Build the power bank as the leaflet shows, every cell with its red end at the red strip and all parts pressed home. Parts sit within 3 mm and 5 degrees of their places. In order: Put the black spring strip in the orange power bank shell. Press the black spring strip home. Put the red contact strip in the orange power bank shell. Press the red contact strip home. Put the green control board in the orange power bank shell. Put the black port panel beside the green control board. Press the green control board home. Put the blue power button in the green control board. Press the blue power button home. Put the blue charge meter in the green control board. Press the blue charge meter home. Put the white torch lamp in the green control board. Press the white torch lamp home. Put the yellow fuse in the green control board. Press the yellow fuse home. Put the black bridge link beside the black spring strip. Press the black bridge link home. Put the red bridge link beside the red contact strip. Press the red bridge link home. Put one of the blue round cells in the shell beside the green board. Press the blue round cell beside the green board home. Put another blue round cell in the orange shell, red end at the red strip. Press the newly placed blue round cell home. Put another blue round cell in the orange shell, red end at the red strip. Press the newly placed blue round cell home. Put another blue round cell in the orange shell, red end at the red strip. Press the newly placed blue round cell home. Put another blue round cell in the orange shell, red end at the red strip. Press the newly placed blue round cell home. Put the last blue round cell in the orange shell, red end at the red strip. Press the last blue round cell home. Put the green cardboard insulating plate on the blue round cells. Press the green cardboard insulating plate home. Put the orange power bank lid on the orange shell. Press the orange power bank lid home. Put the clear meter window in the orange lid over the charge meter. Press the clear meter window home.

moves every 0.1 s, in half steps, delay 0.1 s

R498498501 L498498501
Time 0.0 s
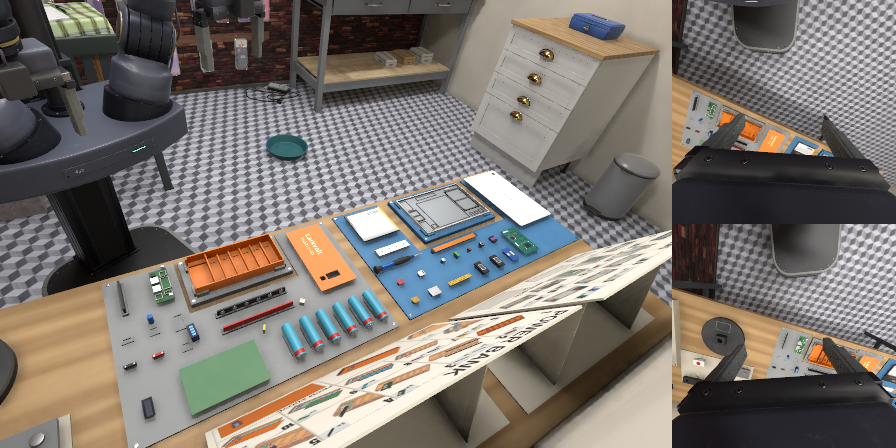C543 R404585369500600500561500579110e330508388 L460573437500600500562500578110e421506506

B501501496
B505502486
R499500502 L499500502 B511504473
B517506459
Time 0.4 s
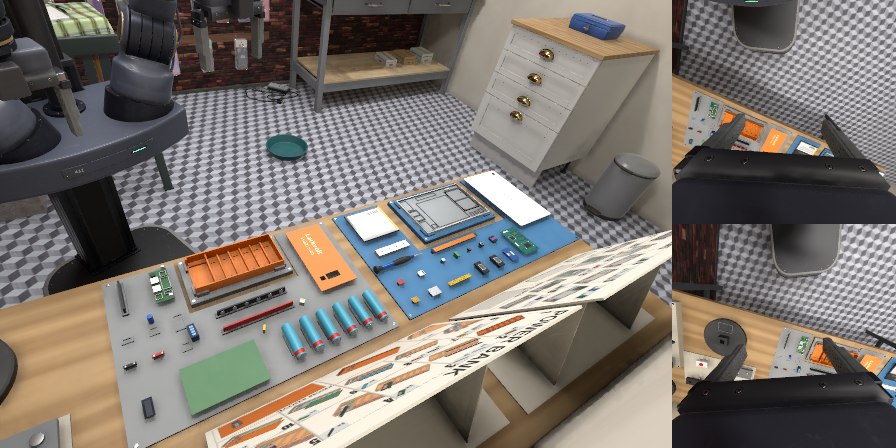C543 R403585367500600500563500577110e330508388 L460573434500600500564500577110e423506504

B521507447
B525508437
B528509428
B530510422
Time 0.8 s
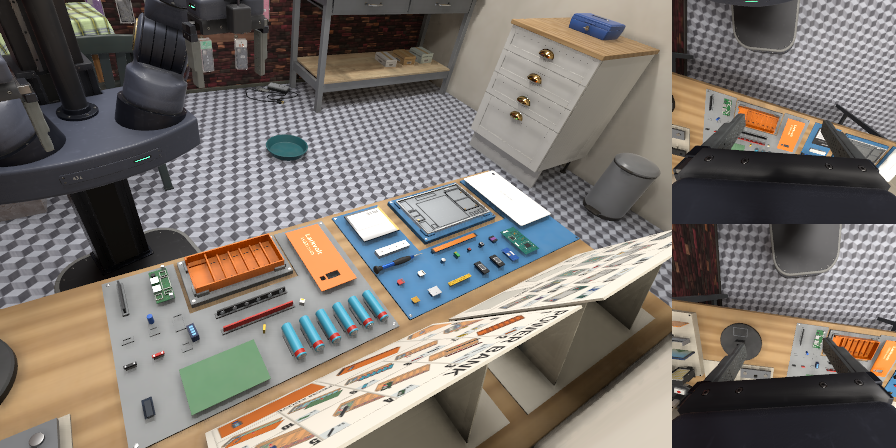C543 R395585357500600500575500566110e327508389 L463573414500600500575500566110e435506491

B531510421
B531510421
B530510424
B528509430
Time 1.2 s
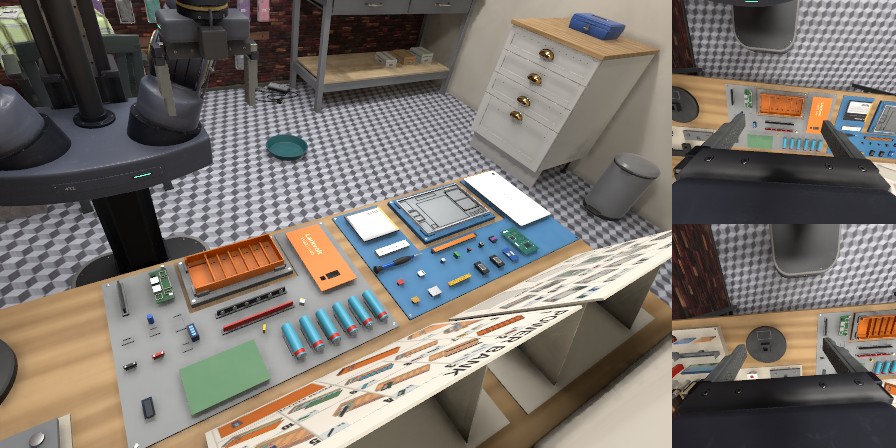C543 R382585345500600500588500548110e322508392 L460573385500600500588500547110e451506467

B524508440
B520507450
B515505462
B509503476
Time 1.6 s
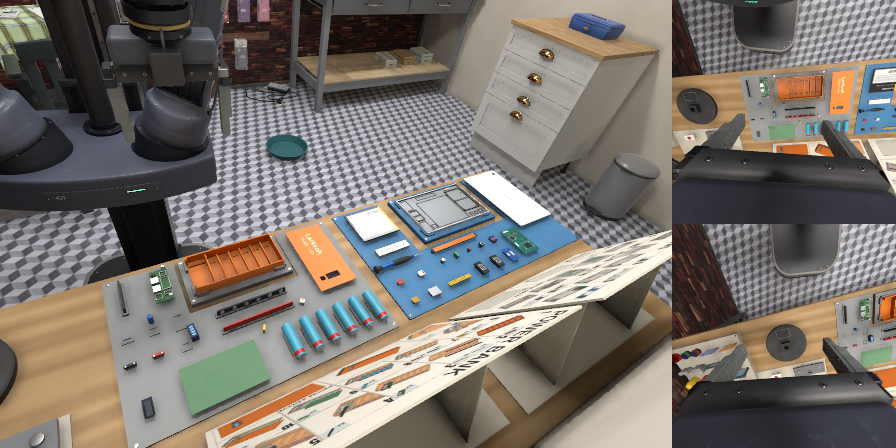C543 R371585338500600500594500533110e319508394 L454573365500600500595500532110e459506445

hold
hold
hold
hold
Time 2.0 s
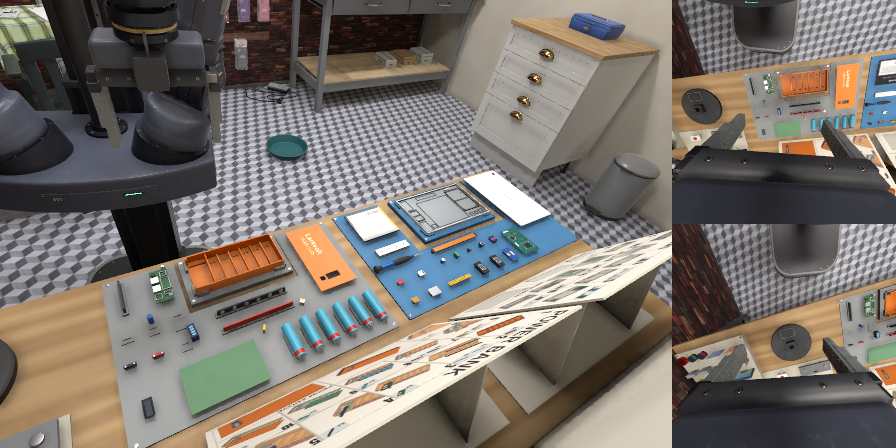C543 R368585338500600500595500530110e318508395 L453573362500600500596500529110e460506440

hold
L502504501500504500500
L504512501500510500491
L510524499500518500500
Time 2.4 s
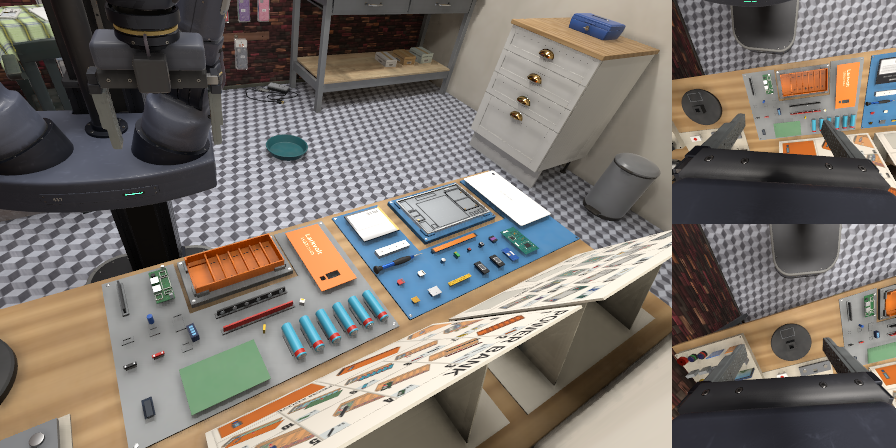C543 R368585337500600500595500530110e318508395 L453574362500600500596500527110e460506440

L516536498500524500482
L520544496500530500500
L524550495500536500491
L524554495500538500500
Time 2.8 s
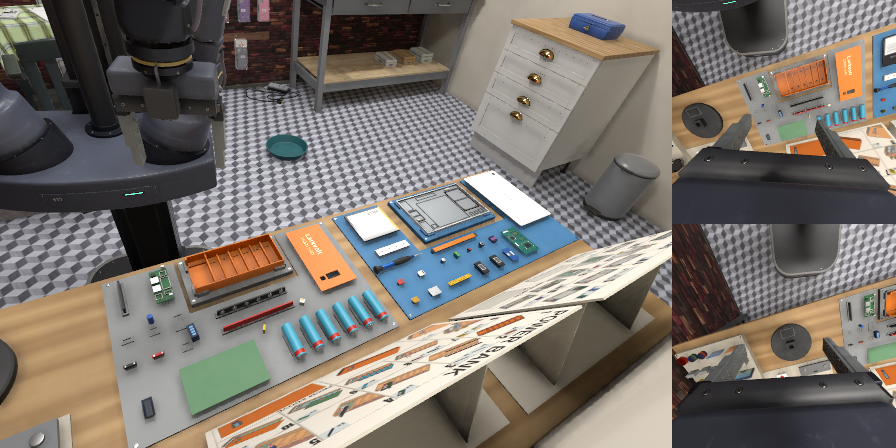C543 R368585337500600500595500530110e318508395 L457582361500600501600500509086e461507438

L524554495498536501491
L526556495498538501500
L527554494498538499491
L526552495499536498500
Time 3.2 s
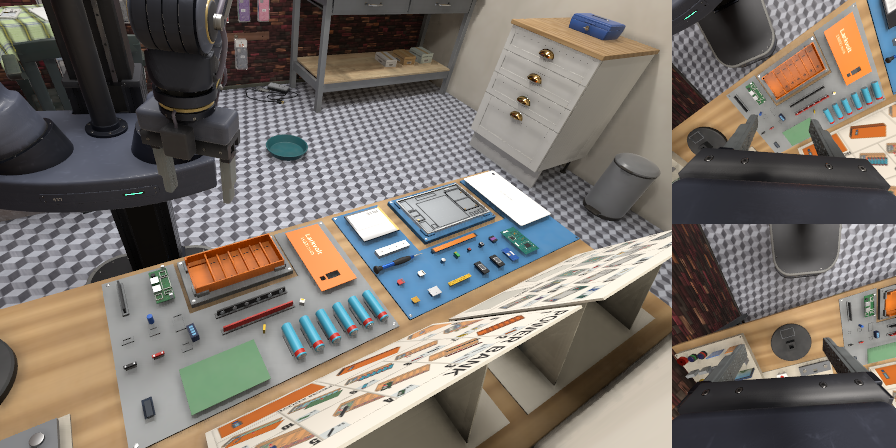C543 R368585338500600500595500530110e318508395 L462594359499600500598501481067e463508434

L526552495500536500491
L526554497500538500500
L528554496500538500491
L526552497500538500500
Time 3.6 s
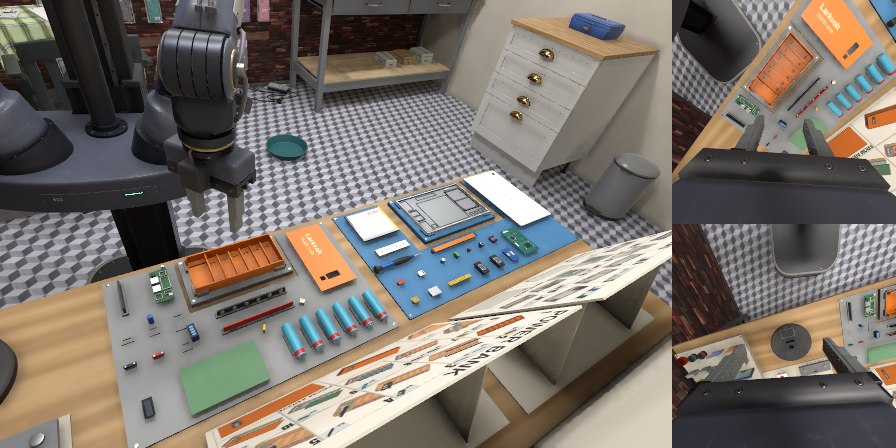C543 R368585337500600500595500530110e318508395 L467605358500600501590500456049e465510429

L526550495498536501491
L526552495498538499500
L527554492499538498491
L525554493500536500500
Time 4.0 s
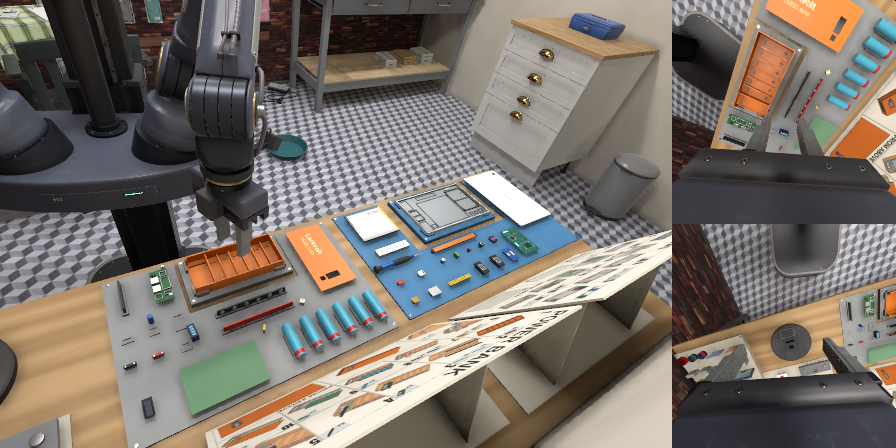C543 R368585338500600500595500530110e318508395 L473616357500600500575500433031e469513423

L523556493500536500495
L520552496498532501500
L516552498500526500500
L512552499499518498500
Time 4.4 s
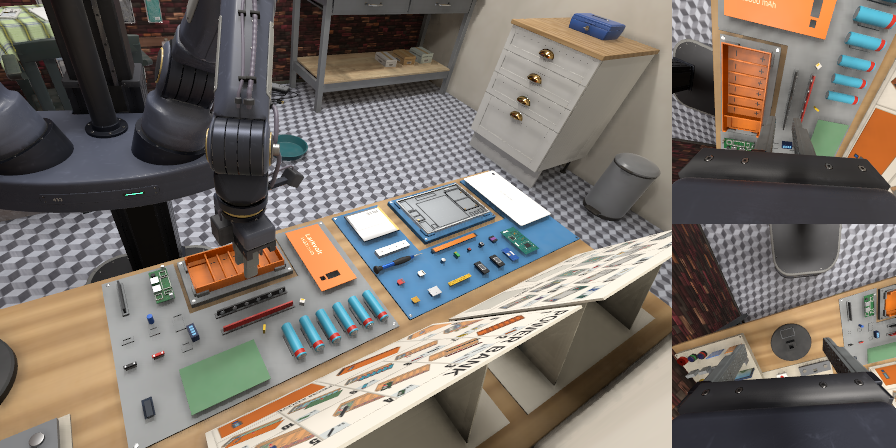C543 R368585337500600500595500530110e318508395 L477628356499600500556501417023e473518417

L507548496499512498497
L504542499
L504536499498504501500
L502526501
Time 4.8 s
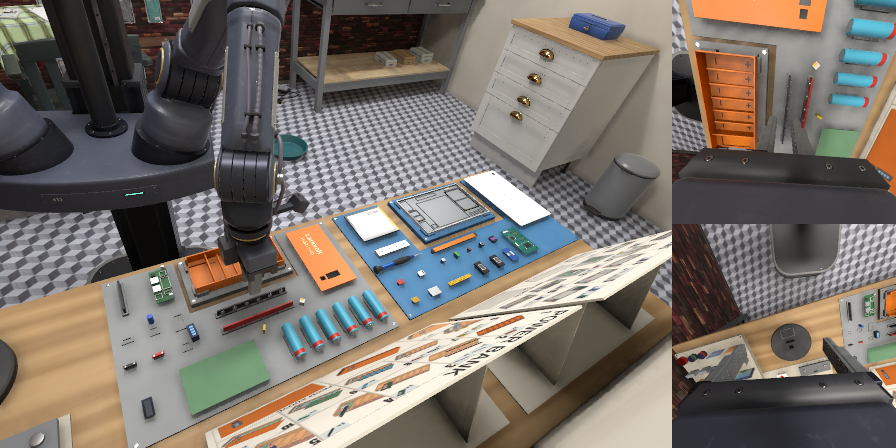C543 R368585337500600500595500530110e318508395 L479638355500600501550500413020e476523411

L501516502
hold
hold
hold
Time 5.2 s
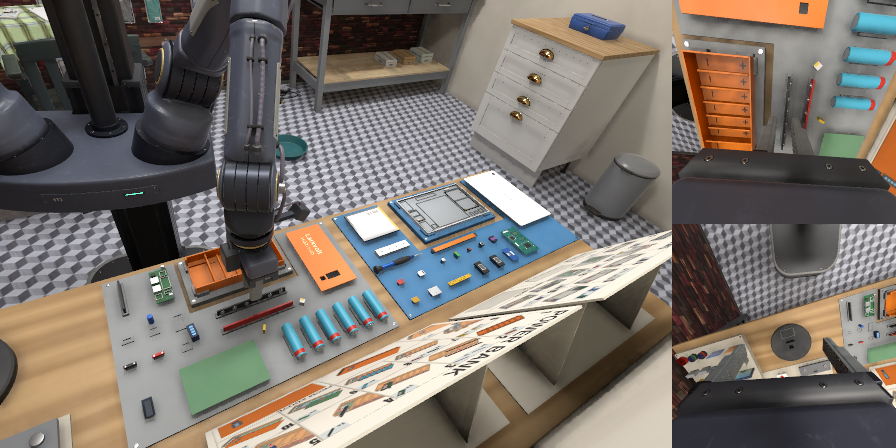C543 R368585338500600500595500530110e318508395 L479641355500600500549500413020e477525409

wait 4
L498500501500500500503
L498502501500500500496
L498508501
L500512500500500500491
L499516498
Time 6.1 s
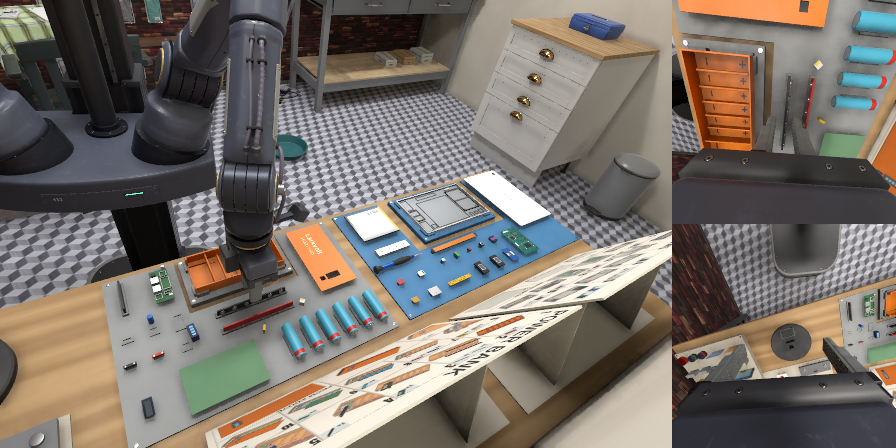C543 R368585338500600500595500530110e318508395 L479642355500600500549500413023e477526408

L499516498500500500490
L498514501
L498512501
L498508501
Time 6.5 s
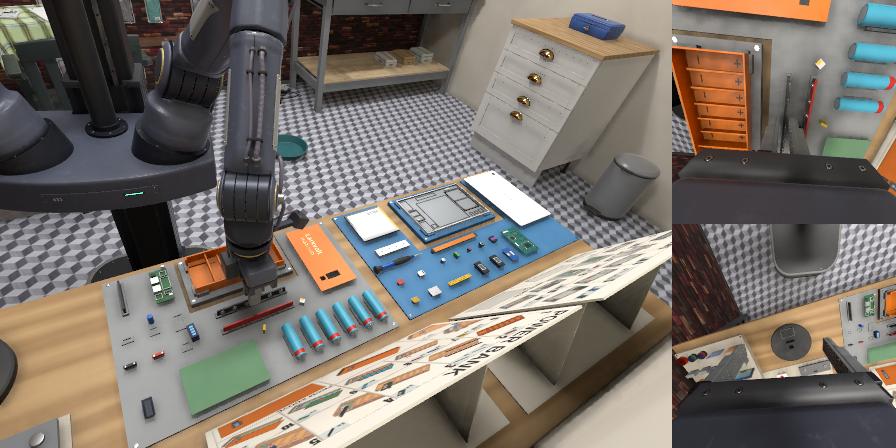C543 R368585337500600500595500530110e318508395 L479645354500600500549500413013e478528406

hold
L501500502
hold
hold
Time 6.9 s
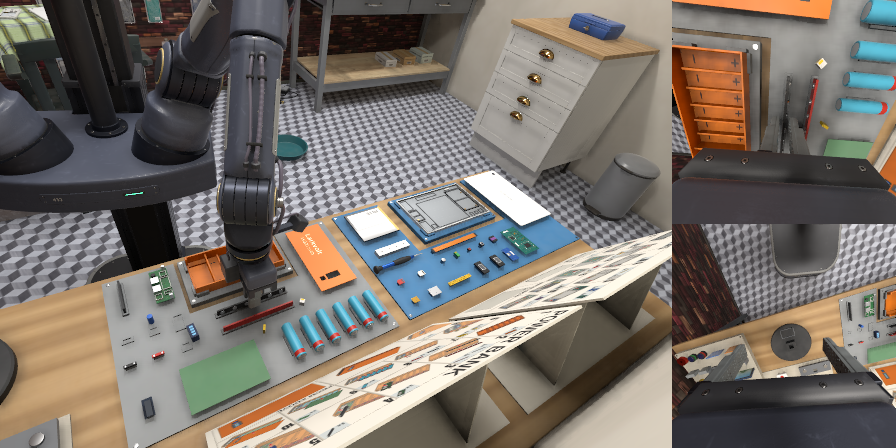C543 R368585338500600500595500530110e318508395 L479646354500600500549500413013e478528405

hold
L498498501500500500497
L498498501500500500506
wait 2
L499500502500500500497
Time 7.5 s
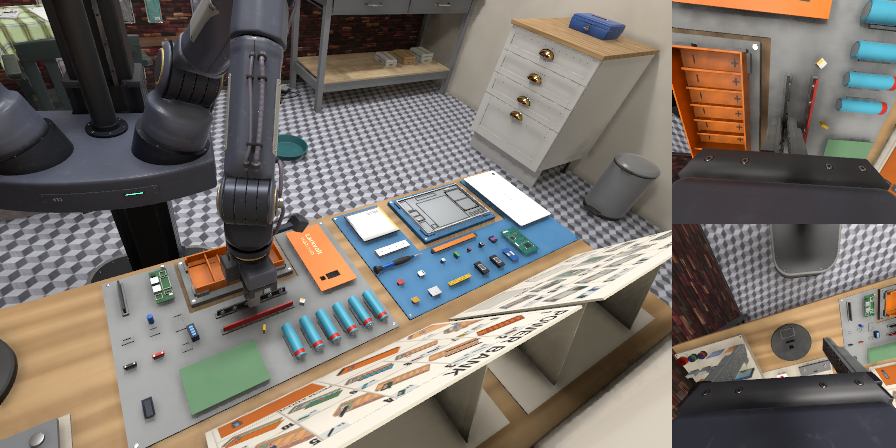C543 R368585338500600500595500530110e318508395 L479646354500600500549500413009e478528405

hold
L499500502500500500497
hold
hold
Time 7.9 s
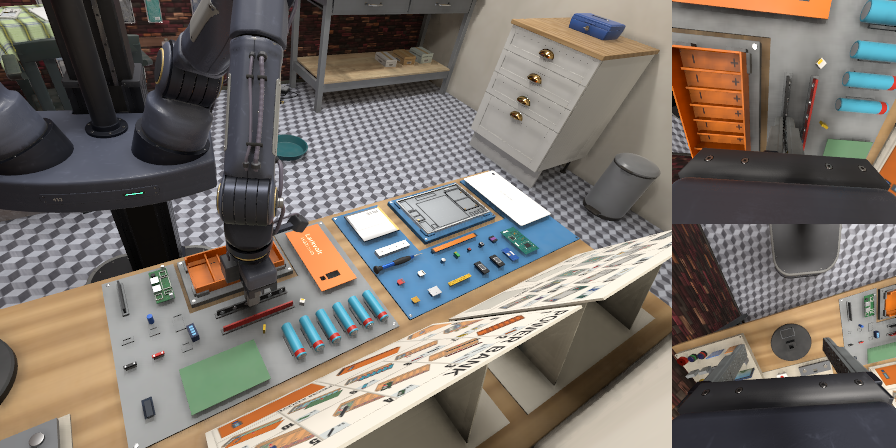C543 R368585337500600500595500530110e318508395 L479646354500600500549500413003e478528405

L499500504500500500506
hold
hold
hold
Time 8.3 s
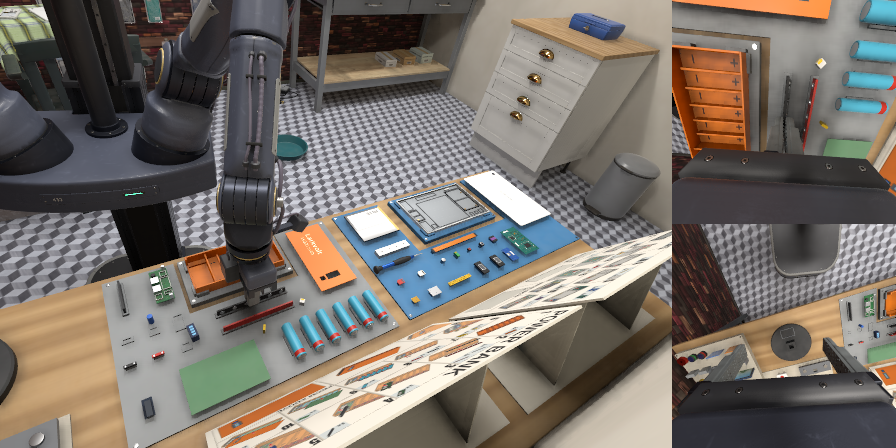C543 R368585337500600500595500530110e318508395 L479646354500600500549500413003e478528405

hold
hold
hold
L499498502
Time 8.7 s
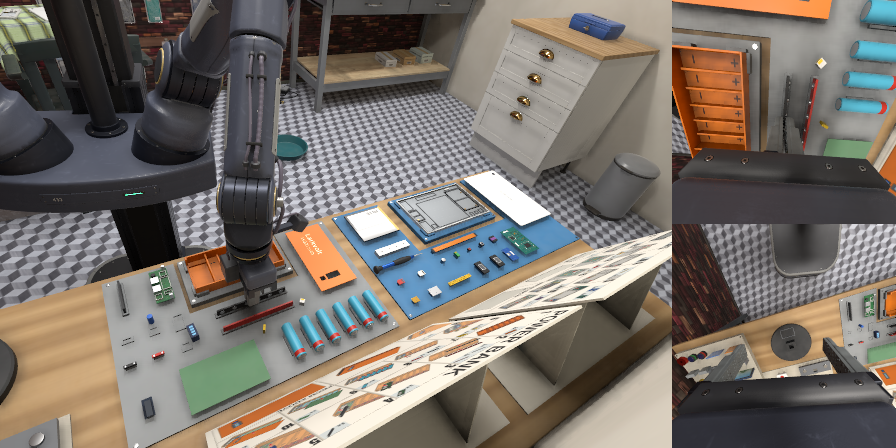C543 R368585338500600500595500530110e318508395 L479646354500600500549500413003e478528405

L499494502
L499486502
L497476505
L496466509
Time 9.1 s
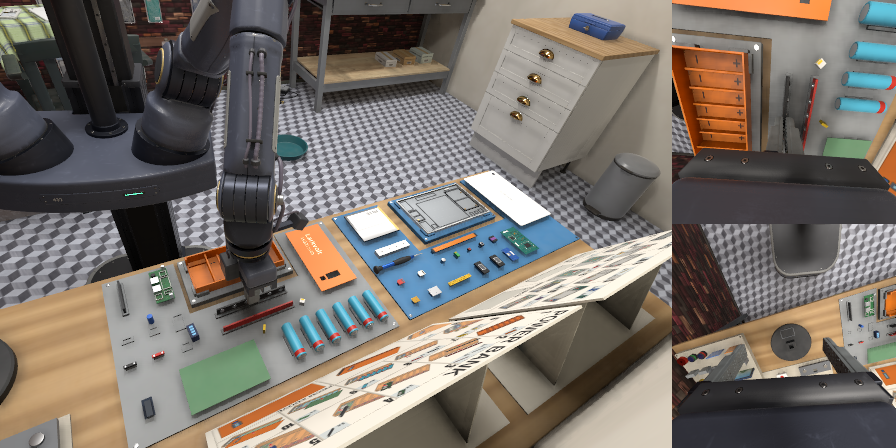C543 R368585338500600500595500530110e318508395 L479645354500600500549500413003e477528406

L493460519
L489460534
L483464549
L477474558
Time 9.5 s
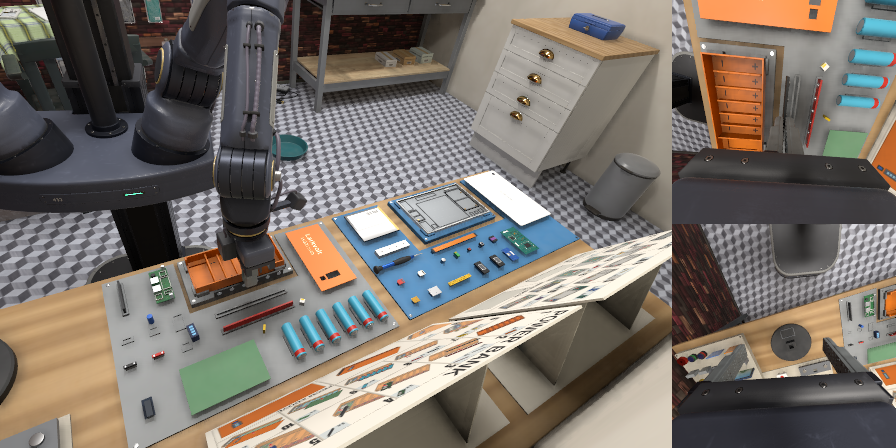C543 R368585338500600500595500530110e318508395 L477637359500600500549500413003e476522412

L472484568
L471492575
L473498572
L475504565
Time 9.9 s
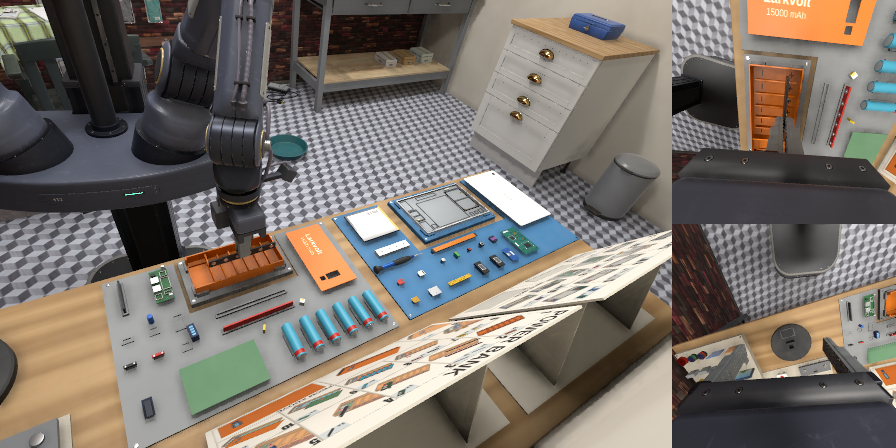C543 R368585338500600500595500530110e318508395 L472634373500600500549500413003e473516422

L478508554
L484510538
L490512524
L496510514
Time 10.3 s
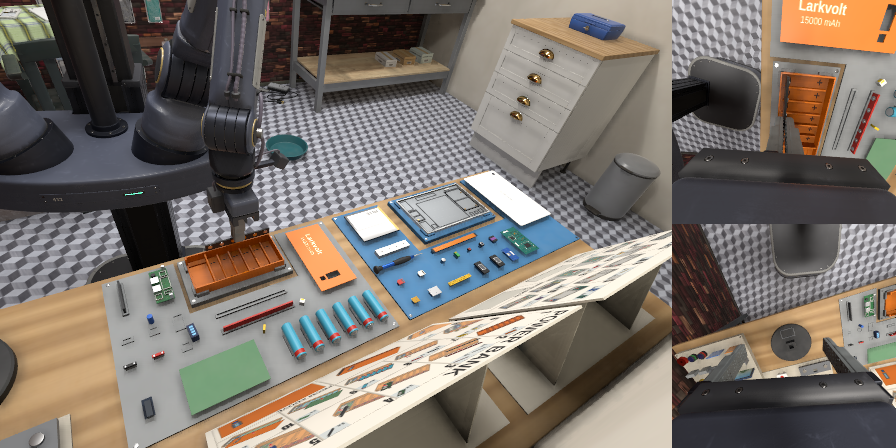C543 R368585338500600500595500530110e318508395 L468636383500600500549500413003e471513428

L498508507
hold
hold
hold
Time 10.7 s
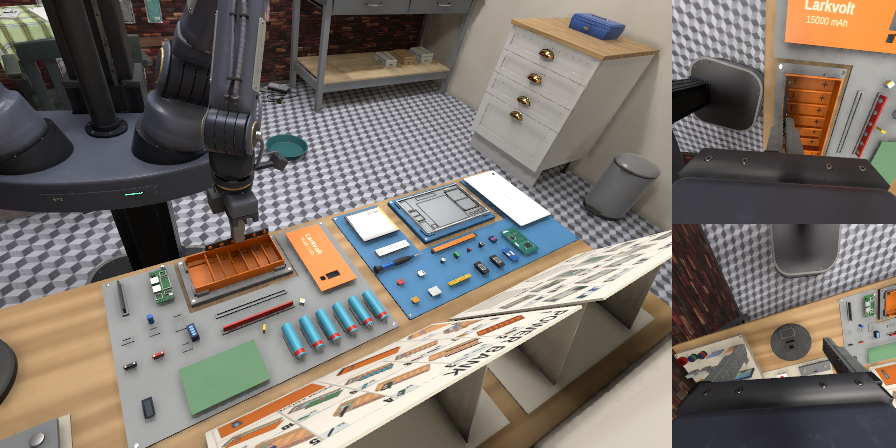C543 R368585338500600500595500530110e318508395 L468638384500600500549500413003e472514427

hold
L498500501498500499500
L498500501495500497500
L498500501495500495500
L498500501492500494500
L500502500492502494500
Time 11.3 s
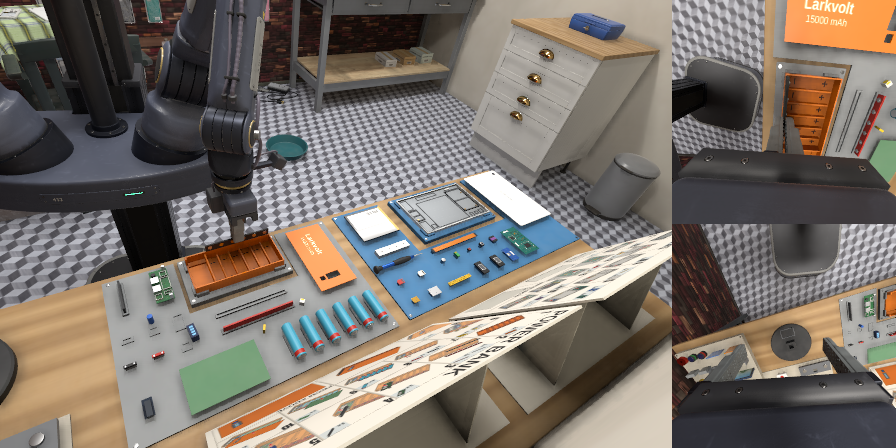C543 R368585338500600500595500530110e318508395 L467638384501600498549497413003e471513427

L499504502493500496500
L498504501493500498500
L499504502
L501504502498500499500
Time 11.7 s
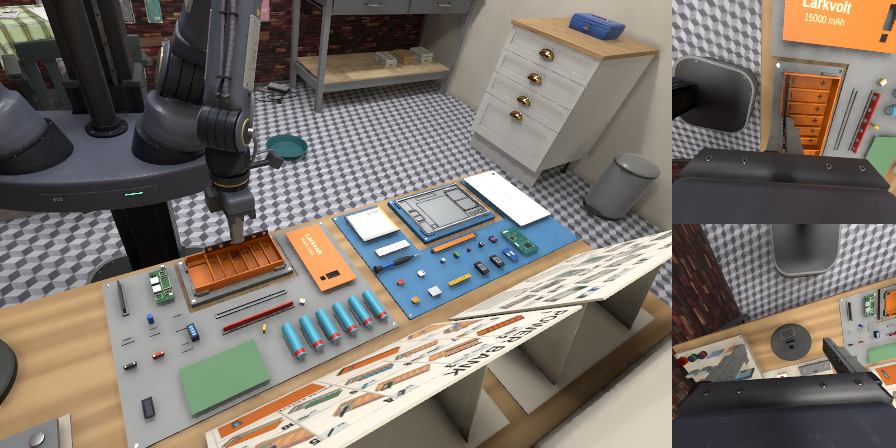C543 R368585338500600500595500530110e318508395 L467639383504600492549491413003e470513427

L501504502499500498500
hold
hold
hold
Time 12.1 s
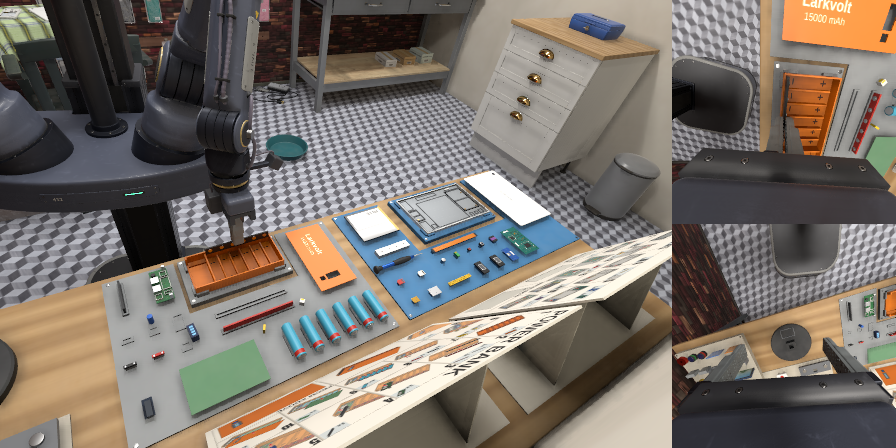C543 R368585337500600500595500530110e318508395 L467640384505600492548490413003e469513426

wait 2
L501500502
L501502502
L501504502
L499504502
L499504502
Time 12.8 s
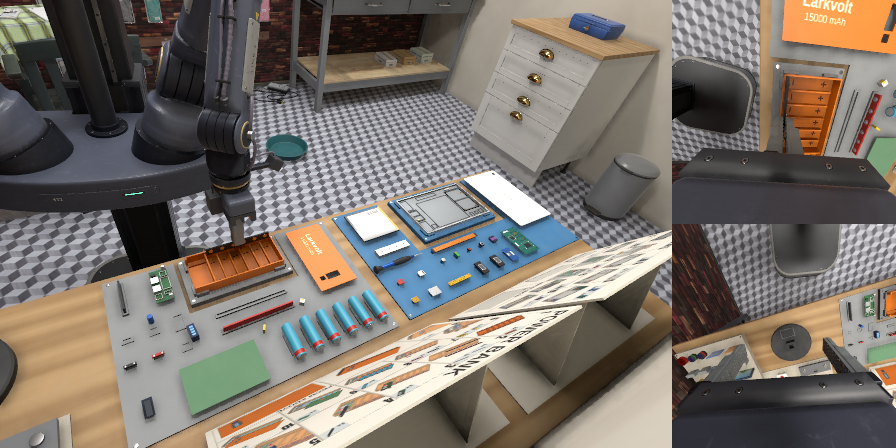C543 R368585338500600500595500530110e318508395 L468641384505600492548490413003e469513426

L498504501
L498504501
hold
L501500502
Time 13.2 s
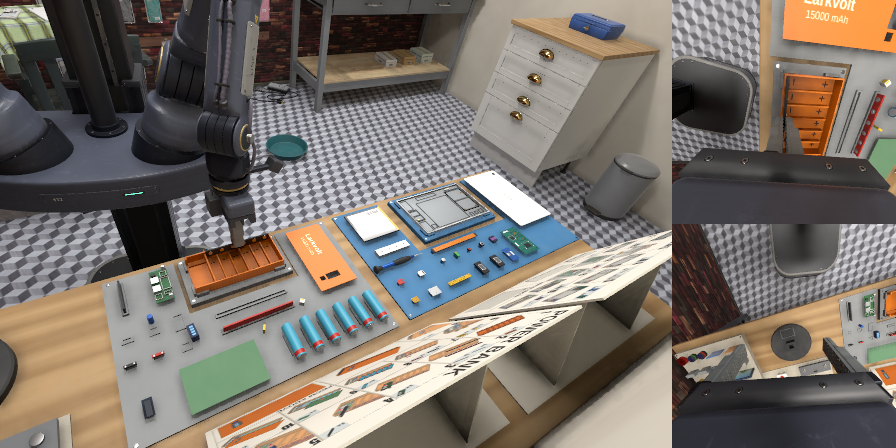C543 R368585337500600500595500530110e318508395 L467642384505600492548490413003e469513424

hold
hold
hold
L498500501500500500514
L498500501500500500507
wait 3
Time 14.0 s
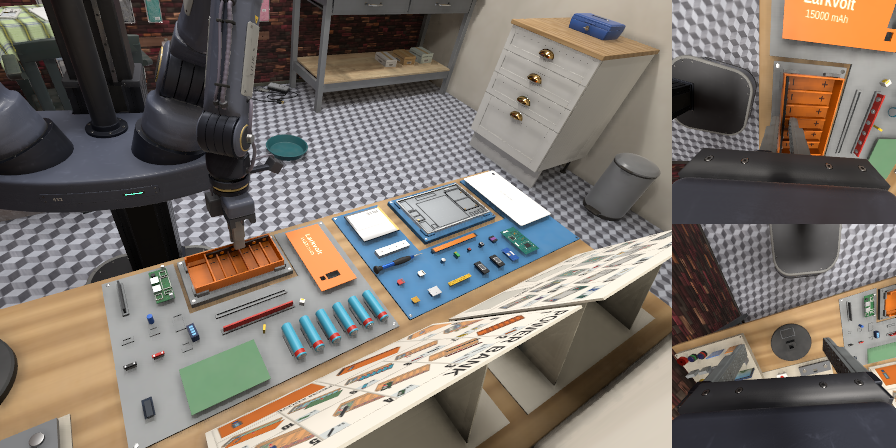C543 R368585338500600500595500530110e318508395 L467642383505600492548490413017e469514424

L501498502
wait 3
L499498502502500501500
L497496505505500503500
L498494507507498504500
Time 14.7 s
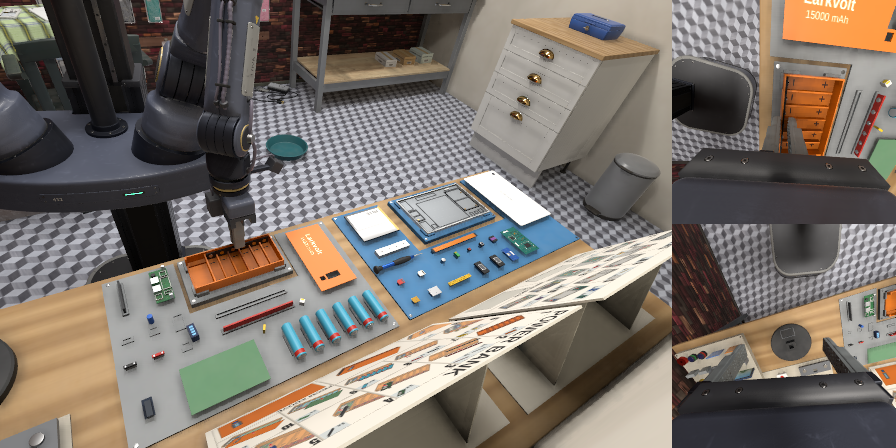C543 R368585338500600500595500530110e318508395 L467642384505600492548491413010e470514424

L498494507510498506500
L498498507510500506500
L498500507507500504500
L497502505503500503500
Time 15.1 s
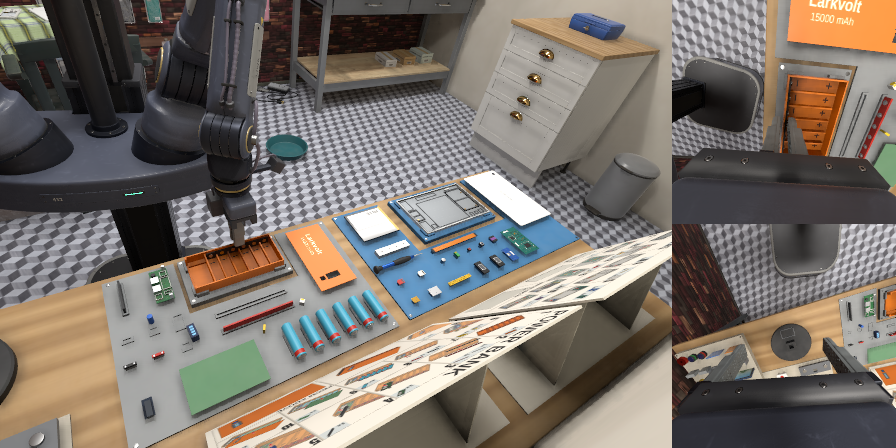C543 R368585338500600500595500530110e318508395 L467641385502600499549498413010e472514425

L497502503
hold
hold
hold
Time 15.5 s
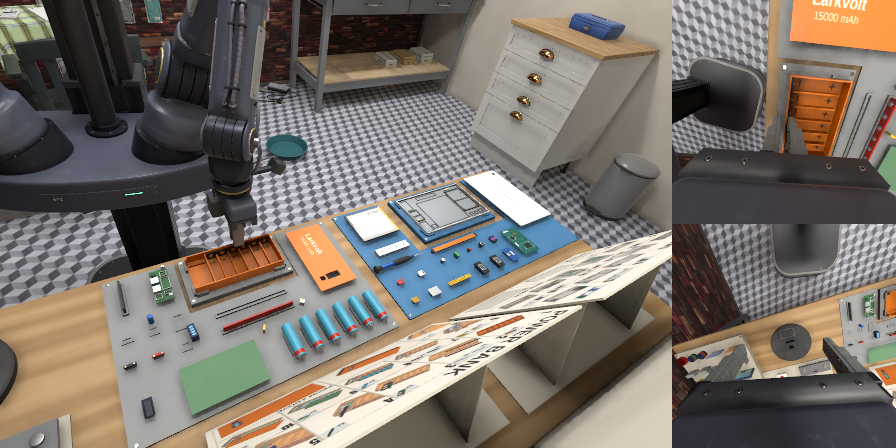C543 R368585338500600500595500530110e318508395 L467641385500600500549500413010e472515424

hold
L499500502
L499504502
L501506502
L501506502
L500506500
L499506502
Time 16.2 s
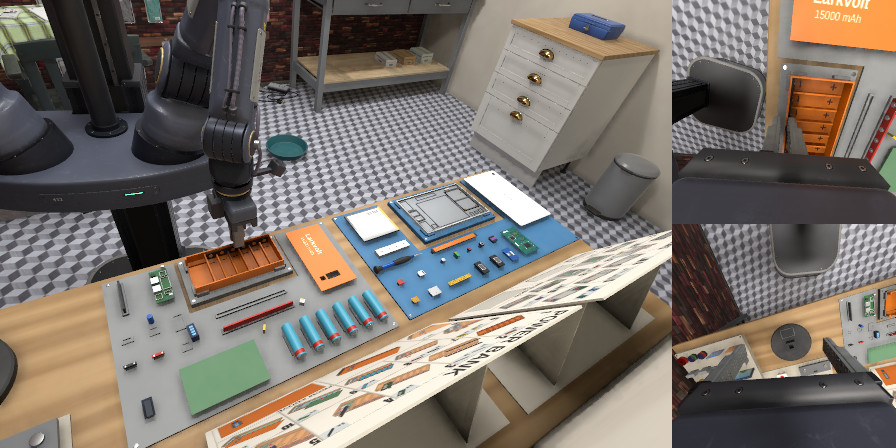C543 R368585337500600500595500530110e318508395 L467643385500600500549500413010e472515423

L499504502
L499508502
hold
L499510502
hold
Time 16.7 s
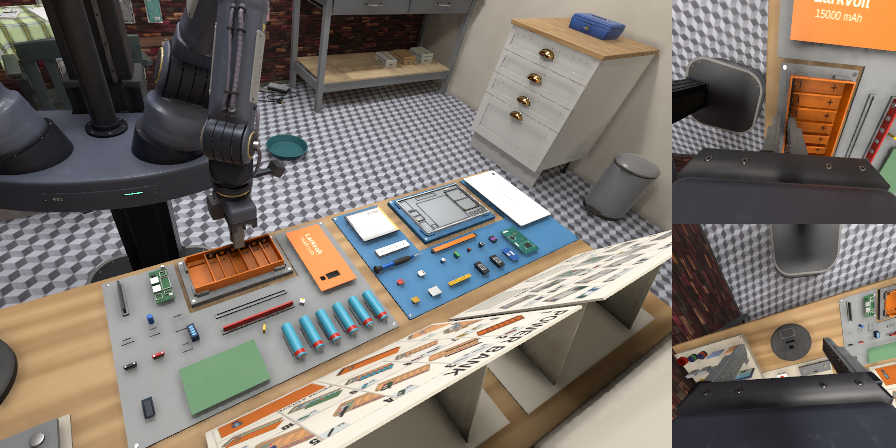C543 R368585338500600500595500530110e318508395 L467643385500600500549500413010e472516422

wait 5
L499512502
hold
L499514502
L499516502
L499518502
hold
hold
L499516502
L499512502
L499504502
R501498502 L499494502
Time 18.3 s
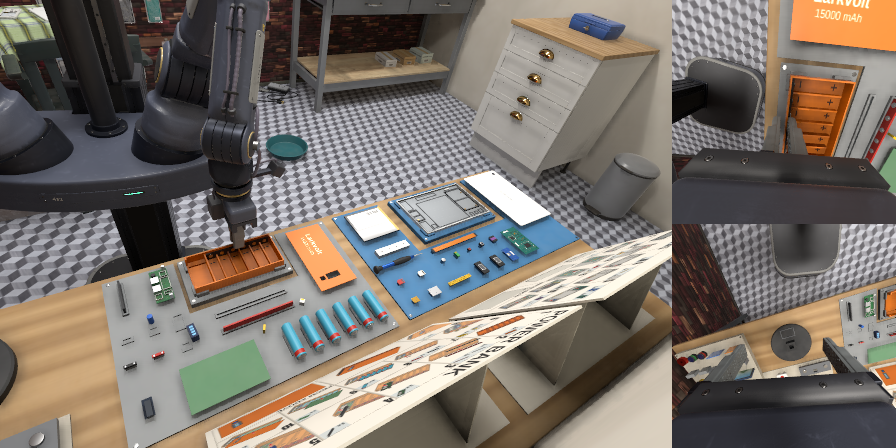C543 R368585338500600500595500530110e318508395 L467643385501600500549499413010e472516422

L501482498
L504472491502500499500
L509470474
L517476458502500501505
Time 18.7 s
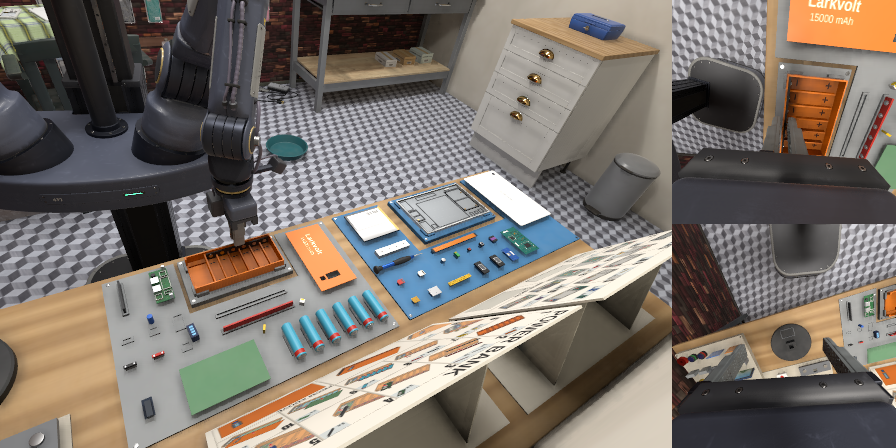C543 R368585338500600500595500530110e318508395 L467639384500600501549500413010e472515425

L525488441
L530498429500502500503
L531502425500502500500
L532502422500500500500
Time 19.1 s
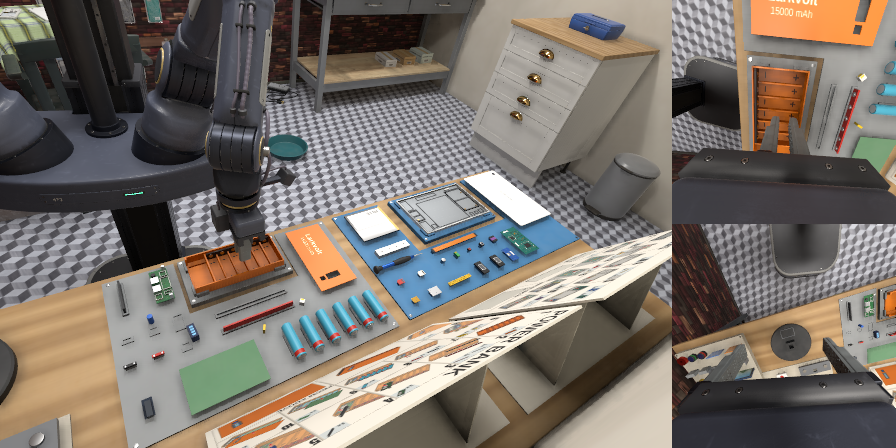C543 R368585338500600500595500530110e318508395 L473637371500600502548502413014e474517421

L534502424
L535504426499500498503
L530508431
L523510443498500501500
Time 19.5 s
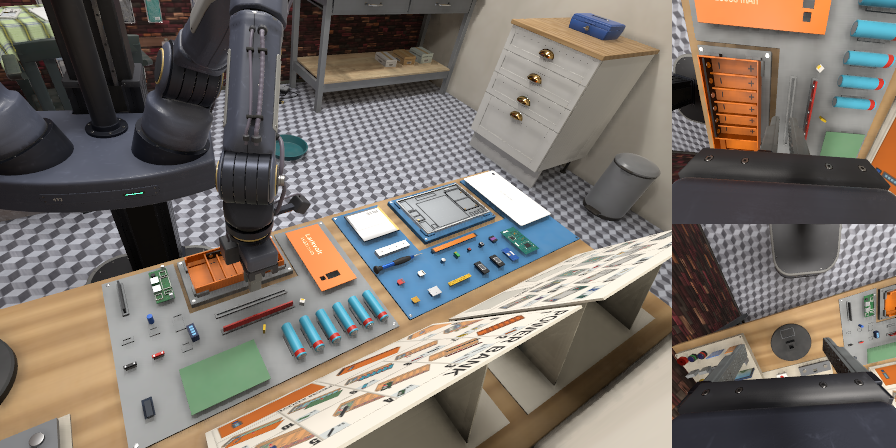C543 R368585338500600500595500530110e318508395 L480638355500600502549502413013e477524411

L516514460
L512520476
L505520488
L503516495
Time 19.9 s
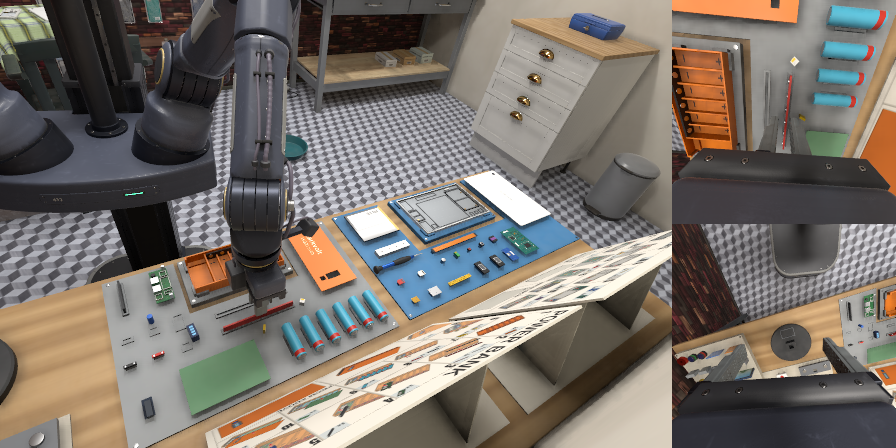C543 R368585338500600500595500530110e318508395 L483642347499600502549502413016e479530404

L500508500
L501506502
hold
hold
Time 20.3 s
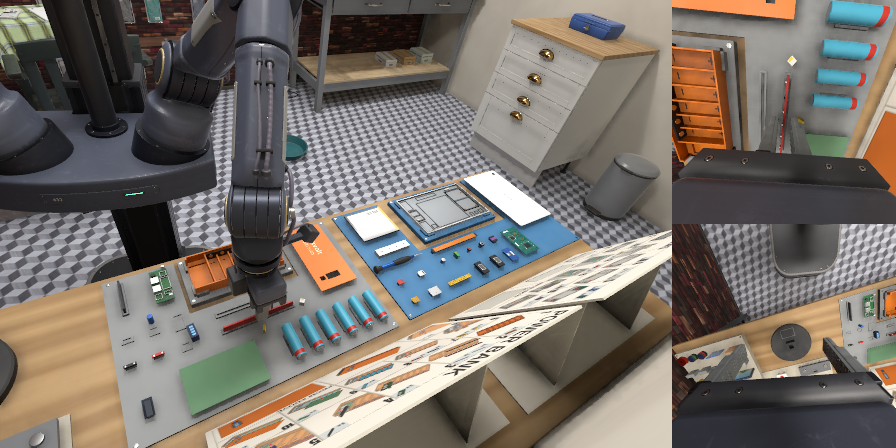C543 R368585338500600500595500530110e318508395 L483644346499600502549502413016e479531403

hold
L499500502499500498503
L499502502499500498497
L501504502
L501506502498500499496
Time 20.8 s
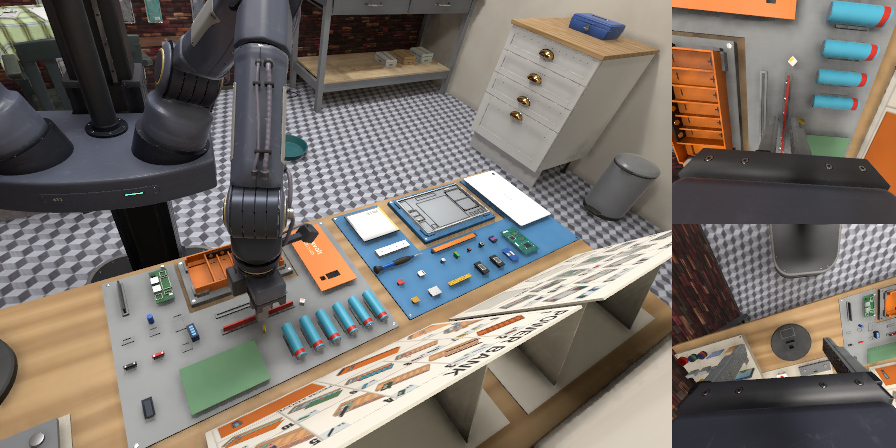C543 R368585338500600500595500530110e318508395 L483644347500600502549501413019e479531402

L501508502
L499508502
L501506502
hold
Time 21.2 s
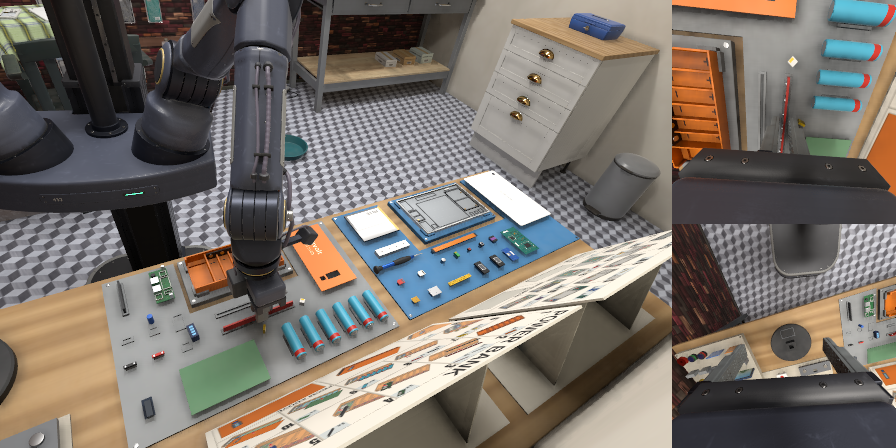C543 R368585338500600500595500530110e318508395 L483646347501600501549500413014e479532402

L501500502500500500497
L499500502
hold
L499498502500500500507
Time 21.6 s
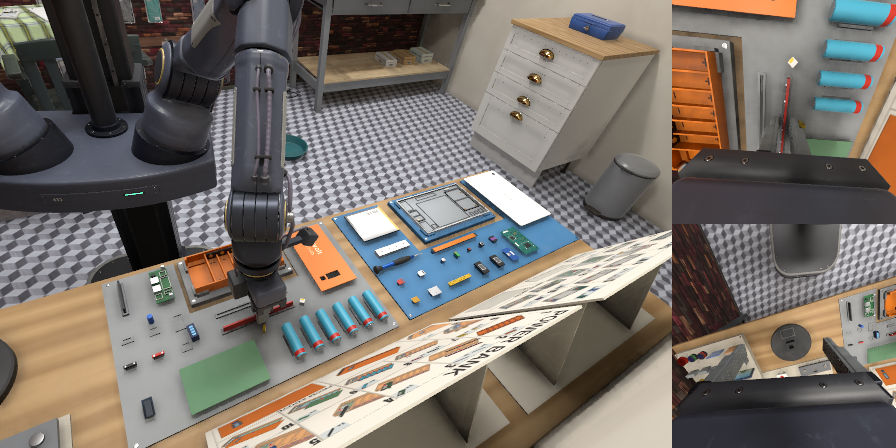C543 R368585338500600500595500530110e318508395 L484647347501600501549500413012e479532402

hold
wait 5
L500500500500500500503
hold
L498498499500500500496
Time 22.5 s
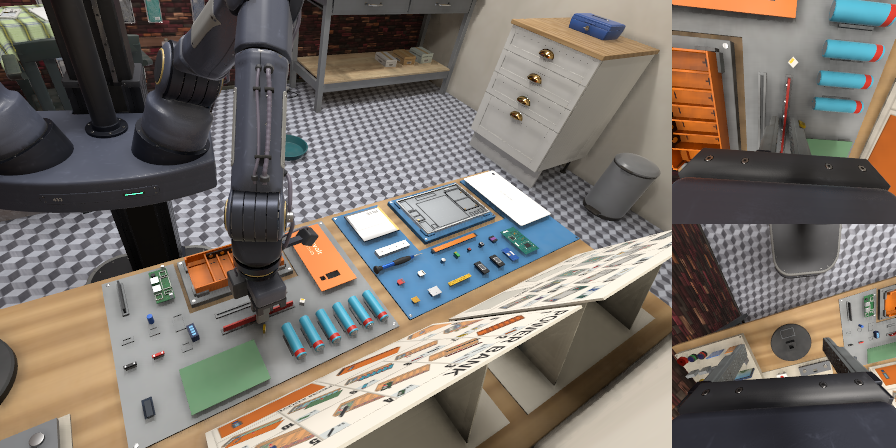C543 R368585338500600500595500530110e318508395 L484647347501600501549500413015e479532402

hold
hold
L500498500
hold
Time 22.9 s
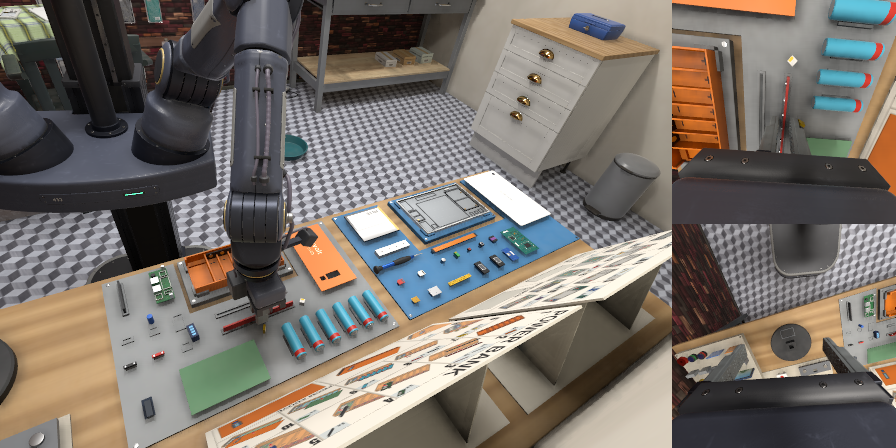C543 R368585338500600500595500530110e318508395 L483646346501600501549500413011e479532402

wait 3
L501500502500500500497
hold
L499498502500500500506
hold
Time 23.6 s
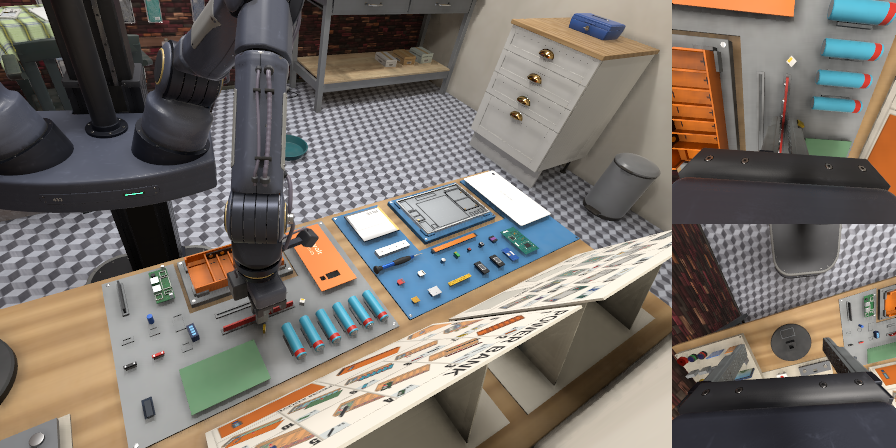C543 R368585338500600500595500530110e318508395 L484647346501600501549501413006e479533401

L498498501498500501497
hold
hold
L501498502500500500497
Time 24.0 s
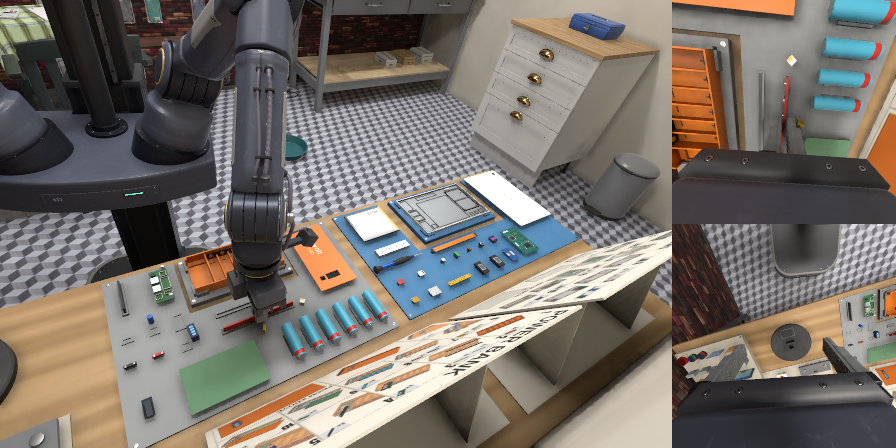C543 R368585338500600500595500530110e318508395 L483646346500600500549500413007e479532402

hold
hold
L500500500499500498500
hold
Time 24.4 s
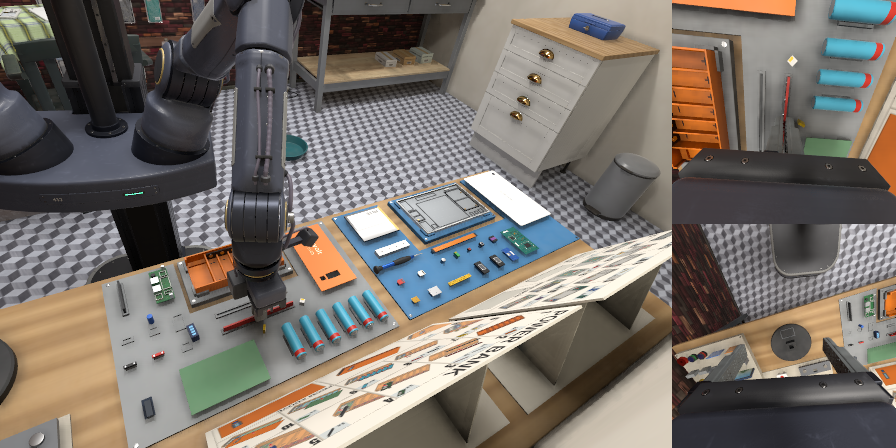C543 R368585338500600500595500530110e318508395 L483646346500600501549501413003e479532402

L500500500499500498506
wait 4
L500496500
L502494501
L501486502
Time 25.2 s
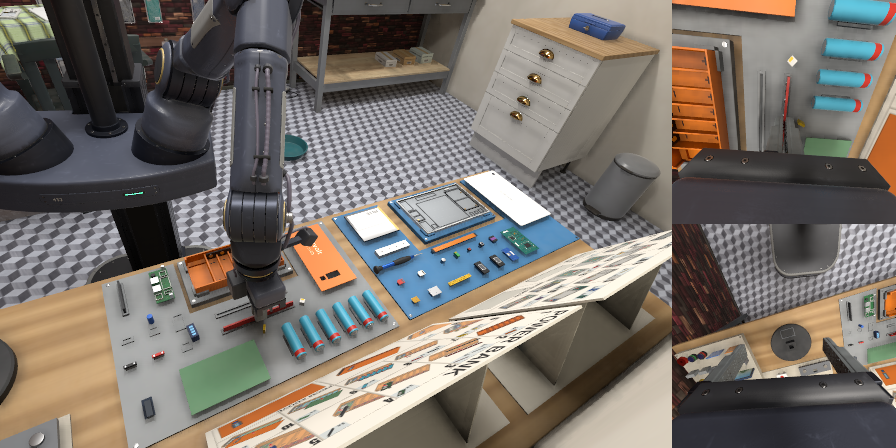C543 R368585338500600500595500530110e318508395 L483646346501600501549500413003e479532402

L500478506
L496468514
L492462523498500501500
L486462537498500499500
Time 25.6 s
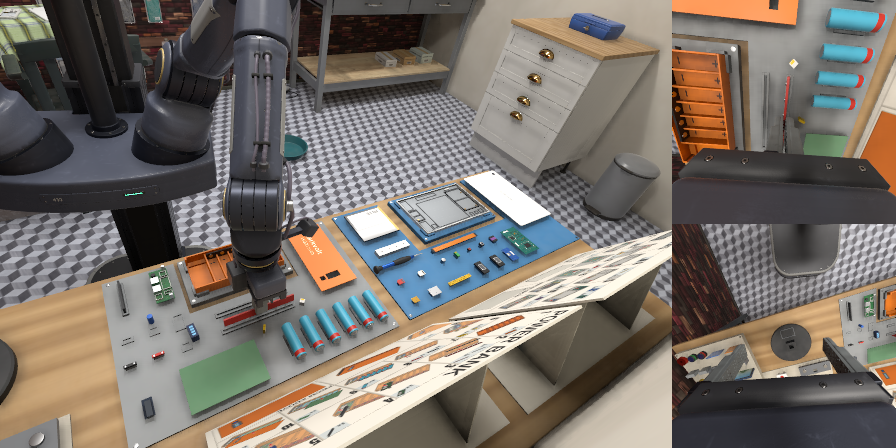C543 R368585338500600500595500530110e318508395 L483641348501600500549500413003e478530404

L481468551
L478478562
L477488567
L480498560
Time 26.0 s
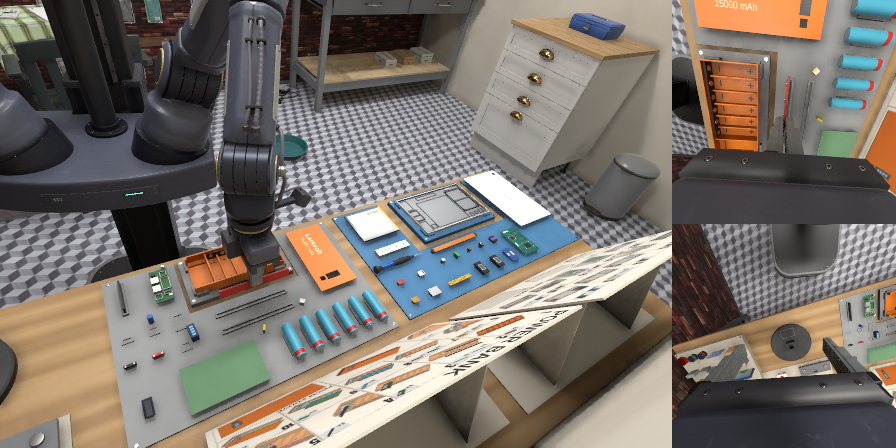C543 R368585338500600500595500530110e318508395 L479636359502600499549498413003e476522413

L483504551
L489510534
L493514521
L496514509
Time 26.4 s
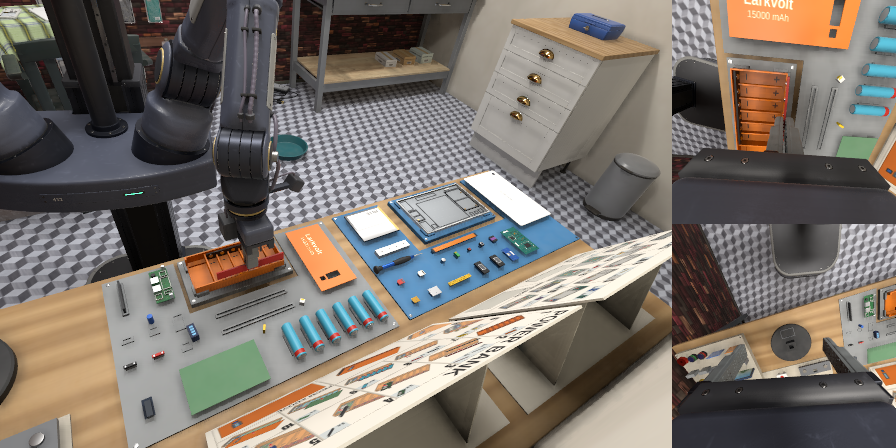C543 R368585338500600500595500530110e318508395 L477637367502600499549498413003e475518419

L497510505
L499506502
L499504502
hold
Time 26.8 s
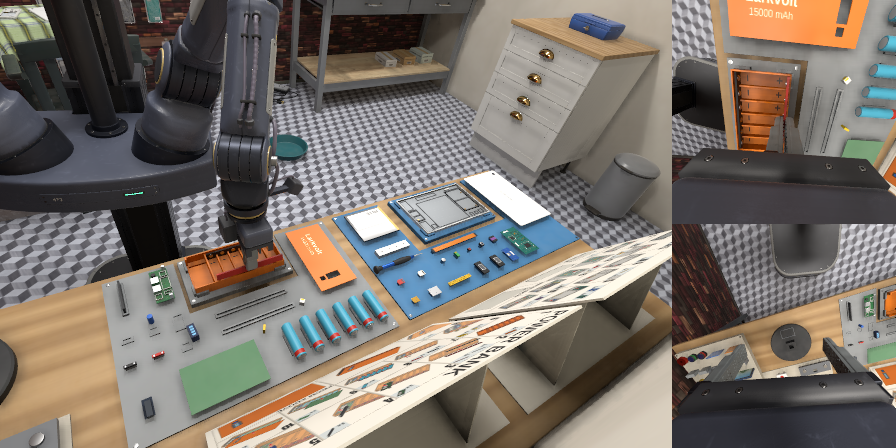C543 R368585338500600500595500530110e318508395 L476639368502600499549498413003e475519418

hold
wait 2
L498498501502500501500
L498498501505500503500
L498498501507500504500
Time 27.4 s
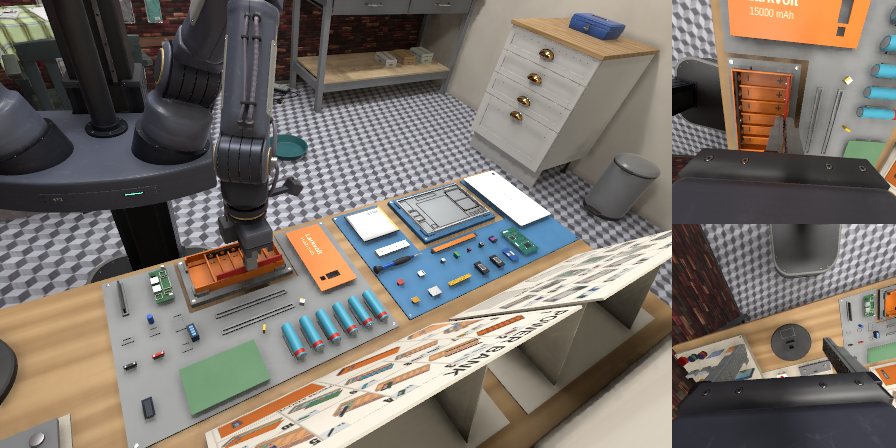C543 R368585338500600500595500530110e318508395 L476640368501600501549500413003e475519417

L498500501508500506500
L498500501508500506500
L499502502
L501502502504500501500
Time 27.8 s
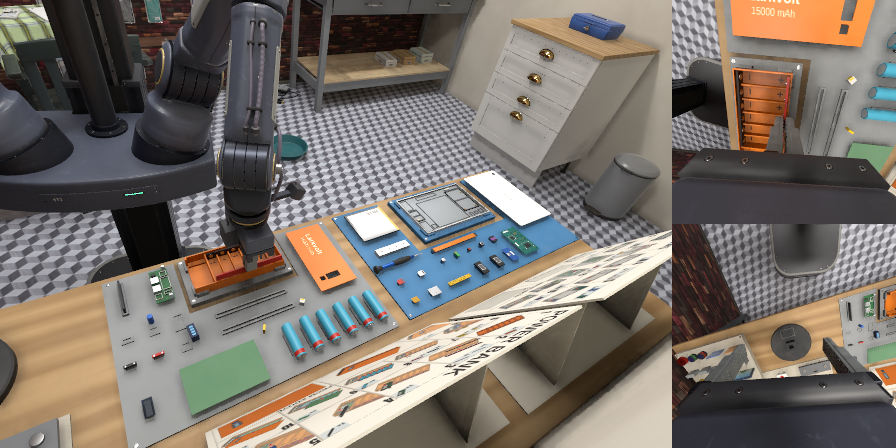C543 R368585338500600500595500530110e318508395 L476640368497600506549507413003e477521416

L501502502
L500502500
hold
hold
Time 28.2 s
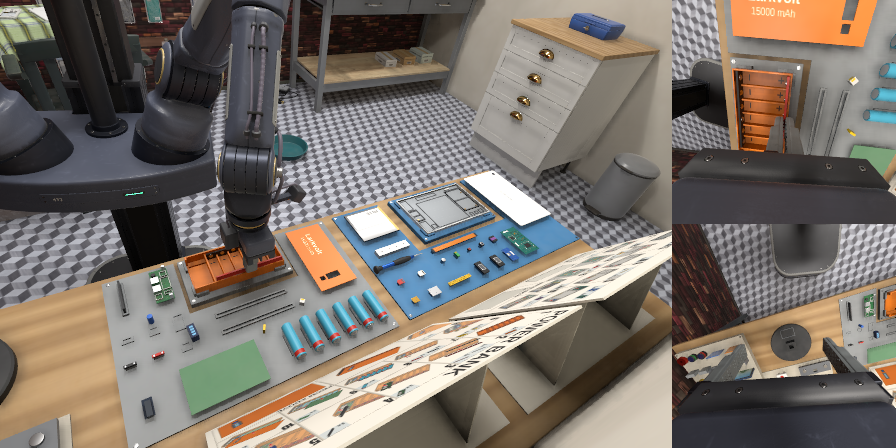C543 R368585338500600500595500530110e318508395 L476640368497600508549508413003e477522415

hold
L499498502
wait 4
L501500502
L501502502
L501504502
L498504501
hold
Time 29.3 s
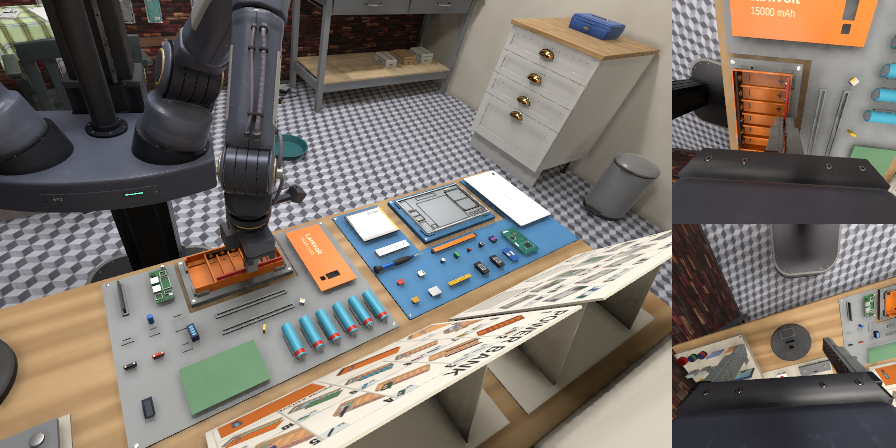C543 R368585338500600500595500530110e318508395 L476641368497600507549508413003e477522414

L500502500
hold
hold
L499500502500500500514
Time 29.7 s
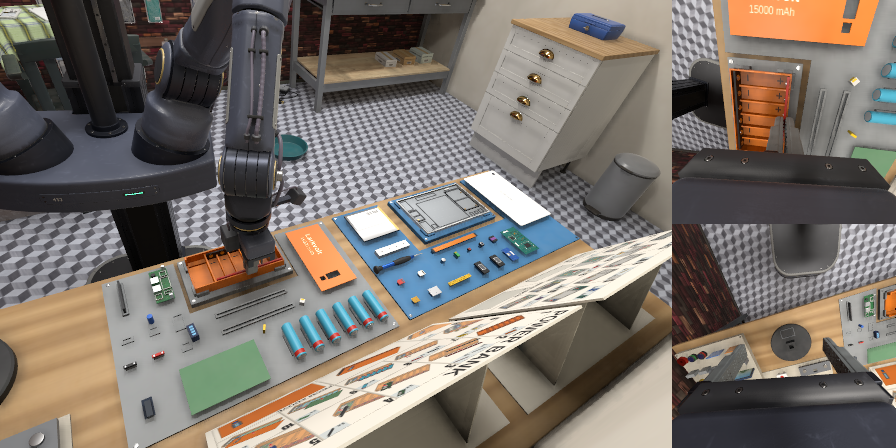C543 R368585338500600500595500530110e318508395 L476642368497600507549508413003e477523414

L499500502500500500507
hold
hold
hold
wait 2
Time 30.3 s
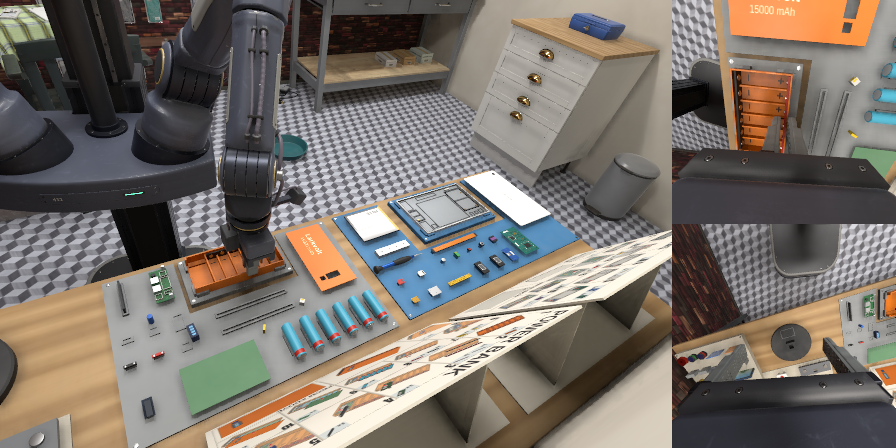C543 R368585338500600500595500530110e318508395 L476642368497600508549508413010e477523414

hold
L500498500498500499500
L502496499495500497500
L503496497491500496500
L503496497491500496500
L503500497491500496500
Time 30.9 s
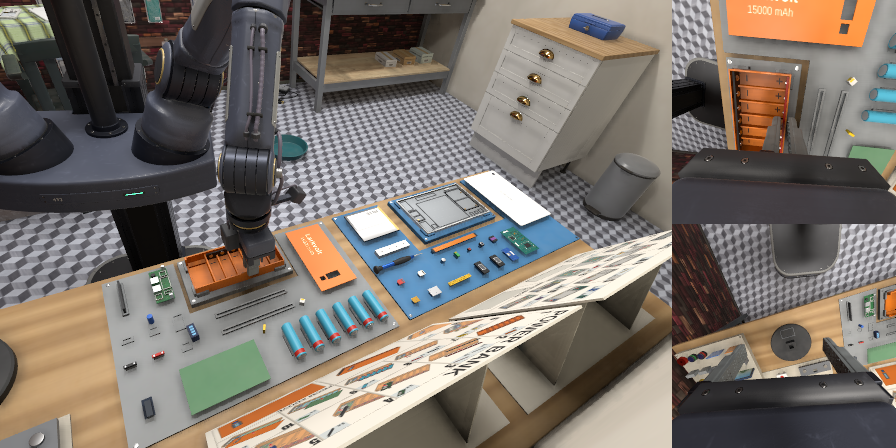C543 R368585338500600500595500530110e318508395 L477641368499600504549504413010e477522415

L501506498
L500510500
L500510500
L500506500
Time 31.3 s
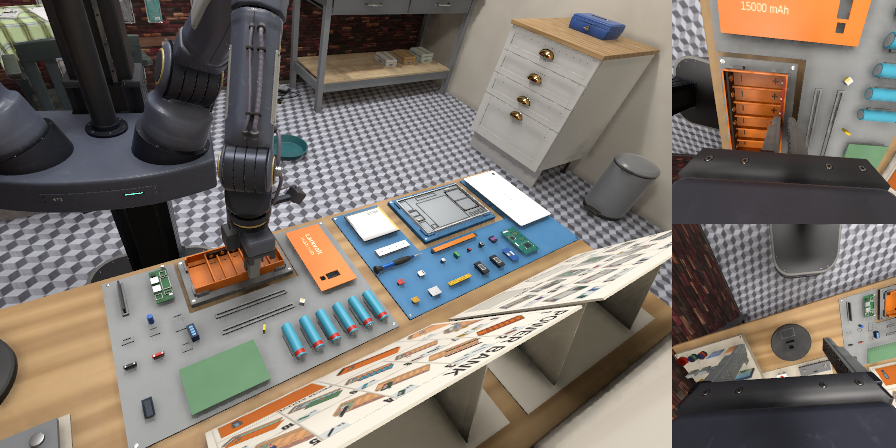C543 R368585338500600500595500530110e318508395 L477643367500600500549500413010e477522415

L499508502
L501510502
L501512502
L501516502
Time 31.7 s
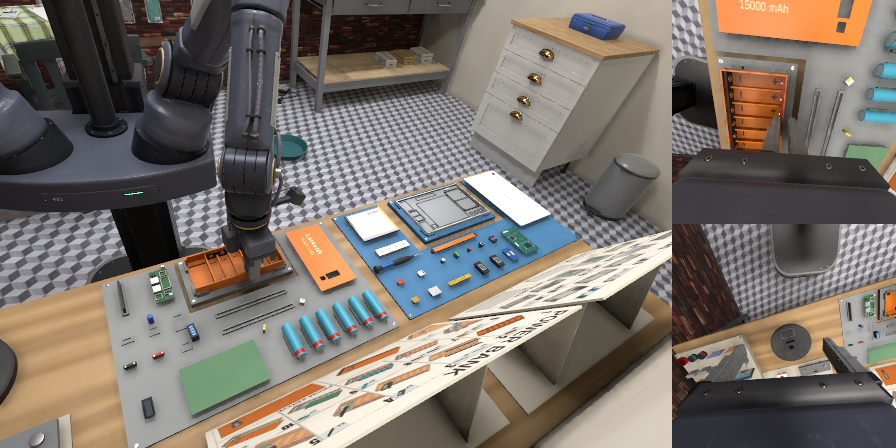C543 R368585338500600500595500530110e318508395 L477643367500600500549500413010e477522414

L501518502
hold
L499520502
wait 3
L499516502
L499510502
L499502502
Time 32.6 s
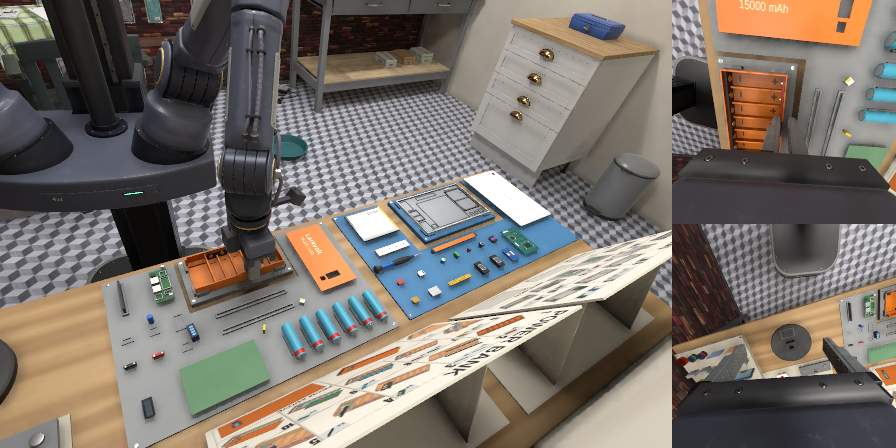C543 R368585338500600500595500530110e318508395 L477643367500600500549500413010e477522414

L499492502
L494480502500496500500
L490470501499490498500
L480472497498482499500
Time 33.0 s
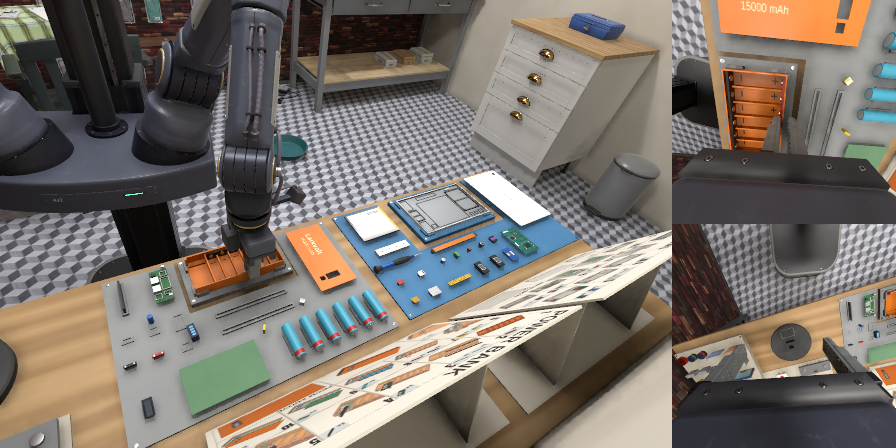C543 R368585337500600500595500530110e318508395 L477641367500600501550501413010e477521415

L472476496498476501505
L467486495500470500500
L465492495500466500503
L465498495500464500500
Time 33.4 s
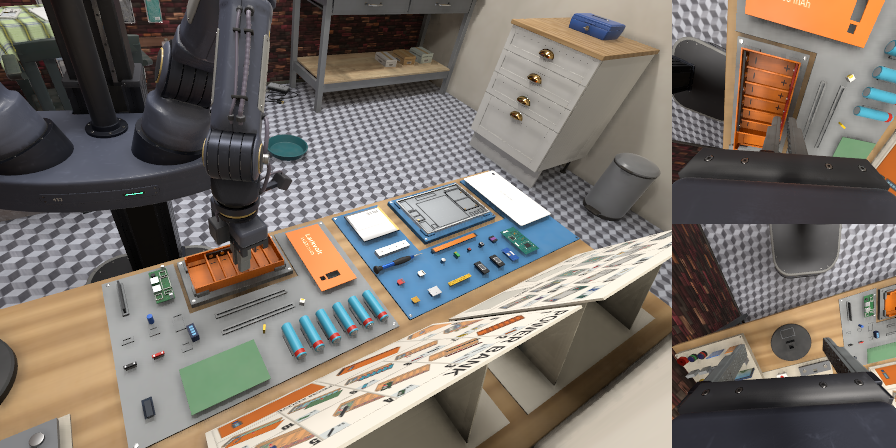C543 R368585338500600500595500530110e318508395 L472637366500600500563500423010e473518417

L467498495500464500500
L467500493500462500500
L467500495500464500503
L467502495500464500500
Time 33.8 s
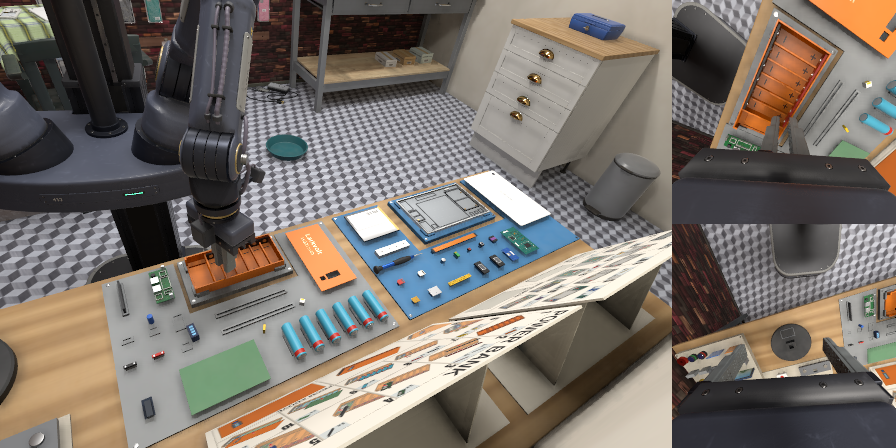C543 R368585338500600500595500530110e318508395 L465637364501600500581500442013e468517414

L467502495500464500504
L465502495500464500500
L465502495500464500500
L467500493498464501500
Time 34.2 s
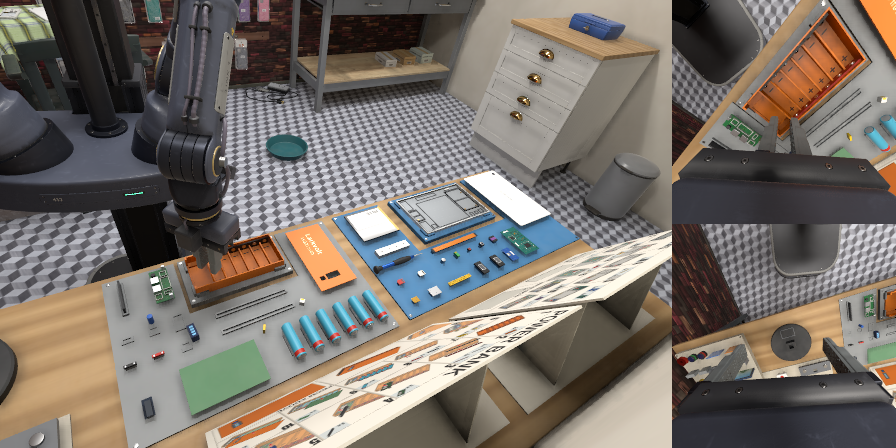C543 R368585338500600500595500530110e318508395 L458637362501600500594500465017e463516411

L469500492498464501503
L469500492500464500500
L467502493500464500500
L465500495500464500500
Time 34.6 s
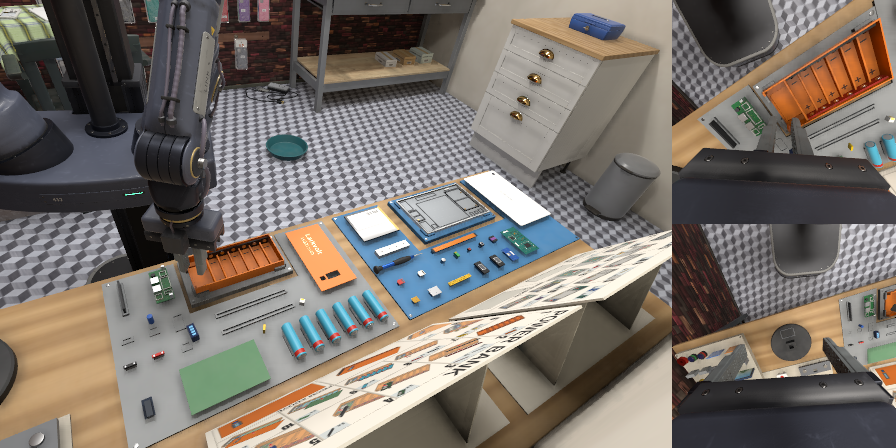C543 R368585338500600500595500530110e318508395 L452637361500600500600500490020e458516408

L465500495500464500500
L467500495500464500500
L467502493498462501503
L467502495498464501500
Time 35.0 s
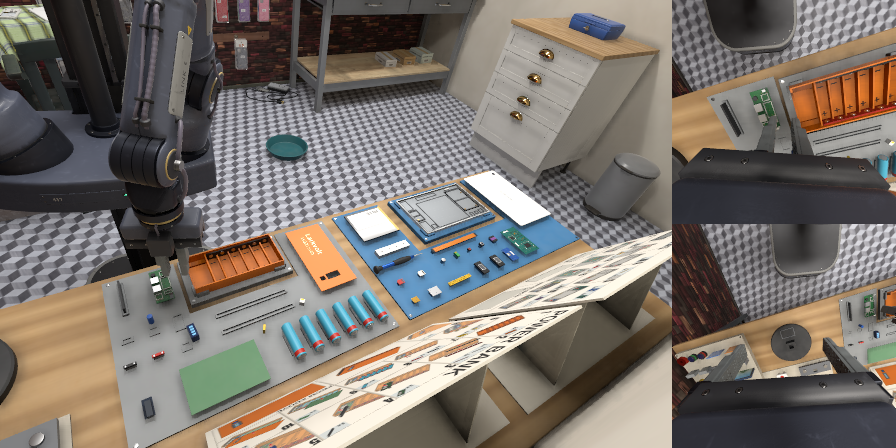C543 R368585338500600500595500530110e318508395 L445638359501600500599499517020e451516405

L468504497500466500504
L470506498500470500500
L477512498500474500500
L483516499500482500500
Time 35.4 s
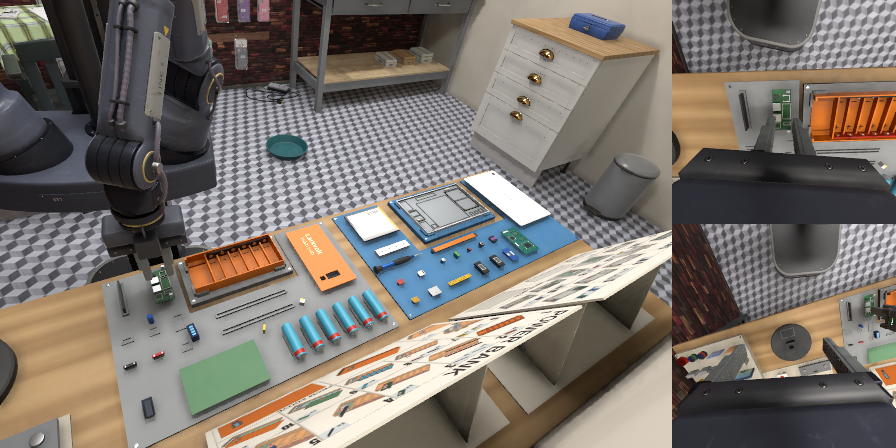C543 R368585338500600500595500530110e318508395 L439639358501600500591499541024e445516403

L490518501500490500500
L494516502500496500500
L499514502
L501510502
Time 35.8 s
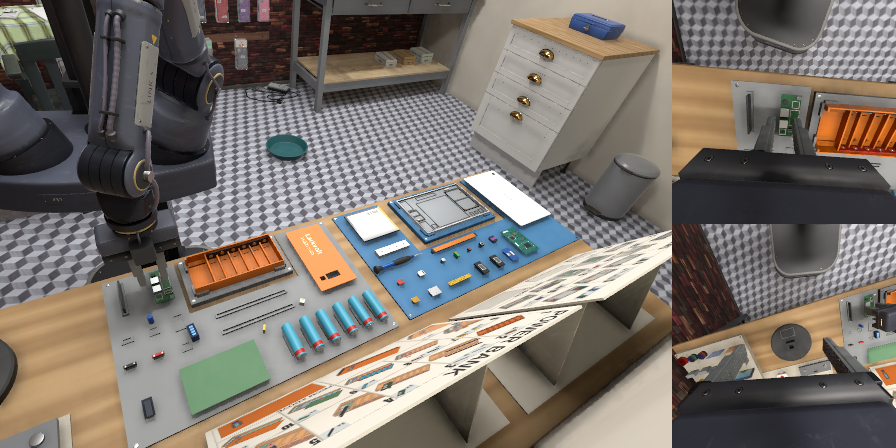C543 R368585338500600500595500530110e318508395 L436642358501600501587499549024e442518400

L501504502
L501502502
hold
hold
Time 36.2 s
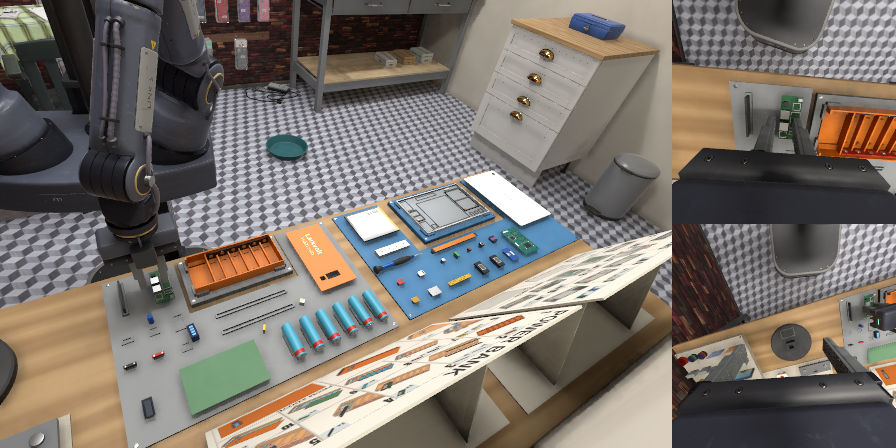C543 R368585338500600500595500530110e318508395 L436644357501600501587499549024e441518399

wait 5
L501500504
hold
hold
hold
hold
L500500500498500501503
L500504500
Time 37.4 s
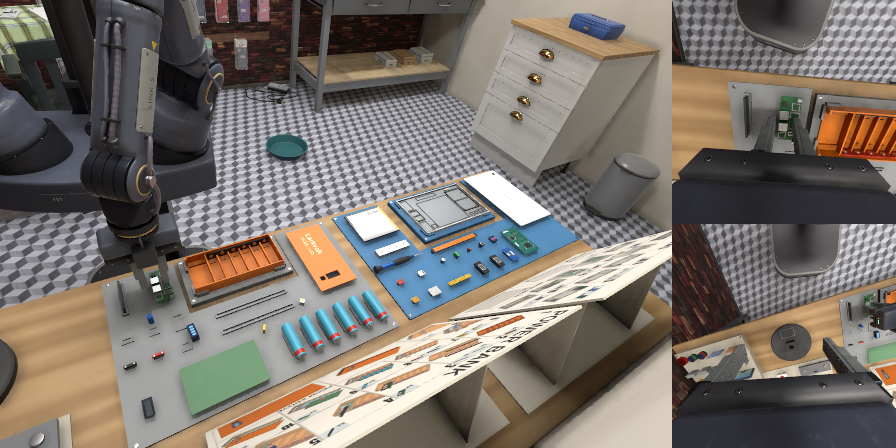C543 R368585338500600500595500530110e318508395 L436644358501600500587499549024e442518399

L502506501500500500497
L501508502
L501506502
L501504502500498500496
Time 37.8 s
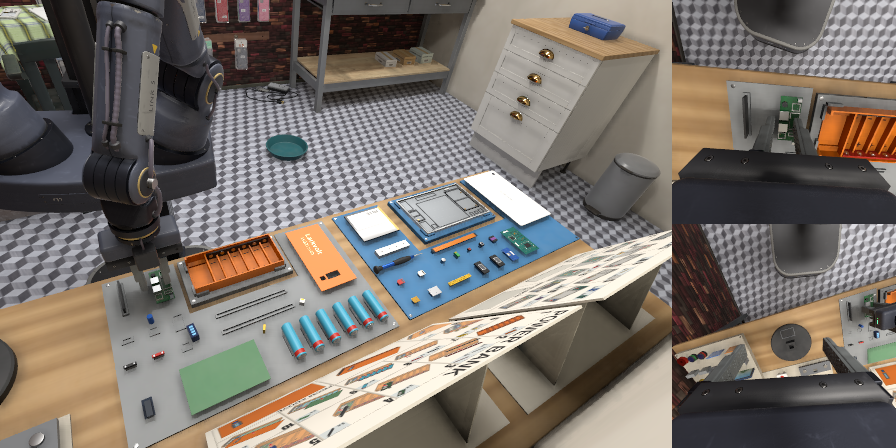C543 R368585338500600500595500530110e318508395 L436645357501600500587499549027e442519398

L501502504
hold
L501500502
hold
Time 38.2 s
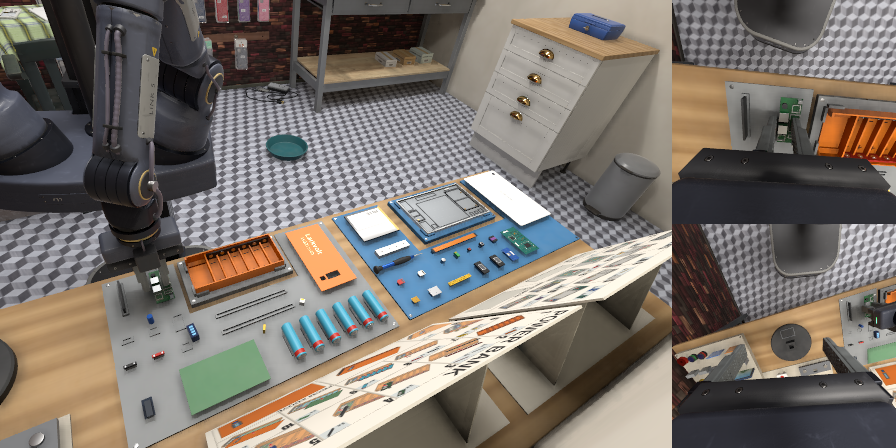C543 R368585338500600500595500530110e318508395 L436646358501600500587499549021e441520397

L501498502500502500497
L501498502
hold
hold
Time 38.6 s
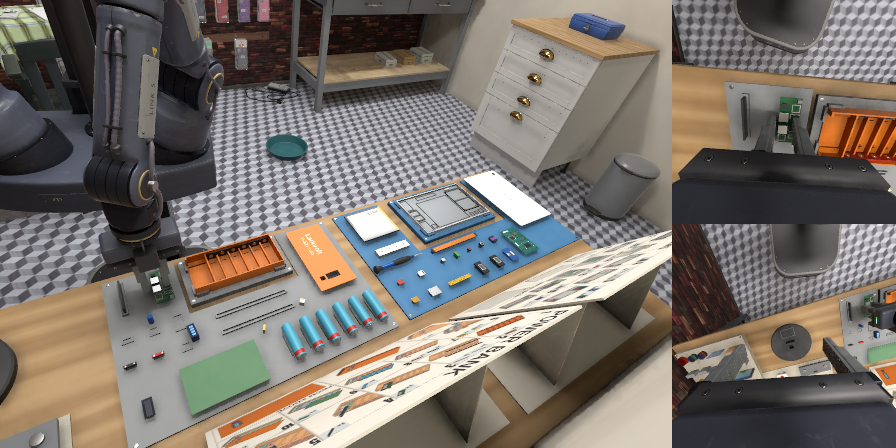C543 R368585338500600500595500530110e318508395 L436646358501600500587499549020e442520397

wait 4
L499500502
L498500501
hold
hold
L501500502500500500495
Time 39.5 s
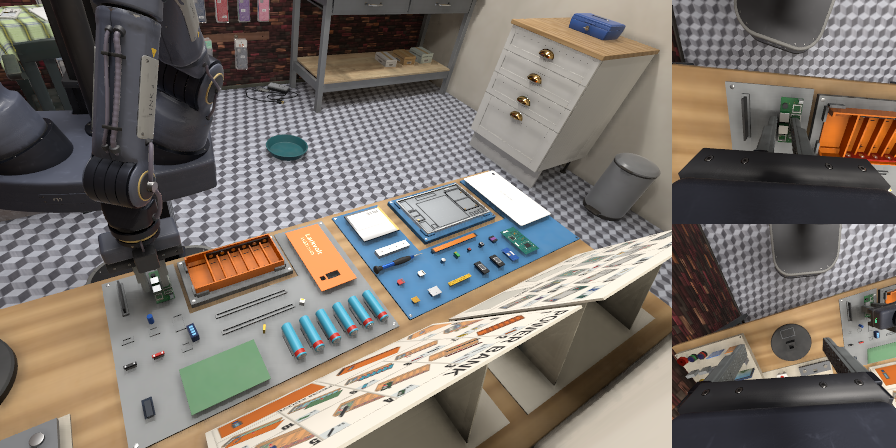C543 R368585338500600500595500530110e318508395 L436646357501600500587499549020e441520397

hold
hold
L500498500498500501495
hold
L501500502500500500496
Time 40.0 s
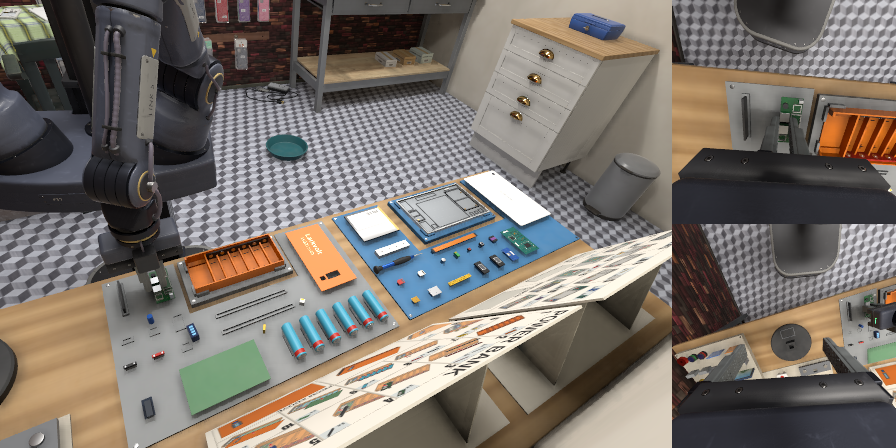C543 R368585338500600500595500530110e318508395 L436646357501600500587499549013e441520397

hold
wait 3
L499496502
L499490502
L501482504
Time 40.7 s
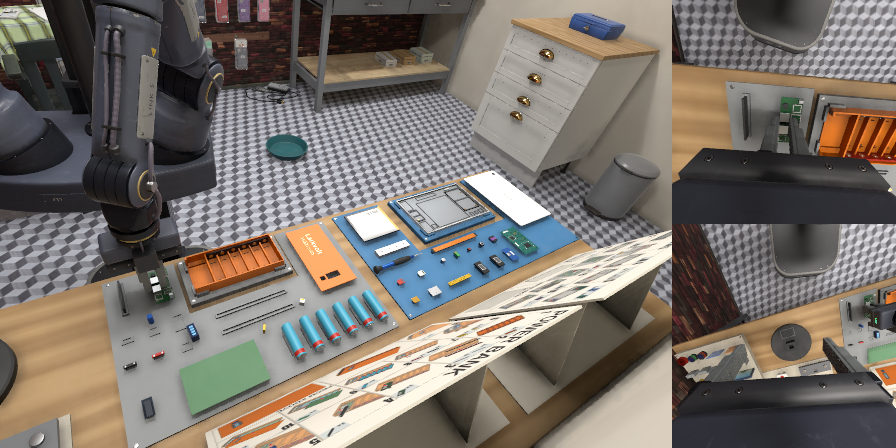C543 R368585338500600500595500530110e318508395 L436646357501600500587499549013e441520397

L505476505
L515470508
L528466511
L549472517501498502500
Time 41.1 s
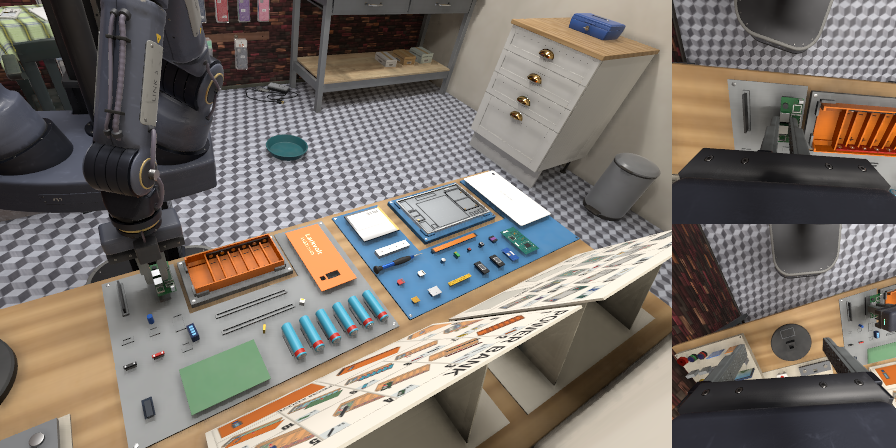C543 R368585338500600500595500530110e318508395 L438641358501600500587499549013e443517401

L560480522
L559490525
L548500522
L529506515
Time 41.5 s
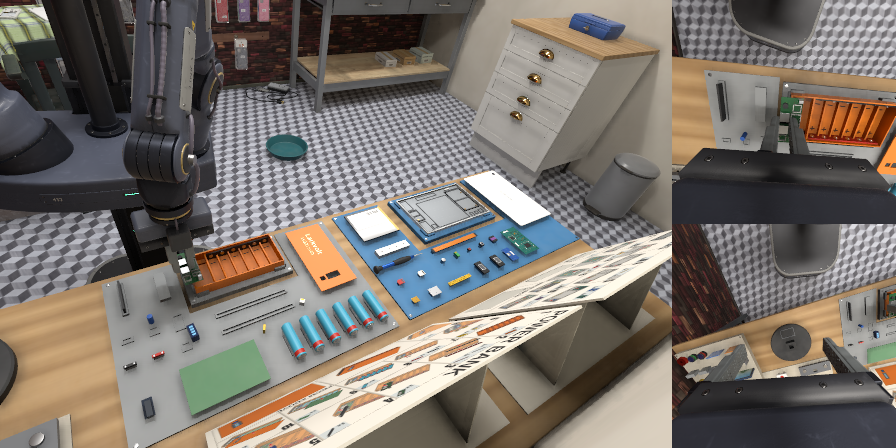C543 R368585338500600500595500530110e318508395 L449637362499600500587500549013e450514407

L515510510
L504508505
L501506504
hold
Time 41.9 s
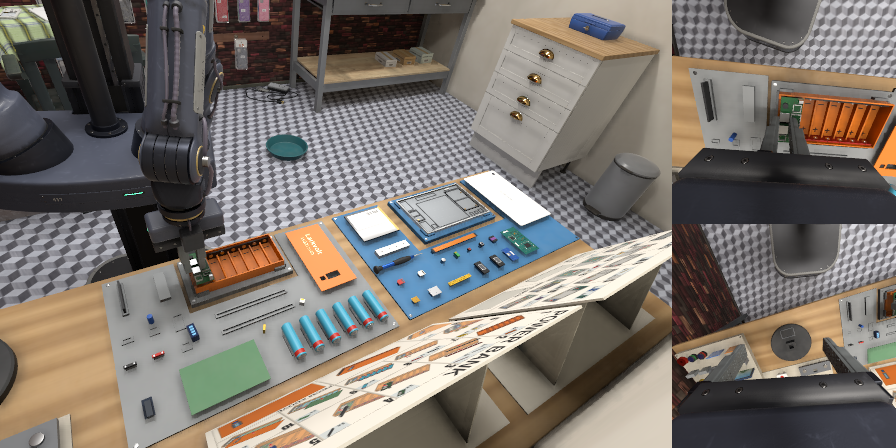C543 R368585338500600500595500530110e318508395 L452639364500600501587500549013e452515407

hold
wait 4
L500498500501500498500
hold
L498500501503502495500
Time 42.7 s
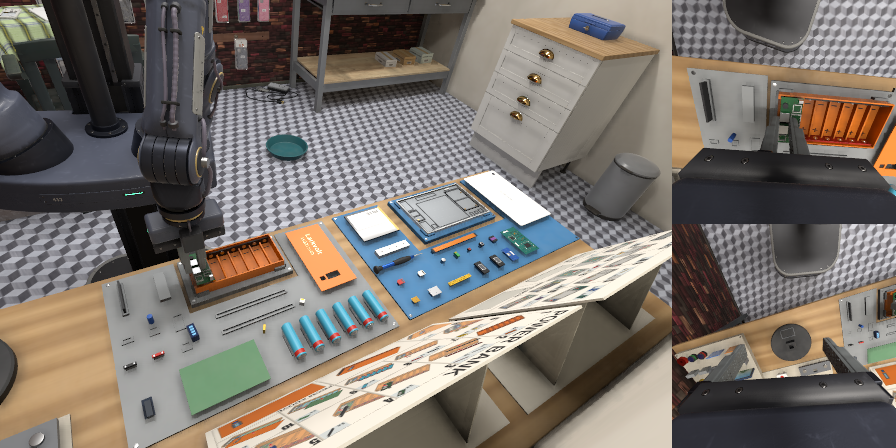C543 R368585338500600500595500530110e318508395 L453640364501600501587499549013e452515407

hold
L499502502
L501502502
L501502502
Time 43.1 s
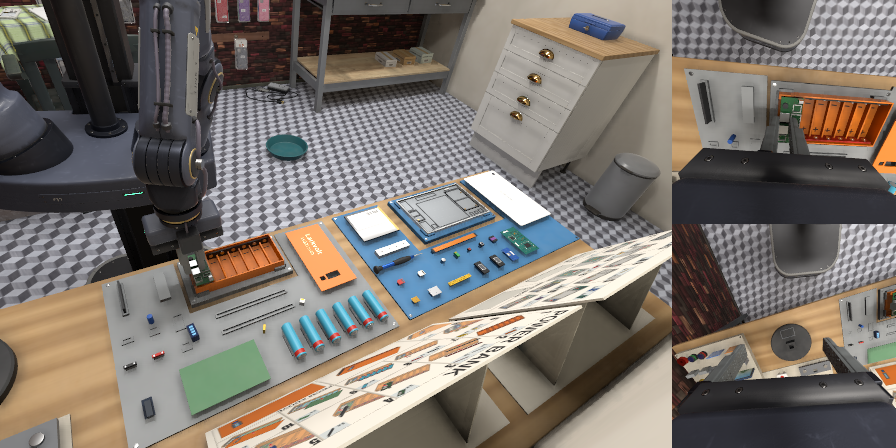C543 R368585338500600500595500530110e318508395 L452640364502600502587497549013e450515406

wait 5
L501500502
L501502502
L499504502
L499506502
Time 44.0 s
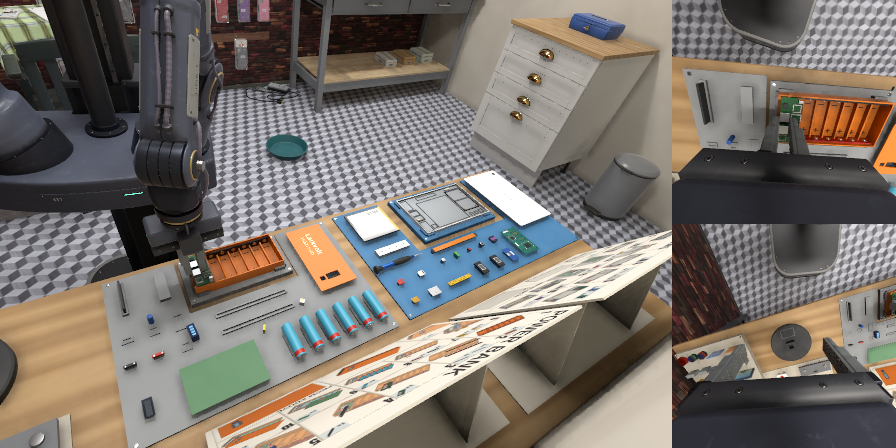C543 R368585338500600500595500530110e318508395 L453641364502600502587497549013e451516405

L499508502
L501508502
L500508500
L500508500
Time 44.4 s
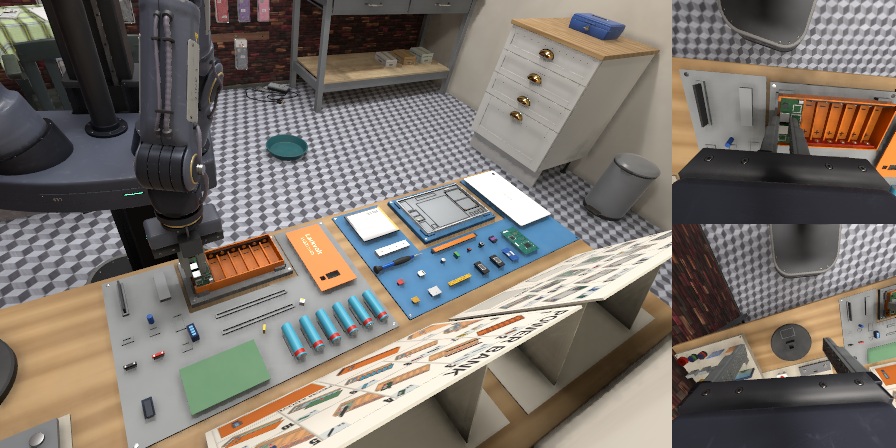C543 R368585338500600500595500530110e318508395 L452642364502600502587497549013e450516404

L499508502
L499508502
hold
L500502500
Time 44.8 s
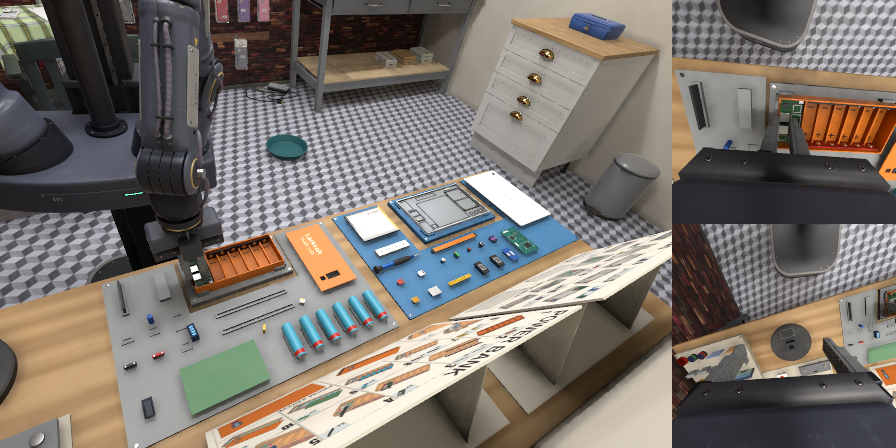C543 R368585338500600500595500530110e318508395 L452644364502600502587497549013e450517402

hold
L501500502
hold
hold
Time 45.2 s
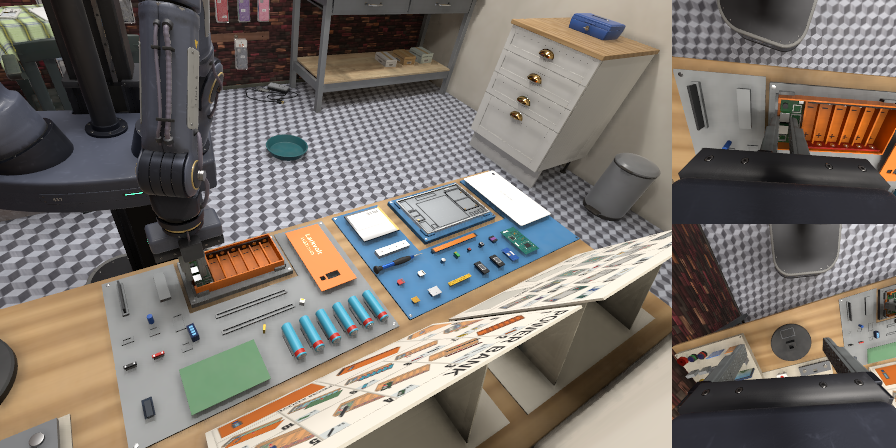C543 R368585338500600500595500530110e318508395 L452645364502600502587497549013e450518402

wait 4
L501498502
hold
hold
hold
L501500502
hold
L501502502
L501506502
L501508502
L501510502
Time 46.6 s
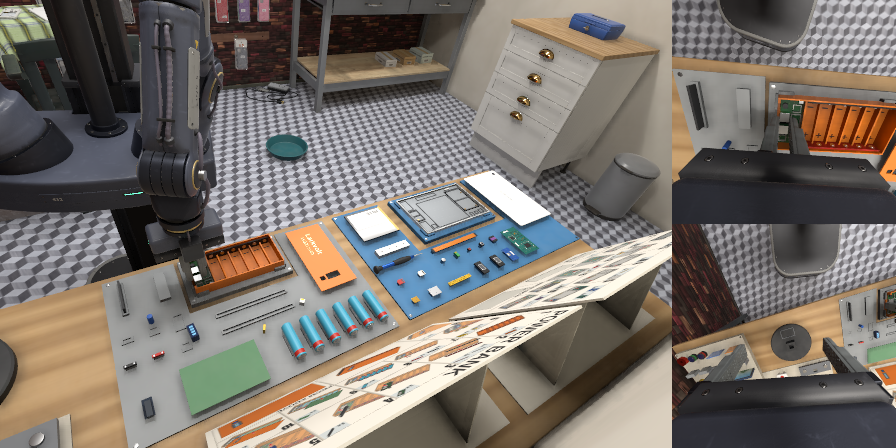C543 R368585338500600500595500530110e318508395 L453645364502600502587497549013e450518402

L501514502
L501516502
hold
L501516502
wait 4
L501514502
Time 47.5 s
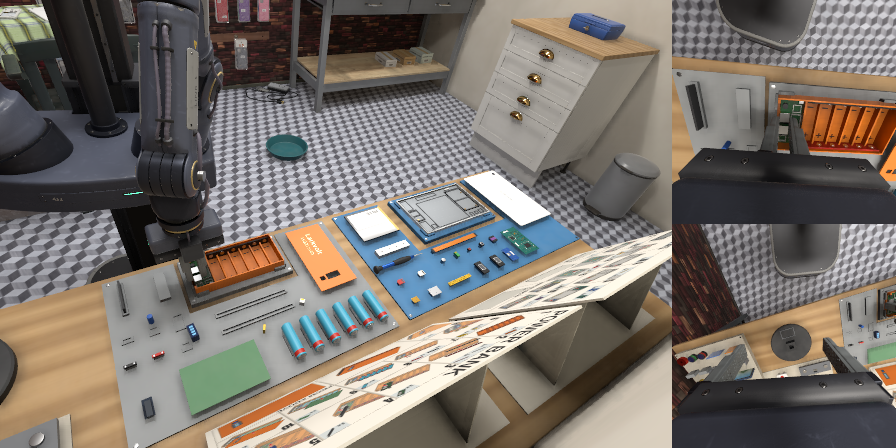C543 R368585338500600500595500530110e318508395 L453645364503600502587496549013e450518401

L501510502
L501506502
L501502502
L501498502
hold
L501496502
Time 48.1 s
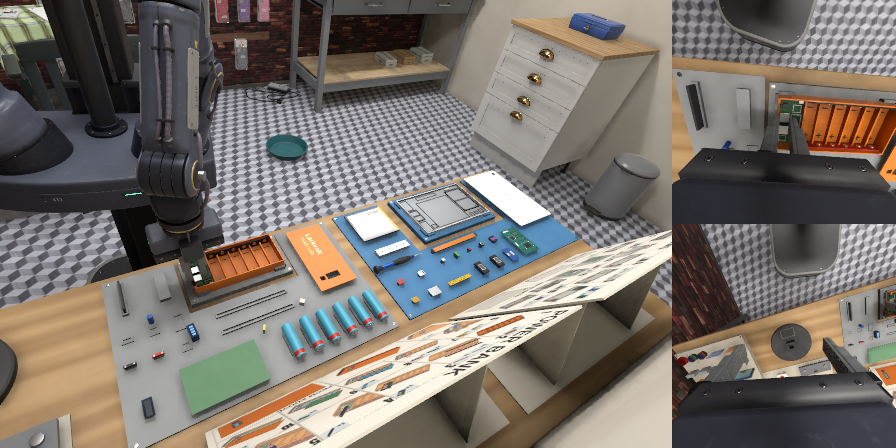C543 R368585337500600500595500530110e318508395 L453645364503600502587497549013e450518402

hold
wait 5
L499500502
L499502502
L499502502500500500515
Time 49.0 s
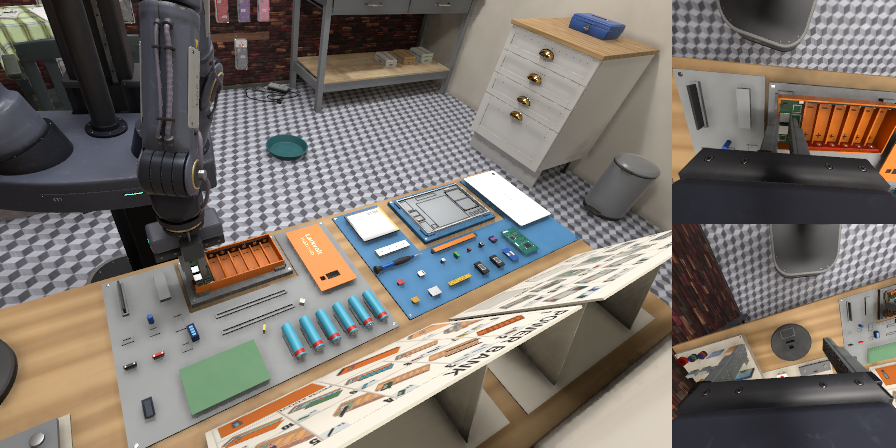C543 R368585338500600500595500530110e318508395 L453644364502600502587497549013e450518402

L501500502500500500506
hold
hold
hold
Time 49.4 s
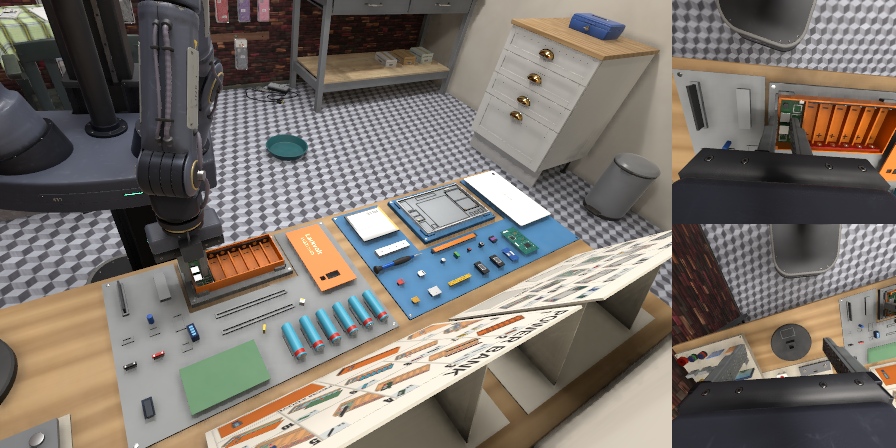C543 R368585338500600500595500530110e318508395 L453645364503600502587497548021e450518402

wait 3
L498496501
L500492500
L500486500
L496480501498500501503
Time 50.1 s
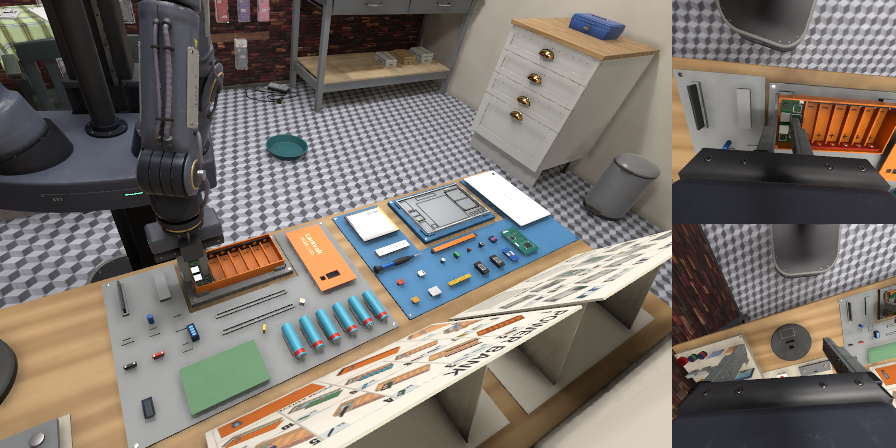C543 R368585338500600500595500530110e318508395 L453644364503600502587497549019e450517402

L486476496499500502500
L474476491499500502497
L457480481499498502500
L443486475499498502500
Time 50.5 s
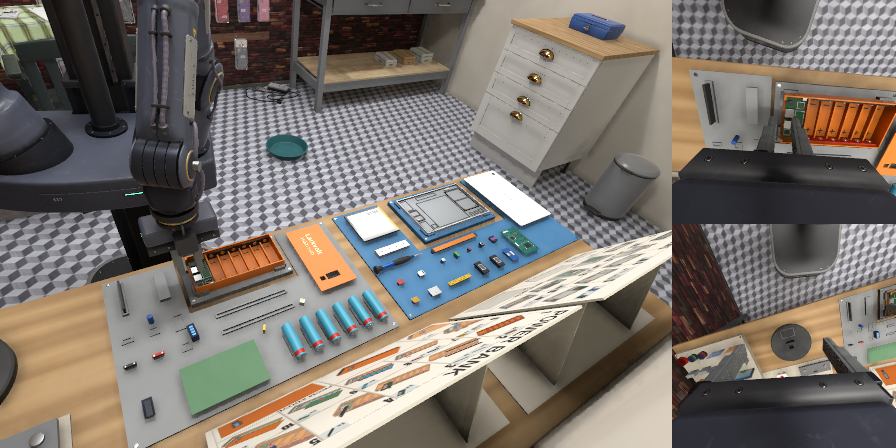C543 R368585338500600500595500530110e318508395 L450640362501600501587498549022e450515405

L433494469499500502500
L428498466
L431502470
L436506472
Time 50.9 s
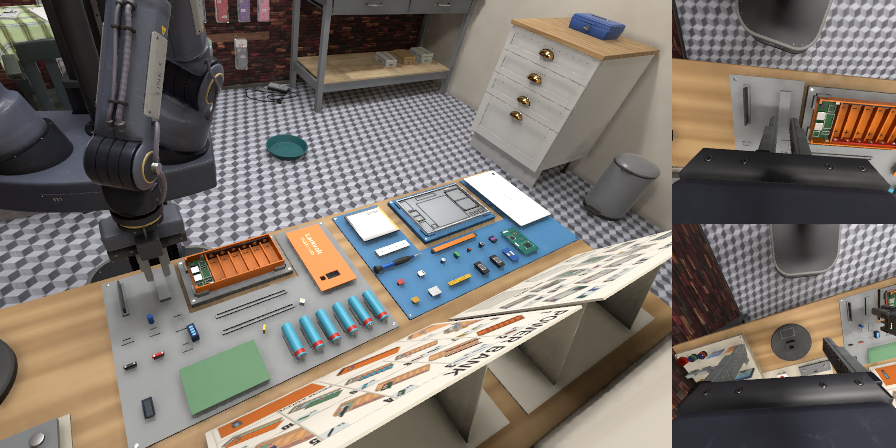C543 R368585338500600500595500530110e318508395 L437638356500600501587500549016e443516402

L446510478
L460512482
L476514490
L488516495
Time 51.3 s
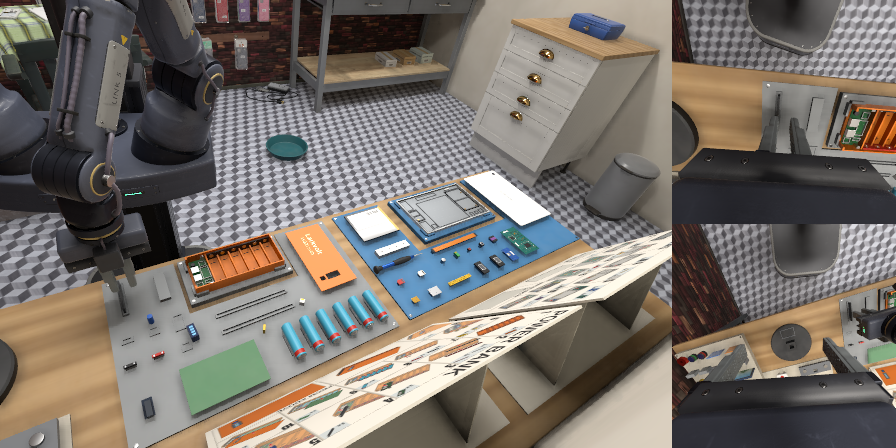C543 R368585338500600500595500530110e318508395 L426640351500600501587499549016e436519398

L496514499
L498510501
L499506502
hold
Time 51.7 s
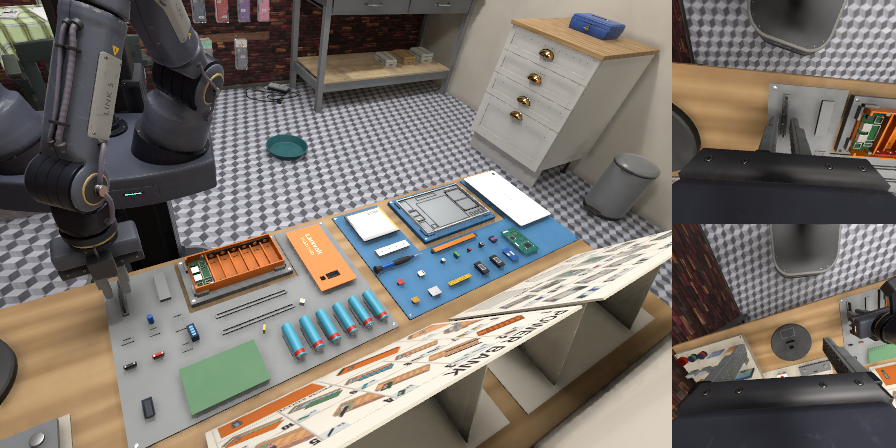C543 R368585338500600500595500530110e318508395 L424643350500600501587500549016e434521395

hold
hold
L501500502
hold
hold
L501498502
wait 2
L501500502500500500503
L501502502500500500497
L503504503
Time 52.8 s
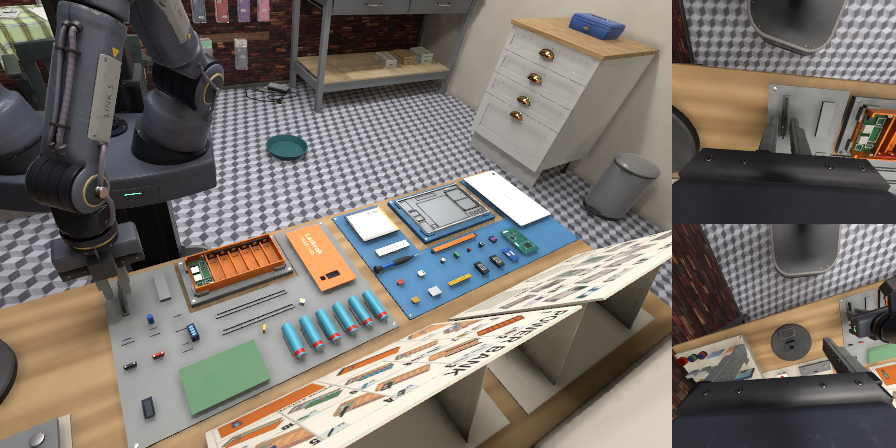C543 R368585338500600500595500530110e318508395 L424644350500600501587500549016e434521395

L503506503500500500495
L503508503
L501510502
L501508502
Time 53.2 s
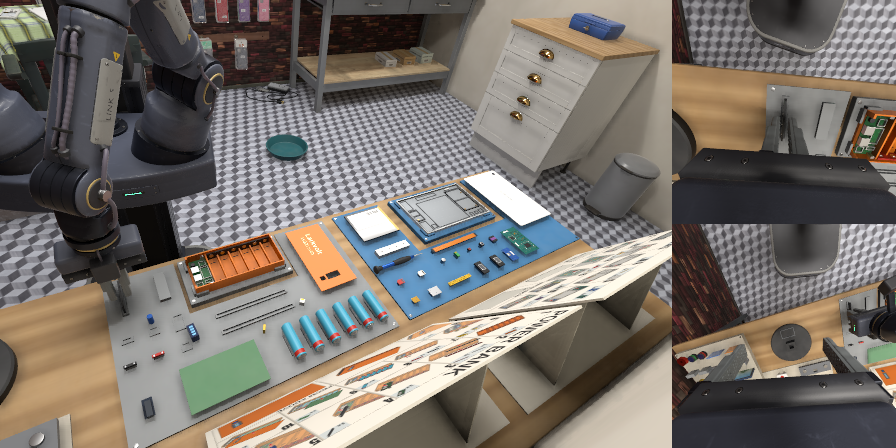C543 R368585338500600500595500530110e318508395 L424645351500600501587500549011e434522394

L499504502
hold
hold
hold
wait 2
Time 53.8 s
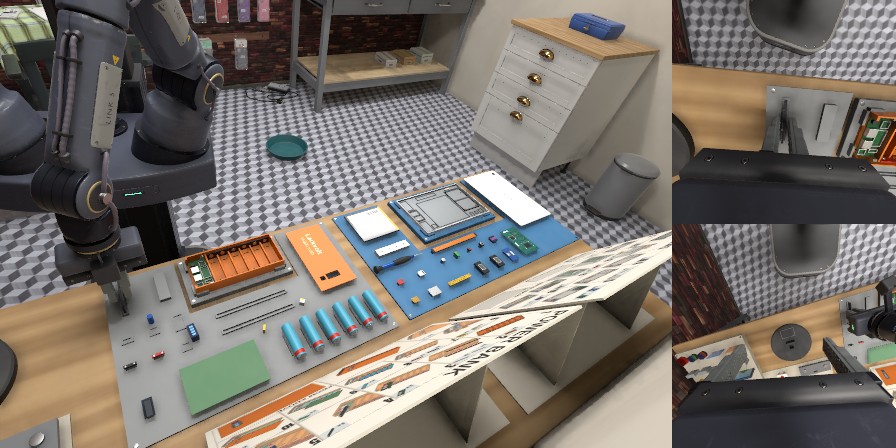C543 R368585338500600500595500530110e318508395 L424646351500600501587500549011e434522393

L501500502498500501495
hold
hold
L500498500
L500498500500500500497
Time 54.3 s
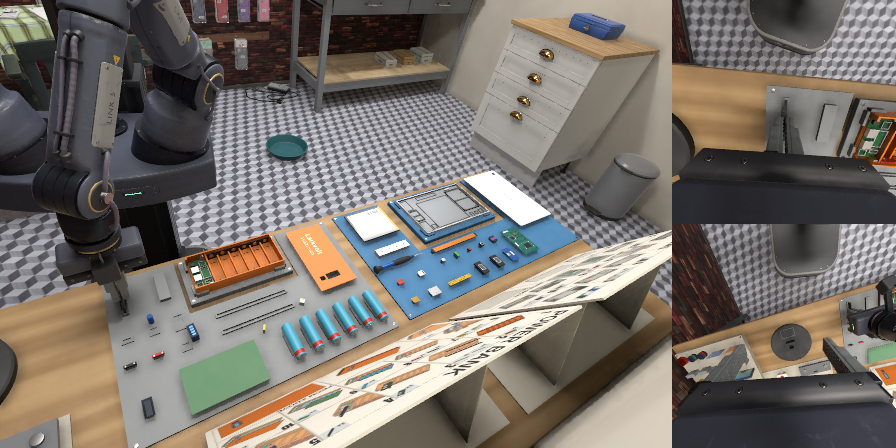C543 R368585338500600500595500530110e318508395 L424647351500600500587500549003e434522393

L501498502
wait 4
L501496502
L501492502
L502488501
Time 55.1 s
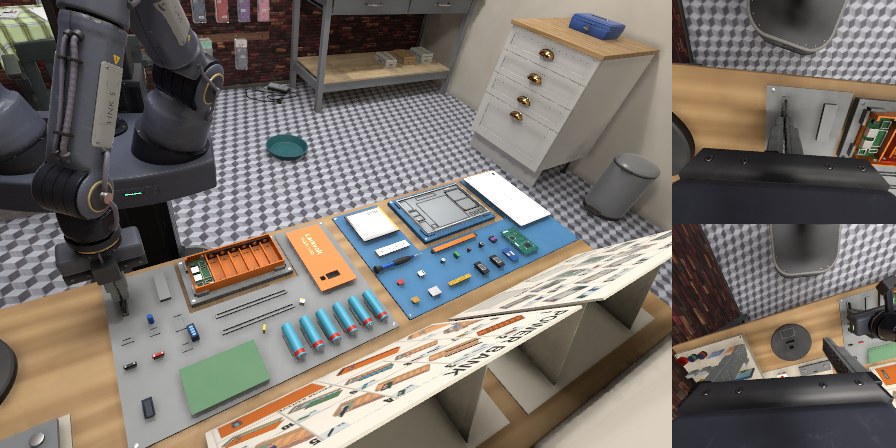C543 R368585338500600500595500530110e318508395 L424646350500600500587500549002e434522394

L505482503
L510472506
L520464511
L537464519
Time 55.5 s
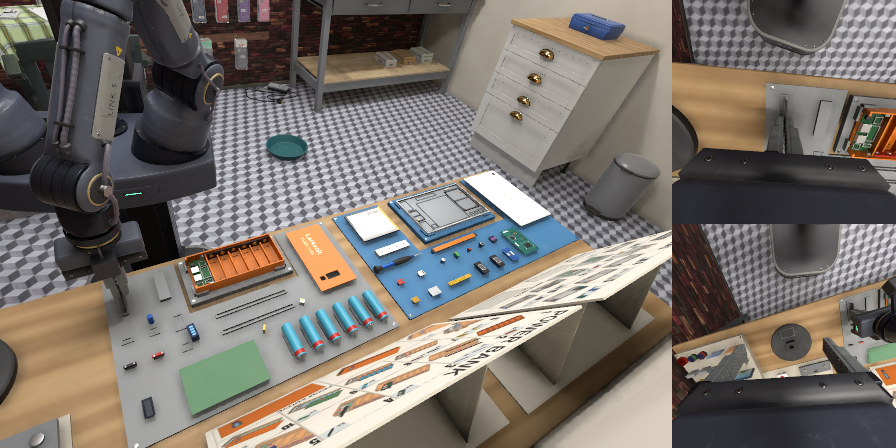C543 R368585338500600500595500530110e318508395 L425643351500600500587500549002e435520396

L555468524
L567478531
L572488536
L572494536
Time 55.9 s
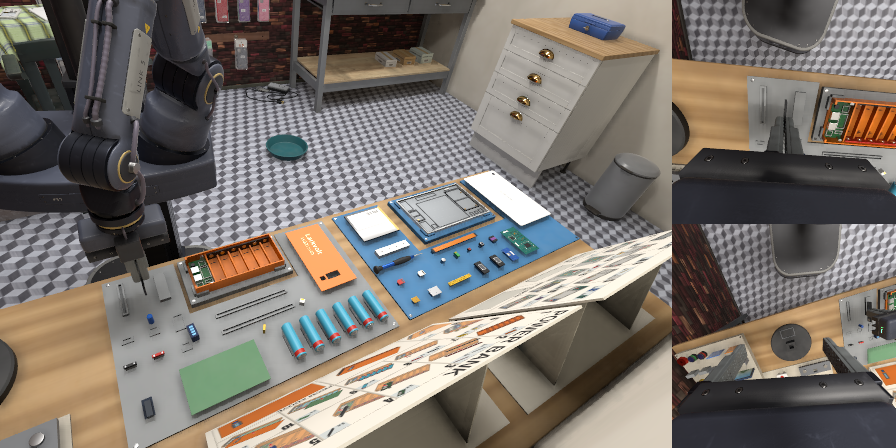C543 R368585338500600500595500530110e318508395 L435636355500600500587500549002e442516403

L565498531
L549504526
L534508517
L520510511
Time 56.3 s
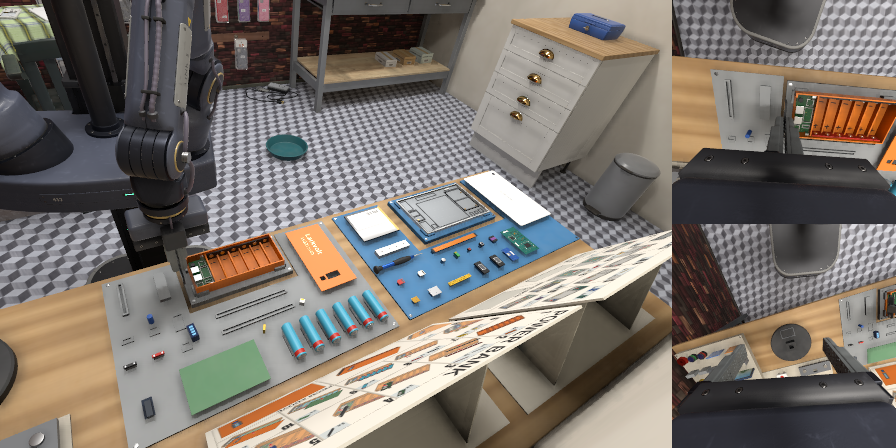C543 R368585338500600500595500530110e318508395 L448636361499600500587500549002e450514408

L508510506
hold
L501504502
hold
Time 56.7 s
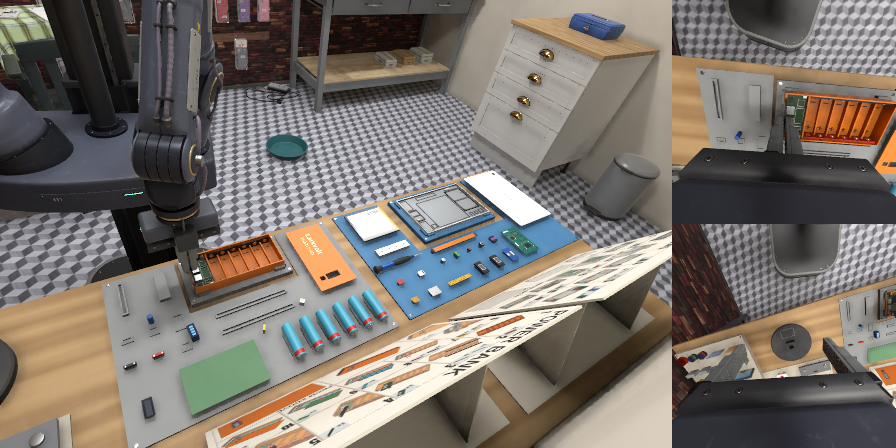C543 R368585338500600500595500530110e318508395 L451638362500600500587500549002e451515407

L501500502
hold
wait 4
L499500504
hold
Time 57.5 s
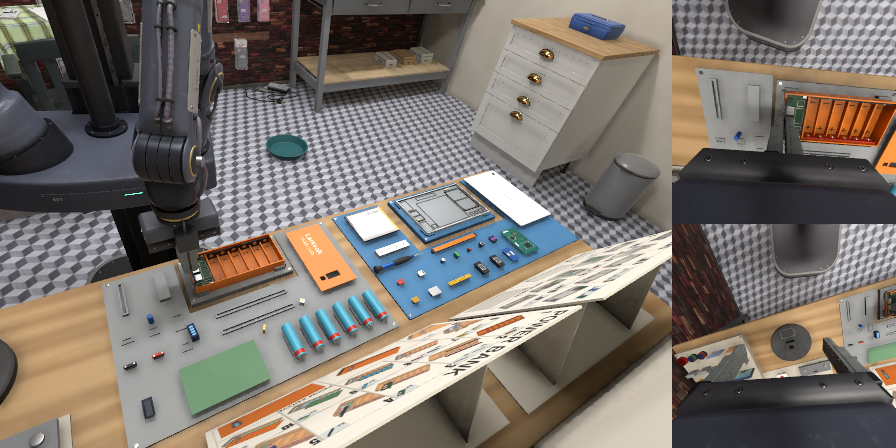C543 R368585338500600500595500530110e318508395 L451638362500600500587500549002e451515407

L499500504
L499500502
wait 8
L498500501
L500502500
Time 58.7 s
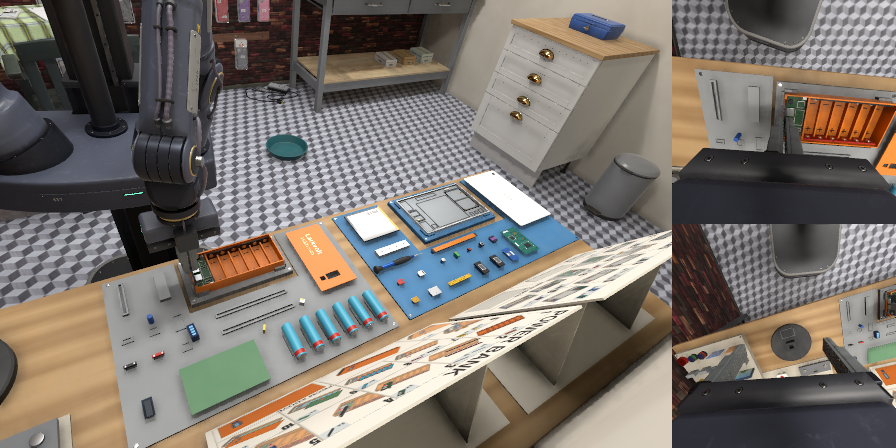C543 R368585338500600500595500530110e318508395 L451639363500600500587500549002e451515407

L500504500
hold
L501502502
hold
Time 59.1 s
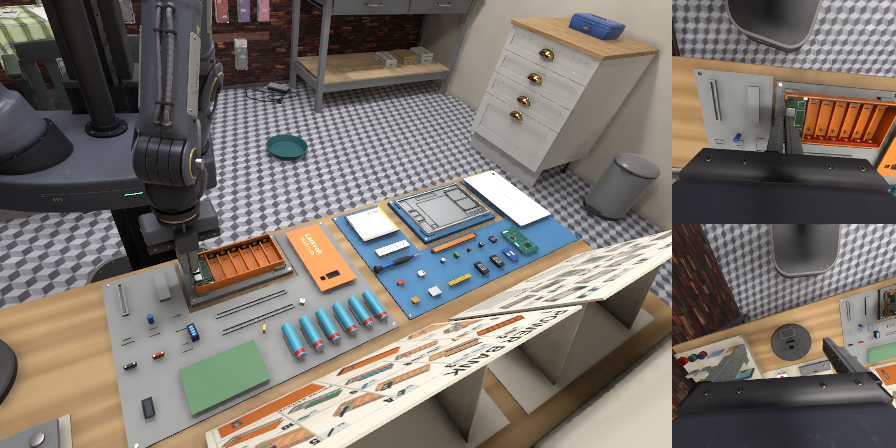C543 R368585338500600500595500530110e318508395 L451640363500600500587500549002e451515406

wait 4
L499500502
L499502502
L499504502
L499506502
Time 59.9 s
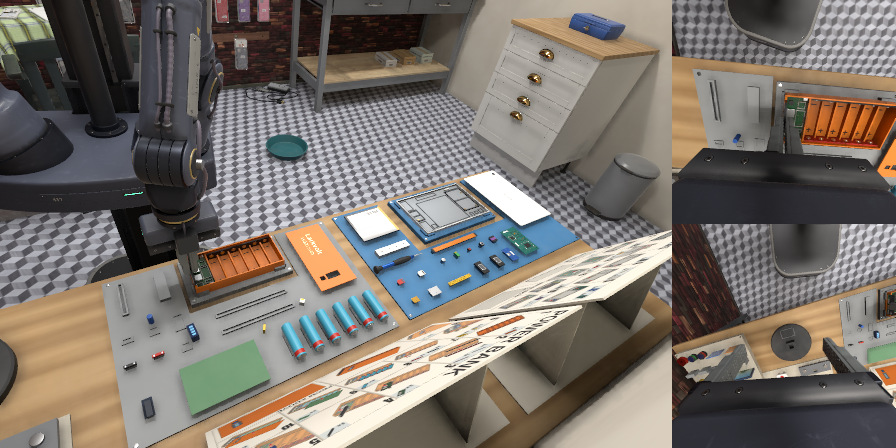C543 R368585338500600500595500530110e318508395 L451640363500600500587500549002e451515406

L499508502
L501508502
L501508502
L501508502
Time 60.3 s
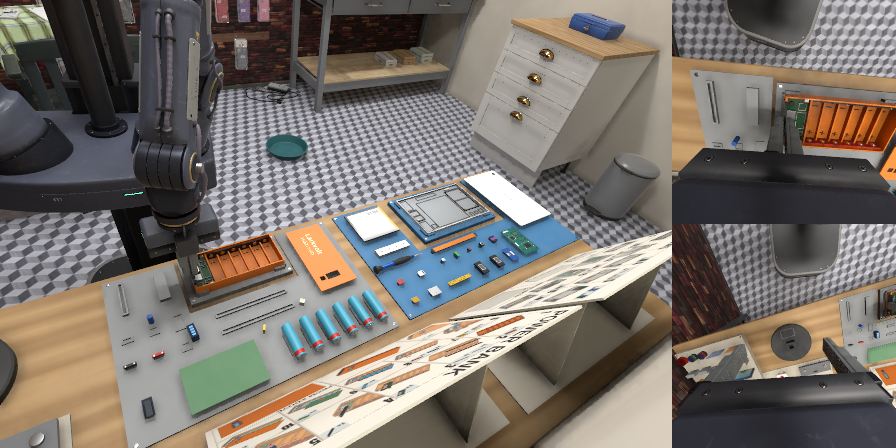C543 R368585338500600500595500530110e318508395 L451642363500600500587500549002e451516405

L501506502
L501504502
hold
hold
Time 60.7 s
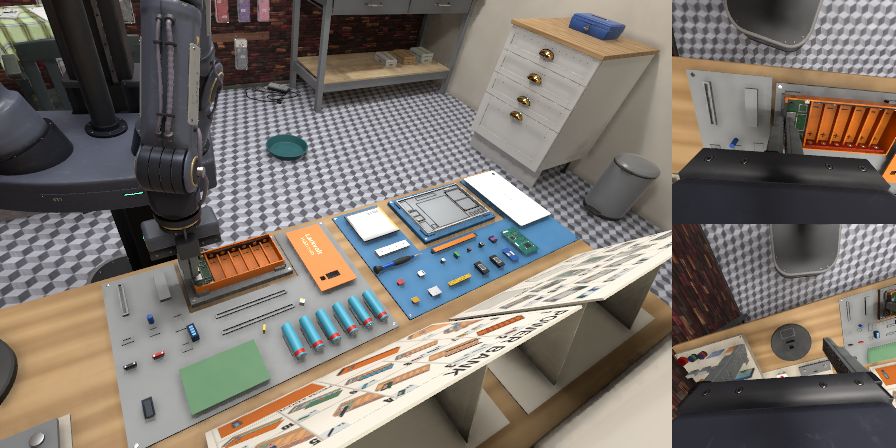C543 R368585338500600500595500530110e318508395 L451643363500600500587500549002e451517403

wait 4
L501500504
L501502504
hold
L501504504
L501508504
L501510502
L501512502
L501514504
L501516504
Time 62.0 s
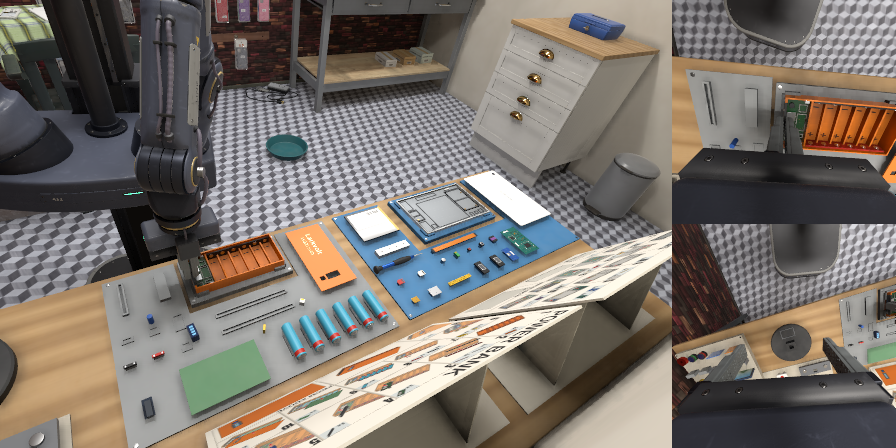C543 R368585338500600500595500530110e318508395 L451643363500600500587500549002e451517403

L501518504
L501520504500500500500
hold
hold
hold
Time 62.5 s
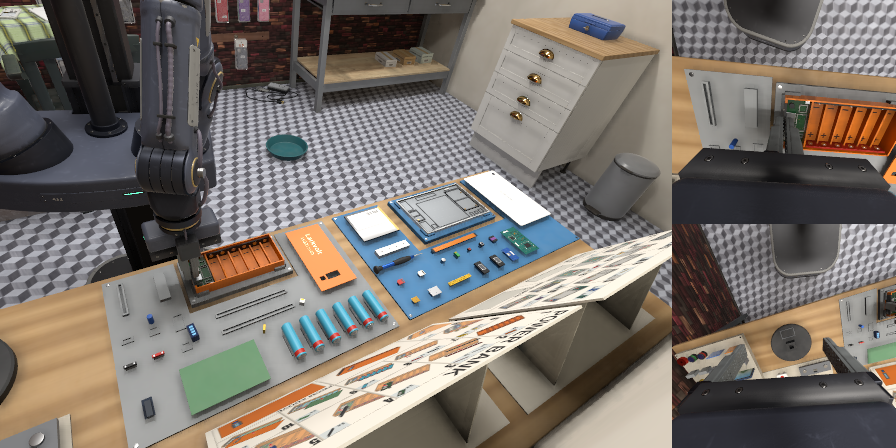C543 R368585338500600500595500530110e318508395 L451644363500600500587500549003e451517403

L501514504
L501512504
L501508504
L499504504
L499502504
L499500504500500500514
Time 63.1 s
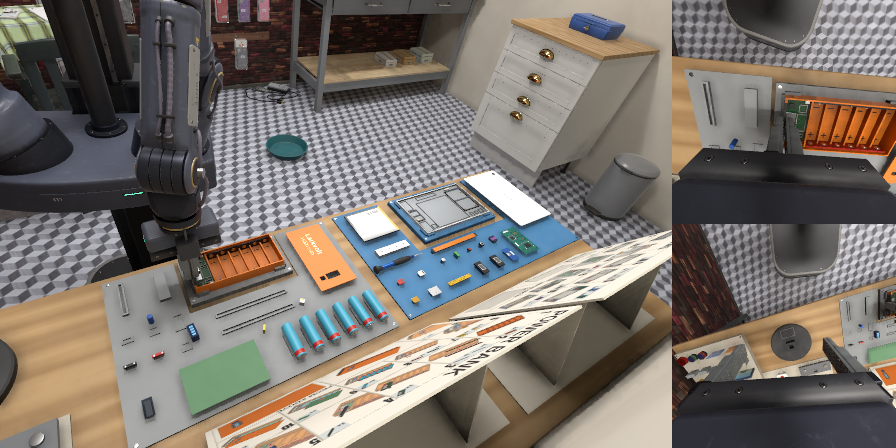C543 R368585337500600500595500530110e318508395 L451644363500600500587500549002e451517403

L499500504500500500508
hold
hold
hold
hold
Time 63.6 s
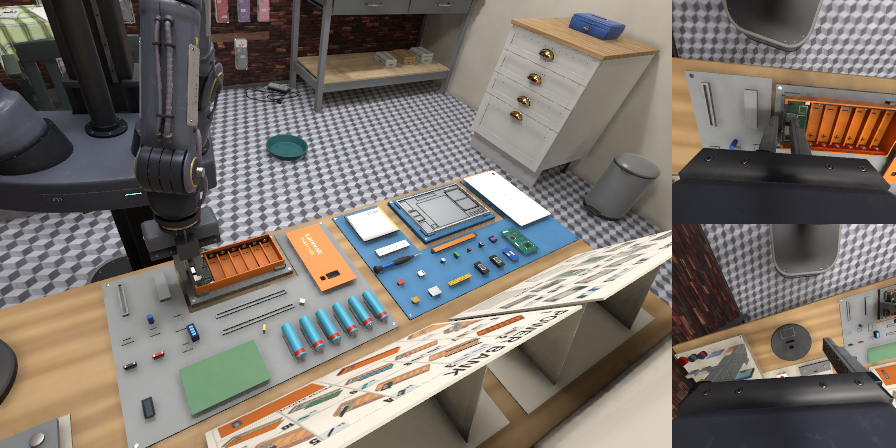C543 R368585338500600500595500530110e318508395 L451644363500600500587500549015e451517403

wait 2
L500496500
L500492500
L499484498
L497480497
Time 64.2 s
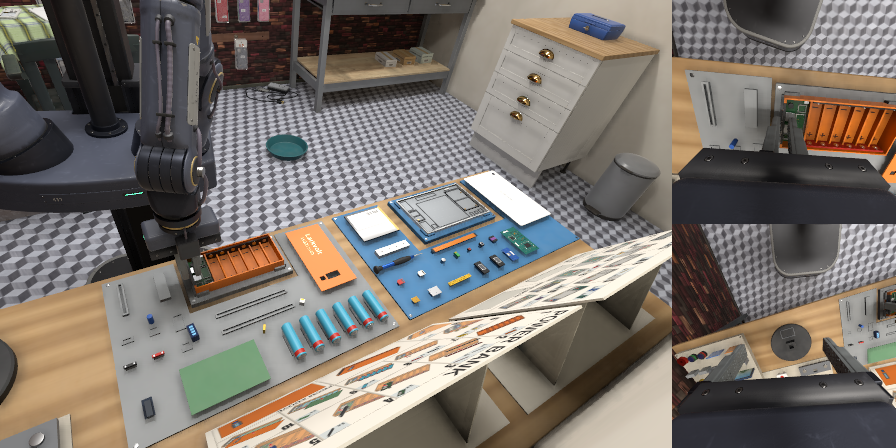C543 R368585338500600500595500530110e318508395 L451643363500600500587500549010e451517404

L492478486
L484480473500500500503
L478486458
L473494447500500500507
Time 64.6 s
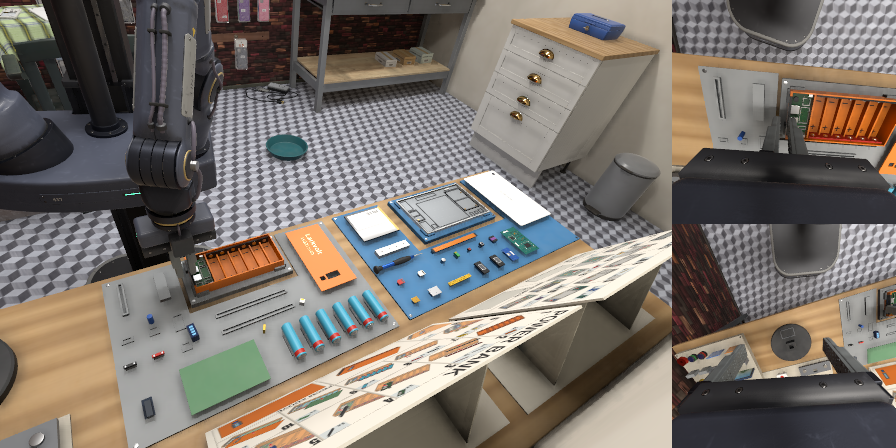C543 R368585338500600500595500530110e318508395 L449639360500600500587500549010e450516405

L468498438
L467502436
L472506446
L478512460
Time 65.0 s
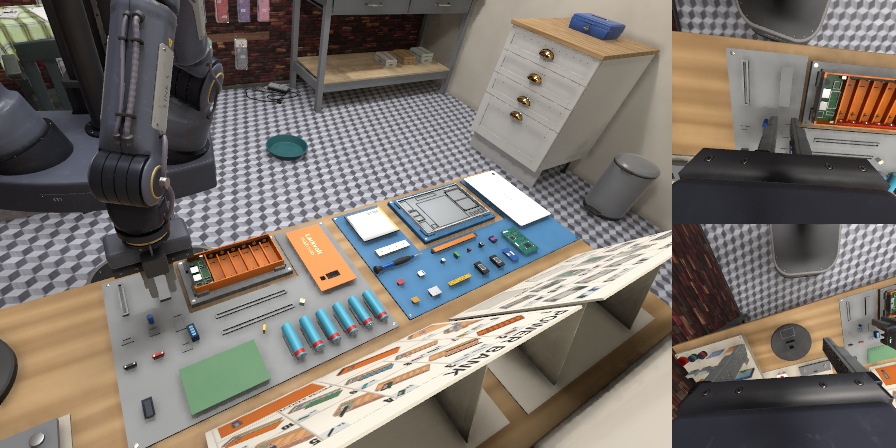C543 R368585338500600500595500530110e318508395 L443638347500600500587500549017e446519398

L486514473
L494516485500500500504
L498514494
L500512500
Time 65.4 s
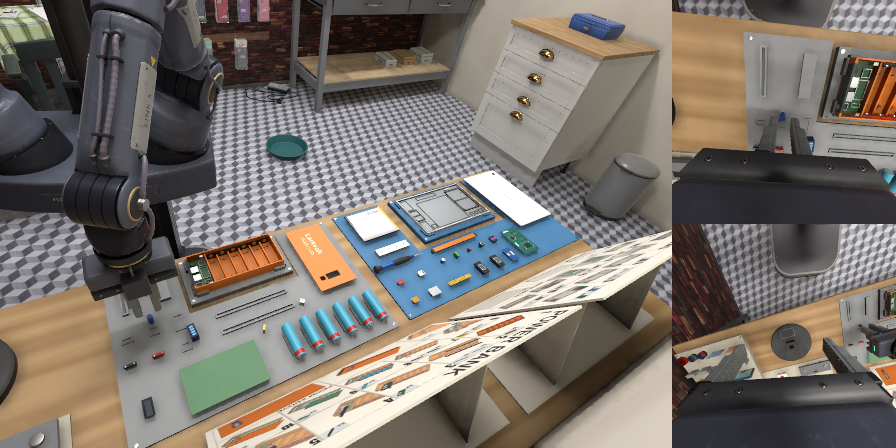C543 R368585338500600500595500530110e318508395 L440641341500600500587500549017e443523393

L501506502
hold
hold
L501500502
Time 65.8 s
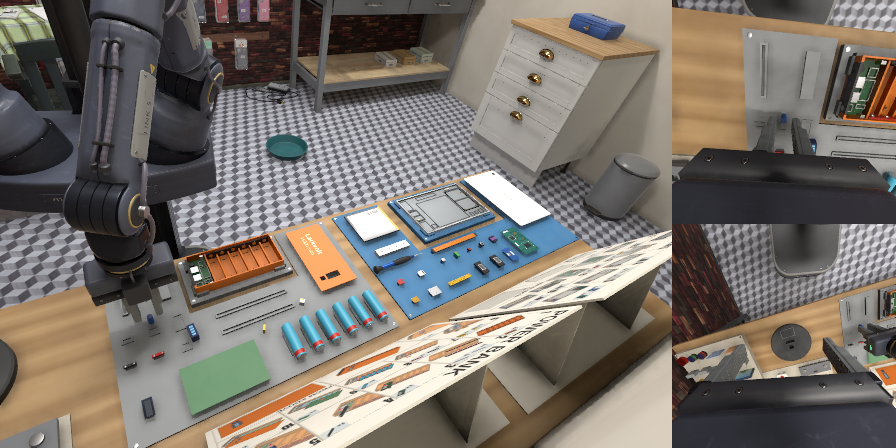C543 R368585338500600500595500530110e318508395 L440643341500600500587500549021e443525392

hold
L501500502500500500503
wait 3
L501498502500500500494
hold
hold
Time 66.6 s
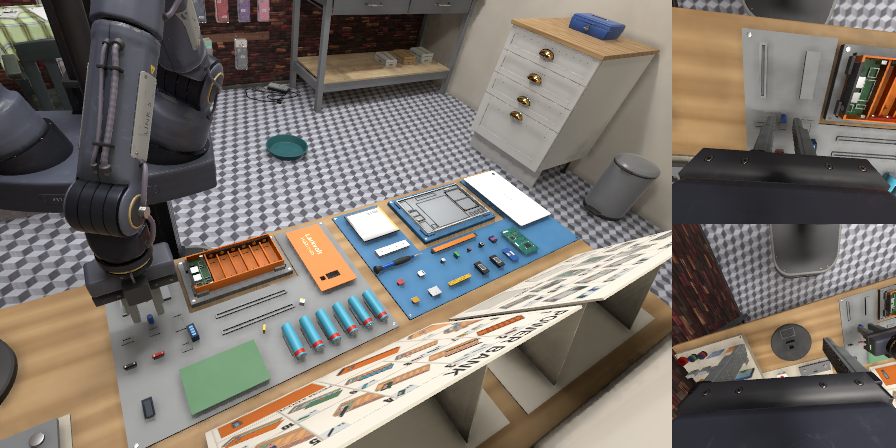C543 R368585338500600500595500530110e318508395 L440643341500600501587500549024e443525392

L501500502498500501504
L501502502
L499506502
L499508502
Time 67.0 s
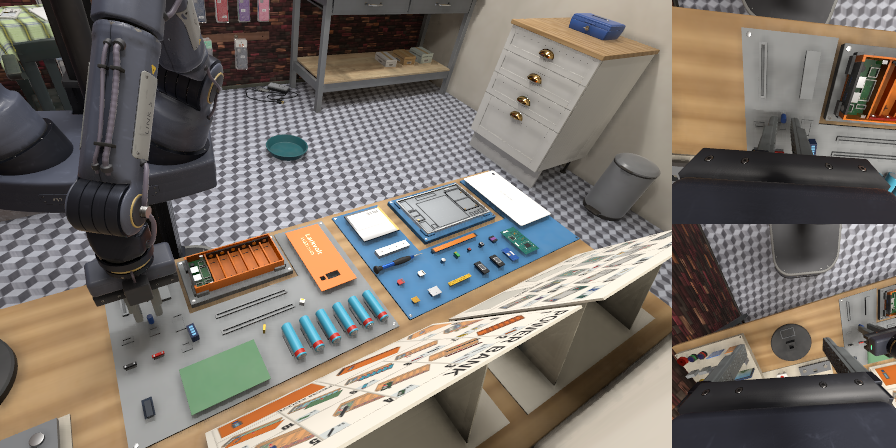C543 R368585338500600500595500530110e318508395 L440644341500600500587500549018e443525392

L498508501
L498508501500500500503
L499506502
L501504502
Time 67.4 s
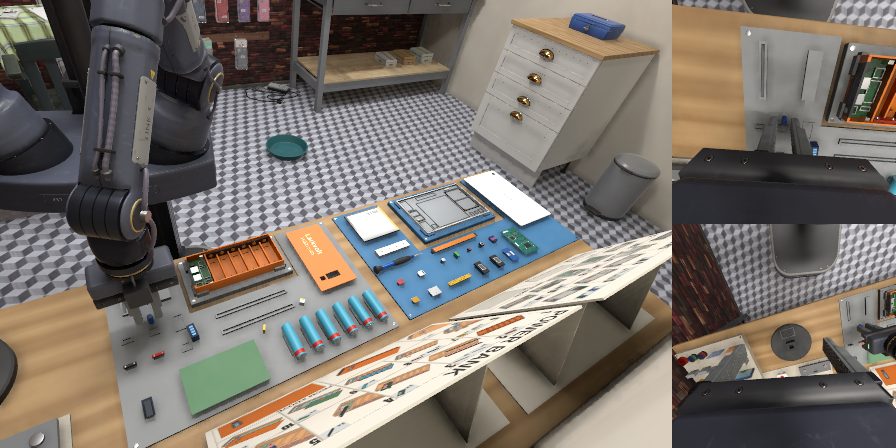C543 R368585338500600500595500530110e318508395 L439646341500600500587500549018e443526390

hold
L501500502500500500495
hold
hold
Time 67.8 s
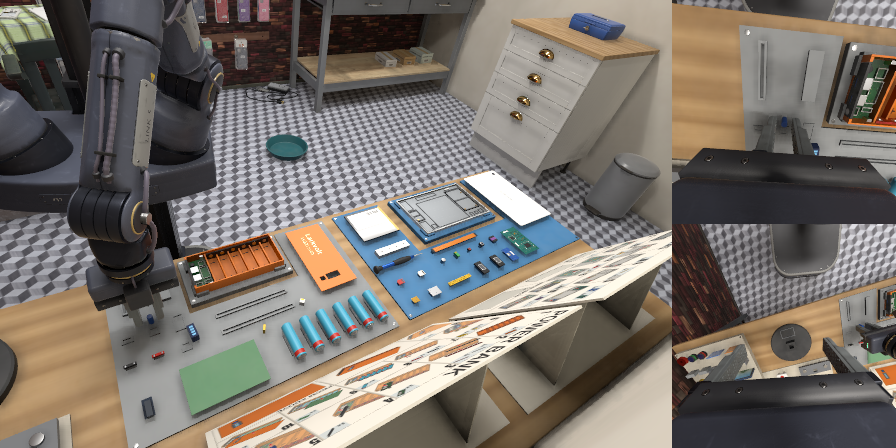C543 R368585338500600500595500530110e318508395 L439646341500600500587500549021e443526390

L501498502500500500505
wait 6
L499498502500500500493
hold
L501498502500500500493
hold
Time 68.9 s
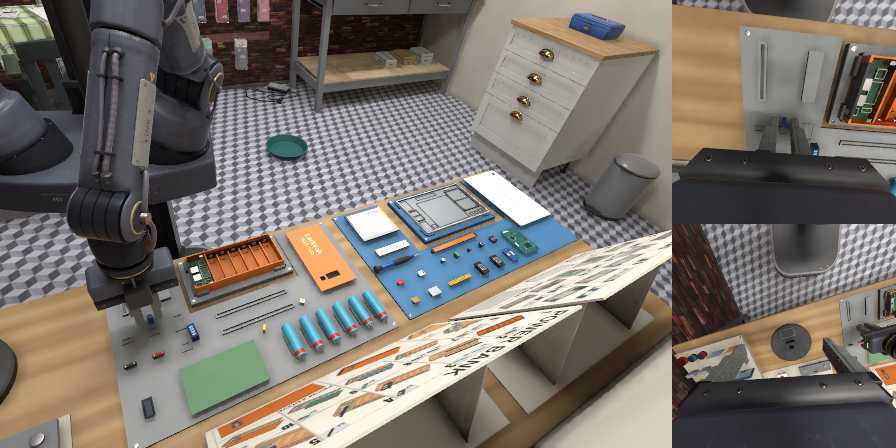C543 R368585338500600500595500530110e318508395 L439646341500600500587500549016e443526390

hold
L501500502500500500496
hold
hold
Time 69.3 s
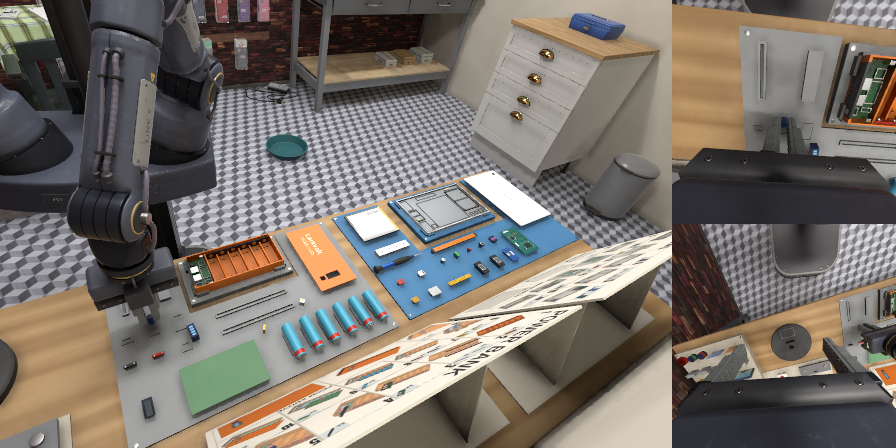C543 R368585338500600500595500530110e318508395 L439646341500600501587500549009e443526390

hold
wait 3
L501496502
L501492502
L501484502
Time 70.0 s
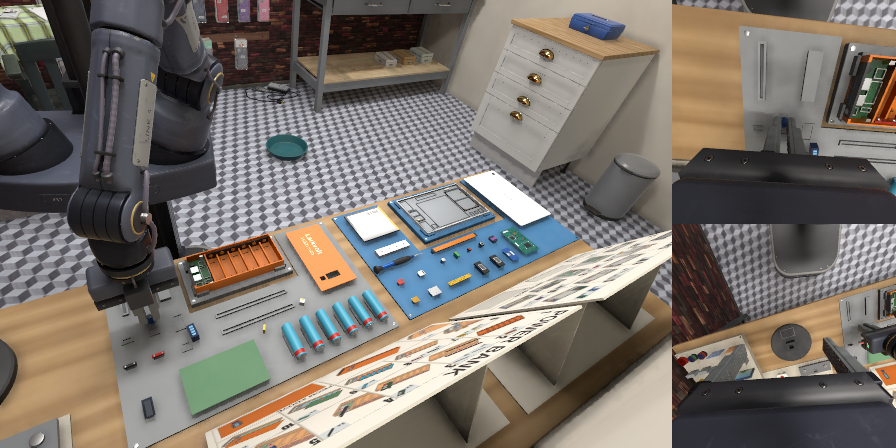C543 R368585338500600500595500530110e318508395 L439646341500600501587500549008e443526390

L501478502
L503470510
L507468517
L515466531
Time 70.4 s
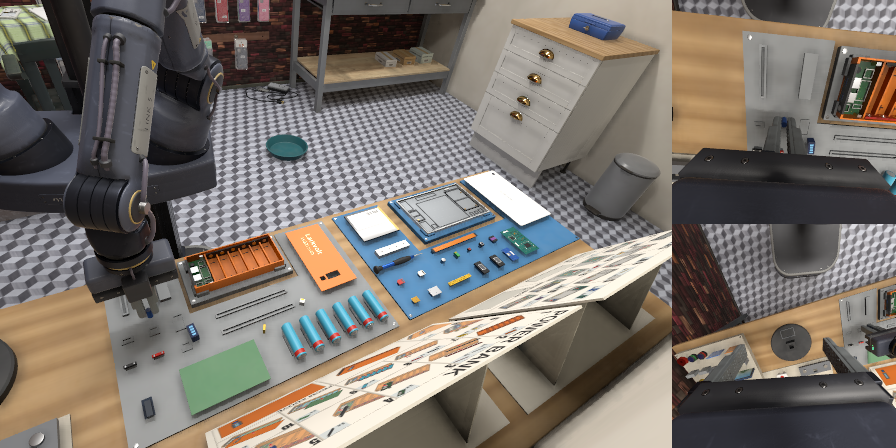C543 R368585338500600500595500530110e318508395 L440641342500600500587500549008e443524393

L523470545
L530478560
L533486572
L534492576
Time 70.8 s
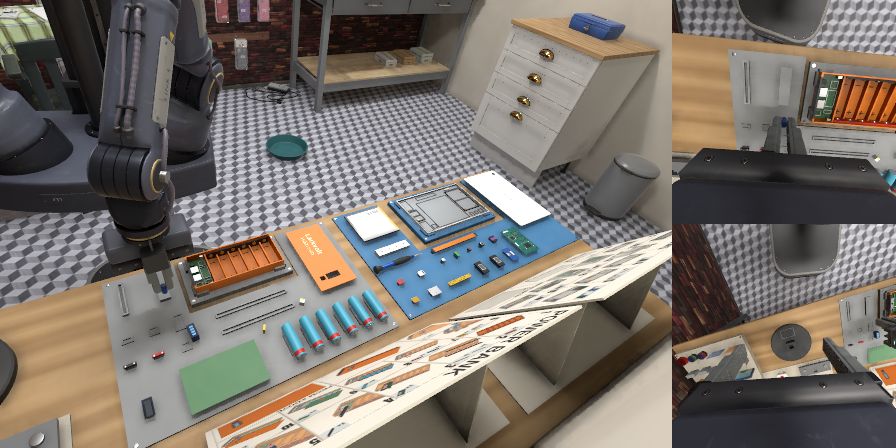C543 R368585338500600500595500530110e318508395 L445636351500600500587500549008e447518401

L532496576
L528500571
L524504562
L518510547
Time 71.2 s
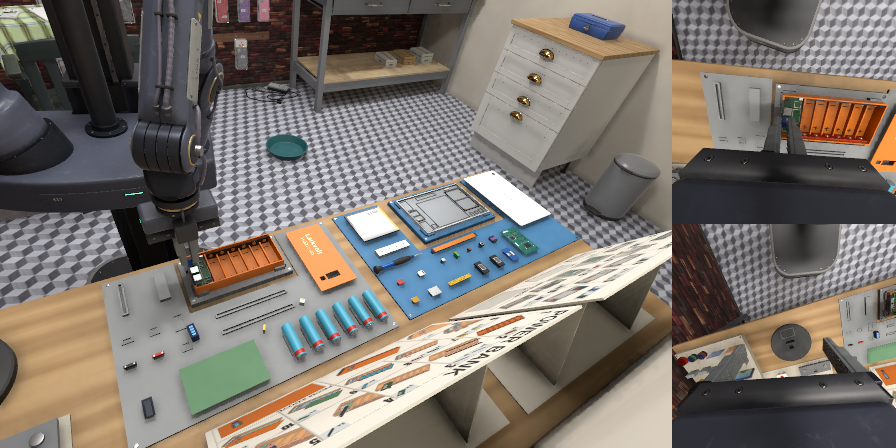C543 R368585338500600500595500530110e318508395 L451636366500600500587500549008e451513411

L511514530
L506516515
L504516507
L501514502
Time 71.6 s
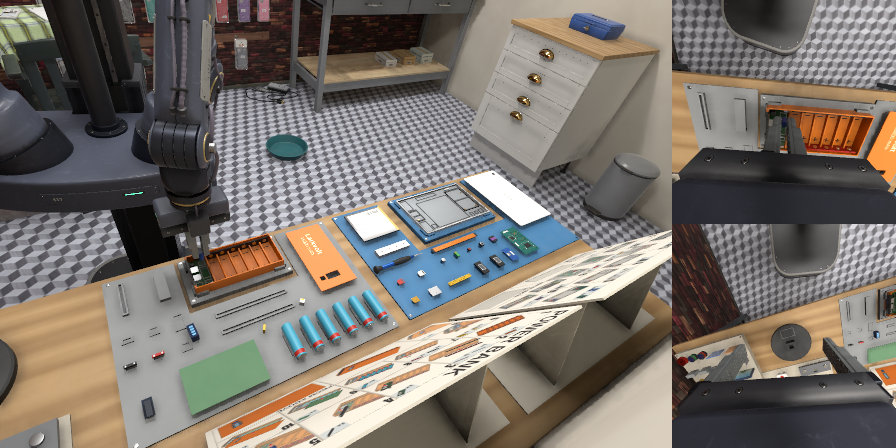C543 R368585338500600500595500530110e318508395 L453639371500600501587500549008e453512412

L501510502
L500504500
L500502500
hold
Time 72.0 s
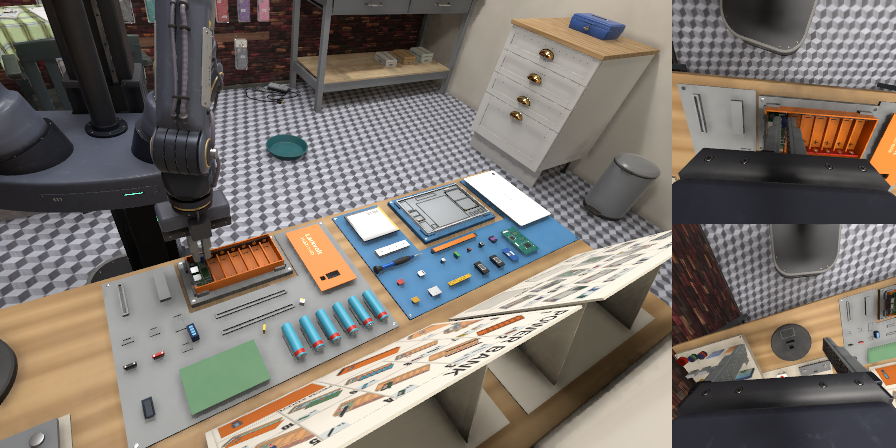C543 R368585338500600500595500530110e318508395 L454641371500600501587500549008e453513410

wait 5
L498500501
hold
L498500501
L499502502
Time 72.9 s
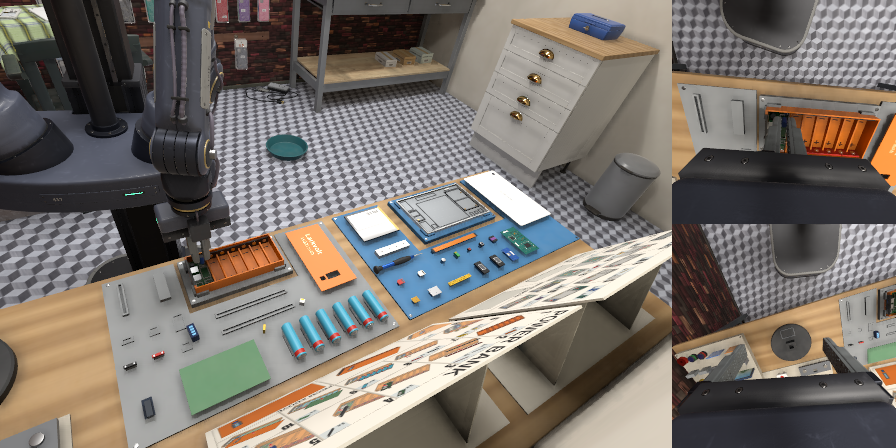C543 R368585338500600500595500530110e318508395 L453641371500600501587500549008e453514410

L499502502
hold
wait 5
L500500500
L498502501
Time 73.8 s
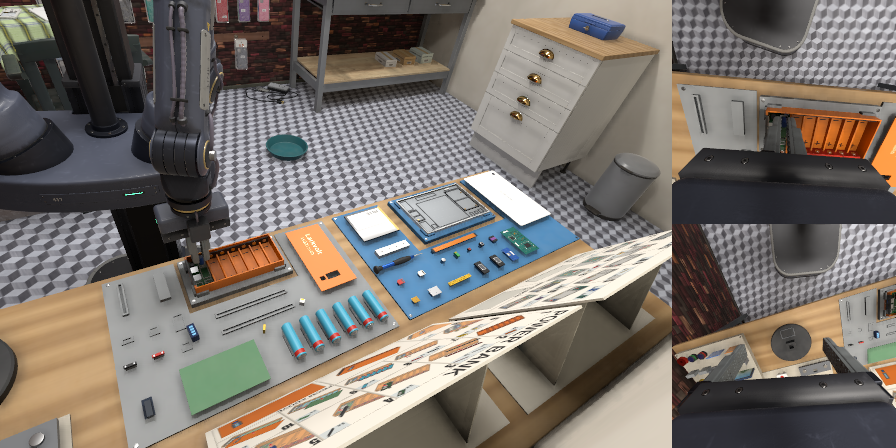C543 R368585338500600500595500530110e318508395 L453641371500600501587500549008e453514409

L498504501
hold
L501502502
hold
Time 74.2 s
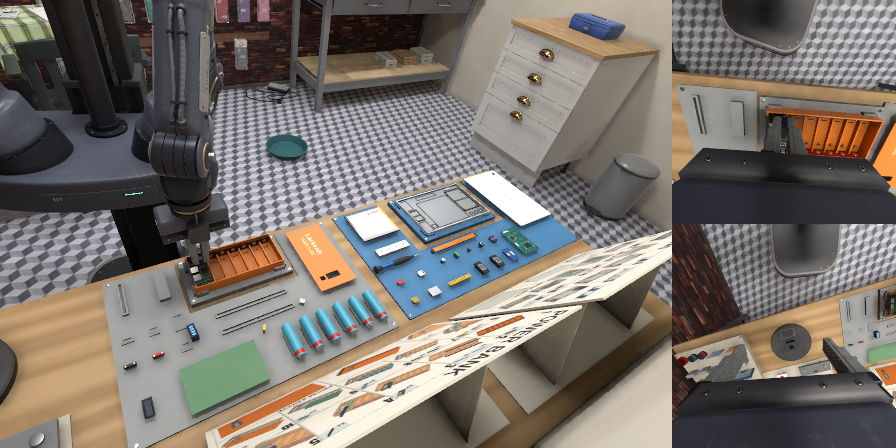C543 R368585338500600500595500530110e318508395 L453642371500600501587500549008e453514408

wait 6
L501502502
L501504502
L499506502
L501508502
L499510502
L499512502
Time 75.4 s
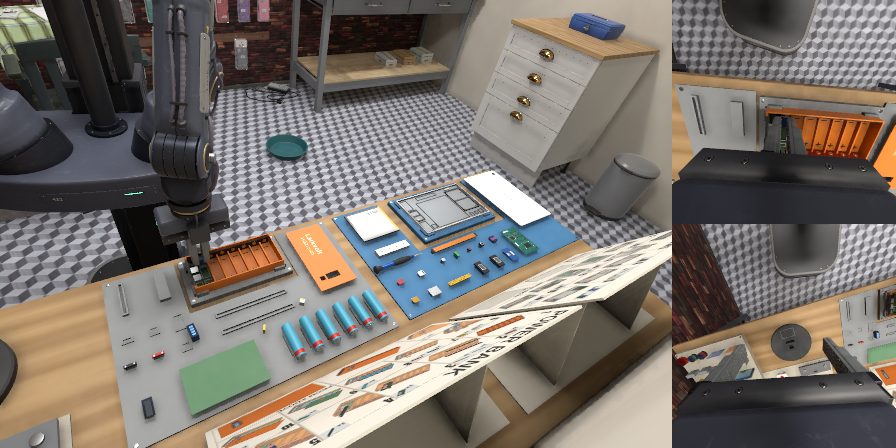C543 R368585338500600500595500530110e318508395 L453642371500600500587500549008e453514408

L499512504
L501510504
hold
hold
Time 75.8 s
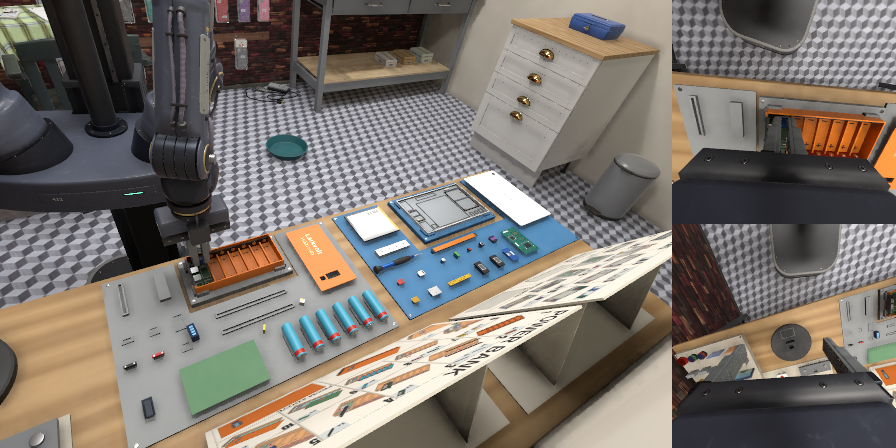C543 R368585338500600500595500530110e318508395 L453643371500600500587500549008e453515408

hold
L501506502
L501504502
L501500502
L499498502498500501514
L499498502498500501506
hold
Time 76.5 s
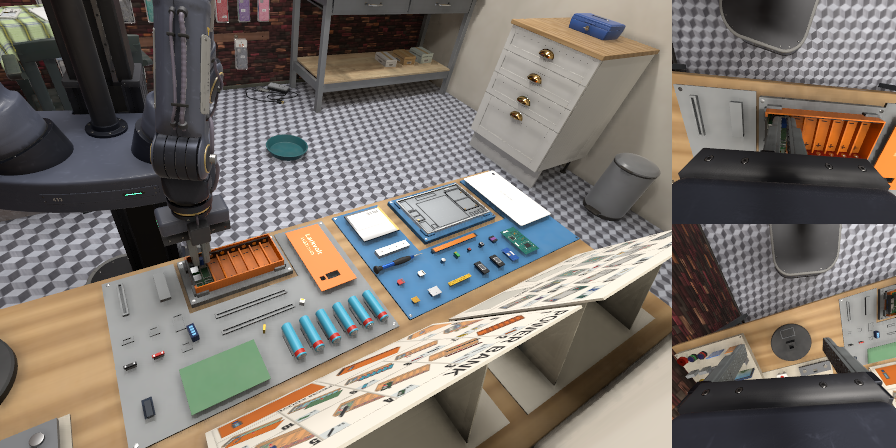C543 R368585338500600500595500530110e318508395 L453643371500600500587500549008e453515408

hold
L501498502
hold
hold
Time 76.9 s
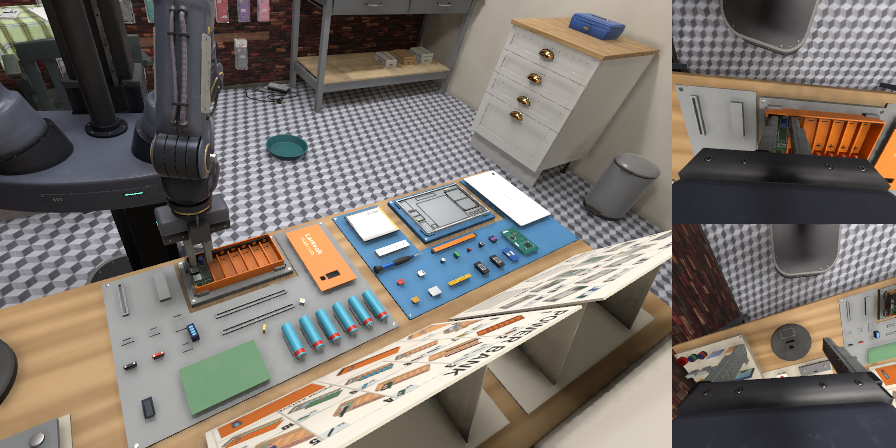C543 R368585338500600500595500530110e318508395 L453643371500600500587500549014e453515408

hold
L500496500
L498494501
L498490501
L499490502
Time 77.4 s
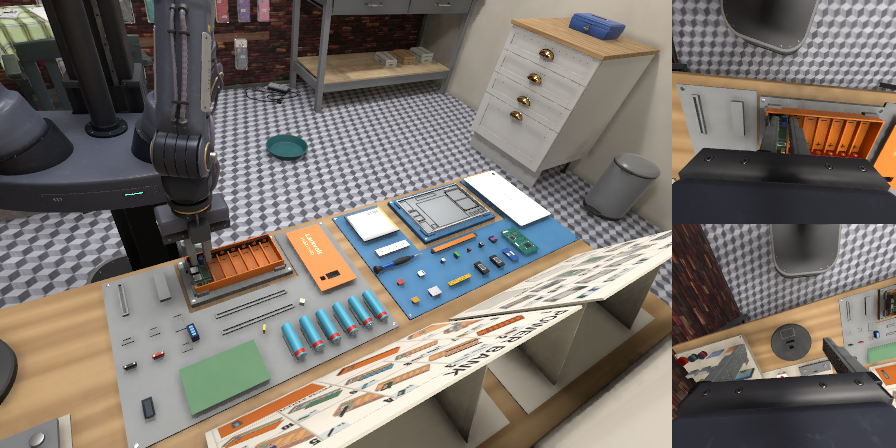C543 R368585338500600500595500530110e318508395 L453642371500600500587500549014e453514409

L501490502
L501492502
L501494502
hold
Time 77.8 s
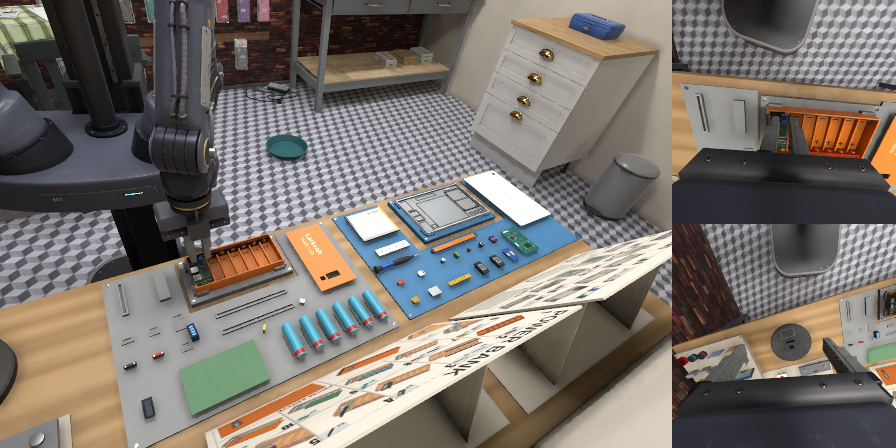C543 R368585338500600500595500530110e318508395 L453640371500600500587500549014e453513410

hold
L501500502500500500496
hold
L500498500500500500496
L498498501500500500497
L499498502500500500497
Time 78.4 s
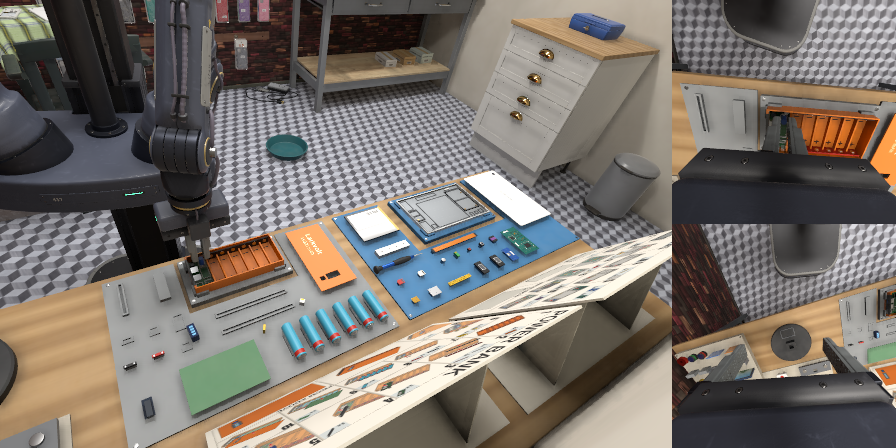C543 R368585338500600500595500530110e318508395 L453640371500600500587500549010e453513411

hold
hold
hold
hold
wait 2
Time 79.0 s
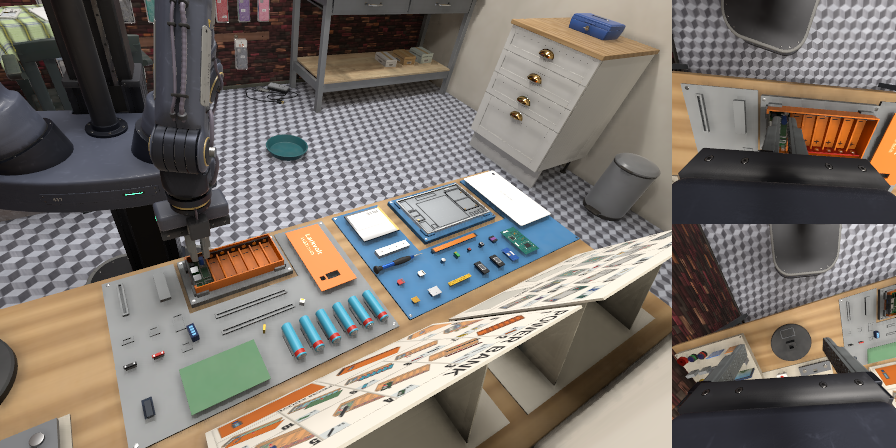C543 R368585338500600500595500530110e318508395 L453640371500600500587500549010e453513411

hold
L500500500500500500497
hold
L501502502
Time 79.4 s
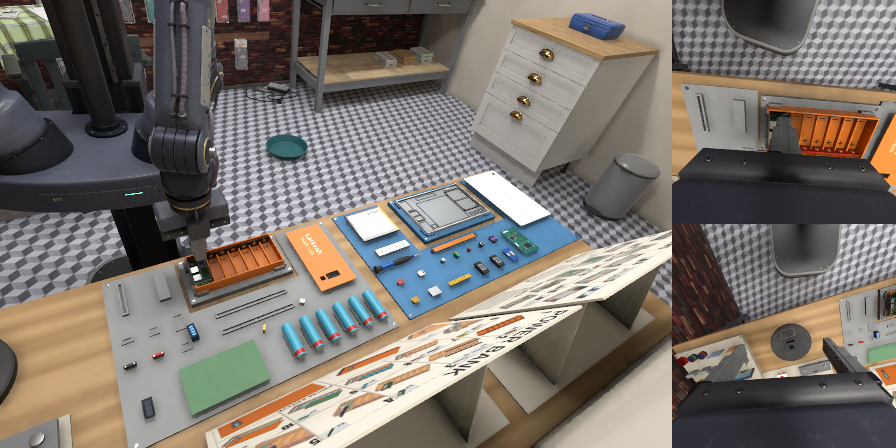C543 R368585338500600500595500530110e318508395 L453640371500600500587500549000e453513411

L501504502
L501504502
L499506502
L499506502
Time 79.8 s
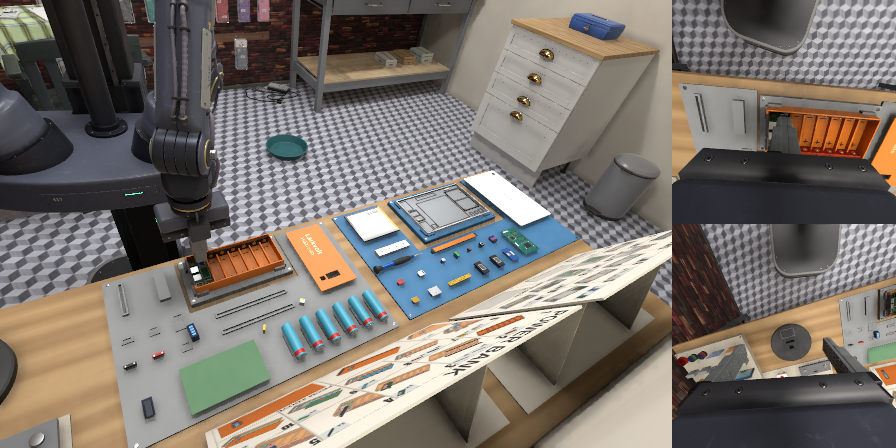C543 R368585338500600500595500530110e318508395 L453641371499600500587500549000e453514410

L499508504
L499512502
L499514502
L499516502
hold
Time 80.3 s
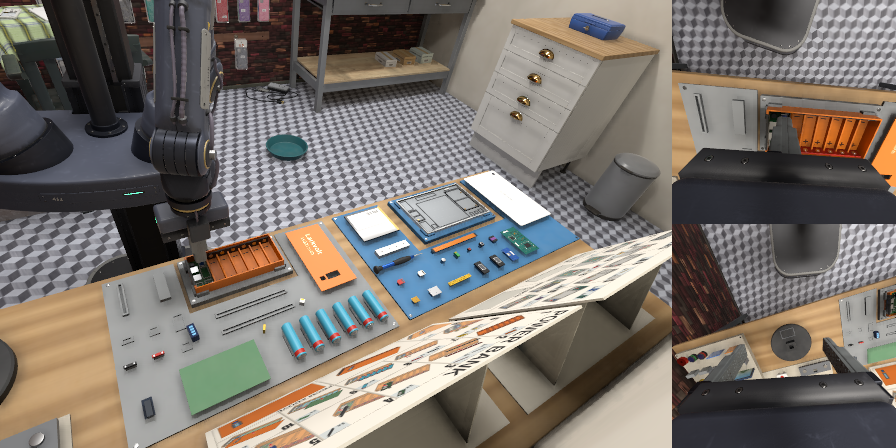C543 R368585338500600500595500530110e318508395 L453641371500600500587500549000e453514409

L499518504
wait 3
L499514502
L499510502
L501500502
L499490498500500500522
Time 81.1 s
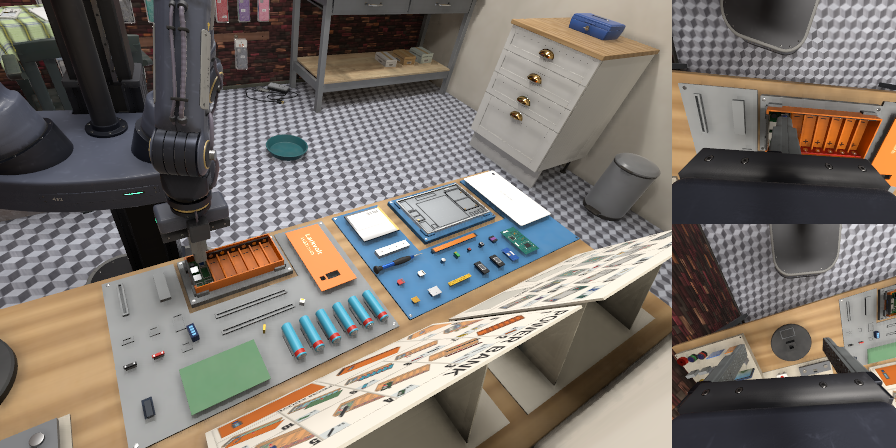C543 R368585338500600500595500530110e318508395 L453641371500600500587500549000e453514409

L501482487
L503476474500498500500
L507480452
L509488435500496500500
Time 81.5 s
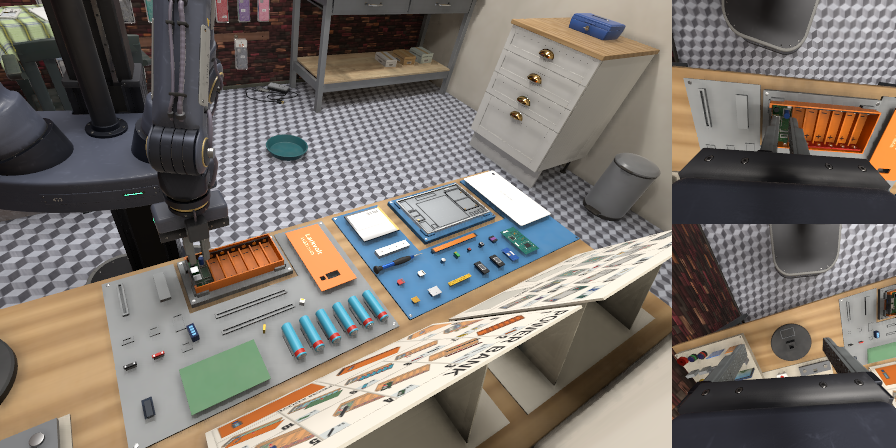C543 R368585338500600500595500530110e318508395 L453638368500600500587500549020e453513410

L511498422500494500500
L514502417498492501500
L512506420498492501500
L512508424500494500500
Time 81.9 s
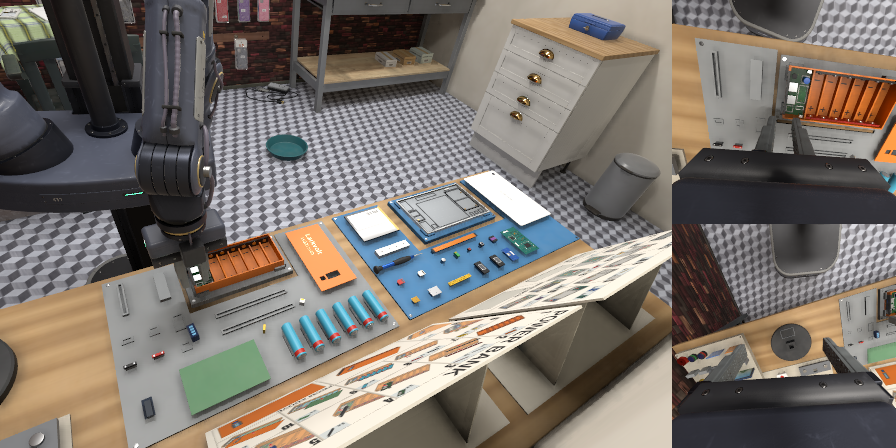C543 R368585338500600500595500530110e318508395 L456637352500600500585500553022e453518403

L508510433500494500500
L508512448
L503516468
L502518485
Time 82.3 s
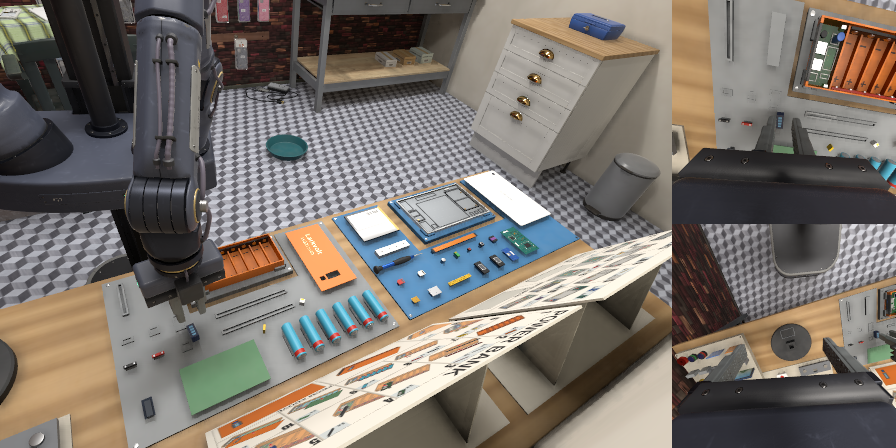C543 R368585338500600500595500530110e318508395 L458639338499600501583500556022e453525394

L503516495
L502512499
L500508500
L500504500
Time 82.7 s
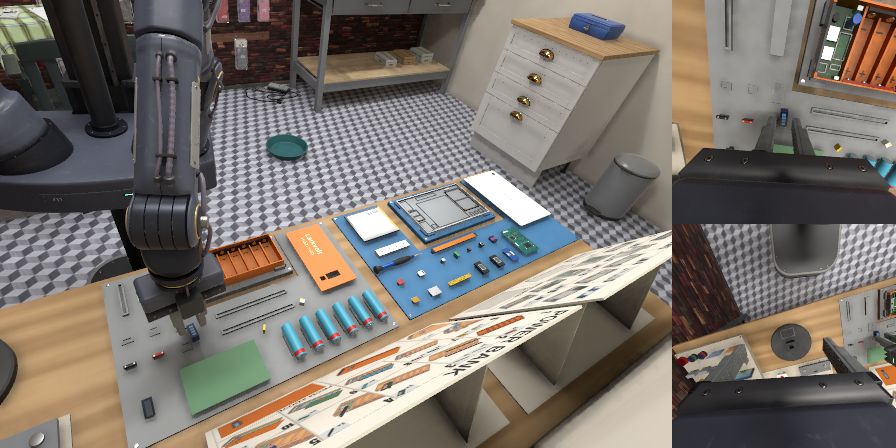C543 R368585338500600500595500530110e318508395 L458643336499600501583500556022e453528391

L501502502
hold
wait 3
L499500502
L499502502500498500496
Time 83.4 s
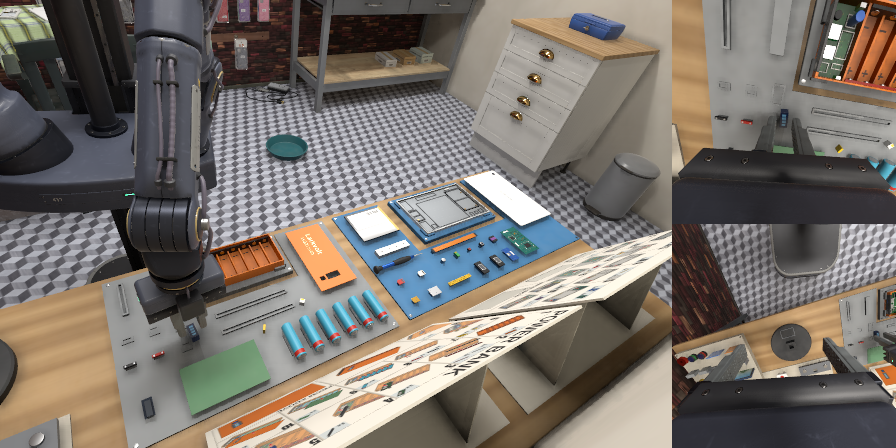C543 R368585338500600500595500530110e318508395 L458644336499600500583500556022e453528390

L499506502
L501508502
L501510502500500500506
L500508500
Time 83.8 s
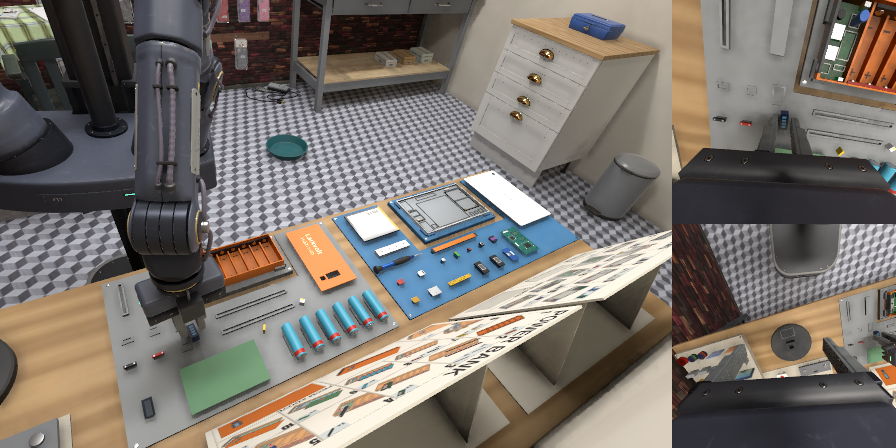C543 R368585338500600500595500530110e318508395 L458645336499600501582500557018e453529390

L498506501
L501504502
hold
hold
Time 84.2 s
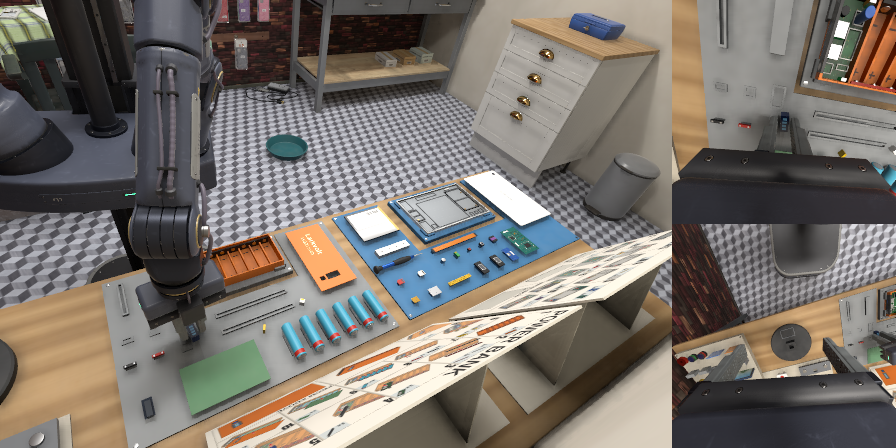C543 R368585338500600500595500530110e318508395 L458647336499600501582500557018e453530389

hold
hold
hold
L499498502500500500495
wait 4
L501500502498500501496
hold
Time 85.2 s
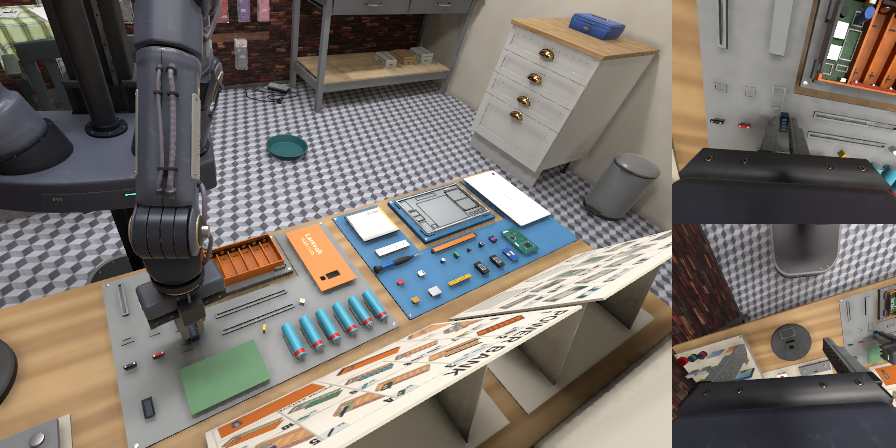C543 R368585338500600500595500530110e318508395 L458647336499600501582500557013e453530389

hold
hold
L501500502500500500497
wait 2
L501496502
L501492502
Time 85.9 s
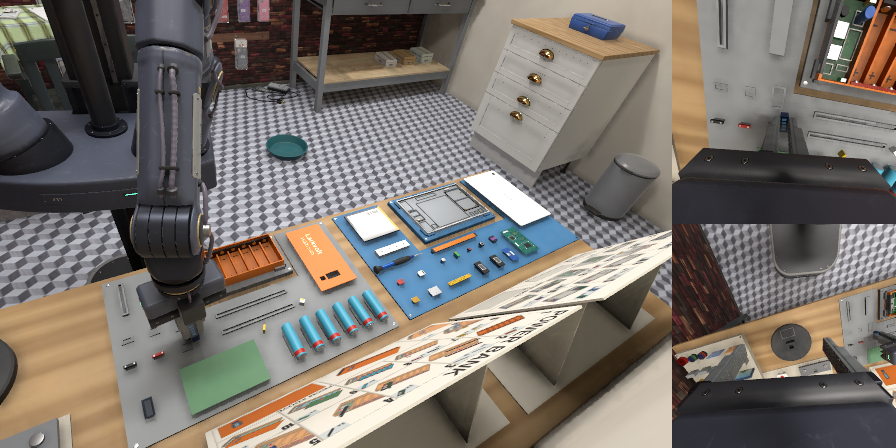C543 R368585338500600500595500530110e318508395 L458647336499600500582501557012e453529389

L501484502
L501478502
L499472511
L498468521
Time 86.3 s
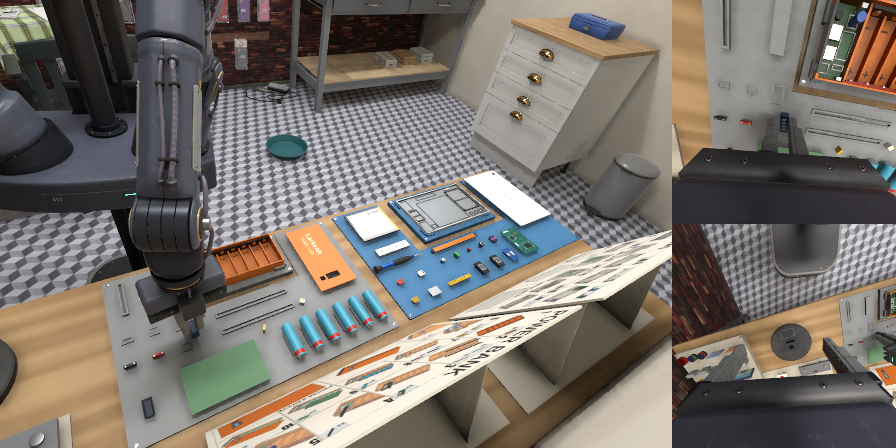C543 R368585338500600500595500530110e318508395 L458643336499600500582501557012e453528390

L497468540500502500500
L497472557502504499500
L494480573502506499500
L490486582500508500500
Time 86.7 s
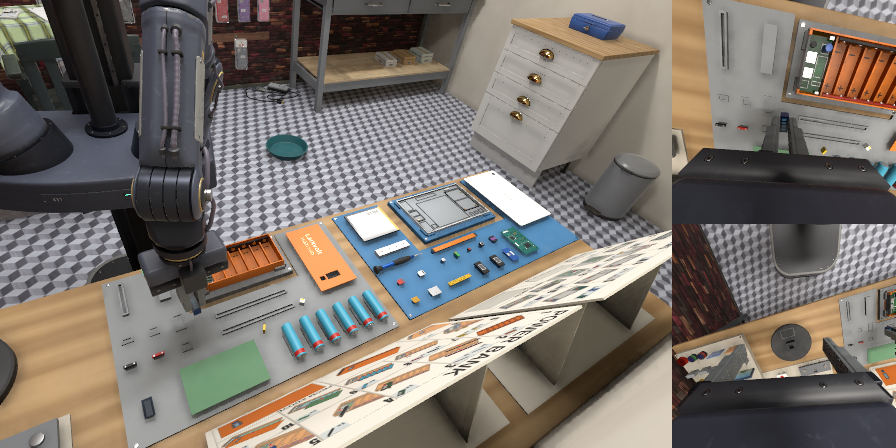C543 R368585338500600500595500530110e318508395 L458637345499600500583500555012e453522397

L490494582501508502500
L493498577501508502500
L495504562500506500500
L497508547500504500500
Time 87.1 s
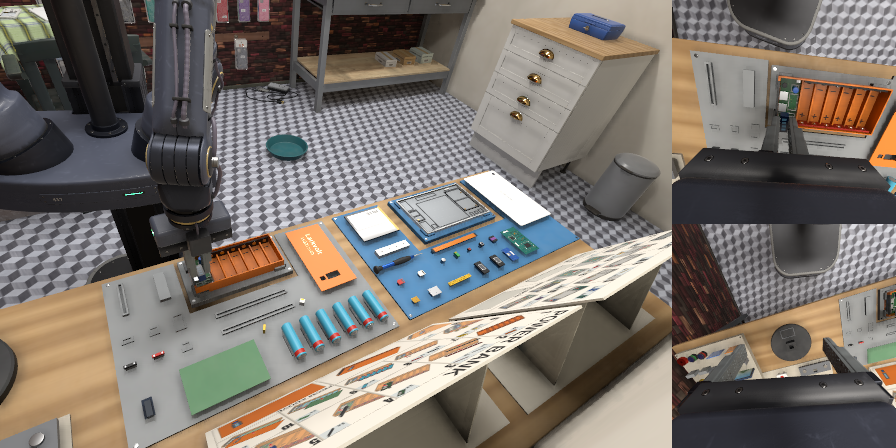C543 R368585338500600500595500530110e318508395 L456637361499600500586501550012e454515407

L499514525
L499516513502502499500
L499514504
L501510502
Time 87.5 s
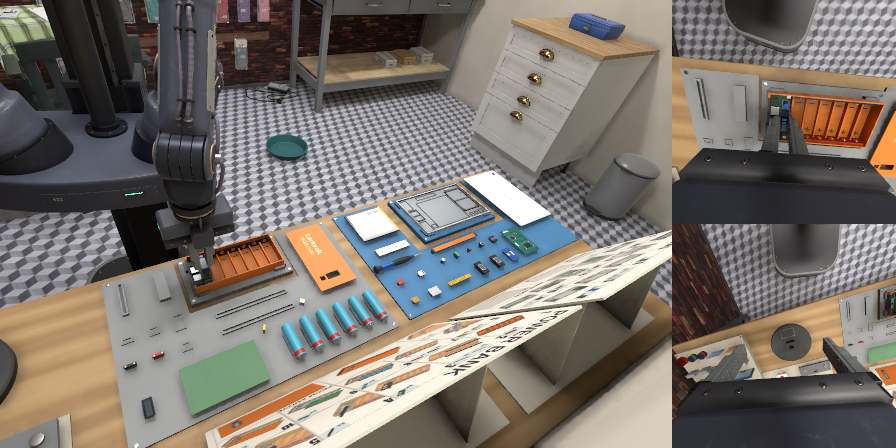C543 R368585338500600500595500530110e318508395 L456640366499600501587501549012e455515409

L501508502
L499506502
hold
hold
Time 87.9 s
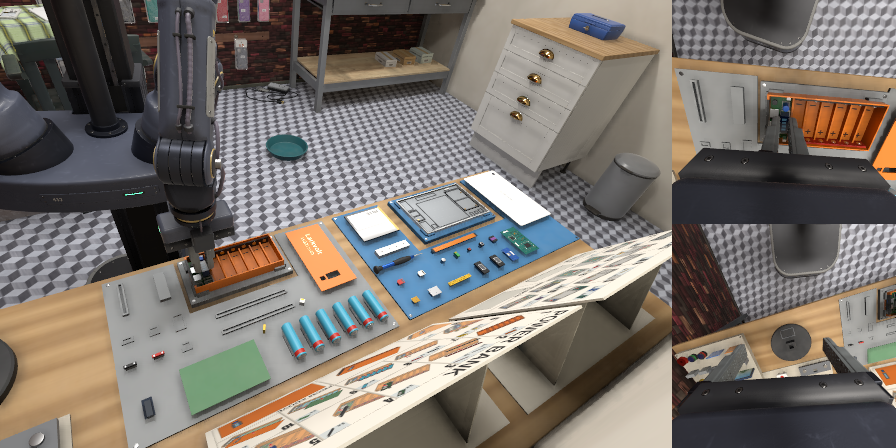C543 R368585338500600500595500530110e318508395 L456641366499600501587500549012e455516407

L501498502
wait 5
L501500502
L502500501
hold
L501500502
hold
hold
hold
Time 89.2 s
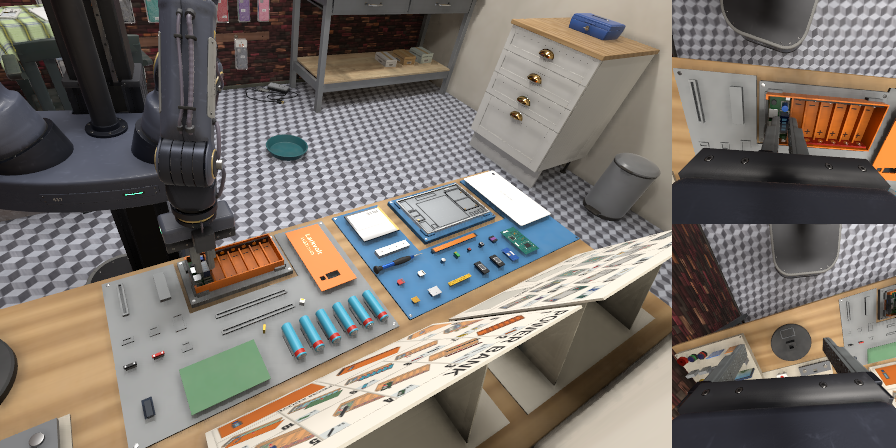C543 R368585338500600500595500530110e318508395 L456642366499600501587500549012e455516407

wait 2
L498500501
L498502501
hold
L501502502
L501502502
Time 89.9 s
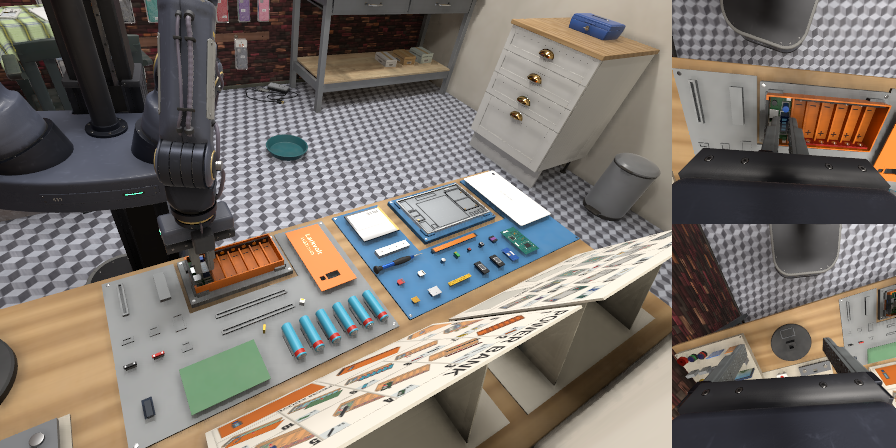C543 R368585338500600500595500530110e318508395 L456642366499600501587500549012e455516406

L501504502
hold
hold
L499500502
hold
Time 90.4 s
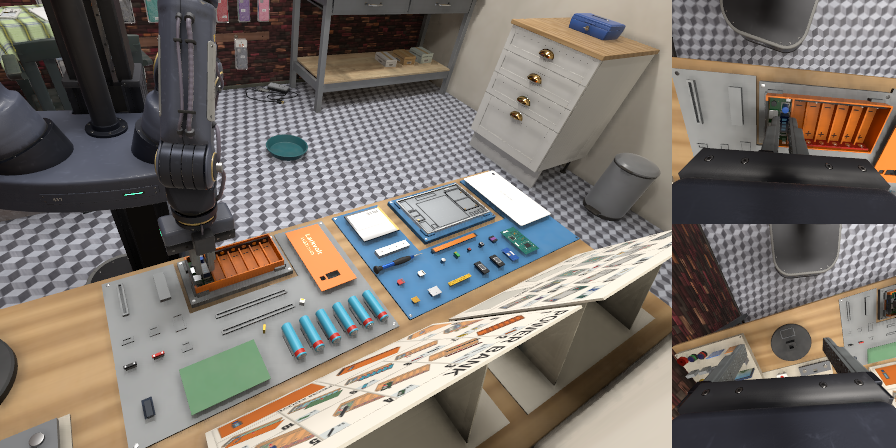C543 R368585338500600500595500530110e318508395 L456643366499600501587500549012e455516406

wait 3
L499500502501500502505
hold
hold
L501500502
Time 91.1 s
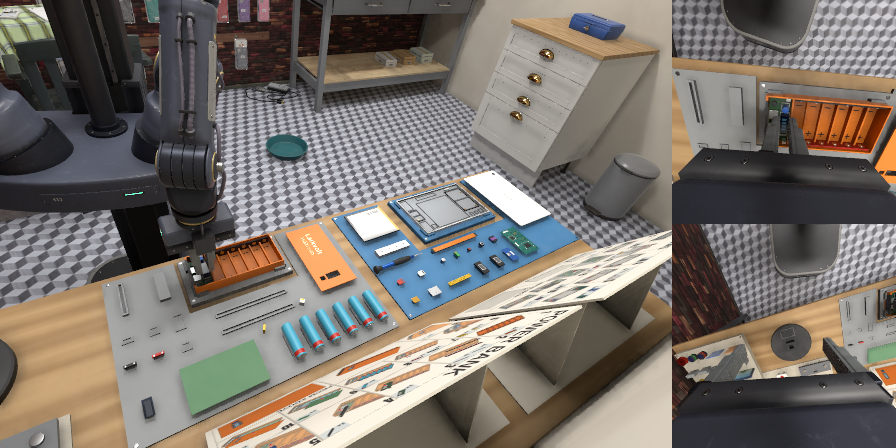C543 R368585338500600500595500530110e318508395 L456643366499600501587501549012e455516406

hold
hold
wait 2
L501496502
L501494502
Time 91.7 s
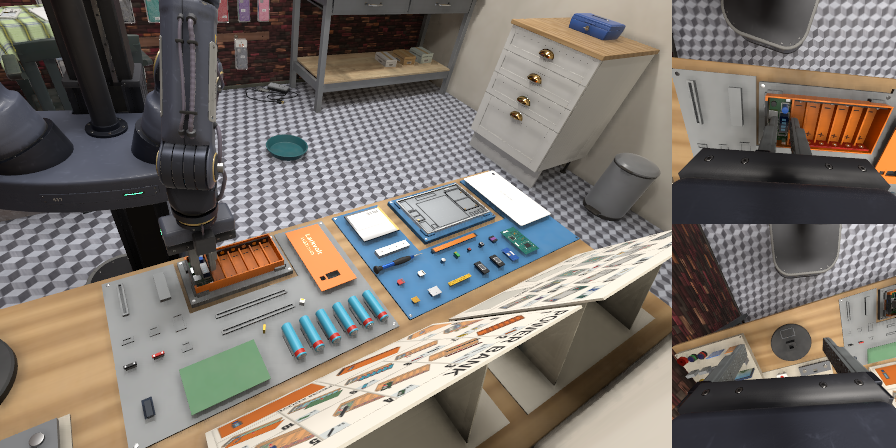C543 R368585338500600500595500530110e318508395 L456643366498600501587501549017e455517406

L502490501
L505488503498500499500
L510490506
L513496509
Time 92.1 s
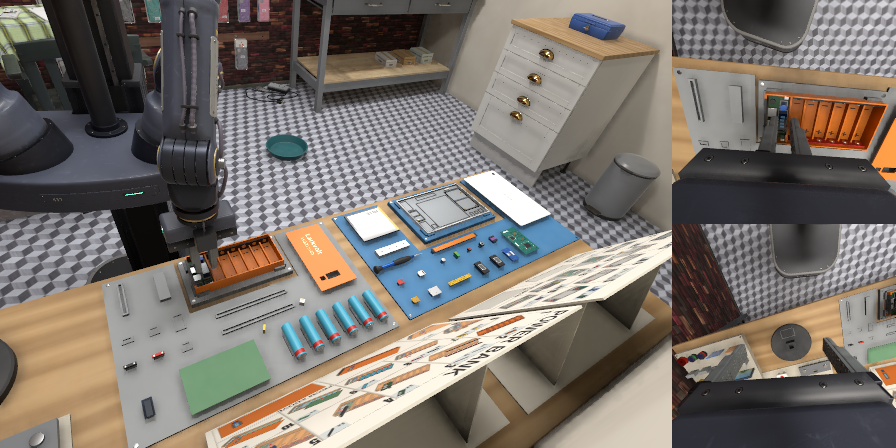C543 R368585338500600500595500530110e318508395 L457641366499600500587501549017e455516407

L510502507
L505506505
L501508504
L501506504
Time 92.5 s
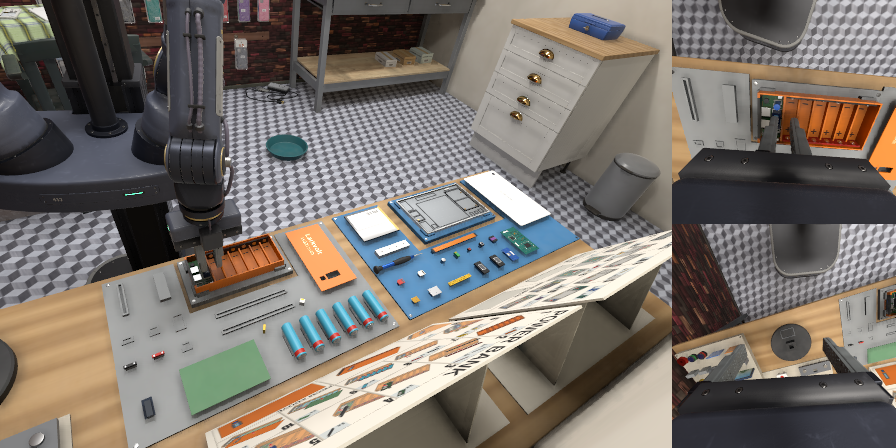C543 R368585338500600500595500530110e318508395 L459642367499600500587501549017e457516408

L499506504
L499510504
L499512504
L499514504
L499516504
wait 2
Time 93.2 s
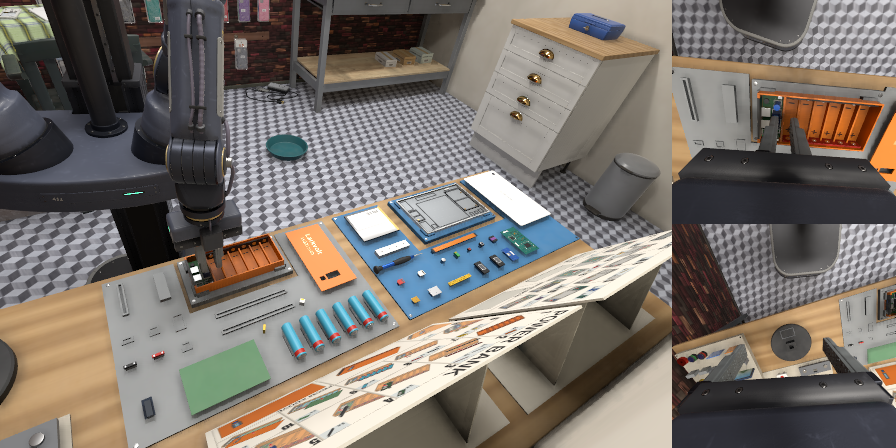C543 R368585338500600500595500530110e318508395 L459642367498600499587502549016e457516408

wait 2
L499514504
L499510504
L499500504
L501490504
L507482502501504498500
L518476497499508498500
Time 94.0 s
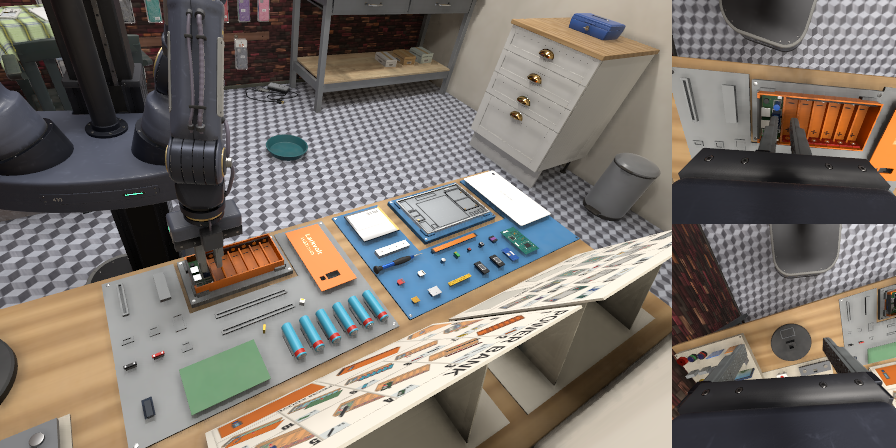C543 R368585337500600500595500530110e318508395 L459641367499600500587501549017e457516409

L533478493500516500500
L549484490500524500506
L561490487500530500500
L566496483500534500500
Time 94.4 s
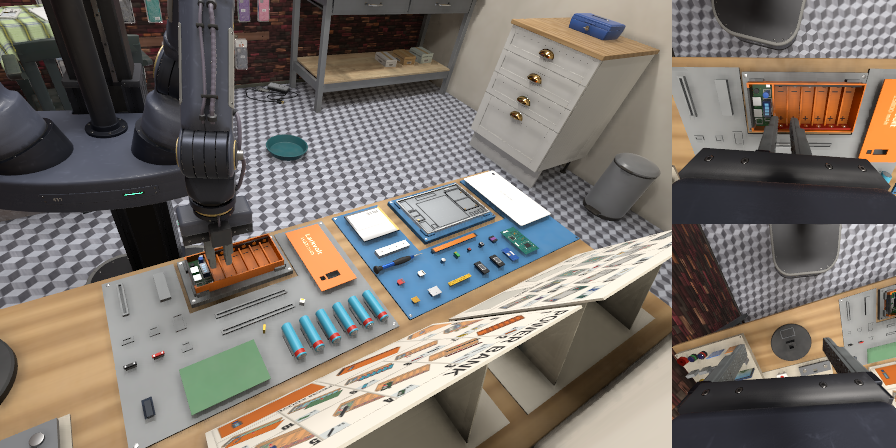C543 R368585338500600500595500530110e318508395 L465637366499600500592501539017e460515412

L572498482500536500500
L572498482500536500500
L574496483498538501500
L572498484498536499500
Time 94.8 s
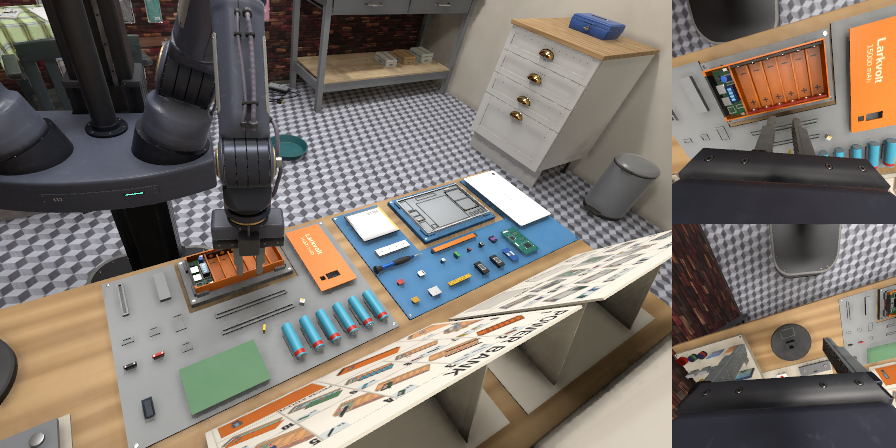C543 R368585338500600500595500530110e318508395 L479637362499600501599501515023e468518412

L568502485499532498500
L561508487500526500500
L552516487500520500500
L546524487500514500500
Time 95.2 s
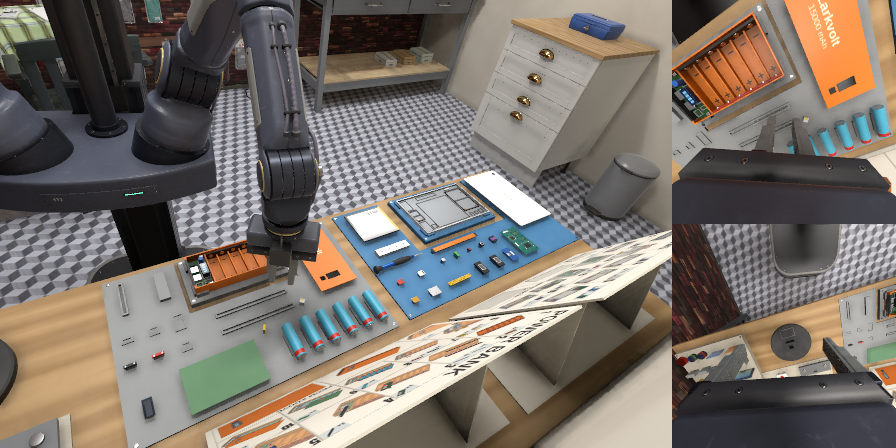C543 R368585338500600500595500530110e318508395 L493637358499600500600501492023e476523411

L534526488499508498500
L523524493498504499500
L513522496
L506518500
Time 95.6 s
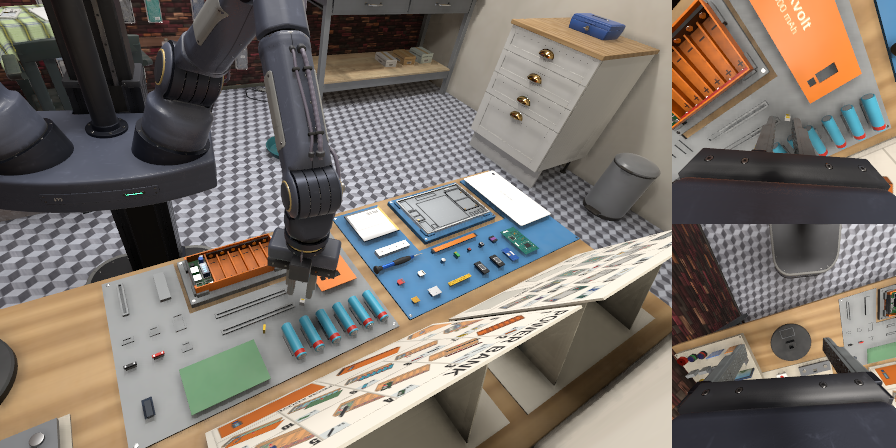C543 R368585338500600500595500530110e318508395 L501643356499600500599501484023e480528408

L502512499500500500500
L500506500
L498502501
hold
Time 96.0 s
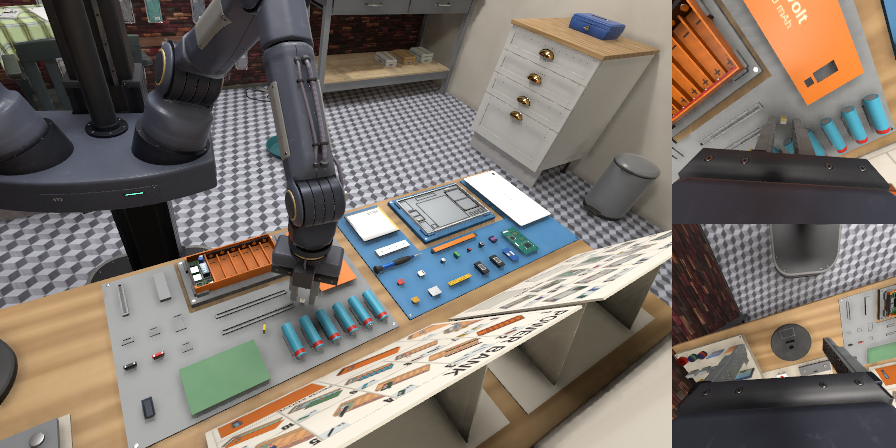C543 R368585338500600500595500530110e318508395 L502646355499600500599501484023e482531406

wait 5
L498498501
hold
hold
hold
L499500502
L499502502
L499504502
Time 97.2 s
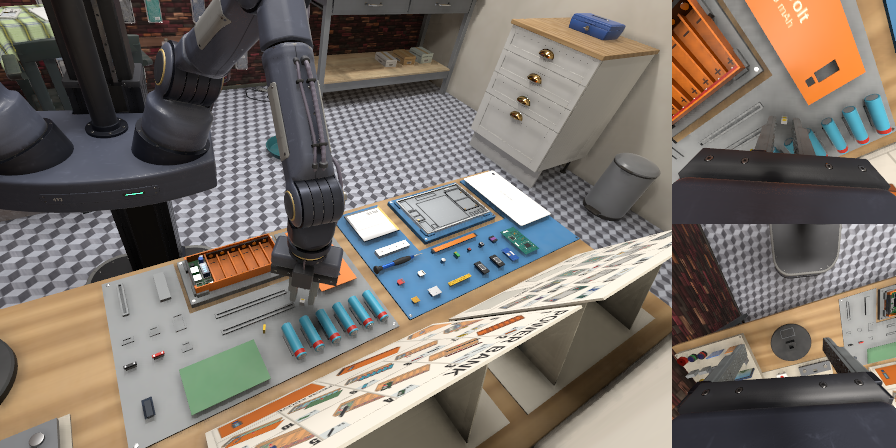C543 R368585338500600500595500530110e318508395 L502646355499600500599501484023e481531406

L500506500
L500506500
L500504500
hold
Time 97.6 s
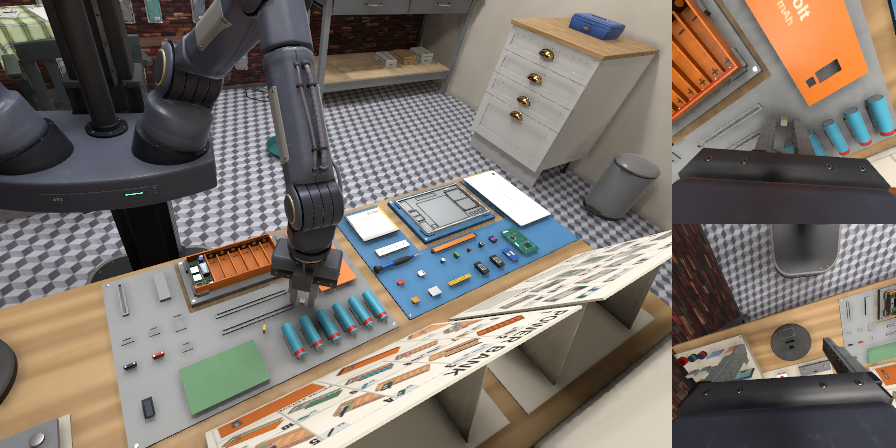C543 R368585338500600500595500530110e318508395 L502647355499600500599501484023e482531406

hold
hold
hold
hold
L499500502
L499500502500500500496
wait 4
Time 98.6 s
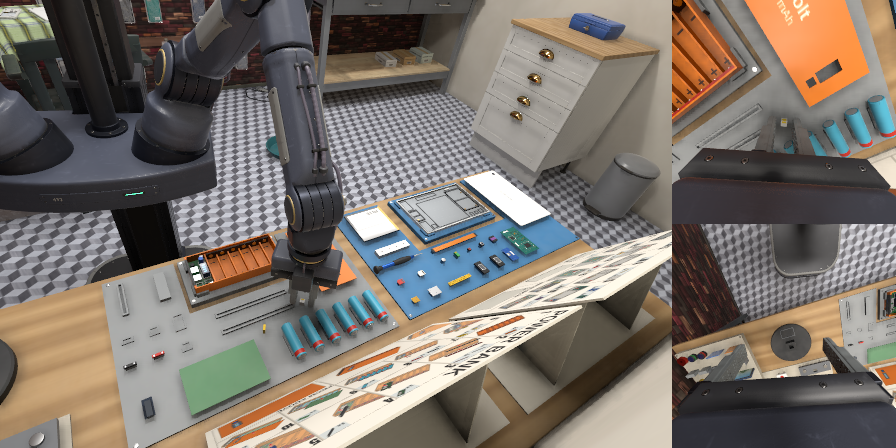C543 R368585338500600500595500530110e318508395 L502648355499600500599501484020e482532405

L500498500500500500496
hold
L499498502500500500496
hold
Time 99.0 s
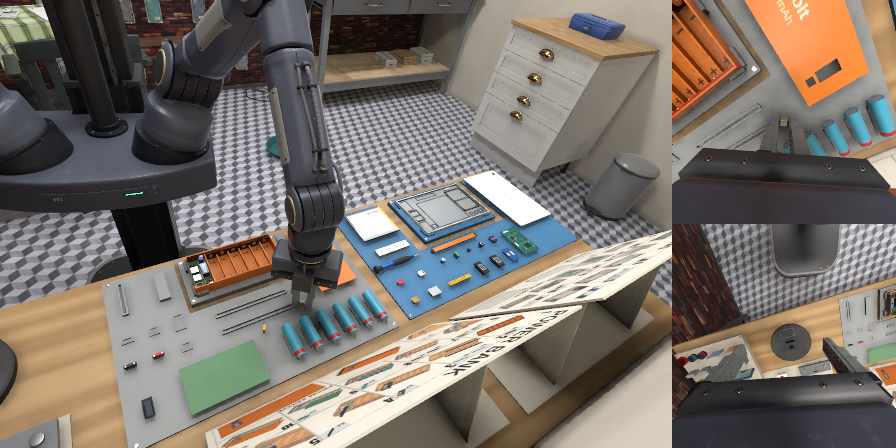C543 R368585338500600500595500530110e318508395 L502648355499600500599501484011e482532405

L499498502500500500497
hold
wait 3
L500496500
L500490500
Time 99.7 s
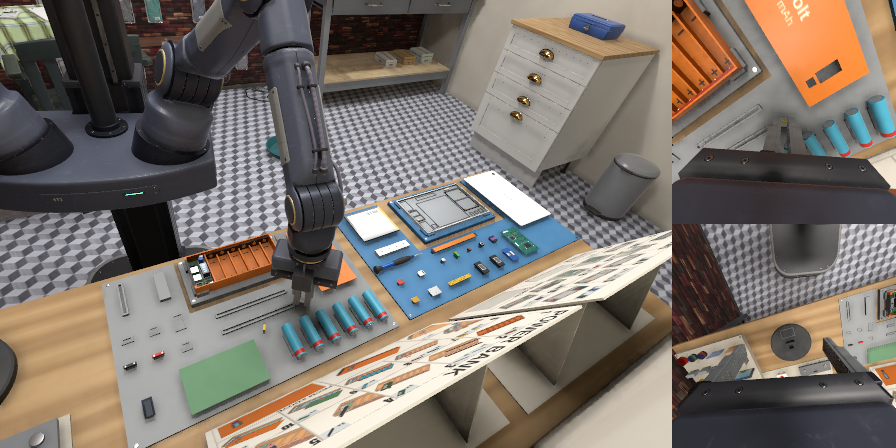C543 R368585338500600500595500530110e318508395 L502648355499600500599501484009e482532405

L498482501
L498476501
L494474502499496498500
L490474503500490500500
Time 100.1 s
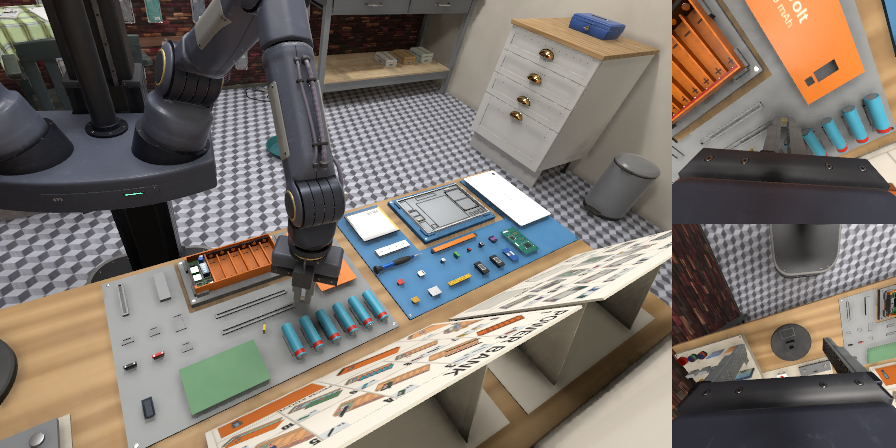C543 R368585338500600500595500530110e318508395 L502645355499600500599501484009e481530407

L484478502500480500500
L479482500500472500500
L473484499500468500500
L471486500500464500500
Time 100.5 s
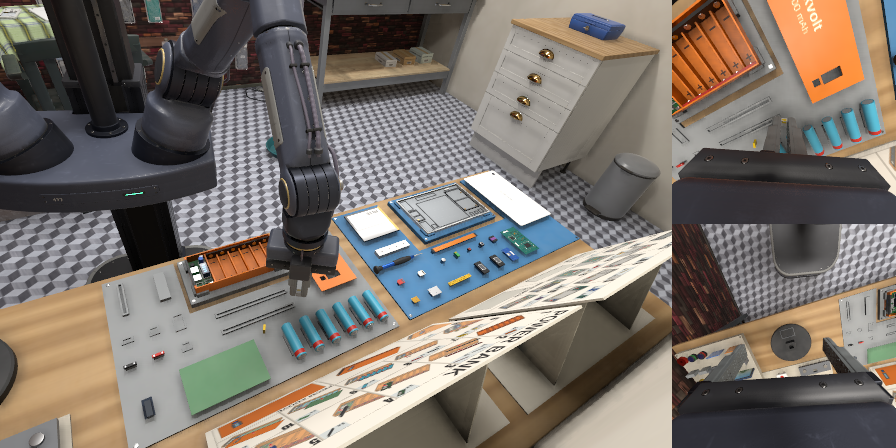C543 R368585338500600500595500530110e318508395 L499640355499600500600501497009e478527408

L469488501500462500500
L470490502500462500500
L470490502502464499500
L470488502502462499500
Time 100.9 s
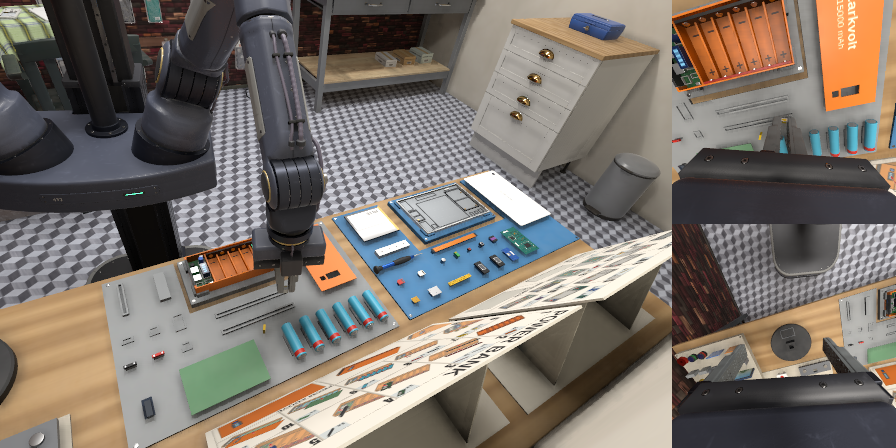C543 R368585338500600500595500530110e318508395 L493638355499600500597501523009e473524407

L469488501500462500500
L471492502500464500500
L474496503500464500500
L474498503500464500500
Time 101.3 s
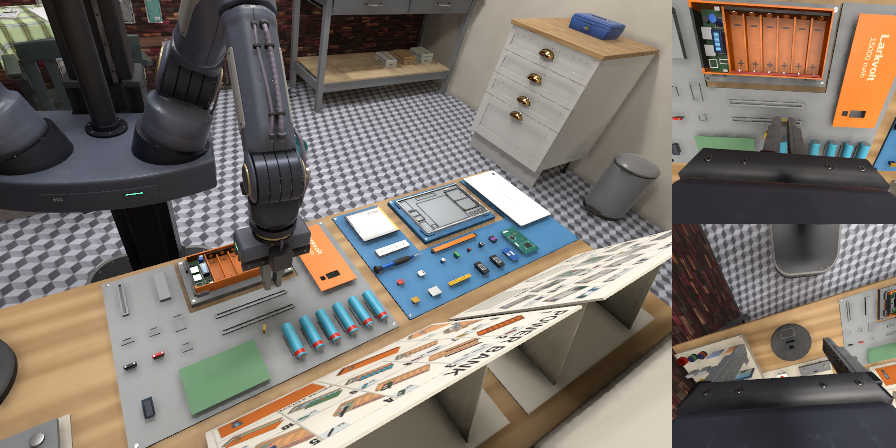C543 R368585338500600500595500530110e318508395 L488636355499600500588500548009e468521407

L474498503500462500500
L476498503500462500500
L474500503500462500500
L474500505500464500500
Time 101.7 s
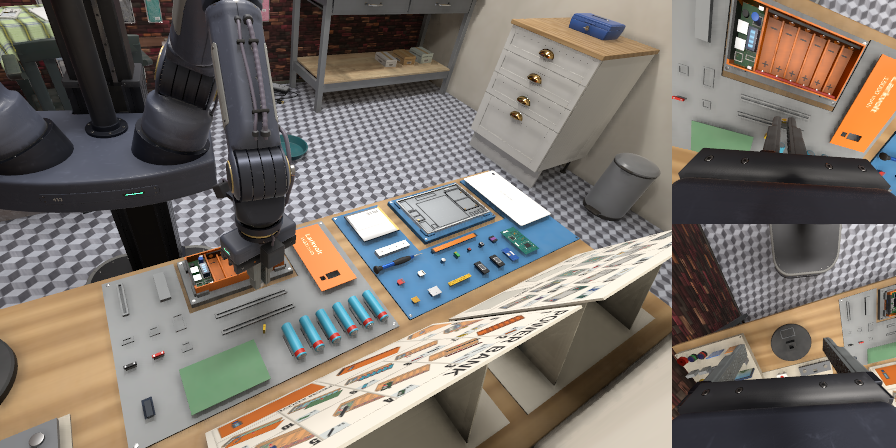C543 R368585338500600500595500530110e318508395 L483636355499600500571500570009e464520406

L474498503500464500500
L474498505500462500500
L474500503500462500500
L476500503500464500500
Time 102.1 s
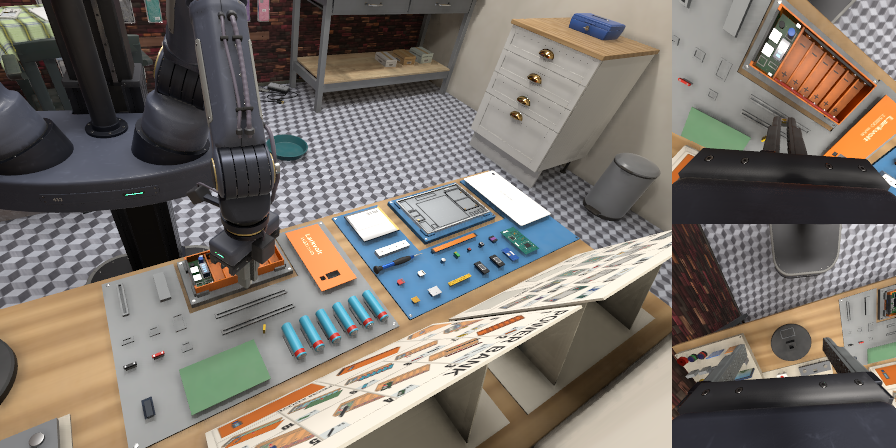C543 R368585338500600500595500530110e318508395 L478636356499600500550500587009e459518405

L474500503500464500500
L474498503500464500500
L474498503500462500500
L474500505498462501500
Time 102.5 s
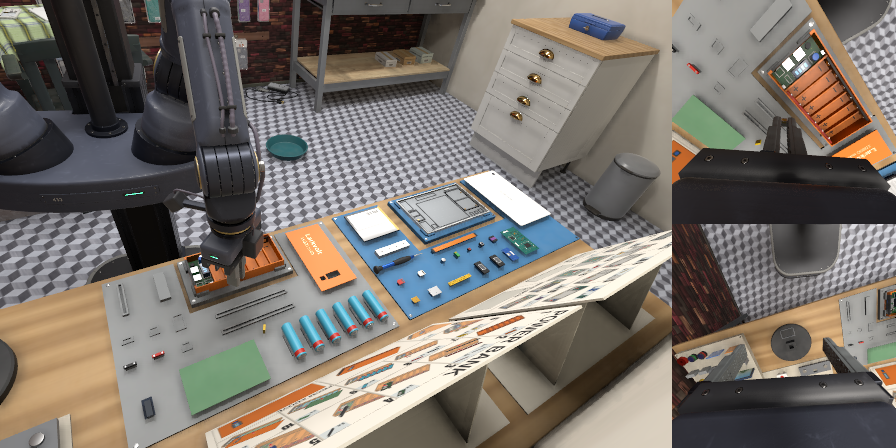C543 R368585338500600500595500530110e318508395 L472636356499600500526500597009e454517404

L474500505498462501500
L474498505500464500500
L474498505500462500500
L474500505500462500500
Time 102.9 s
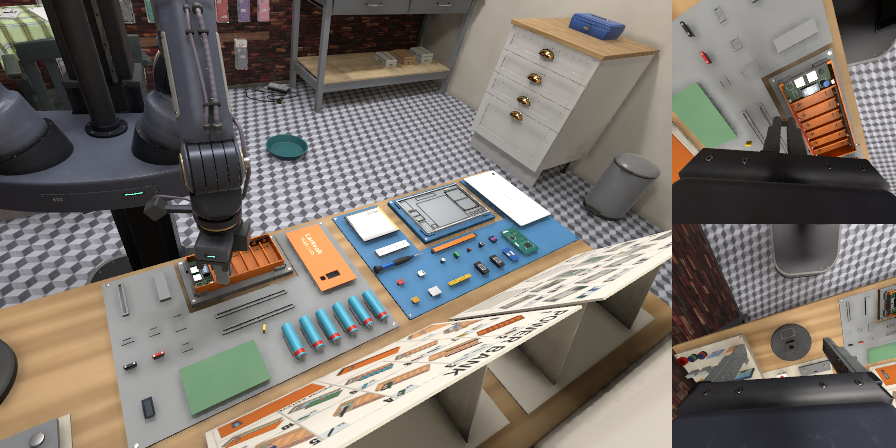C543 R368585338500600500595500530110e318508395 L467636357499600499499501600009e449516403

L474500503500462500500
L474498503500464500500
L476498503500466500500
L478500504500468500500
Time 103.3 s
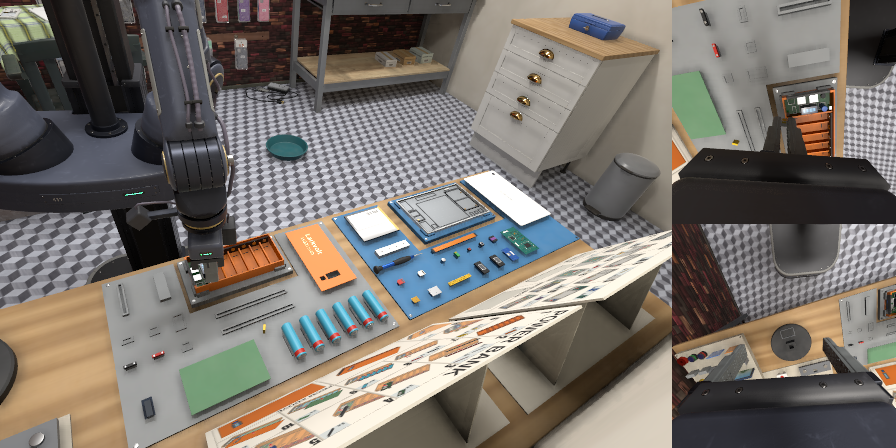C543 R368585338500600500595500530110e318508395 L462636358500600499472500596009e443516403

L478504504500472500500
L480508504500480500500
L484510502500488500500
L490512503
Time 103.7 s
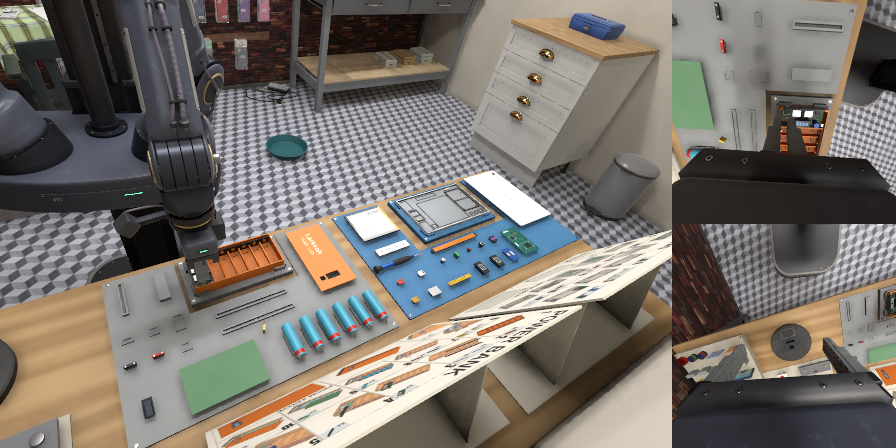C543 R368585338500600500595500530110e318508395 L458637358500600499453500588009e438516402

L495508504
L497504503
L499502502
hold
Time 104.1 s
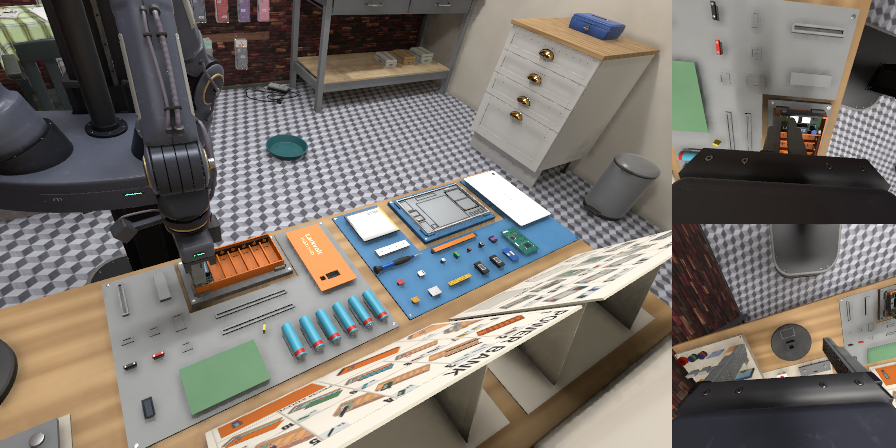C543 R368585338500600500595500530110e318508395 L456639359500600500451500587009e437517401

hold
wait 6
L502500499
hold
L501502502
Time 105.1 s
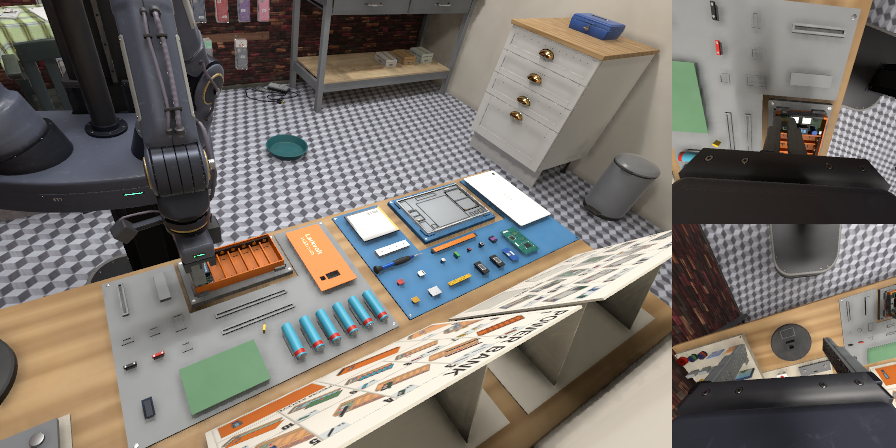C543 R368585338500600500595500530110e318508395 L456640358500600500451500587009e437517400

L499504502
L499504502
L501502502
L501502502
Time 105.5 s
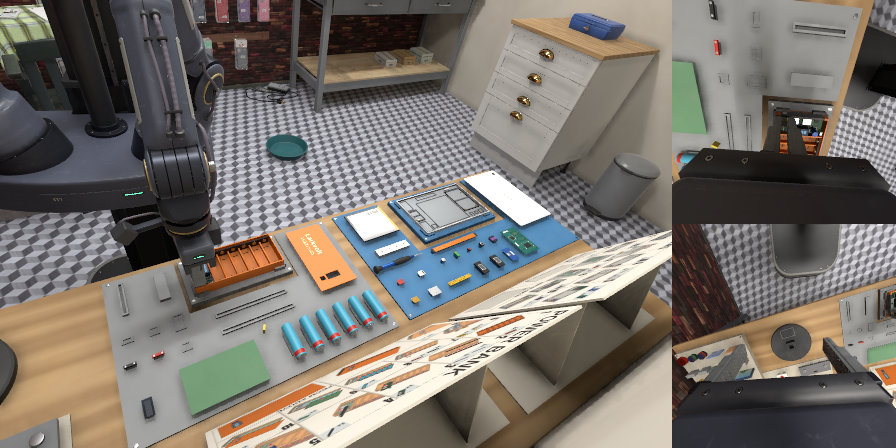C543 R368585338500600500595500530110e318508395 L456640358500600500451500587009e437517400

hold
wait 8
L501500504
L501502504
hold
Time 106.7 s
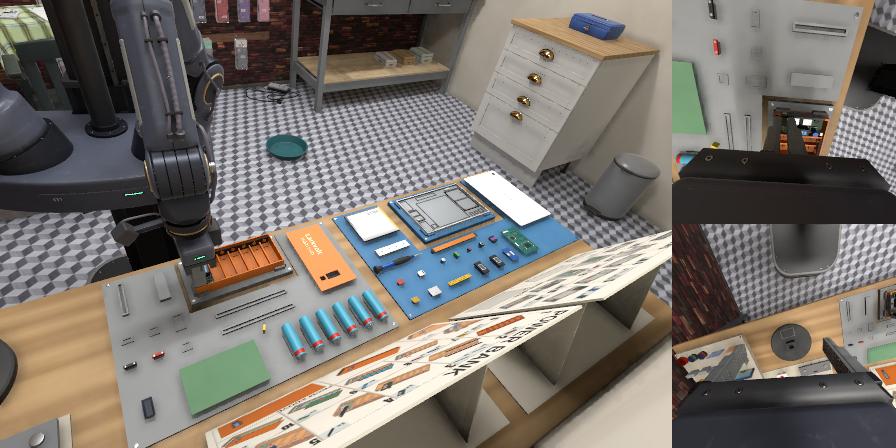C543 R368585338500600500595500530110e318508395 L456641359500600500451500587009e437518399

hold
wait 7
L498500501
hold
L501502502
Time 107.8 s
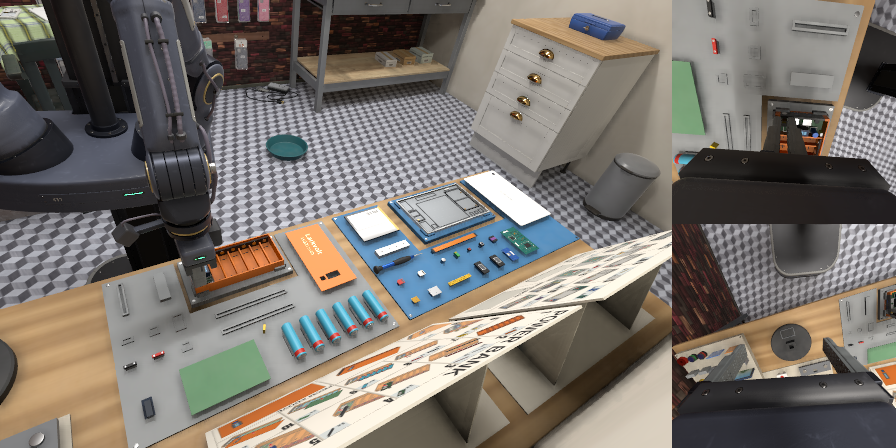C543 R368585338500600500595500530110e318508395 L456641359500600500451500587009e437518399

hold
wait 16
L498500501
hold
hold
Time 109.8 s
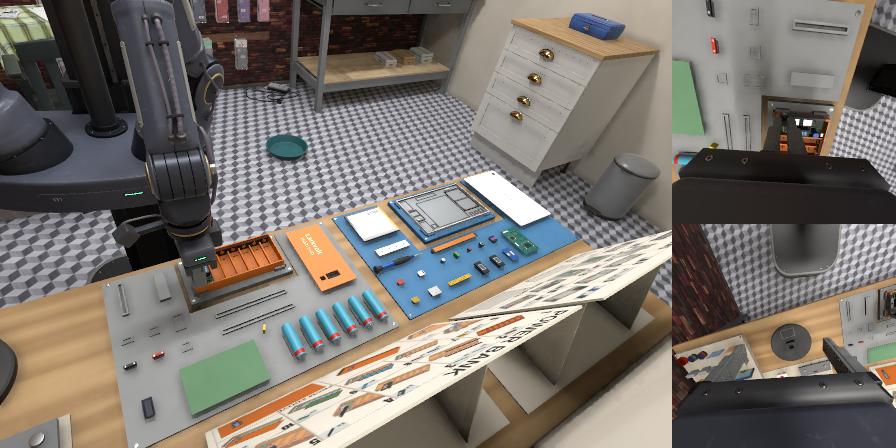C543 R368585338500600500595500530110e318508395 L456642359500600500451500587009e437518399

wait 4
L501498502498500501504
hold
hold
hold
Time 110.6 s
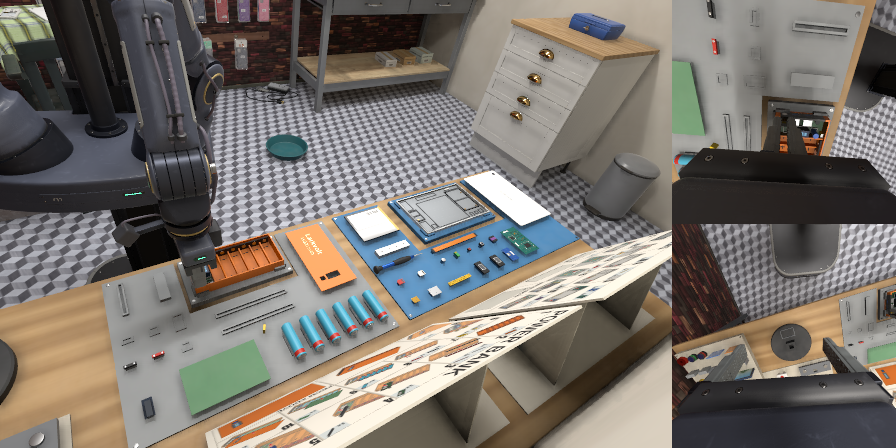C543 R368585338500600500595500530110e318508395 L456642359500600499451501587009e438518399

hold
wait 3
L504500505
L504500507
L504500507
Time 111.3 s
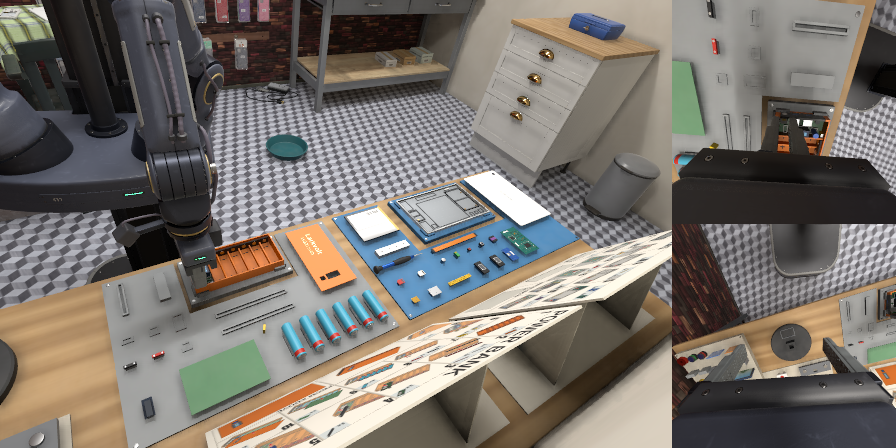C543 R368585338500600500595500530110e318508395 L456642359500600499451501587013e438518399

L504498505
hold
hold
hold
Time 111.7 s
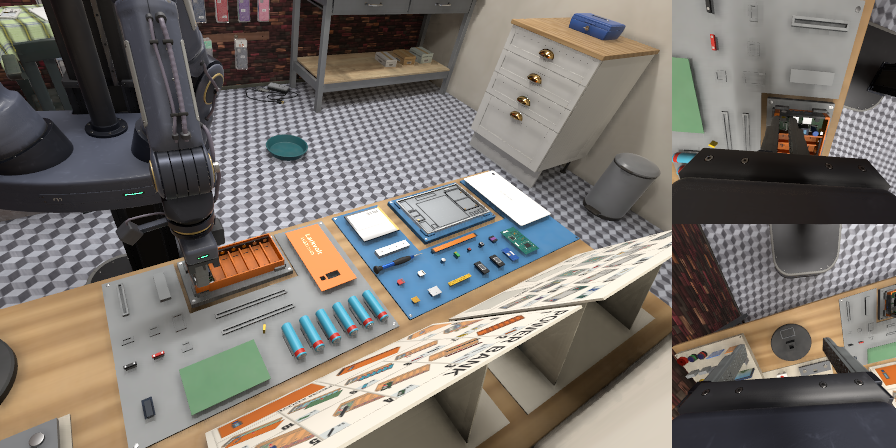C543 R368585338500600500595500530110e318508395 L457642360500600499451501587013e438518400

hold
hold
L501500502500500500497
L501500502500500500497
L501500502500500500505
hold
L501498502500500500497
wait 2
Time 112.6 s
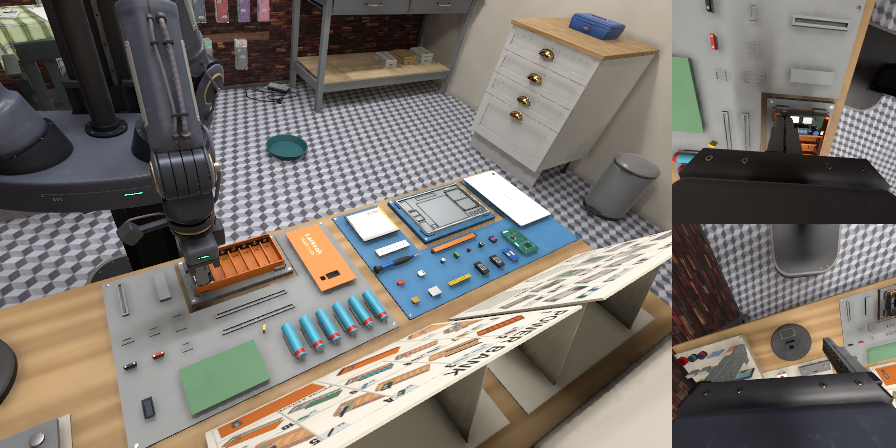C543 R368585338500600500595500530110e318508395 L457642360500600499451501587000e438518399

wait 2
L501502502
L501504502
L501506502
L501508502
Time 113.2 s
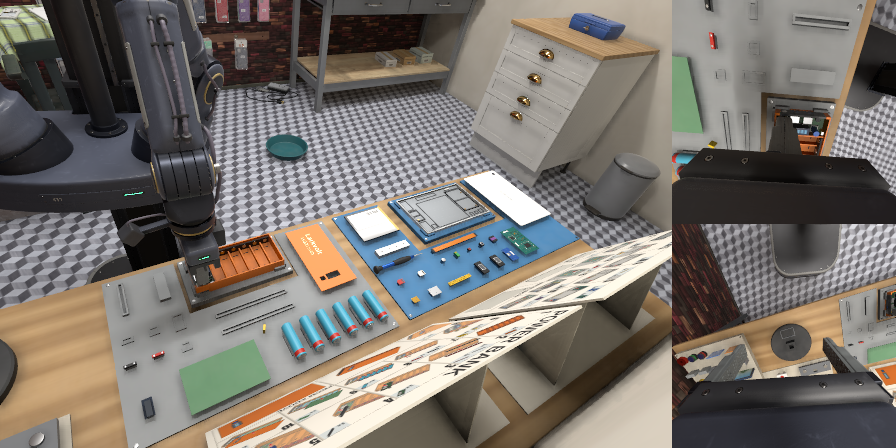C543 R368585338500600500595500530110e318508395 L457642360500600499451501587000e439518399

L501508502
L501508502
L501512502
L501514502
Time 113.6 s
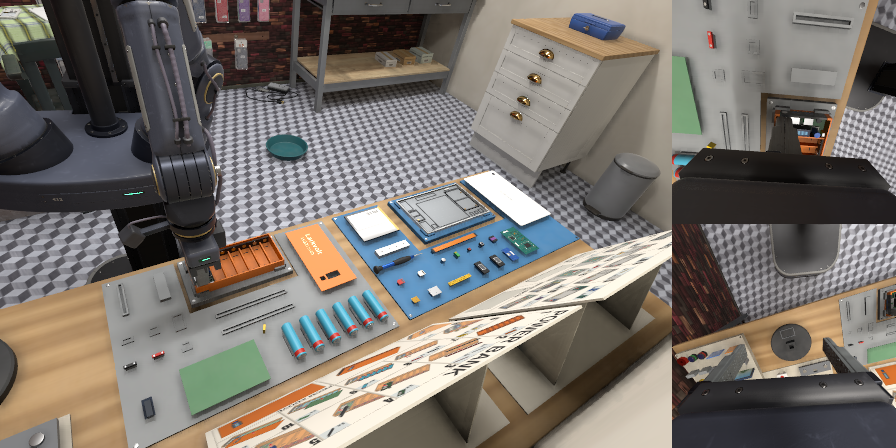C543 R368585338500600500595500530110e318508395 L458643360500600499451501587000e439518398

L501516502
hold
L501518504
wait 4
L501514502
L501510502
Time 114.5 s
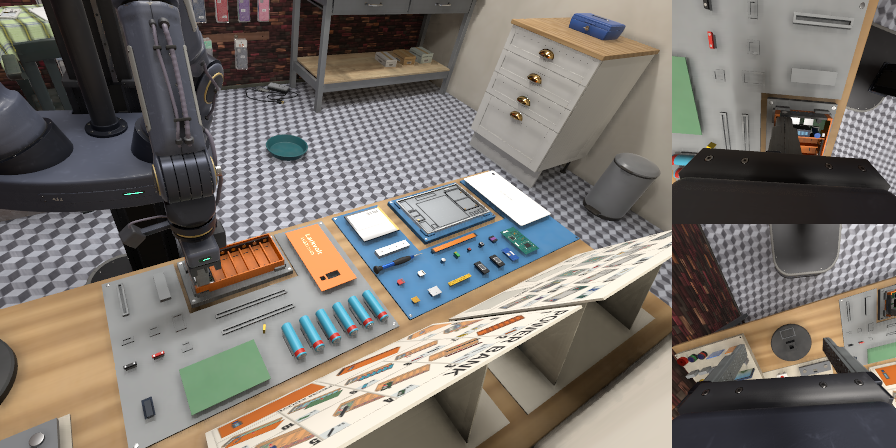C543 R368585338500600500595500530110e318508395 L458643359499600499451501587000e439519398

L501502502
L501492502
L508480498
L515472494
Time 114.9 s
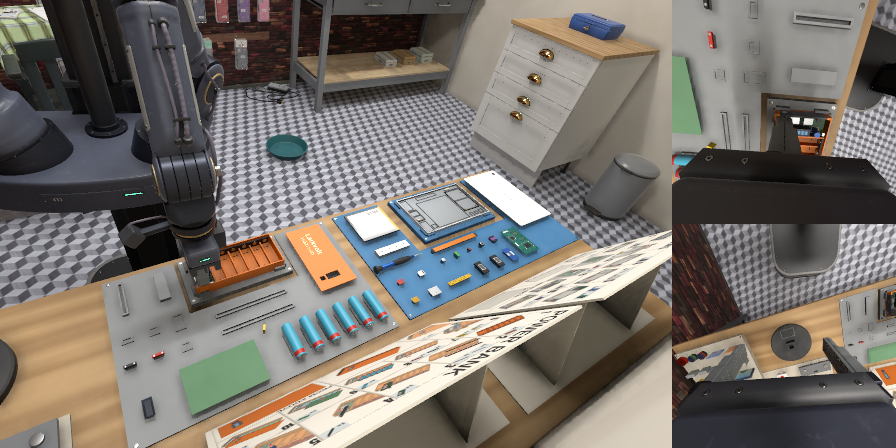C543 R368585337500600500595500530110e318508395 L458643359499600499451500587000e439518399

L529476485500504500500
L542484478500510500524
L553490473500518500500
L556492470499524498500
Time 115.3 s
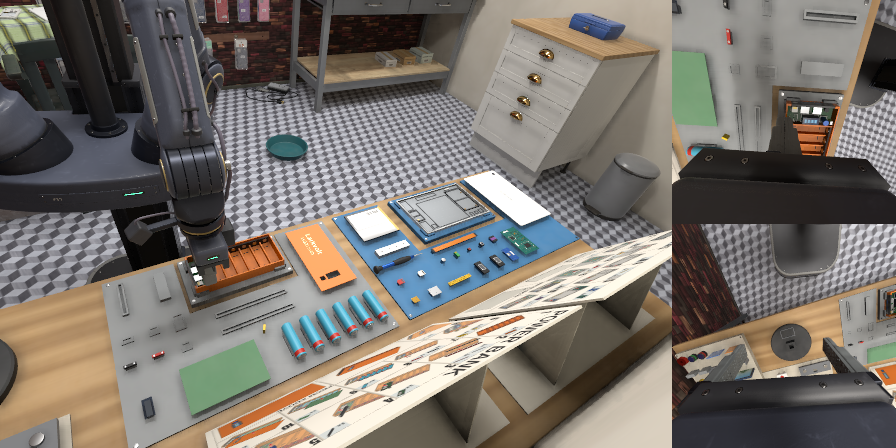C543 R368585338500600500595500530110e318508395 L463638356499600499454500589000e441518400

L555496468499532498500
L553498466500536500500
L549502469500536500500
L549504469498534499500
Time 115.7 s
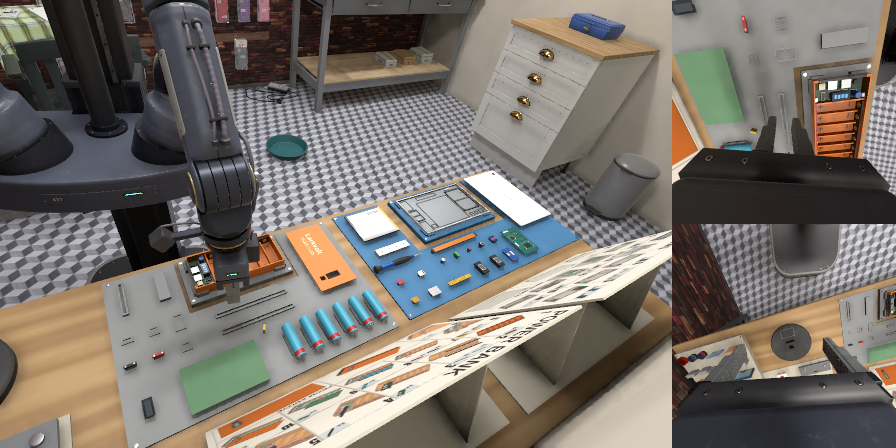C543 R368585338500600500595500530110e318508395 L474637349500600500474500596024e449521397

L546508472498528499500
L545512475500522500500
L536518479500514500500
L527520484
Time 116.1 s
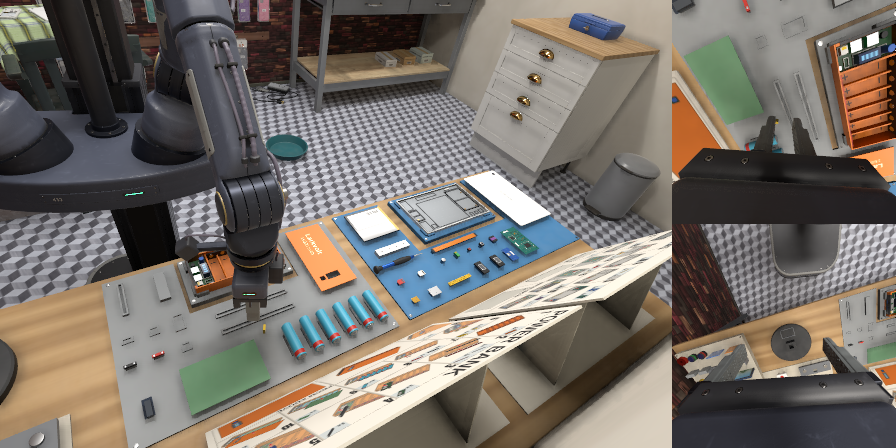C543 R368585338500600500595500530110e318508395 L484639343500600499495501600024e456526393

L516520491
L510518497500502500500
L504514499
L500508500
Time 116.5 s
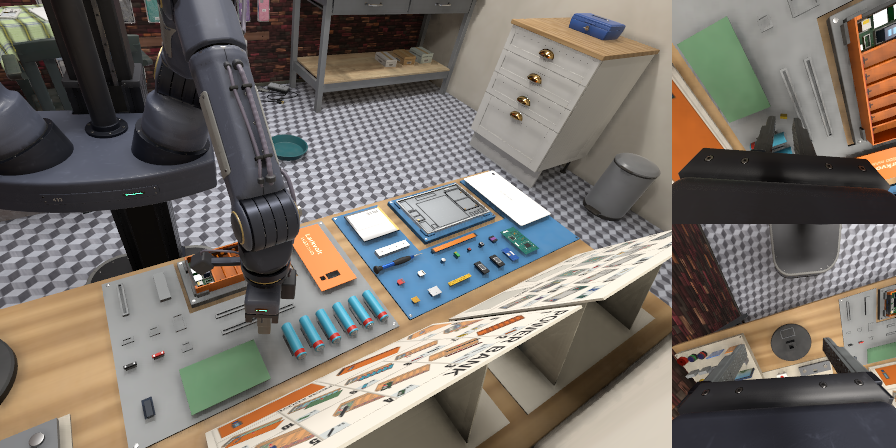C543 R368585338500600500595500530110e318508395 L488644340500600499498501600024e459531390

hold
hold
L499498502
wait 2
L499500502500498500500
hold
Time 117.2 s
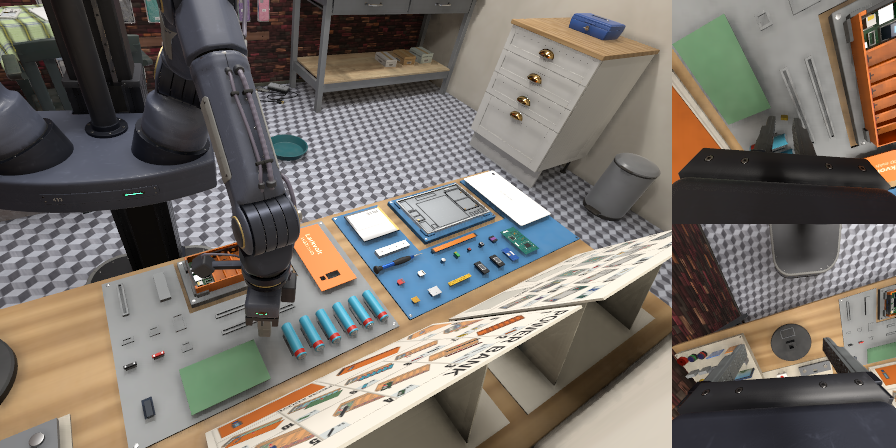C543 R368585338500600500595500530110e318508395 L488645340500600499498501600024e459531390

L499504502500498500500
L501504502500496500500
L501506502
L501506502
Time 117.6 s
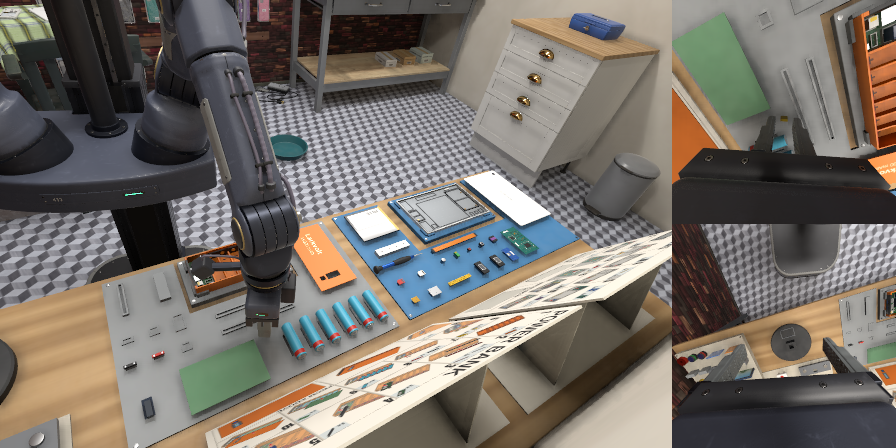C543 R368585338500600500595500530110e318508395 L488645340500600499496501600024e459532389

L499506502
L499504502
L498502501
hold
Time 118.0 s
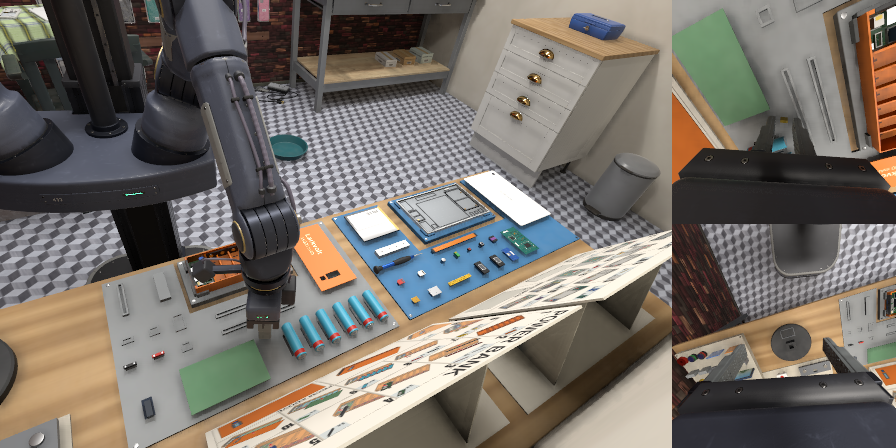C543 R368585338500600500595500530110e318508395 L488647340500600499495501600024e459532389

hold
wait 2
L501500502498500501496
hold
hold
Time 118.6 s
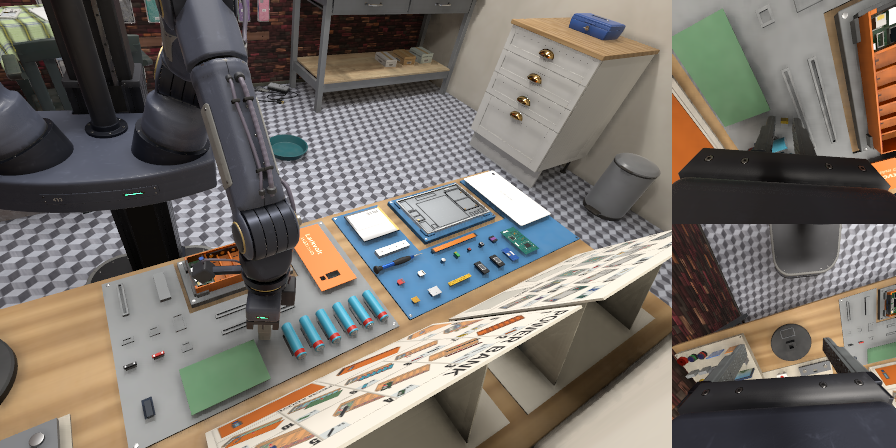C543 R368585338500600500595500530110e318508395 L488647340499600499495501600024e459533389

hold
hold
L499498502499500498496
hold
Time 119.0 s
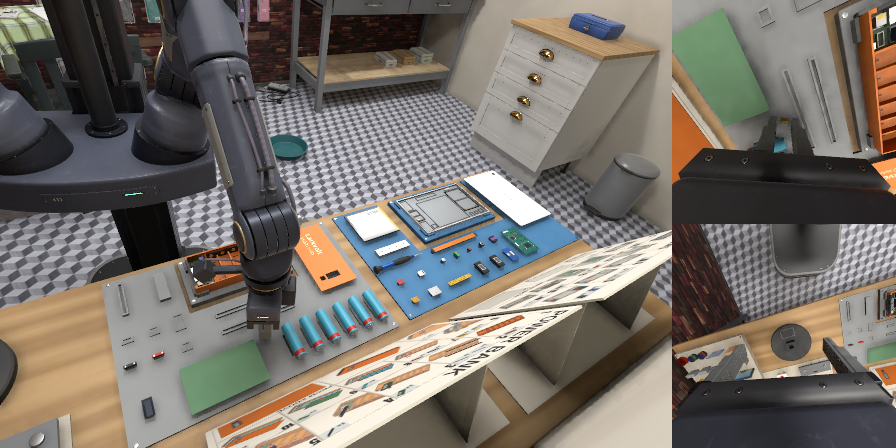C543 R368585338500600500595500530110e318508395 L488647340500600499495501600016e460532389

L499498502500500500496
hold
L500498500500500500497
hold
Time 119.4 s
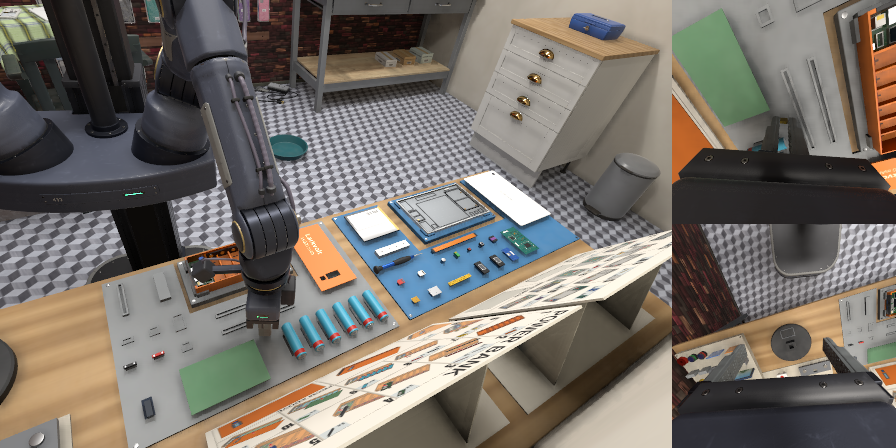C543 R368585338500600500595500530110e318508395 L488647340500600499495501600011e459532389

hold
hold
L499500502500500500497
L499500502500500500506
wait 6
L501496502
L501490502
L501482502
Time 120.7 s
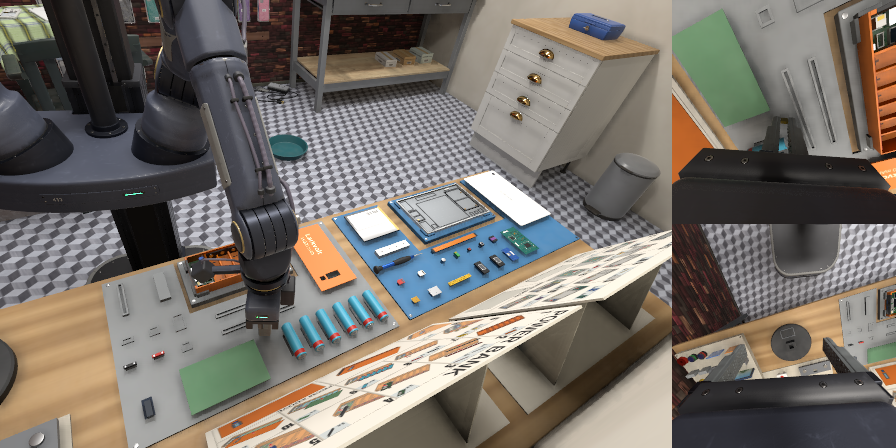C543 R368585338500600500595500530110e318508395 L488647340500600499495501600011e459532389

L499478502500502500500
L495474505500506500500
L490474509500512500500
L481476514500520500500
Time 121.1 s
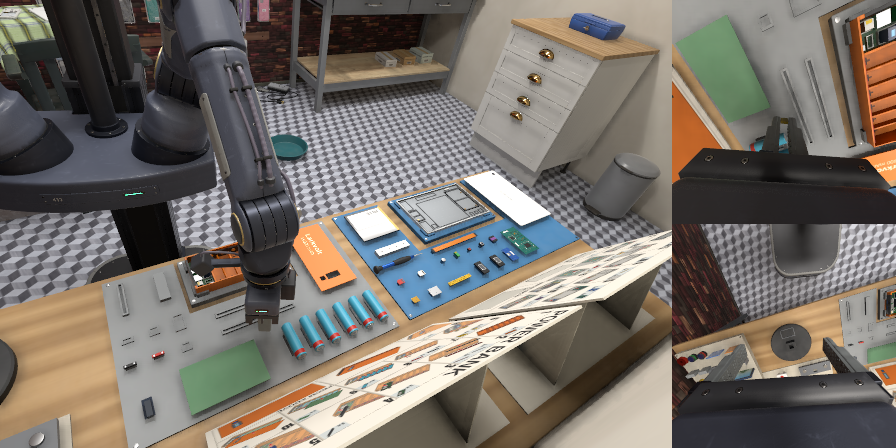C543 R368585338500600500595500530110e318508395 L488643341500600499497501600011e459530391

L474480518500526500500
L471484521500532500500
L469486523500536500500
L470488525502538499500
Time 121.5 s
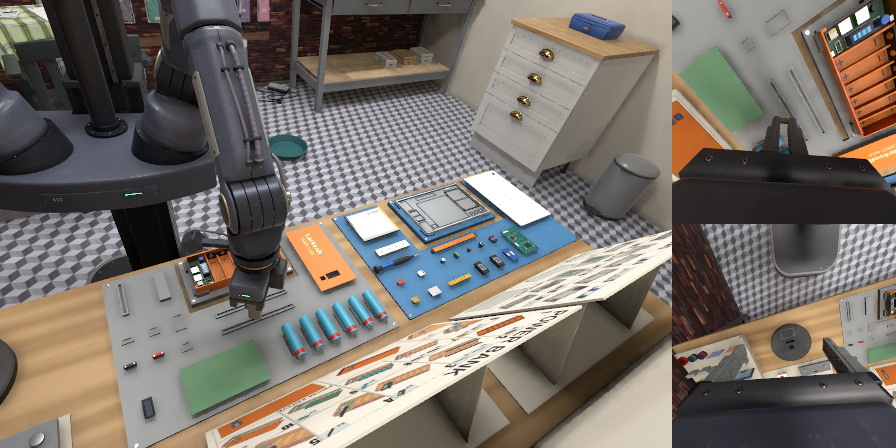C543 R368585338500600500595500530110e318508395 L483639343500600499515501599011e458525395

L467490524502538499500
L467492524501538502500
L467496524501538502500
L468498526500536500500
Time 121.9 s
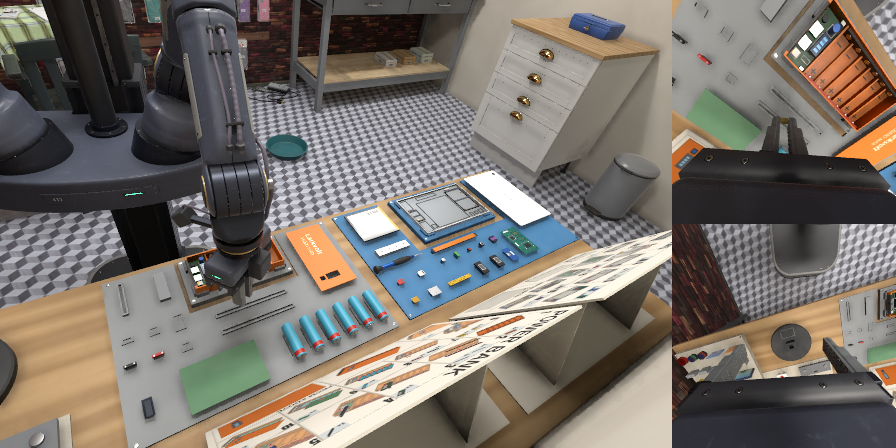C543 R368585338500600500595500530110e318508395 L476637348500600499541501591011e457521400

L466498526500536500500
L466498528498538501500
L466498526501538502500
L468498526501538502500
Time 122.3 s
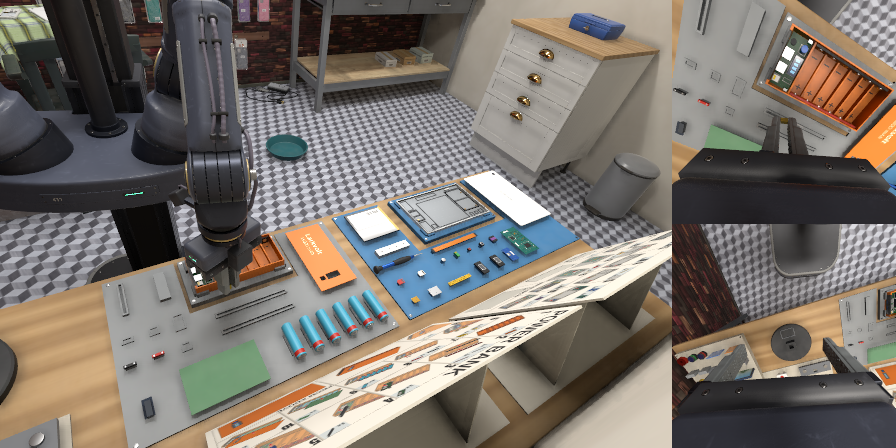C543 R368585338500600500595500530110e318508395 L470637353499600499564501577011e457519404

L468498526500536500500
L469502523500532500500
L472506520500526500500
L478510517501518502500
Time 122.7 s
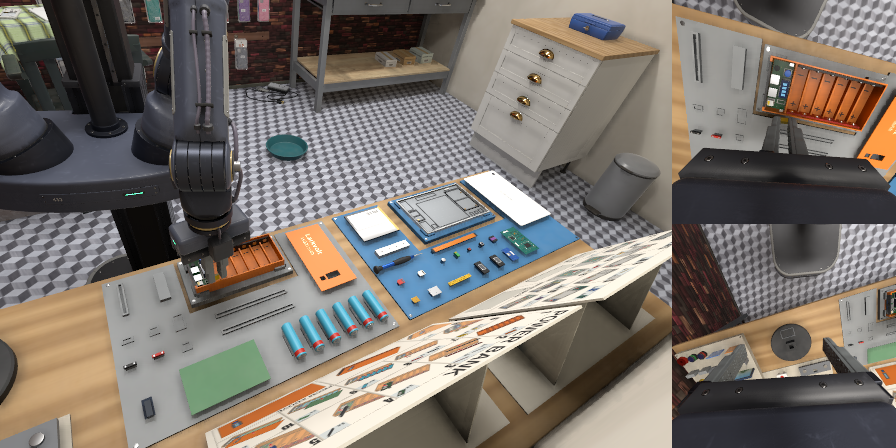C543 R368585338500600500595500530110e318508395 L463637358499600500581501558011e457517407

L485514513500510500500
L492514509500504500500
L495514504
L499510502
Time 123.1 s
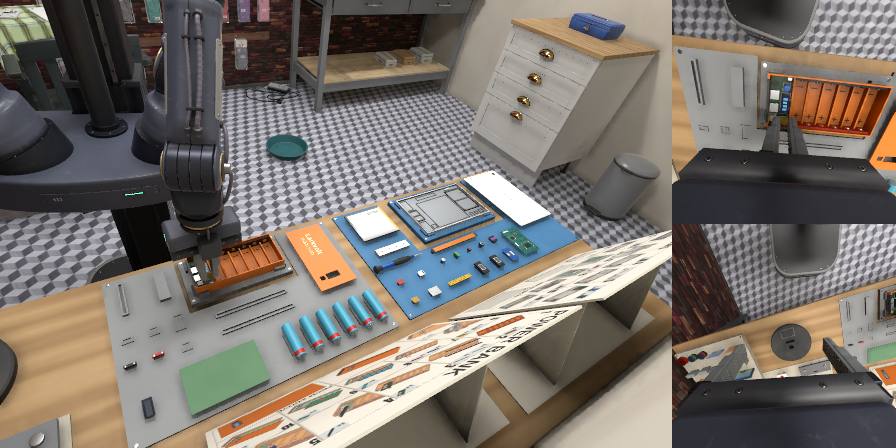C543 R368585338500600500595500530110e318508395 L460640360498600500586501550011e457517406

L501506502
L501502502
hold
hold
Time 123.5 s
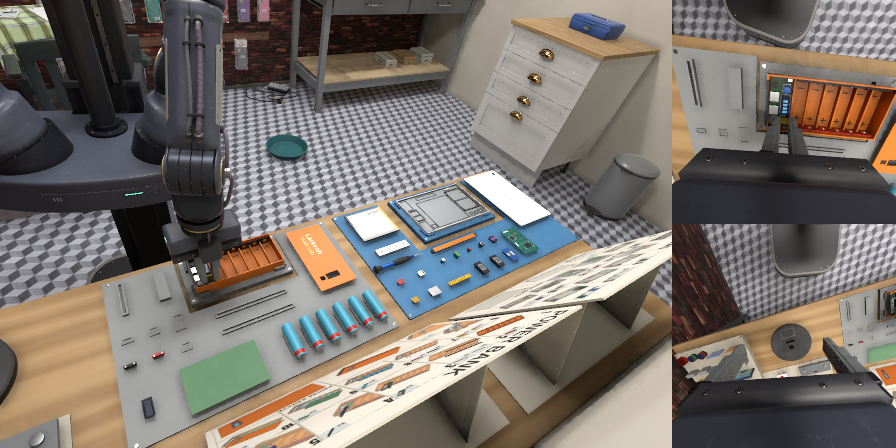C543 R368585338500600500595500530110e318508395 L459642360498600500586502550011e457518405

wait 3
L499498502
hold
hold
L500500500
hold
L499502502
hold
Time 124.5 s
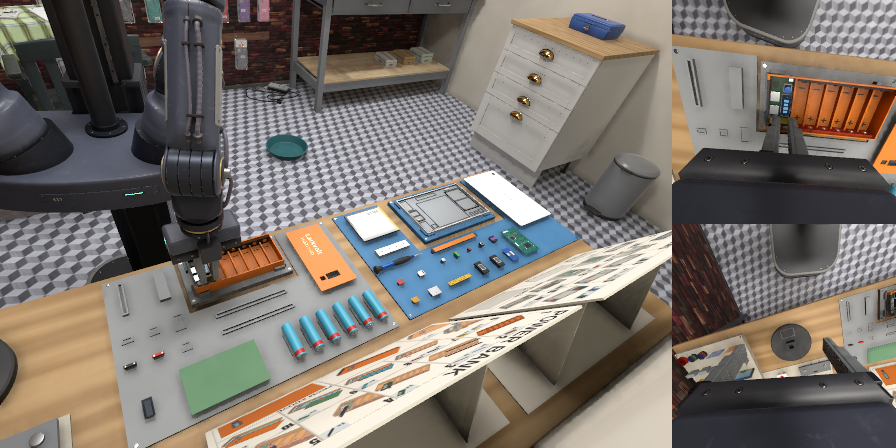C543 R368585338500600500595500530110e318508395 L459642360498600500586501551011e457518405

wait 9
L501500502
hold
hold
hold
hold
hold
hold
hold
L500500500
hold
L500498500
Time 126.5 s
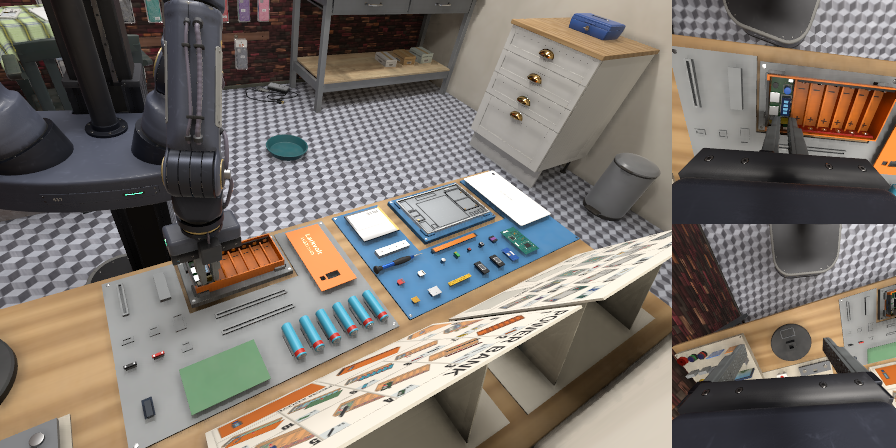C543 R368585338500600500595500530110e318508395 L459642360498600500586501551011e457518404

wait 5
L501500502
hold
L501502502
L499502502
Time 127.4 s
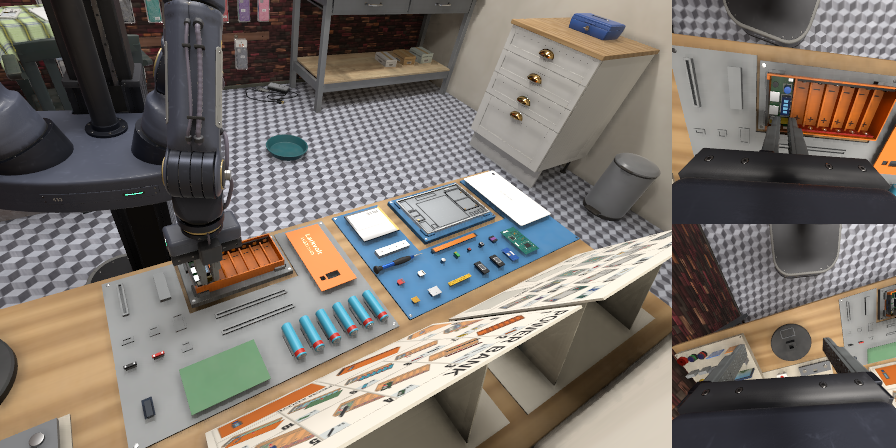C543 R368585338500600500595500530110e318508395 L459642360498600500586502551011e457518404

hold
L498500501
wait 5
L501498502500500500515
L501498502500500500504
hold
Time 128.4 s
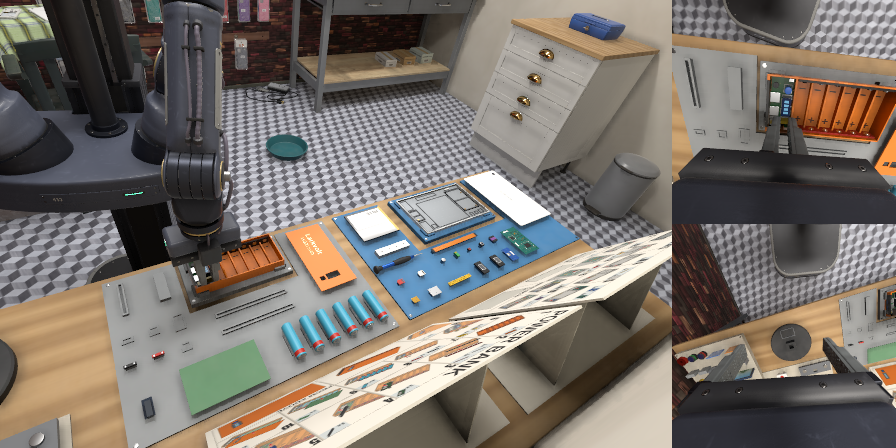C543 R368585338500600500595500530110e318508395 L459643360498600500586501550011e457518404

hold
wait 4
L499498502
L499496502
L501494502
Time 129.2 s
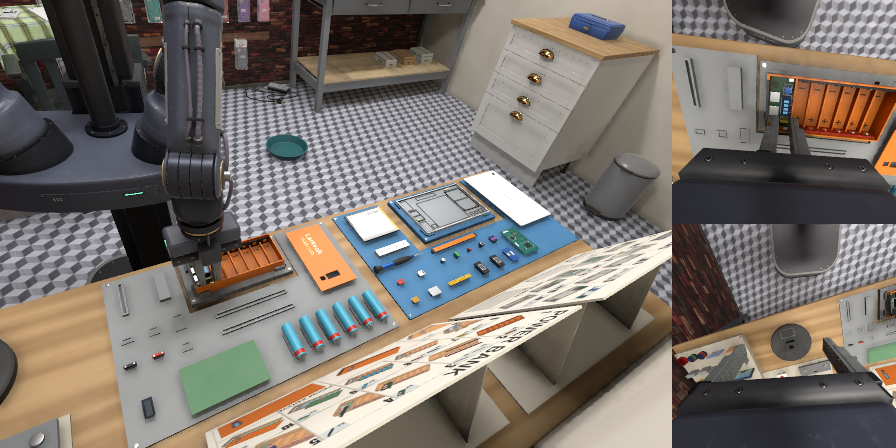C543 R368585338500600500595500530110e318508395 L459643360498600500586501551015e457518404

hold
hold
hold
L499498502
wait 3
L501500502500500500496
hold
L501498502498500501496
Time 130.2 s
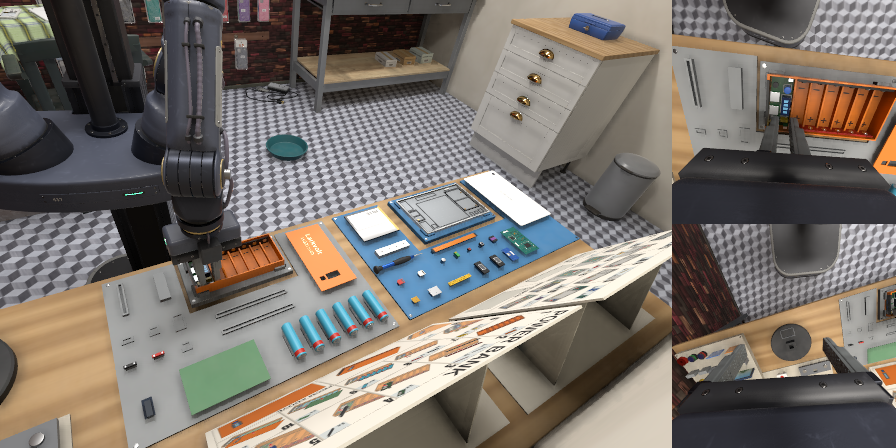C543 R368585338500600500595500530110e318508395 L459642360498600500586501551015e457518404

L499498502498500501505
hold
L500500500500500500505
hold
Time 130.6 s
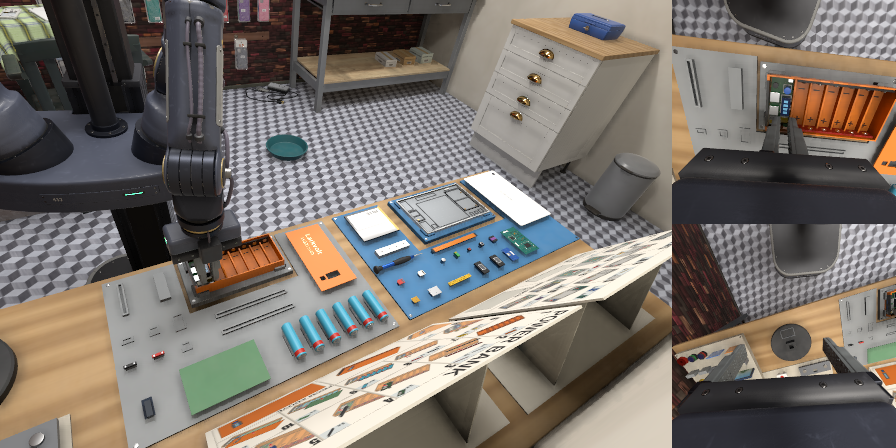C543 R368585338500600500595500530110e318508395 L459642360498600499586502551011e457518405

L501498502500500500505
L499498502500500500505
L499498502500500500505
L499500502500500500490
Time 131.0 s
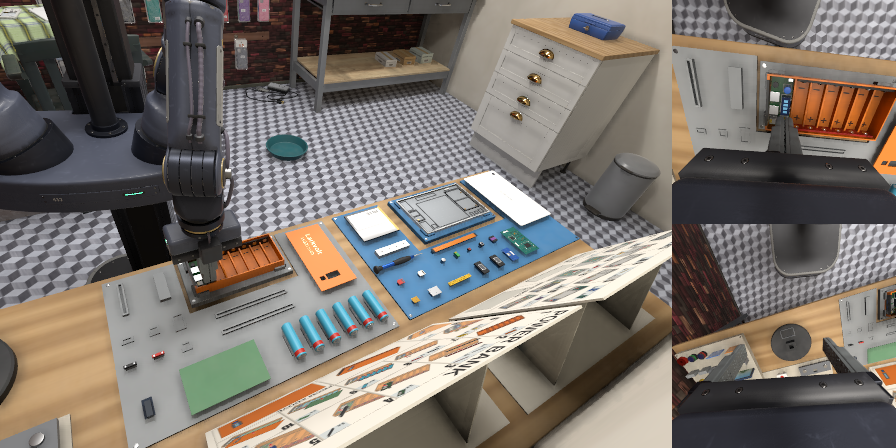C543 R368585338500600500595500530110e318508395 L459642360498600500586502551000e457518405

L499502502
L499504502
L501506502
L501508502
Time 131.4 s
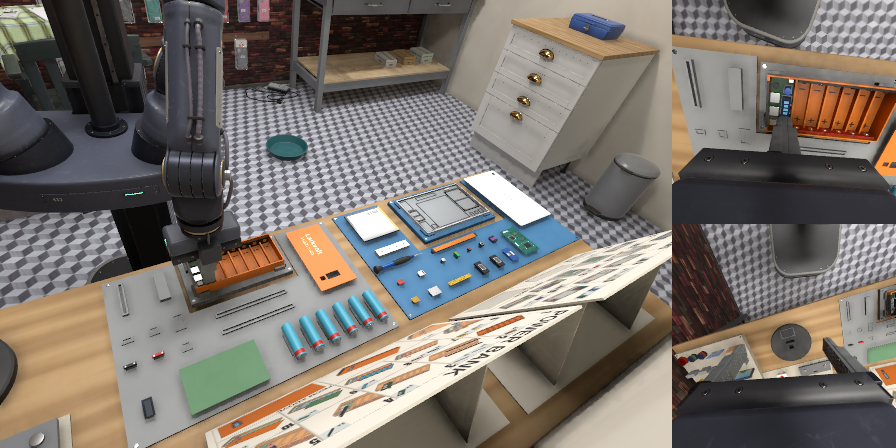C543 R368585338500600500595500530110e318508395 L459643360498600500586502550000e457518404

L500512500
L500514500
L501516502
hold
L501516502
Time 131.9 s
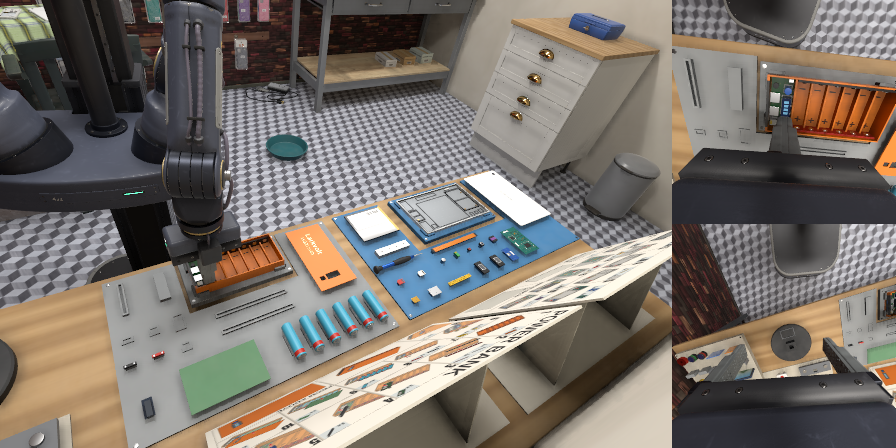C543 R368585338500600500595500530110e318508395 L459643360498600500586502550000e457518404

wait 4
L501514502
L501508502
L501500502
L500490500
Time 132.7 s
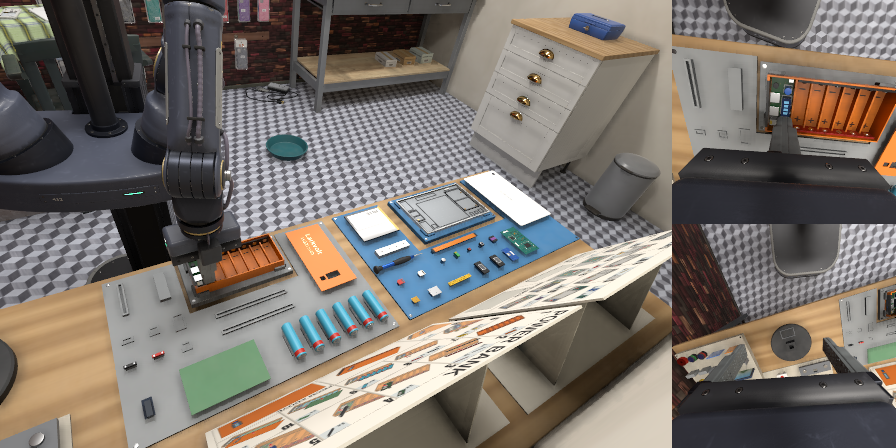C543 R368585338500600500595500530110e318508395 L459643360498600500586502550000e457518404

L499482498499504498500
L495476497499508498500
L491478490500514500500
L488484480500522500500
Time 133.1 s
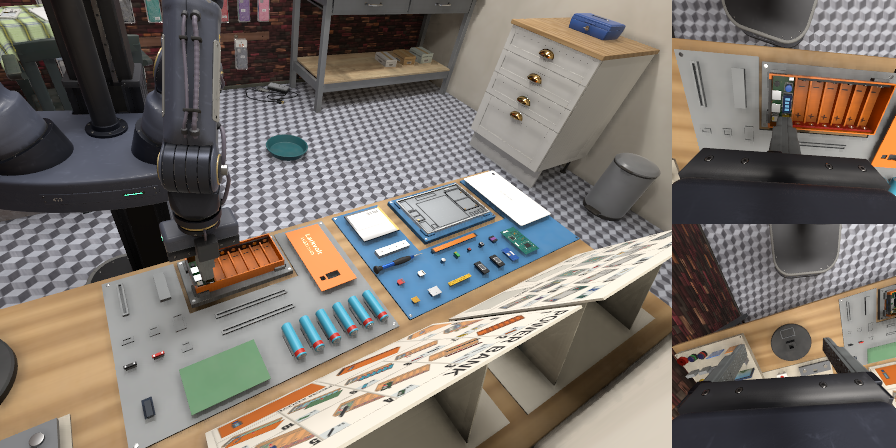C543 R368585338500600500595500530110e318508395 L459639360499600500588501547000e457517406

L485492475499530498500
L480496474499534498500
L482496472499536498500
L481498470499538498500
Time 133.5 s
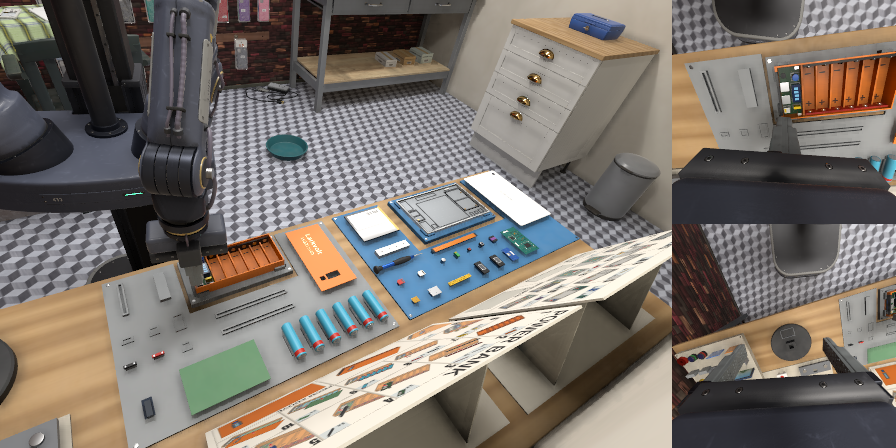C543 R368585338500600500595500530110e318508395 L455638354499600500596501527000e456518405

L484498471498536501500
L484498473498536501500
L486500473500538500500
L486502473500538500517
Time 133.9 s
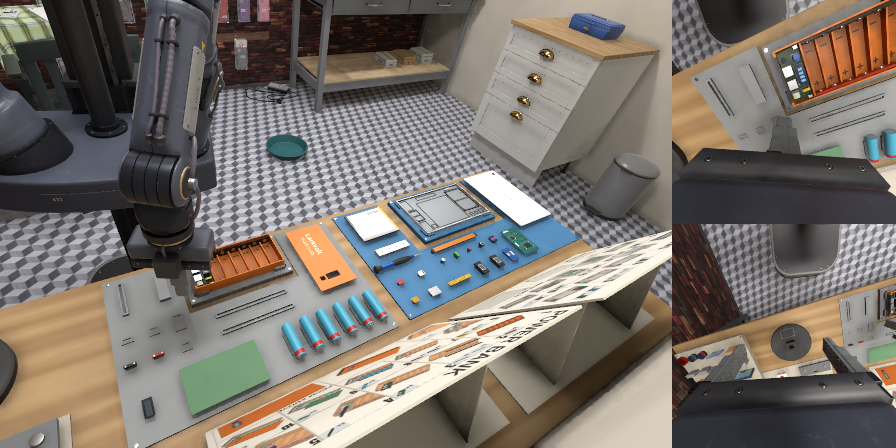C543 R368585338500600500595500530110e318508395 L452637348500600500600500501000e456520401

L486502473500536500500
L486502473500536500500
L485502471500536500500
L485502471498536501500
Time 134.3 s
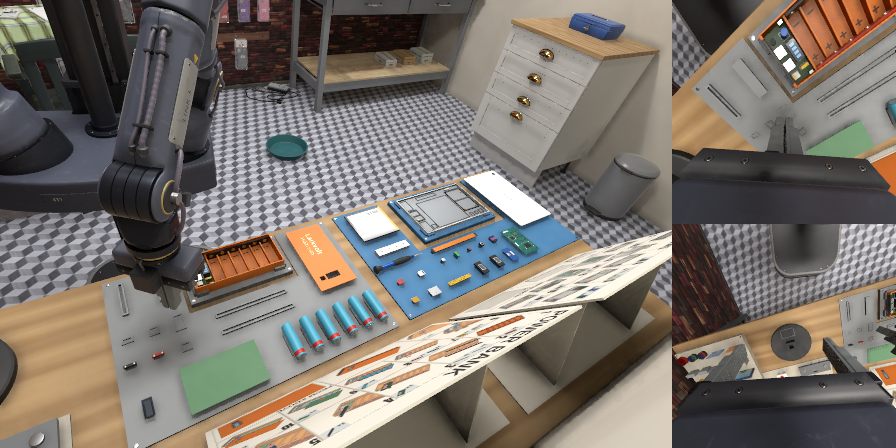C543 R368585338500600500595500530110e318508395 L448638342500600500597500474009e457523398

L488500472498536501500
L488502472500538500500
L485502471500536500500
L485502471500536500500
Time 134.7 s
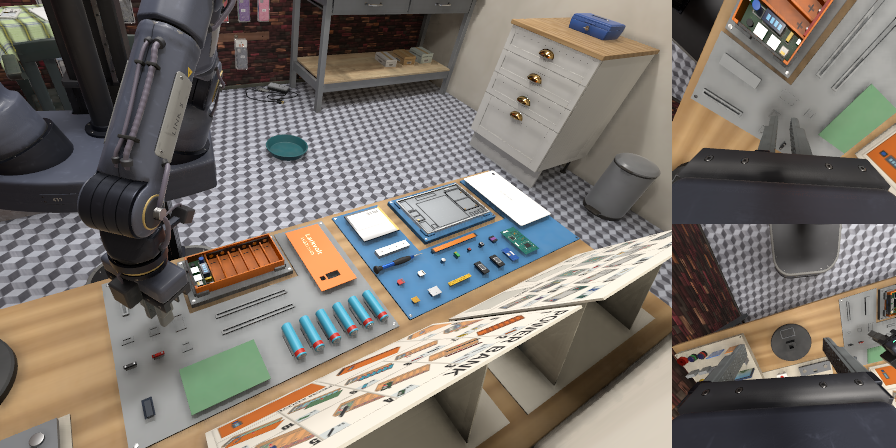C543 R368585338500600500595500530110e318508395 L446639336500600500586501449017e458527394

L487502470498536499500
L490502472498538501500
L488502472500536500500
L488502472500536500500
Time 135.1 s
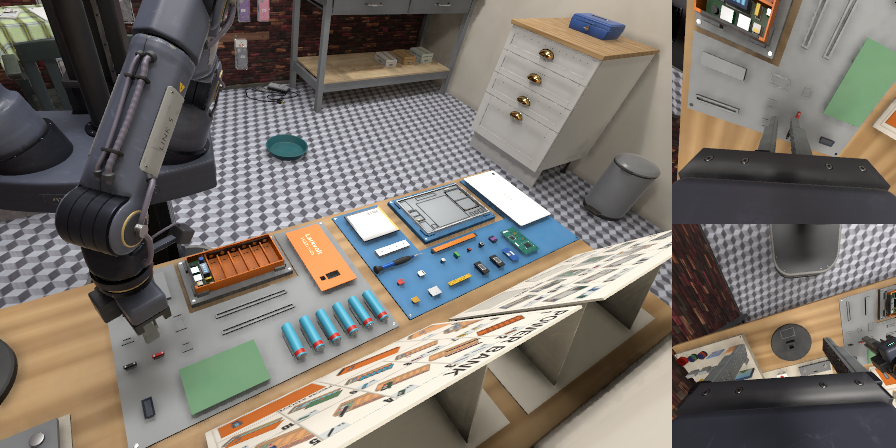C543 R368585338500600500595500530110e318508395 L443639330500600500570500429017e458531390

L486504473500532500500
L488508474498528501500
L492514477498520501500
L493518481500514500500
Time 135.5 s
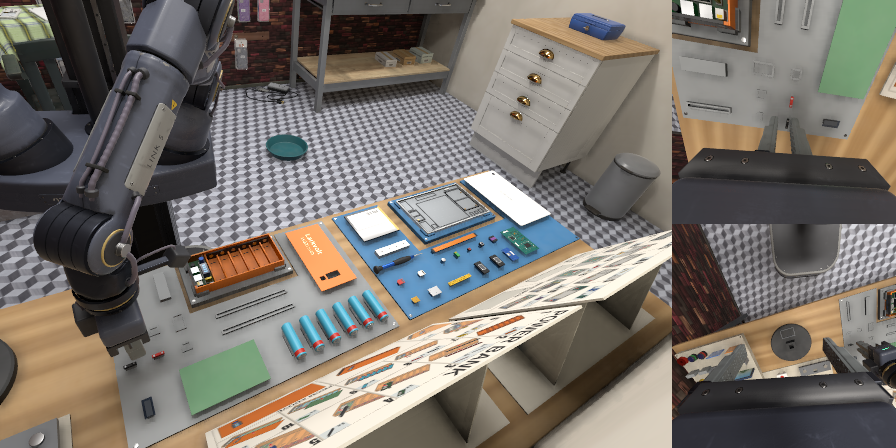C543 R368585338500600500595500530110e318508395 L440641324500600500553500415017e458535386

L495518489
L496516495
L498510501
L500506500
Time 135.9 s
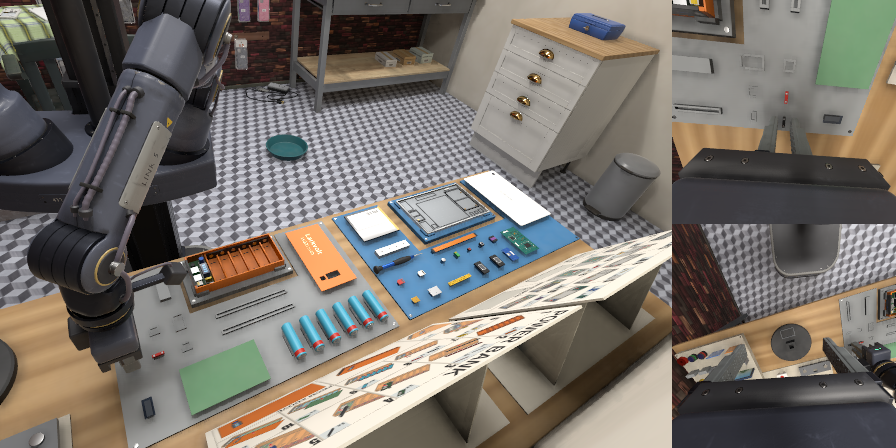C543 R368585338500600500595500530110e318508395 L439645322500600500549501413017e458539383

hold
hold
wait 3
L501500504
L504502505
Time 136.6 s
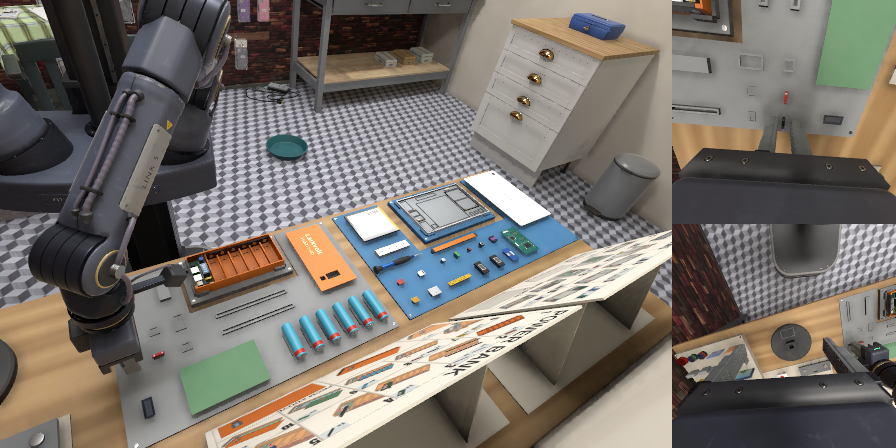C543 R368585338500600500595500530110e318508395 L439645321500600500549500413017e458540382

L504504505
L503506503
L501508502500502500500
hold
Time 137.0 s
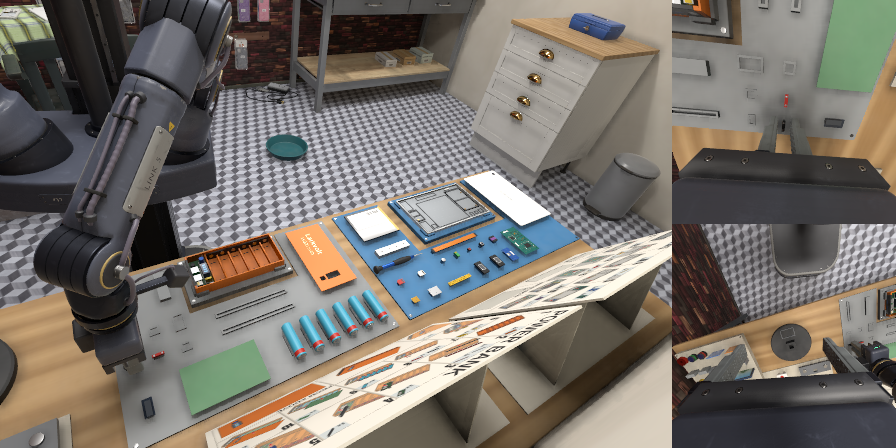C543 R368585338500600500595500530110e318508395 L440646322500600500549500413017e458540382

L499502502
hold
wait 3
L499500502498500501496
hold
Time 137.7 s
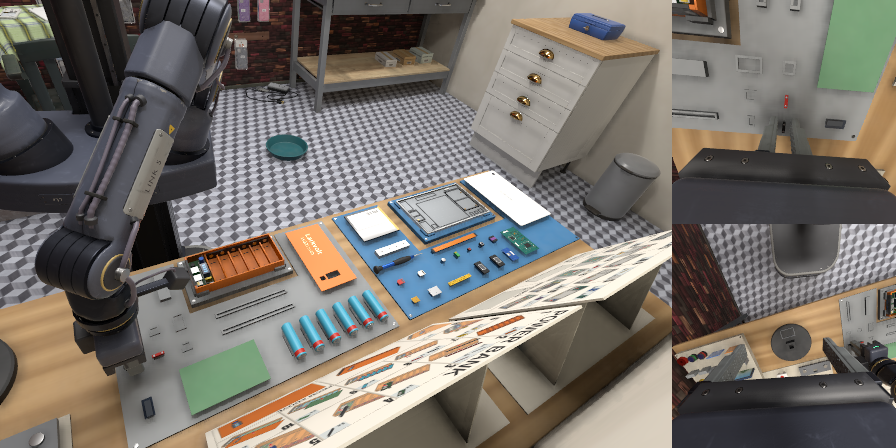C543 R368585338500600500595500530110e318508395 L440647322500600500549500413017e458540382

L501500502
L500498500500500500497
hold
L501498502500500500497
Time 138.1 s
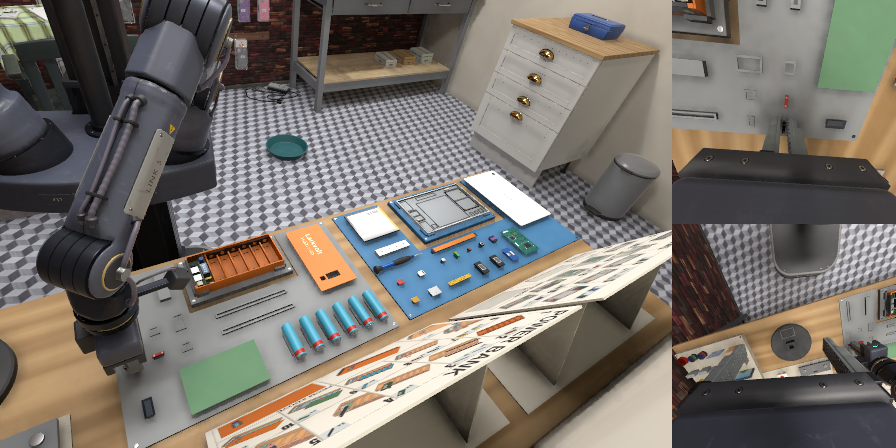C543 R368585338500600500595500530110e318508395 L440647322499600500549500413010e458540382

hold
L501500502500500500497
hold
hold
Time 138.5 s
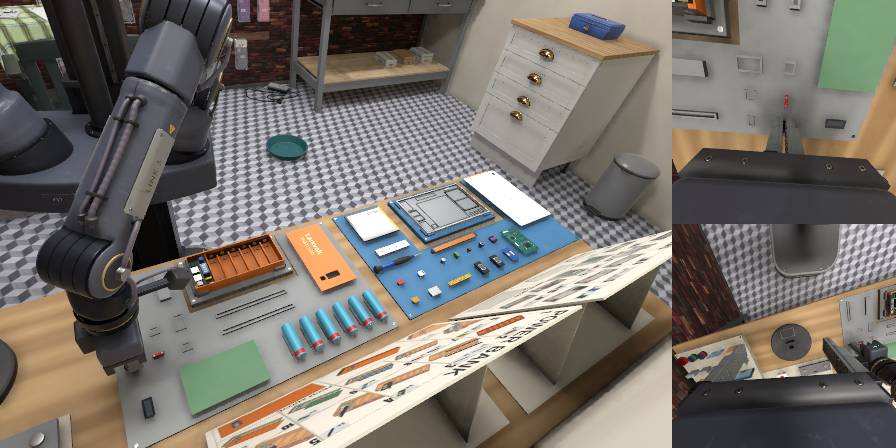C543 R368585338500600500595500530110e318508395 L440647322499600500549500413004e458540382

L501500502500500500506
hold
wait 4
L501496502
L501492502
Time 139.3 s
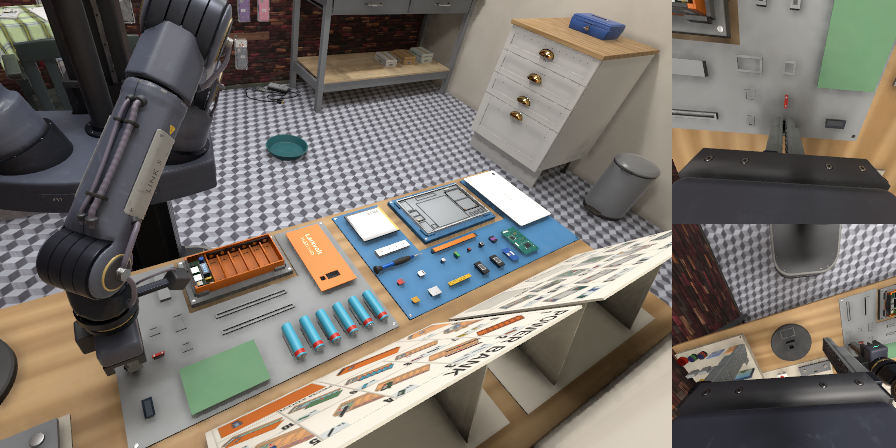C543 R368585338500600500595500530110e318508395 L440647322499600500549500413004e458541382

L499484502
L500478506
L504474515
L510474526
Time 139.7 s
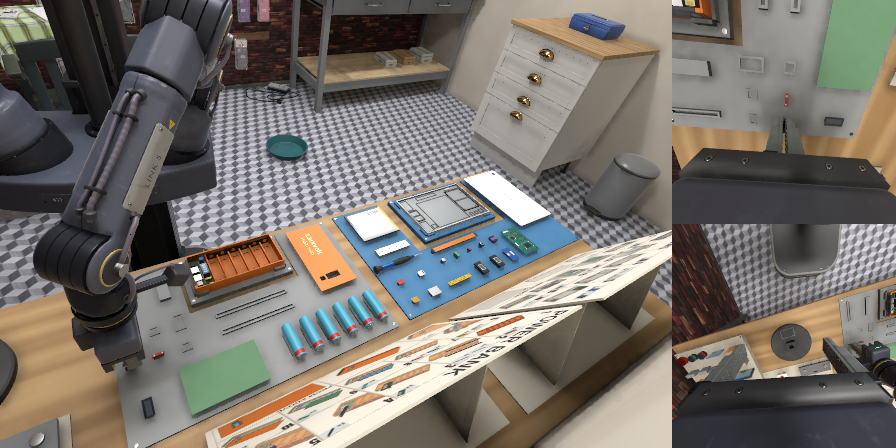C543 R368585338500600500595500530110e318508395 L440645322500600500549500413004e458539383

L513476544
L517478562
L519480574
L520484579502498499500
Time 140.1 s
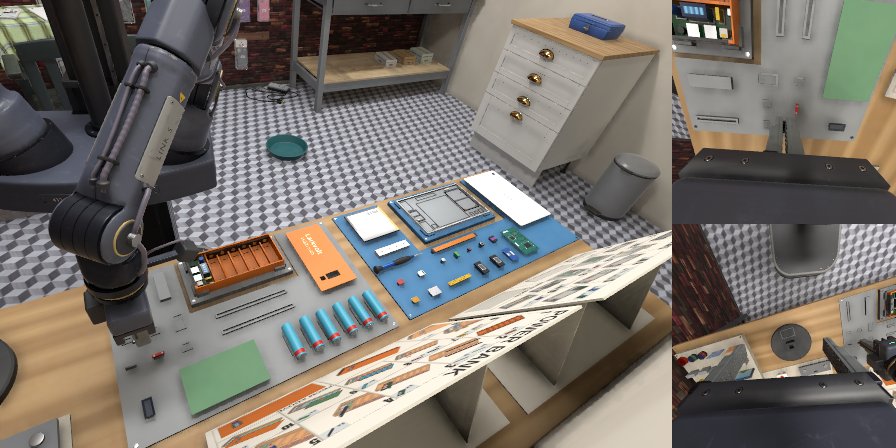C543 R368585338500600500595500530110e318508395 L442640330500600500548500413004e461532390

L522488583
L522492583
L521492581
L520494579
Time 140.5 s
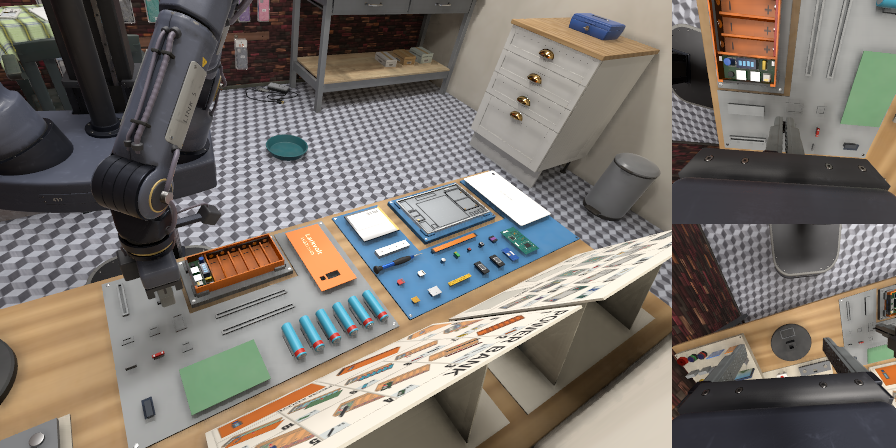C543 R368585338500600500595500530110e318508395 L447638347500600500549500413004e464524400

L523496581
L522498583
L519500576
L516504564
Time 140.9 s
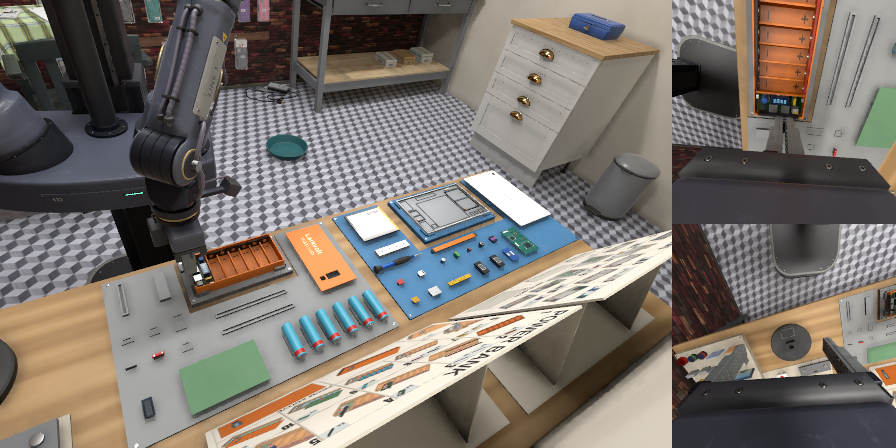C543 R368585338500600500595500530110e318508395 L451637363500600500549500413004e467518411

L512508549
L510510537
L507510525
L502510516
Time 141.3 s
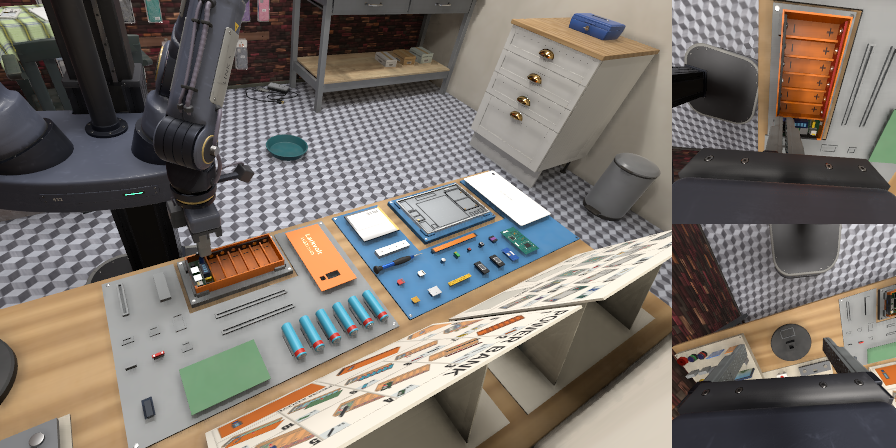C543 R368585338500600500595500530110e318508395 L454638374500600500549500413004e468516417

L500508508
L499506504
hold
hold
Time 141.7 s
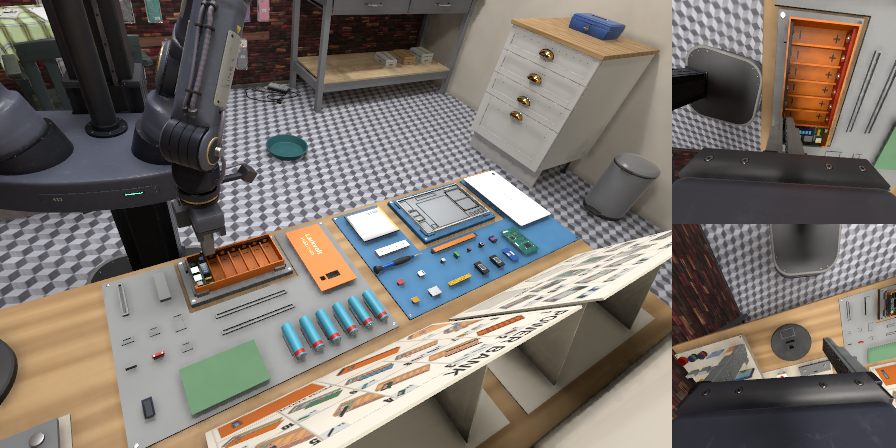C543 R368585338500600500595500530110e318508395 L455640376500600501549501413004e468516417

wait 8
L499500502
L499502502
L499504502
hold
L499502502
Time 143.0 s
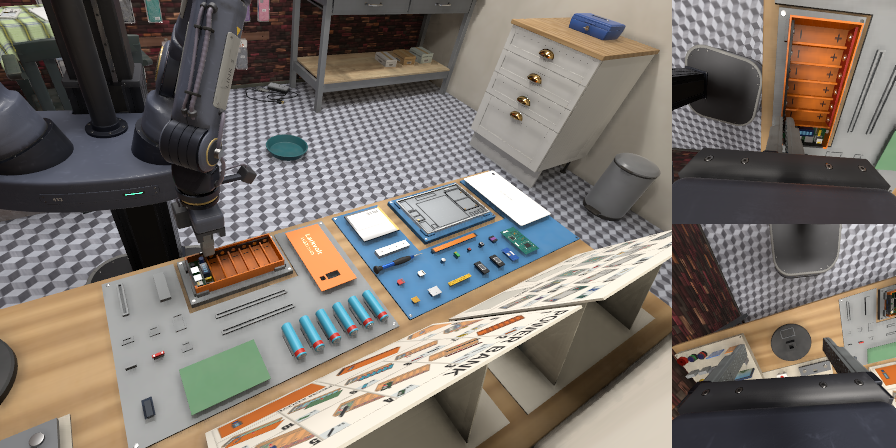C543 R368585338500600500595500530110e318508395 L455641376500600500549501413004e468516416

hold
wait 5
L501500502
L501502502
hold
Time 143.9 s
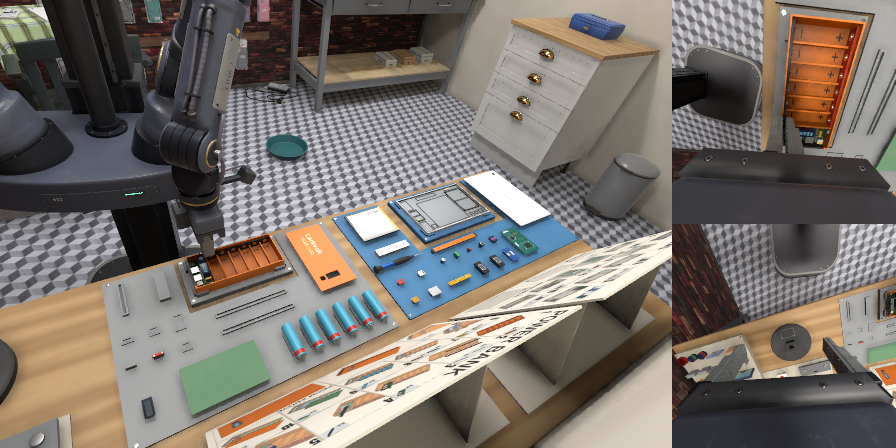C543 R368585338500600500595500530110e318508395 L455641376500600500549501413004e468516416

hold
hold
hold
L501500502500500500514
L501500502500500500506
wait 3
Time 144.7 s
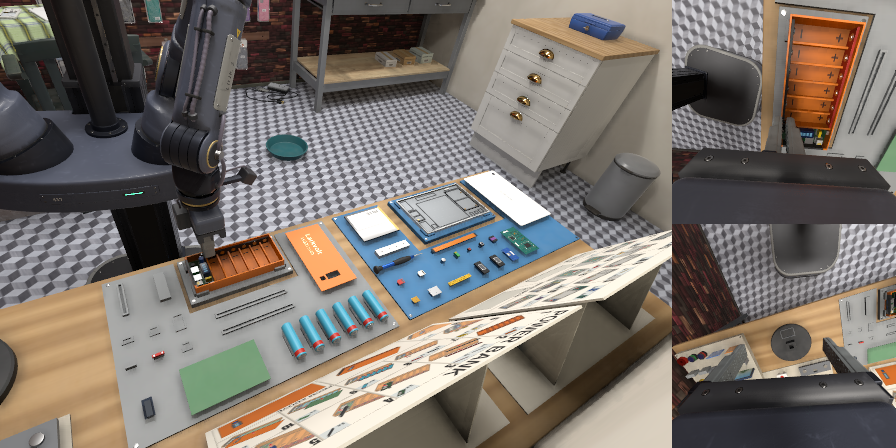C543 R368585338500600500595500530110e318508395 L455642376500600501549501413013e469517415

L499500502500500500496
hold
hold
L500498500498500501496
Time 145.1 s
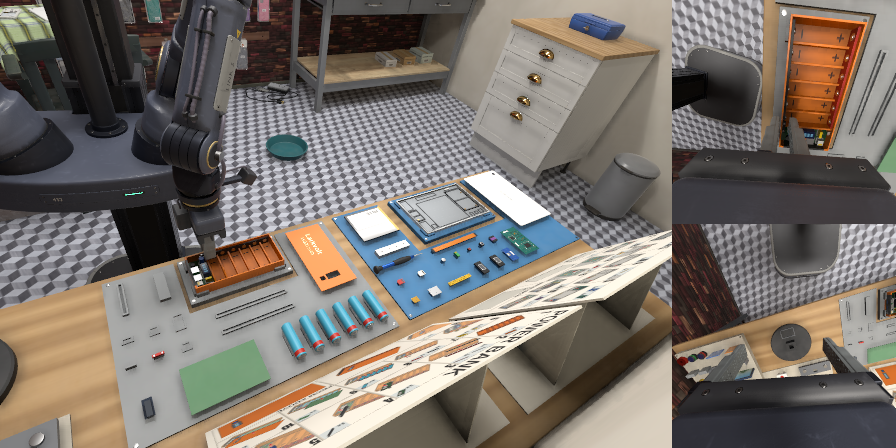C543 R368585338500600500595500530110e318508395 L455642376500600501549501413013e469517415

hold
hold
L498498501500500500506
hold
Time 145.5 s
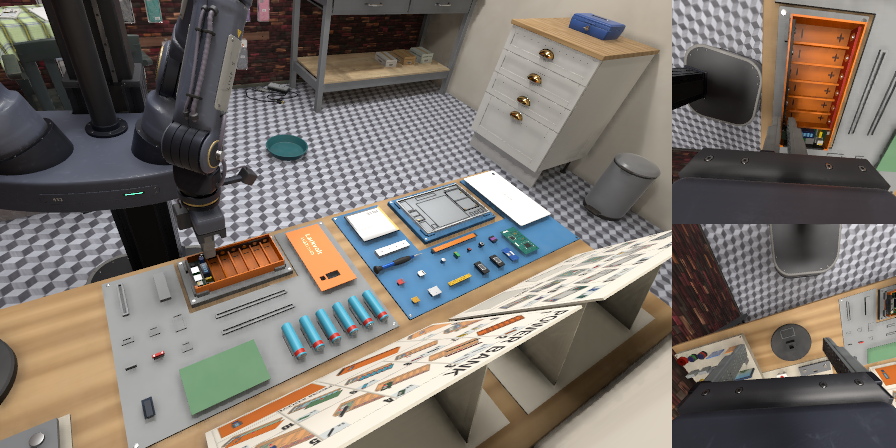C543 R368585338500600500595500530110e318508395 L455642376499600500549500413009e469517416

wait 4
L499498502
hold
L497496505
L496496507
L496496507
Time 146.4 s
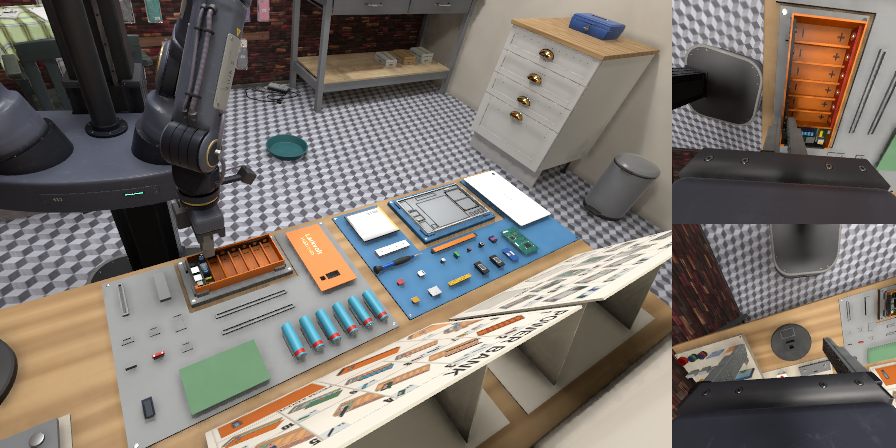C543 R368585338500600500595500530110e318508395 L454641377499600500549501413009e468516416

L497498505
hold
hold
hold
L499498502
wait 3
L499500502
L499502502
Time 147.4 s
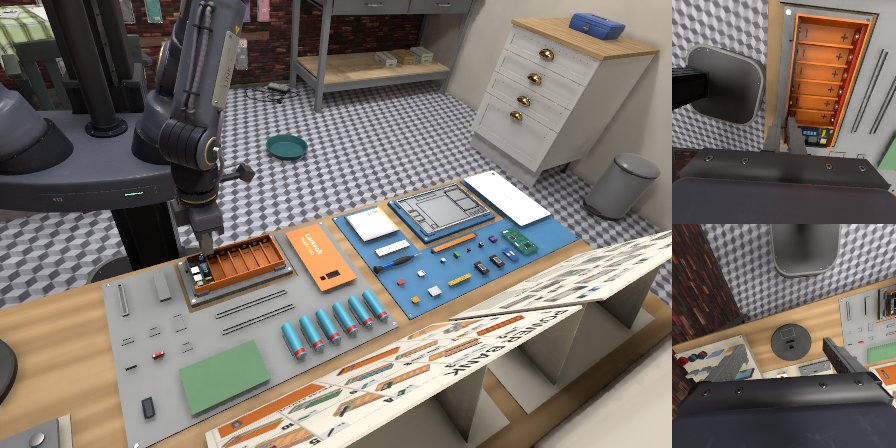C543 R368585338500600500595500530110e318508395 L454641377499600500549500413009e468516417

hold
hold
L498500501
hold
hold
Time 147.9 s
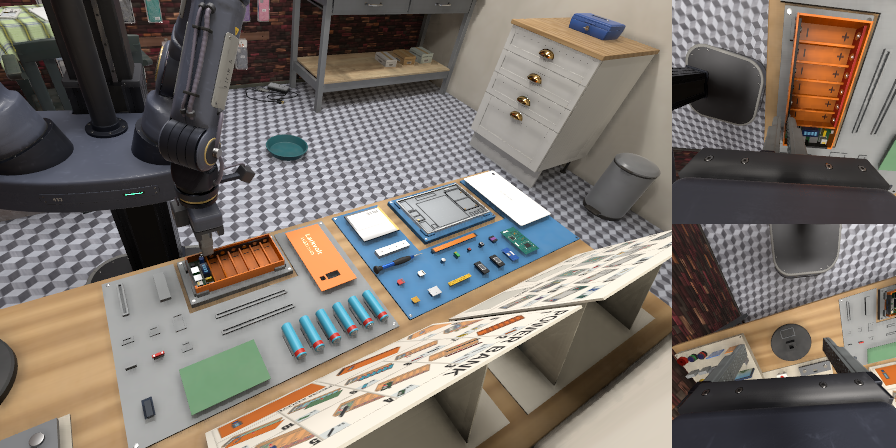C543 R368585338500600500595500530110e318508395 L454642377499600500549501413009e468516416

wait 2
L501500502
hold
L501502502
L501504502
L499506502
L499510502
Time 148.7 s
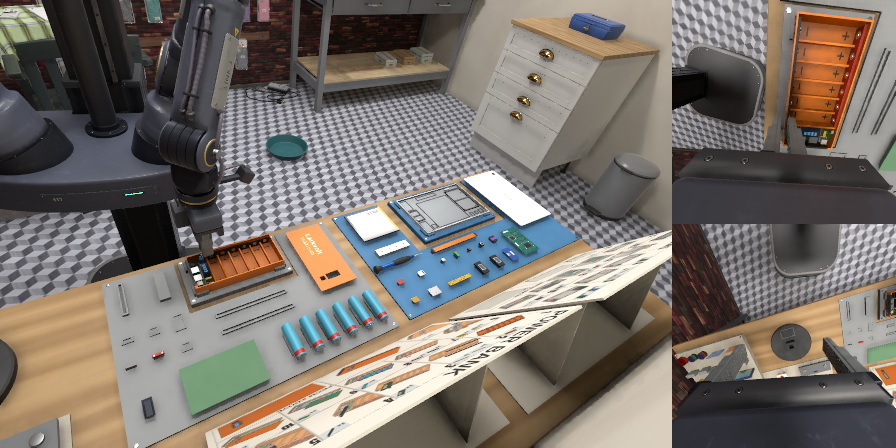C543 R368585338500600500595500530110e318508395 L454642377499600500549500413009e468516416

L499512502
L501514502
L501516502
L501518504
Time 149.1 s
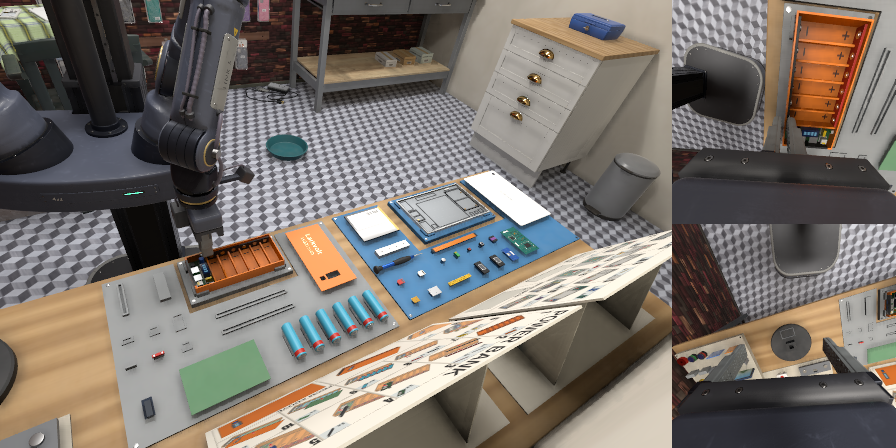C543 R368585338500600500595500530110e318508395 L454642377500600500549500413008e468516415

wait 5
L501514502
L501510502
L501502502
L501494502
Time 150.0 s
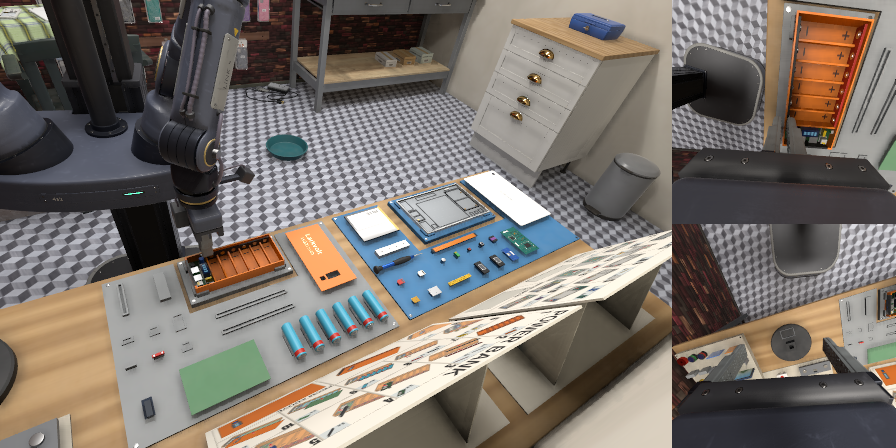C543 R368585338500600500595500530110e318508395 L454642377499600500549500413008e468516415

L499484498
L497474490
L495472474
L494478458500502500508
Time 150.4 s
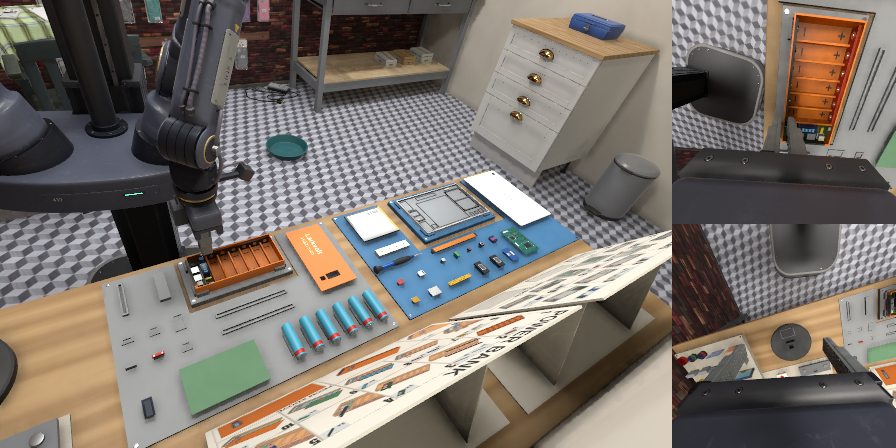C543 R368585338500600500595500530110e318508395 L454639376499600500549500413009e468515418

L493488440
L492496427
L490500422
L490502420
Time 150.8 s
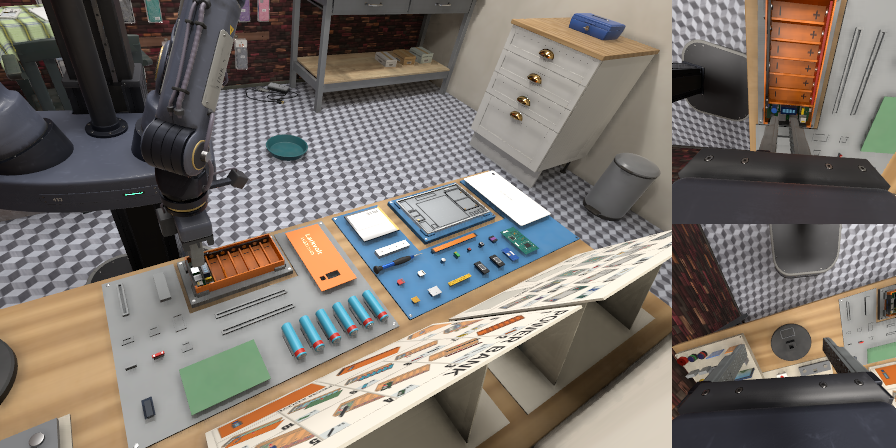C543 R368585338500600500595500530110e318508395 L452636365499600500549501413017e468518413

L488502420
L485502419
L487506418
L488510422
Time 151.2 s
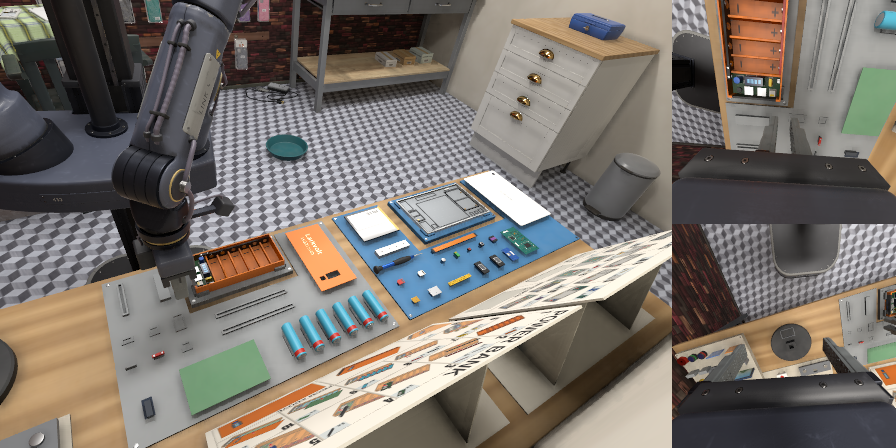C543 R368585338500600500595500530110e318508395 L450637348499600501549501413017e466524402

L491514426
L492516436
L496520449
L498522463
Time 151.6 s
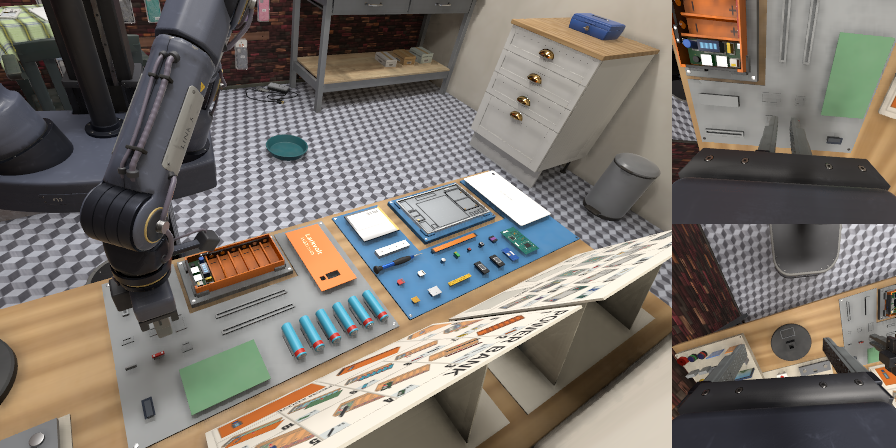C543 R368585338500600500595500530110e318508395 L448640332499600501549501413017e464532391

L501520481
L502516491
L501512498
L502508501
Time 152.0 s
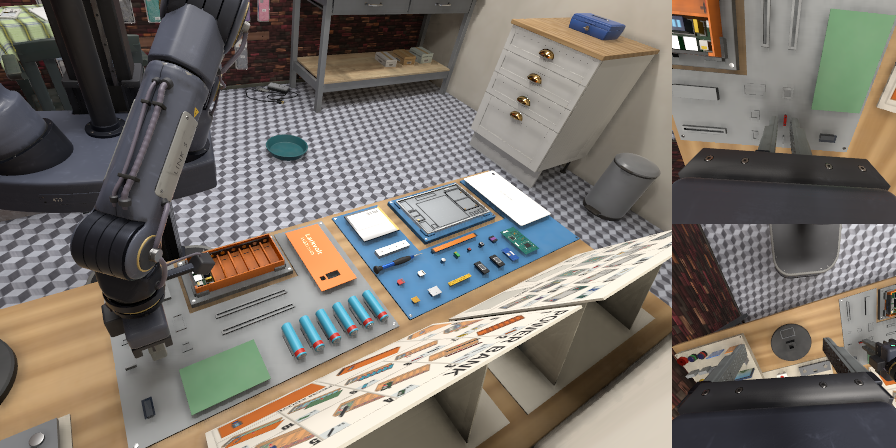C543 R368585338500600500595500530110e318508395 L447644327499600501549501413017e463537386

L501504502
hold
hold
hold
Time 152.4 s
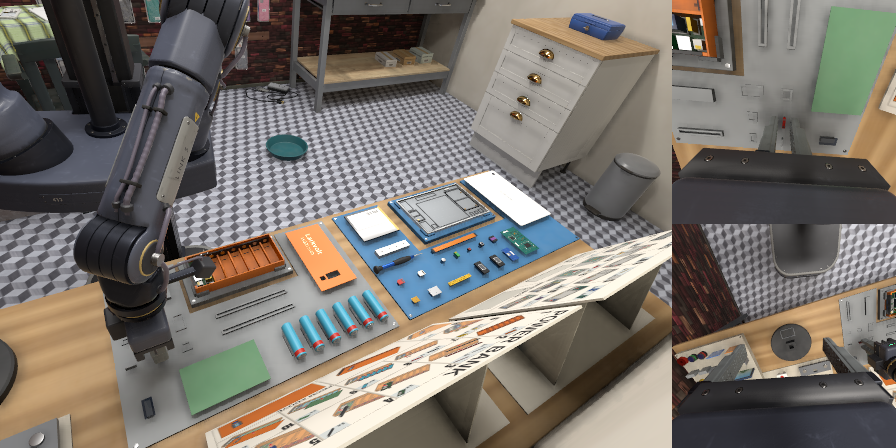C543 R368585338500600500595500530110e318508395 L448645326499600500549501413017e463538386

hold
L501500502
L501502502
L501504502
L498506501
L498506501
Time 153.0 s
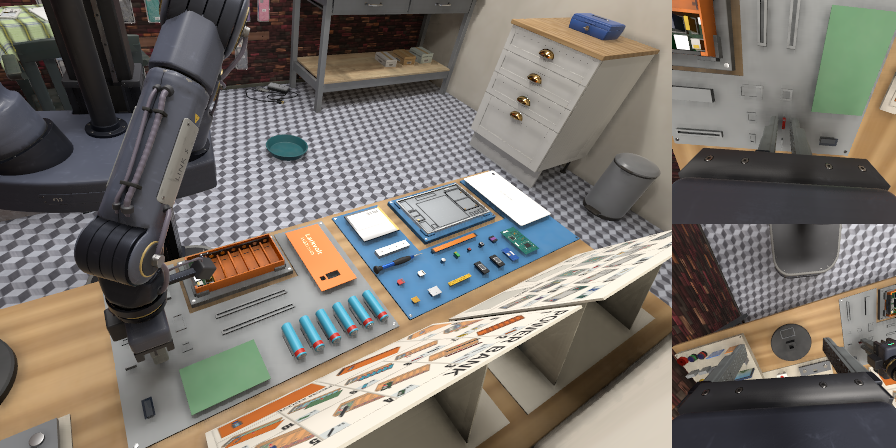C543 R368585338500600500595500530110e318508395 L448646326499600500549501413017e463538386

L501504502
hold
L501500504
L499500502500500500496
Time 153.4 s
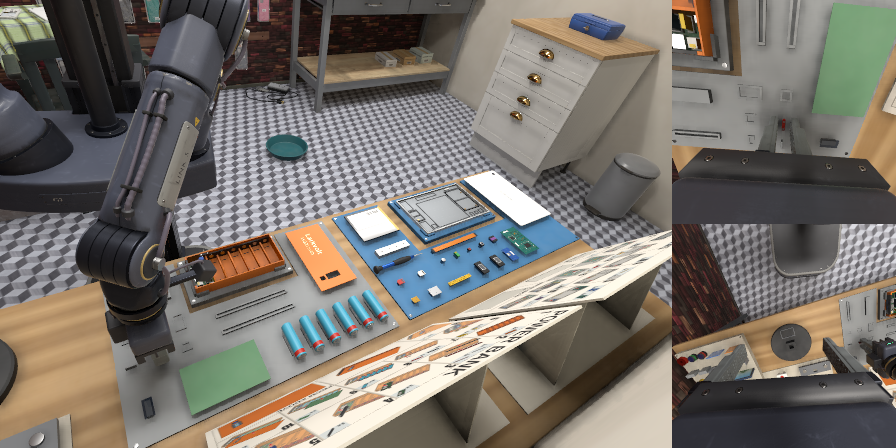C543 R368585338500600500595500530110e318508395 L448647326499600500549501413017e463538385

hold
hold
L501498502500500500496
hold
L501498502500500500497
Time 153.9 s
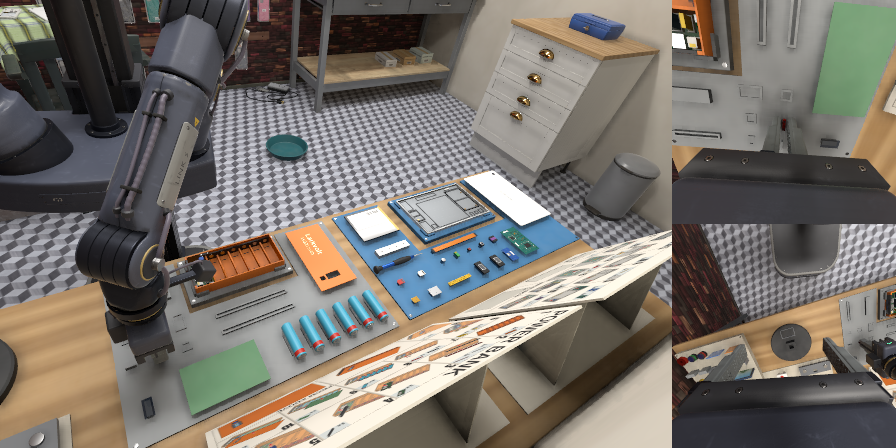C543 R368585338500600500595500530110e318508395 L448647326499600500549501413009e463539385

hold
L500498500500500500497
hold
hold
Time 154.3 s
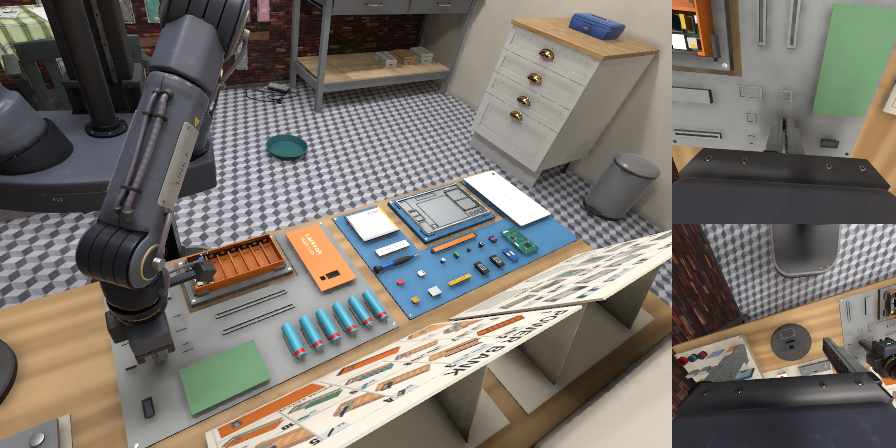C543 R368585338500600500595500530110e318508395 L448647326499600501549501413004e463539385

L499500502499500498506
hold
hold
hold
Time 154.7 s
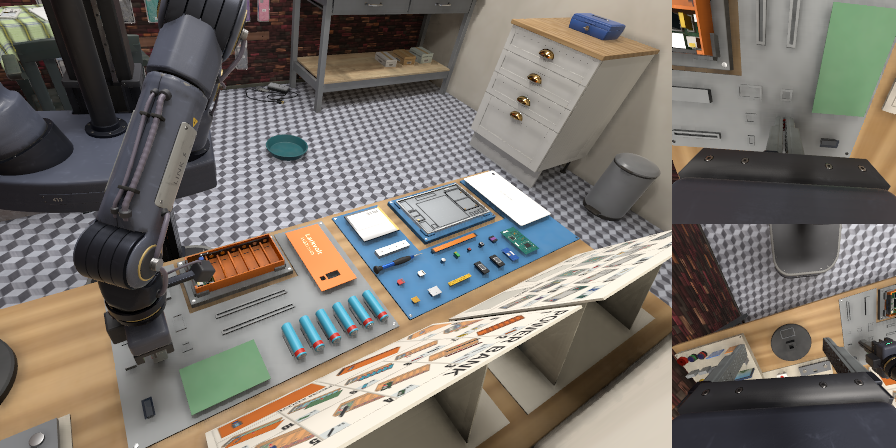C543 R368585338500600500595500530110e318508395 L448647326500600500549500413004e462538385

hold
hold
L501498502
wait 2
L501496502
L499492502
L499484504
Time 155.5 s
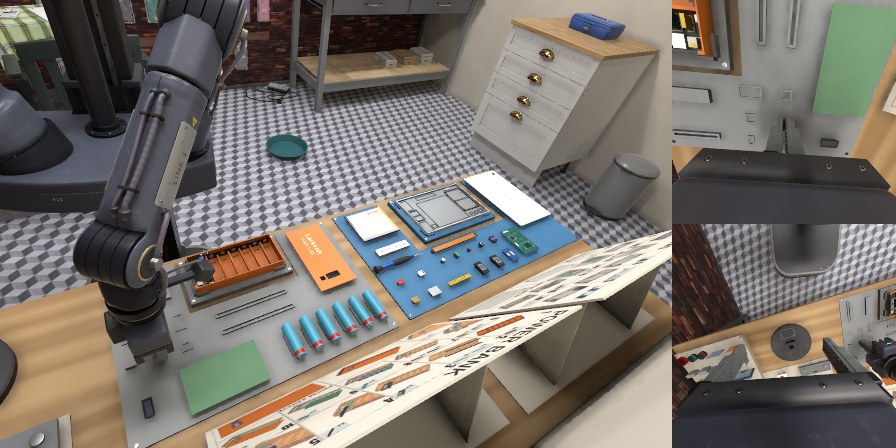C543 R368585338500600500595500530110e318508395 L448647326500600501549500413004e462538385

L502478506
L507474519
L514472534
L524474554
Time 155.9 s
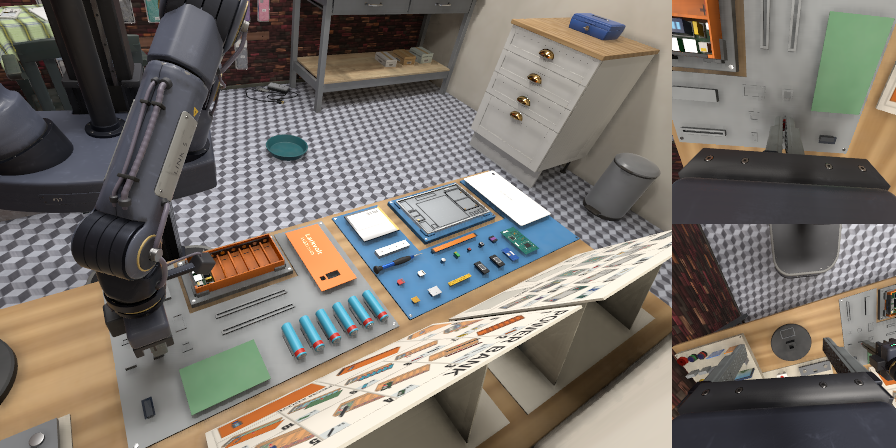C543 R368585338500600500595500530110e318508395 L448643328500600500549500413004e463536387

L529478567
L535482578
L535486579
L535490579
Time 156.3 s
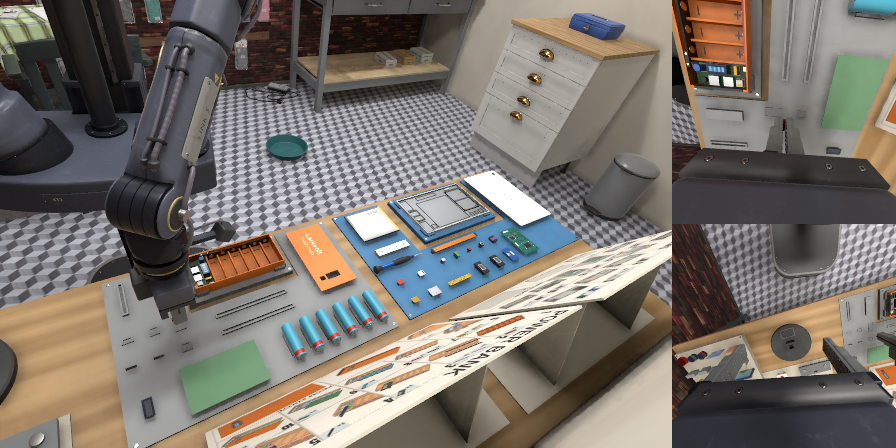C543 R368585338500600500595500530110e318508395 L454639340500600500549500413004e467528397

L530496577
L525502568
L519508553
L514510535
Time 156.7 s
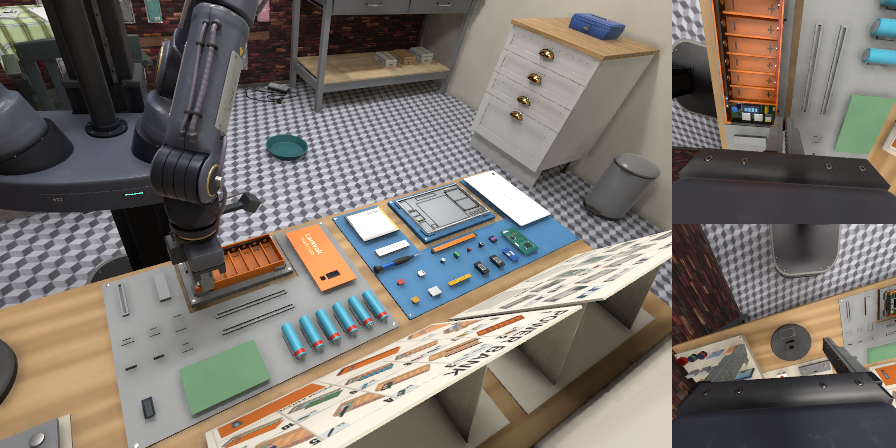C543 R368585338500600500595500530110e318508395 L460638355500600500549500413004e471522408

L508510521
L503508510
L501504504
hold
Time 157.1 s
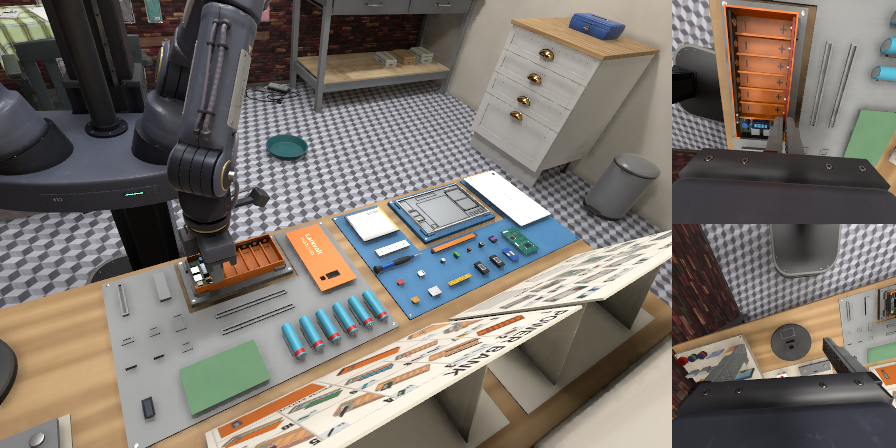C543 R368585338500600500595500530110e318508395 L463640360500600500549500413004e472521410

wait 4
L499500502
hold
hold
hold
L500500500
L498502501
L498504501
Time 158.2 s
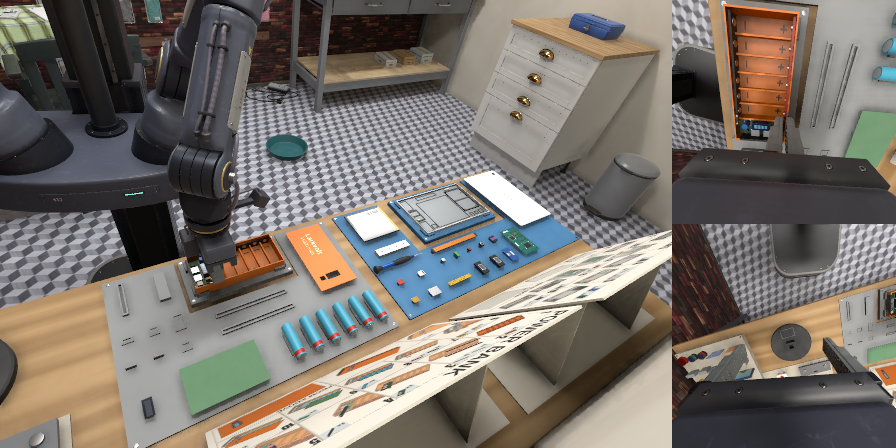C543 R368585338500600500595500530110e318508395 L463641360500600501549500413004e472522409

L499504502
L501502502
L501502502
hold
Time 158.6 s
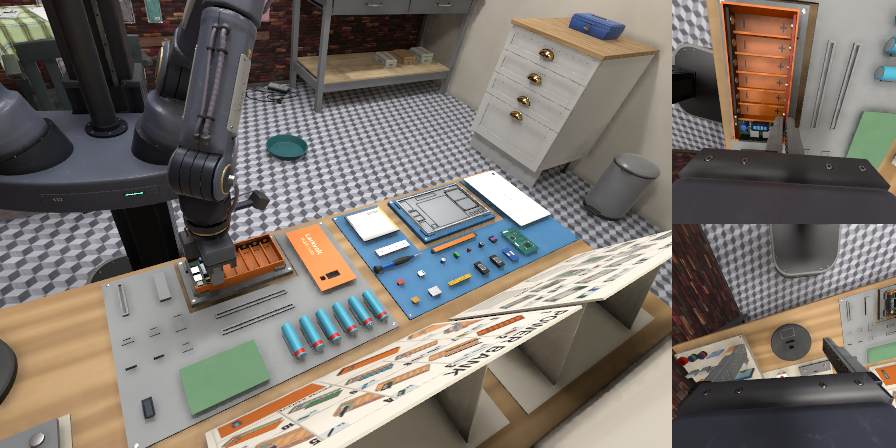C543 R368585338500600500595500530110e318508395 L462642360500600501549500413004e472522409

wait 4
L501500502500500500514
L501500502500500500506
hold
hold
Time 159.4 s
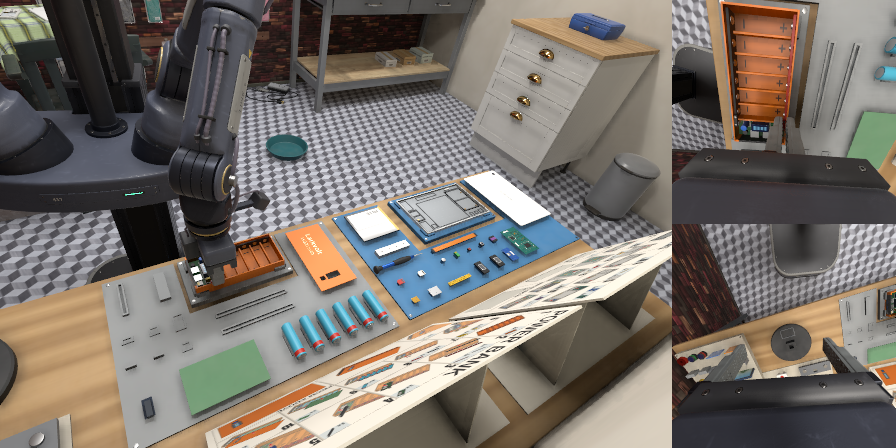C543 R368585338500600500595500530110e318508395 L463642360500600501549500413013e472522409

L498498501500500500496
L498496501
hold
L501496502500500500496
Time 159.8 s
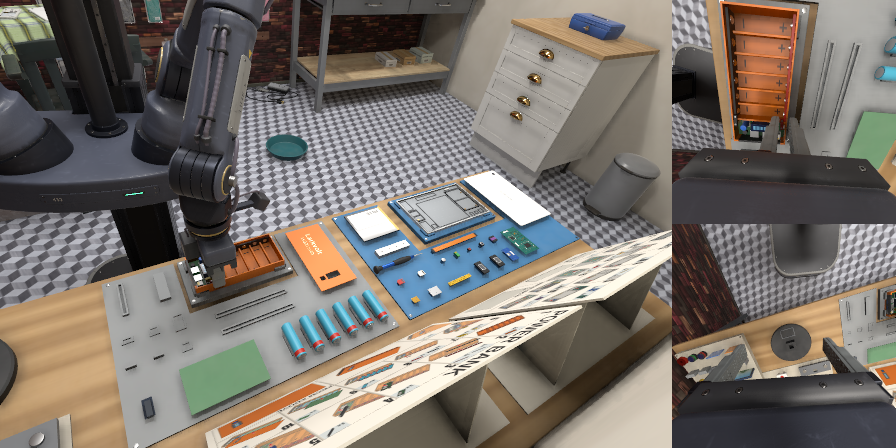C543 R368585338500600500595500530110e318508395 L463642360500600501549501413014e472522409

hold
hold
L498500501
hold
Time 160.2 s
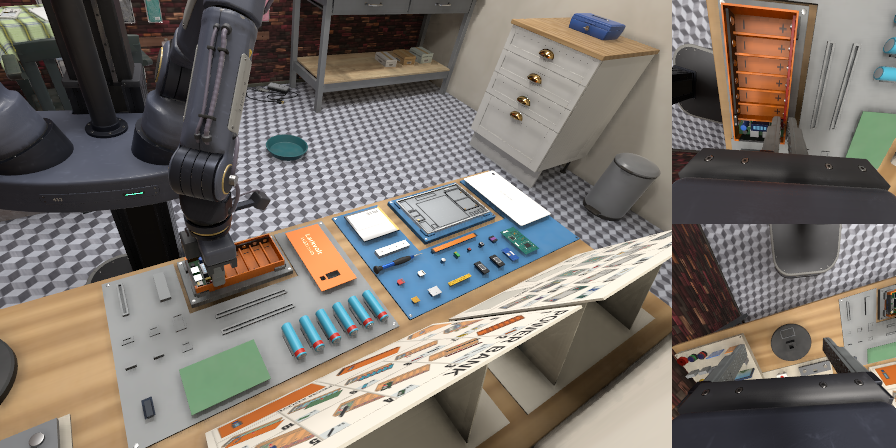C543 R368585338500600500595500530110e318508395 L463641360500600501549501413010e472522409

hold
hold
L501498502498500501506
hold
L501498502500500500500
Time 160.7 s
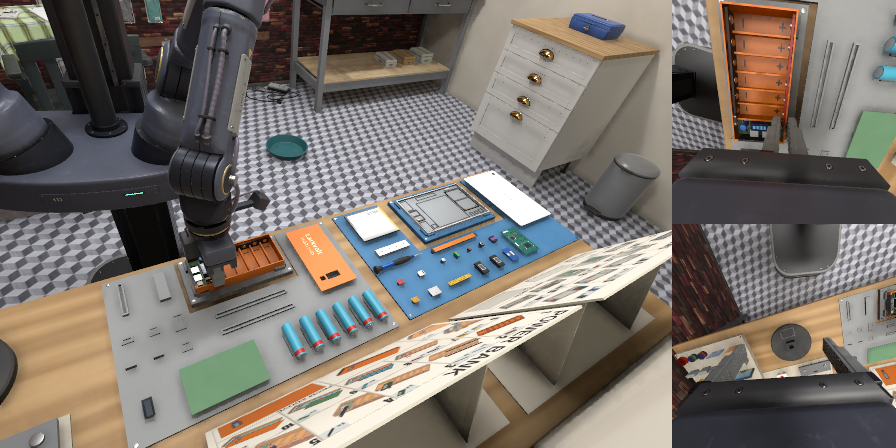C543 R368585338500600500595500530110e318508395 L463641360500600500549500413010e472522409

hold
hold
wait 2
L501500504
L503500503
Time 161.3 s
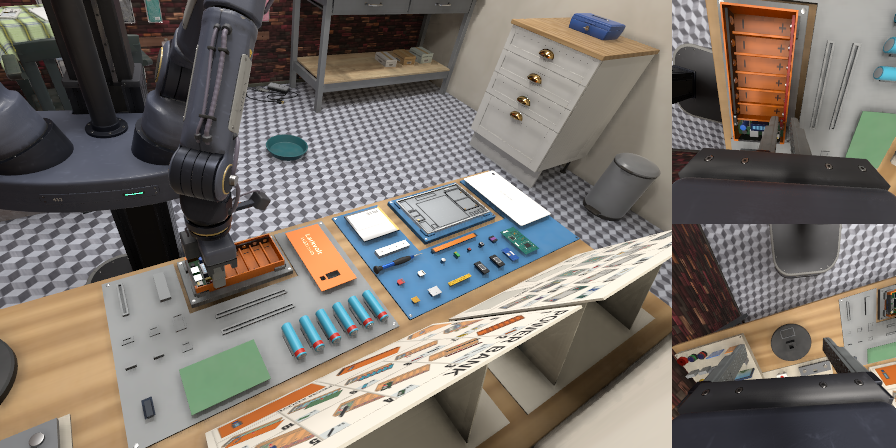C543 R368585338500600500595500530110e318508395 L463641360500600501549501413016e472522409

L504500505
hold
L501500504
L503502503
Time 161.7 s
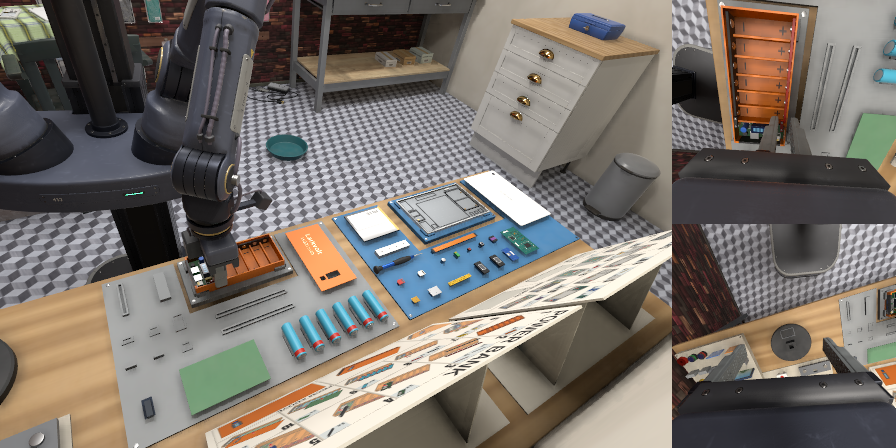C543 R368585338500600500595500530110e318508395 L463642361500600501549501413016e472522409

L501504502
hold
L498502501
hold
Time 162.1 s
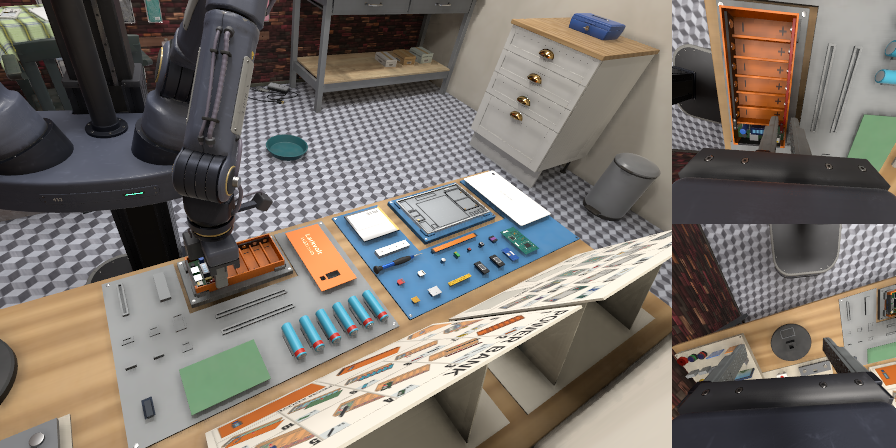C543 R368585338500600500595500530110e318508395 L463642361500600501549501413016e472522409

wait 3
L500500500
L501500498
L501500498
L501498498
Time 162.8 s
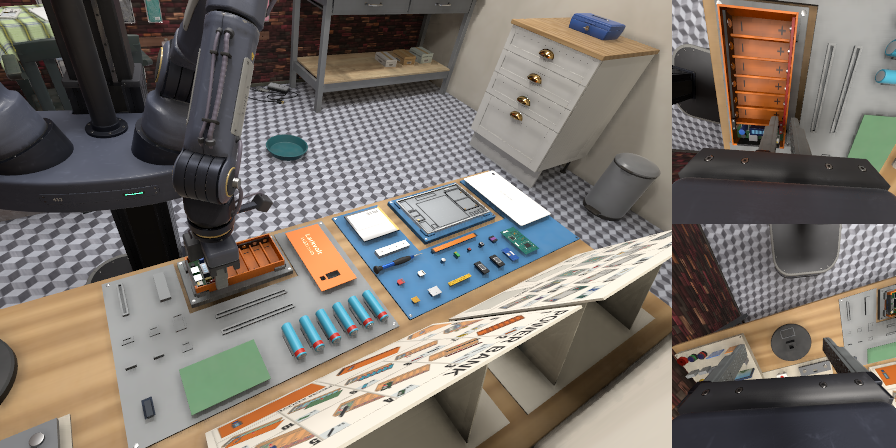C543 R368585338500600500595500530110e318508395 L464643360500600501549501413016e473523408

hold
hold
L502498499
hold
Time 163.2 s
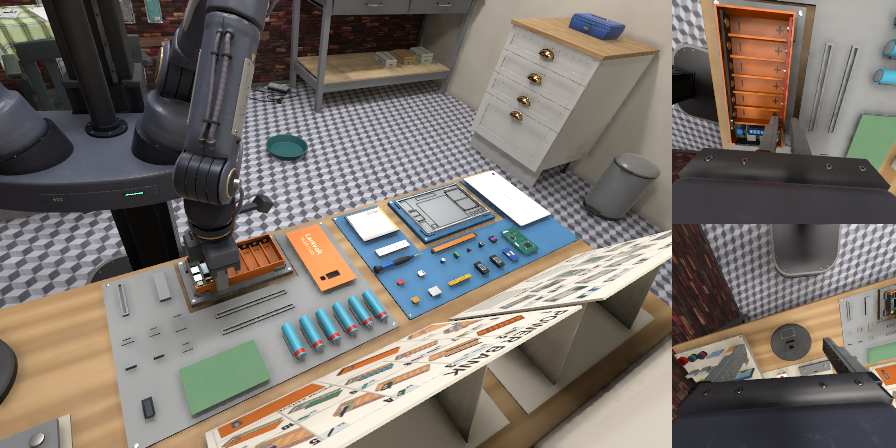C543 R368585338500600500595500530110e318508395 L464643360500600501549501413016e473523408

hold
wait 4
L496498501
hold
L496494501
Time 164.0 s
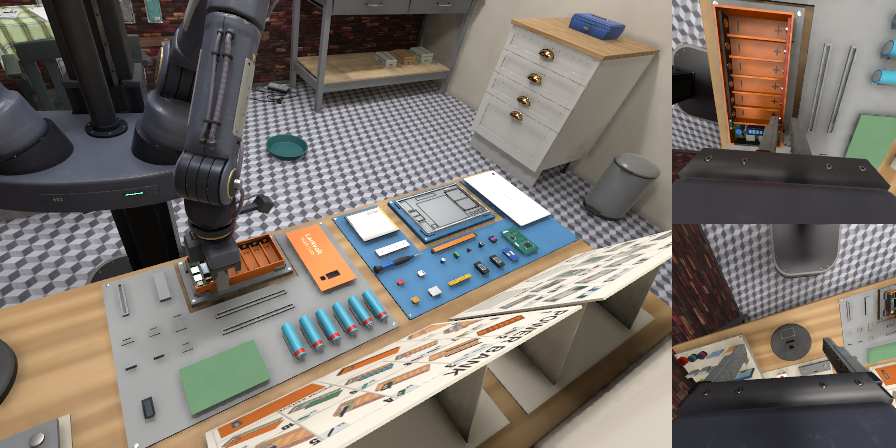C543 R368585338500600500595500530110e318508395 L464643360500600501549501413016e473523408

L496494499
L496494499
L498496501
hold
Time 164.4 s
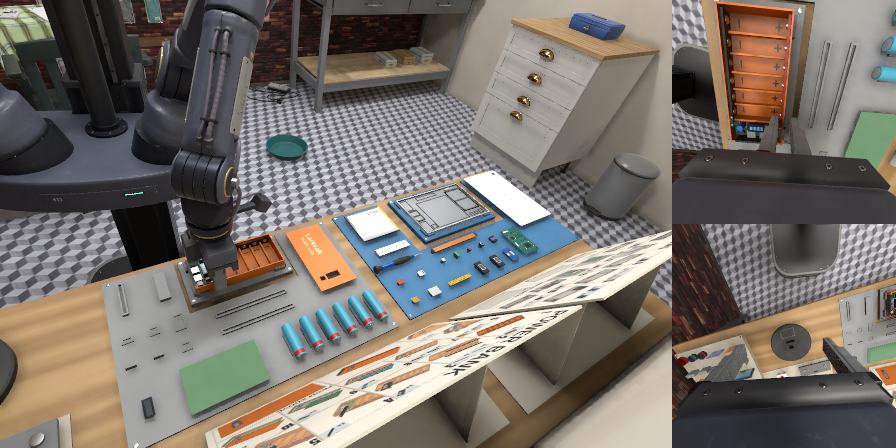C543 R368585338500600500595500530110e318508395 L463642359500600501549501413016e472523408

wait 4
L498498501
hold
L498498499
L499498496
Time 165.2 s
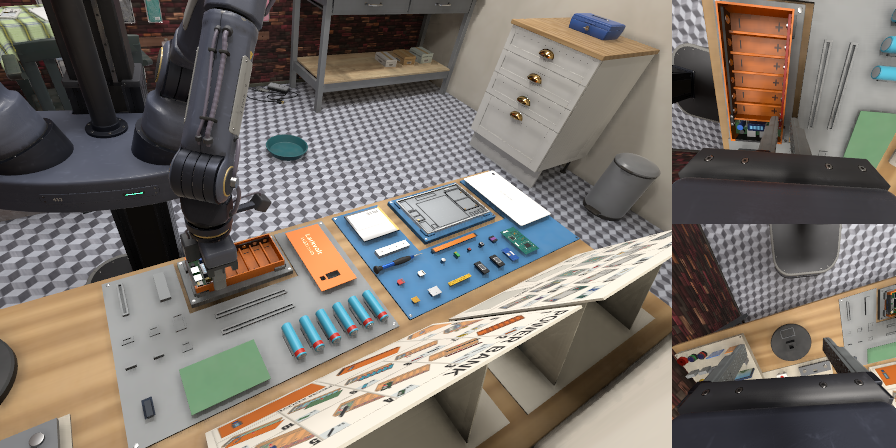C543 R368585338500600500595500530110e318508395 L463642359500600501549501413016e472522408

L499498496
L499498496
hold
L500500500
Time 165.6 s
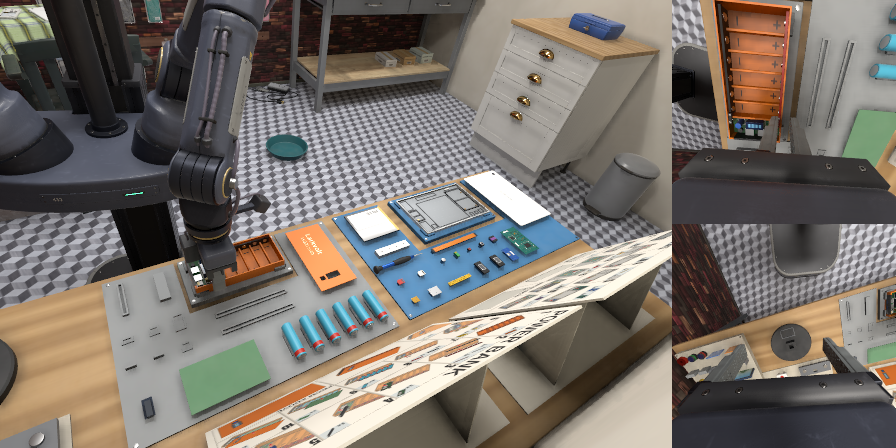C543 R368585338500600500595500530110e318508395 L463641358500600501549501413016e472523408

hold
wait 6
L500500500
L500502500
L500506500
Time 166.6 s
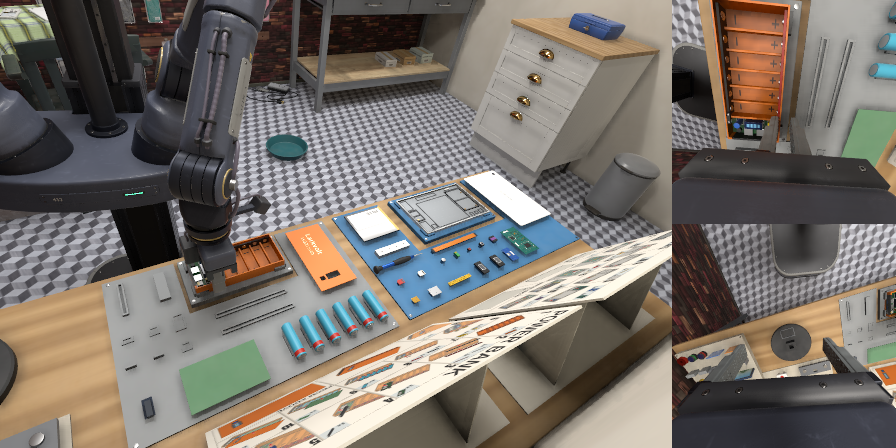C543 R368585338500600500595500530110e318508395 L463642358500600501549501413016e472523408

L499506502
L499510502
L499514502
L499516502
L499518502
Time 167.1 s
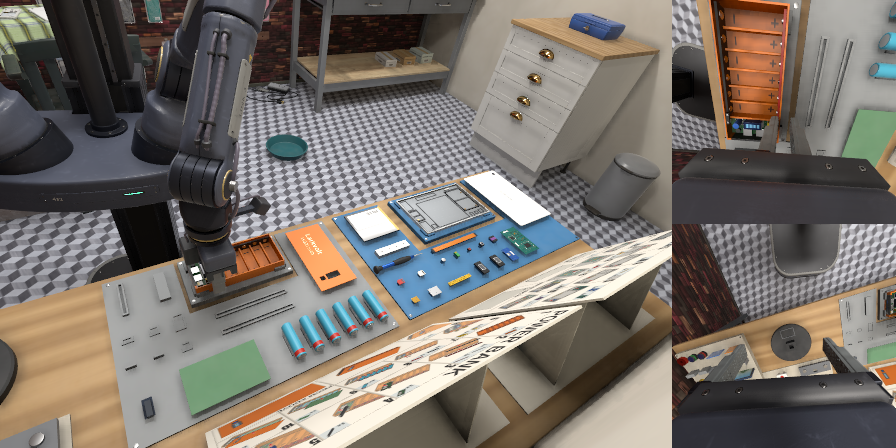C543 R368585338500600500595500530110e318508395 L463642358500600501549500413016e472523407

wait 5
L499514502
L499510502
L499502502
L499492502498500501540
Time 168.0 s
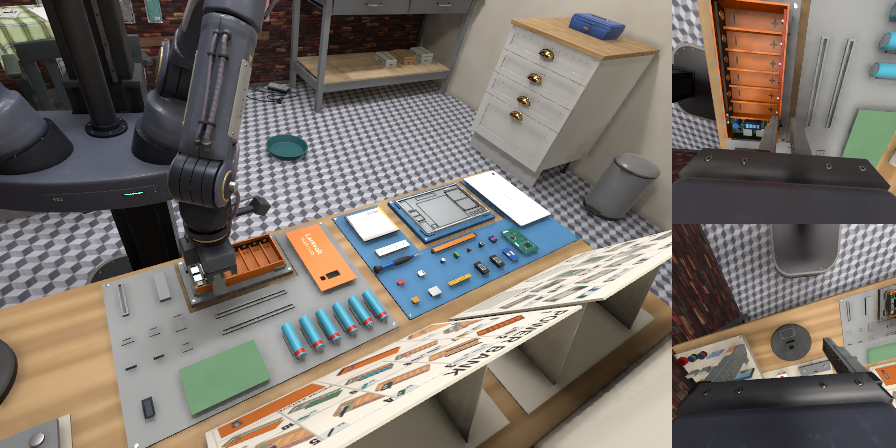C543 R368585338500600500595500530110e318508395 L463642358500600501549501413016e472524407

L504482499498500501540
L511476495498500501540
L527480486500500500540
L543488475500500500540
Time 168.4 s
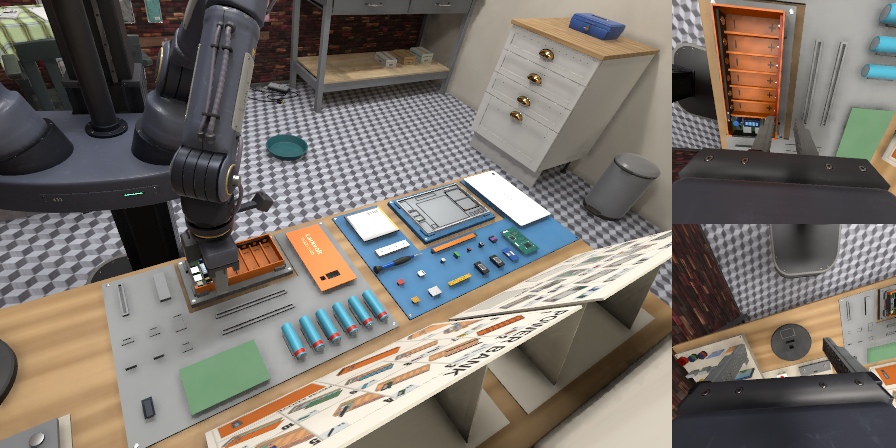C543 R368585338500600500595500530110e318508395 L465639357499600500549501413036e473522409

L557496465500500500537
L567500458
L571502457
L573504458
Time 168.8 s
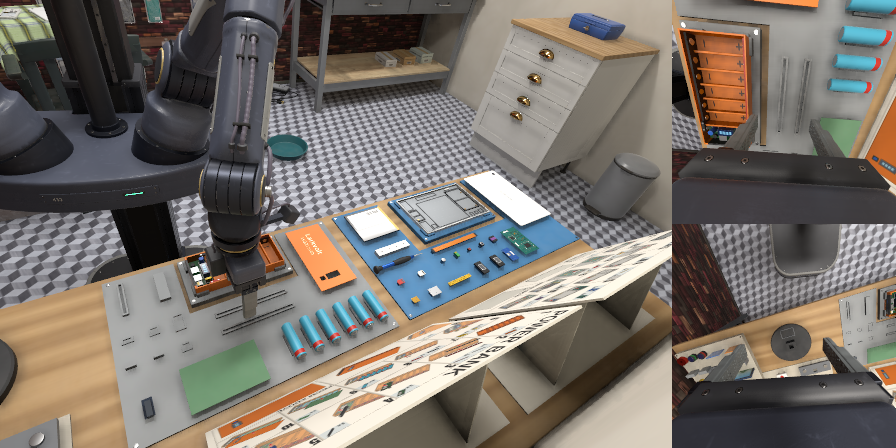C543 R368585338500600500595500530110e318508395 L477638349499600501549501413080e477526407

L572504461
L572504461
L564508463498500499500
L553516468
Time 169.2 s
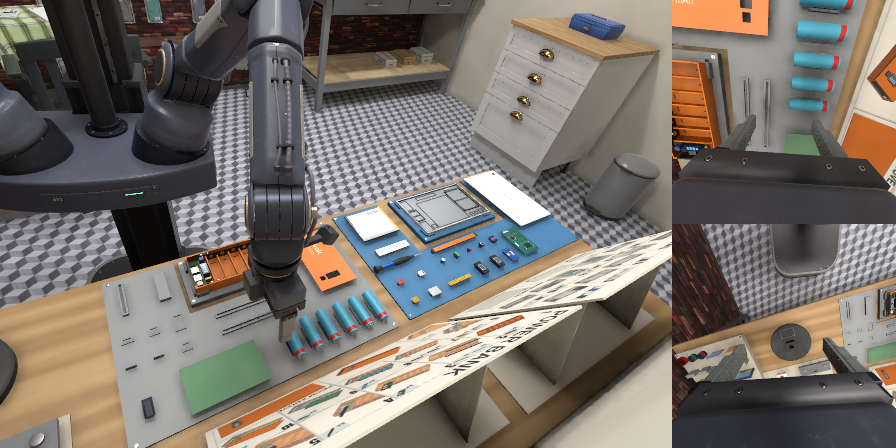C543 R368585338500600500595500530110e318508395 L492639340499600501549501413080e482533403

L537520477
L523520485
L510520493
L504518499
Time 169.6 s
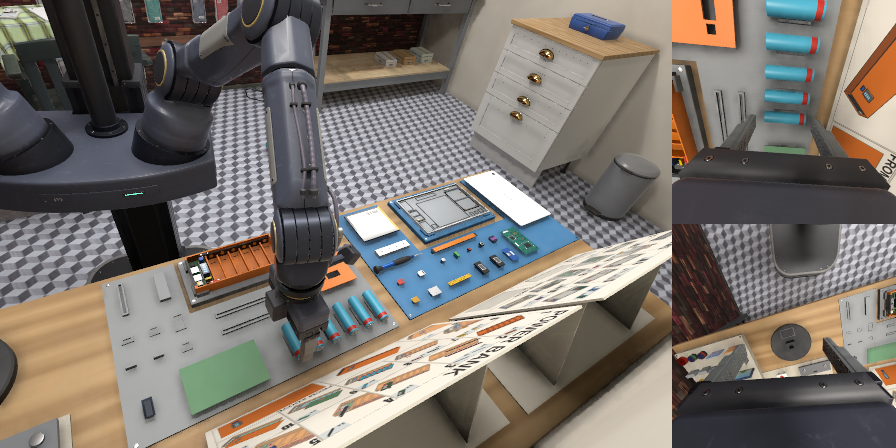C543 R368585338500600500595500530110e318508395 L499643335499600500549500413080e485540399

L500512500
L500506500
hold
hold
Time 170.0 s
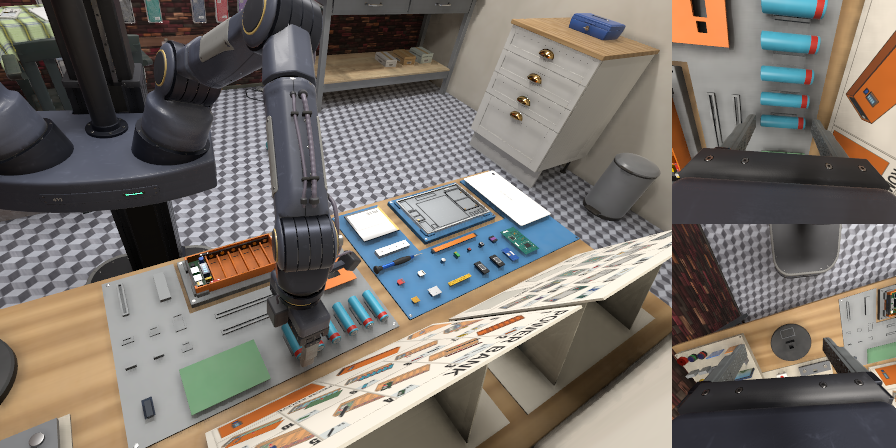C543 R368585338500600500595500530110e318508395 L500646335500600500549500413080e486542398

L499498502
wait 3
L498498501500500500493
hold
hold
L499498502500500500493
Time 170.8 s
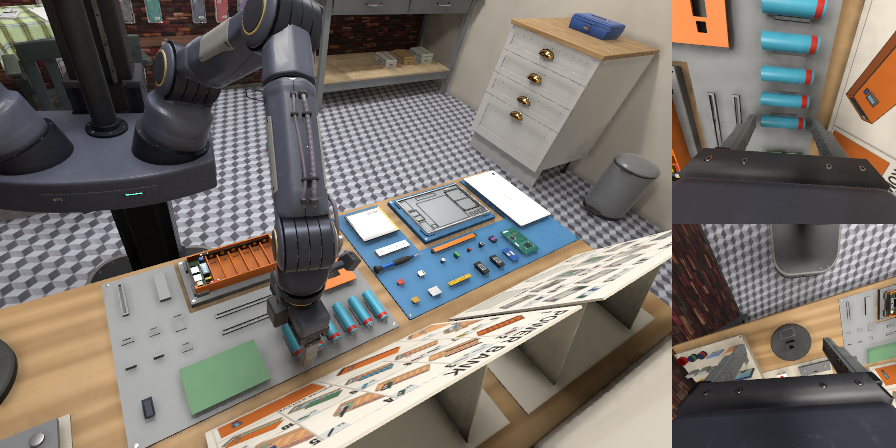C543 R368585338500600500595500530110e318508395 L500646335500600500549500413076e486542398

L499498502500500500493
L501498502500500500493
L501498502500500500493
hold
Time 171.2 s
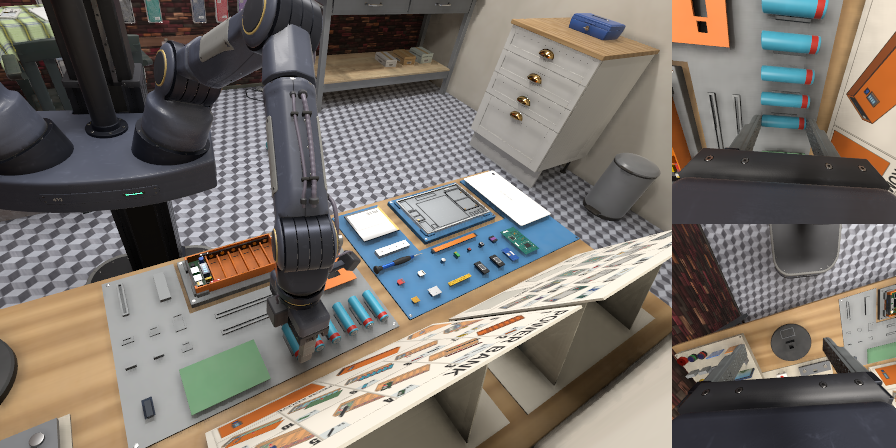C543 R368585338500600500595500530110e318508395 L500646335500600500549500413065e486542398

L499500502500500500493
L499500502500500500504
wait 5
L499496502
L498490501
L498482501
L497476503
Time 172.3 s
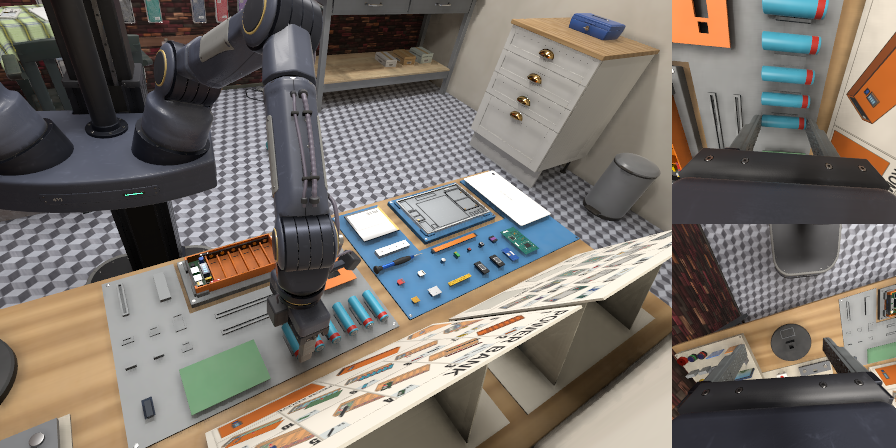C543 R368585338500600500595500530110e318508395 L500646335499600500549500413064e486542398

L489470512
L478464519
L463466529
L451472541
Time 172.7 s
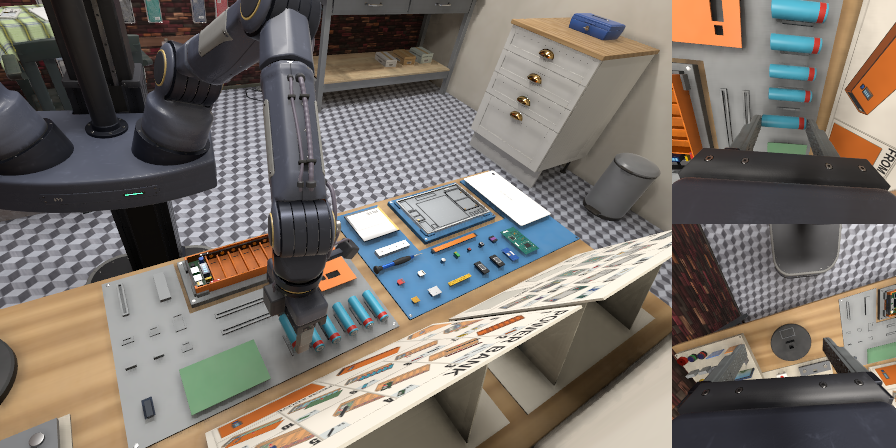C543 R368585338500600500595500530110e318508395 L497640337500600500549500413064e484538401

L442478552
L437482555
L433490558
L433494558
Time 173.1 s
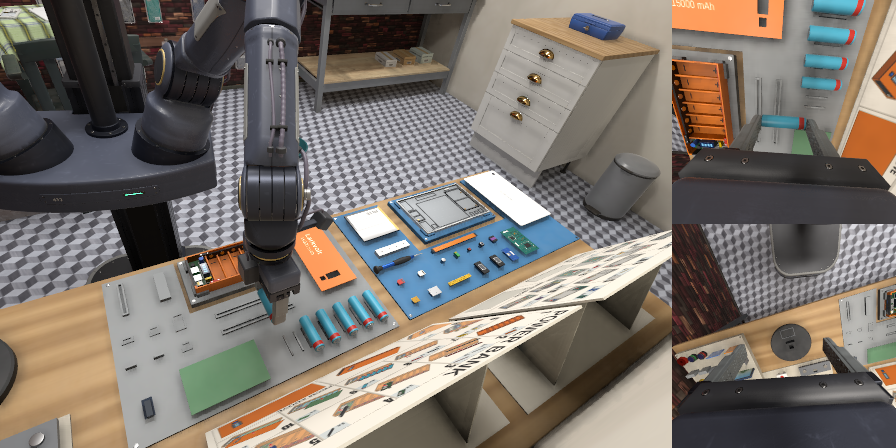C543 R368585338500600500595500530110e318508395 L486635347500600500549500413064e480528408

L436498560
L435500558
L435502558
L438502553
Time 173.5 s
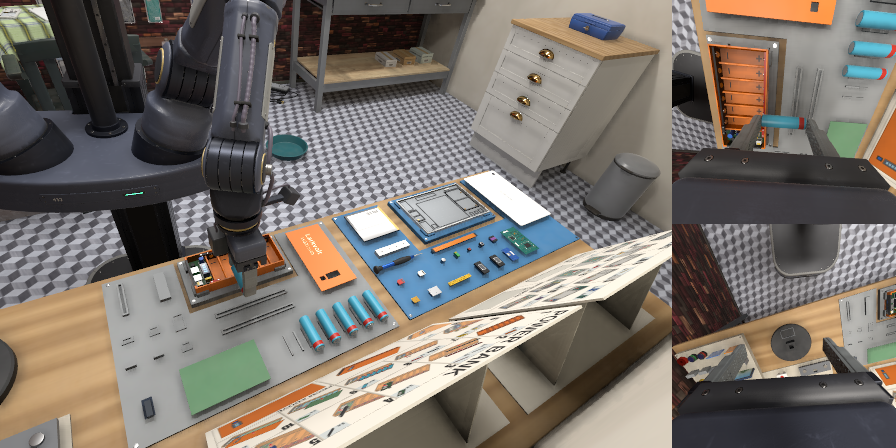C543 R368585338500600500595500530110e318508395 L473635359500600500549500413064e475521414

L446506544
L460508534
L475510522
L487508512
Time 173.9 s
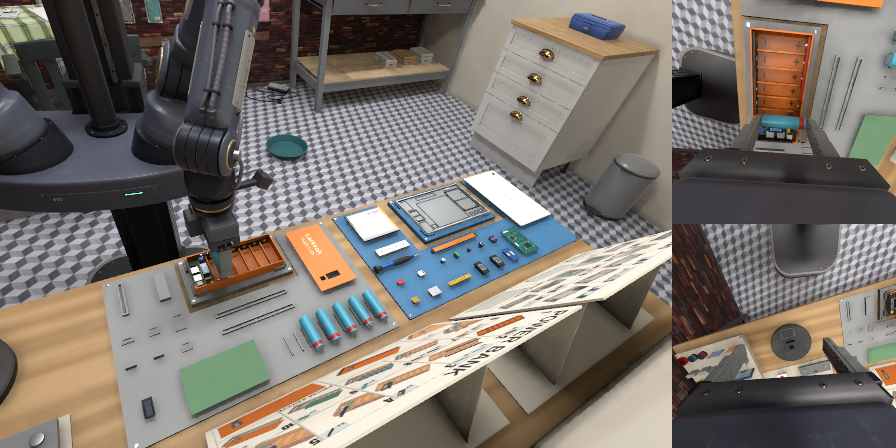C543 R368585338500600500595500530110e318508395 L462636368500600500548500413064e472517417

L493506506
L497504505
hold
L501500502
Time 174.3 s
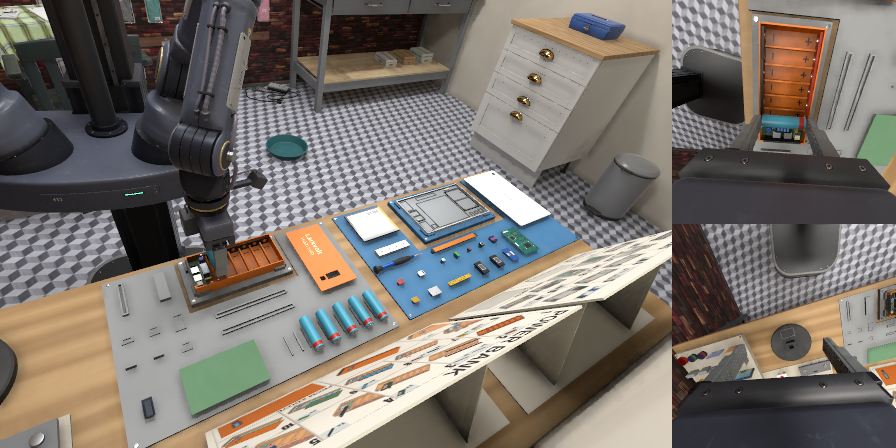C543 R368585338500600500595500530110e318508395 L460638369499600500549500413064e471517416

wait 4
L500498500
hold
L500502500
L500504500
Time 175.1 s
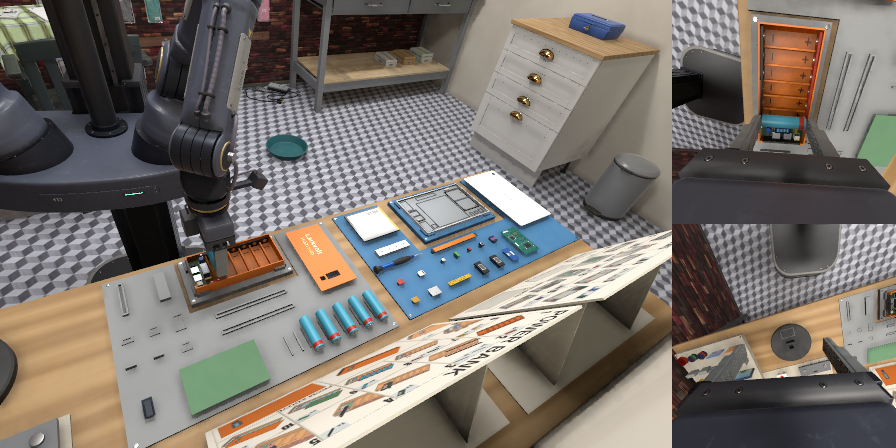C543 R368585338500600500595500530110e318508395 L460638369500600500549500413064e471518416

L500506500
L501504502
L501506502
L500504500
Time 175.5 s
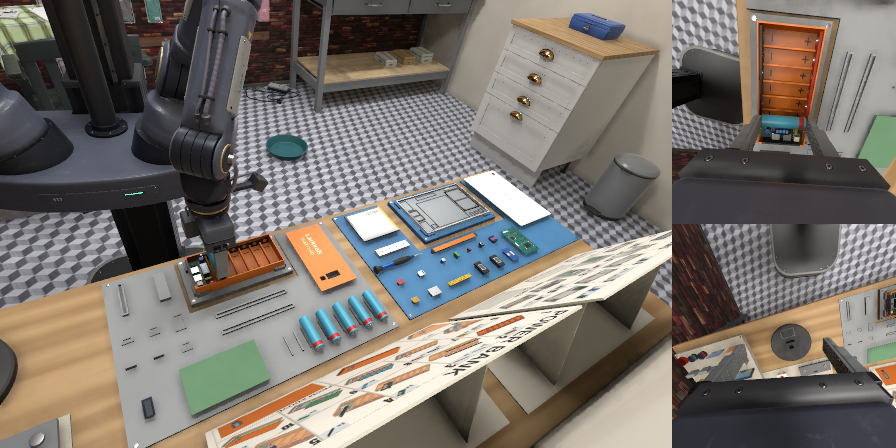C543 R368585338500600500595500530110e318508395 L460639369500600500549500413064e471518415

hold
hold
hold
hold
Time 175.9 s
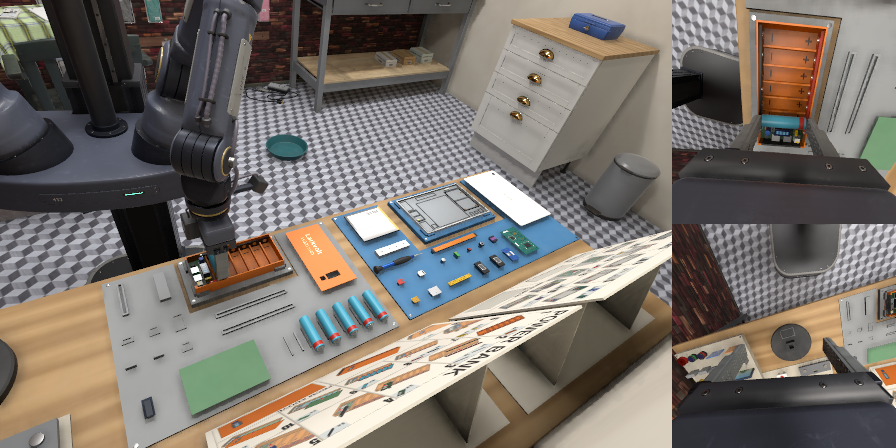C543 R368585338500600500595500530110e318508395 L460640369499600500549501413064e472518415

hold
L498500501
hold
L499502502
L501504502
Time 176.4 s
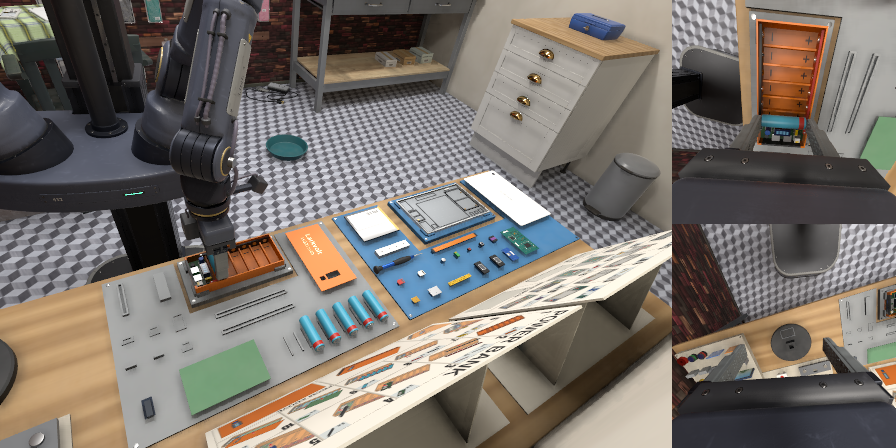C543 R368585338500600500595500530110e318508395 L460640369500600500549500413064e471518415

L501506502
L499506502
L499504502
hold
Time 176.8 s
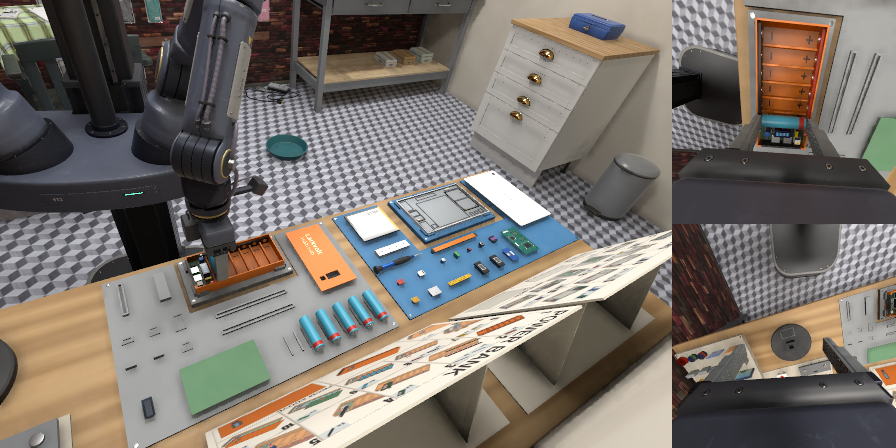C543 R368585338500600500595500530110e318508395 L460641369499600500549500413064e472519414

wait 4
L501498502500500500514
L501498502500500500506
hold
hold
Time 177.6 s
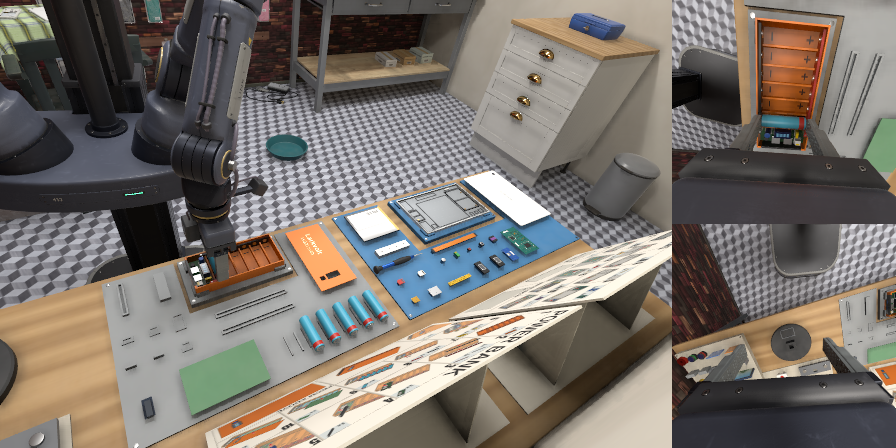C543 R368585338500600500595500530110e318508395 L460641369499600500549500413065e472519414

L498500501
hold
L499498502
L501496502
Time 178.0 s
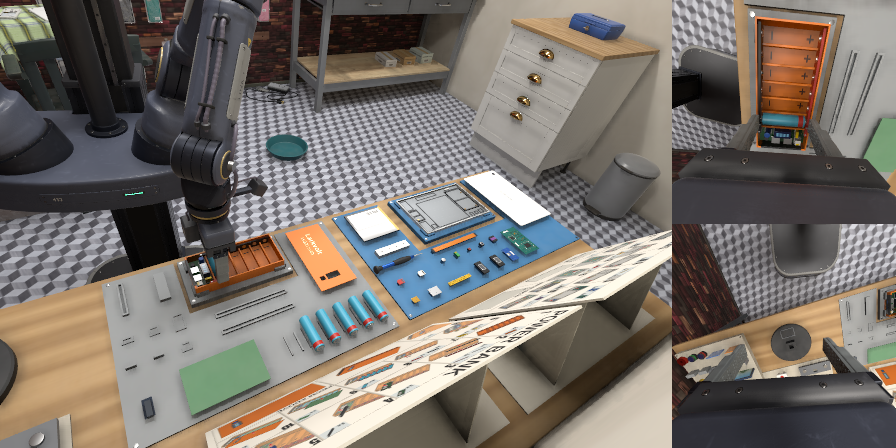C543 R368585338500600500595500530110e318508395 L460642369499600500549500413070e472519413

hold
hold
L499498502
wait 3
L500498500500500500493
hold
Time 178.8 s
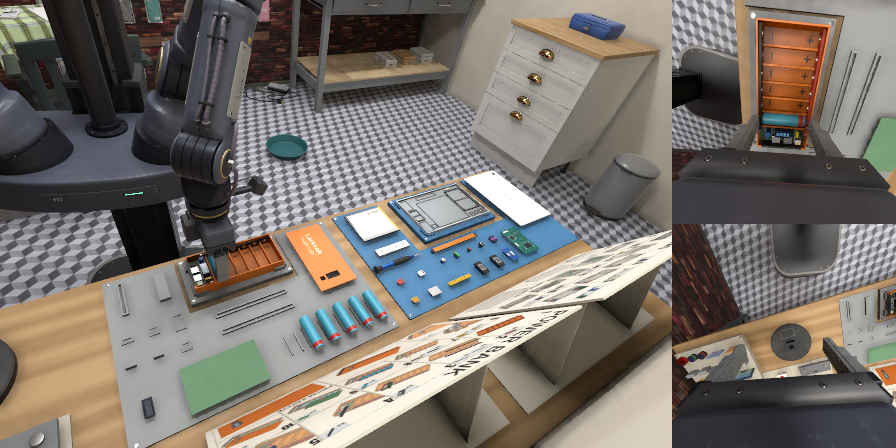C543 R368585338500600500595500530110e318508395 L460641369499600500549500413070e471519414

hold
L499500502499500498504
L499500502499500498493
hold
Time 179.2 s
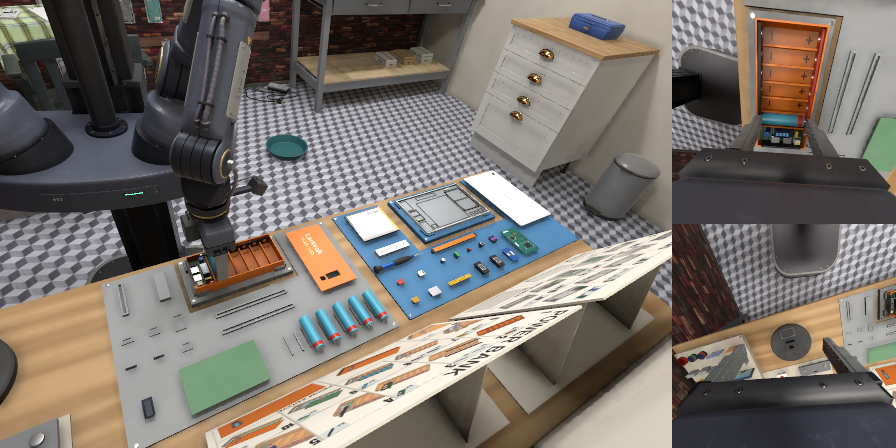C543 R368585338500600500595500530110e318508395 L460641369500600500549500413063e471519414

hold
L501498502500500500493
hold
L501498502500500500493
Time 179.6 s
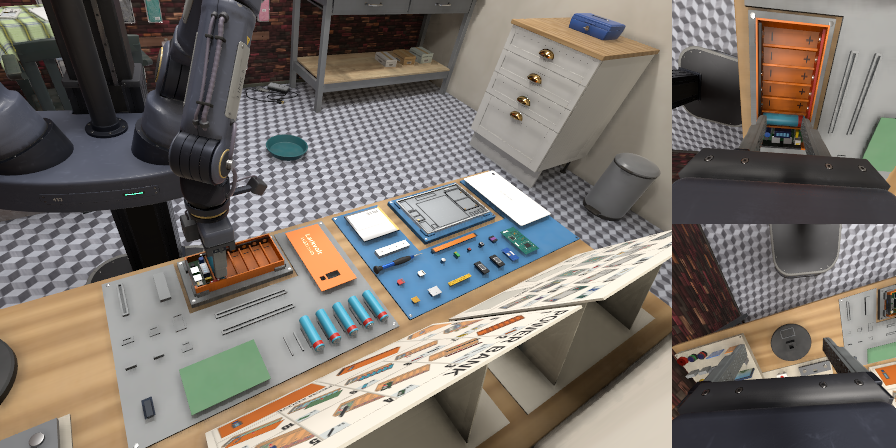C543 R368585338500600500595500530110e318508395 L460641369500600500549500413049e471519414

hold
L498498501498500501493
hold
L499500502500500500493
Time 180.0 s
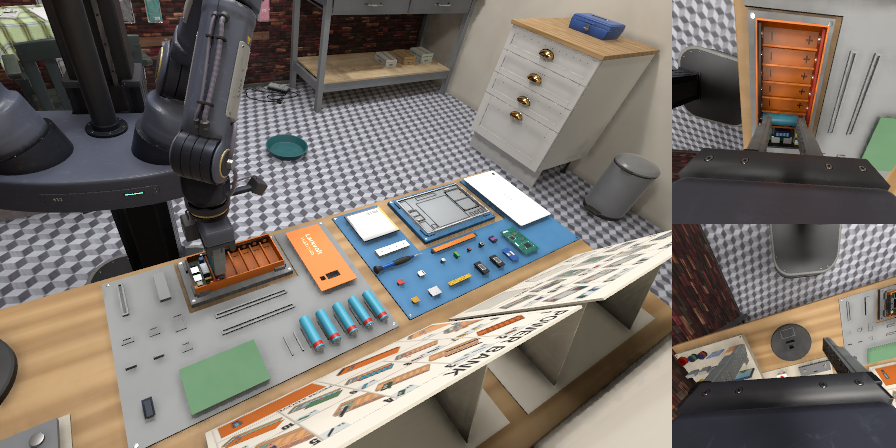C543 R368585338500600500595500530110e318508395 L460641369500600500549500413035e471519414

L501500502
L501498502500500500493
hold
L499498502500500500493
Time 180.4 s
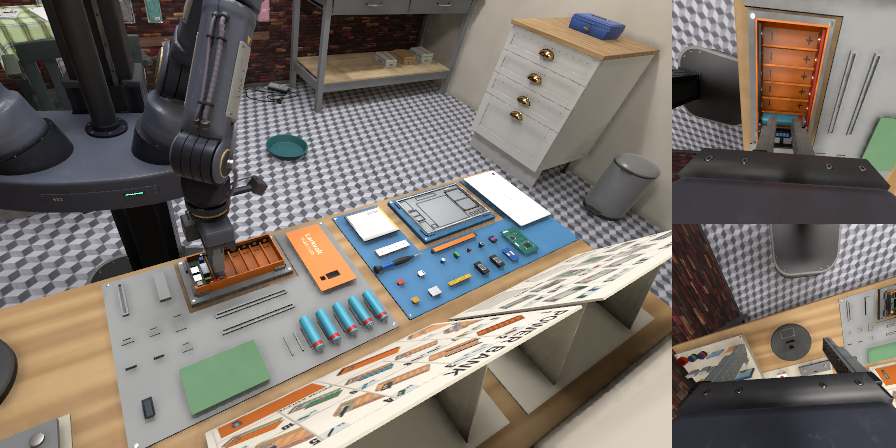C543 R368585338500600500595500530110e318508395 L460641369500600500549500413021e471519414

hold
L500500500500500500495
hold
L499500502500500500497
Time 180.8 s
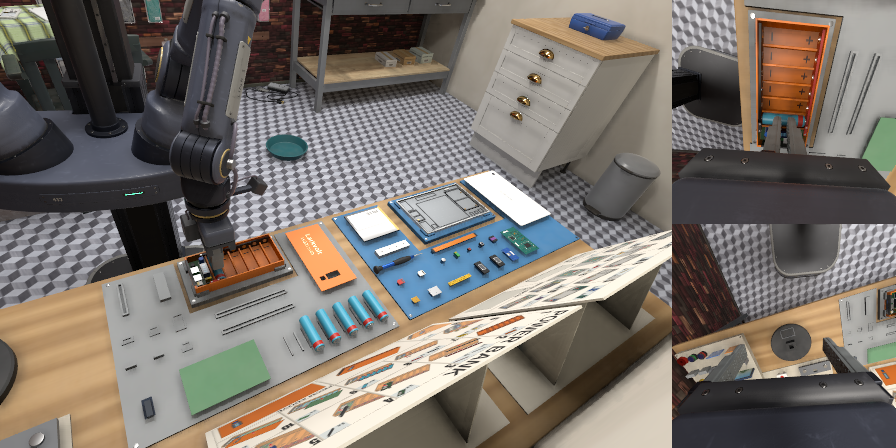C543 R368585338500600500595500530110e318508395 L460641369500600500549500413008e471519414

L499498502
hold
hold
L498502501
L498504501
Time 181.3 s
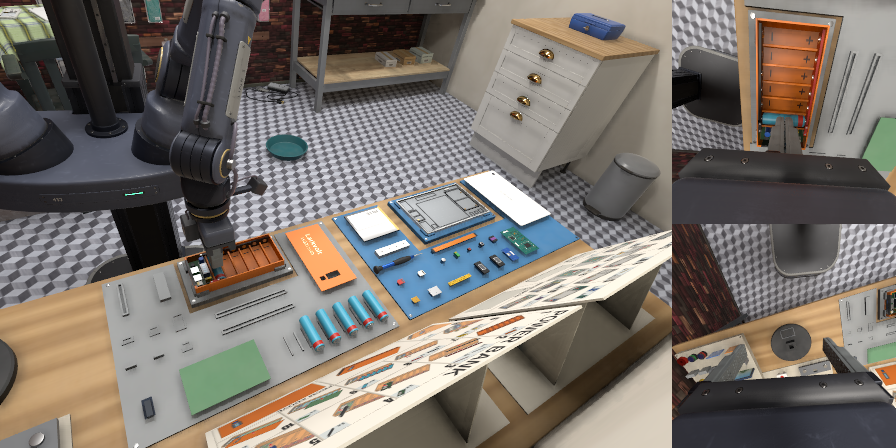C543 R368585338500600500595500530110e318508395 L460641369500600500549500413000e471519414

L499506502
L499506502
L499508502
L499508502
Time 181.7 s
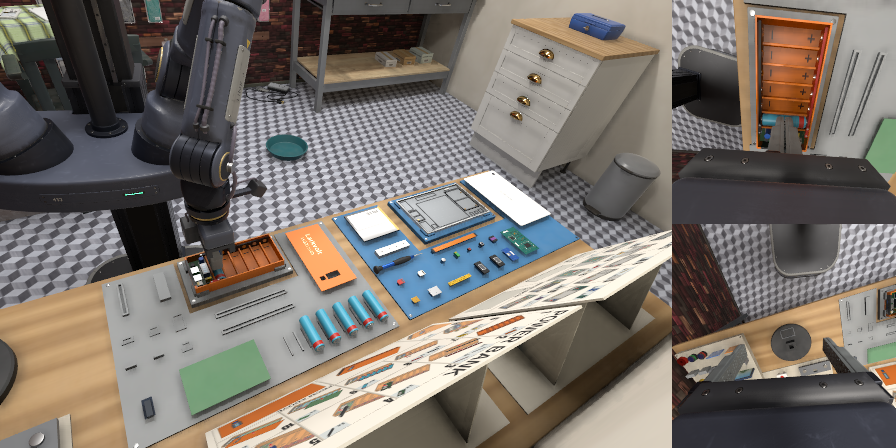C543 R368585338500600500595500530110e318508395 L460642369500600500549500413000e471519413

L498510501
L498514501
hold
L498516501
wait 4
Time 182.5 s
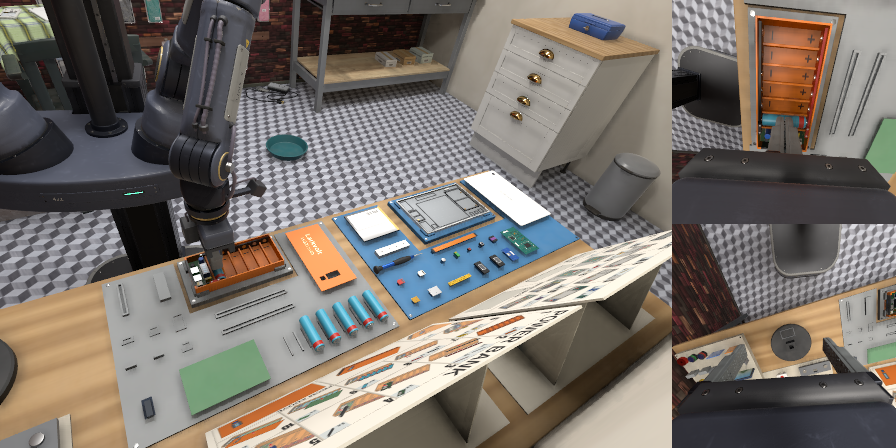C543 R368585338500600500595500530110e318508395 L460642369500600500549500413000e471519412

hold
L501514502
L501510502498500501540
L499502502500500500540
L501492502500500500540
L506480498500500500540
L515472494498500501540
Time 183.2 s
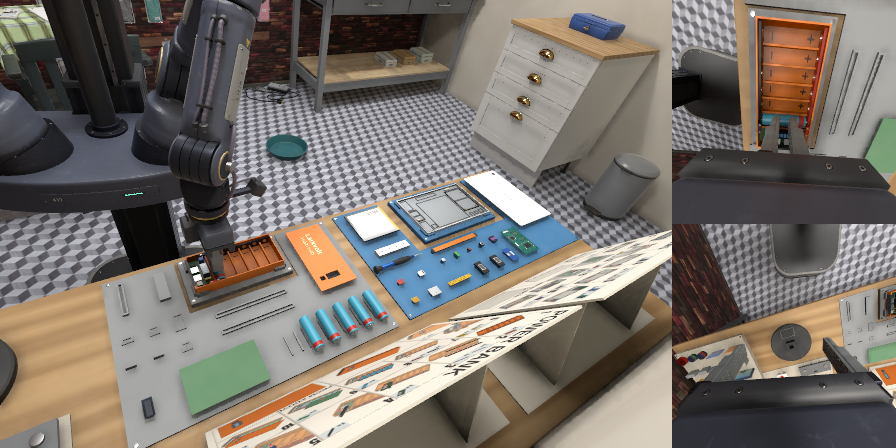C543 R368585337500600500595500530110e318508395 L460642369500600500549500413020e471519413

L531476483500500500540
L546484472500500500539
L562492464
L571498459
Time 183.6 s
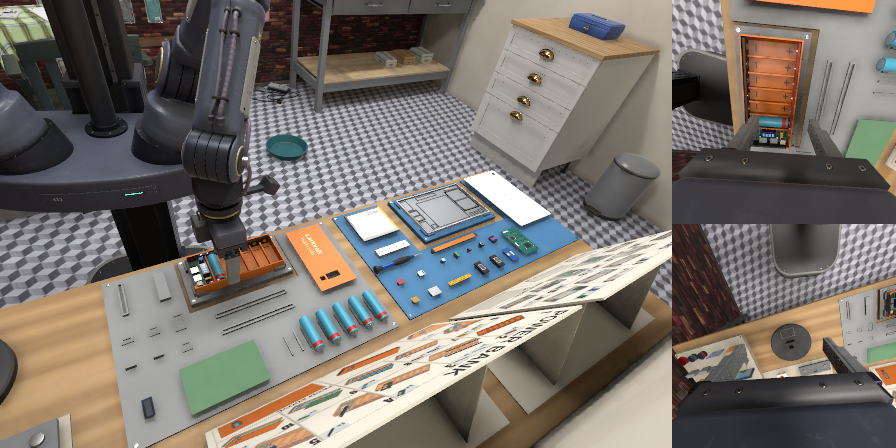C543 R368585338500600500595500530110e318508395 L467637365500600500548500413077e473519416

L575502456
L572504454
L574504454
L574504454
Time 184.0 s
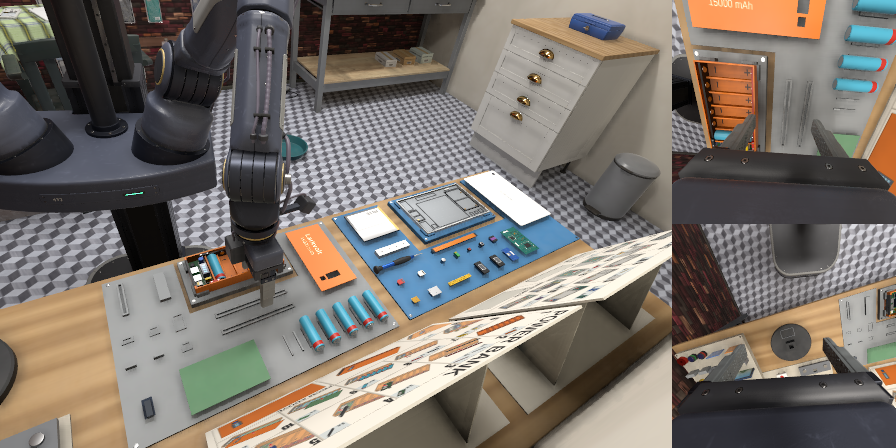C543 R368585338500600500595500530110e318508395 L483638355500600500548500413080e479524412

L575502456
L575502458
L566506462499498498500
L555512466
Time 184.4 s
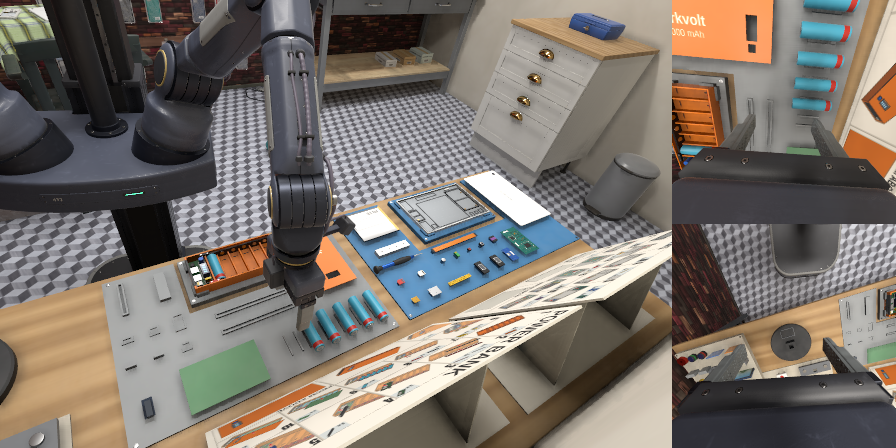C543 R368585338500600500595500530110e318508395 L499639346500600500549500413080e484532408

L538518475
L527522484
L514522492
L507518496
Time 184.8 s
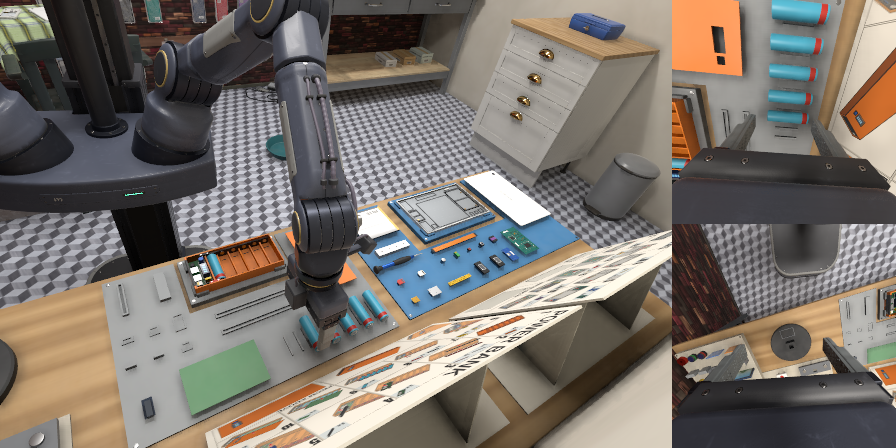C543 R368585338500600500595500530110e318508395 L506643341500600500549500413080e488539403

L499512498
L500506500
L500502500
hold
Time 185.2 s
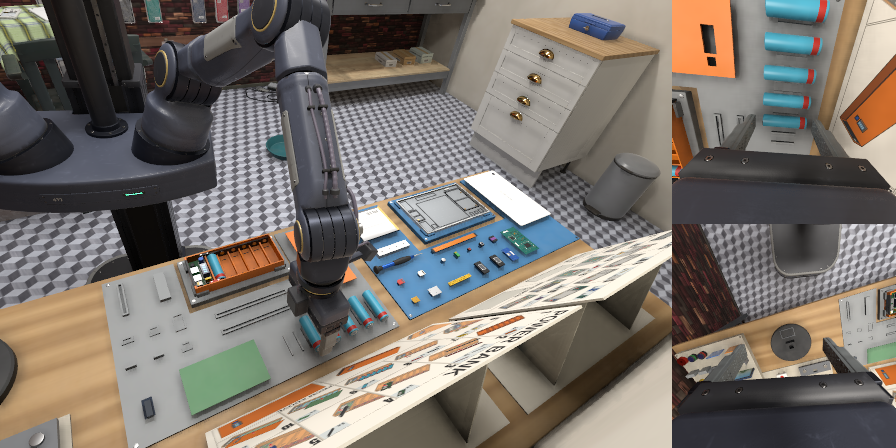C543 R368585338500600500595500530110e318508395 L507645340500600500549500413080e488542402

hold
hold
L498498501500500500493
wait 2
L499500502500500500504
hold
L499498502500500500493
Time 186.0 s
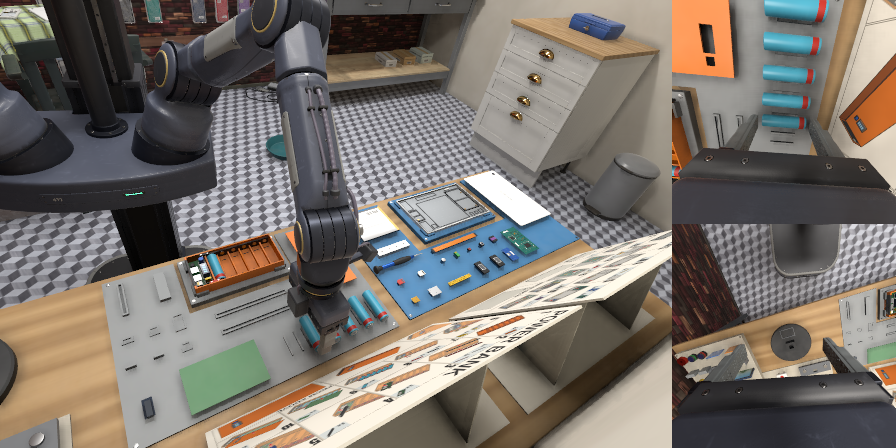C543 R368585338500600500595500530110e318508395 L507646340500600500549500413073e488542401

hold
hold
hold
L498498501498500501493
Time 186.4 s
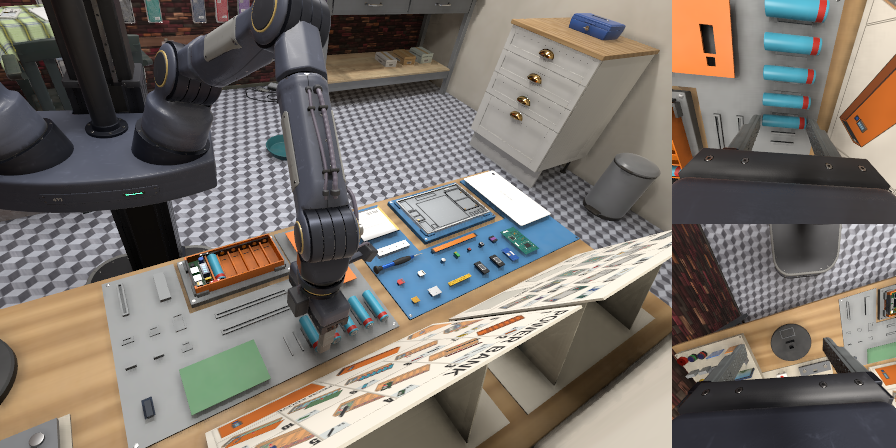C543 R368585338500600500595500530110e318508395 L507645340500600500549500413066e488542401

hold
L499500502500500500500
hold
L499500502500500500493
L499500502500500500504
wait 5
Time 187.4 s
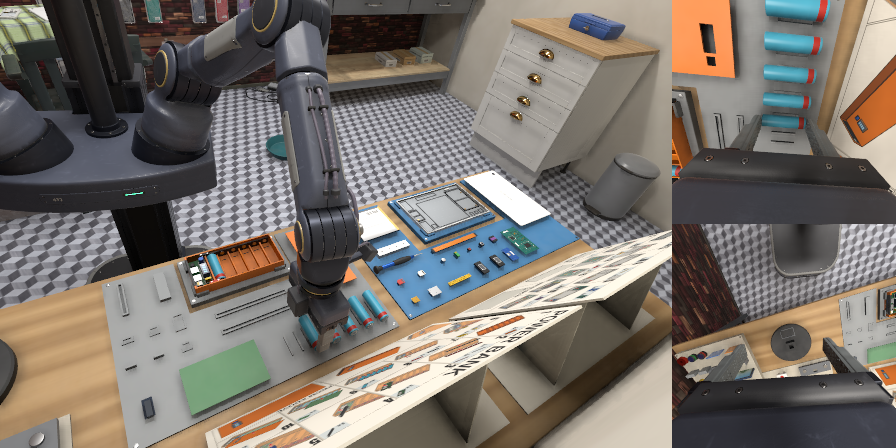C543 R368585338500600500595500530110e318508395 L507645340500600500549500413064e488542402

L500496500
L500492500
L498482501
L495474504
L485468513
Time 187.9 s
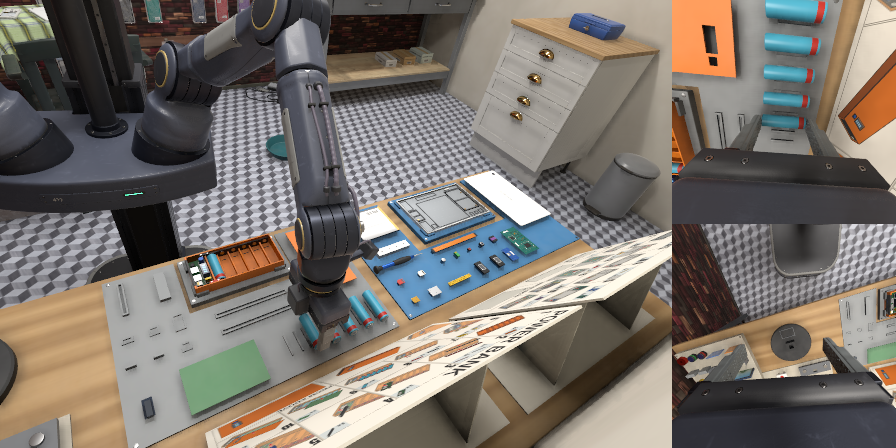C543 R368585338500600500595500530110e318508395 L507644340500600500549500413064e488541402

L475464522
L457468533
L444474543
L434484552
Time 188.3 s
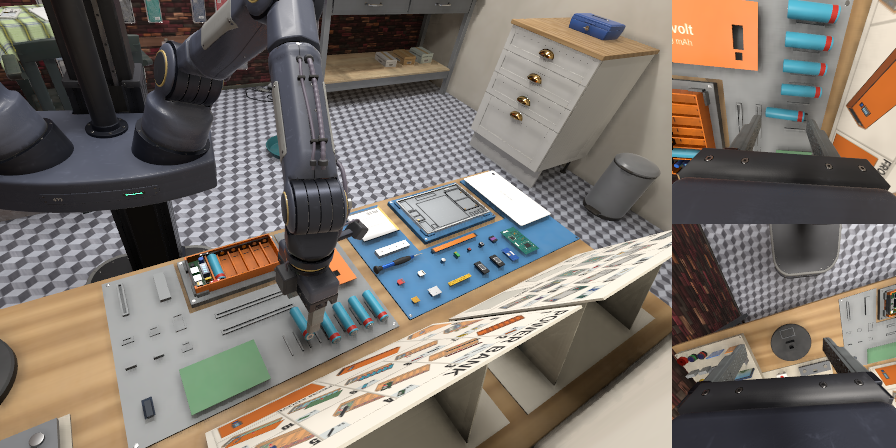C543 R368585338500600500595500530110e318508395 L500637345500600500549500413065e486534406

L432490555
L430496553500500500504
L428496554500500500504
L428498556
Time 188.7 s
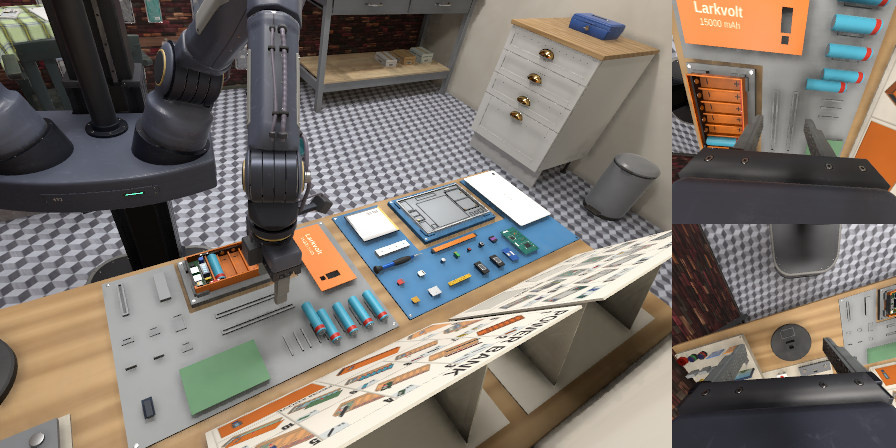C543 R368585338500600500595500530110e318508395 L486636356501600500549499413059e481525413

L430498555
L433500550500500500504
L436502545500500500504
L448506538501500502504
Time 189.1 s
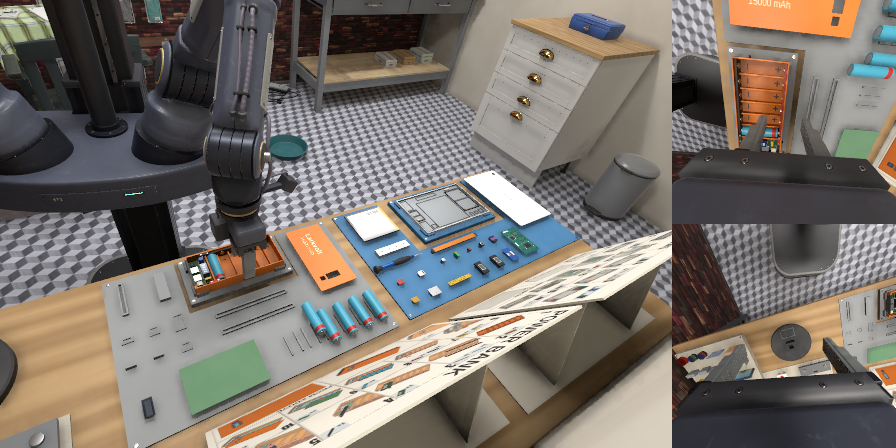C543 R368585338500600500595500530110e318508395 L472636366501600499549499413046e475519419

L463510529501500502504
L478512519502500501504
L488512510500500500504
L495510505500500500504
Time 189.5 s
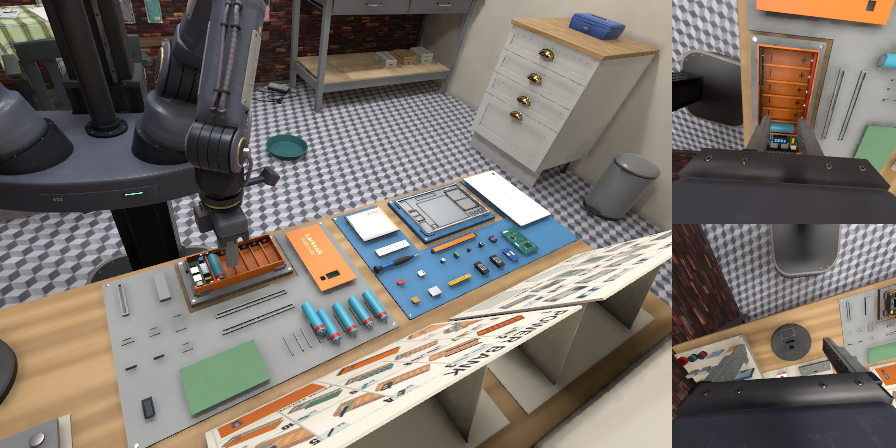C543 R368585338500600500595500530110e318508395 L465638371500600500549500413034e473517419

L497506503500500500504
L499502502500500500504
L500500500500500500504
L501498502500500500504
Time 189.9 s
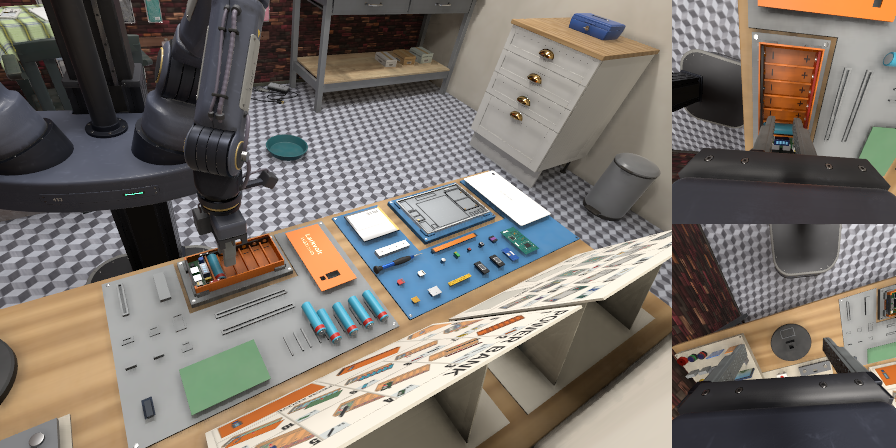C543 R368585338500600500595500530110e318508395 L465639372500600500549500413022e473518418

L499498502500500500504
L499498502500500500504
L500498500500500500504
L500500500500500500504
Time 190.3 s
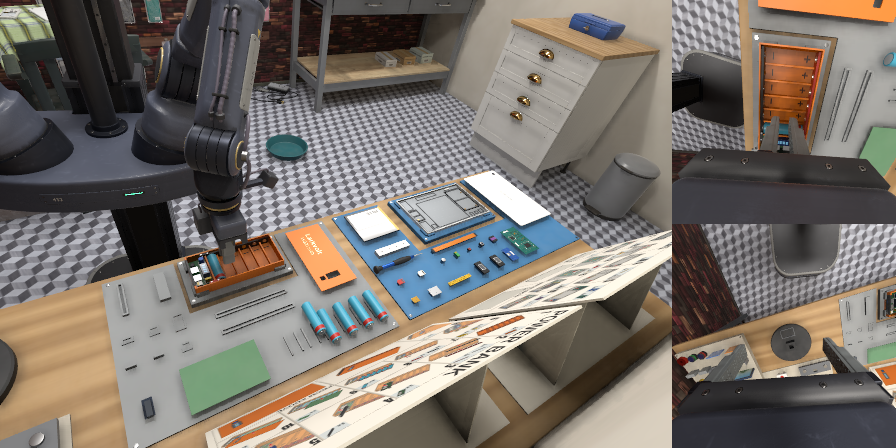C543 R368585338500600500595500530110e318508395 L465639372500600500549500413011e473518418

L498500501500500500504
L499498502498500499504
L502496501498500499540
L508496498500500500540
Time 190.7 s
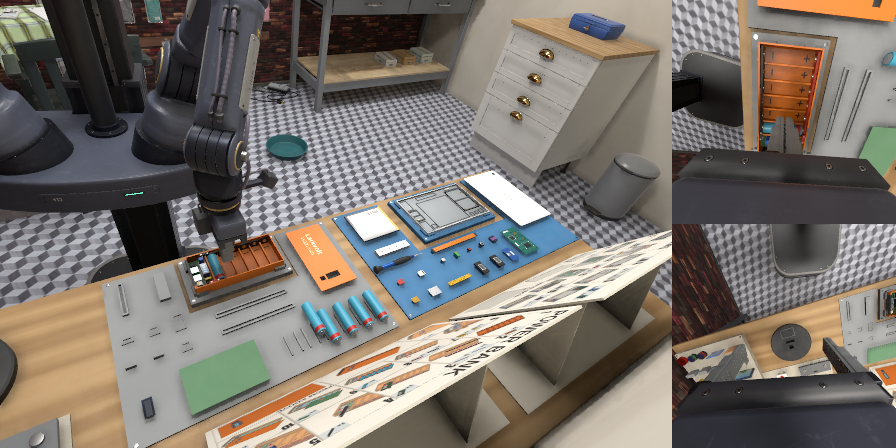C543 R368585338500600500595500530110e318508395 L465639372500600499549499413001e473518418

L516494491500500500540
L531492483500500500540
L545492477500500500540
L561496466499500498540
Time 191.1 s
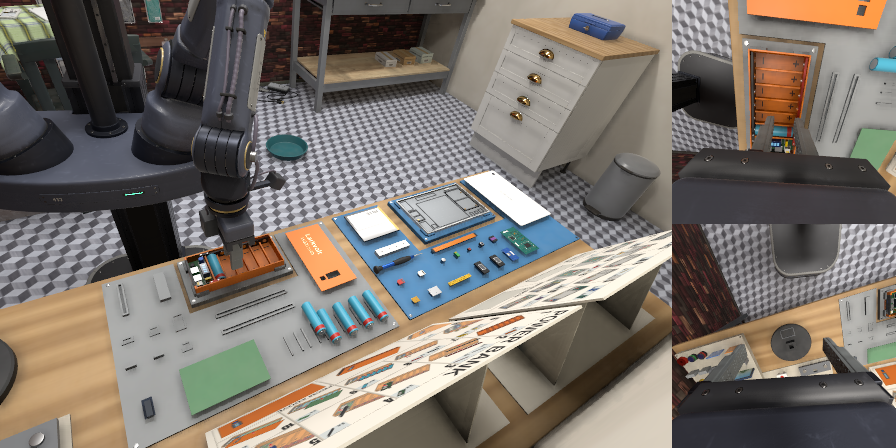C543 R368585338500600500595500530110e318508395 L469638369500600500549500413035e474518418

L570498459498500499539
L573500458498500499500
L575500458498500499500
L573498456498500499500
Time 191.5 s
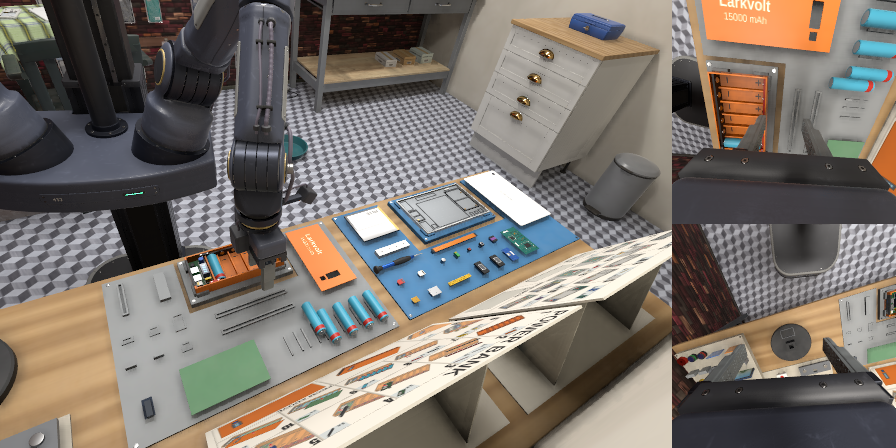C543 R368585338500600500595500530110e318508395 L484638361501600499549499413059e479522416

L574500454497500497500
L571504457
L562510462498500499500
L553514468
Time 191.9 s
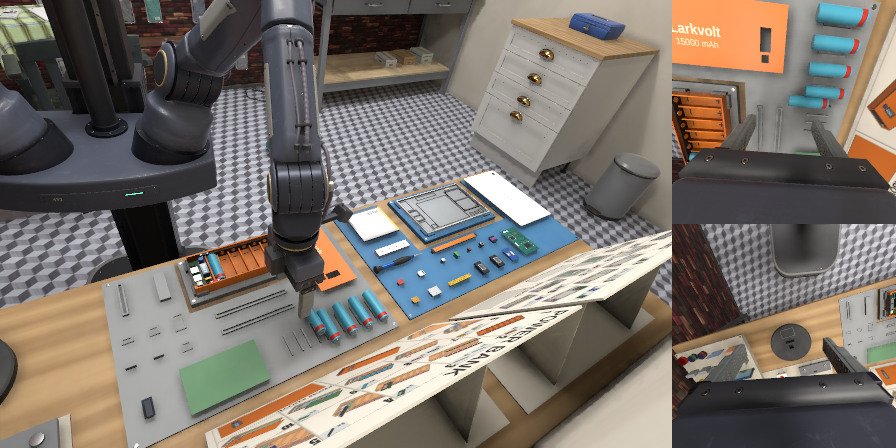C543 R368585338500600500595500530110e318508395 L499639351502600498549497413080e484529412

L542518478498500499500
L525520487
L513520494
L504518499
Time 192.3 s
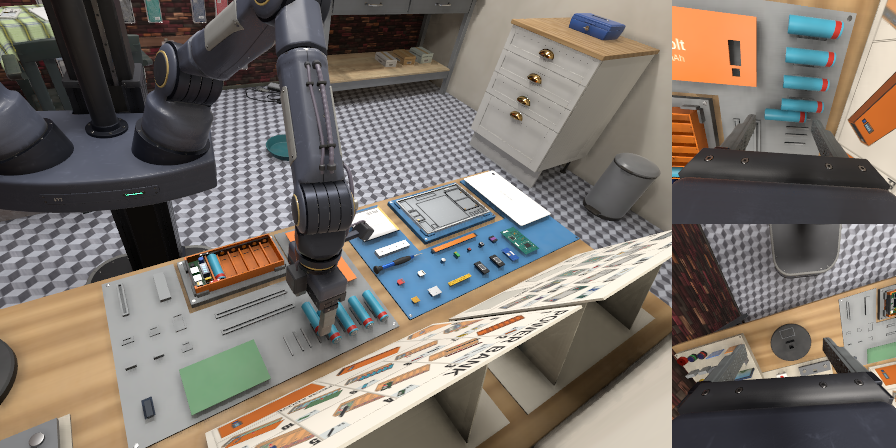C543 R368585338500600500595500530110e318508395 L506643347502600497549496413080e488535408

L500514500
L498510501
L499506502
hold
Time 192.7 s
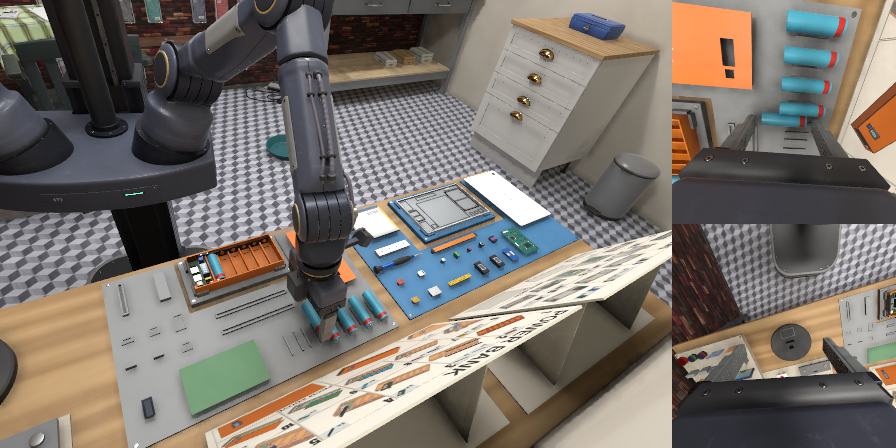C543 R368585338500600500595500530110e318508395 L507646346502600496549496413080e489537407

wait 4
L498498501500500500492
hold
hold
hold
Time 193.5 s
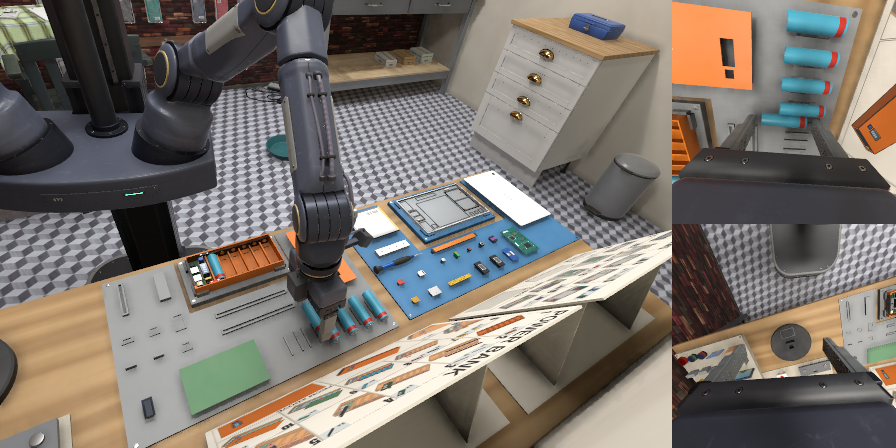C543 R368585338500600500595500530110e318508395 L507646346502600497549496413078e489537407

L499498502500500500492
hold
L501498502500500500492
hold
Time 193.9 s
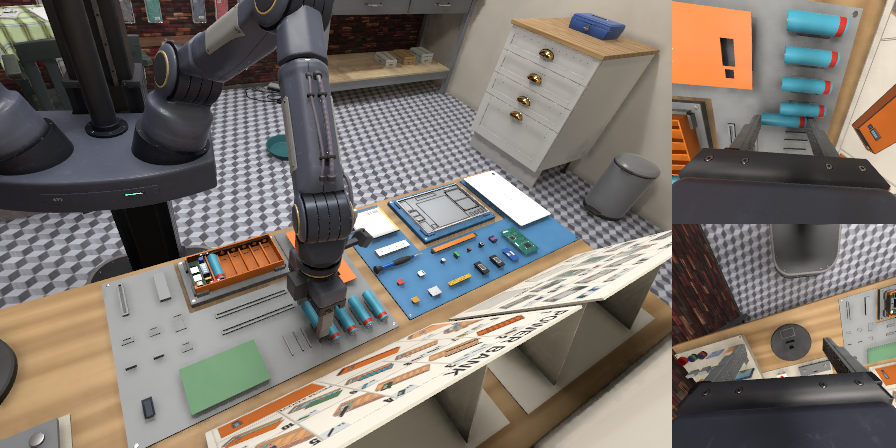C543 R368585338500600500595500530110e318508395 L507646346502600497549496413065e489537407

hold
hold
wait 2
L499496502
L499492502
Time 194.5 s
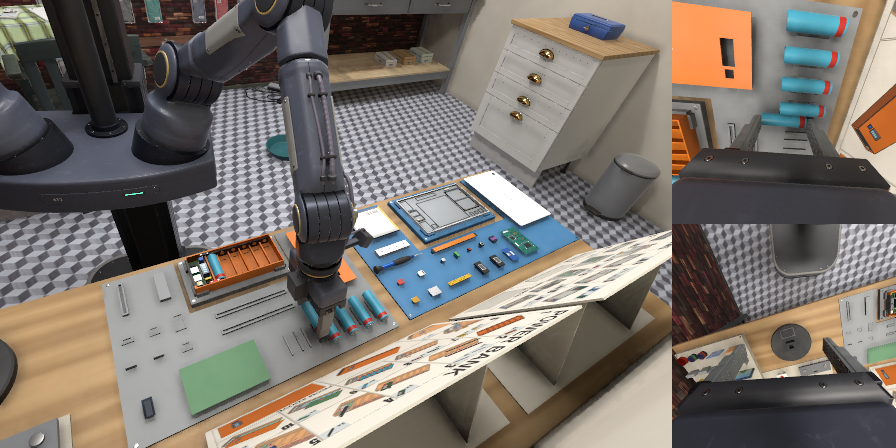C543 R368585338500600500595500530110e318508395 L507646346502600497549496413064e489537407

L499484502
L499478502
L491472505
L482470509
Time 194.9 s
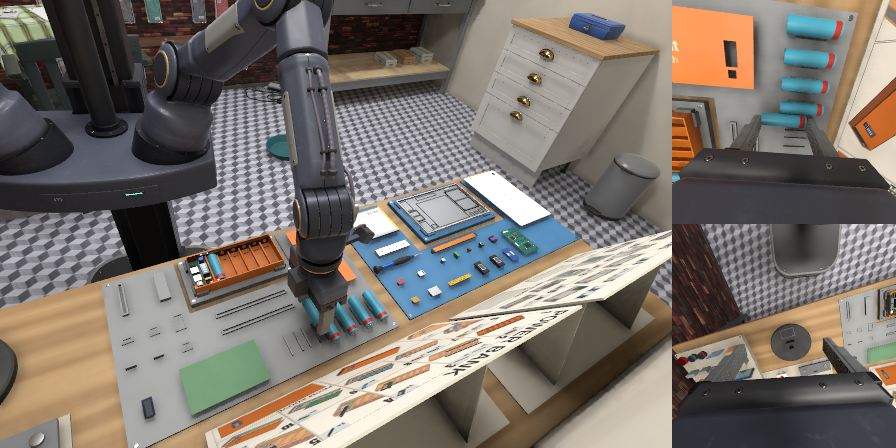C543 R368585338500600500595500530110e318508395 L507643347502600497549496413064e488536408

L467470516502500501500
L455474523505500503500
L441478533505500503500
L431484542
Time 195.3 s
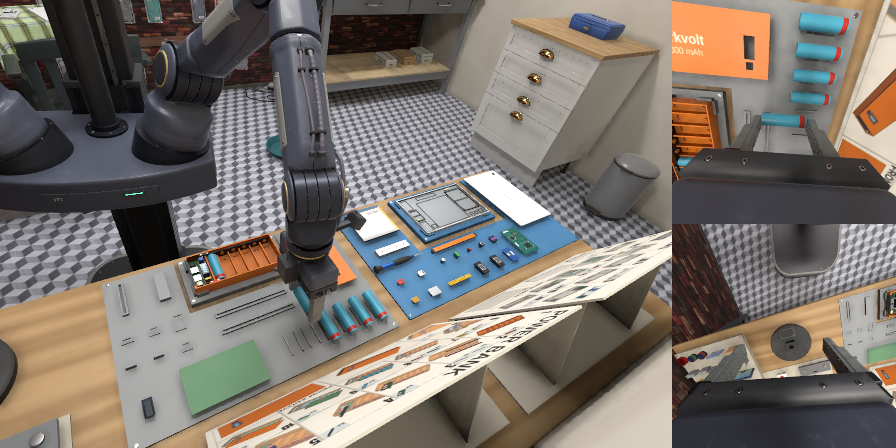C543 R368585338500600500595500530110e318508395 L501638349502600498549498413064e485531411

L425492544502500501500
L423496545
L423498543
L423496545
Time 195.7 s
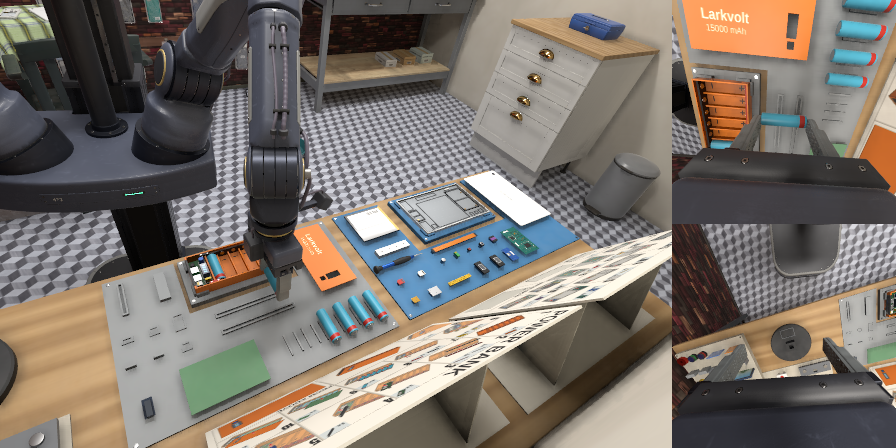C543 R368585338500600500595500530110e318508395 L486636358501600500549499413064e480524415

L427496544
L431496542
L441500535
L454504528
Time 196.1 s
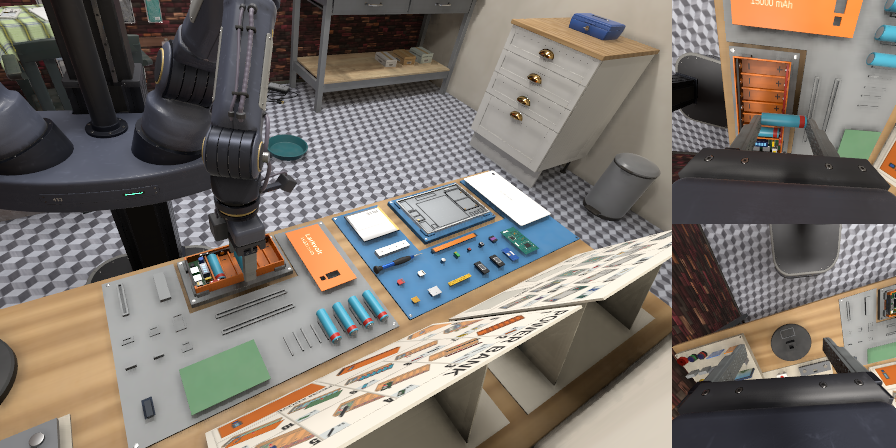C543 R368585338500600500595500530110e318508395 L471636367501600500549499413064e474518419

L469510517
L480514512
L490516507
L495512505
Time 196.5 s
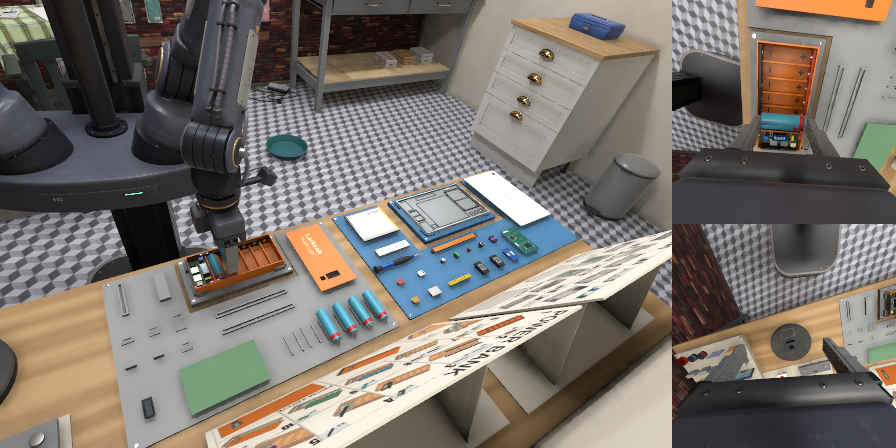C543 R368585338500600500595500530110e318508395 L464638371501600500549500413064e472517418

L499508502
L501504502
L501502502
hold
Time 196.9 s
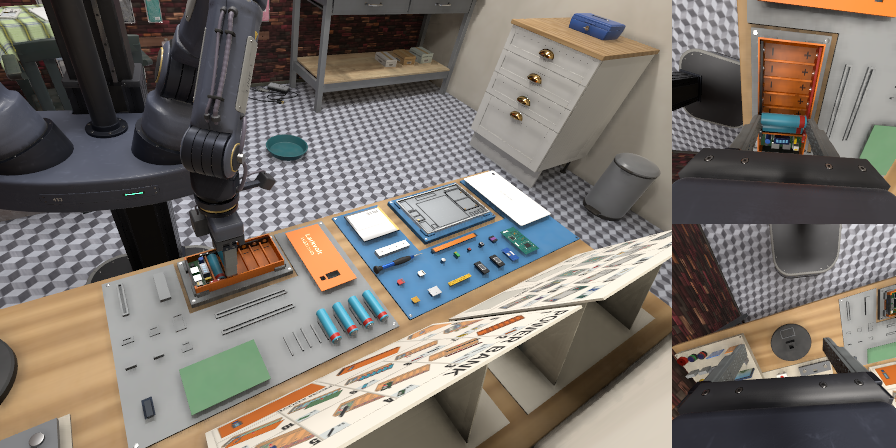C543 R368585338500600500595500530110e318508395 L464640371501600500549500413064e472518417

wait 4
L501500502
L501502502
L501502502
L501504502
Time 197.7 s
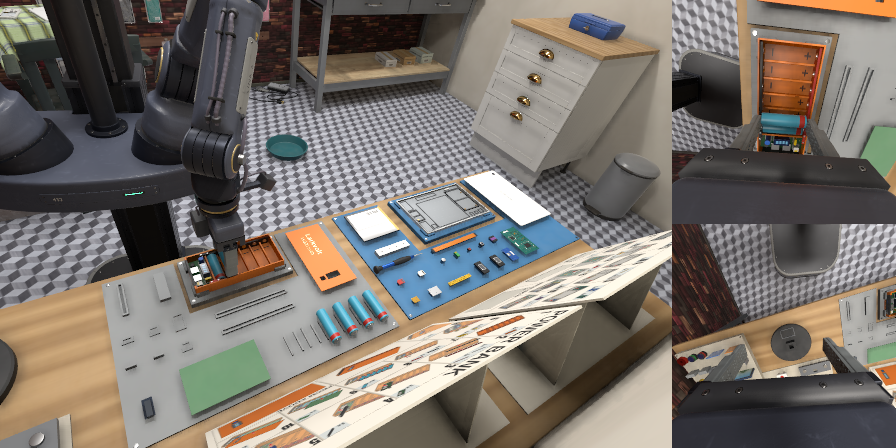C543 R368585338500600500595500530110e318508395 L464640371501600500549500413064e473518417

L501504502
L500504500
L500502500
hold
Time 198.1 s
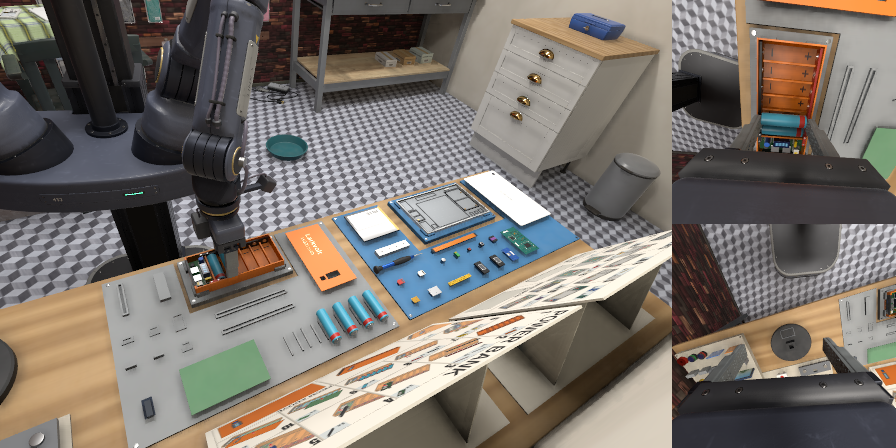C543 R368585338500600500595500530110e318508395 L464642371501600500549500413064e473519416

L499500502
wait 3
L499500502500500500514
L499500502500500500506
hold
hold
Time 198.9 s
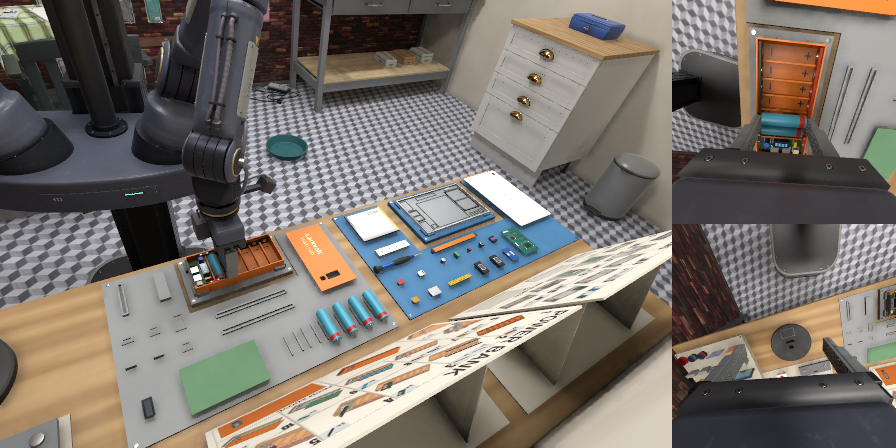C543 R368585338500600500595500530110e318508395 L464642371500600500549500413070e473519415

L500500500
hold
hold
L500498500
L500496500
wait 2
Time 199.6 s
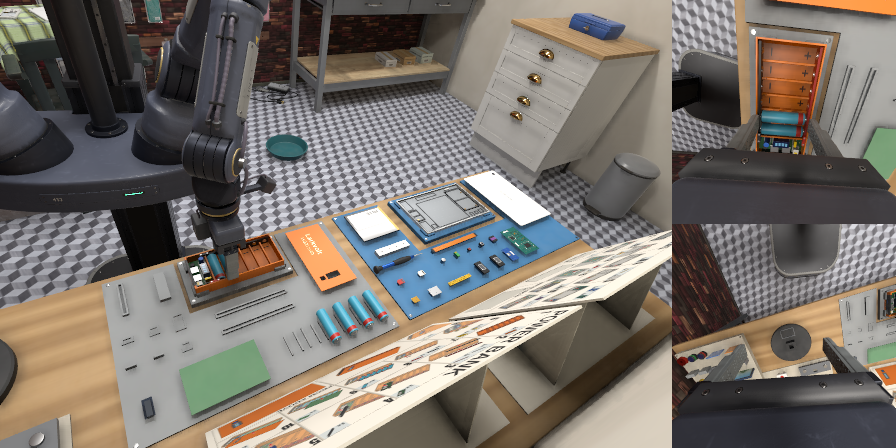C543 R368585338500600500595500530110e318508395 L464642371500600500549500413070e473519416

hold
L499498502500500500460
L501498502500500500460
L501498502500500500460
L501498502498500501460
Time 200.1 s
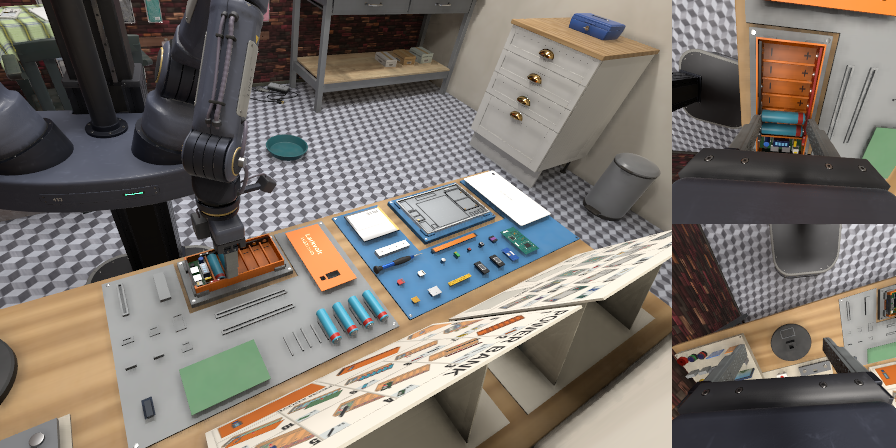C543 R368585338500600500595500530110e318508395 L464641371500600500549500413058e473519416

L499498502498500501460
L499500502500500500470
hold
hold
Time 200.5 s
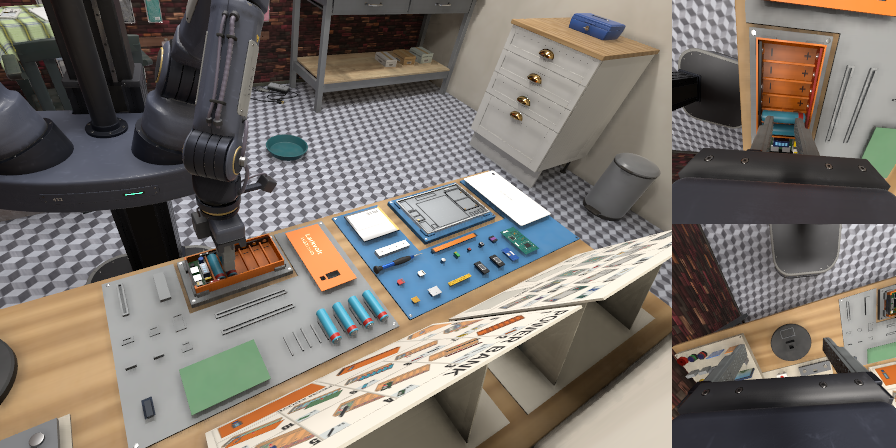C543 R368585338500600500595500530110e318508395 L464641371500600500549500413022e473519416

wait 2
L501498502
hold
L501498504
L503498503
L503498503
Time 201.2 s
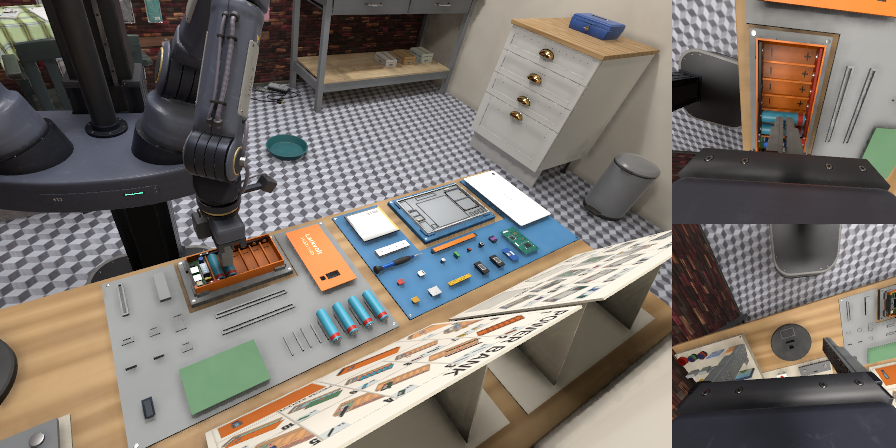C543 R368585338500600500595500530110e318508395 L464641371500600500549500413003e473519416

hold
hold
L499500502
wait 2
L501500502
hold
L501504502
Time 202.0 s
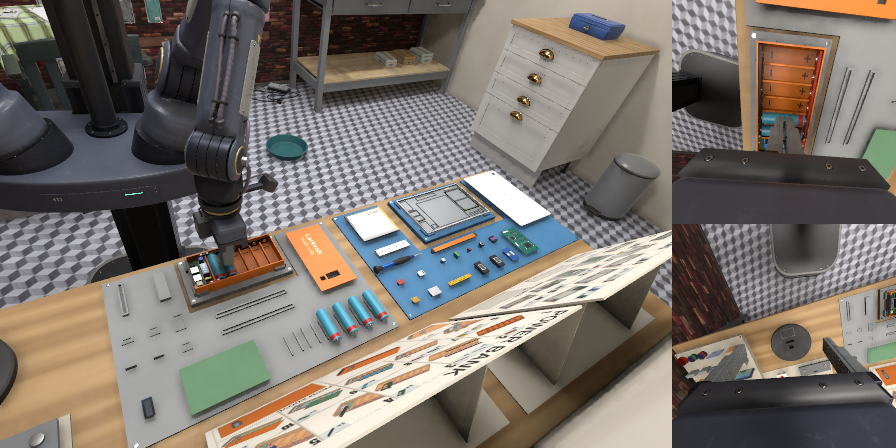C543 R368585338500600500595500530110e318508395 L465641372500600500549500413003e473519416

L499506502
L499508502
L499510502
L499512502
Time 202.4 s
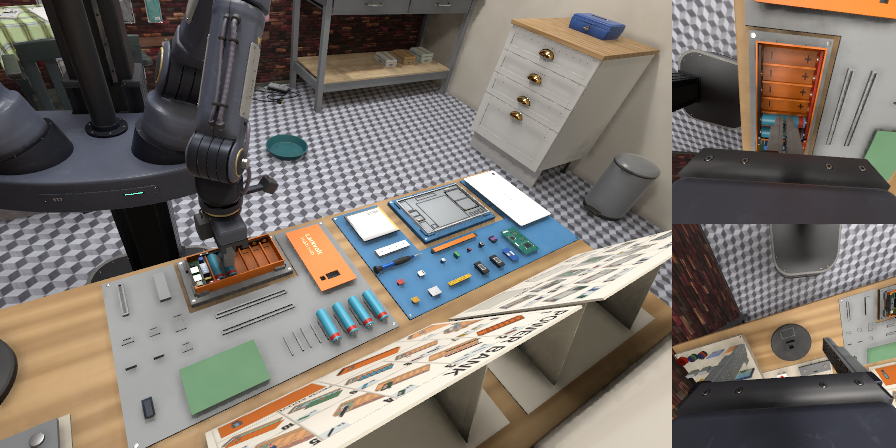C543 R368585338500600500595500530110e318508395 L465642372500600500549500413003e473519416

L499514502
L499516502
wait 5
L499512502
L499508502500500500540
L499500502500500500540
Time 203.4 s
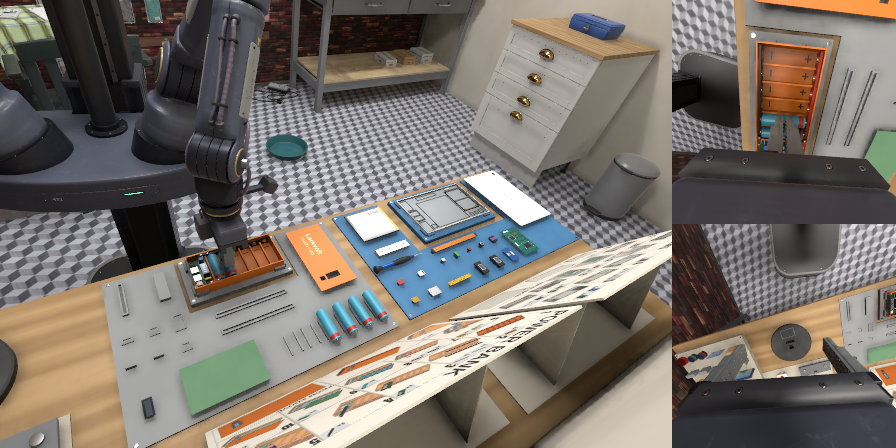C543 R368585338500600500595500530110e318508395 L465642372500600500549500413003e473519415

L498490501500500500540
L504480499498500501540
L511472495498500501540
L526476488500500500540
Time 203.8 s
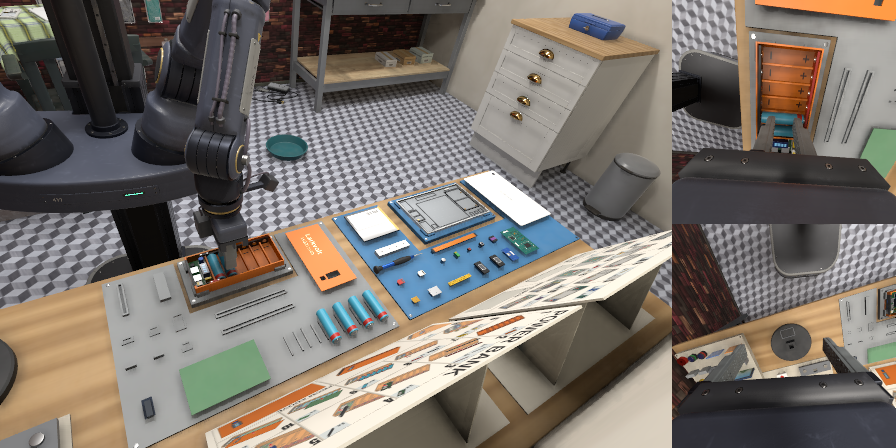C543 R368585338500600500595500530110e318508395 L466640371500600500549500413032e473518417

L541484476500500500540
L556496470
L566502462
L570504461
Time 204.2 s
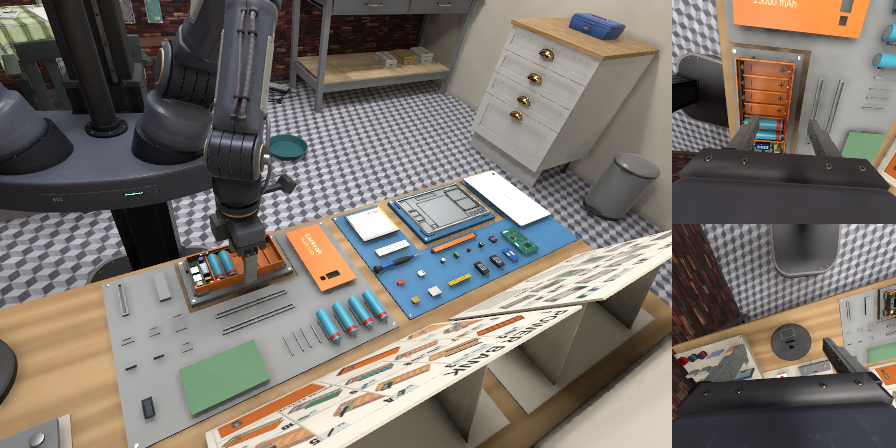C543 R368585338500600500595500530110e318508395 L475637366500600500549500413077e476519418

L570504461
L573504463
L576504460
L572504461
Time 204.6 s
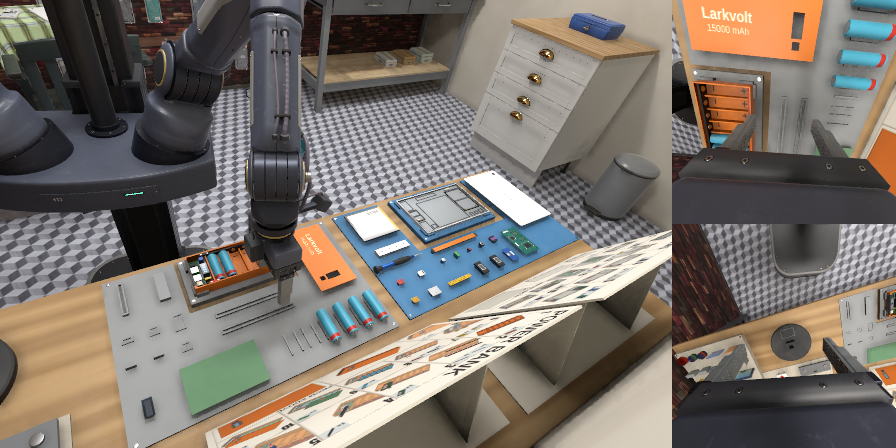C543 R368585338500600500595500530110e318508395 L490639358500600500549500413080e481525415

L572504461
L572502461
L568502462
L556506470
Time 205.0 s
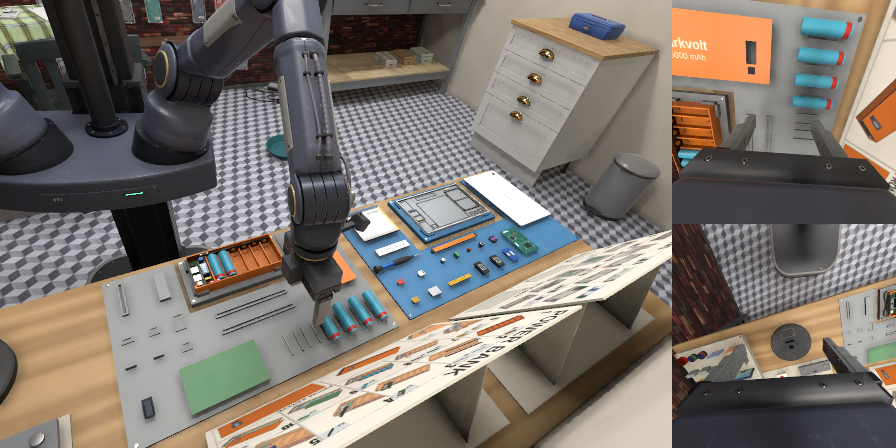C543 R368585338500600500595500530110e318508395 L505639349500600500549500413080e487533410

L547512476
L529516485
L516520491499502498500
L507520496
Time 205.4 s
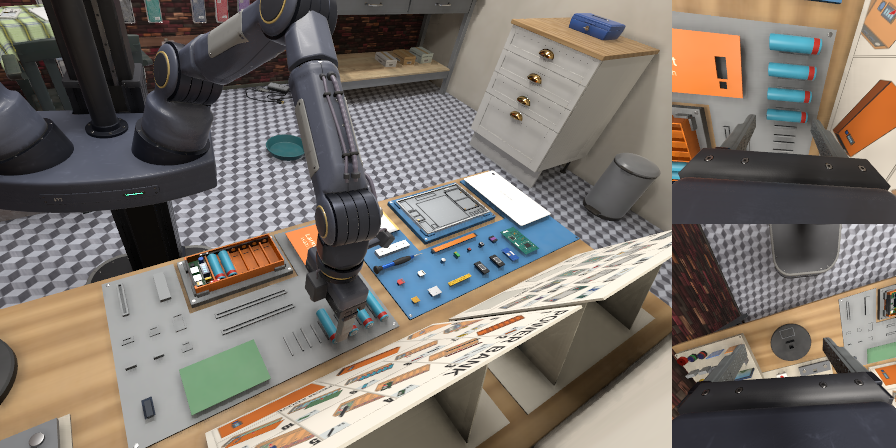C543 R368585338500600500595500530110e318508395 L513642344500600500549500413080e490540406

L502518499
L500512500
L501506502
hold
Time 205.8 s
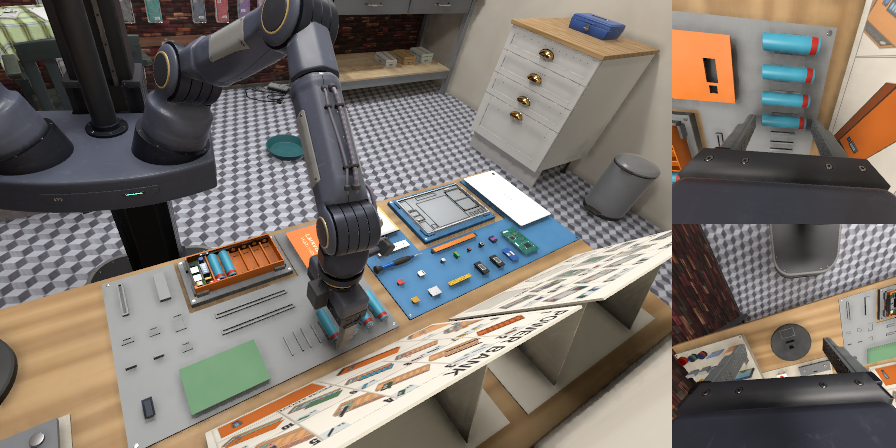C543 R368585338500600500595500530110e318508395 L514646344500600500548500413080e491542404

hold
hold
hold
L498498501
hold
hold
L498498501500500500492
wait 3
L499498502500500500492
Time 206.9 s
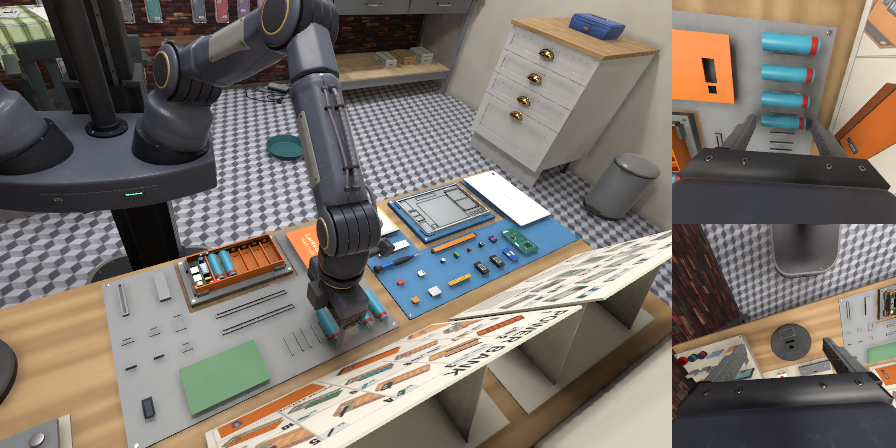C543 R368585338500600500595500530110e318508395 L514646344501600500549500413076e491543404

L499498502500500500492
L499498502500500500492
L498498501500500500492
hold
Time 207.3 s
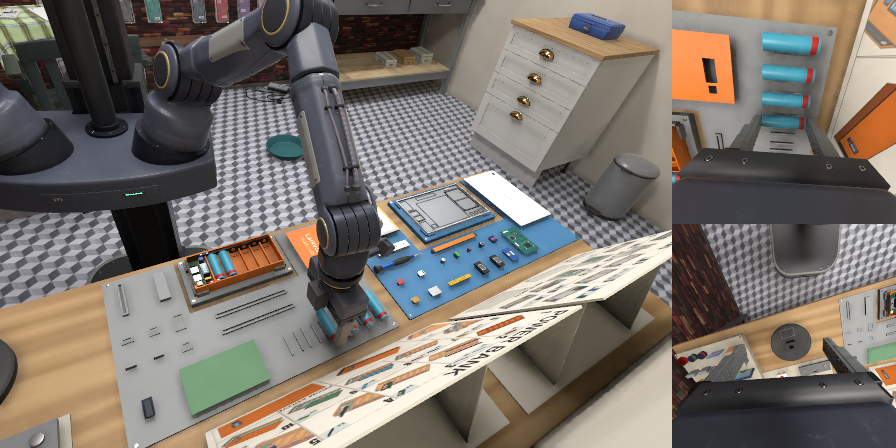C543 R368585338500600500595500530110e318508395 L514646344500600500549500413065e491543404

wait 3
L501496502
L501492502
L499484502
L497476503
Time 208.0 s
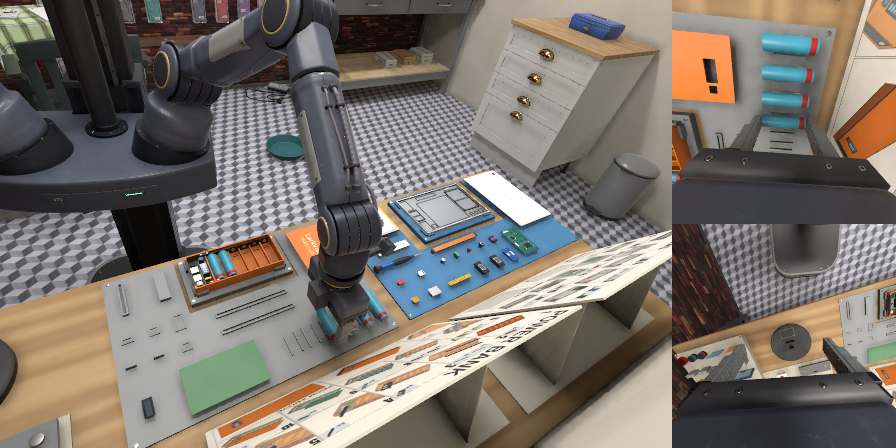C543 R368585338500600500595500530110e318508395 L514645344500600500549500413064e491543404

L491470507
L483468513
L466470526
L452472536
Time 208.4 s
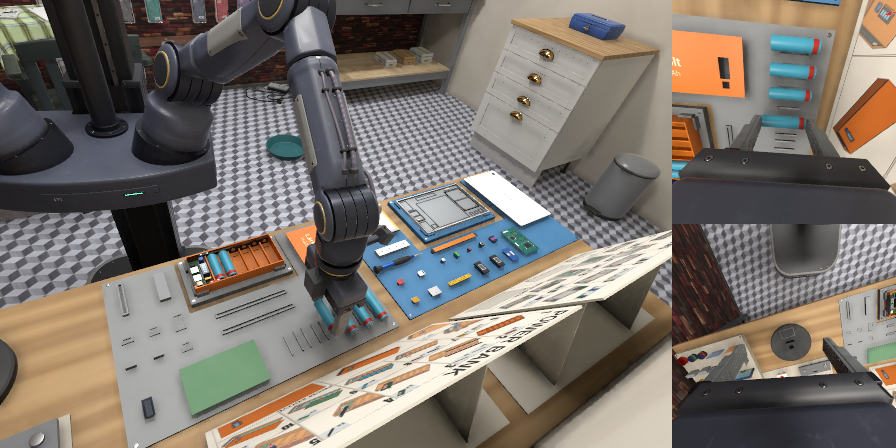C543 R368585338500600500595500530110e318508395 L512640345500600500549500413064e490539407

L440478544
L431482549
L425490552
L425496550
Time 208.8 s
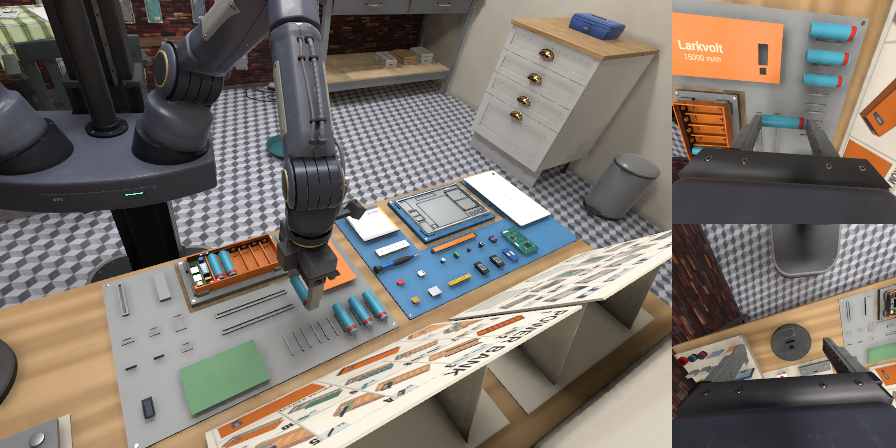C543 R368585338500600500595500530110e318508395 L499636355501600500549500413064e485529413

L427500550
L427498550
L425498550
L428498547
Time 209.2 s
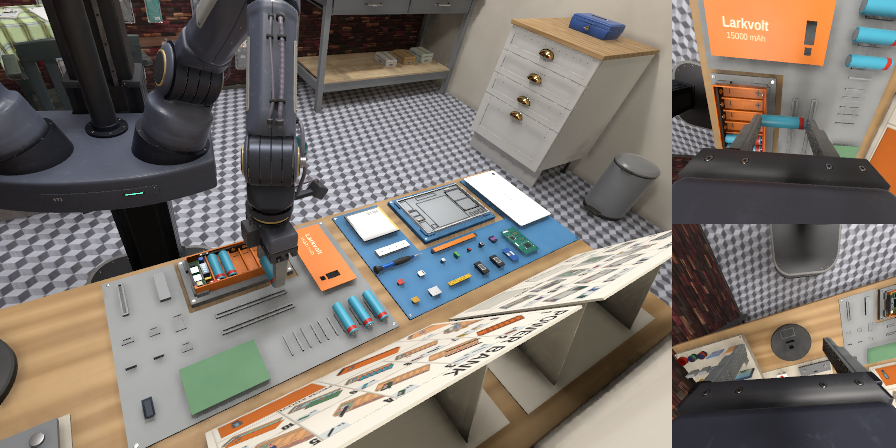C543 R368585338500600500595500530110e318508395 L484636365501600500549500413064e480522419

L435502543
L448506536
L460510528
L474512520
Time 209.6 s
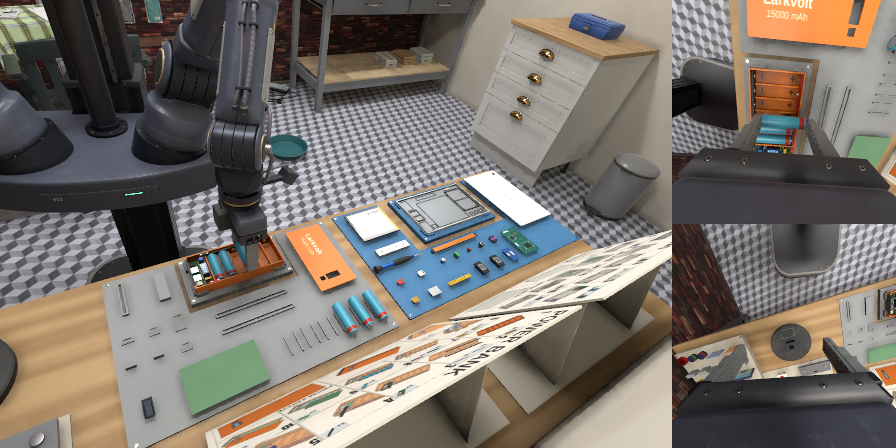C543 R368585338500600500595500530110e318508395 L472637373501600500549500413064e475517422

L486512510
L495512504
L499508502
L501504502
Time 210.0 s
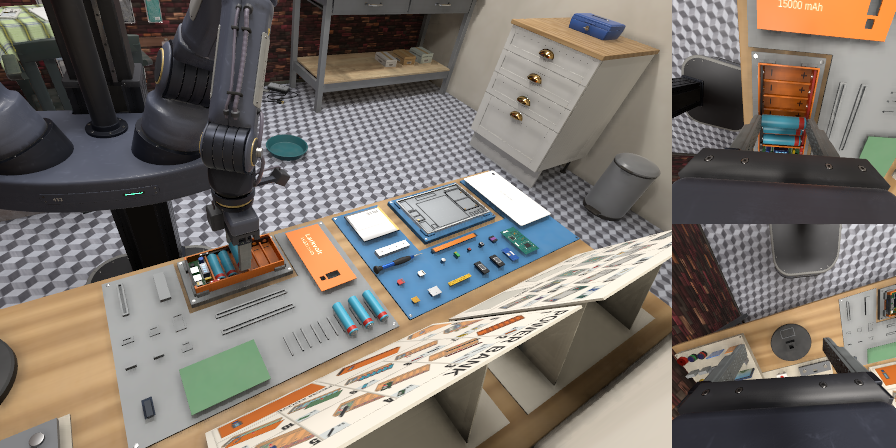C543 R368585338500600500595500530110e318508395 L470640374500600500548500413064e475517421

hold
L501500502
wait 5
L498500501
L498502501
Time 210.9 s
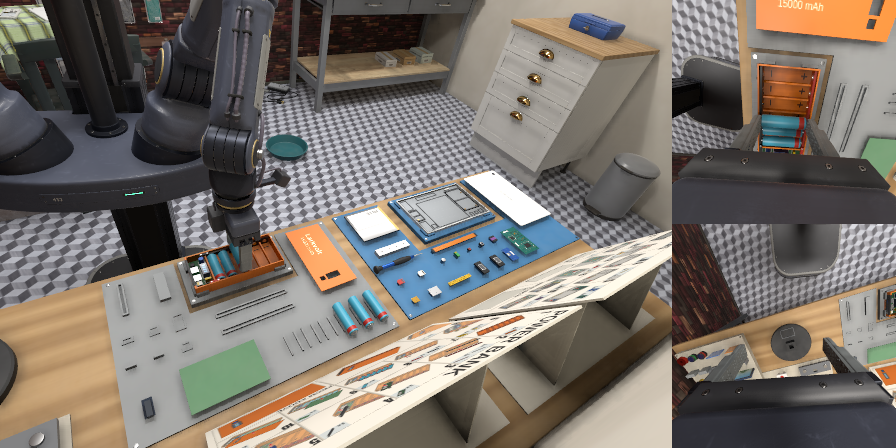C543 R368585338500600500595500530110e318508395 L470640375500600500549500413064e475518420

L501504502
L501504502
L501504502
L500502500
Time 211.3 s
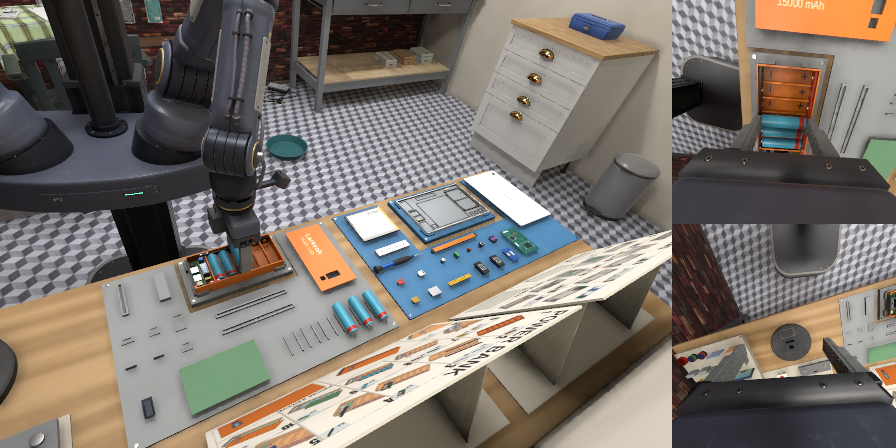C543 R368585338500600500595500530110e318508395 L470641375500600500549500413064e475518420

hold
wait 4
L499500502498500501514
L499500502498500501506
hold
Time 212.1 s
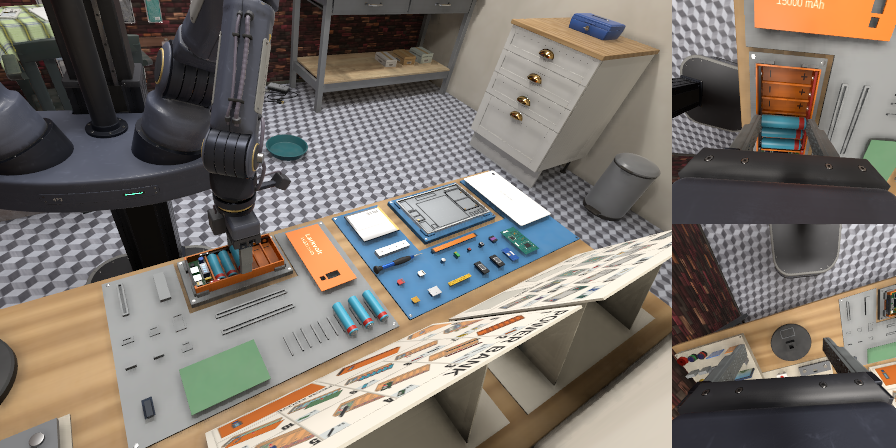C543 R368585338500600500595500530110e318508395 L470642374500600500549500413064e475519419

hold
hold
hold
L500498500
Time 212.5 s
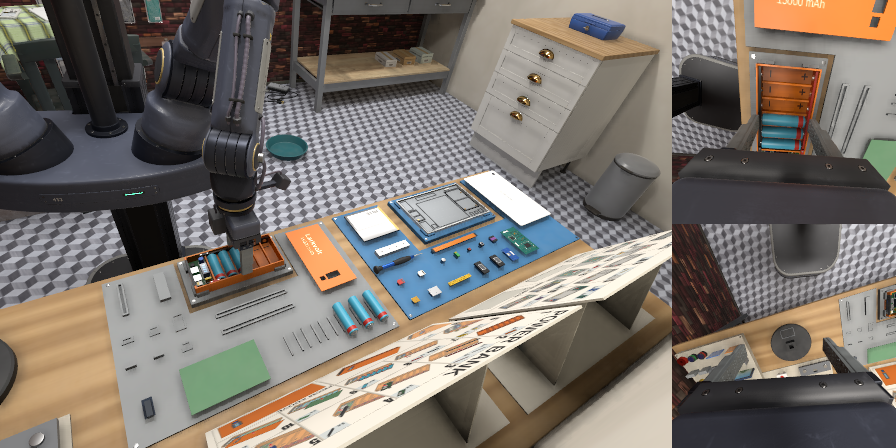C543 R368585338500600500595500530110e318508395 L470642375500600500549500413070e475518419

L500496500
hold
L499496502
hold
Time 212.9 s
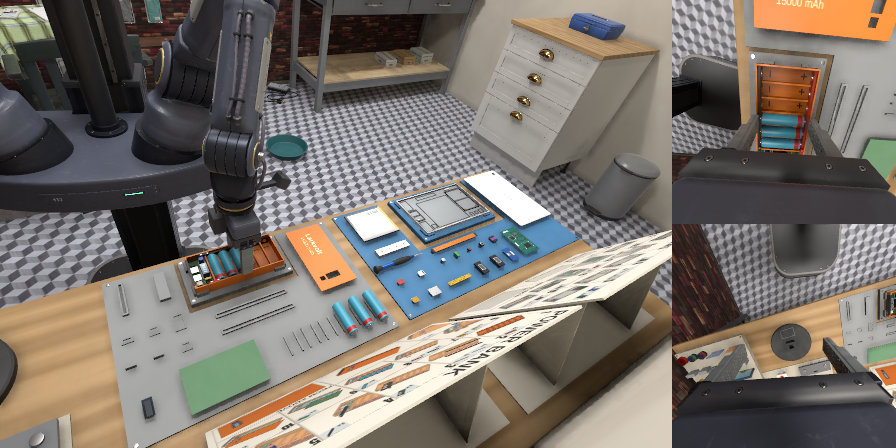C543 R368585338500600500595500530110e318508395 L470641374500600500549500413070e475518420

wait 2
L498500501500500500460
L498500501500500500460
L500500500500500500460
hold
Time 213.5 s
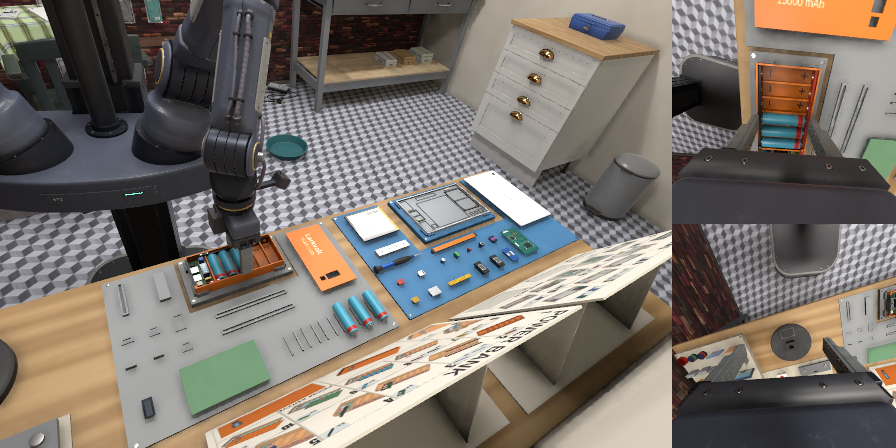C543 R368585338500600500595500530110e318508395 L470641374500600500549500413070e475518420

hold
L499498502500500500460
L499498502500500500463
hold
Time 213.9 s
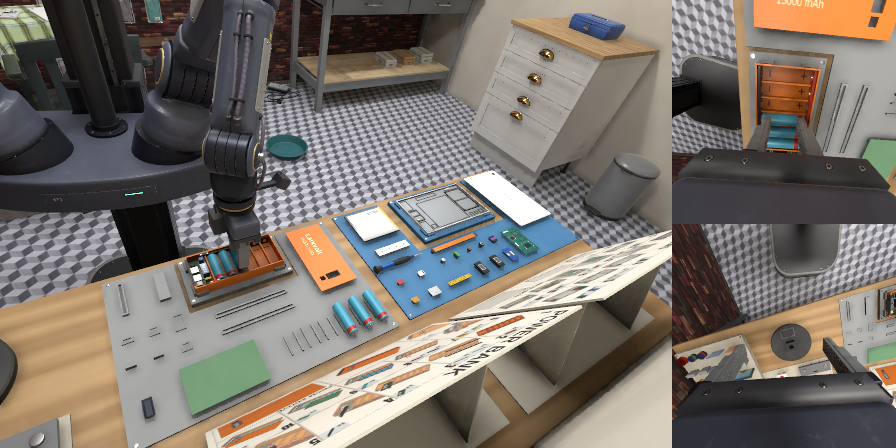C543 R368585338500600500595500530110e318508395 L470641374500600500549500413030e475518420

hold
hold
hold
hold
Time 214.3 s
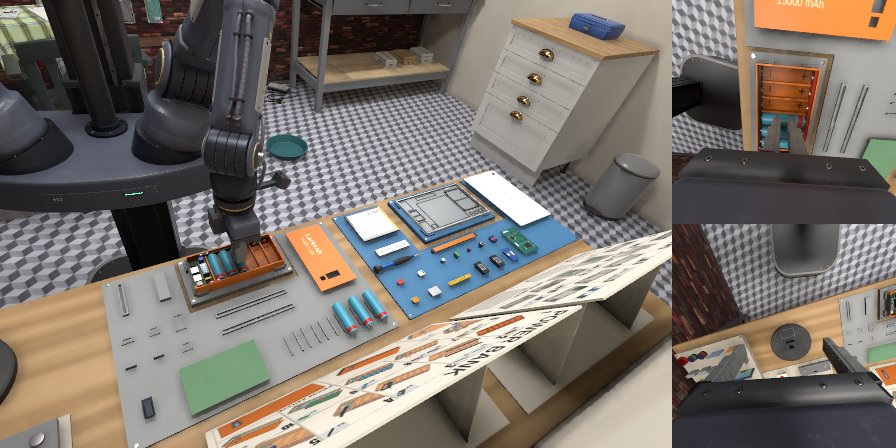C543 R368585338500600500595500530110e318508395 L470641374500600500549500413003e475518420

hold
hold
L499500502
L497500503
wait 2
L500500500
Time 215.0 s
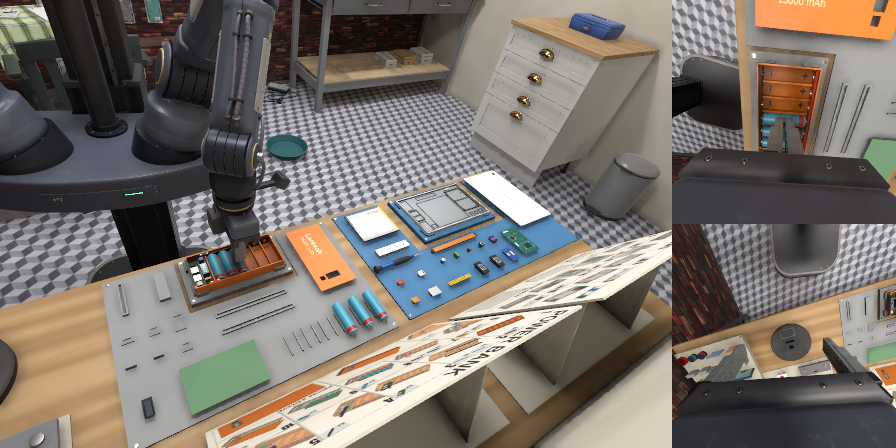C543 R368585338500600500595500530110e318508395 L470641375500600500549500413003e475518419

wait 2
L499500502
hold
L499500502
L499502502
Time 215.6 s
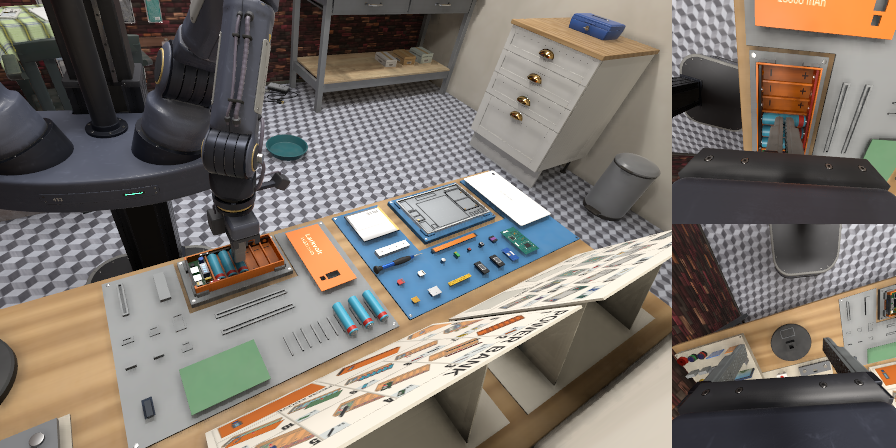C543 R368585338500600500595500530110e318508395 L470642374500600500549500413003e475519419

L499508502
L499510502
L498510501
L498514501
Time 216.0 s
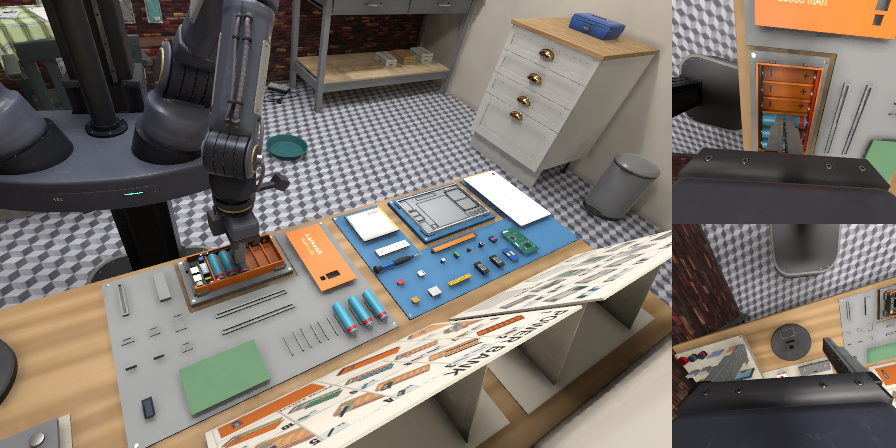C543 R368585338500600500595500530110e318508395 L469642375500600500549500413003e475519419

L498518501
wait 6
L499516502
L499510502500500500540
L499504502500500500540
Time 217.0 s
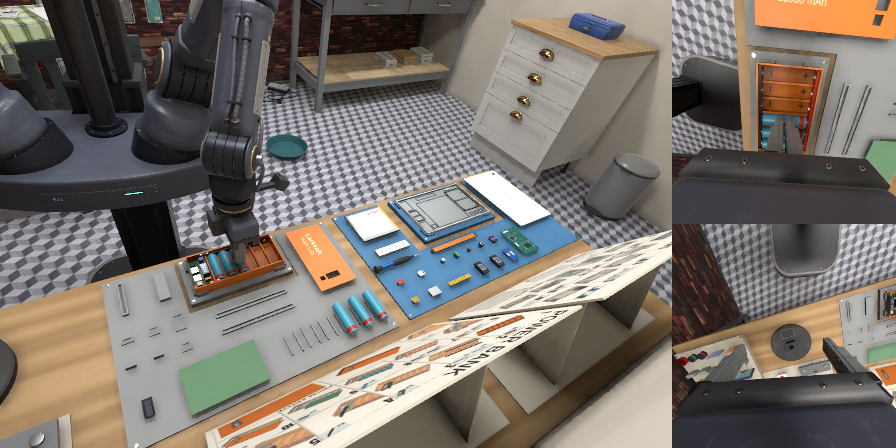C543 R368585338500600500595500530110e318508395 L470642375500600500549500413003e475519418

L500494500500500500540
L506484498498500501540
L513476494498500501540
L528478488500500500540
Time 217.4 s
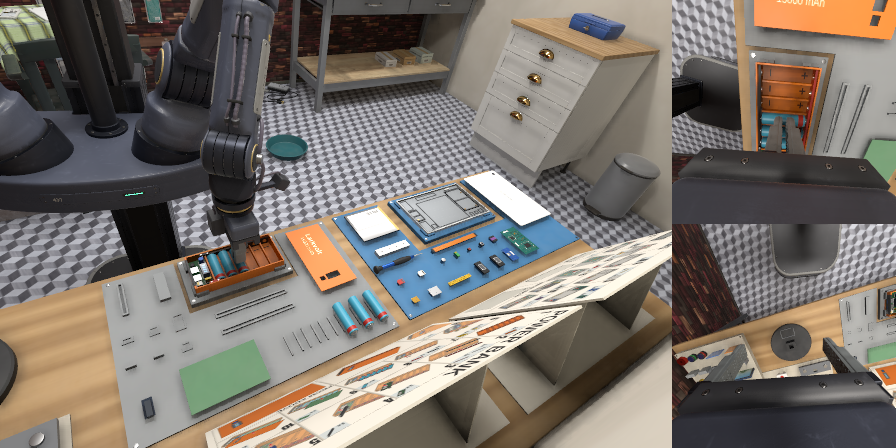C543 R368585337500600500595500530110e318508395 L470641374500600500549500413013e475518420

L542484480500500500540
L560492470500500500539
L571498465
L575502464
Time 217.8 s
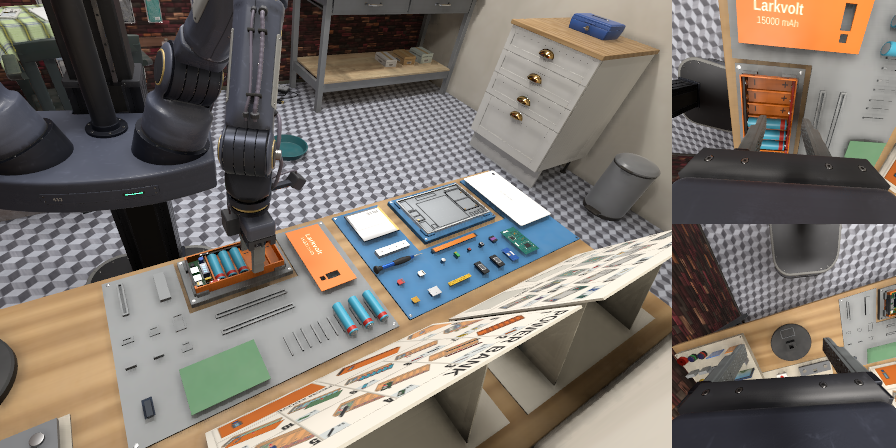C543 R368585338500600500595500530110e318508395 L479638370500600500549500413057e478519421

L575502464
L575502464
L575502464
L576502462
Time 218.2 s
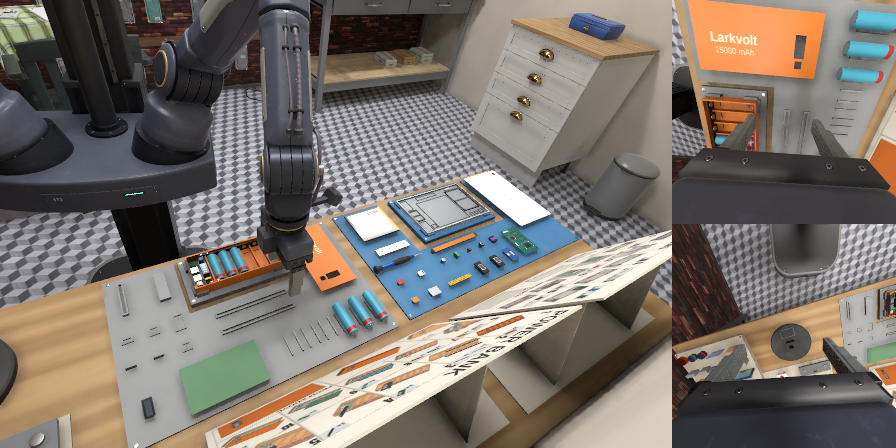C543 R368585338500600500595500530110e318508395 L494638362500600500548500413080e484525417

L576502462
L575504462
L569506466
L558510471
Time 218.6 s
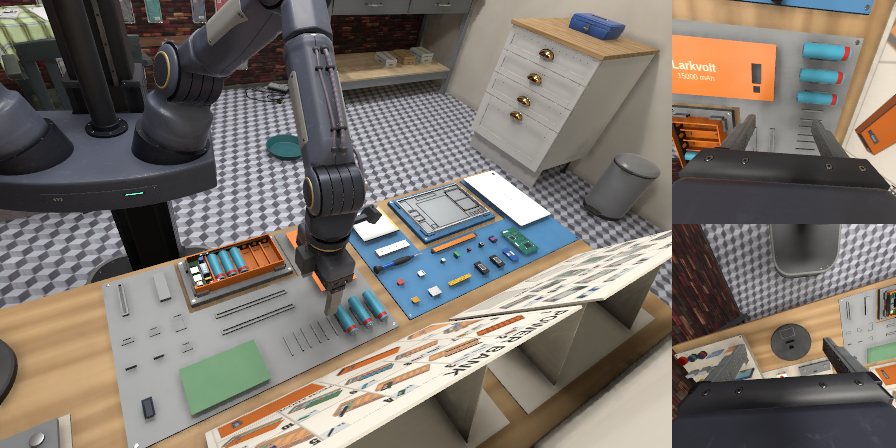C543 R368585338500600500595500530110e318508395 L510639354500600500549500413080e489533413

L548514478
L534518486
L521520492
L509520495
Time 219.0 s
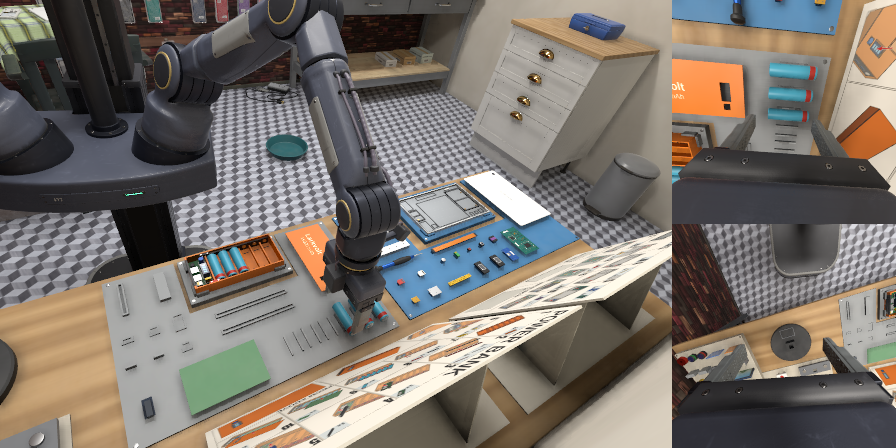C543 R368585338500600500595500530110e318508395 L521642349500600500549500413080e493541409

L501516498
L498512501
L498506501
L499502502
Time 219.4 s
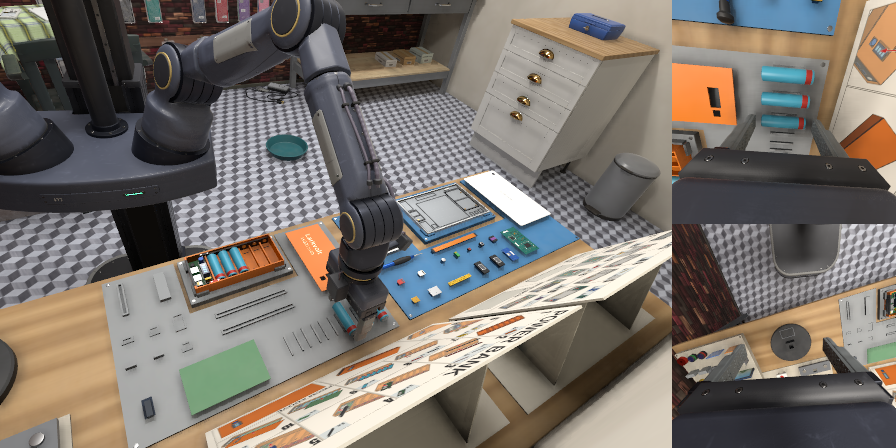C543 R368585338500600500595500530110e318508395 L522646348500600500549500413080e494544407

hold
hold
L498498501
hold
hold
L498498501500500500492
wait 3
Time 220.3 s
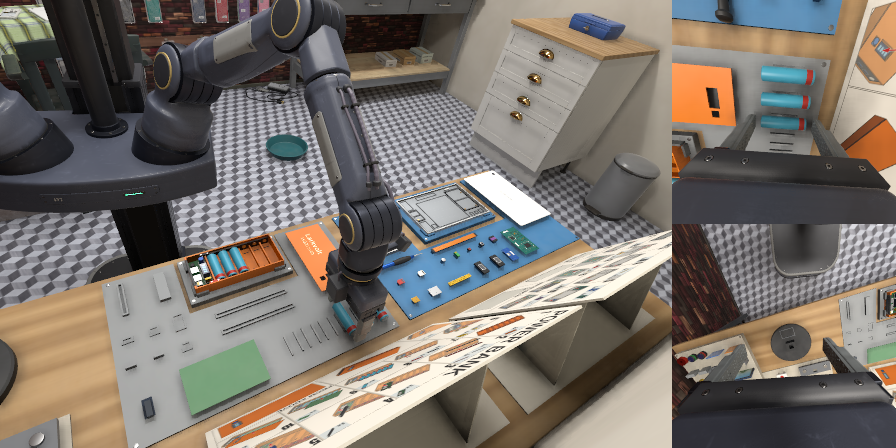C543 R368585338500600500595500530110e318508395 L522647348500600500549500413080e494544407

L499498502500500500492
hold
L499498502500500500492
hold
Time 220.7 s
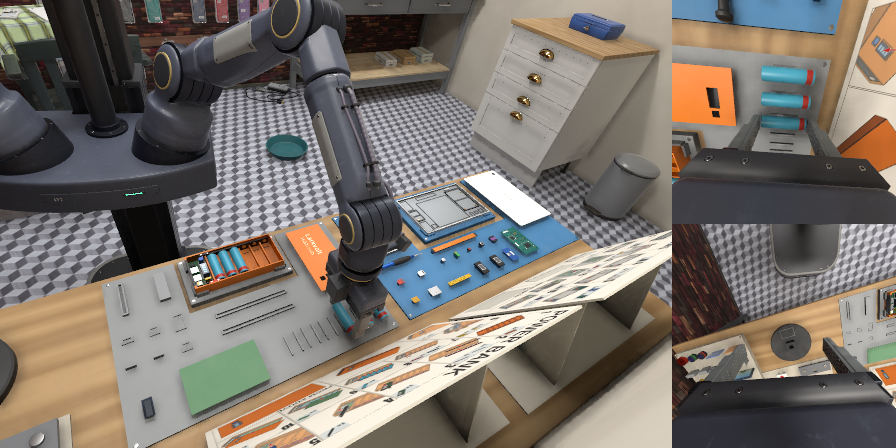C543 R368585338500600500595500530110e318508395 L522647348500600500549500413067e494544407

hold
hold
L498498501500500500492
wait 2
L499496502
L499492502
L499482502
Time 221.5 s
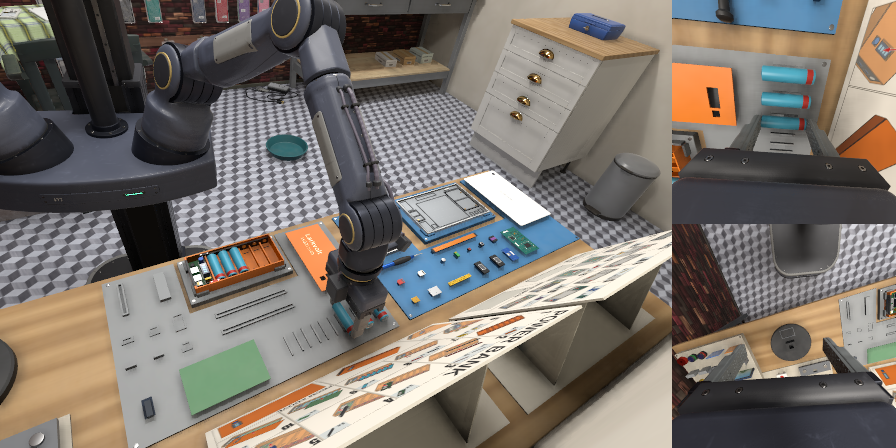C543 R368585338500600500595500530110e318508395 L522646348500600500549500413064e494544407

L496476501
L490468507
L479466514
L462466525
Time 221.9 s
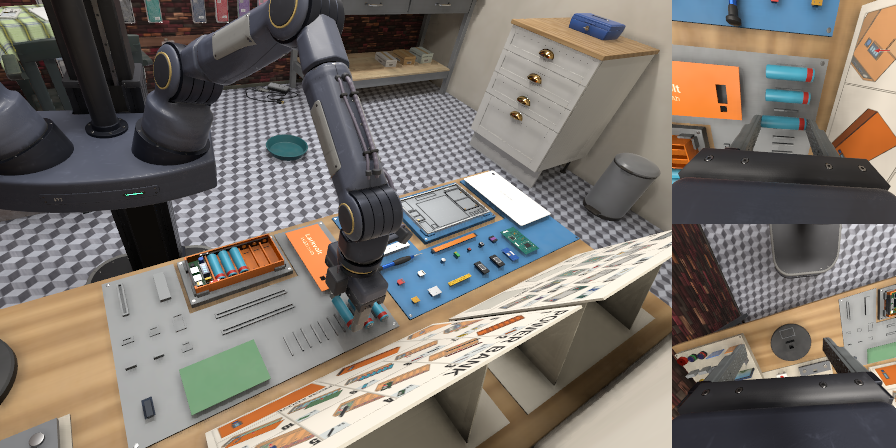C543 R368585338500600500595500530110e318508395 L521641349500600500549500413064e493541408

L445470534500498500500
L435478543
L430484547
L426492548
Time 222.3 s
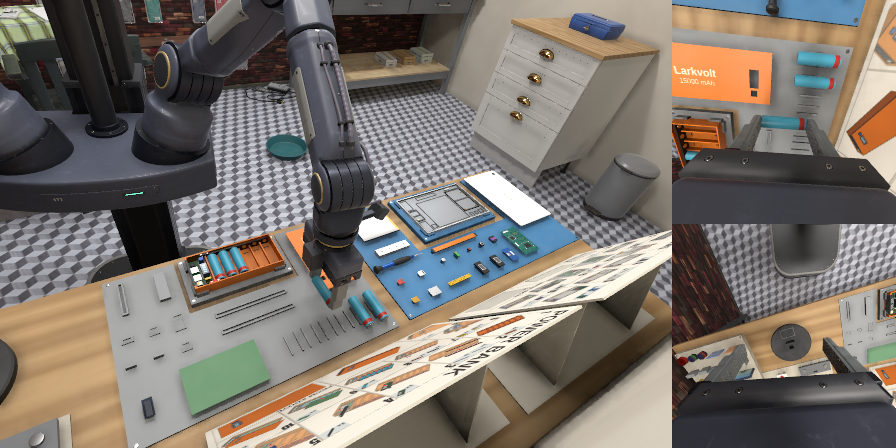C543 R368585338500600500595500530110e318508395 L509636356500600500549500413064e489532414

L425496544
L423500545
L424500547
L422500549
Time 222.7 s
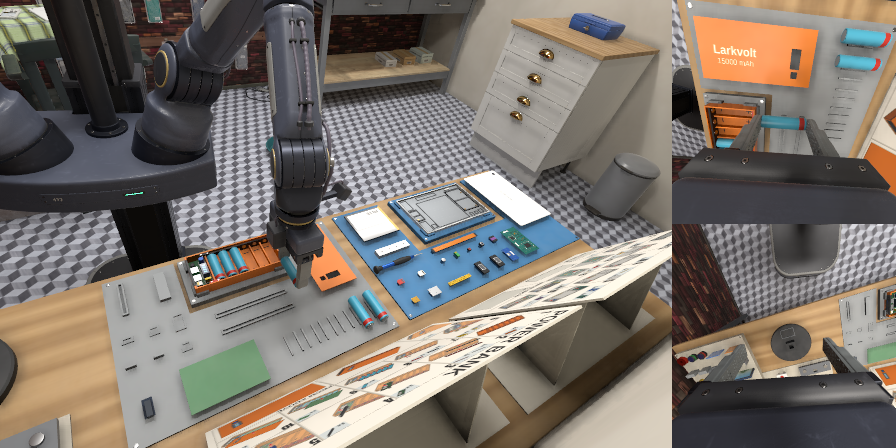C543 R368585338500600500595500530110e318508395 L494636365500600500549500413064e483524420

L424498547
L431500542
L441504535
L459508524
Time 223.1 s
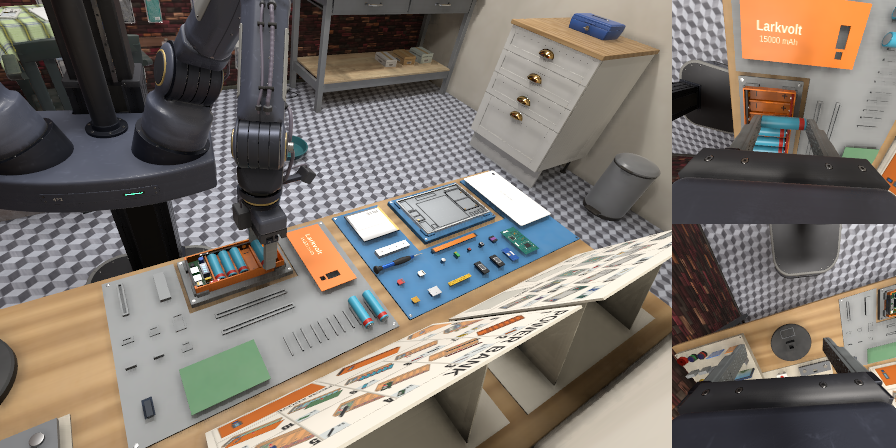C543 R368585338500600500595500530110e318508395 L479636374500600500549500413064e478518425

L475512515
L488514510
L493514506
L497510503
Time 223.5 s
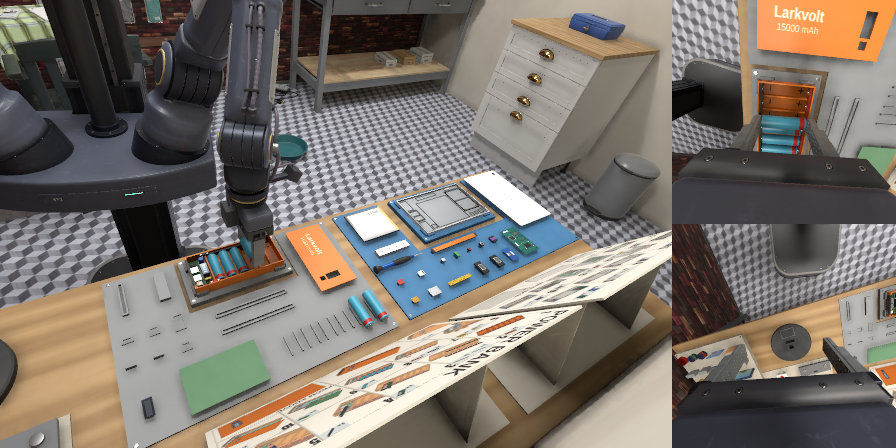C543 R368585338500600500595500530110e318508395 L475639377500600500549500413064e476517424

hold
hold
L498500501
hold
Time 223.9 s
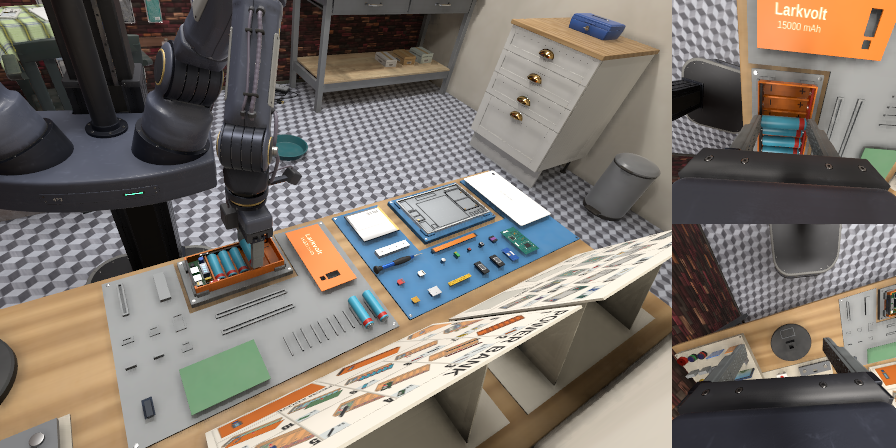C543 R368585338500600500595500530110e318508395 L475640377500600500549500413064e477518423

hold
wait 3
L501500502
L501502502
L501504502
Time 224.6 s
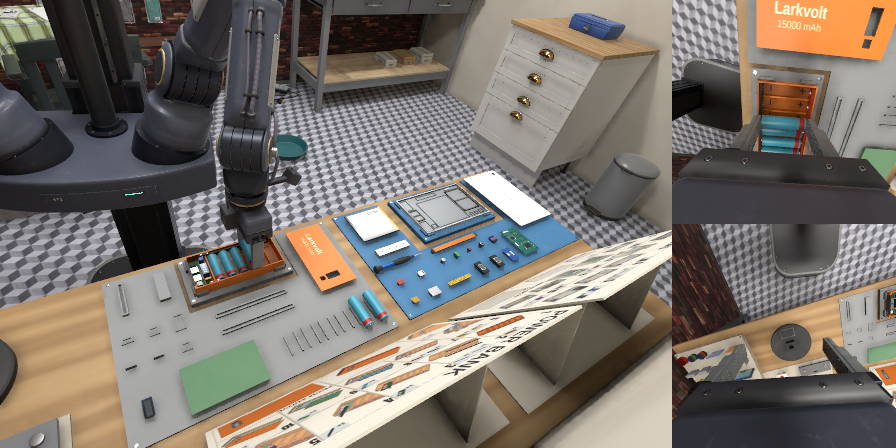C543 R368585338500600500595500530110e318508395 L475641377500600500549500413064e477518423

L501504502
L501504502
hold
hold
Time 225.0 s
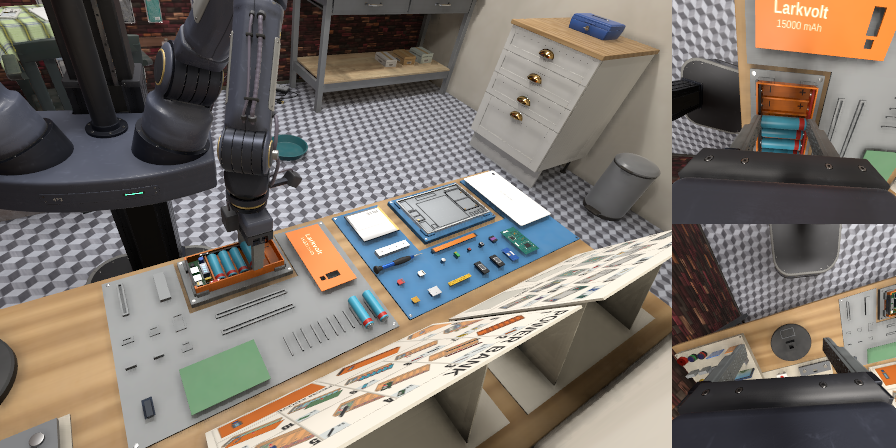C543 R368585338500600500595500530110e318508395 L475642377500600500549500413064e477518422

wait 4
L499500502500500500514
L499500502500500500506
hold
hold
hold
L498500501
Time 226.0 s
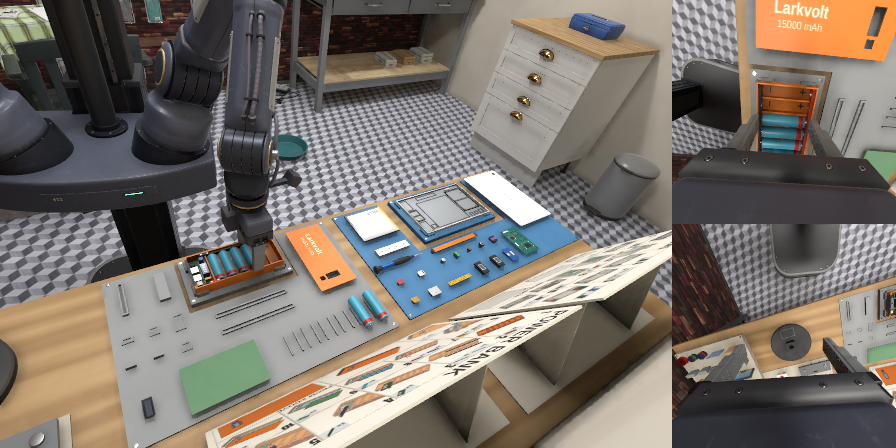C543 R368585338500600500595500530110e318508395 L475642377500600500549500413070e477519422

hold
L498498501
hold
hold
L501498502
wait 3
L498498501500500500460
L498498501500500500460
L498498501500500500460
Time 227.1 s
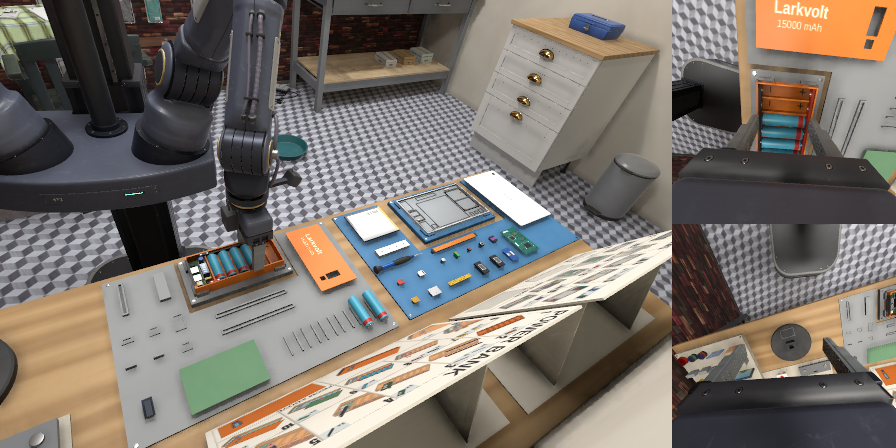C543 R368585338500600500595500530110e318508395 L475642377500600500549500413070e477518422

hold
hold
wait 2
L500498500499500498460
L500498500499500498460
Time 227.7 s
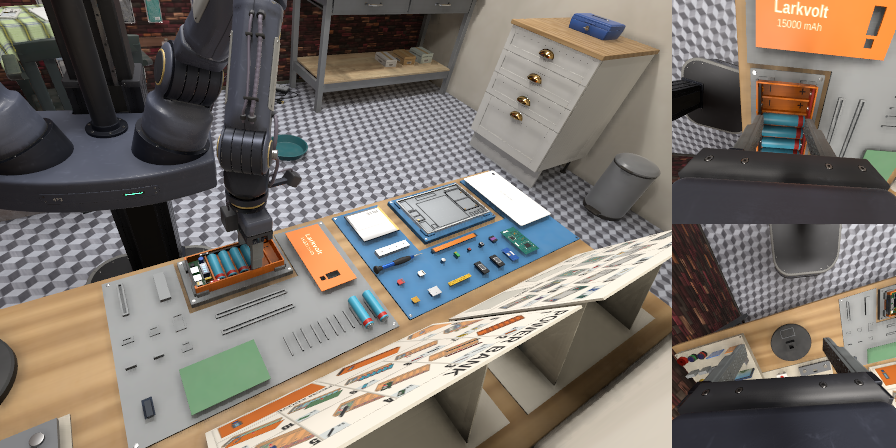C543 R368585338500600500595500530110e318508395 L475641377500600500549500413051e477518422

L499498502500500500470
hold
hold
hold
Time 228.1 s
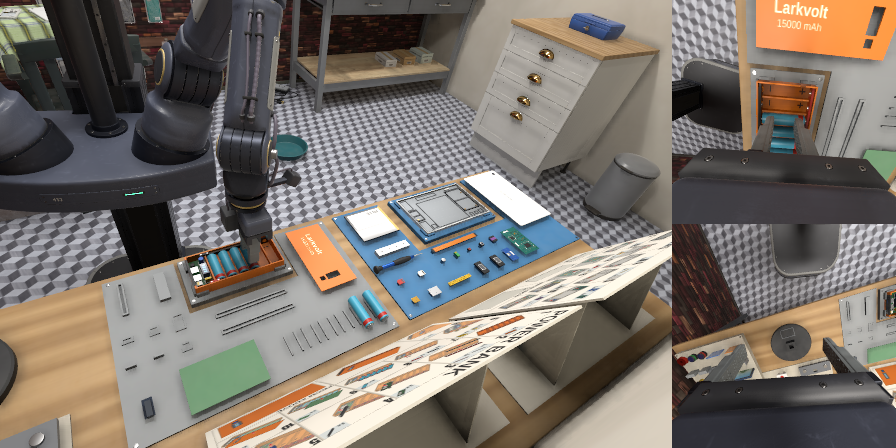C543 R368585338500600500595500530110e318508395 L475641377500600500549500413021e477518422

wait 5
L498498501
hold
hold
L499500502
L499502502
hold
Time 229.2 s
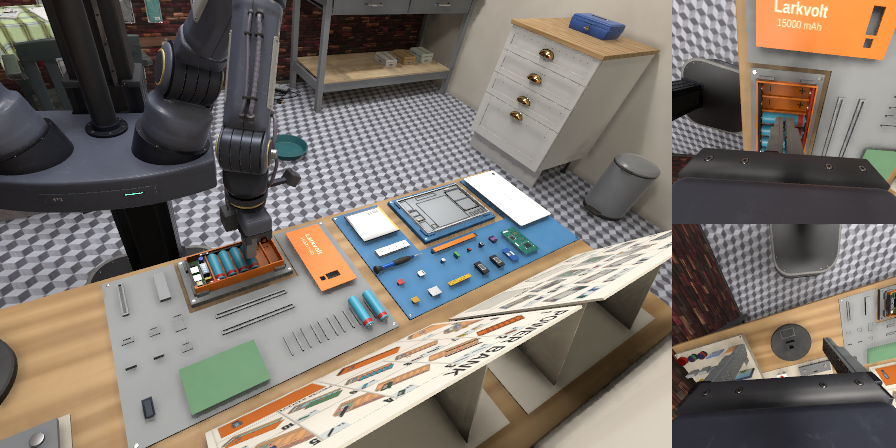C543 R368585338500600500595500530110e318508395 L474641377500600500549500413003e477518422

L500500500
L500500500
L500504500
L499506502
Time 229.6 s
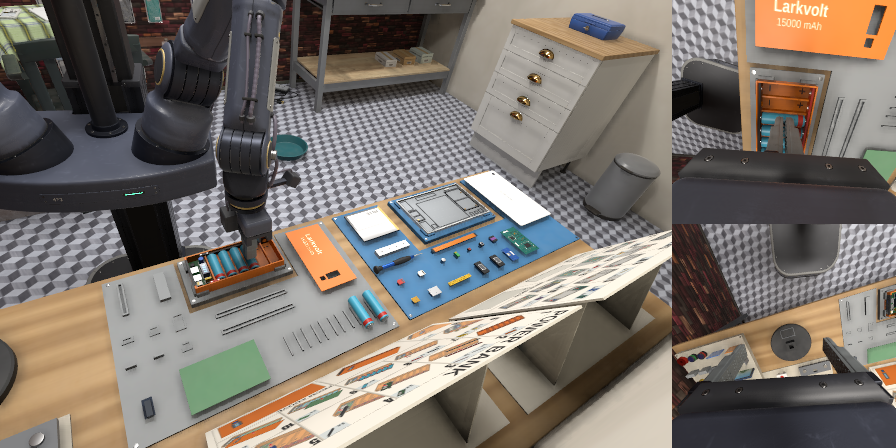C543 R368585338500600500595500530110e318508395 L474642377500600500549500413003e477519421

L499508502
L499510502
L499514502
L499516502
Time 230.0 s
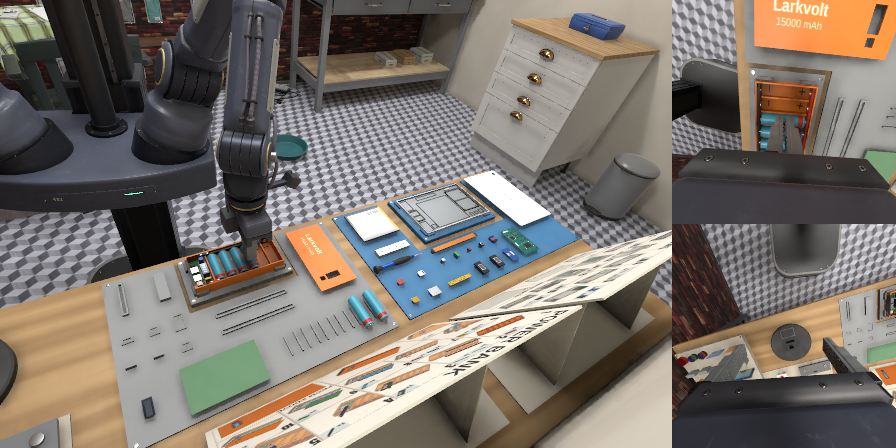C543 R368585338500600500595500530110e318508395 L475642377500600500549500413003e477519421

hold
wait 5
L499514502
L499508502498500501540
L499500502498500501540
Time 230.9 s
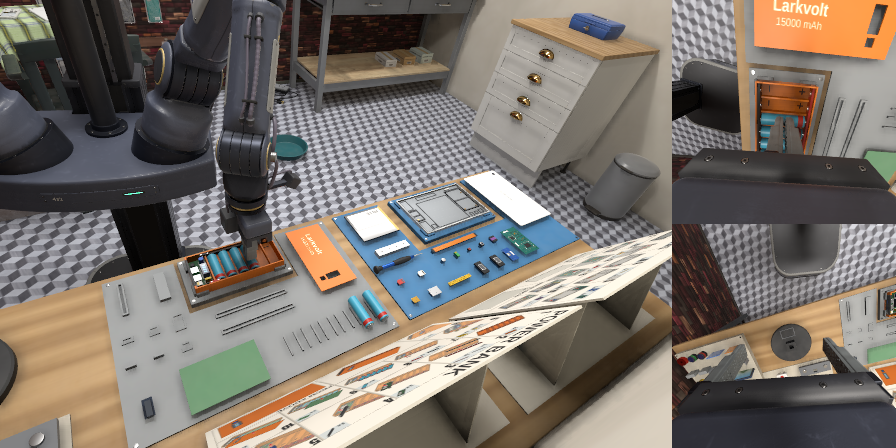C543 R368585338500600500595500530110e318508395 L475642377500600500549500413003e477519421

L499490502500500500540
L504480501500500500540
L515474496500500500540
L532478489500500500540
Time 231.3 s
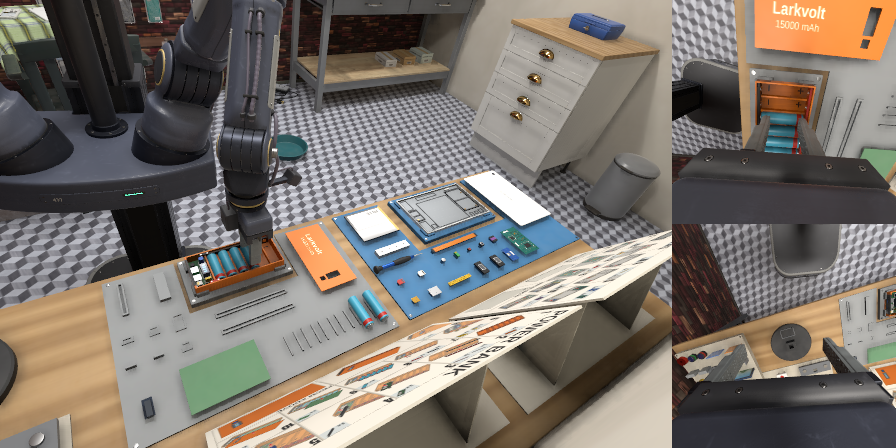C543 R368585338500600500595500530110e318508395 L475640377500600500549500413047e477518423

L548486480
L561496472
L570500468
L578502467
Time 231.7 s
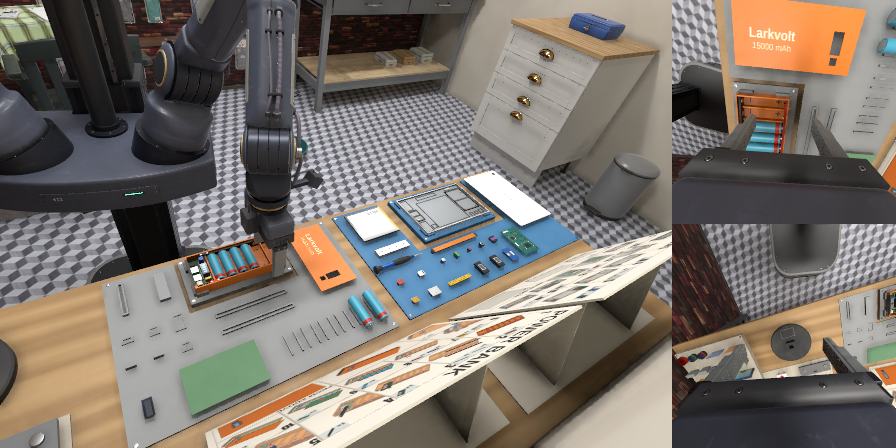C543 R368585338500600500595500530110e318508395 L486638372500600500549500413080e479519423

L579500469
L578500467
L576502466
L578502465
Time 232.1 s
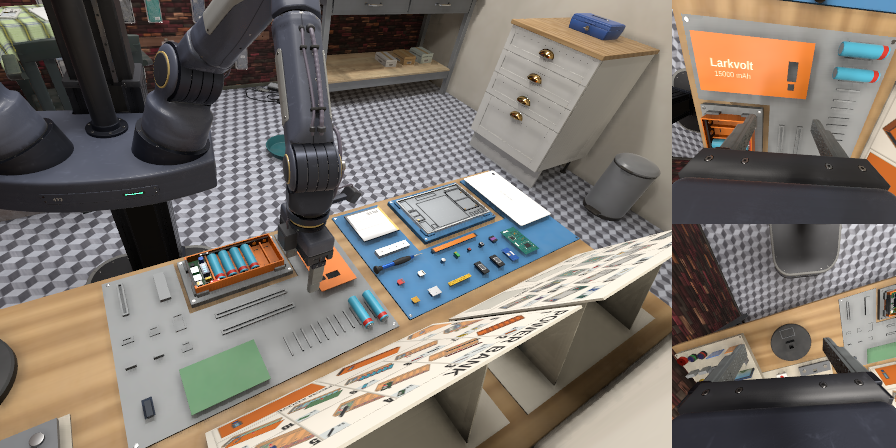C543 R368585338500600500595500530110e318508395 L502638365500600500549500413080e485525420

L578500467
L578502465
L574504467
L562508470
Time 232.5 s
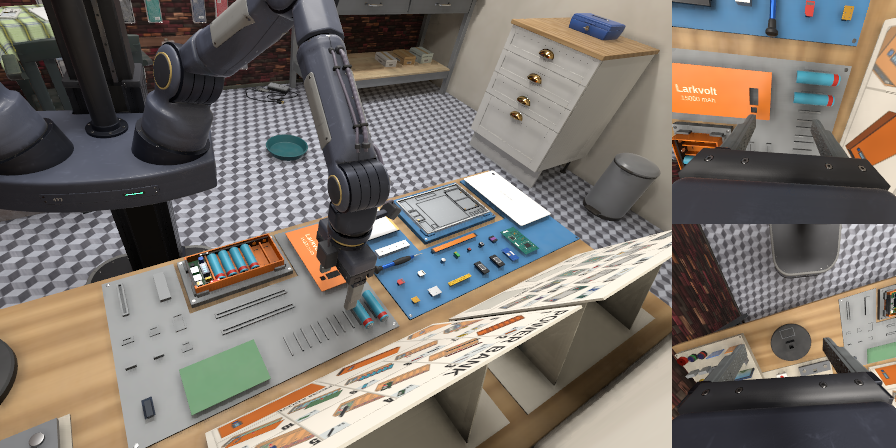C543 R368585338500600500595500530110e318508395 L519639357500600500549500413080e491533416

L552512477
L534518486
L523522492
L512522497
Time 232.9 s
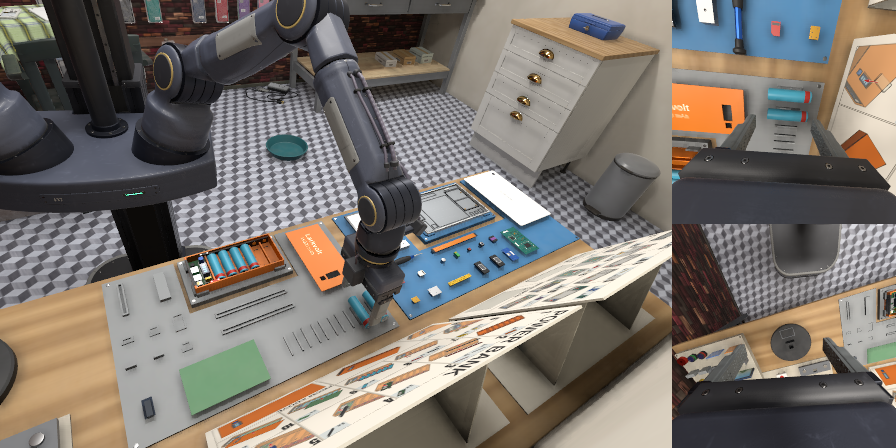C543 R369585338500600500595500530110e318508395 L528642353500600500549500413080e495542411

L504518499
L500514500
L498508501
hold
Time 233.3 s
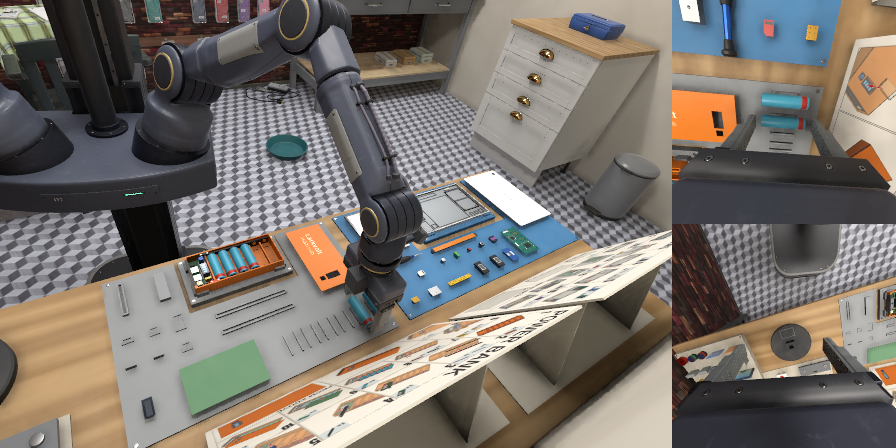C543 R368585338500600500595500530110e318508395 L529646352500600500549500413080e497545410

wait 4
L499498502500500500492
hold
hold
L498498501500500500492
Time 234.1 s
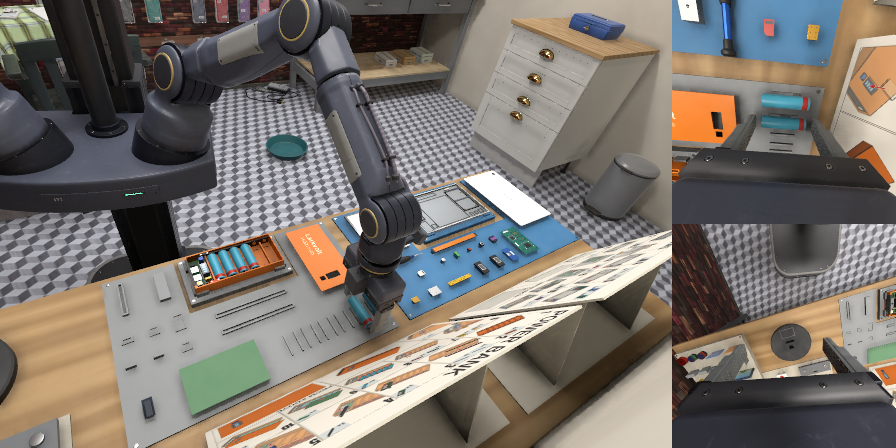C543 R368585338500600500595500530110e318508395 L529646352500600500549500413073e497545409

hold
L498498501500500500492
hold
hold
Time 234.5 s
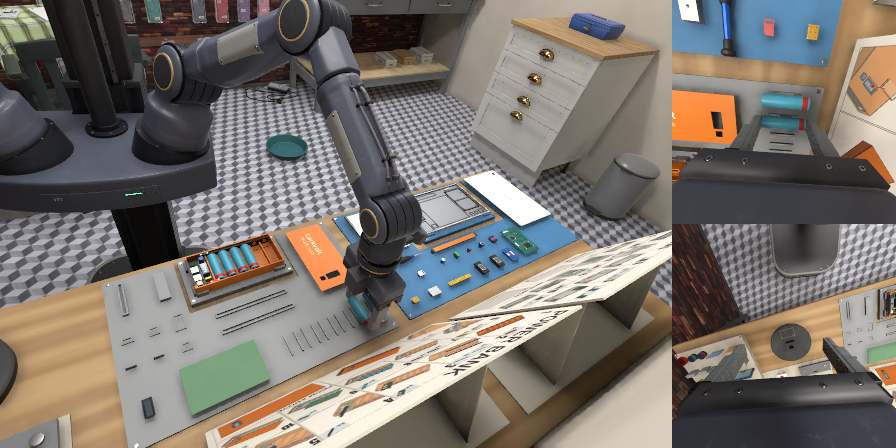C543 R368585338500600500595500530110e318508395 L529646352500600500549500413065e497545409

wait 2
L498494501
L498490501
L499482502
L497476503
L490470507
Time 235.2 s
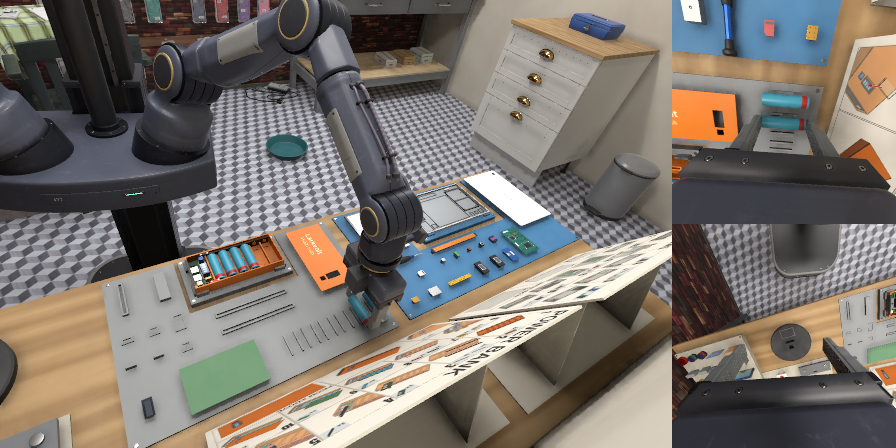C543 R368585338500600500595500530110e318508395 L529645352500600500549500413064e496544410

L479468512
L463468523
L445472532
L430478541
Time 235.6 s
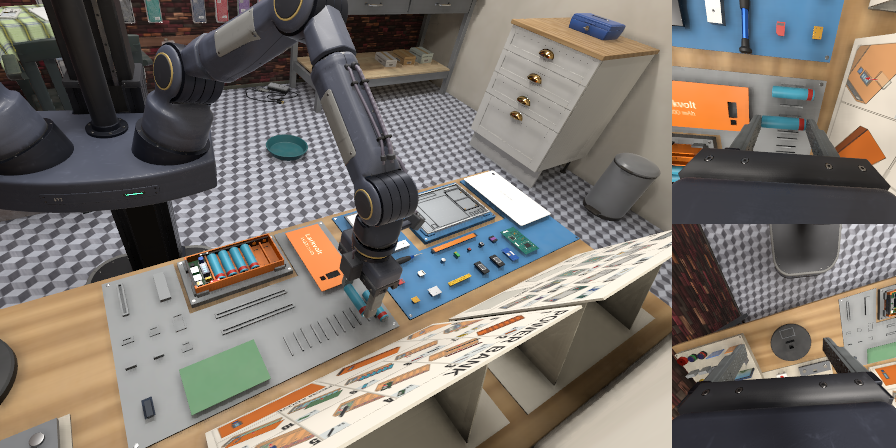C543 R369585338500600500595500530110e318508395 L525639355500600500549500413064e494538413

L423484545
L419492546500500500500
L419496544
L418498546
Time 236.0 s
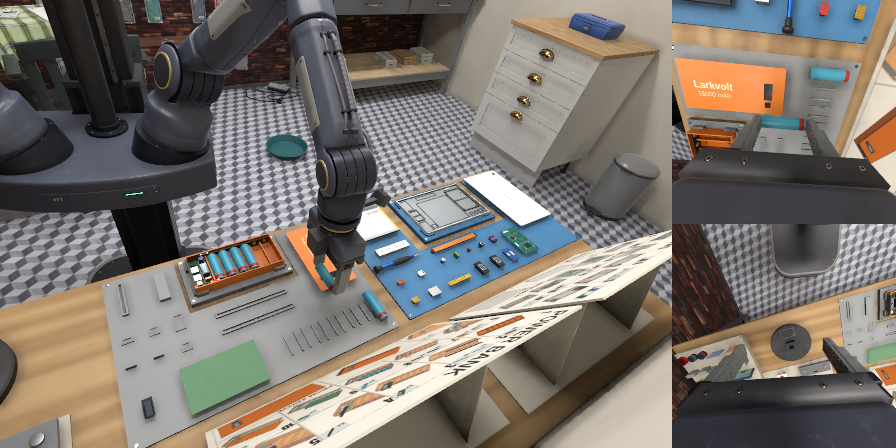C543 R368585338500600500595500530110e318508395 L510636363501600500549500413064e488528420

L419496546
L421498545
L425500542
L430504539
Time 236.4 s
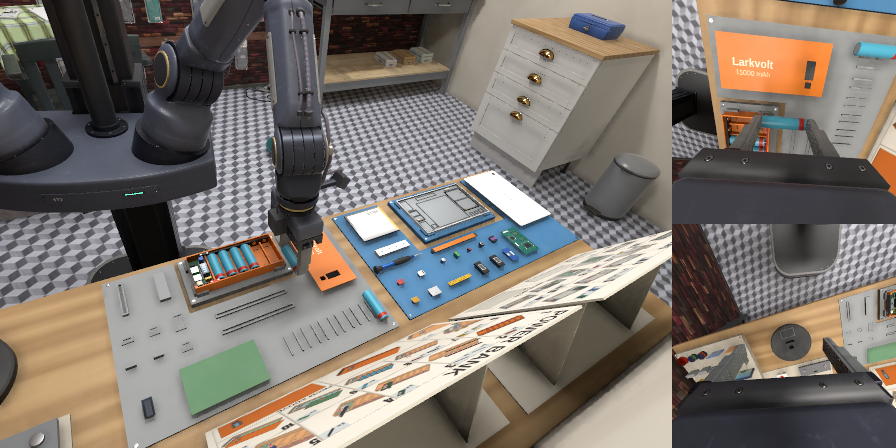C543 R368585338500600500595500530110e318508395 L494636372501600500549499413064e482520425

L441506533
L457508525
L471512516
L484514509
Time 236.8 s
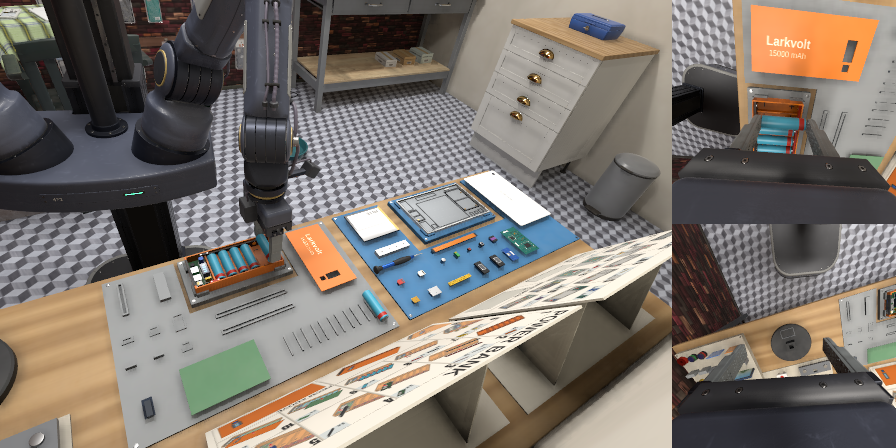C543 R368585338500600500595500530110e318508395 L482637379501600500549500413064e478517428

L493514504
L496510501
L498504501
hold
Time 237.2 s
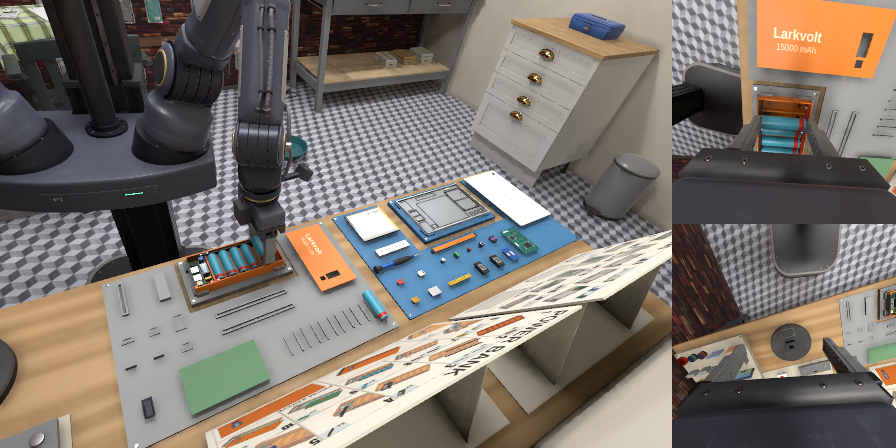C543 R368585338500600500595500530110e318508395 L480640380500600500549500413064e478518426

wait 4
L499500502
hold
L499502502
hold
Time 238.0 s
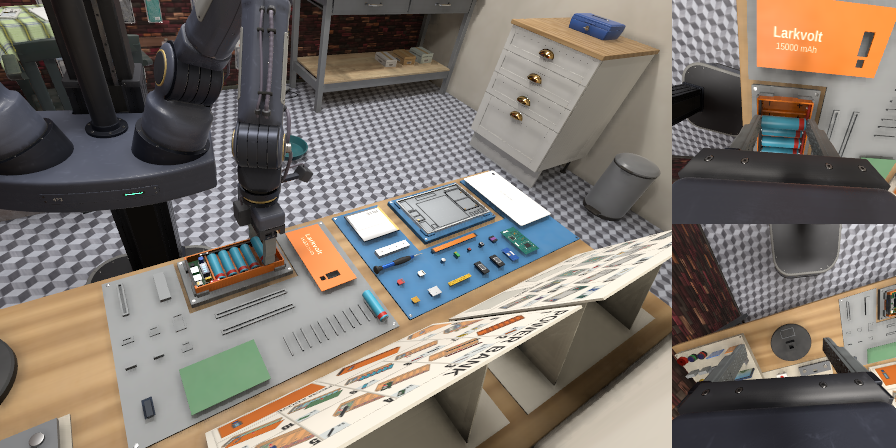C543 R368585338500600500595500530110e318508395 L480640380500600500549500413064e478518426

L499502502
L499504502
L499504502
hold
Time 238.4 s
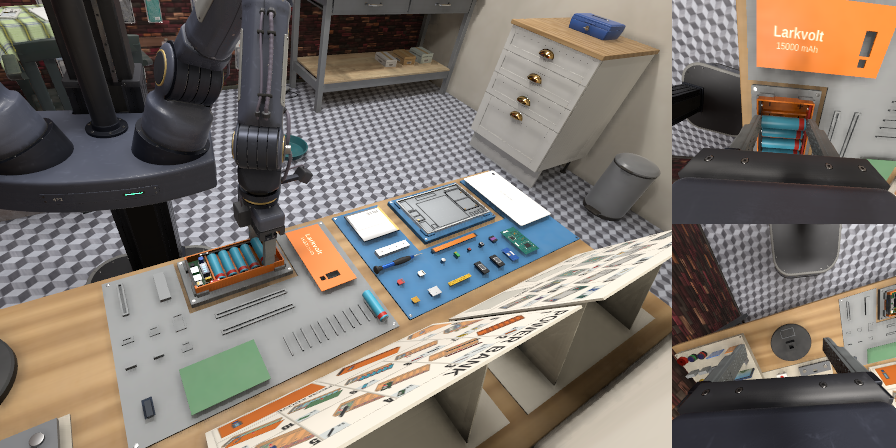C543 R368585338500600500595500530110e318508395 L480641380500600500549500413064e478518425

L499500502
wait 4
L501498502500500500514
L501498502500500500506
hold
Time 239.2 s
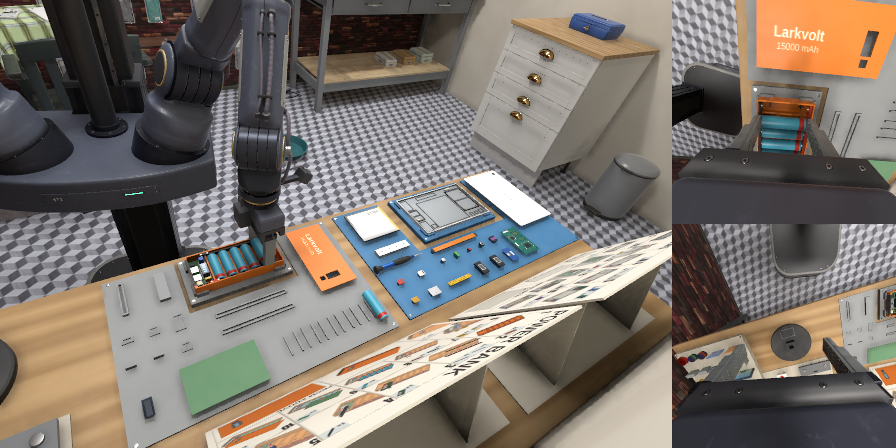C543 R368585338500600500595500530110e318508395 L480642380500600500549500413065e478518425

L498500501
L498498501
hold
hold
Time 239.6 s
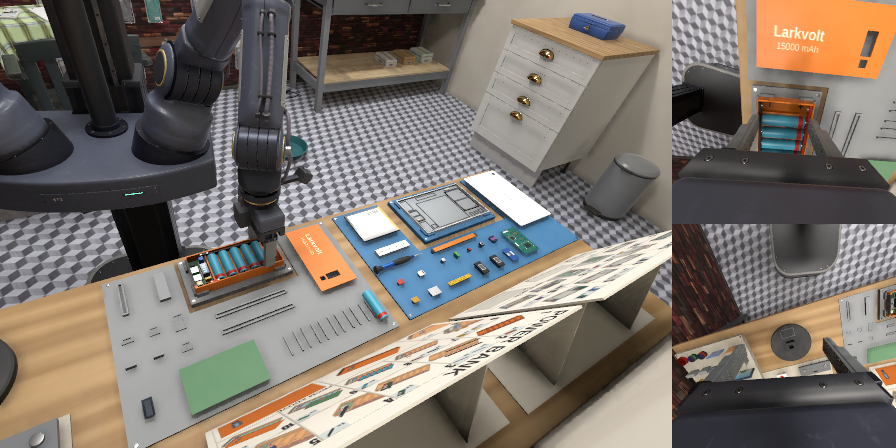C543 R368585338500600500595500530110e318508395 L480642380500600500549500413070e478518425

L499498502
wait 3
L500498500500500500460
L498498501500500500460
L498498501500500500460
hold
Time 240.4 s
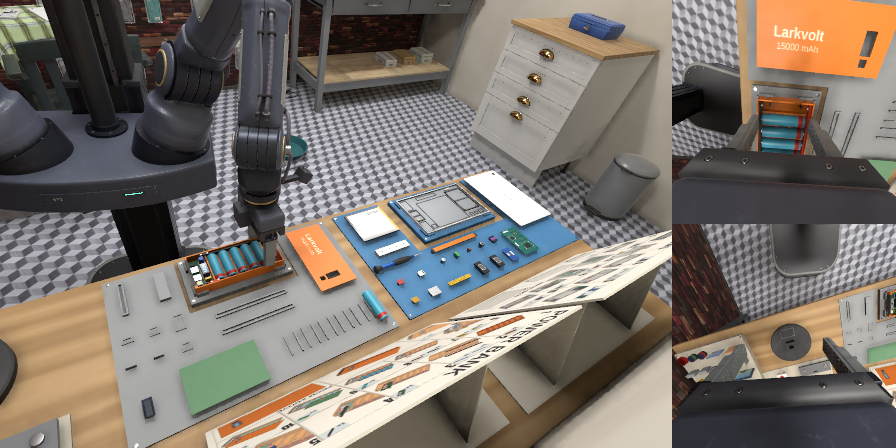C543 R368585338500600500595500530110e318508395 L479641380500600500549500413067e478518425

L501498502498500501460
L499500502498500501461
hold
hold
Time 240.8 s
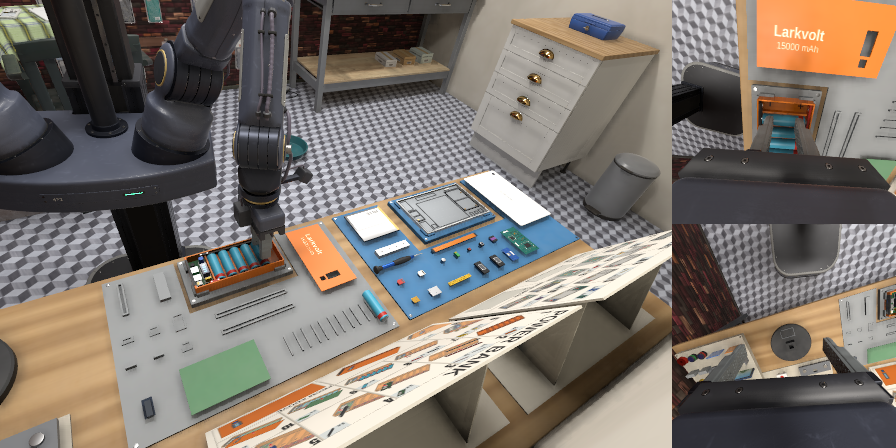C543 R368585338500600500595500530110e318508395 L479641380500600500549500413030e478518425

L500498500
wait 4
L498498501
hold
L496498501
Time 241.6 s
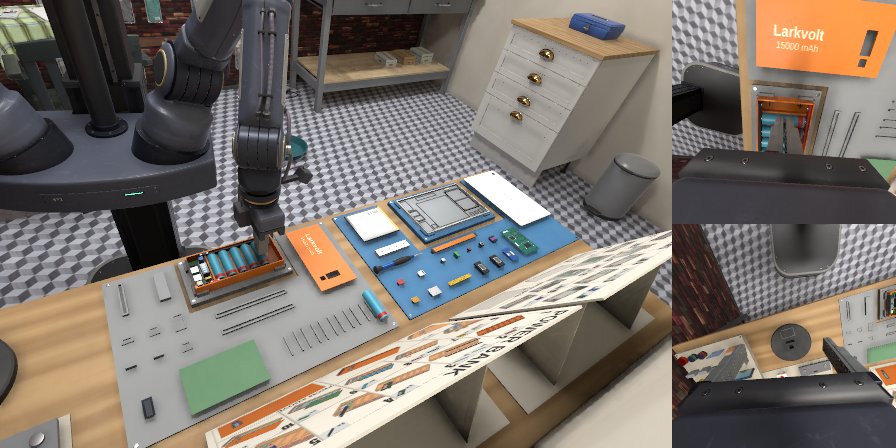C543 R368585338500600500595500530110e318508395 L479641380500600500549500413002e478518425

hold
hold
L500500500
hold
hold
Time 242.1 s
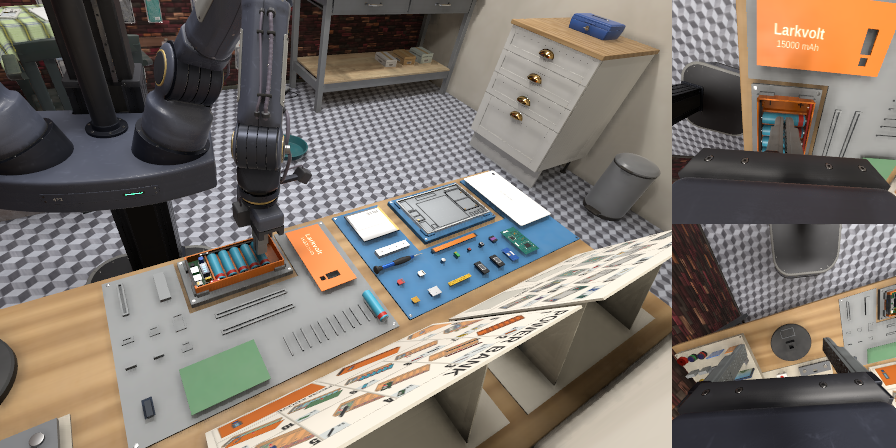C543 R368585338500600500595500530110e318508395 L479641380500600500549500413002e478518425

hold
L498500501
L498502501
L498504501
L499506502
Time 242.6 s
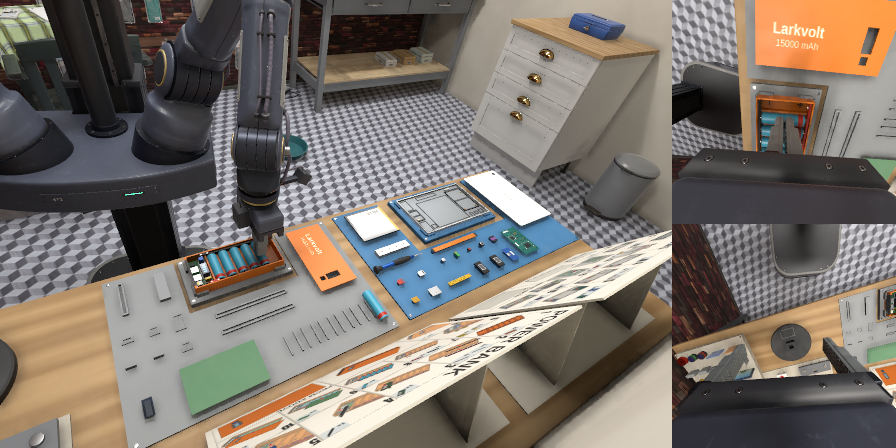C543 R368585338500600500595500530110e318508395 L479642380500600500549500413002e478518424

L499510502
L500512500
L498514501
L499518502
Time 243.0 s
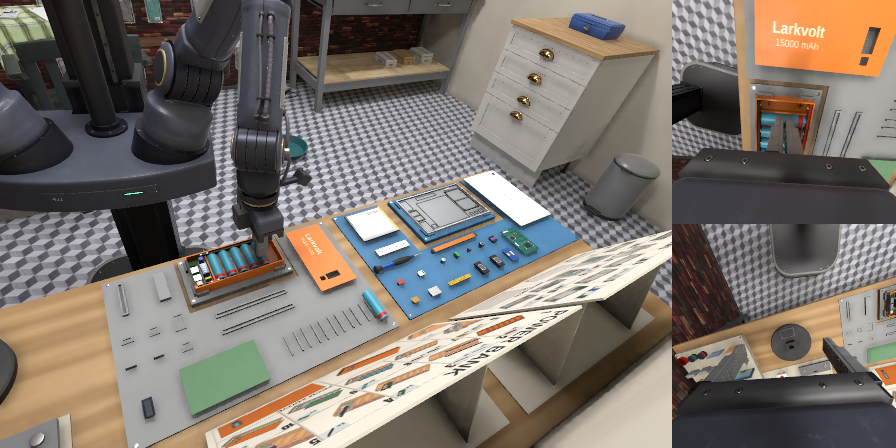C543 R368585338500600500595500530110e318508395 L479642380500600500549500413002e479519424

L499518502500500500500
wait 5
L499516502
L499510502500500500540
L499502502500500500540
L499492502500500500540
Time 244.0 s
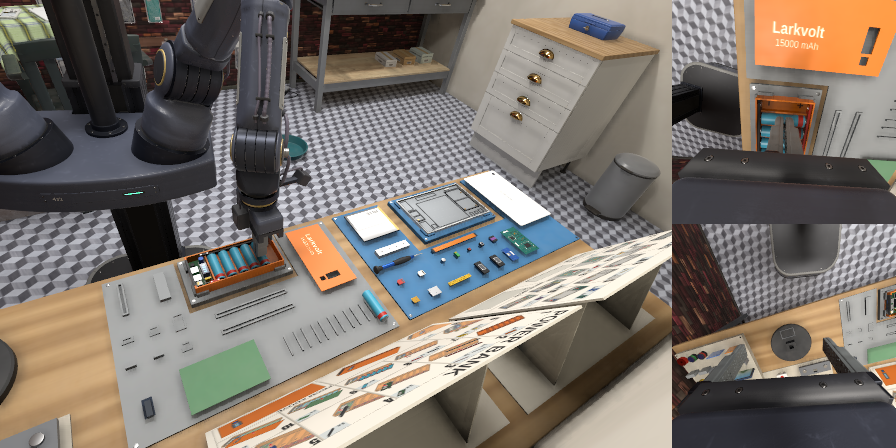C543 R368585338500600500595500530110e318508395 L479642380501600500549500413002e478519424

L504482499500500500540
L513474494498500501540
L532476487498500501540
L551484481500500500538
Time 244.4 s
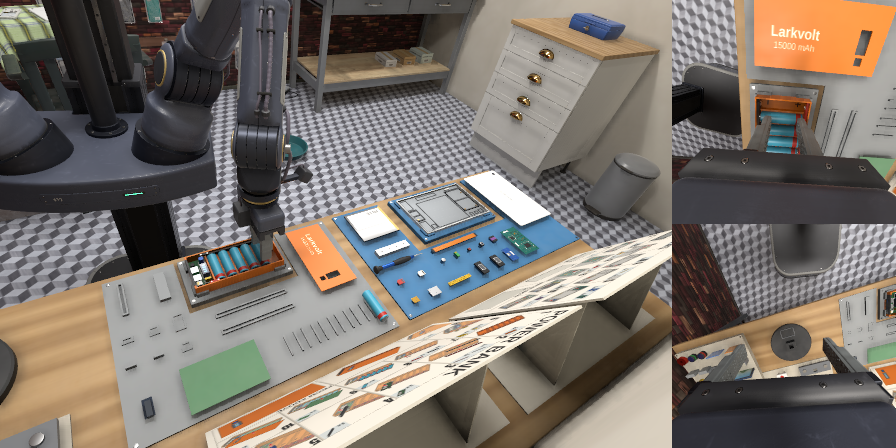C543 R368585338500600500595500530110e318508395 L480640379501600500549500413042e478518426

L566494475
L577498470
L581500469
L582500468
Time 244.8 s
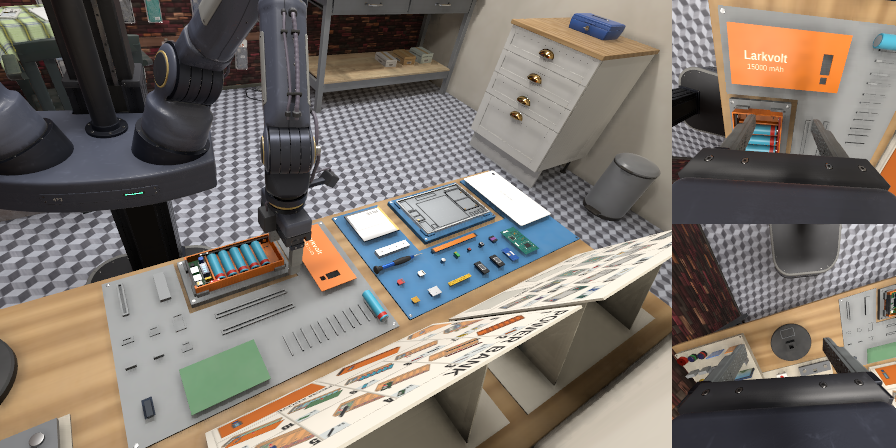C543 R368585338500600500595500530110e318508395 L493638374500600500549500413080e482521425

L582500468
L581500469
L580500467
L578502467
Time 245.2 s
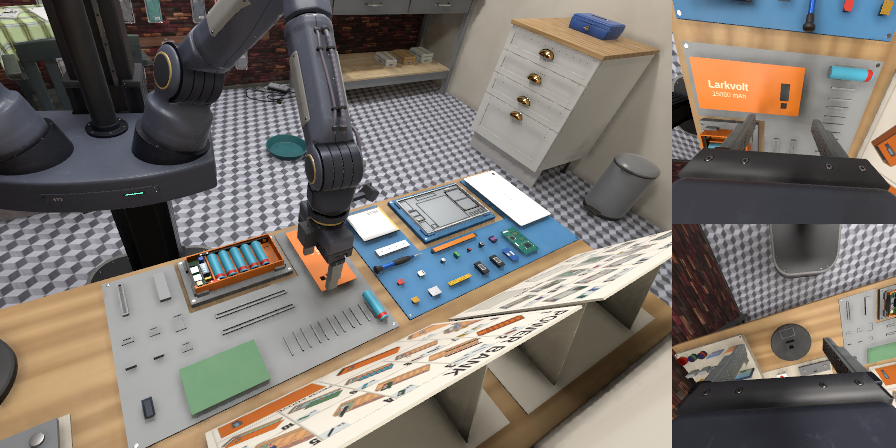C543 R368585338500600500595500530110e318508395 L510638367500600500549500413080e488527421

L579504469
L577506470498500499500
L566508475
L553512481
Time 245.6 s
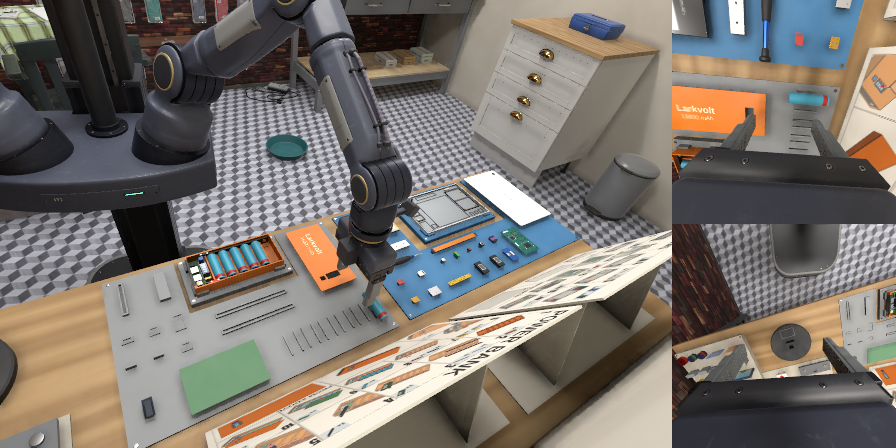C543 R368585338500600500595500530110e318508395 L527639360500600500549500413080e494537416

L535516486
L520520490
L509522495
L504520501
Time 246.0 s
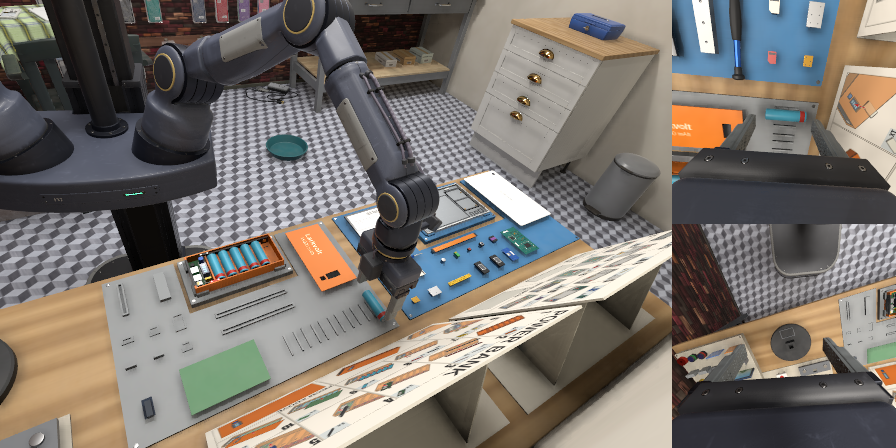C543 R369585338500600500595500530110e318508395 L535642356500600500549500413080e498544413

L501514502
L501506502
hold
L499500502
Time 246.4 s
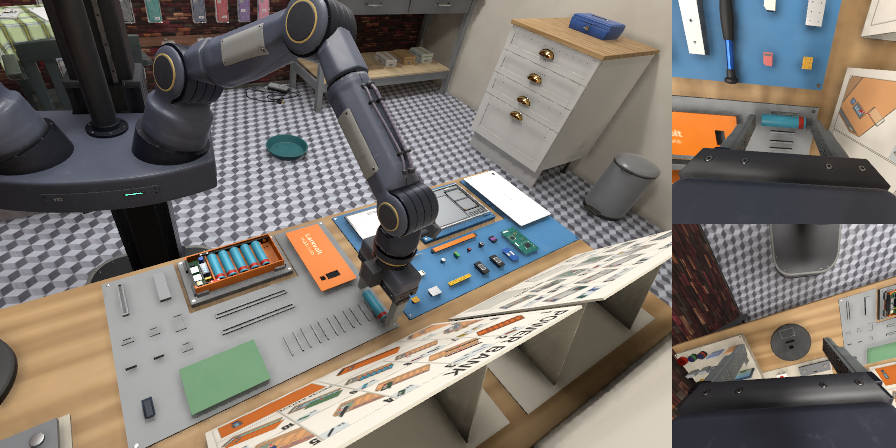C543 R368585338500600500595500530110e318508395 L536646356500600500549499413080e499546412

hold
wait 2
L498498501500500500492
hold
hold
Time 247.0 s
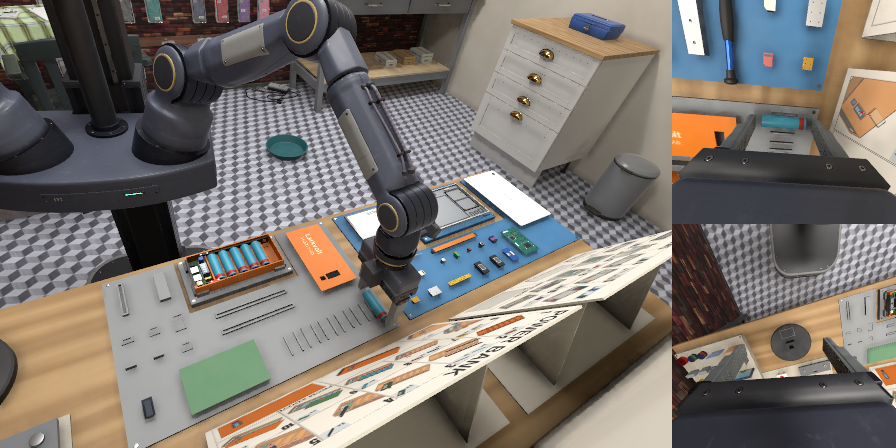C543 R368585338500600500595500530110e318508395 L536646356501600499549499413080e499546412

L498498501500500500492
hold
L498498501500500500492
hold
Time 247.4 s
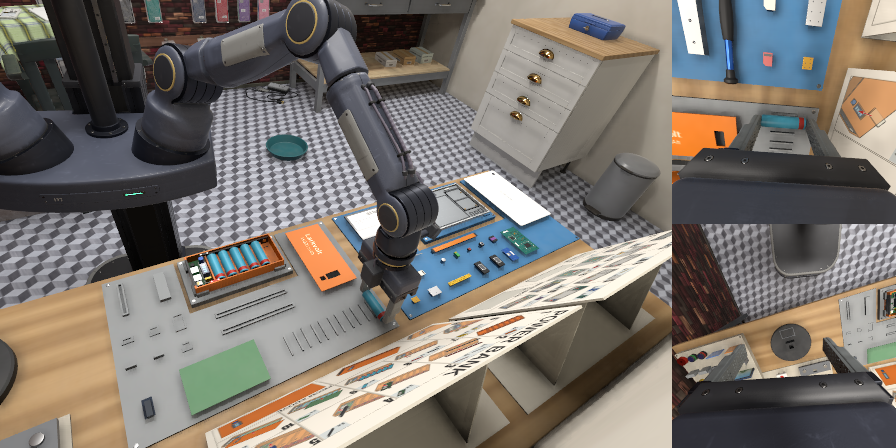C543 R368585338500600500595500530110e318508395 L536646356500600500549499413066e499546412

hold
hold
L499498502500500500492
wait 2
L498494501
L498490501
L498482501
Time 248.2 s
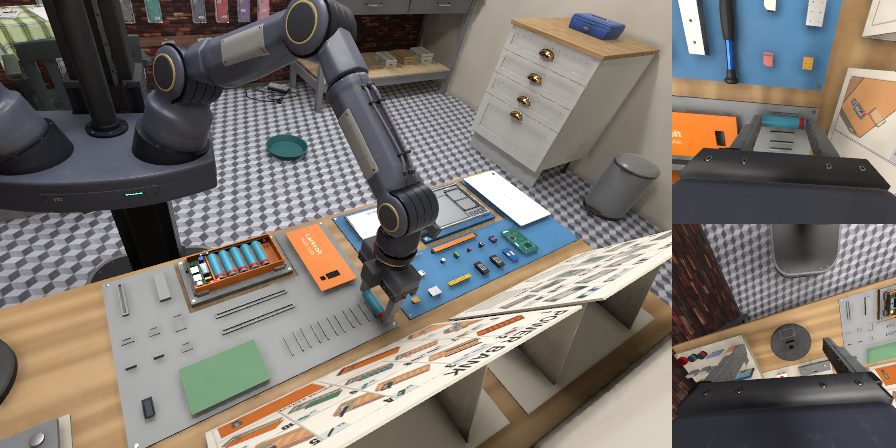C543 R369585338500600500595500530110e318508395 L536646356500600500549500413064e499546412

L497476503
L490470507
L477466513
L456468521
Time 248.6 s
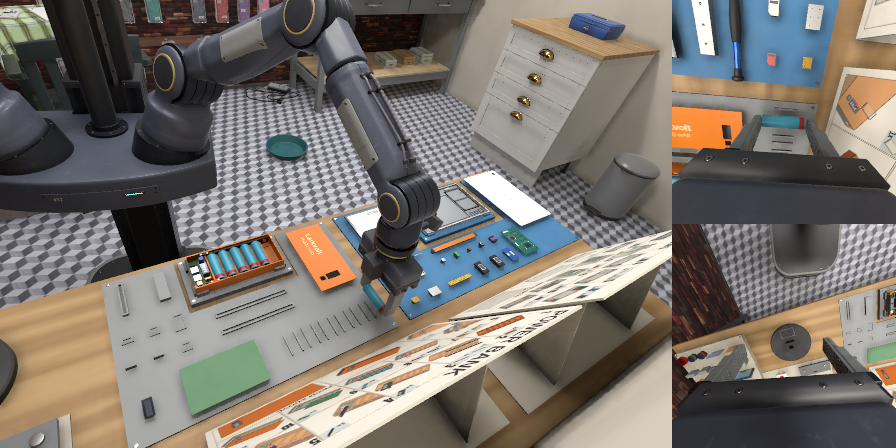C543 R369585338500600500595500530110e318508395 L535641357500600500549499413064e498544413

L442472529
L427480537
L423488543
L418494542
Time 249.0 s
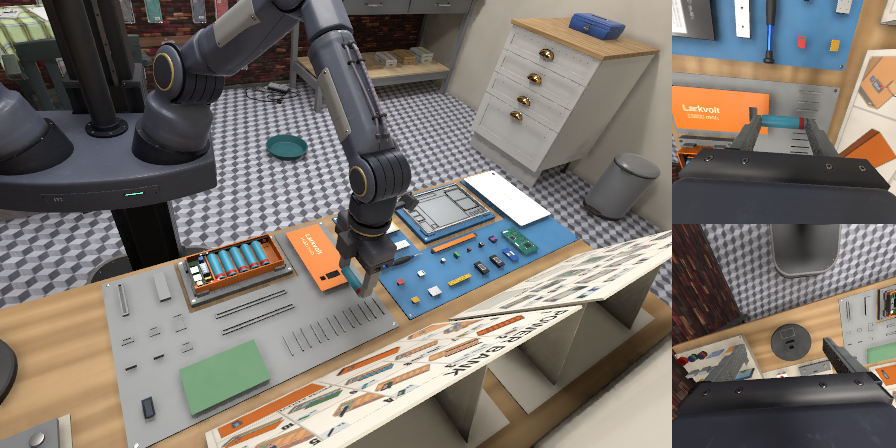C543 R368585338500600500595500530110e318508395 L523636363501600499549499413064e493533419

L416496542
L415498543
L418498542
L420498539
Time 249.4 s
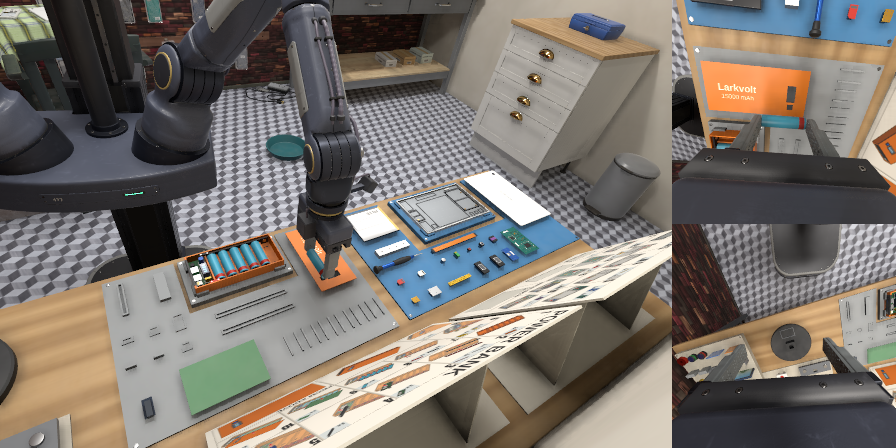C543 R368585338500600500595500530110e318508395 L506636372501600499549499413064e486524425

L421496537
L427498535
L433502534
L449506527
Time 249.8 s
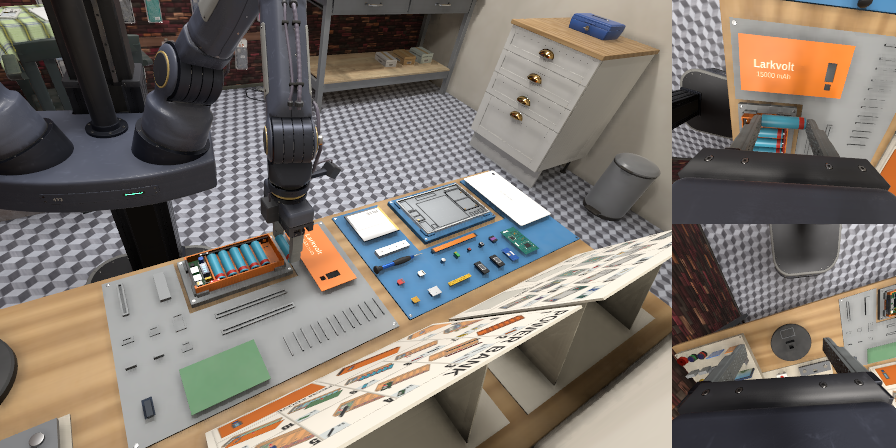C543 R368585338500600500595500530110e318508395 L490636379501600500549499413064e480518429

L466510518
L482514511
L491514507
L497510503
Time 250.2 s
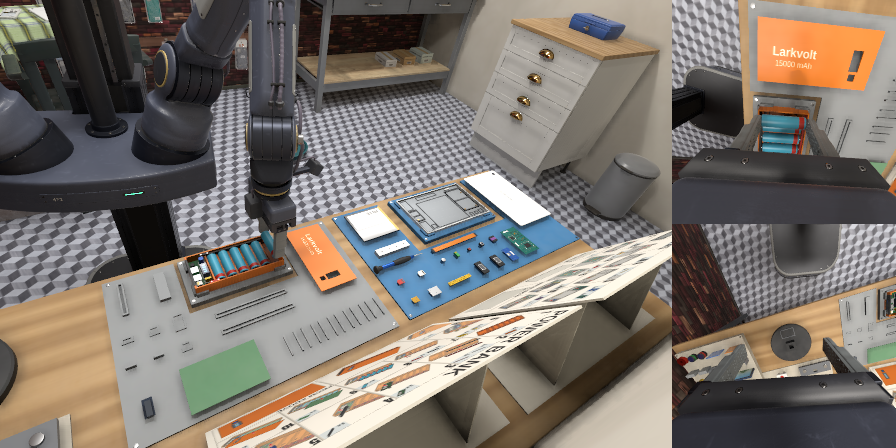C543 R368585338500600500595500530110e318508395 L484638383500600500549500413064e478517430

L498506501
hold
hold
hold
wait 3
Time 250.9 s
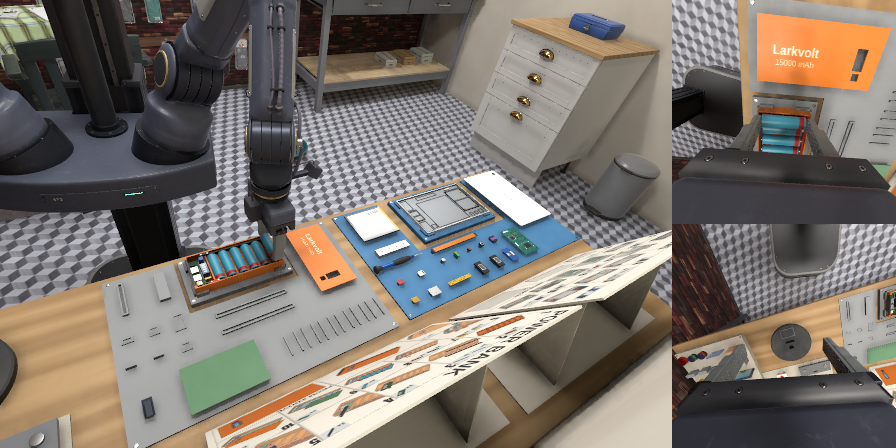C543 R368585338500600500595500530110e318508395 L484640383500600500549500413064e479517428

L501500502
hold
L501502502
L498504501
L498506501
L498506501
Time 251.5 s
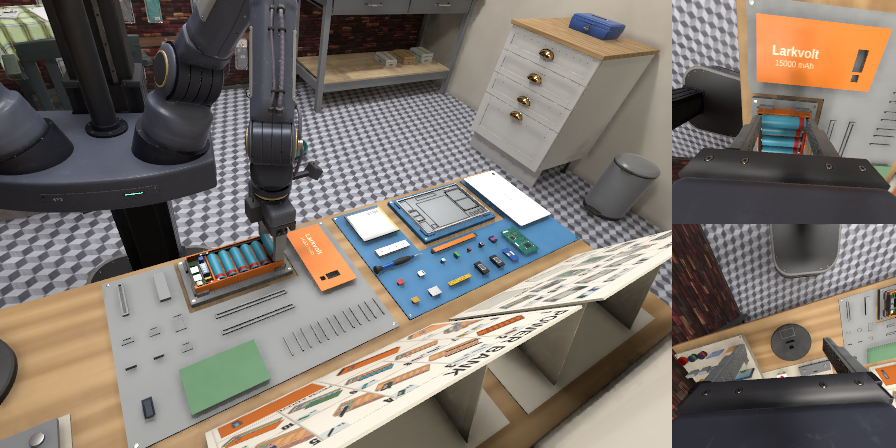C543 R368585338500600500595500530110e318508395 L484641383500600500549500413064e479518428

L499504502
hold
hold
hold
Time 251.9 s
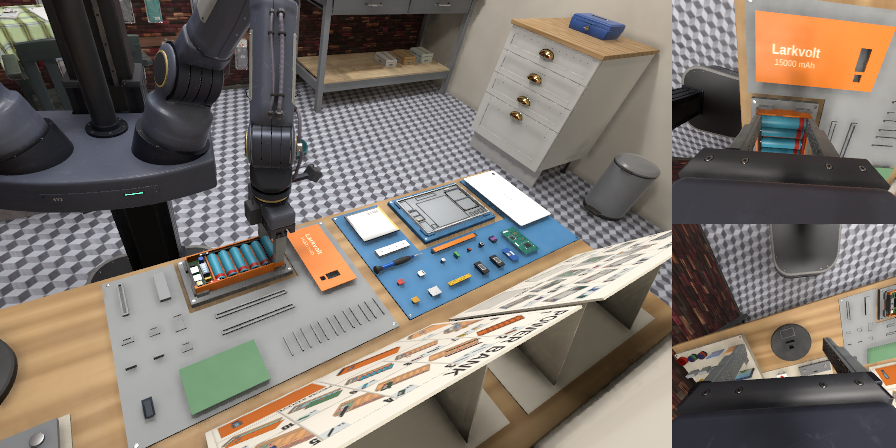C543 R368585338500600500595500530110e318508395 L484642383500600500549500413064e480518427

hold
hold
L499498502500500500514
L499498502500500500506
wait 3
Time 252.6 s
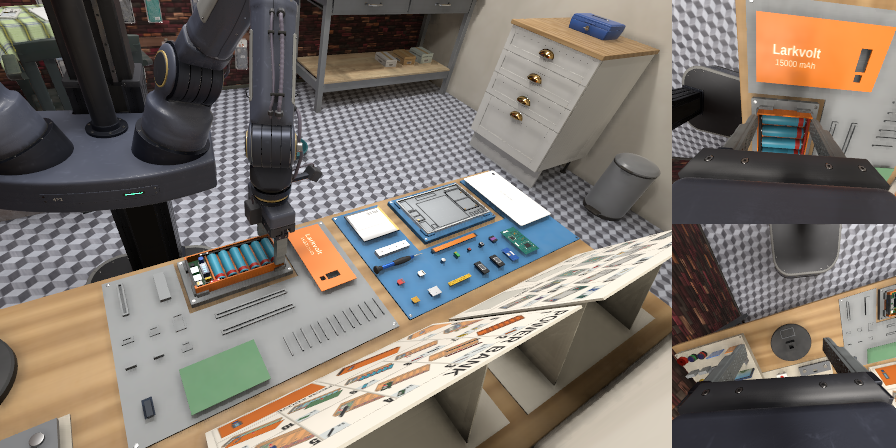C543 R368585338500600500595500530110e318508395 L484642383500600500549500413070e479518427

hold
hold
L498496501
hold
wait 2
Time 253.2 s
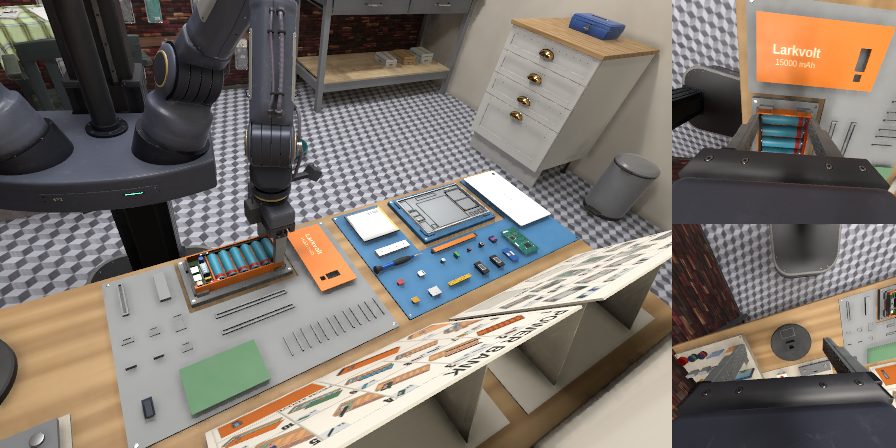C543 R368585338500600500595500530110e318508395 L484641383500600500549500413070e479518427

hold
L498498501499500498460
L498498501499500498460
L498498501500500500460
L501498502500500500460
L501500502500500500460
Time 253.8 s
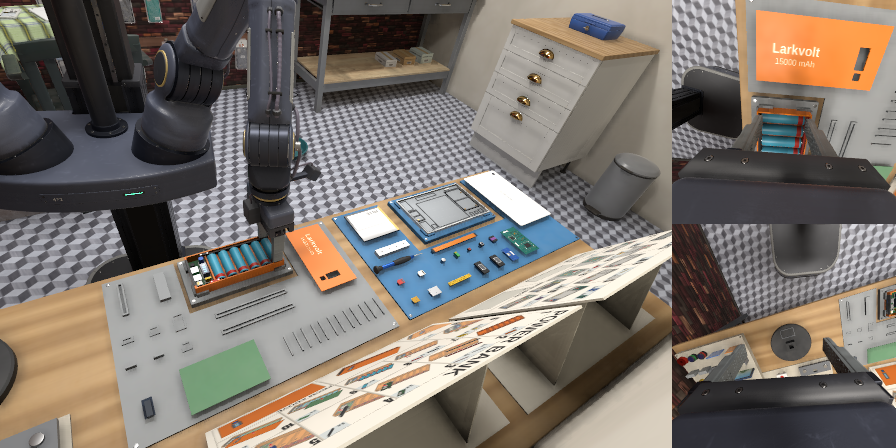C543 R368585338500600500595500530110e318508395 L484641382501600500549499413054e479518427

L499500502500500500467
hold
hold
hold
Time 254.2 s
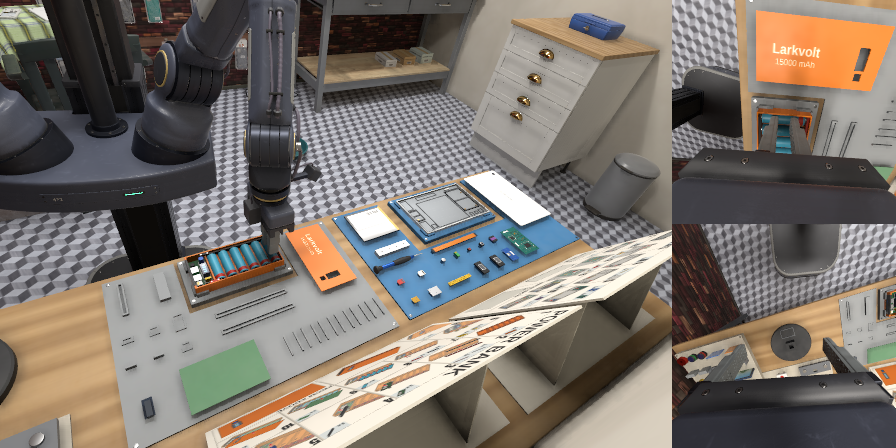C543 R368585338500600500595500530110e318508395 L484641383501600500549499413009e479518427

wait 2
L498498501
L498498499
hold
L496500501
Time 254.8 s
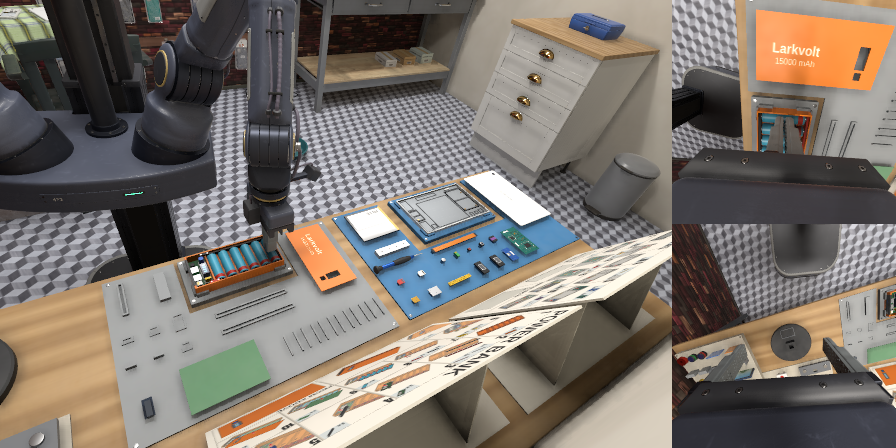C543 R368585338500600500595500530110e318508395 L483641382501600500549499413003e479518427

hold
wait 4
L498500501
L498502501
L501506502
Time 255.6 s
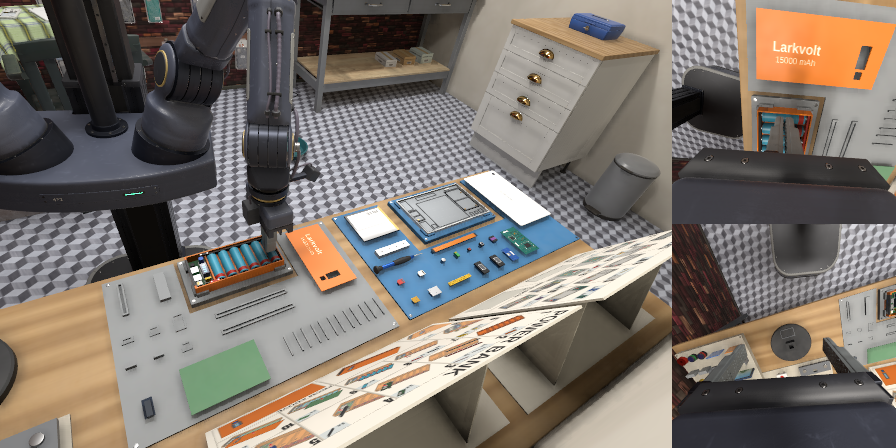C543 R368585338500600500595500530110e318508395 L483641382501600500549499413003e479518427

L501508502
L501510502
L498512501
L498514501
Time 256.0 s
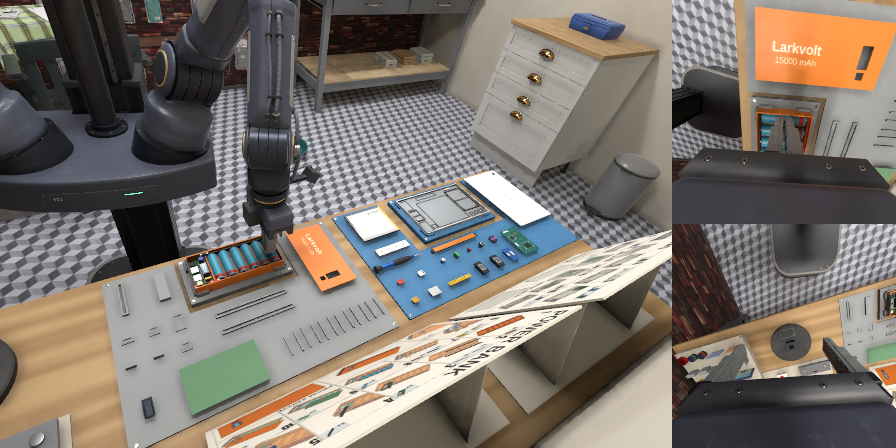C543 R368585338500600500595500530110e318508395 L483642382501600500549499413003e479519426

L498518501
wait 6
L498516501
L498512501498500501540
L498502501498500501540
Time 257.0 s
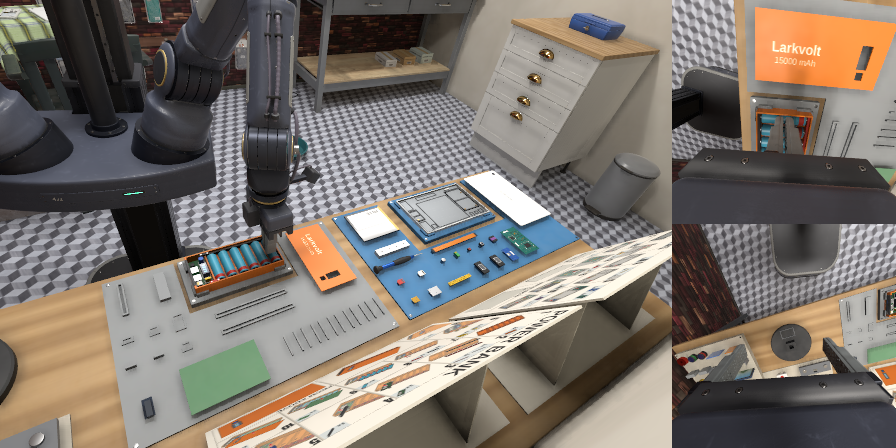C543 R368585338500600500595500530110e318508395 L483642382501600500549500413003e479519426

L498492501499500502540
L498482492499500502540
L497474482500500500540
L492478463499500498540
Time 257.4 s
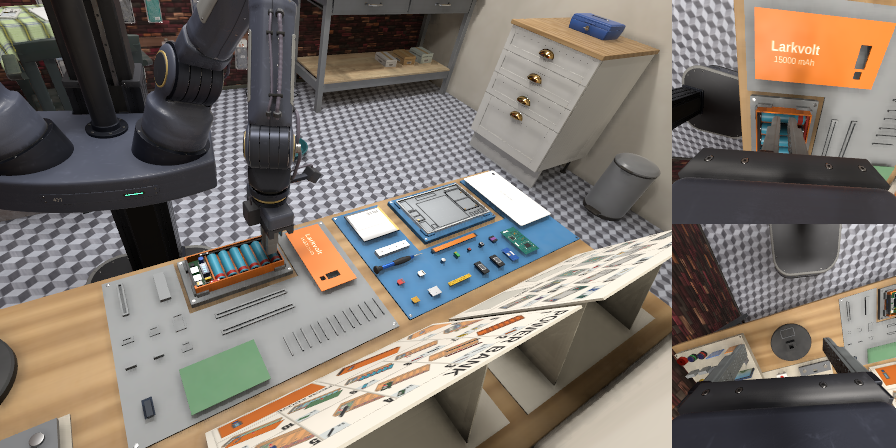C543 R368585337500600500595500530110e318508395 L483641382500600500549500413018e479518427

L490486444499500498540
L489496426500500500540
L489502416500500500529
L485504411
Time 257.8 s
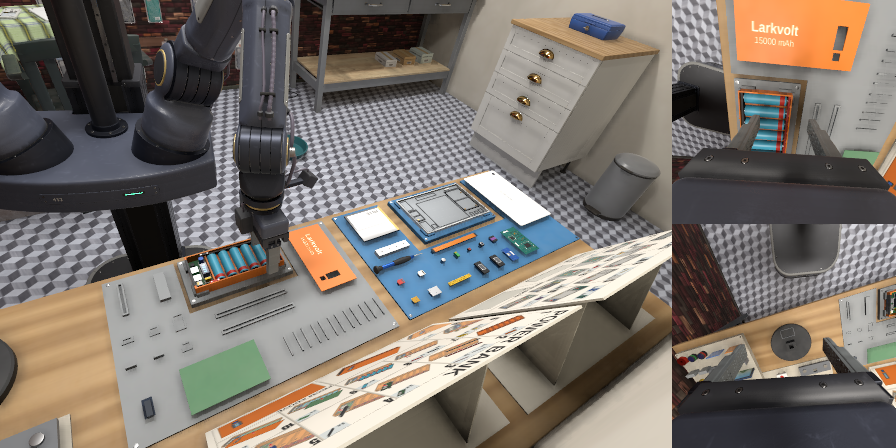C543 R368585338500600500595500530110e318508395 L482638371501600500549499413075e479520422

L485504411
L486502413498500501500
L486502415
L486504415
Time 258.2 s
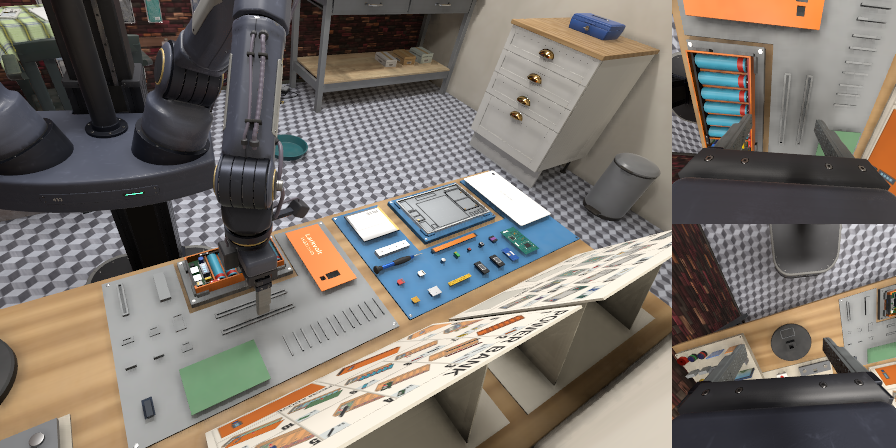C543 R368585338500600500595500530110e318508395 L479639352501600500549500413090e478526409

L488506414
L488506414
L487508418
L489510430
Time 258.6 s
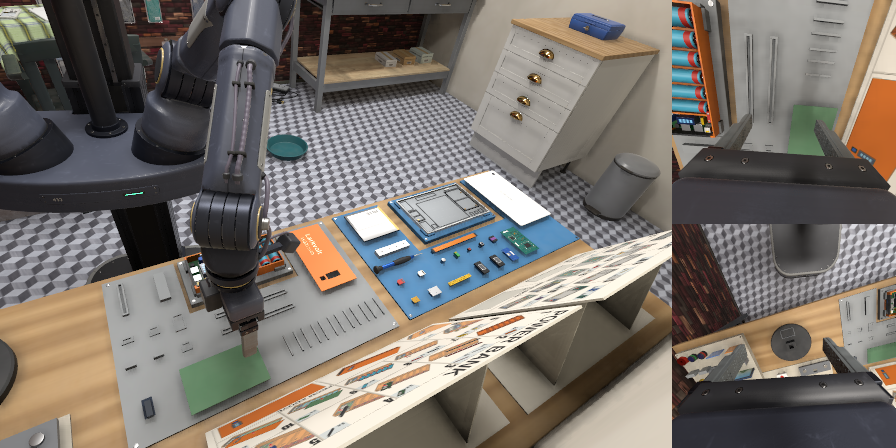C543 R368585338500600500595500530110e318508395 L476640334500600500549500413090e477535397

L490516443
L493520462
L495524476
L499522490
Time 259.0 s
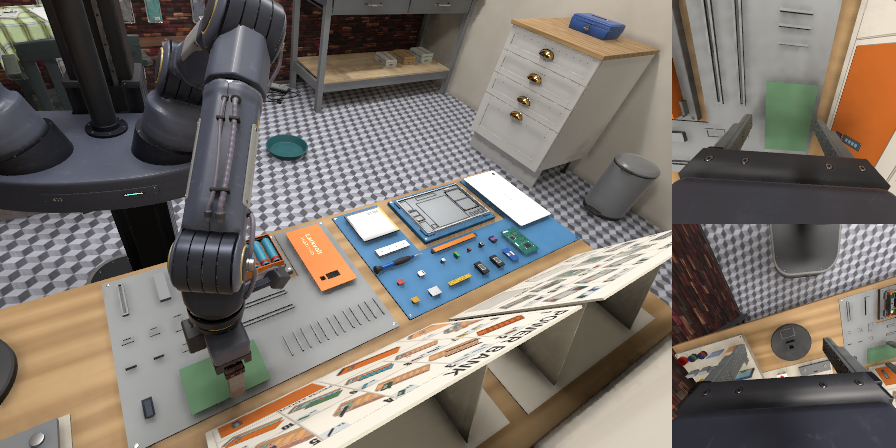C543 R368585338500600500595500530110e318508395 L474643321500600500549500413090e474543388

L499518496
L501512502
L501506502
hold
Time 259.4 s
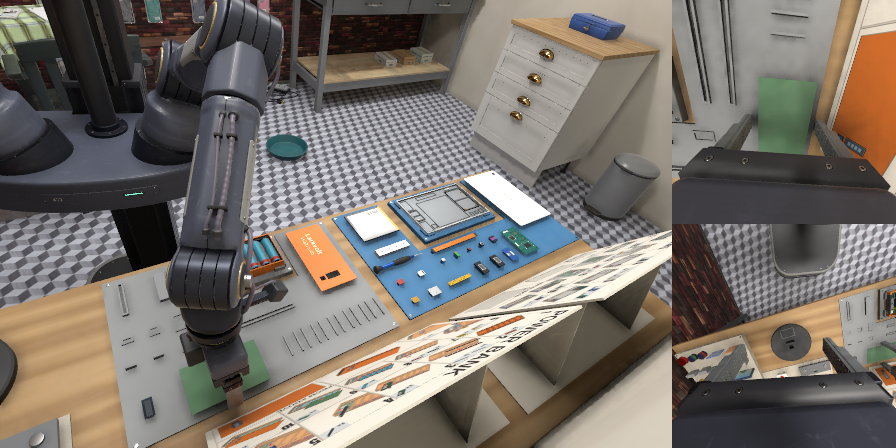C543 R368585338500600500595500530110e318508395 L474647320501600500549499413090e474546386

L498500501
hold
hold
hold
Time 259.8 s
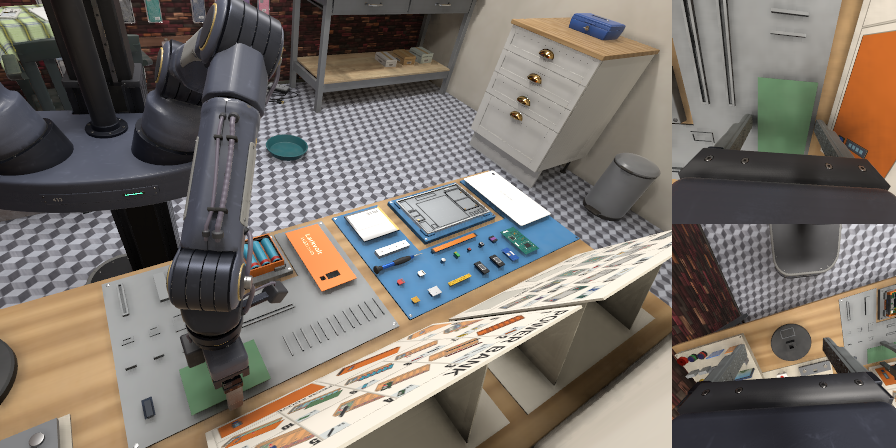C543 R368585338500600500595500530110e318508395 L474648319501600499549499413090e474546386

L501500502
L501502502500500500494
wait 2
L499498502500500500494
L499498502500500500494
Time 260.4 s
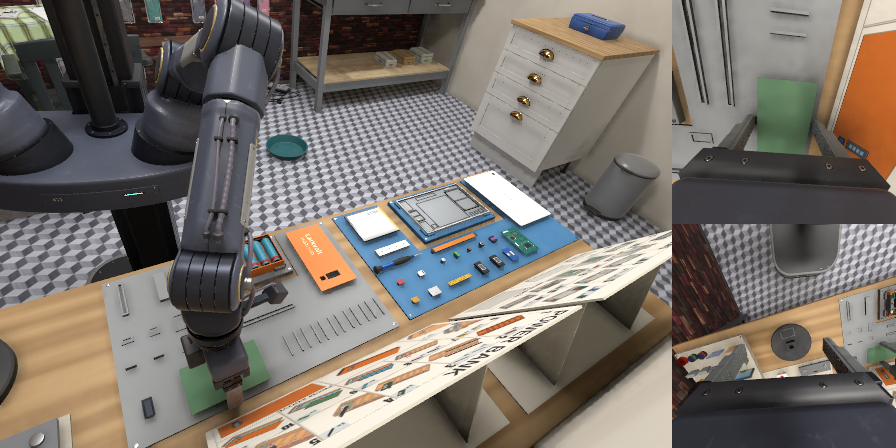C543 R368585338500600500595500530110e318508395 L474648319501600500549499413084e474546386

L499498502500500500494
L501498502500500500494
L501498502500500500494
hold
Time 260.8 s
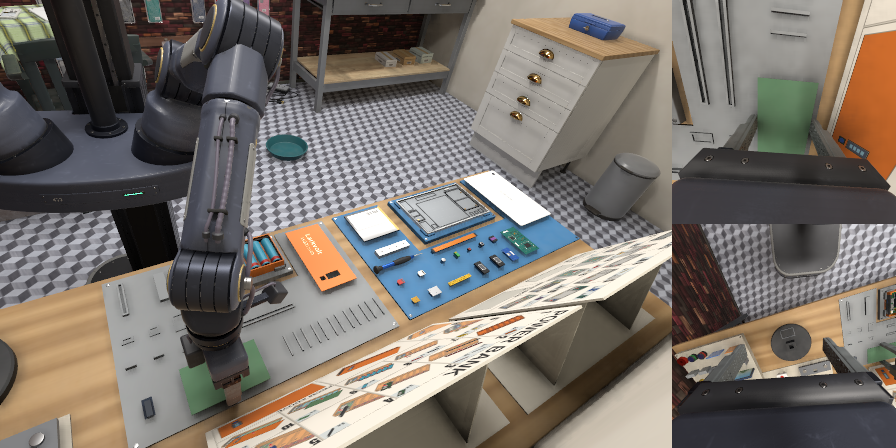C543 R368585338500600500595500530110e318508395 L474648320501600500549499413074e474546386

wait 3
L499496502
L499490502
L501482502
L501476502
L499472511
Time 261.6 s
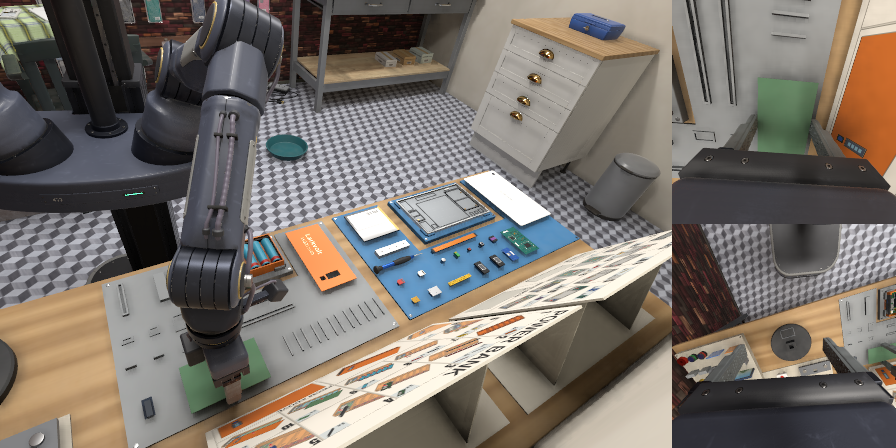C543 R368585338500600500595500530110e318508395 L474647320501600500549499413074e474546386

L498470523
L499470542
L500474558499500498500
L498480573
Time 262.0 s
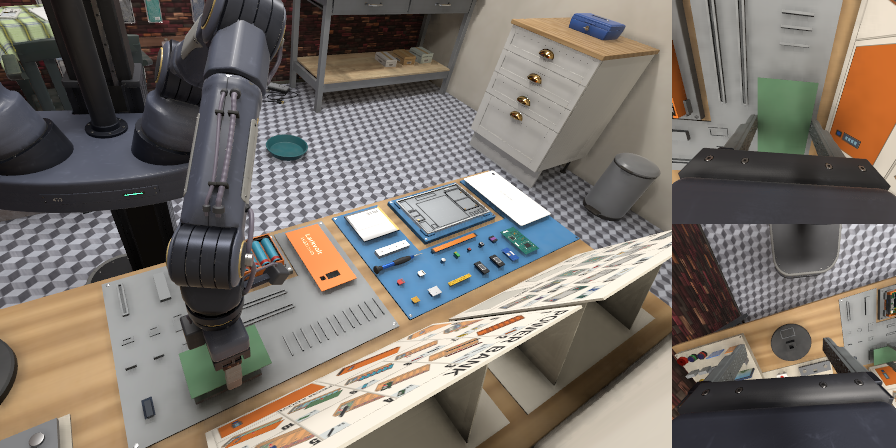C543 R368585338500600500595500530110e318508395 L474641324501600499549499413074e474540390

L494486583
L497492586500500500500
L497496586
L499498585
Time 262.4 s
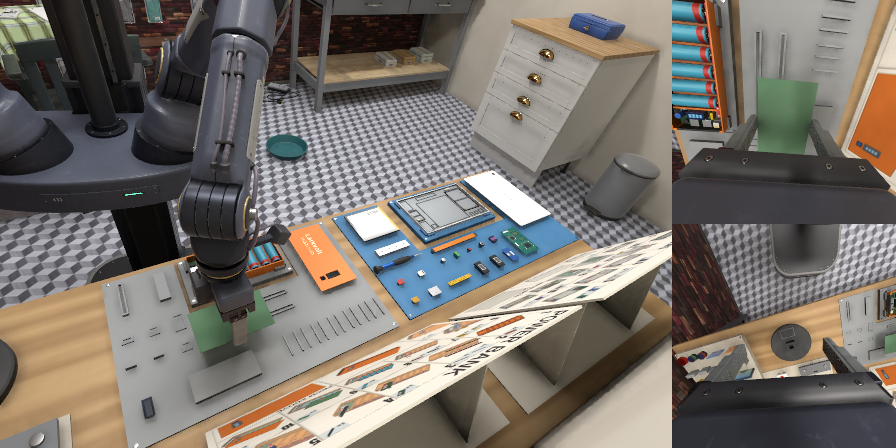C543 R368585338500600500595500530110e318508395 L474638340502600499549498413074e475530401

L500496587
L498498588
L495498587
L497500584
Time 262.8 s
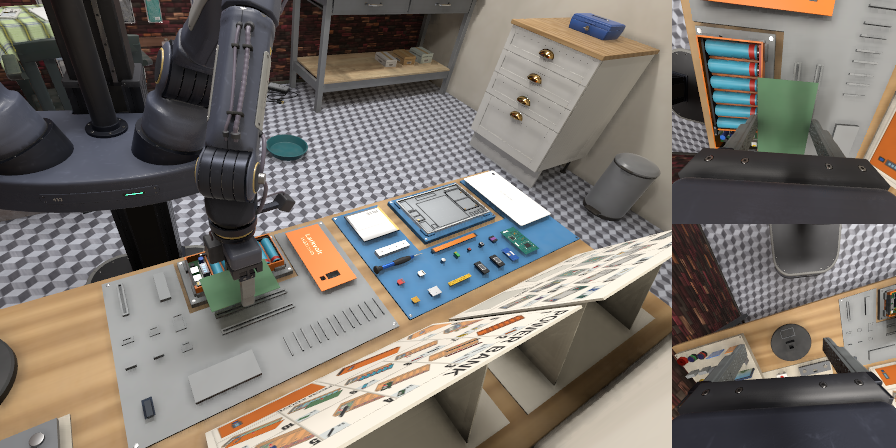C543 R368585338500600500595500530110e318508395 L473638357502600498549498413074e476522412

L498502573
L497506561
L496506543
L497508526
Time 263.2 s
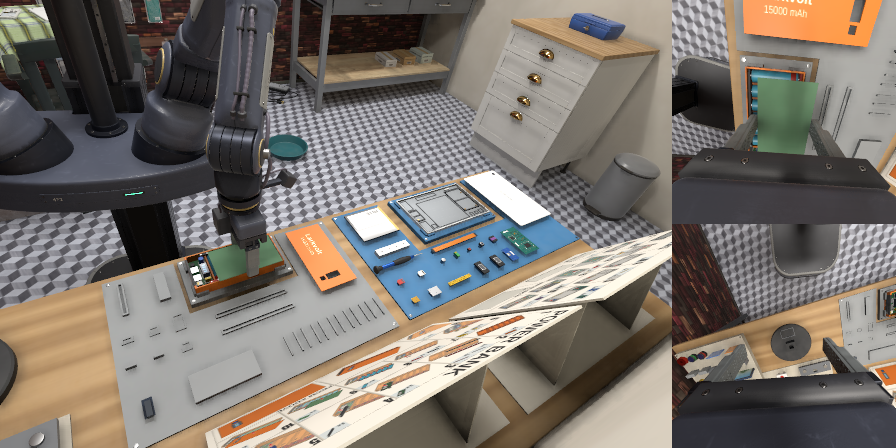C543 R368585338500600500595500530110e318508395 L473639373502600499549498413074e475518421

L500510515
L500510506
L499506502
hold
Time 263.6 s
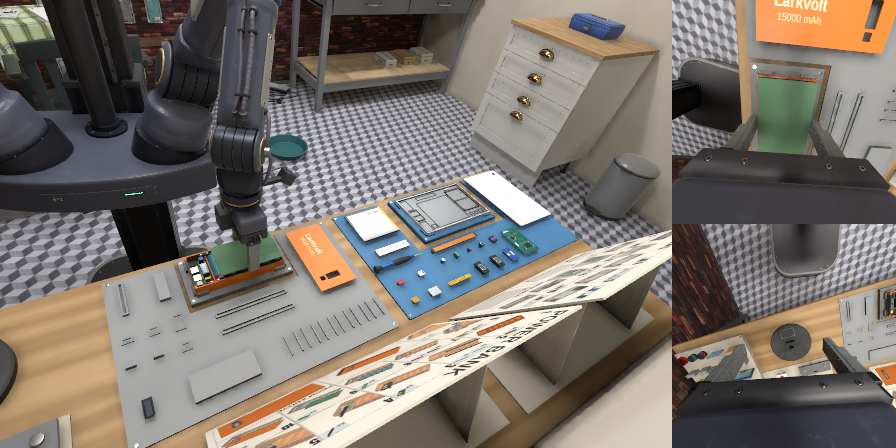C543 R368585338500600500595500530110e318508395 L473641376501600499549498413074e475518422

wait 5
L498500501
hold
L498500501
L498500501
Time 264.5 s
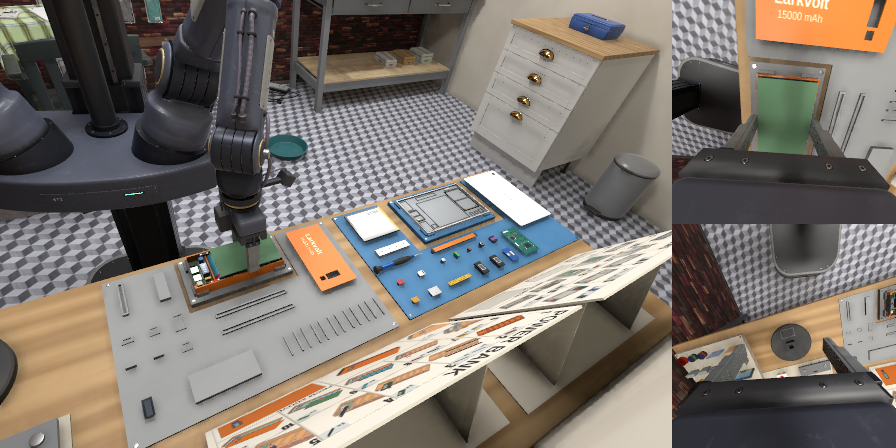C543 R368585338500600500595500530110e318508395 L472641376501600499549498413074e475518421

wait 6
L500500500500500500514
L500500500500500500505
hold
hold
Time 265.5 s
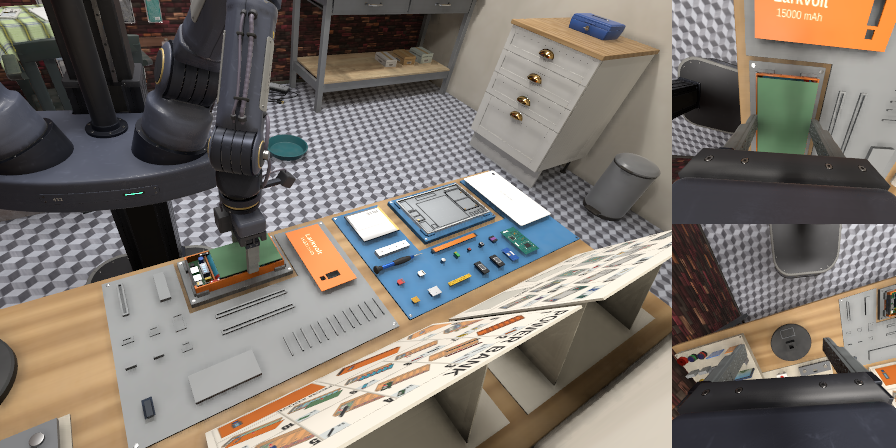C543 R368585338500600500595500530110e318508395 L472642376501600499549499413074e476518421

hold
hold
L499498502
L499496502
hold
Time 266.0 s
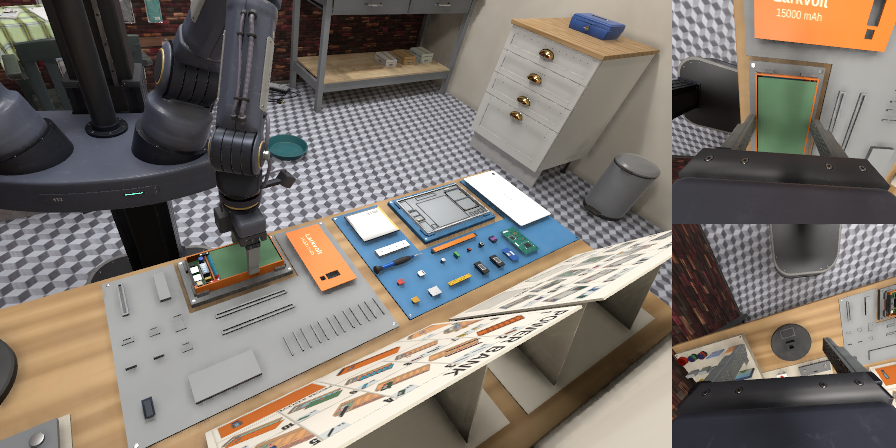C543 R368585338500600500595500530110e318508395 L472642376501600499549499413079e476518421

hold
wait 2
L499498502498500501460
L499498502500500500460
L501498502500500500460
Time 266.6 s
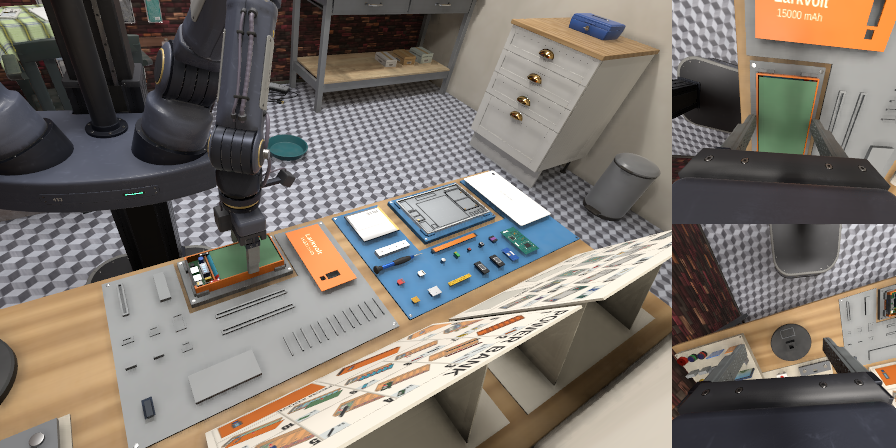C543 R368585338500600500595500530110e318508395 L472641376501600499549498413079e475518421

L501498502501500502460
L501498502501500502460
L501498502500500500460
L501498502500500500468
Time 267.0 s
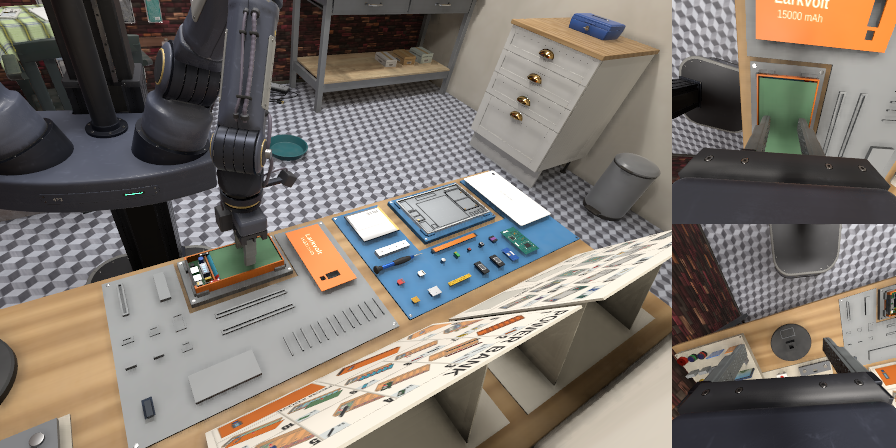C543 R368585338500600500595500530110e318508395 L473641376500600499549499413038e476518421

L499498502
hold
L498500501
hold
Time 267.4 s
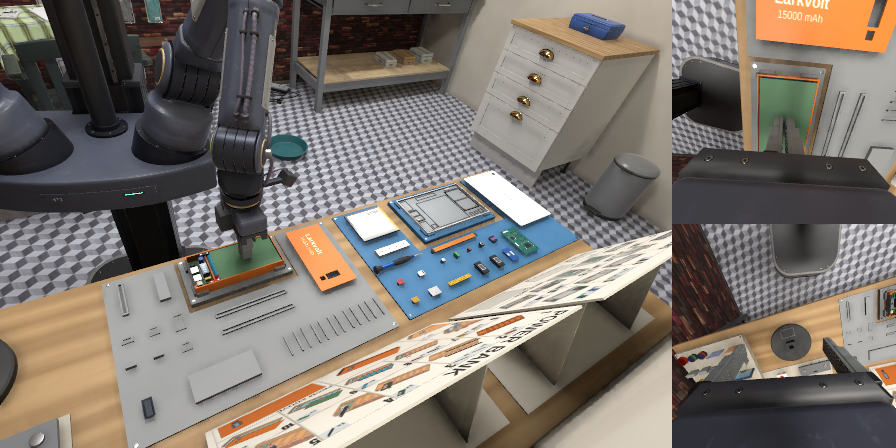C543 R368585338500600500595500530110e318508395 L472641376500600499549499413004e476518422

hold
L501500502
hold
L500502500
L498504501
hold
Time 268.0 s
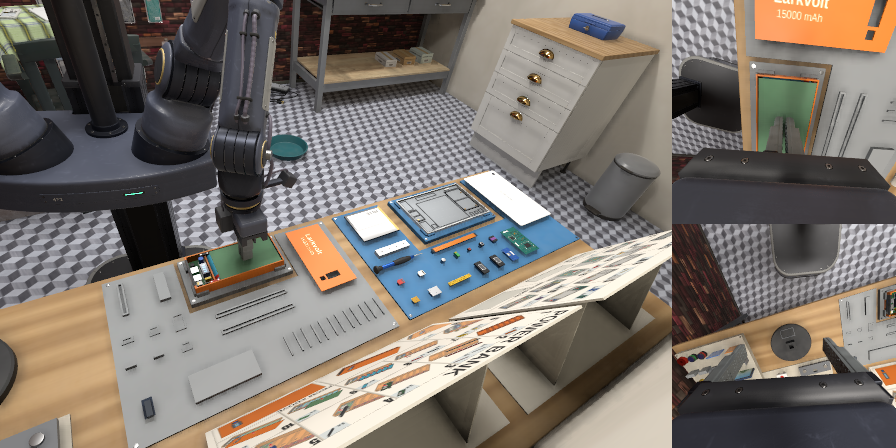C543 R368585338500600500595500530110e318508395 L473642376500600499549499413004e476518421

L499502502
hold
L499500504
hold
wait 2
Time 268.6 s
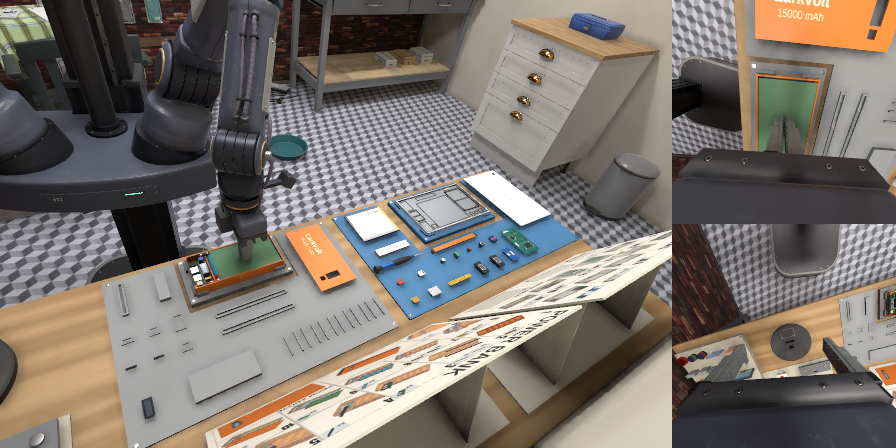C543 R368585338500600500595500530110e318508395 L472642376500600499549499413004e476518421

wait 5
L501502504
hold
hold
hold
L503500503
hold
hold
hold
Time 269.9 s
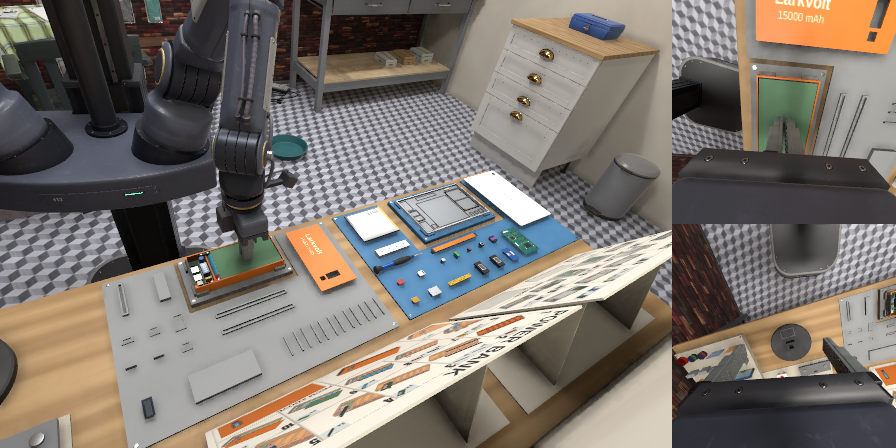C543 R368585338500600500595500530110e318508395 L473642377500600499549499413004e476518421

hold
hold
L500502500
L500506500
L500508500
L498512501
L498514501
L499516502
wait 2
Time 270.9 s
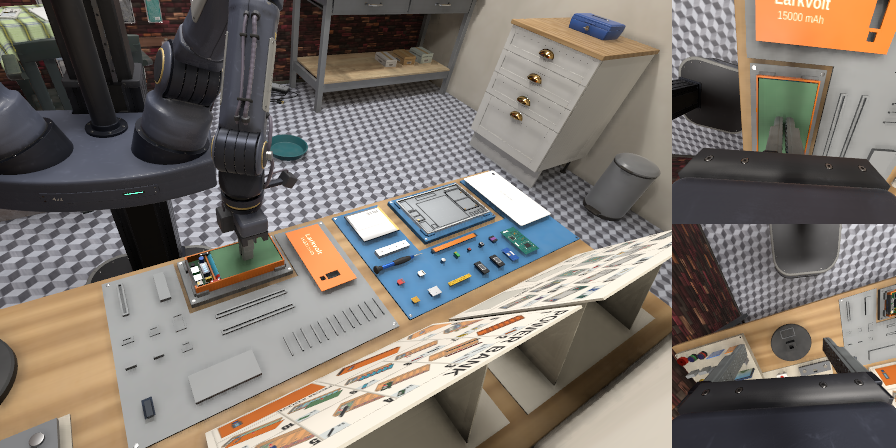C543 R368585338500600500595500530110e318508395 L473642377501600499549499413004e476518421

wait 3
L499514502
L498508501
L498500501
L499490502501500502540
L501480502500496500540
L505474503500492500540
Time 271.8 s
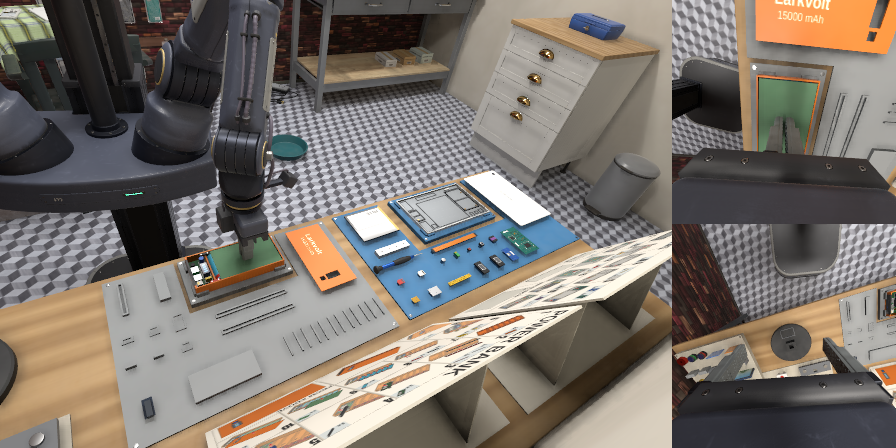C543 R368585337500600500595500530110e318508395 L473641376500600500549500413004e476518421

L512478505500484500540
L518486505500476500540
L525492507500468500540
L527496509500462500540
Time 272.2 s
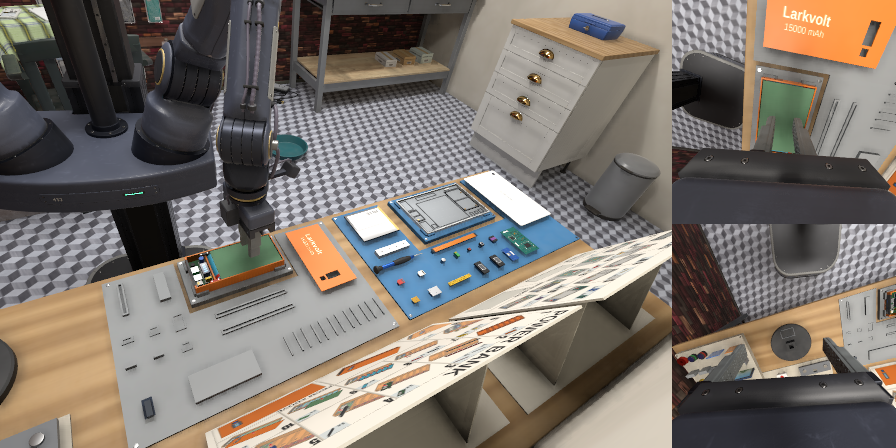C543 R368585338500600500595500530110e318508395 L475637377500600500558500419032e475516425

L530498510500462500540
L529498508500462500535
L529500508499462498500
L529500506499462498500
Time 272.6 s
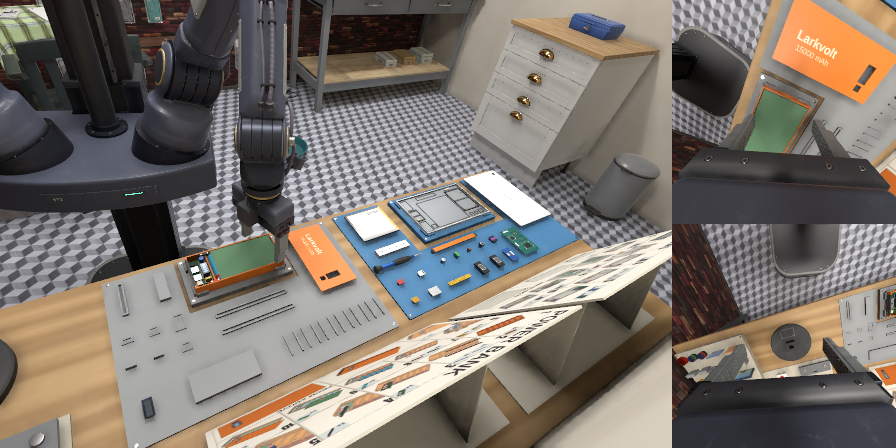C543 R368585338500600500595500530110e318508395 L481637378500600500578500437089e476516426

L529502506500462500500
L527502509500462500500
L526502511500462500500
L526500511500462500500
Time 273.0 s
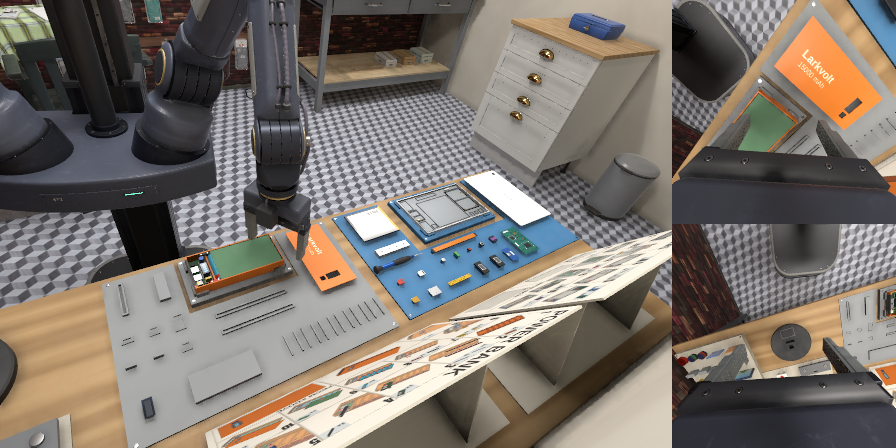C543 R368585338500600500595500530110e318508395 L488637379500600500592500461096e476516426

L527502509500462500500
L527502509500462500500
L526502509500462500500
L526500509499462498500
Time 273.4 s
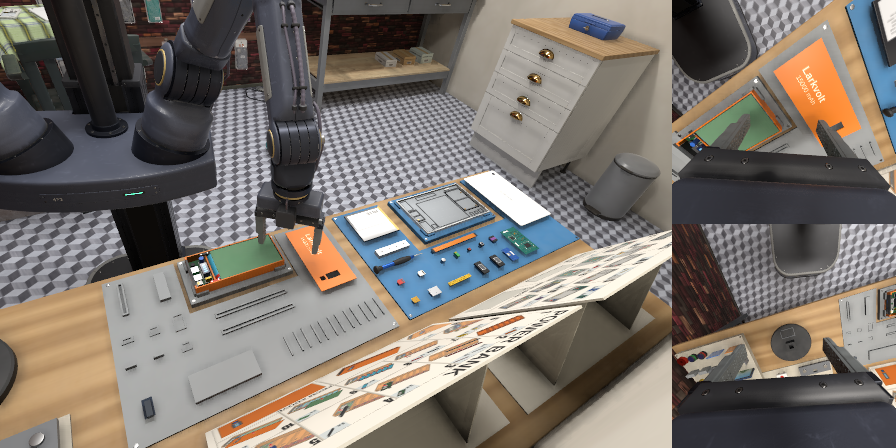C543 R368585338500600500595500530110e318508395 L494638381500600500599500488096e477517426

L526502509499462498500
L526502509498462501500
L527502509498462501500
L529502508500462500500
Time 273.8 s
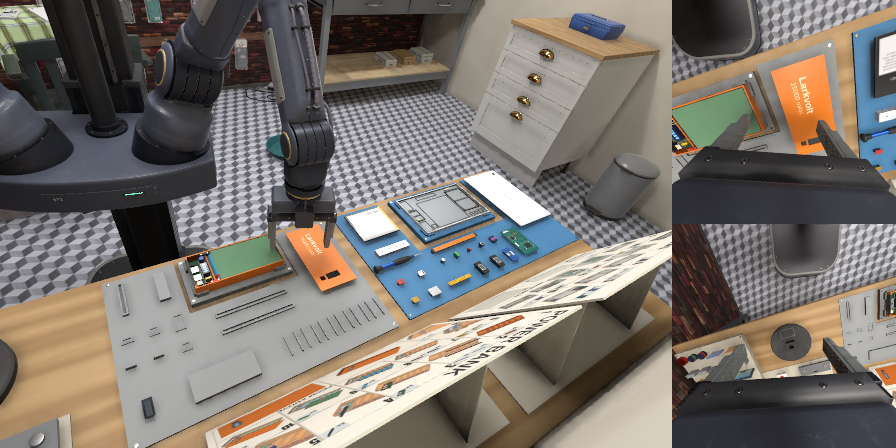C543 R368585338500600500595500530110e318508395 L499639383500600500599500516096e477517425

L527504509500464500500
L527508509500468500500
L523514508500476500500
L521518507500484500500
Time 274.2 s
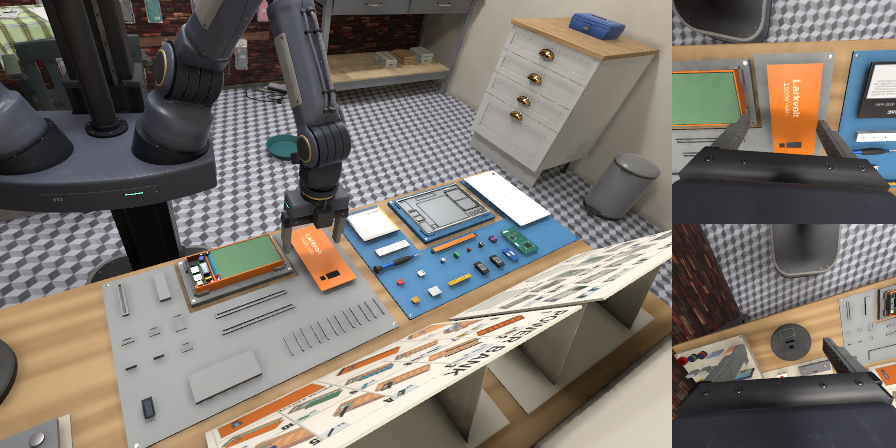C543 R368585338500600500595500530110e318508395 L506640384500600500591500541096e479519424

L516522506500490500500
L510524506500494500500
L503520503
L501516502
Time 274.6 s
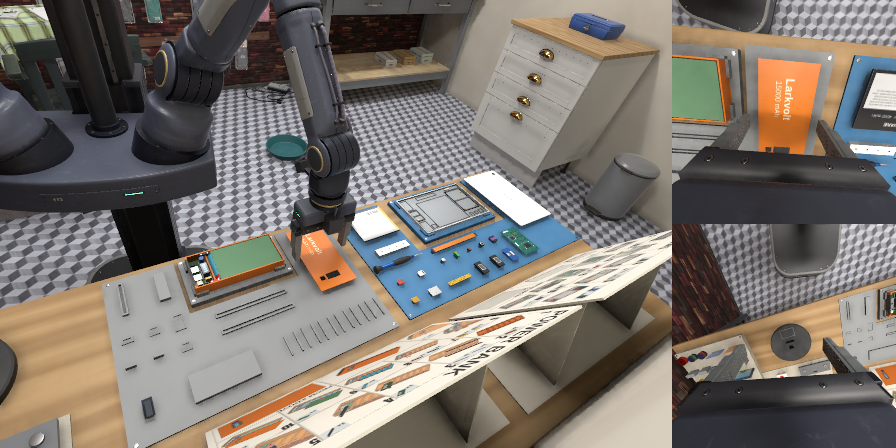C543 R368585338500600500595500530110e318508395 L509644385500600500587500549096e481522421

L498512501
L498508501
hold
hold
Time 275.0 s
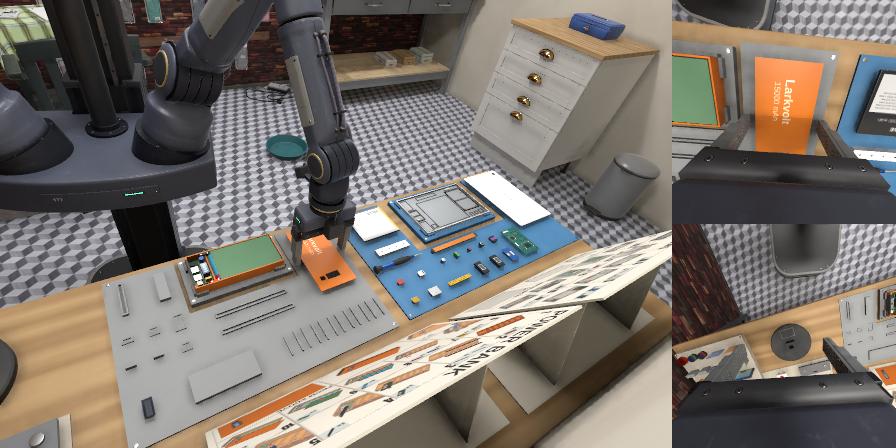C543 R368585338500600500595500530110e318508395 L509647385500600500587500549096e483523420

L498498501
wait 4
L501498502499500498492
hold
L498498501
hold
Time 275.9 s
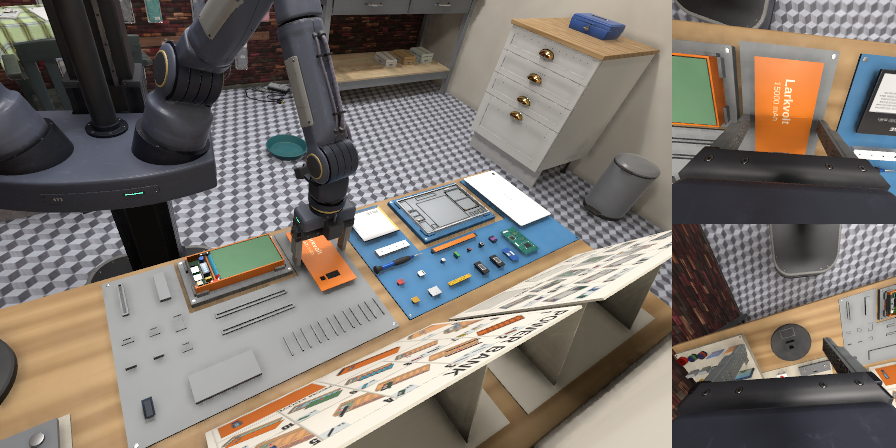C543 R368585338500600500595500530110e318508395 L510647385501600500587500549096e482523420

hold
L499500502500500500492
hold
L499500502500500500492
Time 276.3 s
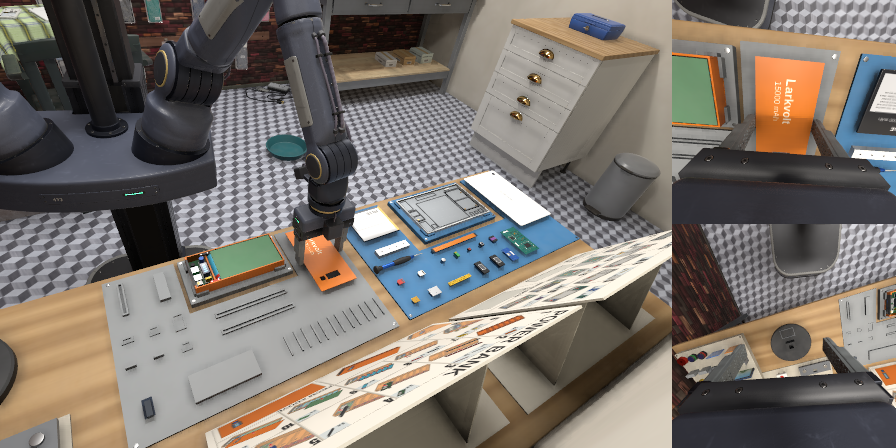C543 R368585338500600500595500530110e318508395 L509647385501600500587500549080e482523420

hold
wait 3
L499498502
L499494502
L499490502
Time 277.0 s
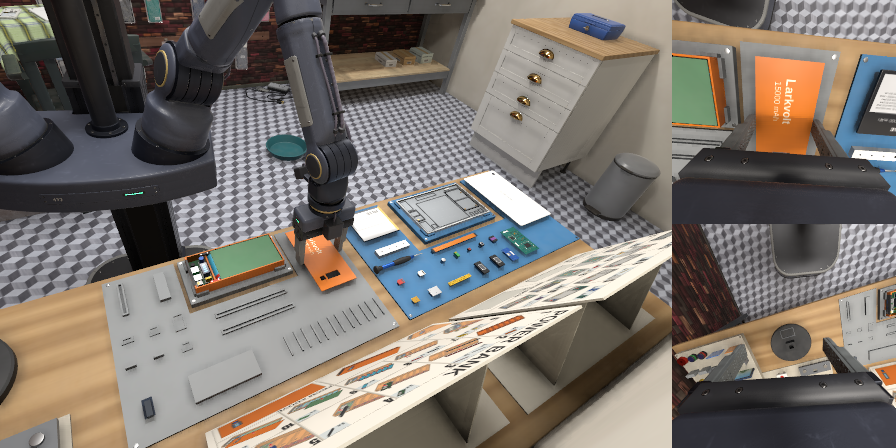C543 R368585338500600500595500530110e318508395 L509647385501600500587500549079e482523420

L498488501
L498486501
L500486500
L500488500
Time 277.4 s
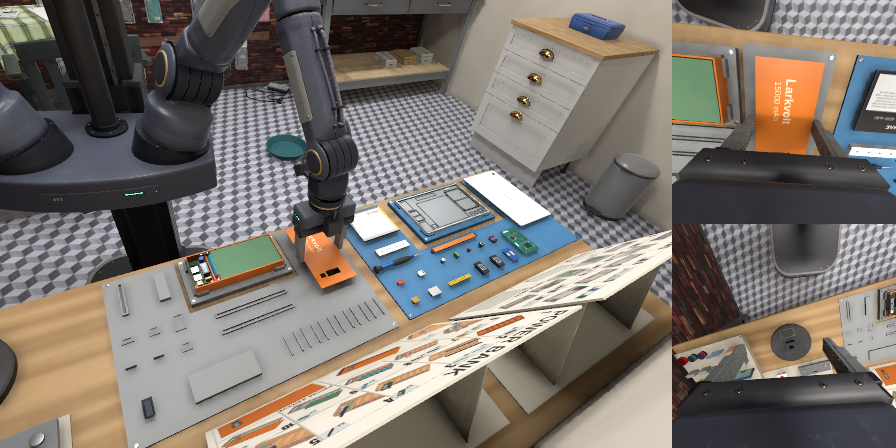C543 R368585338500600500595500530110e318508395 L509645385501600500587500549079e481522421

L498492501
hold
hold
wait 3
L501494502
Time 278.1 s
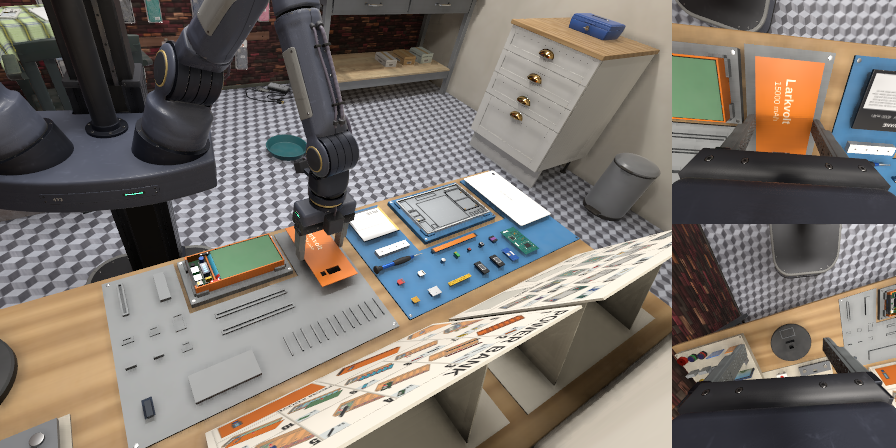C543 R368585338500600500595500530110e318508395 L509644385501600500587500549079e481521422

L501490502
L498482501500502500500
L496476499500504500500
L491476496500510500500
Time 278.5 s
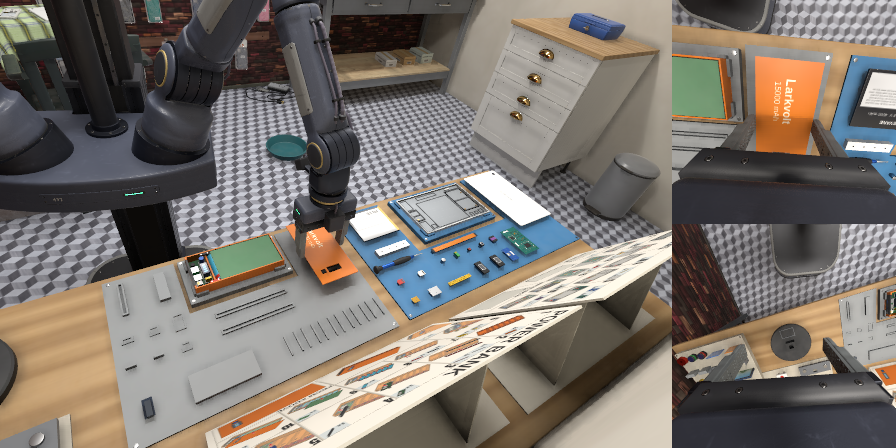C543 R368585338500600500595500530110e318508395 L509642385501600500588500548079e480520423

L484480494500516500500
L477486494501524502500
L471490492501532502500
L467494493500536500500
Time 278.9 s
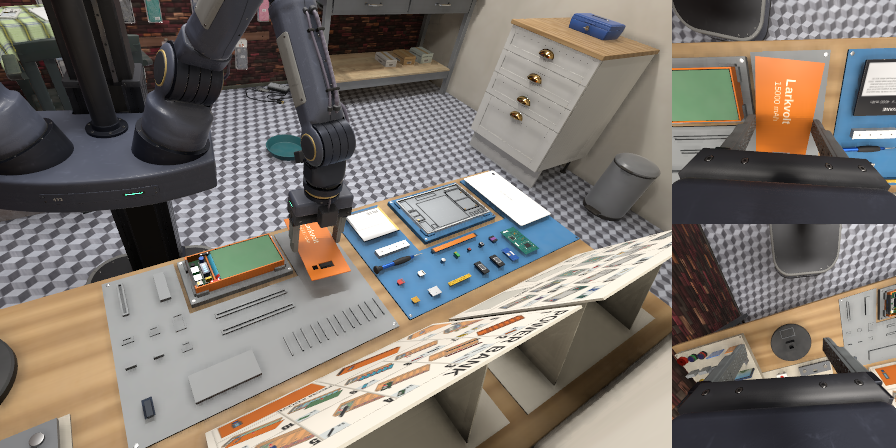C543 R368585338500600500595500530110e318508395 L506638383500600500593500536079e478518425

L467494493500538500500
L465494493500538500500
L467496493500536500500
L464498491500536500500
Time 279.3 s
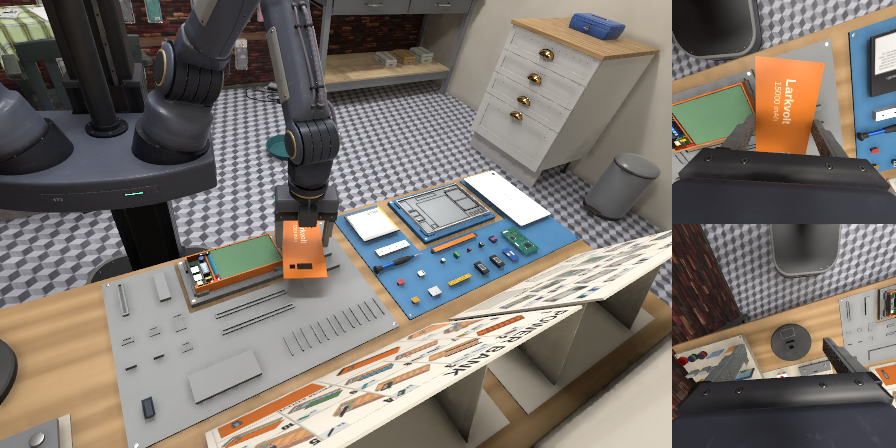C543 R368585338500600500595500530110e318508395 L499637382500600500600500510079e477517426

L467498493500536500500
L466498491500538500500
L469500492500538500500
L469500492500536500500
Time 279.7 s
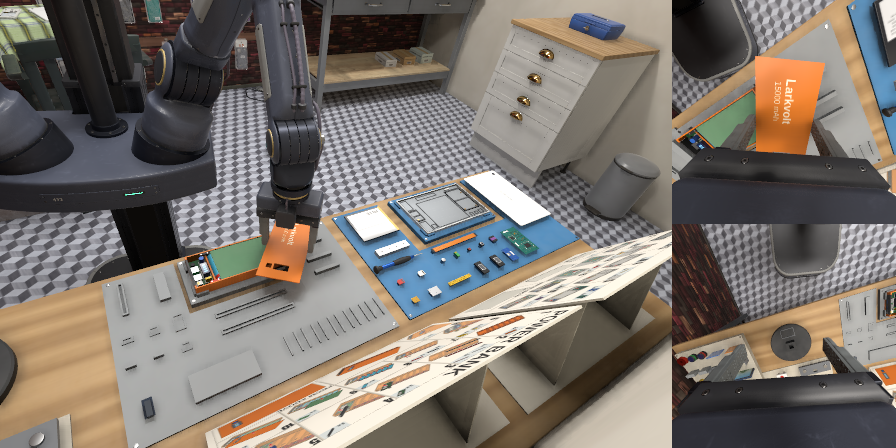C543 R368585338500600500595500530110e318508395 L492637380500600500599500483079e476517426

L469500492500536500500
L467498495500536500500
L467498495500536500500
L469498492498536501500
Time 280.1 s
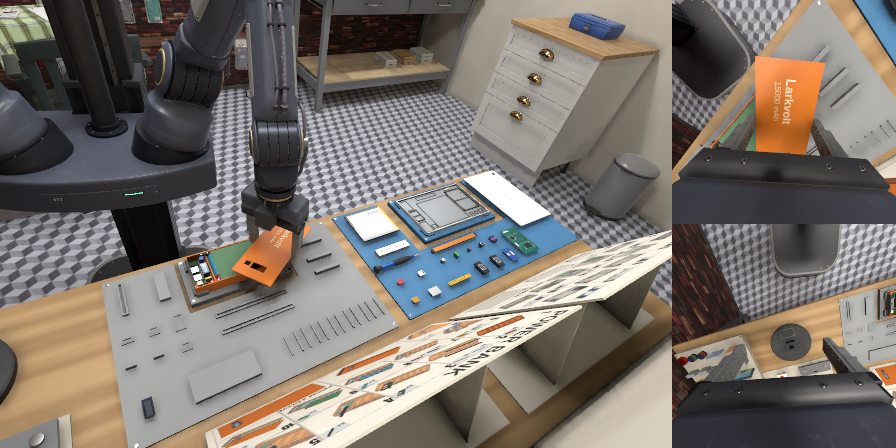C543 R368585338500600500595500530110e318508395 L485637378500600500591500458079e476517425

L467500493498536501500
L467500493500538500500
L468500490500538500500
L469498492500536500500
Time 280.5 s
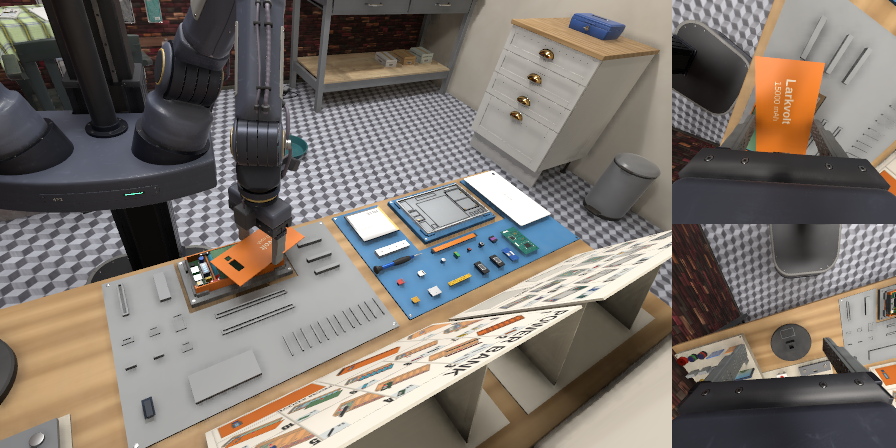C543 R368585338500600500595500530110e318508395 L479638377500600500576500435079e475516425

L469498492498536501500
L469498492500534500500
L471502492500530500500
L473506493500524500500
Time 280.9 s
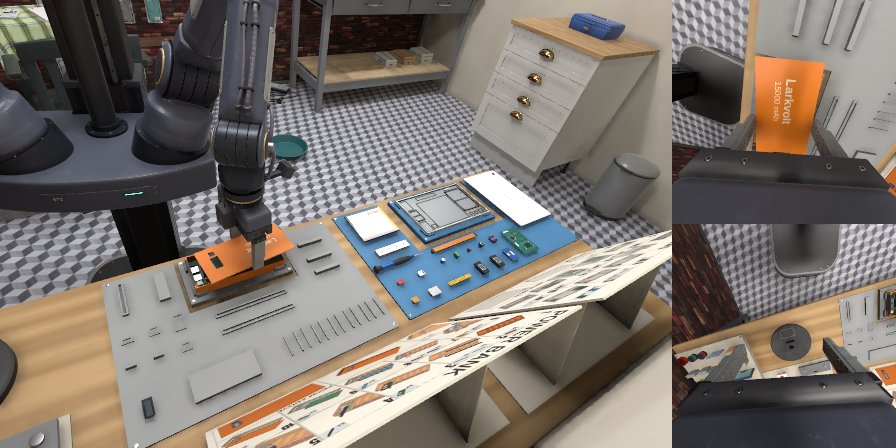C543 R368585338500600500595500530110e318508395 L473638375500600500558500418079e475517423

L476508496498518501500
L483510499
L489510499500502500500
L496508499
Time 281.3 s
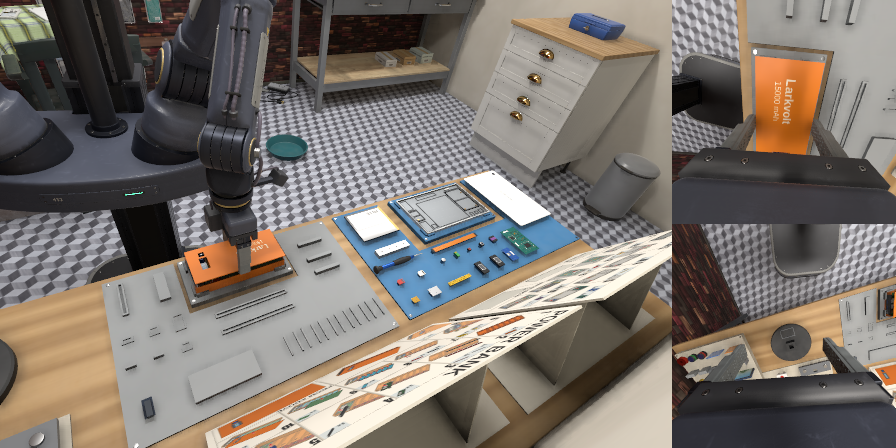C543 R368585338500600500595500530110e318508395 L468640374500600499549499413079e474517421

hold
L501500502
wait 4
L499500502
hold
L501502502
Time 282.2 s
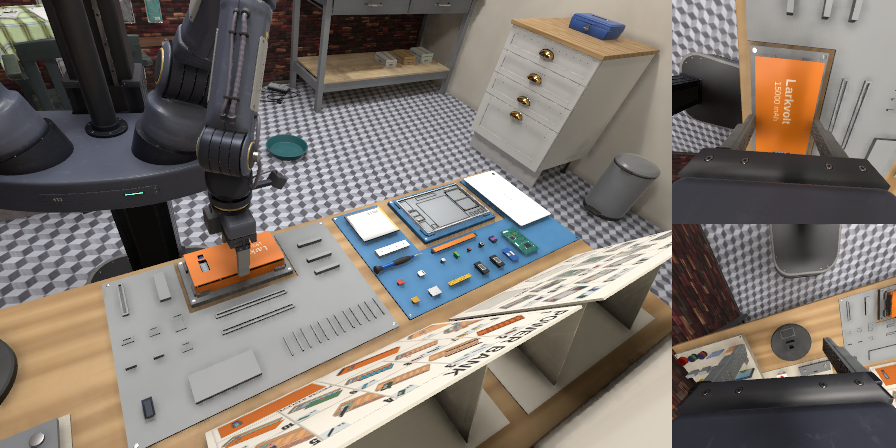C543 R368585338500600500595500530110e318508395 L468641374500600500549500413079e475518419

hold
hold
L499500502
hold
hold
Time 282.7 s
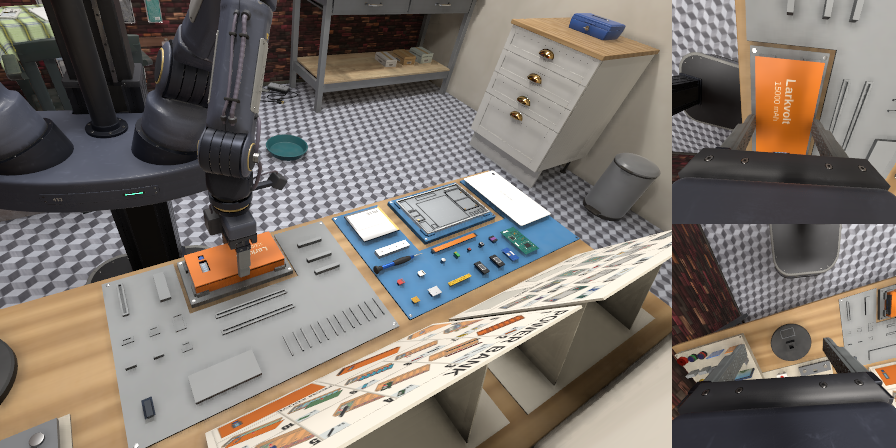C543 R368585338500600500595500530110e318508395 L468641374500600500549500413079e475518419

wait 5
L498500501
hold
L499500502
L499500502
hold
L501500502
hold
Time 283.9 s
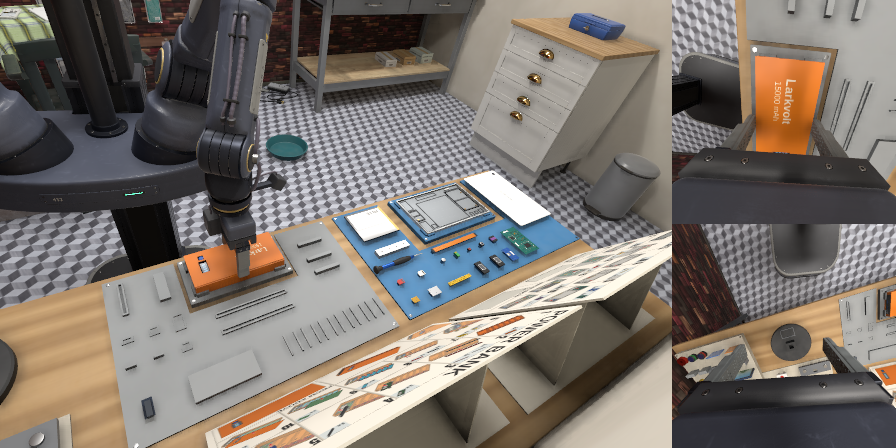C543 R368585338500600500595500530110e318508395 L468642374500600500549500413079e475519419

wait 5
L500498500
hold
hold
hold
L498498501500500500514
L498498501500500500507
hold
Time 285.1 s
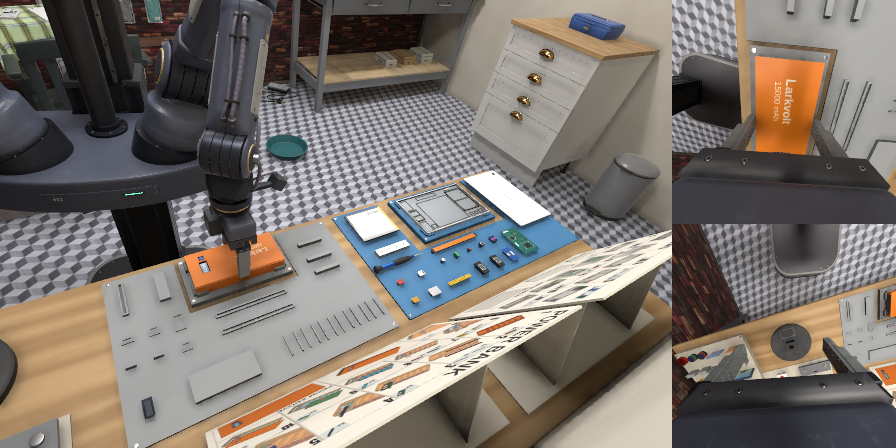C543 R368585338500600500595500530110e318508395 L468642374500600500549500413079e475519418

hold
hold
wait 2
L501496502
L501494502
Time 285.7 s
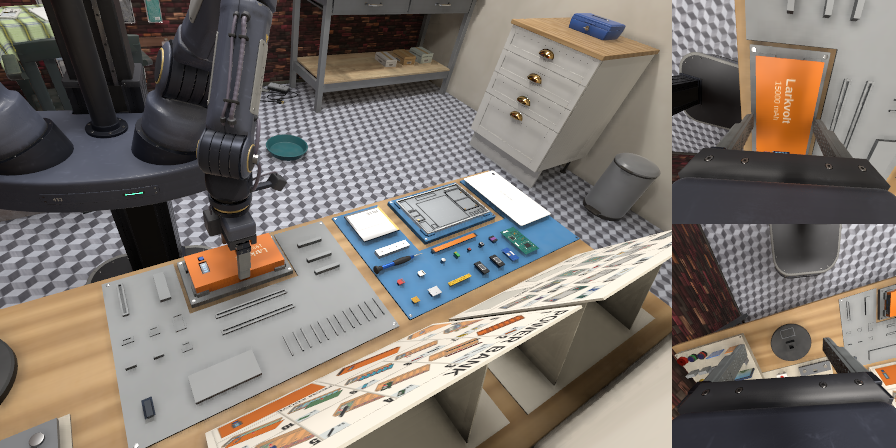C543 R368585338500600500595500530110e318508395 L468642374500600500549500413086e475519418

L501492502
hold
L499496502
hold
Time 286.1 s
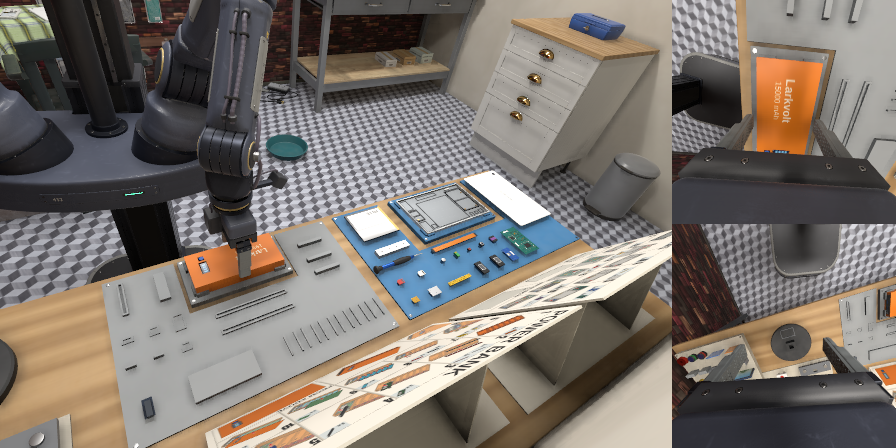C543 R368585338500600500595500530110e318508395 L468640374500600500549500413086e475518419

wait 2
L501498502500500500460
L501498502500500500460
L501498502500500500460
L499500502500500500460
L499500502500500500460
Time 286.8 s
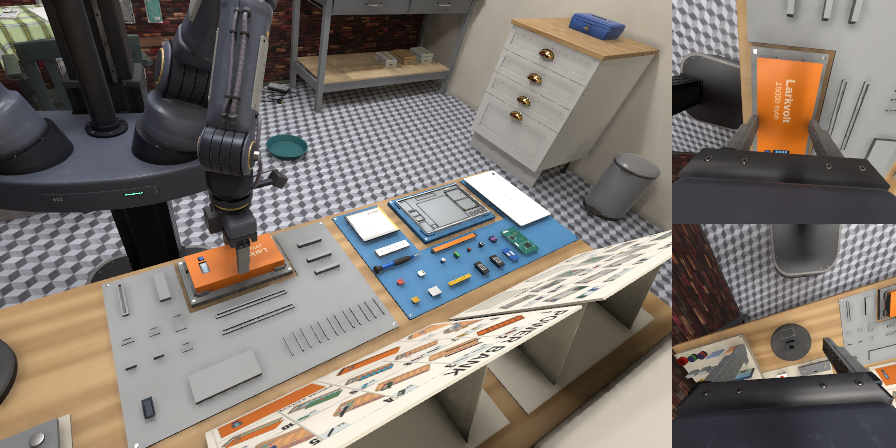C543 R368585338500600500595500530110e318508395 L468640374500600500549500413064e475518420

L499500502500500500460
L498498501500500500460
hold
hold
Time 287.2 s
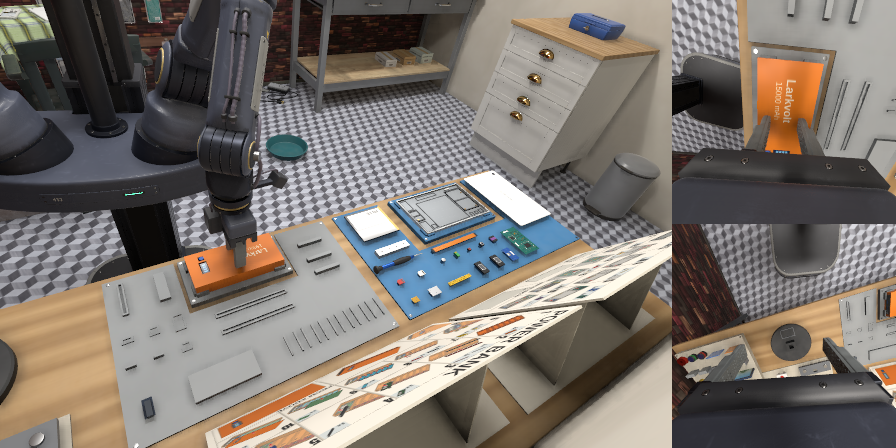C543 R368585338500600500595500530110e318508395 L468640374500600500549500413031e475518420

L501500502
hold
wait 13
L498500501
L498502501
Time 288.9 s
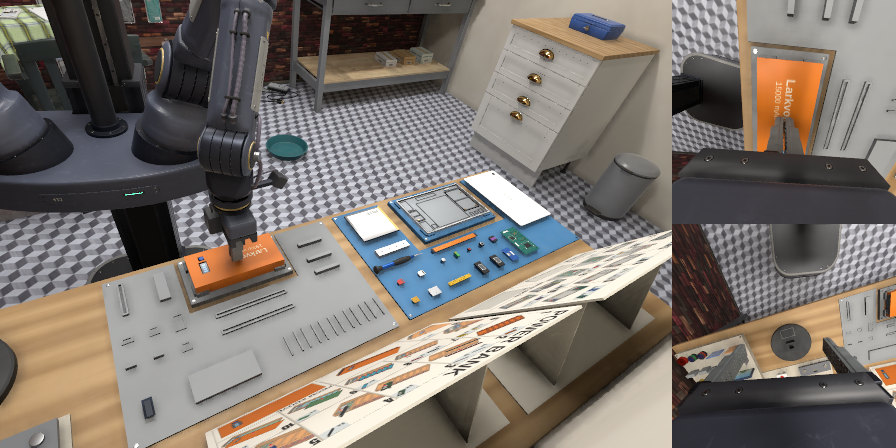C543 R368585338500600500595500530110e318508395 L468641374500600500549500413003e475518419

L501504502
L501504502
L499504502
L498506501
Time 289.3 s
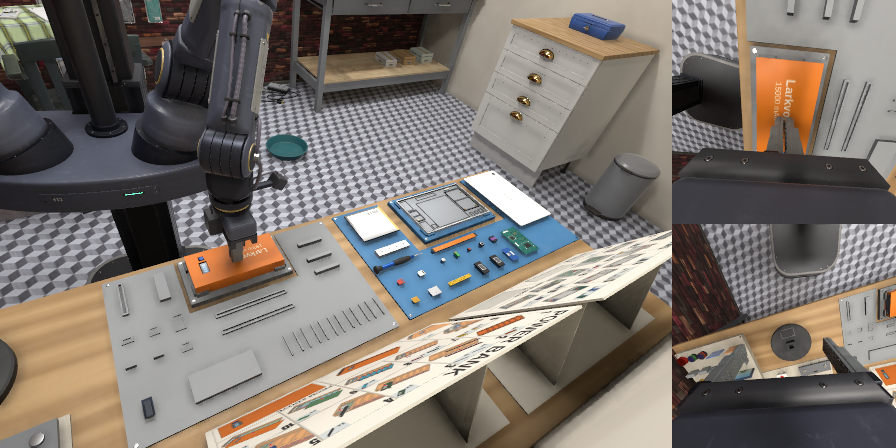C543 R368585338500600500595500530110e318508395 L468641374500600500549500413003e475518419

L498508501
L498512501
L500514500
L500516500
hold
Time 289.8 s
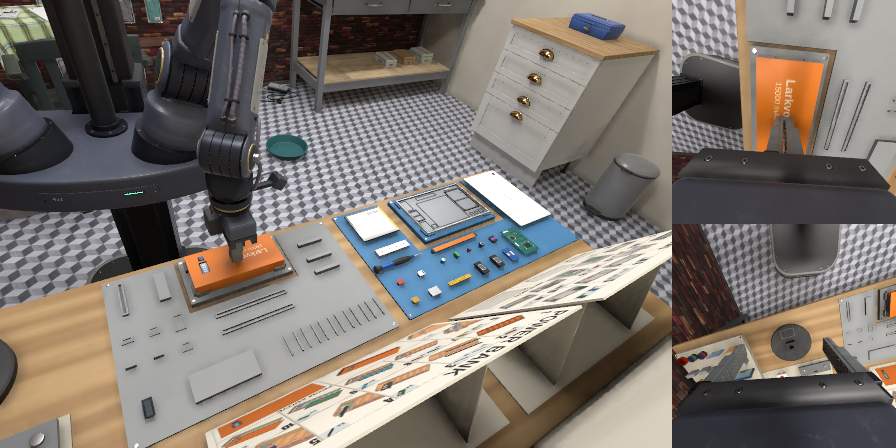C543 R368585338500600500595500530110e318508395 L468641374500600500549500413003e475519418

L498518501
L499518502
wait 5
L498520501
hold
L498522501
L498526501
hold
L498528501
hold
hold
hold
L499526502
L499522502
L499516502
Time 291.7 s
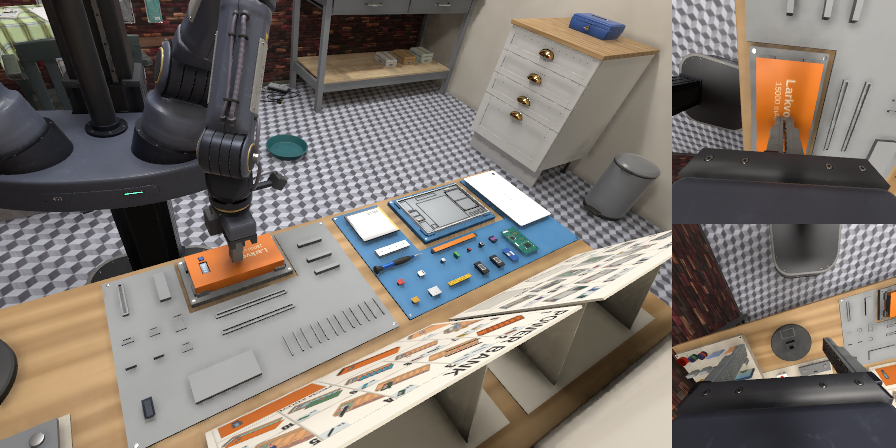C543 R368585338500600500595500530110e318508395 L469641374500600500549500413003e475519418

L499506502
L498496501
L498486499498498501500
L495478489498490501500
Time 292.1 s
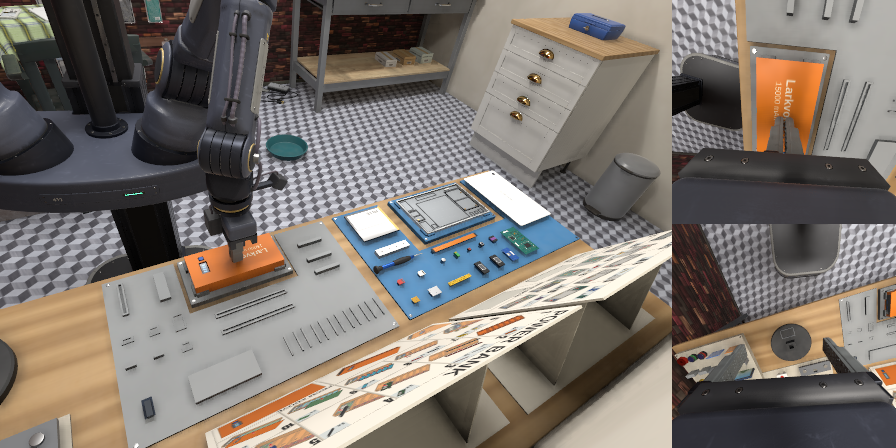C543 R368585337500600500595500530110e318508395 L468641374500600500549500413002e475519419

L492476479500482500524
L490480465500474500500
L487482454500468500500
L485484448500464500500
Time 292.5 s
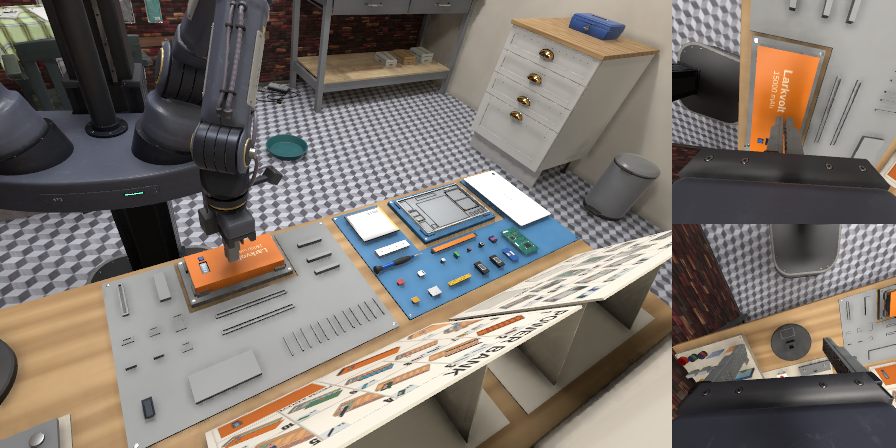C543 R368585338500600500595500530110e318508395 L467637369500600500559500419003e473517419

L483486447500462500500
L485492448500462500500
L485496446500462500500
L484500444500460500500
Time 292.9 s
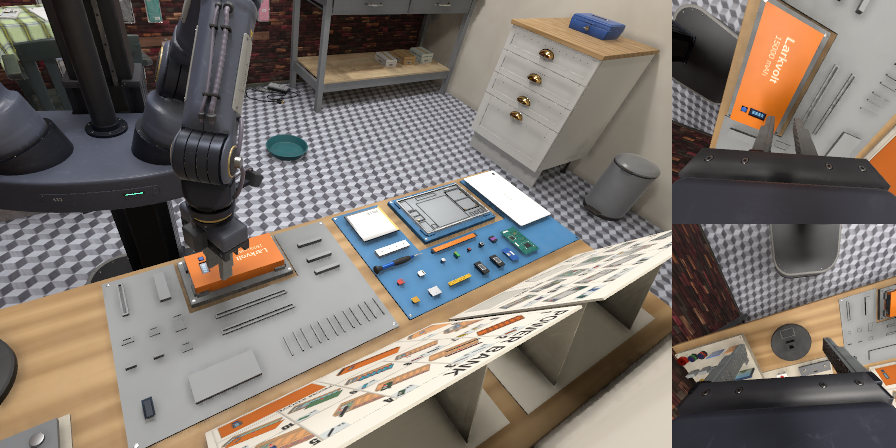C543 R368585338500600500595500530110e318508395 L464634358500600500578500437027e470519412

L482502445500460500500
L482504445500462500500
L482504445498464501500
L484504444498462501500
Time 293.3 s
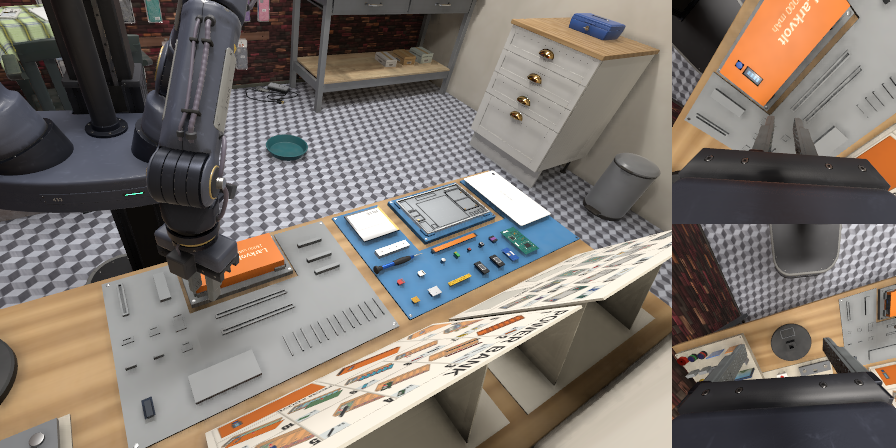C543 R368585338500600500595500530110e318508395 L461635346500600501592500462027e466522403

L485504446500462500500
L485504446500462500500
L487506448499462498500
L487504448499462498500
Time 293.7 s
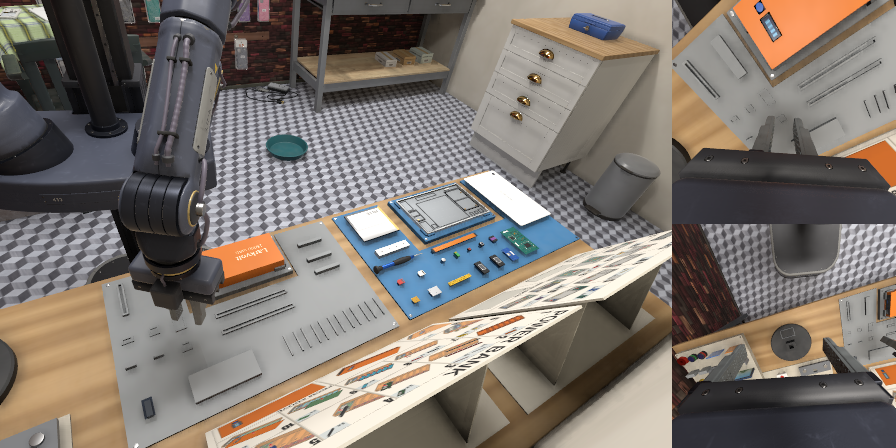C543 R368585338500600500595500530110e318508395 L458636334499600500599501489027e461527395

L485504446498462501500
L485502446498462501500
L485504446500462500500
L485504448500464500500
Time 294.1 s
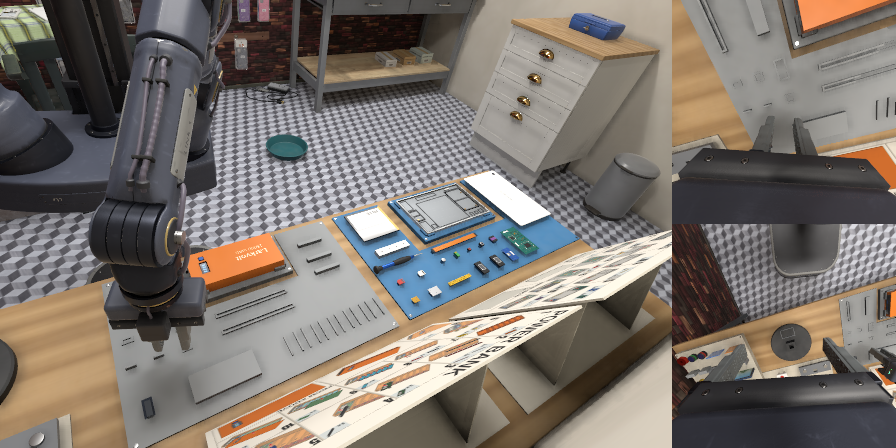C543 R368585338500600500595500530110e318508395 L455637323500600500599500516027e456532387

L488506451500466500500
L490510459498472501500
L490516465498478501500
L492520473499486498500
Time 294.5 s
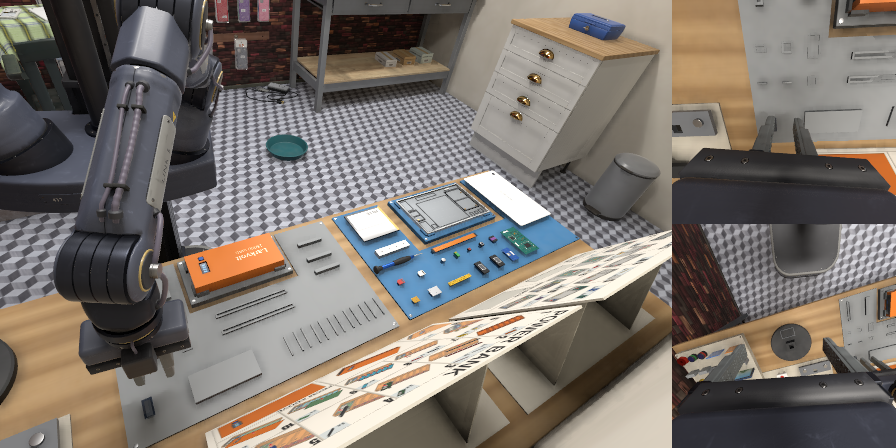C543 R368585338500600500595500530110e318508395 L452638312500600500592500539027e451540380

L494522479500490500500
L495522483498494501500
L496520487498494501500
L497514490
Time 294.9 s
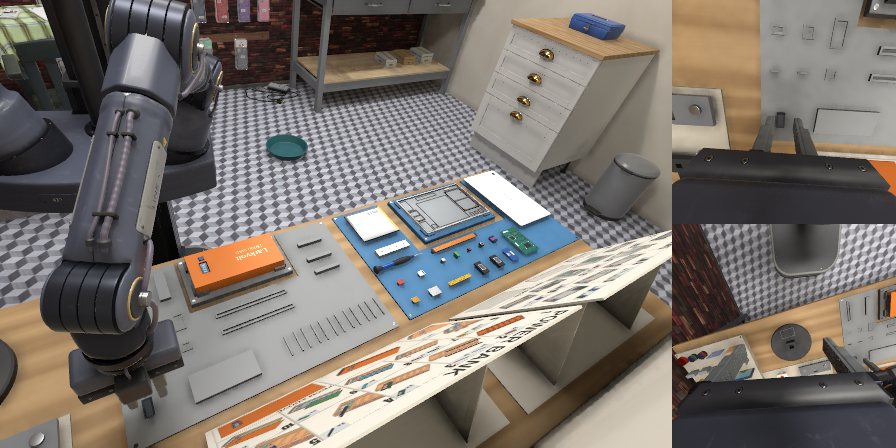C543 R368585338500600500595500530110e318508395 L451643307500600500588500547027e449546376

L498508494500498500500
L499504498
hold
hold
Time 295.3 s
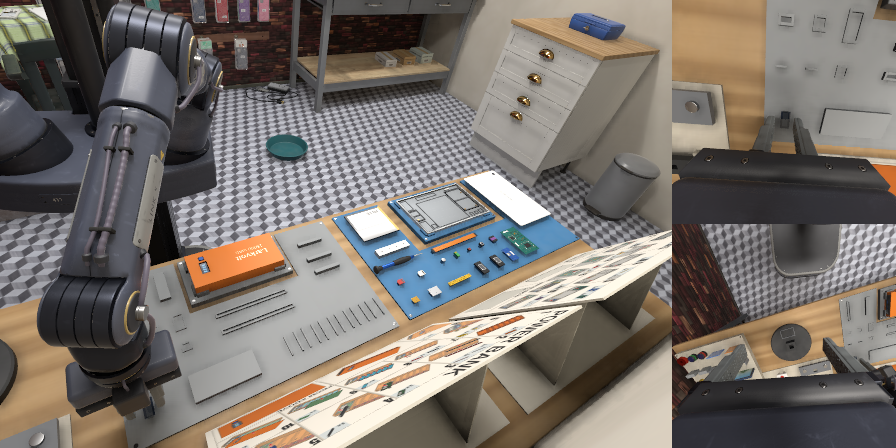C543 R368585338500600500595500530110e318508395 L451645305500600500587500549027e449548375

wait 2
L501500502500500500495
L501502504
L503504503
L503506503
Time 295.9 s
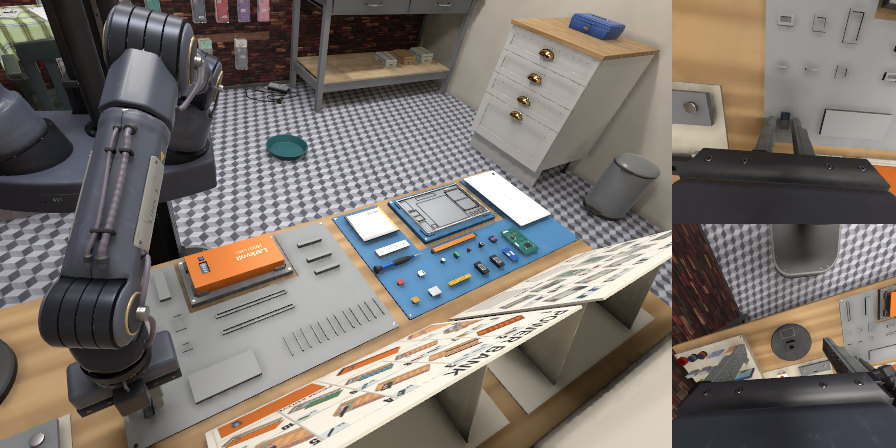C543 R368585338500600500595500530110e318508395 L451646305500600500587500549021e449549374

L503506503
L501506504
L501504504
hold
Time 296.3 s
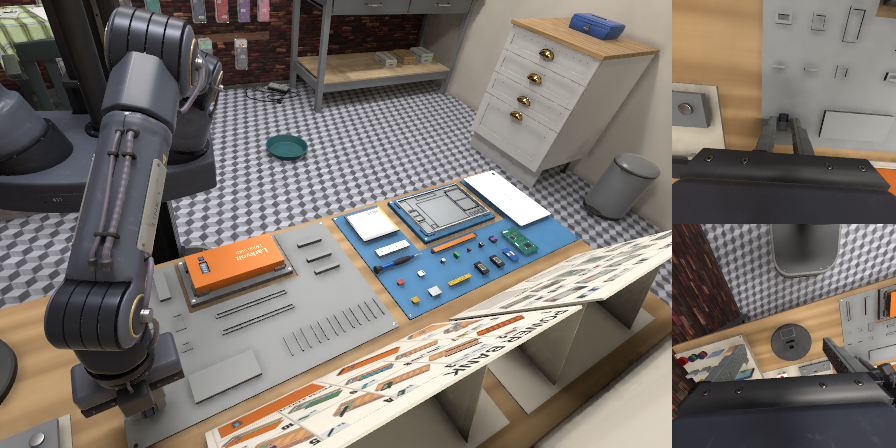C543 R368585338500600500595500530110e318508395 L451647306500600500587500549022e449549374

L501500502
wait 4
L499498502498500501495
hold
L501498502
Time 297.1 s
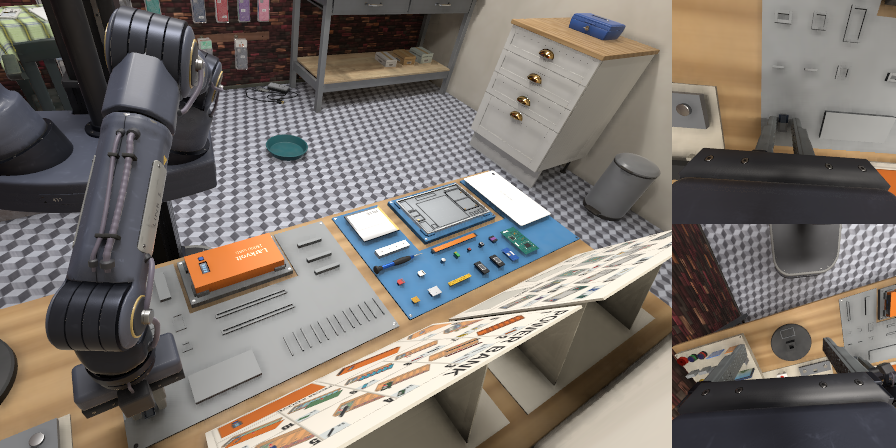C543 R368585338500600500595500530110e318508395 L451648306500600500587500549022e449549374

L501500502500500500495
hold
L501500502500500500496
hold
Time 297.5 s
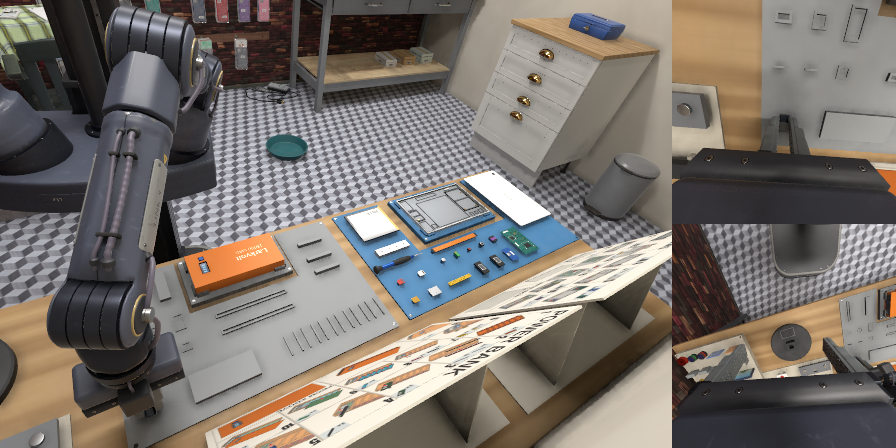C543 R368585338500600500595500530110e318508395 L451648306499600500587501549014e449549374

L501500502500500500496
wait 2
L501498502
L499494502
L501488502
L501482502
L501478504
L500474508
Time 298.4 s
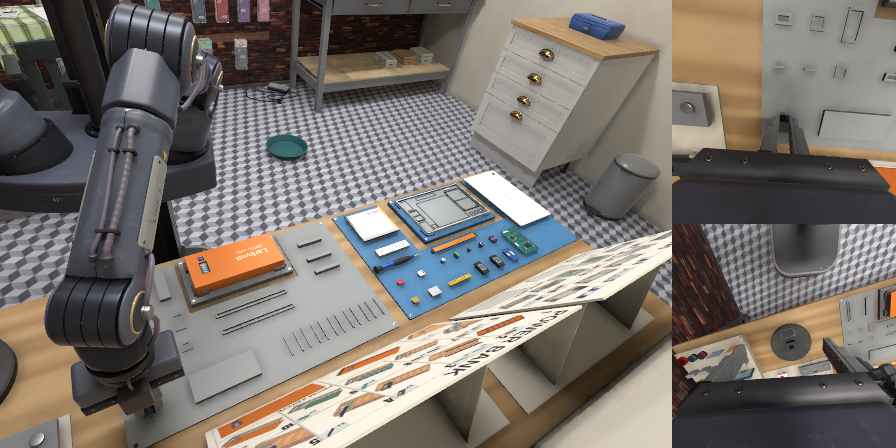C543 R368585338500600500595500530110e318508395 L451646306500600500587501549014e449548375

L502470520
L502466537
L505466555
L506472571
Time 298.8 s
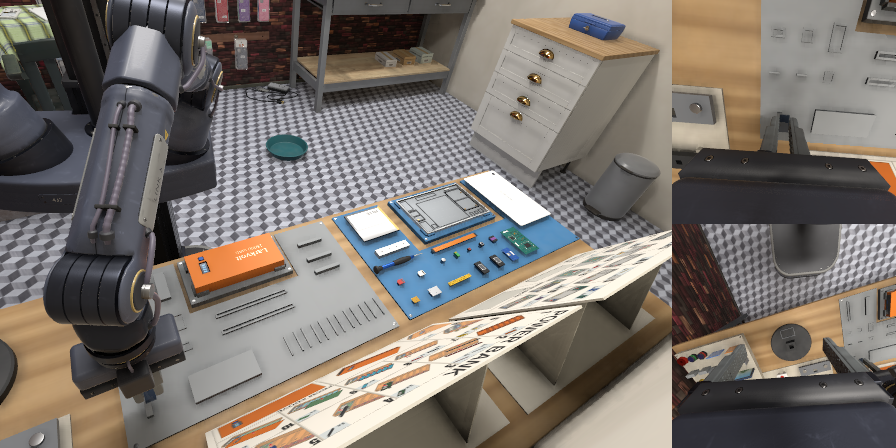C543 R368585338500600500595500530110e318508395 L451640309500600499587501549014e450542379

L508484581
L508492587
L509498589
L506500588
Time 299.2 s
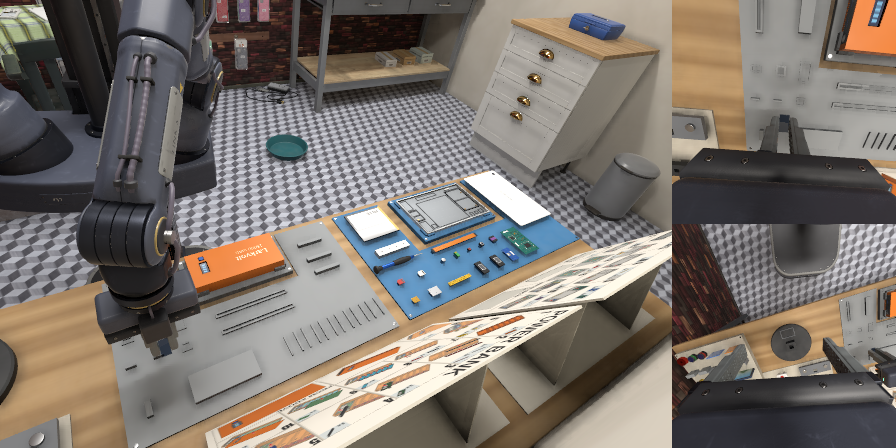C543 R368585338500600500595500530110e318508395 L453637325500600499587501549014e452530389

L507498590e516464548
L507496591
L507496591
L507498590
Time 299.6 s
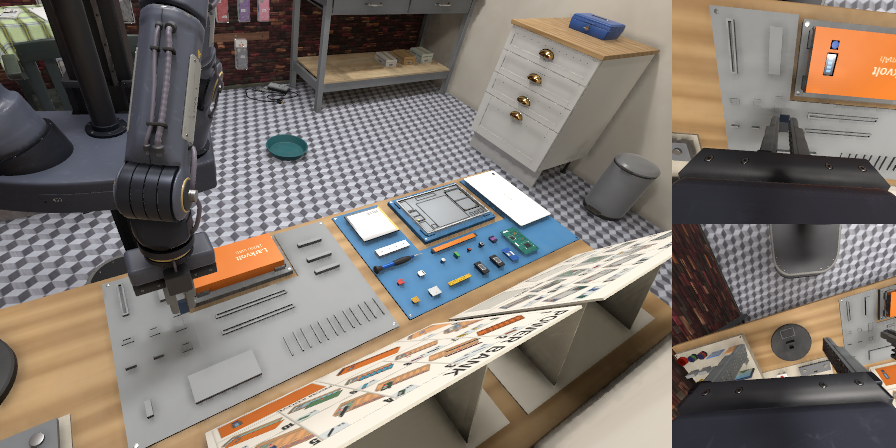C543 R368585338500600500595500530110e318508395 L455636343500600499587501549014e455521399

L505500577
L503504562
L502508545
L501512533
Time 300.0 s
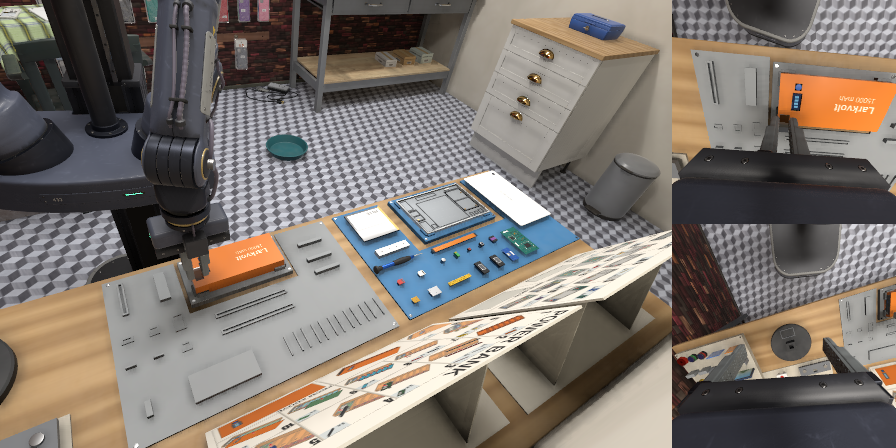C543 R368585338500600500595500530110e318508395 L456637359499600499587501549014e457516408

L500512523
L499510519
L500506515
L500504508
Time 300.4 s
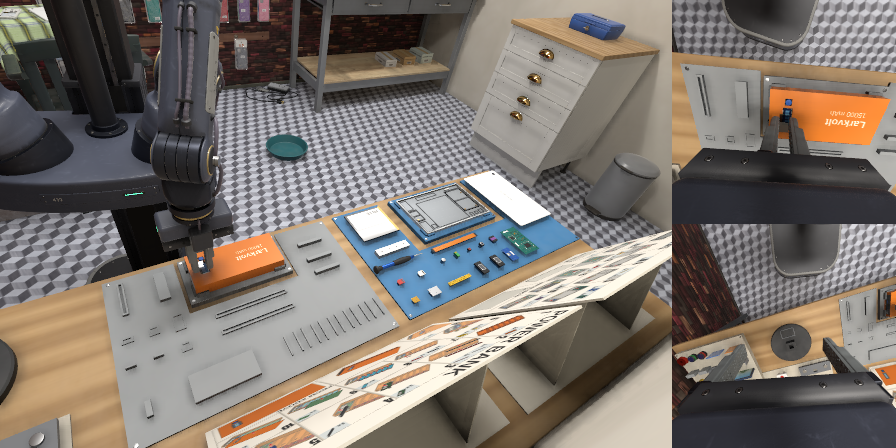C543 R368585338500600500595500530110e318508395 L456639364499600500587501549014e457515409

hold
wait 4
L501500502
L501500504
L499502504
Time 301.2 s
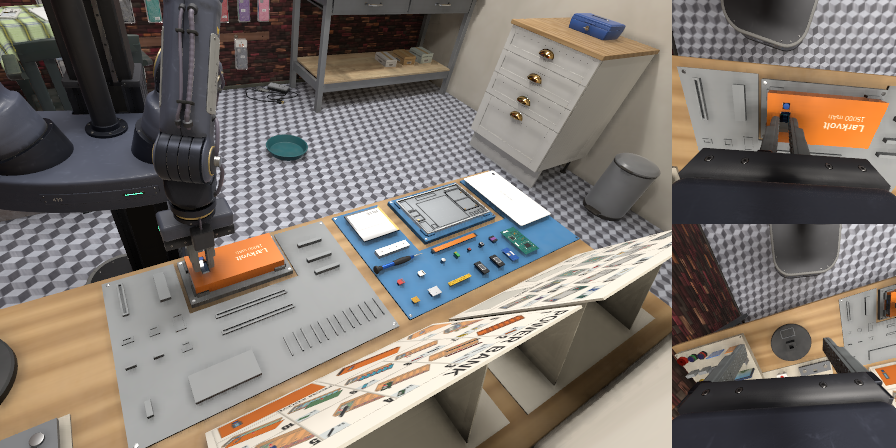C543 R368585338500600500595500530110e318508395 L456640365499600500587501549014e457515409

L499502504
L499502504
L501502502
L501502502
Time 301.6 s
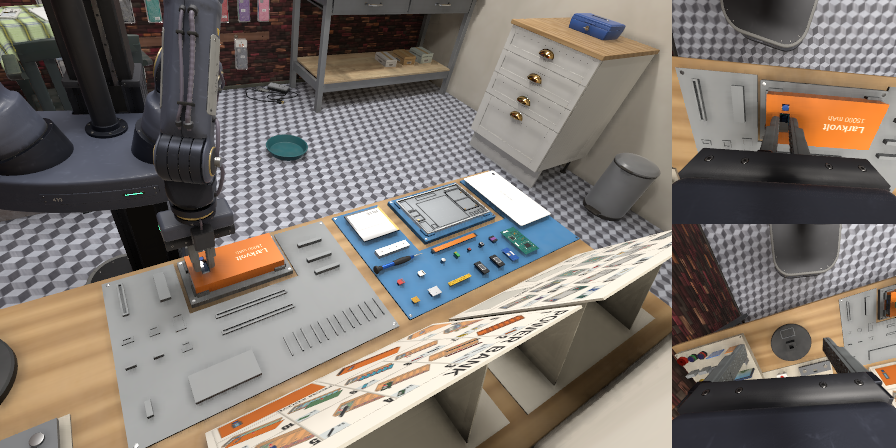C543 R368585338500600500595500530110e318508395 L456640366499600500587501549014e457516409

hold
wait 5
L500500500
hold
hold
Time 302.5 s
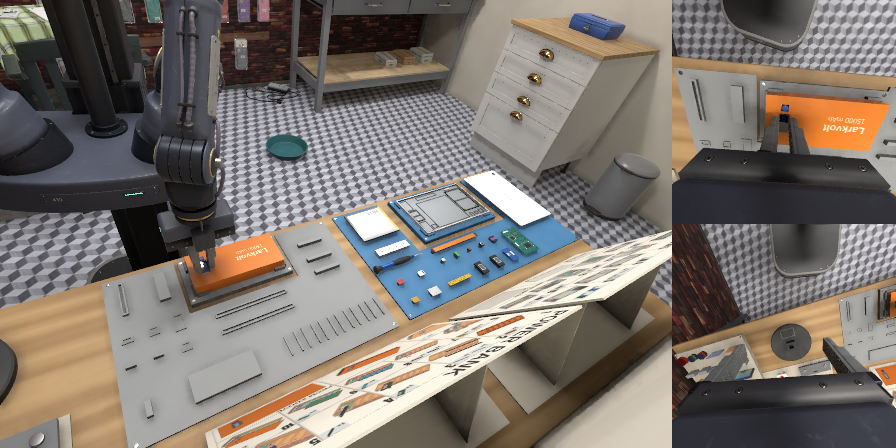C543 R368585338500600500595500530110e318508395 L456641366499600500587501549014e457516408

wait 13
L499498502
hold
hold
hold
hold
hold
hold
L501500504499500498514
L501500504499500498505
L499498502500500500500
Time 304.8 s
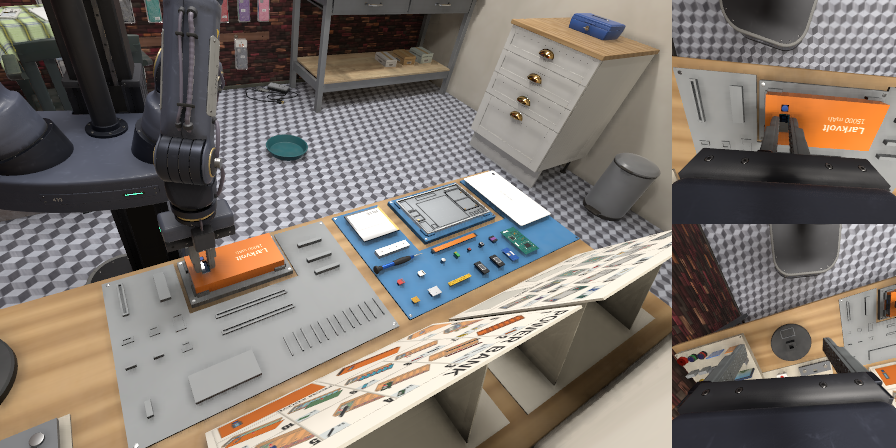C543 R368585338500600500595500530110e318508395 L456641366500600500587500549014e457516408

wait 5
L501500502500500500497
L501500502500500500496
L501498502500500500508
hold
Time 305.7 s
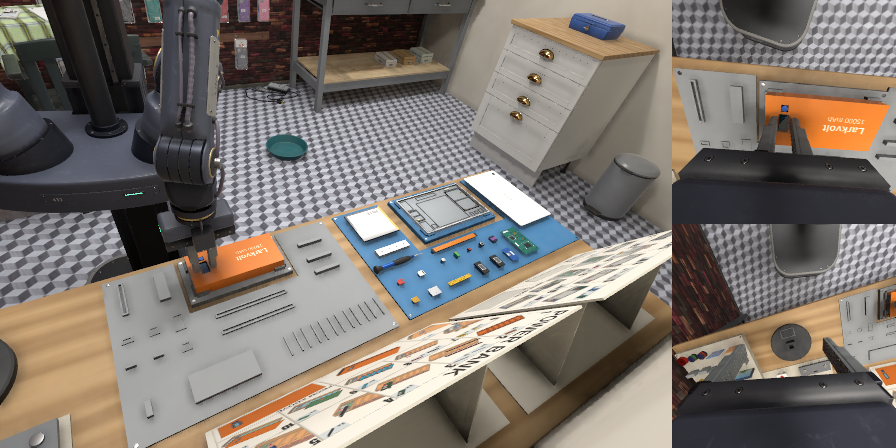C543 R368585338500600500595500530110e318508395 L456641366500600500587500549018e457516408

L498498501500500500497
hold
hold
L501500502
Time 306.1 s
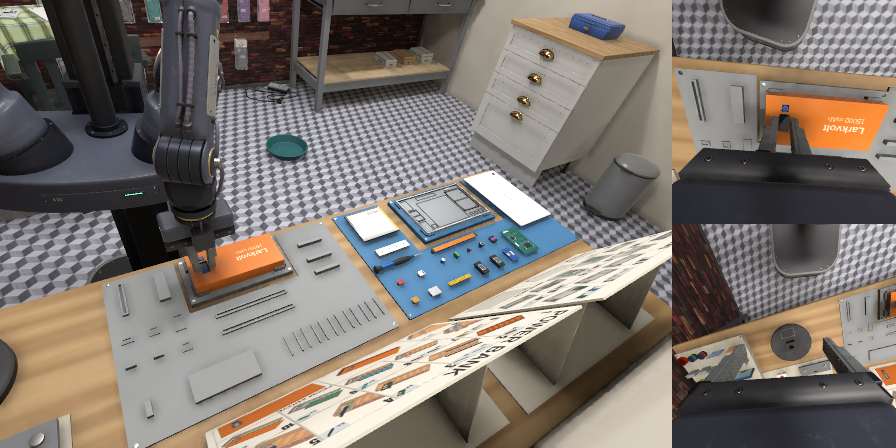C543 R368585338500600500595500530110e318508395 L456641366500600500587500549017e457516408

L501500502500500500497
hold
L501498502500500500497
hold
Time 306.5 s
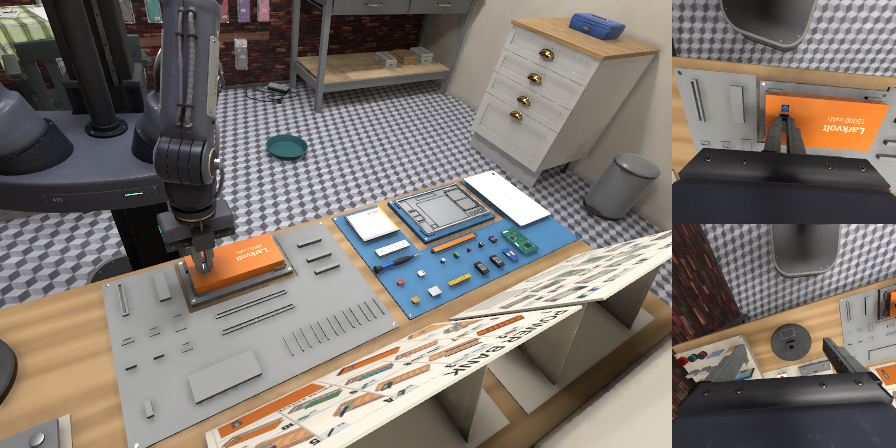C543 R368585338500600500595500530110e318508395 L456641366500600500587500549007e457516408

L501498502500500500506
hold
hold
hold
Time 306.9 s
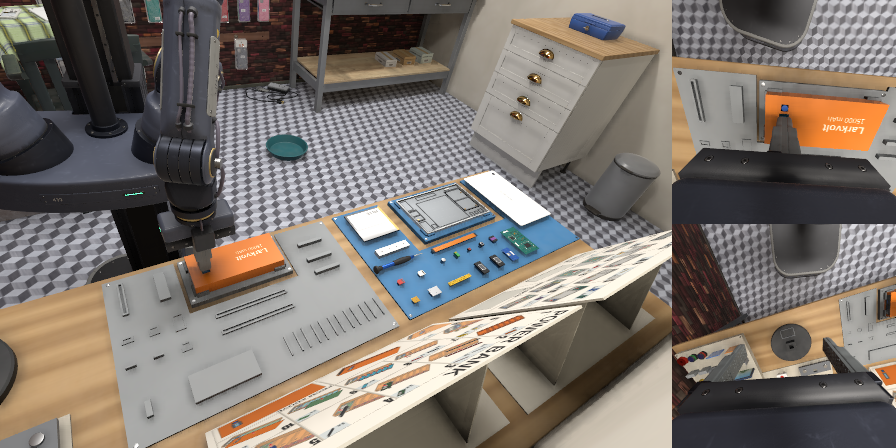C543 R368585338500600500595500530110e318508395 L456641366500600500587500549001e457516408

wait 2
L501500502499500498500
L501498502
L501498502501500496500
L503498503503500495500
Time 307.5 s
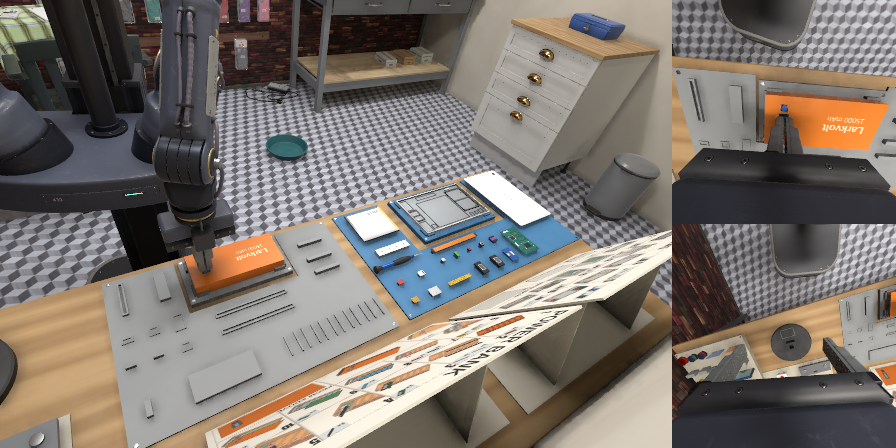C543 R368585338500600500595500530110e318508395 L456641366501600500587499549002e457516408

L503498503503500495500
L505498505503500495500
L503500503503500495500
L501502502
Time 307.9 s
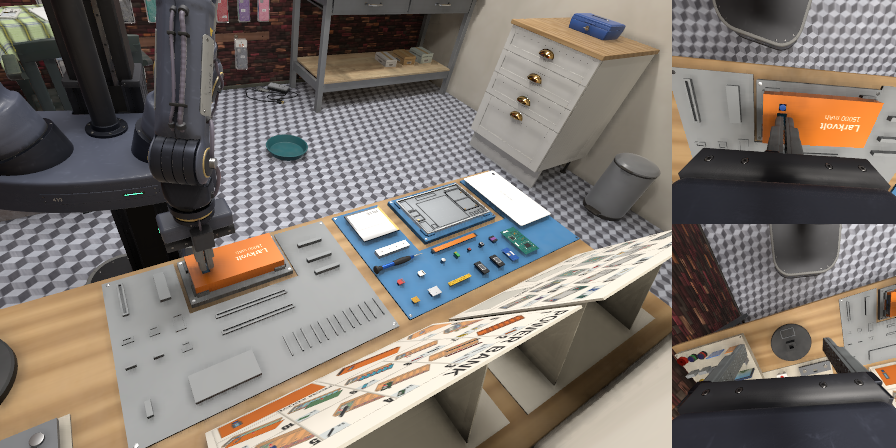C543 R368585338500600500595500530110e318508395 L457641366504600502587496549002e455515407

L501504502
L501504502
L501506502
L501510502
L501512502
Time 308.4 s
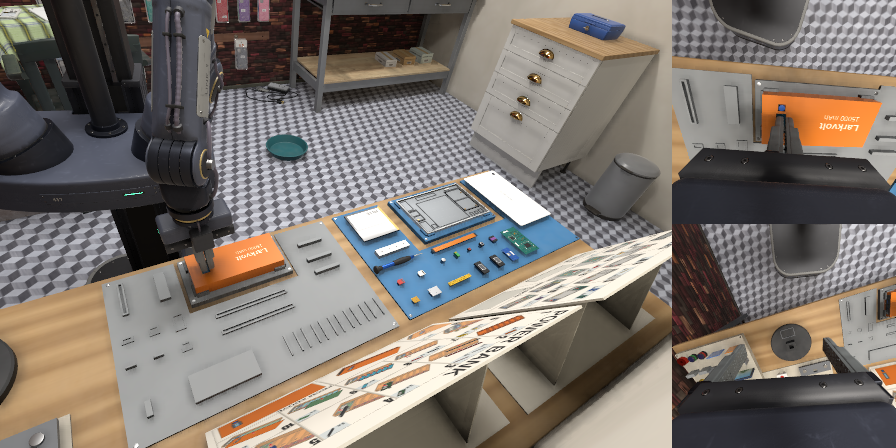C543 R368585338500600500595500530110e318508395 L457641366505600503587494549002e454516407

L501514502
L501516502
L501518502
L501520502
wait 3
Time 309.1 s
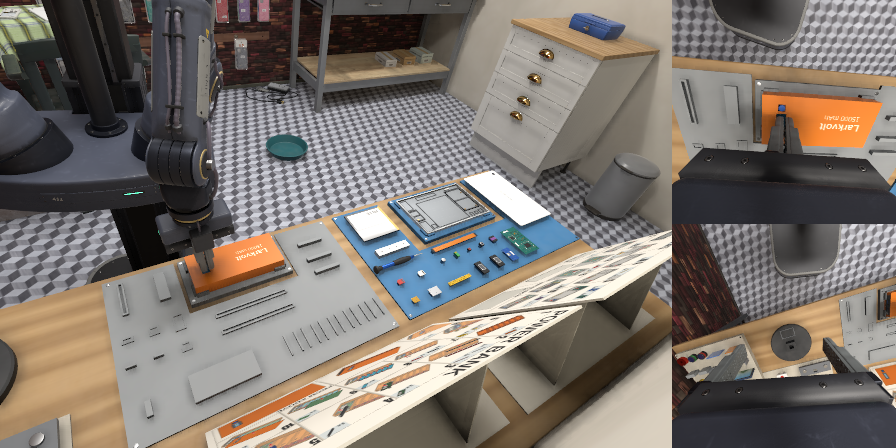C543 R368585338500600500595500530110e318508395 L457641366505600502587494549002e454516406

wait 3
L501518502
L501514502
L501508502
L501500502
L501492502
L499484502499500502540
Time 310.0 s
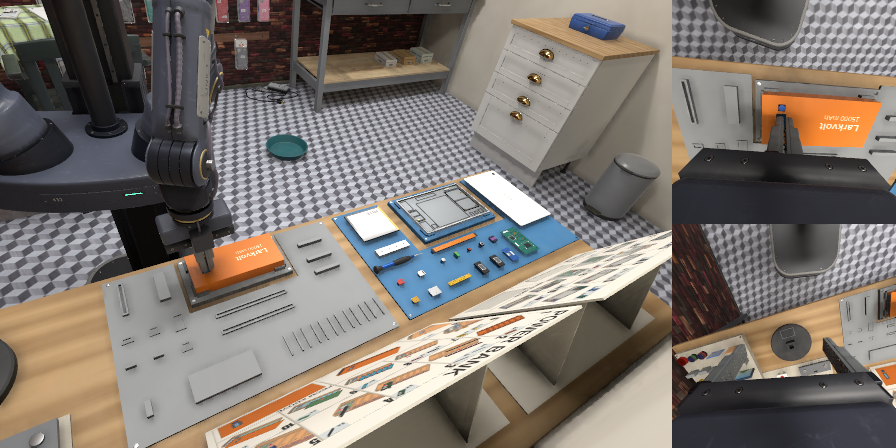C543 R368585338500600500595500530110e318508395 L457641366505600503587494549002e454516407

L497480503497500505540
L495480504496500507540
L494484502496500507540
L495488504497500505540
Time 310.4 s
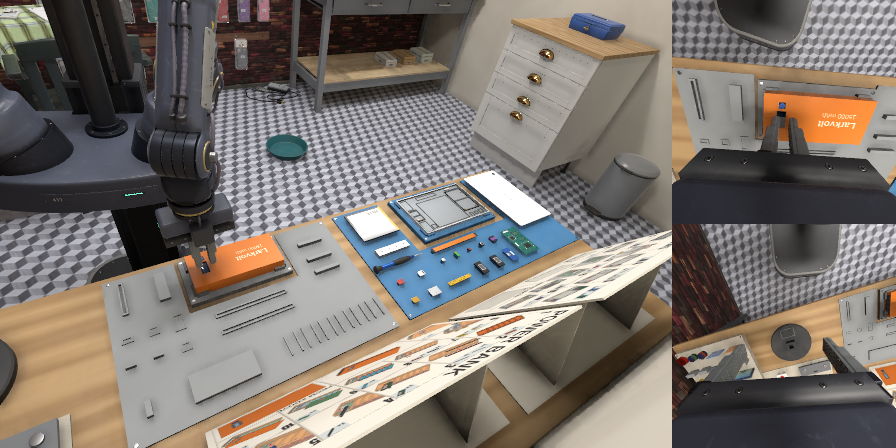C543 R368585338500600500595500530110e318508395 L457638366502600501587497549020e456514410

L497494503
hold
hold
hold
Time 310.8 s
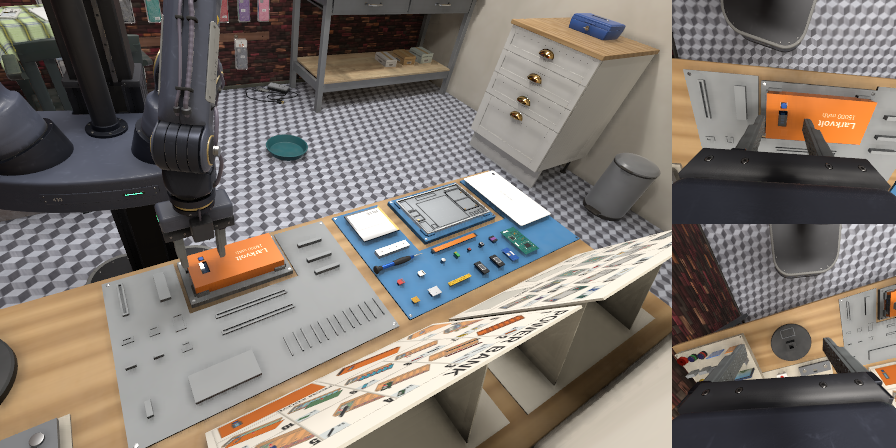C543 R368585338500600500595500530110e318508395 L456636367500600500587500549060e457513412

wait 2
L501492504500500500540
L504482507500500500540
L508464514500500500540
L513450523500500500540
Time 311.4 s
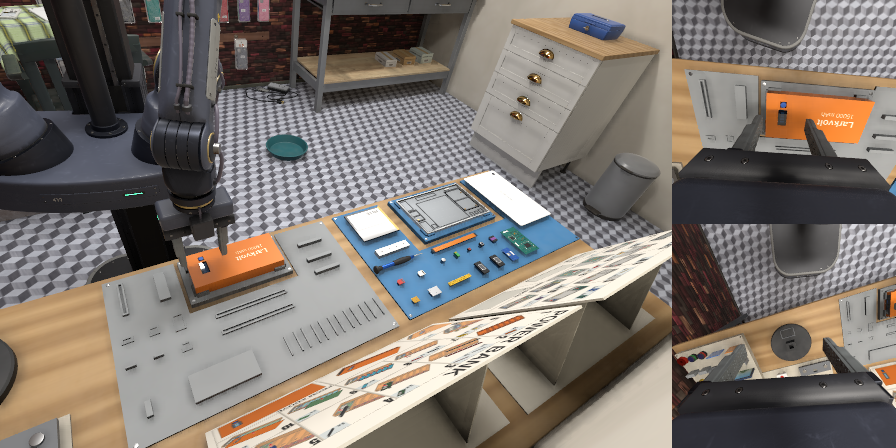C543 R368585338500600500595500530110e318508395 L456635367500600500587500549060e457513414

L520438534500500500539
L526434540
L532438547
L533444549
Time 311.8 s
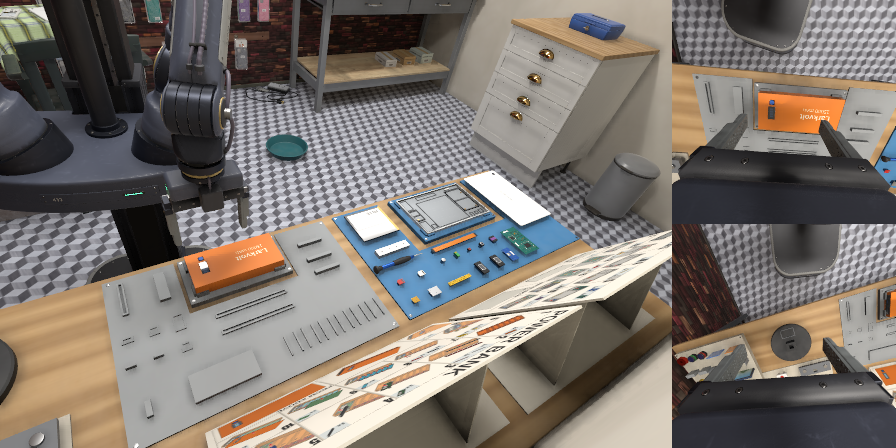C543 R368585338500600500595500530110e318508395 L460623373500600500587500549110e459508429

L530448546
L524456539
L516468529
L512480520
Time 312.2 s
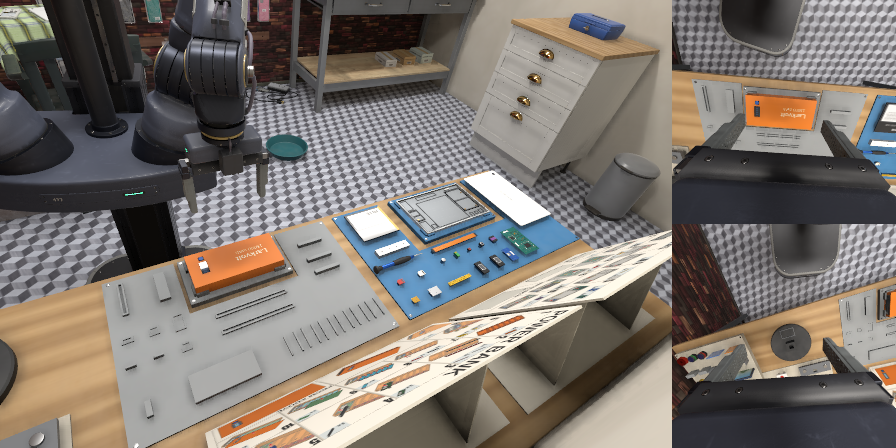C543 R368585338500600500595500530110e318508395 L466612382500600500587500548110e461506445

hold
L501496504
hold
L499498502499498498500
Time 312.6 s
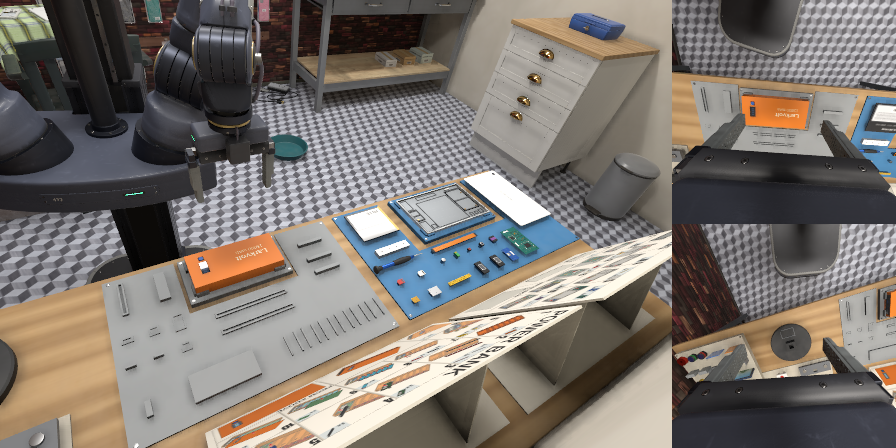C543 R368585338500600500595500530110e318508395 L468610384500600500587500549110e461506449

hold
L498500501500500500500
hold
hold
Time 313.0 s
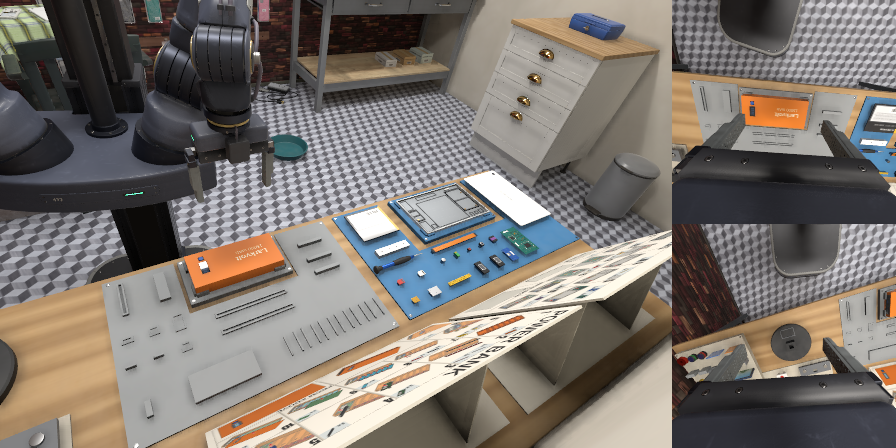C543 R368585338500600500595500530110e318508395 L468610384500600500587500549110e461506449

L501498502
hold
hold
hold
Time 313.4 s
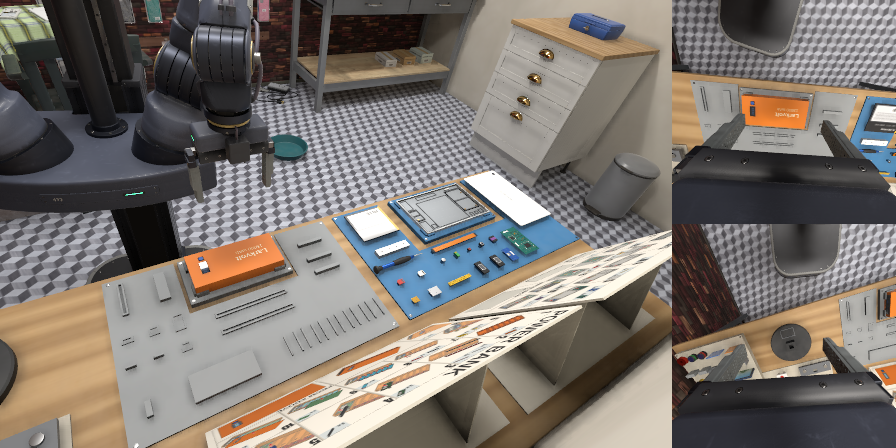C543 R368585338500600500595500530110e318508395 L468610384500600500587500549110e461506449

hold
hold
hold
hold
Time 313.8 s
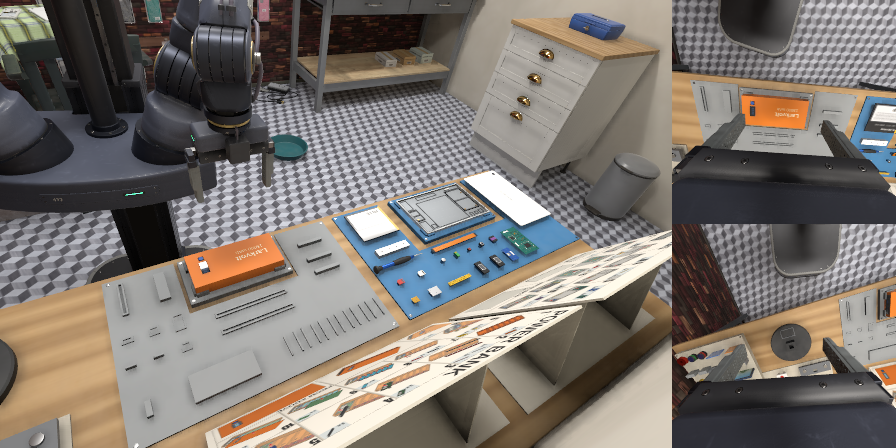C543 R368585338500600500595500530110e318508395 L468610384500600500587500549110e461506449

done
